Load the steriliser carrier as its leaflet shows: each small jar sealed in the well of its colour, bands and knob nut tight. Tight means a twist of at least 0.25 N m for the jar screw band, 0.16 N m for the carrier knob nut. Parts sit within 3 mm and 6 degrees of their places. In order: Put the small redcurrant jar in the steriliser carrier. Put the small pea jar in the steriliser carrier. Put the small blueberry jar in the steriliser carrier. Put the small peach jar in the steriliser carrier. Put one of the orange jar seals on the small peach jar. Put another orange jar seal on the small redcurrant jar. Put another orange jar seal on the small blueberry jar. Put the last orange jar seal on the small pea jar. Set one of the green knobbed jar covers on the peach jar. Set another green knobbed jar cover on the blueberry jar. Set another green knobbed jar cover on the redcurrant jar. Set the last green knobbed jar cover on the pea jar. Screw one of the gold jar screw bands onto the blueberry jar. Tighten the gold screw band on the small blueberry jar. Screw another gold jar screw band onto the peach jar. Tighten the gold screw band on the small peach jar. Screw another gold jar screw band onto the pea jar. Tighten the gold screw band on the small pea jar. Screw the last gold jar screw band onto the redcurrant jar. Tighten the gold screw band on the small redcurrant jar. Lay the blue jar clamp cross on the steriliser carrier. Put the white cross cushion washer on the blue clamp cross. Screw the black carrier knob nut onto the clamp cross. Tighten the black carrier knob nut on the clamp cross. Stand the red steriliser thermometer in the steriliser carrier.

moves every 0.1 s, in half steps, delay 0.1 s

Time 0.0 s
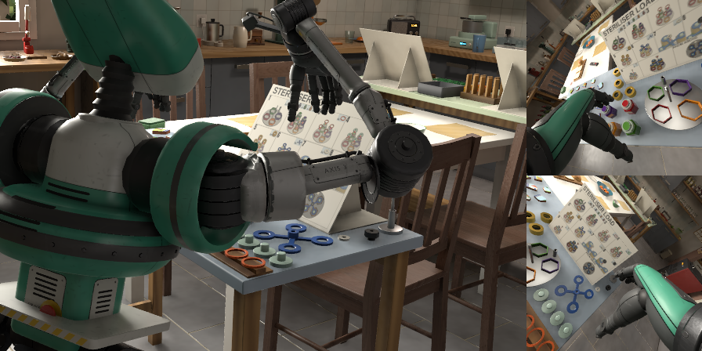C516 R522566599500600500551500586096t515488623i521606624m504606625r487607622l472604602e555572529 L437581655500600500449500414096t515512623i521394624m504394625r487393622l472396602e367595631

hold
R500494498 L500494498
R498482496e498478490 L498480498e500484496
R496466496502500500500e494458482 L498466496502500500500e498468490
R496450496e492442478 L498450496e496454486
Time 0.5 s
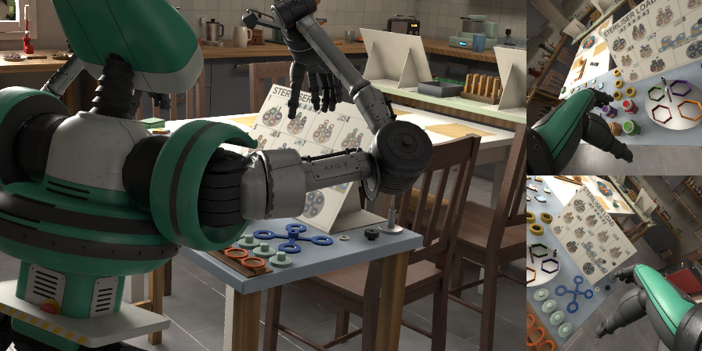C516 R522562599500600500551500586096t515488623i521606624m504606625r487607622l472604602e554567528 L437577655500600501449501414096t515512623i521394624m504394625r487393622l472396602e367592631

R498446496e490440482 L498446494e500450488
R500446498e490442486 L498444498e502450490
R502452500e490448486 L500454502e502456488
R500458502e492452486 L502460502e498458486
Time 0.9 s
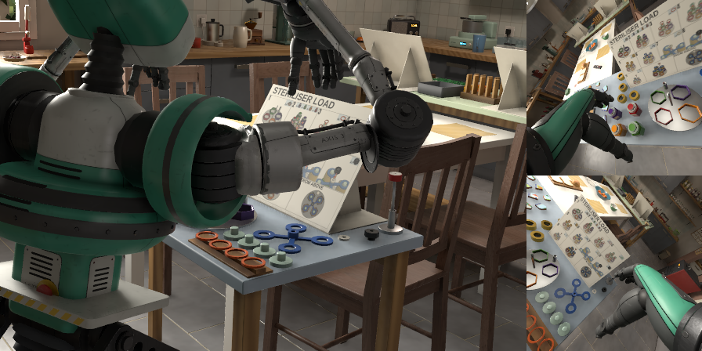C516 R521551598500600500551500586096t515488623i521606624m504606625r487607622l472604602e552555525 L436566655500600501449501414096t515512623i521394624m504394625r487393622l472396602e368581628

R500456500e492448484 L502456500500500498500e496454486
R500458498500500498500e492450486 L500454498e496454488
R500460500e492454488 L498460500500500500500e498458488
R500458502e492452490 L500458502e500456490
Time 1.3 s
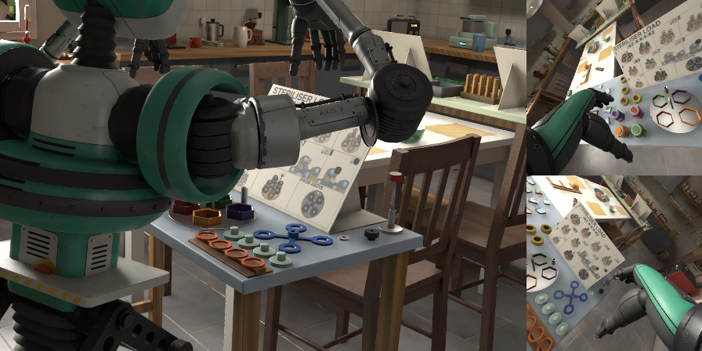C516 R521542598501600500551499586096t515488623i521606624m504606625r487607622l472604602e550545522 L436557654501600501449501414096t515512623i521394624m504394625r487393622l472396602e367572626

R502460502e492452488 L502460502e500458490
R502462502e494456488 L502462500e500460490
R502462502500500502500e494456490 L500464500e502462490
R500468502e494458490 L500468502e500464490
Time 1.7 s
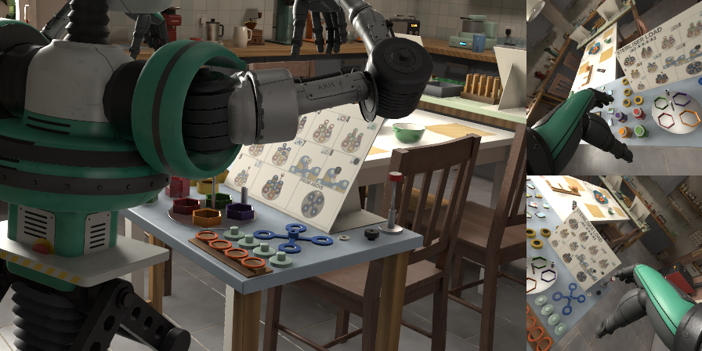C516 R522534599500600500551500586096t515488623i521606624m504606625r487607622l472604602e549535520 L437549655501600501449501414096t515512623i521394624m504394625r487393622l472396602e368563624

R500480502e496468488 L500480502e498474490
L502494502498500502500e502490494
R502500500
L502500500500500500500
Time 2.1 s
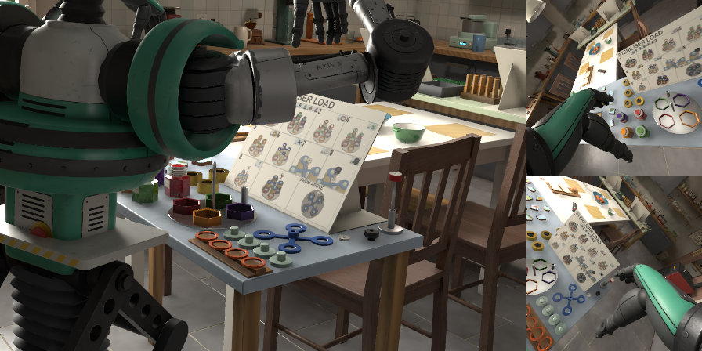C516 R522532599500600500551500586096t515488623i521606624m504606625r487607622l472604602e548531518 L437547655500600500449500414096t515512623i521394624m504394625r487393622l472396602e368560622

L500496500
hold
B500501499
B502507494
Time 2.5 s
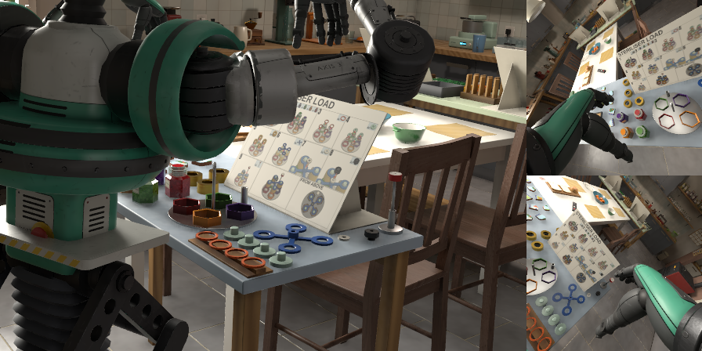C516 R522532599500600500552500586096t515488623i521606624m504606625r487607622l472604602e548531518 L437546655500600500449500414096t515512623i521394624m504394625r487393622l472396602e368560622

B506518485
B511530475
B516540465
B519549458
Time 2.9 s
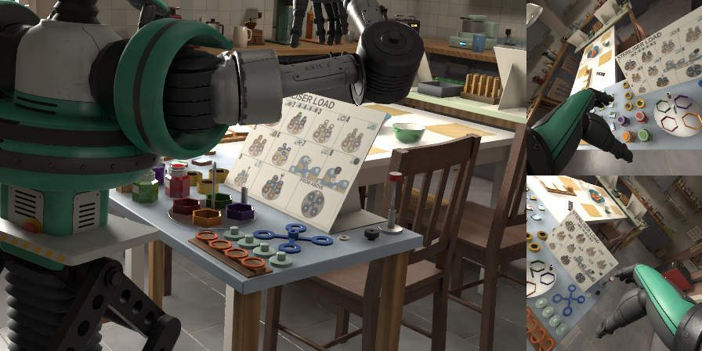C516 R520532601500600501557500582096t515488623i521606624m504606625r487607622l472604602e541531519 L439546663500600501443501418096t515512623i521394624m504394625r487393622l472396602e367560636

B522556452
B524561448
B525562446
B524561446
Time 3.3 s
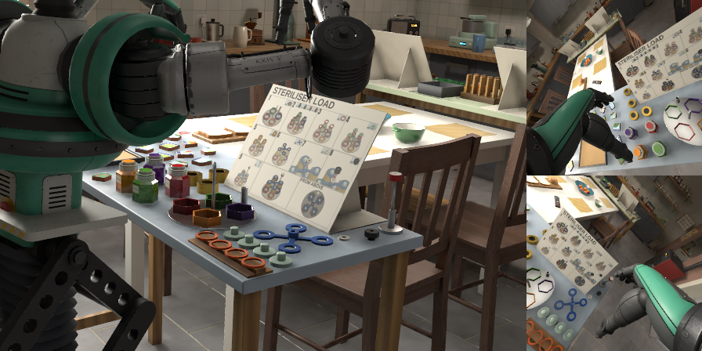C516 R515532608500600500568500573096t515488623i521606624m504606625r487607622l472604602e524531524 L444546682500600500432500427096t515512623i521394624m504394625r487393622l472396602e370560664

B523558449
R502500498 B520553455
B517544462
B513534471
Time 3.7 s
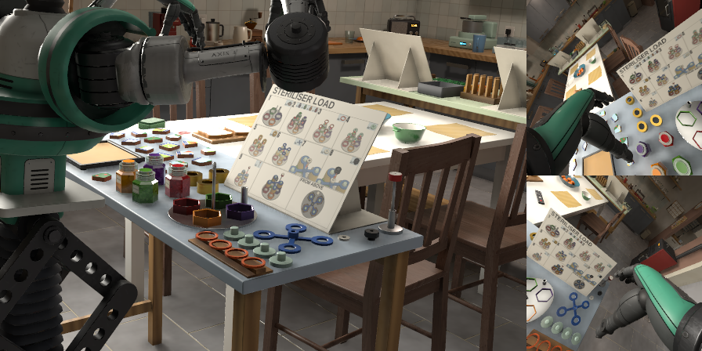C516 R512532616500600500577500563096t515488623i521606624m504606625r487607622l472604602e510531530 L451547698500600500423500437096t515512623i521394624m504394625r487393622l472396602e376560690

R504498492500500500500 B508523481
B503511491
hold
hold
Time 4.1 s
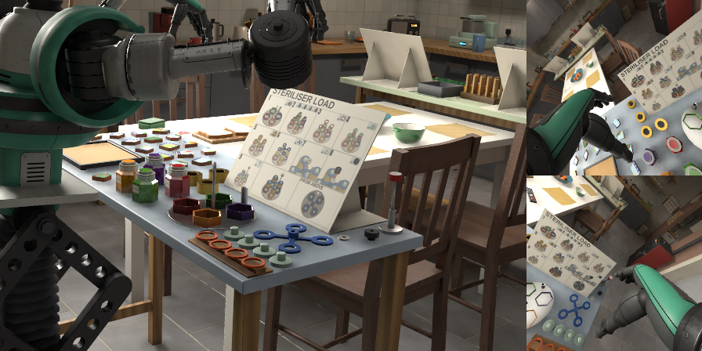C516 R512532617500600500580500560096t515488623i521606624m504606625r487607622l472604602e506531532 L454546701500600500420500440096t515512623i521394624m504394625r487393622l472396602e378560696

hold
hold
hold
hold
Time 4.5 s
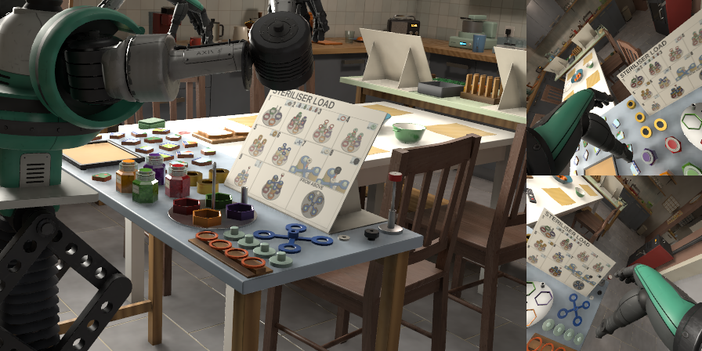C516 R512532617500600500580500560096t515488623i521606624m504606625r487607622l472604602e506531532 L454546701500600500420500440096t515512623i521394624m504394625r487393622l472396602e378560696

Li501500500r500507501l500501501
Li502500500m501500500r500533498l502518507
Lm502500500r502561474l505549500
Li502500500r502553453l507562474
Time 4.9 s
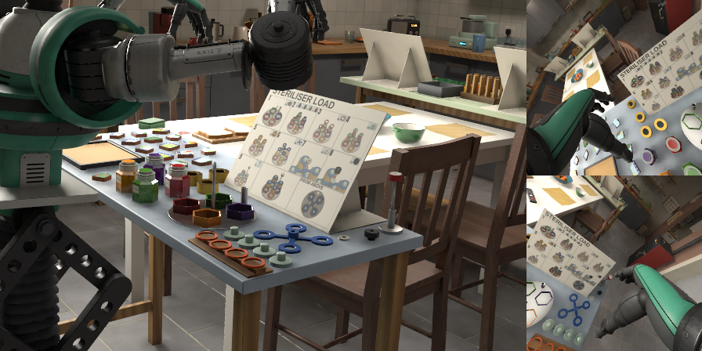C516 R512532617500600500580500560096t515488623i521606624m504606625r487607622l472604602e506531532 L454546701500600500420500439096t515512623i523395624m505394625r486433616l474420609e378560696

Lr504528453l505542452
Lr502506474l503514463
Lr500501492l500498483
Lr500500495l500498494
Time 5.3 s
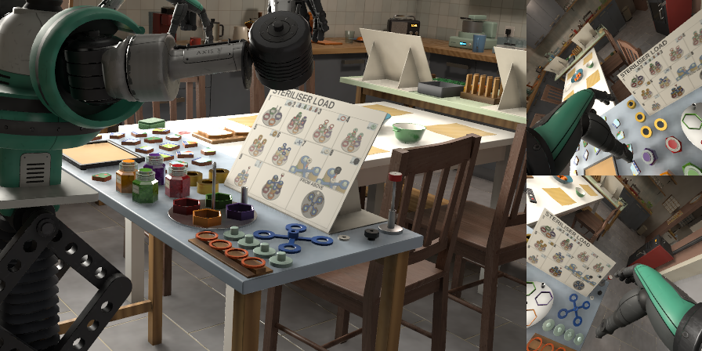C516 R512532617500600500580500560096t515488623i521606624m504606625r487607622l472604602e506531532 L454546701500600500420500439096t515512623i524395624m506394625r490460570l479462563e378560696

hold
Ri501500500r500494501l500499500
Ri502500500m501500500r500467498l502482507
Rm502500500r502439474l505451500
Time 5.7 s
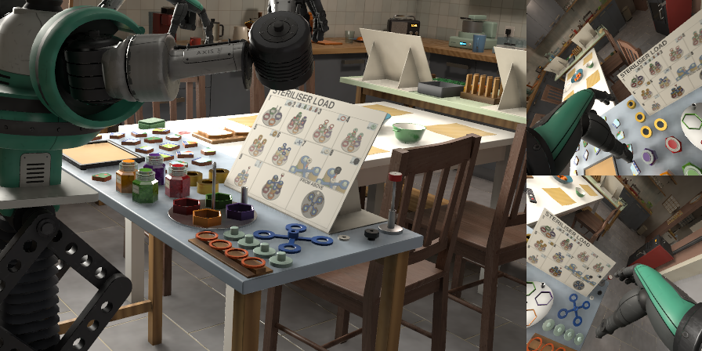C516 R512532617500600500580500560096t515488623i522605624m504606625r487594623l472599605e506531532 L454546701500600500420500439096t515512623i524395624m506394625r490460566l478461560e378560696

Ri502500500r502446453l507438474
Rr504472453l505458452
Rl503486463
Rl500502484
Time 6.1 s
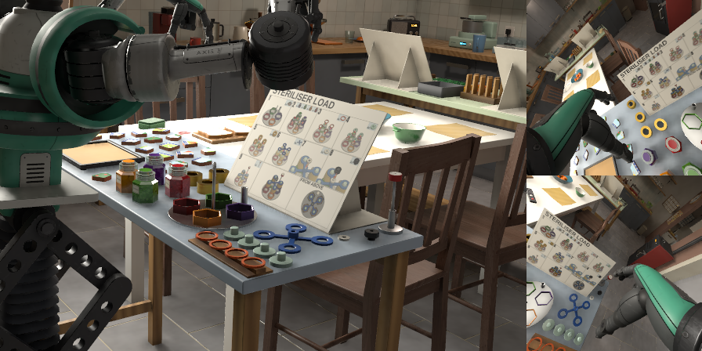C516 R512532617500600500580500560096t515488623i524605624m506606625r490540571l478538565e506531532 L454546701500600500420500440096t515512623i524395624m506394625r490460566l478461560e378560696

Rl500501496
Rr500500498l500501497
R496502504502500504500r500501496l501500497
R490504510506500508500r500500498
R482508518512500516500r500501499e500502496
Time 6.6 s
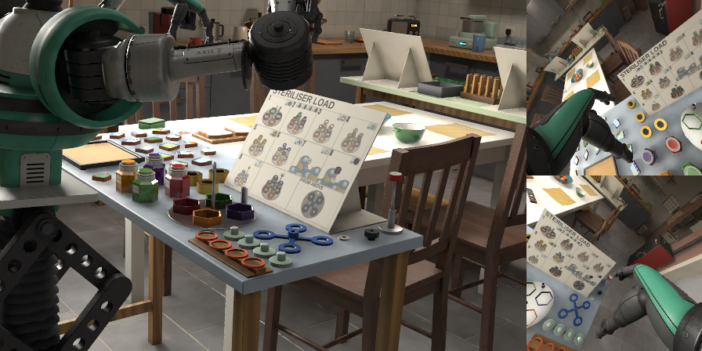C516 R511532618498600501580501560096t515488623i524605624m506606625r490540567l479539560e507531533 L454546701500600500420500440096t515512623i524395624m506394625r490460566l478461560e378560696

R474512524516500524500e500502490
R464514530520500532500e500504488
R454512536524502542500e500508490
R446504541529506552500e500506486
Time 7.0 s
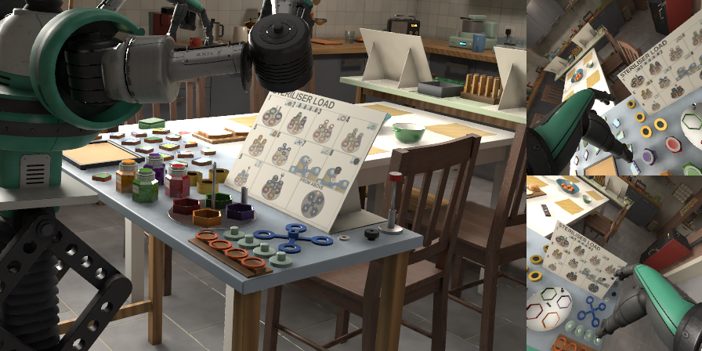C516 R504535624480597513579508561096t515488623i524605624m506606625r490540567l479539559e507532531 L454546701500600500420500440096t515512623i524395624m506394625r490460566l478461560e378560696

R438500543531508564500e498502486
R434492543531512574500e498506480
R434472543531518586500e498506482
R440462541529524598500e498512478
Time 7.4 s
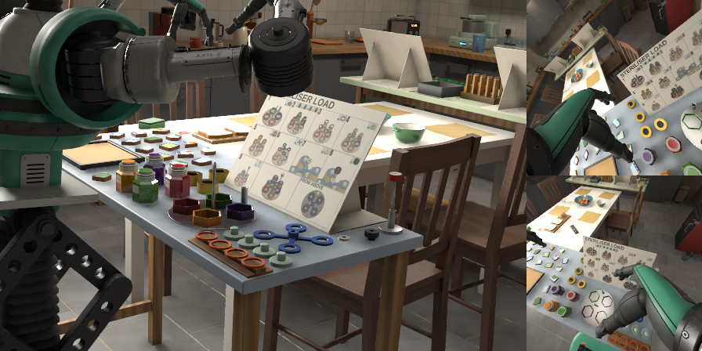C516 R490532633440573534573533560096t515488623i524605624m506606625r490540567l479539559e506533527 L454546701500600500420500439096t515512623i524395624m506394625r490460566l478461560e377559696

R454446538525528608500e498514478
R474426536523532620500e498514480
R500420532517536630500e498518478
R532416528513538638500e496512474
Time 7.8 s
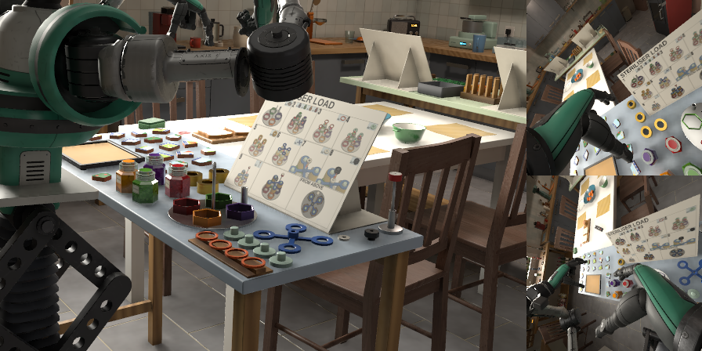C516 R480518642418505557543572555096t515488623i524605624m506606625r490540567l479539559e506536523 L454547701500600500420500439096t515512623i524395624m506394625r490460566l478461560e378560696

R568416521509540646500e494508470
R604434513505542652500e494512472
R634460505504542658500e494518472
R658490494504542660500e494516476
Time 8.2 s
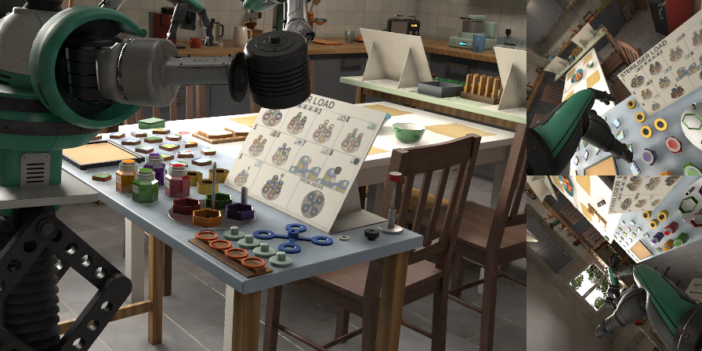C516 R499500647472438574473579556096t515488623i524605624m506606625r490540567l479539559e505537518 L454546701500600500420500440096t515512623i524395624m506394625r490460566l478461560e378560696

R672528484504542660500e492512472
R674564470506542658500
R666598456508546656500
R647630445509548652500
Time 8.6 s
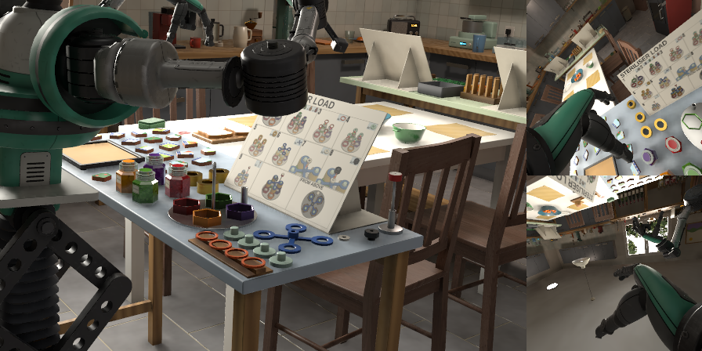C516 R537508643562459567433517572096t515488623i524605624m506606625r490540567l479539559e503539513 L454546701500600500420500439096t515512623i524395624m506394625r490460566l478461560e377560696

R623650433511552644500
R595664423509554636500
R565666415509556628500
R537662414507558618500e490506476
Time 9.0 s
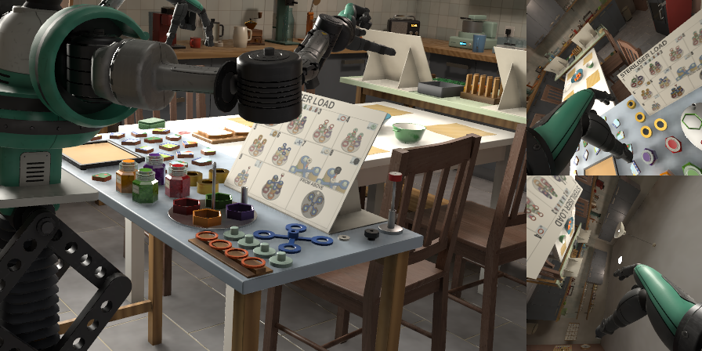C516 R562542628585538538478461589096t515488623i524605624m506606625r490540567l479539559e501542508 L454546701500600500420500439096t515512623i524395624m506394625r490460566l478461560e377560696

R513652414505558606500e492502482
R495636416503556594500e492502482
R481620422501554584500e492504484
R473602428499550572500e494504488
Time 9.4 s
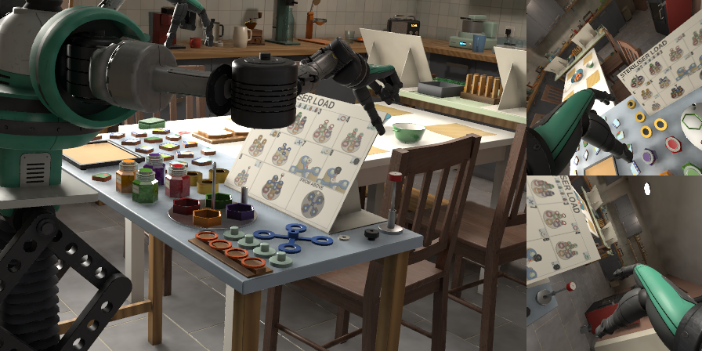C516 R563575610546588512544466583096t515488623i524605624m506606625r490540567l479539559e499543504 L454546701500600500420500439096t515512623i524395624m506394625r490460566l478461560e378560696

R471582438497542560500e494504490
R471564446494536548500e496502492
R476544458494528536500
R482532472496520524500
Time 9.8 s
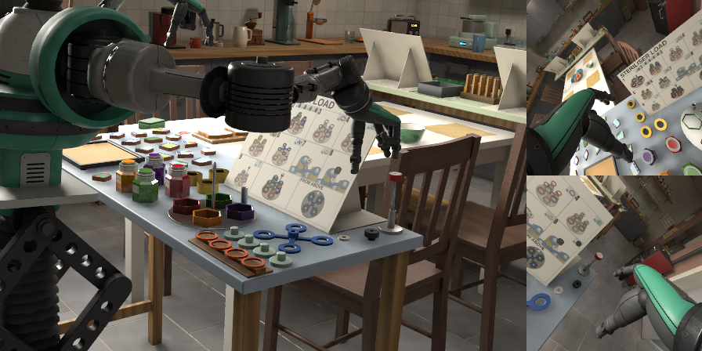C516 R555592597509600502575492565096t515488623i524605624m506606625r490540567l479539559e498543502 L454546701500600500420500439096t515512623i524395624m506394625r490460566l478461560e378560696

R490516486498510514500
R496506494
hold
hold
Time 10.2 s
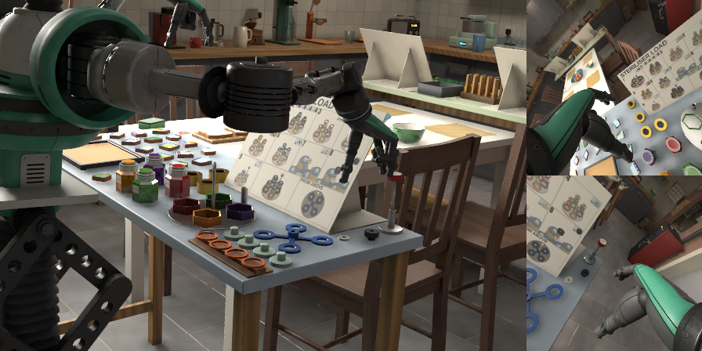C516 R553595594500600500580500560096t515488623i524605624m506606625r490540567l479539559e498544502 L454546701500600500420500439096t515512623i524395624m506394625r490460566l478461560e378560696

L500502498i500502501
L498516488500504500500t500494501i500509501m500506500e480502502
L496534478500510500500t500489501i500514501m500512500e458502504
L494556468500514500500t500488501i500512500m500512500e436500505
L492574462500518500500t500487500i500510500m500512500e434512499
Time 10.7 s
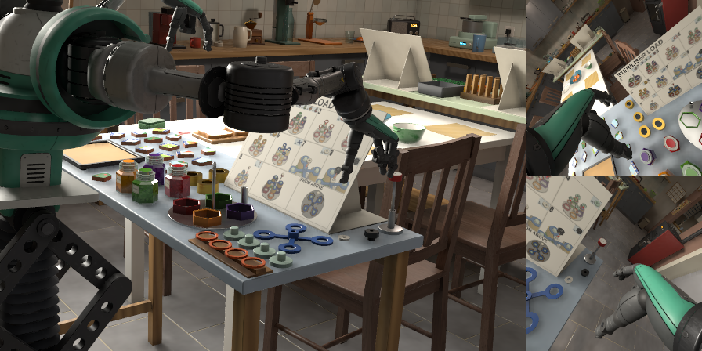C516 R553595594500600500580500561096t515488623i524605624m506606625r490540567l479539559e498543502 L454551698500600501418500443084t515504624i524407626m506403625r490460566l478461560e370560697

L490586462500522500500t500488500i500504500m500511500e436526493
L490594462498524500500t500494500i500504500m500505500e436532489
L492596466498524500500t500499500i500499500e440532485
L494596470498524500500t500491500i500504500m500504500r500499499l501500499e446534481
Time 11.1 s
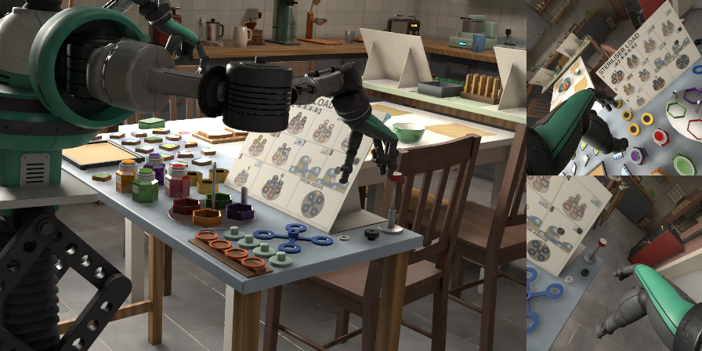C516 R553595594500600500580500561096t515488623i524605624m506606625r490540567l479539559e498544502 L452570690500600500410500457063t515492624i524414626m506414625r490460566l478461560e357566695

L494600474500524500500t500498500i500502500m500502500r500499500l501500500
L494604478500522500500t500493500i500503500m500504500r500500499
L496604482500522500500t500503500m501500500r499500500
L496602484500524498500r499500500
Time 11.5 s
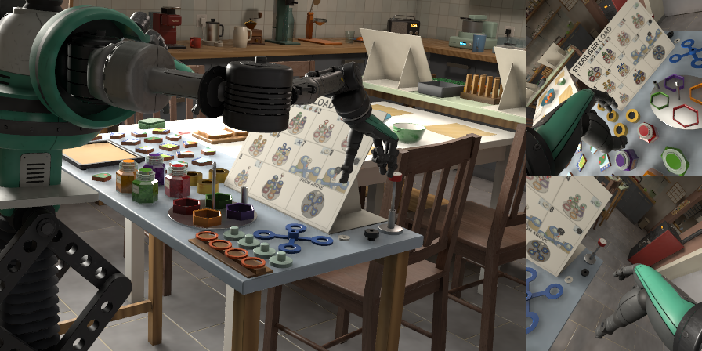C516 R553595594500600500580500561096t515488623i524605624m506606625r490540567l479539559e498543502 L451591685500600500404500472055t515486624i524416626m506417625r490460566l479461559e347571690

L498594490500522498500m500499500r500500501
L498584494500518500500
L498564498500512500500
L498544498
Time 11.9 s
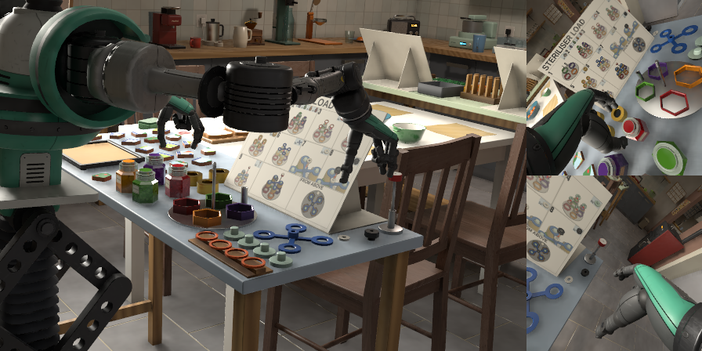C516 R553595594500600500580500561096t515488623i524605624m506606625r490540567l479539559e498543502 L450610683500600500401500487059t515490624i524417626m506416625r490460567l479461560e343573688

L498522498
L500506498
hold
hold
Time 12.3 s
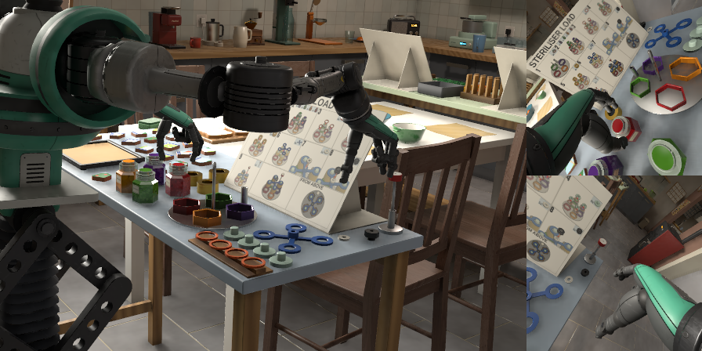C516 R553595594500600500580500561096t515488623i524605624m506606625r490540567l479539559e498543502 L450614683500600500401500488059t515490624i524417626m506416625r490460567l479461560e342574687

hold
L500494512
L500490524
L498488538
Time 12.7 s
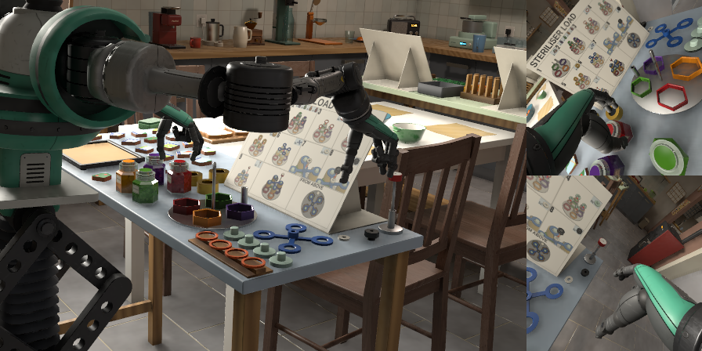C516 R553595594500600500580500561096t515488623i524605624m506606625r490540567l479539559e498543502 L450613686500600500401500488059t515490624i524417626m506416625r490460567l479461560e342573687

L498492546
L498498536
L500506520
L500508508
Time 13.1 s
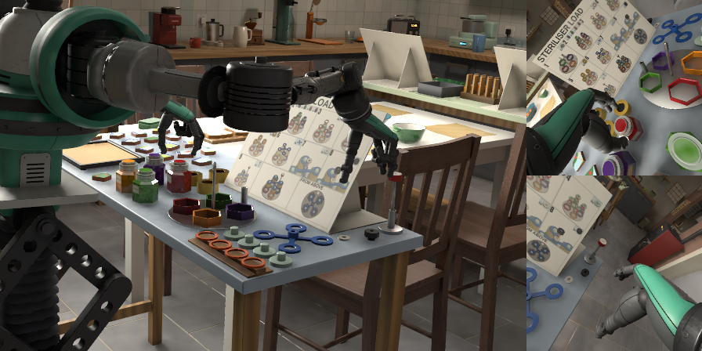C516 R553595594500600500580500561096t515488623i524605624m506606625r490540567l479539559e498543502 L450613692500600500401500488059t515490624i524417626m506416625r490460567l479461560e342572688

hold
hold
hold
L500508500
L500520500
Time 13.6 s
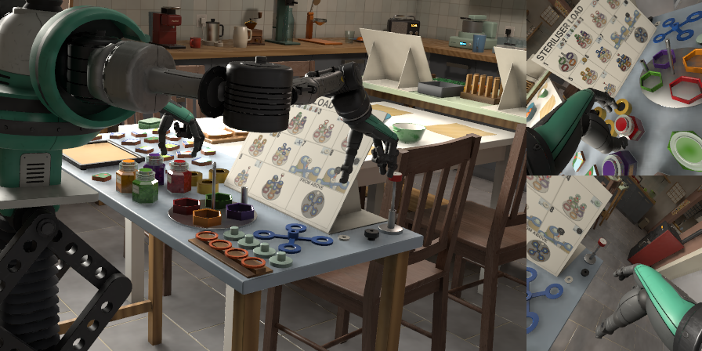C516 R553595594500600500580500561096t515488623i524605624m506606625r490540567l479539559e498543502 L450614692500600500401500488059t515490624i524417626m506416625r490460567l479461560e342572688

L500536500
L500544500
L498536500
L498520500
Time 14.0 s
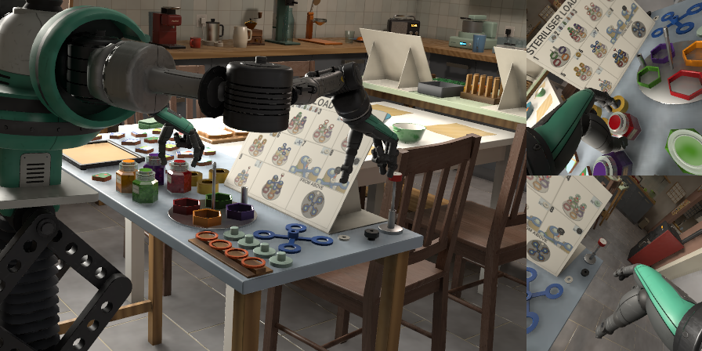C516 R553595594500600500580500561096t515488623i524605624m506606625r490540567l479539559e498543502 L450622693500600500401500488059t515490624i524417626m506416625r490460567l479461560e342574687

L500508500
hold
L500500500
hold
Lt500497500i500502500m500503500
Lt500495500i500505500m500505500
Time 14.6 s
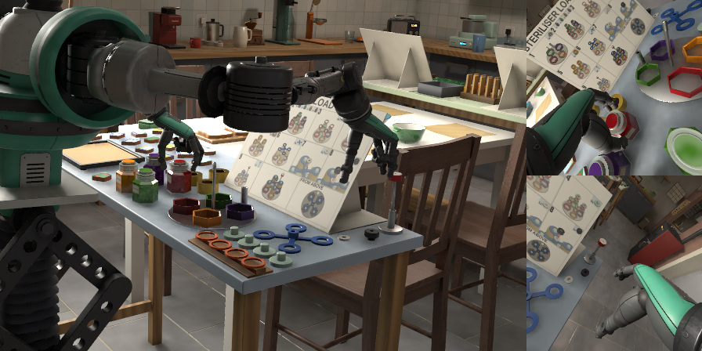C516 R553595594500600500580500561096t515488623i524605624m506606625r490540567l479539559e498543502 L450623693500600500401500488059t515490624i524417626m506416625r490460567l479461560e341575686

L502500500t500495500m500505500
Lt500496500i500505500m500505500
Lt500496500i500505500m500505500
Lt500496500i500506500m500505500
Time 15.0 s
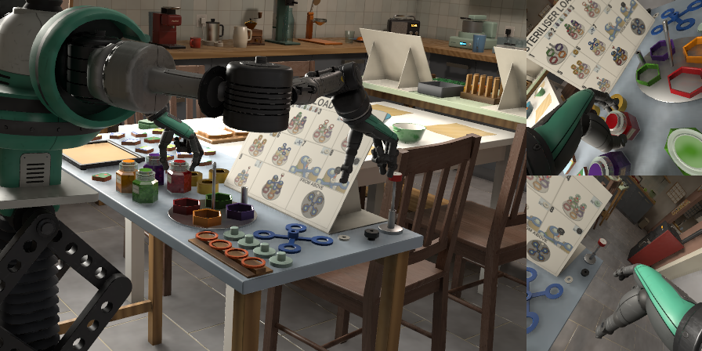C516 R553595594500600500580500561096t515488623i524605624m506606625r490540567l479539559e498543502 L450623693500600500401500488047t515484624i524423626m506422625r490460567l479461560e342575686

Lt500496500i500506500m501500500
Lt500501500i500506500m500499500
Lt500495499i499503499m500504499r500500499
Lt501486498i499506498m500508498r500500497l500500498
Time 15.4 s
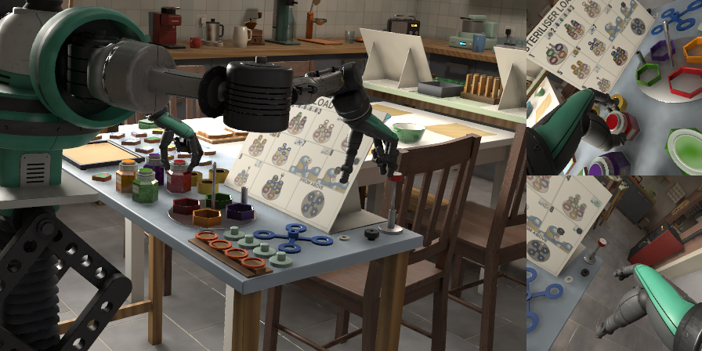C516 R553595594500600500580500561096t515488623i524605624m506606625r490540567l479539559e498543502 L450623693500600500401501488043t515484625i524427626m506423626r490460567l479461560e342575686

Lt502478495i499510497m500511497
L498498500t502478495i499511498r500500497l501500497
L500492500t502478495i499512498m499511497r500500497
L502476496500498500500r500500497l501500498
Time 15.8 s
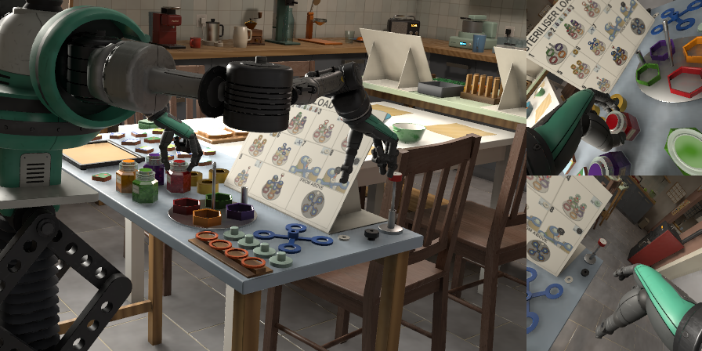C516 R553595594500600500580500561096t515488623i524605624m506606625r490540567l479539559e498543502 L450623693500600500401500488040t515481624i524427625m506425625r490460563l479460557e342575686

L504458492500494500500r500500497l500500498
L508448476500484500500m500511497r500500497l500500498
L512444456500474500500
L513454434500468500500r500499497l500499498
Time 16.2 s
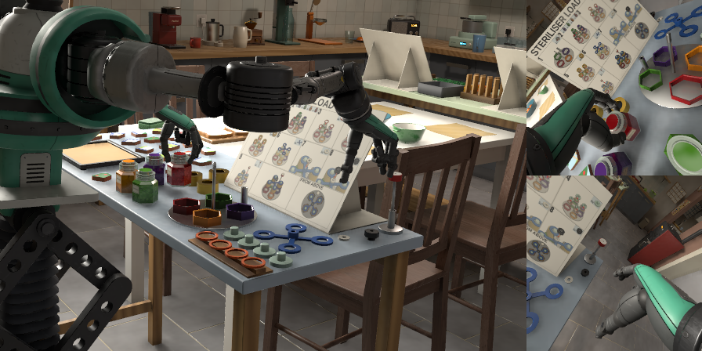C516 R553595594500600500580500561096t515488623i524605624m506606625r490540567l479539559e498543502 L451615689500600500402500480040t515481624i525428626m506426625r490460560l479460554e344575687

L513464422500464500500
L517476416500462500500
L519486416500462500500i498511497r499499499l500499498
L519496414500462500500
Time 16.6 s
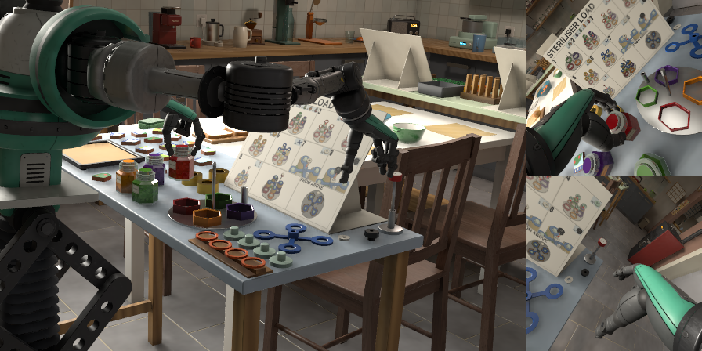C516 R553595594500600500580500561096t515488623i524605624m506606625r490540567l479539559e498543502 L455608673501600500410501456040t515481624i525428626m506426625r490459557l479459552e355585684

L517504414500464502500
L515514420500466502500r500498499
L511520432500470500500
L506526454500480500500
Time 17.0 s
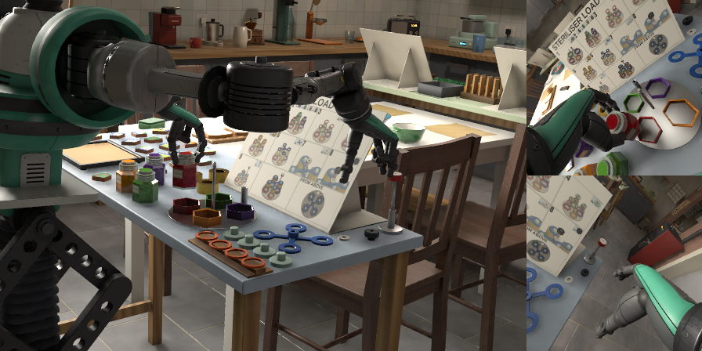C516 R553595594500600500580500561096t515488623i524605624m506606625r490540567l479539559e498543502 L458610656500600500425500434040t515481624i524428625m506426625r490458556l478459551e370596676

L502526474
L500516490
hold
hold
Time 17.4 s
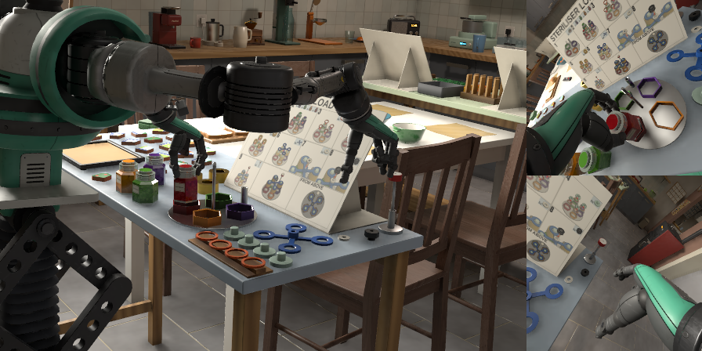C516 R553595594500600500580500561096t515488623i524605624m506606625r490540567l479539559e498543502 L459615652500600500429500429040t515481624i524428625m506426625r490457556l478459551e372598674

L500498500
hold
L502500500502502502500
L506504500504502504500
L506506500
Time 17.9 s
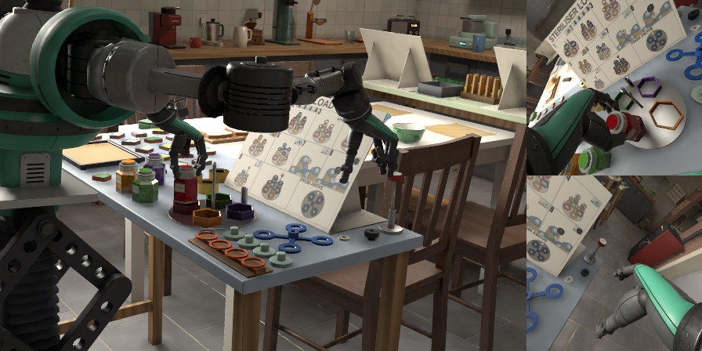C516 R553595594500600500580500561096t515488623i524605624m506606625r490540567l479539559e498543502 L459615652499600502428500430040t515481624i524428625m506426625r490457556l478459551e373598674

L502508500
L500508500
L498510500
L498508500
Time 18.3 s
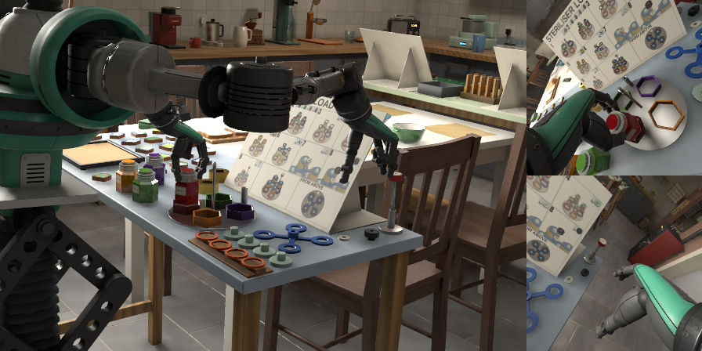C516 R553595594500600500580500561096t515488623i524605624m506606625r490540567l479539559e498543502 L460617652499600502428500430040t515481624i524428625m506426625r490457556l478459551e372598673

L500508500
L500506500
L500506500
L500506500
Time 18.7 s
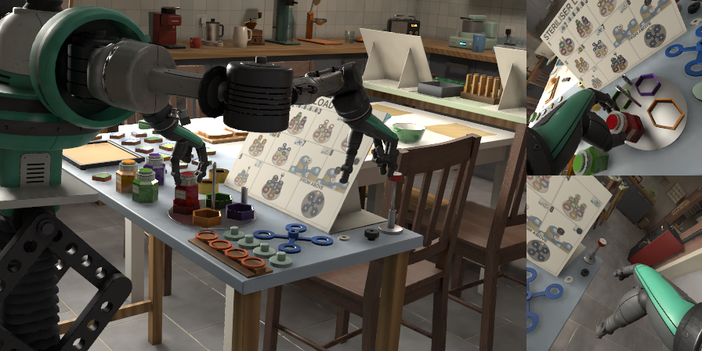C516 R553595594500600500580500561096t515488623i524605624m506606625r490540567l479539559e498543502 L460619652499600502428500430040t515481624i524428625m506426625r490457556l478459551e371598673

L500508500
L500510500
L498510500
hold
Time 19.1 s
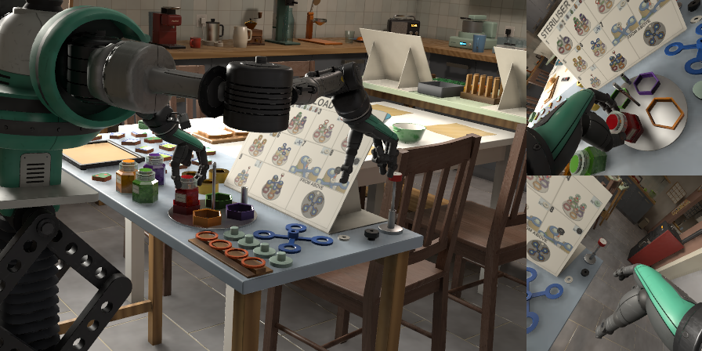C516 R553595594500600500580500561096t515488623i524605624m506606625r490540567l479539559e498543502 L460621652499600502428500430040t515481624i524428625m506426625r490457556l478459551e371598673

L500498500t500478495
hold
hold
hold
hold
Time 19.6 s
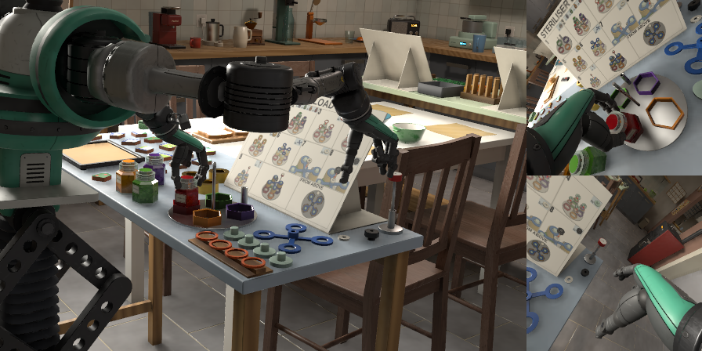C516 R553595594500600500580500561096t515488623i524605624m506606625r490540567l479539559e498543502 L460621652499600502428500430041t515483624i524427625m506425626r490457556l478459551e371599673

hold
Lt501479495m500510497
L500500500t500490498i499505499m500505499
Lt500501500i500499500m500500501
Lm500499500
L500498500500502500500t500501500i500498500m500498500
L500480500500508500500t500501500i500498500m500498499
L500460500500514500500t500503500i500497500m500497500
L496440500500520500500t500508500i500491500m500492500r500501502l500501501
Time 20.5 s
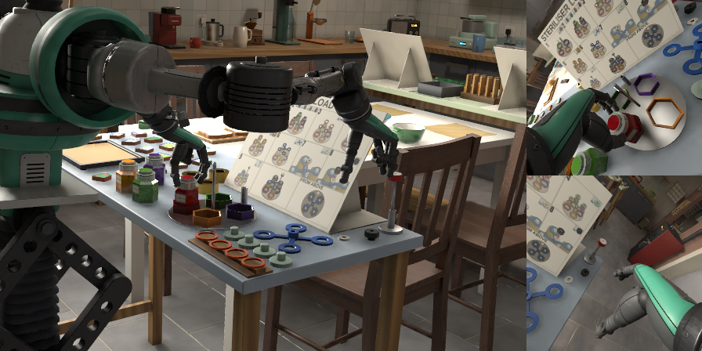C516 R553595594500600500580500561096t515488623i524605624m506606625r490540567l479539559e498543502 L460617652499600502425500434046t515485624i524425625m506423625r490457556l478459551e371597674

L492432500500526500500t500506500m500494500r500502506l500502505
L486442506498532500500r500501504l500501504
L478456514498536500500l500500504
L470472522498536500500r500502504l501501504
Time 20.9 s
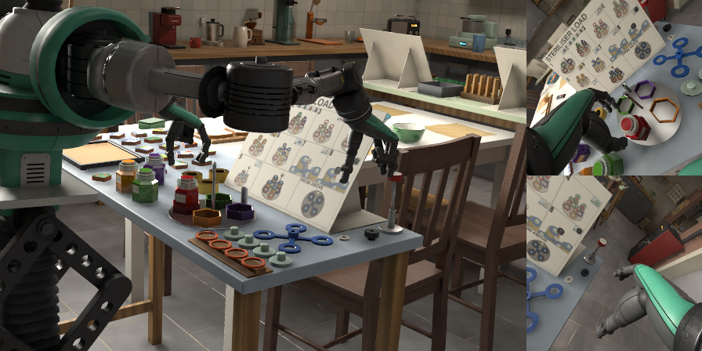C516 R553595594500600500580500561096t515488623i524605624m506606625r490540567l479539559e498543502 L457606653499600502412500452059t515491624i524417625m506417625r490459561l478460555e368593679

L462482524498536500500l501501504
L458488526498536500500
L458494526500536500500t500499500r500500502e412440529
L458500526500536500500e410432523
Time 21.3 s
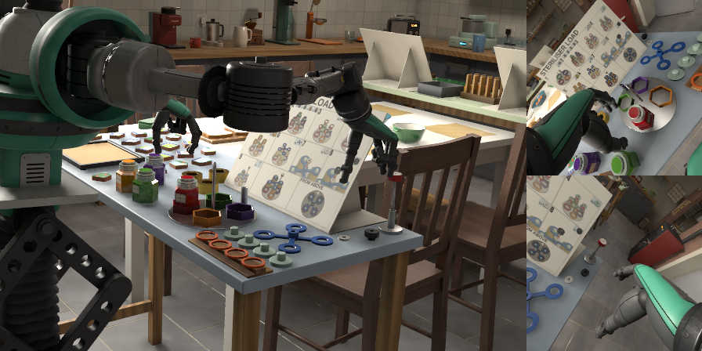C516 R553595594500600500580500561096t515488623i524605624m506606625r490540567l479539559e498543502 L449603658500600502403500477059t515491624i524417625m506417625r490461565l479461559e352583685

L458506526498536500500r500499501e412426515
L460512526498536500500e420422511
L462516526498536500500e430416509
L462518524498538500500
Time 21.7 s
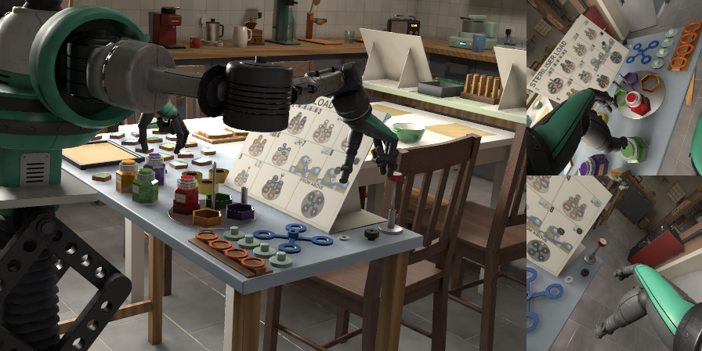C516 R553595594500600500580500561096t515488623i524605624m506606625r490540567l479539559e498543502 L441605664500600501400500503059t515490624i524417625m506417625r490460566l479461559e336567687

L464520524498536500500
L470526522498534500500
L476530518498528500500
L482530512500518500500
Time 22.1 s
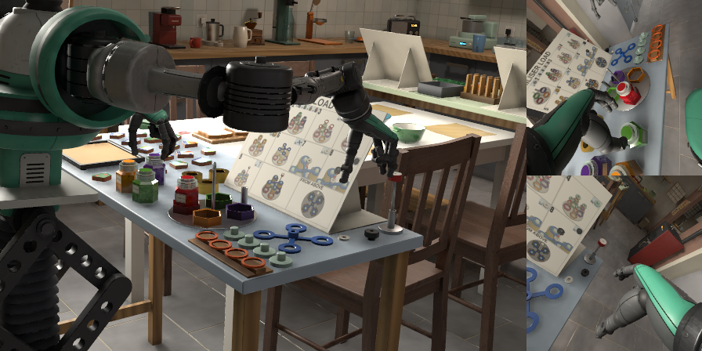C516 R553595594500600500580500561096t515488623i524605624m506606625r490540567l479539559e498543502 L434610668500600500404500527059t515490624i524417625m506417625r490460566l479461559e329550688

L488528508500510500500
L494518504
hold
L500500498
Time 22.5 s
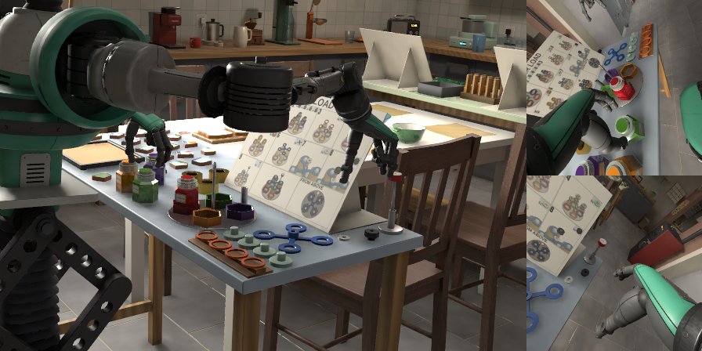C516 R553595594500600500580500561096t515488623i524605624m506606625r490540567l479539559e498543502 L433614669500600500405500531059t515490624i524417625m506417625r490460566l479461559e329549688

hold
L500500500
L500508502
L500518502
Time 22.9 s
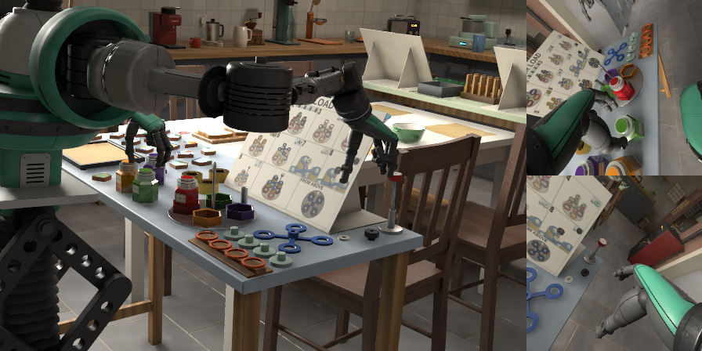C516 R553595594500600500580500561096t515488623i524605624m506606625r490540567l479539559e498543502 L433615669500600500405500531059t515490624i524417625m506417625r490460566l479461559e329549688

L500532500
L500540500
L500534500
L500520500
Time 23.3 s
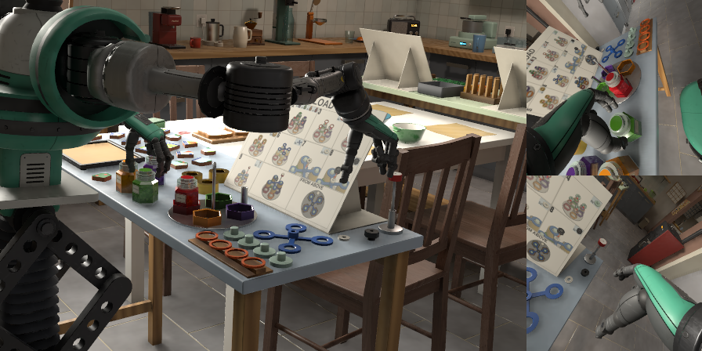C516 R553595594500600500580500561096t515488623i524605624m506606625r490540567l479539559e498543502 L433622669500600500405500531059t515490624i524417625m506417625r490460566l479461559e329556687

hold
hold
hold
L500500500t500495500i500505500m500505500
hold
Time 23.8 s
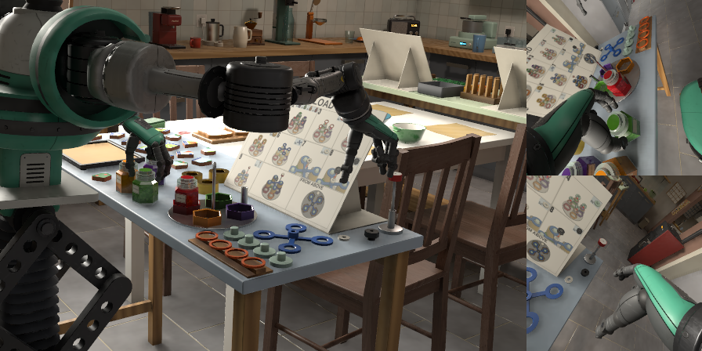C516 R553595594500600500580500561096t515488623i524605624m506606625r490540567l479539559e498543502 L433623669500600500405500531056t515489624i524418625m506418625r490460566l479461559e329557687

Lt500495500i500505500m500505500
Lt500496500i500505500m500505500
Lt500496500i500505500m500505500
Lt500501500i500505500m500505500
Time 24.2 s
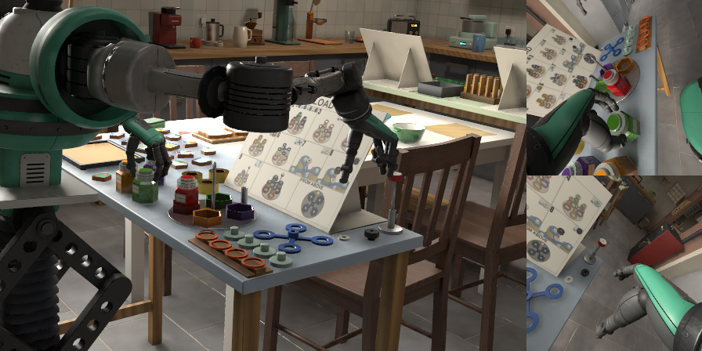C516 R553595594500600500580500561096t515488623i524605624m506606625r490540567l479539559e498543502 L433623669500600500405500531045t515485624i524425625m506425625r490460566l479461559e329557687

Li500505500m500505500
Li500505500m501500500
Lt500495500i499501500m500501500
L498498502t501486498i499504499m500505498r500500498l500500499
L498496502t501478496i499508498m500509497r500500497l501500497
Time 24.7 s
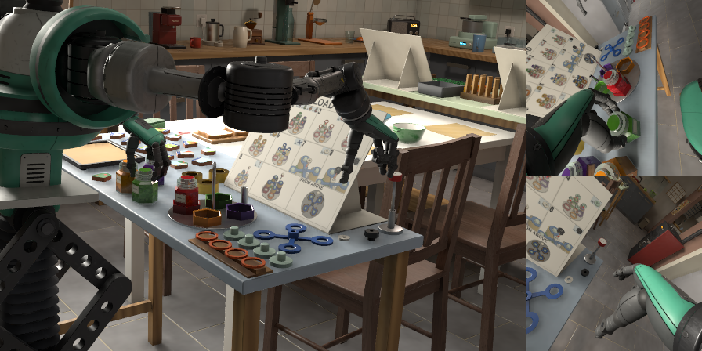C516 R553595594500600500580500561096t515488623i524605624m506606625r490540567l479539559e498543502 L433623669500600500405500531043t515485625i524428626m506427625r490460566l479461559e329556687

L500492502t501478496i499510498m500510497r500500497
L504474500t501478495i499512497m500512496r500500497l501499497
L510456500500498500500r500500497
L532450502500490500500i498512497r500500497l500500498
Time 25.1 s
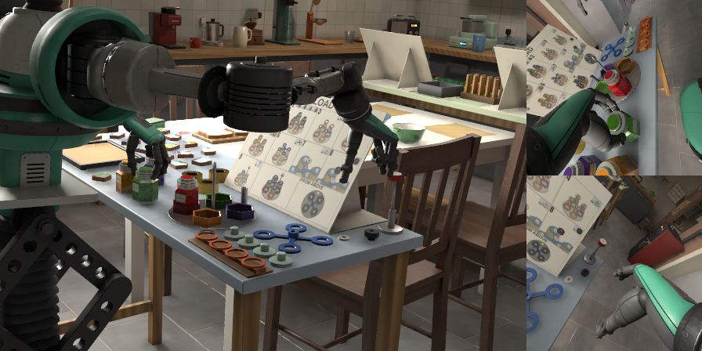C516 R553595594500600500580500561096t515488623i524605624m506606625r490540567l479539559e498543502 L433620670500600500405500531040t515483624i524429625m506428625r490460562l479460556e329555687

L556452505500484500500t502478496r500500497l500500498
L580460511500480500500
L594470517500478500500r500499498l500499498
L604478519500476500500
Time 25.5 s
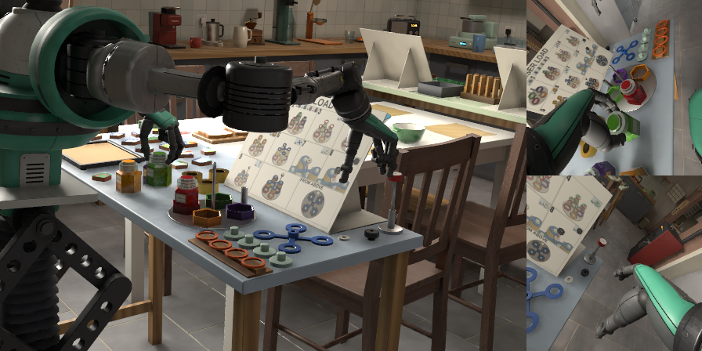C516 R553595594500600500580500561096t515488623i524605624m506606625r490540567l479539559e498543502 L446611671500600499402500520040t515483624i524429625m506428625r490460559l479460553e343575687

L606482515502476500500
L604488499502478498500m499511497r499499499l500499499
L596494483502478498500
L574510465502478498500
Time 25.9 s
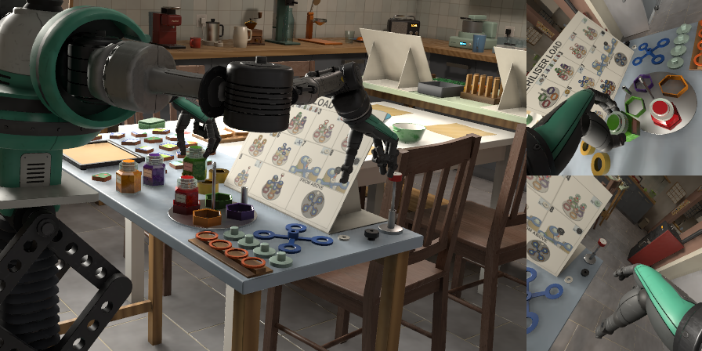C516 R553595594500600500580500561096t515488623i524605624m506606625r490540567l479539559e498543502 L468608673500600499400500503040t515483624i524429625m506428625r490459557l478459552e366586685

L552524453502480498500r500499499
L530532462500488498500
L514528482
L504516496
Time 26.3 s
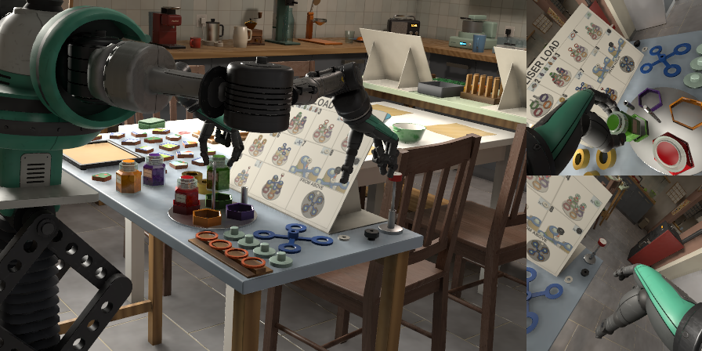C516 R553595594500600500580500561096t515488623i524605624m506606625r490540567l479539559e498543502 L478613666500600500400500492040t515483624i524429625m506428625r490458556l478458551e374590681

L500506498500500500500
hold
L498498500
hold
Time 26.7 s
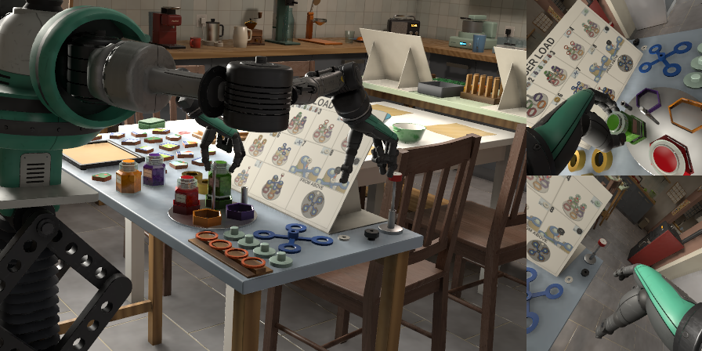C516 R553595594500600500580500561096t515488623i524605624m506606625r490540567l479539559e498543502 L478615666500600500400500492040t515483624i524429625m506428625r490458556l478458551e374590681

hold
hold
L498496500
hold
hold
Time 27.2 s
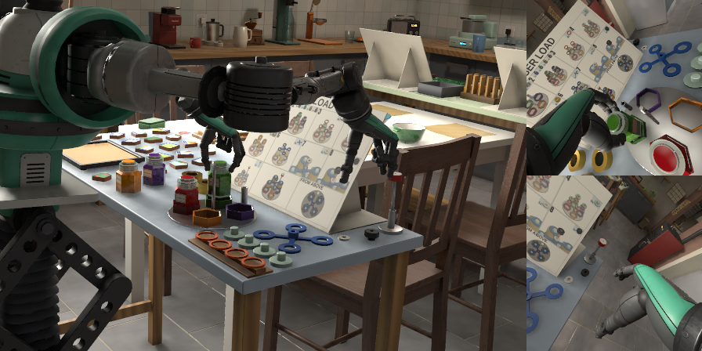C516 R553595594500600500580500561096t515488623i524605624m506606625r490540567l479539559e498543502 L478615666500600500400500492040t515483624i524429625m506428625r490458556l478458551e374590681

hold
L500500500
L502500498
L502502498
L500504498
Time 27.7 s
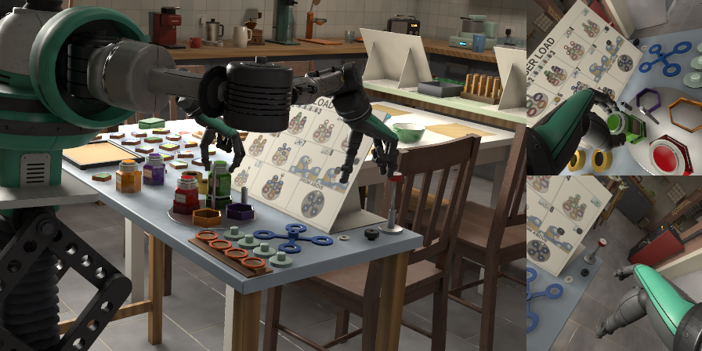C516 R553595594500600500580500561096t515488623i524605624m506606625r490540567l479539559e498543502 L478615666500600500400500492040t515483624i524429625m506428625r490458556l478458551e374590681

L500506498
L500508498
L500508500
L500508500
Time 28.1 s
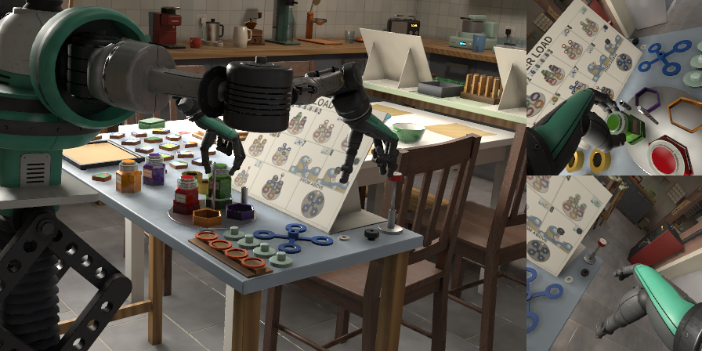C516 R553595594500600500580500561096t515488623i524605624m506606625r490540567l479539559e498543502 L478617665500600500400500492040t515483624i524429625m506428625r490458556l478458551e374591680

L500506500
L500508498
L500508500
L500508500
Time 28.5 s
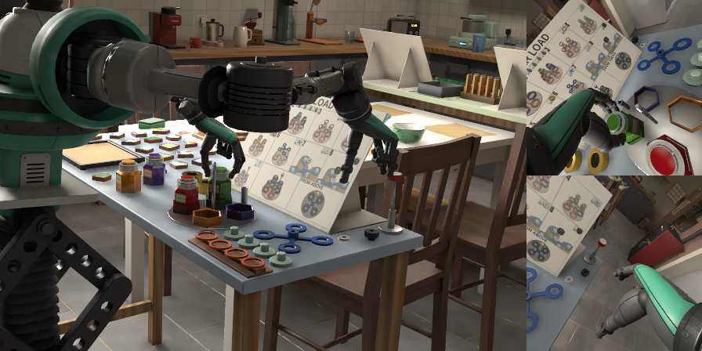C516 R553595594500600500580500561096t515488623i524605624m506606625r490540567l479539559e498543502 L478619665500600500400500492040t515483624i524429625m505428625r490458556l478458551e373592680

L500508500
L498510500
L498508500
hold
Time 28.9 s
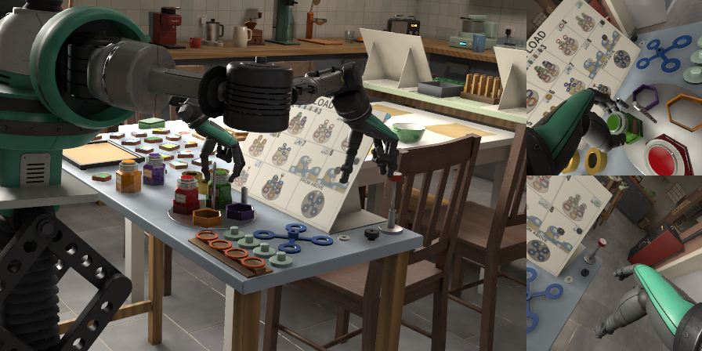C516 R553595594500600500580500561096t515488623i524605624m506606625r490540567l479539559e498543502 L478621665500600500400500492040t515483624i524429625m505428625r490458556l478458551e373592679

hold
L500502500500498500500t500488498i500506499m500506498
Lt500501500i500501500m500501500
L498500498i500499500m500499500
L498496500t500501500i500498500m500498500
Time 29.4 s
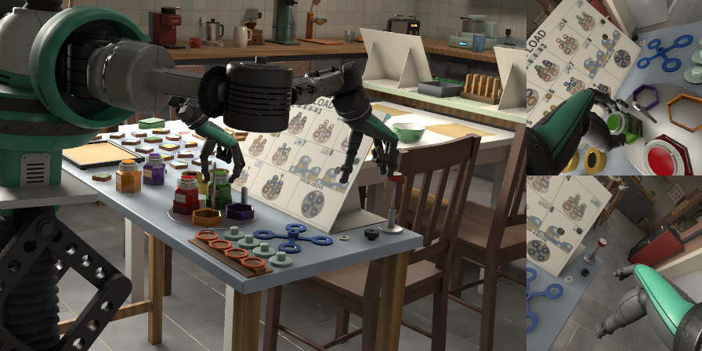C516 R553595594500600500580500561096t515488623i524605624m506606625r490540567l479539559e498543502 L478621665500600500400500491042t515485624i524429625m505428625r490458556l478458551e373592679

L500478500t500501500i500497500m500498500
L500456502t500502500i500497500m500497500
L490434510t500507500i500491500m500491500r500500503l500501501
L476422522t500505500i500491500m500491500r500501504l501503503
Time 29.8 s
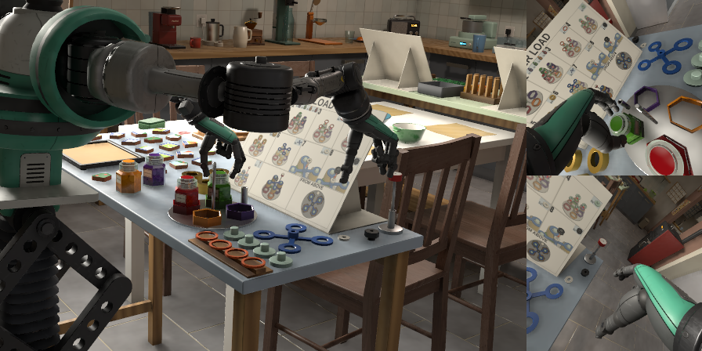C516 R553595594500600500580500561096t515488623i524605624m506606625r490540567l479539559e498543502 L478615666500600500400500491048t515487624i524425625m506424625r490458556l478458551e374590681

L452428544t500502500m501494500r500503504l501502505
L433446563r500501505l500501503
L419470573500498500500r500500504l500500502
L415486575r500499503l500500502
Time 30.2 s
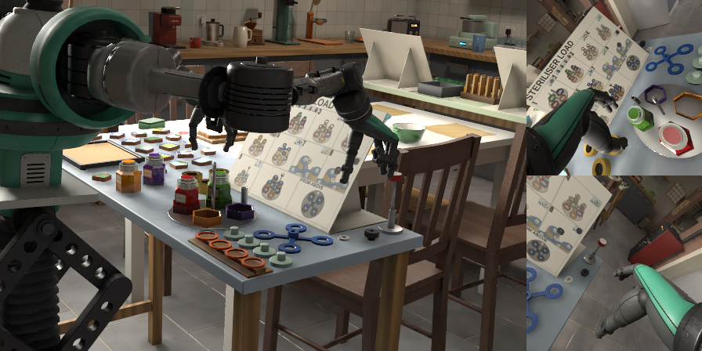C516 R553595594500600500580500561096t515488623i524605624m506606625r490540567l479539559e498543502 L467602676501600500400501491059t514491624i524417625m506417625r490460562l478461556e362583687

L413502577500498502500r500500502
L415514579r500500502l501500502
L413524581500498502500
L415528579l500500502
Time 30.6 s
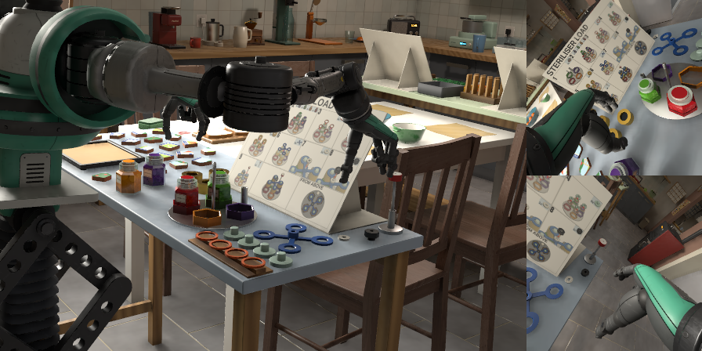C516 R553595594500600500580500561096t515488623i524605624m506606625r490540567l479539559e498543502 L449603692501600500401501490059t514490624i524417625m506417625r490460565l479461558e339571687

L425532569500498500500l500500501
L439536555
L460538534
L478534518
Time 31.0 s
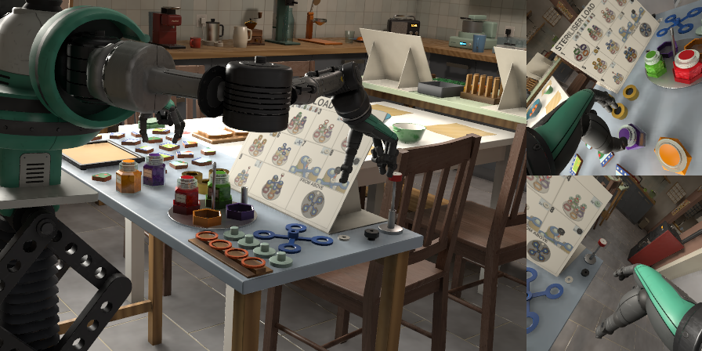C516 R553595594500600500580500561096t515488623i524605624m506606625r490540567l479539559e498543502 L434610705501600500401501489059t514490624i524417625m506417625r490460566l479461559e327558685

hold
L496506502
hold
hold
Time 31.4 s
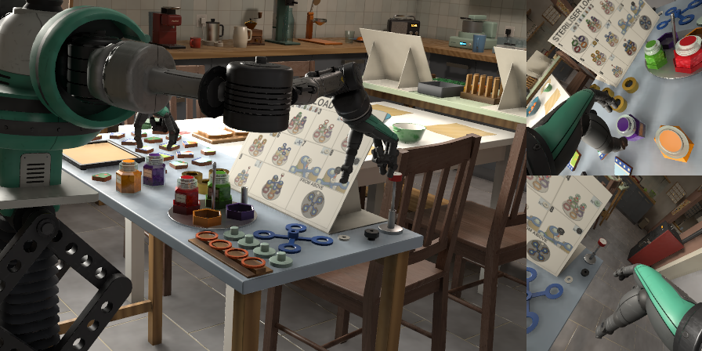C516 R553595594500600500580500561096t515488623i524605624m506606625r490540567l479539559e498543502 L432613706501600500401501489059t514490624i524417625m506417625r490460566l479461559e327559685

hold
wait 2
L502500498
hold
hold
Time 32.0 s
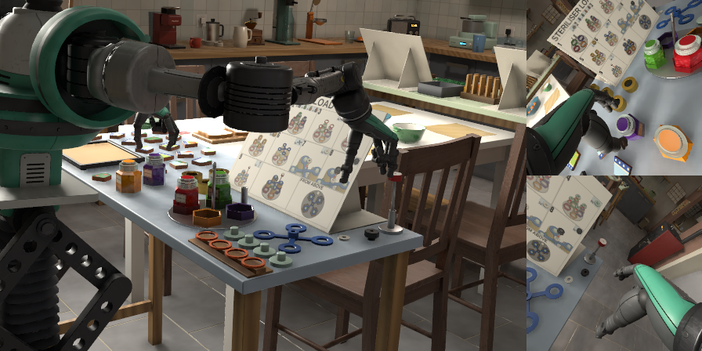C516 R553595594500600500580500561096t515488623i524605624m506606625r490540567l479539559e498543502 L433614706500600500401500488059t514490624i524417625m506417625r490460566l479461559e327559685

hold
L500508500
L500520498
L502536498
L502546500
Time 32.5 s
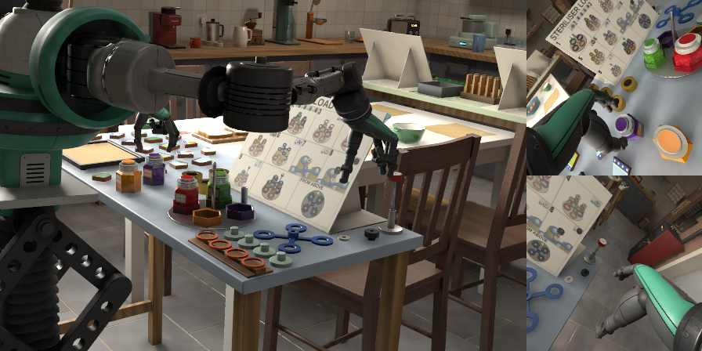C516 R553595594500600500580500561096t515488623i524605624m506606625r490540567l479539559e498543502 L433616706500600500401500488059t514490624i524417625m506417625r490460566l479461559e327560685

L502536500
L500520500
L500506500
hold
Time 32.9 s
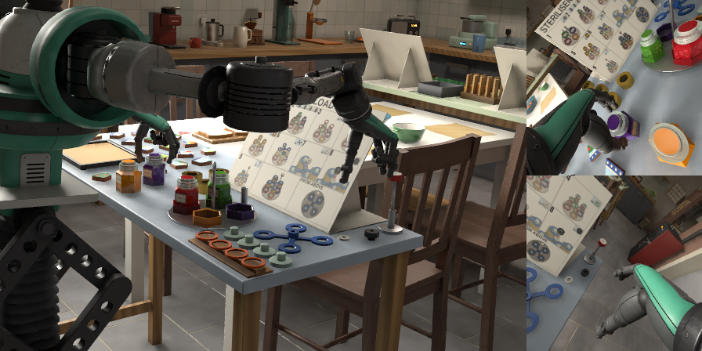C516 R553595594500600500580500561096t515488623i524605624m506606625r490540567l479539559e498543502 L433623706500600500401500488059t514490624i524417625m506417625r490460566l479461559e328564684

hold
L500500500t501495500i500505500m500505500
L500500500500498500500
Lt500495500i500505500m500505500
L500500500500500500500t500496500i500505500m500505500
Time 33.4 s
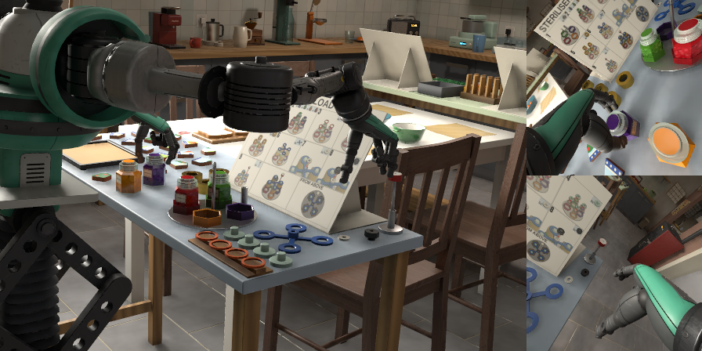C516 R553595594500600500580500561096t515488623i524605624m506606625r490540567l479539559e498543502 L433623706500600500401500488051t515486624i524421625m506421625r490460566l479461559e328564684

Lt500496500i500505500m500505500
Lt500501500i500505500m500505500
L498498502i500505500m500505500
Li500505500m500501500
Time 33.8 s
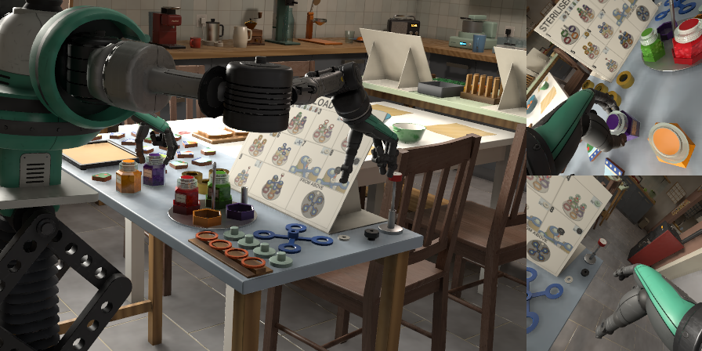C516 R553595594500600500580500561096t515488623i524605624m506606625r490540567l479539559e498543502 L433623706500600500401501488044t515485625i524427625m506426626r490460566l479461559e328564684

Lt500495499i499502499m500502499
Lt501486498i499504499m500505498r500500498l500500498
L500496500t501479496i499508498m500509497r500500497l501500497
L500488500t501478496i499510498m499511497r500500497
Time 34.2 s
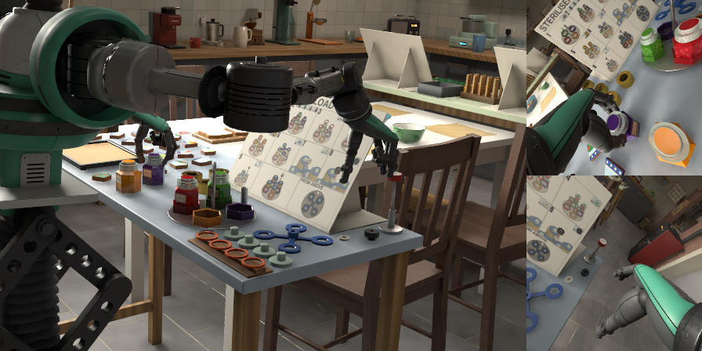C516 R553595594500600500580500561096t515488623i524605624m506606625r490540567l479539559e498543502 L433623706500600500401500488041t515484624i524428625m506427625r490460565l478461558e328563684

L504472498t501478496i499512498m499512497r500500497l501499497
L510456494r500500497
L530438484t501480497i499510498m500511497r500500497l500500498
L552432471500498500500t501478495i498511497m500511496r500500497l500500498
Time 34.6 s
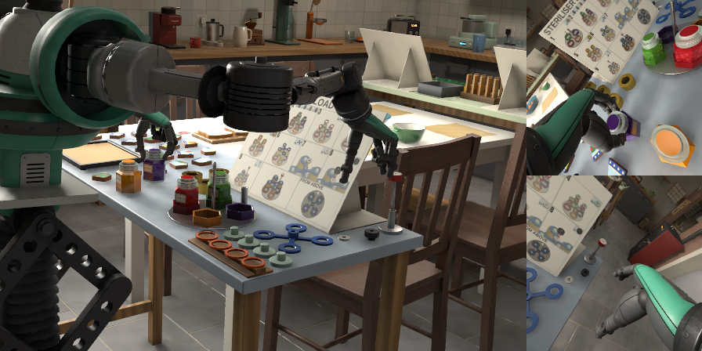C516 R553595594500600500580500561096t515488623i524605624m506606625r490540567l479539559e498543502 L434617705500600500401500488040t515483624i524429625m506428626r490460561l479460555e329562685

L570432465500496500500l500499498
L582436465498496500500r500499497l500499498
L590440461
L594446455500498498500
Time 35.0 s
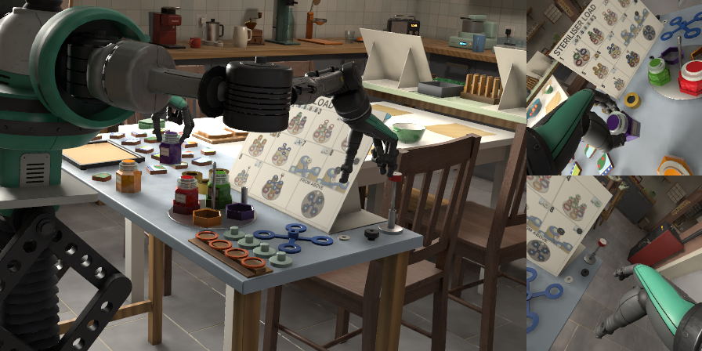C516 R553595594500600500580500561096t515488623i524605624m506606625r490540567l479539559e498543502 L449604699500600499401500486040t515483624i523429625m506428625r490459558l479459552e346574689

L593452447502496498500r500499499l500499499
L591456439502496500500
L585460429500496500500
L579464419500496498500i499510498r499499499
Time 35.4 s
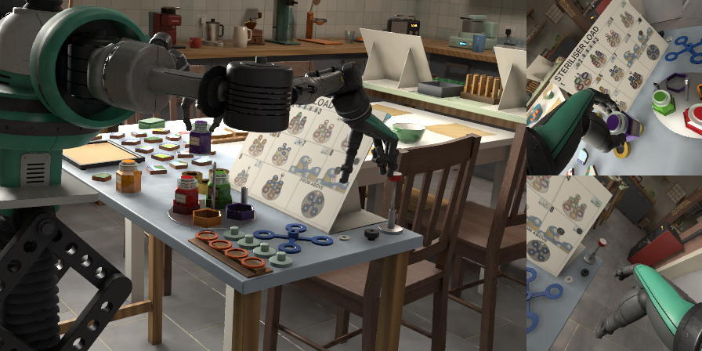C516 R553595594500600500580500561096t515488623i524605624m506606625r490540567l479539559e498543502 L469594687500600500401500483040t515483624i523429625m506428625r490458556l478459551e370580689

L569474409
L557486403502498498500
L545504400500496500500
L537520400500496500500
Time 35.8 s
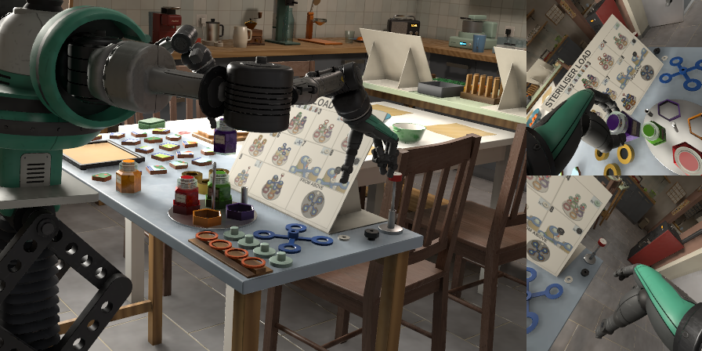C516 R553595594500600500580500561096t515488623i524605624m506606625r490540567l479539559e498543502 L483591669500600500402500481040t515483624i524429625m506428625r490457556l478458551e388582684

L535542406500496498500
L533564418
L525580444500498500500
L518582468500498500500
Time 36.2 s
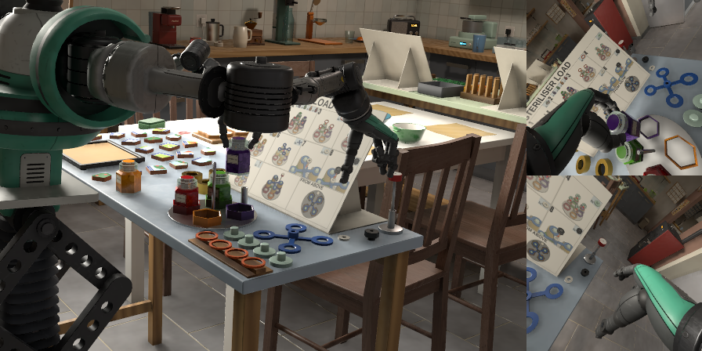C516 R553595594500600500580500561096t515488623i524605624m506606625r490540567l479539559e498543502 L490601650500600500402500479040t515483624i524429625m506428625r490457556l478458551e395588676

L508566486
L500546492
L496522498
hold
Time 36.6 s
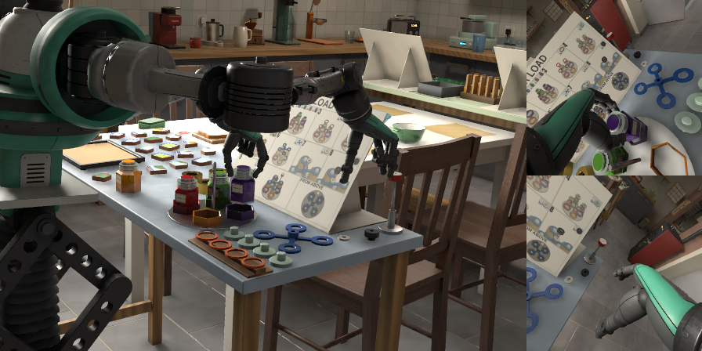C516 R553595594500600500580500561096t515488623i524605624m506606625r490540567l479539559e498543502 L492614647500600500402500478040t515483624i524429625m506428625r490457556l478458551e393591674

hold
hold
L500498500
L500500500
L500502500
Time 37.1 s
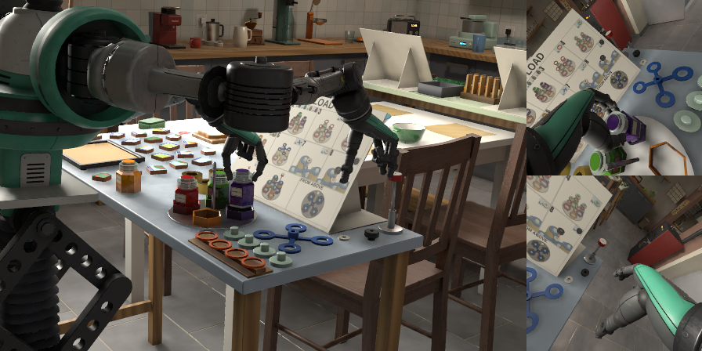C516 R553595594500600500580500561096t515488623i524605624m506606625r490540567l479539559e498543502 L492614647501600500402501478040t515483624i524429625m506428625r490457556l478458551e393591674

L500506500
L500508500
L498510500
L498508500
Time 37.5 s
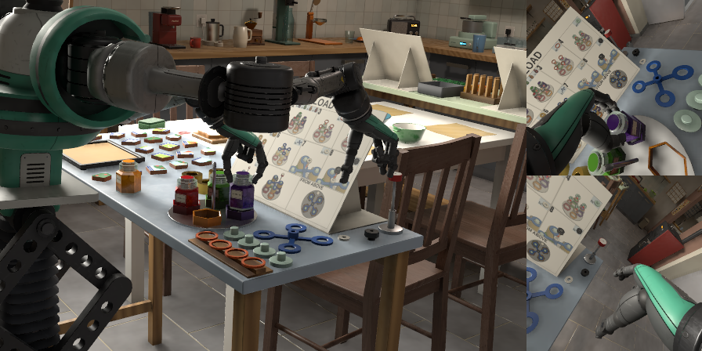C516 R553595594500600500580500561096t515488623i524605624m506606625r490540567l479539559e498543502 L492616647500600500402500478040t515483624i524429625m506428625r490457556l478458551e392592674

L498508500
L498508500
L498510500
L500508500
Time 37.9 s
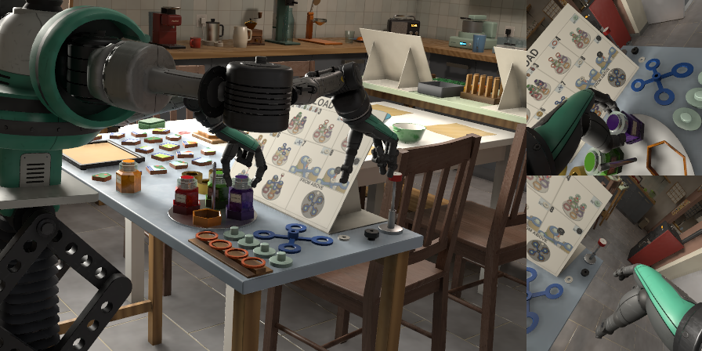C516 R553595594500600500580500561096t515488623i524605624m506606625r490540567l479539559e498543502 L492619647500600500402500478040t515483624i524429625m506428625r490457556l478458551e391593673

L500506500
L500506500
L498508500
L498510500
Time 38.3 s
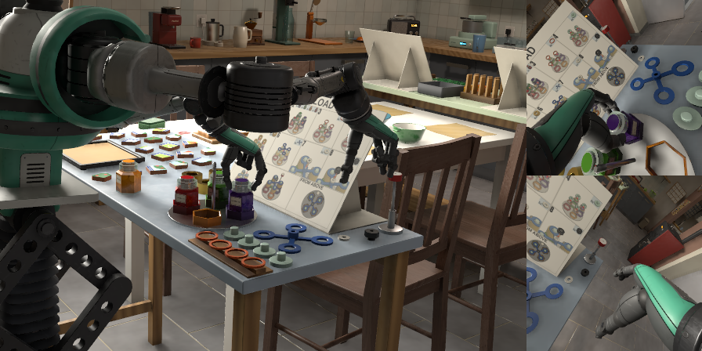C516 R553595594500600500580500561096t515488623i524605624m506606625r490540567l479539559e498543502 L492620647500600500402501478040t515483624i524429625m506428625r490457556l478458551e391593673

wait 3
L500500500t500489499i500505499m500506499
Lt500499500i500500501m500501500
Lt500501500i500499500m500499500
L500498500t500501500i500498500m500498500
L498482500t500501500i500498500m500498500
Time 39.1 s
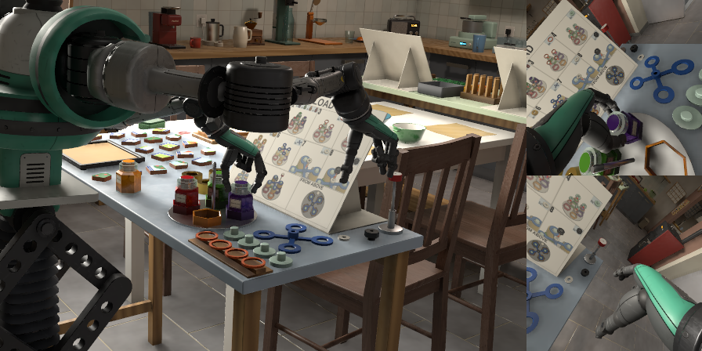C516 R553595594500600500580500561096t515488623i524605624m506606625r490540567l479539559e498543502 L492621647500600500402501478044t515486624i524427626m506426626r490457556l478458551e391593673

L498458500500502500500t500502500i500497500m500497500
L500432502t500507500i500490500m500491500r500500503l500501503e520474516
L500414504500504500500t500505500r500501504
L480408514500504500500t500502500r501503504l501502506
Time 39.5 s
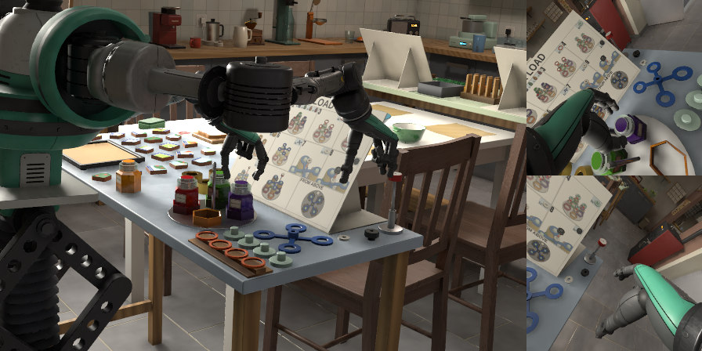C516 R553595594500600500580500561096t515488623i524605624m506606625r490540567l479539559e498543502 L491609648501600501402501479057t515491624i524419626m506418626r490458559l478459553e394589676

L456412524500506502500r500501505
L430432537500506502500l500500503
L414452547498506500500r500500504l500500502
L403474553498506500500m500499500r500500502
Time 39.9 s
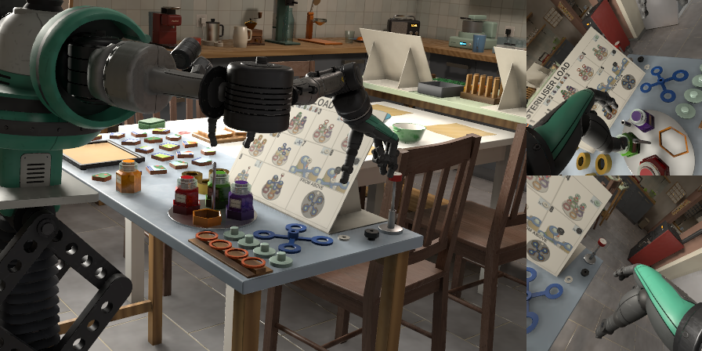C516 R553595594500600500580500561096t515488623i524605624m506606625r490540567l479539559e498543502 L479594654501600500401501483059t515490624i524417626m506417626r490459564l478460558e386585683

L401490557500506502500r500500502
L403504559500506502500l501500501
L405512559500506502500
L405520555500506502500
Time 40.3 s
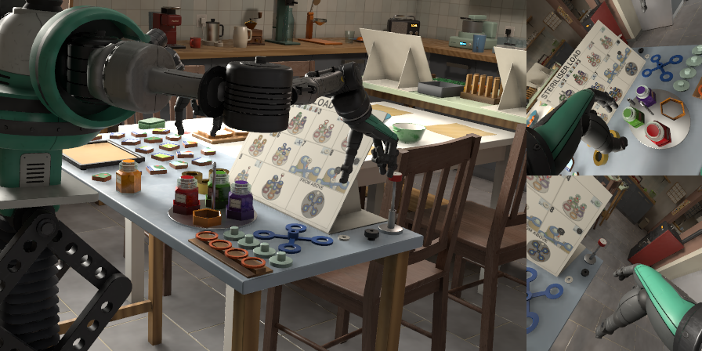C516 R553595594500600500580500561096t515488623i524605624m506606625r490540567l479539559e498543502 L459594666501600500401501487059t515490624i524417626m506416626r490459566l479461559e361581688

L408524551500506502500
L428522541500506502500
L450518528
L460516524
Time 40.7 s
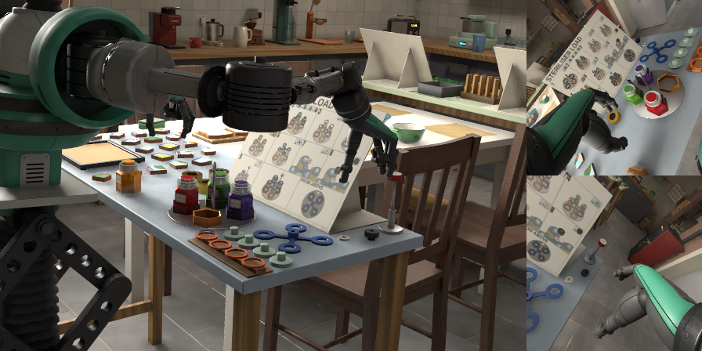C516 R553595594500600500580500561096t515488623i524605624m506606625r490540567l479539559e498543502 L443598675501600500400501491059t515490624i524417626m506416626r490459566l479461559e338568688

L462516524500502502500
L462514522500504500500e450434490
L464516520500504500500
L464518518
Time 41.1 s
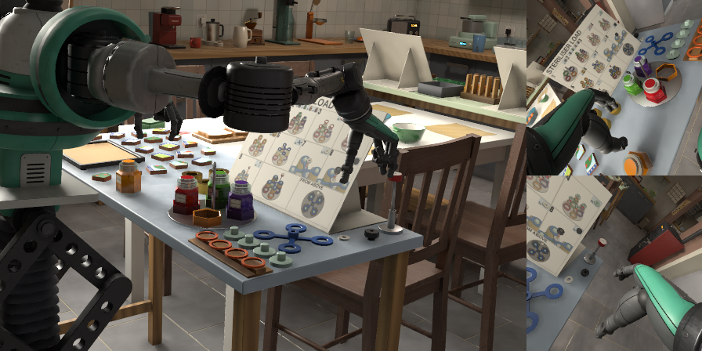C516 R553595594500600500580500561096t515488623i524605624m506606625r490540567l479539559e498543502 L436601679501600500400501493059t515490624i524417626m506416626r490459566l479461559e327557685

L462518520500502500500
L460518522
L458526524500502502500
L450538530500504502500
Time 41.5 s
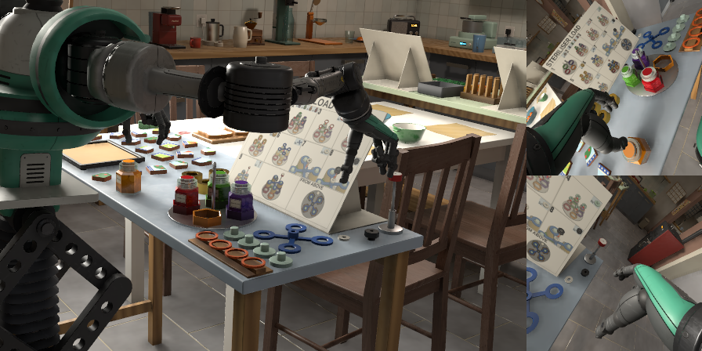C516 R553595594500600500580500561096t515488623i524605624m506606625r490540567l479539559e498543502 L427606683501600500400501495059t515490624i524417626m506416626r490459566l479461559e320570675

L452546528
L464542518
L482530510
L494514504
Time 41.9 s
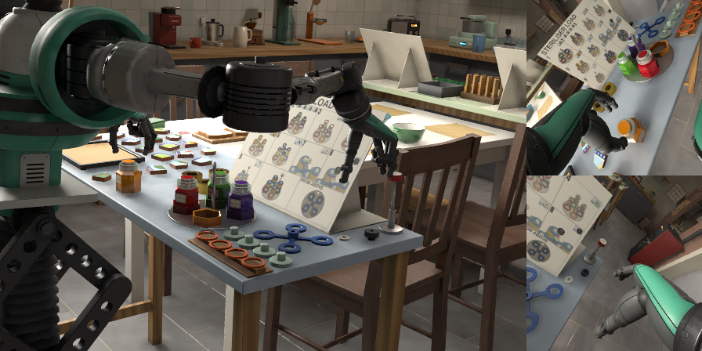C516 R553595594500600500580500561096t515488623i524605624m506606625r490540567l479539559e498543502 L420614688501600500400501496059t515490624i524417626m506416626r490459566l479461559e316576666

hold
hold
L500498498500502500500
hold
L500500500
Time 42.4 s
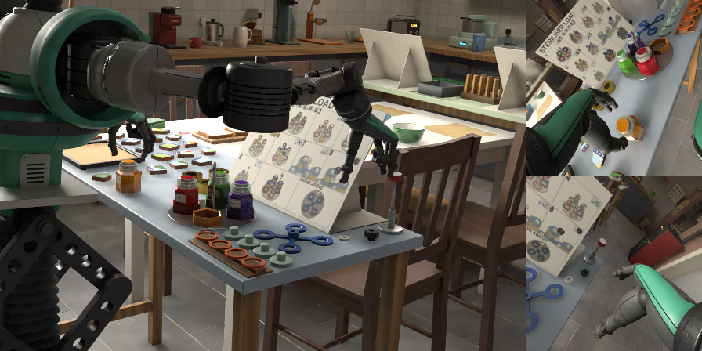C516 R553595594500600500580500561096t515488623i524605624m506606625r490540567l479539559e498543502 L420614688501600500400501497059t515490624i524417626m506416626r490459566l479461559e315576666

hold
hold
L498506500
L498516500
L498532498
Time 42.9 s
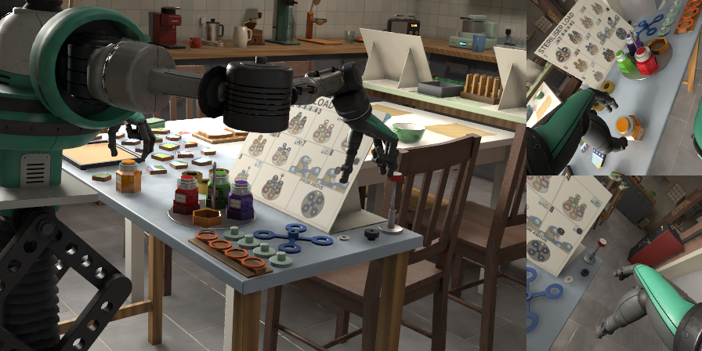C516 R553595594500600500580500561096t515488623i524605624m506606625r490540567l479539559e498543502 L420616688501600500400501497059t515490624i524417626m506416626r490459566l479461559e315576665

L500540498e496498496
L500532498
L498518498
hold
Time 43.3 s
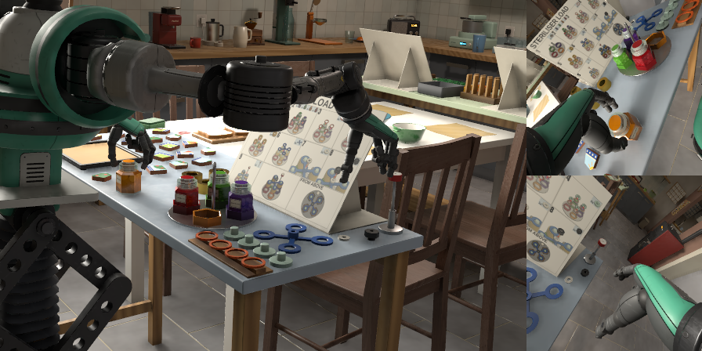C516 R553595594500600500580500561096t515488623i524605624m506606625r490540567l479539559e498543502 L419622687500600500400500497059t515490624i524417626m506416626r490459566l479461559e315576665

hold
L500500500
L500500500
Lt500497500i500502500m500503500
Lt500495500i500504500m500505500
L498500500500498500500t500495500i500504500m500505500
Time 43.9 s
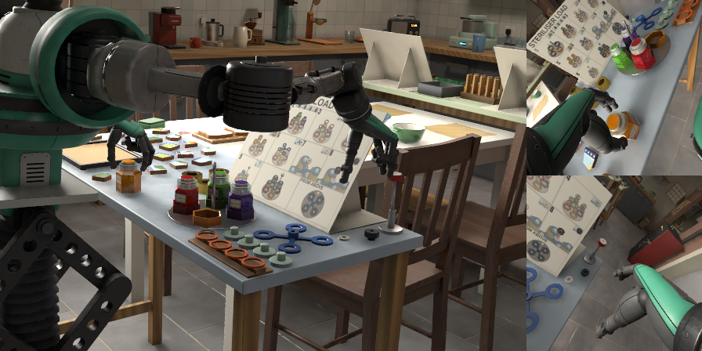C516 R553595594500600500580500561096t515488623i524605624m506606625r490540567l479539559e498543502 L419623687501600500400501497056t515489624i524418626m506418626r490459566l479461559e315576664

Lt500496500i500505500m500506500
L500500500500500500500t500496500i500506500m500506500
Lt500496500i500506500m500506500
Lt500496500i500507500m500506500
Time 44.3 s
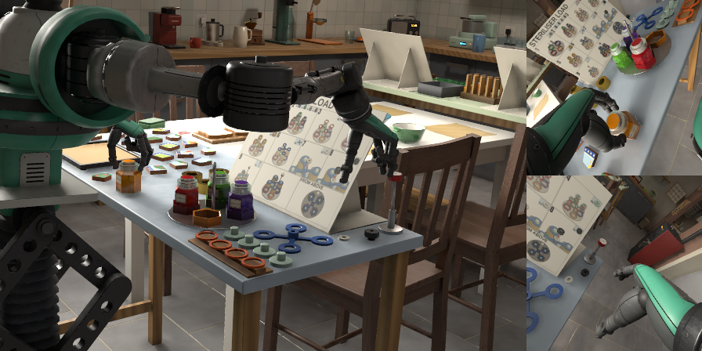C516 R553595594500600500580500561096t515488623i524605624m506606625r490540567l479539559e498543502 L419623687500600500400500496044t515484624i524425626m506425626r490459566l479461559e315576664

Lt500501500i500507500m500501500
Lt501495499i499503499m500503498
Lt501485497i499506498m500507497r500500498l500500498
Lt502477496i499509498m500510497r500500497
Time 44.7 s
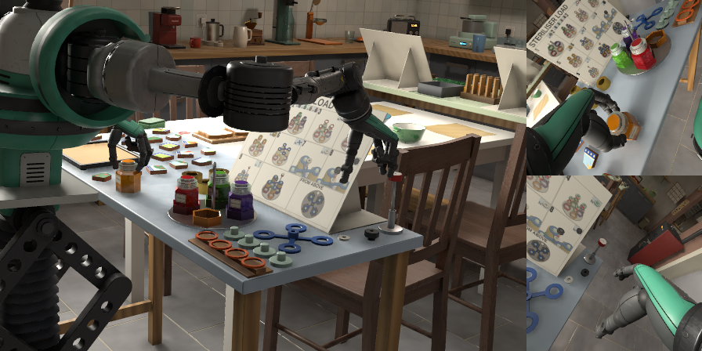C516 R553595594500600500580500561096t515488623i524605624m506606625r490540567l479539559e498543502 L419623687500600500400500497042t515484624i524428626m506427625r490459566l479461559e315576664

L500498500t502477495i499510497m500510497r500500497l501500497
L502490500t502477495i498511497m500511497r500500497
L504474498r500500497l501500498
L508456494r500500497l500500498
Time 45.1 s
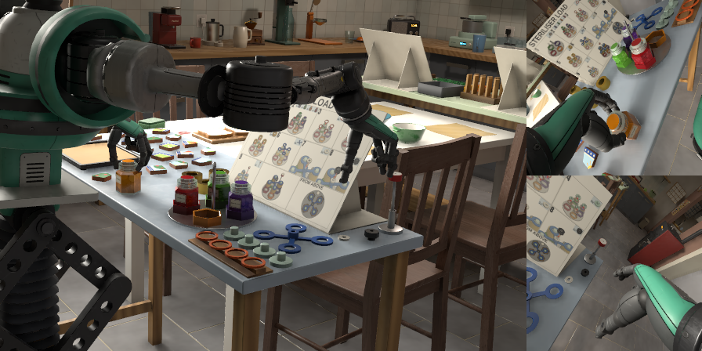C516 R553595594500600500580500561096t515488623i524605624m506606625r490540567l479539559e498543502 L419622687500600500400500496040t515482624i524428625m506427625r490460562l479461556e315576665

L522442482500496500500r500500497l500500498
L538436468500492500500
L554438457500490500500t501478495r500499497l500499498
L560446453500488500500
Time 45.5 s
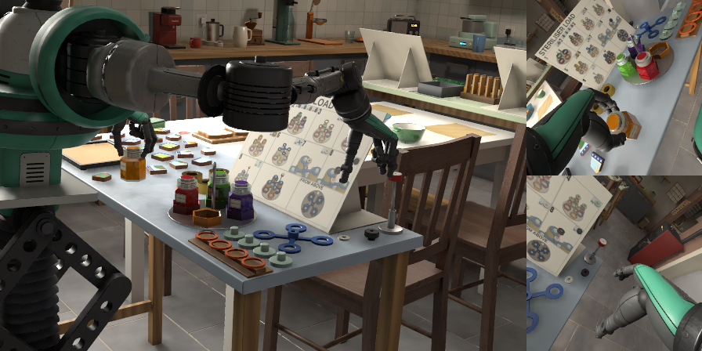C516 R553595594500600500580500561096t515488623i524605624m506606625r490540567l479539559e498543502 L425610683500600500400500493040t515482624i524428625m506427625r490460559l479460554e320572673

L550458462500490500500e543440568
L536470472500492500500r500499499l500499499e535426558
L528476476500494498500e532440542
L526478480500494498500e534482526
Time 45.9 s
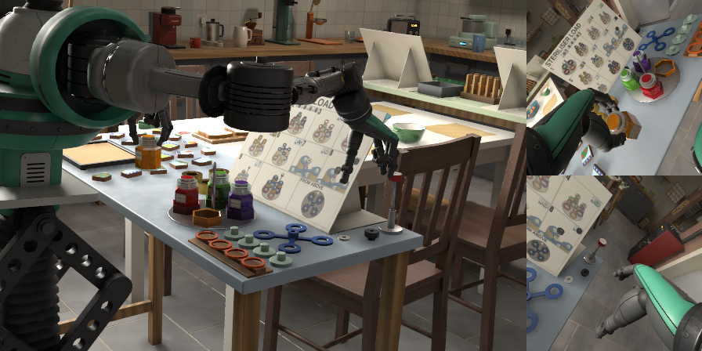C516 R553595594500600500580500561096t515488623i524605624m506606625r490540567l479539559e498543502 L435603676500600500401500486040t515482624i524428625m506427625r490458557l478459552e328558685

L532476478498494498500i499511498r499499499l500499499e546552510
L550466468498490500500e584604507
L568454455500488500500
L573450441500486500500
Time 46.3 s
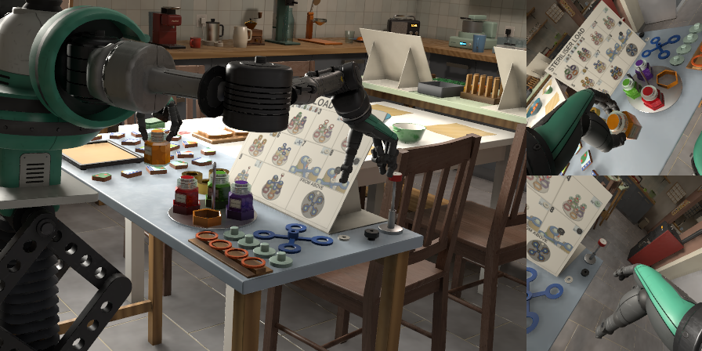C516 R553595594500600500580500561096t515488623i524605624m506606625r490540567l479539559e498544502 L443597670500600499402500480040t515482624i524428625m506427625r490458556l478458551e344574688

L569458427502484500500e644550505
L561480417502484498500
L555502415502484498500
L551524417500482500500
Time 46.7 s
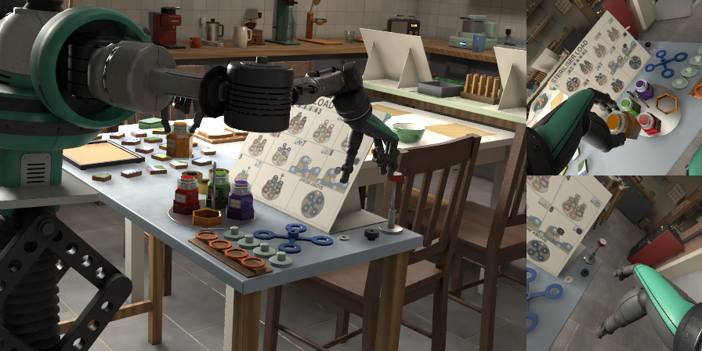C516 R553595594500600500580500561096t515488623i524605624m506606625r490540567l479539559e498543502 L457591655500600500405500469040t515482624i524428625m506427625r490457556l478458551e372584686

L553536421500482500500
L553550425500482500500
L549558432500482498500
L536566452500482498500
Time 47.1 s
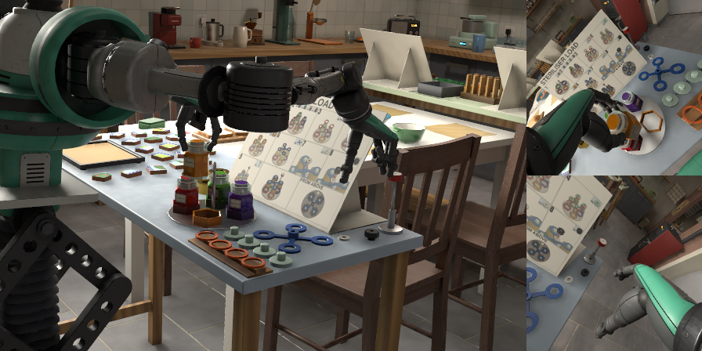C516 R553595594500600500580500561096t515488623i524605624m506606625r490540567l479539559e498543502 L468600639500600500410500457040t515482624i524428625m506427625r490457556l478458551e389591676

L520568472500484498500
L508556488
L502540496498496500500
L500520500
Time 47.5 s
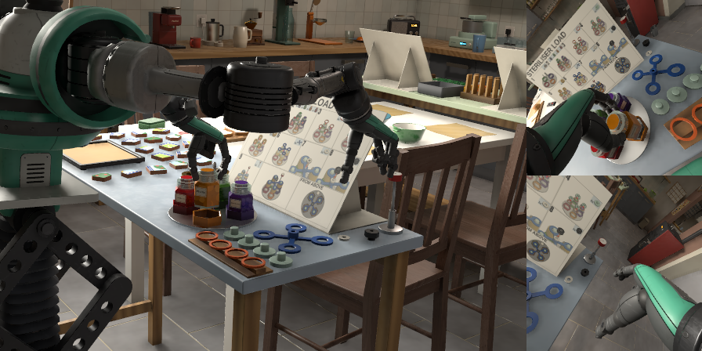C516 R553595594500600500580500561096t515488623i524605624m506606625r490540567l479539559e498543502 L473613633500600501414501449040t515482624i524428625m506427625r490457556l478458551e389595672

hold
hold
hold
L500498502502500500500
L500500504504498500500e506494504
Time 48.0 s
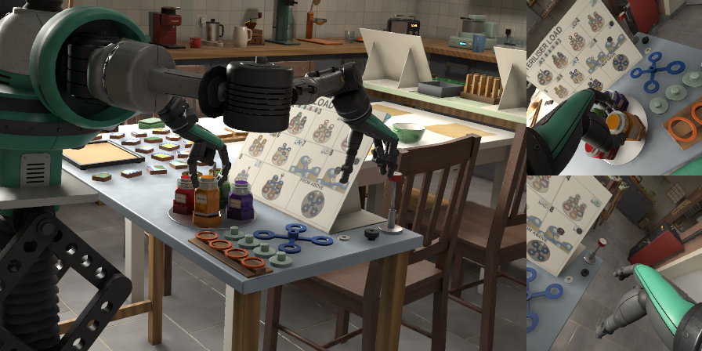C516 R553595594500600500580500561096t515488623i524605624m506606625r490540567l479539559e498543502 L473615633500600500415500448040t515482624i524428625m506427625r490457556l478458551e389595672

L502502504
L502504502
L502506500
L500508500
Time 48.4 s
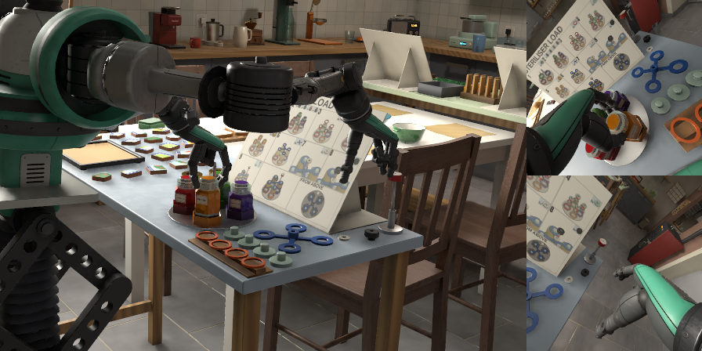C516 R553595594500600500580500561096t515488623i524605624m506606625r490540567l479539559e498543502 L473616634500600502415501447040t515482624i524428625m506427625r490457556l478458551e389595672

L500510500
L500510500
L500508500
L498508500
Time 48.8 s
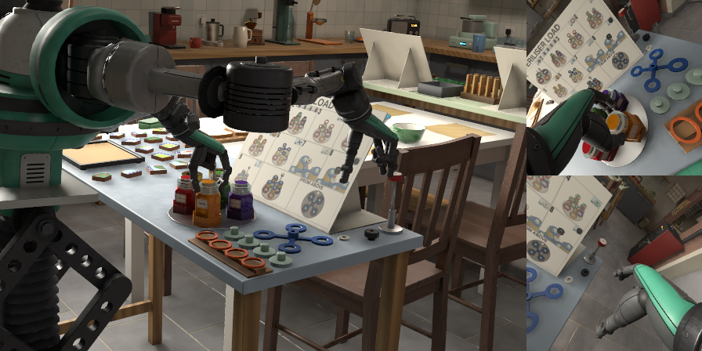C516 R553595594500600500580500561096t515488623i524605624m506606625r490540567l479539559e498543502 L473618634500600502415501447040t515482624i524428625m506427625r490457556l478458551e388595672

L498508500
L500508500
L500508500
L500508500
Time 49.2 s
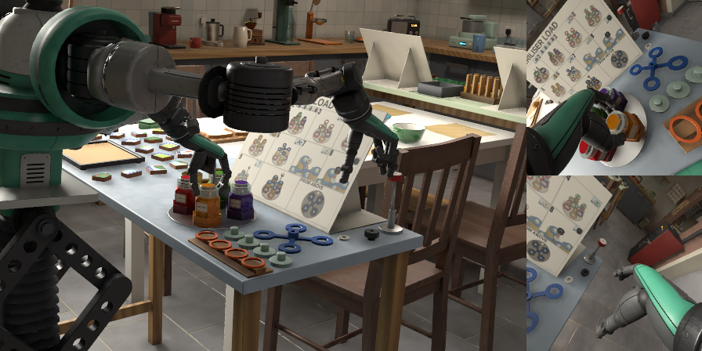C516 R553595594500600500580500561096t515488623i524605624m506606625r490540567l479539559e498543502 L473620634500600502415501447040t515482624i524428625m506427625r490457556l478458551e387596672

L500506502
hold
hold
L500498500
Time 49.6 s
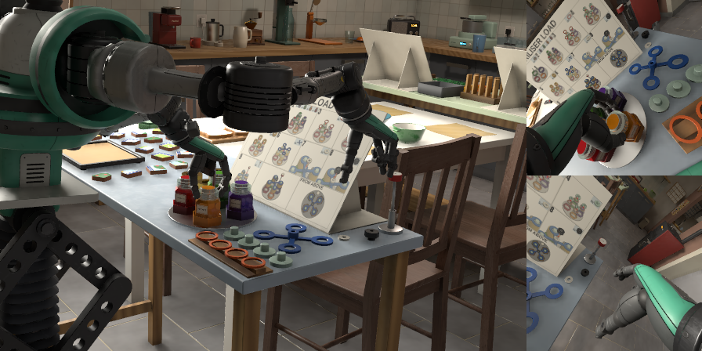C516 R553595594500600500580500561096t515488623i524605624m506606625r490540567l479539559e498543502 L473621634500600502415501447040t515482624i524428625m506427625r490457556l478458551e387596672

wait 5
Rt500504501i500493501m500496500 Lt500486498i499507499m500507499
R496500500t500510501i500487501m500490500 Lt500498500i500501500m500501500
R478502504500504500500t500511501i500486500m500488500 Lt500501500i500499500m500499500
R456504506500506500500t500513500i500489500m500488500 L498496498t500501500i500499500m500499500
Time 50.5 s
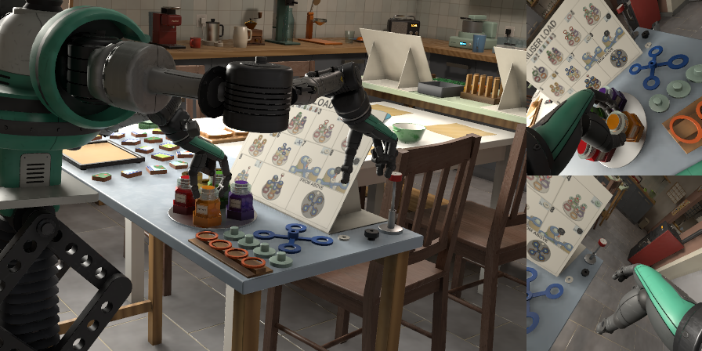C516 R552595594500600500580500560082t515497624i524592625m506597625r490540567l479539559e498543501 L473621634500600502415501447043t515484624i524427626m506426626r490457556l478458551e387596672

R434506511500510500500t500512500i500495500m500488500 L498480498t500501500i500498500m500498500
R416510515500514500500t500506500i500494500m500490500 L498460500t500502500i500497500m500497500
R398514517500516500500t500506500m500495500 L496438506500502500500t500507500i500491500m500492500r500501502l500501502
R388516517500516500500t500505500i500498500r500500499 L492424514500506502500i499491500m500492500r500501504l500501503
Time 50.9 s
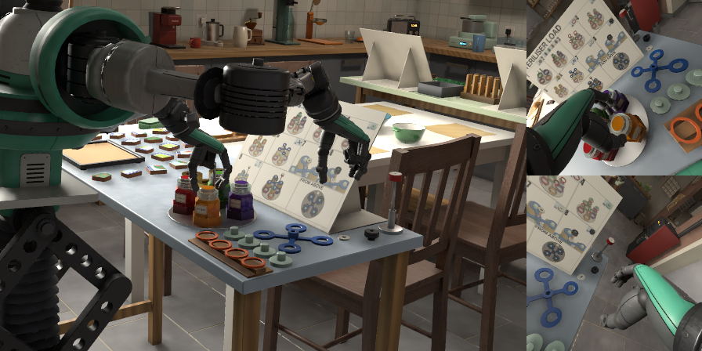C516 R535598597501600500585499552061t515508624i524584625m506584625r490540567l479539559e497544500 L473614634500600502415501448050t515487624i525422626m506421626r490458556l478458551e389595672

R386520517500516500500t501517499i499493500m500493499r500500497l500500498 L484416534500508502500t500504500r501503505l501502505
R388524519498516502500t500502500i500498500m500499500r500500499l500500501 L477418556500510500500r500501506l501501503
R388530517498516502500t500497500i500501500r500500501l500500501e522508540 L469430574500510500500t500499500l501502503
R388532517500516502500i500503500r500500501 L463448584500510500500r500499503l501502503e442466551
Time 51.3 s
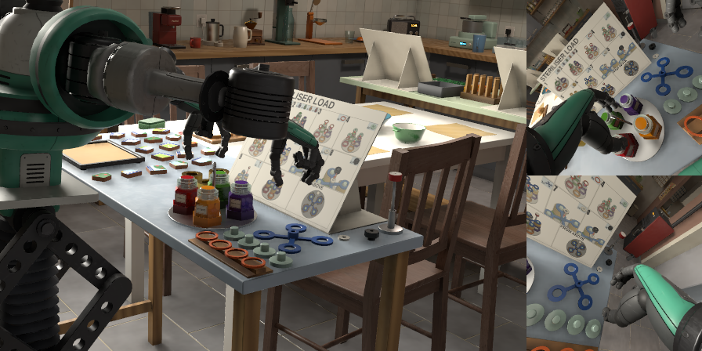C516 R511603600500600500591500542052t515514624i524581625m506582625r490540566l479539560e499546504 L468597645500600502412501453060t515491624i524416626m506416626r490460563l479460556e387589679

R388534519500516500500 L461466590500510500500r500500502e422466547
R388540521498516500500 L461478594500510500500r500500502l500500502
R394550517498518502500 L459488596498510502500
R404562513500518502500 L459492596498510500500
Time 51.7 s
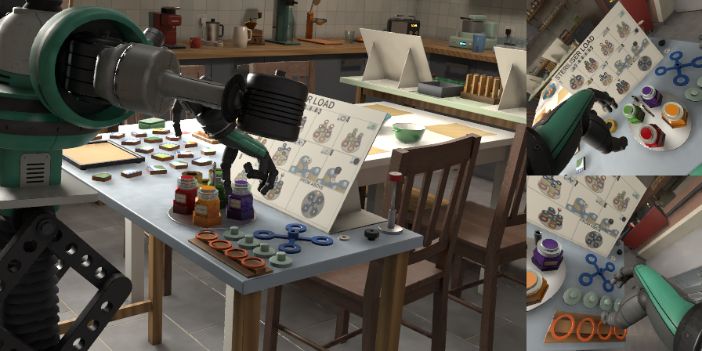C516 R488611603500600500595500530057t515511624i523583625m506583625r490540566l479539560e505552521 L460592664500600501408501460059t515490624i524416626m506416626r490460566l479461559e369582687

R424570511500516500500 L459496596500510500500
R442572511500512500500 L459502596500508500500
R466560506500508500500 L459506598500508500500
R484544502 L459510598500510500500
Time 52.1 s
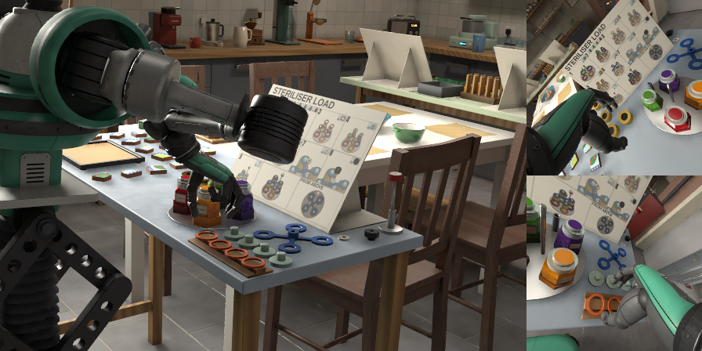C516 R476625605501600500598499521057t515511624i523583625m506583625r490540566l479539560e504564534 L451592684500600501406501466059t515490624i524416626m506416626r490460566l479461559e349574690

R496522500 L459516596500510500500
R500506500 L459524594500510500500
L457530592500510500500
L457532588500508500500
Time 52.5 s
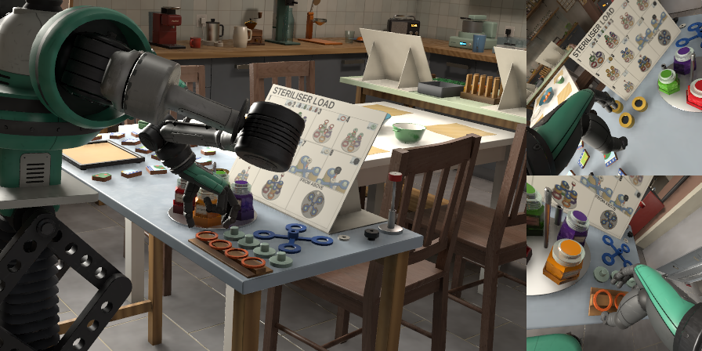C516 R475628605501600500598499521057t515511624i523583625m506583625r490540566l479539560e504566535 L442597704500600500403500474059t515490624i524416626m506416626r490460566l479461559e336564689

L461534584500508500500
L469536574500508500500
L481534554
L490528530
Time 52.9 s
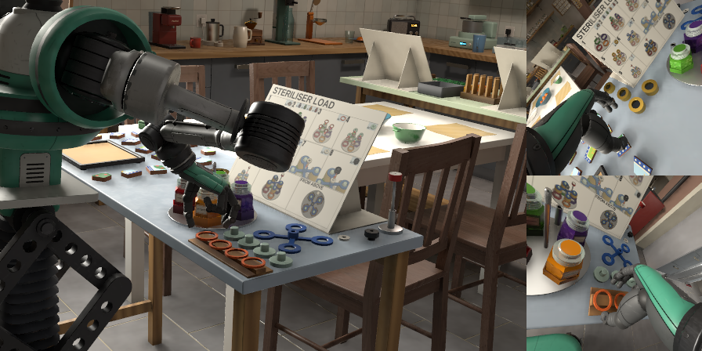C516 R475628605501600500598499521057t515511624i523583625m506583625r490540566l479539560e504566535 L435604719501600500402501479059t515490624i524416626m506416626r490460566l479461559e332561688

L496516512
hold
hold
hold
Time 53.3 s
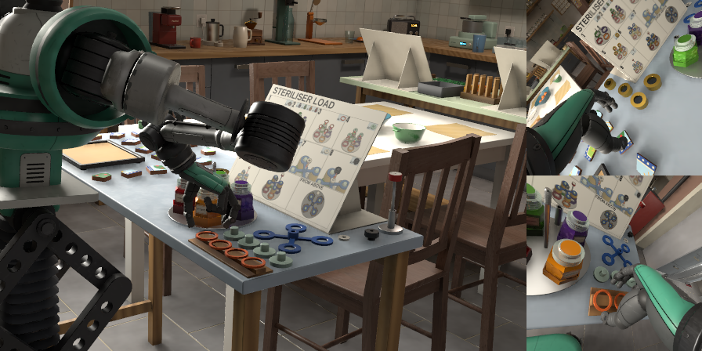C516 R475628605501600500598499521057t515511624i523583625m506583625r490540566l479539560e504566535 L435606721500600500402500479059t515490624i524416626m506416626r490460566l479461559e332562687

hold
R500508500
R500516500e500500506
R498528500
R500536500
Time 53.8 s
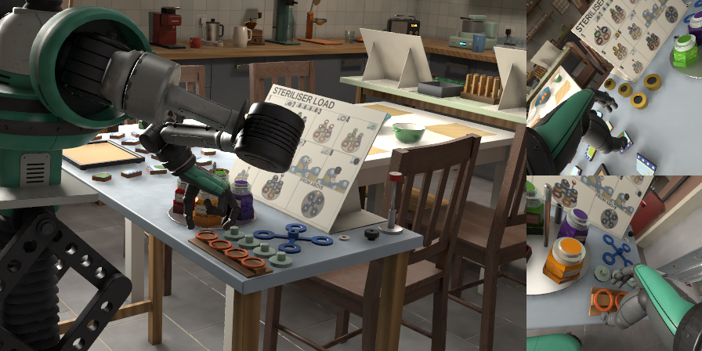C516 R475631605501600500598499521057t515511624i523583625m506583625r490540566l479539560e504566536 L435606721500600500402500479059t515490624i524416626m506416626r490460566l479461559e332562687

R500530498
R500516498
hold
hold
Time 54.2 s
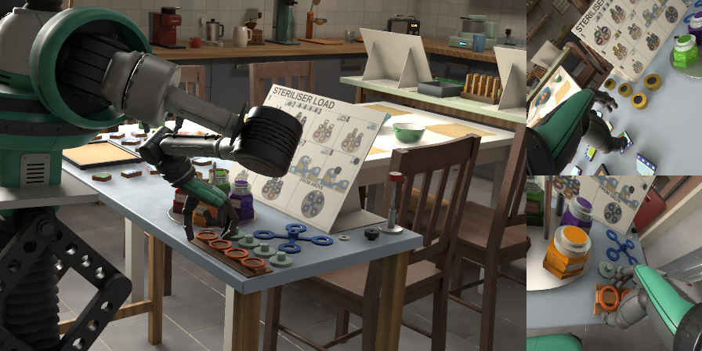C516 R475636605500600500598499521057t515511624i523583625m506583625r490540566l479539560e503568536 L435606721500600500402500479059t515490624i524416626m506416626r490460566l479461559e332562687

R500500500
hold
Rt500504500i500497500m500497500
Rt500506500i500492500m500492500
R500498502i500495500m500493500
Rt500504500i500495500m500495500
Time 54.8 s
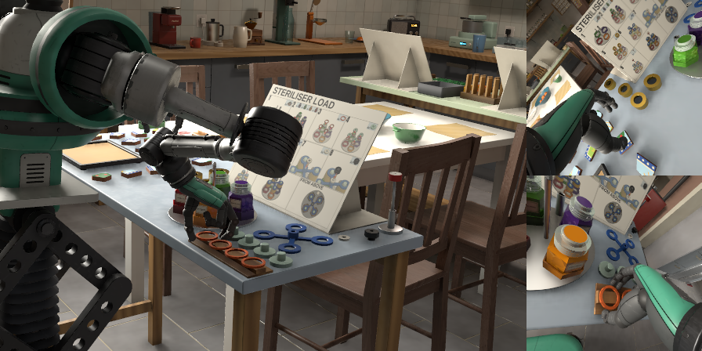C516 R475636605500600500598499521046t515516624i523577625m506577625r490540566l479539560e503568536 L435606721500600500402500479059t515490624i524416626m506416626r490460566l479461559e332562687

R500500502t500504500i500496500m500496500
R500500502
Rt500501500i500499500m500499500
Rt500505499i500498499m500498499r500500498l500500498
Rt500506499r500500497
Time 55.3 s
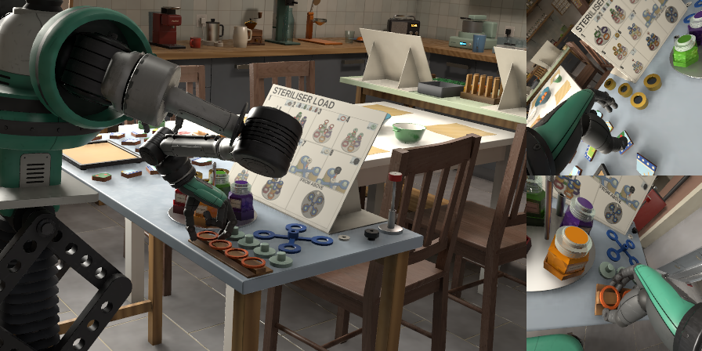C516 R475636606500600500598499521041t515518624i524575625m506573625r490540565l479539559e503568536 L435606721500600500402500479059t515490624i524416626m506416626r490460566l479461559e332562687

Rt501507499i500496499m500497499r500500497l501500497
R500494500r500500497
R500480500r500500497l501501498
R498462504i499496500r500500497l500500498
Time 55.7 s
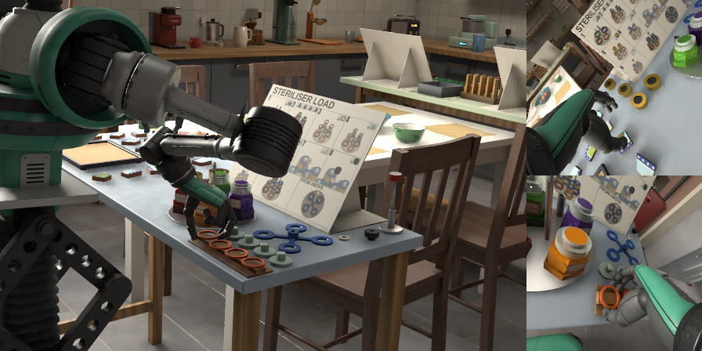C516 R475634606501600500598499521040t515519624i524575625m506573625r490540562l479540556e503568536 L435606721500600500402500479059t515490624i524416626m506416626r490460566l479461559e332562687

R498444512l500500498
R500432524e508474522
R498426542r500501499l500501498e508472542
R497426560e505476562
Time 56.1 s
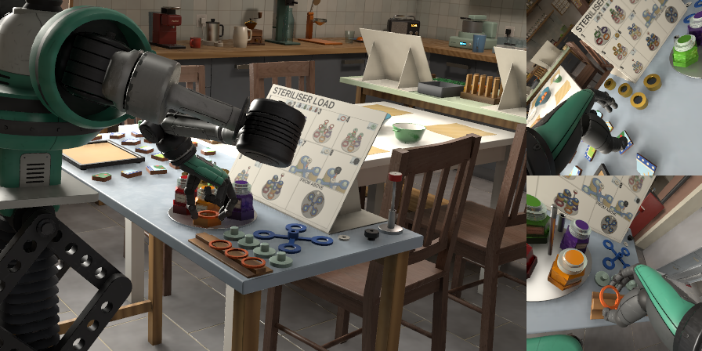C516 R475621611501600501598499521040t515519624i523575625m506573625r490540560l479540554e504563540 L435606721500600500402500479059t515490624i524416626m506416626r490460566l479461559e332562687

R495442574e501472578
R495458584r500501499e499452588
R495482582e493452584
R495502572e487476566
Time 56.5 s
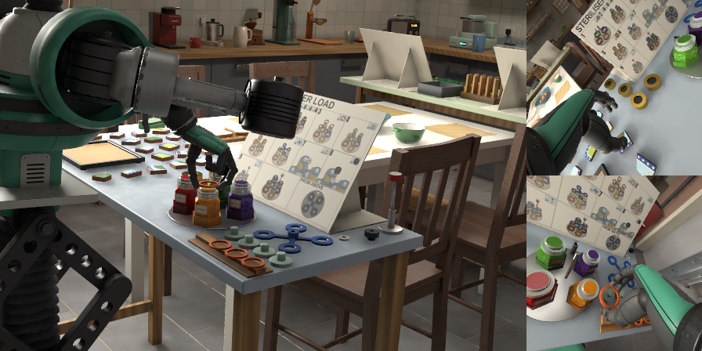C516 R474612627501600500598499521040t515519624i523575625m506573625r490542558l478540553e504555557 L435606721500600500402500479059t515490624i524416626m506416626r490460566l479461559e332562687

R496516548e486500542
R498518524
R498516508
hold
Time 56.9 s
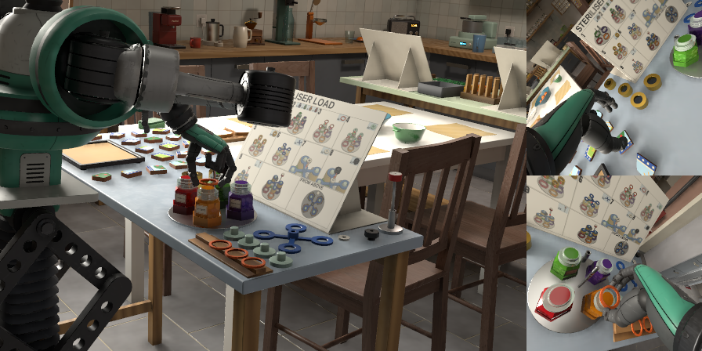C516 R473615634500600500598500521040t515519624i523575625m506573625r490542558l478540553e502556563 L435606721500600500402500479059t515490624i524416626m506416626r490460566l479461559e332562687

R500502500
hold
hold
R498502496502500500500
R498504494506500500500
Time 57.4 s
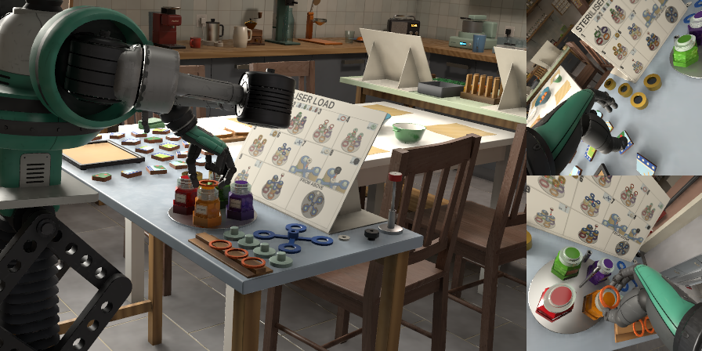C516 R473616634500600501598499521040t515519624i523575625m506573625r490542558l478540553e502556563 L435606721500600500402500479059t515490624i524416626m506416626r490460566l479461559e332562687

R498506492506500500500
R500506496
R500508498
R500510500
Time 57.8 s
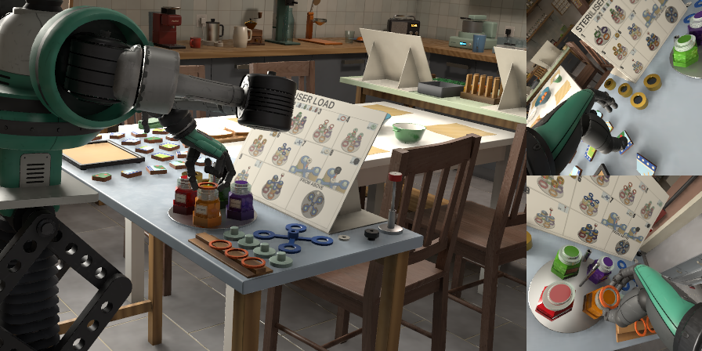C516 R473617633501600503598499521040t515519624i523575625m506573625r490542558l478540553e502557562 L435606721500600500402500479059t515490624i524416626m506416626r490460566l479461559e332562687

R500510500
R498510500
hold
R500506500
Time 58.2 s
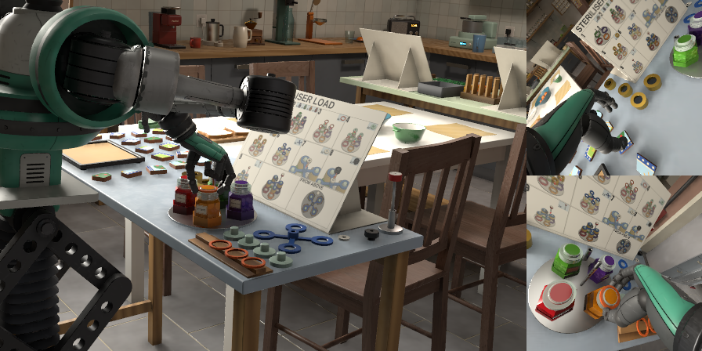C516 R473618633501600504598499521040t516519624i523575625m506573625r490542558l478540553e502558562 L435606721500600500402500479059t515490624i524416626m506416626r490460566l479461559e332562687

R500500500
hold
hold
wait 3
Rt500504500i500498500m500499500
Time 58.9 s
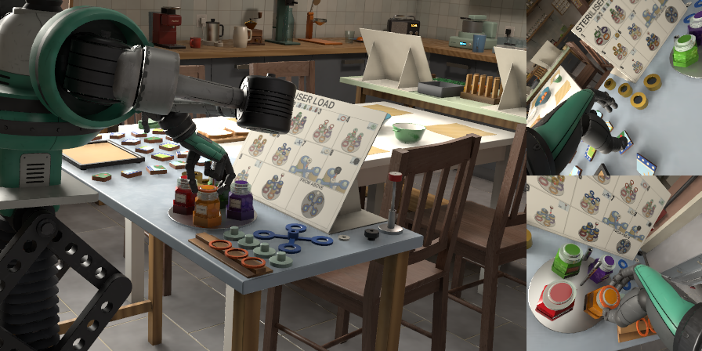C516 R473618633500600503598499521041t515518624i524575625m506573625r490542558l478540553e502558562 L435606721500600500402500479059t515490624i524416626m506416626r490460566l479461559e332562687

Rt500501500i500499500m500499500
R500500500t500499500i500501500m500501500
R500498500t500498500i500502500m500502500
Rt500498500i500502500m500503500
R500498500500498500500t500497500i500503500m500503500
R498492500500492500500t500494500i500506500m500507500r500500502l500500502
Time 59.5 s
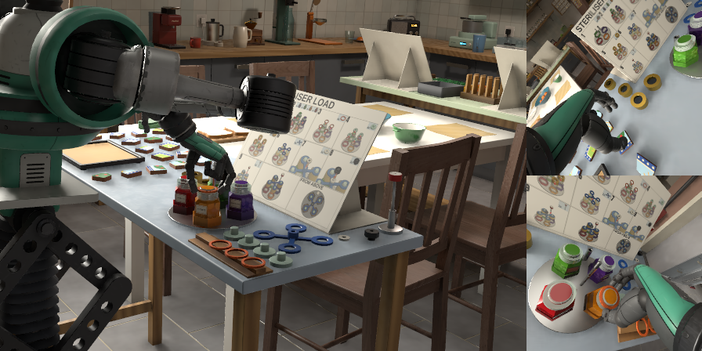C516 R473618633500600503598499521045t515516624i524577625m506575625r490542558l478540553e502558562 L435606721500600500402500479059t515490624i524416626m506416626r490460566l479461559e332562687

R498482500500486500500t500495500m500507500r500499505
R500472500500478500500l501498503
R502466500500472500500r500499505l501498503
R500464500500466500500r500500502l501499503
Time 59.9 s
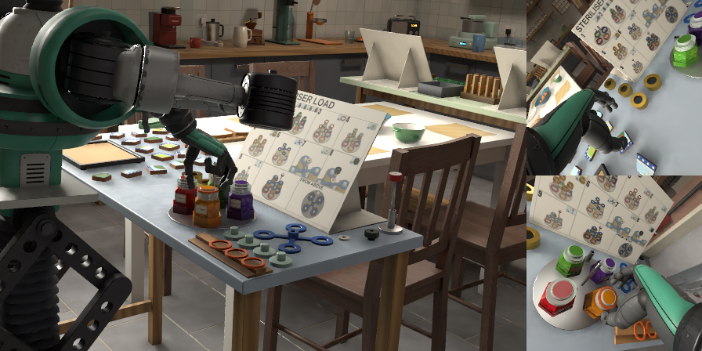C516 R472614633500600503594499533056t515511624i524583625m506582625r490541563l479539556e504554558 L435606721500600500402500479059t515490624i524416626m506416626r490460566l479461559e332562687

R498466500500462500500r500500502l500500502
R502472494500460500500e514470454
R506476488500460500500l500500501e511470448
R506478484500462500500l500500501
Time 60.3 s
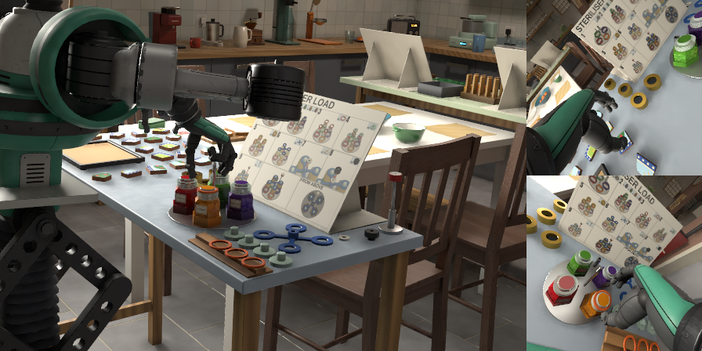C516 R473608633500600503582499557057t515511624i524583625m506583625r490540566l479539558e507548549 L435606721500600500402500479059t515490624i524416626m506416626r490460566l479461559e332562687

R504478482500462500500l500500501
R504480482500462500500
R504482480500462502500
R506484478500462502500
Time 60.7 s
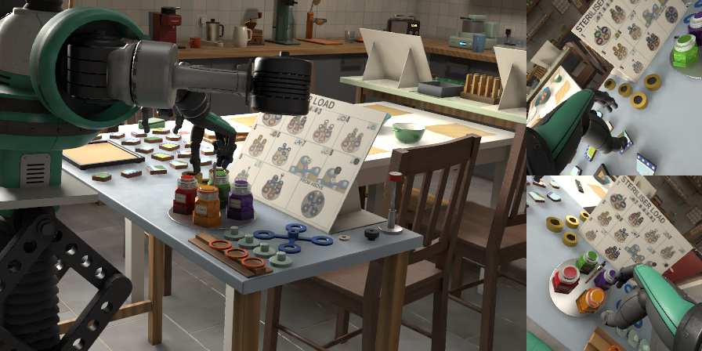C516 R474604629499600502563499578057t515511624i524583625m506583625r490540566l479539559e508545537 L435606721500600500402500479059t515490624i524416626m506416626r490460566l479461559e332562687

R508486478500460500500
R508488476500460500500
R506488474500462500500e489484440
R504490474500462500500
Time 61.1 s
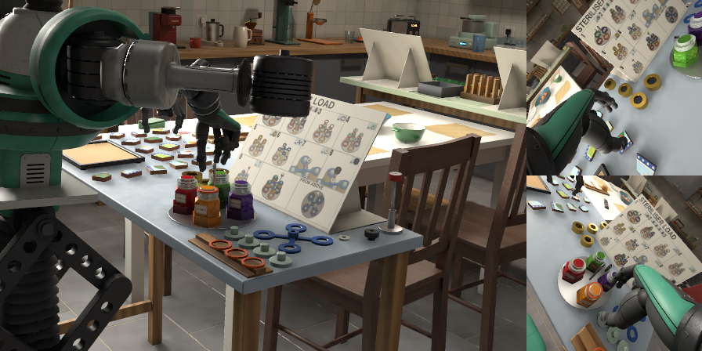C516 R475601624498600502538499592057t515511624i524583625m506583625r490540566l479539559e506542523 L435606721500600500402500479059t515490624i524416626m506416626r490460566l479461559e332562687

R504492474498462500500
R506494474498462500500
R508496474500460500500
R508498474500460500500
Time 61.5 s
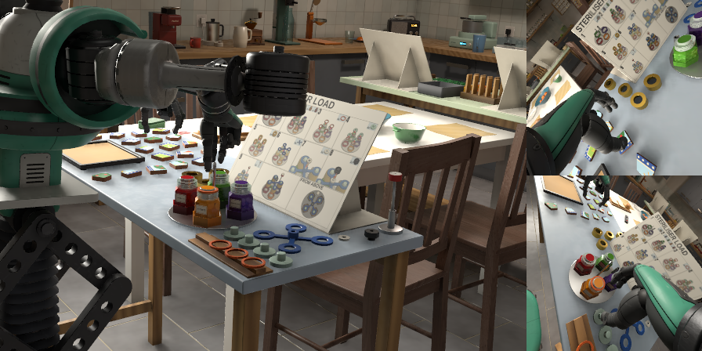C516 R476599619498600501512500599057t515511624i524583625m506583625r490540566l479539559e503541513 L435606721500600500402500479059t515490624i524416626m506416626r490460566l479461559e332562687

R510498474500462500500
R510500474500462500500
R510502474500460500500
R510504474500460500500
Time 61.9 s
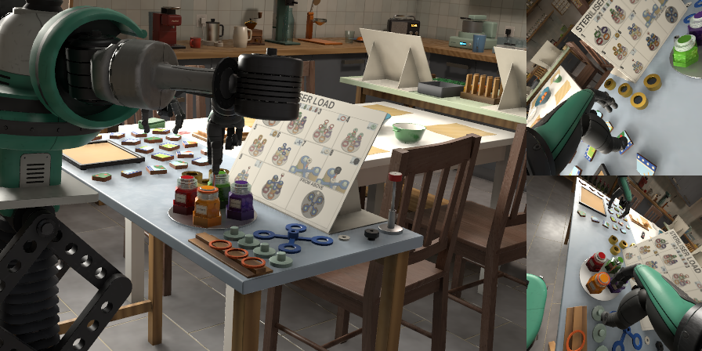C516 R478599613498600500484499599057t515511624i524583625m506583625r490540566l479539559e501541507 L435606721500600500402500479059t515490624i524416626m506416626r490460566l479461559e332562687

R508506474500460500500
R506508474498460500500
R506510474498460500500
R506512476500462498500
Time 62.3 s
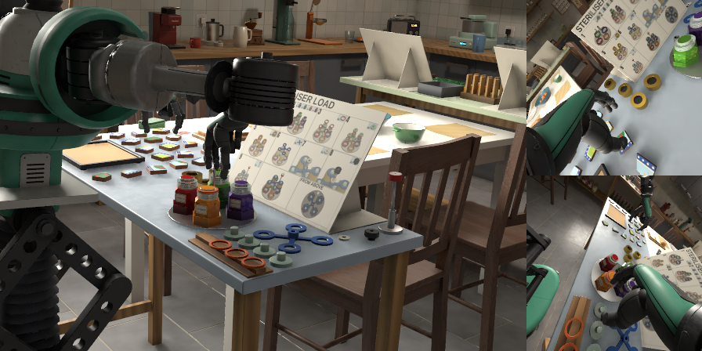C516 R480600608498600500456500590057t515511624i524583625m506583625r490540566l479539559e500543505 L435606721500600500402500479059t515490624i524416626m506416626r490460566l479461559e332562687

R506514476500462498500e500502500
R504514478500460500500e504496508
R504514480500460500500e506498512
R504516482500460500500e506510512
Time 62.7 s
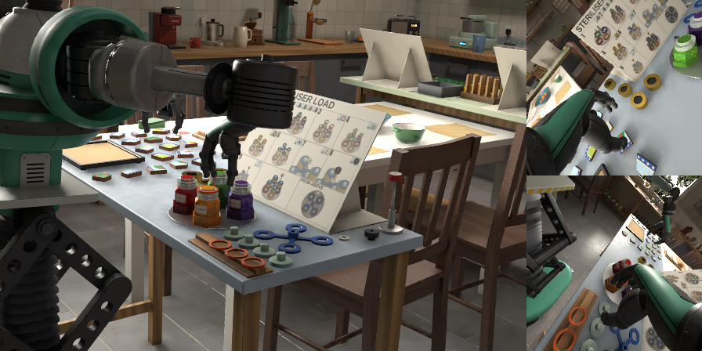C516 R481603603499600500433500574057t515511624i524583625m506583625r490540566l479539559e500543505 L435606721500600500402500479059t515490624i524416626m506416626r490460566l479461559e332562687

R506516484500462500500e508508518
R504518486500462500500e510504522
R504522486500462498500e510508524
R502522486498460498500
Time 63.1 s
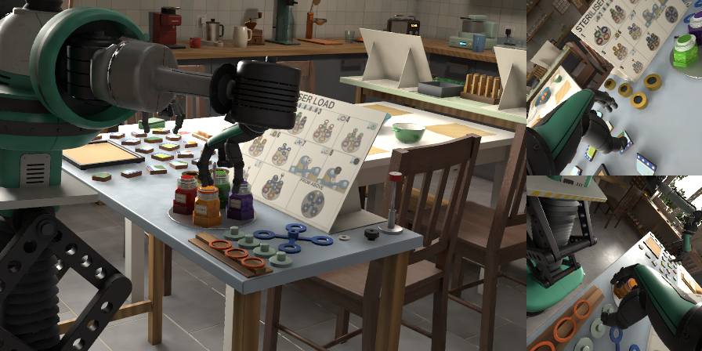C516 R482607600499600500415500553057t515511624i524583625m506583625r490540566l479539559e502545509 L435606721500600500402500479059t515490624i524416626m506416626r490460566l479461559e332562687

R502522486498460500500
R502524488500462500500
R502524488500462500500
R502524490500462500500
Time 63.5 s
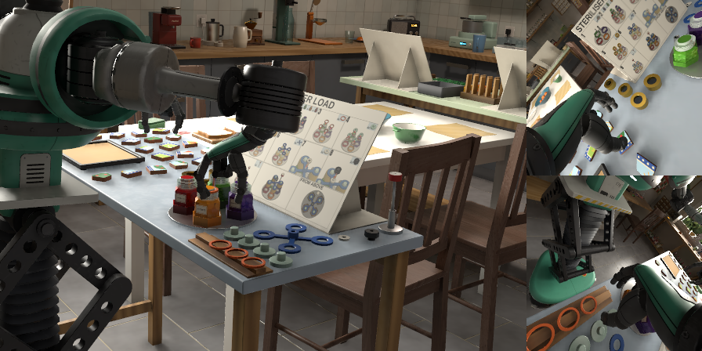C516 R482612597500600500404500527057t515511624i524583625m506583625r490540566l479539559e504547514 L435606721500600500402500479059t515490624i524416626m506416626r490460566l479461559e332562687

R500524492500462500500
R500526494500462498500
R500526494500460498500e508504534
R500526492500460500500e508502536
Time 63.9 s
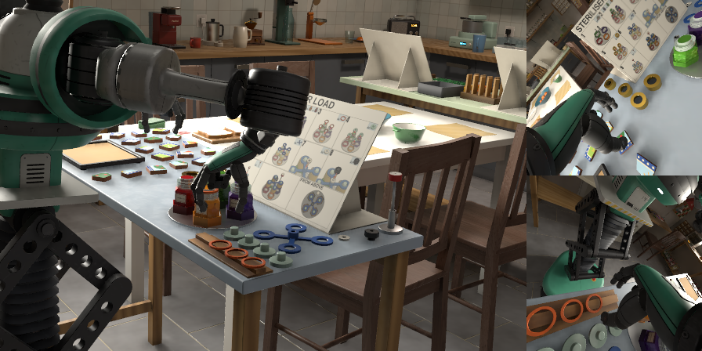C516 R483618596500600500400500499057t515511624i524583625m506583625r490540566l479539559e505549521 L435606721500600500402500479059t515490624i524416626m506416626r490460566l479461559e332562687

R502524494500462500500
R502526496500466500500
R502524500500468500500
R502528500500476500500
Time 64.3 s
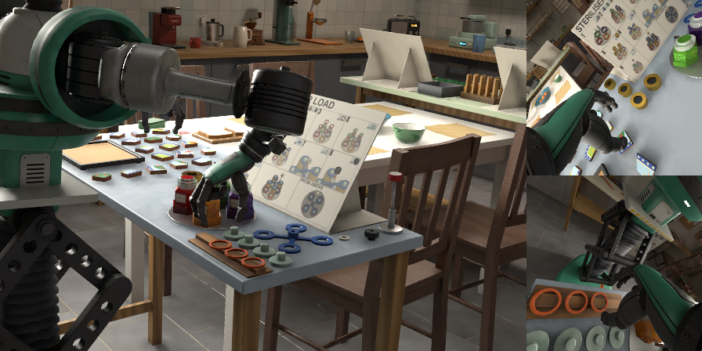C516 R483624595500600500405500470057t515511624i524583625m506583625r490540566l479539559e506551527 L435606721500600500402500479059t515490624i524416626m506416626r490460566l479461559e332562687

R502532498500484498500
R500522498
R502508500500498500500
hold
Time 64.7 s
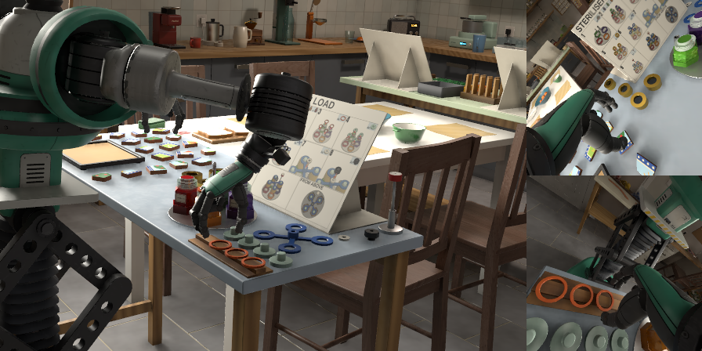C516 R483628595500600500407500463057t515511624i524583625m506583625r490540566l479539559e506552530 L435606721500600500402500479059t515490624i524416626m506416626r490460566l479461559e332562687

hold
R498504500
R498514500
R498526500
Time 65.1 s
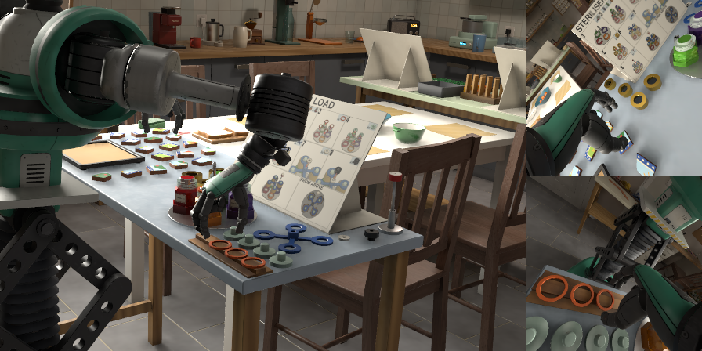C516 R483629595500600500407500463057t515511624i524583625m506583625r490540566l479539559e506553530 L435606721500600500402500479059t515490624i524416626m506416626r490460566l479461559e332562687

R496534500
R498528500
R498516500
hold
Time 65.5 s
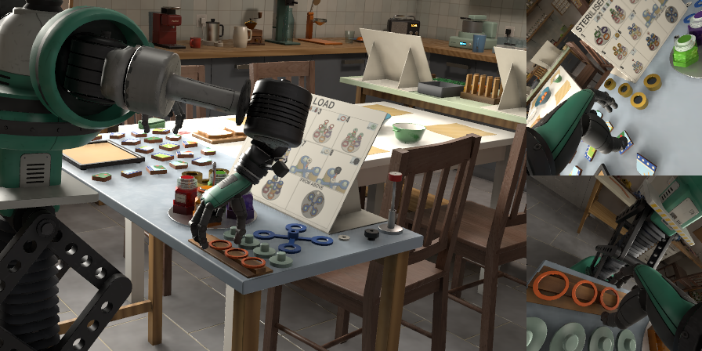C516 R483635595500600500407500463057t515511624i524583625m506583625r490540566l479539559e506556531 L435606721500600500402500479059t515490624i524416626m506416626r490460566l479461559e332562687

hold
hold
R502500498t500506500i500495500m501495500
R502500498500498500500t500510500i500490500m501490500
R502500500t500505500i500498500m500498500
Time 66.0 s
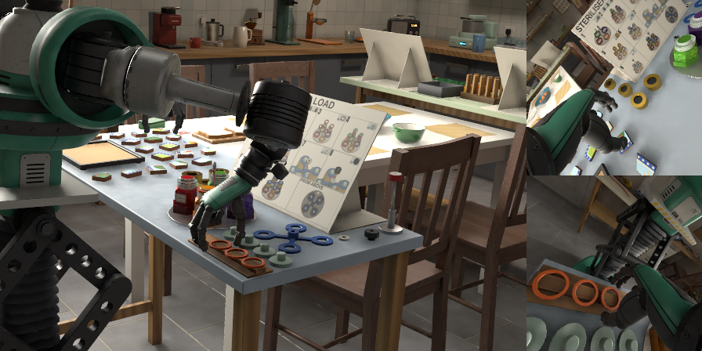C516 R483635595500600500407500463051t515514624i524580626m506580625r490540566l479539559e506556531 L435606721500600500402500479059t515490624i524416626m506416626r490460566l479461559e332562687

R500500500500500500500t499500500i500499500m500499500
R500500500t500499500i500499500
Rt500504500i500495500m500496500r500500499l500501499
Rt500506499i500495499r500500497l501500498
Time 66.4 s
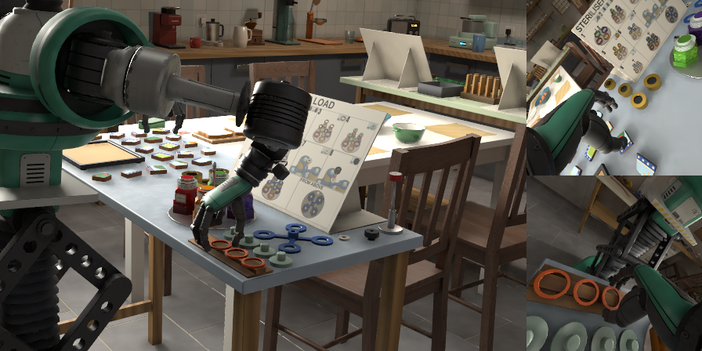C516 R483635595500600500407500462045t515516624i524576626m507577625r490540566l479539559e506556531 L435606721500600500402500479059t515490624i524416626m506416626r490460566l479461559e332562687

Rt500500499i500497500m500496500r500500501l500500501
R500498500t500503500m500499500r500500501l500500501
R500494500t501507499i500497499m500498499r500500499l500501499
R500478502500502500500i500498499r500500497e502486498
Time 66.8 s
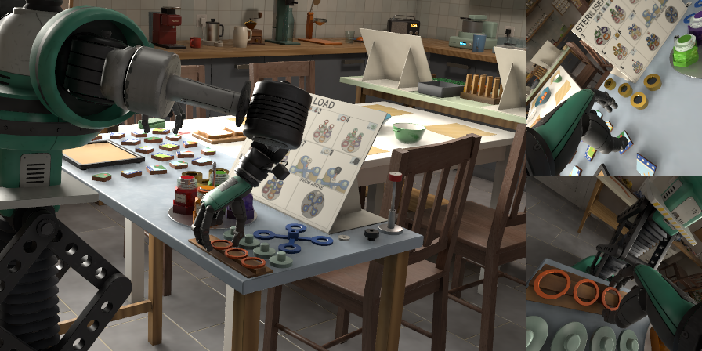C516 R483635595500600500407500462042t515517624i524573626m506575625r490540565l479539559e506556531 L435606721500600500402500479059t515490624i524416626m506416626r490460566l479461559e332562687

R498460506500506500500t501508499i500497499m500497499l501500497e502480496
R494446516500514500500i499496500r500500497l500500498e502478494
R488438532500524500500t500506500l500500498e502482498
R481440554500532500500r500500497l500500498e504482516
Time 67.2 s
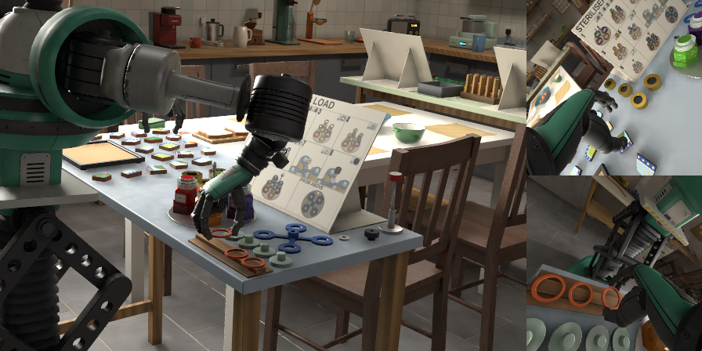C516 R482626597500600500405500469041t515519624i524574625m507575625r491540562l479540556e507551530 L435606721500600500402500479059t515490624i524416626m506416626r490460566l479461559e332562687

R475448572500534500500
R471456582500534500500t500507499r499501498l500501498
R469464584500534500500
R467472584500536500500e500494550
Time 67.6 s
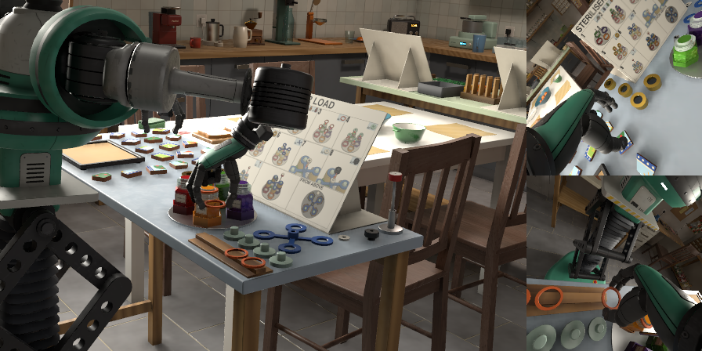C516 R477616612501600500400501493041t515518625i524573626m506575625r490541559l479540553e507549539 L435606721500600500402500479059t515490624i524416626m506416626r490460566l479461559e332562687

R463480584502536500500e499494552
R461484586502536500500e497494552
R461486588502536500500e495494552
R463490586502536500500e491496556
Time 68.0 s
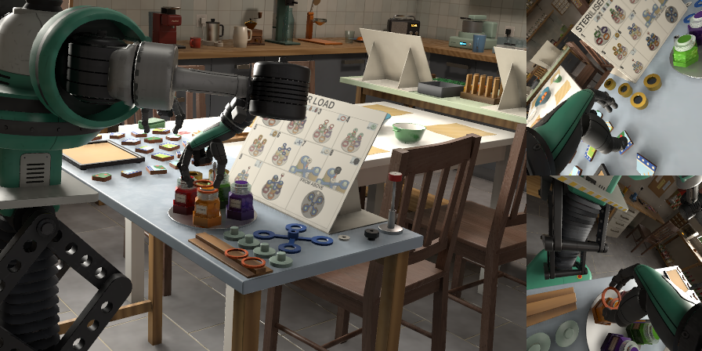C516 R469612630500600499402501519041t515518624i524573626m506575625r490541559l478541553e506548550 L435606721500600500402500479059t515490624i524416626m506416626r490460566l479461559e332562687

R465496584502534500500e489498554
R471506578502532500500e487500552
R477516570502528500500e486504546
R484520548502518500500
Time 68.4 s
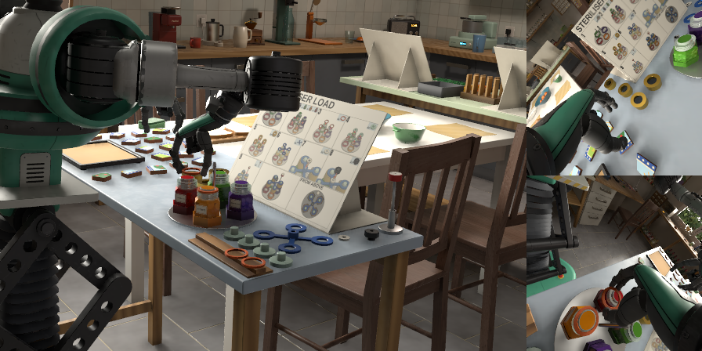C516 R462612647500600499409500542041t515518624i524573626m506575625r490541559l478541553e503548562 L435606721500600500402500479059t515490624i524416626m506416626r490460566l479461559e332562687

R490524526502508498500
R496518510
R498508502
R500502498502500500500
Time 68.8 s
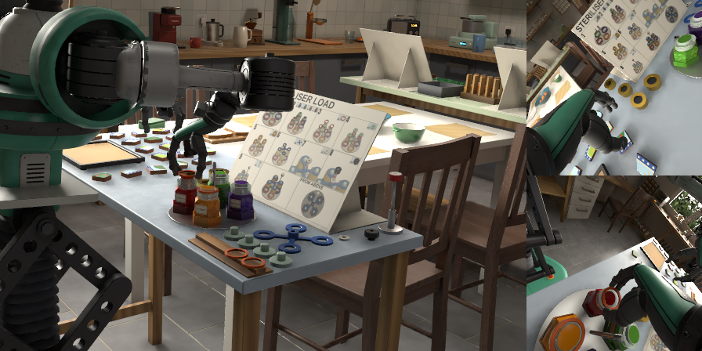C516 R460615652501600499412501547041t515518624i524573626m506575625r490541559l478541553e502549565 L435606721500600500402500479059t515490624i524416626m506416626r490460566l479461559e332562687

hold
hold
hold
R500500500
R498502502
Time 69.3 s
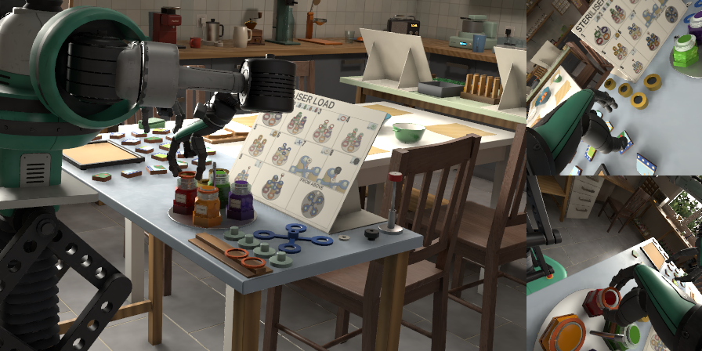C516 R460616652500600500412500547041t515518624i524573626m506575625r490541559l478541553e502550564 L435606721500600500402500479059t515490624i524416626m506416626r490460566l479461559e332562687

R496504502
R496506502
R500508502
R500508500
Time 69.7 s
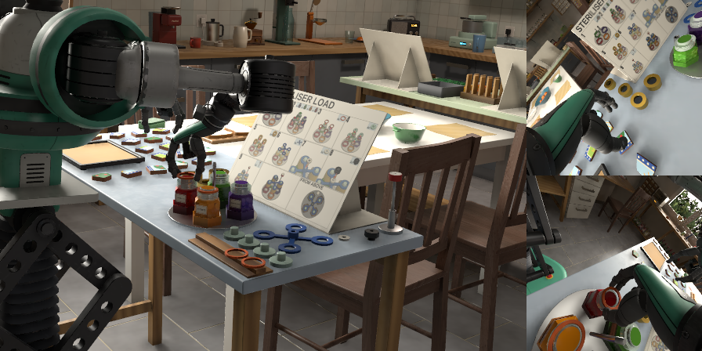C516 R459617652501600500412500547041t515518624i524573626m506575625r490541559l478541553e502550565 L435606721500600500402500479059t515490624i524416626m506416626r490460566l479461559e332562687

R500506500
R500508500
R500508500
hold
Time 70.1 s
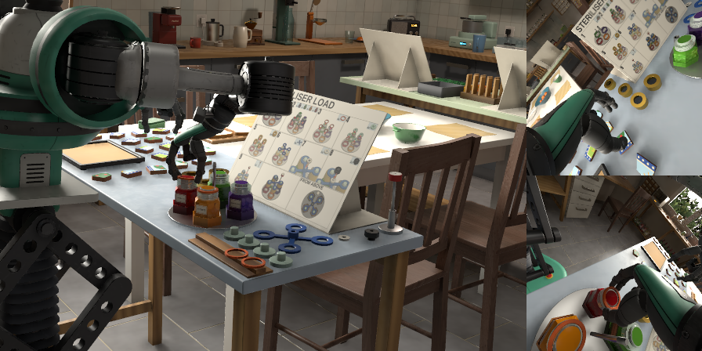C516 R459618652501600500412500547041t515518624i524573625m506575625r490541559l478541553e502551565 L435606721500600500402500479059t515490624i524416626m506416626r490460566l479461559e332562687

hold
R498504498
R498504496
R500504496
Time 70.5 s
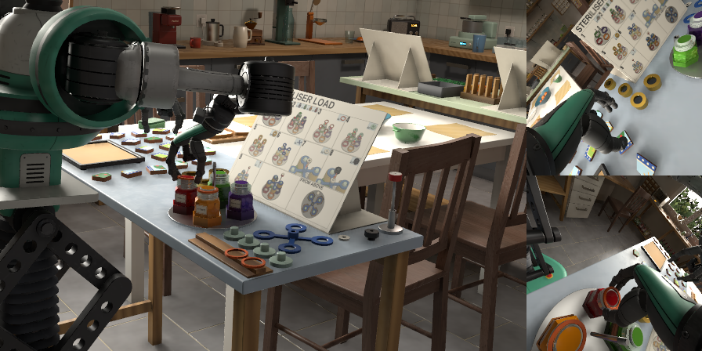C516 R459618652501600500412500547041t515518624i523573625m506575625r490541559l478541553e502551565 L435606721500600500402500479059t515490624i524416626m506416626r490460566l479461559e332562687

hold
hold
R500504496
R500502494
hold
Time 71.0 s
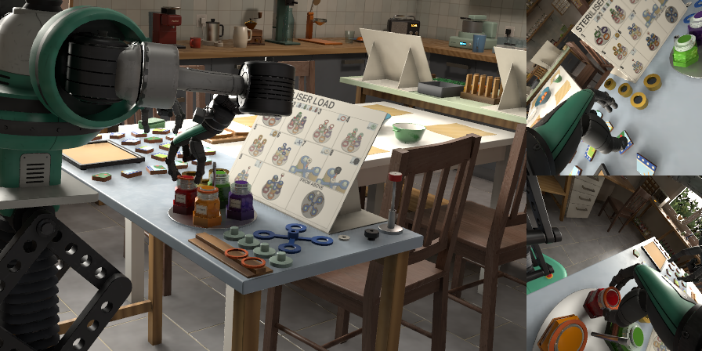C516 R459618652501600500412500547041t514518624i523573625m506575625r490541559l478541553e502551565 L435606721500600500402500479059t515490624i524416626m506416626r490460566l479461559e332562687

hold
hold
Rt501505500i500498500m500498500r500501499
R500500498t500502500i500499500m500499500r500501500
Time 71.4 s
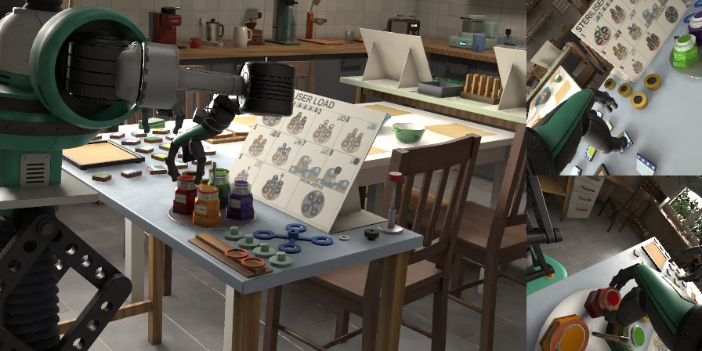C516 R459618651501600500412500547041t514518624i524573626m506575625r490541558l478541553e502551564 L435606721500600500402500479059t515490624i524416626m506416626r490460566l479461559e332562687

Rt500499500i500501500m500501500r500499500
R500500498t500499500i500501500m500501500r500499500
Rt500498500i500502500m500502500
R500496498t500497500i500503500m500503500
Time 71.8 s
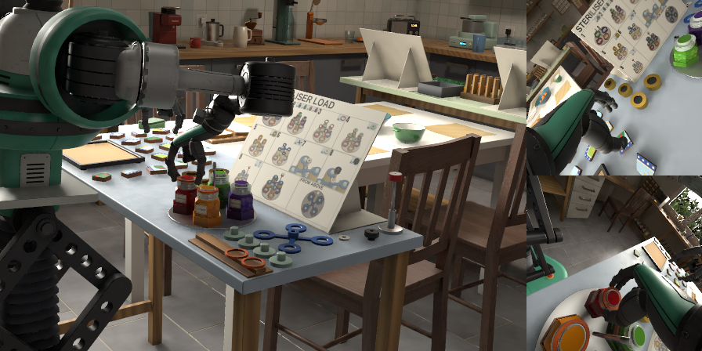C516 R459618651500600500412500547044t514517624i524575626m506577625r490541558l478541553e502551564 L435606721500600500402500479059t515490624i524416626m506416626r490460566l479461559e332562687

R500480496500498500500t500494500i500507500m500506500r500500501l500500501
R502460488500494500500t501495500i500507500r500500504l501498503
R514454464500484500500e512478472
R529460438500476500500r500499503l501498503e516480454
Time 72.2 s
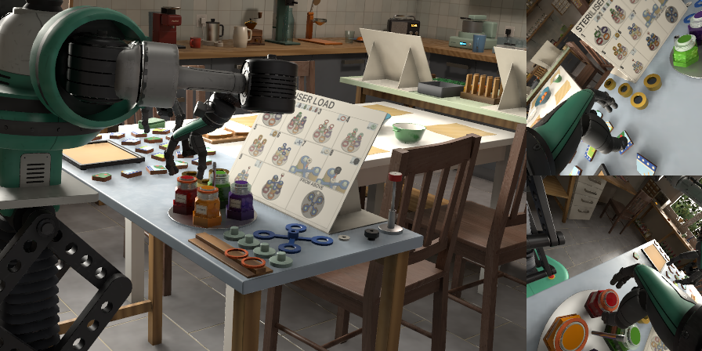C516 R460612648501600500409500542056t515511624i524582626m507582625r490540562l479539556e504548561 L435606721500600500402500479059t515490624i524416626m506416626r490460566l479461559e332562687

R539474416500470500500r500499503l500500502e517490438
R545486406498466500500r500500502l500500502e515496432
R549500404498464500500r500500502e511500432
R551506405498464500500r500500502l500500502e507500434
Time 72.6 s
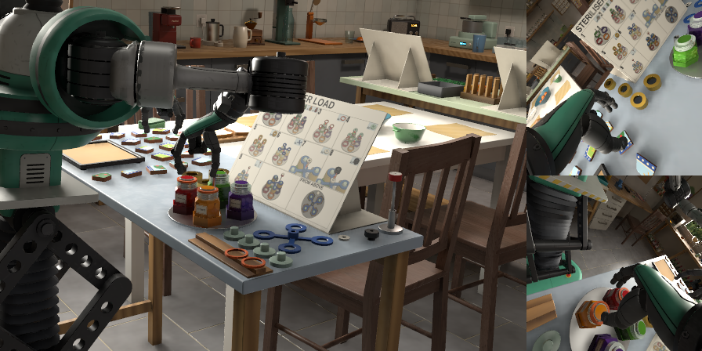C516 R470609630501600501402501520057t515511624i524583626m506583625r490540564l479539558e507547547 L435606721500600500402500479059t515490624i524416626m506416626r490460566l479461559e332562687

R549514404498464502500r500500502e503504436
R547520402498464500500e499508438
R545524402498464500500e497506440
R543530400498464500500e495504442
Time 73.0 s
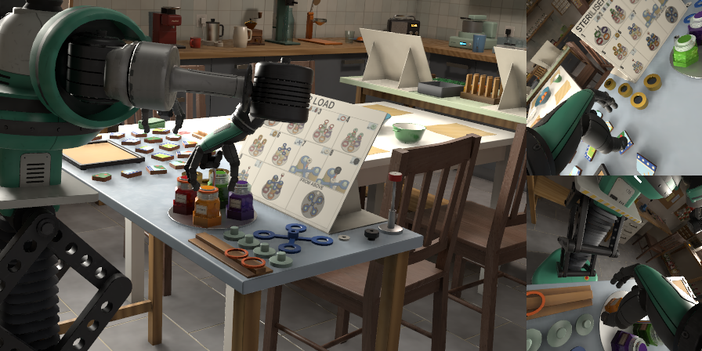C516 R480612610501600501400501495057t515511624i524583626m506583625r490540566l479539560e507548533 L435606721500600500402500479059t515490624i524416626m506416626r490460566l479461559e332562687

R545538400498464500500e493506444
R545540404498466500500e492504450
R537546416498468500500
R527550432498472500500
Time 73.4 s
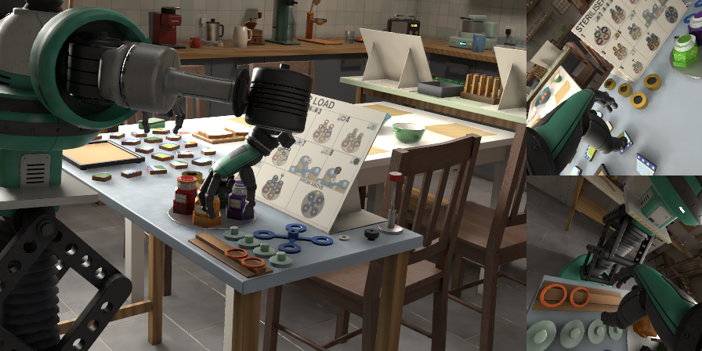C516 R488620591500600501404500471057t515511624i524583626m506583625r490540566l479539560e506549522 L435606721500600500402500479059t515490624i524416626m506416626r490460566l479461559e332562687

R520546456498482500500
R512536478498492498500
R506522492
hold
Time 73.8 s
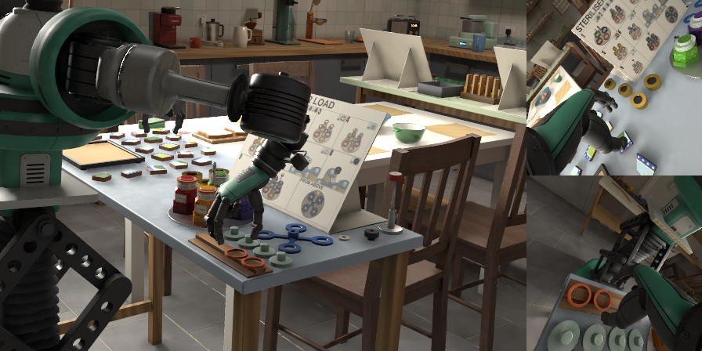C516 R491628585500600501407501463057t515511624i524583626m506583625r490540566l479539560e505551520 L435606721500600500402500479059t515490624i524416626m506416626r490460566l479461559e332562687

hold
hold
R500506500
R502514500
R500528500
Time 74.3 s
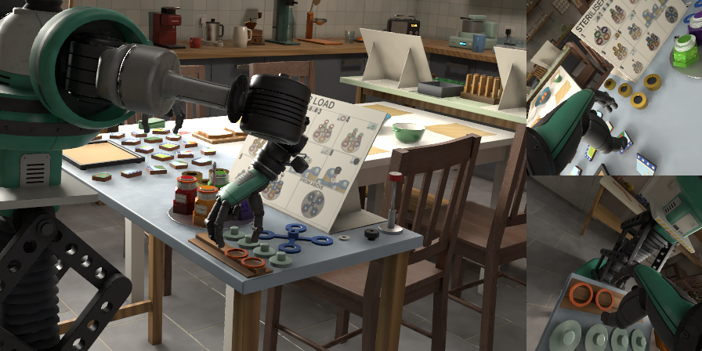C516 R492630584501600500407501463057t515511624i524583626m506583625r490540566l479539560e505552521 L435606721500600500402500479059t515490624i524416626m506416626r490460566l479461559e332562687

R498536500
R498530500
R502516500
R502506500
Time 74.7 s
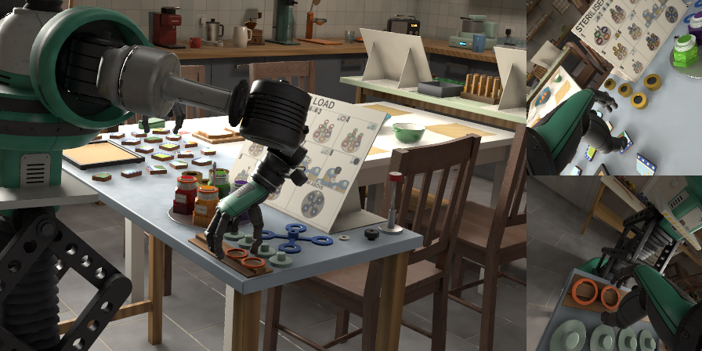C516 R492635585501600500407501463057t515511624i524583626m506583625r490540566l479539560e505554522 L435606721500600500402500479059t515490624i524416626m506416626r490460566l479461559e332562687

hold
hold
R500498500500498500500t500503500i500498500m500497500
Rt500508500i500492500m500492500
Rt500502500i500499500m500499500
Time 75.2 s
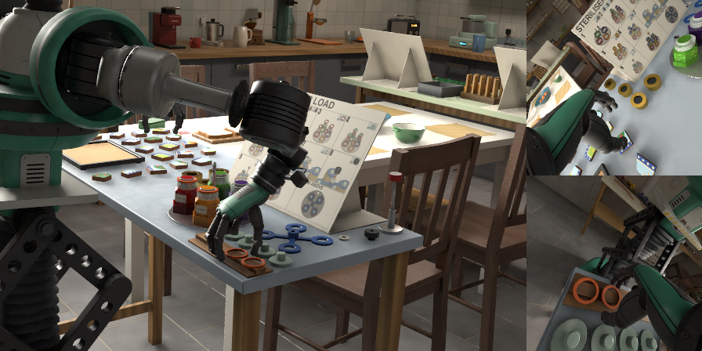C516 R492636585501600500407501462051t515514625i524580626m506579625r490540566l479539560e505554523 L435606721500600500402500479059t515490624i524416626m506416626r490460566l479461559e332562687

Rt500507499i500497499m500497499r500501498l500501498
Rt500503500i500496500m500496500r500501500l500501500
Rt500504500i500495500
R500500498t500499500i500495500m500496500r500500501
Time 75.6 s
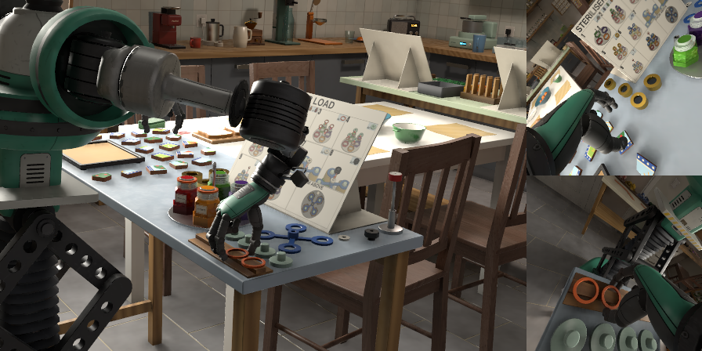C516 R492636585501600500407501462043t515518624i524576626m506575625r490541566l478539559e505554523 L435606721500600500402500479059t515490624i524416626m506416626r490460566l479461559e332562687

Rt500504500i500499500m500501500
R500498500t501508499m500500499r500500497l501500498
R500492500500502500500
R500476500500506500500i499496499m500496499r500500497l501500497
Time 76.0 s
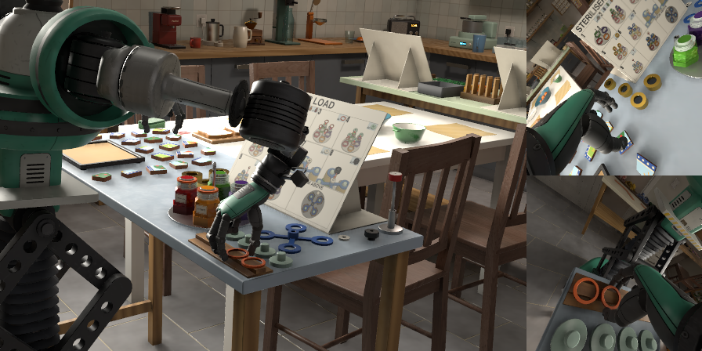C516 R492635585501600500407501463042t515520624i524577626m506576625r490541564l479540558e505554522 L435606721500600500402500479059t515490624i524416626m506416626r490460566l479461559e332562687

R500456500500512500500r500500497
R498438504500520500500t500505499m500496500l500500498e498472480
R498430514500526500500t500506499r500500497l500500498
R498436536500532502500
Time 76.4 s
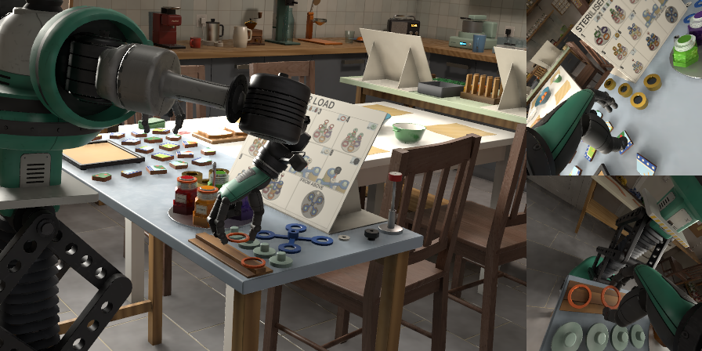C516 R492623586501600500403501475041t515519624i524576625m506575625r490541561l479540555e504549518 L435606721500600500402500479059t515490624i524416626m506416626r490460566l479461559e332562687

R497448558500538502500r500501498l500501498
R499458574500540500500
R501466582500538500500
R501474586500538500500
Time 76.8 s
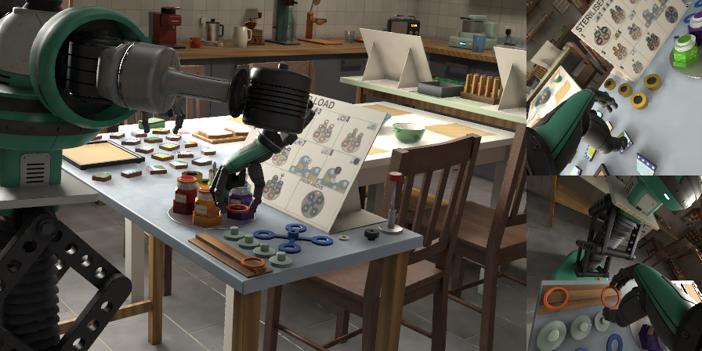C516 R491614600501600500400501502041t515519624i524576625m506575625r490541559l479541553e506548523 L435606721500600500402500479059t515490624i524416626m506416626r490460566l479461559e332562687

R499478588502540500500e508494546
R499484588502540500500e506494546
R499488588502540500500e504496546
R499492588502538500500e505498552
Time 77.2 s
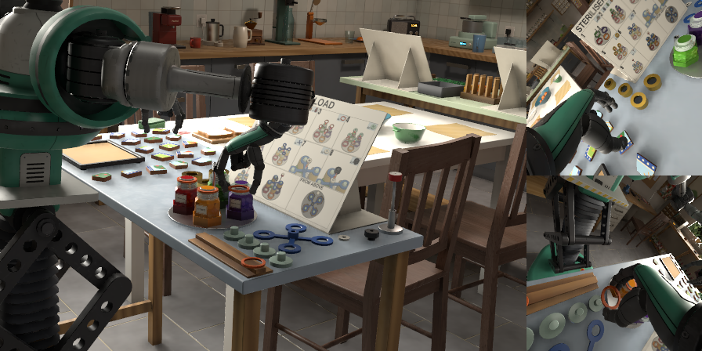C516 R491610618500600500405500530041t515519624i524576625m506575625r490541559l479541553e507547534 L435606721500600500402500479059t515490624i524416626m506416626r490460566l479461559e332562687

R501494588502538500500
R503502588502540498500
R503506588502540498500
R501514580502536500500
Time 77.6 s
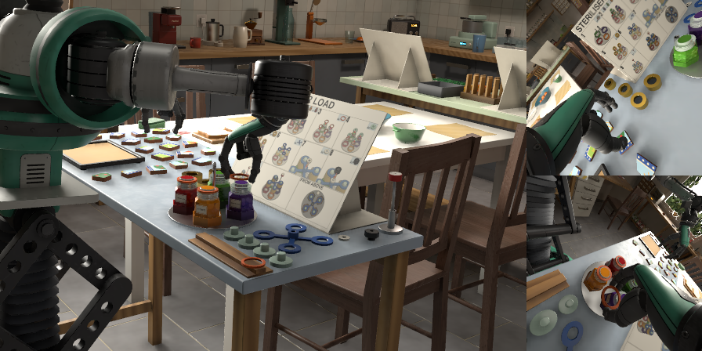C516 R491610637500600499417500556041t515519624i524576625m506575625r490541559l479541553e507547545 L435606721500600500402500479059t515490624i524416626m506416626r490460566l479461559e332562687

R501518568502530500500e494502546
R498520548502520498500
R498520528502510498500
R500516512
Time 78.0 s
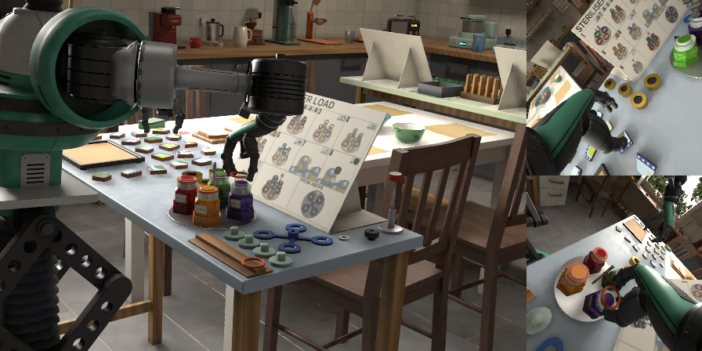C516 R490615648500600500427500568041t515519624i524576625m506575625r490541559l479541553e506548552 L435606721500600500402500479059t515490624i524416626m506416626r490460566l479461559e332562687

R500510502
hold
hold
hold
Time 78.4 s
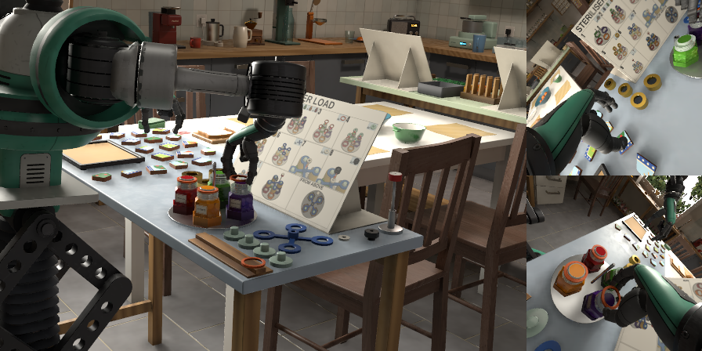C516 R490615648500600500427500568041t515519624i524576625m506575625r490541559l479541553e506549553 L435606721500600500402500479059t515490624i524416626m506416626r490460566l479461559e332562687

hold
R502502498502500498500
R504504496504500496500
R504506498
R502508498
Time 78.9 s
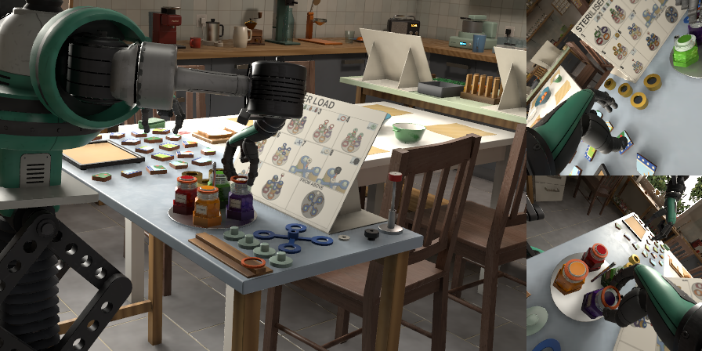C516 R491616648502600502427500568041t515519624i524576625m506575625r490541559l479541553e506549552 L435606721500600500402500479059t515490624i524416626m506416626r490460566l479461559e332562687

R500510500
R500508498
R500508500
R500508500
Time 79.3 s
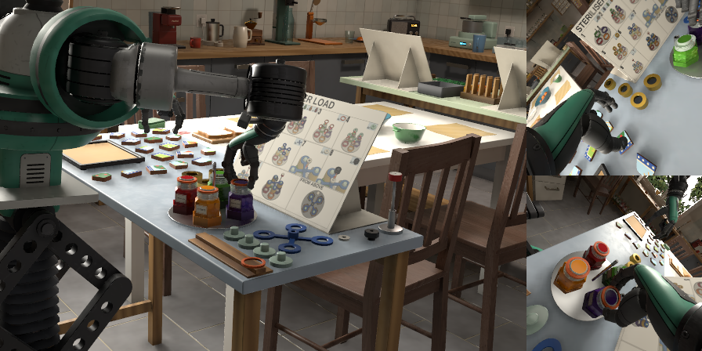C516 R491618648502600502427500568041t515519624i524576625m506575625r490541559l479541553e506550552 L435606721500600500402500479059t515490624i524416626m506416626r490460566l479461559e332562687

hold
hold
R500502498
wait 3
R500500498t500503500i500499500m500499500
Rt501500500i500499500m500499500
R502500498t500499500i500501500m500501500
Rt500498500i500502500m500502500
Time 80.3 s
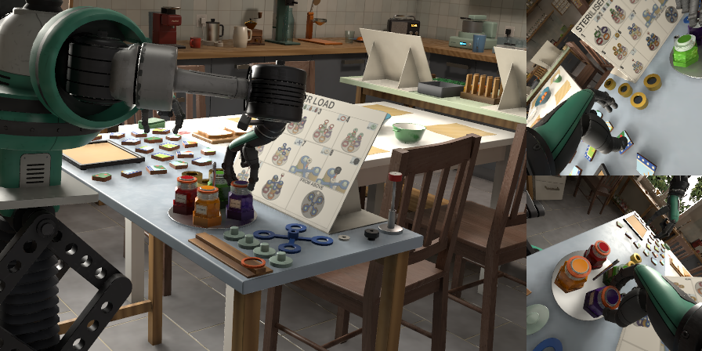C516 R491619647502600502427500568042t515518624i524576625m506575625r490541559l479541553e506551551 L435606721500600500402500479059t515490624i524416626m506416626r490460566l479461559e332562687

Rt500498500i500503500m500503500
R500496498500498500500t500497500i500503500m500503500
R502480498500496500500t500494500i500505500m500506500r500500502l500500502
R502464492500494500500l501498503
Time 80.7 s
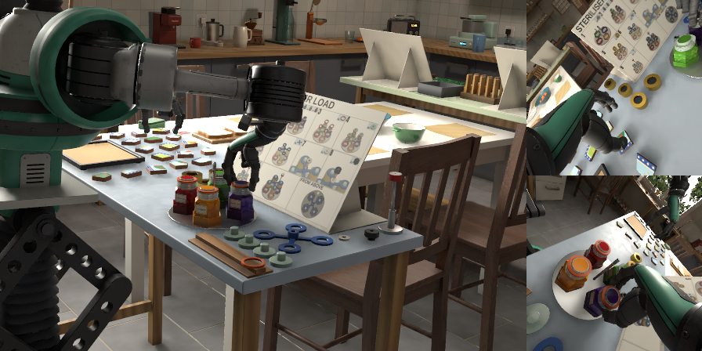C516 R492618647502600502426500567049t515515624i524579625m506579625r490541559l479541553e506550551 L435606721500600500402500479059t515490624i524416626m506416626r490460566l479461559e332562687

R504460466500484500500m500503500l501498503
R507464438498472500500r500500502l500499503e506482460
R511472418498464502500e506486450
R511482408498462502500r500500502l500500502e503492446
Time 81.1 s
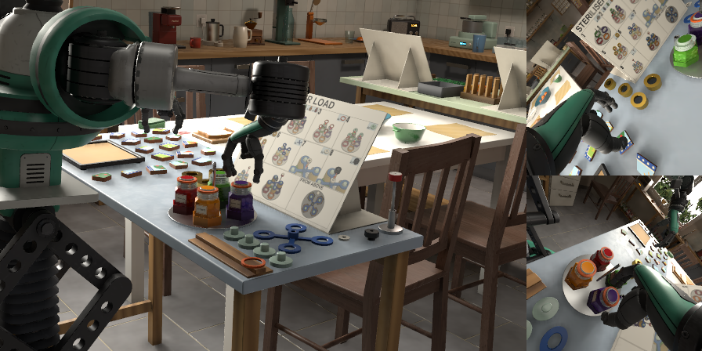C516 R493610638502600502417500556057t515511624i524583625m506583625r490541562l479539557e507547544 L435606721500600500402500479059t515490624i524416626m506416626r490460566l479461559e332562687

R509496404498460500500r500500502l500500502e501500444
R509502406498460500500e500500450
R509510406498460502500r500500502e498502452
R509512406498460502500e496502452
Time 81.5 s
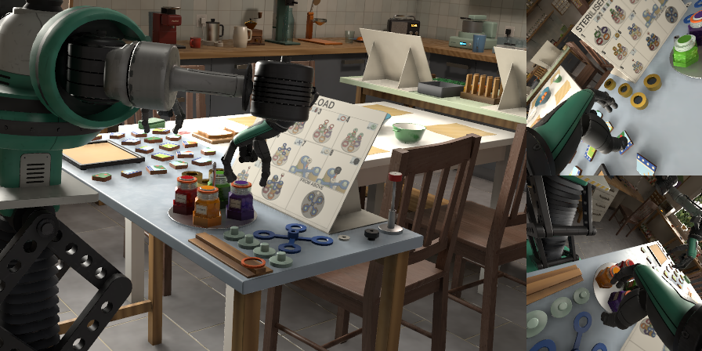C516 R495610619501600502405500531057t515511624i524583625m506583625r490541564l478539559e507547532 L435606721500600500402500479059t515490624i524416626m506416626r490460566l479461559e332562687

R509514404496460500500r500499501e494500452
R507518404496460500500r500499501e492500454
R507520408498460500500
R507526410498460500500
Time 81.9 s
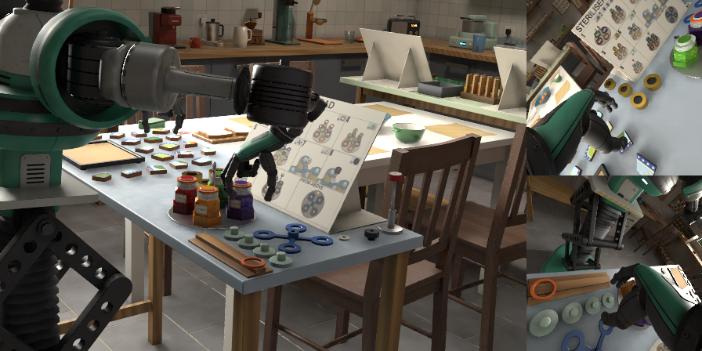C516 R497613600501600502400501503057t515511624i524583625m506583625r490540566l478539559e506547522 L435606721500600500402500479059t515490624i524416626m506416626r490460566l479461559e332562687

R507532412496460500500
R507536414496460500500
R507542422498462500500
R507546434498468500500
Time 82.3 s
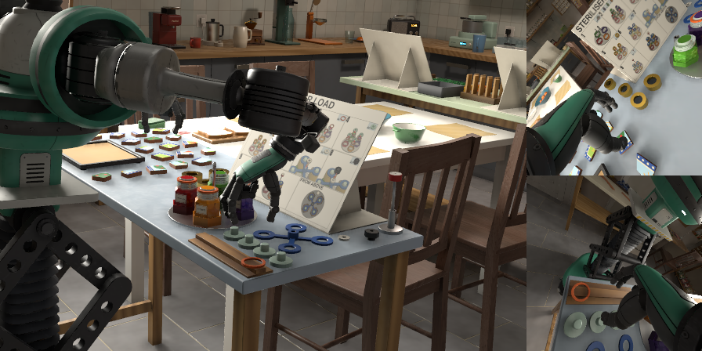C516 R499621580501600501404501472057t515511624i524583625m506583625r490540566l478539559e503549514 L435606721500600500402500479059t515490624i524416626m506416626r490460566l479461559e332562687

R506544456498480500500
R504536476498490500500
R502520492
hold
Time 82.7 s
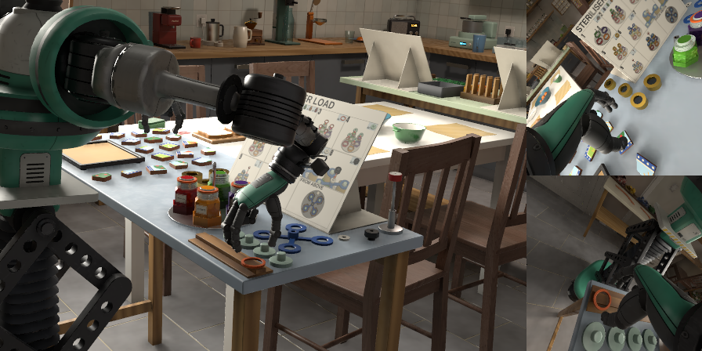C516 R500628574500600500407500462057t515511624i524583625m506583625r490540566l478539559e502551512 L435606721500600500402500479059t515490624i524416626m506416626r490460566l479461559e332562687

hold
hold
R500506500e502494504
R502516500
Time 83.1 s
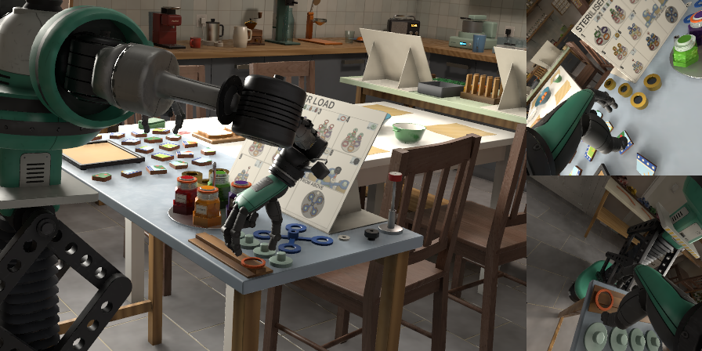C516 R500629574501600500407501463057t515511624i524583625m506583625r490540566l478539559e503551513 L435606721500600500402500479059t515490624i524416626m506416626r490460566l479461559e332562687

R502528500
R502536500
R500528500
R498514500
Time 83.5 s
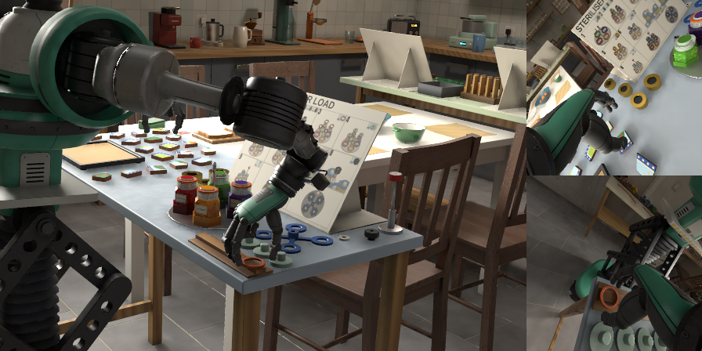C516 R501635574500600500407500463057t515511624i524583625m506583625r490540566l478539559e503552515 L435606721500600500402500479059t515490624i524416626m506416626r490460566l479461559e332562687

hold
R500502498
hold
hold
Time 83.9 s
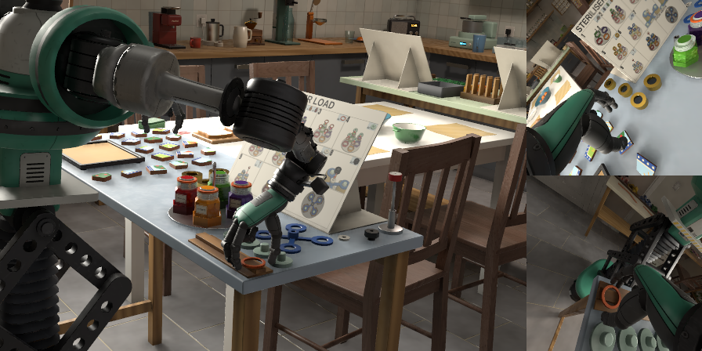C516 R500636574501600500407501463057t515511624i524583625m506583625r490540566l478539559e503553515 L435606721500600500402500479059t515490624i524416626m506416626r490460566l479461559e332562687

R500498500t500503500i500497500m500497500
Rt500505500i500492500m500491500
Rt500505500i500495500m500495500
Rt500505500i500495500m500495500
Rt500504500i500496500m500496500
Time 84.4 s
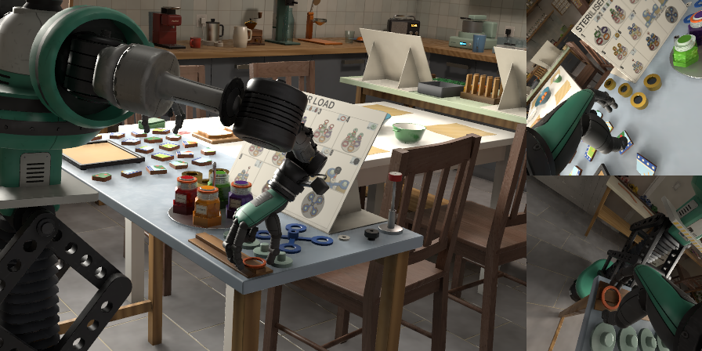C516 R500635574501600500407501463046t515516624i524577625m506576625r490540566l478539559e503553514 L435606721500600500402500479059t515490624i524416626m506416626r490460566l479461559e332562687

Rt500504500
Rt500502500i500499500m500499500
Rt500506499i500498499m500498499r500500498l501501498
R500498500r500500497
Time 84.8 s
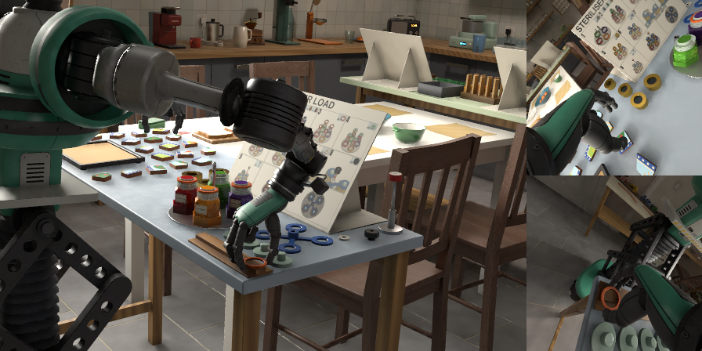C516 R500635574501600500407501463042t515517624i524574625m506574626r490540566l479539559e503553514 L435606721500600500402500479059t515490624i524416626m506416626r490460566l479461559e332562687

R500494500t501507499i499496500m500496499l501500497
R500476500500502500500r500500497l500500498
R498456502500506500500r500500497l500500498
R496438512500516500500l500500498
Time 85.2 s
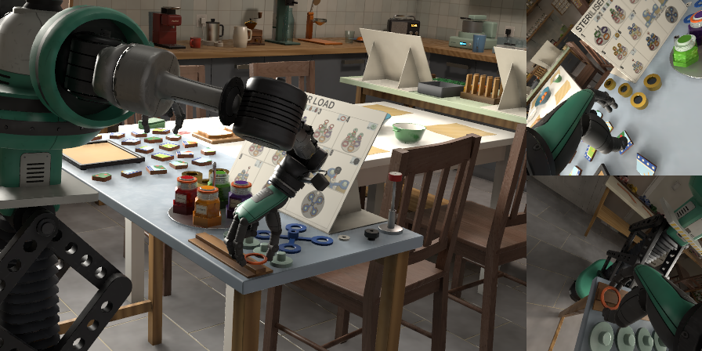C516 R500631574501600500407501464041t515518624i523574626m506574625r491540562l479540556e503551513 L435606721500600500402500479059t515490624i524416626m506416626r490460566l479461559e333562687

R494430524500526500500t500507499r499501497l500500498
R490428544500532502500
R489432560500536502500e508480516
R485442576500538500500r500501499l500501499
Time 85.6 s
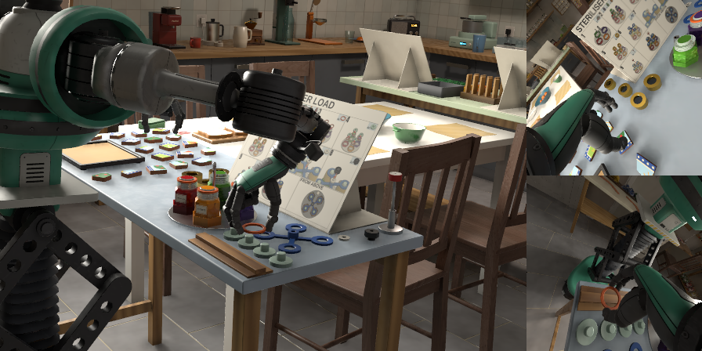C516 R498616582500600500401500485041t515518624i523574626m506574625r490541559l479540554e503547513 L435606721500600500402500479059t515490624i524416626m506416626r490460566l479461559e332562687

R481452584500538500500
R479458588500538500500
R477460590502538500500
R475462594502538500500e512488548
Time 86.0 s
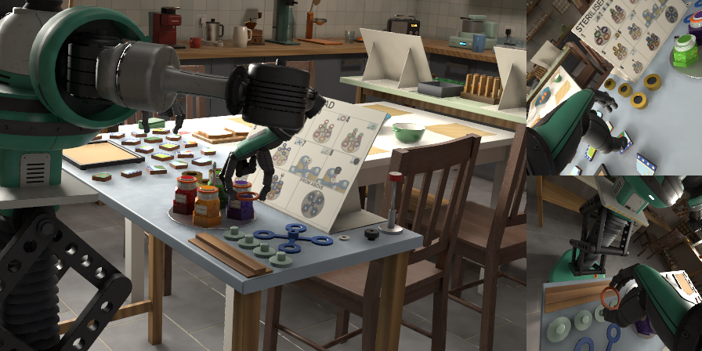C516 R494607600501600499401501513041t515518624i523574626m506574625r490542558l478541553e505546521 L435606721500600500402500479059t515490624i524416626m506416626r490460566l479461559e332562687

R473464598502538500500e513484556
R475470598502538500500e509488552
R477474596502538500500e507490554
R479478594502538500500e505490556
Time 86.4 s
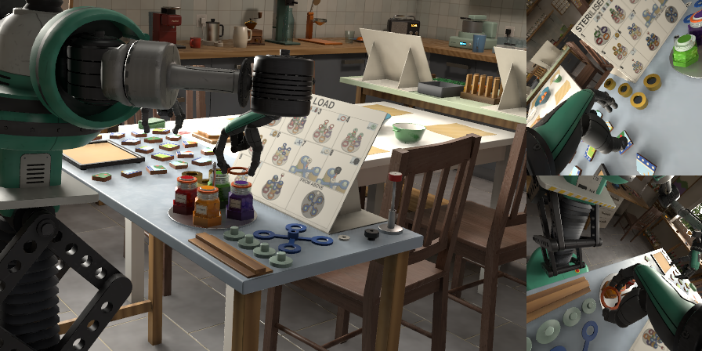C516 R489600620500600499408501539041t515518624i523574626m506574625r490542558l478541553e507543532 L435606721500600500402500479059t515490624i524416626m506416626r490460566l479461559e332562687

R477488594502538500500e503492558
R477490598502538500500e499490560
R475498598502538498500e497492564
R479506594502538498500e495494562
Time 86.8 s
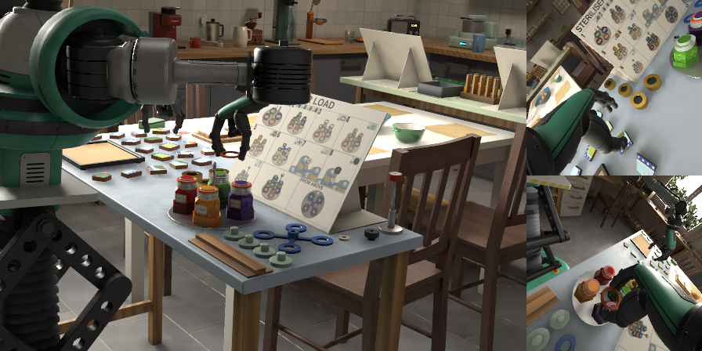C516 R483598640500600499422501563041t515518624i523574626m506574625r490542558l478541553e507541546 L435606721500600500402500479059t515490624i524416626m506416626r490460566l479461559e332562687

R485516590502538498500e491494564
R487526590502538498500e487496564
R483540584504536498500e485502562
R483558566502534500500e485510554
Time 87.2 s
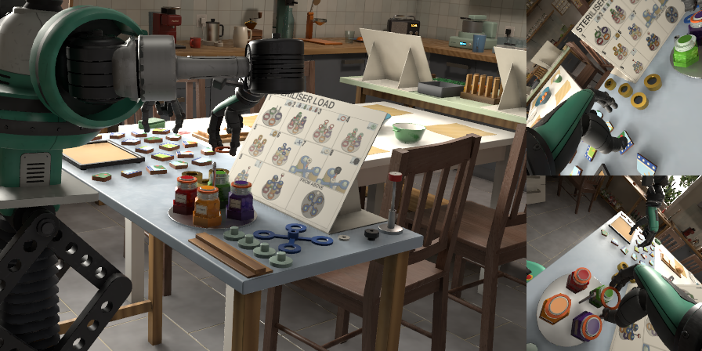C516 R479604661500600499444501583041t515518624i523574626m506574625r490542558l478541553e504540559 L435606721500600500402500479059t515490624i524416626m506416626r490460566l479461559e332562687

R490562546502530500500
R496556526502520498500
R498542510t499506499i500497499
R498524502502502498500
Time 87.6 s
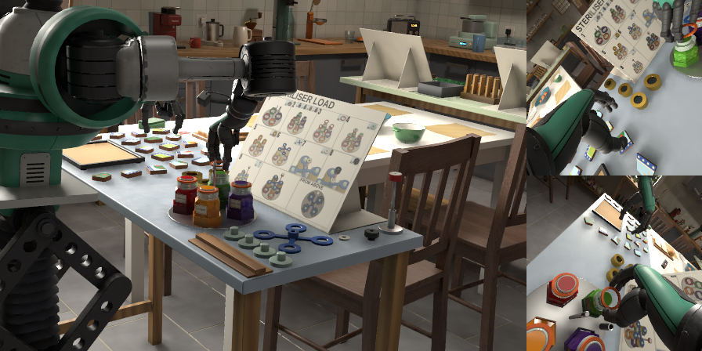C516 R478614666500600499454501589041t515518624i524574626m506574625r490542558l478541553e502543566 L435606721500600500402500479059t515490624i524416626m506416626r490460566l479461559e332562687

R500512500
hold
hold
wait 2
R500502500
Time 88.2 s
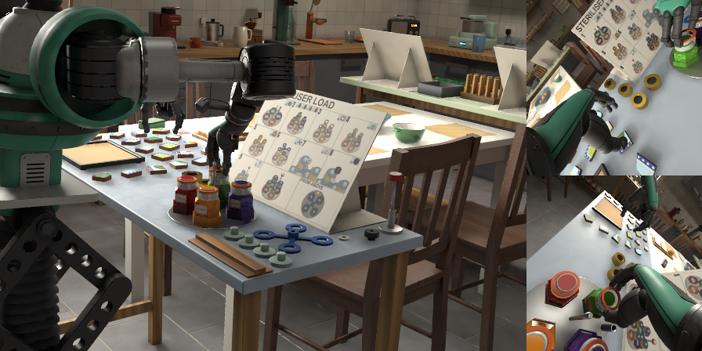C516 R478615666500600500454500589041t514518624i524574625m506574625r490542558l478541553e502544566 L435606721500600500402500479059t515490624i524416626m506416626r490460566l479461559e332562687

R500506500t501507500
R498508498
R498508498
R498508500
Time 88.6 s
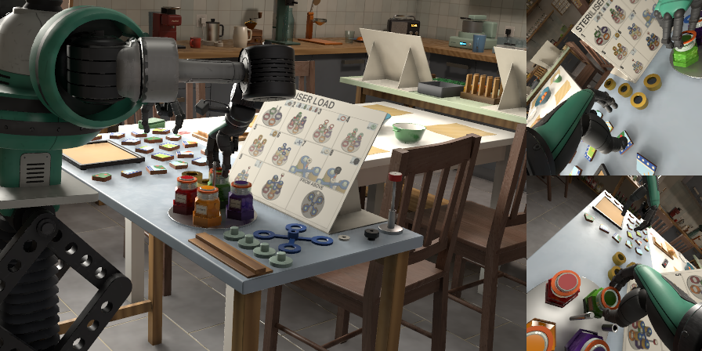C516 R477617665500600500454500589041t514518625i524574625m506574625r490542558l478541553e502545566 L435606721500600500402500479059t515490624i524416626m506416626r490460566l479461559e332562687

R500508500
R500508500
R500506498
hold
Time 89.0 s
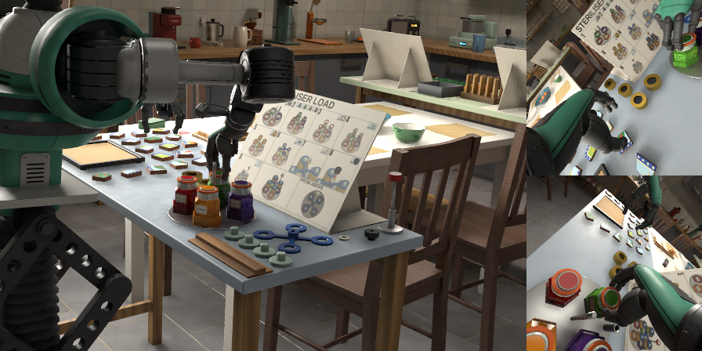C516 R477618666500600500454500589041t514518625i524574625m506574625r490542558l478541553e502545566 L435606721500600500402500479059t515490624i524416626m506416626r490460566l479461559e332562687

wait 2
Rt501503500i500498500m500498500
Rt501500500i500499500m500499500
Rt500499500i500501500m500501500
Rt500499500i500502500m500502500
Rt500498500i500503500m500503500
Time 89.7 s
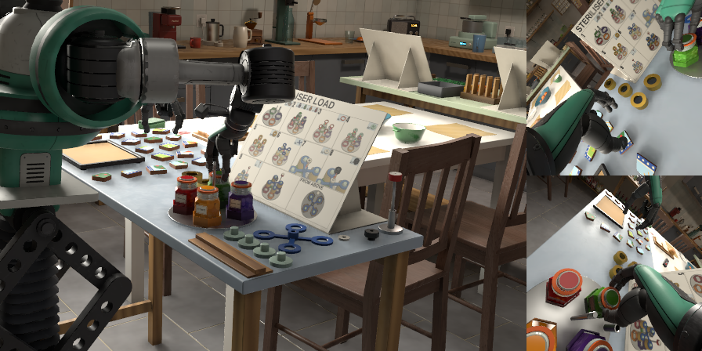C516 R477619665500600500454500589044t515516625i524575625m506575626r490542558l478541553e502545566 L435606721500600500402500479059t515490624i524416626m506416626r490460566l479461559e332562687

R500496500t500497500i500503500m500503500
R502480498t500494500i500506500m500507500r500500502l500500502
R506460494500502500500r500499505e506474486
R522450480500506500500t500497500i500504500e510464474
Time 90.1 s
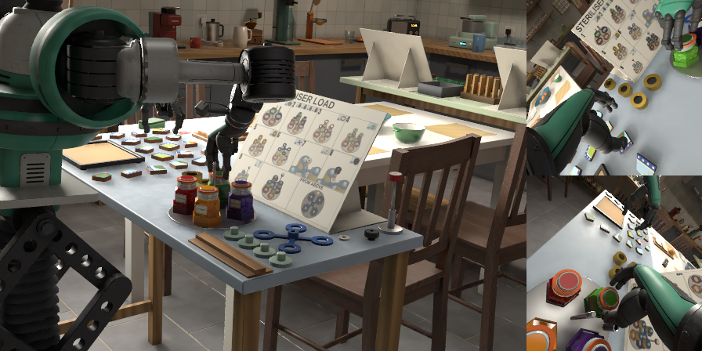C516 R478615665500600500455500589055t515511625i524581625m506582626r490541561l478541555e502543565 L435606721500600500402500479059t515490624i524416626m506416626r490460566l479461559e332562687

R542452462500510500500r500499505l500500502
R561462443500512500500r500500502
R567478429500512500500r500500502l500500502
R555492415500512500500l500500502e515490410
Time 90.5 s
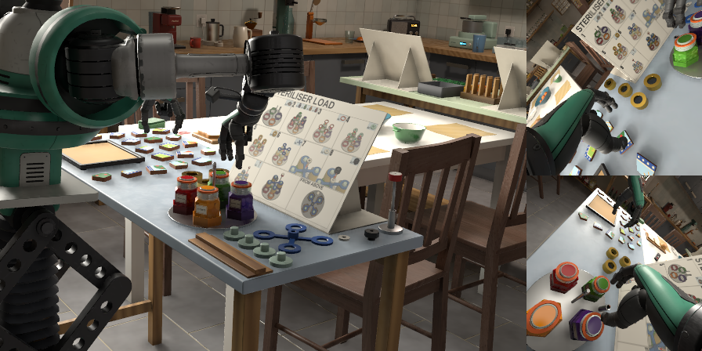C516 R489607654501600500462500592058t515510625i524583625m506583626r490540565l478541557e506539552 L435606721500600500402500479059t515490624i524416626m506416626r490460566l479461559e332562687

R531504404500512500500e509490404
R507514398498512502500l501498502e501488404
R491522398498512502500e495492406
R481536400498512500500l501499501
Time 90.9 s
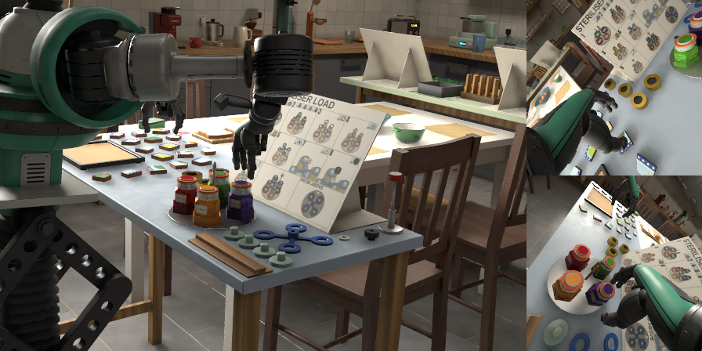C516 R493609634500600501470499596058t515510625i524583625m506583626r490540566l479539559e507536531 L435606721500600500402501479059t515490624i524416626m506416626r490460566l479461559e332562687

R475552406498512500500
R483556428500510500500
R491566448498508500500
R498556472498506500500t500501500
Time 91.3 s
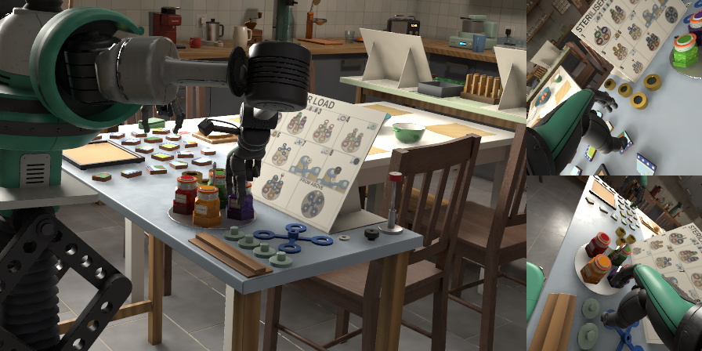C516 R489621618501600500478500598058t515510625i524583625m506583626r490540566l479539559e505540518 L435606721500600500402500479059t515490624i524416626m506416626r490460566l479461559e332562687

R500540488
R502522496
R502508500
hold
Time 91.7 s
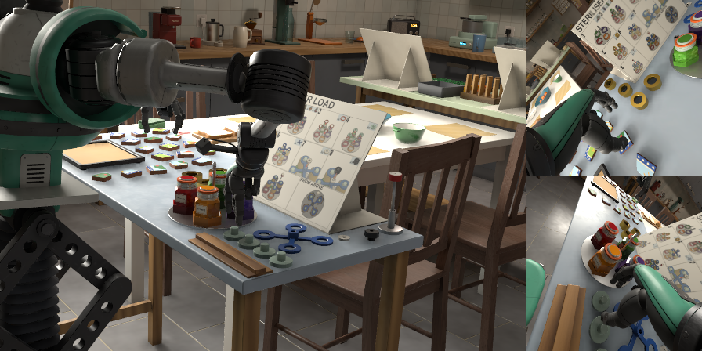C516 R489627616500600500479500598057t515511625i524583625m506583626r490540566l479539559e505543518 L435606721500600500402500479059t515490624i524416626m506416626r490460566l479461559e332562687

hold
R500506500t500502500i500497500m500497500
R498516500t500507500i500491500m500491500
R496528498t500511500i500488500m500488500e502508510
R496534500t500511500i500493500m500493500e504506516
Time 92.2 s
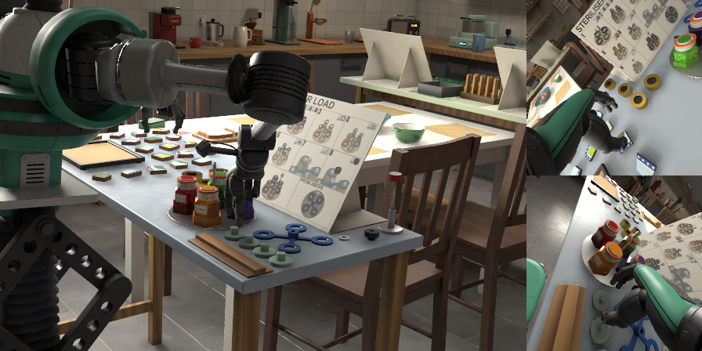C516 R489630616500600499479501598042t515517625i524574625m506575626r490540566l479539559e505544519 L435606721500600500402500479059t515490624i524416626m506416626r490460566l479461559e332562687

R498528500t500504500i500495500m500494500e502510510
R500520498t500504500e502506504
Rt501504499i499497500m500497499l500500499e500502500
Rt500502500i500499500m500499500l500500501
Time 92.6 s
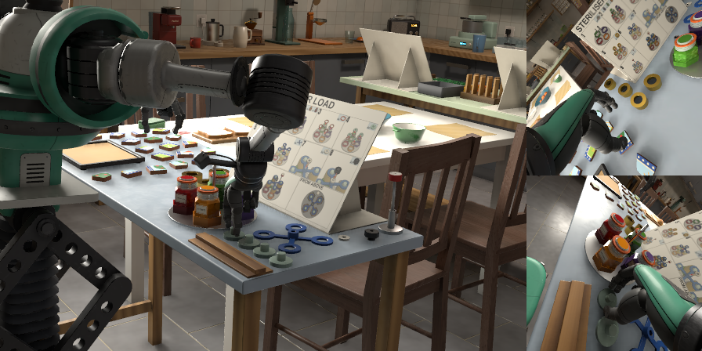C516 R489635616500600500479500598031t515523625i524570625m506569626r490540566l479539559e506545521 L435606721500600500402500479059t515490624i524416626m506416626r490460566l479461559e332562687

Rt500501500l500500501
hold
Rt500503500i500497500m500497500
Rt500506500i500495500m500494500
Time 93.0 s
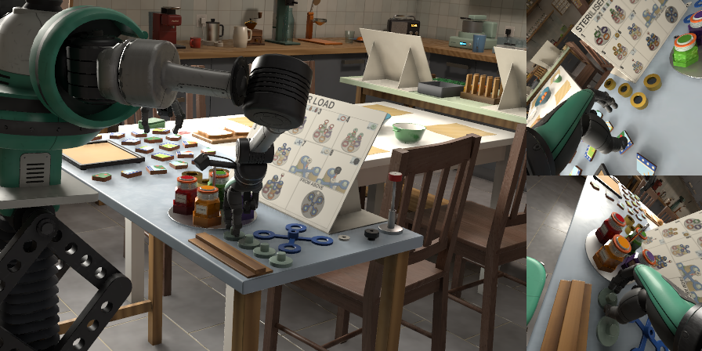C516 R489634616500600500479500598028t515525625i524568625m506568626r490540566l479539560e505545521 L435606721500600500402500479059t515490624i524416626m506416626r490460566l479461559e332562687

R500500502t500506500i500495500
Rt500505500i500495500m500494500
R502500500t500505500i500495500m500494500
Rt500505500i500494500m500494500
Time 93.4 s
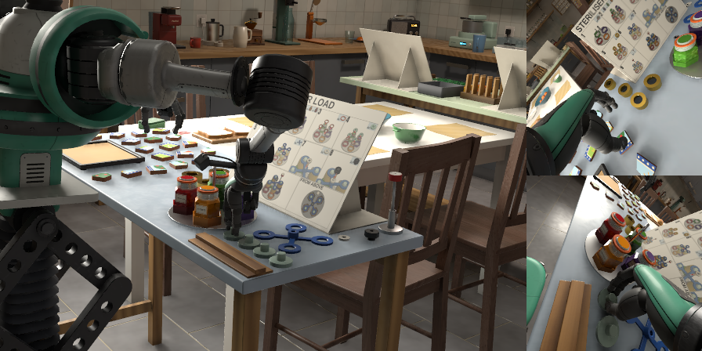C516 R489635616500600500479500598014t515532625i524561626m506560626r490540566l479539560e506545521 L435606721500600500402500479059t515490624i524416626m506416626r490460566l479461559e332562687

Rt500501500i500494500m500499500
Rt500503499i499499500m500498499
Rt500508498i499498499m500496498l500500499
R500498500t501512496i499497498m500494497r500500497l501500497
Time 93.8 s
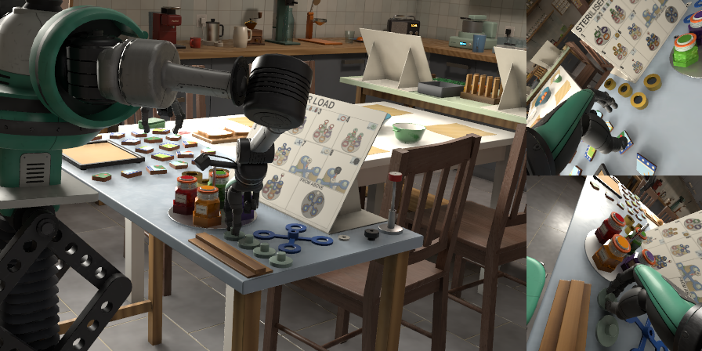C516 R489635616501600500479500598011t515533625i524559626m507559626r490540566l479539560e505545521 L435606721500600500402500479059t515490624i524416626m506416626r490460566l479461559e332562687

R500492502i499496498
R500478502i499495499m499494498r500500497l501500497
R498460502500498500500i499495498r500500497l501500497
R496440506500492500500i499494498
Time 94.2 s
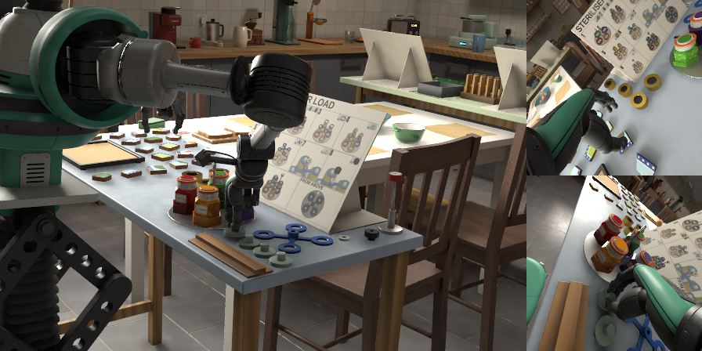C516 R489630617501600500479500598010t515534624i524559626m506559626r490540562l479539556e505543520 L435606721500600500402500479059t515490624i524416626m506416626r490460566l479461559e332562687

R492426510500486500500r500500497l500500498
R482416520500484500500t501512497m500494497r500500497l500500498
R472416530500482500500t500511497l500500498e504468518
R460428546500480502500i499495499r500501498l500501498e508468542
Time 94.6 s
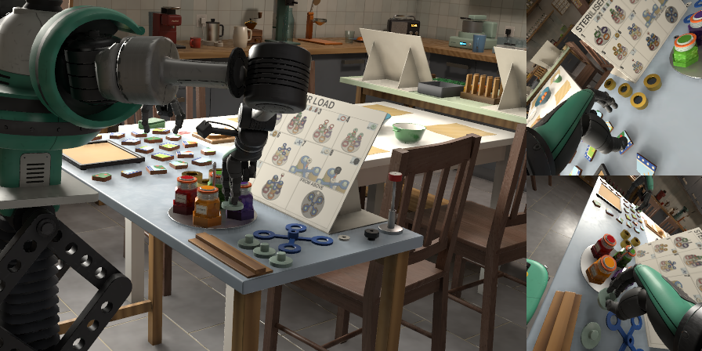C516 R486614621501600500468500595010t515534624i524559625m506558626r490540559l479539553e505537520 L435606721500600500402500479059t515490624i524416626m506416626r490460566l479461559e332562687

R451446556500480502500t500510497e511476560
R447472561500482500500t501511497l500501499e509482574
R451502552498486500500i499495498r499501499l500501499
R468512536500492500500t501512497
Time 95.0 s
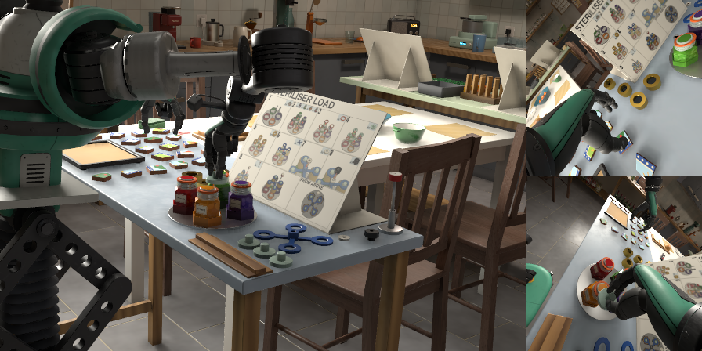C516 R475607632501600500456501590010t515534625i524559626m506558626r490541557l478541552e507534534 L435606721500600500402501479059t515490624i524416626m506416626r490460566l479461559e332561687

R482524514t501513496i499494498m500493497r500501499l500501499
R494516502502498500500t501514496i499493498r500501499
R498508498r500502499
hold
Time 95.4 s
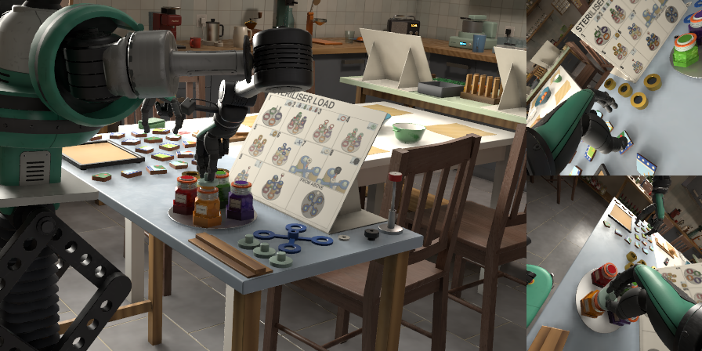C516 R473611634501600500454500589009t515534625i524558626m507558626r490543556l478542551e507535537 L435606721500600500402500479059t515490624i524416626m506416626r490460566l479461559e333562687

hold
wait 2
R502502498
R502506498
R500510500
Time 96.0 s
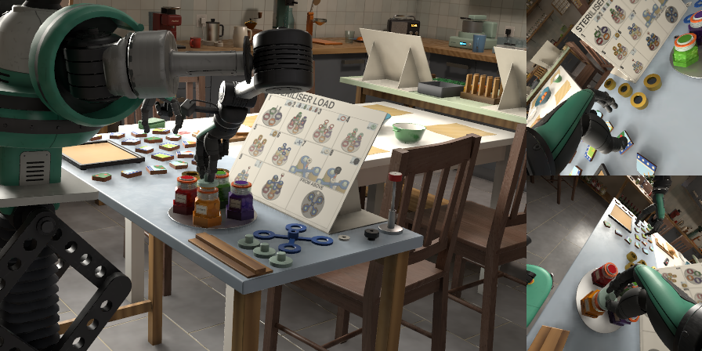C516 R473611634501600500454500589009t515534625i524558626m507558626r490543556l478542551e507536537 L435606721500600500402500479059t515490624i524416626m506416626r490460566l479461559e333562687

R498510502
R500510500
R500508498
R500504498
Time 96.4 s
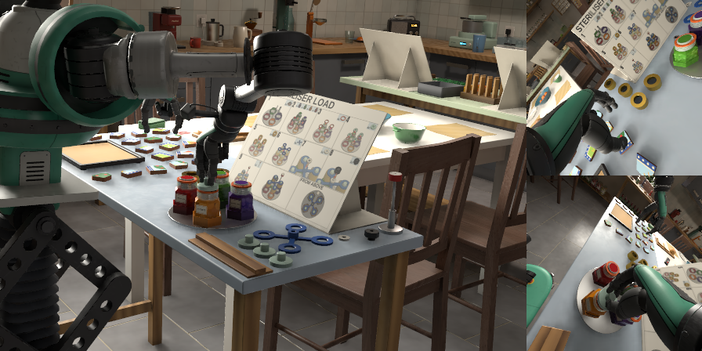C516 R473613634500600500454500589009t515534625i524558626m507558626r490543556l478542551e507537538 L435606721500600500402500479059t515490624i524416626m506416626r490460566l479461559e333562687

R500500500
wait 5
R500500498t501510497i499495498m500495498
Rt500503499i500499499m500498499
Rt500499500i500501500m500501500
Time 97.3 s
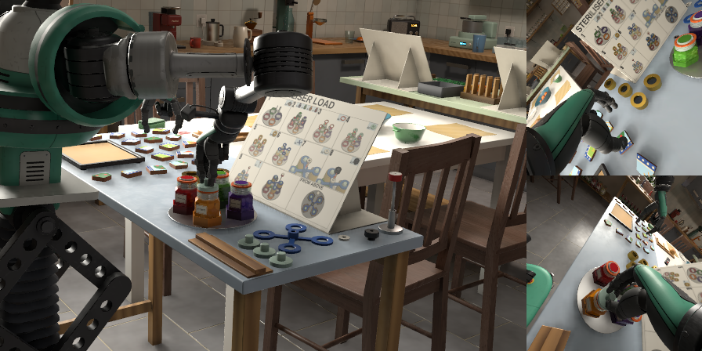C516 R473613634500600500454500589011t515533625i525559625m507559626r490543556l478542551e507537537 L435606721500600500402500479059t515490624i524416626m506416626r490460566l479461559e333562687

R500498498t500499500i500501500m500501500
Rt500498500i500502500m500502500
R500496500t500498500i500503500m500502500
R500480500500502500500t500494500i500506500m500507500r500499502l500499501
R502462496500508500500t500493500i499508500m500508500r500498504l500499504
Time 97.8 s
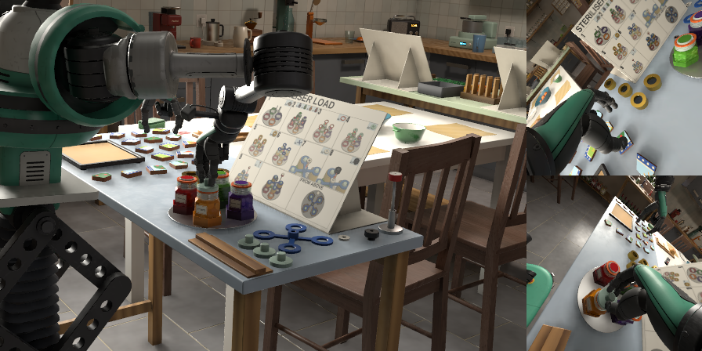C516 R473613634500600500454500589016t515531625i525562625m507562626r490543556l478542551e507536537 L435606721500600500402500479059t515490624i524416626m506416626r490460566l479461559e333562687

R516456480500518500500r500496505l501498504
R532464460500528500500r500499506l500500504
R547484442500534500500r500500504l500500502
R555506431500538500500r500501503l500500502e483500412
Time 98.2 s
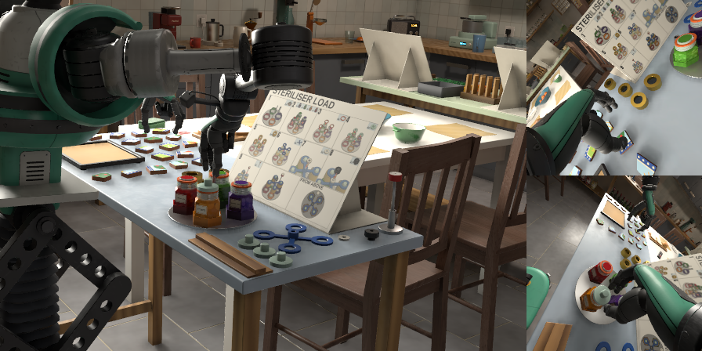C516 R478605628501600500468500595029t515525625i524569625m507569626r490540562l478540556e506533525 L435606721500600500402500479059t515490624i524416626m506416626r490460566l479461559e333562687

R557524429500540500500r500500502e479508414
R555534435500538500500r500500502l500500502
R551546439498538500500
R547552444498538500500
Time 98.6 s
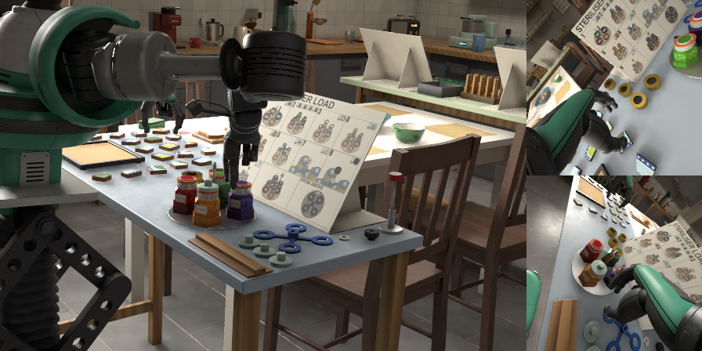C516 R490610614500600501496499600030t515524625i524569625m507569626r490541565l478540558e501537509 L435606721500600500402500479059t515490624i524416626m506416626r490460566l479461559e332562687

R538564454500536500500l501500501
R528568468500532500500
R516558482500520500500
R508542492500510498500l500499501
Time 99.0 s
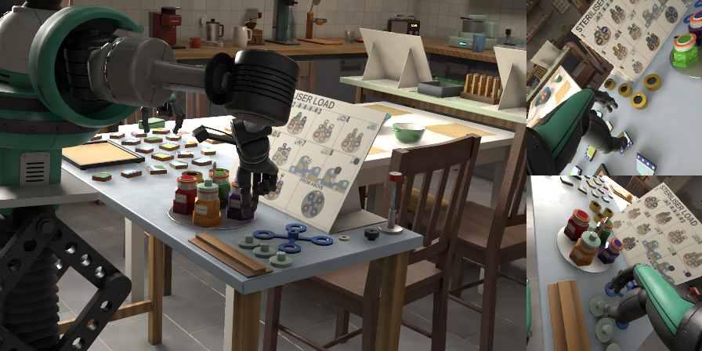C516 R497624606500600500520500598030t515524625i524569625m507569626r490541566l479540559e499543504 L435606721500600500402500479059t515490624i524416626m506416626r490460566l479461559e332562687

R502522498
hold
hold
hold
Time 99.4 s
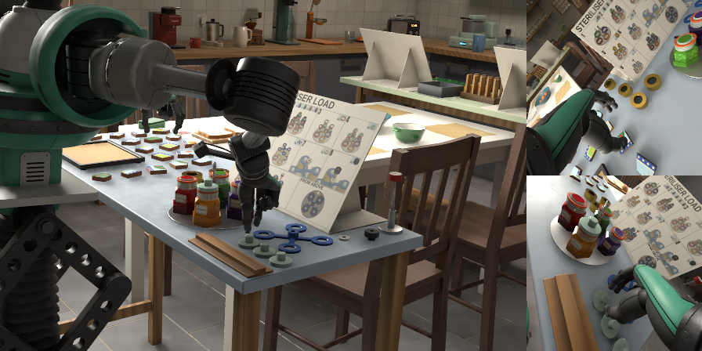C516 R497628605501600500523500597030t515524625i524569625m507569626r490541566l478539560e499544504 L435606721500600500402500479059t515490624i524416626m506416626r490460566l479461559e332562687

hold
R500506500
R500514500
R500526500
R498534500
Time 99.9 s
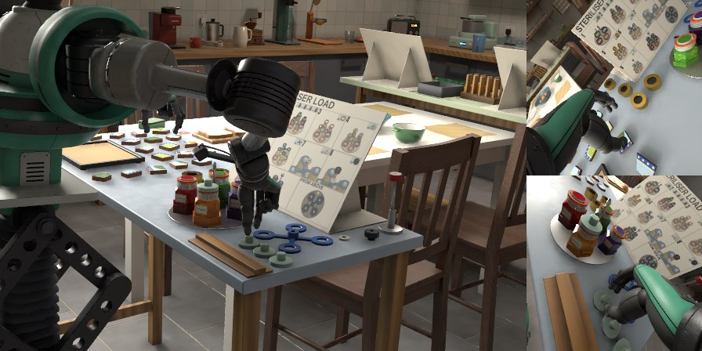C516 R498631605501600500523500597030t515524625i524569625m507569626r490541566l478539560e500545505 L435606721500600500402500479059t515490624i524416626m506416626r490460566l479461559e332562687

R498528502e506506514
R500516500
R500506500500500500500
hold
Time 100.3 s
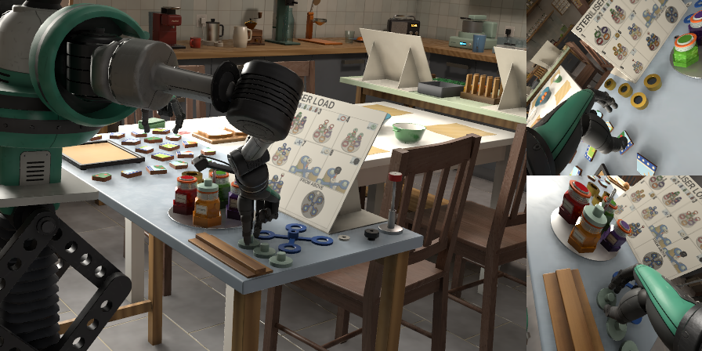C516 R497635605500600500523500597030t515524625i524569625m507569626r490541566l478539560e501546507 L435606721500600500402500479059t515490624i524416626m506416626r490460566l479461559e333562687

hold
R500498500
Rt500505500i500497500m500496500
Rt500507500i500495500m500494500
R500500502i500495500m500494500
Rt500506499i500495500m500493499
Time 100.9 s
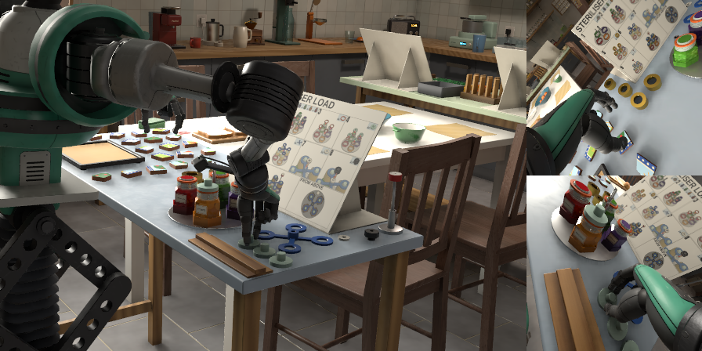C516 R497635605500600500523500597020t515529625i524565625m507564626r490541566l478539560e501546508 L435606721500600500402500479059t515490624i524416626m506416626r490460566l479461559e333562687

Rt500506500i500495500m500493500
Rt500505500i500495500m500494500
Rt500499500i500494500m500500499
Rt500503499i500499500m499497499
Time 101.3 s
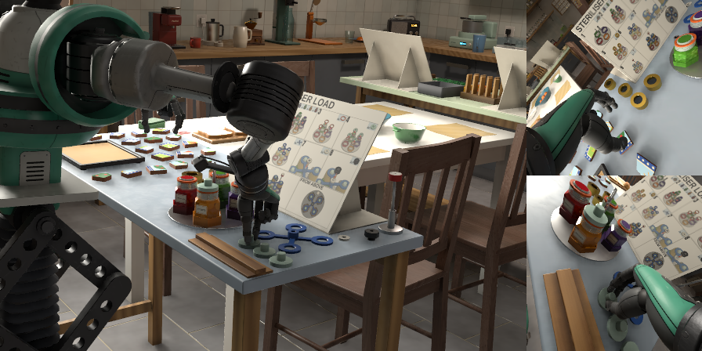C516 R497635606500600500523500597012t515533625i524560626m507559627r490541566l478539560e501546508 L435606721500600500402500479059t515490624i524416626m506416626r490460566l479461559e333562687

R498500500t500509498i499498499m499495498l501500499
R498496500t501514496i499497498m499493498r500500497l501500497
R500490500t501512496i499496498
R500476500i499495498r500500497l501500497
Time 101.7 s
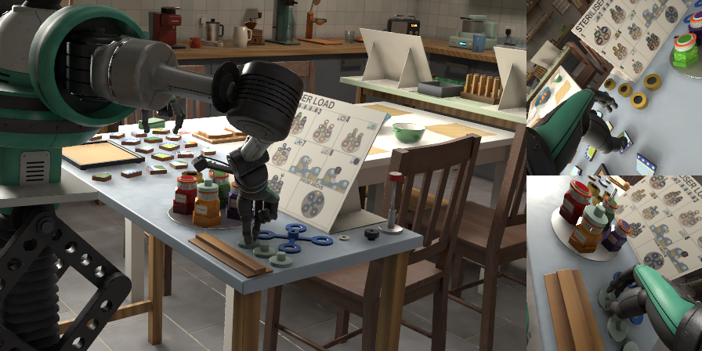C516 R497634605500600500523500597010t515534625i524560626m506558626r490541564l479539558e501546507 L435606721500600500402500479059t515490624i524416626m506416626r490460566l479461559e333562687

R498460502i499494498r500500497l501500497
R496440514500502500500
R494426530500504500500r500500497l500500498
R495424552500504500500l500500498e516470536
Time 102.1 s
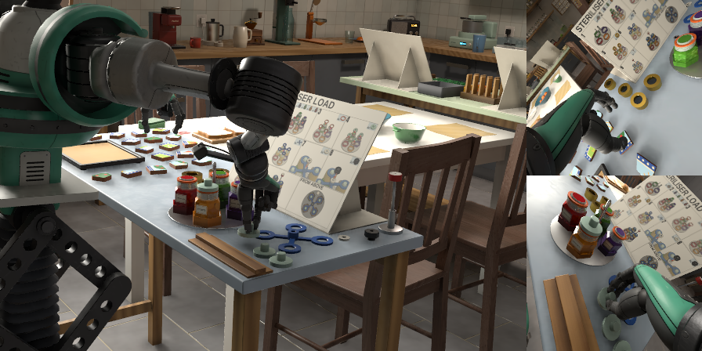C516 R497625607500600500524500597009t515534624i524560625m506558626r490540561l479539555e500543507 L435606721500600500402500479059t515490624i524416626m506416626r490460566l479461559e333562687

R495430570500504500500r500501497e525466560
R491440586500504500500
R485450596500506500500l500501499
R485462600500506500500r499501498
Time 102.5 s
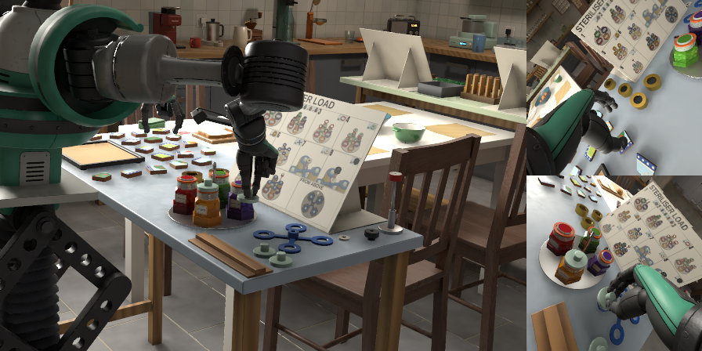C516 R495611623500600500527500596009t515534624i524560625m506558626r491541558l479539553e506537522 L435606721500600500402500479059t515490624i524416626m506416626r490460566l479461559e333562687

R487476598500504500500
R487494590500504500500t500512497r499501499l500501499e507496594
R489506578500504500500t500513496i499493498m500493497r500501499e501498582
R493514552t500514496l500501499
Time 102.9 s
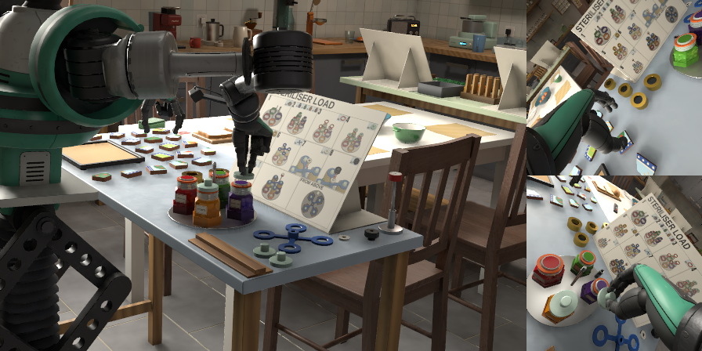C516 R492608642500600499530501595009t515534624i524560625m506558626r490542556l478541551e507535542 L435606721500600500402500479059t515490624i524416626m506416626r490460566l479461559e333562687

R496516528
R500516508m500492497l500501500
R500508500t500510497i499495498m500494497
hold
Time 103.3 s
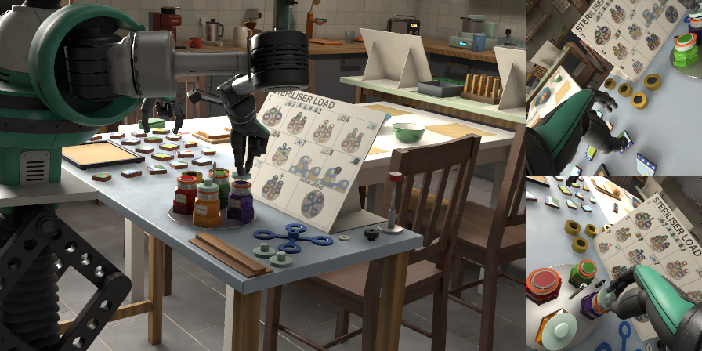C516 R491611648500600499530501595009t515534625i524559625m506558626r490543556l478542551e507537547 L435606721500600500402500479059t515490624i524416626m506416626r490460566l479461559e333562687

hold
Rm500494498
hold
R500500498
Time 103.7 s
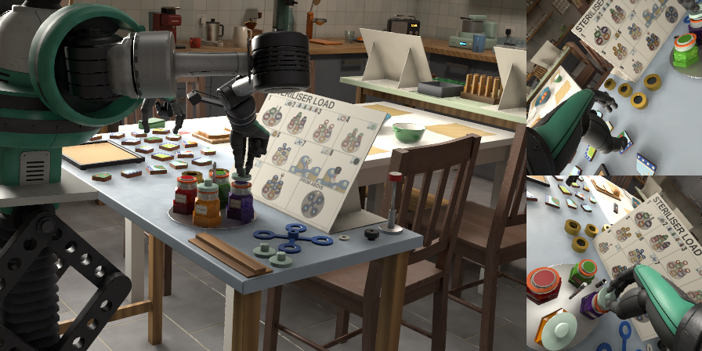C516 R491611648500600500530500595009t515534625i524559625m506558626r490543556l478542551e507537546 L435606721500600500402500479059t515490624i524416626m506416626r490460566l479461559e333562687

R498502496502500496500
R498504494502500494500
R498506496
R500508498
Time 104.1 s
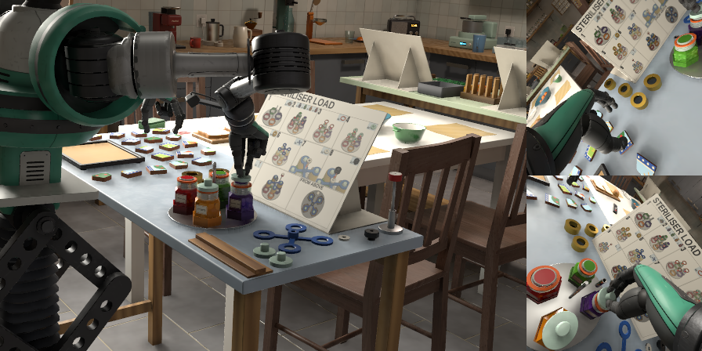C516 R491611647503600500530499595009t515534625i524559625m506558626r490543556l478542551e507538546 L435606721500600500402500479059t515490624i524416626m506416626r490460566l479461559e333562687

R500510500
R500510500
R500508498
hold
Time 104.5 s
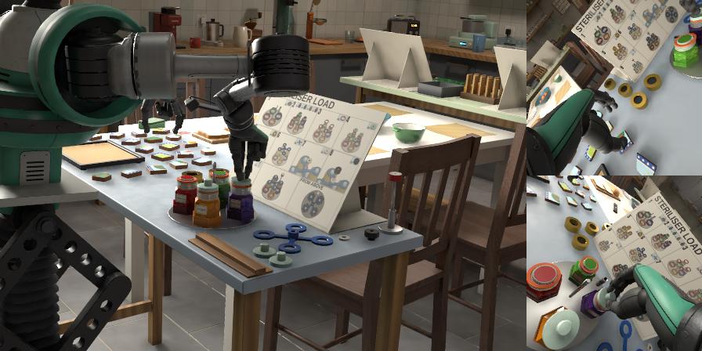C516 R491613647503600500530499595009t515534625i524559625m506558626r490543556l478542551e507539546 L435606721500600500402500479059t515490624i524416626m506416626r490460566l479461559e333562687

hold
R500500500
Rt501508498i499496499m500495498
Rt500503499i500499499m500498499
Rt500499500i500501500m500501500
Rt500499500i500501500
Rt500498500i500502500m500502500
Rt500498500i500503500m500503500
R500496498t500494500i500506500m500508500r500499502l500499501
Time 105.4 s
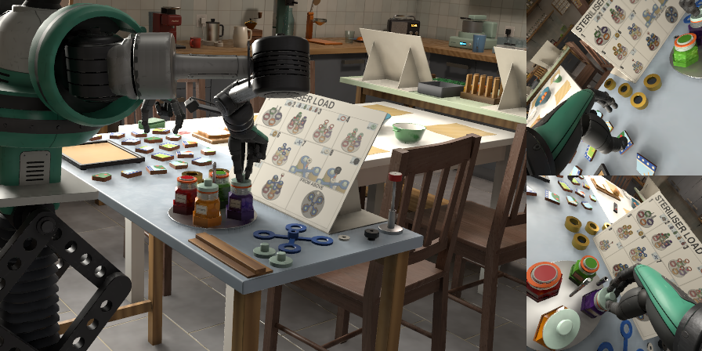C516 R491614647503600500530499595014t515532625i525561625m506560626r490543556l478542551e507539546 L435606721500600500402500479059t515490624i524416626m506416626r490460566l479461559e333562687

R500480498t500491499i500508500m500510499r500497503l500500503
R502462494502502500500i499505500m500507499r500498506l500499504
R506448474500504500500t500497500r500499504l501497504e500468468
R509444448500506500500m500499500r500500503l501498505
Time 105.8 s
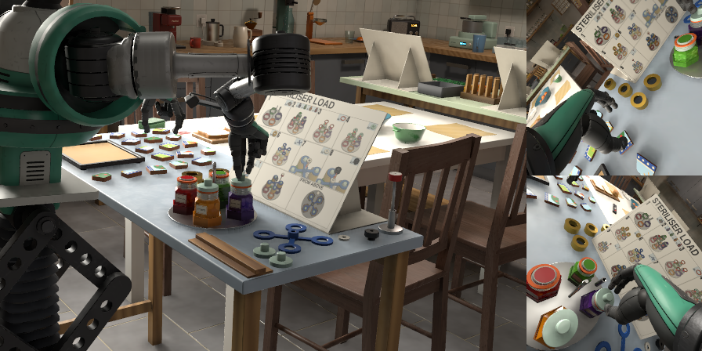C516 R491607645503600501532498595031t515524624i524569625m506570625r490540561l478540555e507535543 L435606721500600500402500479059t515490624i524416626m506416626r490460566l479461559e333562687

R517460422500508502500t500501500m500499500r500500502
R525486404500508502500t500501500r500500502
R531506398498508502500r500500502l501500502
R531520400498508502500r500500502
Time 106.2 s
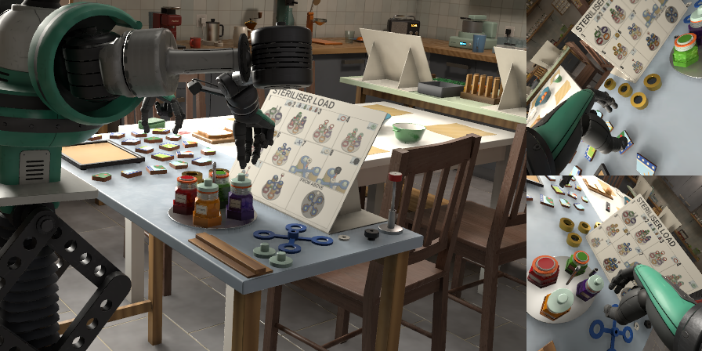C516 R495602629502600501537498593029t515524624i524569625m506569625r490540563l478539559e505534522 L435606721500600500402500479059t515490624i524416626m506416626r490460566l479461559e333562687

R529532404498508502500r500500502e471518402
R529542404498508502500e463522408
R527550408498508502500r500500501e459526412
R523556412498508502500e457526422
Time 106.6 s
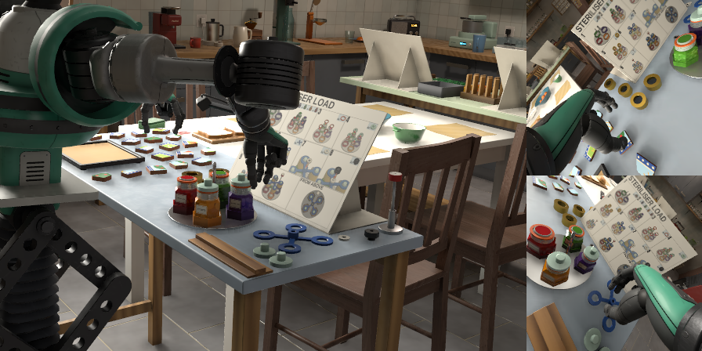C516 R502609609501600501542499591029t515525624i524569625m506569625r490540566l479539560e498539502 L435606721500600500402500479059t515490624i524416626m506416626r490460566l479461559e333561687

R517568426498508502500e465526444
R515568446500506500500e476520464
R512556468500504500500e490510486
R504542484
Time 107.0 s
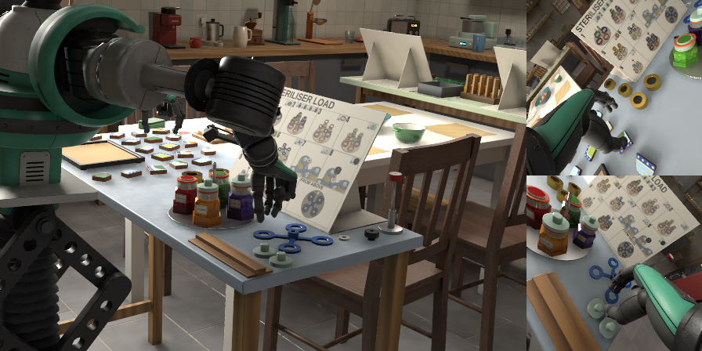C516 R506623595500600500546500589029t515525624i524569625m506569625r490540566l479539560e493543494 L435606721500600500402500479059t515490624i524416626m506416626r490460566l479461559e333562687

R502522496
hold
hold
hold
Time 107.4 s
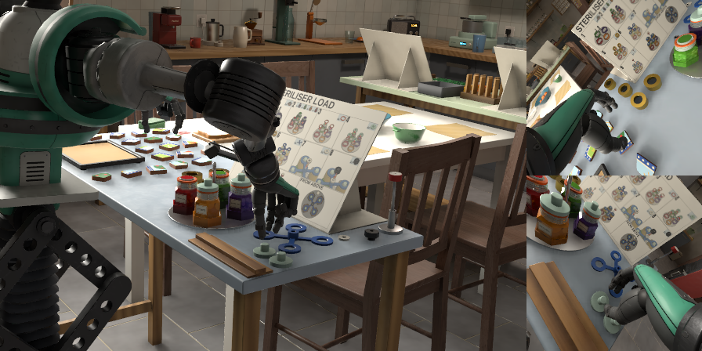C516 R506627594500600500547500588029t515525624i524569625m506569625r490540566l479539560e493544495 L435606721500600500402500479059t515490624i524416626m506416626r490460566l479461559e333562687

hold
R498506500
R498516500
R498528502
R500534502
R500528502
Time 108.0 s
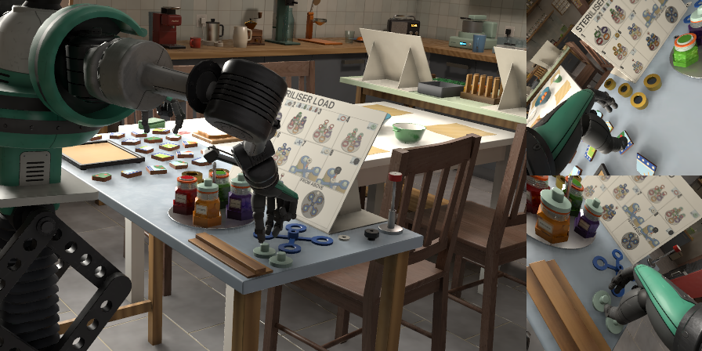C516 R506631594500600500547500588029t515525624i524569625m506569625r490540566l479539560e495545497 L435606721500600500402500479059t515490624i524416626m506416626r490460566l479461559e333562687

R498516500
hold
R500502498
R500500500
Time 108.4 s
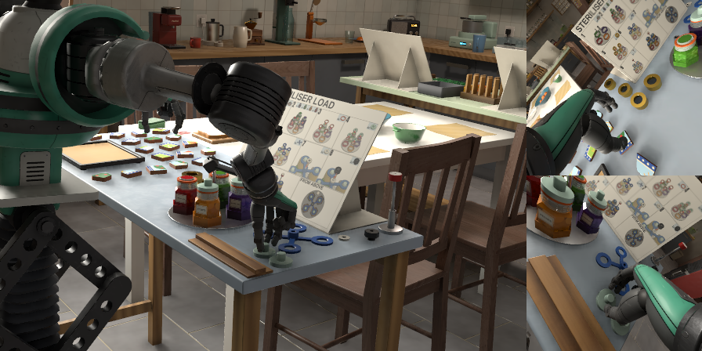C516 R506634594500600500547500588029t515525624i524569625m506569625r490540566l479539560e495546498 L435606721500600500402500479059t515490624i524416626m506416626r490460566l479461559e333562687

R500500500
Rt500503500i500498500m500497500
Rt500505500i500496500m500495500
R500500498m500495500
Rt500504500i500496500m500495500
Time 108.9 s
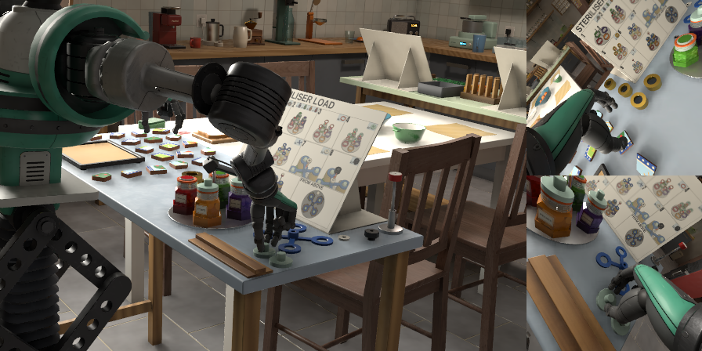C516 R506634594500600500547500588021t515529624i524566625m506564625r490540566l479539560e495546498 L435606721500600500402500479059t515490624i524416626m506416626r490460566l479461559e333562687

Rt500504500i500496500m500495500
R500500500t500504500i500496500m500495500
Rt500504500i500496500m500495500
Rt500504500i500496500m500495500
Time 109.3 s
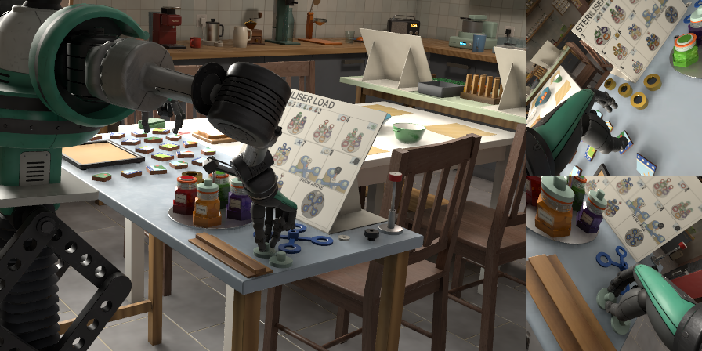C516 R506634594500600500547500588013t515532624i524562625m506559625r490540566l479539560e495546498 L435606721500600500402500479059t515490624i524416626m506416626r490460566l479461559e333562687

R498500500t500501500i500499500m500499500
R498498500t500505498i499499499m500498498r500500499l500500499
R498492500t501511496i499497498m500496497r500500497l500500497
R500474502t501514496i499495498m499494497
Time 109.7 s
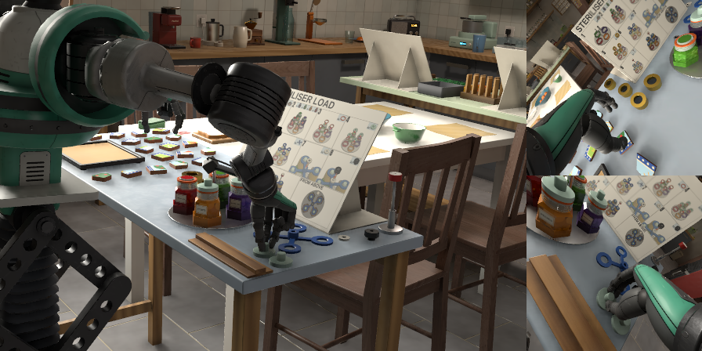C516 R505634594500600500547500588010t515534624i523561625m507558625r490540565l479539559e495546497 L435606721500600500402500479059t515490624i524416626m506416626r490460566l479461559e333562687

R498456506t501512496i499494498r500500497l501500497
R490438512r500500497l501501497
R480426520
R466420538t501510497r500500497l500500498
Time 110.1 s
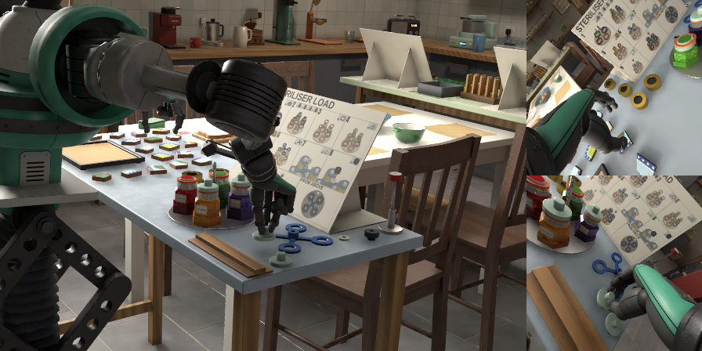C516 R504622597500600500547499588009t515535624i523561625m506557625r490540561l479540555e494544495 L435606721500600500402500479059t515490624i524416626m506416626r490460566l479461559e333562687

R455422552t500506498i499495499m501497499l500500498e526472542
R445430565t501508498m500496499r500501497l500500498e537470560
R441440569t501509497i499494498m500495498l500501498e539472576
R437454573t501511497e541472590
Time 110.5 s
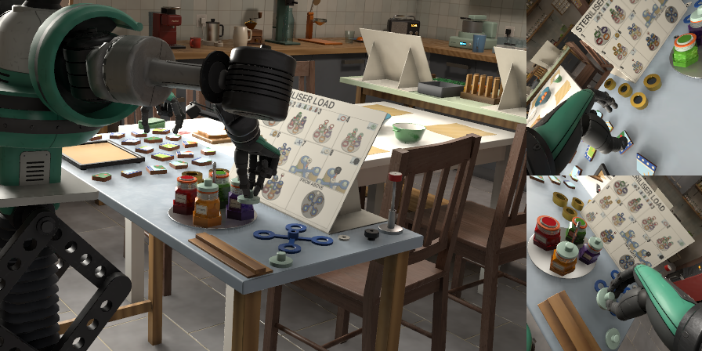C516 R493607609500600500547500588009t515534624i523561625m506557625r490541558l479540553e500538506 L435606721500600500402500479059t515490624i524416626m506416626r490460566l479461559e333562687

R437462579r499501499l500501499
R437474583l500501499
R437476589r500501499
R435488587
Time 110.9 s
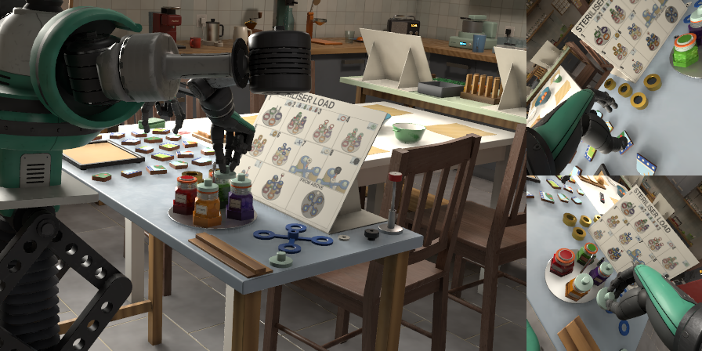C516 R479601626500600500547500588009t515534624i523561625m506557625r490542556l478542551e507534530 L435606721500600500402500479059t515490624i524416626m506416626r490460566l479461559e332562687

R433494587e499490626
R435504585r499501499
R437514583
R443532573
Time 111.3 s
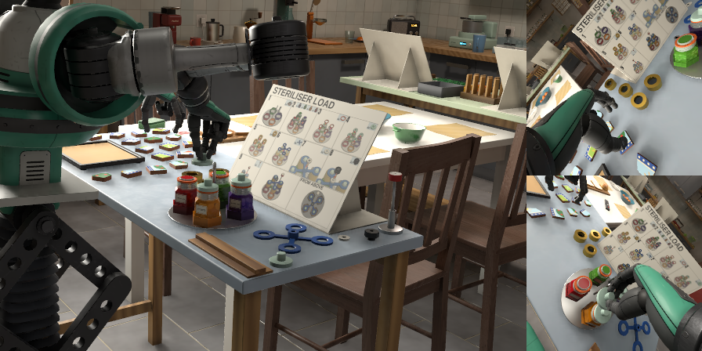C516 R465602644500600499547500588009t515535624i523561625m506557625r490542556l478542551e505534555 L435606721500600500402500479059t515490624i524416626m506416626r490460566l479461559e333562687

R455540560e475524584
R474540534
R490532514
R500520500
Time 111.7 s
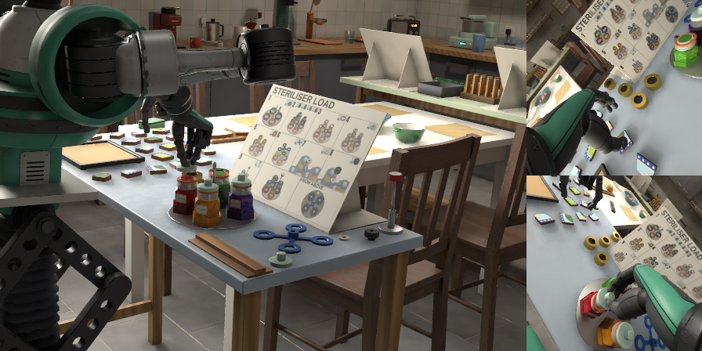C516 R459610652500600500547500588009t515535624i523561625m506557625r489542556l478542551e501538567 L435606721500600500402500479059t515490624i524416626m506416626r490460566l479461559e333562687

hold
R502502498
hold
hold
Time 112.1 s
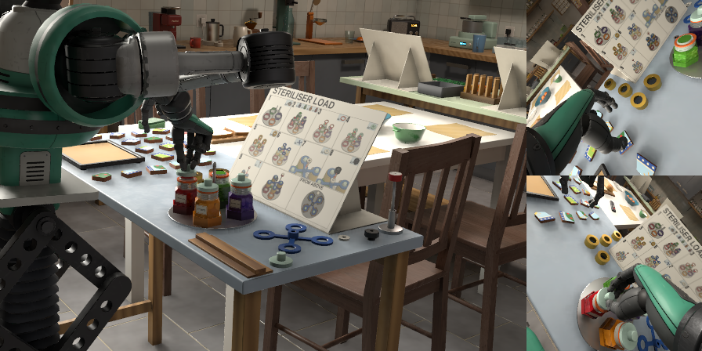C516 R459611652500600500547500588009t515535624i523561625m506557625r489542556l478542551e501539567 L435606721500600500402500479059t515490624i524416626m506416626r490460566l479461559e333562687

hold
hold
R502500496500500498500
R502502494500500496500
R502506496
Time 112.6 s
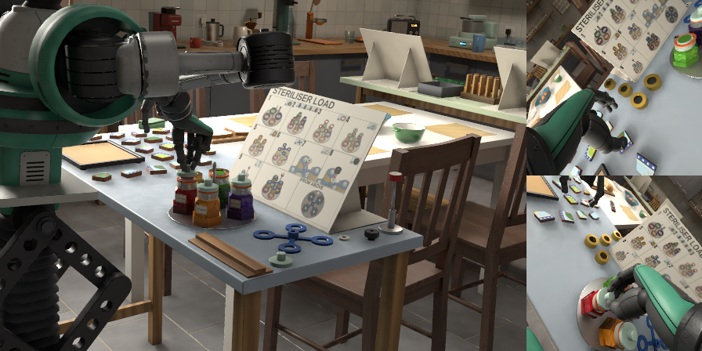C516 R459611652502600500547499588009t515535624i523561625m506557625r489542556l478542551e501539567 L435606721500600500402500479059t515490624i524416626m506416626r490460566l479461559e333562687

R500510498
R500510500
R500508500
hold
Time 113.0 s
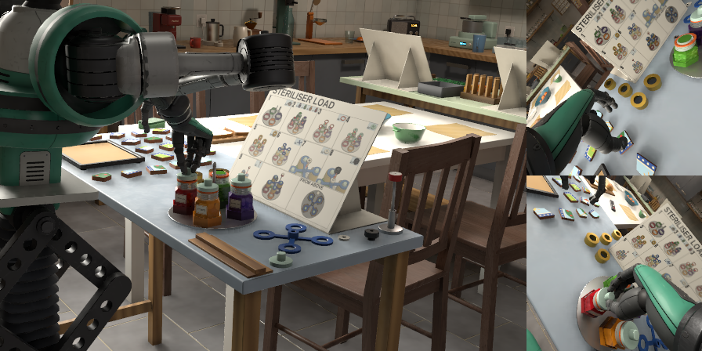C516 R459613651502600500547499588009t515535624i523561625m506557625r489542556l478542551e501540567 L435606721500600500402500479059t515490624i524416626m506416626r490460566l479461559e333562687

R500502500t500511497r500501500
hold
hold
Rt500508497i499496499m500497498
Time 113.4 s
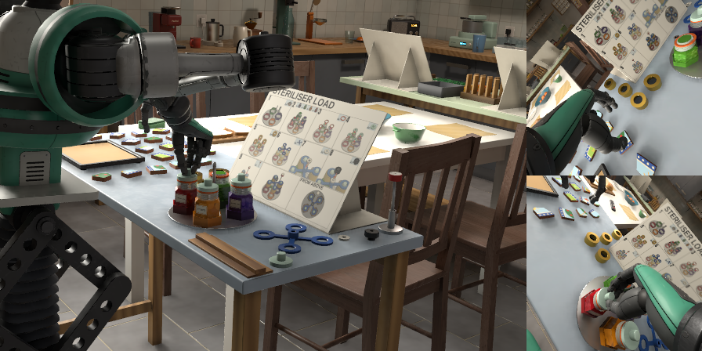C516 R459613651502600500547499588010t515534624i524561625m506557625r490543556l478542551e501540567 L435606721500600500402500479059t515490624i524416626m506416626r490460566l479461559e333562687

Rt500503499i500499499m500499499
Rt500499500i500501500m500501500
Rt500499500i500501500m500501500
Rt500498500i500502500m500502500
R500496500t500498500i500502500m500503500
R498480498t500494500i500506500m500508500r500499501l500499501
R500460496t500493500i500507500m500510500r500500503l500500503
R514446480i500504500m500507500r500499504l500499503e510464470
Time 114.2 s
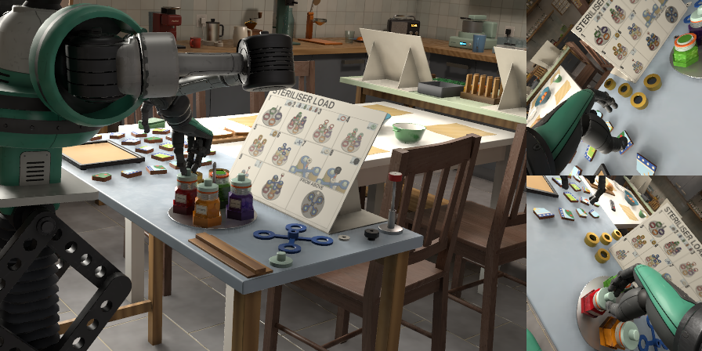C516 R459611651502600500547499588021t515529624i524566625m506564625r490542557l478541552e501538567 L435606721500600500402500479059t515490624i524416626m506416626r490460566l479461559e333562687

R532442462r501497505l501497504
R547454442r500498506l501498504
R555474427l501500502
R561492421r500501503l501500502e517496390
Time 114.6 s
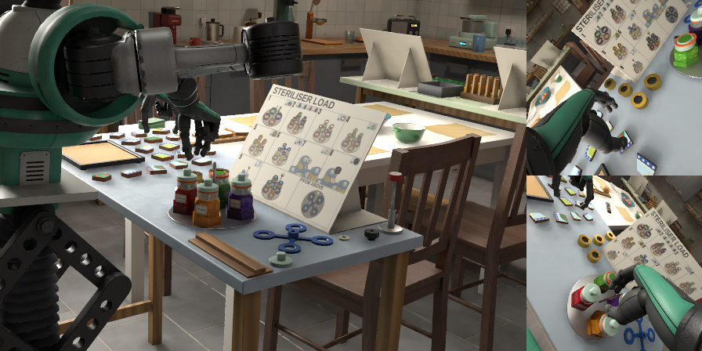C516 R467601642502600501547498588029t515525624i524569625m506569625r490540563l479539557e506533551 L435606721500600500402500479059t515490624i524416626m506416626r490460566l479461559e333562687

R567506419r500500502l500500502e509500384
R567512417498500502500e499504380
R563514415l500500501e489512378
R561516415e479512380
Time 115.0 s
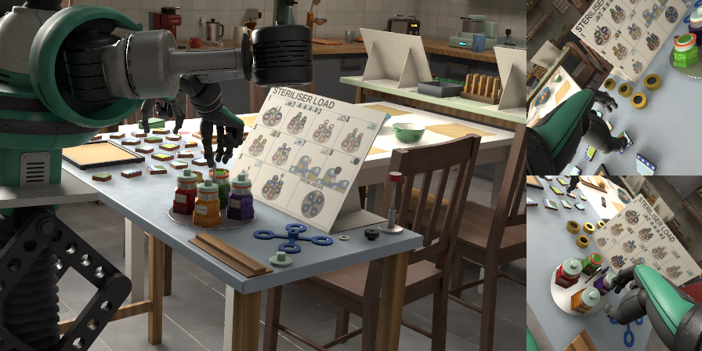C516 R480602625501600500547499588029t515525624i524569625m506569625r490540566l478539559e506534526 L435606721500600500402500479059t515490624i524416626m506416626r490460566l479461559e332562687

R563522415
R565526419
R563530421
R565534421
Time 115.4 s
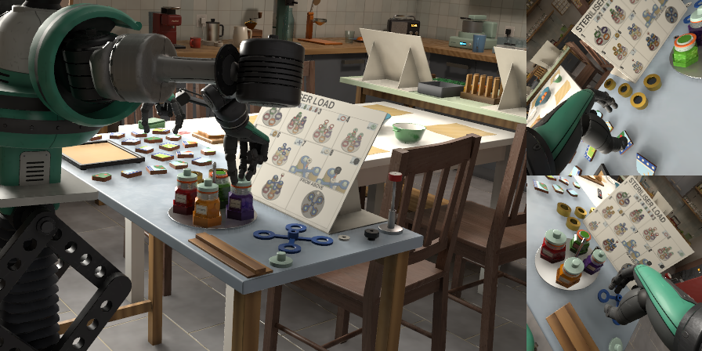C516 R494606608501600500547499589029t515525624i524569625m506569625r490540566l479539559e498539503 L435606721500600500402500479059t515490624i524416626m506416626r490460566l479461559e332562687

R565536421
R561540425500500502500
R557544431
R549550442
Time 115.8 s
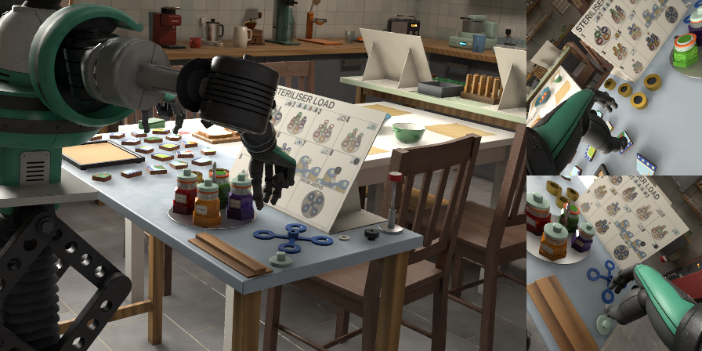C516 R507614593500600500546500589029t515525624i524569625m506569625r490540566l479539559e488543488 L435606721500600500402500479059t515490624i524416626m506416626r490460566l479461559e332562687

R538554452
R524548470
R512538486
R502522496
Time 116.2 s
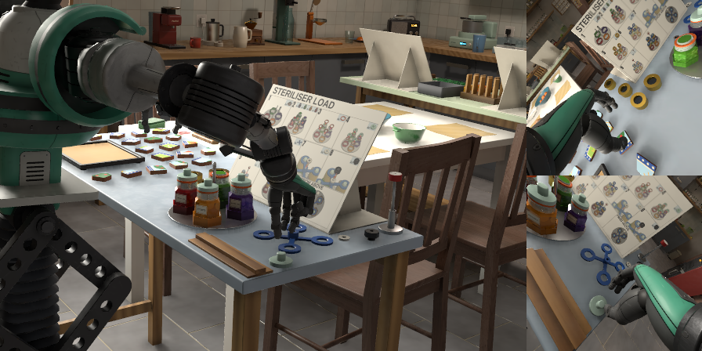C516 R514625584500600500546500589029t515525624i524569625m506569625r490540566l479539559e486545486 L435606721500600500402500479059t515490624i524416626m506416626r490460566l479461559e333562687

hold
hold
hold
hold
R500508500
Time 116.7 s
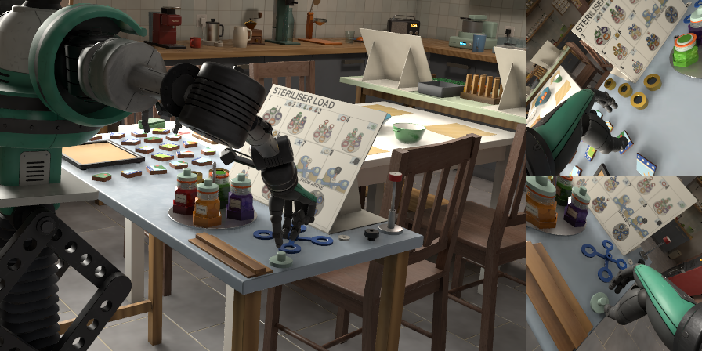C516 R514627584500600500547500589029t515525624i524569625m506569625r490540566l479539559e486545486 L435606721500600500402500479059t515490624i524416626m506416626r490460566l479461559e333562687

R498518498
R498530498
R498534500
R498528498
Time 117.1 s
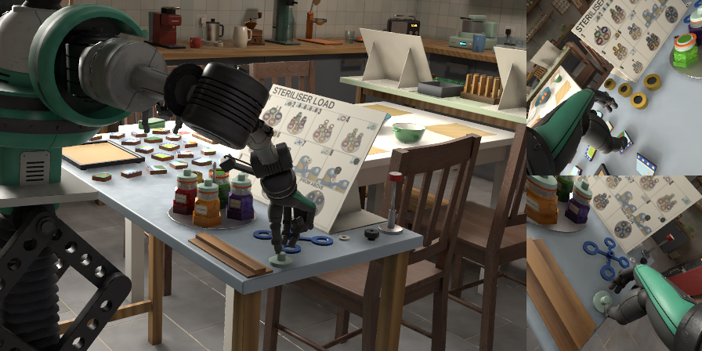C516 R514632584500600500547500588029t515525624i524569625m506569625r490540566l479539559e488545488 L435606721500600500402500479059t515490624i524416626m506416626r490460566l479461559e333562687

R498518498
hold
R500502500
hold
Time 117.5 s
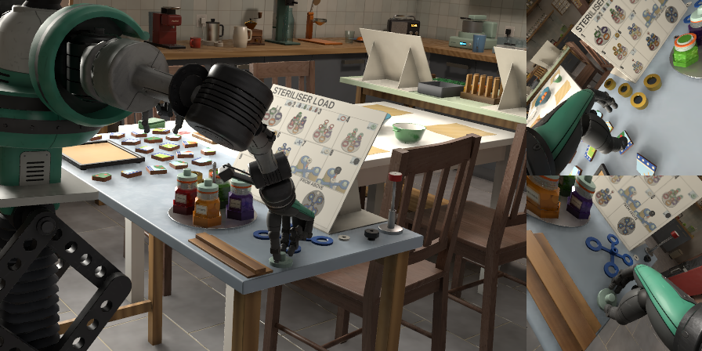C516 R514635584500600500547500589029t515525624i524569625m506569625r490540566l479539559e489546489 L435606721500600500402500479059t515490624i524416626m506416626r490460566l479461559e333562687

hold
Rt500502500m500498500
Rt500504500i500497500m500496500
Rt500504500
Rt500504500m500496500
Rt500504500i500497500m500496500
Rm500496500
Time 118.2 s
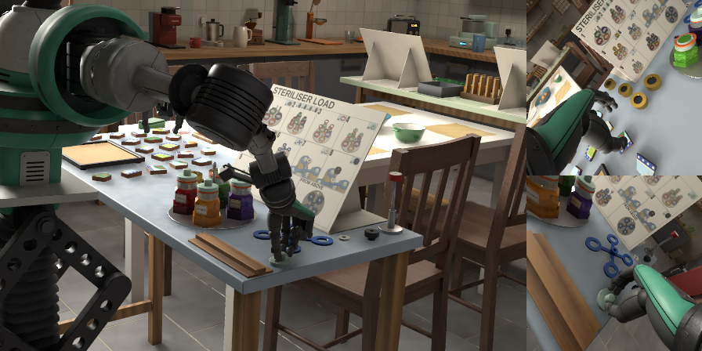C516 R514635584500600500547500589020t515530624i524566625m506564625r490540566l479539559e489546489 L435606721500600500402500479059t515490624i524416626m506416626r490460566l479461559e333562687

Rt500504500i500497500m500496500
Rt500504500i500497500m500496500
R500498500t500504500m500496500
R500492500t500499500i500497501m500501500
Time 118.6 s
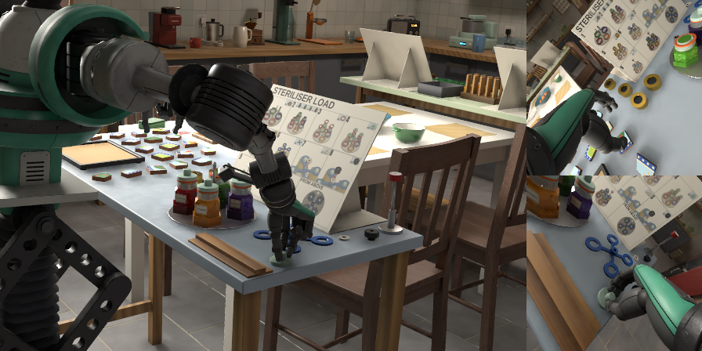C516 R514635584500600500547500588013t515533624i524562625m506559625r490540566l479539559e489546489 L435606721500600500402500479059t515490624i524416626m506416626r490460566l479461559e333562687

R498476500i500497501
R498458506i500495500m500501500
R494442526i500493500
R492434548t501504499i500498499m500499499
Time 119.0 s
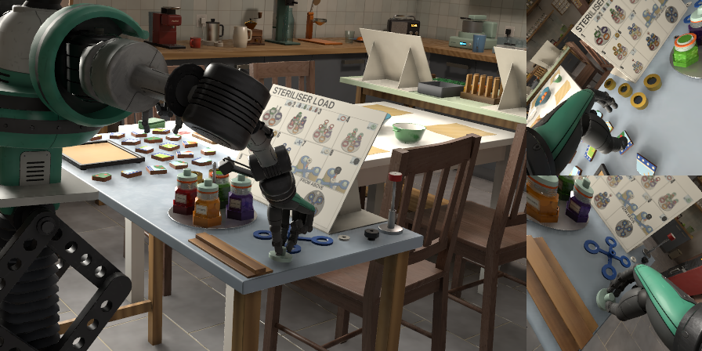C516 R514629584500600500547500588014t515531625i524559626m506561625r490540566l479539559e487545488 L435606721500600500402500479059t515490624i524416626m506416626r490460566l479461559e333562687

R493434574t501509498i499497499m500497499r500500498l500500499
R491440592i499498498r500500497l501500497e553482565
R489448600i499496498r500500497e557478579
R487454600t501507498i499495498m500497499r500500497l501501497e553474587
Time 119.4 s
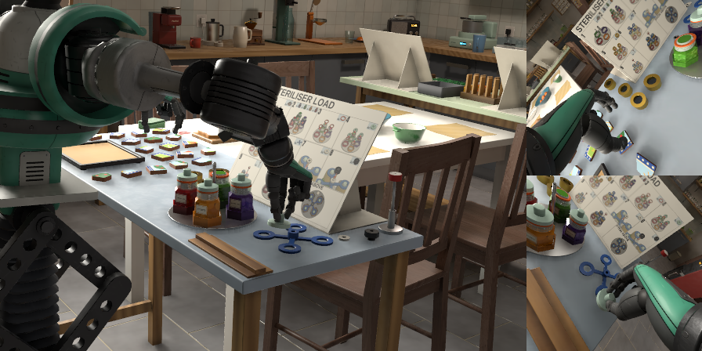C516 R512615600500600500546500589011t515533624i524559626m506559625r490540564l479539557e497541500 L435606721500600500402500479059t515490624i524416626m506416626r490460566l479461559e333561687

R485458602t501509497i499494498r500500497
R483460606r500500497l500500498
R477468604r500500497l500500498
R469474600m500497498l500501498e523484602
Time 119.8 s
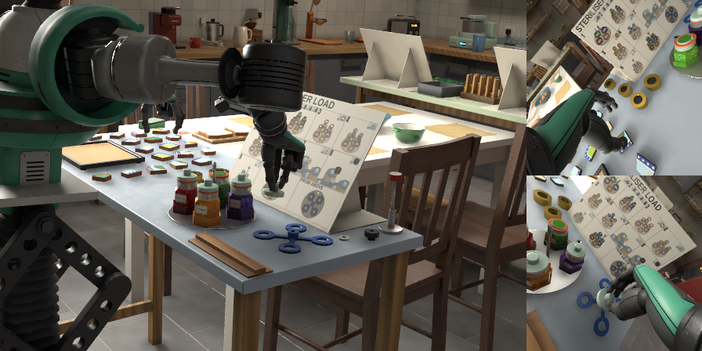C516 R508607622500600500547500589010t515534624i524559626m506559625r490540560l479540554e505537521 L435606721500600500402500479059t515490624i524416626m506416626r490460566l479461559e333562687

R457476596t502509498i498493498m500496498r500501498l500501498e515484602
R447478595t502511497r500501498e507484604
R439486587t502510498l500501499
R435492581t501508498i499494498m500497499r500501498l500501499
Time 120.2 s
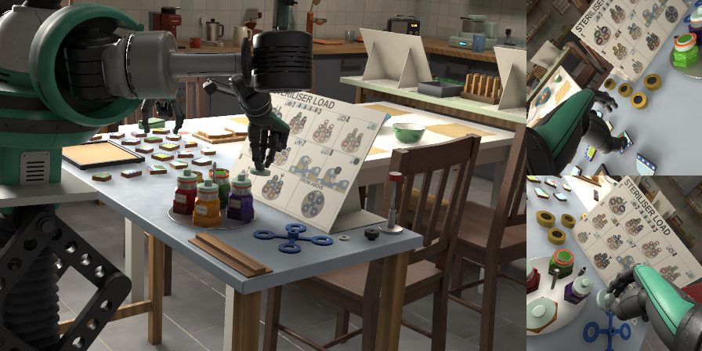C516 R498603642500600500547500588010t515534624i524559626m506558624r490541558l478541552e507534542 L435606721500600500402500479059t515490624i524416626m506416626r490460566l479461559e333562687

R429500577
R427506575r499501499e483506592
R433520567t501509497r499502499e479508584
R447532557
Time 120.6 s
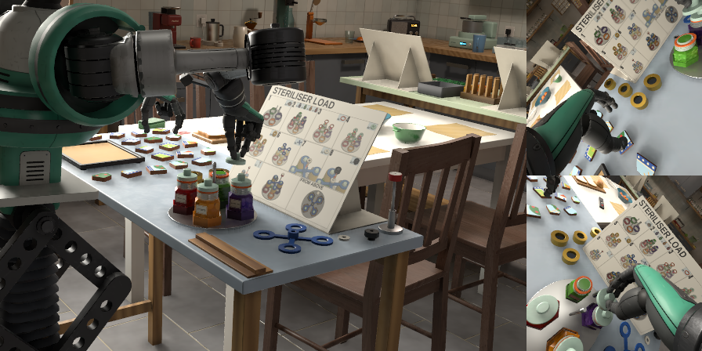C516 R483603658500600500547500588010t515534624i524558626m506559625r490542556l478542551e503536561 L435606721500600500402500479059t515490624i524416626m506416626r490460566l479461559e333562687

R468534538t502511497m500496498
R486530520t502512497i498493498
R496518506t502512496m500495498
R498508500t501508498i499494498m500497499
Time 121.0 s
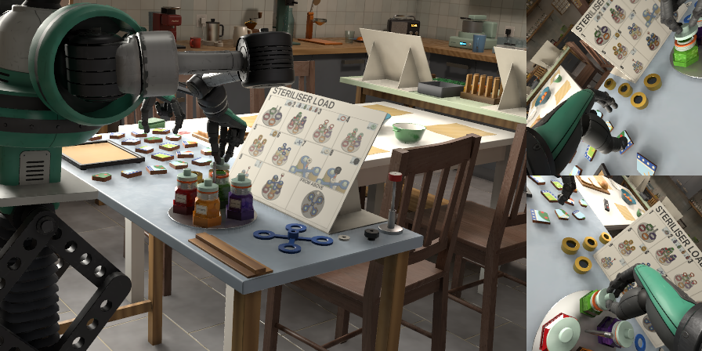C516 R477610665500600500547500588009t515534624i524559626m506558624r490543556l478542551e501540568 L435606721500600500402500479059t515490624i524416626m506416626r490460566l479461559e333562687

hold
hold
R500500500500500496500
R498502500502500488500
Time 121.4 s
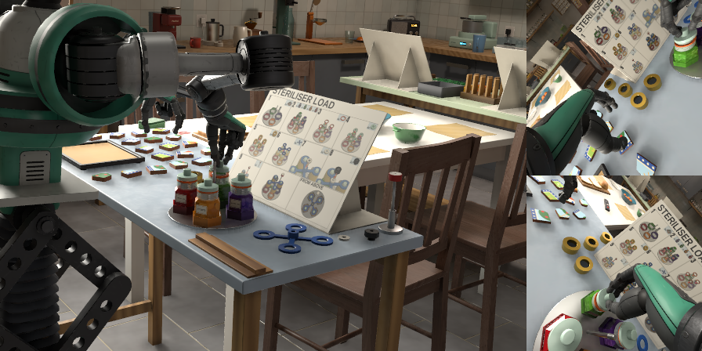C516 R477611665500600500547500588010t515533624i524558626m506558625r490543556l478542551e501540568 L435606721500600500402500479059t515490624i524416626m506416626r490460566l479461559e333562687

R496506500502500486500
R498508500
R500510500
R502510500
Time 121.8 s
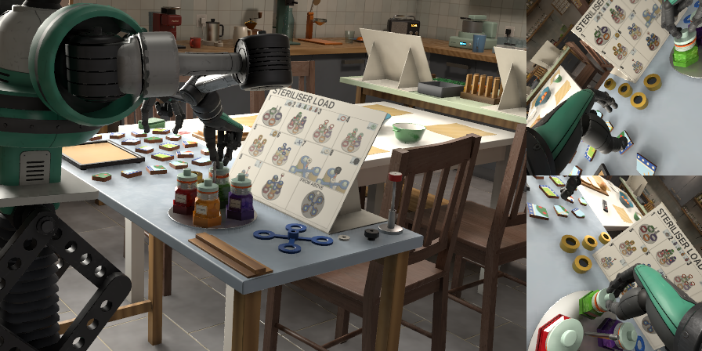C516 R477612665507600501546496588010t515533624i524558626m506558625r490543556l478542551e500541570 L435606721500600500402500479059t515490624i524416626m506416626r490460566l479461559e333562687

R500508500
hold
R500498500t502511497
Rt502512496
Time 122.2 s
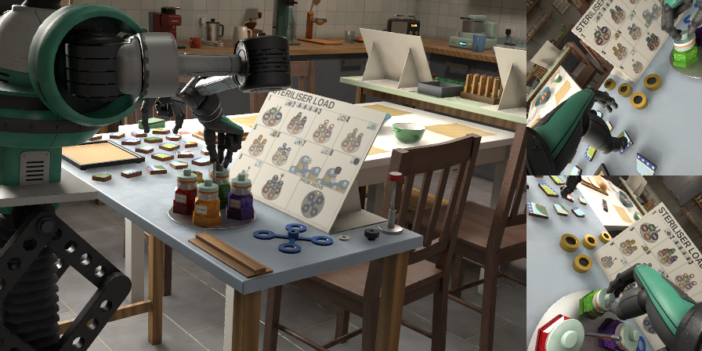C516 R477613665507600501546496588010t515533625i524558625m506558624r490543556l478542551e500541570 L435606721500600500402500479059t515490624i524416626m506416626r490460566l479461559e333562687

R500500500
Rm500496498
hold
hold
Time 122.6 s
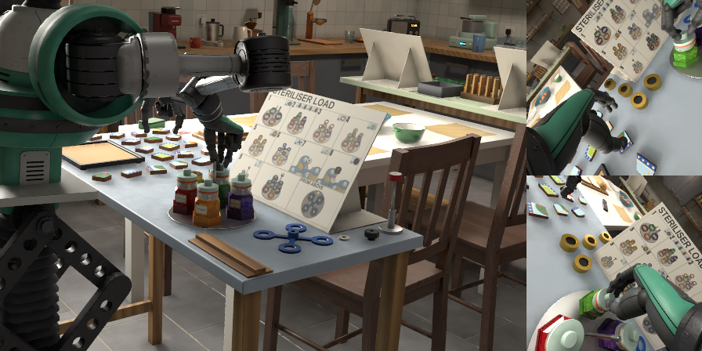C516 R477613665507600501546496588009t515534624i524558626m507558624r490543556l478542551e500541570 L435606721500600500402500479059t515490624i524416626m506416626r490460566l479461559e333562687

Rt502509498m499497499
R498496500
R498494500
R498494500496500498500t501509497
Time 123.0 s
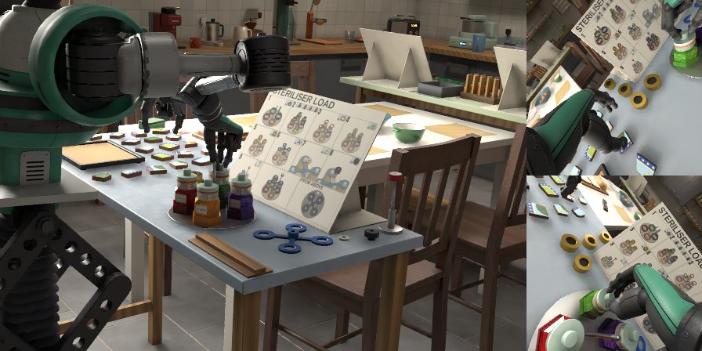C516 R477612665507600501546496588010t515534625i524558626m506558624r490543556l478542551e500541570 L435606721500600500402500479059t515490624i524416626m506416626r490460566l479461559e333562687

R500496500494500496500
R500500500
R498504500498500498500
R500506500
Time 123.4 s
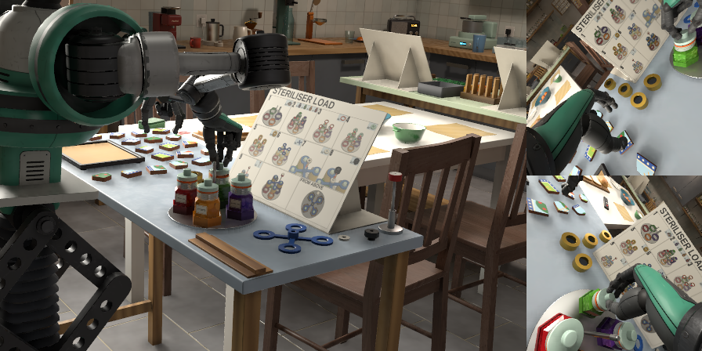C516 R477613665509600498546497589009t515534624i524558626m506558624r490543556l478542551e499540571 L435606721500600500402500479059t515490624i524416626m506416626r490460566l479461559e333562687

R500506500
hold
hold
R500500500t502511497
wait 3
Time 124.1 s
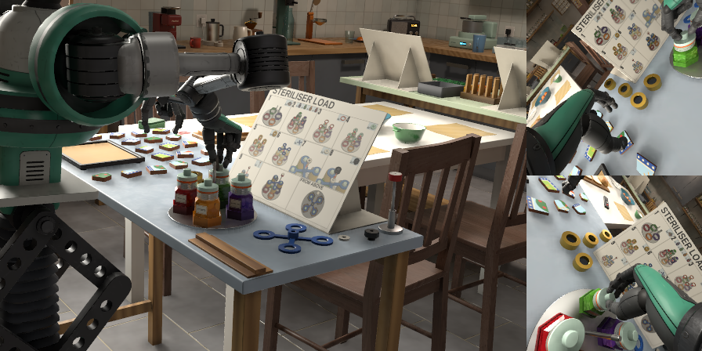C516 R477613665509600498546497589009t515534624i524558625m506558624r490543556l478542551e499541572 L435606721500600500402500479059t515490624i524416626m506416626r490460566l479461559e333562687

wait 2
R500500500t501507498i499496499m500498499 Lt500504500i500497500m500497500
Rt500501500i500499500m500499500 L502500498
Rt500499500i500501500m500501500 L512500492500494500500
Rt500499500i500502500m500502500 L522500482500486500500
Rt500498500i500502500m500503500 L534502472500478500500
R500496498t500498500i500503500m500503500 L544504464500474500500
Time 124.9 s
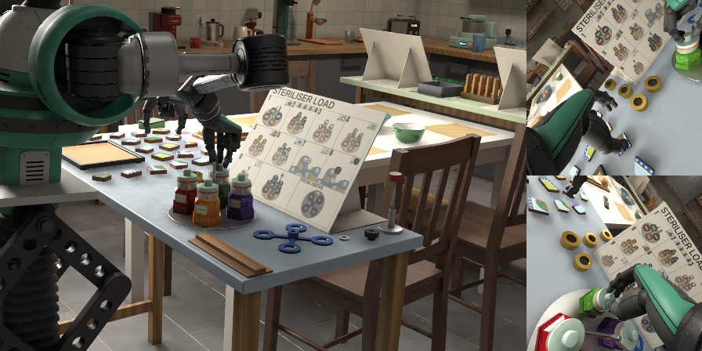C516 R477613665509600498546498589013t514532625i524560626m505560624r490543556l478542551e499541572 L438606718500600500404500472065t515494624i524413626m506413626r490460566l479461559e335565687

R500478496t500493500i500508500m500507501r500498502l500499502 L554506461500470500500
R506456492i500508500m500507501r500499504l501497503 L558510459500466500500
R522440476500500502500r500498507l501498505 L560514457500466500500
R540438458m501503500 L558516455502466500500
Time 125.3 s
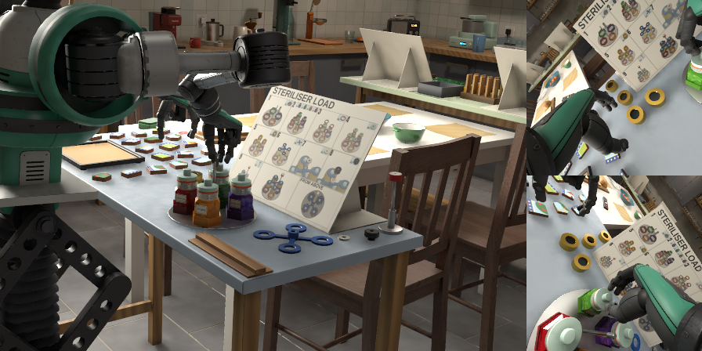C516 R478607664509600498546497589027t514525625i524568626m506567625r490542559l478539554e501537568 L449608710500600500413500451065t515494624i524413626m506413626r490460566l479461559e346576687

R555448433502500504500t501500500r500500504e527470414 L556522455502466500500
R565464417i499500500r500500502l500500502e527478394 L554530455502464500500
R569476407500500504500r500500502e521488384 L550538458500464500500
R571482405l500500502e511494386 L544542464500466500500
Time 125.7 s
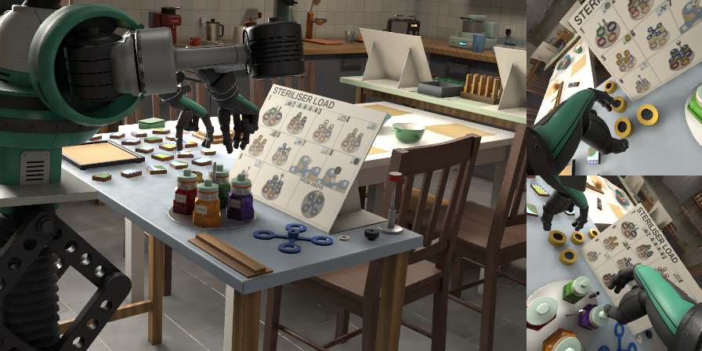C516 R492597648507600499547497588029t515525624i524569626m506569625r490541564l478539558e506533547 L462615701500600500430500429065t515494624i524413626m506413626r490460566l479461559e361586683

R571488405500500504500r500500502e501498386 L534548472502470500500
R569492407500500504500l501500501e493502388 L526552480502474500500
R567496405500500504500r500499501l501500501e485510386 L514548488500482500500
R567502403e477516394 L504538494
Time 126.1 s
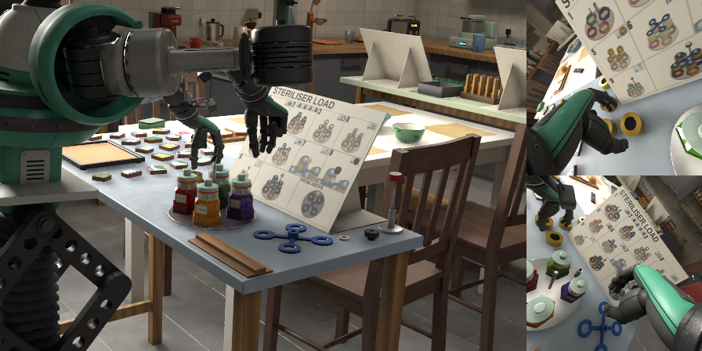C516 R505595630505600500547498588029t515525624i523569626m507569625r490541566l479539559e505533523 L468624696500600500444500417065t515494624i524413626m506413626r490460566l479461559e369593678

R567506403500500504500e469514398 L500518500
R567512405
R567518407500500504500
R567522409
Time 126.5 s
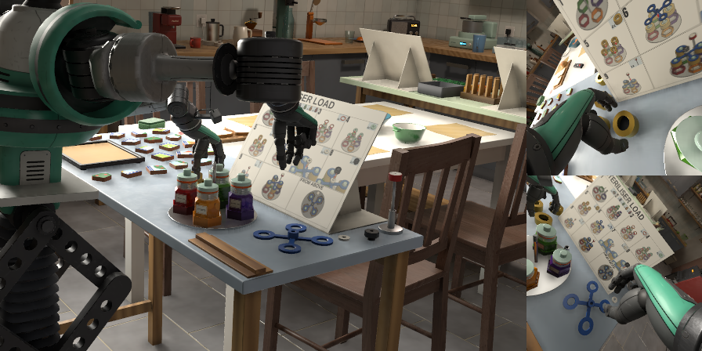C516 R519597611503600500547499588029t515525624i523569626m507569625r490540566l479539560e498537503 L468627696500600500445500416065t515494624i524413626m506413626r490460566l479461559e369593677

R563526417500500504500 L500500500500498500500
R555528427
R539528448
R524526470 L500498500
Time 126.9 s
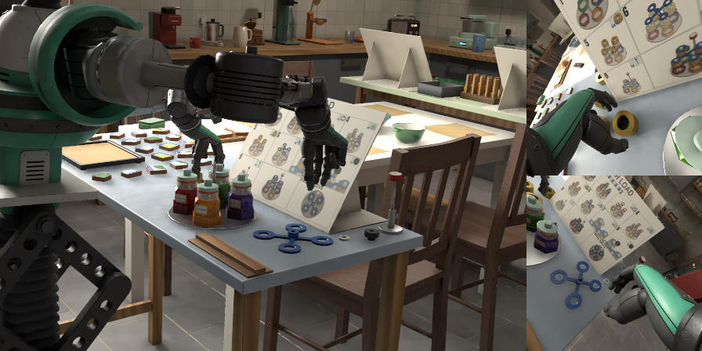C516 R531603594500600501547499588029t515525624i523569626m507569625r490540566l479539560e492540493 L468628696500600500446500416065t515494624i524413626m506413626r490460566l479461559e369593677

R510516488
hold
R500500500
hold
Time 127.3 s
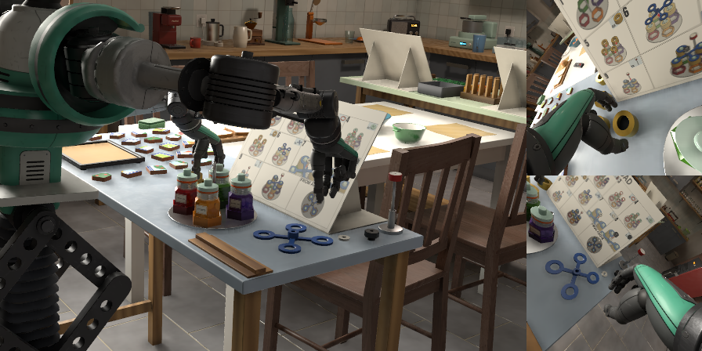C516 R533606592500600500547500589029t515525624i523569626m507569625r490540566l479539560e492541493 L468627696500600500446500416065t515494624i524413626m506413626r490460566l479461559e369593677

L500500500
L500508500
L502516500
L502530500
L502538500
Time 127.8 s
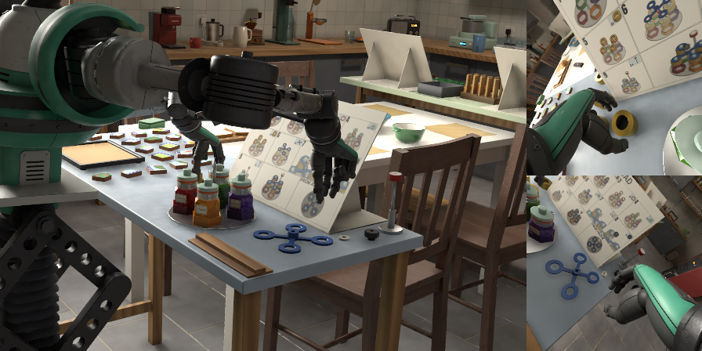C516 R533606592500600500547500588029t515525624i523569626m507569625r490540566l479539560e492541493 L468630696500600500446500416065t515494624i524413626m506413626r490460566l479461559e369594677

L500532500
L500518500
hold
hold
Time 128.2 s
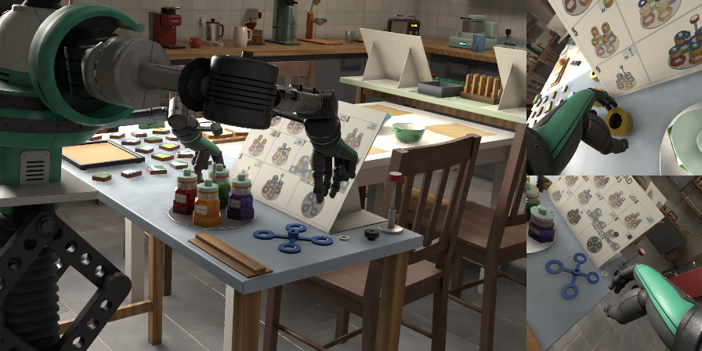C516 R533606592500600500547500588029t515525624i523569626m507569625r490540566l479539560e492541493 L468636696500600500446500416065t515494624i524413626m506413626r490460566l479461559e369595675

hold
Lt500495500i500504500m500505500
hold
Lt500495500i500504500m500505500
Lt500496500i500504500m500505500
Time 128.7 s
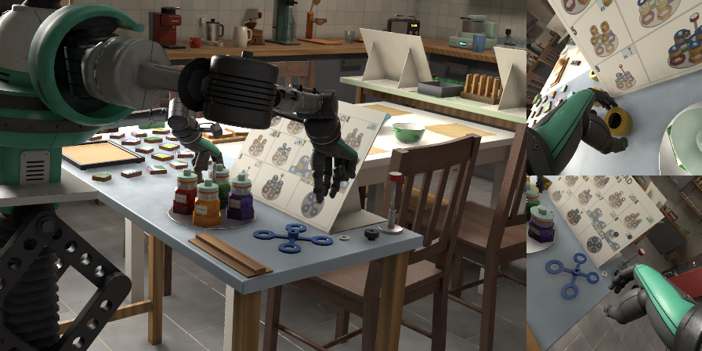C516 R533606592500600500547500588029t515525624i523569626m507569625r490540566l479539560e492541493 L468635696500600500446500416058t515490624i524417626m506418626r490460566l479461559e369595675

L500500502t500496500i500504500m500506500
Lt500496500i500505500m500506500
L500498500t500501500i500505500m500500499
Lt500499500i500501500m500502499
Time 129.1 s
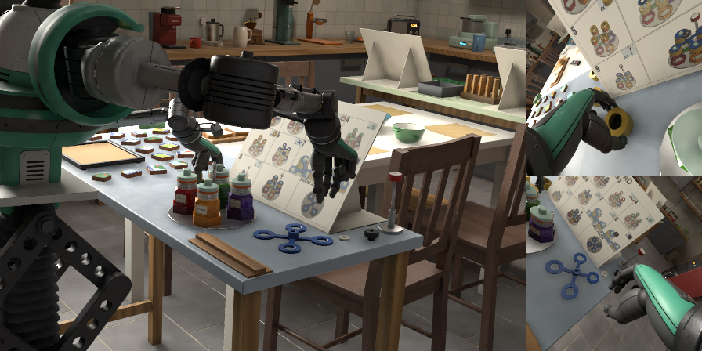C516 R533606592500600500547500588029t515525624i523569626m507569625r490540566l479539560e492541493 L468635696500600500446500416052t515488625i524422626m506422626r490460566l479461559e369595675

L500496498t501491499i500502499m500505498r500500499l500499499
L500490498t501482498i499506499m500508498r500500497l501500498
L500474498500496500500t501479497i499508499m500510498l501499497
L500456498500490500500t501481497r500500497
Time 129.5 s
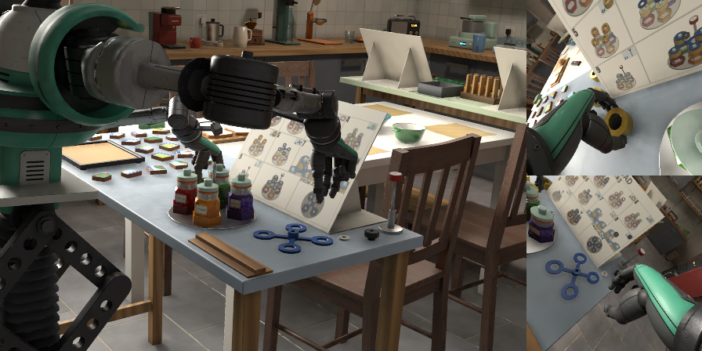C516 R533606592500600500547500588029t515525624i523569626m507569625r490540566l479539560e492541493 L468633696500600500447500415049t515486624i524422625m506423625r490460563l479461557e369595676

L500436494500482500500t501480497i499510499m500511498r500500497l501500498
L504422488500476500500t501481497r500500497l500500498
L514418472500470500500r500500497l500500498
L524422458500466500500
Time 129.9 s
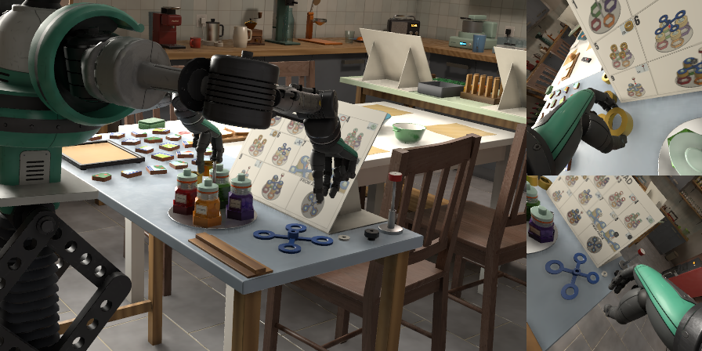C516 R533606592500600500547500588029t515525624i523569626m507569625r490540566l479539560e492541493 L469618693501600500461500408049t515486624i524422626m506423625r490460560l479460554e377594675

L526440452500468502500r500499497l500499498
L522460454500474502500e564492483
L522470454500480500500e552472507
L524470452500482500500r500499499l500499498e547412562
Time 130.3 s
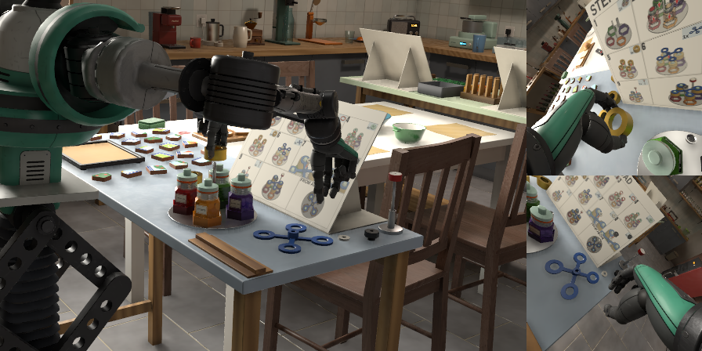C516 R533606592500600500547500588029t515525624i523569626m507569625r490540566l479539560e492541493 L474609683501600500480500402049t515486624i524422626m506423625r490459557l478459552e390592673

L520474454500480500500e549366584
L514478460500476502500e551360564
L516480454498476502500t500480497m500511497r499499499e558380527
L525480438496472502500e574390499
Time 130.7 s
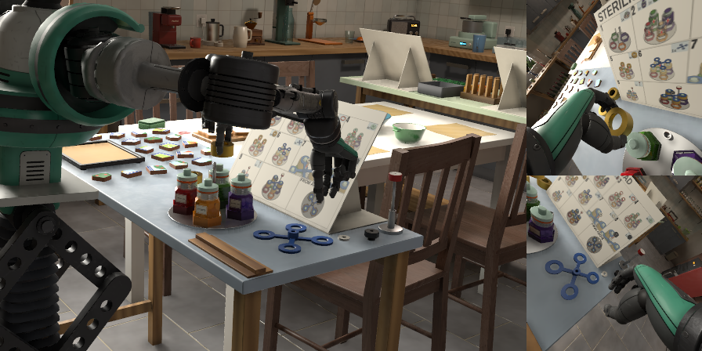C516 R533606592500600500547500588029t515525624i523569626m507569625r490540566l479539560e492541493 L478604674500600502495502400049t515486624i524422626m506423625r490458556l478458551e401566686

L533482424496466500500e588396471
L537490416498462500500e593412447
L539498414500462500500e587440429
L535518422500464502500e573472425
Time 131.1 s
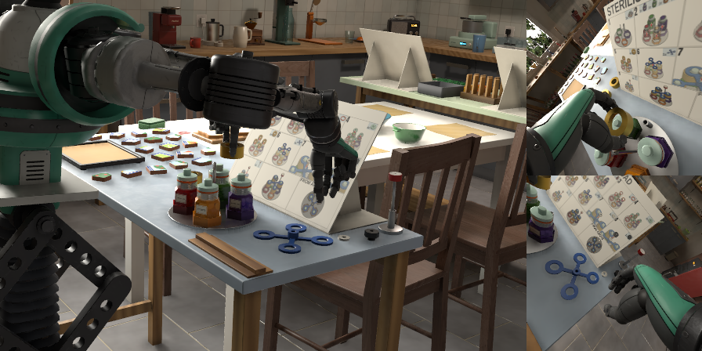C516 R533606592500600500547500588029t515525624i523569626m507569625r490540566l479539560e492541493 L486602657500600501521501402049t515486624i524422626m506423625r490457556l478458551e420548676

L529530436498468500500e557488431
L518538458498478500500e536494452
L510536480e520492472
L504526494500498500500e506494488
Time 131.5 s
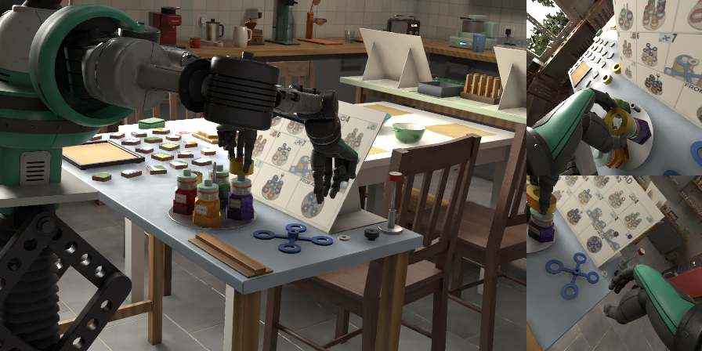C516 R533606592500600500547500588029t515525624i523569626m507569625r490540566l479539560e492541493 L491609647499600501537501407049t515486624i524422626m506423625r490457556l478458551e429546665

L500510498
hold
hold
hold
L498500502
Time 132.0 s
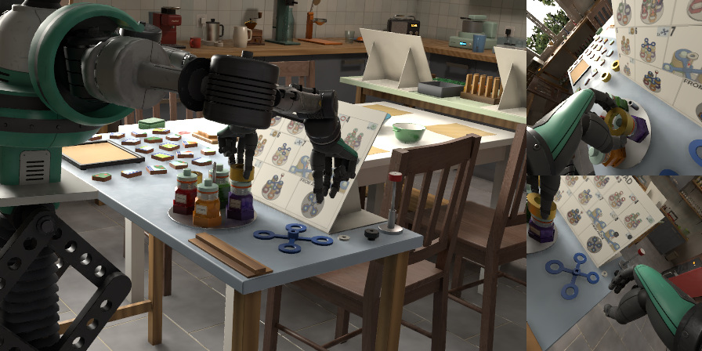C516 R533606592500600500547500588029t515525624i523569626m507569625r490540566l479539560e492541493 L491611647499600501537501407049t515486624i524422626m506423625r490457556l478458551e429546665

L496502502
L498506502
L500510500
L500512500
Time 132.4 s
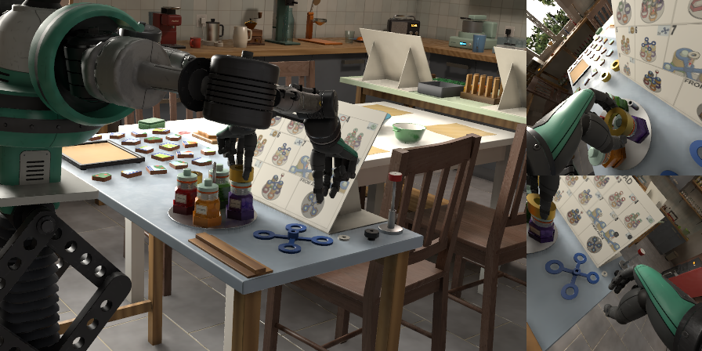C516 R533606592500600500547500588029t515525624i523569626m507569625r490540566l479539560e492541493 L490612647499600501537501407049t515486624i524422626m506423625r490457556l478458551e429547665

L500512500
L500512500
L498512500
L498510502
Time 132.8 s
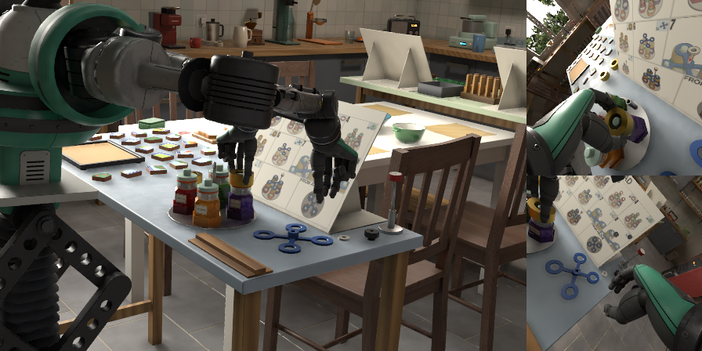C516 R533606592500600500547500588029t515525624i523569626m507569625r490540566l479539560e492541493 L490615647499600501537501407049t515486624i524422626m506423625r490457556l478458551e429548665

L500510502
L500510502
L500508500
L498506500
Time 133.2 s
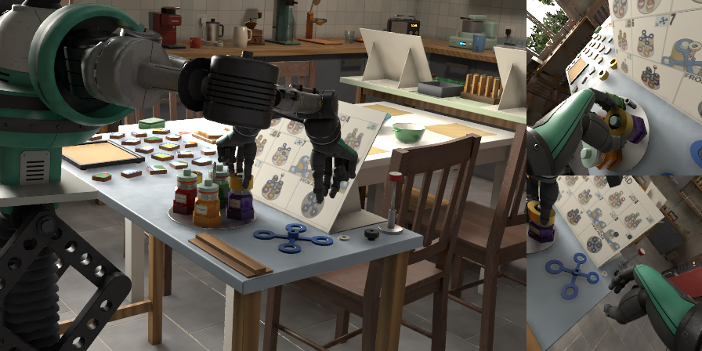C516 R533606592500600500547500588029t515525624i523569626m507569625r490540566l479539560e492541493 L490616648500600501537501407049t514486624i524422626m506423625r490457556l478458551e429549665

L500500500
hold
L500500500
Lt502480497
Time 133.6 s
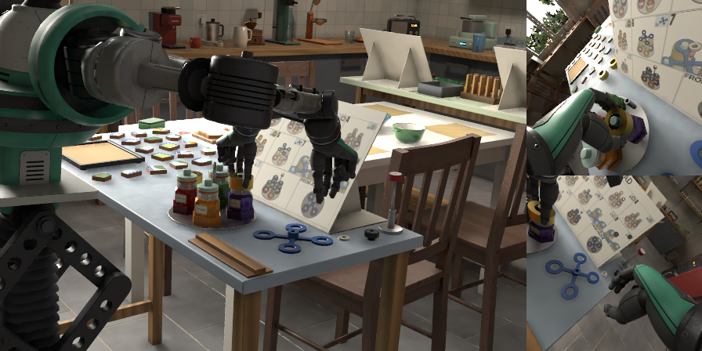C516 R533606592500600500547500588029t515525624i523569626m507569625r490540566l479539560e492541493 L490616648500600501537501407049t515486624i524422626m506423625r490457556l478458551e429549665

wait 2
L500500500500542500500t502479497m500512497
L502500500500586500500t502478496i499510498
L502500502500608500500t502477496e457462562
L502502502500608500500
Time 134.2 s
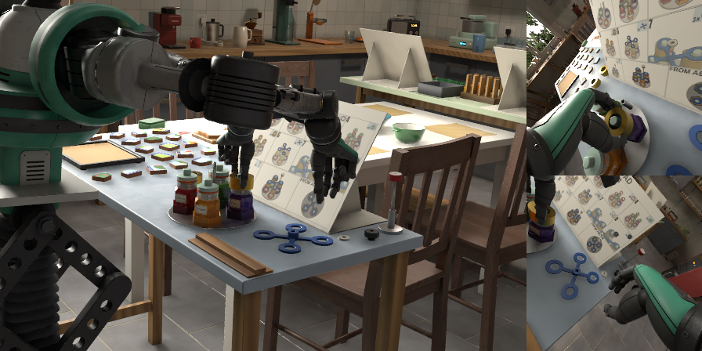C516 R533606592500600500547500589029t515525624i523569626m507569625r490540566l479539560e492541493 L491616648500600501499501400048t515486624i524423625m506423625r490457556l478458551e423545673

L504500502500608500500e443462563
L504500502498608500500
L504500500498608500500e431474557
L502500500500608498500
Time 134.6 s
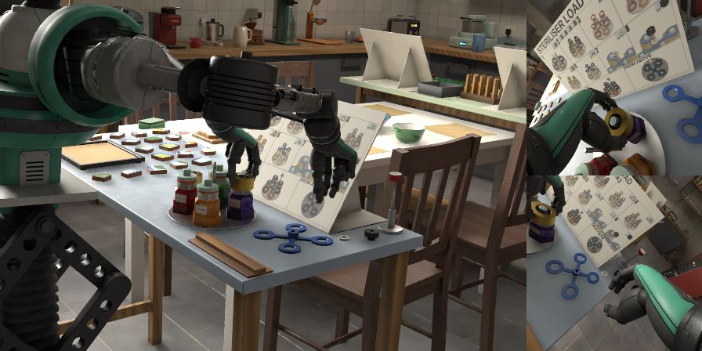C516 R533606592500600500547500588029t515525624i523569626m507569625r490540566l479539560e492541493 L491617648499600500428500430048t515486624i524423625m506424625r490457556l478458551e411538685

L502500498500608498500e442478537
L500502498498606500500
L502500498498588500500e476466510
L502500498498570498500
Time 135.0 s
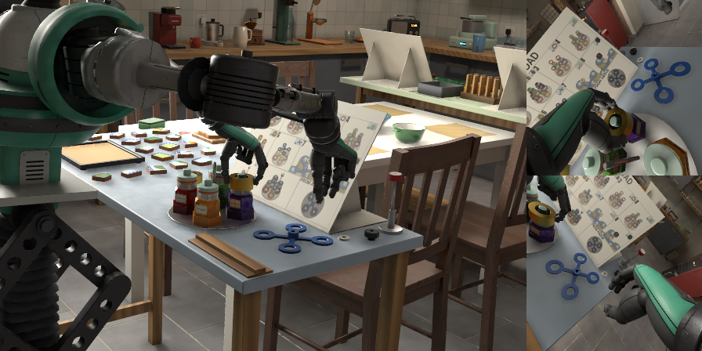C516 R533606592500600500547500588029t515525624i523569626m507569625r490540566l479539560e492541493 L491617648499600501400499499048t516486624i524423625m506424625r490457556l478458551e401533690

L500500498498560500500t500477496
L502500500500556500500
L502500500500556500500e492546510
L502500498500558500500e486582514
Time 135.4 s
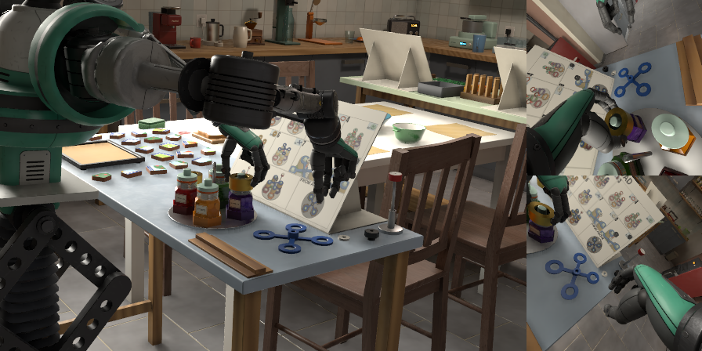C516 R533606592500600500547500588029t515525624i523569626m507569625r490540566l479539560e492541493 L492617648500600501409500541048t515487624i524423625m506424625r490457556l478458551e401533690

L500500500498560500500e488592508
L500500500498570500500e504588494
L500500498500586500500
L502500496500600500500
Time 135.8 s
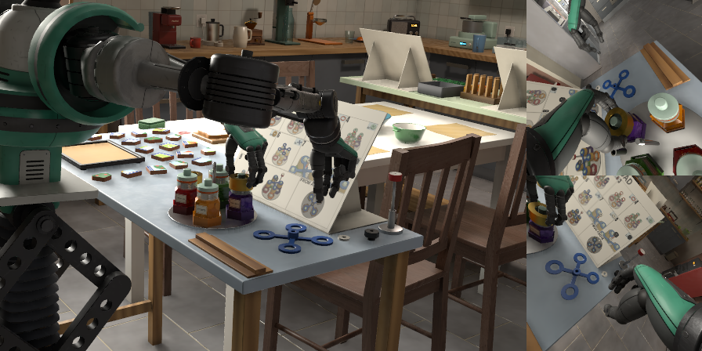C516 R533606592500600500547500588029t515525624i523569626m507569625r490540566l479539560e492541493 L491617648500600500437500578048t516486624i524423625m506424625r490457556l478458551e402551690

L502500496500608500500
L500500496500610500500
L498500496500610500500e591500417
L498500498500610502500
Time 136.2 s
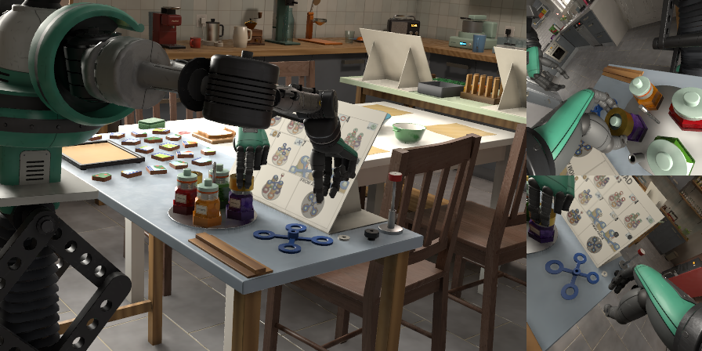C516 R533606592500600500547500588029t515525624i523569626m507569625r490540566l479539560e492541493 L491617647501600500508500600048t516487624i524423625m506424625r490457556l478458551e418555677

L500500498502612502500
L498498498502592502500
L498496498504550502500
L500498500
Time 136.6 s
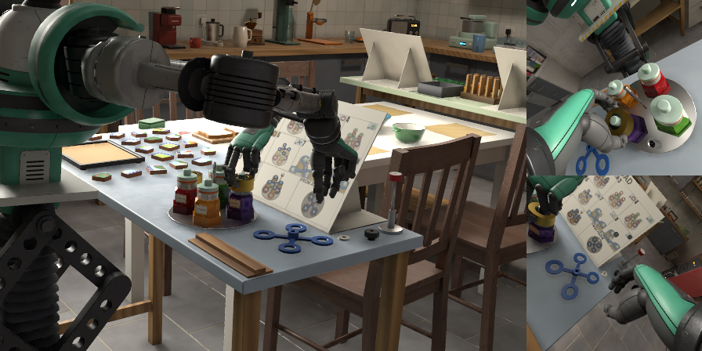C516 R533606592500600500547500588029t515525624i523569626m507569625r490540566l479539560e492541493 L491617647500600498570501572048t516487624i524423625m506424625r490457556l478458551e431554659

hold
hold
Lt499487498i500505499m500507498
L500498500500500500500t500499500i500501500m500501500
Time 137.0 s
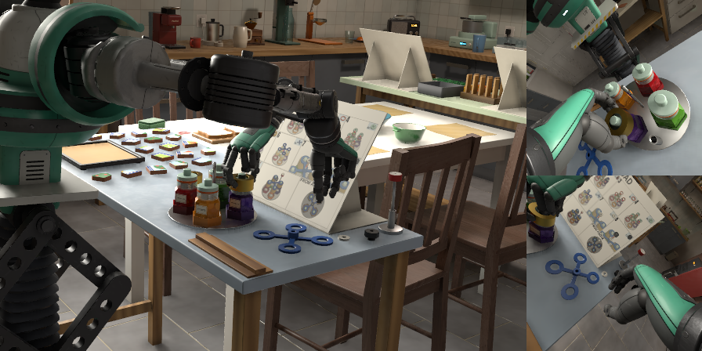C516 R533606592500600500547500588029t515525624i523569626m507569625r490540566l479539560e492541493 L491617647500600500571500570048t516486624i524423625m506423625r490457556l478458551e432554658

L498496502t500501500i500499500m500499500
L498494504500490500500t500501500i500498500m500499500
L498494504500454500500t500501500i500498500m500498500e471496554
L498498502500414500500t500502500i500498500m500498500
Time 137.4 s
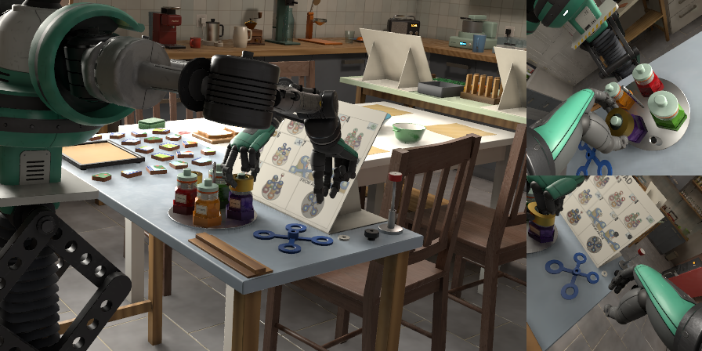C516 R533606592500600500547500588029t515525624i523569626m507569625r490540566l479539560e492541493 L491616647500600500562500579053t516489624i524420625m507421626r490457556l478458551e429553663

L498500504500394500500t500505500i500494500m500493500r500502502l500501501
L498498502500388498500t499504500r500502506l501502505e409502599
L498498502500388498500t499502500r500500505l500501504
L498498500498388498500t499500500r500500503l501501506e407484575
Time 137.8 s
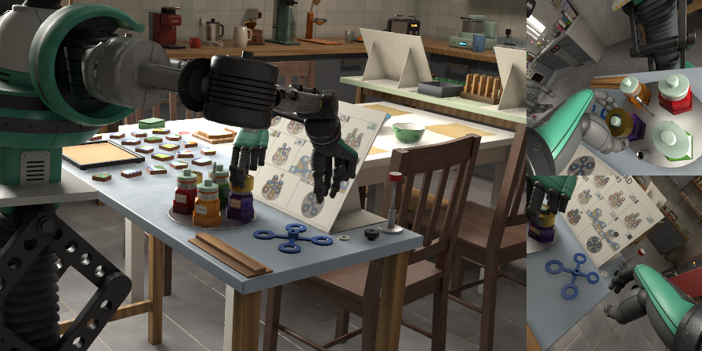C516 R533605592500600500547500588029t515525624i523569626m507569625r490540566l479539560e492541493 L491616648500600501499499600063t516493625i524415625m507415626r490459560l478460554e411553683

L498500498498392498500r500500502
L500498498498396498500r500500502l501501504e438458543
L500498498498410498500r500500502l500500502
L500498498498424498500r500500502e478440514
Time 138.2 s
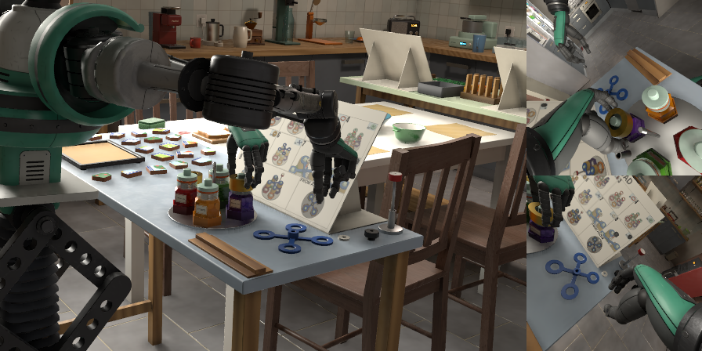C516 R533605592500600500547500588029t515525624i523569626m507569625r490540566l479539560e492541493 L491616648499600501430499572063t515493624i524414625m507414626r490459563l479461559e399546692

L498500498500430498500r500500502
L498498498500430498500e492478504
L498498498500428500500r500501501
L500500500500424500500
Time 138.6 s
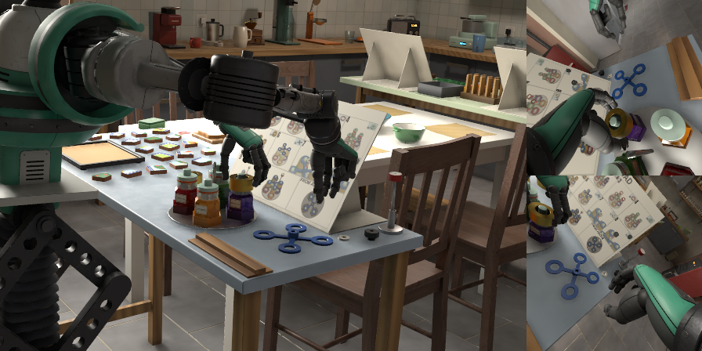C516 R533606592500600500547500588029t515525624i523569626m507569625r490540566l479539560e492541493 L491616647500600500404500529063t515493624i524414625m507414626r490459565l478461560e397540693

L502498500500414498500
L502500500500400498500
L502500500502392500500e556524467
L502500500502390500500
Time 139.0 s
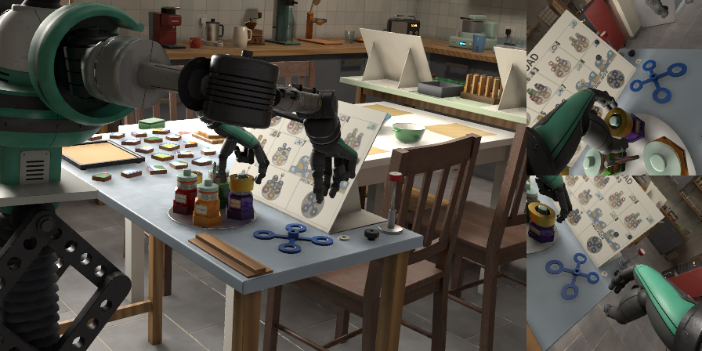C516 R533606592500600500547500588029t515525624i523569626m507569625r490540566l479539560e492541493 L491616647500600499406500465063t515493624i524414625m507414626r490460566l478461560e404545689

L500500500502388500500e575524445
L498500498502388502500
L498500498500388502500e571530429
L498500498500388502500
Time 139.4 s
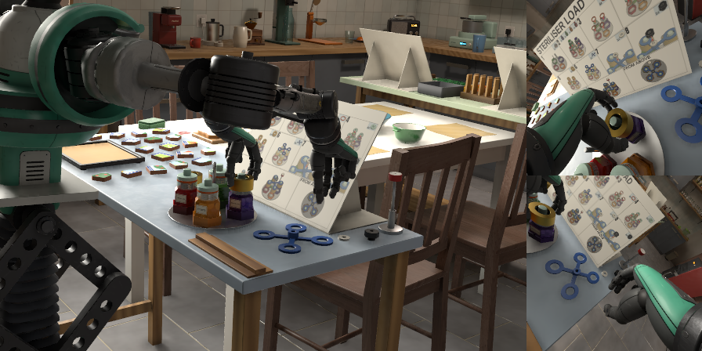C516 R533606592500600500547500588029t515525624i523569626m507569625r490540566l479539560e492541493 L491616647501600500459500409063t515493624i524414625m507414626r490460566l478461560e418551677

L498500498500388502500e559520425
L498502498500388504500e557494425
L500500500500388504500e551488425
L502498500500390502500e539498430
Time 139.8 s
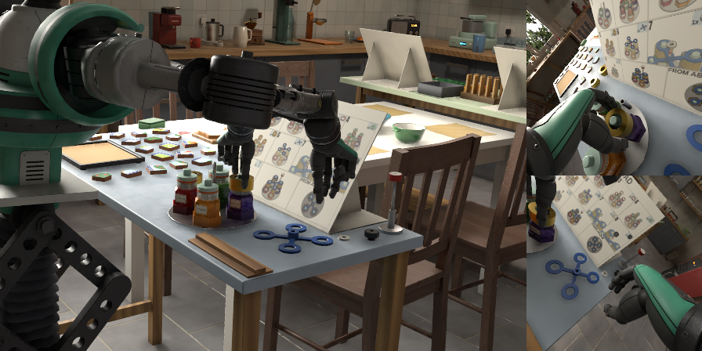C516 R533606592500600500547500588029t515525624i523569626m507569625r490540566l479539560e492541493 L491616648501600500538500407063t515493624i524414625m507414626r490460566l478461560e430552663

L500500498500418500500e526502450
L498500498500460500500
hold
hold
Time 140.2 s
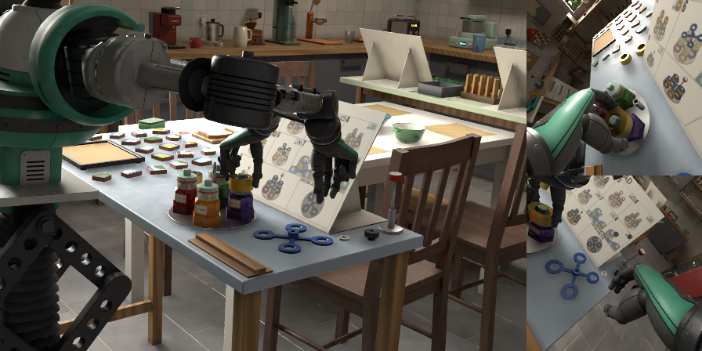C516 R533606592500600500547500588029t515525624i523569626m507569625r490540566l479539560e492541493 L491616647500600501576500435063t515493624i524414625m507414626r490460566l478461560e433552656

Li499501500m500501500
Lt500495500i499506500m500505500
Li500506500
L500498500500502500500i500505500m500505500
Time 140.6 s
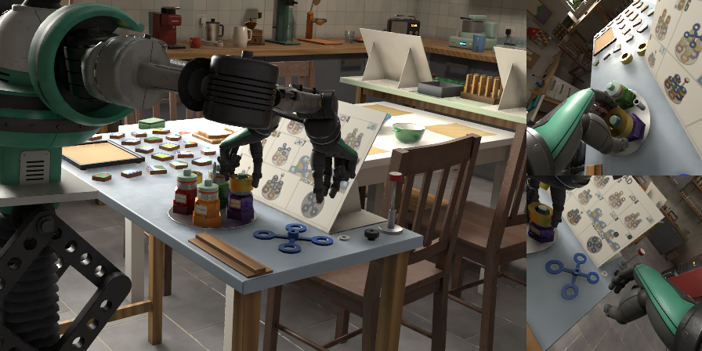C516 R533606592500600500547500588029t515525624i523569626m507569625r490540566l479539560e492541493 L491616647500600500576500435058t515490625i523418625m506417626r490460566l478461560e433552656

L500498500500510500500t500496500i500501500m500505500
L500500500500546500500t500496500m500506500
L500500500500584500500t500496500i500499500m500500499
L498500500500606500500i500502500m500503499
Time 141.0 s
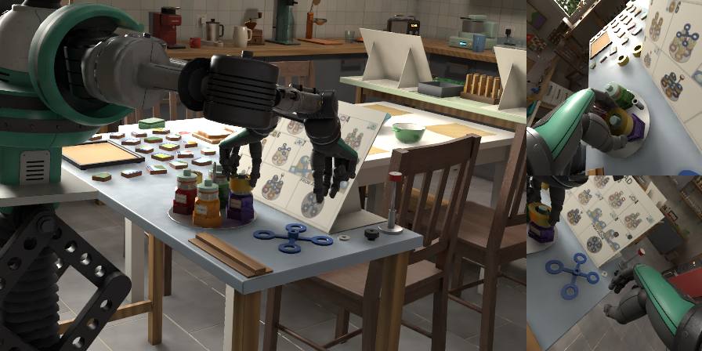C516 R533606592500600500547500588029t515525624i523569626m507569625r490540566l479539560e492541493 L491616647500600500560500420052t515487625i524420625m506421626r490460566l478461560e431550661

L498500500500610500500t500489499i500506500m500507498r500499498l501500498
L498500500500610500500t500481497i499510499m500512497r500500497
L498500500500610500500t500479496i499510499m500512497r500500497l501500497
L500500500500610500500t500478495i499511498m500513497r500500497
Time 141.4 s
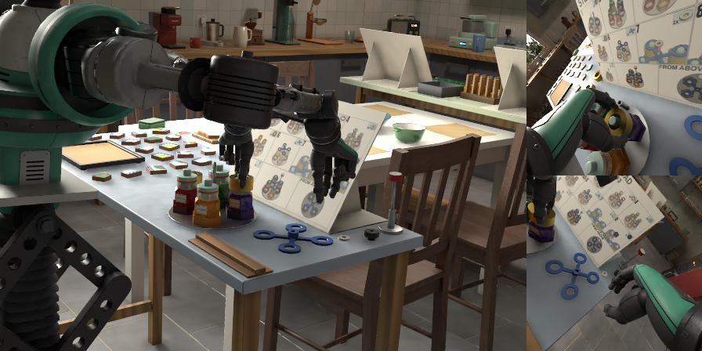C516 R533606592500600500547500588029t515525624i523569626m507569625r490540566l479539560e492541493 L491616647500600500485500401048t516485625i524422625m506421625r490460564l479461558e421544675

L500500500500610500500t500478496r500500497l501500498e437470563
L498500500500610500500i499510499r500500497l500500498
L498500500500610500500r500500497l500500498e427476555
L498500500498610500500
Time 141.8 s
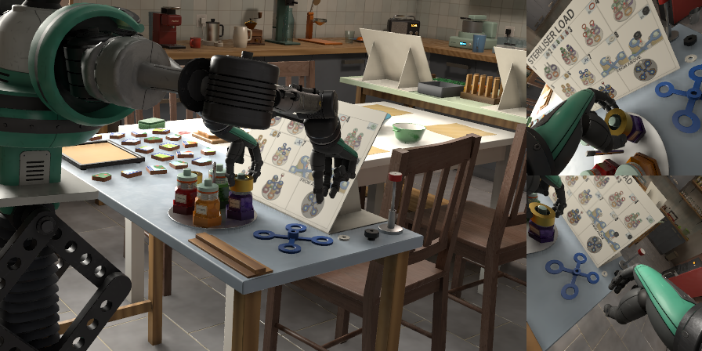C516 R533606592500600500547500588029t515525624i523569626m507569625r490540566l479539560e492541493 L491616647500600501419500442048t515485624i524422625m506422625r490460560l479461555e408539687

L500502500498608500500r500499497l500499498e444478533
L500502500498592500500
L500500502498572500500
L500502502498562500500r500499499l500499499
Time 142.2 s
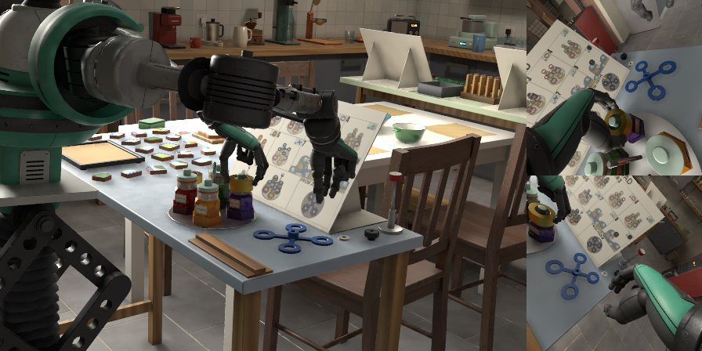C516 R533606592500600500547500588029t515525624i523569626m507569625r490540566l479539560e492541493 L491617647500600501400500509048t515485624i524422625m506422625r490459557l478460553e400534691

L500502502500560500500
L502500502500560500500
L502500502500560500500r500499499l500499499e494556506
L502500502500560500500e494582504
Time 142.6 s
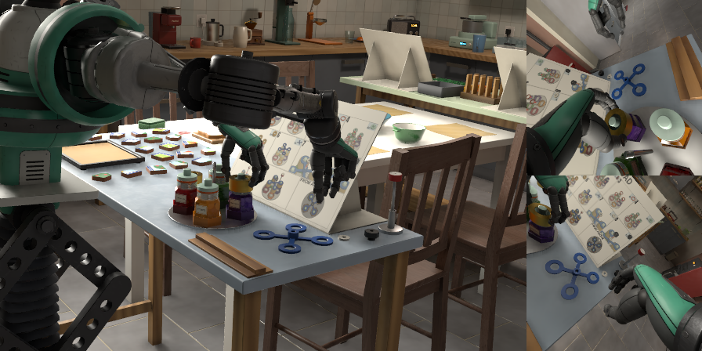C516 R533606592500600500547500588029t515525624i523569626m507569625r490540566l479539560e492541493 L491617647500600501414500550048t515485624i524423625m506422625r490458557l478459552e399538692

L502502502500574500500e508594492
L500502502500592502500
L500502500498604502500
L502502500500610500500
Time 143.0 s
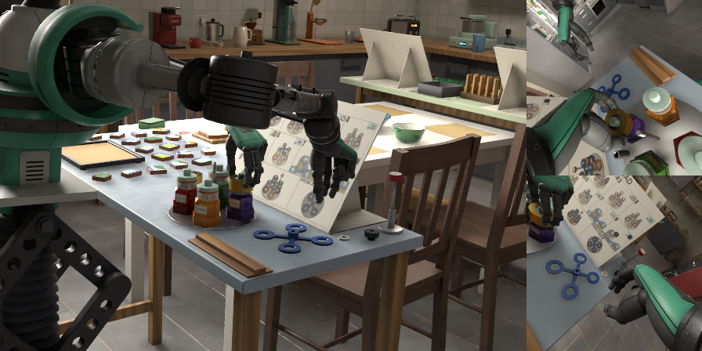C516 R533606592500600500547500588029t515525624i523569626m507569625r490540566l479539560e492541493 L491617647500600500455500589048t516485624i524423625m506422625r490458556l478458551e405553687

L502502500500612500500
L500502500500612502500e597498409
L502502498502612502500
L502502498502612502500
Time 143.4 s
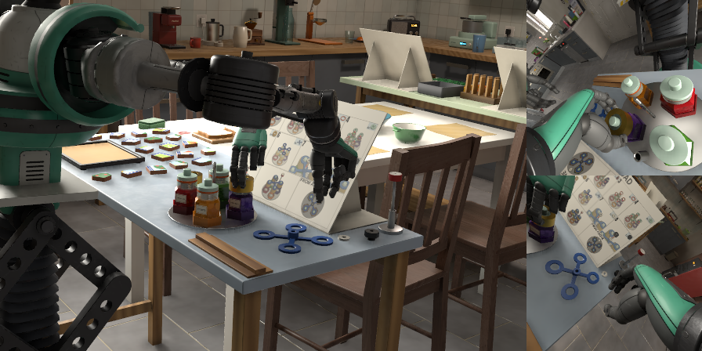C516 R533605592501600500547500589029t515525624i523569626m507569625r490540566l479539560e492541493 L491617648501600499532501595048t516485624i524423625m506422625r490458556l478458551e423554671

L502500498502584502500
L500500498502542502500
Lt498477496m500511498r499499500
hold
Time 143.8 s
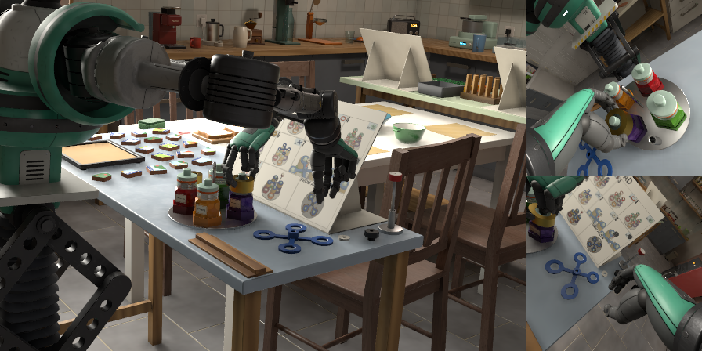C516 R533606592500600500547500589029t515525624i523569626m507569625r490540566l479539560e492541493 L491617647500600499572501569048t517485624i524423625m506422625r490458556l478458551e431554659

Lt498478496
Lt500490499i500504500m500506499
Lt501500500i500499500m500501500r501500500
L500502498t501501500m500499500
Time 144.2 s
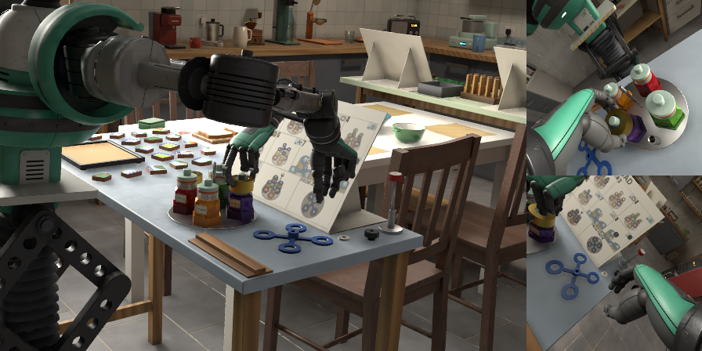C516 R533606592500600500547500588029t515525624i523569626m507569625r490540566l479539560e492541493 L491617647500600499572501569049t516486625i524422626m506422626r490457556l478458551e431554659

L500502500502498500500t500501500i500498500m500498500
L500502500502470500500t500502500i500498500m500498500
L500502500502428500500t499503500i500497500m500497500e455504576
L500500502500398500500t499506500i500494500m500494500r499500503l500500502
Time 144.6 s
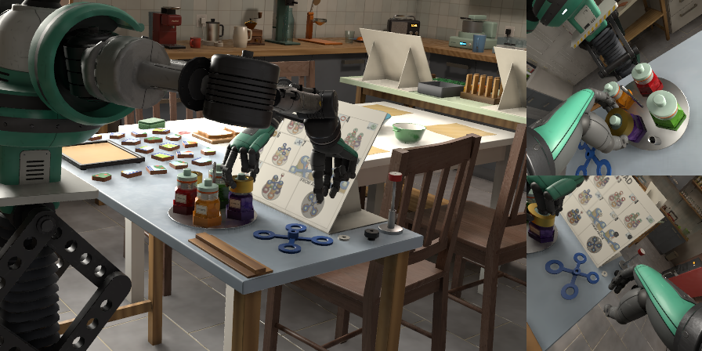C516 R533606592500600500547500588029t515525624i523569626m507569625r490540566l479539560e492541493 L491617647500600500561500579054t517489625i524420626m507419626r491457556l478458551e427554666

L498498504498388500500t499504500r500502506l501502505e413504605
L498496504498388498500t499502500r500501503l501503505
L498496500498388498500t499500500r500503504l501502504
L498496498498392500500r500502504l500500503e413482565
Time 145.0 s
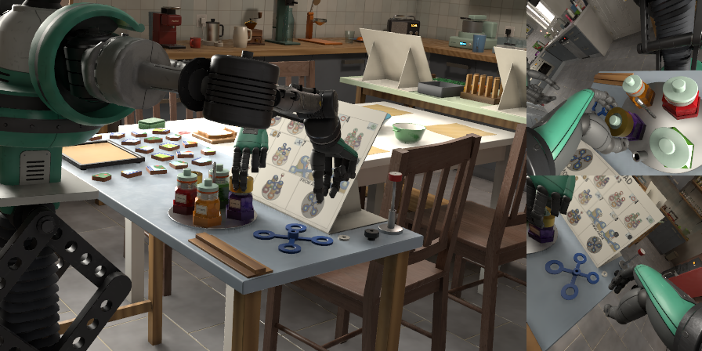C516 R533606592500600500547500588029t515525624i523569626m507569625r490540566l479539560e492541493 L491617648500600501488499599064t516493625i524414626m507414626r490459561l479460556e409555685

L498498500498398500500l500500502
L500498500500406498500l500500502
L498498500500416498500r500499502
L498498498498426498500
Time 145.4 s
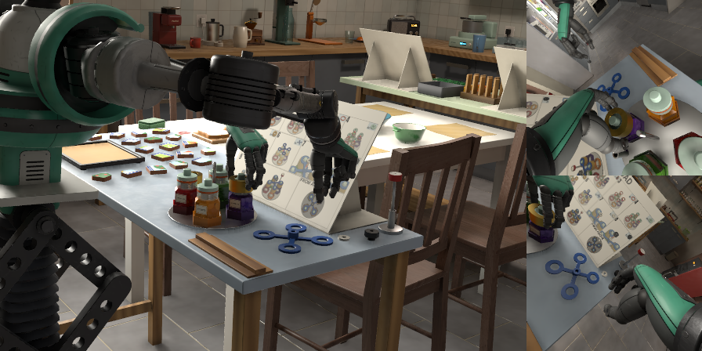C516 R533606592500600500547500588029t515525624i523569626m507569625r490540566l479539560e492541493 L491617647499600501426499567064t515493625i524414626m507414626r490461565l478461559e398548692

L498500498498428498500
L500500498500428500500
L500498498500426500500
L500498500500422500500
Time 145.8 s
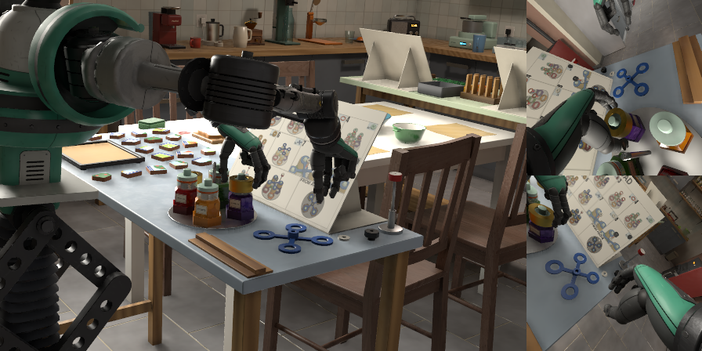C516 R533606592500600500547500588029t515525624i523569626m507569625r490540566l479539560e492541493 L491617647500600500402500522064t515493625i524414626m507414626r490460566l478461559e397544693

L500500500502410500500
L502500500502396500500
L504498500502388498500
L502498500502388500500e572528449
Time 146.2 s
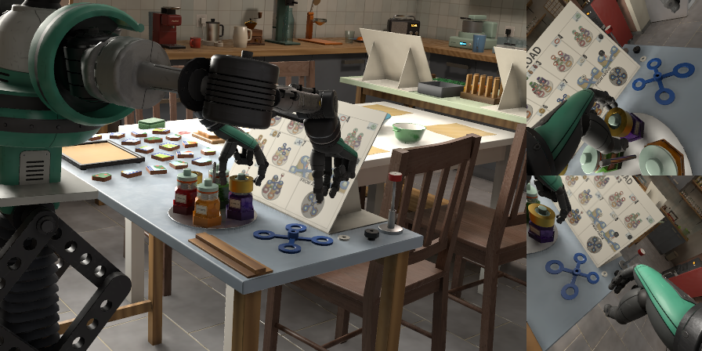C516 R533606592500600500547500588029t515525624i523569626m507569625r490540566l479539560e492541493 L491617647500600500410500456064t515493625i524414626m507414626r490460566l478461559e405550688

L500500500502388502500e577522439
L500500500502388502500
L500500498500388502500
L498502498500388502500e563516423
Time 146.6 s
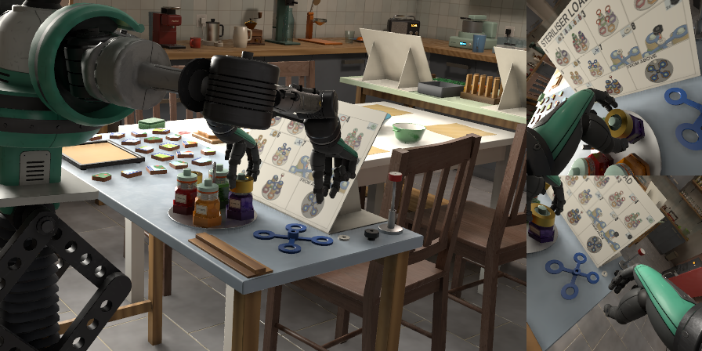C516 R533606592500600500547500588029t515525624i523569626m507569625r490540566l479539560e492541493 L491617648501600500468500405064t515493625i524414626m507414626r490460566l478461559e419556676

L496502498500388504500e563484423
L498498500502388502500e557476425
L498498498500388502500e545494430
L498498498500398502500e533496438
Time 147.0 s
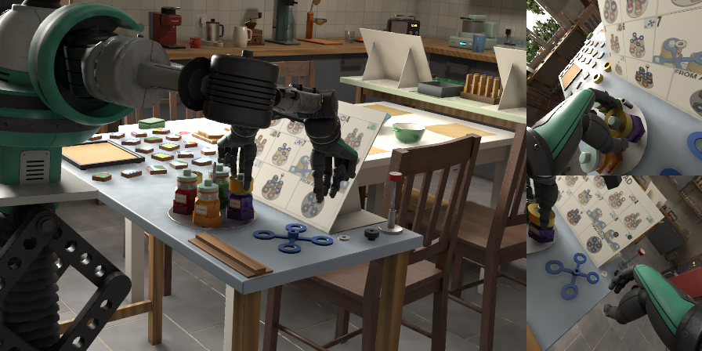C516 R533606592500600500547500588029t515525624i523569626m507569625r490540566l479539560e492541493 L491617648501600501546500411064t515493625i524414626m507414626r490460566l478461559e430553661

L498500498500438502500
L500498500500478500500
L498500500
hold
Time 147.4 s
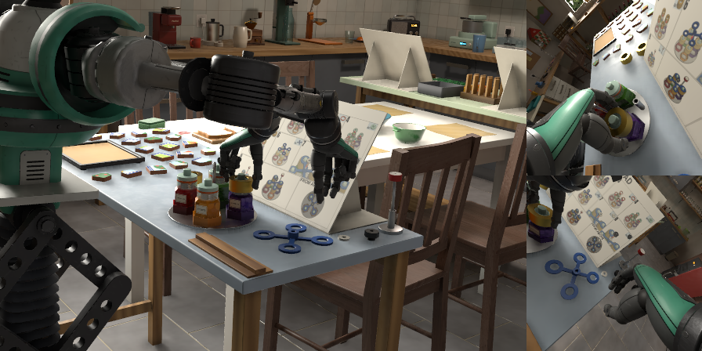C516 R533606592500600500547500588029t515525624i523569626m507569625r490540566l479539560e492541493 L491617647500600501576501435064t515493625i524414626m507414626r490460566l478461559e433553656

Lt500497500i499503500m500504500
Lt500496500i499505500m500505500
Lt500496500m500505500
L498500502t500496500i500505500m500506500
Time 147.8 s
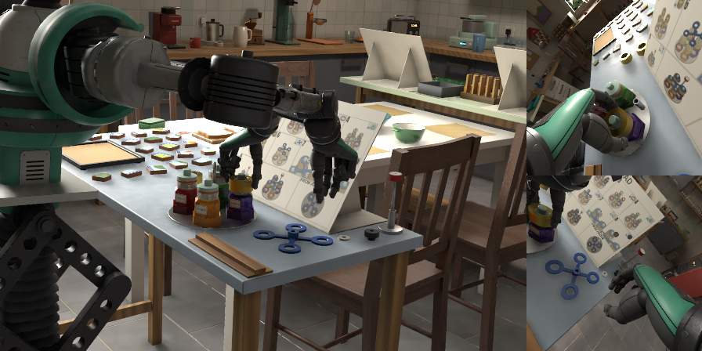C516 R533606592500600500547500588029t515525624i523569626m507569625r490540566l479539560e492541493 L491617647500600501576501435057t515490625i523418626m507418626r490460566l478461559e433553656

L498500502500512500500t500496500i500505500m500506500
L500500500500548500500t500496500i500505500m500500499
L502500500500586500500t499500500i500501500m500501500
L500498500500604500500t500492499i500504499m500506498r500500499
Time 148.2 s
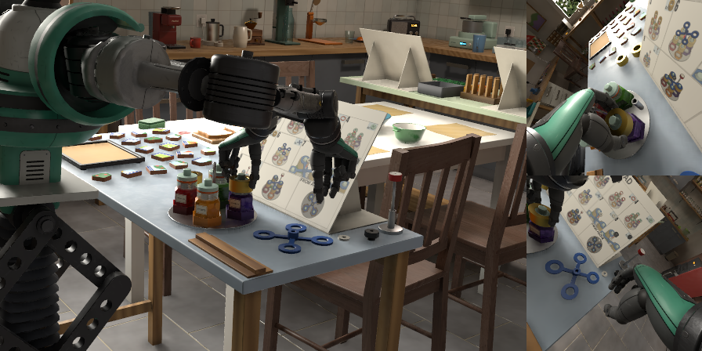C516 R533606592500600500547500589029t515525624i523569626m507569625r490540566l479539560e492541493 L491617648500600501559501420051t516487625i524421626m506420625r490460566l478461559e430551661

L498498500500608500500t500484498i499508499m500511498r500500497l501500497e465462564
L498498498500608500500t501478496i499511498m500512497
L500498498500608500500r500500497
L500498498500606500500t500478496i499511498m500513497r500500497l500500498
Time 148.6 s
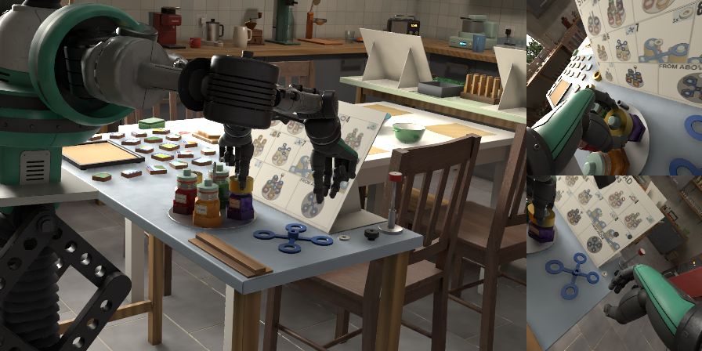C516 R533606592500600500547500588029t515525624i523569626m507569625r490540566l479539560e492541493 L491617648500600501485501401048t516486624i523423625m506422625r490460563l479461557e422544675

L500498498500606500500l500500498
L498498500500606500500r500500497l500499498
L498498500498608500500e431476553
L498500500498608500500r500499497l500499498
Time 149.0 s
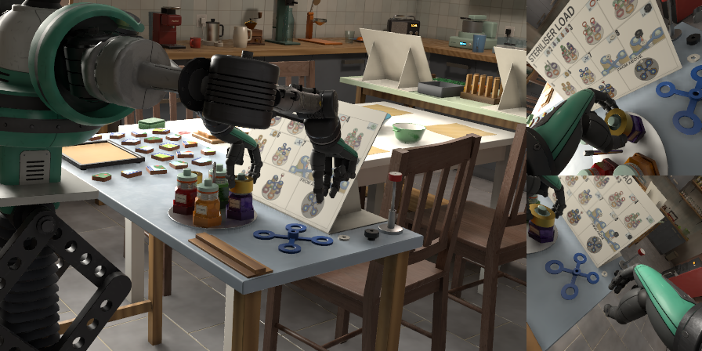C516 R533606592500600500547500588029t515525624i523569626m507569625r490540566l479539560e492541493 L491617647500600501420501439048t516486624i523423625m507422625r491460560l479460554e408540686

L498498500498604500500
L498498500498590500500e462476520
L500500500498576500500r499499498l500499498
L500500500498570500500
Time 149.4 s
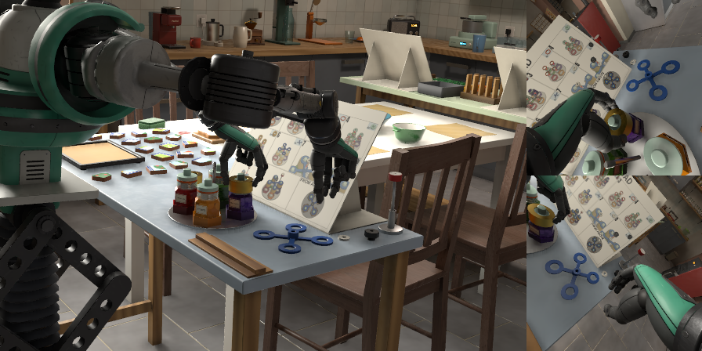C516 R533606592500600500547500588029t515525624i523569626m507569625r490540566l479539560e492541493 L491617647500600501400500506048t516486624i523423625m507422625r491459557l479459552e400535691

L500498502498564500500
L502498502500560500500r500498499
L502498502500560500500e496556506
L500498500500564500500e496582504
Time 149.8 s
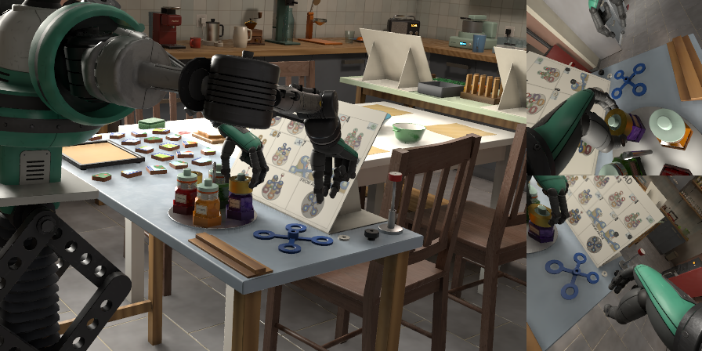C516 R533606592500600500547500588029t515525624i523569626m507569625r490540566l479539560e492541493 L491617647500600501413500549048t515486624i523423625m507423625r490457556l478458551e400538691

L500498500498574500500e504596494
L500500500500584500500
L500502500500596500500
L500500500500602500500
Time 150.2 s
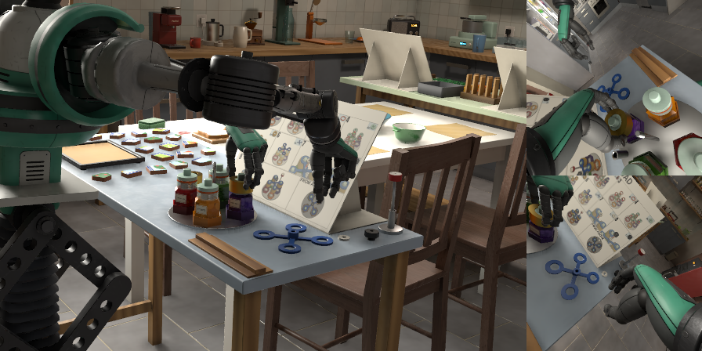C516 R533606592500600500547500588029t515525624i523569626m507569625r490540566l479539560e492541493 L491618647500600500451500587048t516486624i524423625m507423625r490457555l478458551e404553688

L500500500500584500500
L502500500500560500500
L502500500502546500500
L500500500502544500500
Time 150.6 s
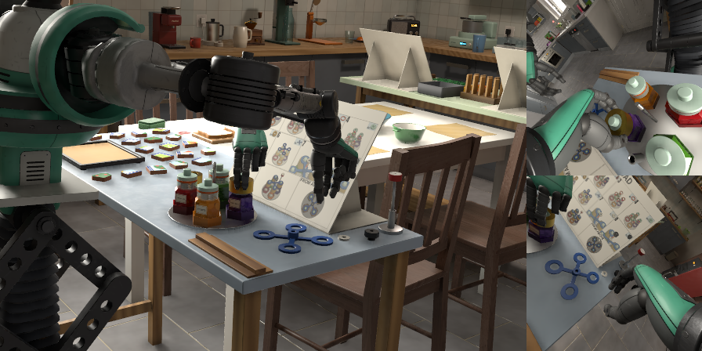C516 R533606592500600500547500588029t515525624i523569626m507569625r490540566l479539560e492541493 L491618647500600499503501600048t517486625i523423625m507423625r490457555l478458551e415556679

L500500500502544500500t497477496e540490462
L500498500502542502500
L500498500502532502500t494477496i500510499m500510498
L500500500500500500500t492477496
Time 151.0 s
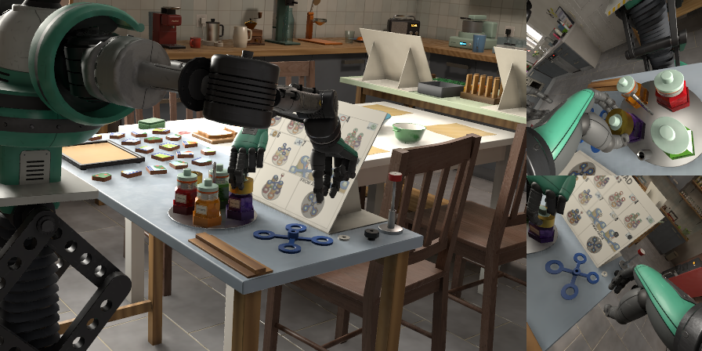C516 R533606592500600500547500588029t515525624i523569626m507569625r490540566l479539560e492541493 L491618647500600499532501595048t521486625i523423625m506424625r490457555l478458551e422555672

Lt490477495
hold
R500498500
Lt491478495m501511497
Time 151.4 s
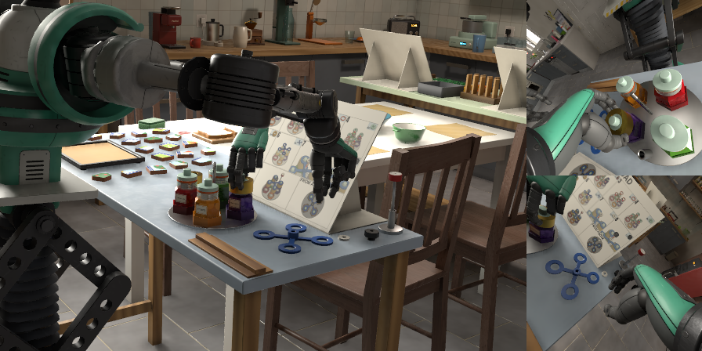C516 R533605592500600500547500589029t515525624i523569626m507569625r490540566l479539560e492541493 L491618647500600499528501596048t519486625i524423625m506423626r490457555l478458551e421555674

Lt494479496
Lt495490499i500505500m500505499
Lt500499500i500499500m499500500
Lt500501500i500499500m500499500
L500500500t499501500i500498500m500498500
Lt499502500i500498500m500498500
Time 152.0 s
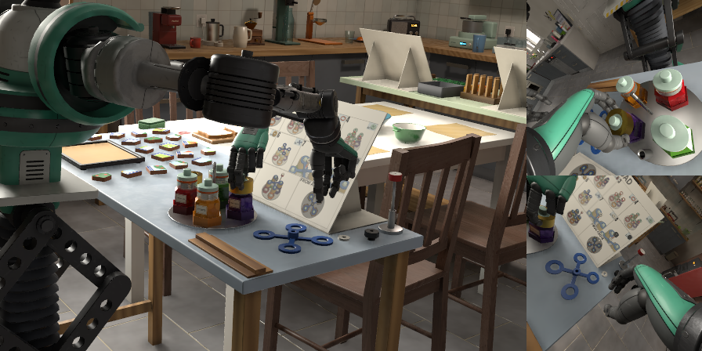C516 R533605592500600500547500588029t515525624i523569626m507569625r490540566l479539560e492541493 L491618647500600499529501596051t521488625i524421626m505422626r490457555l478458551e421555674

L498498500500500500500t499503500i500497500m500497500
L498486500500498500500t497508500i500492500m500491500r500501502l500501501
L498468498500496500500t496506500m501492500r500502506l501502505
L498446498500492500500t497502500r500502504l500502504
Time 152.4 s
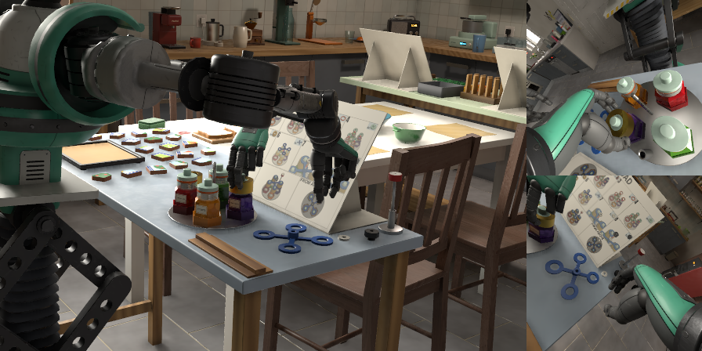C516 R533605592500600500547500588029t515525624i523569626m507569625r490540566l479539560e492541493 L491615647500600499528501596066t517495625i524414626m506414626r490458558l478459553e420554675

L498428502500488500500t498499500r500501506l501502504e486464522
L488430524500480500500r500501505l500501504
L473448552500470500500r500501505
L461474578500466500500r500500502l500500503
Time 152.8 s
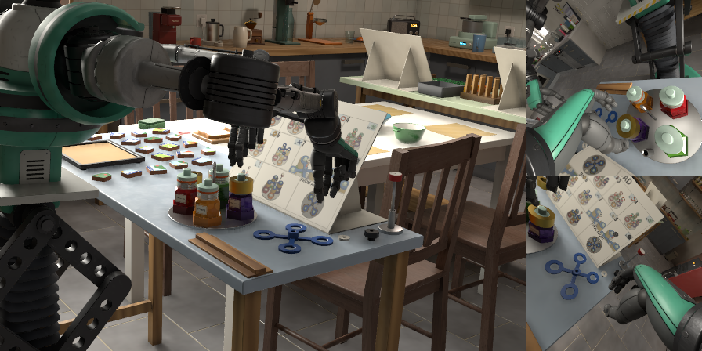C516 R533606592500600500547500588029t515525624i523569626m507569625r490540566l479539560e492540493 L488602652501600500514500599066t516494625i524413626m506412626r490460565l478461558e413548682

L459488590500464500500r500500501
L457500590498464502500e426498545
L455508586498464502500e426494541
L455514584500464500500
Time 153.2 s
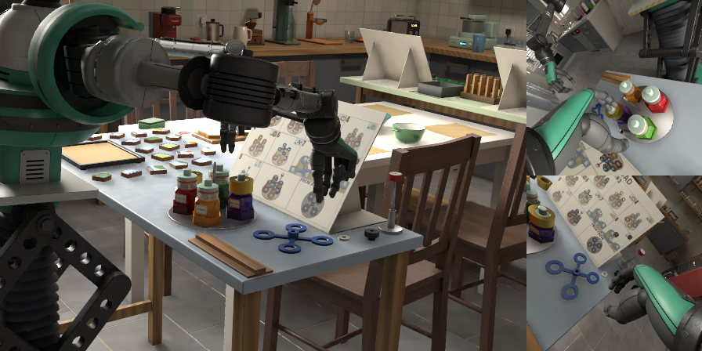C516 R533605592500600500547500588029t515525624i523569626m507569625r490540566l479539560e492541493 L479601670500600499488501599066t516494625i524413626m506412626r490460566l478461560e397547692

L457518584500464500500
L457522584500464500500
L455528584500464500500
L455530582500466500500
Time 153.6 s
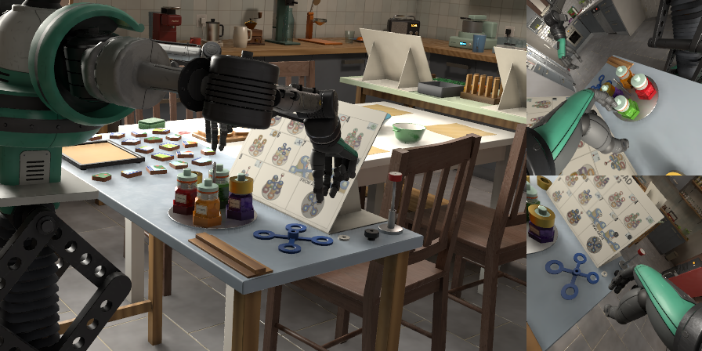C516 R533605592500600500547500588029t515525624i523569626m507569625r490540566l479539560e492541493 L470606688501600499462501592066t516494625i524413626m506412626r490460566l478461560e382549697

L455532578500466500500e442504509
L457538576502464502500e450502506
L461546576502464502500e456506502
L469556568500466500500e470514500
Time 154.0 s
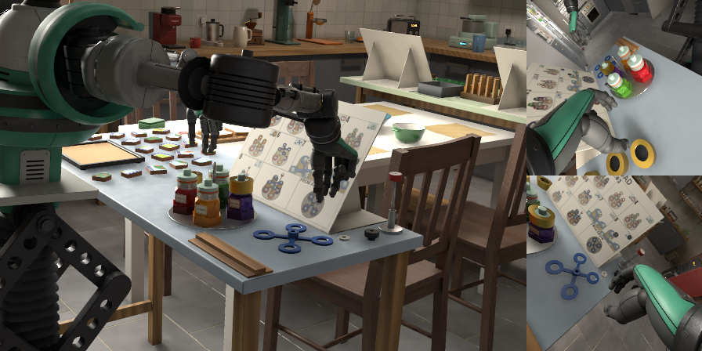C516 R533605592500600500547500588029t515525624i523569626m507569625r490540566l479539560e492541493 L460614704500600500440500580066t516494625i524413626m506412626r490460566l478461560e372551698

L477558556500470500500
L486554538500478500500
L492542520502488500500
L498526506
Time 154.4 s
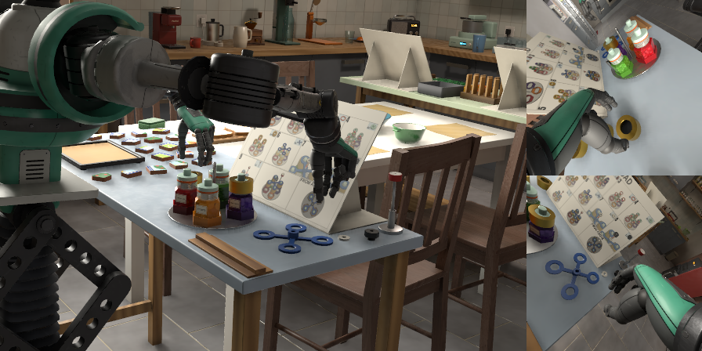C516 R533605592500600500547500588029t515525624i523569626m507569625r490540566l479539560e492540493 L457625713500600499427501569066t516494625i524413626m506412626r490460566l478461560e370554698

hold
L500500500
hold
hold
hold
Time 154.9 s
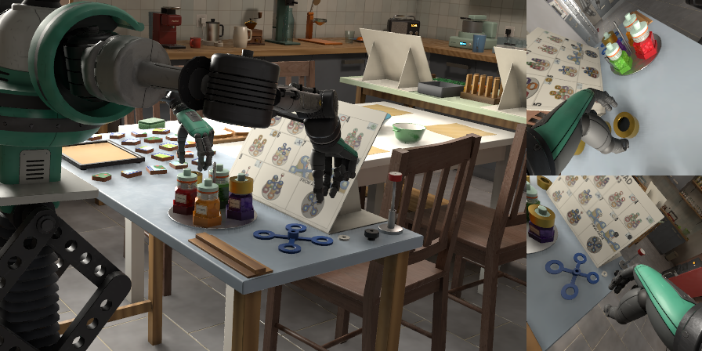C516 R533605592500600500547500588029t515525624i523569626m507569625r490540566l479539560e492540493 L457626713500600500427500569066t516494625i524413626m506412626r490460566l478461560e370555698

Re500512498 L502508500e500512502
L502520500
L504536500
L506538502
L502534498
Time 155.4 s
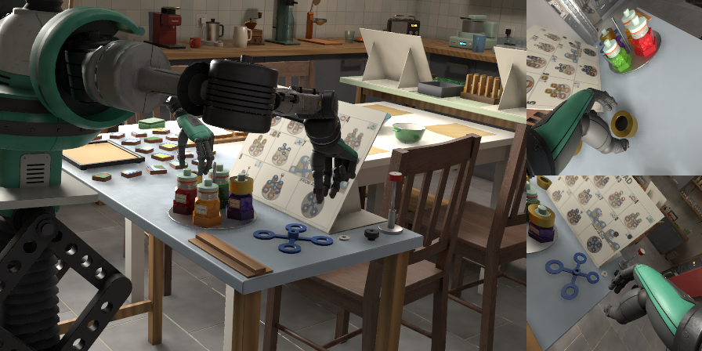C516 R533605592500600500547500588029t515525624i523569626m507569625r490540566l479539560e492542493 L457631713500600500427500569066t516494625i524413626m506412626r490460566l478461560e372559697

L500518500
L500506500
hold
hold
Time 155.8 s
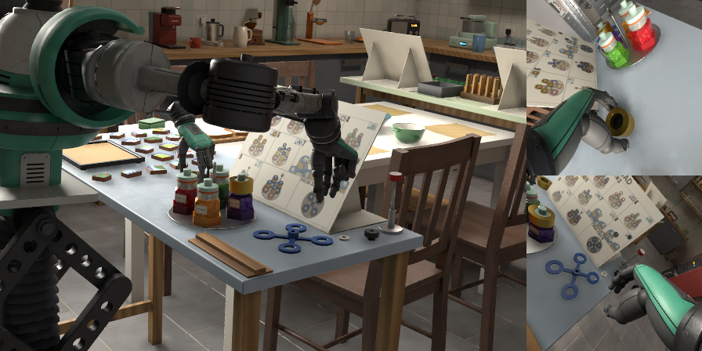C516 R533605592500600500547500588029t515525624i523569626m507569625r490540566l479539560e492542493 L458635713500600500427500569066t516494625i524413626m506412626r490460566l478461560e372560697

L500500500
Lt499498500i500502500m500503500
L498498500t499496500i500504500m500505500
L498498500500498500500i500504500
L498498500t500497500i500504500m500505500
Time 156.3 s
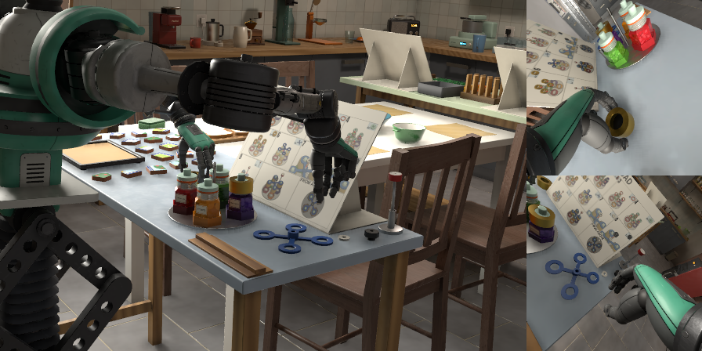C516 R533605592500600500547500588029t515525624i523569626m507569625r490540566l479539560e492542493 L457635713500600500427500568060t515491625i524416626m506417626r490460566l478461560e372560697

L498498500500500500500t500497500i500504500m500506500
Lt500497500i500505500m500506500
L498498500t500497500i500505500m500506500
Lt500496500i500505500m500506500
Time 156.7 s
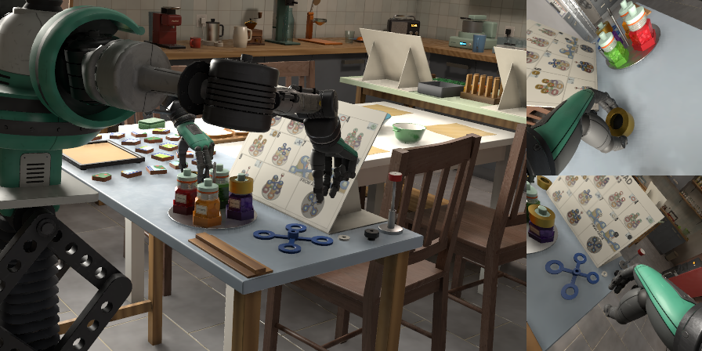C516 R533605592500600500547500588029t515525624i523569626m507569625r490540566l479539560e492542493 L457635713500600500427500568051t515488625i524421626m506423626r490460566l478461560e372560697

L500498498t500501500i500506500m500501500
L500496498t500496500i500502500m500503499
L500490500t501487499i499504499m500505498r500500498l501499498
L500474502t501479497i499506498m500509497r500500497
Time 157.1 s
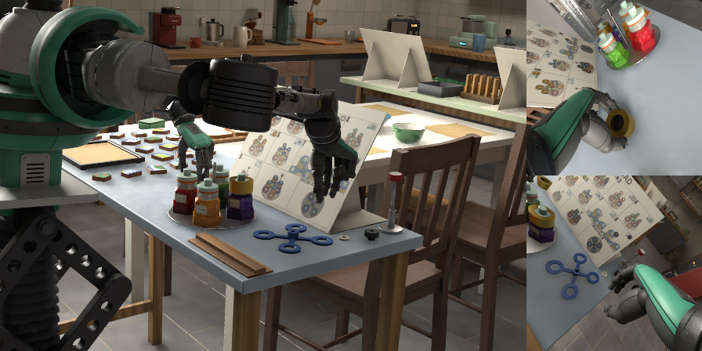C516 R533605592500600500547500588029t515525624i523569626m507569625r490540566l479539560e492542493 L457634713500600500427500568049t515489625i524424626m506425626r490460565l479461559e371559697

L500456500500496500500t501480497i499508498l501500497
L502440486500484500500t501479497i499511499m500511497r500500497l501500497
L506432466500474500500t501480497i499511499r500500497e458460508
L509430448500468500500r500500497l500500498
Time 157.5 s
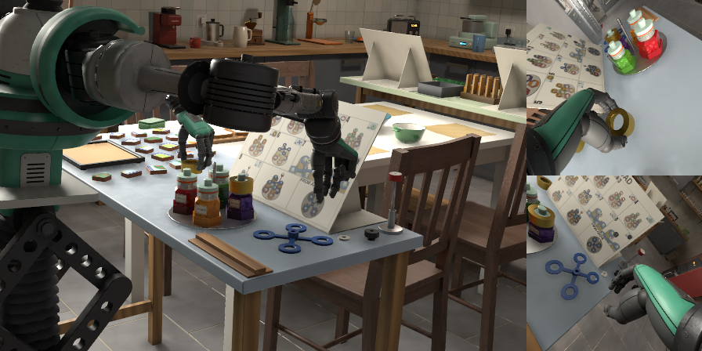C516 R533605592500600500547500588029t515525624i523569626m507569625r490540566l479539560e492542493 L458623710500600500420500561047t515487625i524424626m506425625r490460561l479461556e365554698

L511432434498466500500r500500497l500500498
L511438426498464500500
L513442422498462500500r500499497l500499498
L513450422498462500500
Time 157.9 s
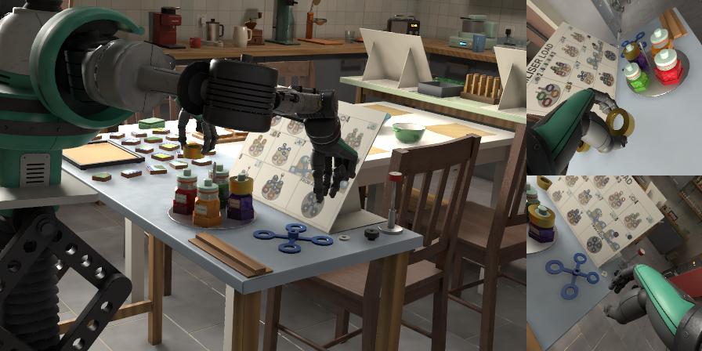C516 R533605592500600500547500588029t515525624i523569626m507569625r490540566l479539560e492542493 L460610696500600500408500538047t515487625i524424626m506425625r491460558l479460553e357547698

L515454422500464500500
L515460418500464500500r499499499l500499499
L515464414498462500500
L515470410498462500500
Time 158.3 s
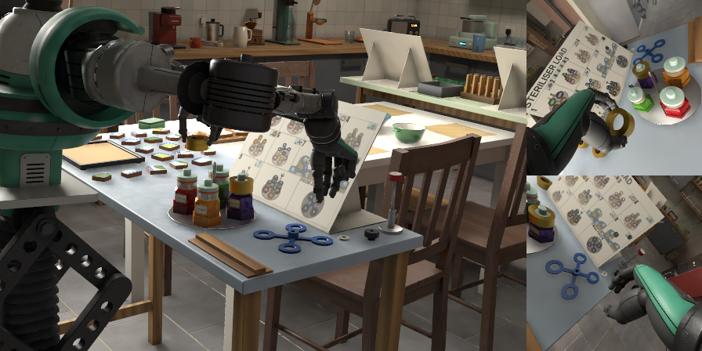C516 R533605592500600500547500588029t515525624i523569626m507569625r490540566l479539560e492542493 L464601679500600500401500513047t515487625i524424626m506425625r490459557l478459552e357544699

L517474410500464500500r500498499l500499499
L519480408500464500500e560492503
L521486408500462500500e576490501
L519492406500462500500e594494493
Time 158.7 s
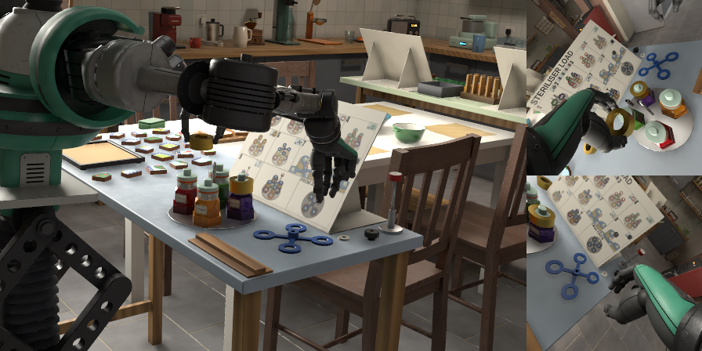C516 R533605592500600500547500588029t515525624i523569626m507569625r490540566l479539560e492542493 L468597660500600500401500487047t515487625i524424626m506425625r490457556l478458551e369543699

L519500406498462500500e602500487
L517514408498462500500
L513528414500464500500
L511544432500466500500
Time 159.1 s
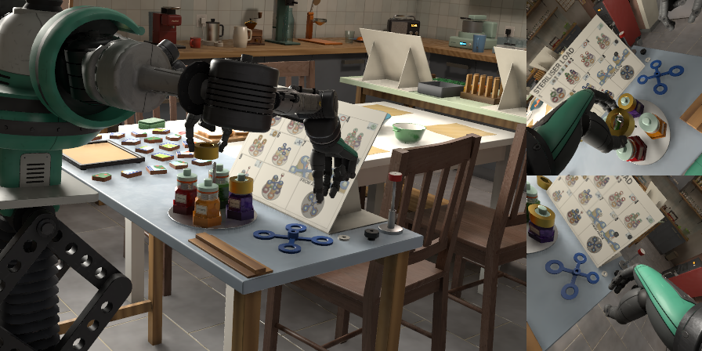C516 R533605592500600500547500588029t515525624i523569626m507569625r490540566l479539560e492542493 L471600641500600500408500461047t515487625i524424626m506425625r490457556l478458551e391545695

L510552454500470500500
L506550478500482500500
L502536492500492500500
L498520500e506504496
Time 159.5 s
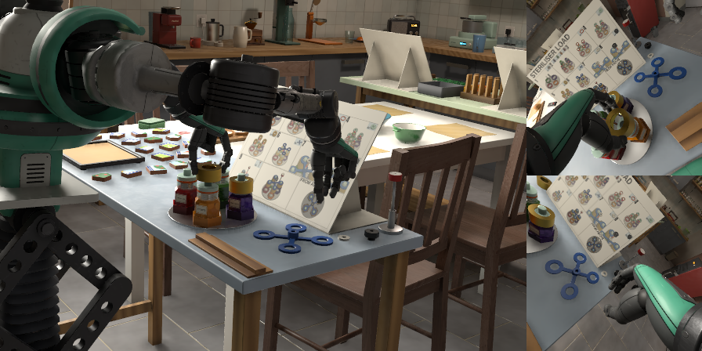C516 R533605592500600500547500588029t515525624i523569626m507569625r490540566l479539560e492542493 L473609634500600500415500448047t515487625i524424626m506425625r490457556l478458551e401551690

hold
hold
hold
hold
L498500502
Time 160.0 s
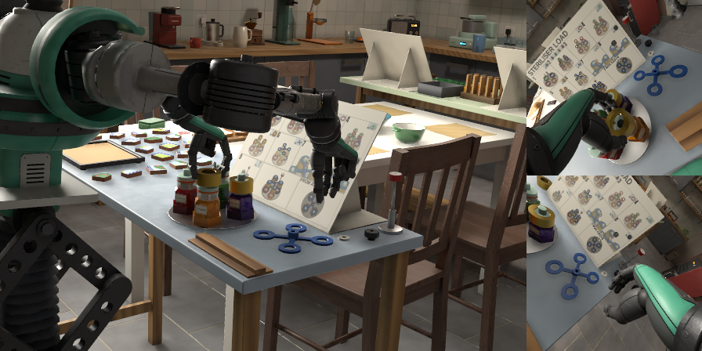C516 R533605592500600500547500588029t515525624i523569626m507569625r490540566l479539560e492542493 L473610634500600500415500447047t515487625i524424626m506425625r490457556l478458551e401550690

L498504502
L498506502
L498508500
L500508500
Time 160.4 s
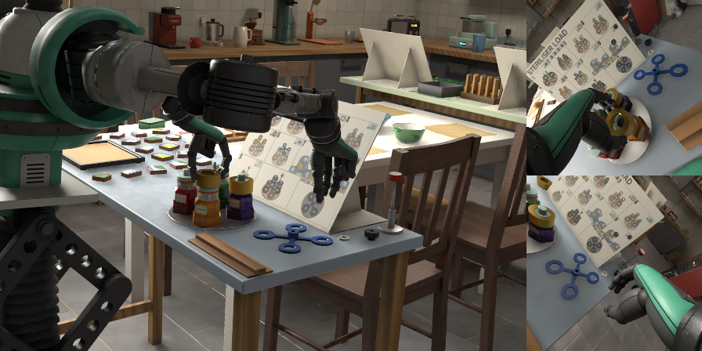C516 R533605592500600500547500588029t515525624i523569626m507569625r490540566l479539560e492542493 L472611635500600500415500447047t515487625i524424626m506425625r490457556l478458551e401551691

L500510498
L500510500
L500510500
L500510500
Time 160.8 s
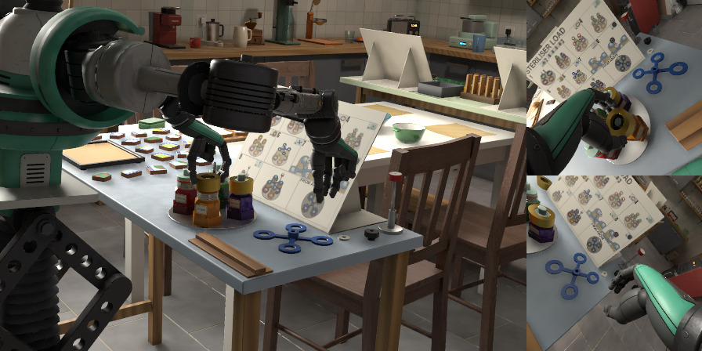C516 R533605592500600500547500588029t515525624i523569626m507569625r490540566l479539560e492542493 L473613635500600500415500447047t515487625i524424626m506425625r490457556l478458551e401552690

L500510498
L500510500
L500508500
L500506500
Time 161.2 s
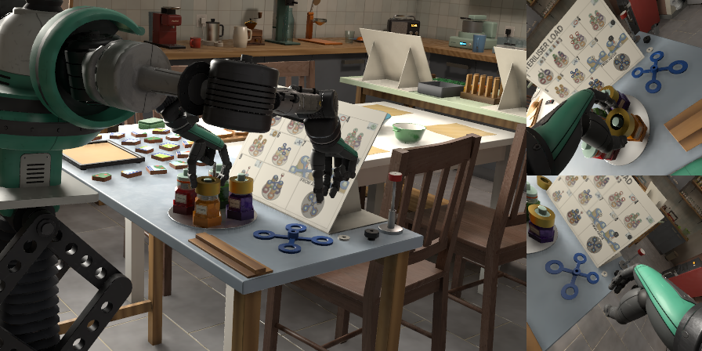C516 R533605592500600500547500588029t515525624i523569626m507569625r490540566l479539560e492542493 L473615635500600500415500447047t515487625i524424626m506425625r490457556l478458551e401553690

hold
hold
L500500498500544500500t501478496i499511498e468482518
L500502498500588500500t501477496i499512498m500512497
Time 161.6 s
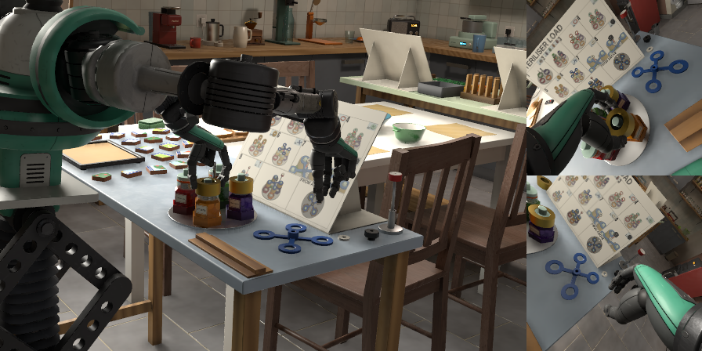C516 R533605592500600500547500588029t515525624i523569626m507569625r490540566l479539560e492542493 L473616635500600500410500457047t515487625i524424626m506425625r490457556l478458551e399552691

L498502500500608500500
L498502500500608500500t502477496e452458520
L500502498498596500500e478444510
L500502498498580500500
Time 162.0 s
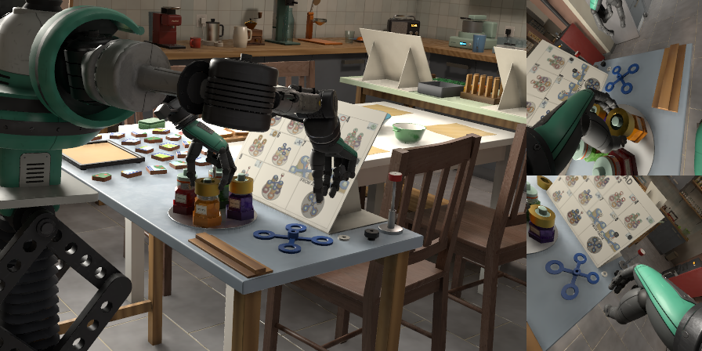C516 R533605592500600500547500588029t515525624i523569626m507569625r490540566l479539560e492542493 L473616634500600501404500529047t514486624i524424626m506425626r490457556l478458551e389543696

L498502500498572500500
L498502500498570500500
L500502500498570500500
L500502498500570500500e520524494
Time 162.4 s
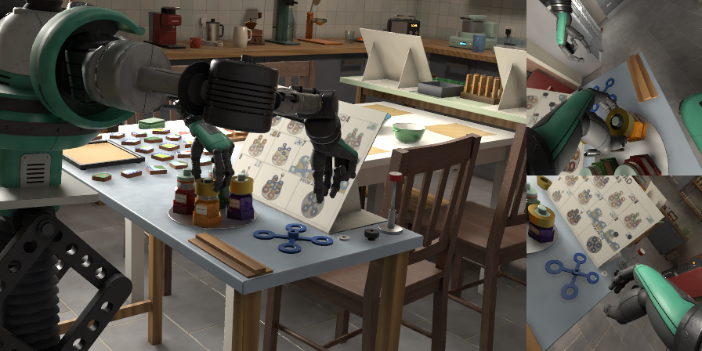C516 R533605592500600500547500588029t515525624i523569626m507569625r490540566l479539560e492542493 L473616634500600500430500572047t515487624i524424626m507425626r490457556l478458551e391540695

L498502498500578500500
L498502498500592500500
L498502498498604502500e564538467
L498502498500610502500
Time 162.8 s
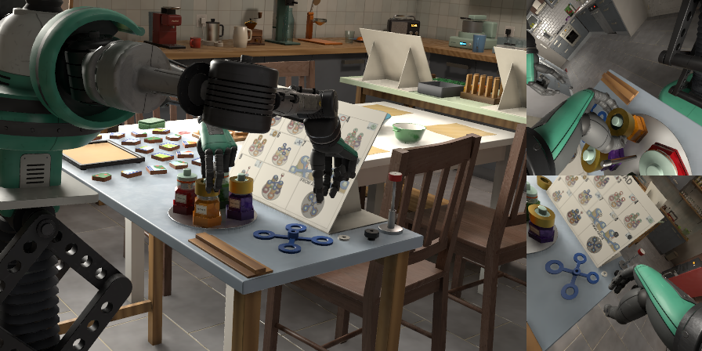C516 R533605592500600500547500588029t515525624i523569626m507569625r490540566l479539560e492542493 L473616634500600500486500599047t515487624i524424626m506425626r490457556l478458551e400548692

L498500498500612500500e581514447
L496502498500612500500
L496502500500612502500e581500433
L498502500502612502500
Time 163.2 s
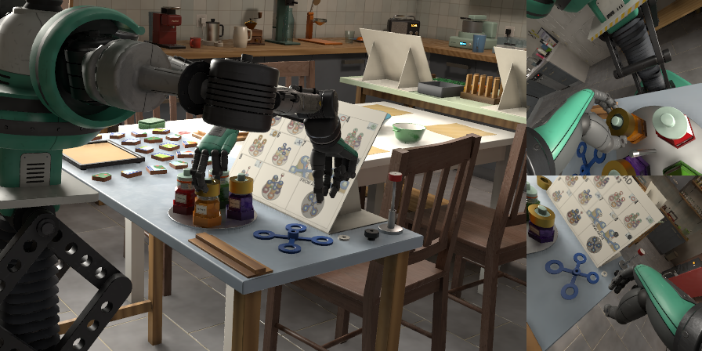C516 R533605592500600500547500588029t515525624i523569626m507569625r490540566l479539560e492542493 L473616633500600499561501579047t515487624i524424626m507426626r490457556l478458551e416550680

L498502500502612500500
L498502500502612500500e551488439
L498502502502612500500
L498502502502612500500e532476458
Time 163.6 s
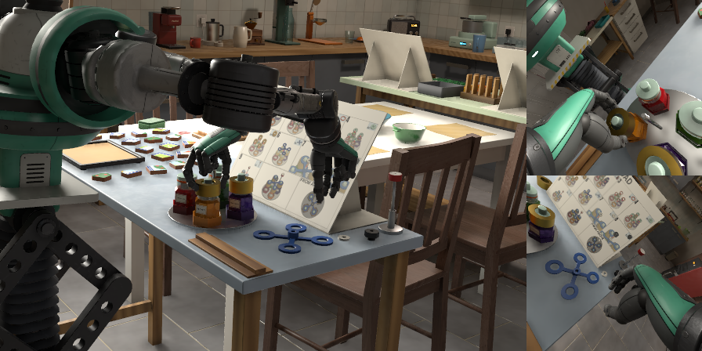C516 R533605592500600500547500588029t515525624i523569626m507569625r490540566l479539560e492542493 L472616633500600499599500511047t515487625i524424626m507426626r490457556l478458551e427548668

L500502502502592500500
L502502502502552500500
hold
hold
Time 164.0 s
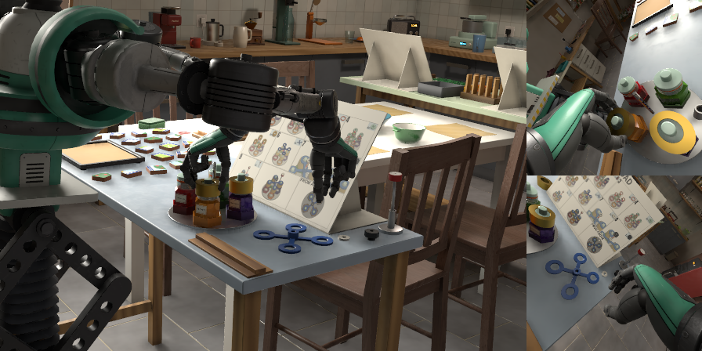C516 R533605592500600500547500589029t515525624i523569626m507569625r490540566l479539560e492542493 L472616633499600499595500468047t515487625i524424626m507426626r490457556l478458551e429546665

L500500500500500500500
hold
hold
hold
L500500500
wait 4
Lt501488499i499506499m500506499
L502502502502500500500t500499500i500500501m500501500
L504500502502498500500t500501500i500499500m500499500
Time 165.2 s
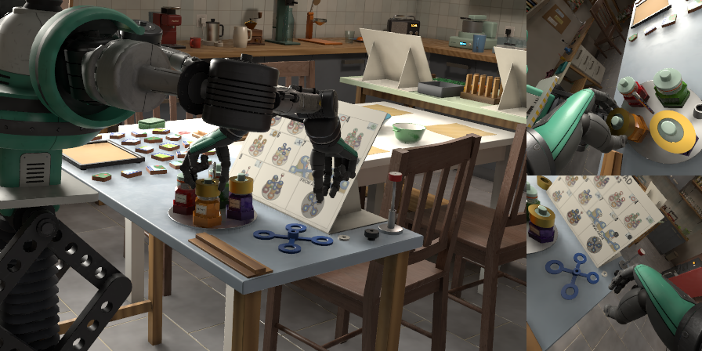C516 R533605592500600500547500588029t515525624i523569626m507569625r490540566l479539560e492542493 L472616633499600500595501469049t515487625i524423626m507425626r490457556l478458551e429545665

L504500504502490498500t500502500i500499500m500499500
L504500504500454498500t500502500i500499500m500498500
L502498502500416500500t500503500i500498500m500498500e484516522
L500500502498396500500t500506500i500492499m500490499r500502504l500502503
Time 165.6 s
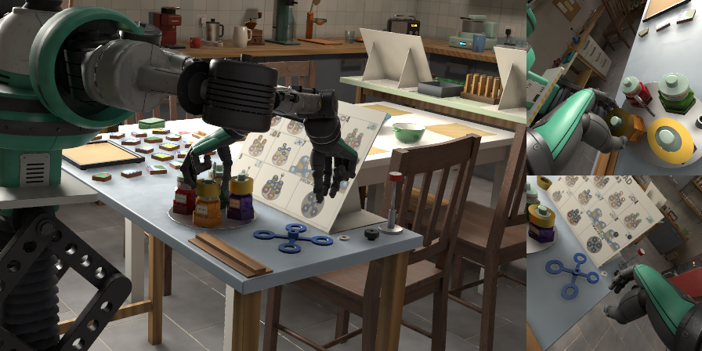C516 R533605592500600500547500588029t515525624i523569626m507569625r490540566l479539560e492542493 L473616634500600500600500499054t515490625i524421626m506421626r490457556l478458551e428547667

L498500500500392500500t500504500m500490499r500501503l500501503e462516548
L498500500500390500500t500501500i499496500m500493499r500502507l501502506
L498498500498390500500m500499500r500500504l500500503e443508563
L498498500498390500500m500502500r500500504l500500503
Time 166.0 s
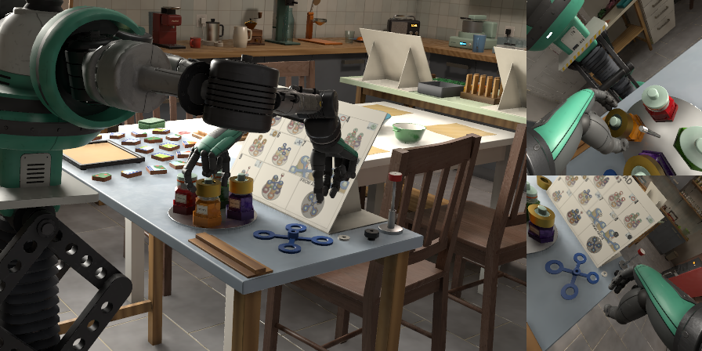C516 R533605592500600500547500588029t515525624i523569626m507569625r490540566l479539560e492542493 L473616634500600501572500570065t515493625i524414626m506412625r490459562l478460556e419550678

L500498500498392498500r500500502l500500502e423500565
L500500500498392498500r500500502
L500498500498390498500e419488555
L498500500498390500500r500501501l501500501
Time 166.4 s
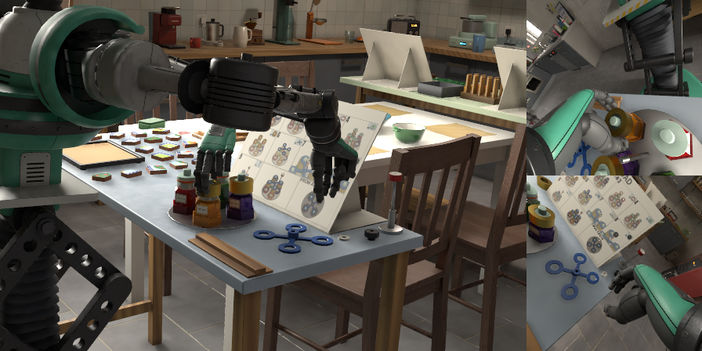C516 R533606592500600500547500588029t515525624i523569626m507569625r490540566l479539560e492542493 L473616634500600501492499600064t515493625i523414626m506414625r490459565l478460558e403549690

L498498498498394498500r500501501e430466537
L498498498498408498500r500501501l500501501e448448525
L500498498500422498500l500501501
L500498498500430498500
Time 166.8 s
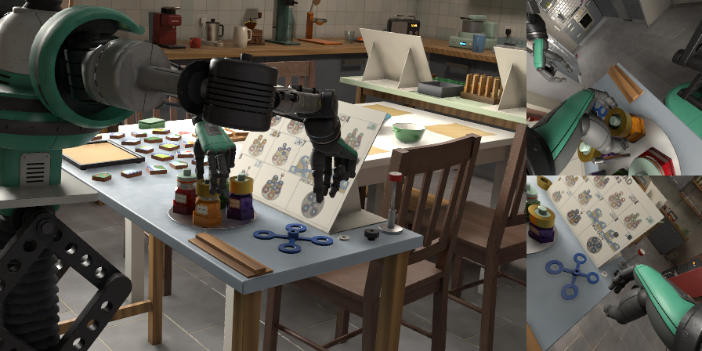C516 R533605592500600500547500588029t515525624i523569626m507569625r490540566l479539560e492542493 L473616634500600501439499579064t515493625i523414626m506414625r490460566l478461559e392540695

L498498498500432500500e490468502
L498498498498434500500
L500500500498434500500e492516504
L500498500500428500500
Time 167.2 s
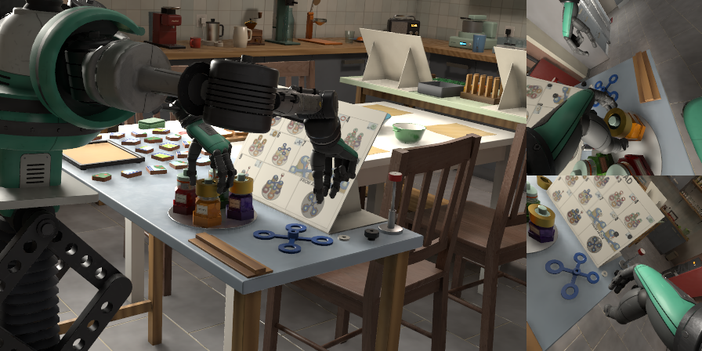C516 R533605592500600500547500588029t515525624i523569626m507569625r490540566l479539560e492542493 L473616634499600500409500542064t515493625i523414626m506414625r490460566l479461560e390537695

L500500500502414500500
L502498500502402498500
L504498500502394498500e558540475
L502500500502392498500
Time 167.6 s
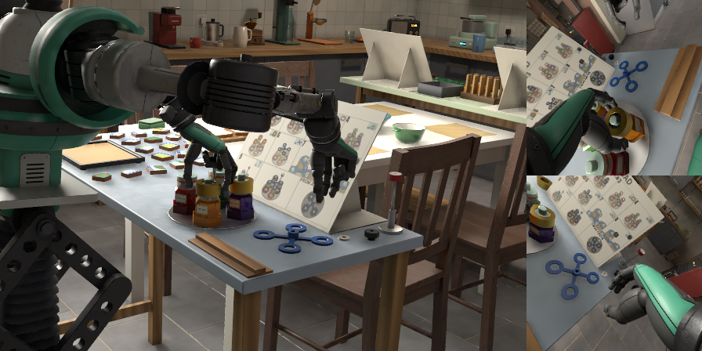C516 R533605592500600500547500588029t515525624i523569626m507569625r490540566l479539560e492542493 L473616634500600500403500477064t515493625i523414626m506414625r490460566l479461560e396546693

L500500498502390500500e584534451
L498500498502406500500
L498498498502448502500
L498502500502482502500
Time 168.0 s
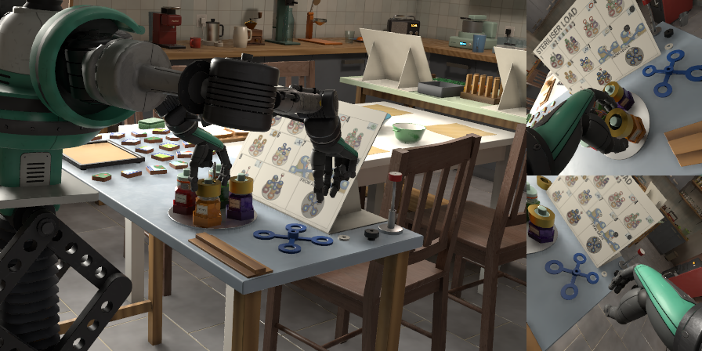C516 R533606592500600500547500589029t515525624i523569626m507569625r490540566l479539560e492542493 L473616634501600500434501425064t515493625i523414626m506414625r490460566l479461560e409552685

hold
hold
L498500498500502502500t500496500i500503500m500504500
Li500504500m500505500
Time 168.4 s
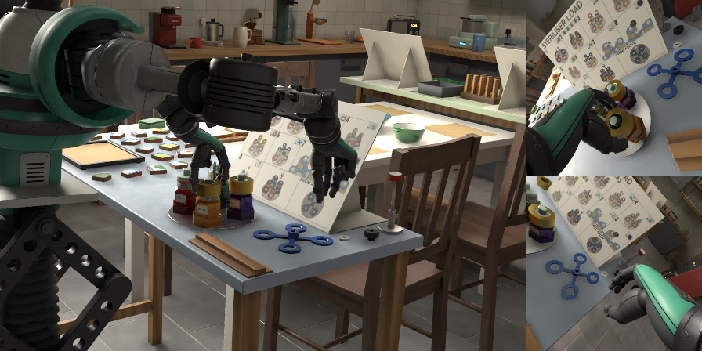C516 R533605592500600500547500588029t515525624i523569626m507569625r490540566l479539560e492542493 L473616634500600501435501424062t515492625i523415626m506415625r490460566l479461560e410552685

Lt500496500m500505500
L500498500500508500500t500496500i500504500m500505500
L500500500500544500500t500496500i500504500m500505500e468480526
L500500502500584500500t500496500i500505500m500499500
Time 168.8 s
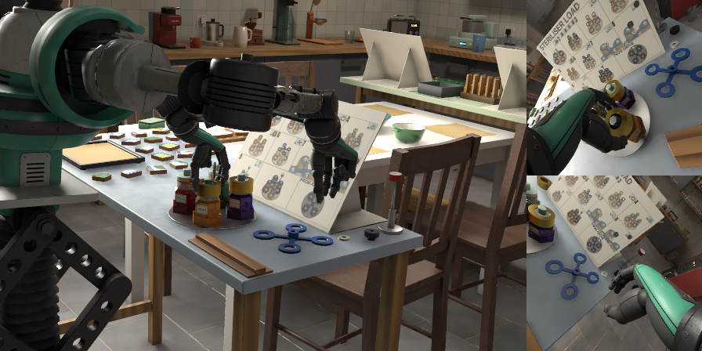C516 R533606592500600500547500588029t515525624i523569626m507569625r490540566l479539560e492542493 L473616634500600501426500433052t515487625i523420626m506421625r490460566l479461560e407551687

L498498500498606500500t500501500i500502500m500499500e420462549
L498498500498610500500t500493499i500503499m500504499r500500499l500500499
L498500500498610500500t501484498i500508499m500509498r500500497l501500497e432462531
L498500498498608500500t501478496i499512498m500512497e458446516
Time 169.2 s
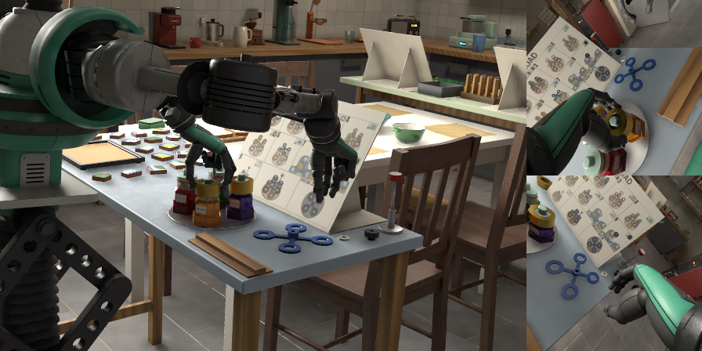C516 R533605592500600500547500588029t515525624i523569626m507569625r490540566l479539560e492542493 L473616634499600501400499504050t515485624i524421625m506421625r490460565l479461558e393543695

L498498498498590498500r500500497l501499497
L500498500498572498500t501479496i499513498m500513497r500500497l501500497e502452496
L500500502498564500500r500500497l500500498
L502500502498562500500r500500497l500500498
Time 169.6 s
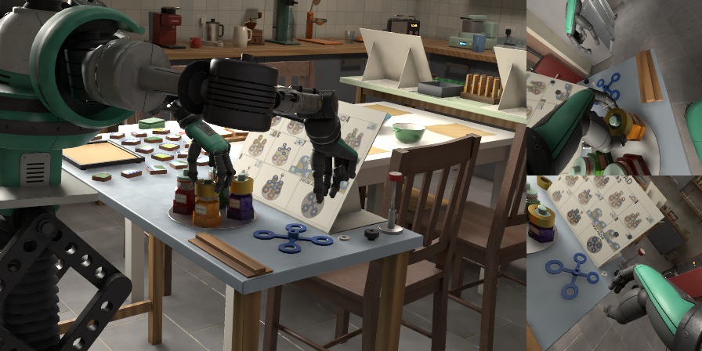C516 R533606592500600500547500588029t515525624i523569626m507569625r490540566l479539560e492542493 L473617634500600500421500562048t515485624i524422625m506422625r490460560l479461555e392533694

L502498500500564500500m500512498r500500497l500500498e508524500
L500498500500564500500
L500498500498568500500r500499498l500499498
L498498500498584500500e534548486
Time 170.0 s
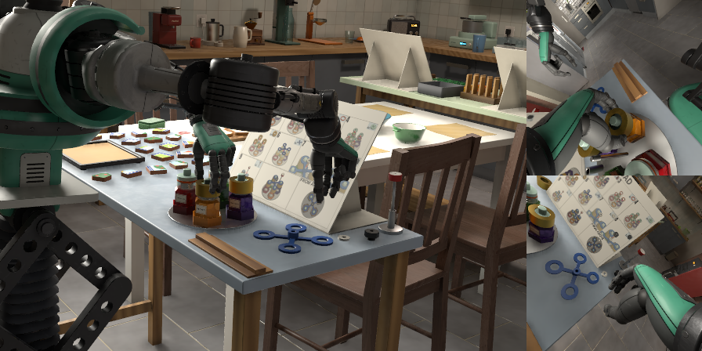C516 R533605592500600500547500588029t515525624i523569626m507569625r490540566l479539560e492542493 L473617634500600500452500588048t515485624i524422625m506422625r491460558l479460553e394541694

L498498500500602500500
L500500500500610500500r499499499l500499499e574530459
L500500500500610500500
L500500500500610500500e581508441
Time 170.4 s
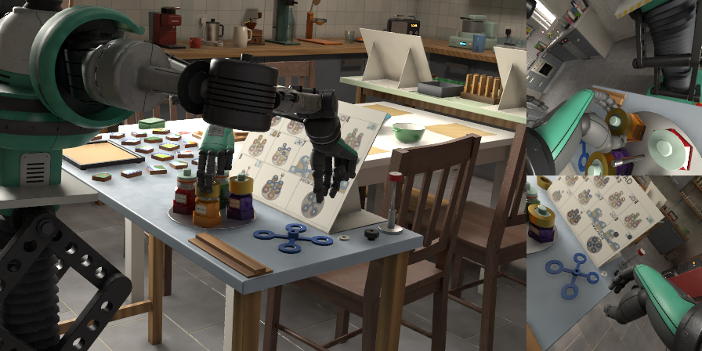C516 R533606592500600500547500588029t515525624i523569626m507569625r490540566l479539560e492542493 L473617634500600499525501597048t515485624i524422625m506422625r490459557l478459551e408548687

L500500500500610500500r500498499l500499500
L500500498502610500500e573496431
L500500498502608500500
L500500500504608500500e553488437
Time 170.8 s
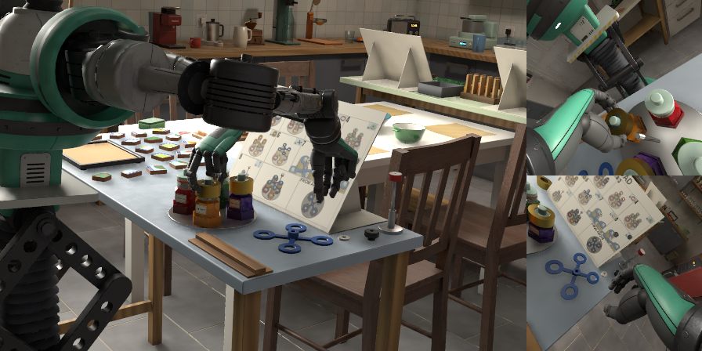C516 R533606592500600500547500588029t515525624i523569626m507569625r490540566l479539560e492542493 L473617634500600499586501551048t516485624i524422625m506422625r490457556l478458551e422548674

L500500500504610500500
L500500500502610500500e532478456
L500500502502600500500
L500500502504562500500
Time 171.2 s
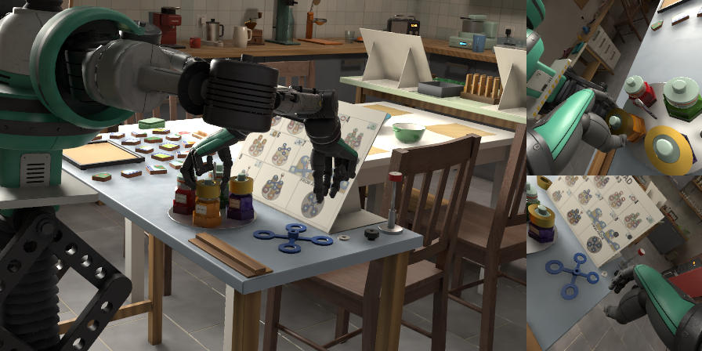C516 R533606592500600500547500588029t515525624i523569626m507569625r490540566l479539560e492542493 L473617634499600499598501478048t516485624i524422625m506422625r490457556l478458551e429545665

L500500502504524498500
hold
hold
L502498500500500500500
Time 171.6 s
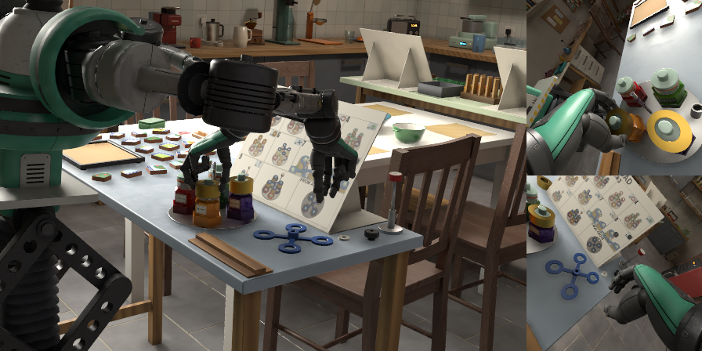C516 R533605592500600500547500588029t515525624i523569626m507569625r490540566l479539560e492542493 L473617634500600500595500468048t516485624i524422625m506422625r490457556l478458551e430544665

Li499511498m500510497
L500500500t500490499i499505500m500505499
Lt500501500i499500500m500501500
Li500499500m500499500
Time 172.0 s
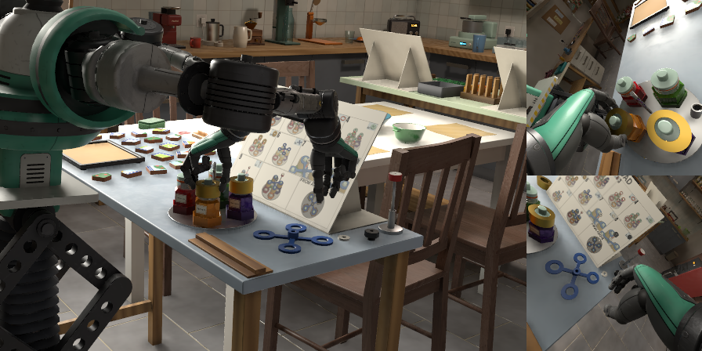C516 R533605592500600500547500588029t515525624i523569626m507569625r490540566l479539560e492542493 L473617634499600500595500468052t516487624i523420625m506421626r490457556l478458551e430544664

L500500500500498500500t500502500i500499500m500499500
L500500500500470500500t500502500i500498500m500498500
L500500500500430500500t500503500i500497500m500497500e488512516
L500500500500402500500t500505500i500494500m500494500r500501502l500500502
L500498502500392500500i500496500r500502506l501502505e468514542
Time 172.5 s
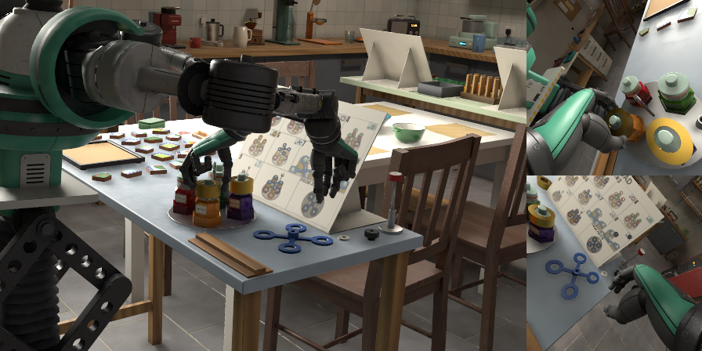C516 R533605592500600500547500588029t515525624i523569626m507569625r490540566l479539560e492542493 L473617634500600500600500500057t516490624i524418625m506418626r490457556l478458551e428547667

L498498502500390500500t499502500r500501504l501503504
L498498502500390500500l501502504e447506563
L498498500498390500500r500502504l500500503
L500498500498390498500e427500569
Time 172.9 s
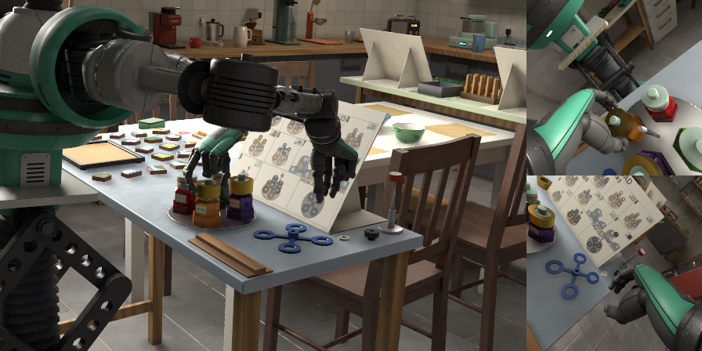C516 R533606592500600500547500588029t515525624i523569626m507569625r490540566l479539560e492542493 L473617634499600501571500571063t515493624i524415625m506414626r490459561l479461556e417549679

L500500502498390498500l500500502
L500498502500392498500r500500502e417486559
L498498500498392500500
L498498500498390498500r500499501l501500501e424464541
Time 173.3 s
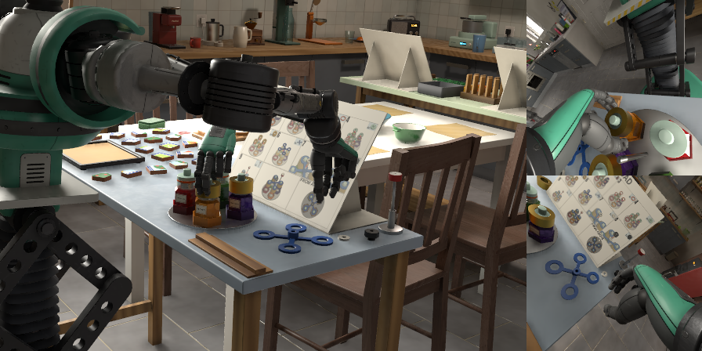C516 R533605592500600500547500588029t515525624i523569626m507569625r490540566l479539560e492542493 L473617634500600501500499600063t515493624i524415625m506414626r490461565l478461559e401546691

L498498498498402498500r500499501
L498496498498420498500e468436512
L498500498500434498500
L500498500500438498500
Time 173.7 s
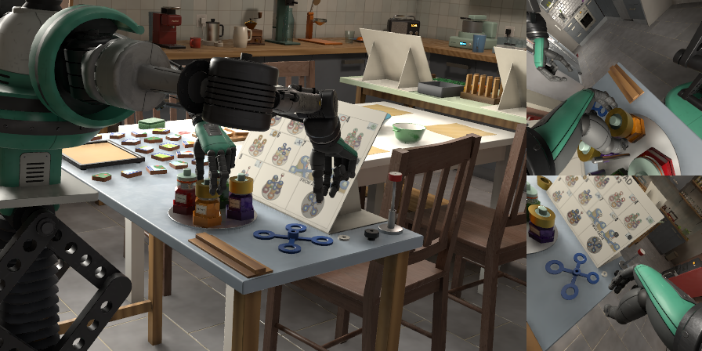C516 R533605592500600500547500588029t515525624i523569626m507569625r490540566l479539560e492542493 L473617634500600500439500579063t515493624i524415625m506414626r490460566l479460560e394534694

L498498496500442500500e498458494
L496500496500446500500e490500504
L498502498500446500500e482544514
L500500500500440500500e482572514
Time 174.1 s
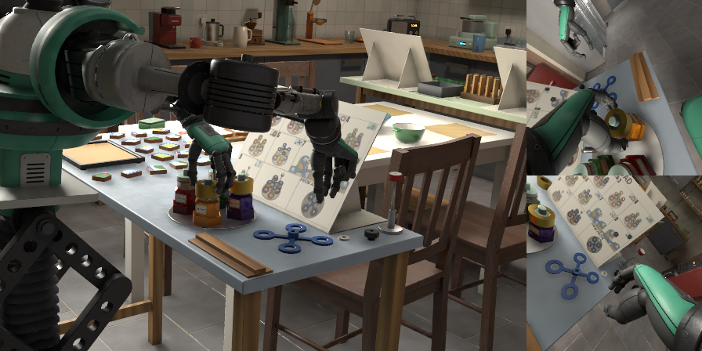C516 R533605592500600500547500588029t515525624i523569626m507569625r490540566l479539560e492542493 L472617634500600500413500549063t515493624i524415625m506414626r490460566l479460560e392533694

L500500502500420500500
L502496502500400498500
L504498500502392498500
L504498498502390500500
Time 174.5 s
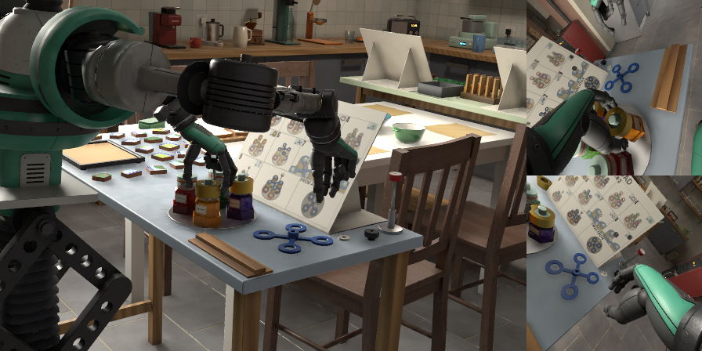C516 R533605592500600500547500588029t515525624i523569626m507569625r490540566l479539560e492542493 L472617634500600499400500490063t515493624i524415625m506414626r490460566l479460560e395546694

L502500498502390500500e586534451
L500500500502400500500e581518447
L500498500502438500500
hold
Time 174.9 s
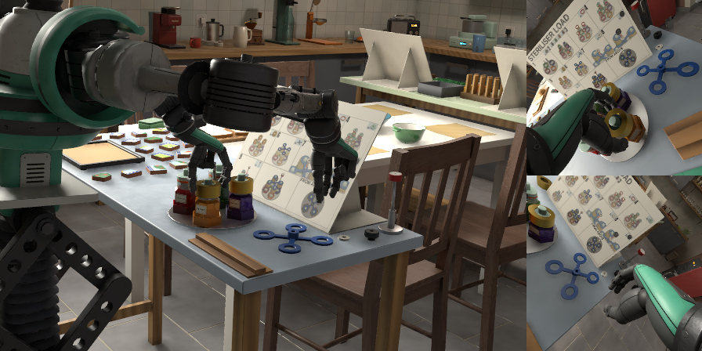C516 R533605592500600500547500588029t515525624i523569626m507569625r490540566l479539560e492542493 L473617634501600500432500427063t515493624i524415625m506414626r490460566l479460560e409551685

hold
hold
hold
Lm500501500
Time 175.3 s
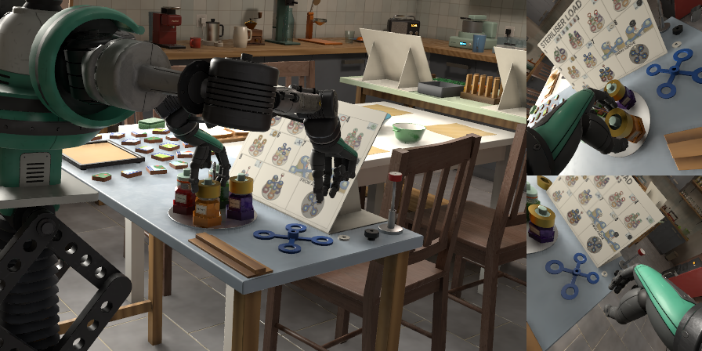C516 R533605592500600500547500589029t515525624i523569626m507569625r490540566l479539560e492542493 L473617634501600500435500424063t515493624i524415625m506414626r490460566l479460560e410551685

Lt500495500i500505500m500505500
L498500500
L498500500500502500500t500495500i500505500m500505500
L498500500500510500500t500496500i500505500m500505500
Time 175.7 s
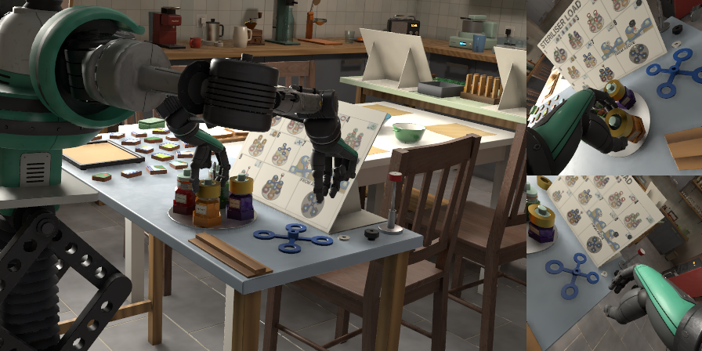C516 R533605592500600500547500588029t515525624i523569626m507569625r490540566l479539560e492542493 L473617634501600500435500424055t515488624i524419625m506419626r490460566l479460560e410551685

L500500500500544500500t500496500i500505500m500505500
L500500500500582502500t500501500i500501500m500501500e440468543
L498500500500604500500t501492500i500503500m500503499r500500499l500500499
L498500498498610500500t501483498i499507499m500507498r500500497l500500497e422464541
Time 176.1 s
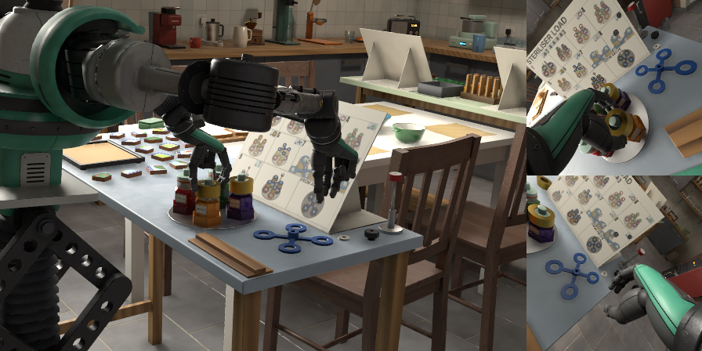C516 R533606592500600500547500588029t515525624i523569626m507569625r490540566l479539560e492542493 L473617634500600501410500455052t515488625i524421626m506421626r490460566l479460560e400546692

L496500498498606500500t501477496i499510498m500510497
L496502498498602500500t501479496i499511498r500500497l500500497e458454516
L498502498498588500500t501479496i499513498m500513497r500500497e488440502
L500500498498570500500r500500497l501499498
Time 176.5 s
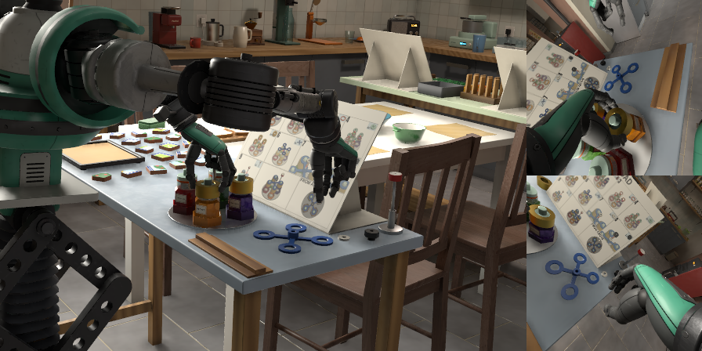C516 R533605592500600500547500588029t515525624i523569626m507569625r490540566l479539560e492542493 L472617634500600501404500528048t515484624i523421625m506421625r490460562l479460556e391537695

L500500500498560500500r500500497l501499498
L500500500498558500500e506504498
L500502502500562500500t502478496m500511498r500499497l500500498
L500500500500566500500
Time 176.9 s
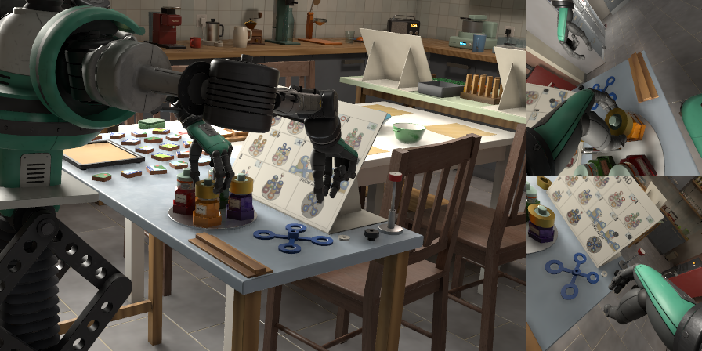C516 R533606592500600500547500588029t515525624i523569626m507569625r490540566l479539560e492542493 L473617634500600500425500567048t515485624i523422625m506422625r491460559l479459554e393535694

L500500500498568500500l500500498
L500500500498580500500
L500500498500596500500r499499499l500499499
L500502498500608500500e570532461
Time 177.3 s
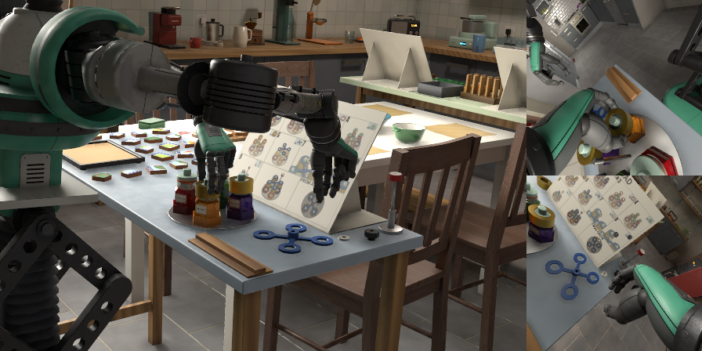C516 R533605592500600500547500588029t515525624i523569626m507569625r490540566l479539560e492542493 L473617634500600500470500596048t515485624i523422625m506422625r491459557l479459552e399547692

L500502498500610500500
L500502498500610500500r500499499e583510441
L500502498500610500500
L500500498502610500500e573496433
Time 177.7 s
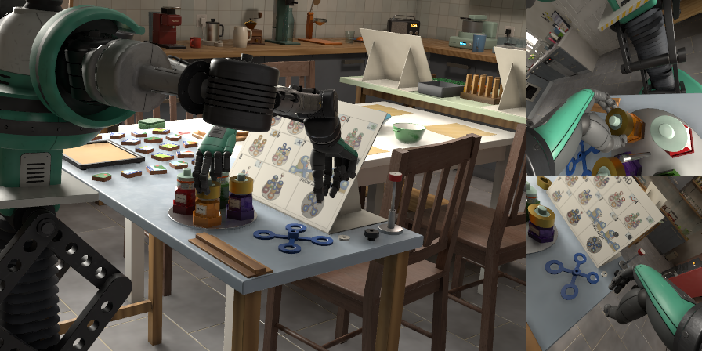C516 R533605592500600500547500588029t515525624i523569626m507569625r490540566l479539560e492542493 L473617634500600499546501589048t516485625i524422625m506423625r490458556l478458551e415550681

L500500498502610500500t499477496r500499499
L500500498502610500500e557486435
L500500498502610500500
L500500500504610500500
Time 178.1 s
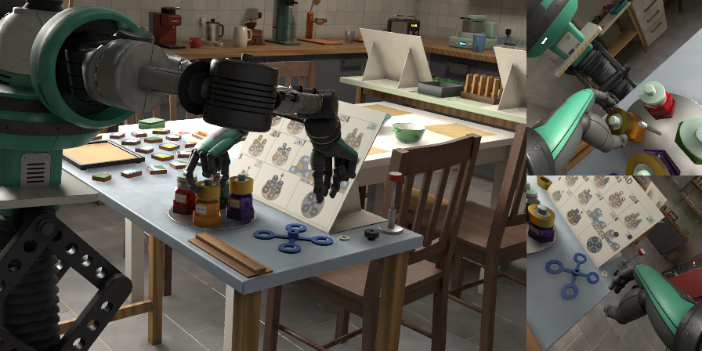C516 R533606592500600500547500588029t515525624i523569626m507569625r490540566l479539560e492542493 L473617634500600498596501530048t516486625i524422625m506423625r490457556l478458551e426548669

L500500500504606498500e526476464
L500500500502574498500
L500498500502534500500
hold
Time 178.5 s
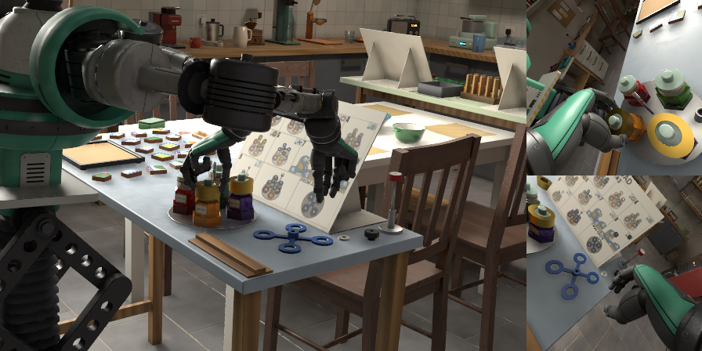C516 R533605592500600500547500588029t515525624i523569626m507569625r490540566l479539560e492542493 L472617633499600499595501469048t516485625i524422625m506423626r490457556l478458551e430545664

L502500502
hold
hold
Lt499478496i499511499
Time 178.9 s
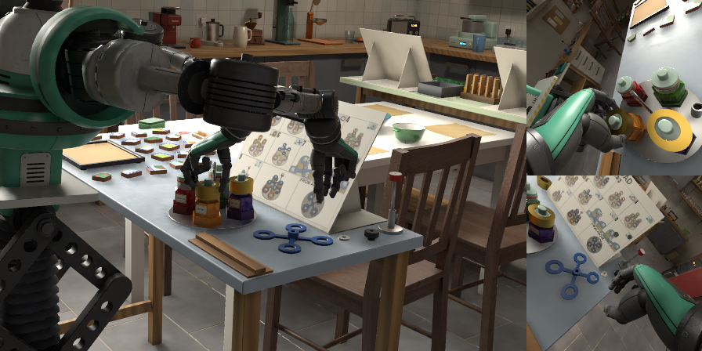C516 R533605592500600500547500588029t515525624i523569626m507569625r490540566l479539560e492542493 L473617634499600500595501468048t515485625i524422625m506423626r490457556l478458551e430545664

Lt500490499i500505500m500505499
L500500500t501500500i500500499m500500501
Lt500501500i500499500m500499500
L500500500500490498500t500502500i500499500m500499500
L498500500500454498500t499502500i500498500m500498499
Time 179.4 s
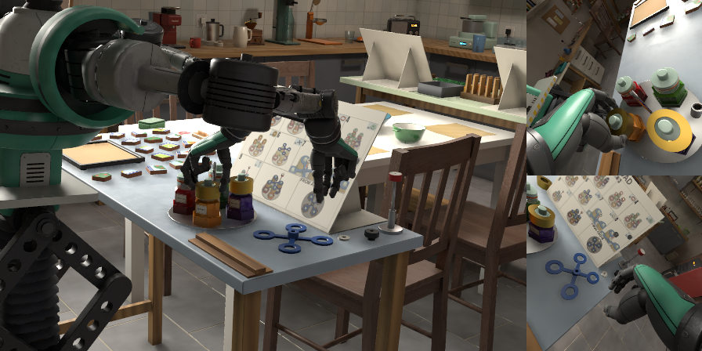C516 R533605592500600500547500588029t515525624i523569626m507569625r490540566l479539560e492542493 L473617634499600500595501468052t516487625i524420625m506421626r490457556l478458551e430545664

L498500502500416500500t500503500i499497500m500497500e484518524
L500500502500396500500t500505500i499494500m500493500r500501502l500501503
L500500502500392500500i500496500m500495500r500502506e464514546
L500500502498392500500t500502500r500501504l501503504
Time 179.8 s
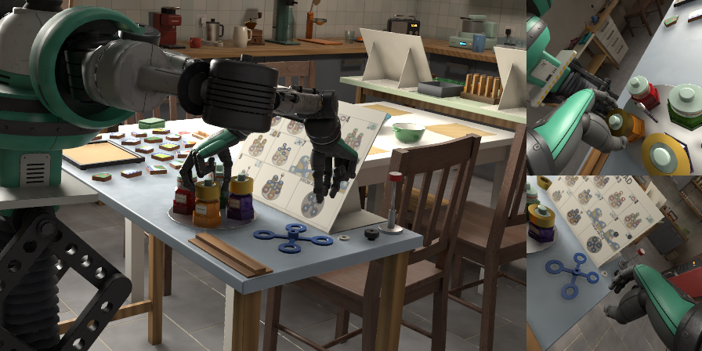C516 R533606592500600500547500588029t515525624i523569626m507569625r490540566l479539560e492542493 L473617634500600500596500527061t515491625i523415625m506416626r490458557l478459553e425549671

L498500500498392500500r500501503l501501504e443506563
L498500500498390500500r500502504l500501504
L500498502500390500500e425498567
L500498502500390498500r500501503l500500502
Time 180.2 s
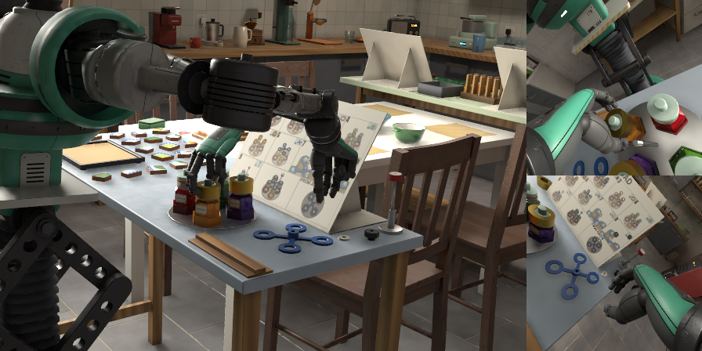C516 R533605592500600500547500588029t515525624i523569626m507569625r490540566l479539560e492542493 L473618634500600500549500587063t515492625i524415625m506414626r490460563l478461558e412550684

L498498500500392498500e417484557
L498498500498392498500r500499501
L498498500498394498500r500499501e430462537
L500498498498408498500
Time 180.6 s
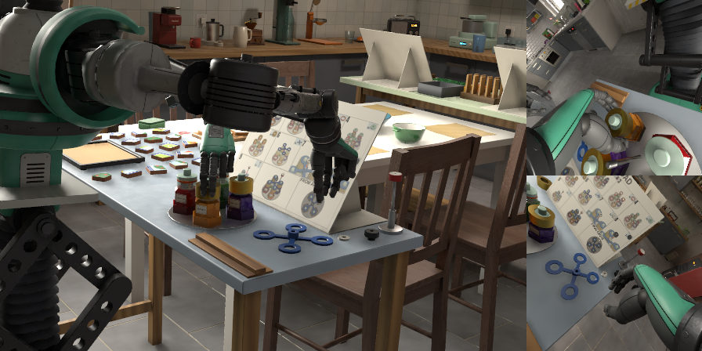C516 R533605592500600500547500588029t515525624i523569626m507569625r490540566l479539560e492542493 L473618634499600501474499597063t515492625i524415625m506414626r490460565l478461559e396545693

L500496498500426498500e474438510
L500498500500434498500
L498498500500438498500
L496500498498442500500e490486502
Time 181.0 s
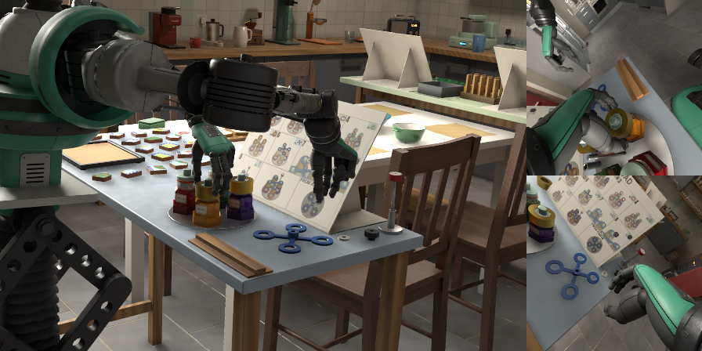C516 R533606592500600500547500588029t515525624i523569626m507569625r490540566l479539560e492542493 L473617634500600501427500569063t515492625i524415625m506414626r490460566l478461559e393532694

L496500498498442500500e478536512
L498500500500438500500e476570514
L500500502502422500500e488580506
L502500502502408500500
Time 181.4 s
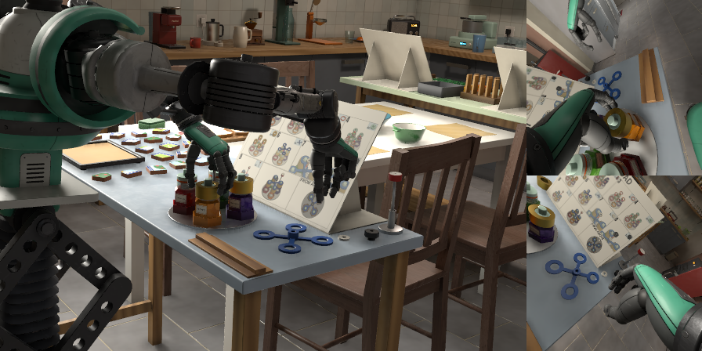C516 R533605592500600500547500588029t515525624i523569626m507569625r490540566l479539560e492542493 L472617634500600500405500532063t515492625i524415625m506414626r490460566l478461559e390544696

L504496502500432498500
L504498500500470498500
hold
hold
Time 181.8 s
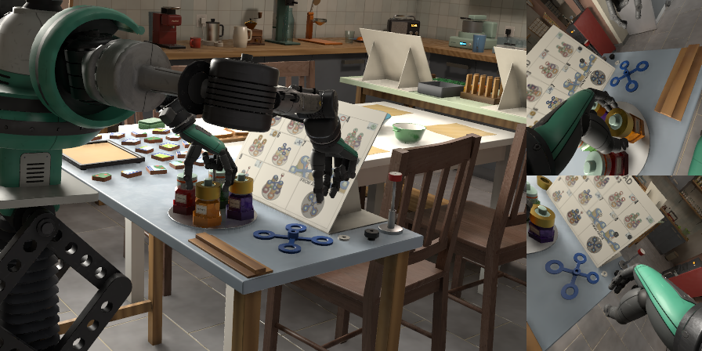C516 R533605592500600500547500588029t515525624i523569626m507569625r490540566l479539560e492542493 L473617634500600499400500494063t515492625i524415625m506414626r490460566l478461559e392549695

hold
hold
Lt500496500i500505500m500505500
L498500498
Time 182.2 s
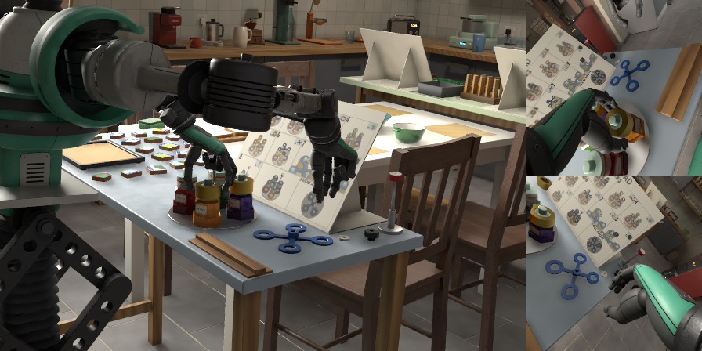C516 R533605592500600500547500588029t515525624i523569626m507569625r490540566l479539560e492542493 L473617634500600500400500494061t515492625i524416625m506415626r490460566l478461559e392549695

L498500498500502500500t500496500i500505500m500505500
L498500500500506500500t500496500i500505500m500506500
L500498500500530500500t500496500i500505500m500501500
L498500500500556500500t500496500i500499500e482470508
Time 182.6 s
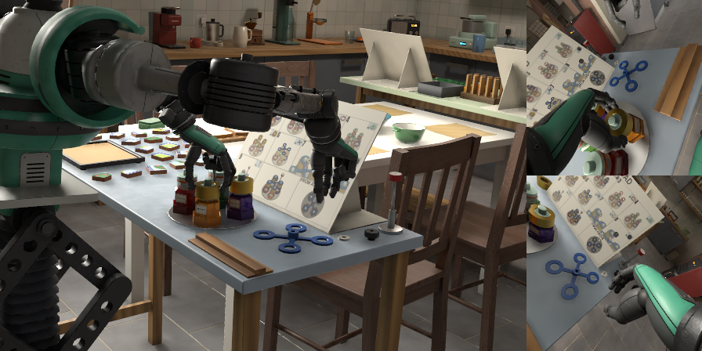C516 R533605592500600500547500588029t515525624i523569626m507569625r490540566l479539560e492542493 L473617634500600500400500503051t515487625i524421625m506421626r490460566l478461559e391548695

L498500500500570500500i500501500m500503499
L498498500500570500500t500489498i499507499m500509498r500500498l501500498
L500498500500560500500t500482497i499512499m500513497r500500497
L502498500498550498500t500480497l501500497
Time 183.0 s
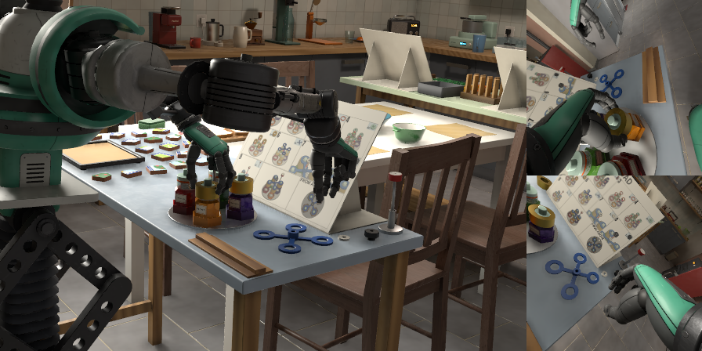C516 R533605592500600500547500588029t515525624i523569626m507569625r490540566l479539560e492542493 L472618634500600501412500548049t516485624i524422625m506421625r490460564l479461558e389541696

L502498502498544500500t500478496i499512498m500513497r500500497
L500498502500544500500r500500497l500500498
L500498500500544500500t499478496r500500497l500500498
L500498500500544500500r500500497l500499498
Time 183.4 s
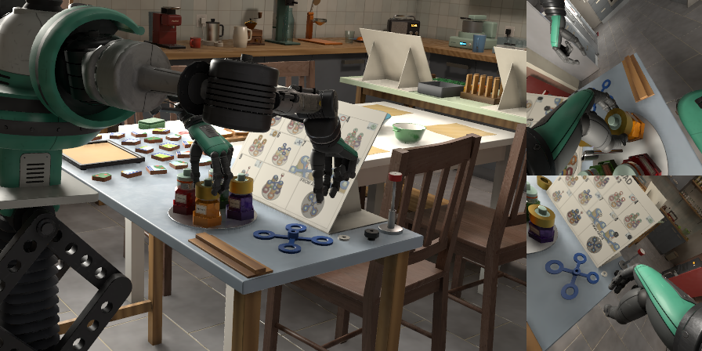C516 R533605592500600500547500588029t515525624i523569626m507569625r490540566l479539560e492542493 L473618634500600500431500573048t518485625i524423625m505423625r490460560l479461555e391541695

L500498500500544500500
L500498500500542500500t494478495m501511497r500499498l500499498
L500498498498532500500t491478495l500499498
L498498498500486500500
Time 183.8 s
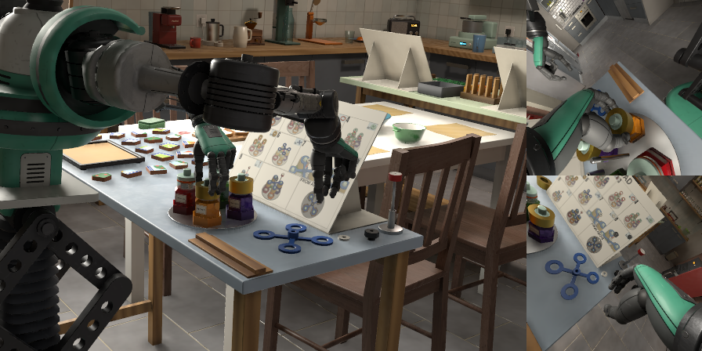C516 R533605592500600500547500588029t515525624i523569626m507569625r490540566l479539560e492542493 L473618634500600500452500588048t523485624i523422625m505424625r491459558l479459552e393546694

Lt488478495r499499499l500499499
L498498500
hold
Lr500499499
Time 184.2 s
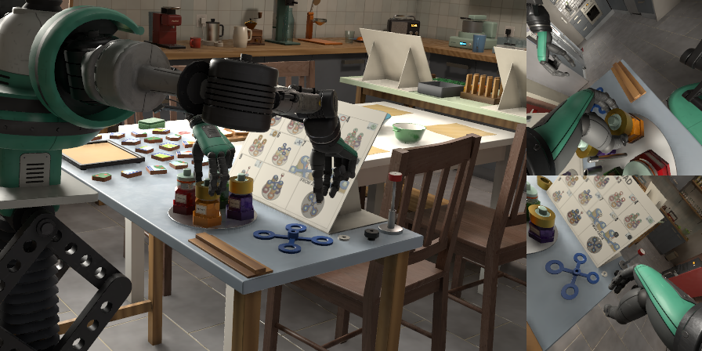C516 R533605592500600500547500588029t515525624i523569626m507569625r490540566l479539560e492542493 L473618634500600500443500582048t518486624i524423625m505423625r490458557l478458551e392544695

Lt495489499i500506500m501506499
Lt500499500i499500500m500500501r500501500
Lt500501500i500499500m500499500r500501501
Lt499501500i500498500m500499500
Lt499502500i500498500m500498499
L500500498500500500500t499502500i500498500m500497500
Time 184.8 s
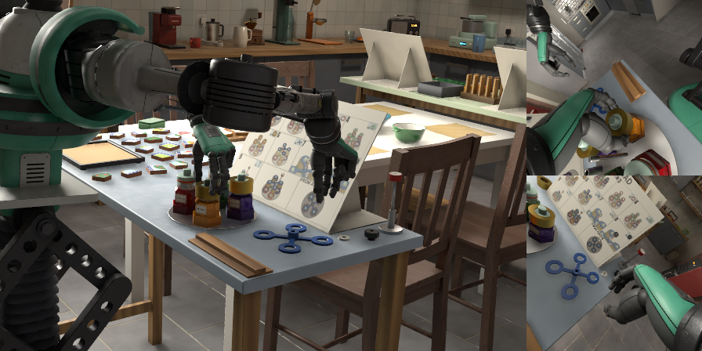C516 R533605592500600500547500588029t515525624i523569626m507569625r490540566l479539560e492542493 L473618634500600500443500582053t518488624i524420625m505421626r490459557l478458551e392544695

L500488498500498500500t498507500i500493500m500492500r500500502l501502502
L500468498500494500500t498505500m501493500l501502503
L500444500500486500500t498503500r500501506l500502505e488464504
L498428502500478500500l500501504e482452504
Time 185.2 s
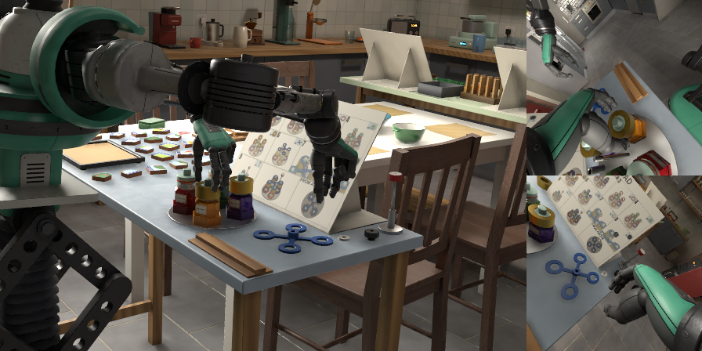C516 R533605592500600500547500588029t515525624i523569626m507569625r490540566l479539560e492542493 L473612634500600500439500579066t516494625i524413625m506413626r490459560l479461555e391541695

L498432516500472500500t499500500r500500502e472454506
L498452540500466500500t499500500r500500502l500500502
L499474558500462500500r500500502
L501484566500462500500l501500502
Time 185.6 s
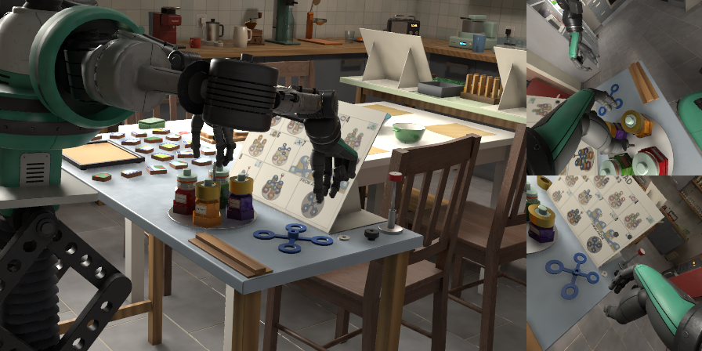C516 R533606592500600500547500588029t515525624i523569626m507569625r490540566l479539560e492542493 L473601641500600500422500563066t515494625i524413625m506413626r490460564l478461558e383534697

L503492566500462500500r500500502
L505496564500462500500l500500501
L505500562500460500500
L505504564500460500500e476490502
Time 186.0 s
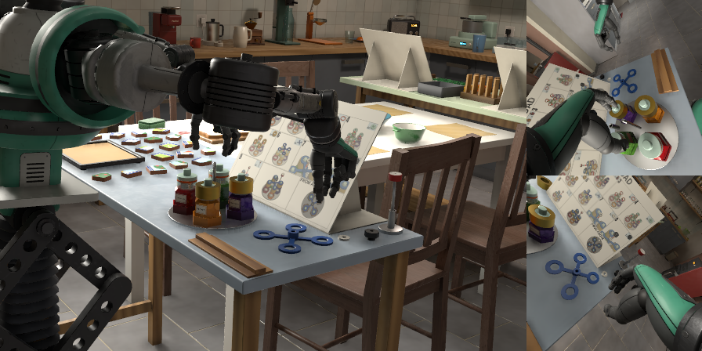C516 R533605592500600500547500588029t515525624i523569626m507569625r490540566l479539560e492542493 L473600655500600500408500539066t515494625i524413625m506413626r490460566l478461560e376533698

L503506566500462500500
L503506566500462500500
L503506564502460500500
L503508564502460500500
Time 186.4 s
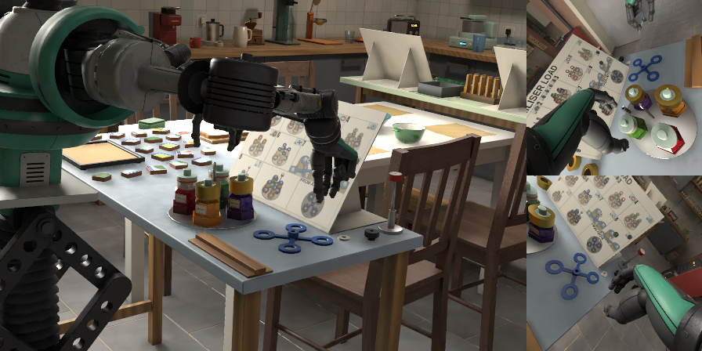C516 R533605592500600500547500588029t515525624i523569626m507569625r490540566l479539560e492542493 L474601668500600499401500511066t515494625i524413625m506413626r490460566l478461560e372532698

L505510562502462500500
L505514562500462500500
L503514562500460500500
L501514562500460500500e502502500
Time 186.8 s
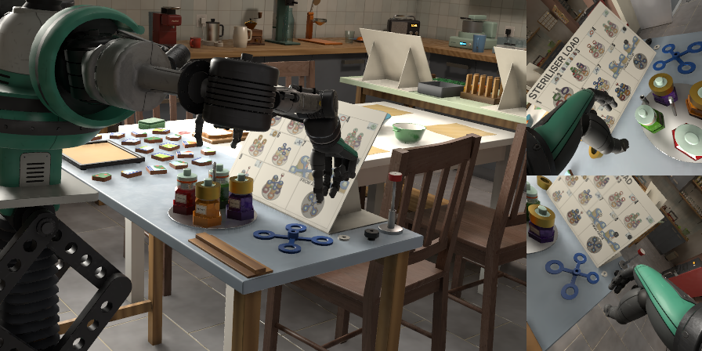C516 R533605592500600500547500588029t515525624i523569626m507569625r490540566l479539560e492542493 L474604681500600499402500483066t515494625i524413625m506413626r490460566l478461560e370534699

L501514562502462500500
L501516562502462500500
L501518564500460500500
L499520562500460500500
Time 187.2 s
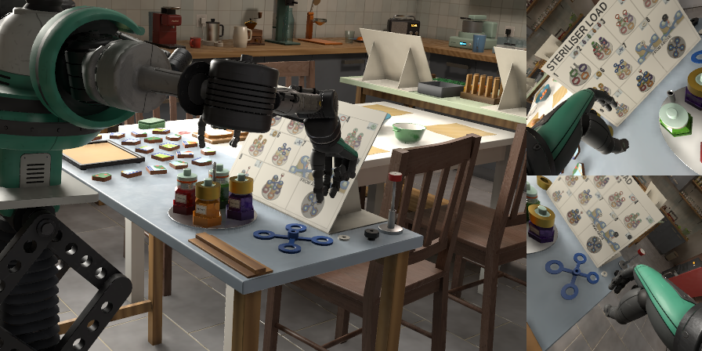C516 R533605592500600500547500588029t515525624i523569626m507569625r490540566l479539560e492542493 L474608695500600499410500455066t515494625i524413625m506413626r490460566l478461560e371535699

L501520560502462500500
L503522558502462500500
L505522558502460500500e524504498
L503526560500460500500e532504496
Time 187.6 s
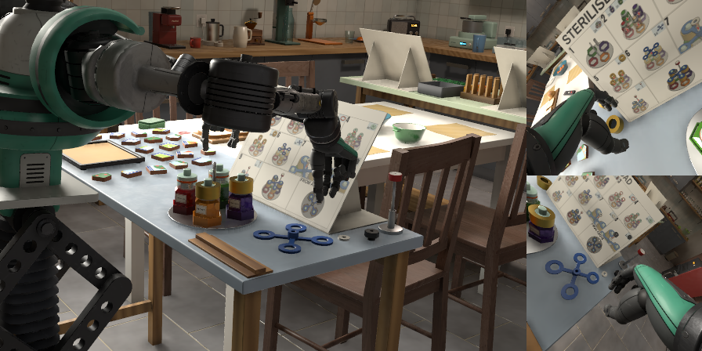C516 R533605592500600500547500588029t515525624i523569626m507569625r490540566l479539560e492542493 L474612707500600500427500432066t515494625i524413625m506413626r490460566l478461560e375537699

L503528558500462500500e534508496
L501532554502462500500e532516496
L498536546502462500500
L502534540502466500500
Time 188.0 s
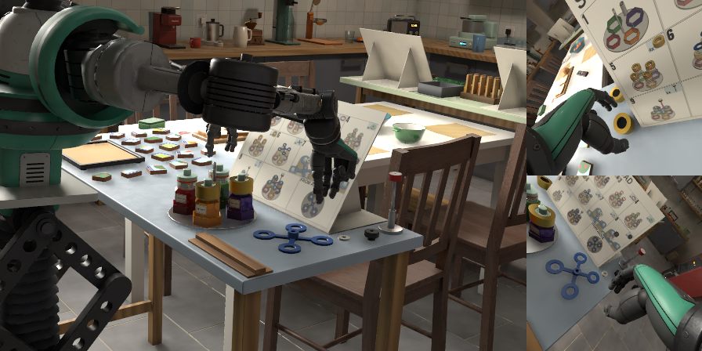C516 R533605592500600500547500588029t515525624i523569626m507569625r490540566l479539560e492542493 L475619719500600500448500414066t515494625i524413625m506413626r490460566l478461560e381540698

L500536530500474500500
L498534518500484500500
L498524510502492500500
L498512504
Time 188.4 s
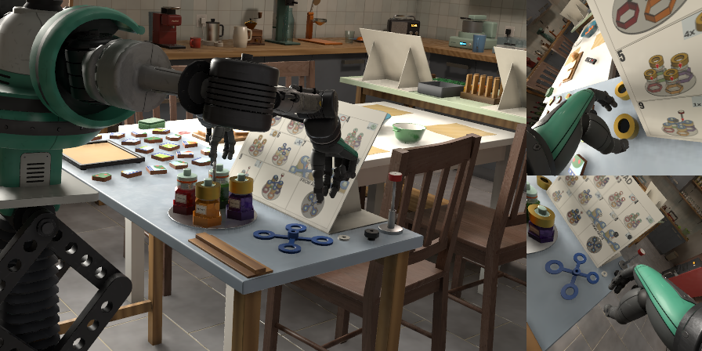C516 R533605592500600500547500588029t515525624i523569626m507569625r490540566l479539560e492542493 L475626723500600500460500408066t515494625i524413625m506413626r490460566l478461560e386544697

L498502500500500500500
hold
hold
L500508498
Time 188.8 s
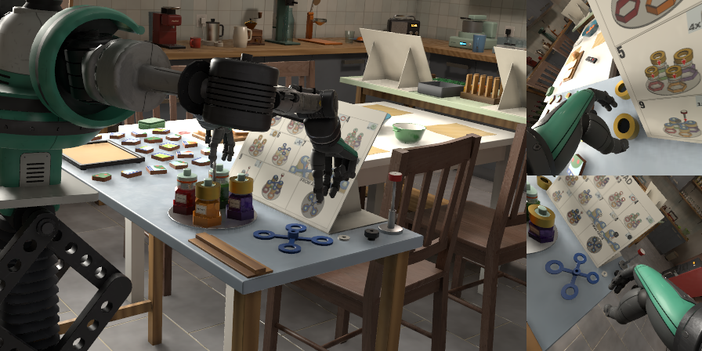C516 R533605592500600500547500588029t515525624i523569626m507569625r490540566l479539560e492542493 L474626723500600500460500408066t515494625i524413625m506413626r490460566l478461560e386544697

L500518498
L500532498
L502538502
L502532502e514510496
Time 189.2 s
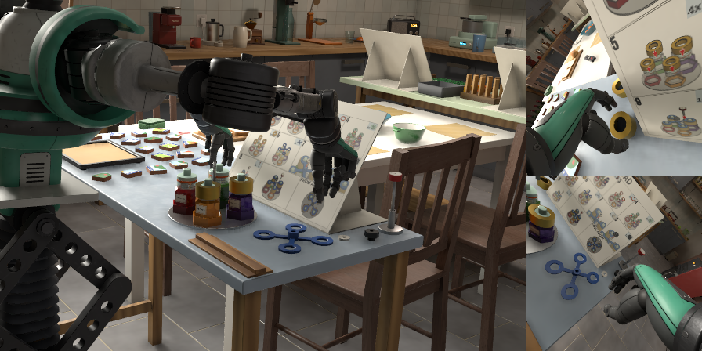C516 R533605592500600500547500588029t515525624i523569626m507569625r490540566l479539560e492542493 L475632723500600500460500408066t515494625i524413625m506413626r490460566l478461560e387547696

L500516502
hold
hold
hold
L500500500
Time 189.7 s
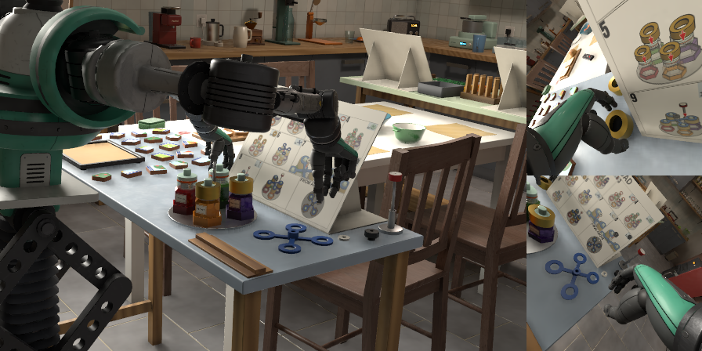C516 R533605592500600500547500588029t515525624i523569626m507569625r490540566l479539560e492542493 L475634723500600500460500408066t515494625i524413625m506413626r490460566l478461560e388547696

Lt500498500i500503500m500503500
Lt500495500i500505500m500505500
L498500498500498500500i500505500m500505500
Lt500496500i500505500m500505500
L500500498500500500500t500496500i500505500m500505500
Lt500496500i500505500m500505500
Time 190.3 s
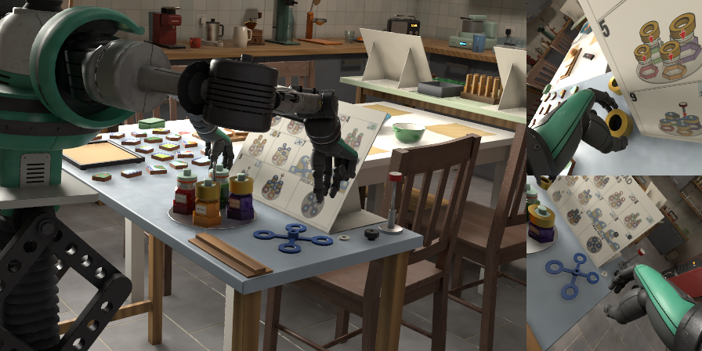C516 R533605592500600500547500588029t515525624i523569626m507569625r490540566l479539560e492542493 L475634723500600500461500408055t515489625i524420625m506419626r490460566l478461560e388547696

L498498498t500496500i500505500m500505500
Lt500498500i500501500m500502500
Lt500490499i500503499m500504498r500500498l501499498
L500498500t501482498i499507499m500507498r500500497
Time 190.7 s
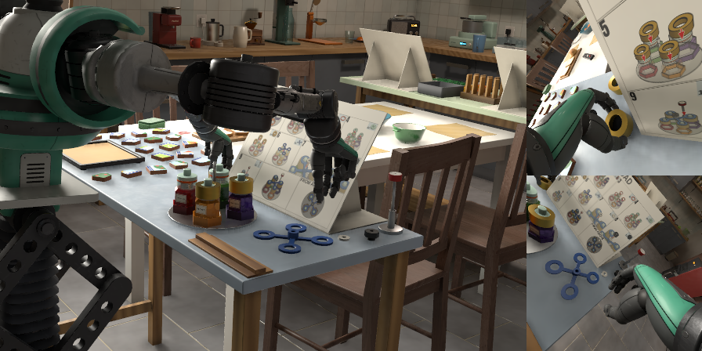C516 R533605592500600500547500588029t515525624i523569626m507569625r490540566l479539560e492542493 L474634723500600500461500408051t515488625i524422626m506422626r490460566l478461560e388547696

L500492500t501480497i499509499m500508498r500500497l501500497
L500472500500496500500t501480497i499510499m500510498r500500497l501500497
L498452498500490500500i499511499m500511498r500500497
L498434494500480500500r500500497l500500498
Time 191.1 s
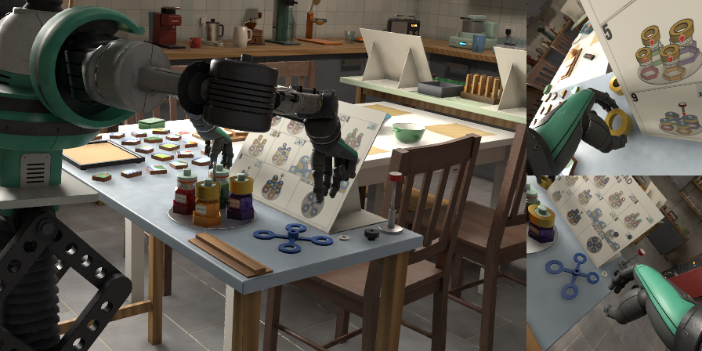C516 R533605592500600500547500588029t515525624i523569626m507569625r490540566l479539560e492542493 L474630723500600500463500407049t515486624i524423625m506422625r490460562l479461556e387545697

L500426486500474500500r500500497l500500498e508466498
L504424470500468500500
L506426452500462502500i499510498r500499497l500499498
L505436436500460502500
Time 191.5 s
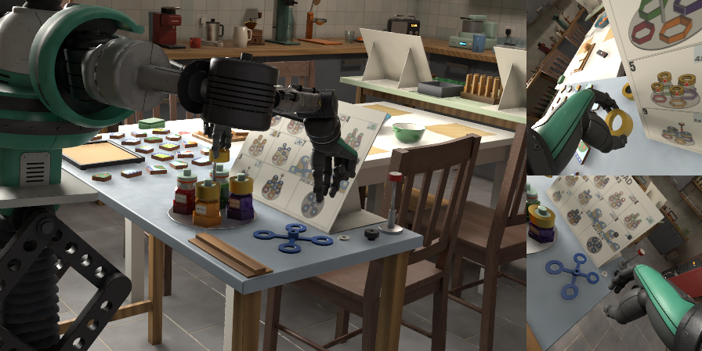C516 R533605592500600500547500589029t515525624i523569626m507569625r490540566l479539560e492541493 L474616719501600501482501402049t515486624i524423626m506423626r490460559l479460553e389538696

L505446430500460502500
L505456424500460502500r499499499l500499499
L503464420498460502500e548484478
L503472414498462500500
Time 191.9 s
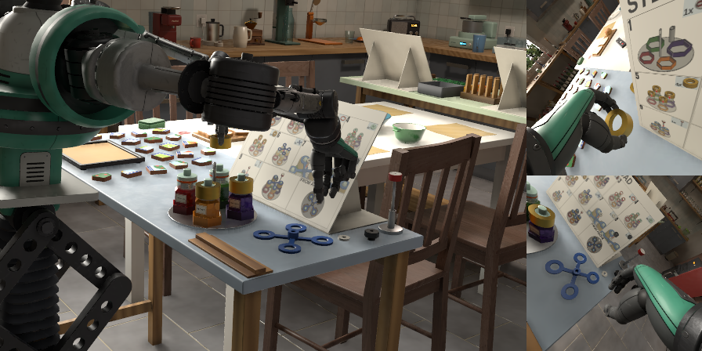C516 R533605592500600500547500588029t515525624i523569626m507569625r490540566l479539560e492542493 L476605704500600501511501401048t515486624i524423625m506423626r490459557l478459552e398535692

L503478410500462500500r500499499l500499499
L501486408500460502500
L501492410500460502500e556494463
L503502412498460502500e560482455
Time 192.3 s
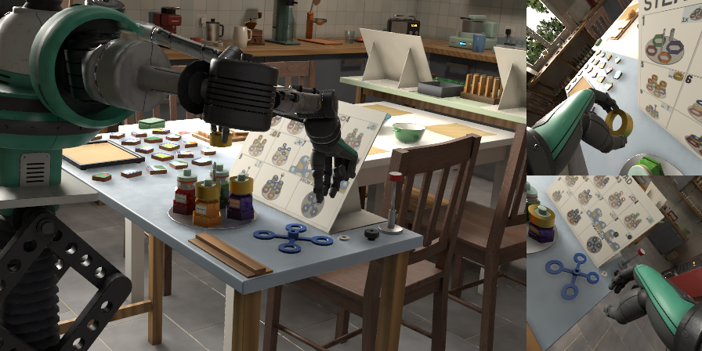C516 R533605592500600500547500588029t515525624i523569626m507569625r490540566l479539560e492542493 L476601686500600501538501407048t515486624i524423625m506423626r490458556l478458551e408535686

L505508414498460502500e556476451
L503522422500464500500e552482451
L499534438500468500500e544502460
L498540462498480500500e526518478
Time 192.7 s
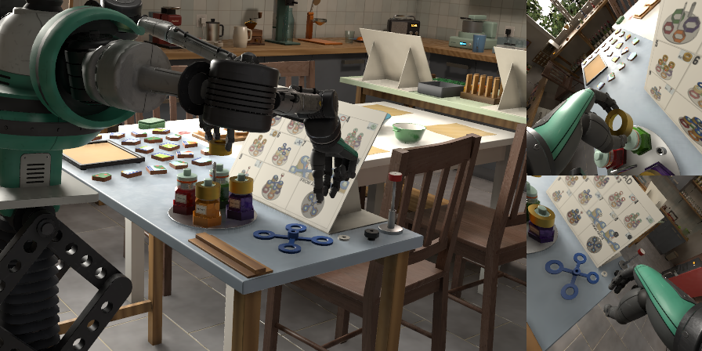C516 R533605592500600500547500588029t515525624i523569626m507569625r490540566l479539560e492542493 L477604669500600501561501421048t515486624i524423625m506423626r490458556l478458551e419532677

L498534482498490500500e516518488
L498522494
hold
hold
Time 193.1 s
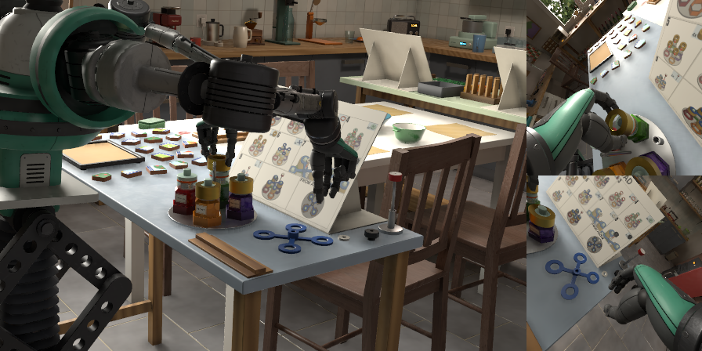C516 R533606592500600500547500588029t515525624i523569626m507569625r490540566l479539560e492542493 L477610665500600500567500426048t515486624i524423625m506423626r490458556l478458551e421534676

hold
L500500500
L500502504
L502504504
L502506504
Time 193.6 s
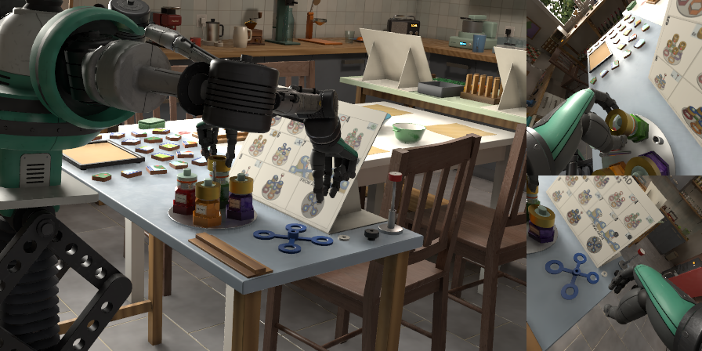C516 R533605592500600500547500588029t515525624i523569626m507569625r490540566l479539560e492542493 L477610666500600500566500425048t515486624i524423625m506423626r490458556l478458551e421534676

L502506502
L500508500
L500508500
L500510500
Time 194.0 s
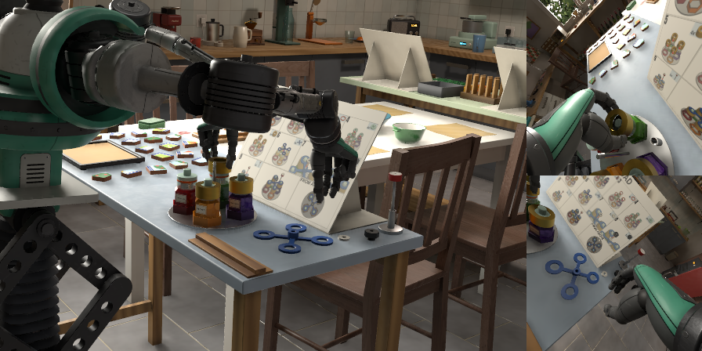C516 R533605592500600500547500588029t515525624i523569626m507569625r490540566l479539560e492542493 L477612666500600500566500425048t515486624i524423625m506423626r490458556l478458551e421535676

L500508500
L500508498
L500508500
L500510500
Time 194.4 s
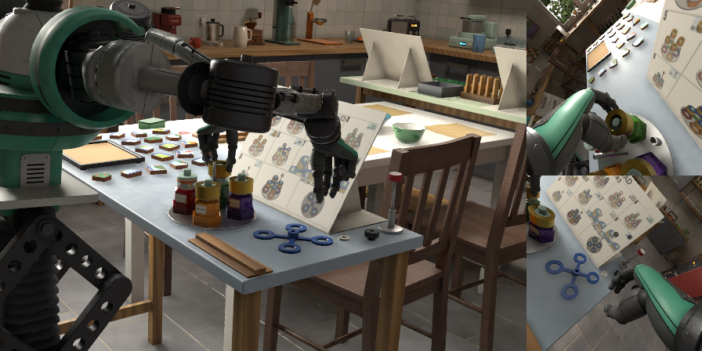C516 R533605592500600500547500588029t515525624i523569626m507569625r490540566l479539560e492542493 L477614666500600500566500425048t515486624i524423625m506423626r490458556l478458551e421537675

L500508502
L500504500
hold
L500500500
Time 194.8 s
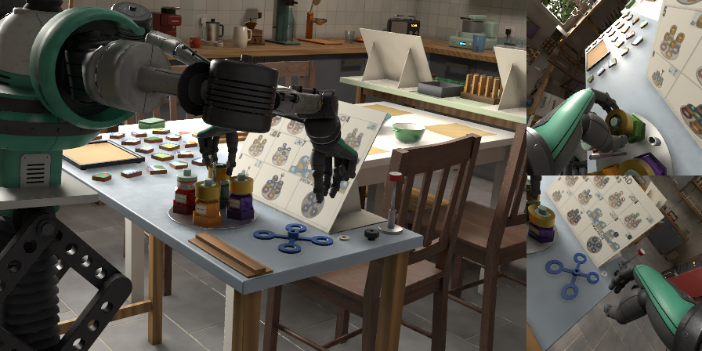C516 R533605592500600500547500588029t515525624i523569626m507569625r490540566l479539560e492542493 L477615666500600500567500425048t515486624i524423625m506423626r490458556l478458551e421537675

hold
L500500500500506500500t502478496i499511498r500499500
L500500500500542500500t502477496m500511497
L500502500500582500500e474466522
L500502500500602500500
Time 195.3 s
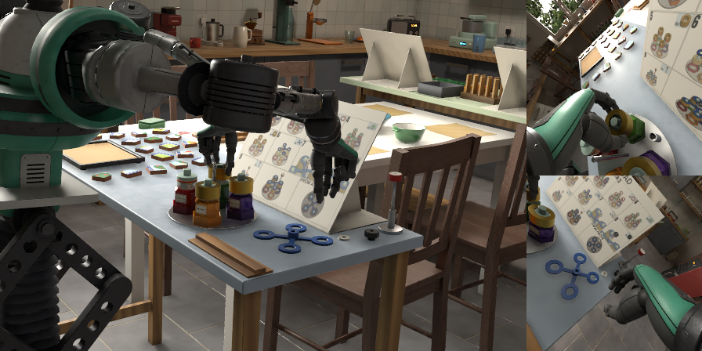C516 R533605592500600500547500588029t515525624i523569626m507569625r490540566l479539560e492542493 L478615666500600500542500409048t516486624i524423625m506423625r490457556l478458551e419534678

L500502498500606500500
L500502498500606500500e446468539
L502502498500606500500
L502502498500606500500e430474541
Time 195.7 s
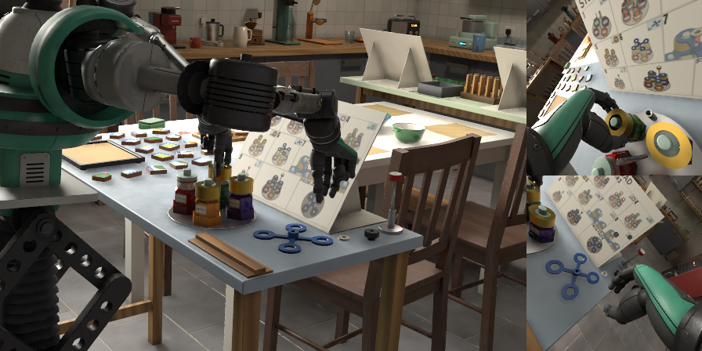C516 R533605592500600500547500589029t515525624i523569626m507569625r490540566l479539560e492542493 L478616666500600500467500405048t516486624i524423625m506423625r490457556l478458551e408527685

L500502496500606500500e422494545
L498502496498604500500e414512547
L498502498498604500500e408528545
L496504500498602498500
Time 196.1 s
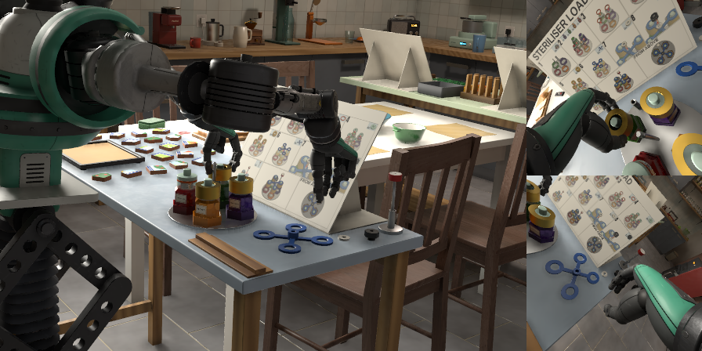C516 R533605592500600500547500588029t515525624i523569626m507569625r490540566l479539560e492542493 L478616665499600500411500454048t516486624i524423625m506423625r490457556l478458551e391528694

L496504498498598500500
L496502498498580500500e482468498
L498502498498562500500
L500502500498550500500e502484496
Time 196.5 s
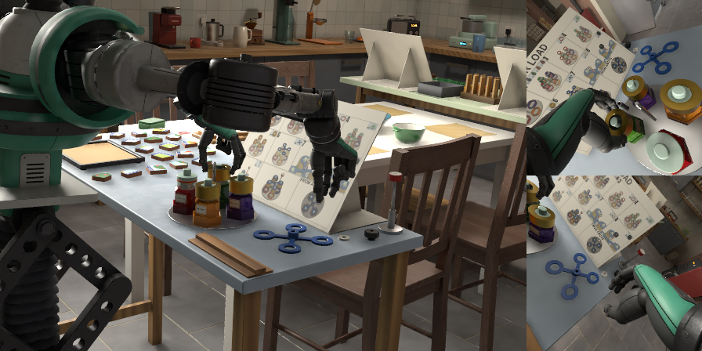C516 R533605592500600500547500588029t515525624i523569626m507569625r490540566l479539560e492542493 L477616665500600500401500512048t516486624i524423625m506423625r490457556l478458551e385524695

L500502502500548500500e492524508
L500502502500552500500e480562518
L498502500500560500500e482588518
L498502500498564500500e490596512
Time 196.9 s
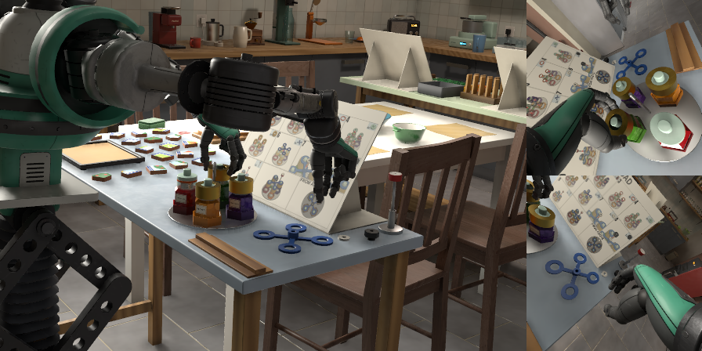C516 R533606592500600500547500588029t515525624i523569626m507569625r490540566l479539560e492542493 L477616665501600501412500548048t516486624i524423625m506423625r490457556l478458551e383534697

L498502500498572502500
L496504500500588502500
L496502498500586500500
L498502498498552500500
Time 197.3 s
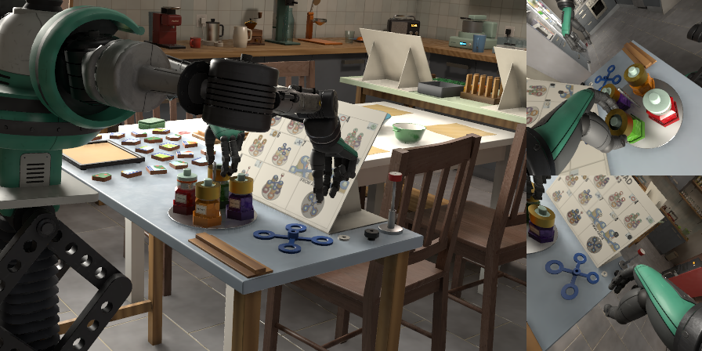C516 R533605592500600500547500588029t515525624i523569626m507569625r490540566l479539560e492542493 L477616665501600500452500588048t516486624i524423625m506423625r490457556l478458551e388547696

hold
hold
hold
Lt501486498i499507499m500506499
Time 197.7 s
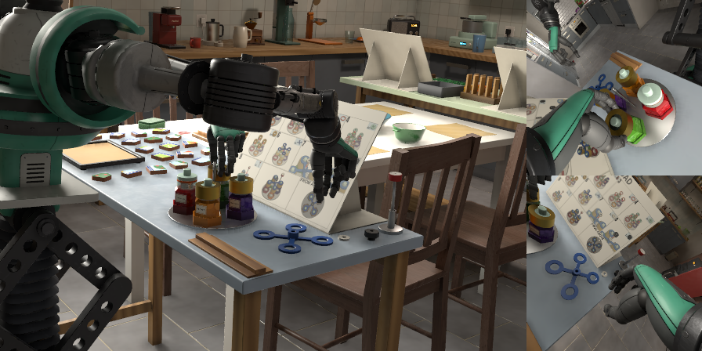C516 R533605592500600500547500588029t515525624i523569626m507569625r490540566l479539560e492542493 L477616665501600499459501591048t516486624i524423625m506423625r490457556l478458551e390547696

Lt500498500i500501500m500501500
L498502500t500501500i500499500m500499500
L500502502500492500500t500501500i500498500m500498500
L500500504500456500500t500501500i500498500m500498500
L500498502502420502500t501502500i500497500m500498500e454464514
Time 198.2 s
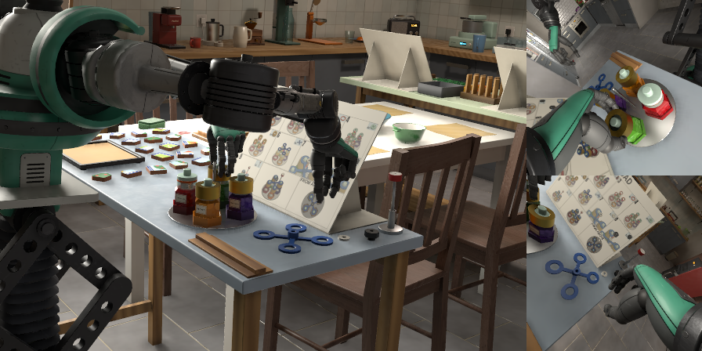C516 R533606592500600500547500588029t515525624i523569626m507569625r490540566l479539560e492542493 L477616665500600500454501589053t515489624i524421625m506421625r490457556l478458551e387547696

L500496500500414500500t500505500i500493500m500493500r500501502l500501502e462442510
L500496500500426498500t500504500i500494500r500503504l500501503
L500498500500436498500t500502500r500502506l501502505
L500498498500440500500m501499500r500501504l500501503e504446494
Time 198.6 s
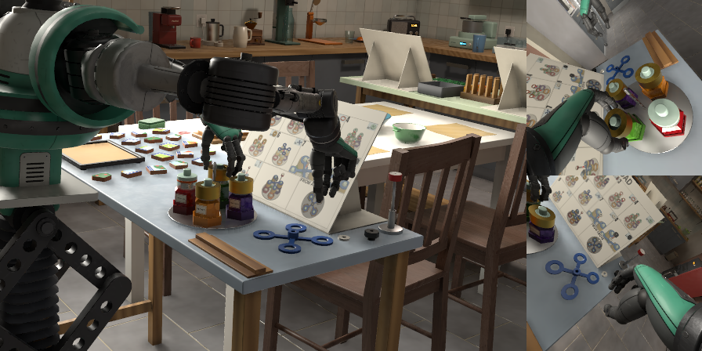C516 R533605592500600500547500589029t515525624i523569626m507569625r490540566l479539560e492542493 L477616666500600500413500550063t515493624i524415625m506414625r490459559l478459553e381536698

L500498498500440500500l501502503
L500498500500442500500r500500502l501502503
L500498498500442500500r500500502l501501503
L500500500500434500500r500500502e508512500
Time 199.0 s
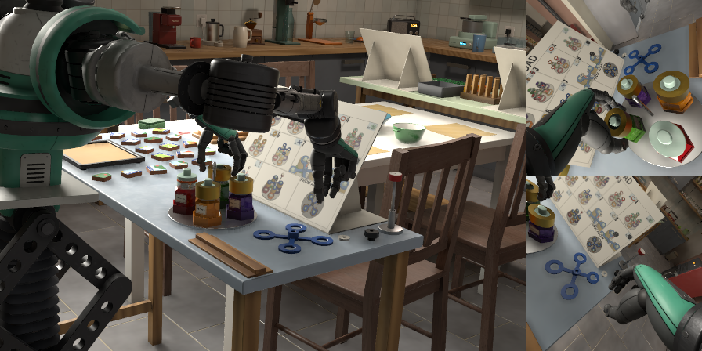C516 R533605592500600500547500588029t515525624i523569626m507569625r490540566l479539560e492542493 L477616665500600500401500510064t516493624i524414625m507414625r490460563l479462558e382530697

L500498500500416500500r500500502
L502498500502400498500r500500502l500500501e544520492
L502500500502390500500
L502500500502388500500e584516471
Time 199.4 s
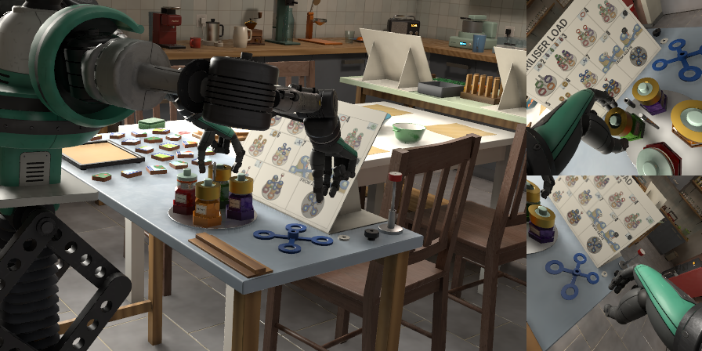C516 R533606592500600500547500588029t515525624i523569626m507569625r490540566l479539560e492542493 L477616666501600500413500450064t516493624i524414625m507414625r490460566l479461559e391535695

L502496500500388500500
L500500500500388502500e588520455
L498502498500386502500
L498500498502388502500
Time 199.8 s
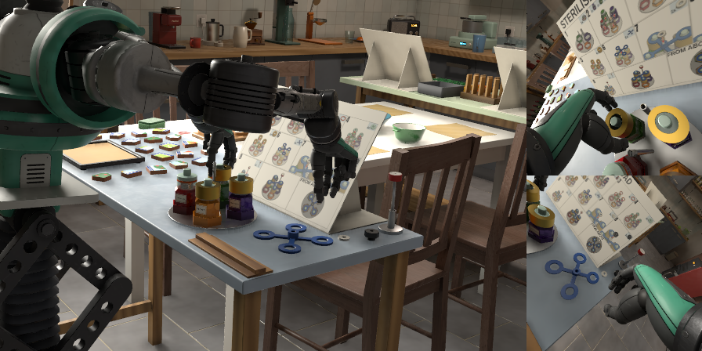C516 R533605592500600500547500588029t515525624i523569626m507569625r490540566l479539560e492542493 L477616666501600500476500403064t516493624i524414625m507414625r490460566l479461560e407539687

L498502498500388504500e564536451
L498502498498388504500t499499500e560512449
L500500498498388502500e554496449
L500498498500404502500
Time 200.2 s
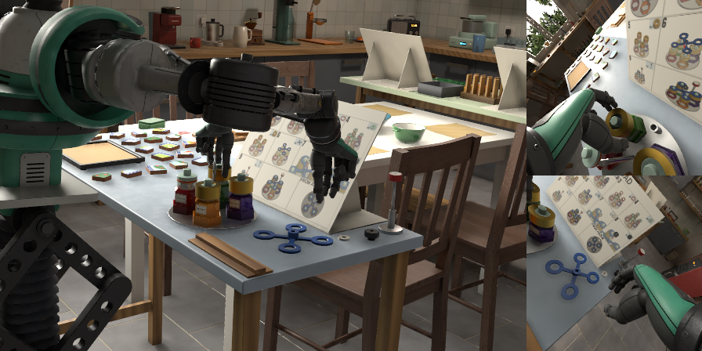C516 R533606592500600500547500588029t515525624i523569626m507569625r490540566l479539560e492542493 L477616666500600500553500415063t515493624i524414625m507414625r490460566l479461560e419543678

L500498498500446502500
hold
hold
hold
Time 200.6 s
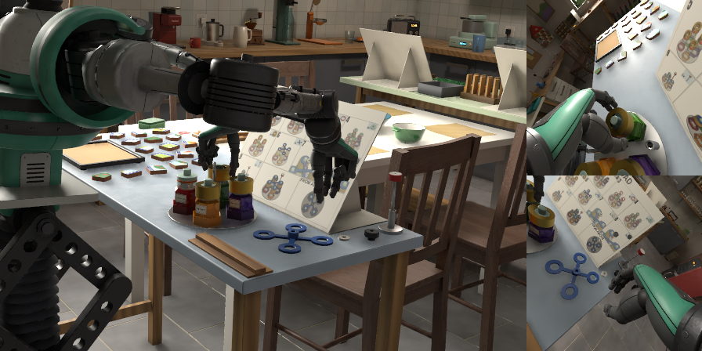C516 R533605592500600500547500588029t515525624i523569626m507569625r490540566l479539560e492542493 L477616665499600501579501438063t515492624i524414625m507414625r490460566l479461560e422544675

Lt500496500i500505500m500505500
Lt500495500
Li500505500m500505500
L500498502500508500500t500496500i500505500m500505500
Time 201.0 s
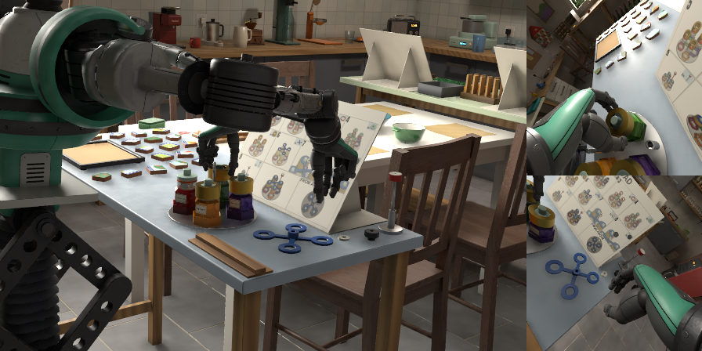C516 R533605592500600500547500588029t515525624i523569626m507569625r490540566l479539560e492542493 L477616665499600500578501438054t515488624i524419625m507419625r490460566l479461560e422544675

L500498502500546500500t500496500i500505500m500505500e486476514
L500500502500586500500t500501500i500499500m500505500
L498500500500608500500t500493499i499503500m500503499r500500499l500499499e464458534
L498500498500612500500t501484498i499507499m500506498r500500497l501499498
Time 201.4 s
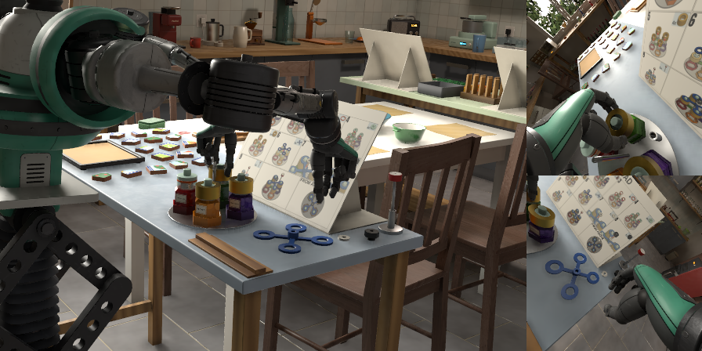C516 R533605592500600500547500589029t515525624i523569626m507569625r490540566l479539560e492542493 L477616666500600501538501407051t515487624i524421625m506422626r490460566l479461559e417538679

L500500498500612500500t501477496i499511498m500509497l501500497e446458541
L500500500500610500500i499510499r500500497l501500497
L500498500500610500500t501478496i499512498m500512497r500500497
L500498498498610500500r500500497l500500498e420476543
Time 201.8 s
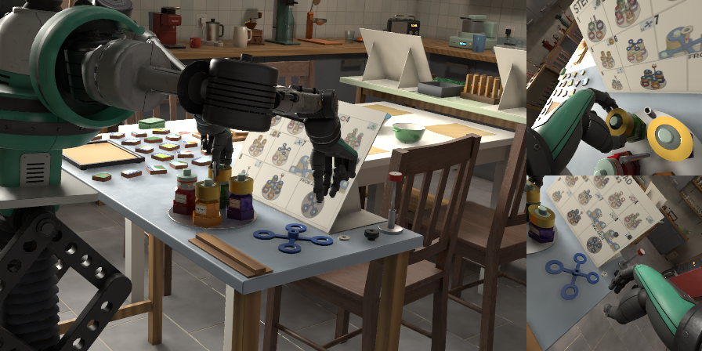C516 R533605592500600500547500588029t515525624i523569626m507569625r490540566l479539560e492542493 L477616666500600501459501409048t515485624i524421625m506422625r490460562l479461556e404531688

L500498498498610500500r500500497l500500498
L500500498498610500500
L498500500500608500500i499512499r500499497l500499498
L498502500498602500500
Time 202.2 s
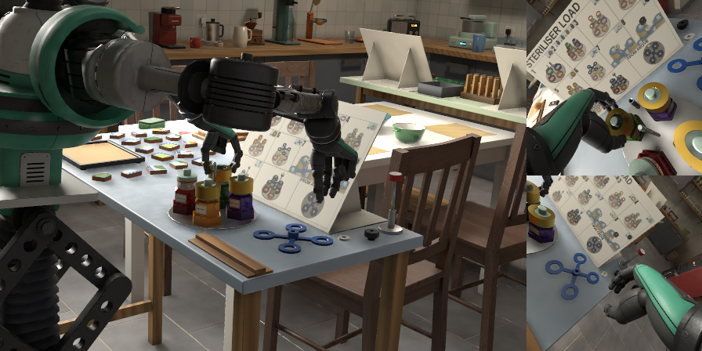C516 R533605592500600500547500588029t515525624i523569626m507569625r490540566l479539560e492542493 L477616665499600501406500465048t514485624i524422625m506422625r490460559l479460553e388529695

L498502500498584500500
L498502502498564500500r499499499l500499498
L500502502498552500500
L500502502498548500500e502504500
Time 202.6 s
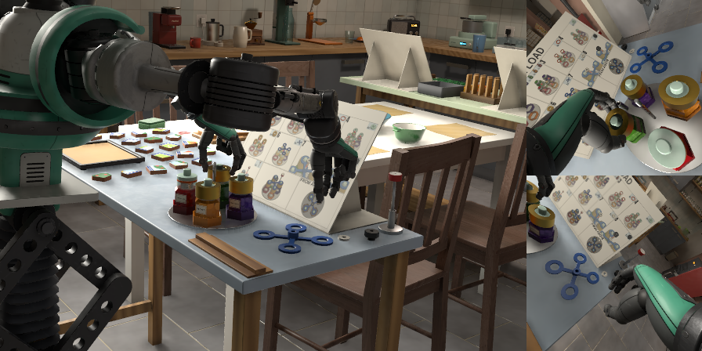C516 R533606592500600500547500588029t515525624i523569626m507569625r490540566l479539560e492542493 L477616665500600501401500517048t514485624i524422625m506422625r490459557l478459551e385524695

L500500502500548500500t502478496m500511498r500499499l500499500e486548512
L500500502500554502500e482578518
L500502502500560502500e486590514
L500500502500564500500e496584506
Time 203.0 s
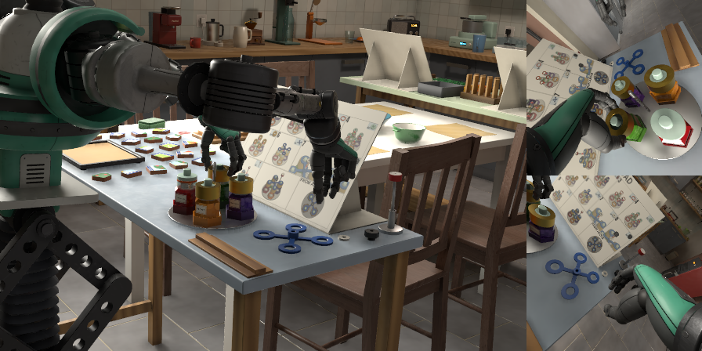C516 R533605592500600500547500588029t515525624i523569626m507569625r490540566l479539560e492542493 L478616666500600500415500552048t514485624i524422626m506423625r490458556l478458551e382537698

L498502502500576500500
L498500500500592500500
L498500498498578500500
L500500500500540500500
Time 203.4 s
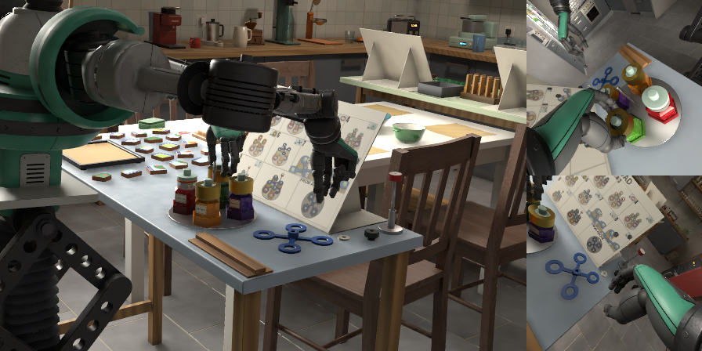C516 R533606592500600500547500588029t515525624i523569626m507569625r490540566l479539560e492542493 L478616666500600499456501590048t514485624i524422626m506422625r490458556l478458551e389549696

hold
hold
L498500500500500500500t502479496r500499499
Lt501490499i499505499m500505499
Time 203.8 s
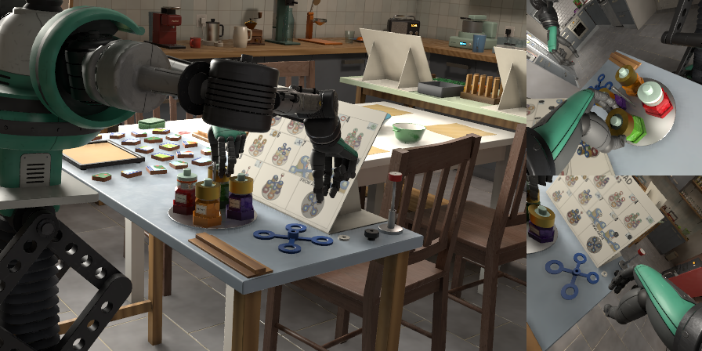C516 R533605592500600500547500588029t515525624i523569626m507569625r490540566l479539560e492542493 L478616666501600499460501592048t514485624i524422626m506423625r490457556l478458551e390549695

Lt500501500i500499500m500500501r500501500
Lm500499500r500501500
L498500500502490500500t500501500i500499500m500498500
L498500500502456500500t500502500i500498500m500498499e470482510
L498500500500420500500t500503500i500497500m500497500
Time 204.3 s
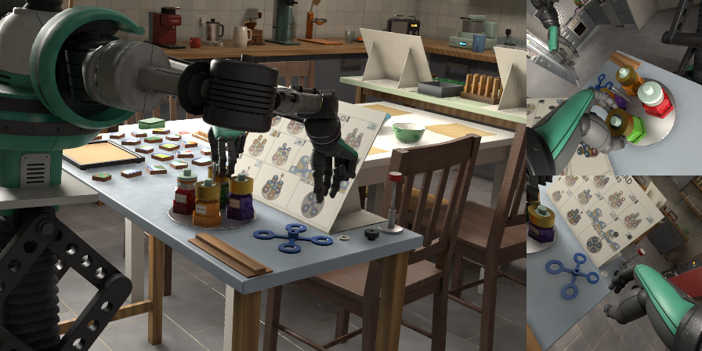C516 R533606592500600500547500588029t515525624i523569626m507569625r490540566l479539560e492542493 L478616666500600500455500589053t514488624i524420626m506420626r490458556l478458551e388548696

L498498500500412500500t501505500i500494500m500494500r500500503l500500502e456450512
L498498498500424500500r500501504l501502505
L502496498500434498500r500502507l501503504
L500500498500436498500l501502504
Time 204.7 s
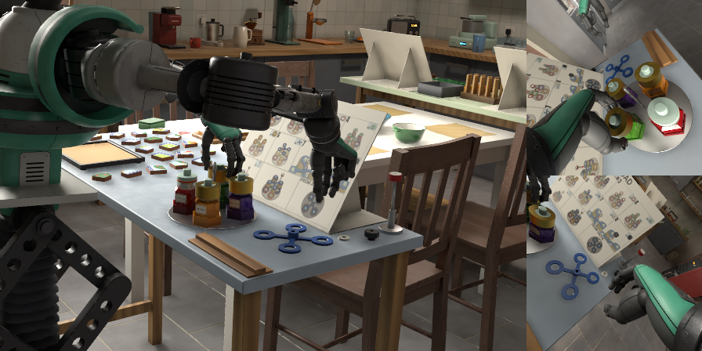C516 R533605592500600500547500589029t515525624i523569626m507569625r490540566l479539560e492541493 L477616666500600501413499550063t515492624i524414626m506414626r490459559l478459555e381538698

L498498498498438500500r500500504l500500503e494488500
L498498496498438500500r500500502l500500503e488526504
L500500498500434500500r500500502e490552504
L502498502502416500500e506554500
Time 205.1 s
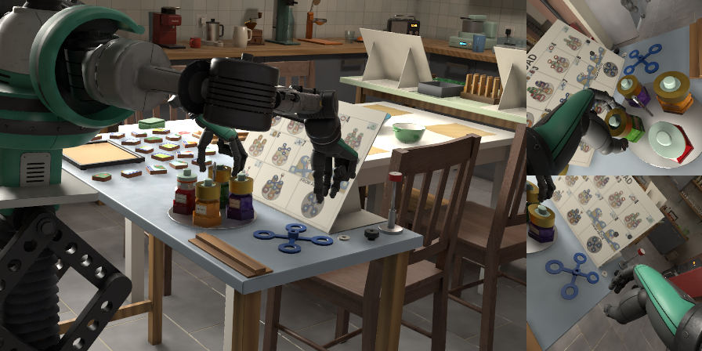C516 R533606592500600500547500588029t515525624i523569626m507569625r490540566l479539560e492542493 L477617665500600499400500508064t515493624i524414626m506414626r490460565l478461559e379541698

L502496502502398500500r500500501
L502498500502390498500
L502498500502388498500e580522475
L502500500502388500500
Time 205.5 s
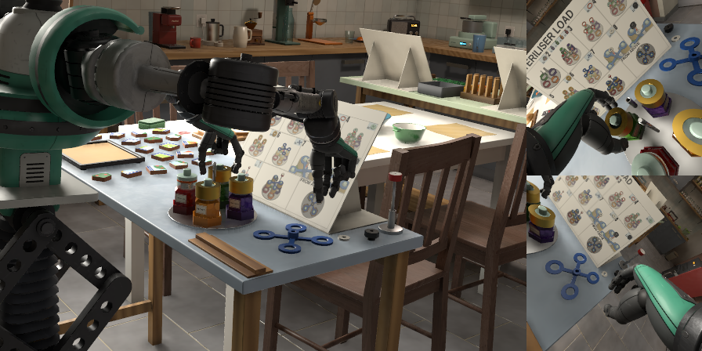C516 R533605592500600500547500588029t515525624i523569626m507569625r490540566l479539560e492542493 L477616665501600499420500440064t515493624i524414626m506414626r490460566l478461559e389548696

L500500500502388502500e598514457
L500502500500386502500
L500502500500386502500e584512449
L498504498500388504500e583486445
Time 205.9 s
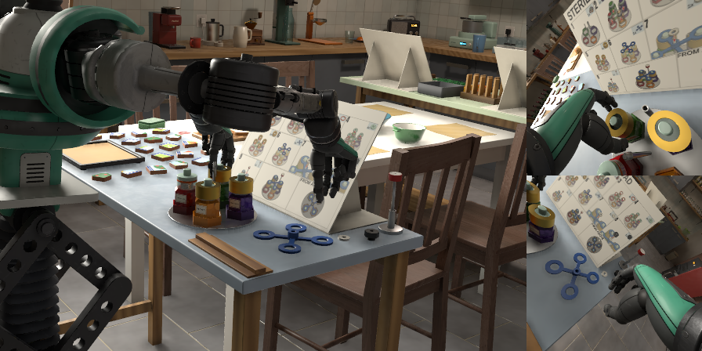C516 R533605592500600500547500588029t515525624i523569626m507569625r490540566l479539560e492542493 L477616666502600500488500401064t515493624i524414626m506414626r490460566l478461559e407552687

L498500498500388504500e579460443
L498498498500388504500e567452443
L500496500500392502500e554470449
L500496500500428502500
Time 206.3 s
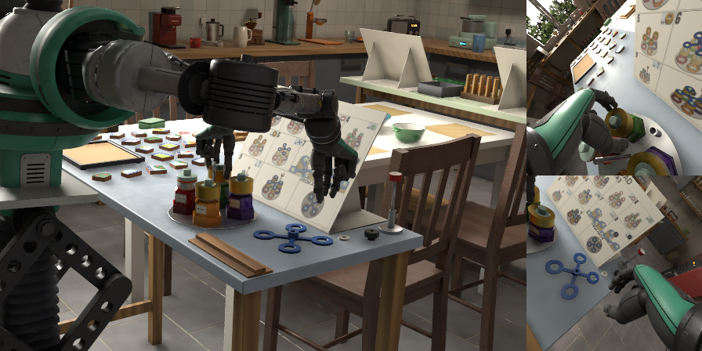C516 R533605592500600500547500588029t515525624i523569626m507569625r490540566l479539560e492542493 L477617666500600501563500422064t515493624i524414626m506414626r490460566l478461559e420544676

L500498498498470502500
hold
hold
Lt500497500i500502500m500502500
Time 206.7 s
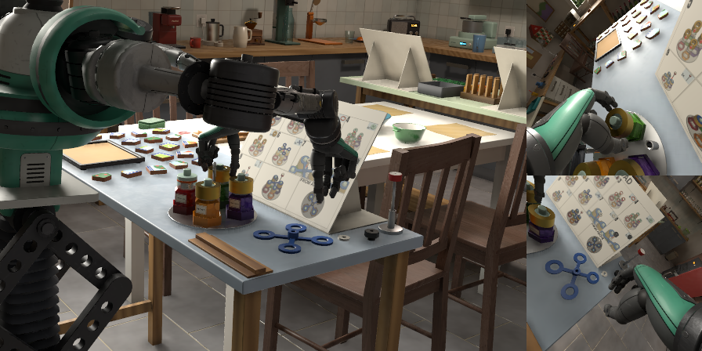C516 R533605592500600500547500588029t515525624i523569626m507569625r490540566l479539560e492542493 L477616665500600500579500438064t515493624i524414626m506414626r490460566l478461559e422545675

Lt500494500i500505500m500505500
L500500500500502500500m500505500
L500500500500510500500t500495500i500505500m500505500
L500498500500546500500t500496500i500505500m500505500
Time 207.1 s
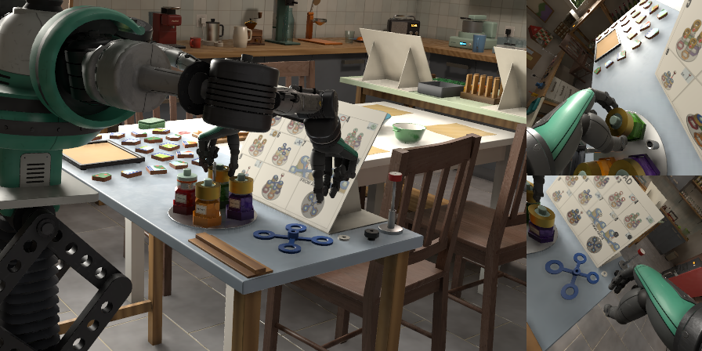C516 R533605592500600500547500588029t515525624i523569626m507569625r490540566l479539560e492542493 L477616665500600500577501436053t515487624i524419626m506419626r490460566l478461559e422545675

L502498500500586500500t500496500i500505500m500505500e474464526
L500500500500606500500i499501500m500502499
L500500500500610500500t500488498i499504499m500505498r500500498l500500499
L500500500500612500500t501480497i499508499m500509498r500500497l501500497e446462543
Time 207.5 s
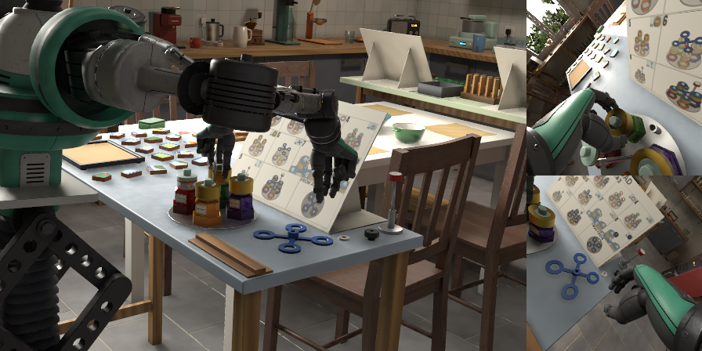C516 R533605592500600500547500588029t515525624i523569626m507569625r490540566l479539560e492542493 L477617666500600500519500402050t515486624i524421625m506421625r490460565l478461559e415538682

L500500500500612500500t501479497i499510499m500510498r500500497
L500500500500610500500t501478496i499512498m500512497r500500497l501499497e430468543
L500500502500610500500r500500497
L500500500498610500500r500500497l500500498e414480541
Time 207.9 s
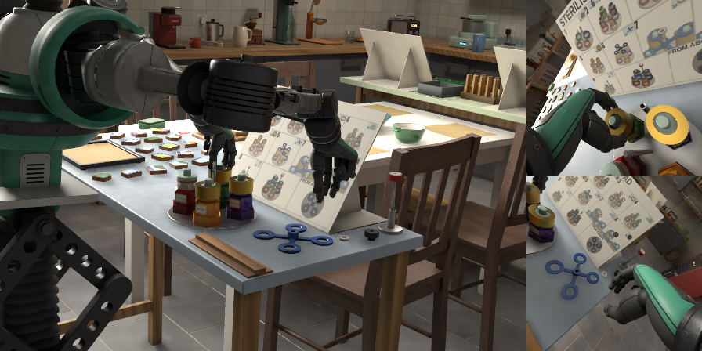C516 R533605592500600500547500588029t515525624i523569626m507569625r490540566l479539560e492542493 L478617665499600501442500419048t515485624i524422625m506422625r490460561l479460555e401531690

L498500500498610498500i499510499r500500497l500500498e418486533
L498500500498610498500
L498500502498604500500r500499498l500499498e454472508
L498500502498582500500
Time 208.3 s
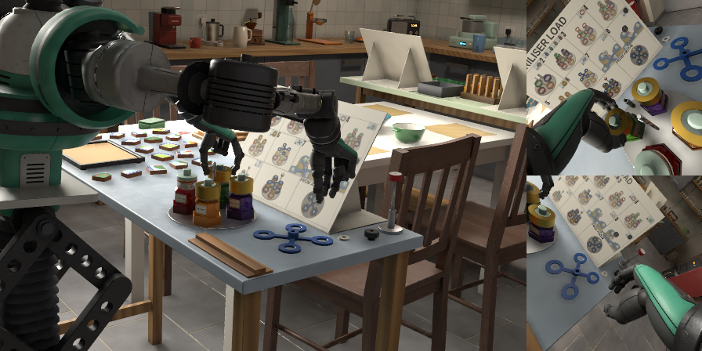C516 R533605592500600500547500588029t515525624i523569626m507569625r490540566l479539560e492542493 L477617665499600500401499484048t515484624i524422625m506421625r490460558l479460553e387527695

L500500500498558498500e508458486
L500500500498544500500t500478496r499499499l500499499
L500500502500540500500e512480490
L502500502500538500500e494520508
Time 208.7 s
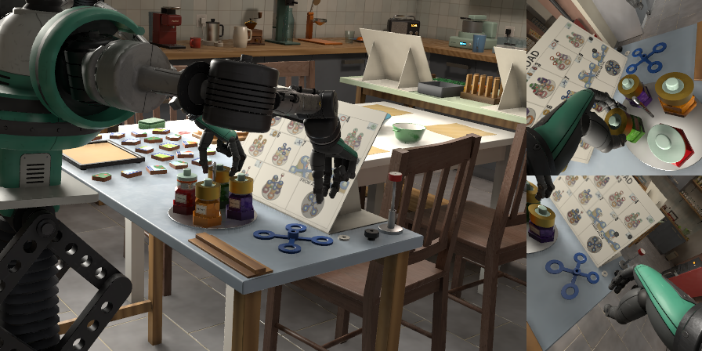C516 R533605592500600500547500588029t515525624i523569626m507569625r490540566l479539560e492542493 L477617665500600500402500521048t515484624i524422625m506421625r490459557l478458551e388520692

L502500500500544500500r500499499e474566526
L500500500500554500500e470592528
L500500502500560500500e474602522
L500500502500562498500e490592510
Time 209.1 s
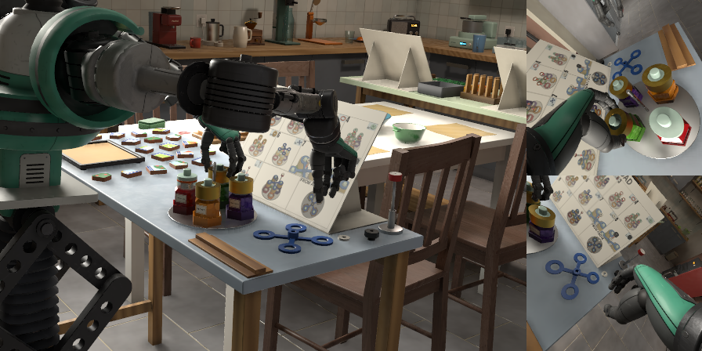C516 R533605592500600500547500588029t515525624i523569626m507569625r490540566l479539560e492542493 L477617665500600500416500554048t515485624i524422625m506422625r490458556l478458551e383536697

L500500502500578498500e514586498
L500500502500594500500
L500500500498574500500
hold
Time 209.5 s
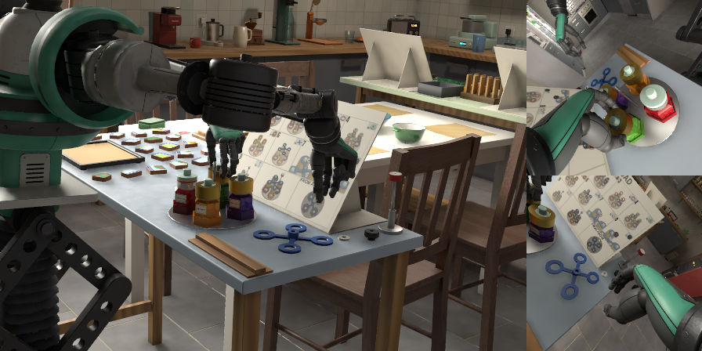C516 R533606592500600500547500588029t515525624i523569626m507569625r490540566l479539560e492542493 L477617666500600499457501590048t515485624i524422625m506422625r490458556l478458551e389549696

hold
L500500500502502500500
hold
hold
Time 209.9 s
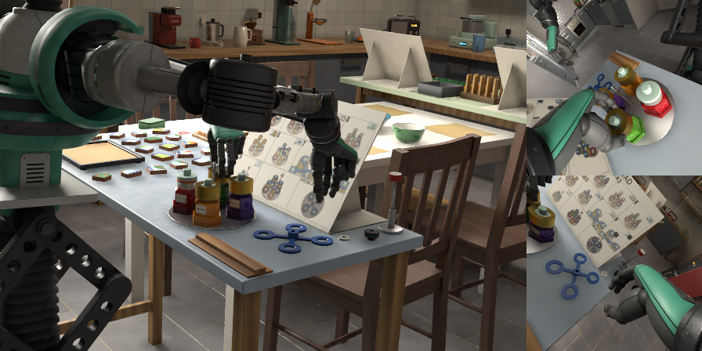C516 R533605592500600500547500588029t515525624i523569626m507569625r490540566l479539560e492542493 L477617666500600500460501592048t515485624i524422625m506422625r490458556l478458551e390549695

L500500500
hold
Lt500486498i499506499m500507499
Lt500498500i500501500m500501500
L500500500500498500500t500501500i500499500m500499500
Lt500501500i500499500m500499500
L500500500500482500500t500501500i500498500m500498500
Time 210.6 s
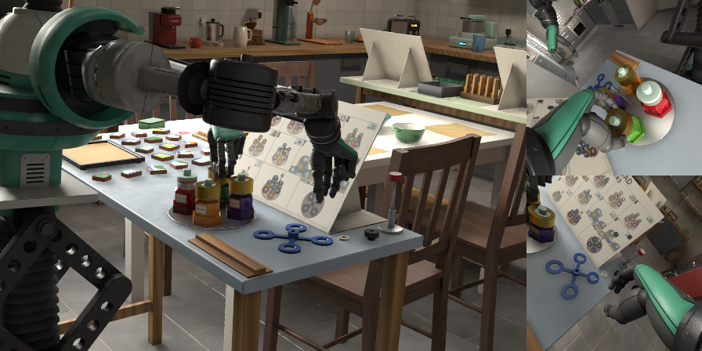C516 R533605592500600500547500588029t515525624i523569626m507569625r490540566l479539560e492542493 L477617666500600500459500591052t515487624i524420625m506420625r490458556l478458551e390549695

L500500500500442500500t500502500i500497500m500498500
L500500500500412500500t500507500i500494500m500494500r500501502l500501502e448460517
L498496500500414500500t500505500r500501504l501502503
L500496498500426498500m500497500r500501503l501503504e480444504
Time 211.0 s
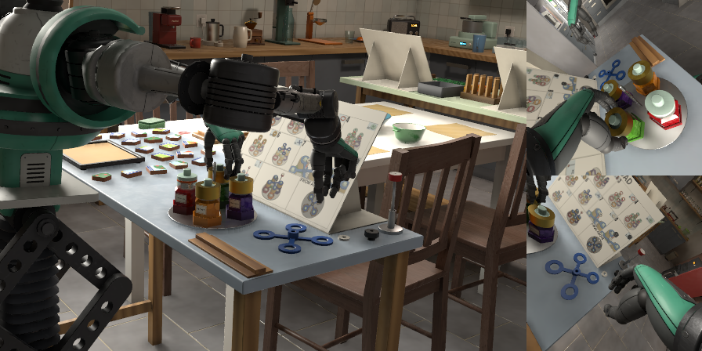C516 R533605592500600500547500588029t515525624i523569626m507569625r490540566l479539560e492542493 L477617666500600500421500561062t515492625i524415625m506415625r490459558l478459553e382543698

L500500498500434498500r500501506l500501505
L500500498500436500500m501500500e494476500
L500500500500436500500r500500504l500500503
L500500500500436500500r500500502
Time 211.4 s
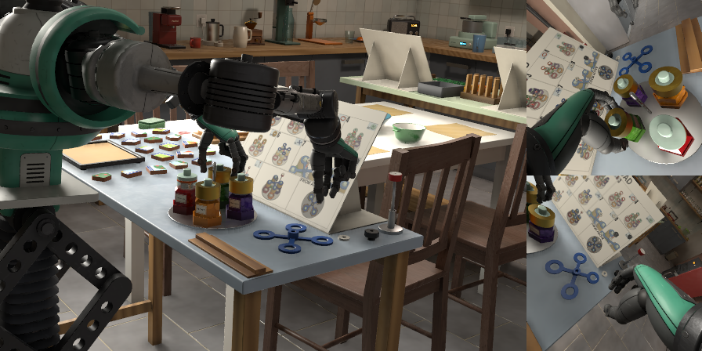C516 R533606592500600500547500588029t515525624i523569626m507569625r490540566l479539560e492542493 L477617665500600500402500518063t515493624i524414625m506414625r490460564l478461558e380537698

L500498502500428500500r500500502l501500501
L502498500500414500500
L502498500502402498500
L502498500502394500500l500500501e566522481
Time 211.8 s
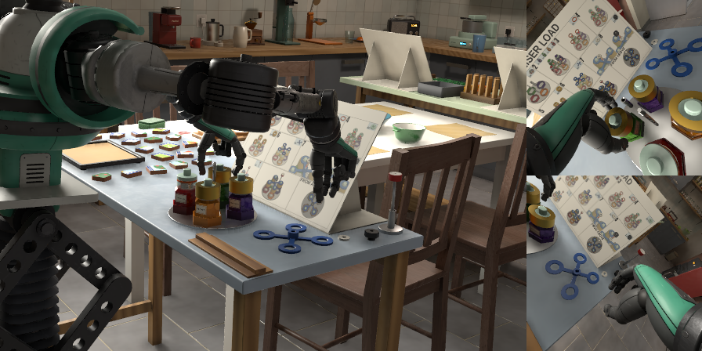C516 R533605592500600500547500588029t515525624i523569626m507569625r490540566l479539560e492542493 L477617666500600500412500452064t515493624i524414625m507414625r490460566l479461559e384541697

L502500500502388500500
L502498500502386500500e592518463
L498502498500388502500
L498500498500388502500e586528451
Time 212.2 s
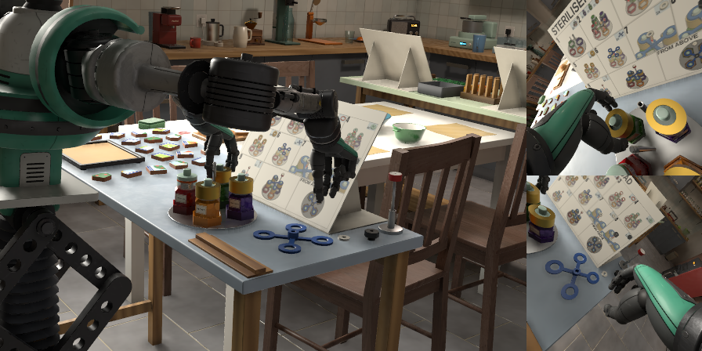C516 R533606592500600500547500588029t515525624i523569626m507569625r490540566l479539560e492542493 L478617666501600500464500407064t515493624i524414625m507414625r490460566l479461560e401546691

L498502498500388504500
L500502498500388504500e575504445
L498502496500388504500e571472443
L500496498500386502500e561472445
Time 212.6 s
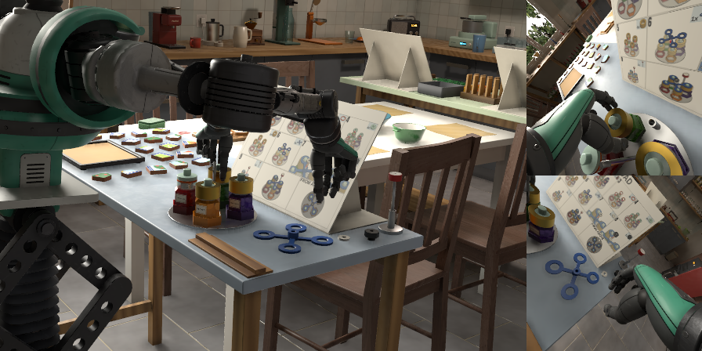C516 R533605592500600500547500588029t515525624i523569626m507569625r490540566l479539560e492542493 L477617666500600501551500414064t515493624i524414625m507414625r490460566l479461560e416547681

L500496498500400502500e542490458
L498496498500442502500
L498498500500480502500
hold
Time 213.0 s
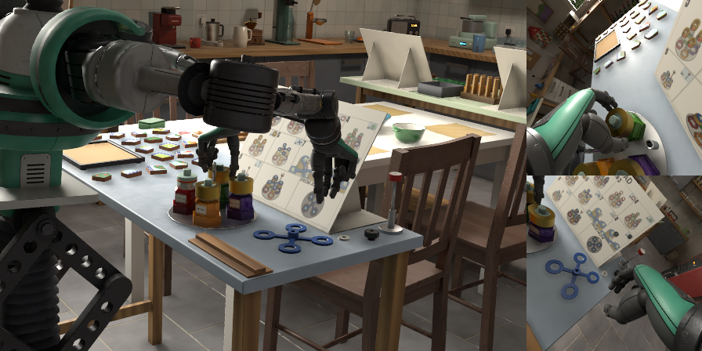C516 R533606592500600500547500588029t515525624i523569626m507569625r490540566l479539560e492542493 L477617665500600501579501438064t515493624i524414625m507414625r490460566l479461560e422546675

L498500500498500500500
hold
hold
L502500500t500496500i500504500m500504500
L502500500500502500500t500495500i500505500m500505500
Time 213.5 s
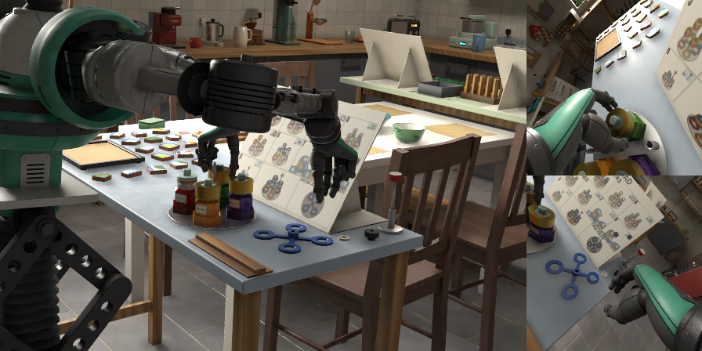C516 R533605592500600500547500588029t515525624i523569626m507569625r490540566l479539560e492542493 L477617665500600500579500438062t515492624i524415625m507415625r490460566l479461560e422546675

L500500500i500505500m500505500
L498500500500510500500t500496500i500505500m500505500
L500498502500546500500t500496500i500505500m500505500
L500498500500588498500t500501500i500505500m500505500e476466526
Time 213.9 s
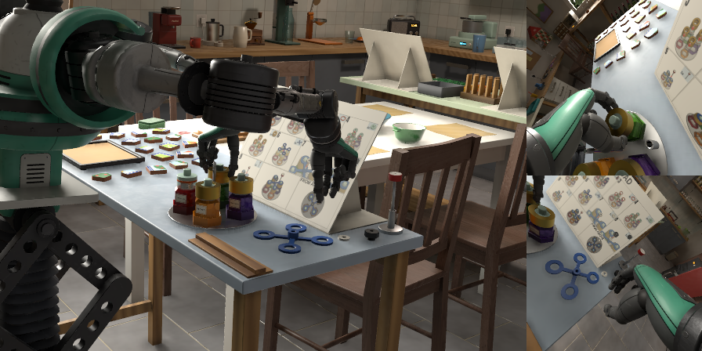C516 R533605592500600500547500588029t515525624i523569626m507569625r490540566l479539560e492542493 L477617666499600500574500433052t515488625i524421626m507421625r490460566l479461560e421545676

L498500500500610498500t500496500i499502500m500502500l500500499
L498500498500614500500t500487498i499505499m500505498r500500497l500500498e450456542
L500502498500614500500t501478496i499509498m500508497l501500497
L500500498500614500500t501479496i499510498m500510497r500500497e434462545
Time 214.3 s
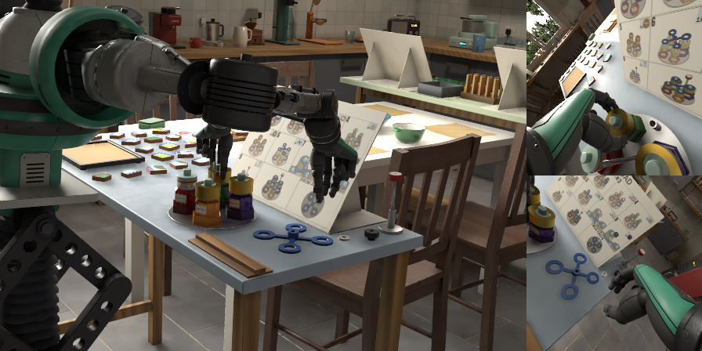C516 R533605592500600500547500589029t515525624i523569626m507569625r490540566l479539560e492542493 L477617666500600500506500400049t516486624i524421625m506422625r490460565l478461558e411537684

L500500498500614500500t501478496i499513498m500512497r500500497l501499497
L500500500500614500500r500500497e418472543
L500500500500614500500r500500497l500500498
L500502500500614500500r500500497l500500498e420484531
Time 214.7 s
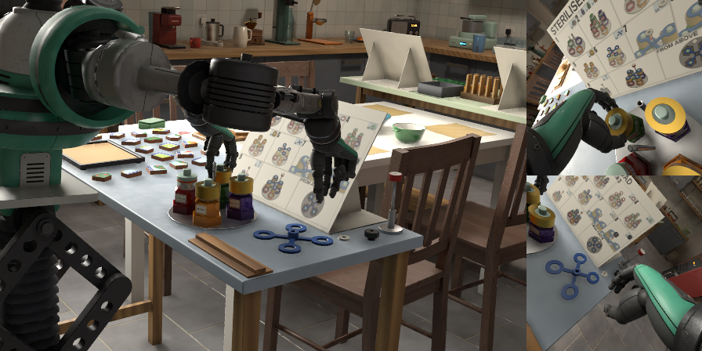C516 R533606592500600500547500588029t515525624i523569626m507569625r490540566l479539560e492542493 L477617666500600501430500428048t515485624i524422625m506422625r490460561l479460555e395531693

L498502500498606500500
L498502500498600500500r500499497l500499498e460472506
L498502500498582500500e480476500
L500502500498558498500e492494500
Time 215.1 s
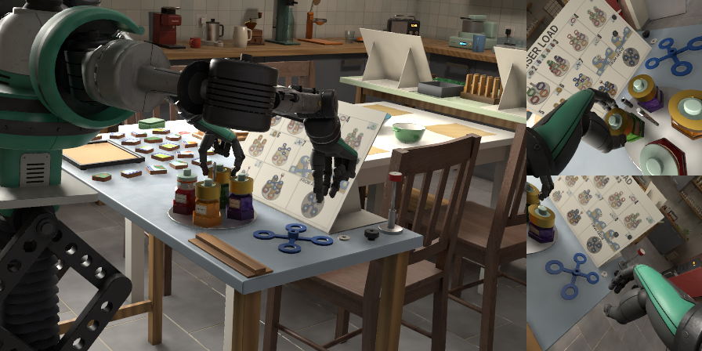C516 R533605592500600500547500589029t515525624i523569626m507569625r490540566l479539560e492541493 L477617666500600501400500496048t515485624i524422625m506422625r490459558l479459553e386526695

L500502500498542500500r500499499l500499499e488514506
L500500500498538500500e488526508
L500500500498538500500e488542510
L500500498500540500500t497478496m500510498r499499499e488552510
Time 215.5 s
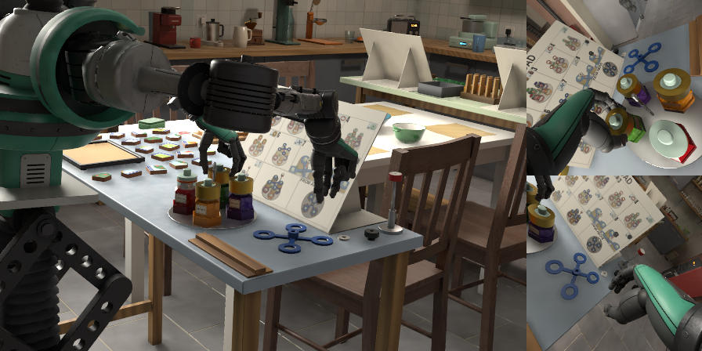C516 R533605592500600500547500588029t515525624i523569626m507569625r490540566l479539560e492542493 L478617666501600500404501527048t519485624i523422625m506424625r490458557l478458551e383531697

L498502498500536500500
L500500500500498500500t492478495m501509498r499499499
hold
L498498496t491478496r500499500
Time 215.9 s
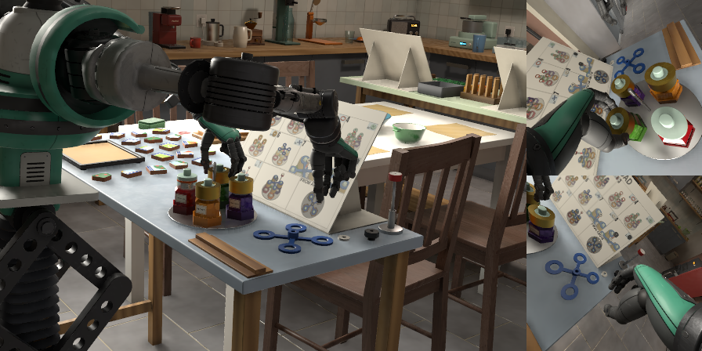C516 R533606592500600500547500588029t515525624i523569626m507569625r490540566l479539560e492542493 L478617666501600500406500535048t518485624i523422625m506424625r489457556l478458551e382534697

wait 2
Lt494480496i500511499m501508498
Lt497491499i500505500m500504499
Lt500501500i500499500m500499500
Lt500501500
Lt500501500i500499500m500498500
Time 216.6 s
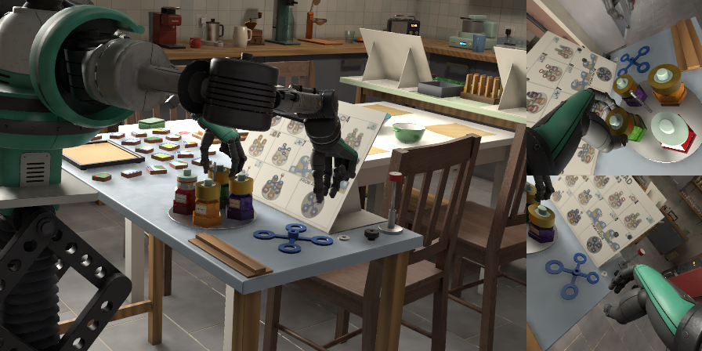C516 R533605592500600500547500588029t515525624i523569626m507569625r490540566l479539560e492542493 L478617666501600500406500535051t518487624i523421625m505422625r490457556l478458551e382534697

L500496498t500502500i500498500m500498500
L500480502t500504500i500496500m500496500
L500458506t499507500i500492500m501491500r500502503l501502502
L504436516500492500500t498505500i500495500m501493500r500501503l500501503e486470500
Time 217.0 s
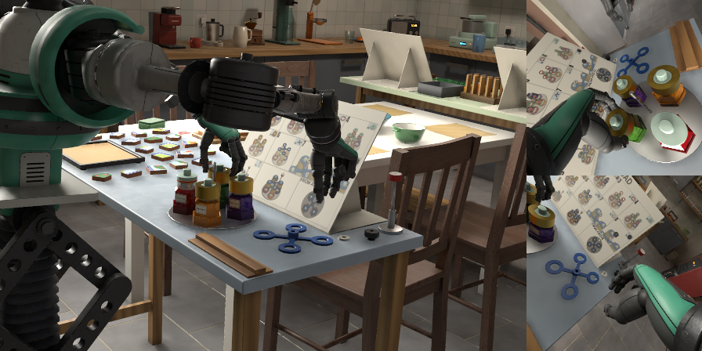C516 R533605592500600500547500588029t515525624i523569626m507569625r490540566l479539560e492542493 L478615666501600500406500535057t518490625i523417625m505419625r490457556l478458551e381533697

L512424528500480500500r500502506l500502506e486462496
L525428554500472500500r500500504e490468496
L529442580500466500500t499500500r500500502l500500503e496478496
L515466600500464500500r500500502l501500502e486490500
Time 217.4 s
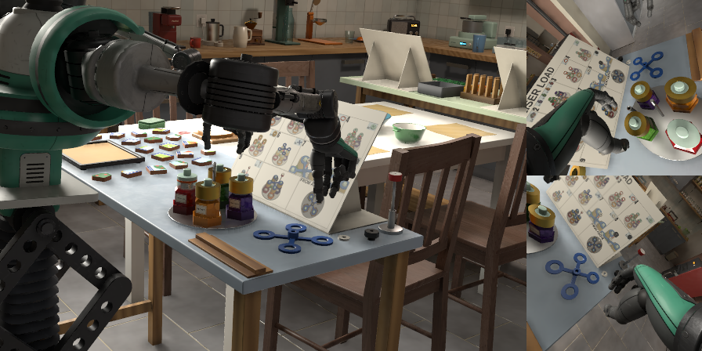C516 R533605592500600500547500588029t515525624i523569626m507569625r490540566l479539560e492541493 L481600674501600500402501521066t516494624i523413625m506413625r490459562l478461557e379526697

L493492608500464500500r500500502e474502504
L471508608500464500500r500500502
L461516602500464500500r500500502l500500501e458520508
L461524598500464500500e464526508
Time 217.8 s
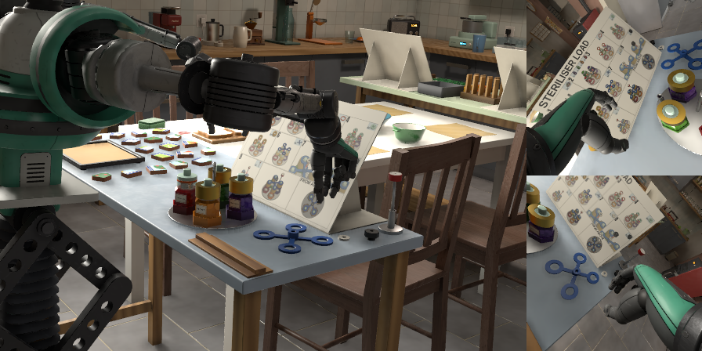C516 R533605592500600500547500588029t515525624i523569626m507569625r490540566l479539560e492542493 L477599699501600500400501491066t515494625i523413625m506413625r490459565l479461559e372528698

L471530598502464500500r500501501e480518504
L485532596502464502500r500501501
L499538594500464502500
L523542590500466500500
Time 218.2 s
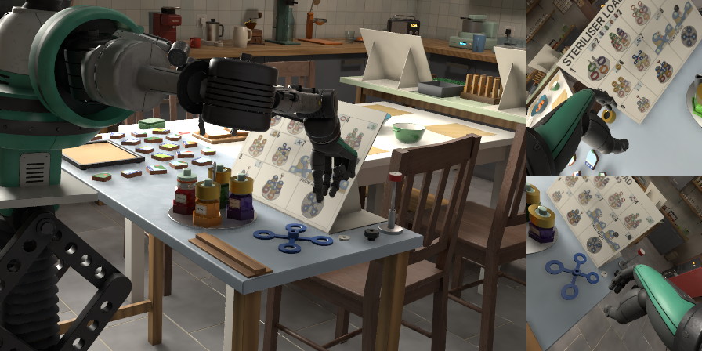C516 R533605592500600500547500588029t515525624i523569626m507569625r490540566l479539560e492542493 L473605717500600500405500469066t515494625i523413625m506413625r490460566l478461560e371532698

L545548582502466500500
L565548569502466500500
L577544559502466500500e610532473
L574548549502468498500
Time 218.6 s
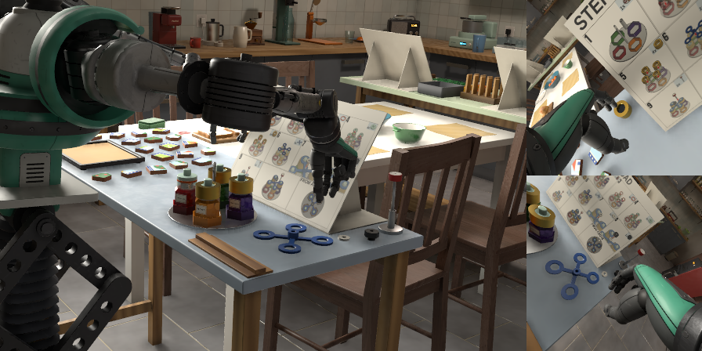C516 R533605592501600500547500588029t515525624i523569626m507569625r490540566l479539560e492542493 L482615733500600499416499447066t515494625i523413625m506413625r490460566l478461560e389538696

L564548539504474498500
L540546524502484498500
L520534512502492498500
L506520506
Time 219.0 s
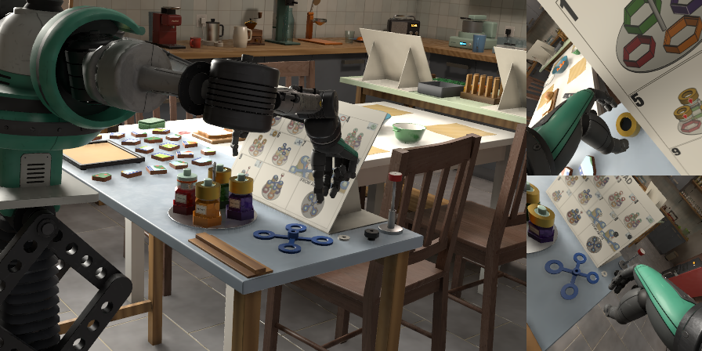C516 R533606592500600500547500588029t515525624i523569626m507569625r490540566l479539560e492542493 L493625741500600499425499434066t515494625i523413625m506413625r490460566l478461560e403548690

L504506502
hold
hold
hold
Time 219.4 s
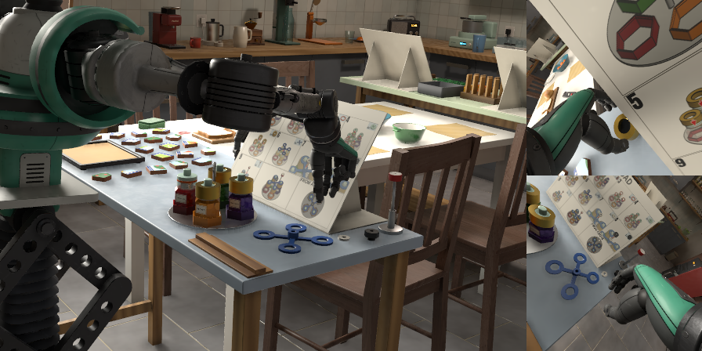C516 R533605592500600500547500588029t515525624i523569626m507569625r490540566l479539560e492542493 L494626741500600500426500433066t515494625i523413625m506413625r490460566l478461560e404549689

hold
L498508498
L498518498
L498532498
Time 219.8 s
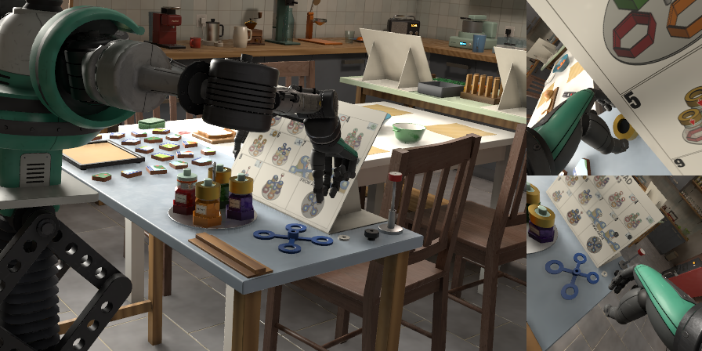C516 R533605592500600500547500588029t515525624i523569626m507569625r490540566l479539560e492542493 L493628741500600500425500433066t515494625i523413625m506413625r490460566l478461560e404550689

L500538500
L498532500
L498518500
hold
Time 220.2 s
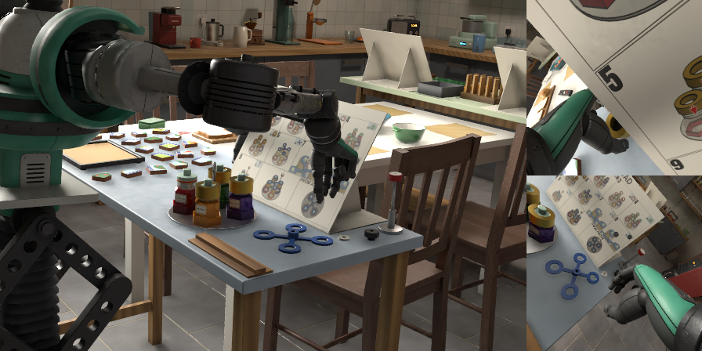C516 R533605592500600500547500588029t515525624i523569626m507569625r490540566l479539560e492542493 L493634741500600500425500433066t515494625i523413625m506413625r490460566l478461560e406554687

hold
hold
Lt500495500i500505500m500505500
hold
L500498498i500505500m500505500
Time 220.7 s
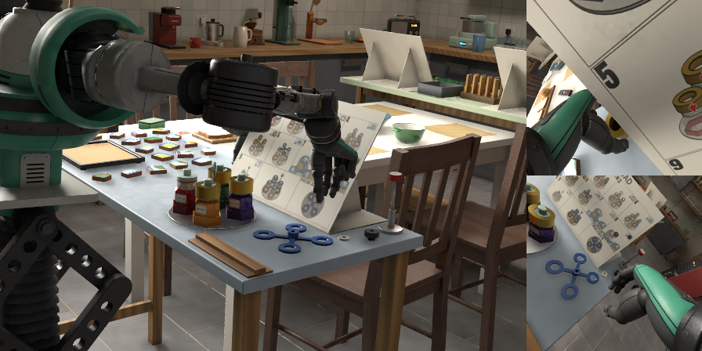C516 R533605592500600500547500588029t515525624i523569626m507569625r490540566l479539560e492542493 L493635741501600500425501433061t515492625i523416625m506416625r490460566l478461560e406554687

Lt500496500i500505500m500505500
L500500498t500496500i500505500m500505500
Lt500496500i500505500m500505500
Lt500501500i501500500m500502500
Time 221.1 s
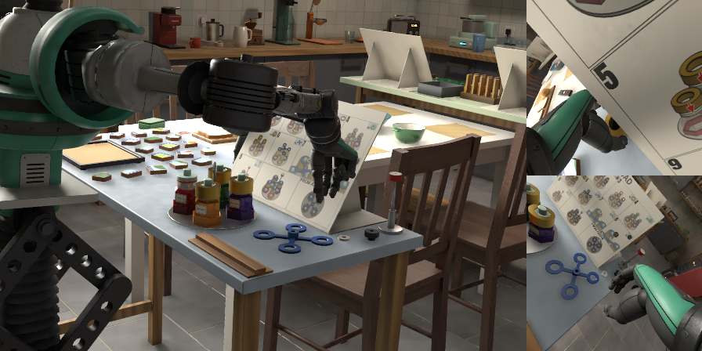C516 R533605592500600500547500588029t515525624i523569626m507569625r490540566l479539560e492542493 L493635741501600500425501433051t515488625i523422625m506422625r490460566l478461560e406554687

Lt500494499i500502499m500502499r500500499l501500499
L500498500t501486498i500506499m500505498r500500497l501500497
L500492498t501480497i499509499m500508498
L498474496500502500500r500500497l501500497
L494456492500506500500t501481497i499511499m500511498r500500497e480460518
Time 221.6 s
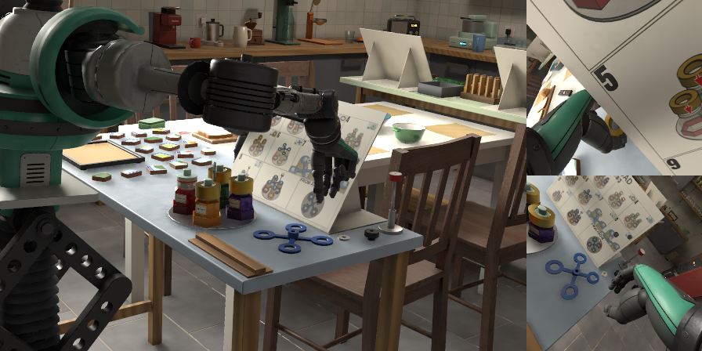C516 R533606592500600500547500588029t515525624i523569626m507569625r490540566l479539560e492542493 L493633740501600500425500434048t515486624i524423625m506422625r490460563l479461557e405552688

L480444484500516500500r500500497l500500498e458446530
L464440474500526500500r500500497l500500498
L446442465500532502500r500499497l500500498
L438442457498536500500
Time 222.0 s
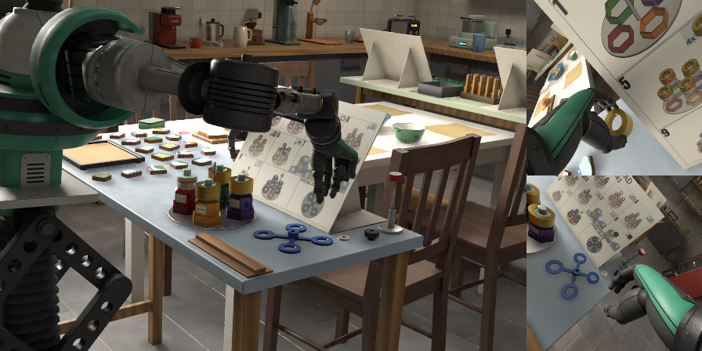C516 R533606592500600500547500589029t515525624i523569626m507569625r490540566l479539560e492542493 L487621735500600501416501446048t515486624i524424625m506423625r490460559l479461554e392541695

L435448447498538500500r500499498l500499498
L437452441498540500500e406474517
L447456431498540502500
L457462422498538502500r500499499l500499499
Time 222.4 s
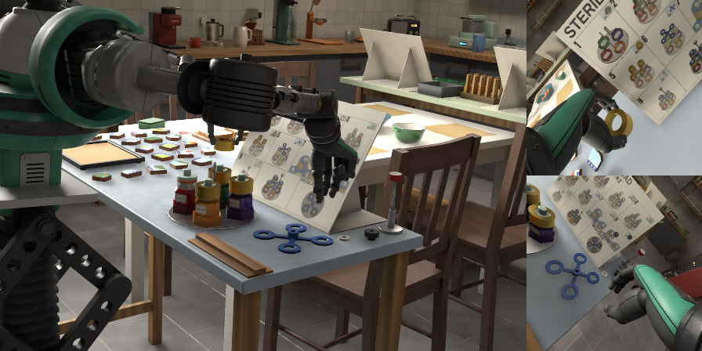C516 R533605592500600500547500588029t515525624i523569626m507569625r490540566l479539560e492542493 L475611723501600501404501471048t515486624i524424625m506423625r490459557l479460552e373535699

L469466414498538502500
L477468410498538500500
L485474406498540500500r499499499l500499499
L489480404498538502500e490492500
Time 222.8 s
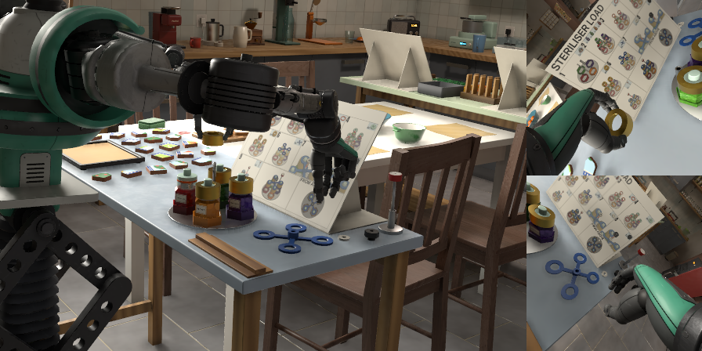C516 R533605592500600500547500588029t515525624i523569626m507569625r490540566l479539560e492542493 L470605705501600500400501498048t515486624i524424625m506423625r490458556l478459551e364535699

L489484404500538502500e494490498
L489486406500538500500
L489486408498538500500
L489494408498538502500
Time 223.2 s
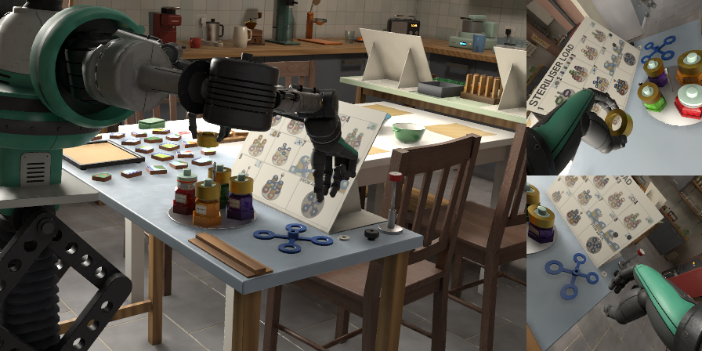C516 R533605592500600500547500589029t515525624i523569626m507569625r490540566l479539560e492542493 L468602685501600501403500525048t515486624i524424625m506423625r490458556l478458551e363534699

L487494410498538500500
L483498410498538500500
L477504410498538500500e512498500
L473514412500538500500
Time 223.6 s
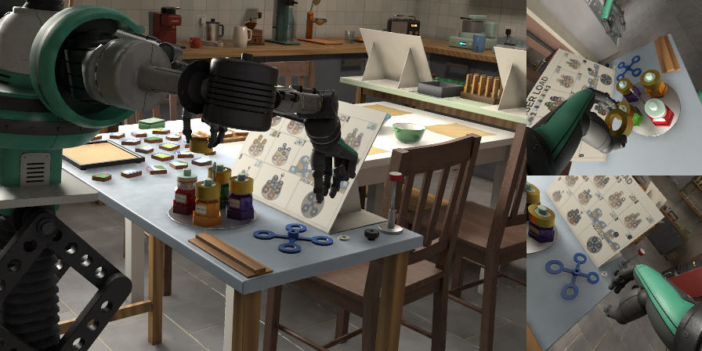C516 R533605592500600500547500588029t515525624i523569626m507569625r490540566l479539560e492542493 L464601666500600500414500551048t515486624i524424625m506423625r490458556l478458551e365534699

L473526424500534500500
L475536438498530502500
L486538462498520502500
L494532482500510500500
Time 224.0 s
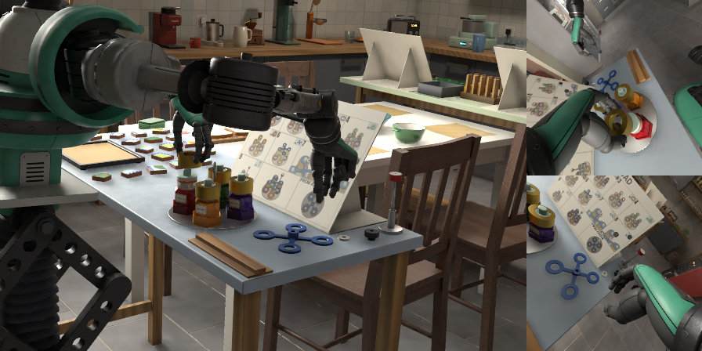C516 R533605592500600500547500588029t515525624i523569626m507569625r490540566l479539560e492541493 L460608653500600500426500568048t515486624i524424625m506423625r490458556l478458551e369536699

L498520494
L498506498
hold
hold
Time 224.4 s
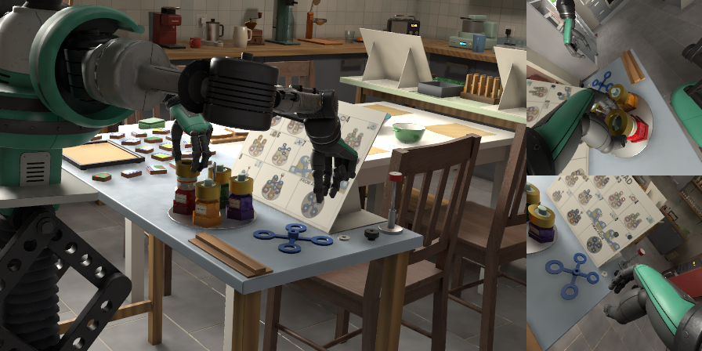C516 R533605592500600500547500588029t515525624i523569626m507569625r490540566l479539560e492541493 L460611652500600500427500569048t515486624i524424625m506423625r490458556l478458551e369537699

hold
L498500498
L498502496
L498504496
L498506498
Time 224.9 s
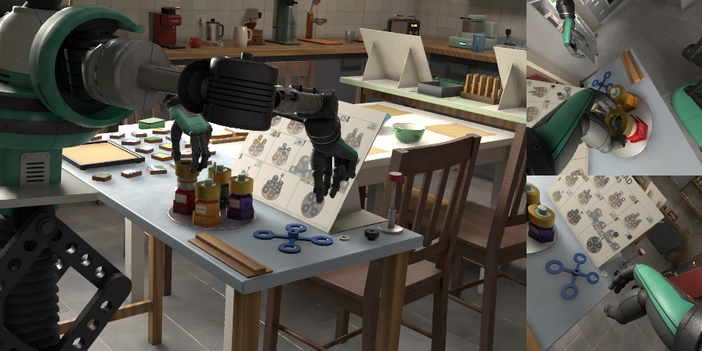C516 R533605592500600500547500588029t515525624i523569626m507569625r490540566l479539560e492541493 L459611652500600500427500569048t515486624i524424625m506423625r490458556l478458551e369538699

L498508500
L498510502
L500510500
L500510500
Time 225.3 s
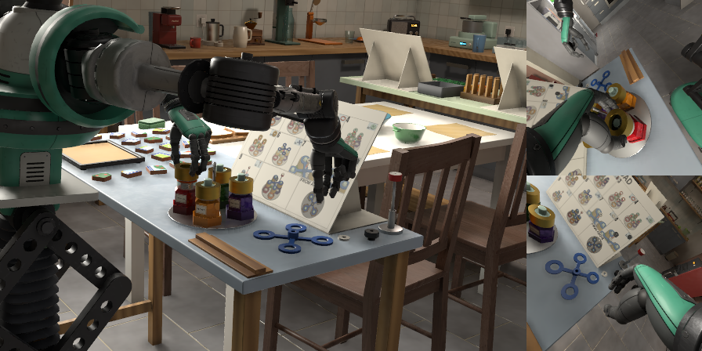C516 R533605592500600500547500588029t515525624i523569626m507569625r490540566l479539560e492541493 L459613652500600500427500568048t515486624i524424625m506423625r490458556l478458551e369538699

L500510500t502480497r500499500
L500510500
L502508498
L502508498e508494500
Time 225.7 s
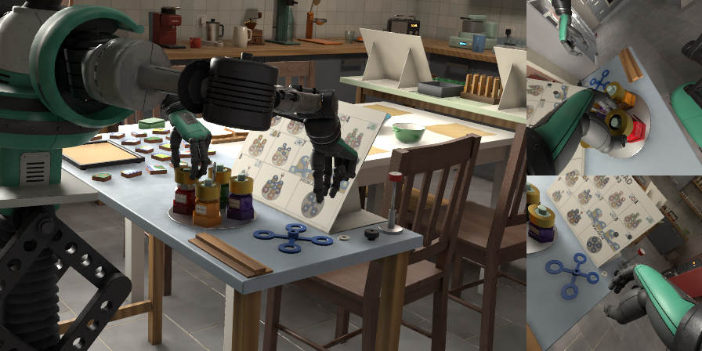C516 R533605592500600500547500588029t515525624i523569626m507569625r490540566l479539560e492541493 L459615652500600500427500569048t516486624i524424625m506423625r490457556l478458550e370539699

hold
L500500500
hold
hold
hold
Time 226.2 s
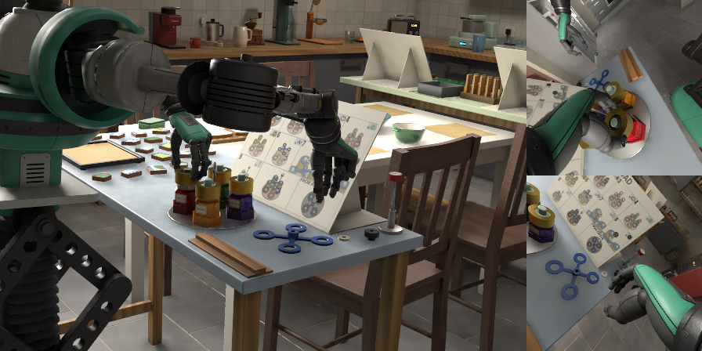C516 R533605592500600500547500588029t515525624i523569626m507569625r490540566l479539560e492542493 L459615652500600500427500569048t516486624i524424625m506423625r490457556l478458550e371538699

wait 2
L498500500500506500500
L498500502500538500500t502478497i498510498e508532500
L498500502500574502500t502477496i498511498
L498500500500596502500t501477496
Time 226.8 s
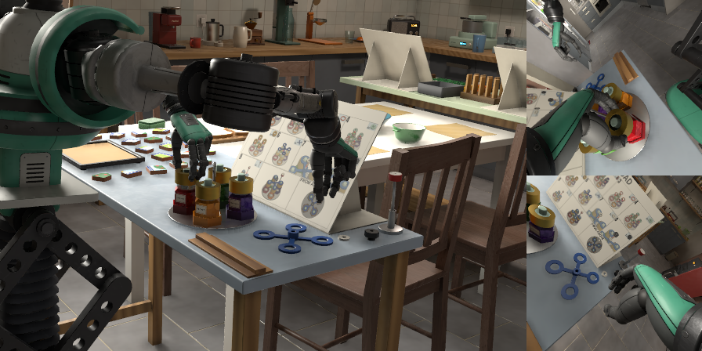C516 R533605592500600500547500588029t515525624i523569626m507569625r490540566l479539560e492542493 L459615652500600500447500585048t516486624i523423625m506423625r490457556l478458550e373543699

L500500500500602500500m500511497
L500498500500604500500e584514481
L498498502500606500500
L498498502500606500500e588500469
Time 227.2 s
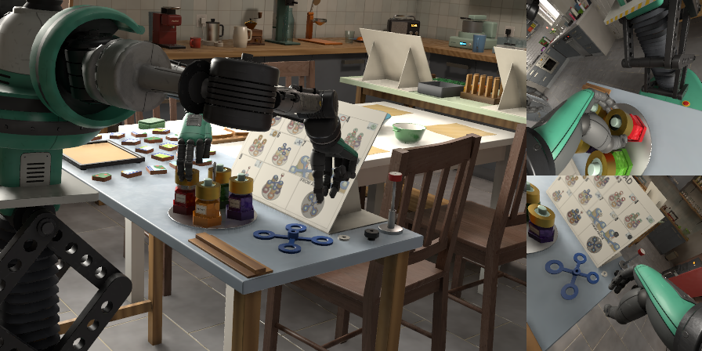C516 R533606592500600500547500588029t515525624i523569626m507569625r490540566l479539560e492542493 L459615652500600499519500598048t516486624i523423625m506423625r490457556l478458550e390547696

L500498502500606500500
L500498500502606500500e584484459
L500498500502606500500
L500498500504606500500t499478496e564482459
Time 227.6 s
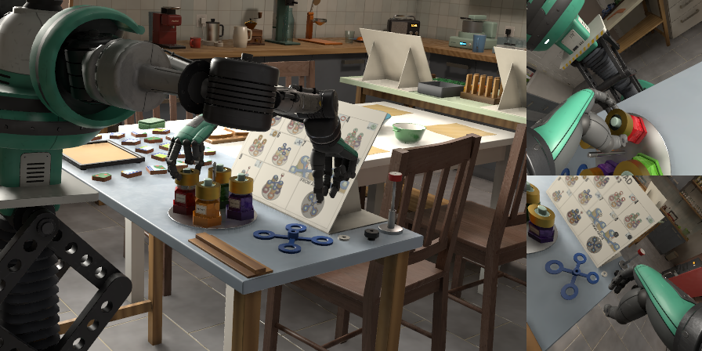C516 R533605592500600500547500588029t515525624i523569626m507569625r490540566l479539560e492542493 L459616652500600499581501558048t517486624i523423625m506423625r490457556l478458550e406546688

L500498500502606500500
L500498502502606500500e542478468
L500498502502604500500
L500498502502572500500
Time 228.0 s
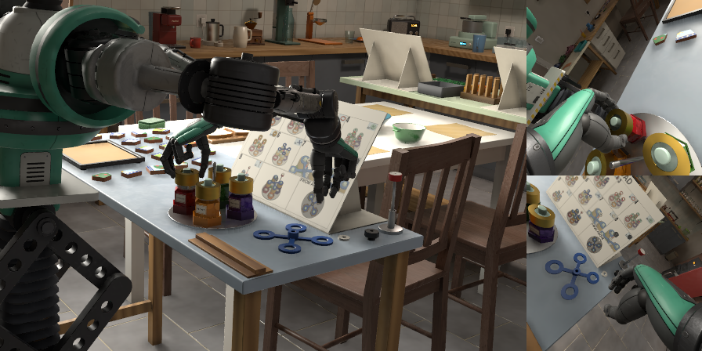C516 R533605592500600500547500589029t515525624i523569626m507569625r490540566l479539560e492541493 L459616652499600499599500486048t516486624i523423625m506423625r490457556l478458550e415542682

L500498502502532500500
L500498502
hold
Lt499481497i500510498m500509498
Lt500492499i500504499m500504499
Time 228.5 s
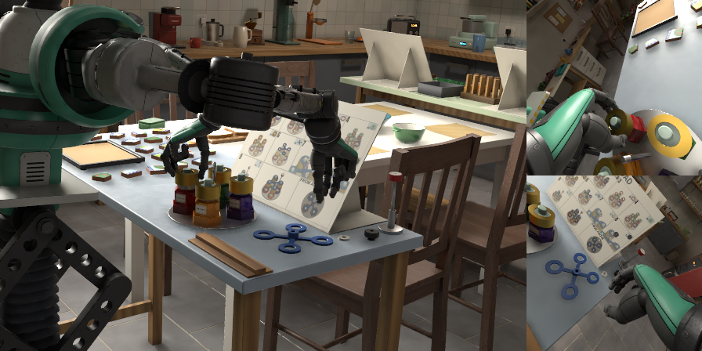C516 R533605592500600500547500588029t515525624i523569626m507569625r490540566l479539560e492541493 L459616653499600500596501473048t516486624i523424625m506423625r490457556l478458550e415542681

Lt500501500i500499500m500499500
L500498500
L502500498500494500500t500501500i499498500m500498500
L502500498500462500500t500501500i499498500m500498500
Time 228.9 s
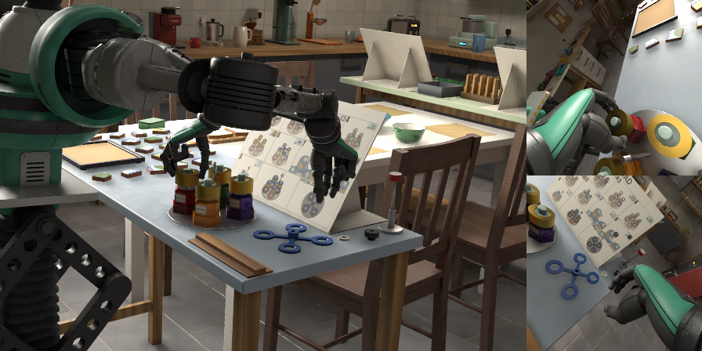C516 R533605592500600500547500588029t515525624i523569626m507569625r490540566l479539560e492541493 L459616652499600500597501474052t516488624i524422625m506421625r490457556l478458550e416542681

L500500498500424498500t500504500i500495500m500496500e484512514
L500502500500400498500t500505500i500492500m500494500r500500503l500501501
L500500502500394500500r500501504l501502505e462512530
L498500502500394500500t499501500i500497500r500502507l501503505
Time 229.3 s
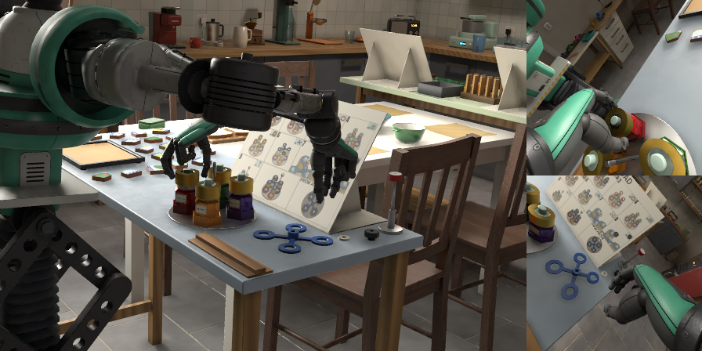C516 R533605592500600500547500588029t515525624i523569626m507569625r490540566l479539560e492542493 L459616652500600500593500536063t516493624i523414625m506415625r490457558l478459552e411545685

L500500502500394500500r500501504l501501505e440506539
L500500500498392500500i500501500r500500503l500500504
L498500500498392498500r500500502e414500543
L496500500500392498500
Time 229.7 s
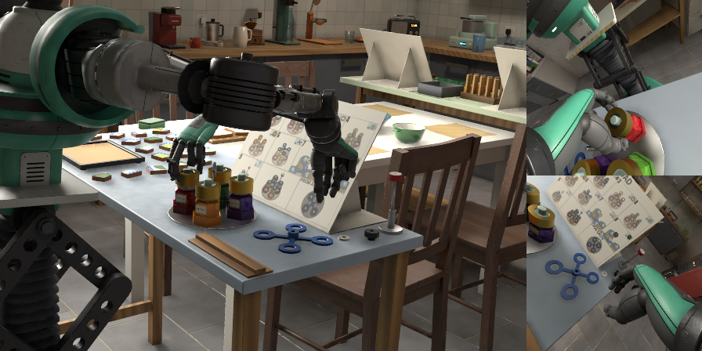C516 R533605592500600500547500588029t515525624i523569626m507569625r490540566l479539560e492542493 L459616652499600500541500591064t515492624i523414625m506414625r490458564l478460558e397546693

L498498502500394498500r500500501l501500501
L500498500498394498500r500501501e406488527
L500500498498394498500
L500500498500400498500r500501501
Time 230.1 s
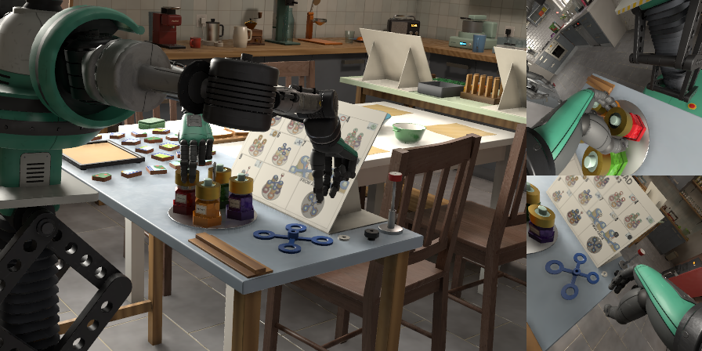C516 R533605592500600500547500588029t515525624i523569626m507569625r490540566l479539560e492542493 L459616653499600500467500594063t515492624i523414625m506414625r490459565l479461559e378544698

L498500500500408498500e440464507
L498498500500426498500
L500496498500458498500
hold
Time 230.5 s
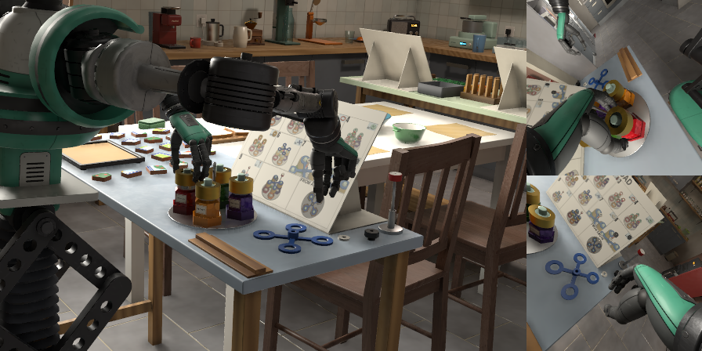C516 R533605592500600500547500588029t515525624i523569626m507569625r490540566l479539560e492541493 L459616653500600500425500566063t515492624i523414625m506414625r490460566l479461559e370538699

hold
hold
Lt500496500i500504500m500504500
Lt500495500i500505500m500505500
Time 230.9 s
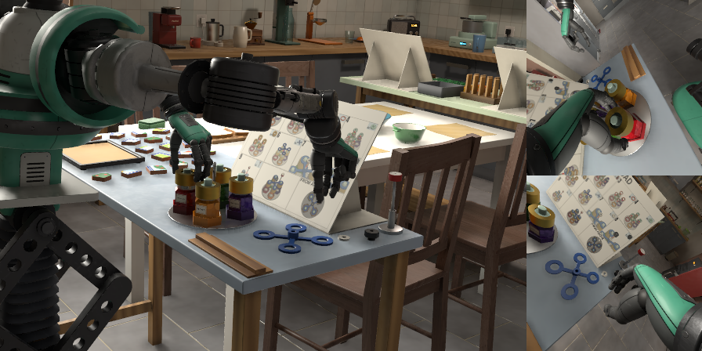C516 R533605592500600500547500589029t515525624i523569626m507569625r490540566l479539560e492542493 L459616653500600500424500565062t515492624i523415625m506415625r490460566l479461559e370538699

L498498500500502500500t500495500i500505500m500505500
L500498500500508500500t500496500i500505500m500505500
L500500502500538500500t500496500i500505500m500505500e512524500
L500502502500568500500t500501500i501500500m500505500
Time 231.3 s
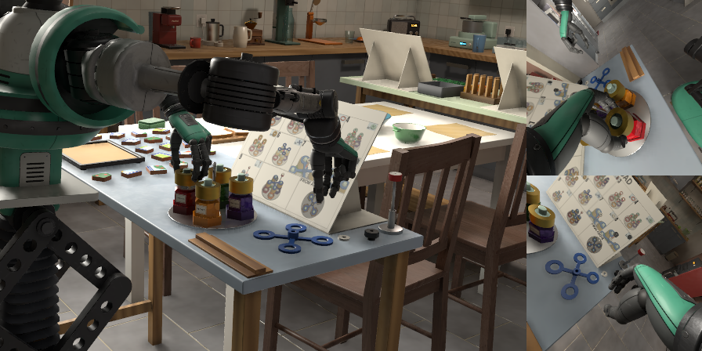C516 R533605592500600500547500588029t515525624i523569626m507569625r490540566l479539560e492541493 L459616653500600501432499573052t515487625i523420625m506421625r490460566l479461559e371540699

L500502500498590500500t500495500i500502500m500502500
L500502500498602500500t501487498i500506499m500505498r500500498l500500498
L500500500500606500500t501479496i499511498m500508497r500500497e588516481
L500500498500608500500m500509498r500500497l501500497
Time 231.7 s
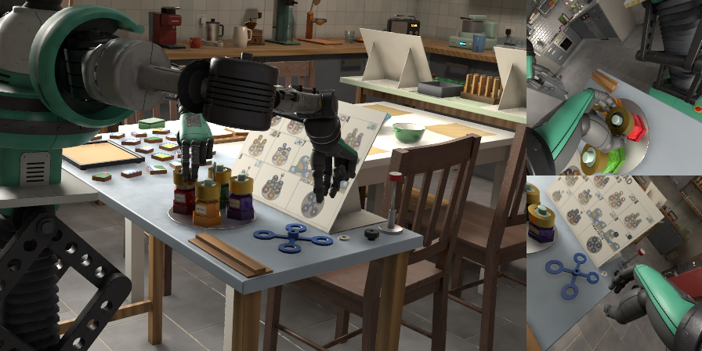C516 R533605592500600500547500588029t515525624i523569626m507569625r490540566l479539560e492541493 L459616653500600500494500600048t515484624i524420625m506423625r490460564l479460558e384546697

L500500498500608500500t501479496i499514498m500511497r500500497
L498500498500608500500m500511498r500500497l501500498e590500463
L498500498502608500500i499513499r500500497l500500498
L498500500502606500500r500500497l500500498e578482457
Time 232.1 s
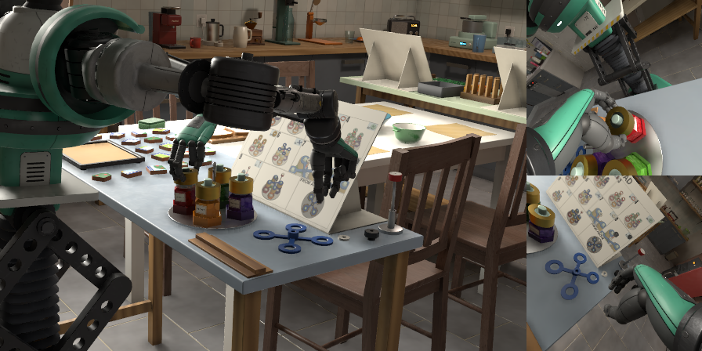C516 R533606592500600500547500588029t515525624i523569626m507569625r490540566l479539560e492541493 L459616652500600499566501575047t515484624i524421625m506424625r490460560l479460555e402546690

L498500500502606500500
L498500500504608500500r500499498l500499498e556480461
L498498500502608500500
L500498502502606502500e532480474
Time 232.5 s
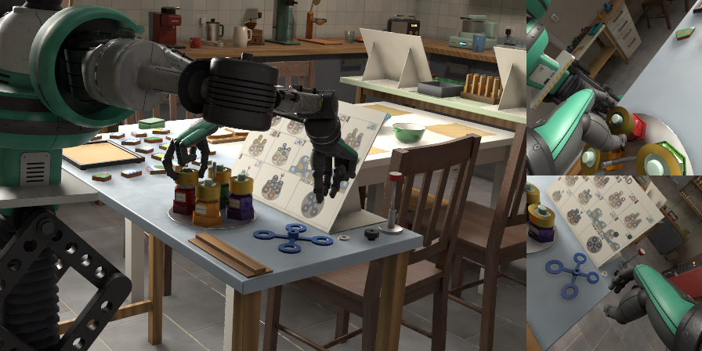C516 R533606592500600500547500588029t515525624i523569626m507569625r490540566l479539560e492542493 L459616652500600499600500508047t515485624i524421626m506424625r490459558l479460552e413543683

L500498502502580502500r500499499l500499499
L500498502502540500500
hold
Lr499499499
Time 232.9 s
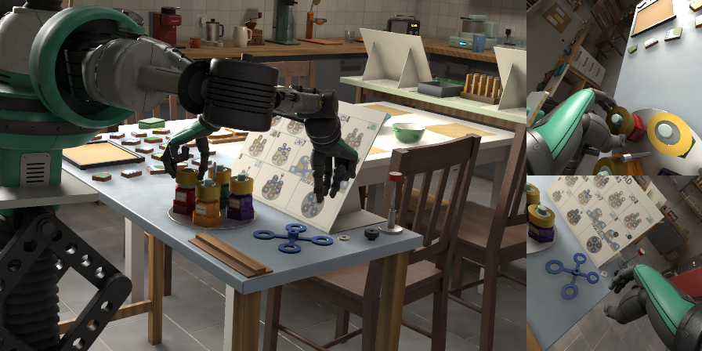C516 R533605592500600500547500588029t515525624i523569626m507569625r490540566l479539560e492542493 L459616652500600500596500471047t515485624i524421626m506424625r490458557l478459552e416541681

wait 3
L498496500
hold
hold
L500498500t501479496i499512498m500509497r500499499
Lt500490499i499506499m500504499
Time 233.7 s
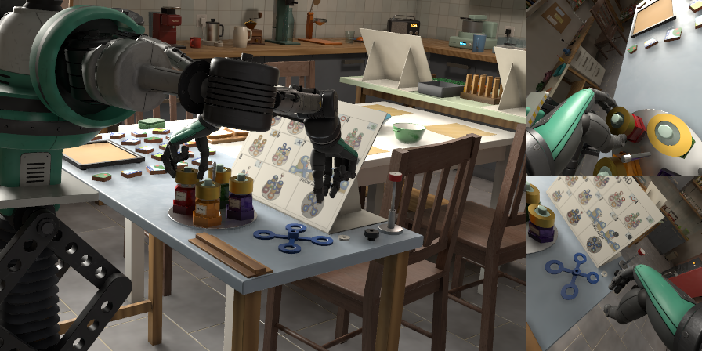C516 R533605592500600500547500588029t515525624i523569626m507569625r490540566l479539560e492542493 L459616652500600500596500472047t515485624i524421626m506424625r490458556l478459551e416541681

L498500500t500501500i500499500m500500501r500501500
L498500500500498500500m500499500r500501500
L500498500500490500500t500501500i500498500m500498500
L500498500500456500500t500501500i500498500m500498500e496506504
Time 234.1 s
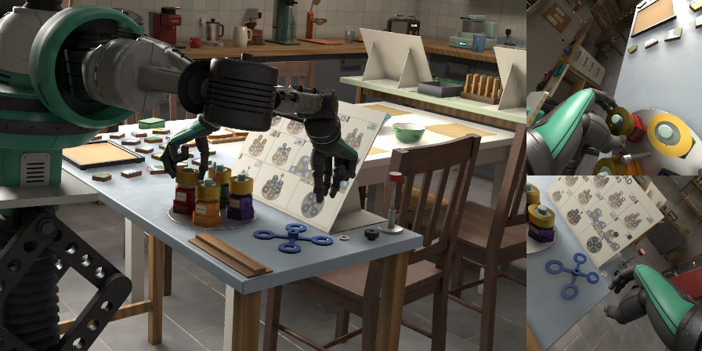C516 R533605592500600500547500588029t515525624i523569626m507569625r490540566l479539560e492542493 L459616652500600500596500473051t515487624i524420626m506423626r490458556l478459551e416541681

L500500500500418500500t500503500i500497500m500497500
L500500502500398500500t501506500i500494500m500492500r500501504l500501503e470516524
L500500502498392500500i500496500m501493500
L500498502498392500500t500502500r500501507l501503504e446510539
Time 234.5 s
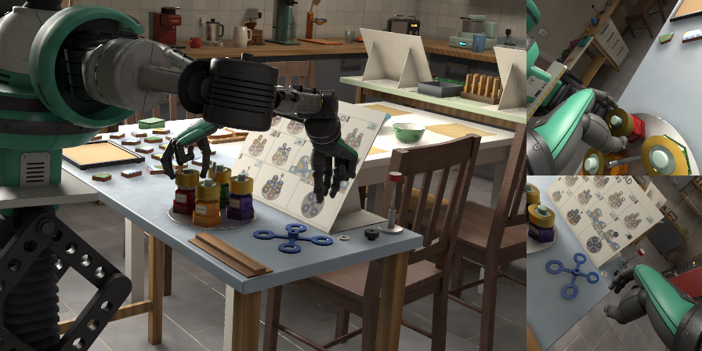C516 R533606592500600500547500588029t515525624i523569626m507569625r490540566l479539560e492542493 L459616652500600501595500530061t515491624i524415626m506416626r490459558l478459553e410544685

L498500500500392500500l501501504
L498498500500392500500r500500504l501501504e424502543
L498498500498392498500r500500502
L500498500498392498500r500500502l500500502e410494537
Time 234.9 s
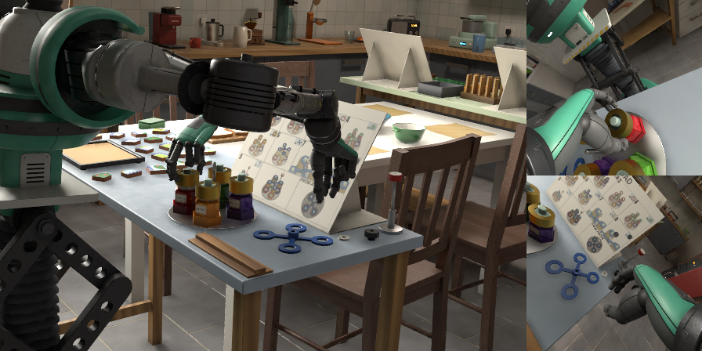C516 R533605592500600500547500588029t515525624i523569626m507569625r490540566l479539560e492542493 L459616652499600500547500588064t515492624i524414626m507414626r490460564l479461558e396545693

L500500498500392498500
L500498500500392498500
L498500500498394498500e412482519
L500500500498402498500
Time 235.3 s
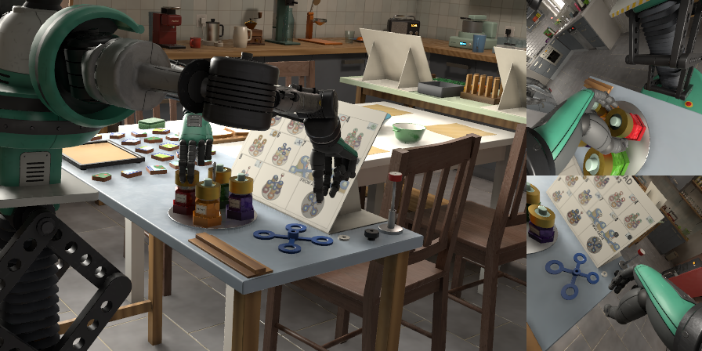C516 R533605592500600500547500589029t515525624i523569626m507569625r490540566l479539560e492542493 L459616653499600501473499596064t515492624i524414626m507414626r490460566l478461559e378542698

L500500498500410498500e452458504
L500498496500430498500
L500496496498464498500
L500498498
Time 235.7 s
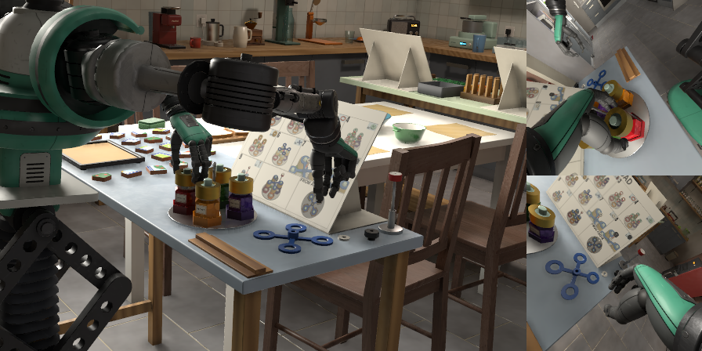C516 R533605592500600500547500588029t515525624i523569626m507569625r490540566l479539560e492542493 L459616652500600500425500566064t515492624i524414626m507414626r490460566l478461559e371536699

hold
hold
Lt500495500i500504500m500505500
hold
Lt500495500i500505500m500505500
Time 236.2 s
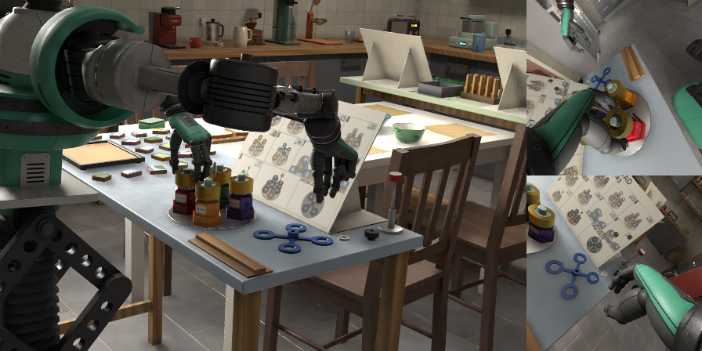C516 R533605592500600500547500588029t515525624i523569626m507569625r490540566l479539560e492542493 L459616652500600500424500565059t515490624i524416626m507416626r490460566l478461559e371536699

L500500500500508500500t500496500i500505500m500506500
L500500500502538500500t500496500i500505500m500506500
L500500500500568500500t500501500i500505500m500501500
L500500500500590500500t500496500i499503500m500503499
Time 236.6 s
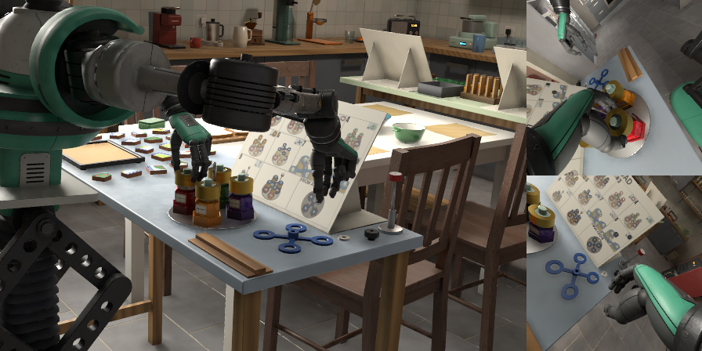C516 R533605592500600500547500588029t515525624i523569626m507569625r490540566l479539560e492542493 L459616652500600501437500578051t515487624i524421626m506421626r490460566l478461559e374539699

L500500500498602500500t500487498i499506499m500507498r500500498l500499498
L500500500500606500500t501478496i499510498m500510497r500500497l501500497e586520481
L500500500500608500500t501478496i499511498m500511497r500500497l501499497
L500498500500608500500t501478496i499513498m500512497r500500497l501499498e592504467
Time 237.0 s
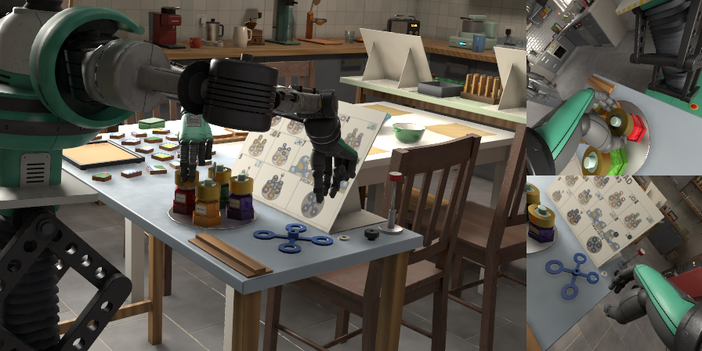C516 R533605592500600500547500588029t515525624i523569626m507569625r490540566l479539560e492542493 L459616652500600500504500600049t515485624i524421625m506422625r490460564l479461557e389545696

L498498498500608502500r500500497l501500498
L498498498502606500500r500500497l500500498e584496459
L500500500502606500500i499512498r500500497l500500498
L500500502502608500500e564490459
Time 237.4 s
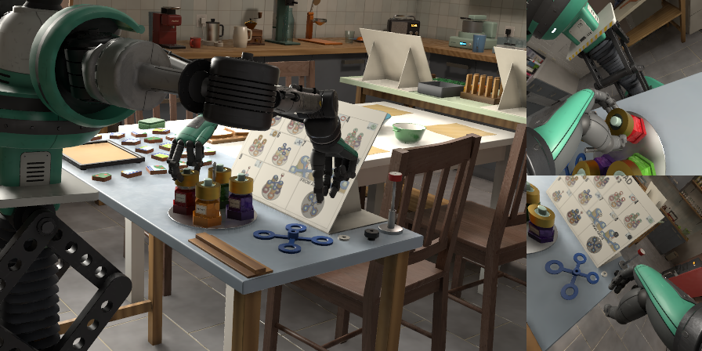C516 R533606592500600500547500589029t515525624i523569626m507569625r490540566l479539560e492542493 L459616652500600499572500569048t515485624i524422625m506423625r490460560l479460554e406545688

L500500502502608500500r500499497l500499498
L500500502502608500500e542482468
L500500502502606500500
L500500502502580500500r500499499l500499499
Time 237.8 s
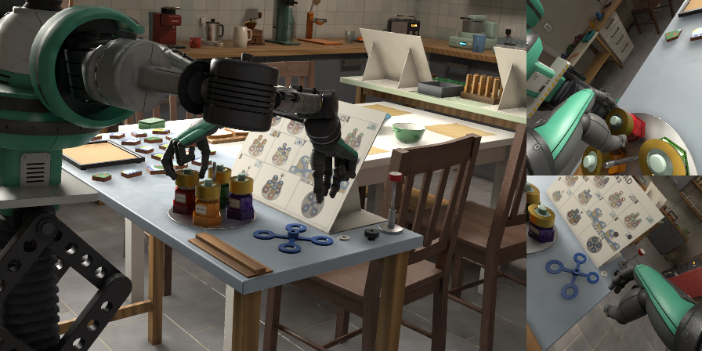C516 R533605592500600500547500588029t515525624i523569626m507569625r490540566l479539560e492542493 L459616652500600499600500498048t515485624i524422625m506422625r490459557l478459552e415542682

L500498500502538500500
L500498500502510500500
Lr499499499
Li499511499
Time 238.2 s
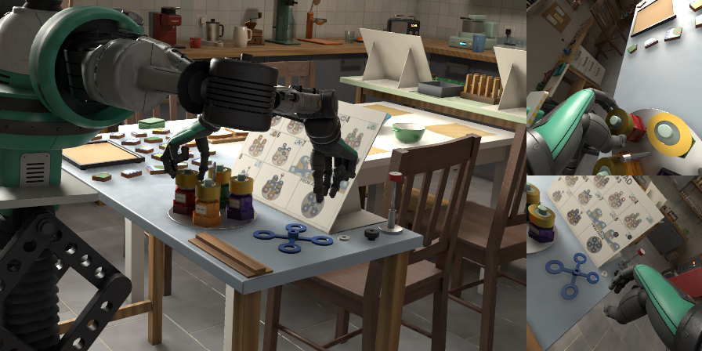C516 R533605592500600500547500588029t515525624i523569626m507569625r490540566l479539560e492542493 L459616652500600500596500472048t515485624i524422625m506423625r490458557l478458551e416541681

Lt501490499i499505500m500505499
Lt500501500i500500499m500500501r501501500
Li500499500m500499500
L500500500500498500500t500501500i500499500m500499500
L500500500500470500500t500501500i500498500m500498499e498500502
L500500500500430500500t500503500i500497500m500497500
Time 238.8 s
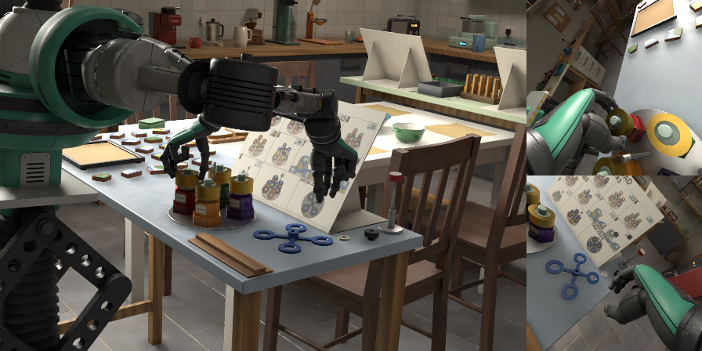C516 R533605592500600500547500588029t515525624i523569626m507569625r490540566l479539560e492542493 L459616652500600500598500479053t515488624i524420625m506420625r491459556l478458551e416541681

L500498502500402500500t500505500i500495500m500494500r500501504l500500502
L500500502498394500500l500502505e462516530
L498500502498394500500i500497500r499501507l500501503
L498500500500392500500l501502504e442506539
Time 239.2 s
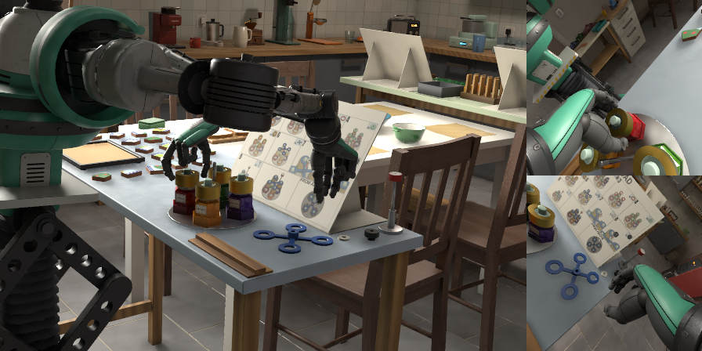C516 R533606592500600500547500588029t515525624i523569626m507569625r490540566l479539560e492542493 L459616652500600500587500549063t515492624i524415625m506414625r490460561l478460555e409544686

L498498500500392500500r500500504
L498498500498392498500r500500502l501501503
L498500500498392498500r500500502l500500502e410498541
L500500502500392498500l500500502
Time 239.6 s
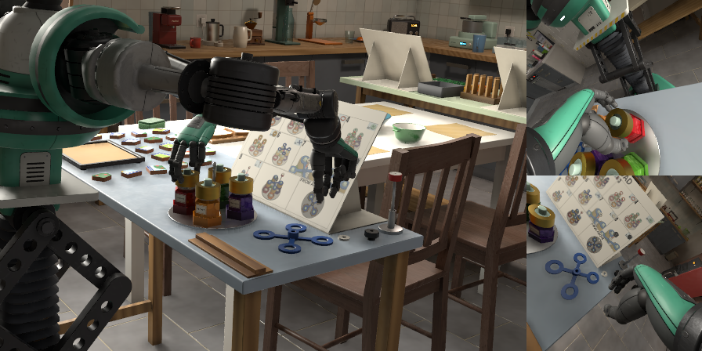C516 R533606592500600500547500589029t515525624i523569626m507569625r490540566l479539560e492542493 L459616652499600500527500596064t515493624i524414625m506414625r490460565l479461558e393545694

L500500500500394498500e406486529
L498498500498394498500
L498498498498398498500e424478513
L498498498500408498500e442464507
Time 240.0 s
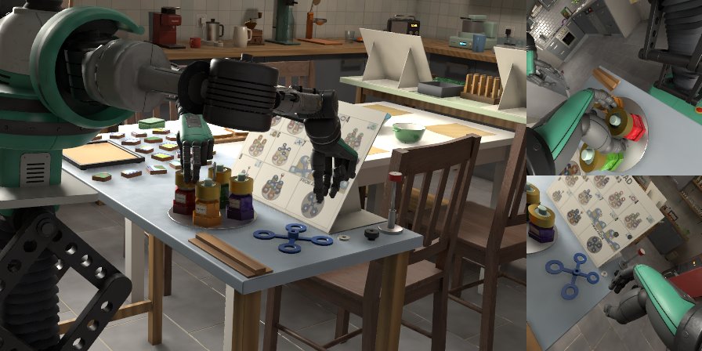C516 R533605592500600500547500588029t515525624i523569626m507569625r490540566l479539560e492542493 L459617653499600500454499589064t515493624i524414625m506414625r490460566l479461560e376542699

L500498498500420498500
L500498498498450498500e480470500
hold
hold
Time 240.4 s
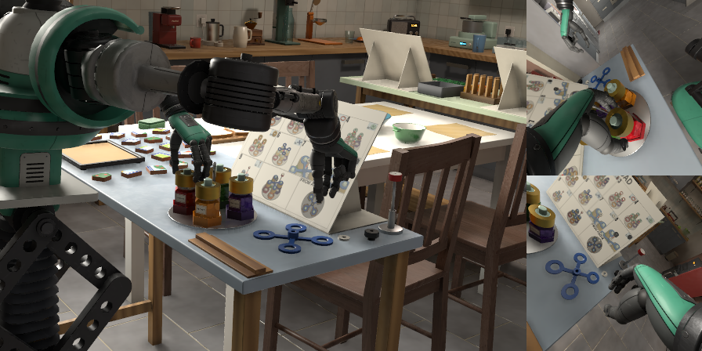C516 R533605592500600500547500588029t515525624i523569626m507569625r490540566l479539560e492542493 L459616653500600500424500565064t515493624i524414625m506414625r490460566l479461560e371535699

hold
Lt500497500i500503500m500503500
L498500498t500495500i500505500m500505500
L498500498500502500500t500495500i500505500m500505500
L498500498500508500500t500495500i500505500m500505500
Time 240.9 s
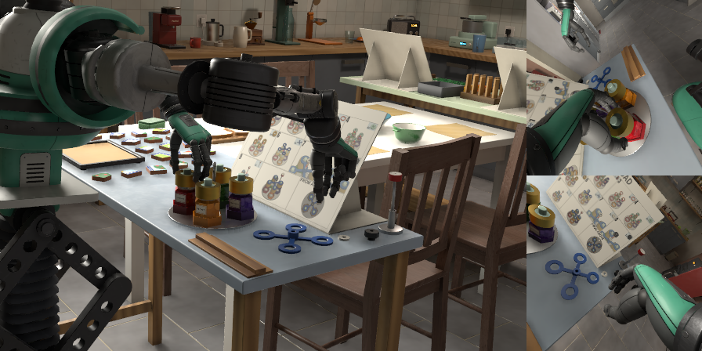C516 R533605592500600500547500588029t515525624i523569626m507569625r490540566l479539560e492542493 L459616652500600500424500565057t515489624i524418625m506418626r490460566l479461560e371536699

L500500502502536500500t500496500i500505500m500505500
L500500502502568500500t500496500i500505500m500500499
L500500500500592500500t500499500i500501500m500501500
L500500500498602500500t501491499i499505499m500505499r500499498l500500499
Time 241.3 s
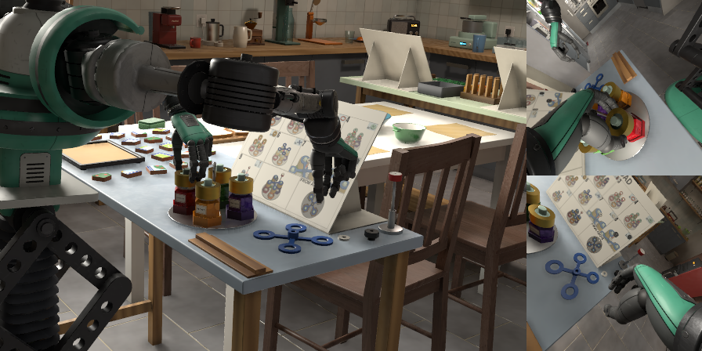C516 R533605592500600500547500588029t515525624i523569626m507569625r490540566l479539560e492542493 L459616652500600501450500586051t515486624i524420626m506420625r490460566l479461560e377541699

L500500500498606500500t501483498i499509499m500510498r500500497l500500497
L500500500500608500500t501479496i499512498m500511497r500500497l501500497e594512473
L498500500502608500500r500500497
L498500500502608502500t501478496i499513498m500511497r500500497l501499498e592500461
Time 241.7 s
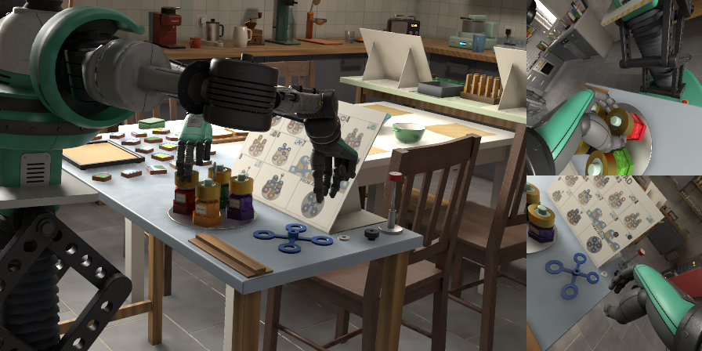C516 R533605592500600500547500588029t515525624i523569626m507569625r490540566l479539560e492541493 L459616652501600499524500597048t515485624i524421625m506422625r490460563l479461557e394545694

L498500500500606502500m500511498r500500497l501500498
L500500500500606500500t502478496r500500497l500500498e576494457
L500500500502608500500r500500497l500500498
L498500500502608500500e554486461
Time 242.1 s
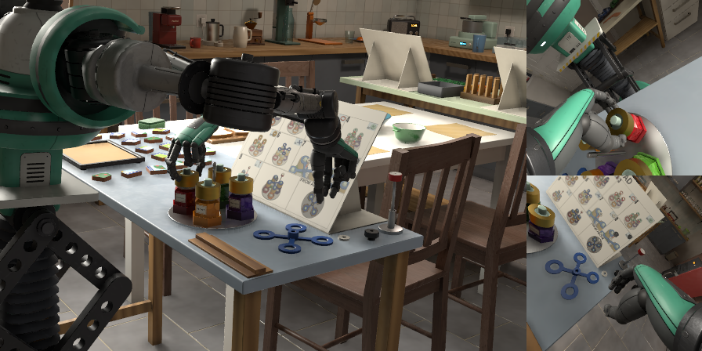C516 R533605592500600500547500588029t515525624i523569626m507569625r490540566l479539560e492541493 L459616652500600499584500554048t514485624i524422625m506422625r490460560l479460554e409544686

L498500500502606500500r500499498l500499498
L500500500502606500500e532480474
L500500500502580500500
L500498502502538502500r500499499l500499499
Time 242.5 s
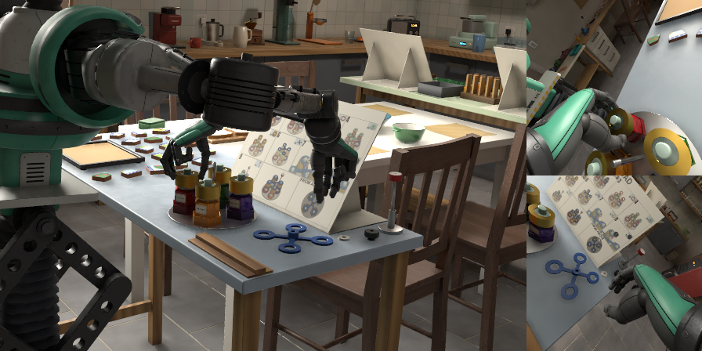C516 R533606592500600500547500588029t515525624i523569626m507569625r490540566l479539560e492542493 L459617652500600500598500481048t514485624i524422625m506422625r490459557l479459552e416541681

L500498502
L500498502500500500500
Lr499499499
Lt502479496i499511498
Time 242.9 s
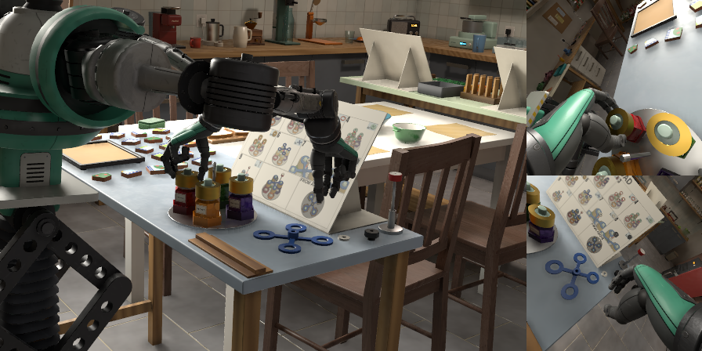C516 R533605592500600500547500588029t515525624i523569626m507569625r490540566l479539560e492542493 L459616652500600500596500472048t514485624i524422625m506423625r490458557l478459551e416541681

Lt501490499i499505500m500505499
Lt500501500i500499500m500500501r501501500
L500500500m500499500
L500500500500498500500t500501500i500498500m500498500
L500500500500472500500t500501500i500498500m500498499
L498500500500432500500t500503500i500497500m500497500e486512512
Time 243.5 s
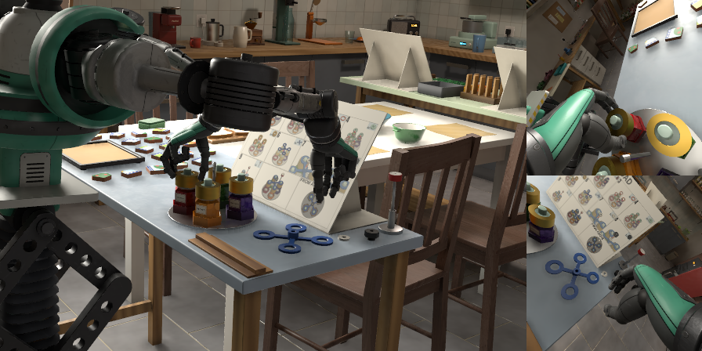C516 R533605592500600500547500588029t515525624i523569626m507569625r490540566l479539560e492542493 L459616652500600500598500479053t514487624i524419625m506420626r491459556l478458551e416541681

L498500500500402500500t501506500i500495500m500494500r500501502l500501501
L500500502500394500500t501504500r499501506l500502505e460514530
L500500500500392500500r499501505l500501504
L500498500498392498500e442508541
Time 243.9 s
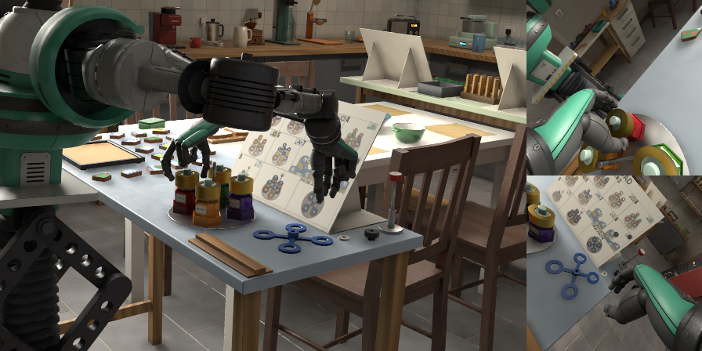C516 R533606592500600500547500588029t515525624i523569626m507569625r490540566l479539560e492542493 L459617652499600501587500549063t515492624i524415625m506414626r490460561l478460555e409544686

L500498500498392498500r500500502l500500502
L500500502498392500500r500500502e422502541
L500500500498392500500r500500502
L500498500500392498500r500500502l501500502e408490535
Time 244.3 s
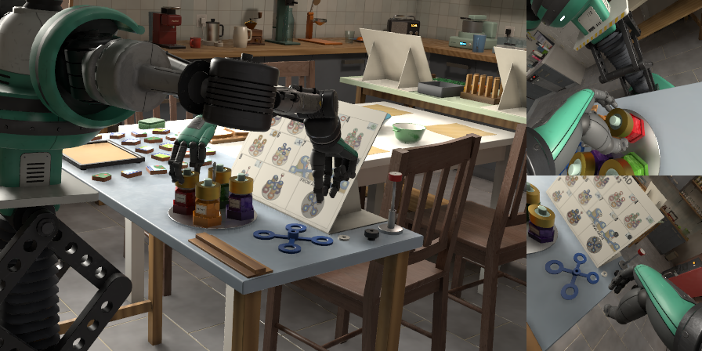C516 R533605592500600500547500588029t515525624i523569626m507569625r490540566l479539560e492541493 L460617652499600500528500596063t515492624i524414625m506414626r490460563l478460557e394545694

L498498500500392498500r500500502
L498498500500392498500r500500502e408482523
L500498500498398498500l500500501
L500498500498408498500e444464507
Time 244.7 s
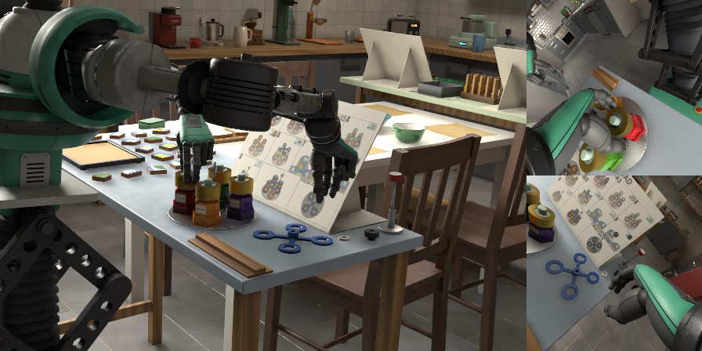C516 R533605592500600500547500588029t515525624i523569626m507569625r490540566l479539560e492542493 L459617653499600500454499589063t515493624i524414625m506414626r490460566l479460559e376542699

L500498500500420498500l500501501
L500496498500450498500
L498498496
hold
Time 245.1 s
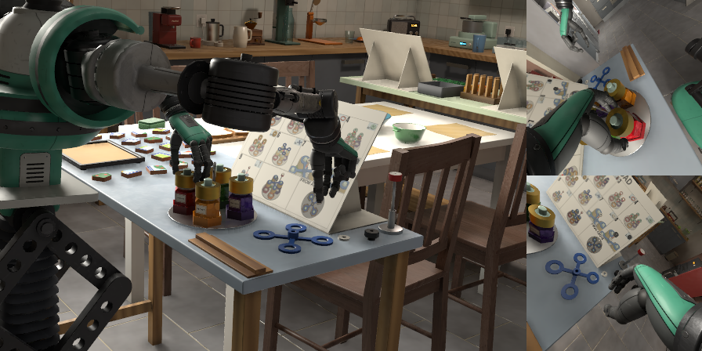C516 R533605592500600500547500588029t515525624i523569626m507569625r490540566l479539560e492542493 L459616652500600500424500565063t515493624i524414625m506414626r490460566l478461560e371536699

hold
Lt500497500i500503500m500503500
Lt500495500i500505500m500505500
L500500500500502500500t500495500i500505500m500505500
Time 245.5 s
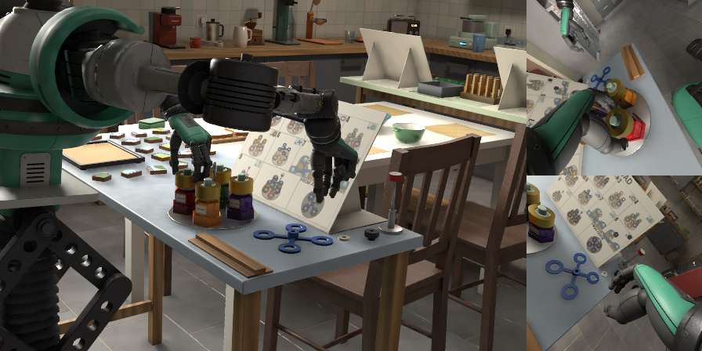C516 R533605592500600500547500588029t515525624i523569626m507569625r490540566l479539560e492542493 L459617653500600500424500565058t515490624i524417625m506417626r490460566l478461560e371536699

L500500500500508500500t500495500i500505500m500505500
L500500500500536500500t500496500i500505500m500505500e512528500
L500500500500568500500t500496500i499500500m500505500
L500500498500590500500t500499500i499501500m500501500
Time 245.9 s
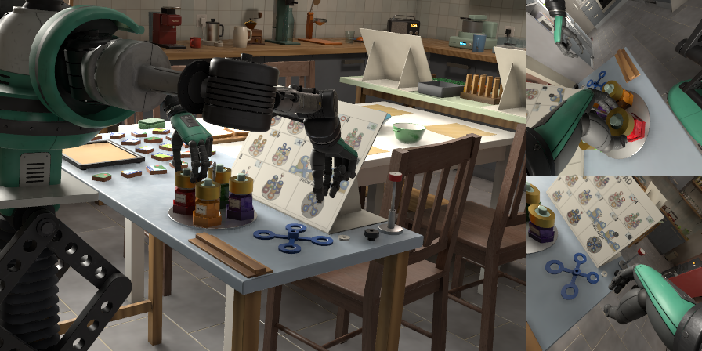C516 R533605592500600500547500588029t515525624i523569626m507569625r490540566l479539560e492541493 L459617652500600500450500586051t515486624i524420625m506421626r490460566l478461560e373540699

L500502498500598500500t500490499i499506500m500504499r500499498l501499498
L500502498500600500500t501482498i500510499m500508498r500500497e580518483
L498502500500602500500t501479496i500512498m500510497r500500497l501500497
L498500500500602500500r500500497l500500497e586504471
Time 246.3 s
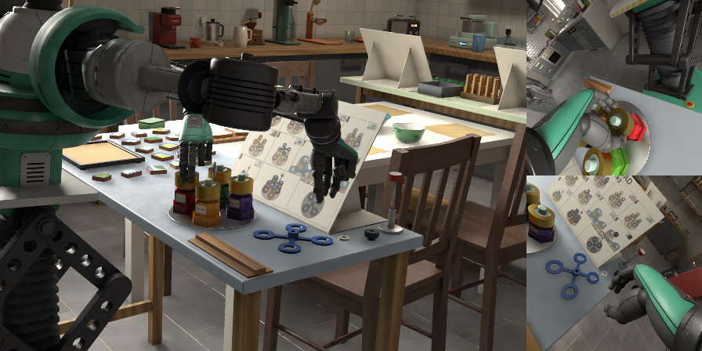C516 R533606592500600500547500588029t515525624i523569626m507569625r490540566l479539560e492542493 L459617652500600500510500599048t515485624i524421625m506422625r490460563l479460557e389545696

L498500500500602502500t501478496i499513498m500512497r500500497
L498500500500602502500t502478496r500500497l500500498e582498461
L500500500500602500500r500500497l501499498e574488459
L500500502502600500500
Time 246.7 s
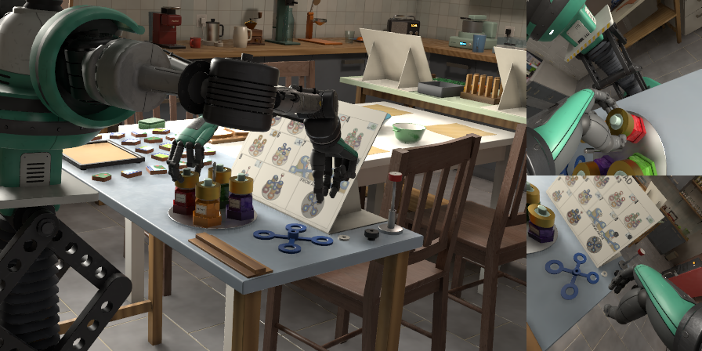C516 R533605592500600500547500588029t515525624i523569626m507569625r490540566l479539560e492542493 L459617652500600499580500560048t515485624i524422625m505423625r490460559l479460554e405545689

L500500502502600500500m501510498r500499497l500499498e556484461
L498500500502602500500
L498500500502600500500e538482470
L500500500500584502500r500499499l500499499
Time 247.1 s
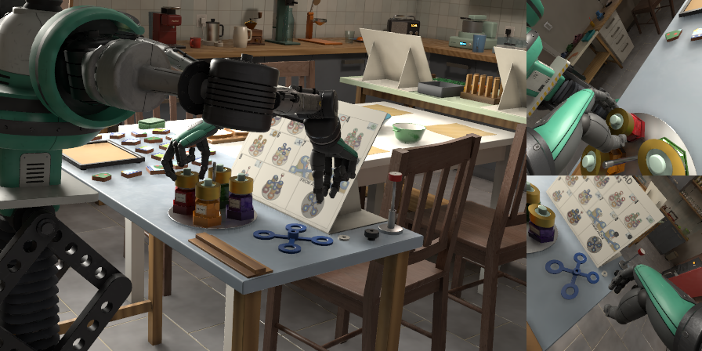C516 R533605592500600500547500588029t515525624i523569626m507569625r490540566l479539560e492542493 L459617652500600500600500492048t515485624i524422625m506423625r490459557l479459552e415542682

L498498502500560502500
L498498502500532500500
Lr499499499l500500499
L500500500502502500500
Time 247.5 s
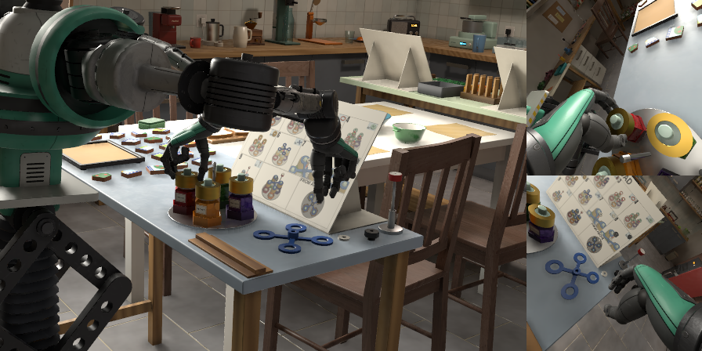C516 R533605592500600500547500588029t515525624i523569626m507569625r490540566l479539560e492542493 L459617652500600500596500472048t516485624i524422625m506423625r490458556l478458551e416540681

hold
Lt500479497i499511499m500509498r500499500
Lt500491499i500505500m500504499
L500500502t500501500i500500499m500499500r500501500
Lt500501500i500499500r500501500
L500500504500498500500t500501500i500498500m500498500
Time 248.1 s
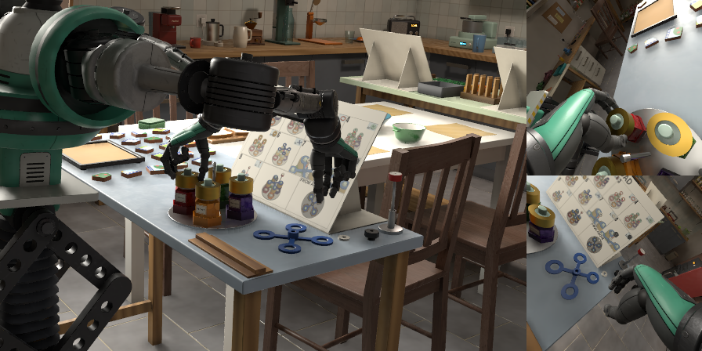C516 R533605592500600500547500588029t515525624i523569626m507569625r490540566l479539560e492542493 L459617652500600500596501472051t516487625i524420625m506422625r490458556l478458551e416540680

L500500502500468500500t500501500i500498500m500498500e496502504
L500500500500426500500t500503500i500496500m500496500
L500500500500400500500t500506500i500495500m500493500r500501502l501502502e474516522
L500500502498394500500t500504500r500501506l501502505
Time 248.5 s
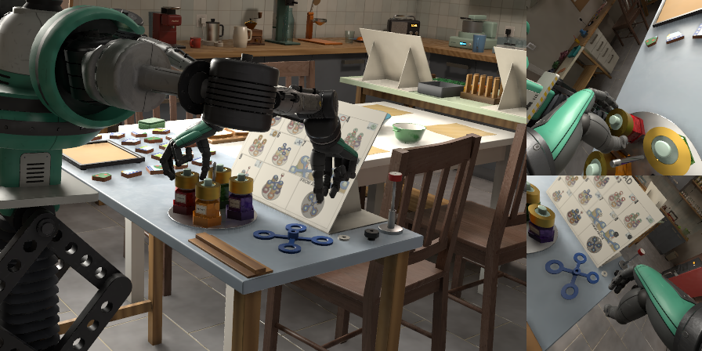C516 R533606592500600500547500588029t515525624i523569626m507569625r490540566l479539560e492542493 L459617652499600501599500515059t516491625i524416625m506417626r490459557l478459551e414542683

L500500500498392498500m500497500r500501505e452512536
L498500500498392498500t499500500
L498498500500392500500r500500502l500500502e428504543
L498498500498392500500r500500502
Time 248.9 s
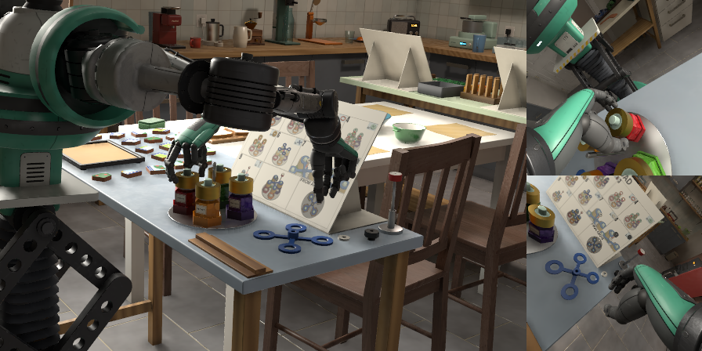C516 R533605592500600500547500588029t515525624i523569626m507569625r490540566l479539560e492542493 L459617653500600501560500580064t515493625i524414625m506414626r490460562l479460556e402544690

L500498500498392498500r500500502l500500502e414496539
L498500500498392498500r500500502l500500502
L498498500500392498500r500500502e406486529
L498498500500392498500r500500502l500500501
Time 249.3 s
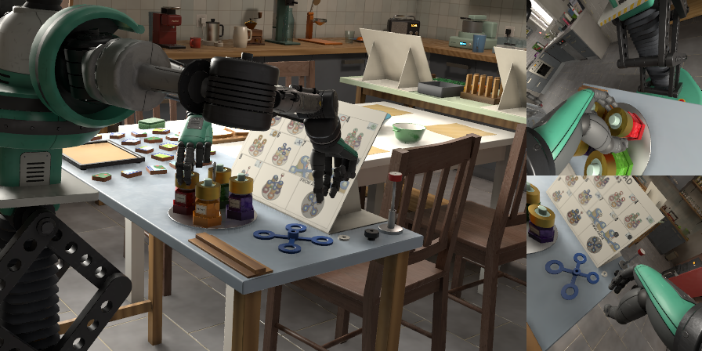C516 R533606592500600500547500588029t515525624i523569626m507569625r490540566l479539560e492542493 L459617653499600501478499597063t515493625i524414625m506414626r490460565l478461558e384543697

L500496498498400498500l501500501e426474513
L500496498498410498500e450458504
L500496498500424498500
L500498496500454498500
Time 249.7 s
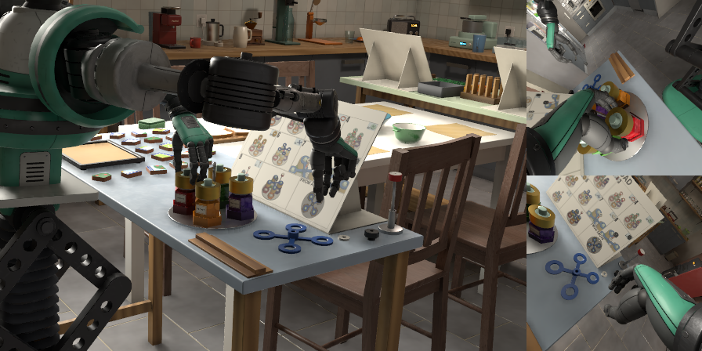C516 R533605592500600500547500588029t515525624i523569626m507569625r490540566l479539560e492541493 L459617653499600500429499571063t515493625i524414625m506414626r490460566l479461559e373535699

hold
hold
L500500500500500500500
hold
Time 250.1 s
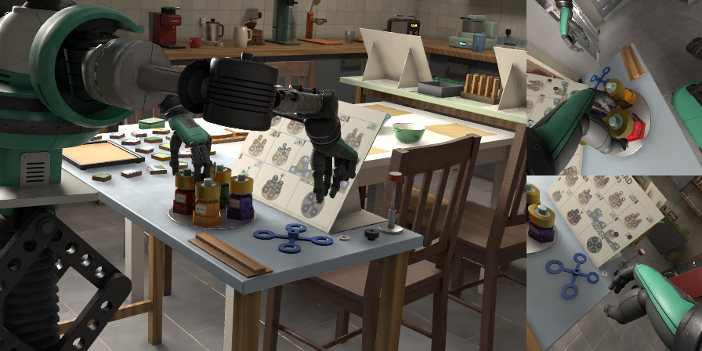C516 R533605592500600500547500589029t515525624i523569626m507569625r490540566l479539560e492541493 L459617652500600500424500565063t515493625i524414625m506414626r490460566l479461559e372534699

hold
Lt500497500i500504500m500503500
Lt500496500i500505500m500505500
L500498500500502500500t500496500i500505500m500505500
Lt500496500i500505500m500505500
L500498498500504500500t500496500i500505500m500505500
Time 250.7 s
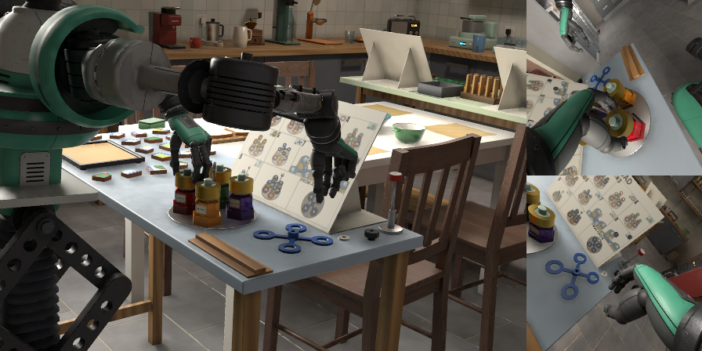C516 R533605592500600500547500588029t515525624i523569626m507569625r490540566l479539560e492541493 L459617652500600500425500566055t515489625i524420625m506419626r490460566l479461559e372534699

L500498498500506500500t500496500i500501500m500505500
L500500500500520500500t500497500i499501500m500502500
L500500502500534500500t501489499i499505500m500504499r500500498l500500499
L498500500498542500500t501481497i499510499m500508497r500500497l500500497
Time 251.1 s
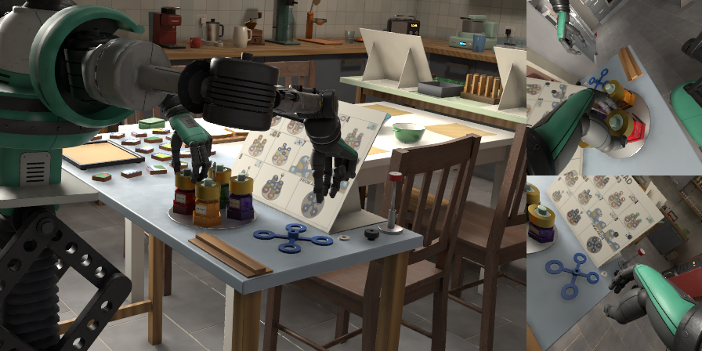C516 R533605592500600500547500588029t515525624i523569626m507569625r490540566l479539560e492541493 L460617652500600500432500573051t515487625i524421625m506422626r490460566l479461559e373537699

L498500500498542500500t500479496i499512498m500510497r500500497e522516498
L498500498500544500500t498478496i499514498m501512497r500500497l501500498
L498500498500542500500i499515498r500500497l501499498
L496500498500532500500t495479496r500500497l501499498
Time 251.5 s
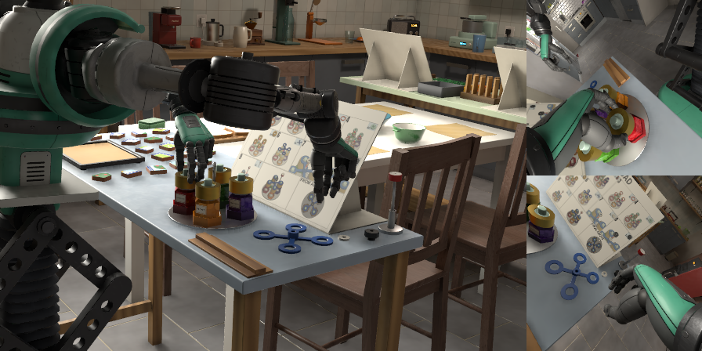C516 R533605592500600500547500588029t515525624i523569626m507569625r490540566l479539560e492541493 L460617652500600500457500590048t519485624i523422626m505423625r490460562l479460556e378540698

L498500500500522500500t494478496i500512498r500500497l500500498
L500500502500518500500t492478496r500499497l500500498
L500500500500494500500
Lt491478495r500499498l500499498
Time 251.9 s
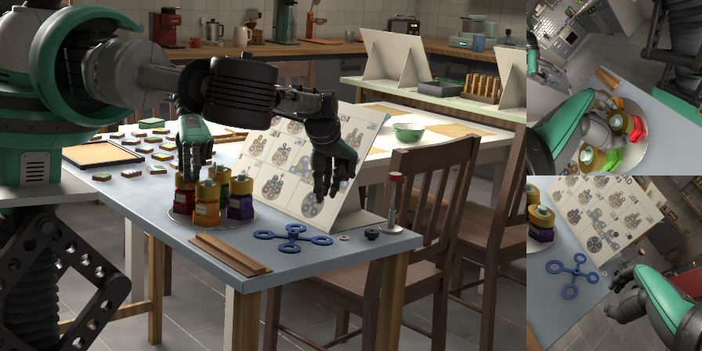C516 R533605592500600500547500588029t515525624i523569626m507569625r490540566l479539560e492541493 L459617652500600499470501595047t520485625i524423625m505423625r490459558l479460553e379541698

hold
hold
Lt493478495r499499499l500499499
R496502508t500496500i500503500m500503500 Lt496488498i499506499m500506499r500499499
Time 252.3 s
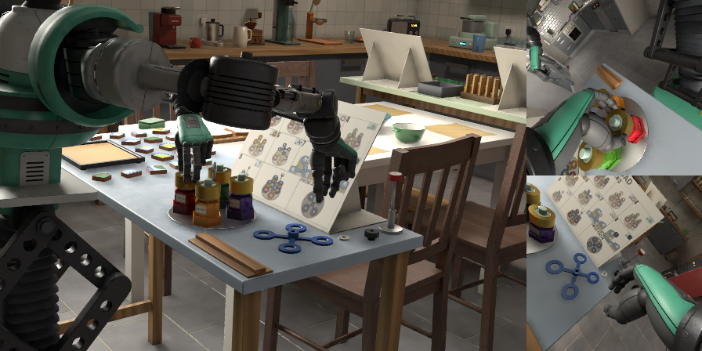C516 R533605592500600500547500588029t515525624i523569626m507569625r490540566l479539560e492541493 L459617652500600500464500593047t518485624i524424625m506423625r490458557l478459551e378541698

R486504526 Lt500499500i500501500m500501500r500500501l500500501
R478510548t500497500 Lt500501500i500499500m500499500r500501501l500501501
R473520566 Lt499501500i500498500m500498500
R469534576 Lt499501500i500498500m500498500
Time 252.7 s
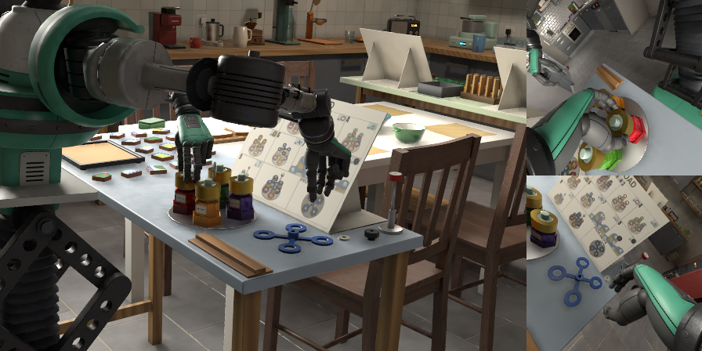C516 R529608600500600500547500588035t515521625i523572626m507572625r490540566l479539560e496541499 L459617652500600500464500593051t519487624i524422625m505421625r490459557l478459552e378541698

R465548580 Lt499502500i500498500m500497500
R467562572 L500492500500498500500t499507500i500492500m500493500r500500502l500500502
R473574556e527518566 L500474500500496500500t498506500m501493500r500502503
R482574534 L500450502500492500500t498504500r500501505l501503503
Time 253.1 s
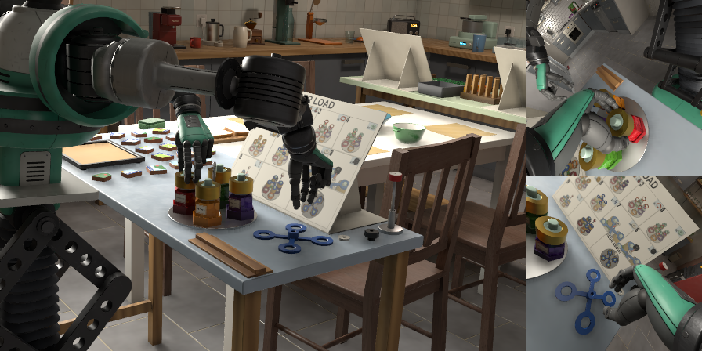C516 R523620615500600500547500588036t515521625i523572626m507572625r490540566l479539560e503544514 L459615652500600500463500593063t517493625i524414626m506415626r490460559l478459554e378540698

R492556518 L498430504500488500500t498501500i499498500l501502503e474466502
R498534506 L490426514500480500500l501501503
R500514500 L476436534500472500500r500500502
L465458556500466500500r500500502l500500502
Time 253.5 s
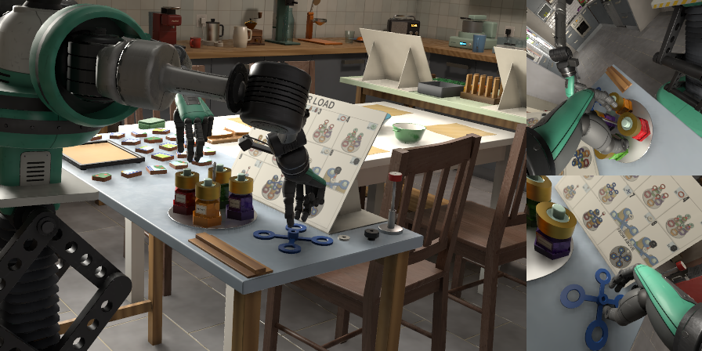C516 R522629618500600500547500588036t515521625i523572626m507572625r490540566l479539560e505547518 L457601656501600500450500587066t515494625i524413626m506413625r490460563l479461557e369534699

L457476570500464500500r500500502l500500502
R500500500500502500500 L453490574500466502500r500500502
L453496574500466502500e420508489
L457498574500464500500e426508485
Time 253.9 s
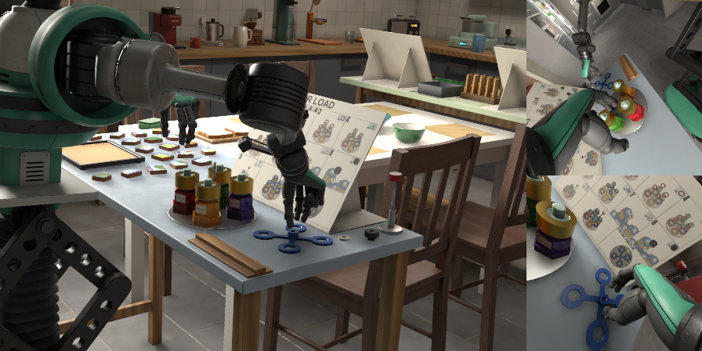C516 R522629618500600500547500588036t515521624i523572626m507572625r490540566l479539560e504547518 L448598671500600500430500571066t515494625i524413626m506413625r490460566l479461559e351536697

L459500576500464500500
L459504574500464502500
R500498500 L461506574500466502500
L461510576500466500500
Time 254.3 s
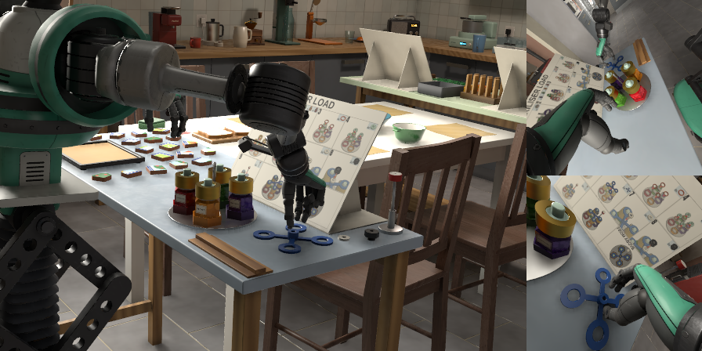C516 R522629618500600500547500588036t515521624i523572626m507572625r490540566l479539560e504547518 L439598686500600499414501551066t515494625i523413626m506413625r490460566l479461559e337539693

L459514578502464500500
L459518574502466502500
L465520566500468500500
L472522550500476500500
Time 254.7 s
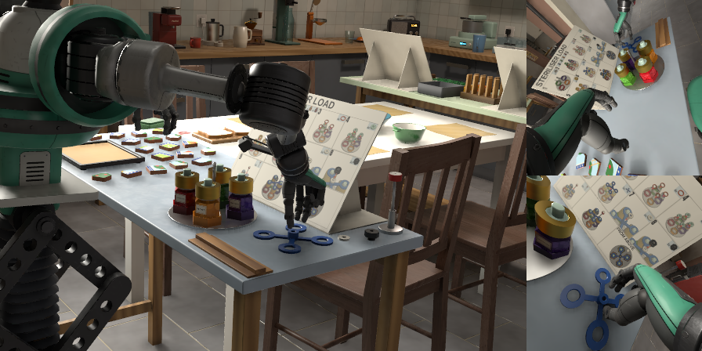C516 R522629618500600500547500588036t515521625i523572626m507572625r490540566l479539560e504547518 L431602702501600499404501528066t515494625i523413626m506413625r490460566l479461559e329543688

L480524532502486500500
L490520516
hold
L500502500
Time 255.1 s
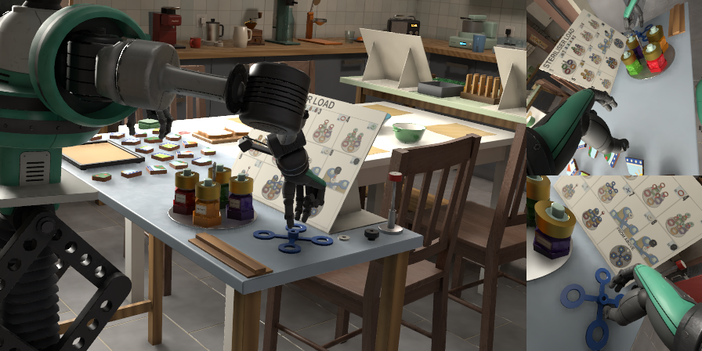C516 R522629618500600500547500588036t515521624i523572626m507572625r490540566l479539560e504547518 L428606706501600500403501522066t515494625i523413626m506413625r490460566l479461559e327543687

hold
hold
R498506500
R498514502
R498526502
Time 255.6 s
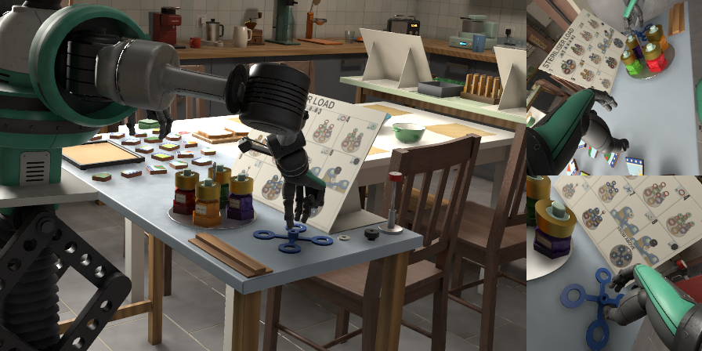C516 R521630618500600500547500588036t515521625i523572626m507572625r490540566l479539560e505548518 L428606706501600500403501522066t515494625i523413626m506413625r490460566l479461559e327543687

R500534502
R500530502
R500518500
hold
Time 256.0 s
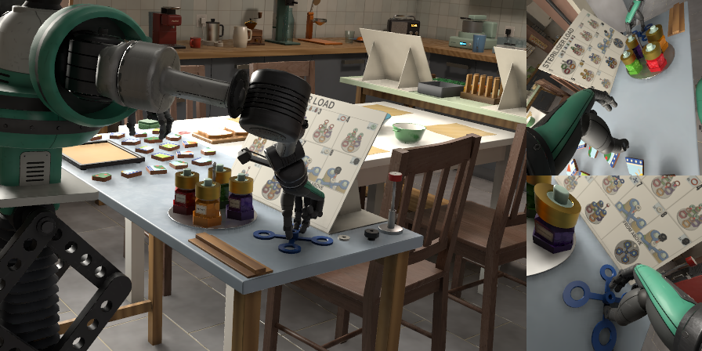C516 R521636618500600500547500588036t515521625i523572626m507572625r490540566l479539560e505550520 L428606706501600500403501522066t515494625i523413626m506413625r490460566l479461559e327543687

hold
Rt500504500i500496500m500497500
R500502500500498500500t500506500i500494500m500495500
Rt500506500i500494500m500495500
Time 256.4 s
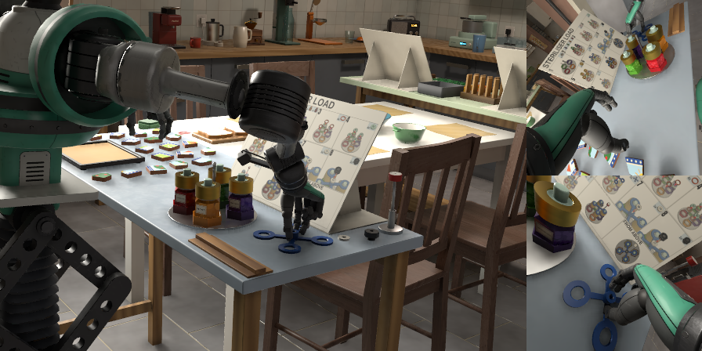C516 R521636618500600500547499588030t515524625i523569626m507569625r490540566l479539560e505551520 L428606706501600500403501522066t515494625i523413626m506413625r490460566l479461559e327543687

Rt500505500i500494500m500495500
Rt500505500i500494500m500495500
Rt500505500i500494500m500495500
R500504502t500505500i500498500m500495500
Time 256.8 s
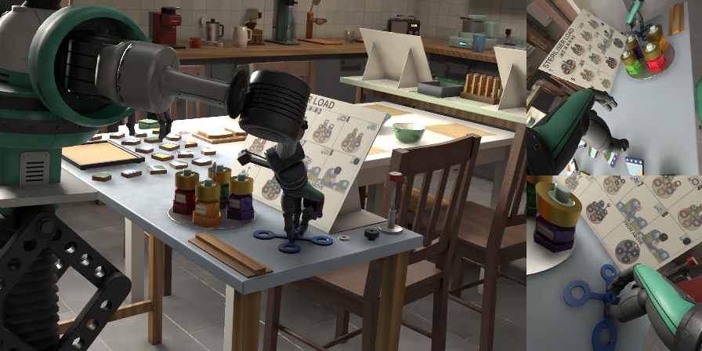C516 R521636618500600500547499588020t515528625i524563626m507563625r490540566l479539560e505550520 L428606706501600500403501522066t515494625i523413626m506413625r490460566l479461559e327543687

R500504500t500501499i500499499m500495500
Rt500501499m500495500
Rt501506499i500495499m500498499
R500500500t501513497i499492498m499496497r500501498l500500499
R498494500t502521494i498490497m499493496r500500497l500500497
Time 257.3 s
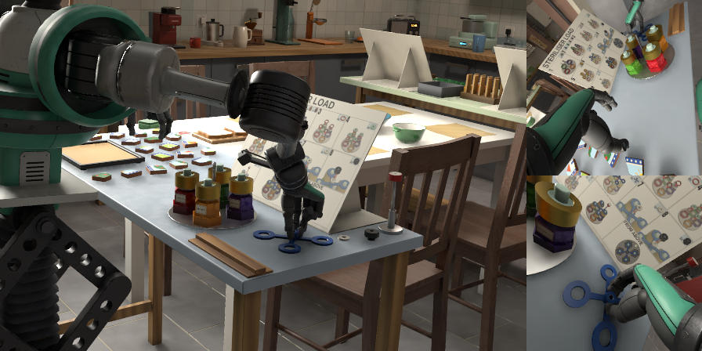C516 R521636618500600500547500588017t515528625i524562626m507559626r490540566l479539559e505550520 L428606706501600500403501522066t515494625i523413626m506413625r490460566l479461559e327543687

R498476502t502522493i498489496m499492496r500500497l501500497
R494454506r500500497
R486432510t502520494i498488496r500500497l501501498
R474418516r500500497l500500498e502464498
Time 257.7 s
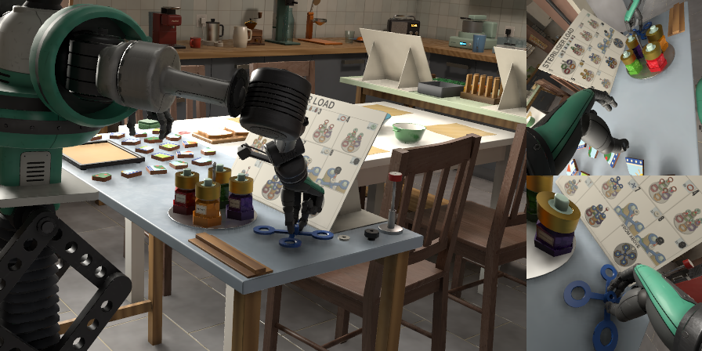C516 R521630619500600500547500588014t515531624i524561626m505558625r490540562l479539556e505548519 L428606706501600500403501522066t515494625i523413626m506413625r490460566l479461559e327543687

R458414526r500500497l500500498e504464508
R444418537r500501497l500500498
R432426549
R423436555r500501498l500501498
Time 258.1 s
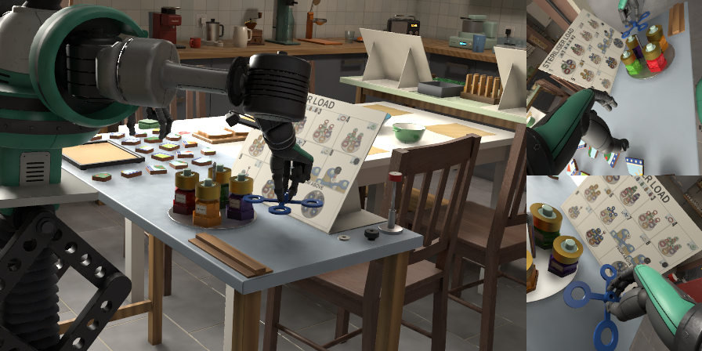C516 R511613625500600501547499588014t514531624i524561626m505559625r490541559l479540553e506542522 L428606706501600500403501522066t515494625i523413626m506413625r490460566l479461559e327543687

R419444557500502500500
R417452557e509478570
R415460557r500501499l500501499
R417468557
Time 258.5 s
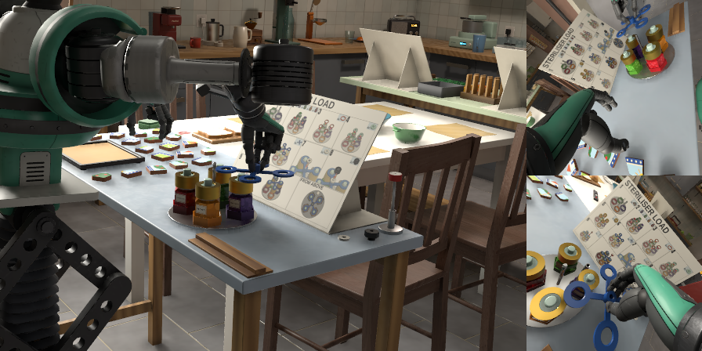C516 R494602636501600501548499588014t514531624i524562626m505559625r490541557l478541552e507538536 L428606706501600500403501522066t515494625i523413626m506413625r490460566l479461559e327544687

R423484557
R433498553r499501499e493496578
R452512538
R470518522
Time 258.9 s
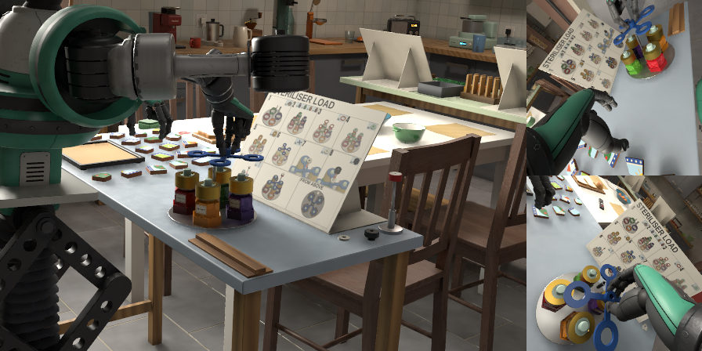C516 R479599648501600500547499588014t514531624i524562626m505559625r490542556l478541551e506537552 L428606706501600500403501522066t515494625i523413626m506413625r490460566l479461559e327543687

R486514510
hold
hold
hold
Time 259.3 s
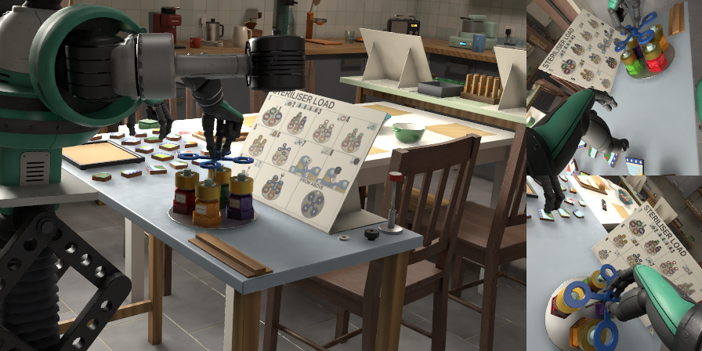C516 R476602650500600500548499588014t514531624i524561626m505559625r489543556l478541551e506538554 L428606706501600500403501522066t515494625i523413626m506413625r490460566l479461559e327543687

hold
R500500496502500502500
R498504496502502502500
R498508498502502502500
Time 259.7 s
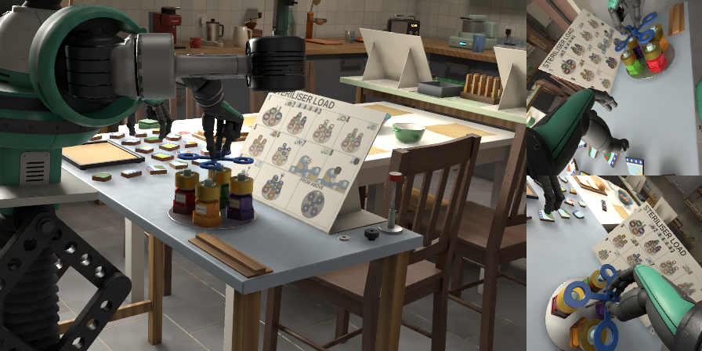C516 R476602649499600501548499588014t514531624i524561626m505559625r489543556l478541551e506539553 L428606706501600500403501522066t515494625i523413626m506413625r490460566l479461559e327543687

R498510500
R498510500
R498510500
R498510500
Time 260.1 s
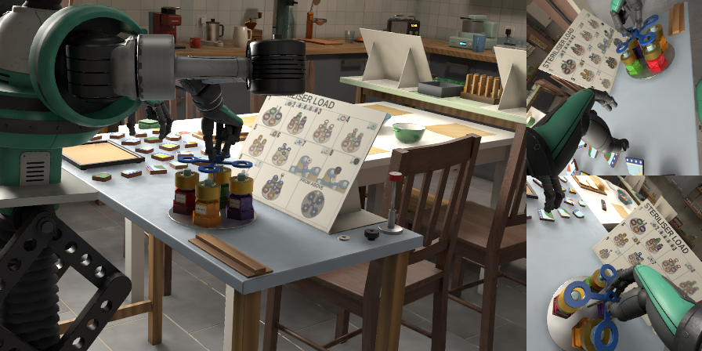C516 R475604649499600502548499588014t514531624i524561626m505559625r489543556l478541551e506540553 L428606706501600500403501522066t515494625i523413626m506413625r490460566l479461559e327543687

R500510500t502519494i497487496m501493497
R500510498
R500512498
R500512498
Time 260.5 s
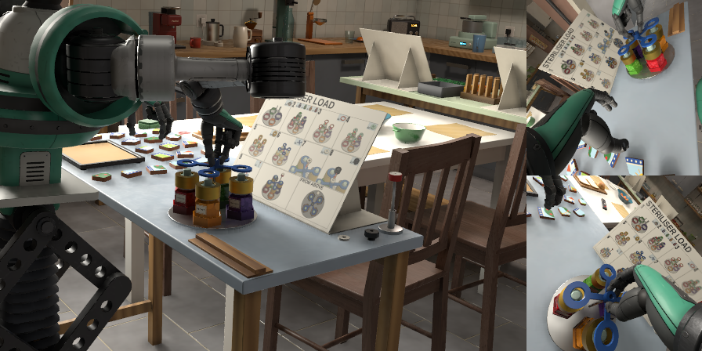C516 R475607649499600502548499588014t514531624i524562626m507559625r489543556l478541551e506542553 L428606706501600500403501522066t515494625i523413626m506413625r490460566l479461559e327543687

R500510498
R500508498
R500508498
R498508498
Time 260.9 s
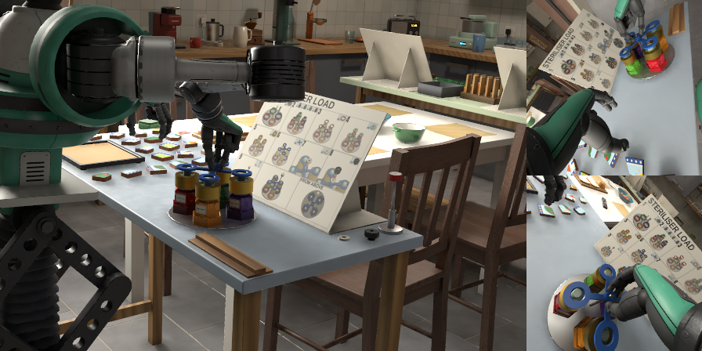C516 R476609649499600502548499588014t514531624i524562626m507559625r489543556l478541551e506543553 L428606706501600500403501522066t515494625i523413626m506413625r490460566l479461559e327543687

R498508498
R498510498
R498510498
R498510500
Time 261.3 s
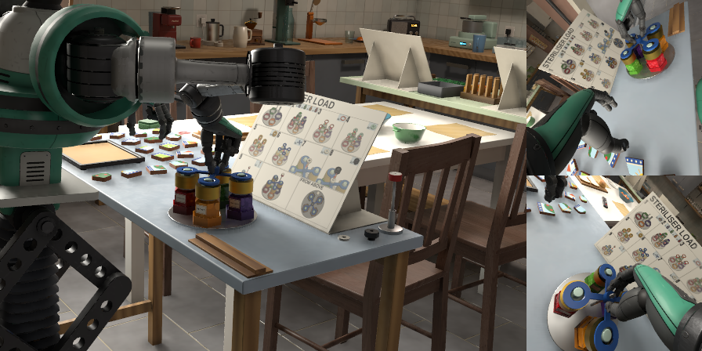C516 R475611649499600502548499588014t514531624i524562626m507559625r489543556l478541551e506544554 L428606706501600500403501522066t515494625i523413626m506413625r490460566l479461559e327543687

R498510500
hold
Ri498489496m499492497
R500498500t502517494i498491497
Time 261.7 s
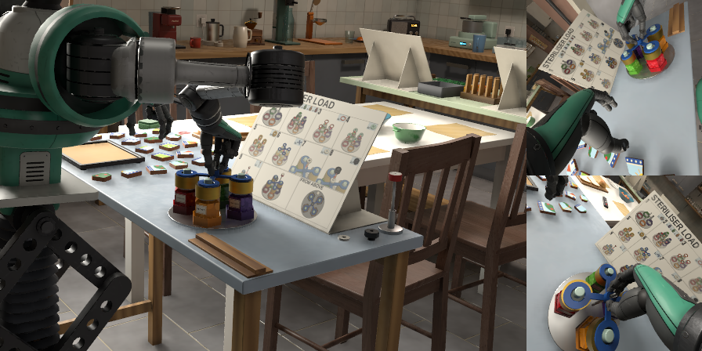C516 R475612649499600502548499588008t515535624i524558625m506558625r489543556l478541551e506545554 L428606706501600500403501522066t515494625i523413626m506413625r490460566l479461559e327543687

hold
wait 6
Rt502517494m500491496
R500500498t501510497i499494498m500495498 L498498502
R500502498t500501500i500499500m500499500 L494496508
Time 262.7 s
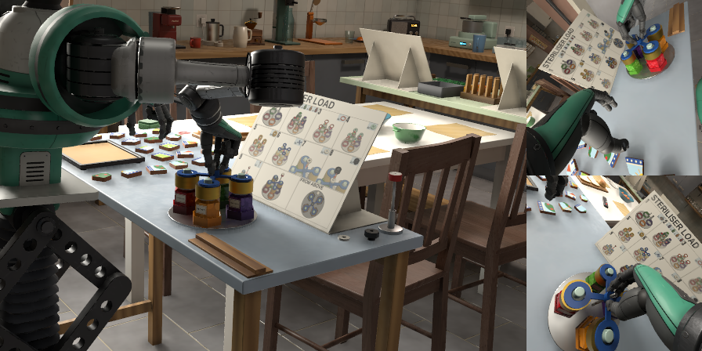C516 R475612649499600502548499588010t515534624i524560626m505559626r489543556l478541551e506545554 L428606706501600500403501522066t515494625i523413626m506413625r490460566l479461559e327543687

Rt500499500i499500500m500501500 L490496510
Ri499501500m500502500 L492500510
R500500500t500497500i500504500m500504500r500500501l500500501 L494502508
Rt500496500i500505500m500505500 L498502504
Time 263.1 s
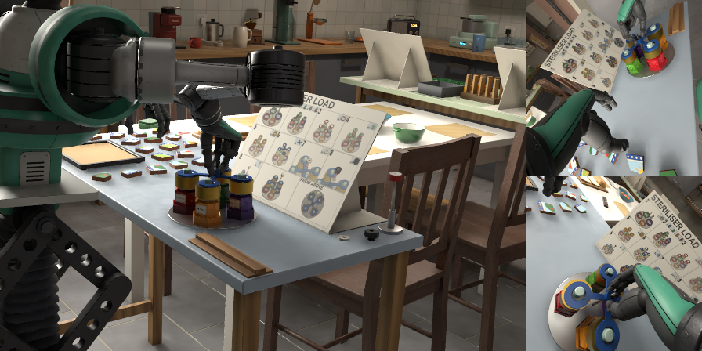C516 R475612649499600502548499588014t515532624i524562626m505561626r489543556l478541551e506545554 L426606708501600500403501522066t515494625i523413626m506413625r490460566l479461559e326544687

R500490500t500492500i500509500m501509500r500498504l501499503
R502472500t500491500i500508499m501510500r500498506l501498505
R506446498t500493500r500498506l501498505
R514424492500502500500r500500504l500499504
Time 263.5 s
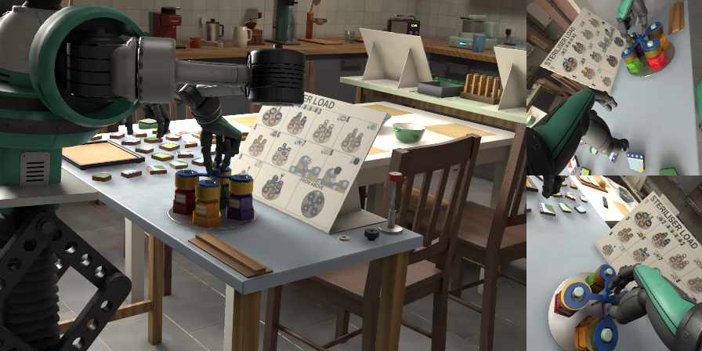C516 R476608649499600502548499587032t515523624i524571625m506571626r490541561l478540556e506542553 L426606709501600500403501522066t515494625i523413626m506413625r490460566l479461559e326544687

R532418484498504500500
R560430475498504500500r500500502l501500502e506464450
R584448467500504500500l501500501e503472438
R598462463500506500500e503484428
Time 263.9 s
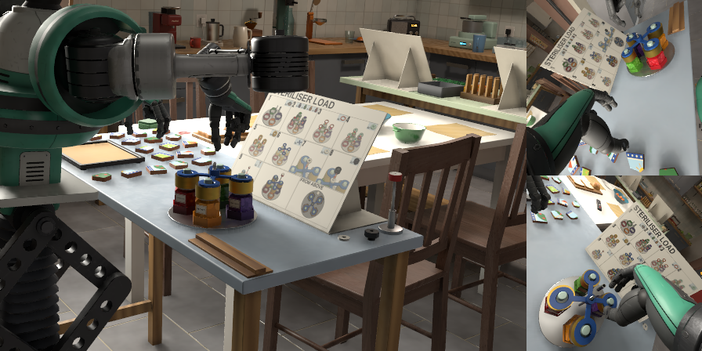C516 R484593645499600501550499586036t515521624i524572625m506573626r490540565l479539559e507535543 L426606708501600500403501522066t515494625i523413626m506413625r490460566l479461559e326544687

R604474459r500500501e499492432
R604488457498506500500
R604498459
R602508463500506498500
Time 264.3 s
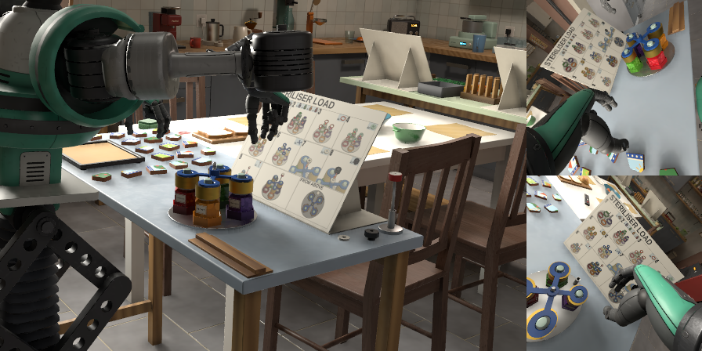C516 R506589637499600501554500584036t515521624i524572625m506573626r490540566l479539559e507535530 L426606708501600500403501522066t515494625i523413626m506413625r490460566l479461559e326543687

R602514463500506498500
R602522463500506500500
R602534463500506500500e496510478
R596546467
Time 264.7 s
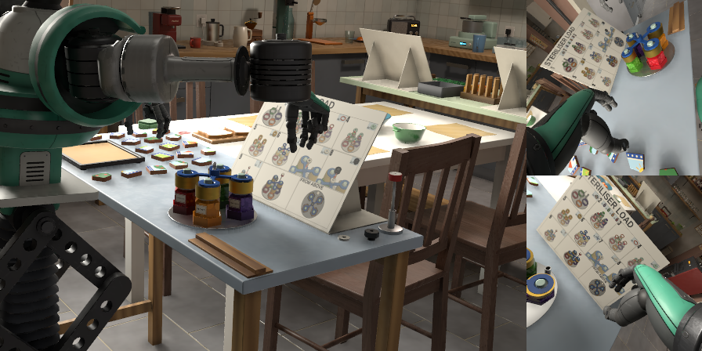C516 R527592630499600501557500582036t515521624i524572625m506573626r490540566l479539559e506538524 L426606708501600500403501522066t515494625i523413626m506413625r490460566l479461559e326543687

R584558469500504498500
R570576471498506498500
R556584475498506498500
R538584484500506498500
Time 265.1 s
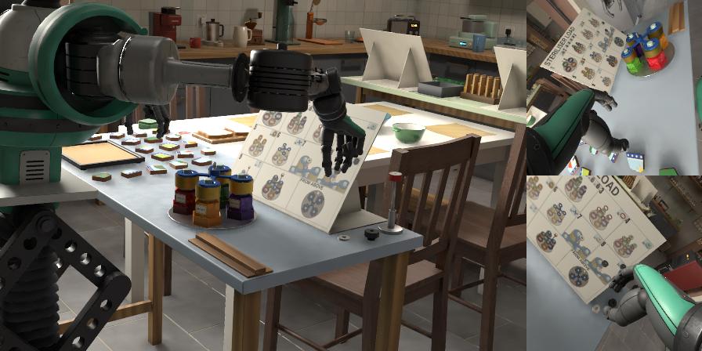C516 R544606623500600500560500580036t515521624i524572625m506573626r490540566l479539559e506543524 L426606708501600500403501522066t515494625i523413626m506413625r490460566l479461559e326543687

R524574492
R512558496e502516512
R504536498
R500516500
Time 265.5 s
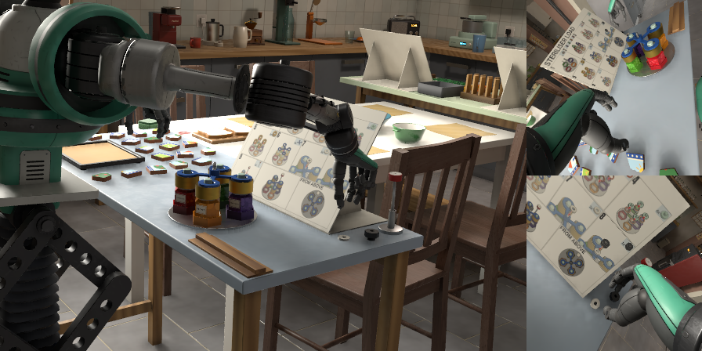C516 R549620622500600500561500579036t515521624i524572625m506573626r490540566l479539559e506547526 L426606708501600500403501522066t515494625i523413626m506413625r490460566l479461559e326543687

hold
hold
hold
hold
hold
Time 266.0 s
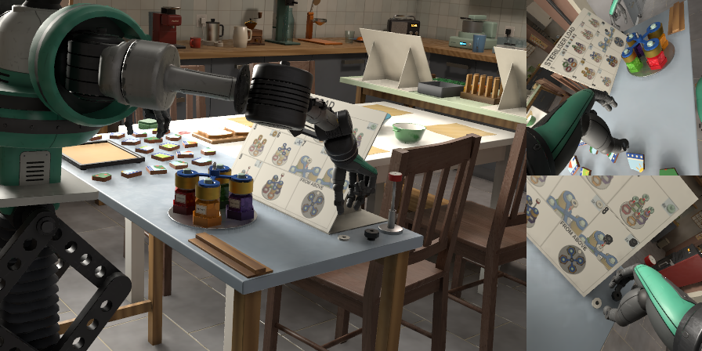C516 R549621622501600500561499579036t515521624i524572625m506573626r490540566l479539559e506548526 L426606708501600500403501522066t515494625i523413626m506413625r490460566l479461559e326543687

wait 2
Ri499501501m500499499
Rt500493501i498509502m500493497
Rt500482502i496521502m499478480 L500500500
Rt500472500i493527499m500472461
Rt500474497i494522496m501481460
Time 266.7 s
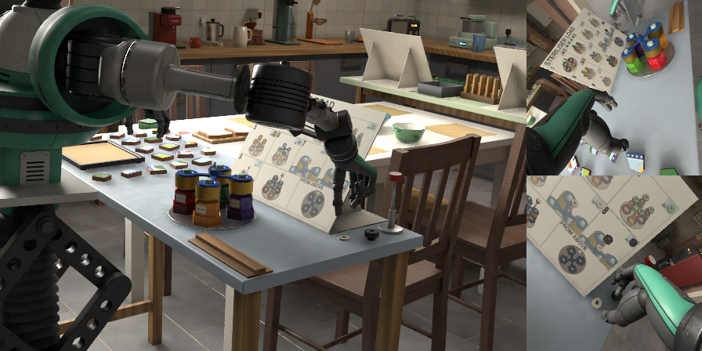C516 R549621622501600500561499579053t515503626i520594627m505549603r490540566l479539559e506548526 L426606708501600500403501522066t515494625i523413626m506413625r490460566l479461559e326543687

Rm501495473
Ri498505498m500500488
Rm500500495
Rm500500498
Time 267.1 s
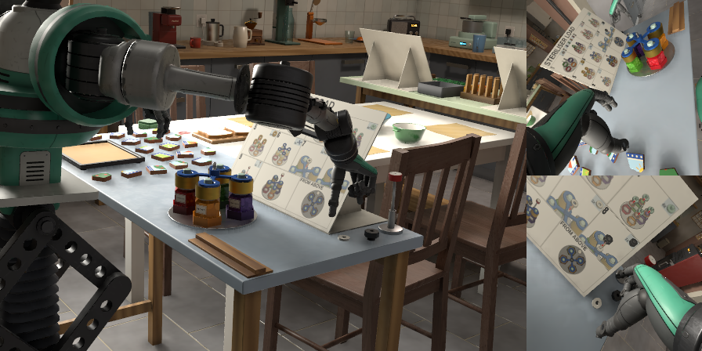C516 R549621622501600500561499579072t515488623i515606623m506543575r490540566l479539559e506548526 L426606708501600500403501522066t515494625i523413626m506413625r490460566l479461559e326543687

hold
R500500500t501511502i500489502
R500504500t501516502i500484501
R500510500t500516498i500484496
R500512500t500512491i500487488
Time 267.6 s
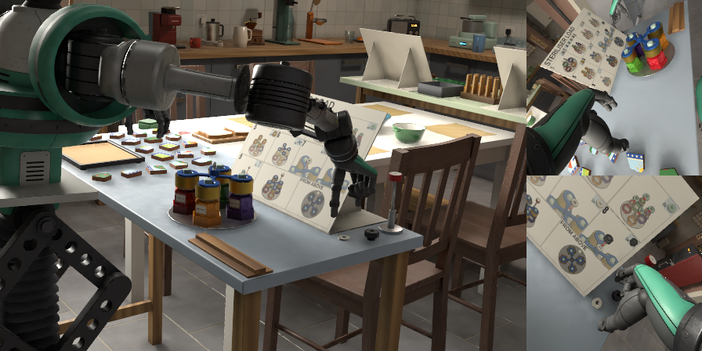C516 R549623622501600500561499579045t515505623i515587622m506544575r490540566l479539559e506548526 L426606708501600500403501522066t515494625i523413626m506413625r490460566l479461559e326543687

R500512500t501512484i501488484
R500510502t501509486i501490488
R500512502t501510491i501495494
R500512500t500504497i500498499
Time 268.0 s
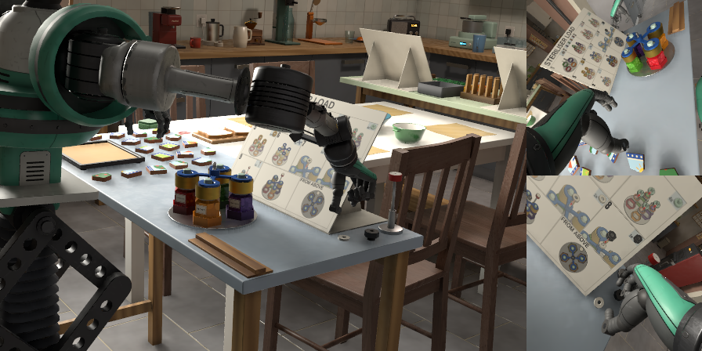C516 R549625622501600500561499579028t516517608i516575608m506544575r490540566l479539559e506549527 L426606708501600500403501522066t515494625i523413626m506413625r490460566l479461559e326543687

R500512498t500503499i500497500
R500510500i500499500
R500512500t500504499i501496499m500500498r500500499l500500499
R500510500t500502500i500499500m500500499r501500500l500500501
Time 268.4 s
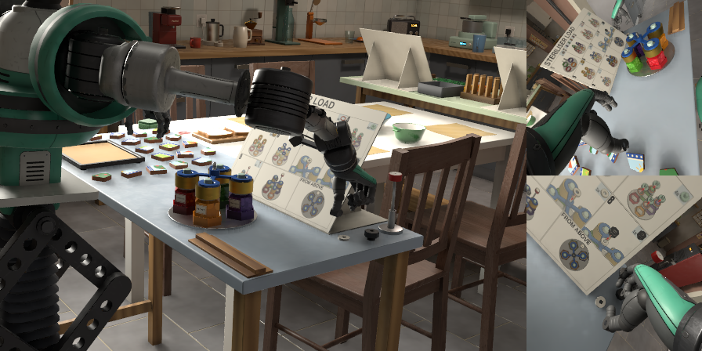C516 R549628622501600500562500579022t516521606i517572607m506544573r490540565l479539559e506550528 L426606708501600500403501522066t515494625i523413626m506413625r490460566l479461559e326543687

R500510500t500502499i500496499r500500499l500501500
R500508500t500498500i500501500m500500501r500500501l500500501
R498510500t500499500
R498510498
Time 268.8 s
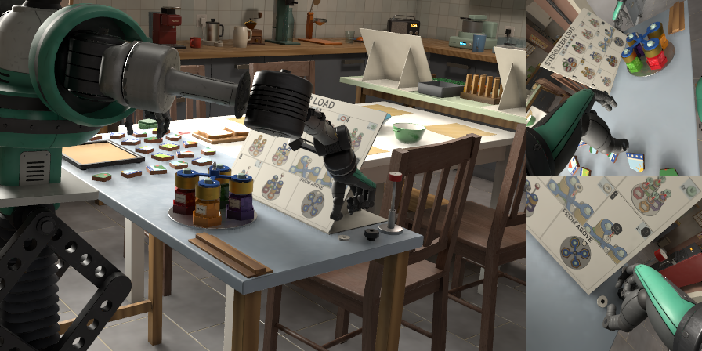C516 R549629622501600500561499579022t516521606i517572607m506544574r490540566l478539560e506551528 L426606708501600500403501522066t515494625i523413626m506413625r490460566l479461559e326543687

R500510498t500501500
R500510498
R500510500
R500510500
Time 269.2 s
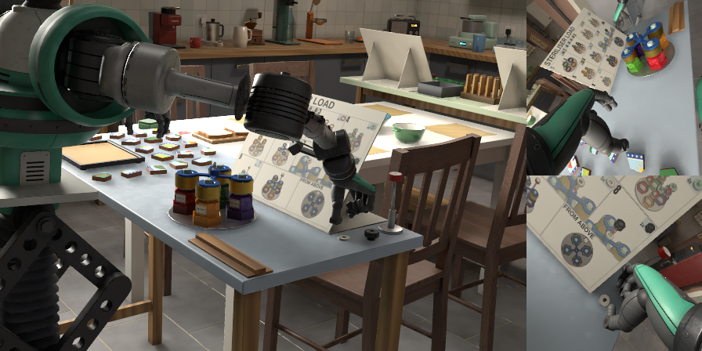C516 R549632622501600500561500579021t516522606i517572607m506544574r490540566l478539560e506552529 L426606708501600500403501522066t515494625i523413626m506413625r490460566l479461559e326543687

R502510500
R502510500
R500510500
R498510500
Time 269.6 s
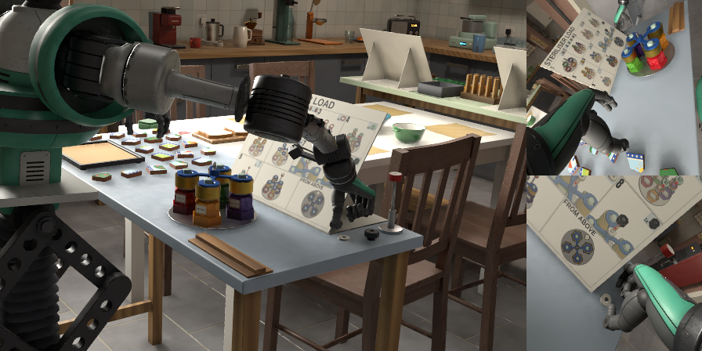C516 R549634622501600500561499579021t516522606i517572607m506544574r490540566l478539560e506553529 L426606708501600500403501522066t515494625i523413626m506413625r490460566l479461559e326543687

R498510500
R500510500
R500512500
R500512500
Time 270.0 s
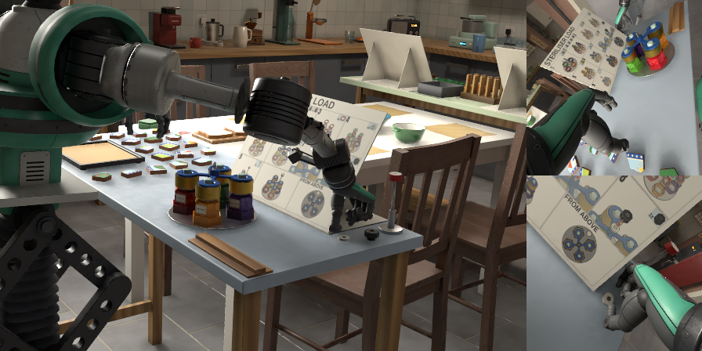C516 R549636622501600500561500579021t516522606i517572607m506544574r490540566l478539560e506554530 L426606708501600500403501522066t515494625i523413626m506413625r490460566l479461559e326543687

R500510500
R502508498
R502508498
R502510500
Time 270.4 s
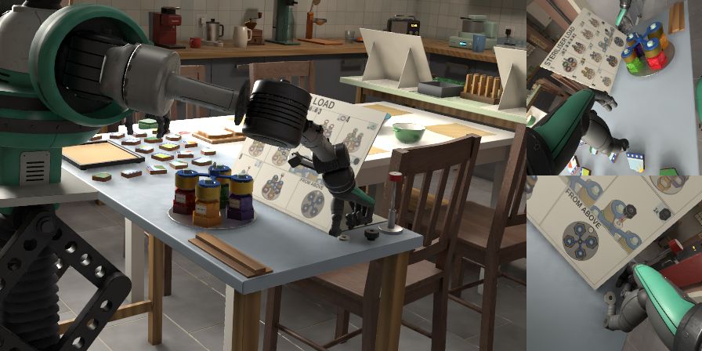C516 R549638622501600500561499579021t516522606i517572607m506544574r490540566l478539560e506555531 L426606708501600500403501522066t515494625i523413626m506413625r490460566l479461559e326543687

R500512502
R498512500
R498512500
R498512500e502500506
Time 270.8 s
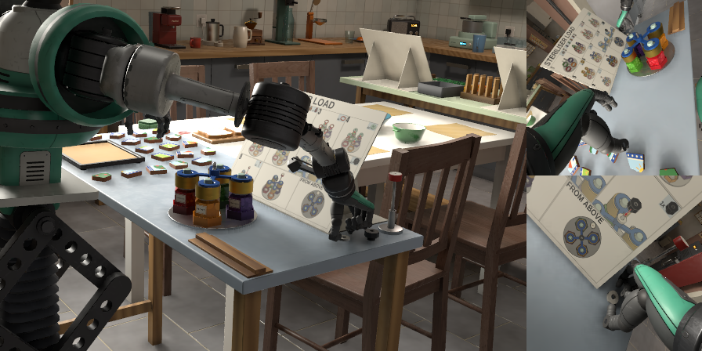C516 R549641622501600500561499579021t516522606i517572607m506544574r490540566l478539560e505557531 L426606708501600500403501522066t515494625i523413626m506413625r490460566l479461559e326543687

R498510500
R500506500
R500500500
Ri499500501
hold
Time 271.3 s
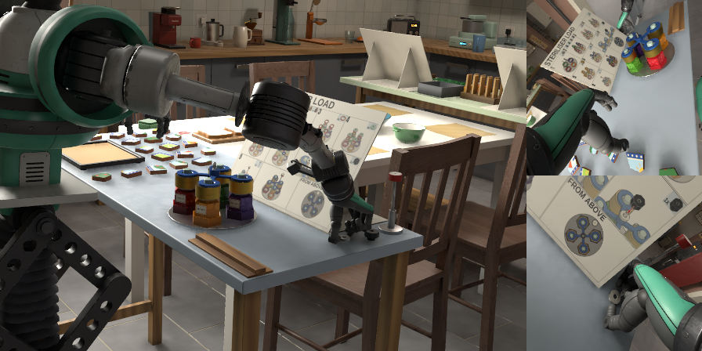C516 R549642622501600500561499579021t516522606i517572607m506544574r490540566l478539560e506556532 L426606708501600500403501522066t515494625i523413626m506413625r490460566l479461559e326544687

hold
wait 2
Rt501505500i501495500
hold
R500502498
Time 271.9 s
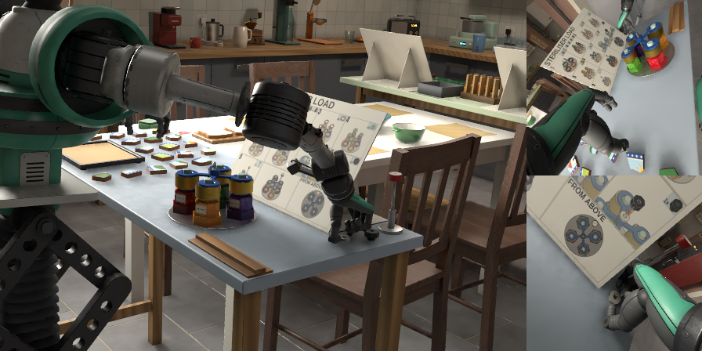C516 R549642622501600500561499579017t517524606i517569607m506544574r490540566l478539560e506556532 L426606708501600500403501522066t515494625i523413626m506413625r490460566l479461559e326544687

Ri500496500
Rt500501500i500496500
Rt500502500i500496500
Rt500503501i500496501
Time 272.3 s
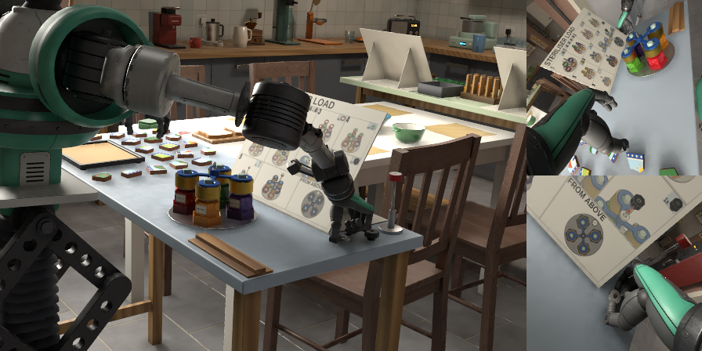C516 R549642622501600500561499579012t517527606i518565607m506544574r490540566l478539560e506556532 L426606708501600500403501522066t515494625i523413626m506413625r490460566l479461559e326544687

Rt500504501i500496501
Rt500501499i500499499r500500499l501500499
Rt501503498i501497498m500500497r500500497l501500497
hold
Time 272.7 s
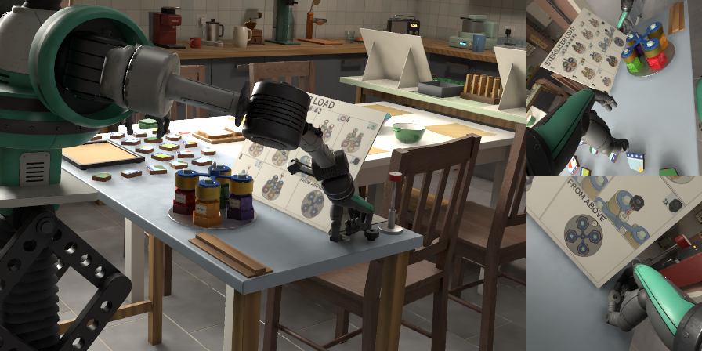C516 R549642622501600500562499579010t517528606i518563608m506544574r490540566l479539559e506556532 L426606708501600500403501522066t515494625i523413626m506413625r490460566l479461559e326544687

R500500500t500504499i500496499m500500497r500500497l501500497
R500494500m500500497r500500497l501500497
R500486500m500500497r500500497
R502478502i501495498m500500497r500500497l500500498
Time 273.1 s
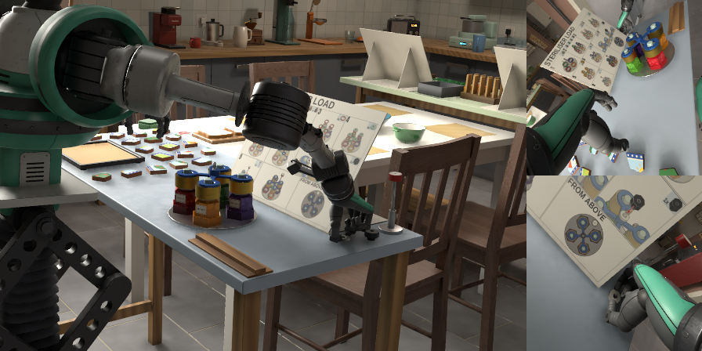C516 R549641622501600500562500579010t517529607i518564608m506544570r490540562l479539555e506556531 L426606708501600500403501522066t515494625i523413626m506413625r490460566l479461559e326544687

R502472502
R502462500m500500497r500501498l500501498
R504452496
R502434496
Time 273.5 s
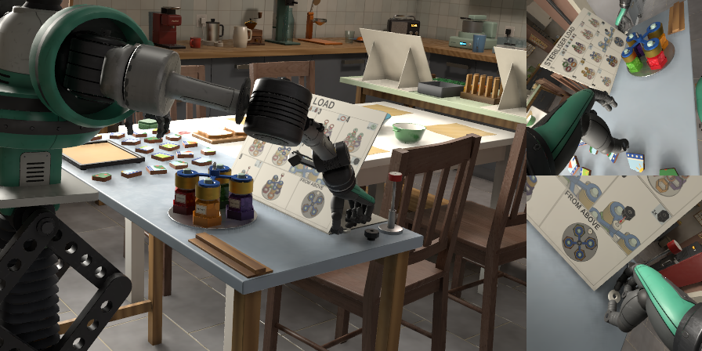C516 R550635622501600500562499579010t517529607i518564608m506544566r490540559l479540553e506553529 L426606708501600500403501522066t515494625i523413626m506413625r490460566l479461559e326544687

R500416500m500501499r499501499l500501499
R486400504
R468398510e500458482
R446408519e500460488
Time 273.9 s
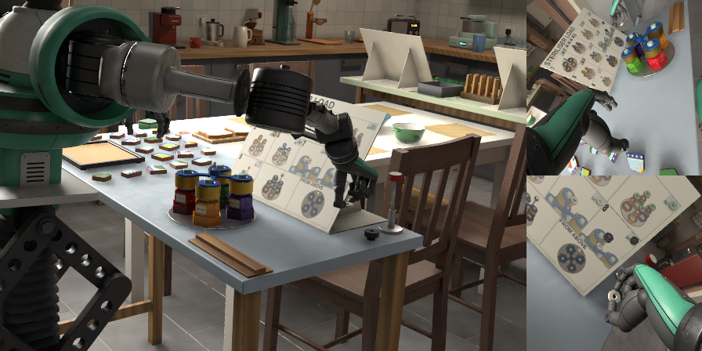C516 R548617622501600501562499579010t517529607i518564608m506545565r490541558l479541552e506546524 L426606708501600500403501522066t515494625i523413626m506413625r490460566l479461559e326544687

R428422527
R414438533
R406446539
R400460541
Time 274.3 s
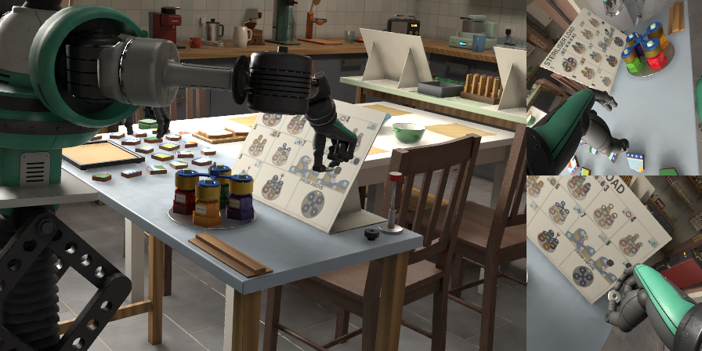C516 R533602627501600501562499579010t517529607i518564608m506545565r490541558l478541552e506541525 L426606708501600500403501522066t515494625i523413626m506413625r490460566l479461559e326544687

R398468541e504480534
R396480539
R396484537
R398496537
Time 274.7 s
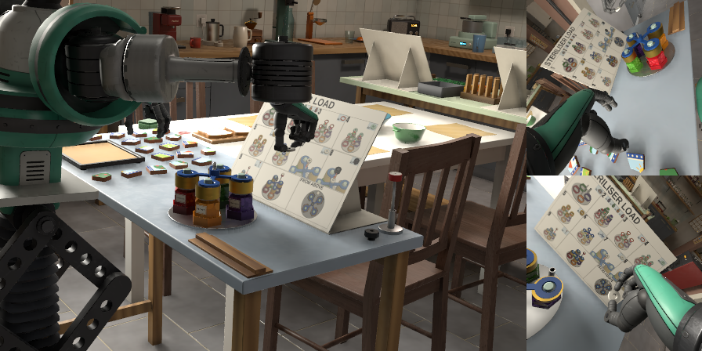C516 R511595636501600500562499579010t517529607i518564608m506545565r490541558l478541552e507538533 L426606708501600500403501522066t515494625i523413626m506413625r490460566l479461559e326543687

R400500539
R402510539e499498570
R404518537e497500570
R410526535e493508572
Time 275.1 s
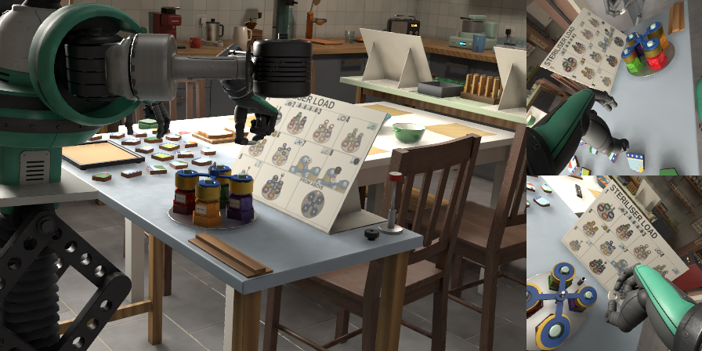C516 R490596643501600500562499579010t517529607i518564608m506545565r490541558l478541552e507538546 L426606708501600500403501522066t515494625i523413626m506413625r490460566l479461559e326543687

R420532531e489516570
R444532521e490516548
R468528512
R486516504
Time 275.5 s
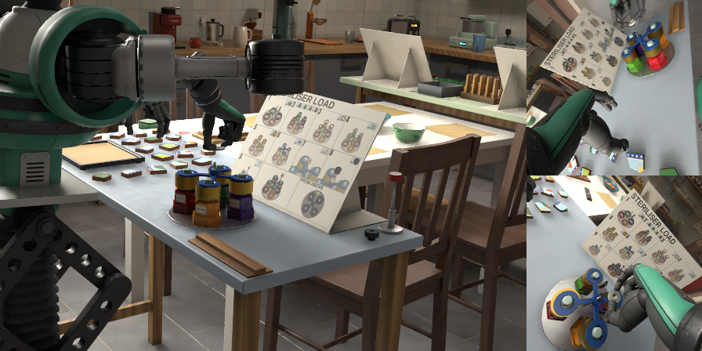C516 R476603649501600500562499579010t517529607i518564608m506545565r490541558l478541552e505541557 L426606709501600500403501522066t515494625i523413626m506413625r490460566l479461559e326543687

R494510500
hold
hold
hold
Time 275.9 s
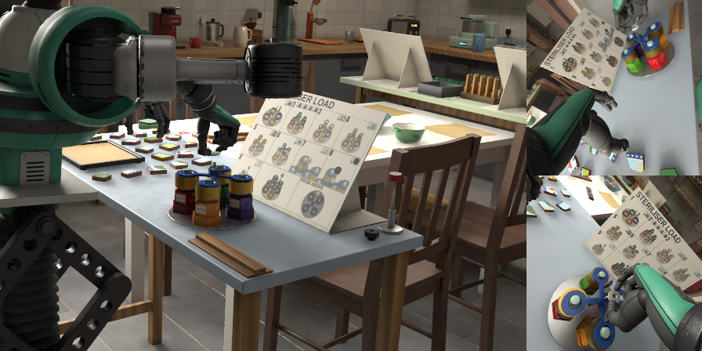C516 R475605649501600500562499579010t517529607i518564608m506545565r490541558l478541552e505542558 L426606708501600500403501522066t515494625i523413626m506413625r490460566l479461559e326543687

R502500500504500504500
R502506500508500512500
R502510498510500514500
R500512500506500510500
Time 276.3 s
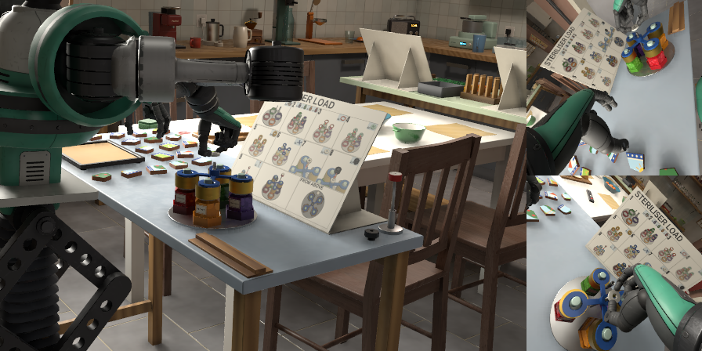C516 R475606649494600505561500579010t517529607i518564608m506545565r490541558l478541552e505544554 L426606708501600500403501522066t515494625i523413626m506413625r490460566l479461559e326543687

R500512502
R500512502
R500510502
R500508500
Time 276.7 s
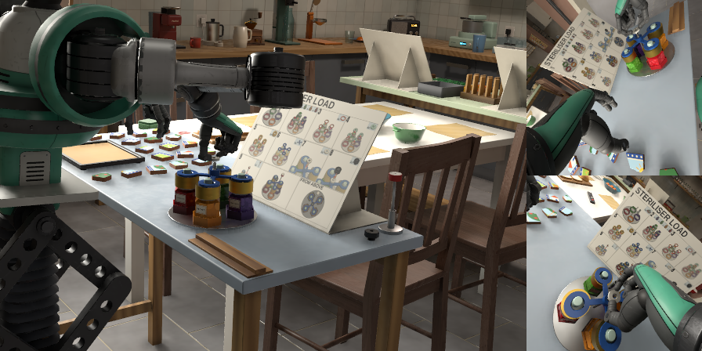C516 R475608650493600505561500579010t517529607i518564608m506545565r490541558l478541552e505546554 L426606709501600500403501522066t515494625i523413626m506413625r490460566l479461559e326543687

R500508500
R502508498
R502506500
R500508498
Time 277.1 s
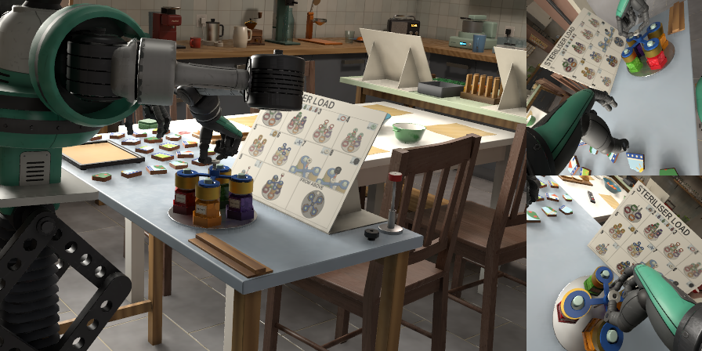C516 R475610650493600505561500579010t517529607i518564608m506545565r490541558l478541552e505547554 L426606708501600500403501522066t515494625i523413626m506413625r490460566l479461559e326543687

R500508500
R500508498
R500508498
R500510498
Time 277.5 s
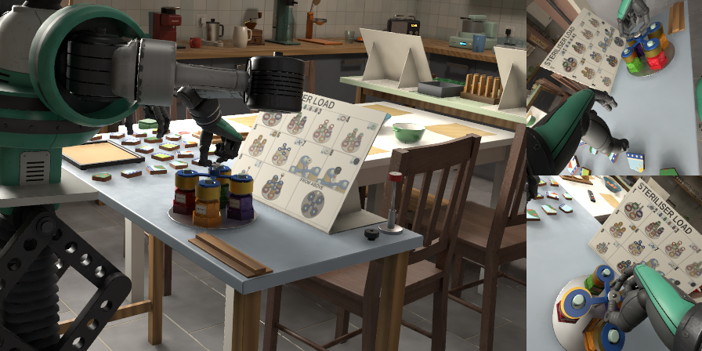C516 R475611650493600505561500579010t517529607i518564608m506545565r490541558l478541552e505548554 L426606708501600500403501522066t515494625i523413626m506413625r490460566l479461559e326543687

R500514498
R498514498
R498510498e500498502
R500498500
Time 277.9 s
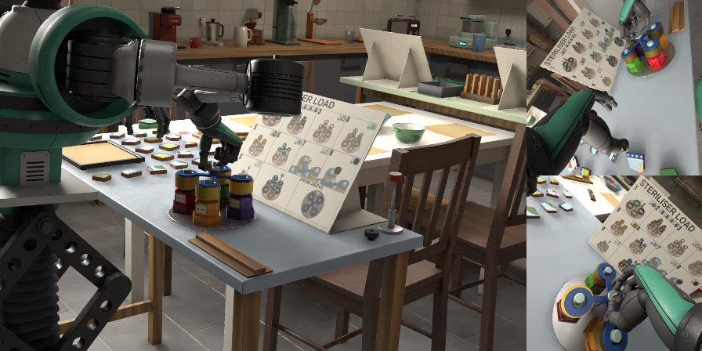C516 R475614649493600506562500579010t517529606i518564608m506545565r490541558l478541552e505548554 L426606708501600500403501522066t515494625i523413626m506413625r490460566l479461559e326543687

R500498500
hold
hold
hold
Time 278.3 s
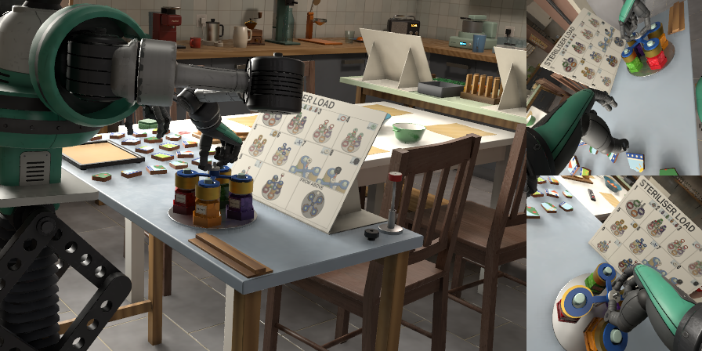C516 R475613649493600505562500579010t517529607i518564608m506545565r490541558l478541552e505548554 L426606708501600500403501522066t515494625i523413626m506413625r490460566l479461559e326543687

hold
Rt500502499i501496499r500501500e500508498
Rt500501500i500499500
Rt500499500i500501500r500499500
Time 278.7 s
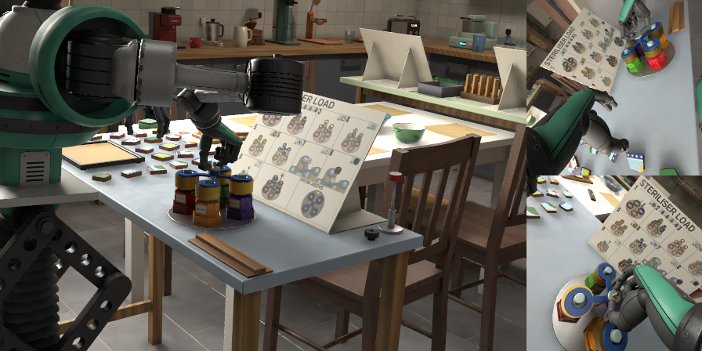C516 R475613649493600505562500579010t518529607i518564608m506545565r490542558l479541552e505549554 L426606708501600500403501522066t515494625i523413626m506413625r490460566l479461559e326544687

R498500502t500498500r500499500
R498500500t500497500i500502500
R500496500t500497500i500503500
R500478500t499495500i499507500m500500502r500500501l500500501
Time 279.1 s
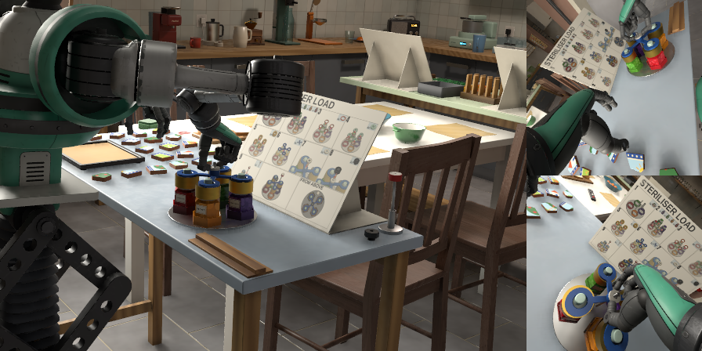C516 R475613649493600505562500579014t518526607i518566608m506545565r490541558l479541552e505549554 L426606709501600500403501522066t515494625i523413626m506413625r490460566l479461559e326544687

R502456502t499495500m500499505r500500502l500500503
R508432500500498498500m500499507r500501504l500499503
R518418494500494498500r500499505e506456478
R536414478500492500500m500500504r500499505l501498503
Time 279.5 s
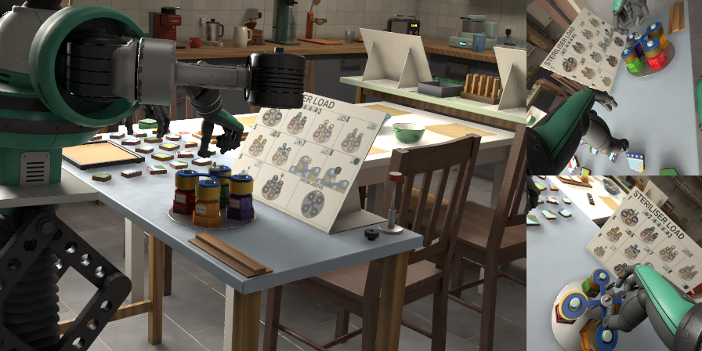C516 R476601649493600505560500580021t517521607i517572608m506543571r490541562l478540555e506543552 L426606709501600500403501522066t515494625i523413626m506413625r490460566l479461559e326544687

R556418461498490500500l501499503
R567432447498488498500m500500502r500500502
R575446441498488498500l500500502
R583460439498488498500r500500501e495488408
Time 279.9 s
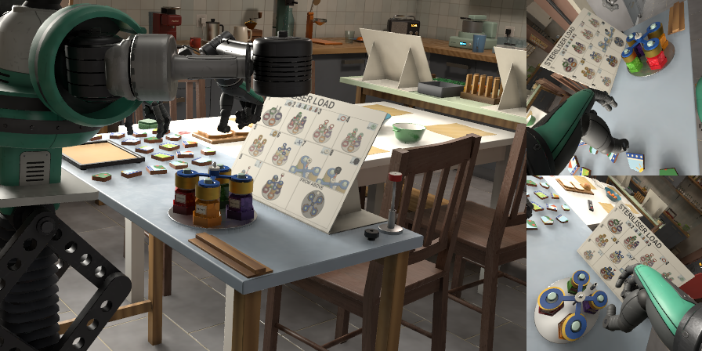C516 R492585638494600504553500585022t517521607i517572608m506543574r490540566l479539559e507537535 L426606708501600500403501522066t515494625i523413626m506413625r490460566l479461559e326543687

R589468441498488498500e489488420
R596478449498488498500
R600484459498490498500
R602496471498490498500
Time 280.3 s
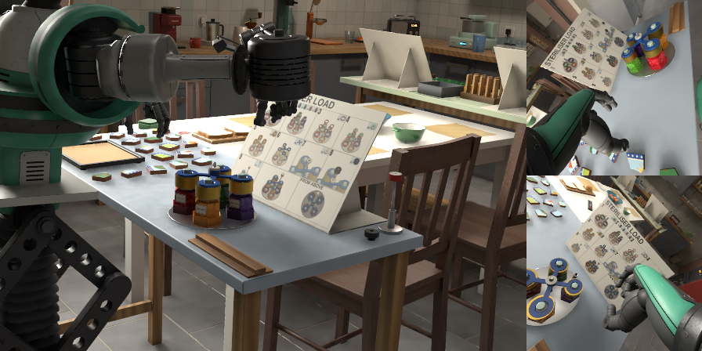C516 R510581629495600503547500589022t517521607i517572608m506543574r490540566l478539559e505536521 L426606708501600500403501522066t515494625i523413626m506413625r490460566l479461559e326543687

R606504479498488498500
R608512485500488498500
R608522489500488496500
R604530491500488496500
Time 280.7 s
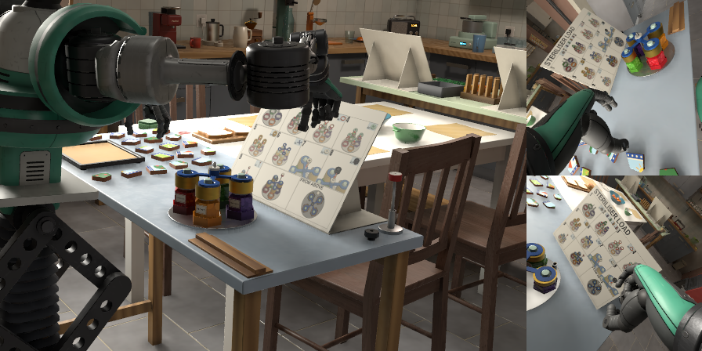C516 R532584626496600501539500592022t517521607i517572608m506543574r490540566l478539559e505539520 L426606708501600500403501522066t515494625i523413626m506413625r490460566l479461559e326543687

R600536493500488496500e506512526
R594546495500490496500
R590558497500490496500
R580574495498488496500
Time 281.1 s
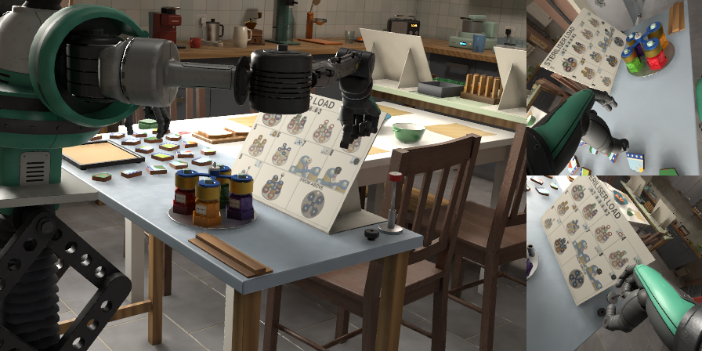C516 R552593625498600501531500595022t517521607i517572608m506543574r490540566l478539559e507543528 L426606708501600500403501522066t515494625i523413626m506413625r490460566l479461559e326544687

R568584491498488496500
R548588492500490496500
R530582496500492496500
R516564498
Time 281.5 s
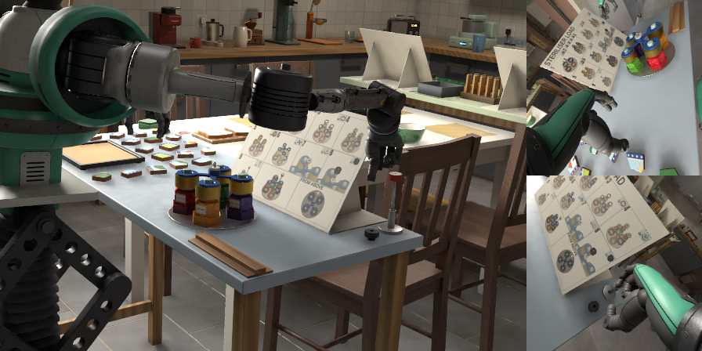C516 R563611624499600500524500597022t517521607i517572608m506543574r490540566l478539559e507552536 L426606708501600500403501522066t515494625i523413626m506413625r490460566l479461559e326544687

R508544498500498498500
R504522498
hold
hold
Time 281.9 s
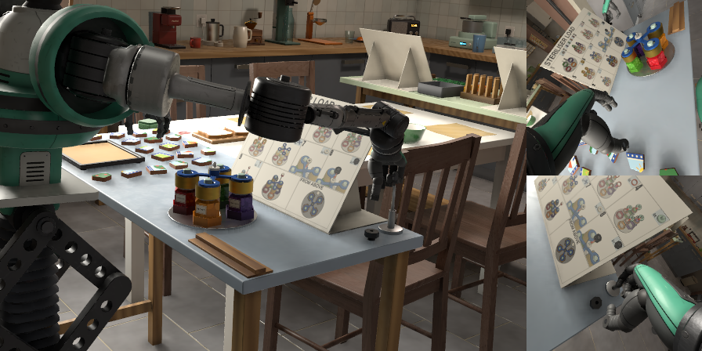C516 R565617623500600500523500597022t517521607i517572608m506543574r490540566l478539559e506555538 L426606708501600500403501522066t515494625i523413626m506413625r490460566l479461559e326544687

R498500500
hold
Rt501498504i500504505m500500504
Rt501490513i501514514m499505523
Rt501478517i503525516m499522542
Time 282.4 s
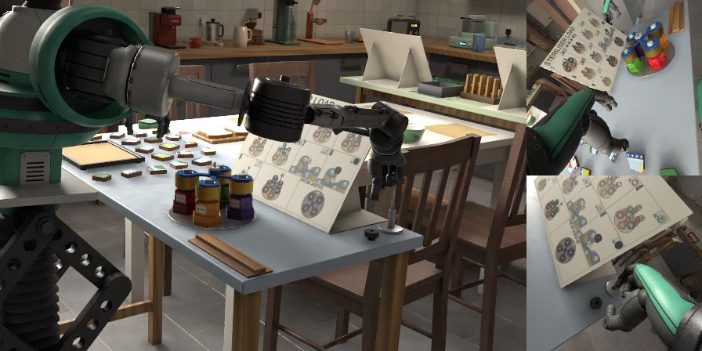C516 R564617623500600500523500597028t517518612i517579616m506543583r490540566l478539559e506555538 L426606708501600500403501522066t515494625i523413626m506413625r490460566l479461559e326544687

Rt500472511i504527509m500554543
Rt500478503i506514502m501552525
Rt497489499i504506499m501538506
Rt498496499m501516500
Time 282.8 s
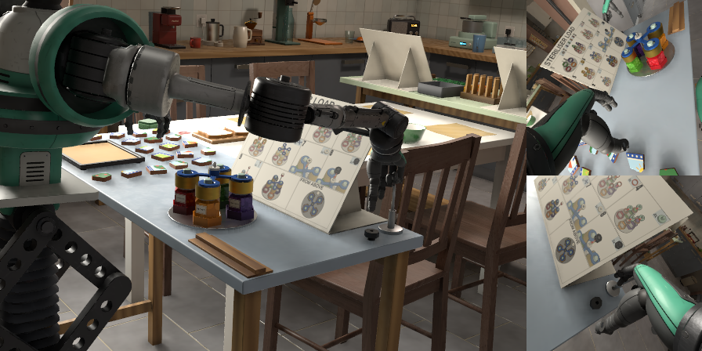C516 R564617623500600500523500597096t517489623i523604625m506600626r490540566l478539559e506555538 L426606708501600500403501522066t515494625i523413626m506413625r490460566l479461559e326544687

hold
hold
R500502500t500506501i501496501m500499500
Rt499512501i500489501m500493499
R500502500t499516501i500485501m500489500
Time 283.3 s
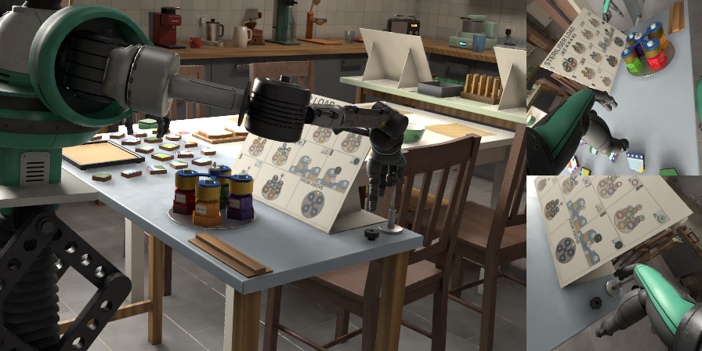C516 R564617623500600500523500597096t516492624i524603625m506605626r490540566l478539559e506555538 L426606708501600500403501522066t515494625i523413626m506413625r490460566l479461559e326544687

R500504500t500513500i500487500m500488500
R498516500t500513500i500488500m500488500e500500504
R496534502t500514500i500488500m500488500
R498562502t500509500i500488500m500488500
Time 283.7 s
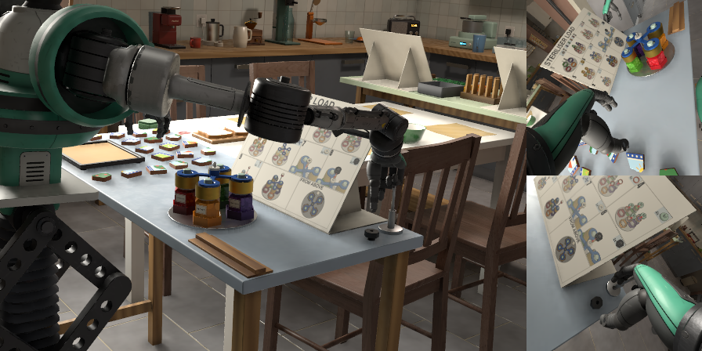C516 R564619623500600500523500597062t515510624i523584625m506589625r490540566l478539559e506556539 L426606708501600500403501522066t515494625i523413626m506413625r490460566l479461559e326543687

R500582500t500505500i500495500m500488500
R502570500t500503500i500496500m500495500
R502542500t500502500m500495500
R500518500t500502500i500497500m500499500r500500499
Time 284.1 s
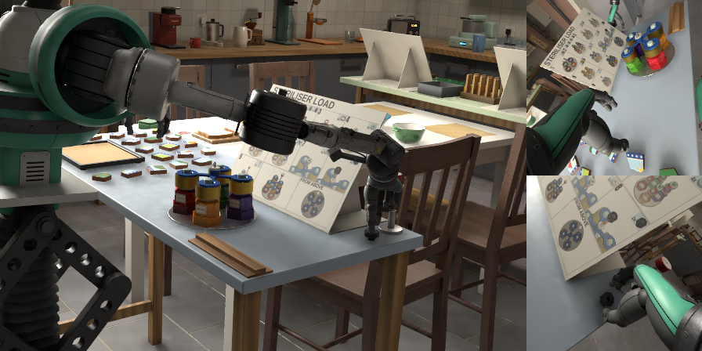C516 R564633624500600500523500597043t515518624i523575625m506577625r490540566l478539559e504562544 L426606709501600500403501522066t515494625i523413626m506413625r490460566l479461559e326543687

Rt500501500i501500500m500498500r501500500
Ri500501500r500500501
Ri500501500r500500501
hold
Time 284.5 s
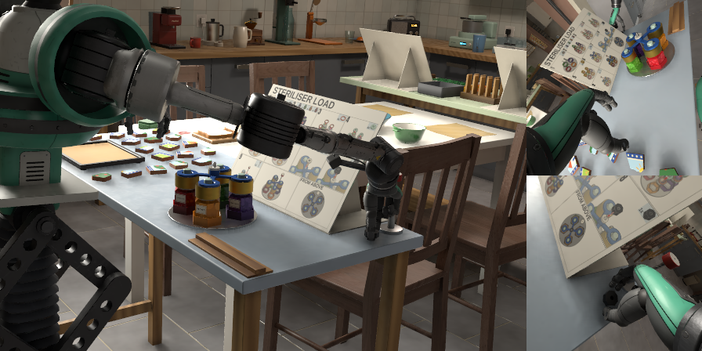C516 R564635624500600500523500597041t515519624i524575625m506575625r490540567l478539559e504563544 L426606708501600500403501522066t515494625i523413626m506413625r490460566l479461559e326543687

hold
R500498500
hold
R502498500
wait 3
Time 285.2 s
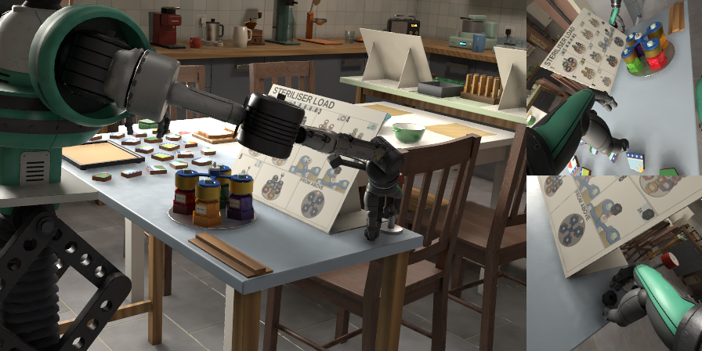C516 R565635624500600500523500597041t515519624i524575625m506575625r490540567l478539559e504563544 L426606708501600500403501522066t515494625i523413626m506413625r490460566l479461559e326543687

Rt500505500i500495500m500495500
R500500498500498500500
Ri500495500m500495500
R500500500500500500500t500504500i500495500m500495500
Rt500504500i500495500m500495500
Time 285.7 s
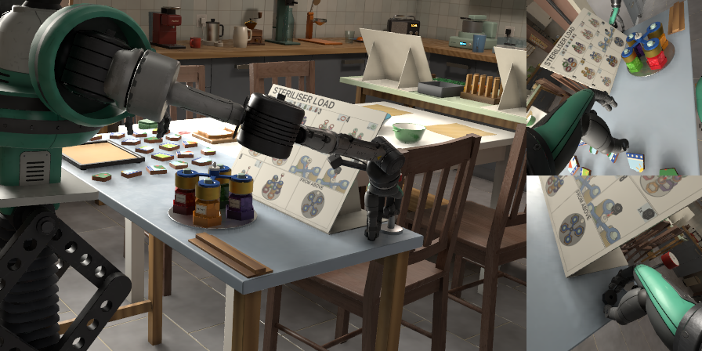C516 R565635624500600500522500597029t515524624i524568625m506569625r490540567l478539559e504563544 L426606708501600500403501522066t515494625i523413626m506413625r490460566l479461559e326543687

Rt500504500i500495500m500495500
Rt500499500i500499500m500495500
Rt500504499i500498499m500499499r500500499
R500498500t501511497i499495498m500497498r500500497l500501499
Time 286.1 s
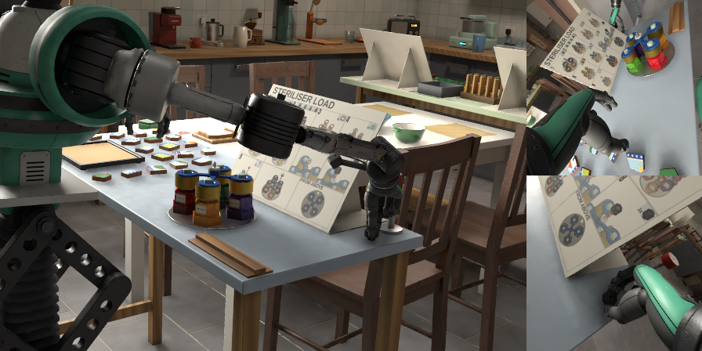C516 R565635624500600500522500597026t515524625i524566626m506565626r490540566l478539559e504563545 L426606708501600500403501522066t515494625i523413626m506413625r490460566l479461559e326543687

R500492500t501514497i499495499m500497498l501500497
R500474498500496500500m500496499r500500497l501501497
R500454496500492500500t501511498i499494499r500500497
R496430498500484500500i499493498m500495498r500500497l501501498
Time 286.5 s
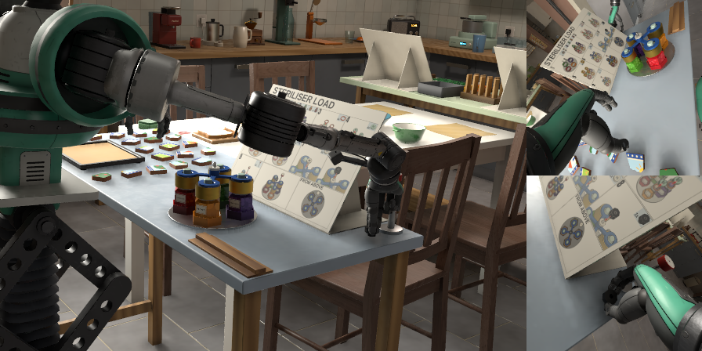C516 R565630623500600500520500598024t515527624i524567626m506566625r490540562l479540556e505561543 L426606708501600500403501522066t515494625i523413626m506413625r490460566l479461559e326543687

R494414498500476500500r500500497l500500498e510462490
R486402500500470500500r500500497l500500498e510456492
R478398500500466500500t501513496i499493498m500495498l500500498e508458494
R460402504500462502500t501515496i499492498m500494498r500501497l500501498e504464490
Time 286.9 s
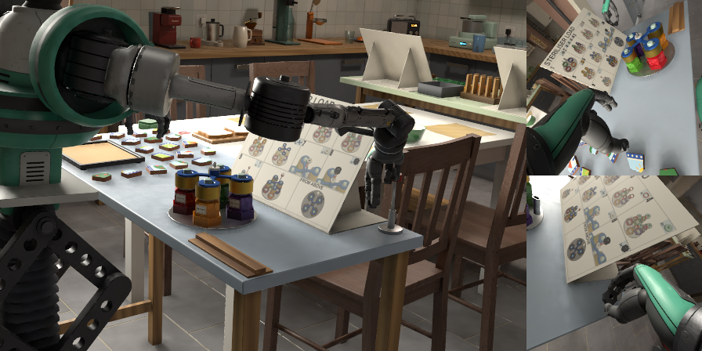C516 R562611623501600500500500600024t515527624i524566625m506565625r490540559l479540554e506553540 L426606709501600500403501522066t515494625i523413626m506413625r490460566l479461559e326543687

R444410505500460502500l500501498e504468486
R428422507500462502500i499491498
R416432509500462500500r499501499l500501499
R404450505498462500500
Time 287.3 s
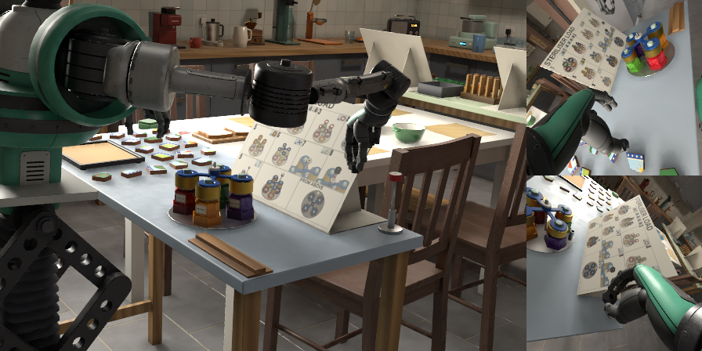C516 R548594625501600501473500596023t515527624i524566626m507565625r490541557l478541552e507547536 L426606708501600500403501522066t515494625i523413626m506413625r490460566l479461559e326543687

R396462503498462502500
R392470505500462502500r500502499
R390476509500462502500e500492488
R390482515498462502500e502490504
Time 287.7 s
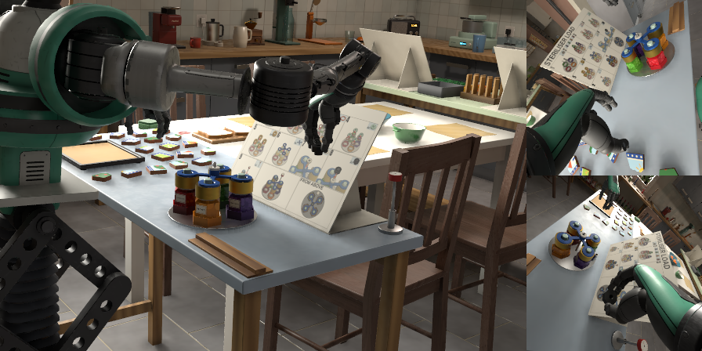C516 R527587626502600501448500585023t515527624i524566626m507565625r490543556l478542551e507546531 L426606708501600500403501522066t515494625i523413626m506413625r490460566l479461559e326543687

R392486519498462502500e502496514
R392496527500460502500e502502526
R394504537500462502500e502504542
R398516549500462502500t501512497i499493498m499495498e501510560
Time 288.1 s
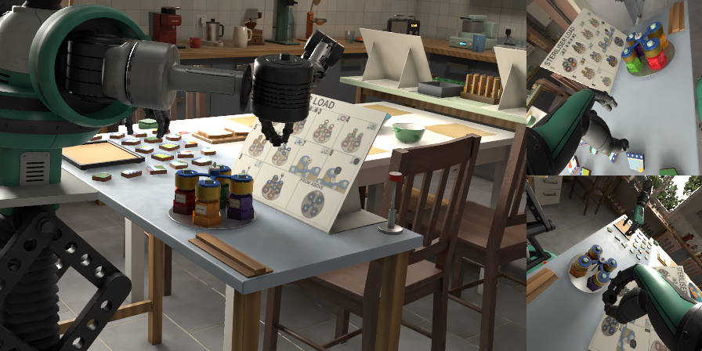C516 R504586631501600500426501568023t515527624i524566626m507565625r490543556l478542551e507545536 L426606708501600500403501522066t515494625i523413626m506413625r490460566l479461559e326544687

R407522559500462502500t500510498i499494498m499496499e497514576
R415532565500462502500e491516586
R421542565500464500500t501511497i499493498e485520588
R429546555500466500500t501513496m500495498e481522580
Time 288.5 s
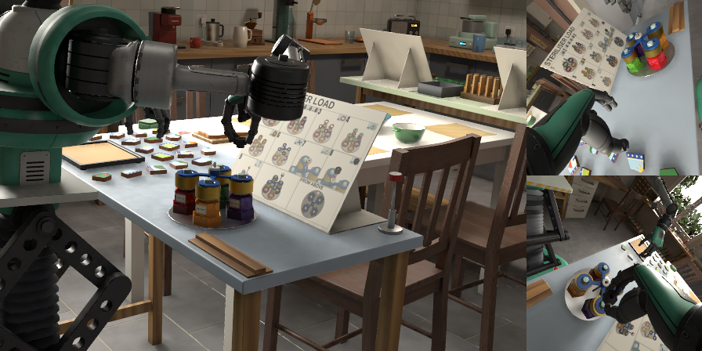C516 R486593644501600500411501545024t515527624i524566625m506565625r490543556l478542551e505549553 L426606709501600500403501522066t515494625i523413626m506413625r490460566l479461559e326543687

R438546543500470500500t501515496i499492498m500494498e481522566
R458536526502482500500e486516542
R474526512502492500500
R488514504i498491498
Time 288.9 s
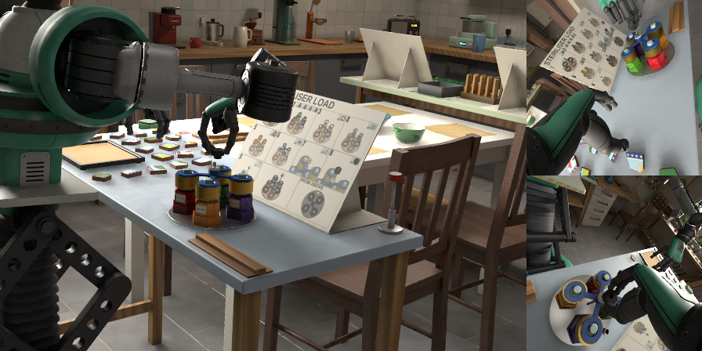C516 R476601650501600500405501531023t515527624i524566625m506565625r490543556l478542551e502552563 L426606709501600500403501522066t515494625i523413626m506413625r490460566l479461559e326543687

Rt501510498i499494499m500496499
R500500498
hold
Ri499493498
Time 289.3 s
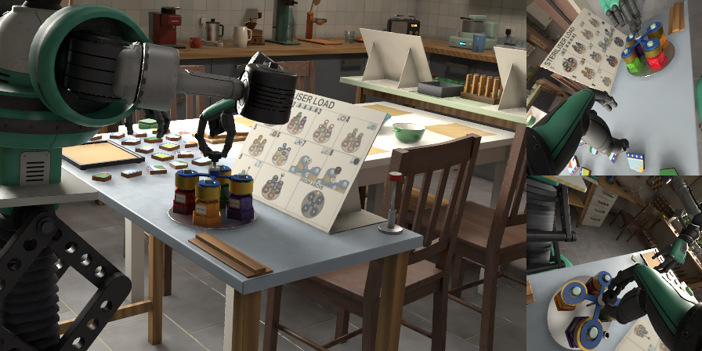C516 R476602650501600501405500531024t515527624i524566626m506565625r490543556l478542551e502553563 L426606708501600500403501522066t515494625i523413626m506413625r490460566l479461559e326543687

hold
hold
R500500500
R500502502
R498504502
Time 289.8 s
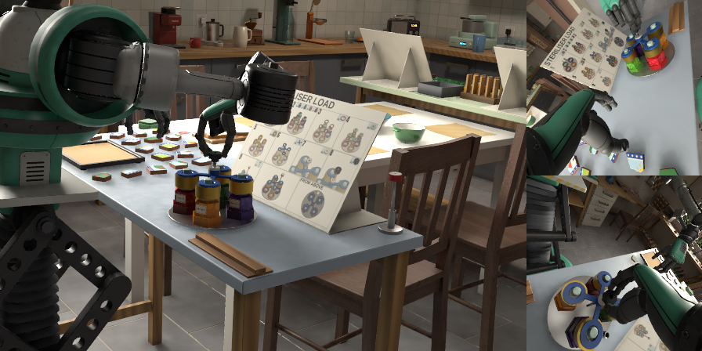C516 R476602650501600501405500531024t515527624i524566625m506565625r490543556l478542551e502553563 L426606708501600500403501522066t515494625i523413626m506413625r490460566l479461559e326543687

R498506502
R498506500
R500506500
R500506500
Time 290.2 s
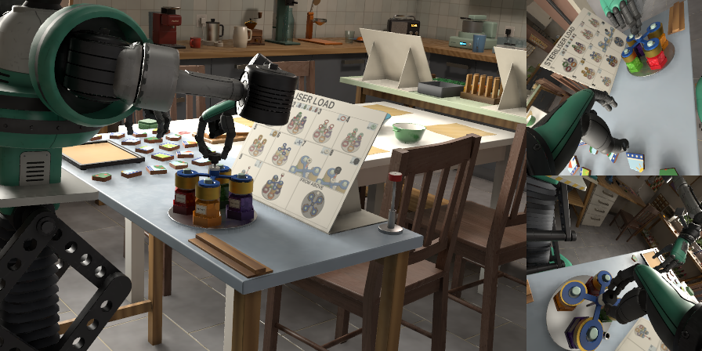C516 R475603650501600501405500531024t515527624i524566625m506565625r490543556l478542551e502553563 L426606708501600500403501522066t515494625i523413626m506413625r490460566l479461559e326543687

R500506500
R500504500
R500502500
Rt501513497m500496498
Rt502514496i498493498m500495498
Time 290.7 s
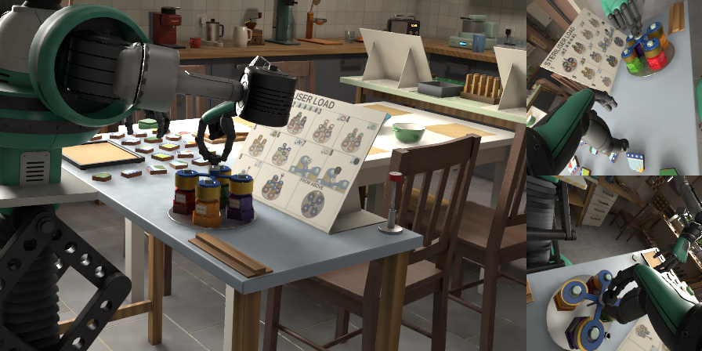C516 R475604650501600501405500531024t515526624i524566625m506564625r490543556l478542551e502554563 L426606708501600500403501522066t515494625i523413626m506413625r490460566l479461559e326543687

R500502500500508500500t502519494i498491497m500493497
R500502500500546500500t503524492i498488496m500491496
R500502500500586500500t503525492i498487496m500490496e521488432
R500502500500600500500i498486496
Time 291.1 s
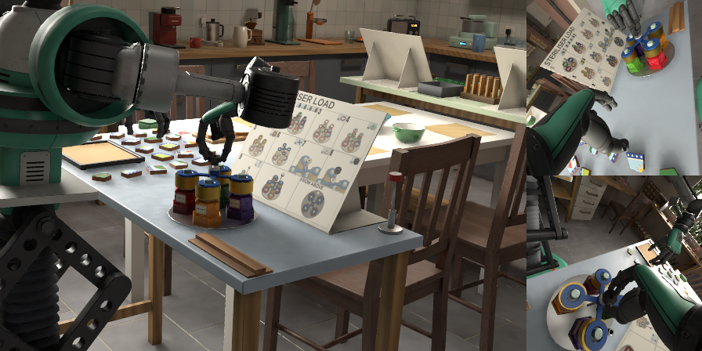C516 R476604650501600500419501559022t515527624i524565625m506564624r490543556l478542551e504553556 L426606708501600500403501522066t515494625i523413626m506413625r490460566l479461559e326543687

R500502500502596500500
R500502500502592500500t503525491
R500502500502590502500i498487496
R500504500500590502500
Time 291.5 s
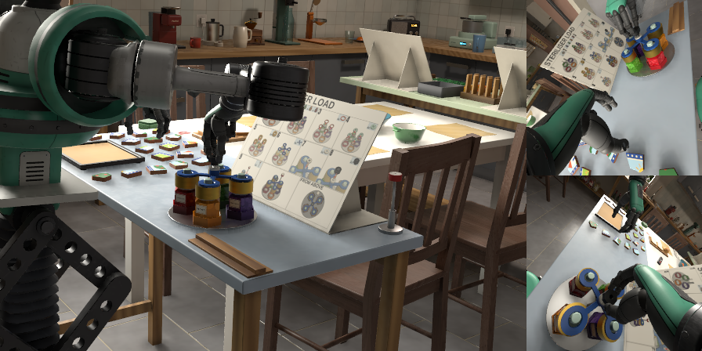C516 R476604650500600500481500598022t515527624i524565625m506563624r490543556l478542551e507548547 L426606708501600500403501522066t515494625i523413626m506413625r490460566l479461559e326543687

R498504500500592500500
R498504500500596498500
R498504500502604498500
R500502500500610500500
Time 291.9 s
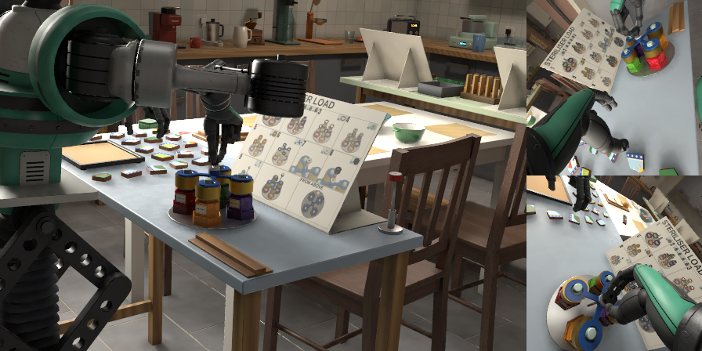C516 R476604649500600500540500591022t514527624i524565625m506564624r490543556l478542551e506549551 L426606708501600500403501522066t515494625i523413626m506413625r490460566l479461559e326543687

R500502502500614500500e475520588
R500504504500616498500
R498504504498616498500e455518602
R498504502498616500500e451490600
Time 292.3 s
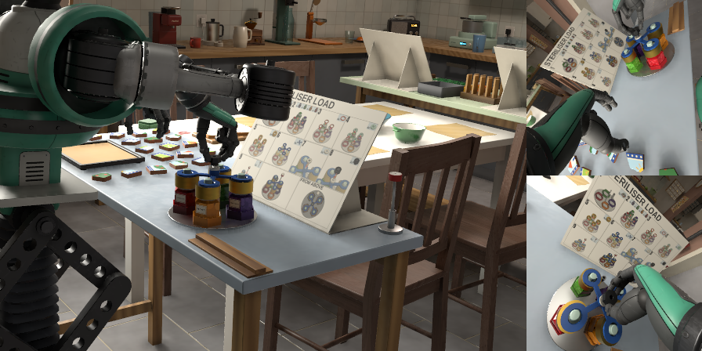C516 R475604649500600501594500533022t513527624i524564625m506563624r490543556l478542551e499553569 L426606708501600501403501522066t515494625i523413626m506413625r490460566l479461559e326543687

R498504502498616500500e451458594
R500504502498616500500t507526492e449444587
R500504500498616500500e447450575
R502504500498616500500e449466561
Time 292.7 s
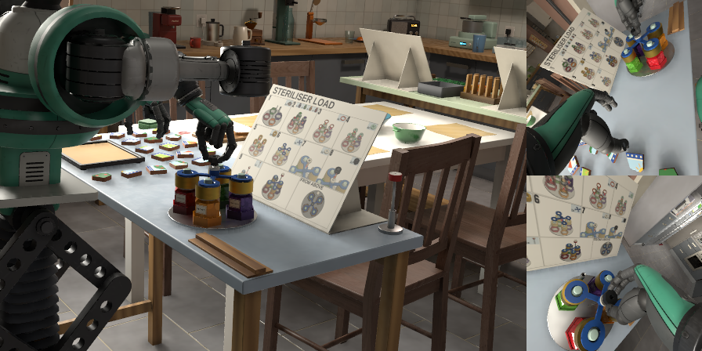C516 R475604649500600501588501453022t513527624i524564625m506564624r490543556l478542551e489544586 L426606708501600500403501522066t515494625i523413626m506413625r490460566l479461559e326544687

R502502502498586500500e462480538
R502502502498542500500
hold
hold
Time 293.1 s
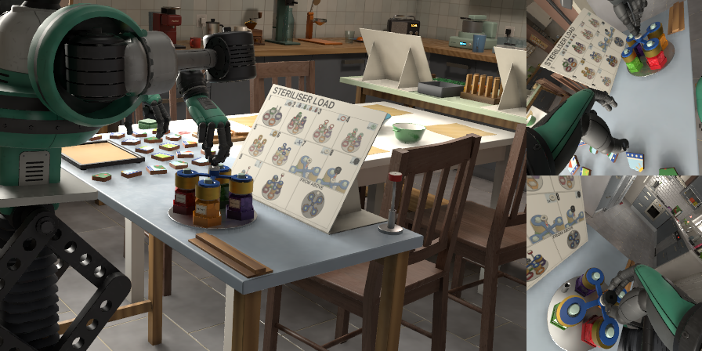C516 R475604650501600500564500423022t514527624i524565625m506564625r490543556l478542551e484541591 L426606708501600500403501522066t515494625i523413626m506413625r490460566l479461559e326543687

R502500500500500500500
hold
hold
Rt507526492
hold
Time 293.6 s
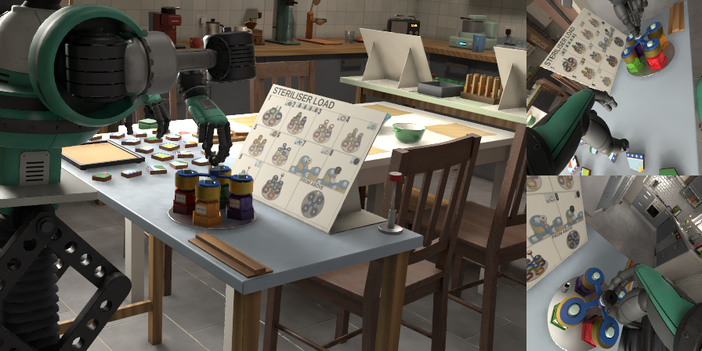C516 R474604650501600501564500423022t514527624i524565625m506564625r490543556l478542551e484541591 L426606708501600500403501522066t515494625i523413626m506413625r490460566l479461559e326543687

R500500500
hold
R502500500
hold
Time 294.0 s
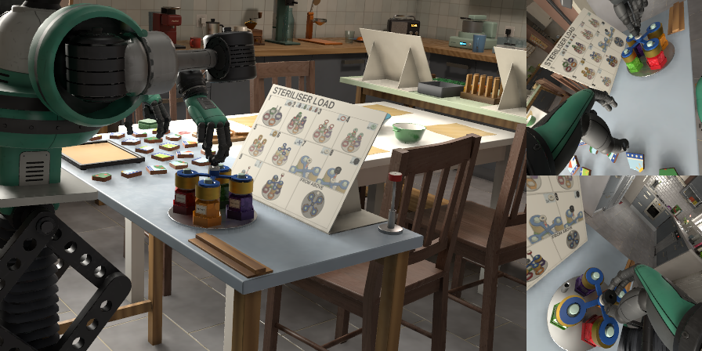C516 R474604650501600501564500423022t516527624i524565625m506564625r490543556l478542551e484541591 L426606708501600500403501522066t515494625i523413626m506413625r490460566l479461559e326543687

Rt503517495i498491497m500494498
R504502502t501504499i500498499m500499499
R506504502t500499500i500501500m500501500
R504504502t500499500i500501500m500501500
R504502504500498502500t501499500i500502500m500502500
Rt501499500i500503500m500502500
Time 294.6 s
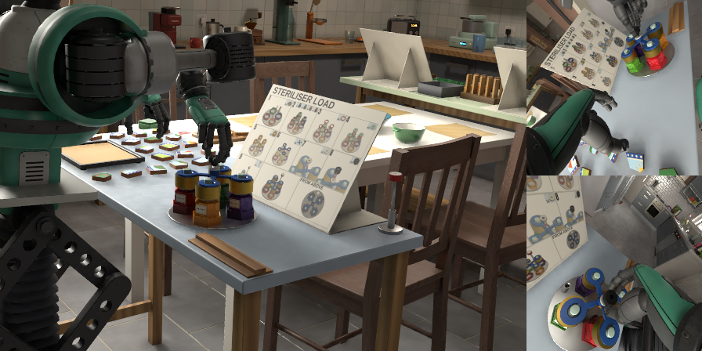C516 R475604650501600501564500423026t515525624i524567625m506566625r490543556l478542551e484541591 L426606708501600500403501522066t515494625i523413626m506413625r490460566l479461559e326543687

R502500500500486500500t501494500i500506500m500507500r500499502l500499501
R500500498498446500500m500507500r500496503l500500503e520498480
R500498498498408500500t500497500r500499505l500499504
R500498500500390500500m500502500r500499503
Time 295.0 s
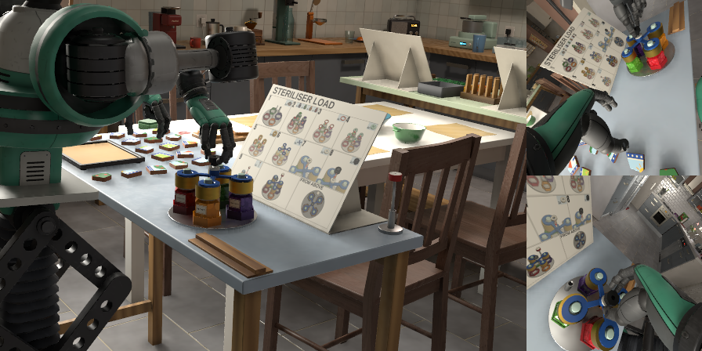C516 R475605650500600500581500442038t516520624i524573625m506573625r490541558l478541553e488540588 L426606709501600500403501522066t515494625i523413626m506413625r490460566l479461559e326544687

R500498500500388500500r500500502l501497504
R498500498500388500500m500499500r500501504l501498503e545462432
R500500498500388500500r500501504l501499503
R500498498500388500500e543470414
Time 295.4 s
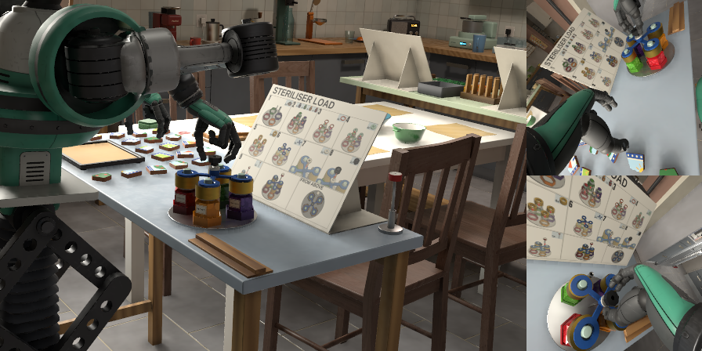C516 R475605650500600500598500519039t516520624i524573625m506574625r490541563l479539558e497533574 L426606708501600500403501522066t515494625i523413626m506413625r490460566l479461559e326543687

R500498498500388500500r500500502l500500501
R500498498500388500500r500499501l500500501e531486412
R500500500500392500500
R500500500502400502500r500499501e515490434
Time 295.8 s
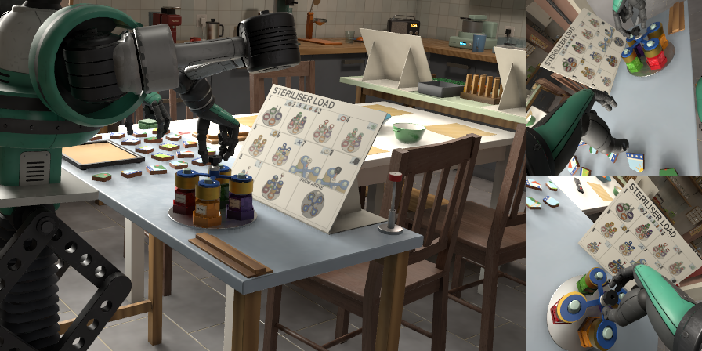C516 R475605649501600499554500584038t516520624i524573625m506573625r490541565l479539559e504530557 L426606708501600500403501522066t515494625i523413626m506413625r490460566l479461559e326543687

R502500500500408504500
R504498500500416502500
R502498502502424502500
R502498502502430502500
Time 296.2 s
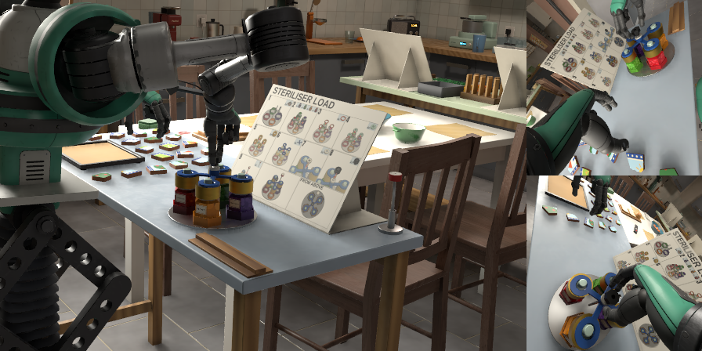C516 R475605649502600499491501600038t516520624i524573625m506573625r490540566l479539560e505528550 L426606708501600500403501522066t515494625i523413626m506413625r490460566l479461559e326543687

R504498504500430502500e508556498
R502500504500424502500e506592508
R502502500500418502500
R502500498500406500500
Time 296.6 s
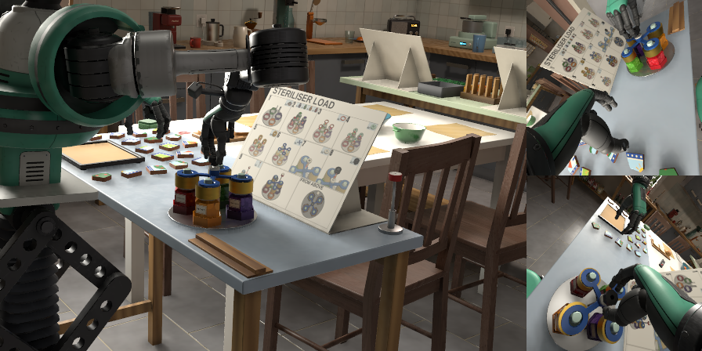C516 R475605650501600500442500582038t516520624i524573625m506573625r490540566l479539560e506543552 L426606708501600500403501522066t515494625i523413626m506413625r490460566l479461559e326543687

R500500500500394500500
R498500502498388500500
R500500502498388500500
R500500500498388498500e451496604
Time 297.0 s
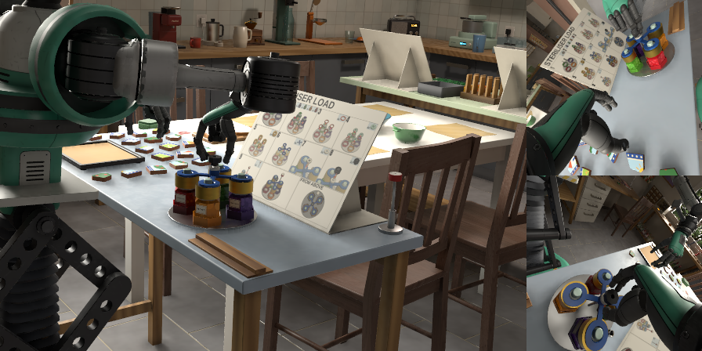C516 R476605650500600501402500520038t516520624i524573625m506573625r490540566l479539560e500550569 L426606708501600500403501522066t515494625i523413626m506413625r490460566l479461559e326543687

R500500500498386498500e441480605
R500500500498386498500
R500500502498388498500
R500498500500388496500
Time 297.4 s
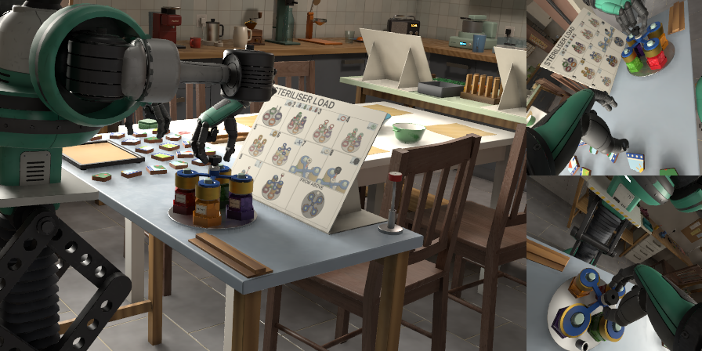C516 R475605650499600501418500443038t516520624i524573625m506573625r490540566l479539560e487548588 L426606709501600500403501522066t515494625i523413626m506413625r490460566l479461559e326543687

R502496500500390494500e452480550
R502498500498422496500
R502498500498466496500
hold
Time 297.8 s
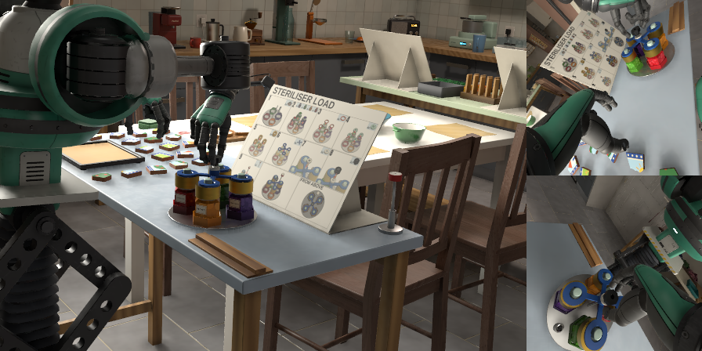C516 R475605650499600500468500405038t516520624i524573625m506573625r490540566l479539560e481545594 L426606709501600500403501522066t515494625i523413626m506413625r490460566l479461559e326543687

hold
R502500500
hold
Rt499505500i500496500m500496500
hold
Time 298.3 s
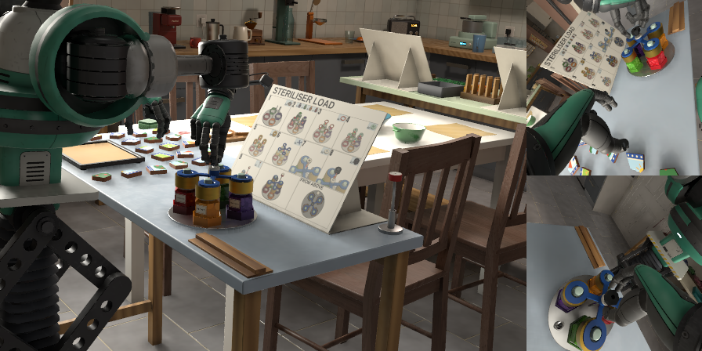C516 R475605650500600500469500405038t516520624i524573625m506573625r490540566l479539560e481545594 L426606708501600500403501522066t515494625i523413626m506413625r490460566l479461559e326543687

Rt500505500i500495500m500496500
R500498500500502500500t500505500i500496500m500496500
Rt500504500i500496500m500496500
Rt500502500i500495500m500499500
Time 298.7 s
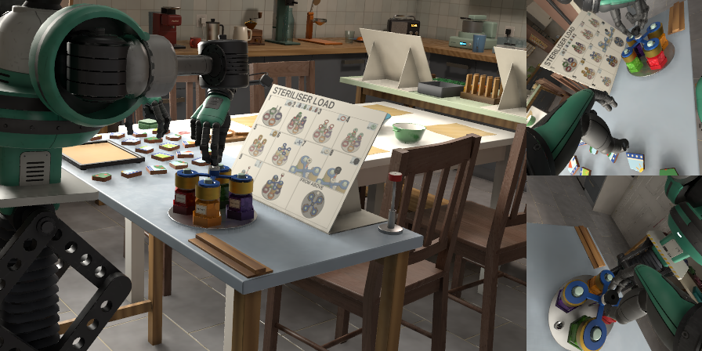C516 R475604650500600500468500405026t515526625i524567625m506568625r490540566l479539560e481545594 L426606708501600500403501522066t515494625i523413626m506413625r490460566l479461559e326543687

R500498500500518500500t500499500i500498500m500501500
R500500500500560500500t501509498i499497499m500496499r500500499l500500499e518504482
R500500500502596500500t501518495i498494498m500492497r500500497l501500497
R500500500502610500500t501519494i498491497m500491497
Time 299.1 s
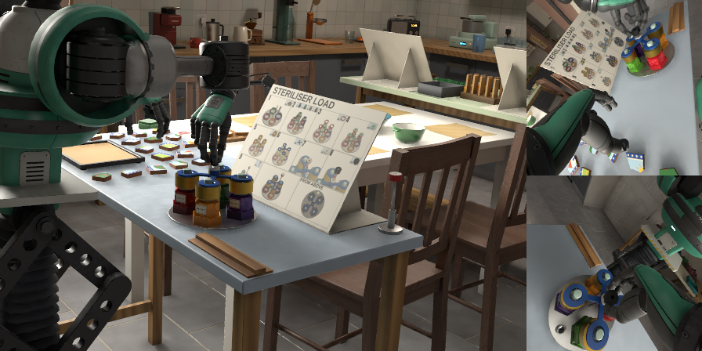C516 R475604650501600500435501424024t515528624i524566625m506568625r490540565l479539558e485546590 L426606709501600500403501522066t515494625i523413626m506413625r490460566l479461559e326543687

R500500500502612502500t501517495r500500497l501501497e563512427
R500498500500612502500m499491497r500500497l501500497
R500498502500612502500t501519494i498490497m499490496r500500497l500500498
R500500502502614500500t502521493i498489497m499489496r500500497l500500498e555500395
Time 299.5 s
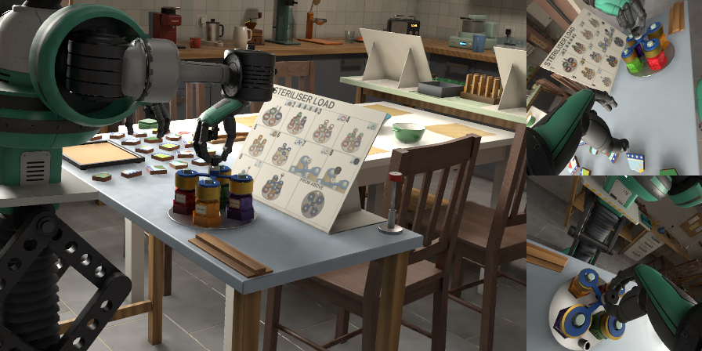C516 R476604650501600500401501484023t515529624i524566625m506567625r490540561l479539555e498549574 L426606708501600500403501522066t515494625i523413626m506413625r490460566l479461559e326543687

R500500502502614500500t501524491i498488496m500488495r500500497l500500498
R500500502502612500500m500489496l500501498e535478404
R500500502502608500500t500524492r500501498l500501498
R500500504504596500500e513448444
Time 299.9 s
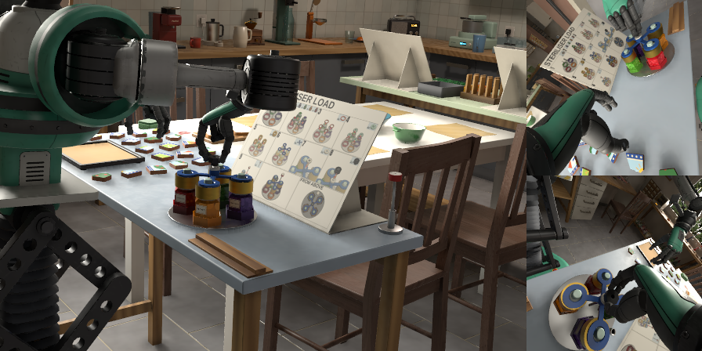C516 R475605650501600499420502560022t516529624i524565625m506567625r491540558l479540553e505544554 L426606708501600500403501522066t515494625i523413626m506413625r490460566l479461559e326543687

R502500504504586500500
R502500504502580502500r499501499l500501499e498430486
R502500504500576502500e498450492
R502500502500574500500e498486502
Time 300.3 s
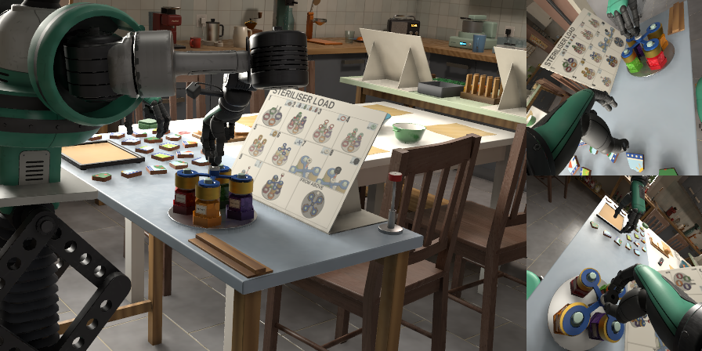C516 R475605649500600500470500595022t515528624i524565625m506566625r490541557l478541551e506532550 L426606708501600500403501522066t515494625i523413626m506413625r490460566l479461559e326543687

R504502502500576498500t501525491r500501499l500501500
R504502502500586498500
R504500502502594500500
R504500504502602500500e485508564
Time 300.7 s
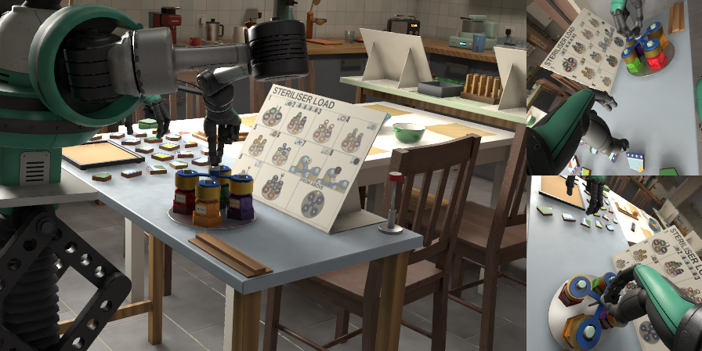C516 R475605649500600500526500596022t515529624i524565625m506567625r490542556l478542551e505534553 L426606708501600500403501522066t515494625i523413626m506413625r490460566l479461559e326543687

R504502504500610500500
R504502502500614498500e467510596
R504502500500614498500
R504502500498614500500e455524592
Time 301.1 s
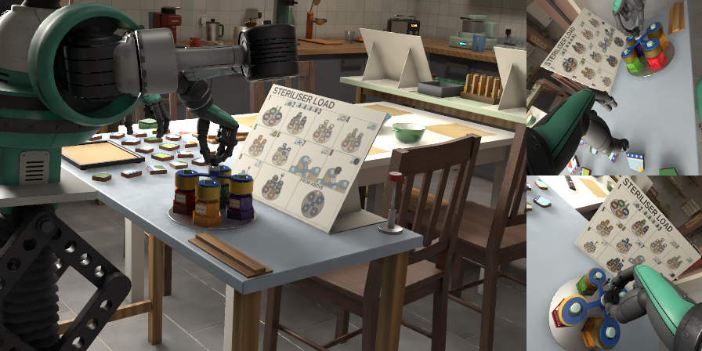C516 R475605650500600501586499550022t514528624i524565625m506567625r490542556l478542551e500537570 L426606708501600500403501522066t515494625i523413626m506413625r490460566l479461559e326543687

R504502500498614500500
R504502498498614500500t503525491i499490497m499489496r500501500e449510577
R502504498498614500500e443482573
R502502500498614500500e451508556
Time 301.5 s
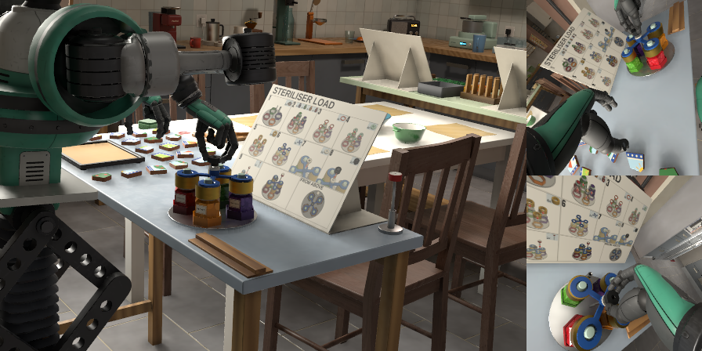C516 R475605650500600502596500472022t514528624i524564624m506566625r490543556l478542551e489538586 L426606709501600500403501522066t515494625i523413626m506413625r490460566l479461559e326544687

R502502500498606502500e458528544
R502502498498568502500
R500502498498528502500
hold
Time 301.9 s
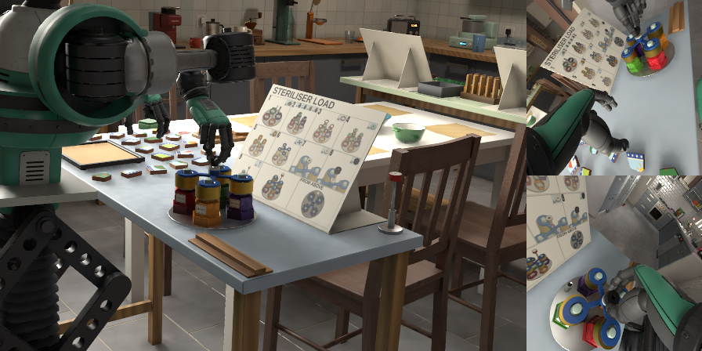C516 R475605651501600501563500422022t513529624i524564624m506567625r490543556l478542551e483542592 L426606709501600500403501522066t515494625i523413626m506413625r490460566l479461559e326543687

hold
Rt503519494i498493498m500491497
Rt501506498i499498499m500497499
R498502498500498500500t500499500i500501500m500501500
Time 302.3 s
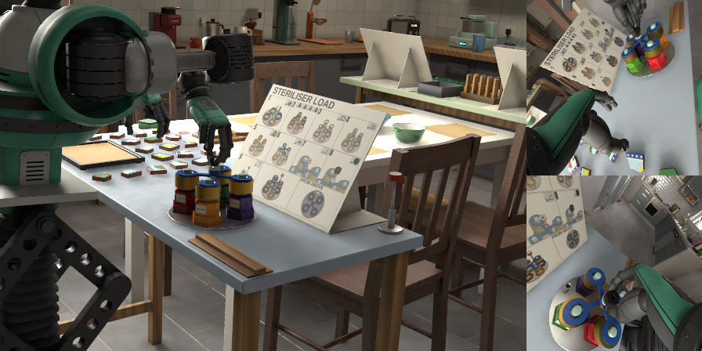C516 R475605651500600500562500422022t514528624i524564625m506567625r490543556l478542551e483542592 L426606709501600500403501522066t515494625i523413626m506413625r490460566l479461559e326543687

Rt500499500
R498500500500498500500t500499500i500502500m500502500
R500500498500490500500t499498500i500502500m500502500
R500500498500454500500t500494500i500506500m500506500r500499501l500499501
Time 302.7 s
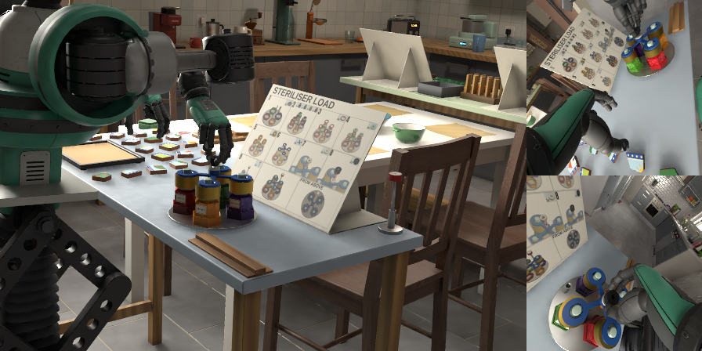C516 R475605650501600500564500423027t514526624i524567625m506569625r490543556l478542551e484542592 L426606708501600500403501522066t515494625i523413626m506413625r490460566l479461559e326543687

R500500498500414500500i500507500r500500503l500500503e534486466
R500498500500392500500t501496500i500504500m500502500r500499504l500499504
R500496500500388500500t501499500i500502501l501498506
R500496498500388500500r500497504e543462438
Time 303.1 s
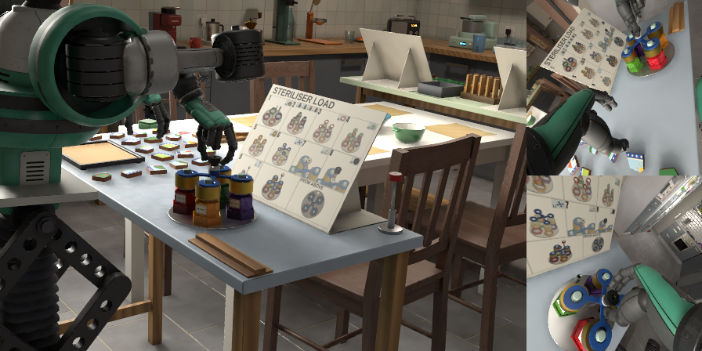C516 R475605650500600501596500474038t514520624i524573625m506574625r490542560l478541555e492537583 L426606708501600500403501522066t515494625i523413626m506413625r490460566l479461559e326543687

R500500498500388500500m501500500r500498504l500500502
R500500498500388500500i499500500l500500502e543474418
R500500498500388500500r500500502
R498500498500388500500r500500502e535484408
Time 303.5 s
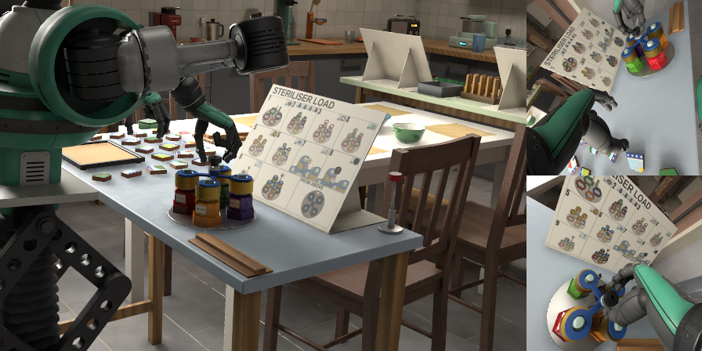C516 R475605650501600500585500552038t515520624i524573625m507573625r490540564l478540559e501532567 L426606709501600500403501522066t515494625i523413626m506413625r490460566l479461559e326544687

R500500500500390500500l501499501
R502498500500398502500e517488430
R502498500500406502500
R504500500500414502500
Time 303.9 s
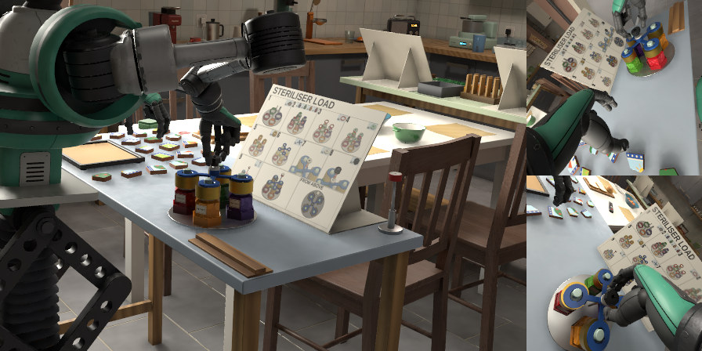C516 R475605649501600499525500597038t515520624i523573625m507573625r490540566l479539560e505529553 L426606708501600500403501522066t515494625i523413626m506413625r490460566l479461559e326544687

R504500502500424502500
R504498504502432502500
R502498504500432502500
R502498502500426502500e508578500
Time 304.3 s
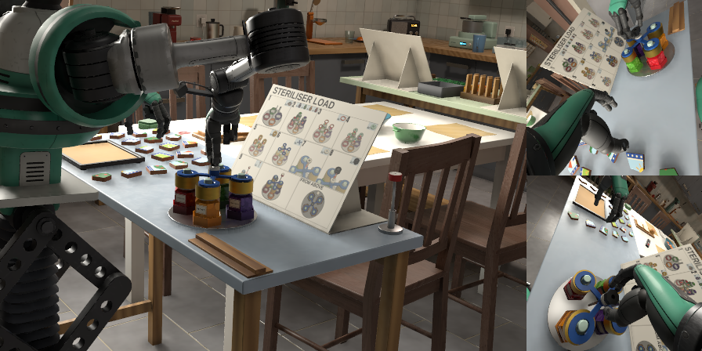C516 R475605650501600500465501594038t515520624i523573625m507573625r490540566l479539560e506532551 L426606708501600500403501522066t515494625i523413626m506413625r490460566l479461559e326544687

R502500500500418502500e502594514
R502502498500410500500
R500500500500398500500
R498500502500390500500
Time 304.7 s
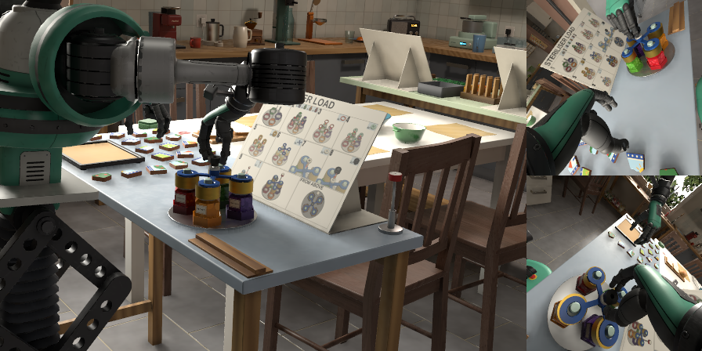C516 R476605650501600500422501562038t515520624i523573625m507573625r490540566l479539560e504547557 L426606708501600500403501522066t515494625i523413626m506413625r490460566l479461559e326543687

R498498502500386500500e463514600
R500500500498386500500
R502500500498386498500e443486607
R500500500498388498500
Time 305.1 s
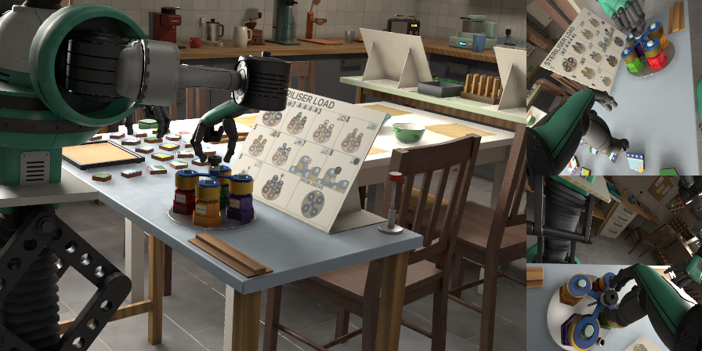C516 R475605650499600501401499486038t515520624i523573625m507573625r490540566l479539560e495549577 L426606709501600500403501522066t515494625i523413626m506413625r490460566l479461559e326543687

R500498500500388496500
R500498500500386496500
R502498500498386496500
R502498500498410496500e460478540
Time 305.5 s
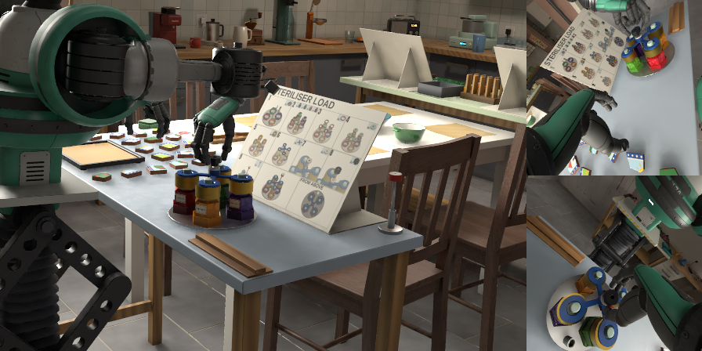C516 R475605650499600501442500419038t515520624i523573625m507573625r490540566l479539560e483547592 L426606709501600500403501522066t515494625i523413626m506413625r490460566l479461559e326543687

R502498500498454494500
hold
hold
hold
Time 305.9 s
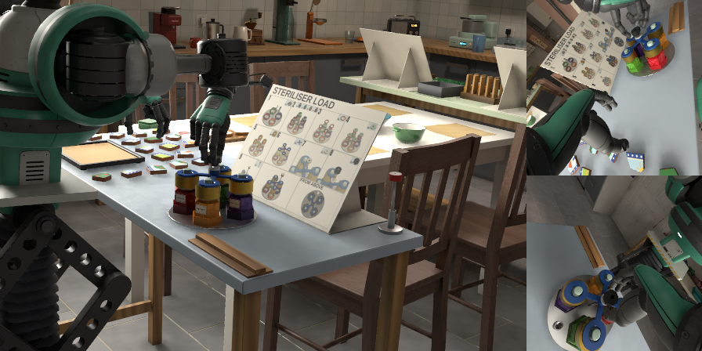C516 R475605650500600500469500405038t515520624i523573625m507573625r490540566l479539560e481545594 L426606708501600500403501522066t515494625i523413626m506413625r490460566l479461559e326543687

Rt500504500i500495500m500496500
hold
R498498502500502500500t500504500i500495500m500496500
Rt500504500i500495500m500496500
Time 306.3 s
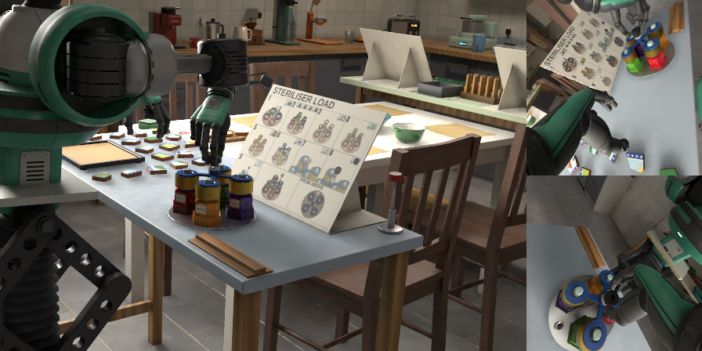C516 R475605650501600500469500405031t515524624i523569625m507570625r490540566l479539560e480545594 L426606709501600500403501522066t515494625i523413626m506413625r490460566l479461559e326543687

Ri500495500m500496500
R500500498502508500500t500503500i500500499m500498500
R500500500502546500500i500496499
R502502500500588500500t501513497i499492498m499495498r500501498l500500498
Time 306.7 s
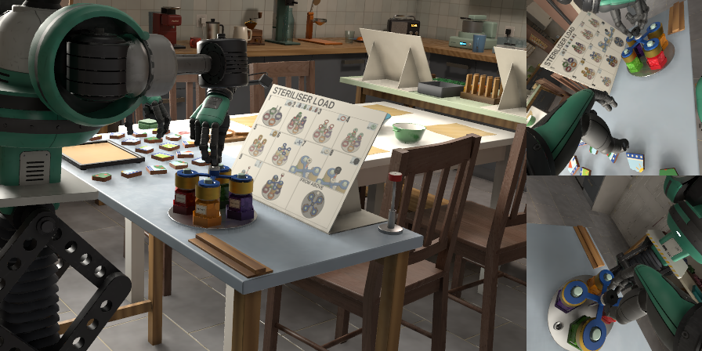C516 R475605650501600501463501407026t515526624i524568625m507567625r490540566l479539560e482545593 L426606708501600500403501522066t515494625i523413626m506413625r490460566l479461559e326543687

R502502500500608502500t503522493i498487497m499490496r500500497e550514450
R502500498502612502500t505524492i498486496m499489496r500500497l501500497
R502500498502614502500t505524492i498485496r500500497
R502500498500616502500r500500497l501501497e563508401
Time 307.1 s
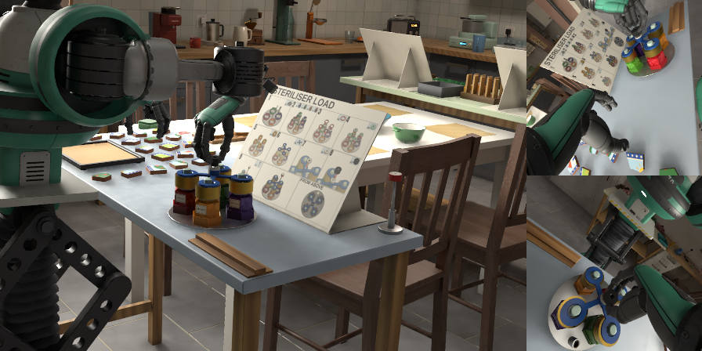C516 R475605650501600501409501458022t513528624i524566625m506565624r490540563l479539557e494549580 L426606709501600500403501522066t515494625i523413626m506413625r490460566l479461559e326544687

R502500498500614502500r500500497
R502500498502614500500r500500497l500500498e549492396
R502500498502614500500r500501497l500500498
R502500498502612502500e529470410
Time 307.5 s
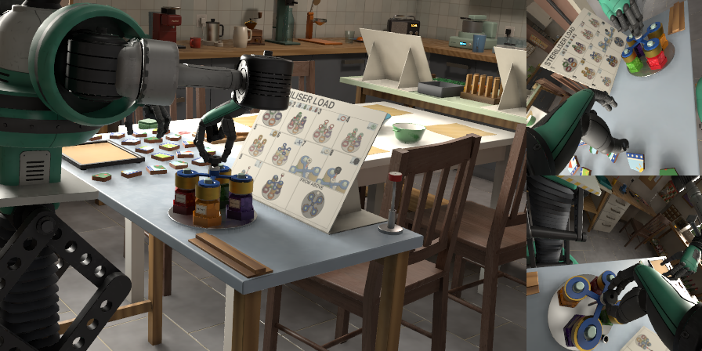C516 R476605650502600499407502537021t513528624i524566626m506564624r491540559l479539554e504547560 L426606708501600500403501522066t515494625i523413626m506413625r490460566l479461559e326543687

R500500498504600502500t506524492l500501498
R500500500502586500500r499501499e510440454
R498500500502580500500
R498502500502576500500
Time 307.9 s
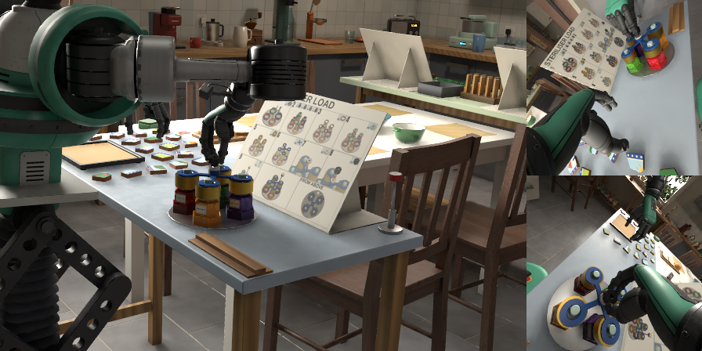C516 R476605650501600499452501588021t514528624i524566626m506564624r490541557l479540552e506536550 L426606708501600500403501522066t515494625i523413626m506413625r490460566l479461559e326543687

R498502498500572500500r500501499l500501499e498474496
R498502500500574500500
R498502500500582500500
R496500502502590500500
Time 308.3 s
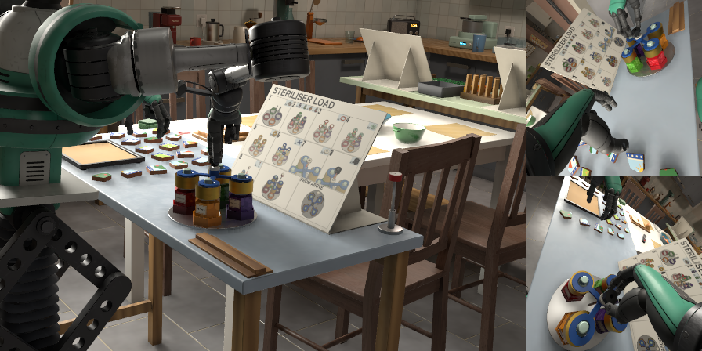C516 R476605650500600500504500600021t514528624i524565626m505564624r490542556l478541551e506533550 L426606708501600500403501522066t515494625i523413626m506413625r490460566l479461559e326543687

R496502502500598498500
R498502502500606498500e483514574
R498500504500612498500
R500500504500614500500e465516594
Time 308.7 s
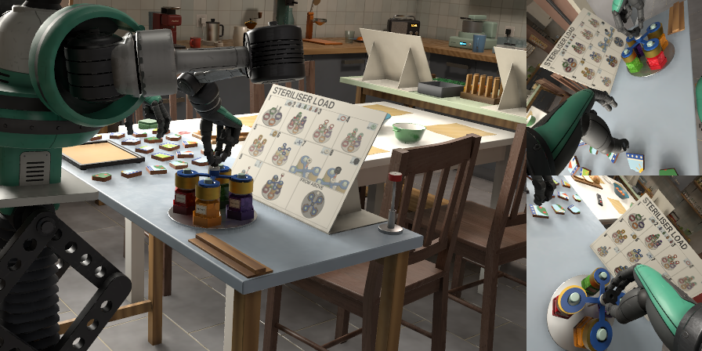C516 R475605649500600500569500573021t514528624i524565626m505564624r490542556l478541551e503536563 L426606708501600500403500522066t515494625i523413626m506413625r490460566l479461559e326544687

R500500504500614500500
R500500506498614498500e453528588
R500500504498614498500t507525491m501493497r500501499e449520583
R502500504498614500500e443492579
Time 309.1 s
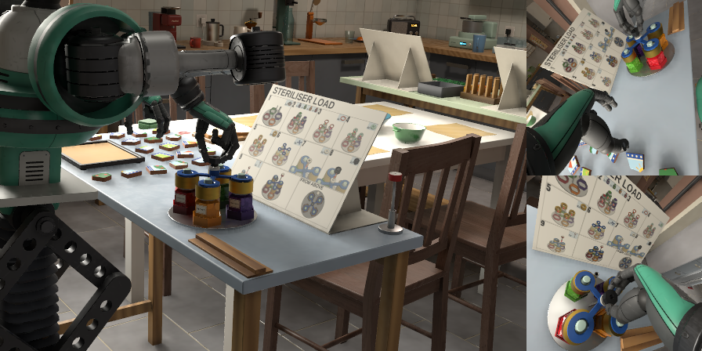C516 R475605650500600501600500500021t512528624i524565626m505564624r490542556l478541551e493541581 L426606708501600500403501522066t515494625i523413626m506413625r490460566l479461559e326543687

R502500504498614500500
R502500504498614500500e453516552
R502500504500586500500
R504500502500542500500t509525491i497486495e484502516
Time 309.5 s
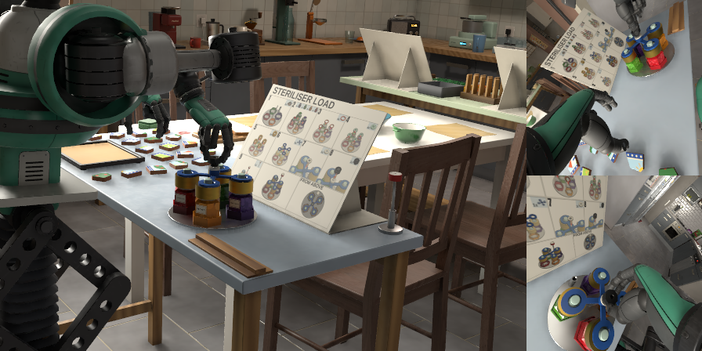C516 R475605650501600501570500428021t512528624i524565626m507565624r490543556l478541551e484542591 L426606708501600500403501522066t515494625i523413626m506413625r490460566l479461559e326544687

R504500502
hold
R502500500500500500500
hold
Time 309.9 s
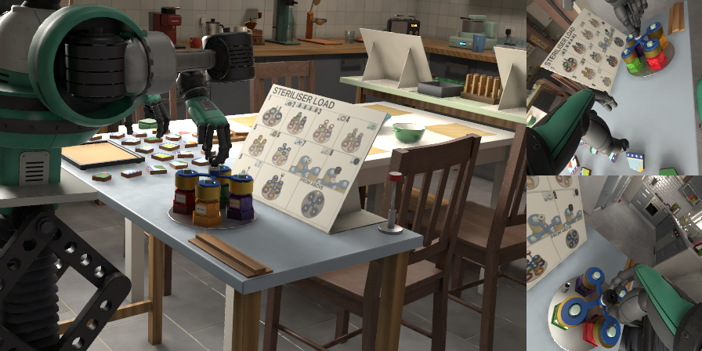C516 R474605650501600501562500422022t513528624i523566626m507565624r490543556l478541551e484542592 L426606708501600500403501522066t515494625i523413626m506413625r490460566l479461559e326543687

hold
hold
hold
R504500502t505514497i499491498m500495499
R506502504498500502500t500501500i500499500m500499500
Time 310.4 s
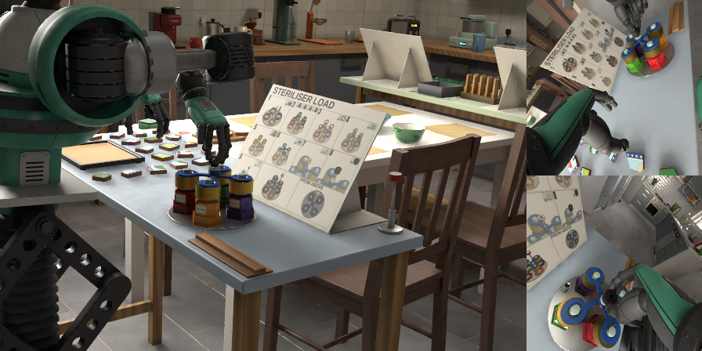C516 R474605650501600501562500422022t514528624i523566626m507565624r490543556l478541551e484542592 L426606708501600500403501522066t515494625i523413626m506413625r490460566l479461559e326543687

Rt500499500i500501500m500501500
R504502504500498502500t501499500i500502500m500502500
R502502502t501499500i500502500m500502500
R502502500498490502500t501498500i500503500m500502500
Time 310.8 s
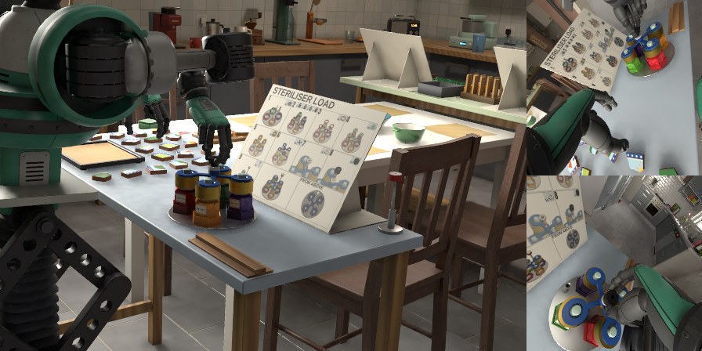C516 R475605650501600501563500422027t513525624i524568626m506568625r490543556l478541551e484542592 L426606708501600500403501522066t515494625i523413626m506413625r490460566l479461559e326543687

R500500498498452500500t502494500i500506500m500506500r500499502l500499502e518500482
R500498498500412500500t502493500m500508500r500498506l501498505
R498498498500392500500t501496500m500505500r500499504l500499504
R500498498500388500500t500499500i500500499m500501500r500497504e541462448
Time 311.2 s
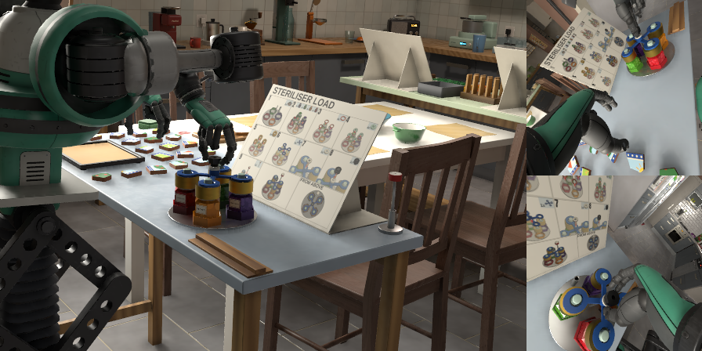C516 R475605650500600501593500464040t515519624i524574626m506575625r490541560l479540555e489539586 L426606709501600500403501522066t515494625i523413626m506413625r490460566l479461559e326543687

R500500498500388500500t500501500m500498500r500499505l500500502
R500500500500388500500e543464428
R500500500500388500500r500501503
R500498500500390500500l500500502e537476416
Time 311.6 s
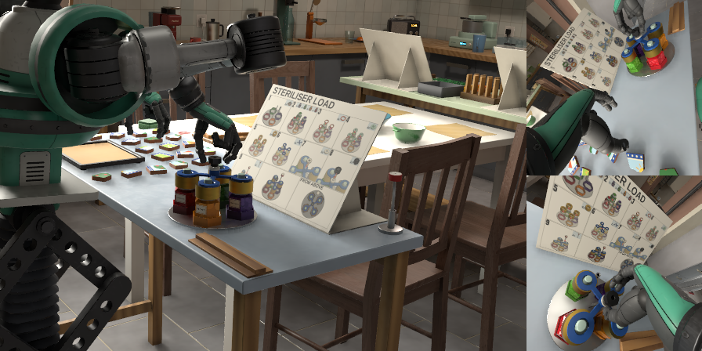C516 R475605650500600500590500543038t515520624i524573625m506573625r490540565l478540557e499532571 L426606709501600500403501522066t515494625i523413626m506413625r490460566l479461559e326543687

R500500498500390500500
R500498498500390500500e527488414
R502500498500396500500l501500501
R502500500500404502500
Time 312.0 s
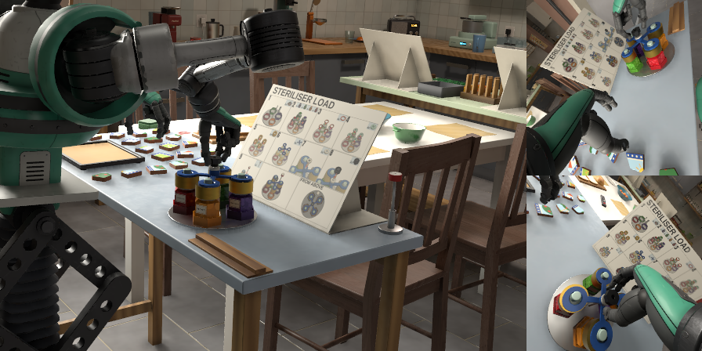C516 R475605649501600499533500594038t515520624i524573625m506573625r490540566l478540559e504529555 L426606708501600500403501522066t515494625i523413626m506413625r490460566l479461559e326543687

R502500500500414502500
R504498502502426502500
R504496504502432502500
R502498504500432502500e508548494
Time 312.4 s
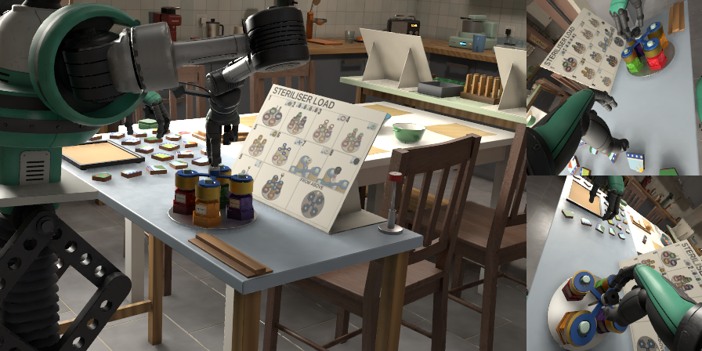C516 R475605650502600500477500597038t515520624i524573625m506573625r490540566l479540559e505529551 L426606708501600500403501522066t515494625i523413626m506413625r490460566l479461559e326543687

R500498504500426502500e508586502
R500500500498420502500e502604514
R502500500500410500500
R502502500500398500500
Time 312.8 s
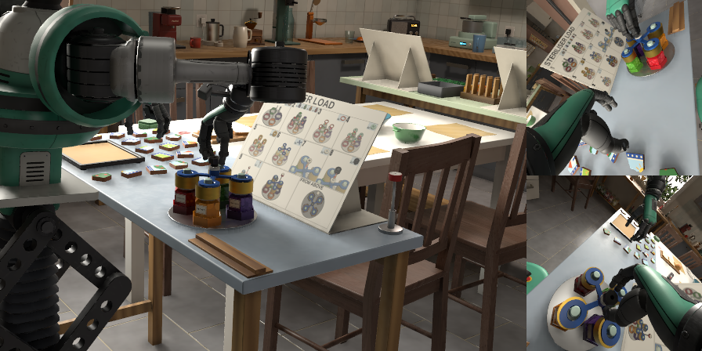C516 R475605650501600500428501569038t515520624i524573625m506573625r490540566l479540559e506547554 L426606708501600500403501522066t515494625i523413626m506413625r490460566l479461559e326544687

R500500500500390500500
R498500500498386500500e461512600
R500500502498386500500
R500498500498386498500e443482607
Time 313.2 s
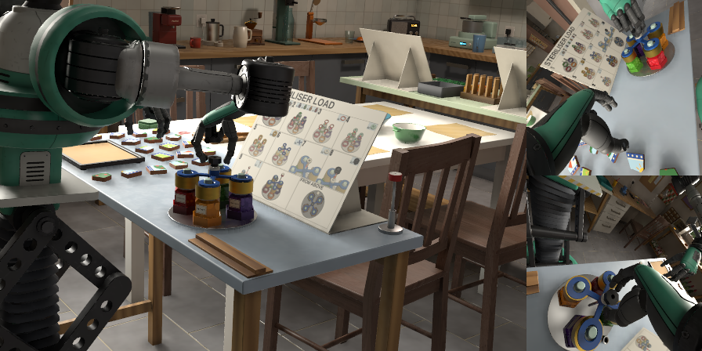C516 R476605650500600501400500496038t515520624i524573625m506573625r490540566l479540559e498551572 L426606709501600500403501522066t515494625i523413626m506413625r490460566l479461559e326543687

R500500498498386498500
R502498500500386496500l500499500
R500500500500388496500
R500498502498388494500e445480557
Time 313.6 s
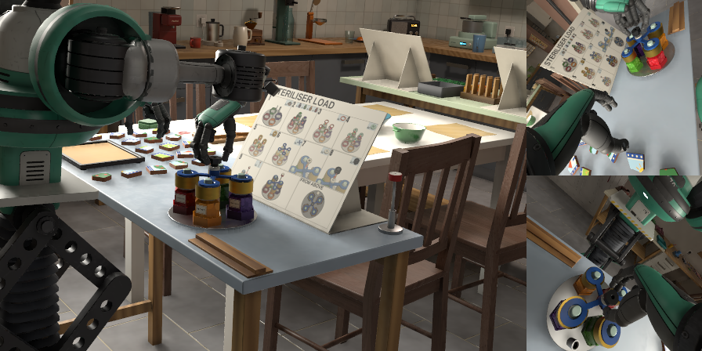C516 R475605650499600502434500425038t515520624i524573625m506573625r490540566l479539559e486548589 L426606709501600500403501522066t515494625i523413626m506413625r490460566l479461559e326543687

R502498502498412496500
R504498500498454496500e482482516
hold
R502498500500498496500
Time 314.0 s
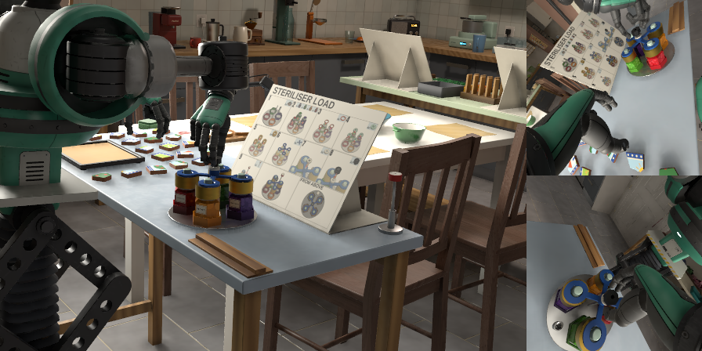C516 R475605650500600500469500405038t515520624i524573625m506573625r490540566l479539559e481545594 L426606709501600500403501522066t515494625i523413626m506413625r490460566l479461559e326543687

hold
Rt500505500i500496500m500496500
R500500500
R500500500500502500500m500496500
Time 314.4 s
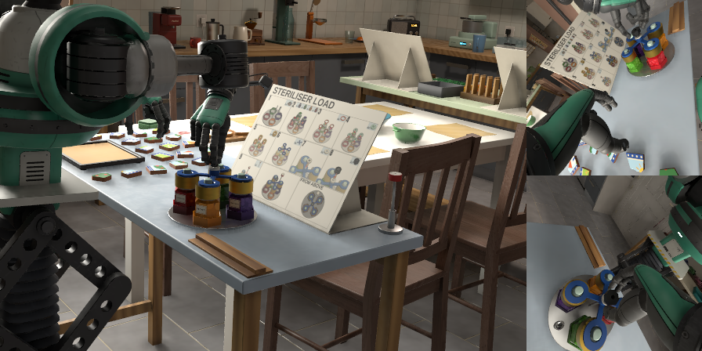C516 R475605650500600500469500405031t515523624i524570625m506570625r490540566l479539559e481545594 L426606709501600500403501522066t515494625i523413626m506413625r490460566l479461559e326543687

Rt500504500i500497500m500496500
Ri500497500m500496500
Rt500504500i500497500m500496500
R500500500500526500500t500499500i500496500m500501500
R502500500500568500500t500501500i500501500m500499500
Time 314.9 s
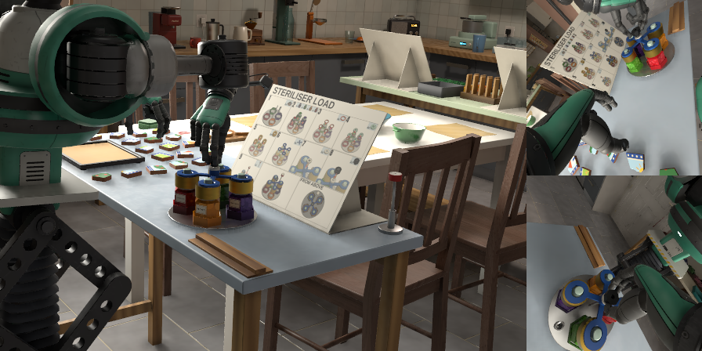C516 R475605650500600500467500406026t515526625i524567625m506567626r490540566l479539559e481546594 L426606708501600500403501522066t515494625i523413626m506413625r490460566l479461559e326543687

R502500500502600500500t501511497i499497499m500494498r500500499e544514458
R502500500502612500500t502518495i499493498m500490497r500500497l501500497
R500500500502614502500t502520494i499490498m499489496e565510421
R500500500502612502500t501521493i498489497m499487495r500500497
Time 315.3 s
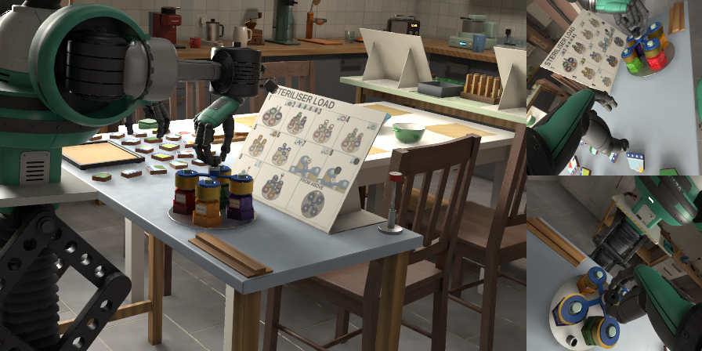C516 R476605650501600500414501450023t516529624i524566625m507568626r490540564l479539558e492548582 L426606708501600500403501522066t515494625i523413626m506413625r490460566l479461559e326543687

R500500500502612500500t501523492i498489497m499487495r500500497l500500497e561504399
R500500500502614500500
R500500502502614502500r500500497l500501498e543490396
R502500502502614502500r500500497l500501498
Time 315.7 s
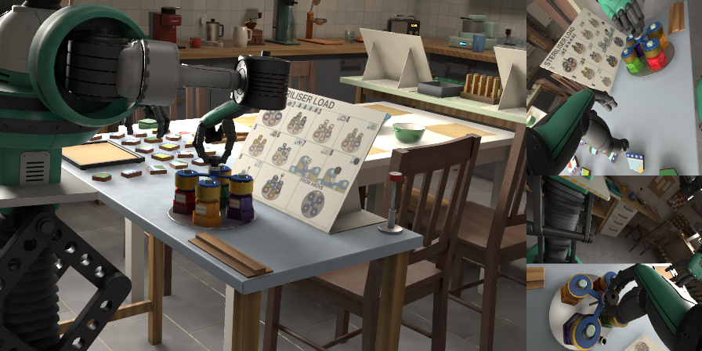C516 R476605650501600499404502528022t516529624i524566625m506567625r491540560l479539554e503548562 L426606708501600500403501522066t515494625i523413626m506413625r490460566l479461559e326543687

R502500500502606500500
R500500502502592500500e513446446
R502500502502584500500r499501499l500501499
R502500502502580500500
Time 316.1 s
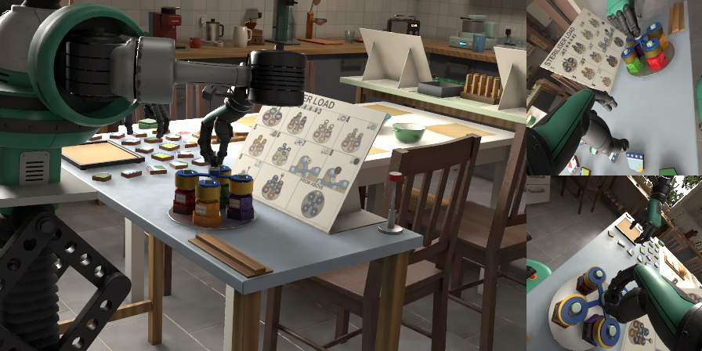C516 R475605649501600499447501585022t516529624i524566625m506567625r491540558l479540553e506538550 L426606708501600500403501522066t515494625i523413626m506413625r490460566l479461559e326543687

R502500500502576500500e498462494
R502500502500572500500t500523492r500501499l500501499e500488498
R502500502500578500500
R502500502500588500500
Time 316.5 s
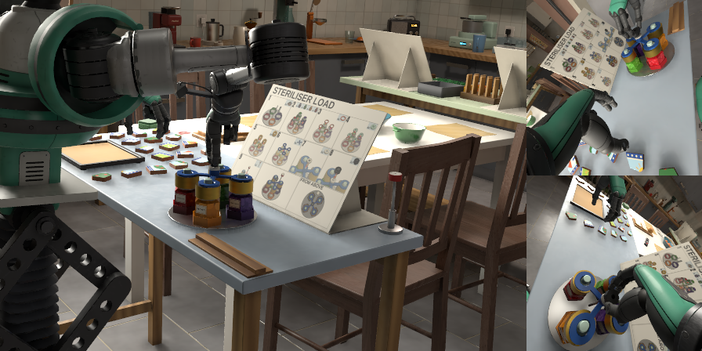C516 R475605649500600500498500600022t516529624i524566625m506567625r490541557l478541551e506534550 L426606708501600500403501522066t515494625i523413626m506413625r490460566l479461559e326543687

R502500502502596500500t500523492r500502499
R502500502500604500500e487510564
R504500502500610500500
R504498502500612498500e467512594
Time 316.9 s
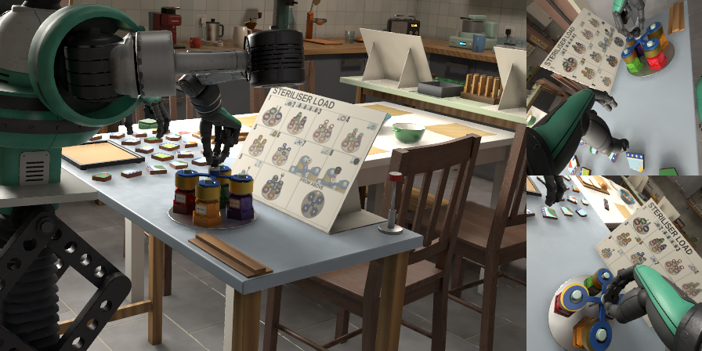C516 R475605650499600500563500578022t516529624i524565625m506567625r490543556l478542551e503537562 L426606708501600500403501522066t515494625i523413626m506413625r490460566l479461559e326544687

R504498502500614498500
R504498502500614500500e453524592
R504500500498614500500e451516582
R502500498498614500500e445486579
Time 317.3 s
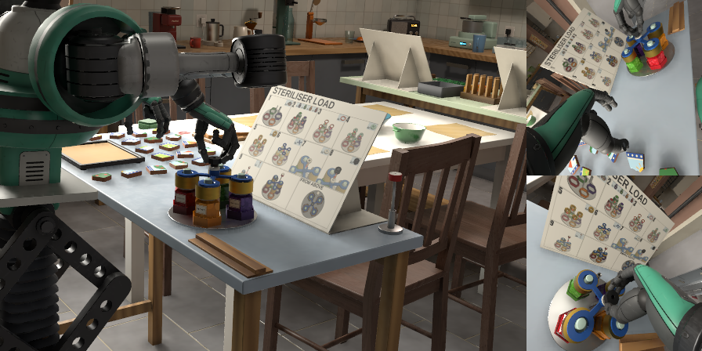C516 R475605650500600501600500508022t515528624i524564625m506566625r490543556l478542551e494541580 L426606709501600500403501522066t515494625i523413626m506413625r490460566l479461559e326544687

R502500498498614500500e445476569
R502498498500614500500
R500498496500600502500
R500498496500558502500e480516522
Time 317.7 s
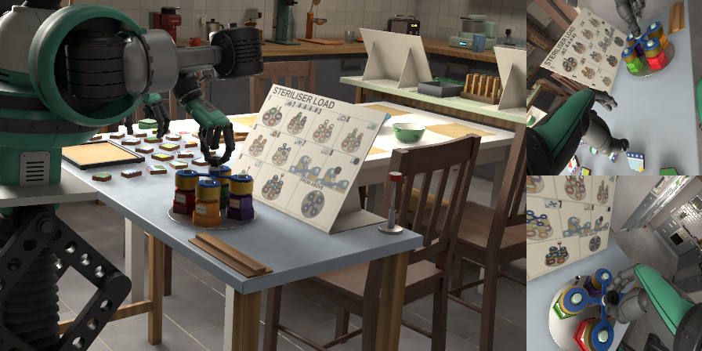C516 R475605650501600501574500433022t514528624i524564625m506566625r490543556l478542551e485542591 L426606709501600500403501522066t515494625i523413626m506413625r490460566l479461559e326544687

R500498498498520502500
hold
hold
R500500498t501516495i499494498m500492497
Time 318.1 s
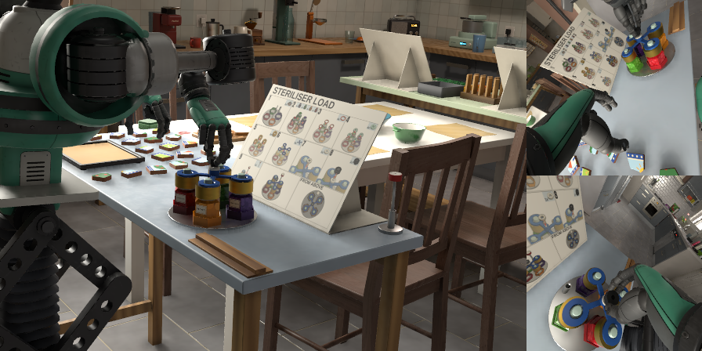C516 R475605650501600500562500422022t514528624i524564625m506566625r490543556l478542551e483542592 L426606709501600500403501522066t515494625i523413626m506413625r490460566l479461559e326544687

Rt500504499i500499499m500498499
Rt500499500i500501500m500501500
R500500498500498500500t500499500i500501500m500501500
Rt500499500i500502500m500502500
R498500500500490500500t500499500i500503500m500503500
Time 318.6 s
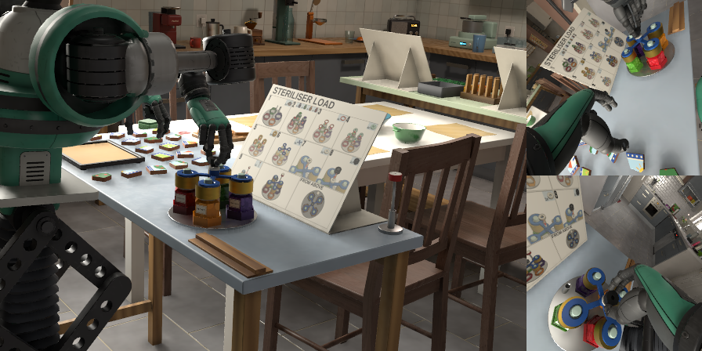C516 R475605650501600500563500422027t514525624i524566625m506568625r490543556l478542551e484542592 L426606708501600500403501522066t515494625i523413626m506413625r490460566l479461559e326544687

R498500500500452502500t500495500i500506500m500506500r500499502l500499501e518498482
R500500500500412500500t500494500m500504500r500497503l501497503
R500498498500392500500t501496500i500504501r500499505l501498505
R500498498500388500500t501499500r500499503l500499503
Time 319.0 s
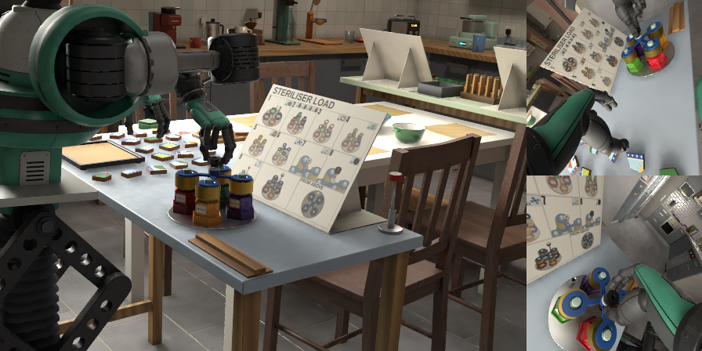C516 R475606650500600500589500455037t514520624i524572625m506573625r490541558l479539553e489539586 L426606709501600500403501522066t515494625i523413626m506413625r490460566l479461559e326543687

R498498498500388500500r500500502l500500502e543460438
R498500500500388500500r500499505l500500502
R500500500500388500500e543468418
R500498498500388500500r500499503l501500502
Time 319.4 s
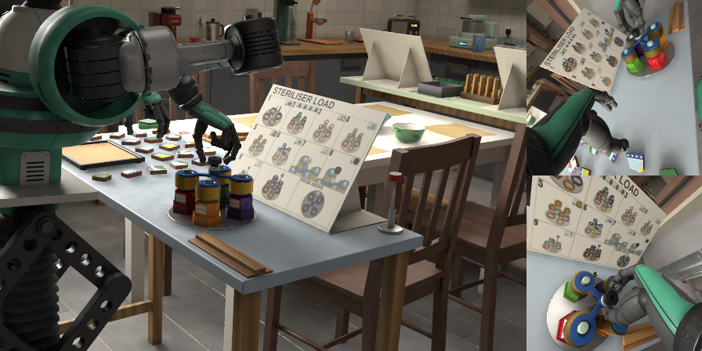C516 R475606650500600500594500534038t515520624i524573626m506573625r490540564l478539557e498532572 L426606708501600500403501522066t515494625i523413626m506413625r490460566l479461559e326543687

R500498498500390500500r500500502e535486410
R500498498500390502500r500500501l500500502
R502500500500396502500e519488426
R504498500500406502500l500500501
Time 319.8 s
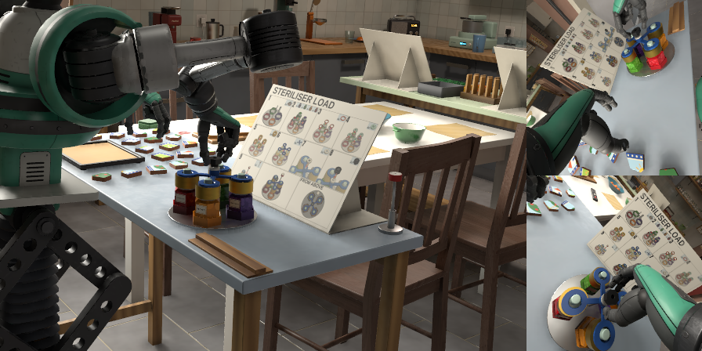C516 R475605649501600499541500591038t515520624i524573626m506573625r490540566l479539559e504529555 L426606708501600500403501522066t515494625i523413626m506413625r490460566l479461559e326544687

R504498500500416502500
R504498502502424502500
R504498504502430502500
R504500504500432502500e508546494
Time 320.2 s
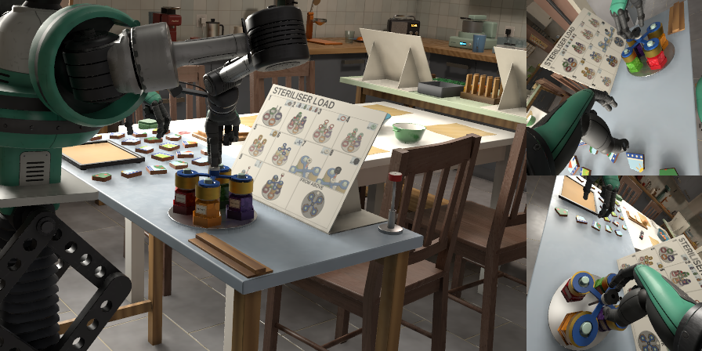C516 R475605649502600500482501598038t515520624i524573626m506573625r490540566l479539559e505529550 L426606708501600500403501522066t515494625i523413626m506413625r490460566l479461559e326543687

R502500504500428502500e508586500
R502500500500422502500e502604510
R502500498500414500500
R500502500500400500500
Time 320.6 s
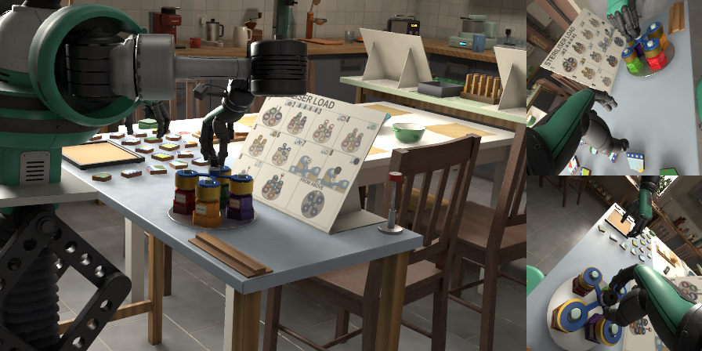C516 R476605650501600500435501576038t515520624i524573626m506573625r490540566l479539559e506546553 L426606708501600500403501522066t515494625i523413626m506413625r490460566l479461559e326543687

R498500502500390500500
R498500502498388500500
R500500502498388498500e453502606
R500500502498386498500e443482611
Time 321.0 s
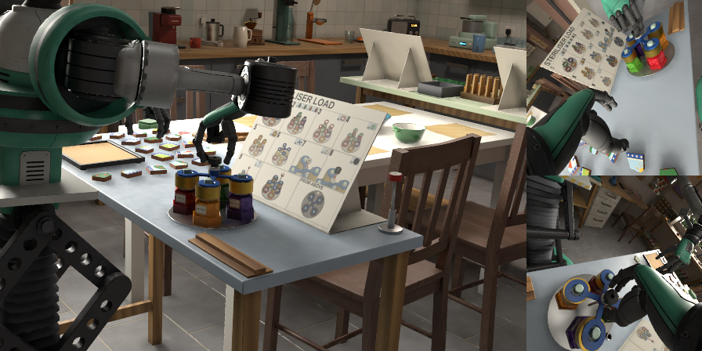C516 R476605650500600501400500509038t515520624i524573626m506573625r490540566l479539559e498551572 L426606709501600500403501522066t515494625i523413626m506413625r490460566l479461559e326543687

R500500502500386498500
R498498502500386498500
R498498500498386496500
R500498500498388494500
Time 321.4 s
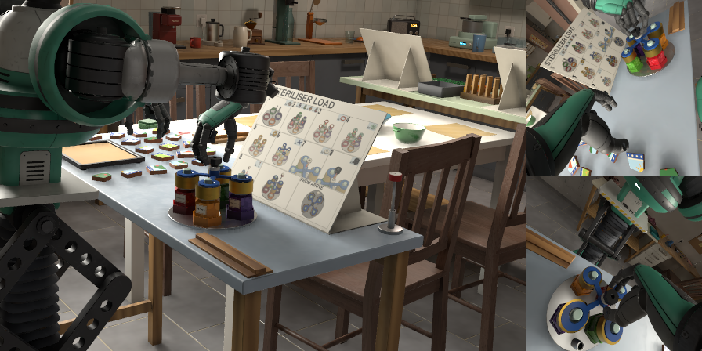C516 R475606650498600501425500433038t515520624i524573626m506573625r490540566l479539559e485549590 L426606709501600500403501522066t515494625i523413626m506413625r490460566l479461559e326543687

R502498502498408494500e458474542
R504498502498450496500
R504498500500484496500
hold
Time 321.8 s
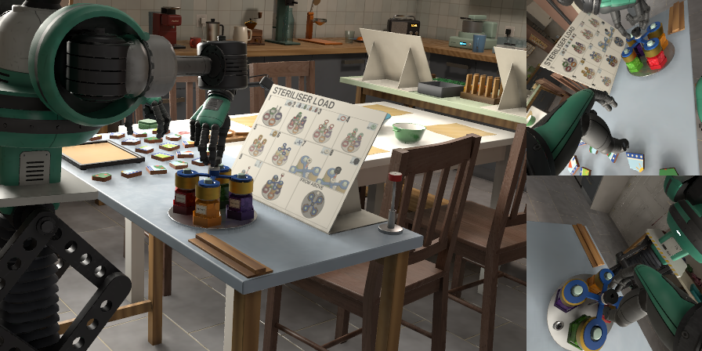C516 R475605651499600500469500405038t515520624i524573626m506573625r490540566l479539559e480545595 L426606709501600500403501522066t515494625i523413626m506413625r490460566l479461559e326543687

R502500500500500498500
hold
hold
Rt500505500i500494500m500495500
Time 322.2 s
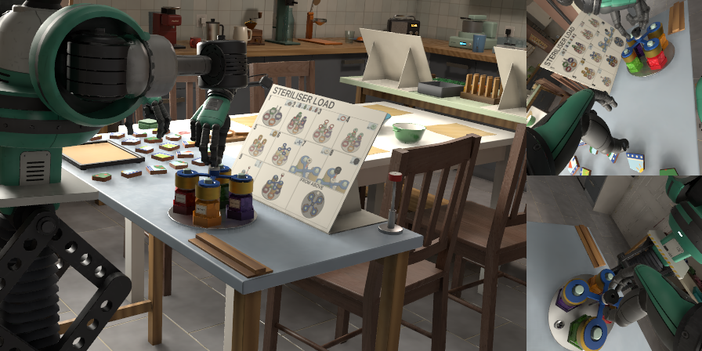C516 R475605651500600500469500405038t515520624i524573626m506573625r490540566l479539559e480545595 L426606708501600500403501522066t515494625i523413626m506413625r490460566l479461559e326543687

hold
R500500498500502500500i500493500m500495500
Rt500504500i500498499m500495500
Rm500495500
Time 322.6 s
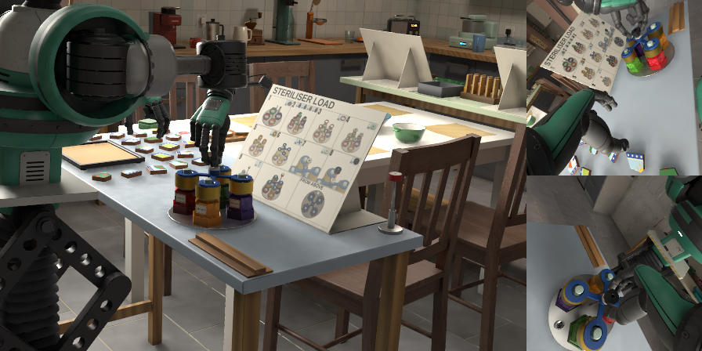C516 R475606650500600500468500405028t515525624i524568626m506568626r490540566l479539559e480545594 L426606708501600500403501522066t515494625i523413626m506413625r490460566l479461559e326543687

R500500500500508500500t500504500m500500499
R500500500500546500500t500504499i499496499m500497498
R500500500502588500500t501513497i499492499m500492497r500500498l500500498
R502500500502608500500t502522493i498488497m500488496r500500497l501500497e553512445
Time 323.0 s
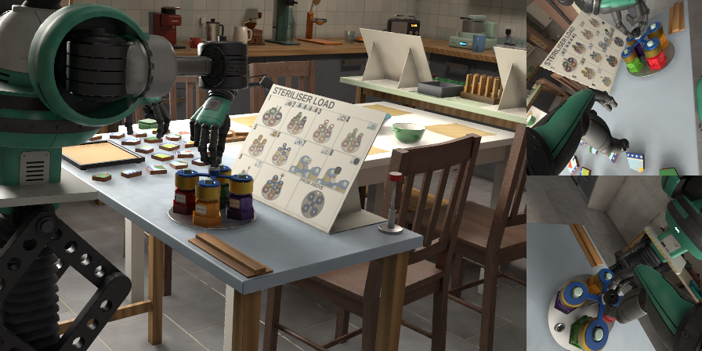C516 R475606651501600500449501414025t514527624i524567625m506566625r490540566l479539559e484547591 L426606709501600500403501522066t515494625i523413626m506413625r490460566l479461559e326543687

R502498498502612502500t503524492i498487496m500488496r500500497
R502498498500614502500t504524492i498486496r500500497l501501497e565508413
R500498498500614502500m499488496r500500497
R500498498502614502500r500500497l500500498e557504395
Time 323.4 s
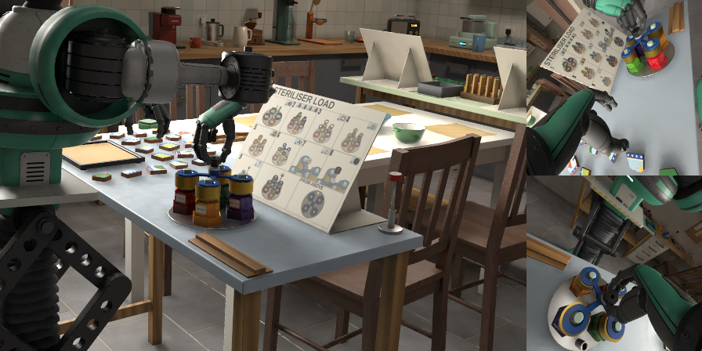C516 R475606650501600500403501477022t514528624i524566625m506565625r490540562l479540555e496549575 L426606709501600500403501522066t515494625i523413626m506413625r490460566l479461559e326543687

R500498498502614500500r500500497l500500498
R502498498502614500500e539484400
R502498498502612502500t505525491m500490496r500501497l500501498
R502498498504602502500e519454432
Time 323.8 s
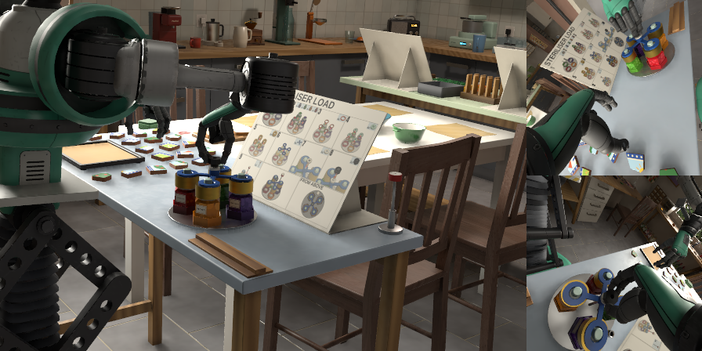C516 R476606650502600499417502555022t514528624i524565625m505564625r491540559l479540553e505547556 L426606708501600500403501522066t515494625i523413626m506413625r490460566l479461559e326543687

R500498498502590500500e510436458
R500498498502582500500r499501499l500501499
R498498498502576500500
R498498498502572500500e500478492
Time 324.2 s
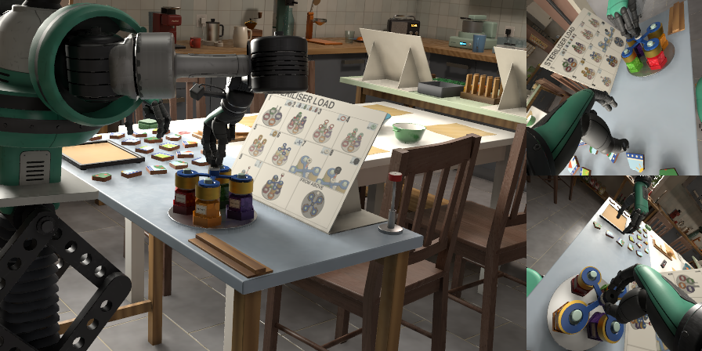C516 R476606650501600500466501594021t515528624i524566625m506564625r490541557l478541551e506535549 L426606708501600500403501522066t515494625i523413626m506413625r490460566l479461559e326543687

R498500500500574500500r500502499
R498500500500582500500
R498498502500590500500
R498500502502600500500
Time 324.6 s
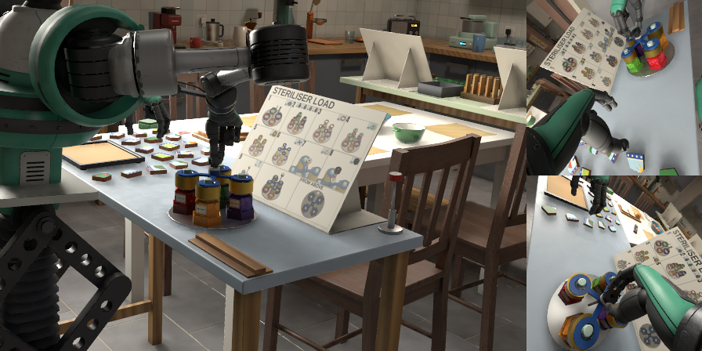C516 R476606649500600500521500598021t515528624i524566625m506564625r490543556l478542551e506535552 L426606708501600500403501522066t515494625i523413626m506413625r490460566l479461559e326543687

R498500502500608498500e481514578
R500500502500612498500
R500500504500614498500e463516598
R500500504498614500500
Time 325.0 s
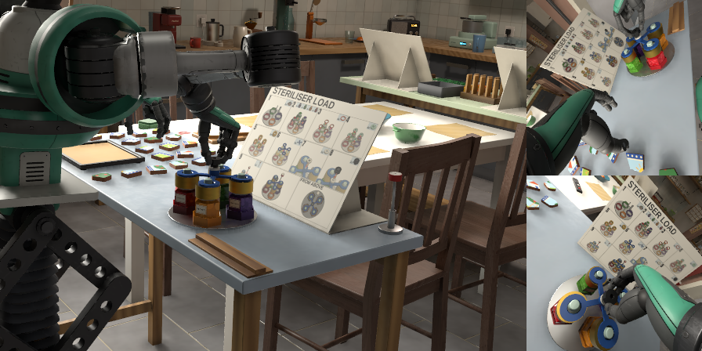C516 R475606649500600501583500556021t514528624i524565625m506563625r490543556l478541551e501539568 L426606708501600500403501522066t515494625i523413626m506413625r490460566l479461559e326544687

R500500504498614500500e451528590
R500502504498614500500e445506585
R500502504498614500500e441474579
R502500504498614500500
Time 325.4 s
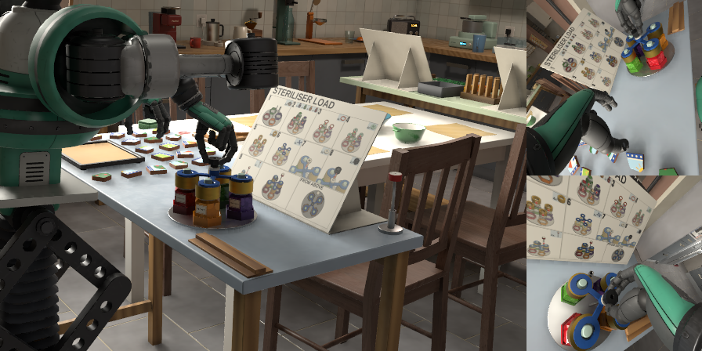C516 R475606650500600501597501478021t513527624i524565625m505563625r490543556l478541551e490540585 L426606708501600501403501522066t515494625i523413626m506413625r490460566l479461559e326543687

R502500504498612500500e454524550
R502500502498582500500
R502500502498538500500t508526491e484502514
hold
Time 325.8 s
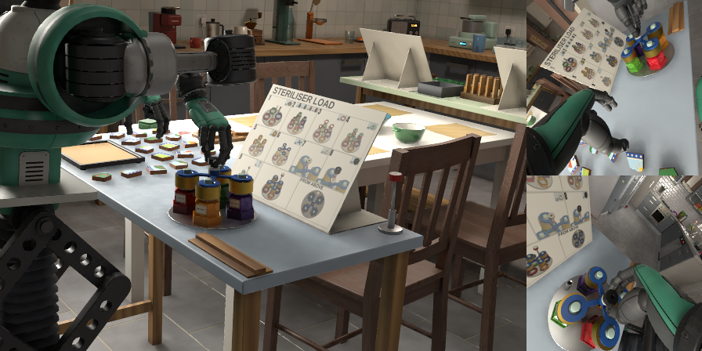C516 R475606650501600500563500423021t512528624i524565625m505564625r490543556l478541551e484543592 L426606708501600500403501522066t515494625i523413626m506413625r490460566l479461559e326543687

hold
R500500500500500500500
hold
hold
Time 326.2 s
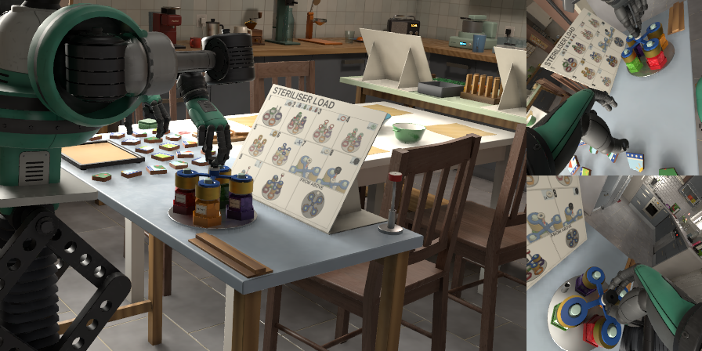C516 R474606650501600501562500422021t514528624i524565625m505563625r490543556l478541551e484542592 L426606708501600500403501522066t515494625i523413626m506413625r490460566l479461559e326543687

hold
hold
R500500500500500500500
hold
hold
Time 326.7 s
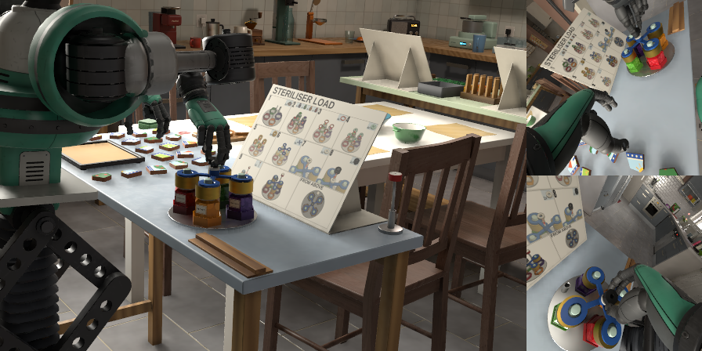C516 R474606650502600501562500422021t515528624i524565625m505563625r490543556l478541551e484542592 L426606708501600500403501522066t515494625i523413626m506413625r490460566l479461559e326543687

hold
R504500502t504516496i498492498m500494498
R504500504498500502500t501503500i500499500m500499500
R504500504498498502500t500499500i500501500m500501500
Rt501499500i500501500m500501500
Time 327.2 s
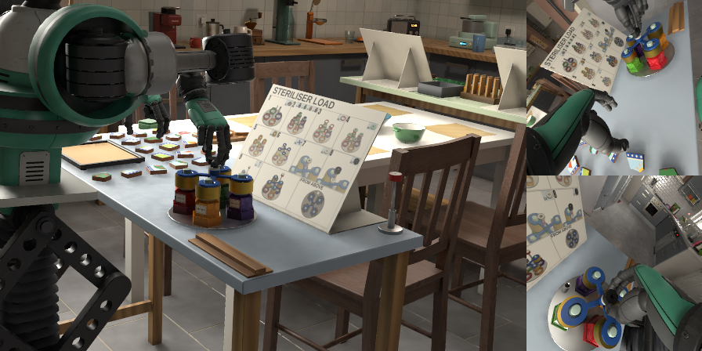C516 R475606650501600500562500422024t514527624i524566626m505564625r490543556l478541551e483542592 L426606708501600500403501522066t515494625i523413626m506413625r490460566l479461559e326543687

R504502502500498502500t501498500i500502500m500502500
R502500500500492502500t501498500i500502500m500502500
R500500500500458502500t501494500i500506500m500507500r500498502l500499501e518502482
R500500500500422500500m501508500r500499504l500499503
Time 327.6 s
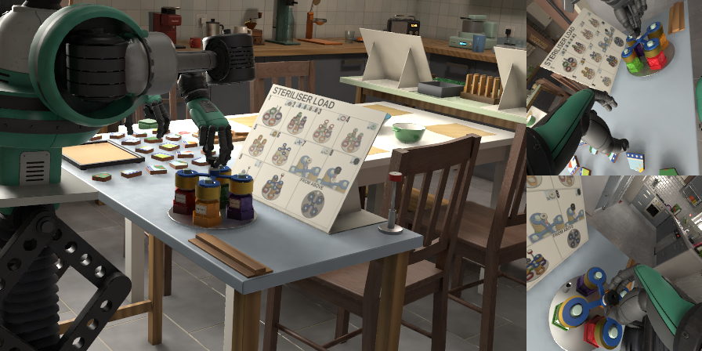C516 R475606650500600501567500425029t515524624i524569626m505568626r490543556l478541551e485542591 L426606709501600500403501522066t515494625i523413626m506413625r490460566l479461559e326543687

R500500498500404500500t500497500r500497505l501497504
R500498498498402498500m501501500r500499506l501499505
R498500498498402498500e538466450
R498500500500400500500r500501503l500500503
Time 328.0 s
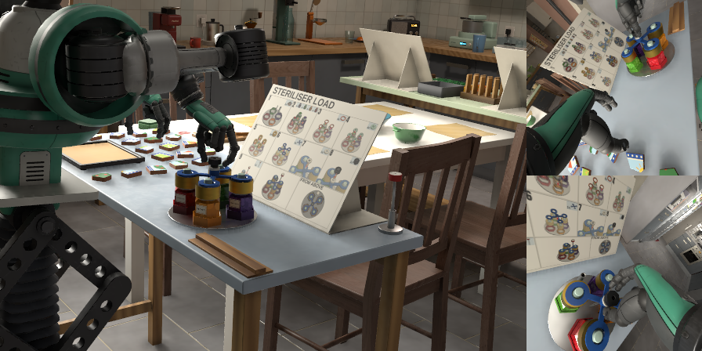C516 R475606650501600500599499484039t515520624i524573626m506574626r490540563l479539556e493537582 L426606708501600500403501522066t515494625i523413626m506413625r490460566l479461559e326543687

R500498500500400500500r500500502e539464432
R500496498500402500500r500500502l500500502
R500498498500402500500
R500500498500402502500e531490420
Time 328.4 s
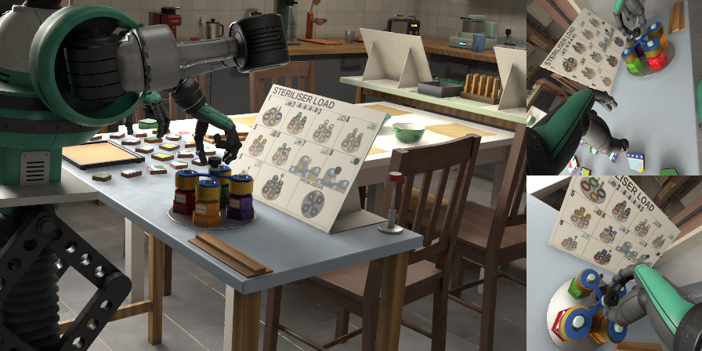C516 R475606650501600500585499553039t515520624i524574626m506573625r490540565l479539559e501531567 L426606709501600500403501522066t515494625i523413626m506413625r490460566l479461559e326543687

R500498500500402502500
R500500500500402502500e517490434
R502498500500410500500
R504498500500418502500
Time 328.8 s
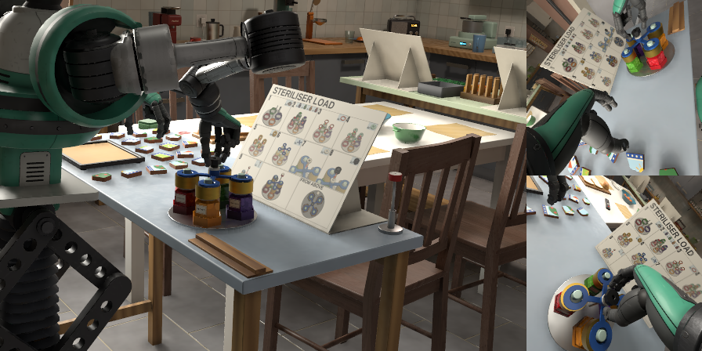C516 R475606650501600499529500596039t515520624i524574626m506573625r490541566l479539559e505529554 L426606708501600500403501522066t515494625i523413626m506413625r490460566l479461559e326544687

R504498500502438502500e502490480
R504498502502470502500
hold
R502500500500500502500
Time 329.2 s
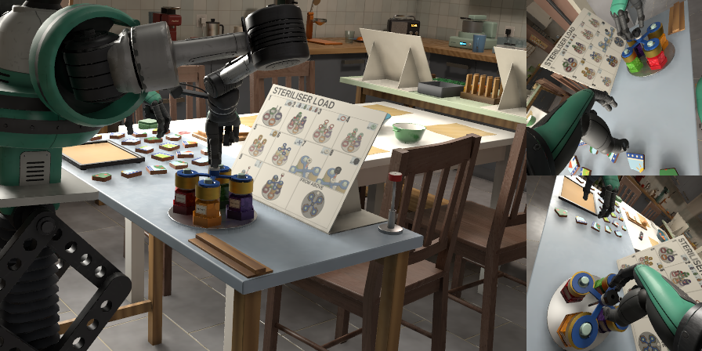C516 R475606650501600500494500600039t515520624i524574626m506573625r490541566l479539559e505527551 L426606708501600500403501522066t515494625i523413626m506413625r490460566l479461559e326543687

hold
hold
hold
Rt500505500i500494500m500495500
R500500502500502500500
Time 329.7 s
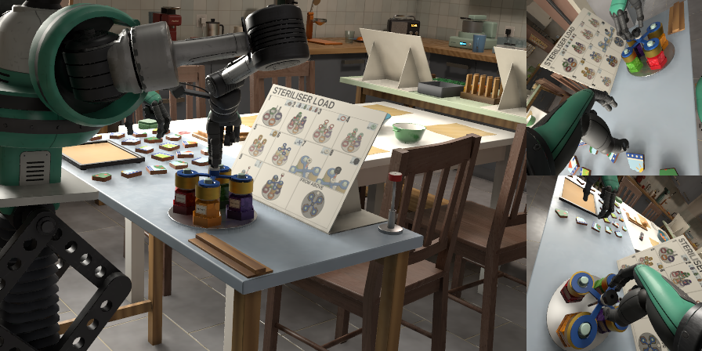C516 R475606650500600500494500600038t515520624i524573626m506573625r490541566l479539559e505528551 L426606708501600500403501522066t515494625i523413626m506413625r490460566l479461559e326543687

Rt500505500i500494500m500494500
Rt500504500i500494500m500494500
R498498500500502500500t500499500i500494500m500494500
R498500498500508500500i500498500m500494500
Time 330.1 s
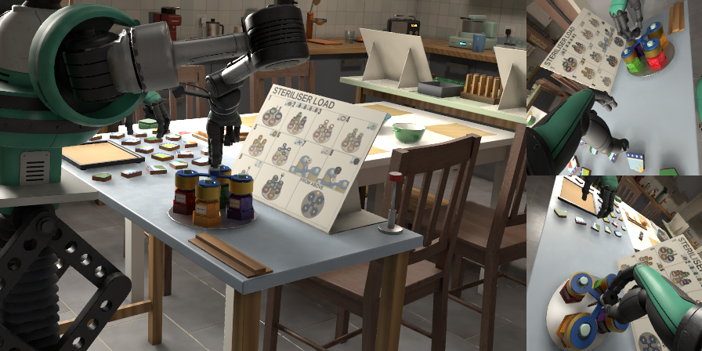C516 R476606650500600500495500600026t515525625i524566626m506565626r490541566l479539559e505528551 L426606708501600500403501522066t515494625i523413626m506413625r490460566l479461559e326543687

R498500498498536500500t501505499i499496499m500498499e504526502
R498500498498570500500t501516497i498491497m500494497r500500498l500500498
R500500498500590500500t502524493i498487495m499489494r500500497l501500497
R500498500502594498500t504526492i498486495m499487494
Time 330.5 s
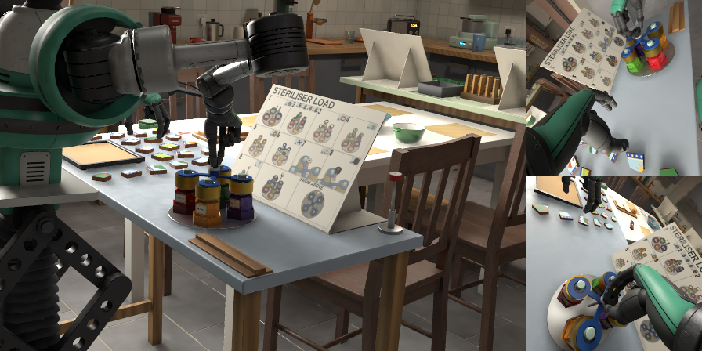C516 R475606650500600499528501596023t514526624i524564626m507564626r490541565l478539558e505532555 L426606709501600500403501522066t515494625i523413626m506413625r490460566l479461559e326544687

R500500500502594498500i498485495m499486494r500500497l501501497e481508568
R500500500502590498500r500500497
R500500500500576500500l500500498
R500500500500564500500t509526492i497487496r500500497l500500498e479506552
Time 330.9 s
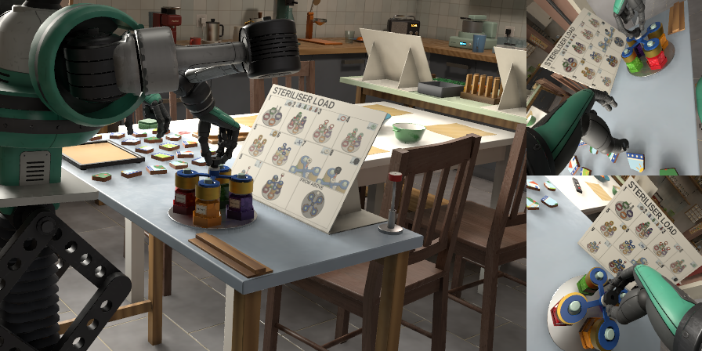C516 R475606650500600501580499560021t510527624i525562625m506564625r490541561l479540555e501535567 L426606709501600500403501522066t515494625i523413626m506413625r490460566l479461559e326543687

R500498498500556500500
R500498498498552498500t513526491r500501497l500501498
R500500498500498500500
Rt515526492l500501498
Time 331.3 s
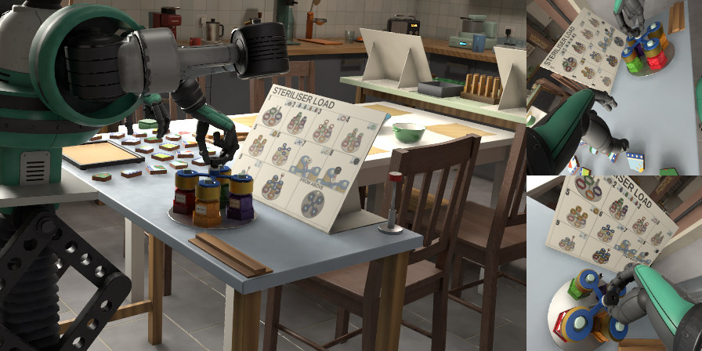C516 R475606650500600500596500528021t507527624i524562625m506564625r490541558l479541552e498536573 L426606709501600500403501522066t515494625i523413626m506413625r490460566l479461559e326543687

R500498498r499501499
hold
hold
Rt512524492m499488495r500501499
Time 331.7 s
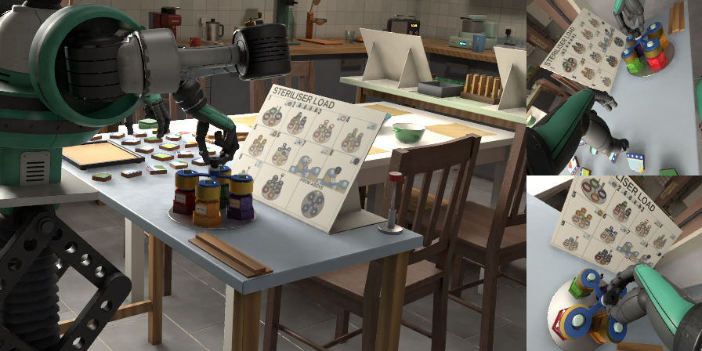C516 R475606650500600501592500539022t511526624i524563626m506564625r490542557l478541551e499536571 L426606708501600500403501522066t515494625i523413626m506413625r490460566l479461559e326543687

R498498500500500500500t506511498i499494498m500495498
Rt500499500i500501500m501500500r500499500
R498500502500502500500m500501500r500499501
Rt501498500i500501500m500501500
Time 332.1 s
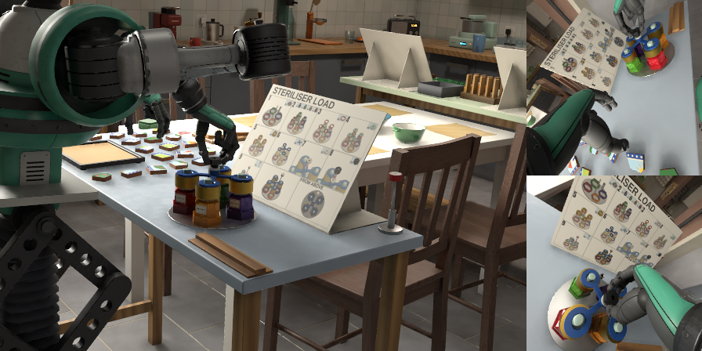C516 R475606650500600501592500539024t510525624i525564626m506565626r490542556l478541551e499536571 L426606708501600500403501522066t515494625i523413626m506413625r490460566l479461559e326543687

R500496502500500500500t501498500i500502500m500502500
R498480502t501497500i500504500m500503500e500486498
R498458502t503492500i499510500m500510500r500499503l500499501e498474498
R500432498t504494500m500508499r500499506l500498505e502466488
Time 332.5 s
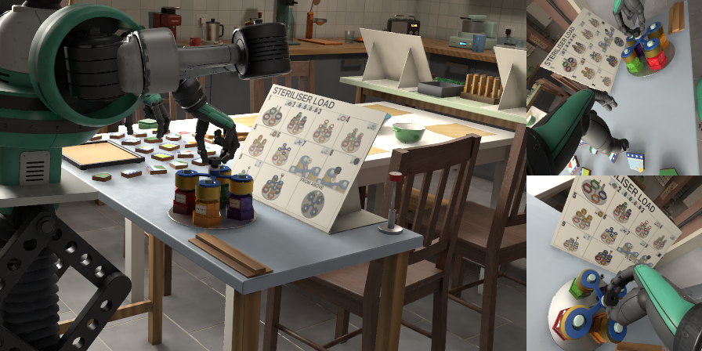C516 R475603650500600501592500539031t511522624i525567626m506568626r490541557l478541551e499533571 L426606709501600500403501522066t515494625i523413626m506413625r490460566l479461559e326543687

R508414494t503498500l500499504e502460482
R522406484m500501500r500499503e508458466
R534404472r500500502l501500502e511456448
R544412454500498500500t501501500r500500502
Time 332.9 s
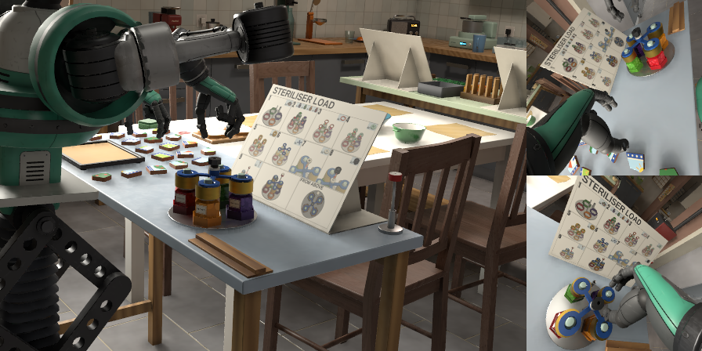C516 R478586648500600501592500539042t514518624i524575626m506575625r490540563l478540555e500525564 L426606709501600500403501522066t515494625i523413626m506413625r490460566l479461559e326543687

R549420440r500500502l500500502
R553436429498498500500r500500502l500500502
R557450427
R571462437l500500502e507496410
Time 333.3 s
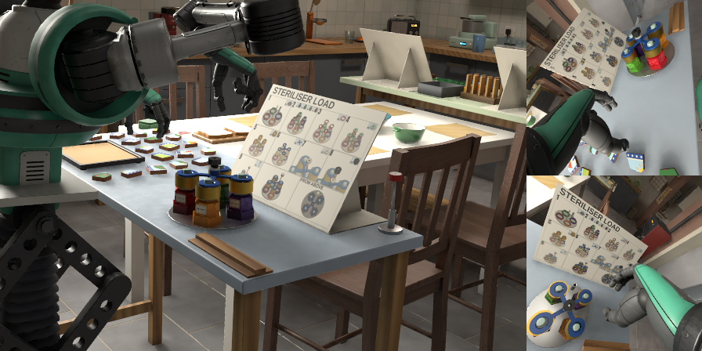C516 R488570636500600501591499540041t515519624i524575626m506575625r490540565l478540558e504521546 L426606708501600500403501522066t515494625i523413626m506413625r490460566l479461559e326543687

R588470453498498500500e503502420
R600480473e501510444
R606488489e502512462
R606500503500498500500e502512482
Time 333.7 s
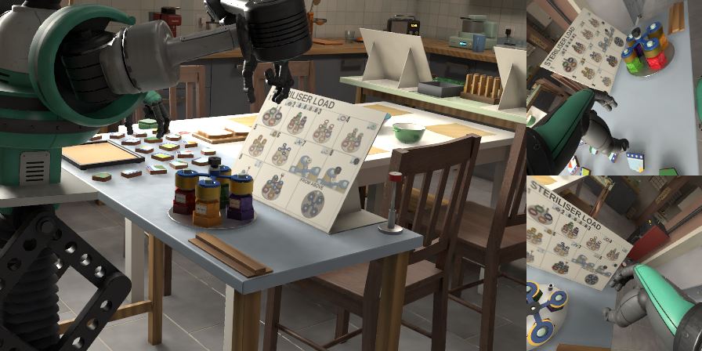C516 R510564627500600500591500541041t515519624i524575626m506575625r490540566l478540559e505522533 L426606708501600500403501522066t515494625i523413626m506413625r490460566l479461559e326543687

R606504513
R602510515
R600514517
R602520517500498498500
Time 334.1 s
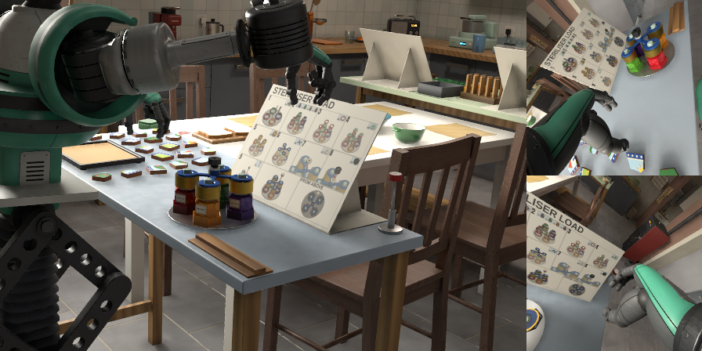C516 R529566630499600500591501542041t515519624i524575626m506575625r490540566l478540559e506525534 L426606708501600500403501522066t515494625i523413626m506413625r490460566l479461559e326543687

R604526517e504516528
R604532519e502512534
R604534521
R600538523502498498500
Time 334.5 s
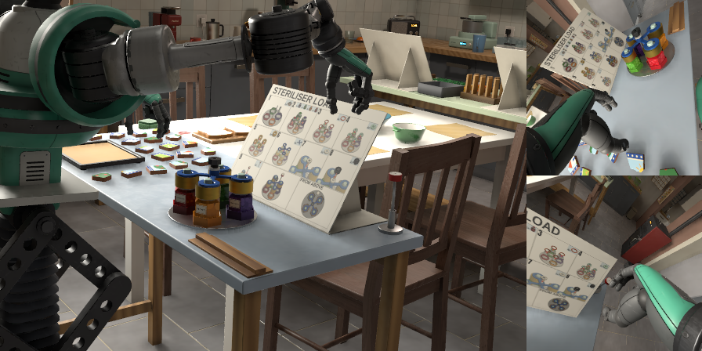C516 R550571633499600500590501543041t515519624i524575626m506575625r490540566l478540559e506529542 L426606708501600500403501522066t515494625i523413626m506413625r490460566l479461559e326543687

R594544523
R586562519
R576578513500500498500
R554586505500498498500
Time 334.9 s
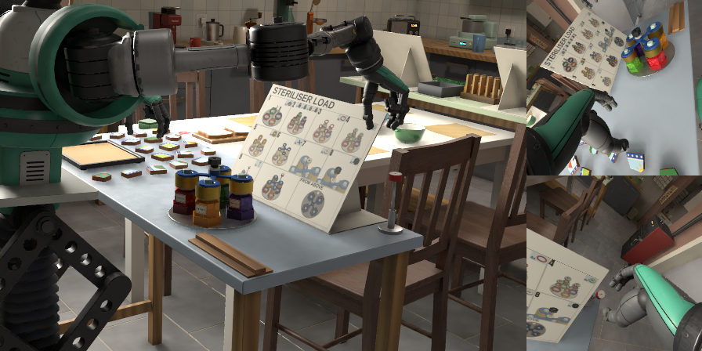C516 R570582637499600500590501544041t515519624i524575626m506575625r490540566l478540559e505536554 L426606709501600500403501522066t515494625i523413626m506413625r490460566l479461559e326543687

R534582504
R516566502
R506544502
R502522502
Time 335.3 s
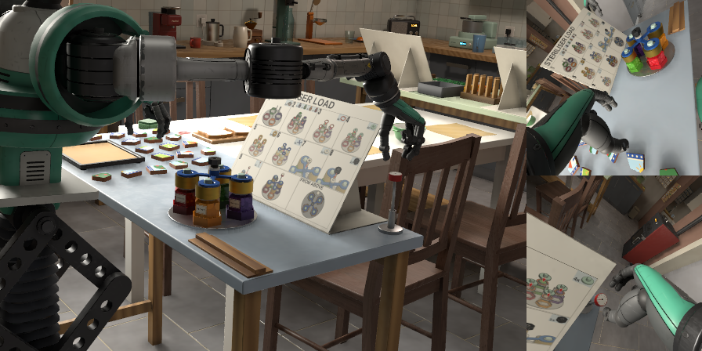C516 R577597638499600500589501545041t515519624i524575626m506575625r490540566l478540559e504543559 L426606708501600500403501522066t515494625i523413626m506413625r490460566l479461559e326543687

hold
hold
hold
R500506500
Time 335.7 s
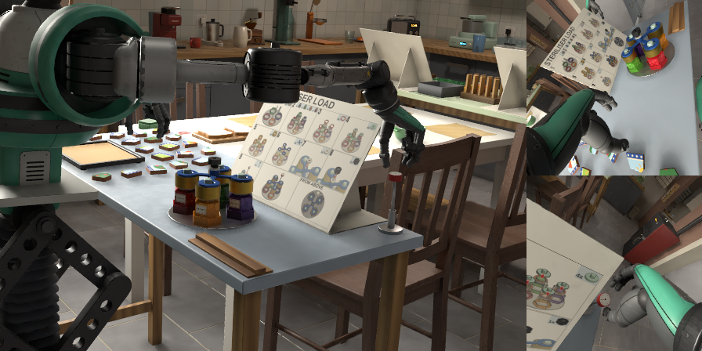C516 R577599638500600500589500545041t515519624i524575626m506575625r490540566l478540559e504544559 L426606708501600500403501522066t515494625i523413626m506413625r490460566l479461559e326543687

R500516500e500500504
R498530500
R498536500
R498530500
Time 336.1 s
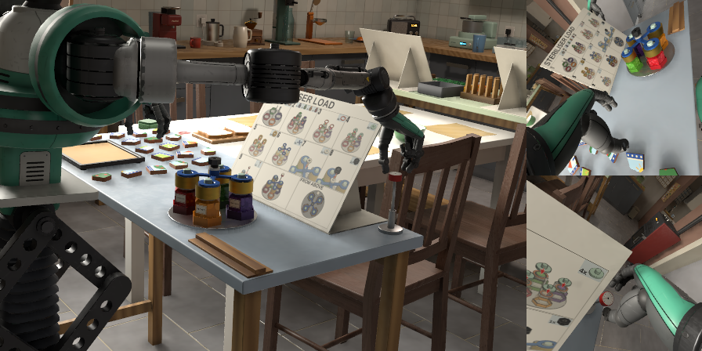C516 R577604638500600500589500545041t515519624i524575626m506575625r490540566l478540559e504545560 L426606708501600500403501522066t515494625i523413626m506413625r490460566l479461559e326543687

R500518502
R502506502
hold
hold
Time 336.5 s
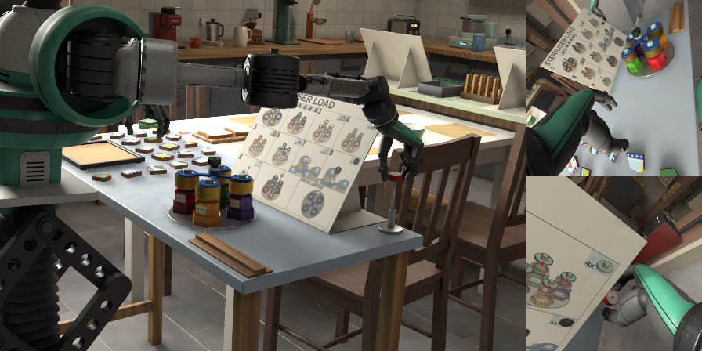C516 R577607638500600500589500545041t515519624i524575626m506575625r490540566l478540559e504547560 L426606708501600500403501522066t515494625i523413626m506413625r490460566l479461559e326543687

Rt500502500i500496499m500497500
Rt500504500i500493499m500495500
Rt500504500i500494500m500495500
Rt500504500i500496500m500495500
R502498498t500503500i500496500m500495500
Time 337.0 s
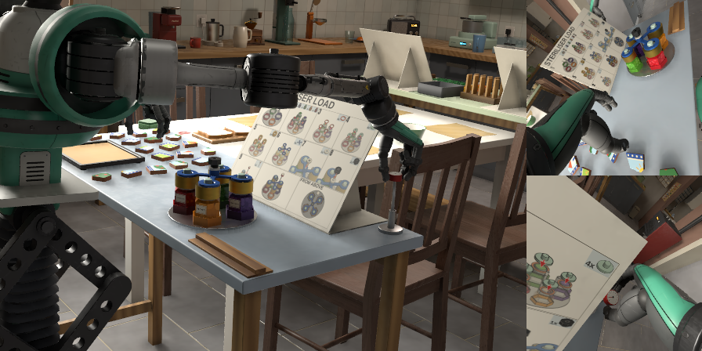C516 R577607638500600500589500545032t515522624i524569625m506570625r490540566l478540559e504547560 L426606708501600500403501522066t515494625i523413626m506413625r490460566l479461559e326543687

Rt500503500i500495500m500495500
Rt500504500m500495500
Rt500501500i500499500m500495500
Rt500499500i500501500m500495500
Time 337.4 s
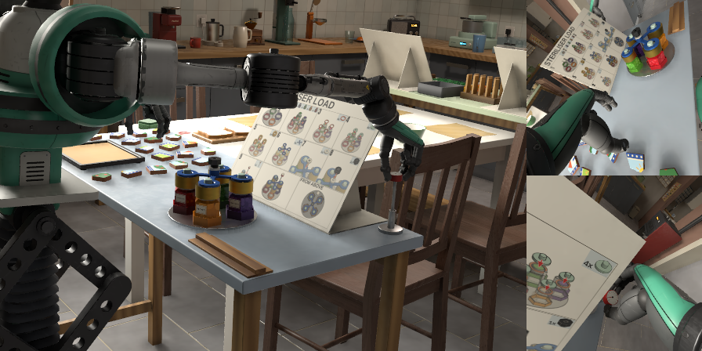C516 R577607638500600500589500545025t515525624i524565626m506564626r490540566l478540559e504547560 L426606708501600500403501522066t515494625i523413626m506413625r490460566l479461559e326543687

R500498500t500506499i499496499m500498499
R498496500t501513497i499493498m500497497r500500497l501500498
R498490500t501511498i499495499m500498498
R500472498t501511498m500496499r500500497l501501497
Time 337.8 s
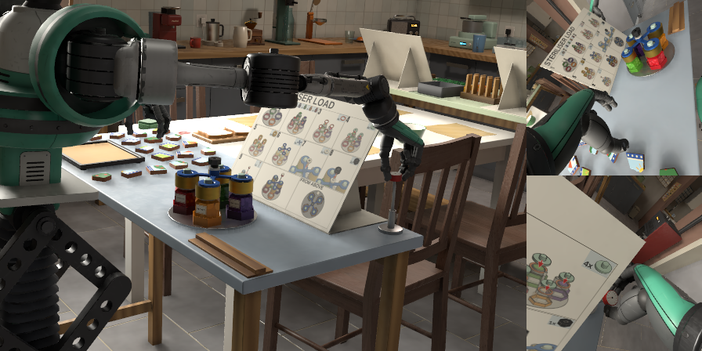C516 R577606638500600500589500545023t515525624i524564625m506563625r490540564l479540558e504546560 L426606708501600500403501522066t515494625i523413626m506413625r490460566l479461559e326543687

R500452498i499494499m500495499r500500497
R500428500i499493498m500495498r500500497l500500498
R500410500t501511498r500500497l500500498
R494390500t501512497r500500497l500500498e500448494
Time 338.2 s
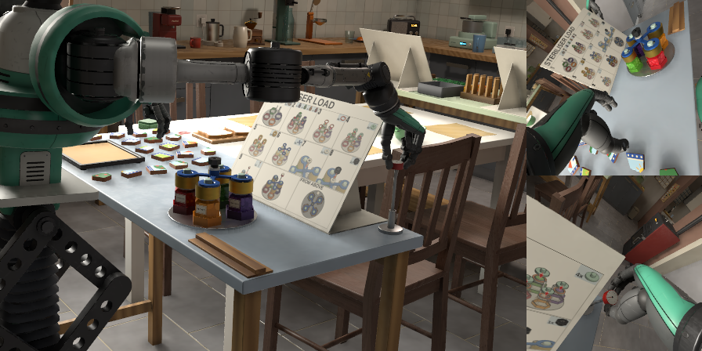C516 R577595638500600500589500545023t515526624i523564626m506563625r490540561l479540555e504541559 L426606708501600500403501522066t515494625i523413626m506413625r490460566l479461559e326543687

R484380500l500501498e500444492
R466384498t501513497r500501498l500501498e500444476
R446398497t501514496i499493498m499494498r500501498l500501498
R428414491t501515496i499492498l500501498
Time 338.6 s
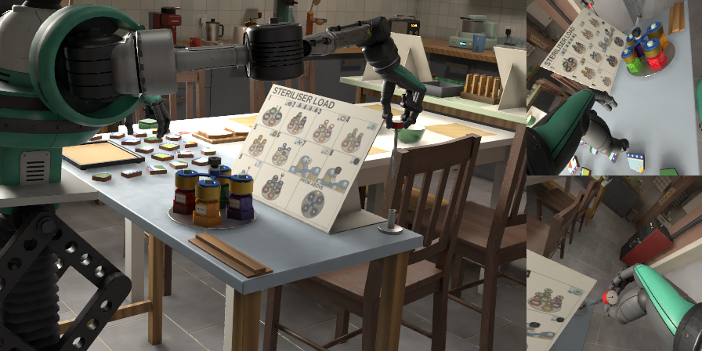C516 R572572638500600500589500545023t515526624i524564625m506563625r490541558l478541553e505530554 L426606709501600500403501522066t515494625i523413626m506413625r490460566l479461559e326544687

R412428489r500501499
R402444485
R396452487i499491497r499501499e498472454
R392462487e496472462
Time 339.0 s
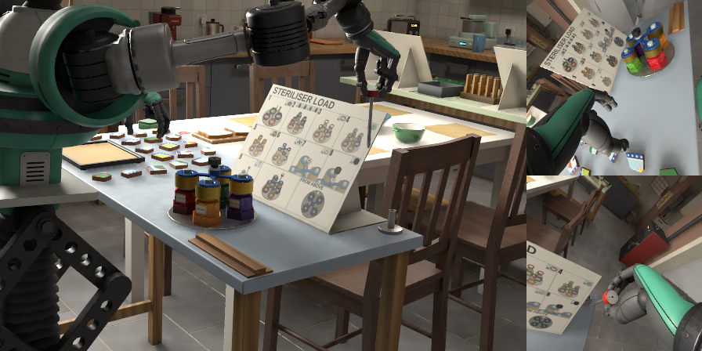C516 R554558635501600500589499545022t515526624i524564626m506563625r490542557l478542551e505523543 L426606708501600500403501522066t515494625i523413626m506413625r490460566l479461559e326544687

R386468489e494474466
R382476491
R380480495
R382490501
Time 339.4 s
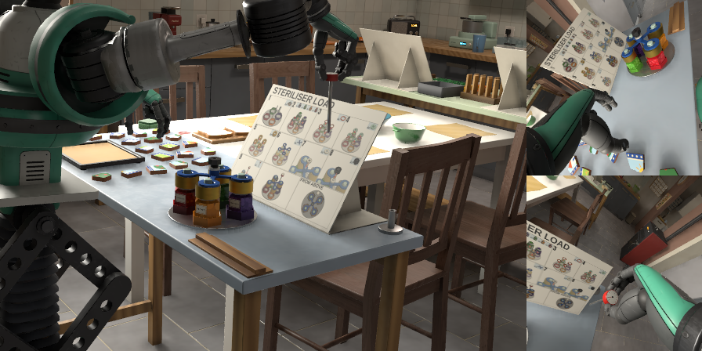C516 R530551633501600500589499545022t515526624i524564625m506563625r490542556l478542551e504519537 L426606708501600500403501522066t515494625i523413626m506413625r490460566l479461559e326543687

R388496511
R396510531e492480538
R407522553
R429538575
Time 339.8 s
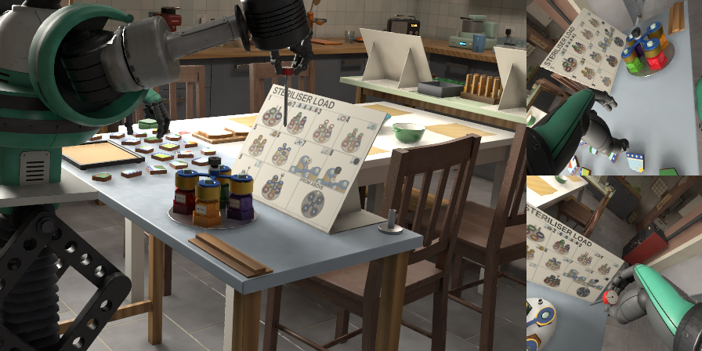C516 R508551636501600500589499545022t515526624i524564625m506563625r490542556l478542551e502515544 L426606708501600500403501522066t515494625i523413626m506413625r490460566l479461559e326543687

R451552586
R467566586
R475580578e485524580
R479592562e487528564
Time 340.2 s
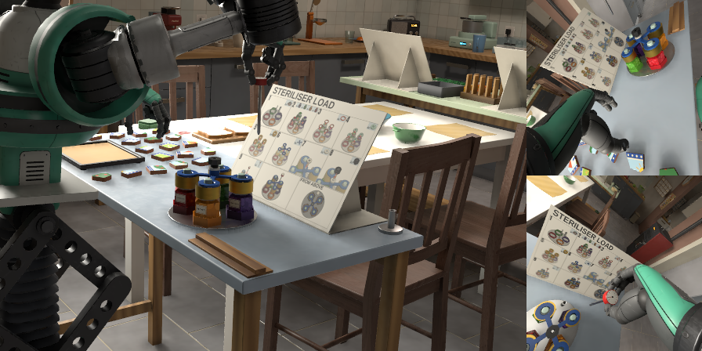C516 R498563654500600499589501545022t515526624i524564625m506563625r490542556l478542551e500519562 L426606709501600500403501522066t515494625i523413626m506413625r490460566l479461559e326543687

R478600548
R480600530
R486590516
R494570506
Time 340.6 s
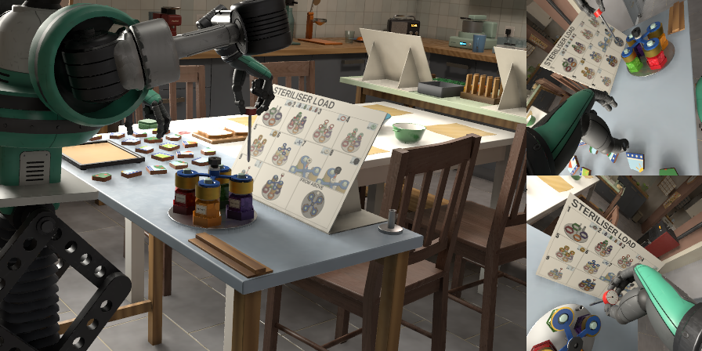C516 R493583663500600499589501545022t515526624i524564625m506563625r490542556l478542551e498527571 L426606709501600500403501522066t515494625i523413626m506413625r490460566l479461559e326543687

R498548502
R500524500
hold
hold
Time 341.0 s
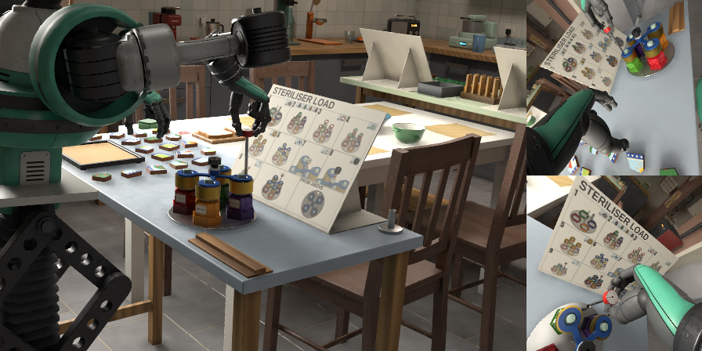C516 R493592663500600500589500545022t515526624i524564625m506563625r490542556l478542551e498531572 L426606708501600500403501522066t515494625i523413626m506413625r490460566l479461559e326543687

hold
R500500498
R500504498498500500500
R500506498e498494502
R500508498
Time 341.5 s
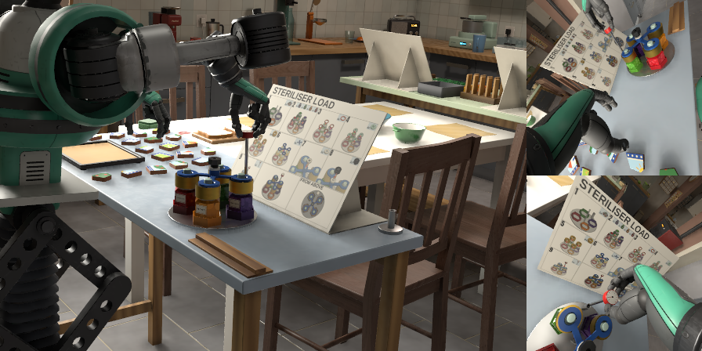C516 R493593663500600499589501545022t515526624i524564625m506563625r490542556l478542551e498530572 L426606708501600500403501522066t515494625i523413626m506413625r490460566l479461559e326543687

R500510498
R500512498
R500512498
R500512498
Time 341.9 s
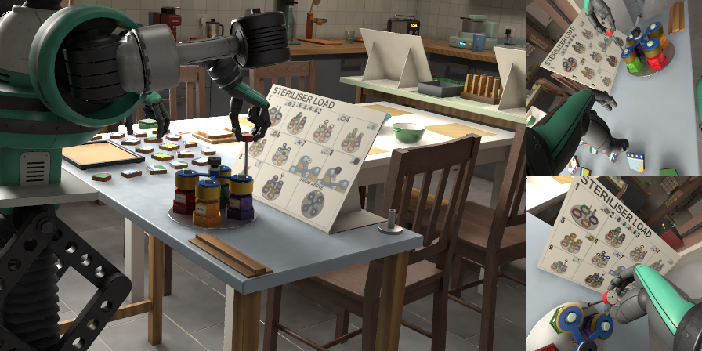C516 R493596663500600499589501545022t515526624i524564625m506563625r490542556l478542551e498531572 L426606708501600500403501522066t515494625i523413626m506413625r490460566l479461559e326544687

R498512500
R498510500
R500510500
R502510498
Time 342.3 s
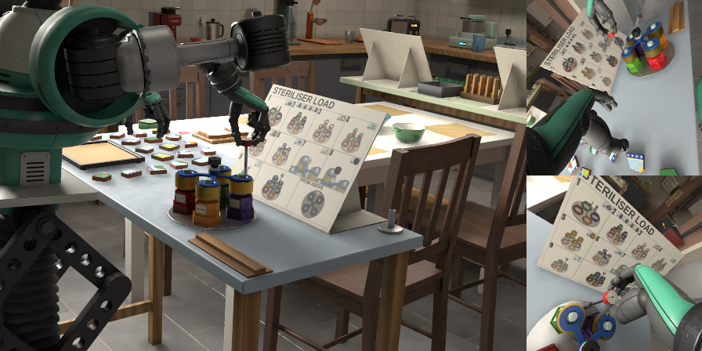C516 R493598663500600499589501545022t515526624i524564625m506563625r490542556l478542551e498532572 L426606709501600500403501522066t515494625i523413626m506413625r490460566l479461559e326544687

R502510498
R498510498
R498510500
R498510500
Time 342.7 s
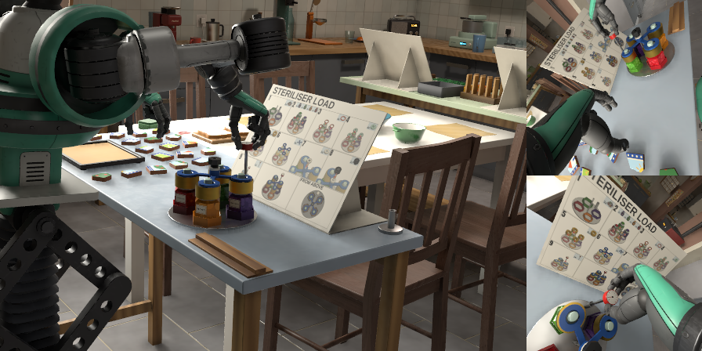C516 R493600662500600499589501545022t515526624i524564625m506563625r490542556l478542551e498534572 L426606708501600500403501522066t515494625i523413626m506413625r490460566l479461559e326544687

R498510500
R498512500
R500512500
R502510500
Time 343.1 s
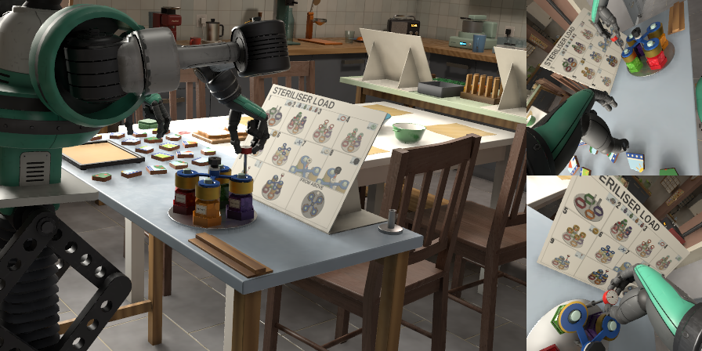C516 R493602663500600499589501545022t515526624i524564625m506563625r490542556l478542551e498535573 L426606708501600500403501522066t515494625i523413626m506413625r490460566l479461559e326544687

R502510500
R500512498
R500512498
R500510500
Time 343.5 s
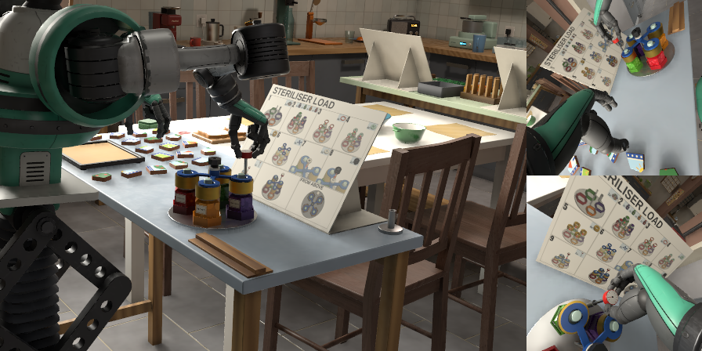C516 R493605662500600499589501545022t515526624i524564625m506563625r490542556l478542551e498536573 L426606708501600500403501522066t515494625i523413626m506413625r490460566l479461559e326544687

R500510500
R500512500
R500510500
hold
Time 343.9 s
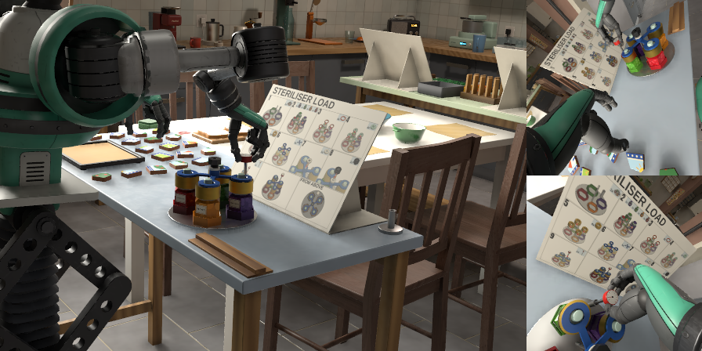C516 R493607663500600499589501545022t515526624i524564625m506563625r490542556l478542551e498537573 L426606708501600500403501522066t515494625i523413626m506413625r490460566l479461559e326544687

R500500498
Rt503515496i498490497m501494498r500501500
hold
hold
hold
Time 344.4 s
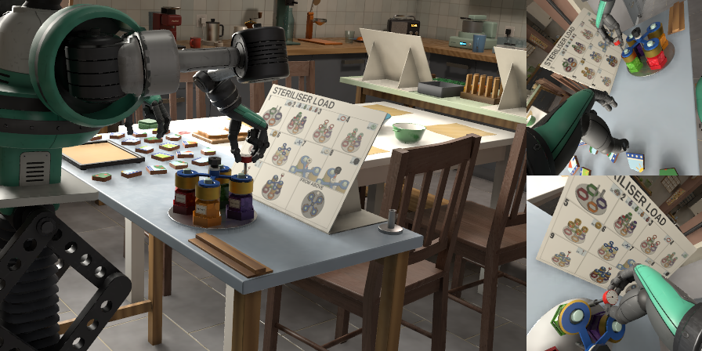C516 R493607662500600499589501545022t515526624i524564625m507563625r490543556l478542551e498537573 L426606708501600500403501522066t515494625i523413626m506413625r490460566l479461559e326544687

hold
R500502500t501511497i499493498m500496498
Rt500503500i500498500m500499500
R498502500t500499500i500501500m500501500
Rt500499500i500502500m500502500
Rt500499500i500502500m500502500
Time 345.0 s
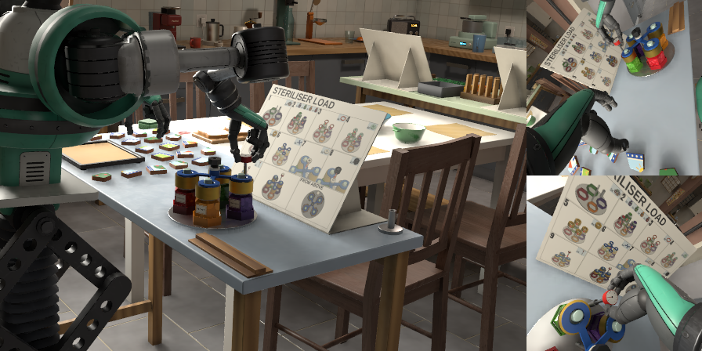C516 R493607662500600499589501545025t515524625i524565626m507564625r490543556l478542551e498537573 L426606708501600500403501522066t515494625i523413626m506413625r490460566l479461559e326544687

R500496500t500498500i500502500m500503500
R500480500t500494500i500506500m500508500r500499502l500499501
R504458496i500507500m500509500l500498503
R518440480500496500500t500497500r500498506l501498506
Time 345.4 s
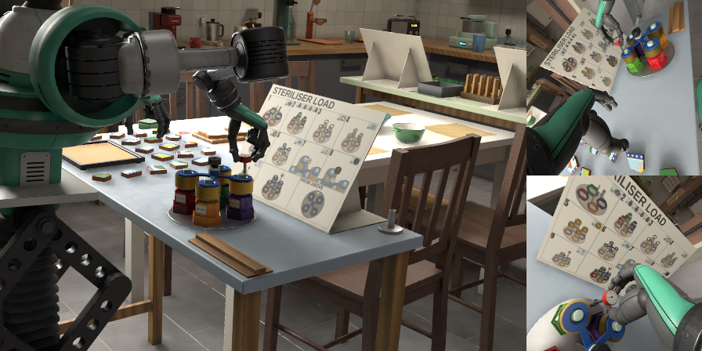C516 R493605662500600499589501545034t515520624i524570626m507570625r490542557l478541552e499536572 L426606709501600500403501522066t515494625i523413626m506413625r490460566l479461559e326544687

R534430464500494500500r500499504l500499504
R551436445500492500500i499501500l500500502e525464424
R563448433500492500500r500500502l500500502
R569462427500492500500
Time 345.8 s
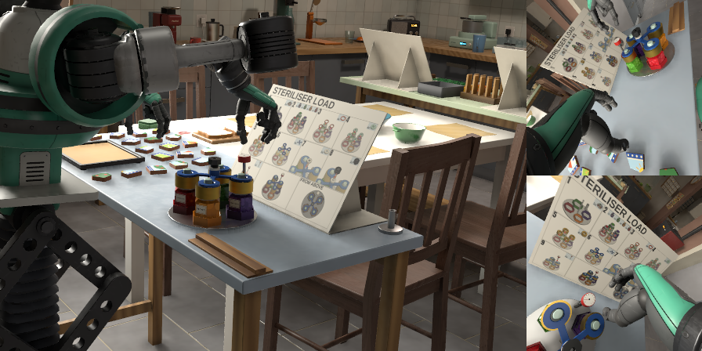C516 R501592654500600499587500549040t515519624i524574626m507574625r490541562l478540556e504529558 L426606709501600500403501522066t515494625i523413626m506413625r490460566l479461559e326544687

R571472425500492502500r500500502
R573480421500492502500r500500502l501500501e511498402
R575488421500492500500r500500502e505502402
R575494421500490500500r500500502e499508408
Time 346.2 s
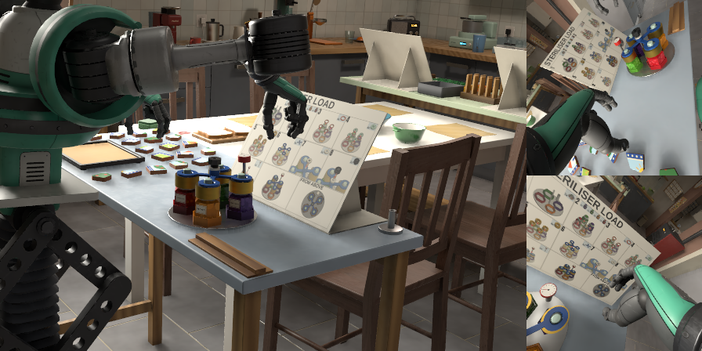C516 R516586638500600500584500554040t515519624i523574626m507574625r490541564l478540558e506529537 L426606708501600500403501522066t515494625i523413626m506413625r490460566l479461559e326544687

R571502421500492500500l500499501e493510412
R565504427500492500500
R557512437500494500500
R540520458500496500500
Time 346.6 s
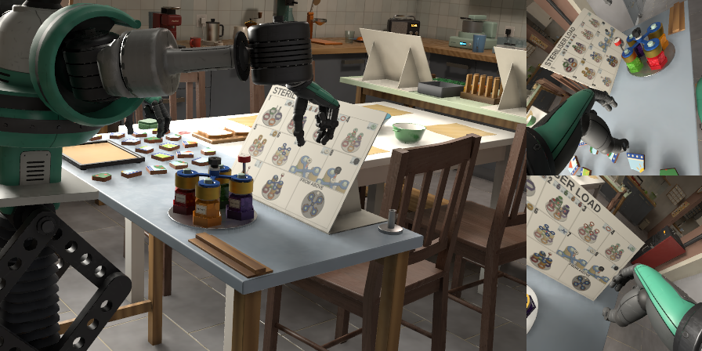C516 R531587623500600500581500559040t515519624i523574626m507574625r490540566l478539560e505532522 L426606708501600500403501522066t515494625i523413626m506413625r490460566l479461559e326543687

R522520478
R508514492
hold
R500500500
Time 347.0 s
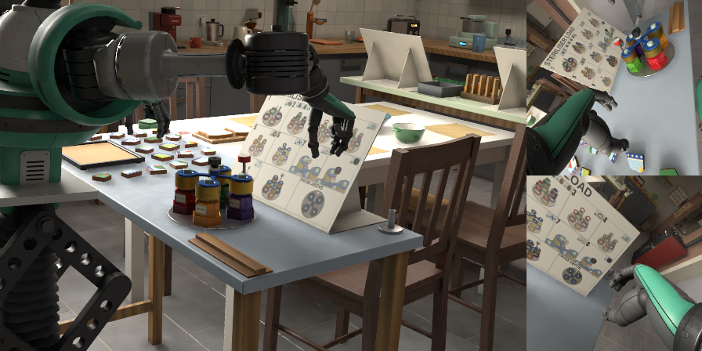C516 R535590618500600500580500560040t515519624i523574626m507574625r490540566l478539560e504534519 L426606709501600500403501522066t515494625i523413626m506413625r490460566l479461559e326543687

hold
hold
hold
hold
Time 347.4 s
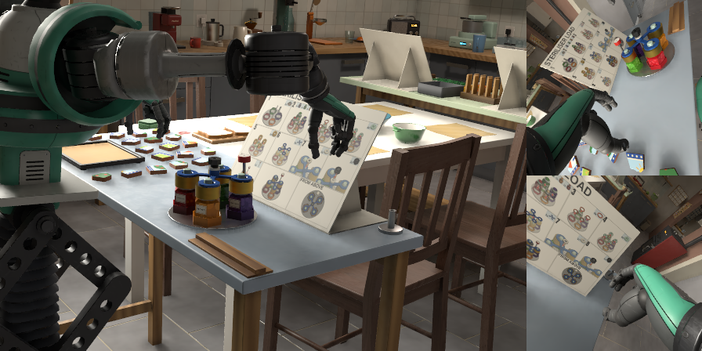C516 R535590618500600500580500560040t515519624i523574626m507574625r490540566l478539560e504534519 L426606708501600500403501522066t515494625i523413626m506413625r490460566l479461559e326543687

hold
hold
hold
hold
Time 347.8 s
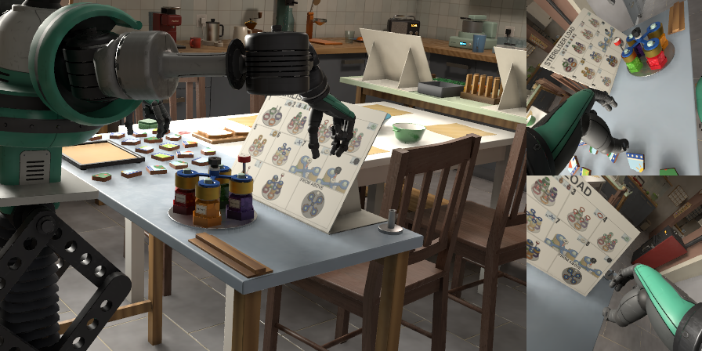C516 R535590618500600500580500560040t515519624i523574626m507574625r490540566l478539560e504534519 L426606708501600500403501522066t515494625i523413626m506413625r490460566l479461559e326543687

done
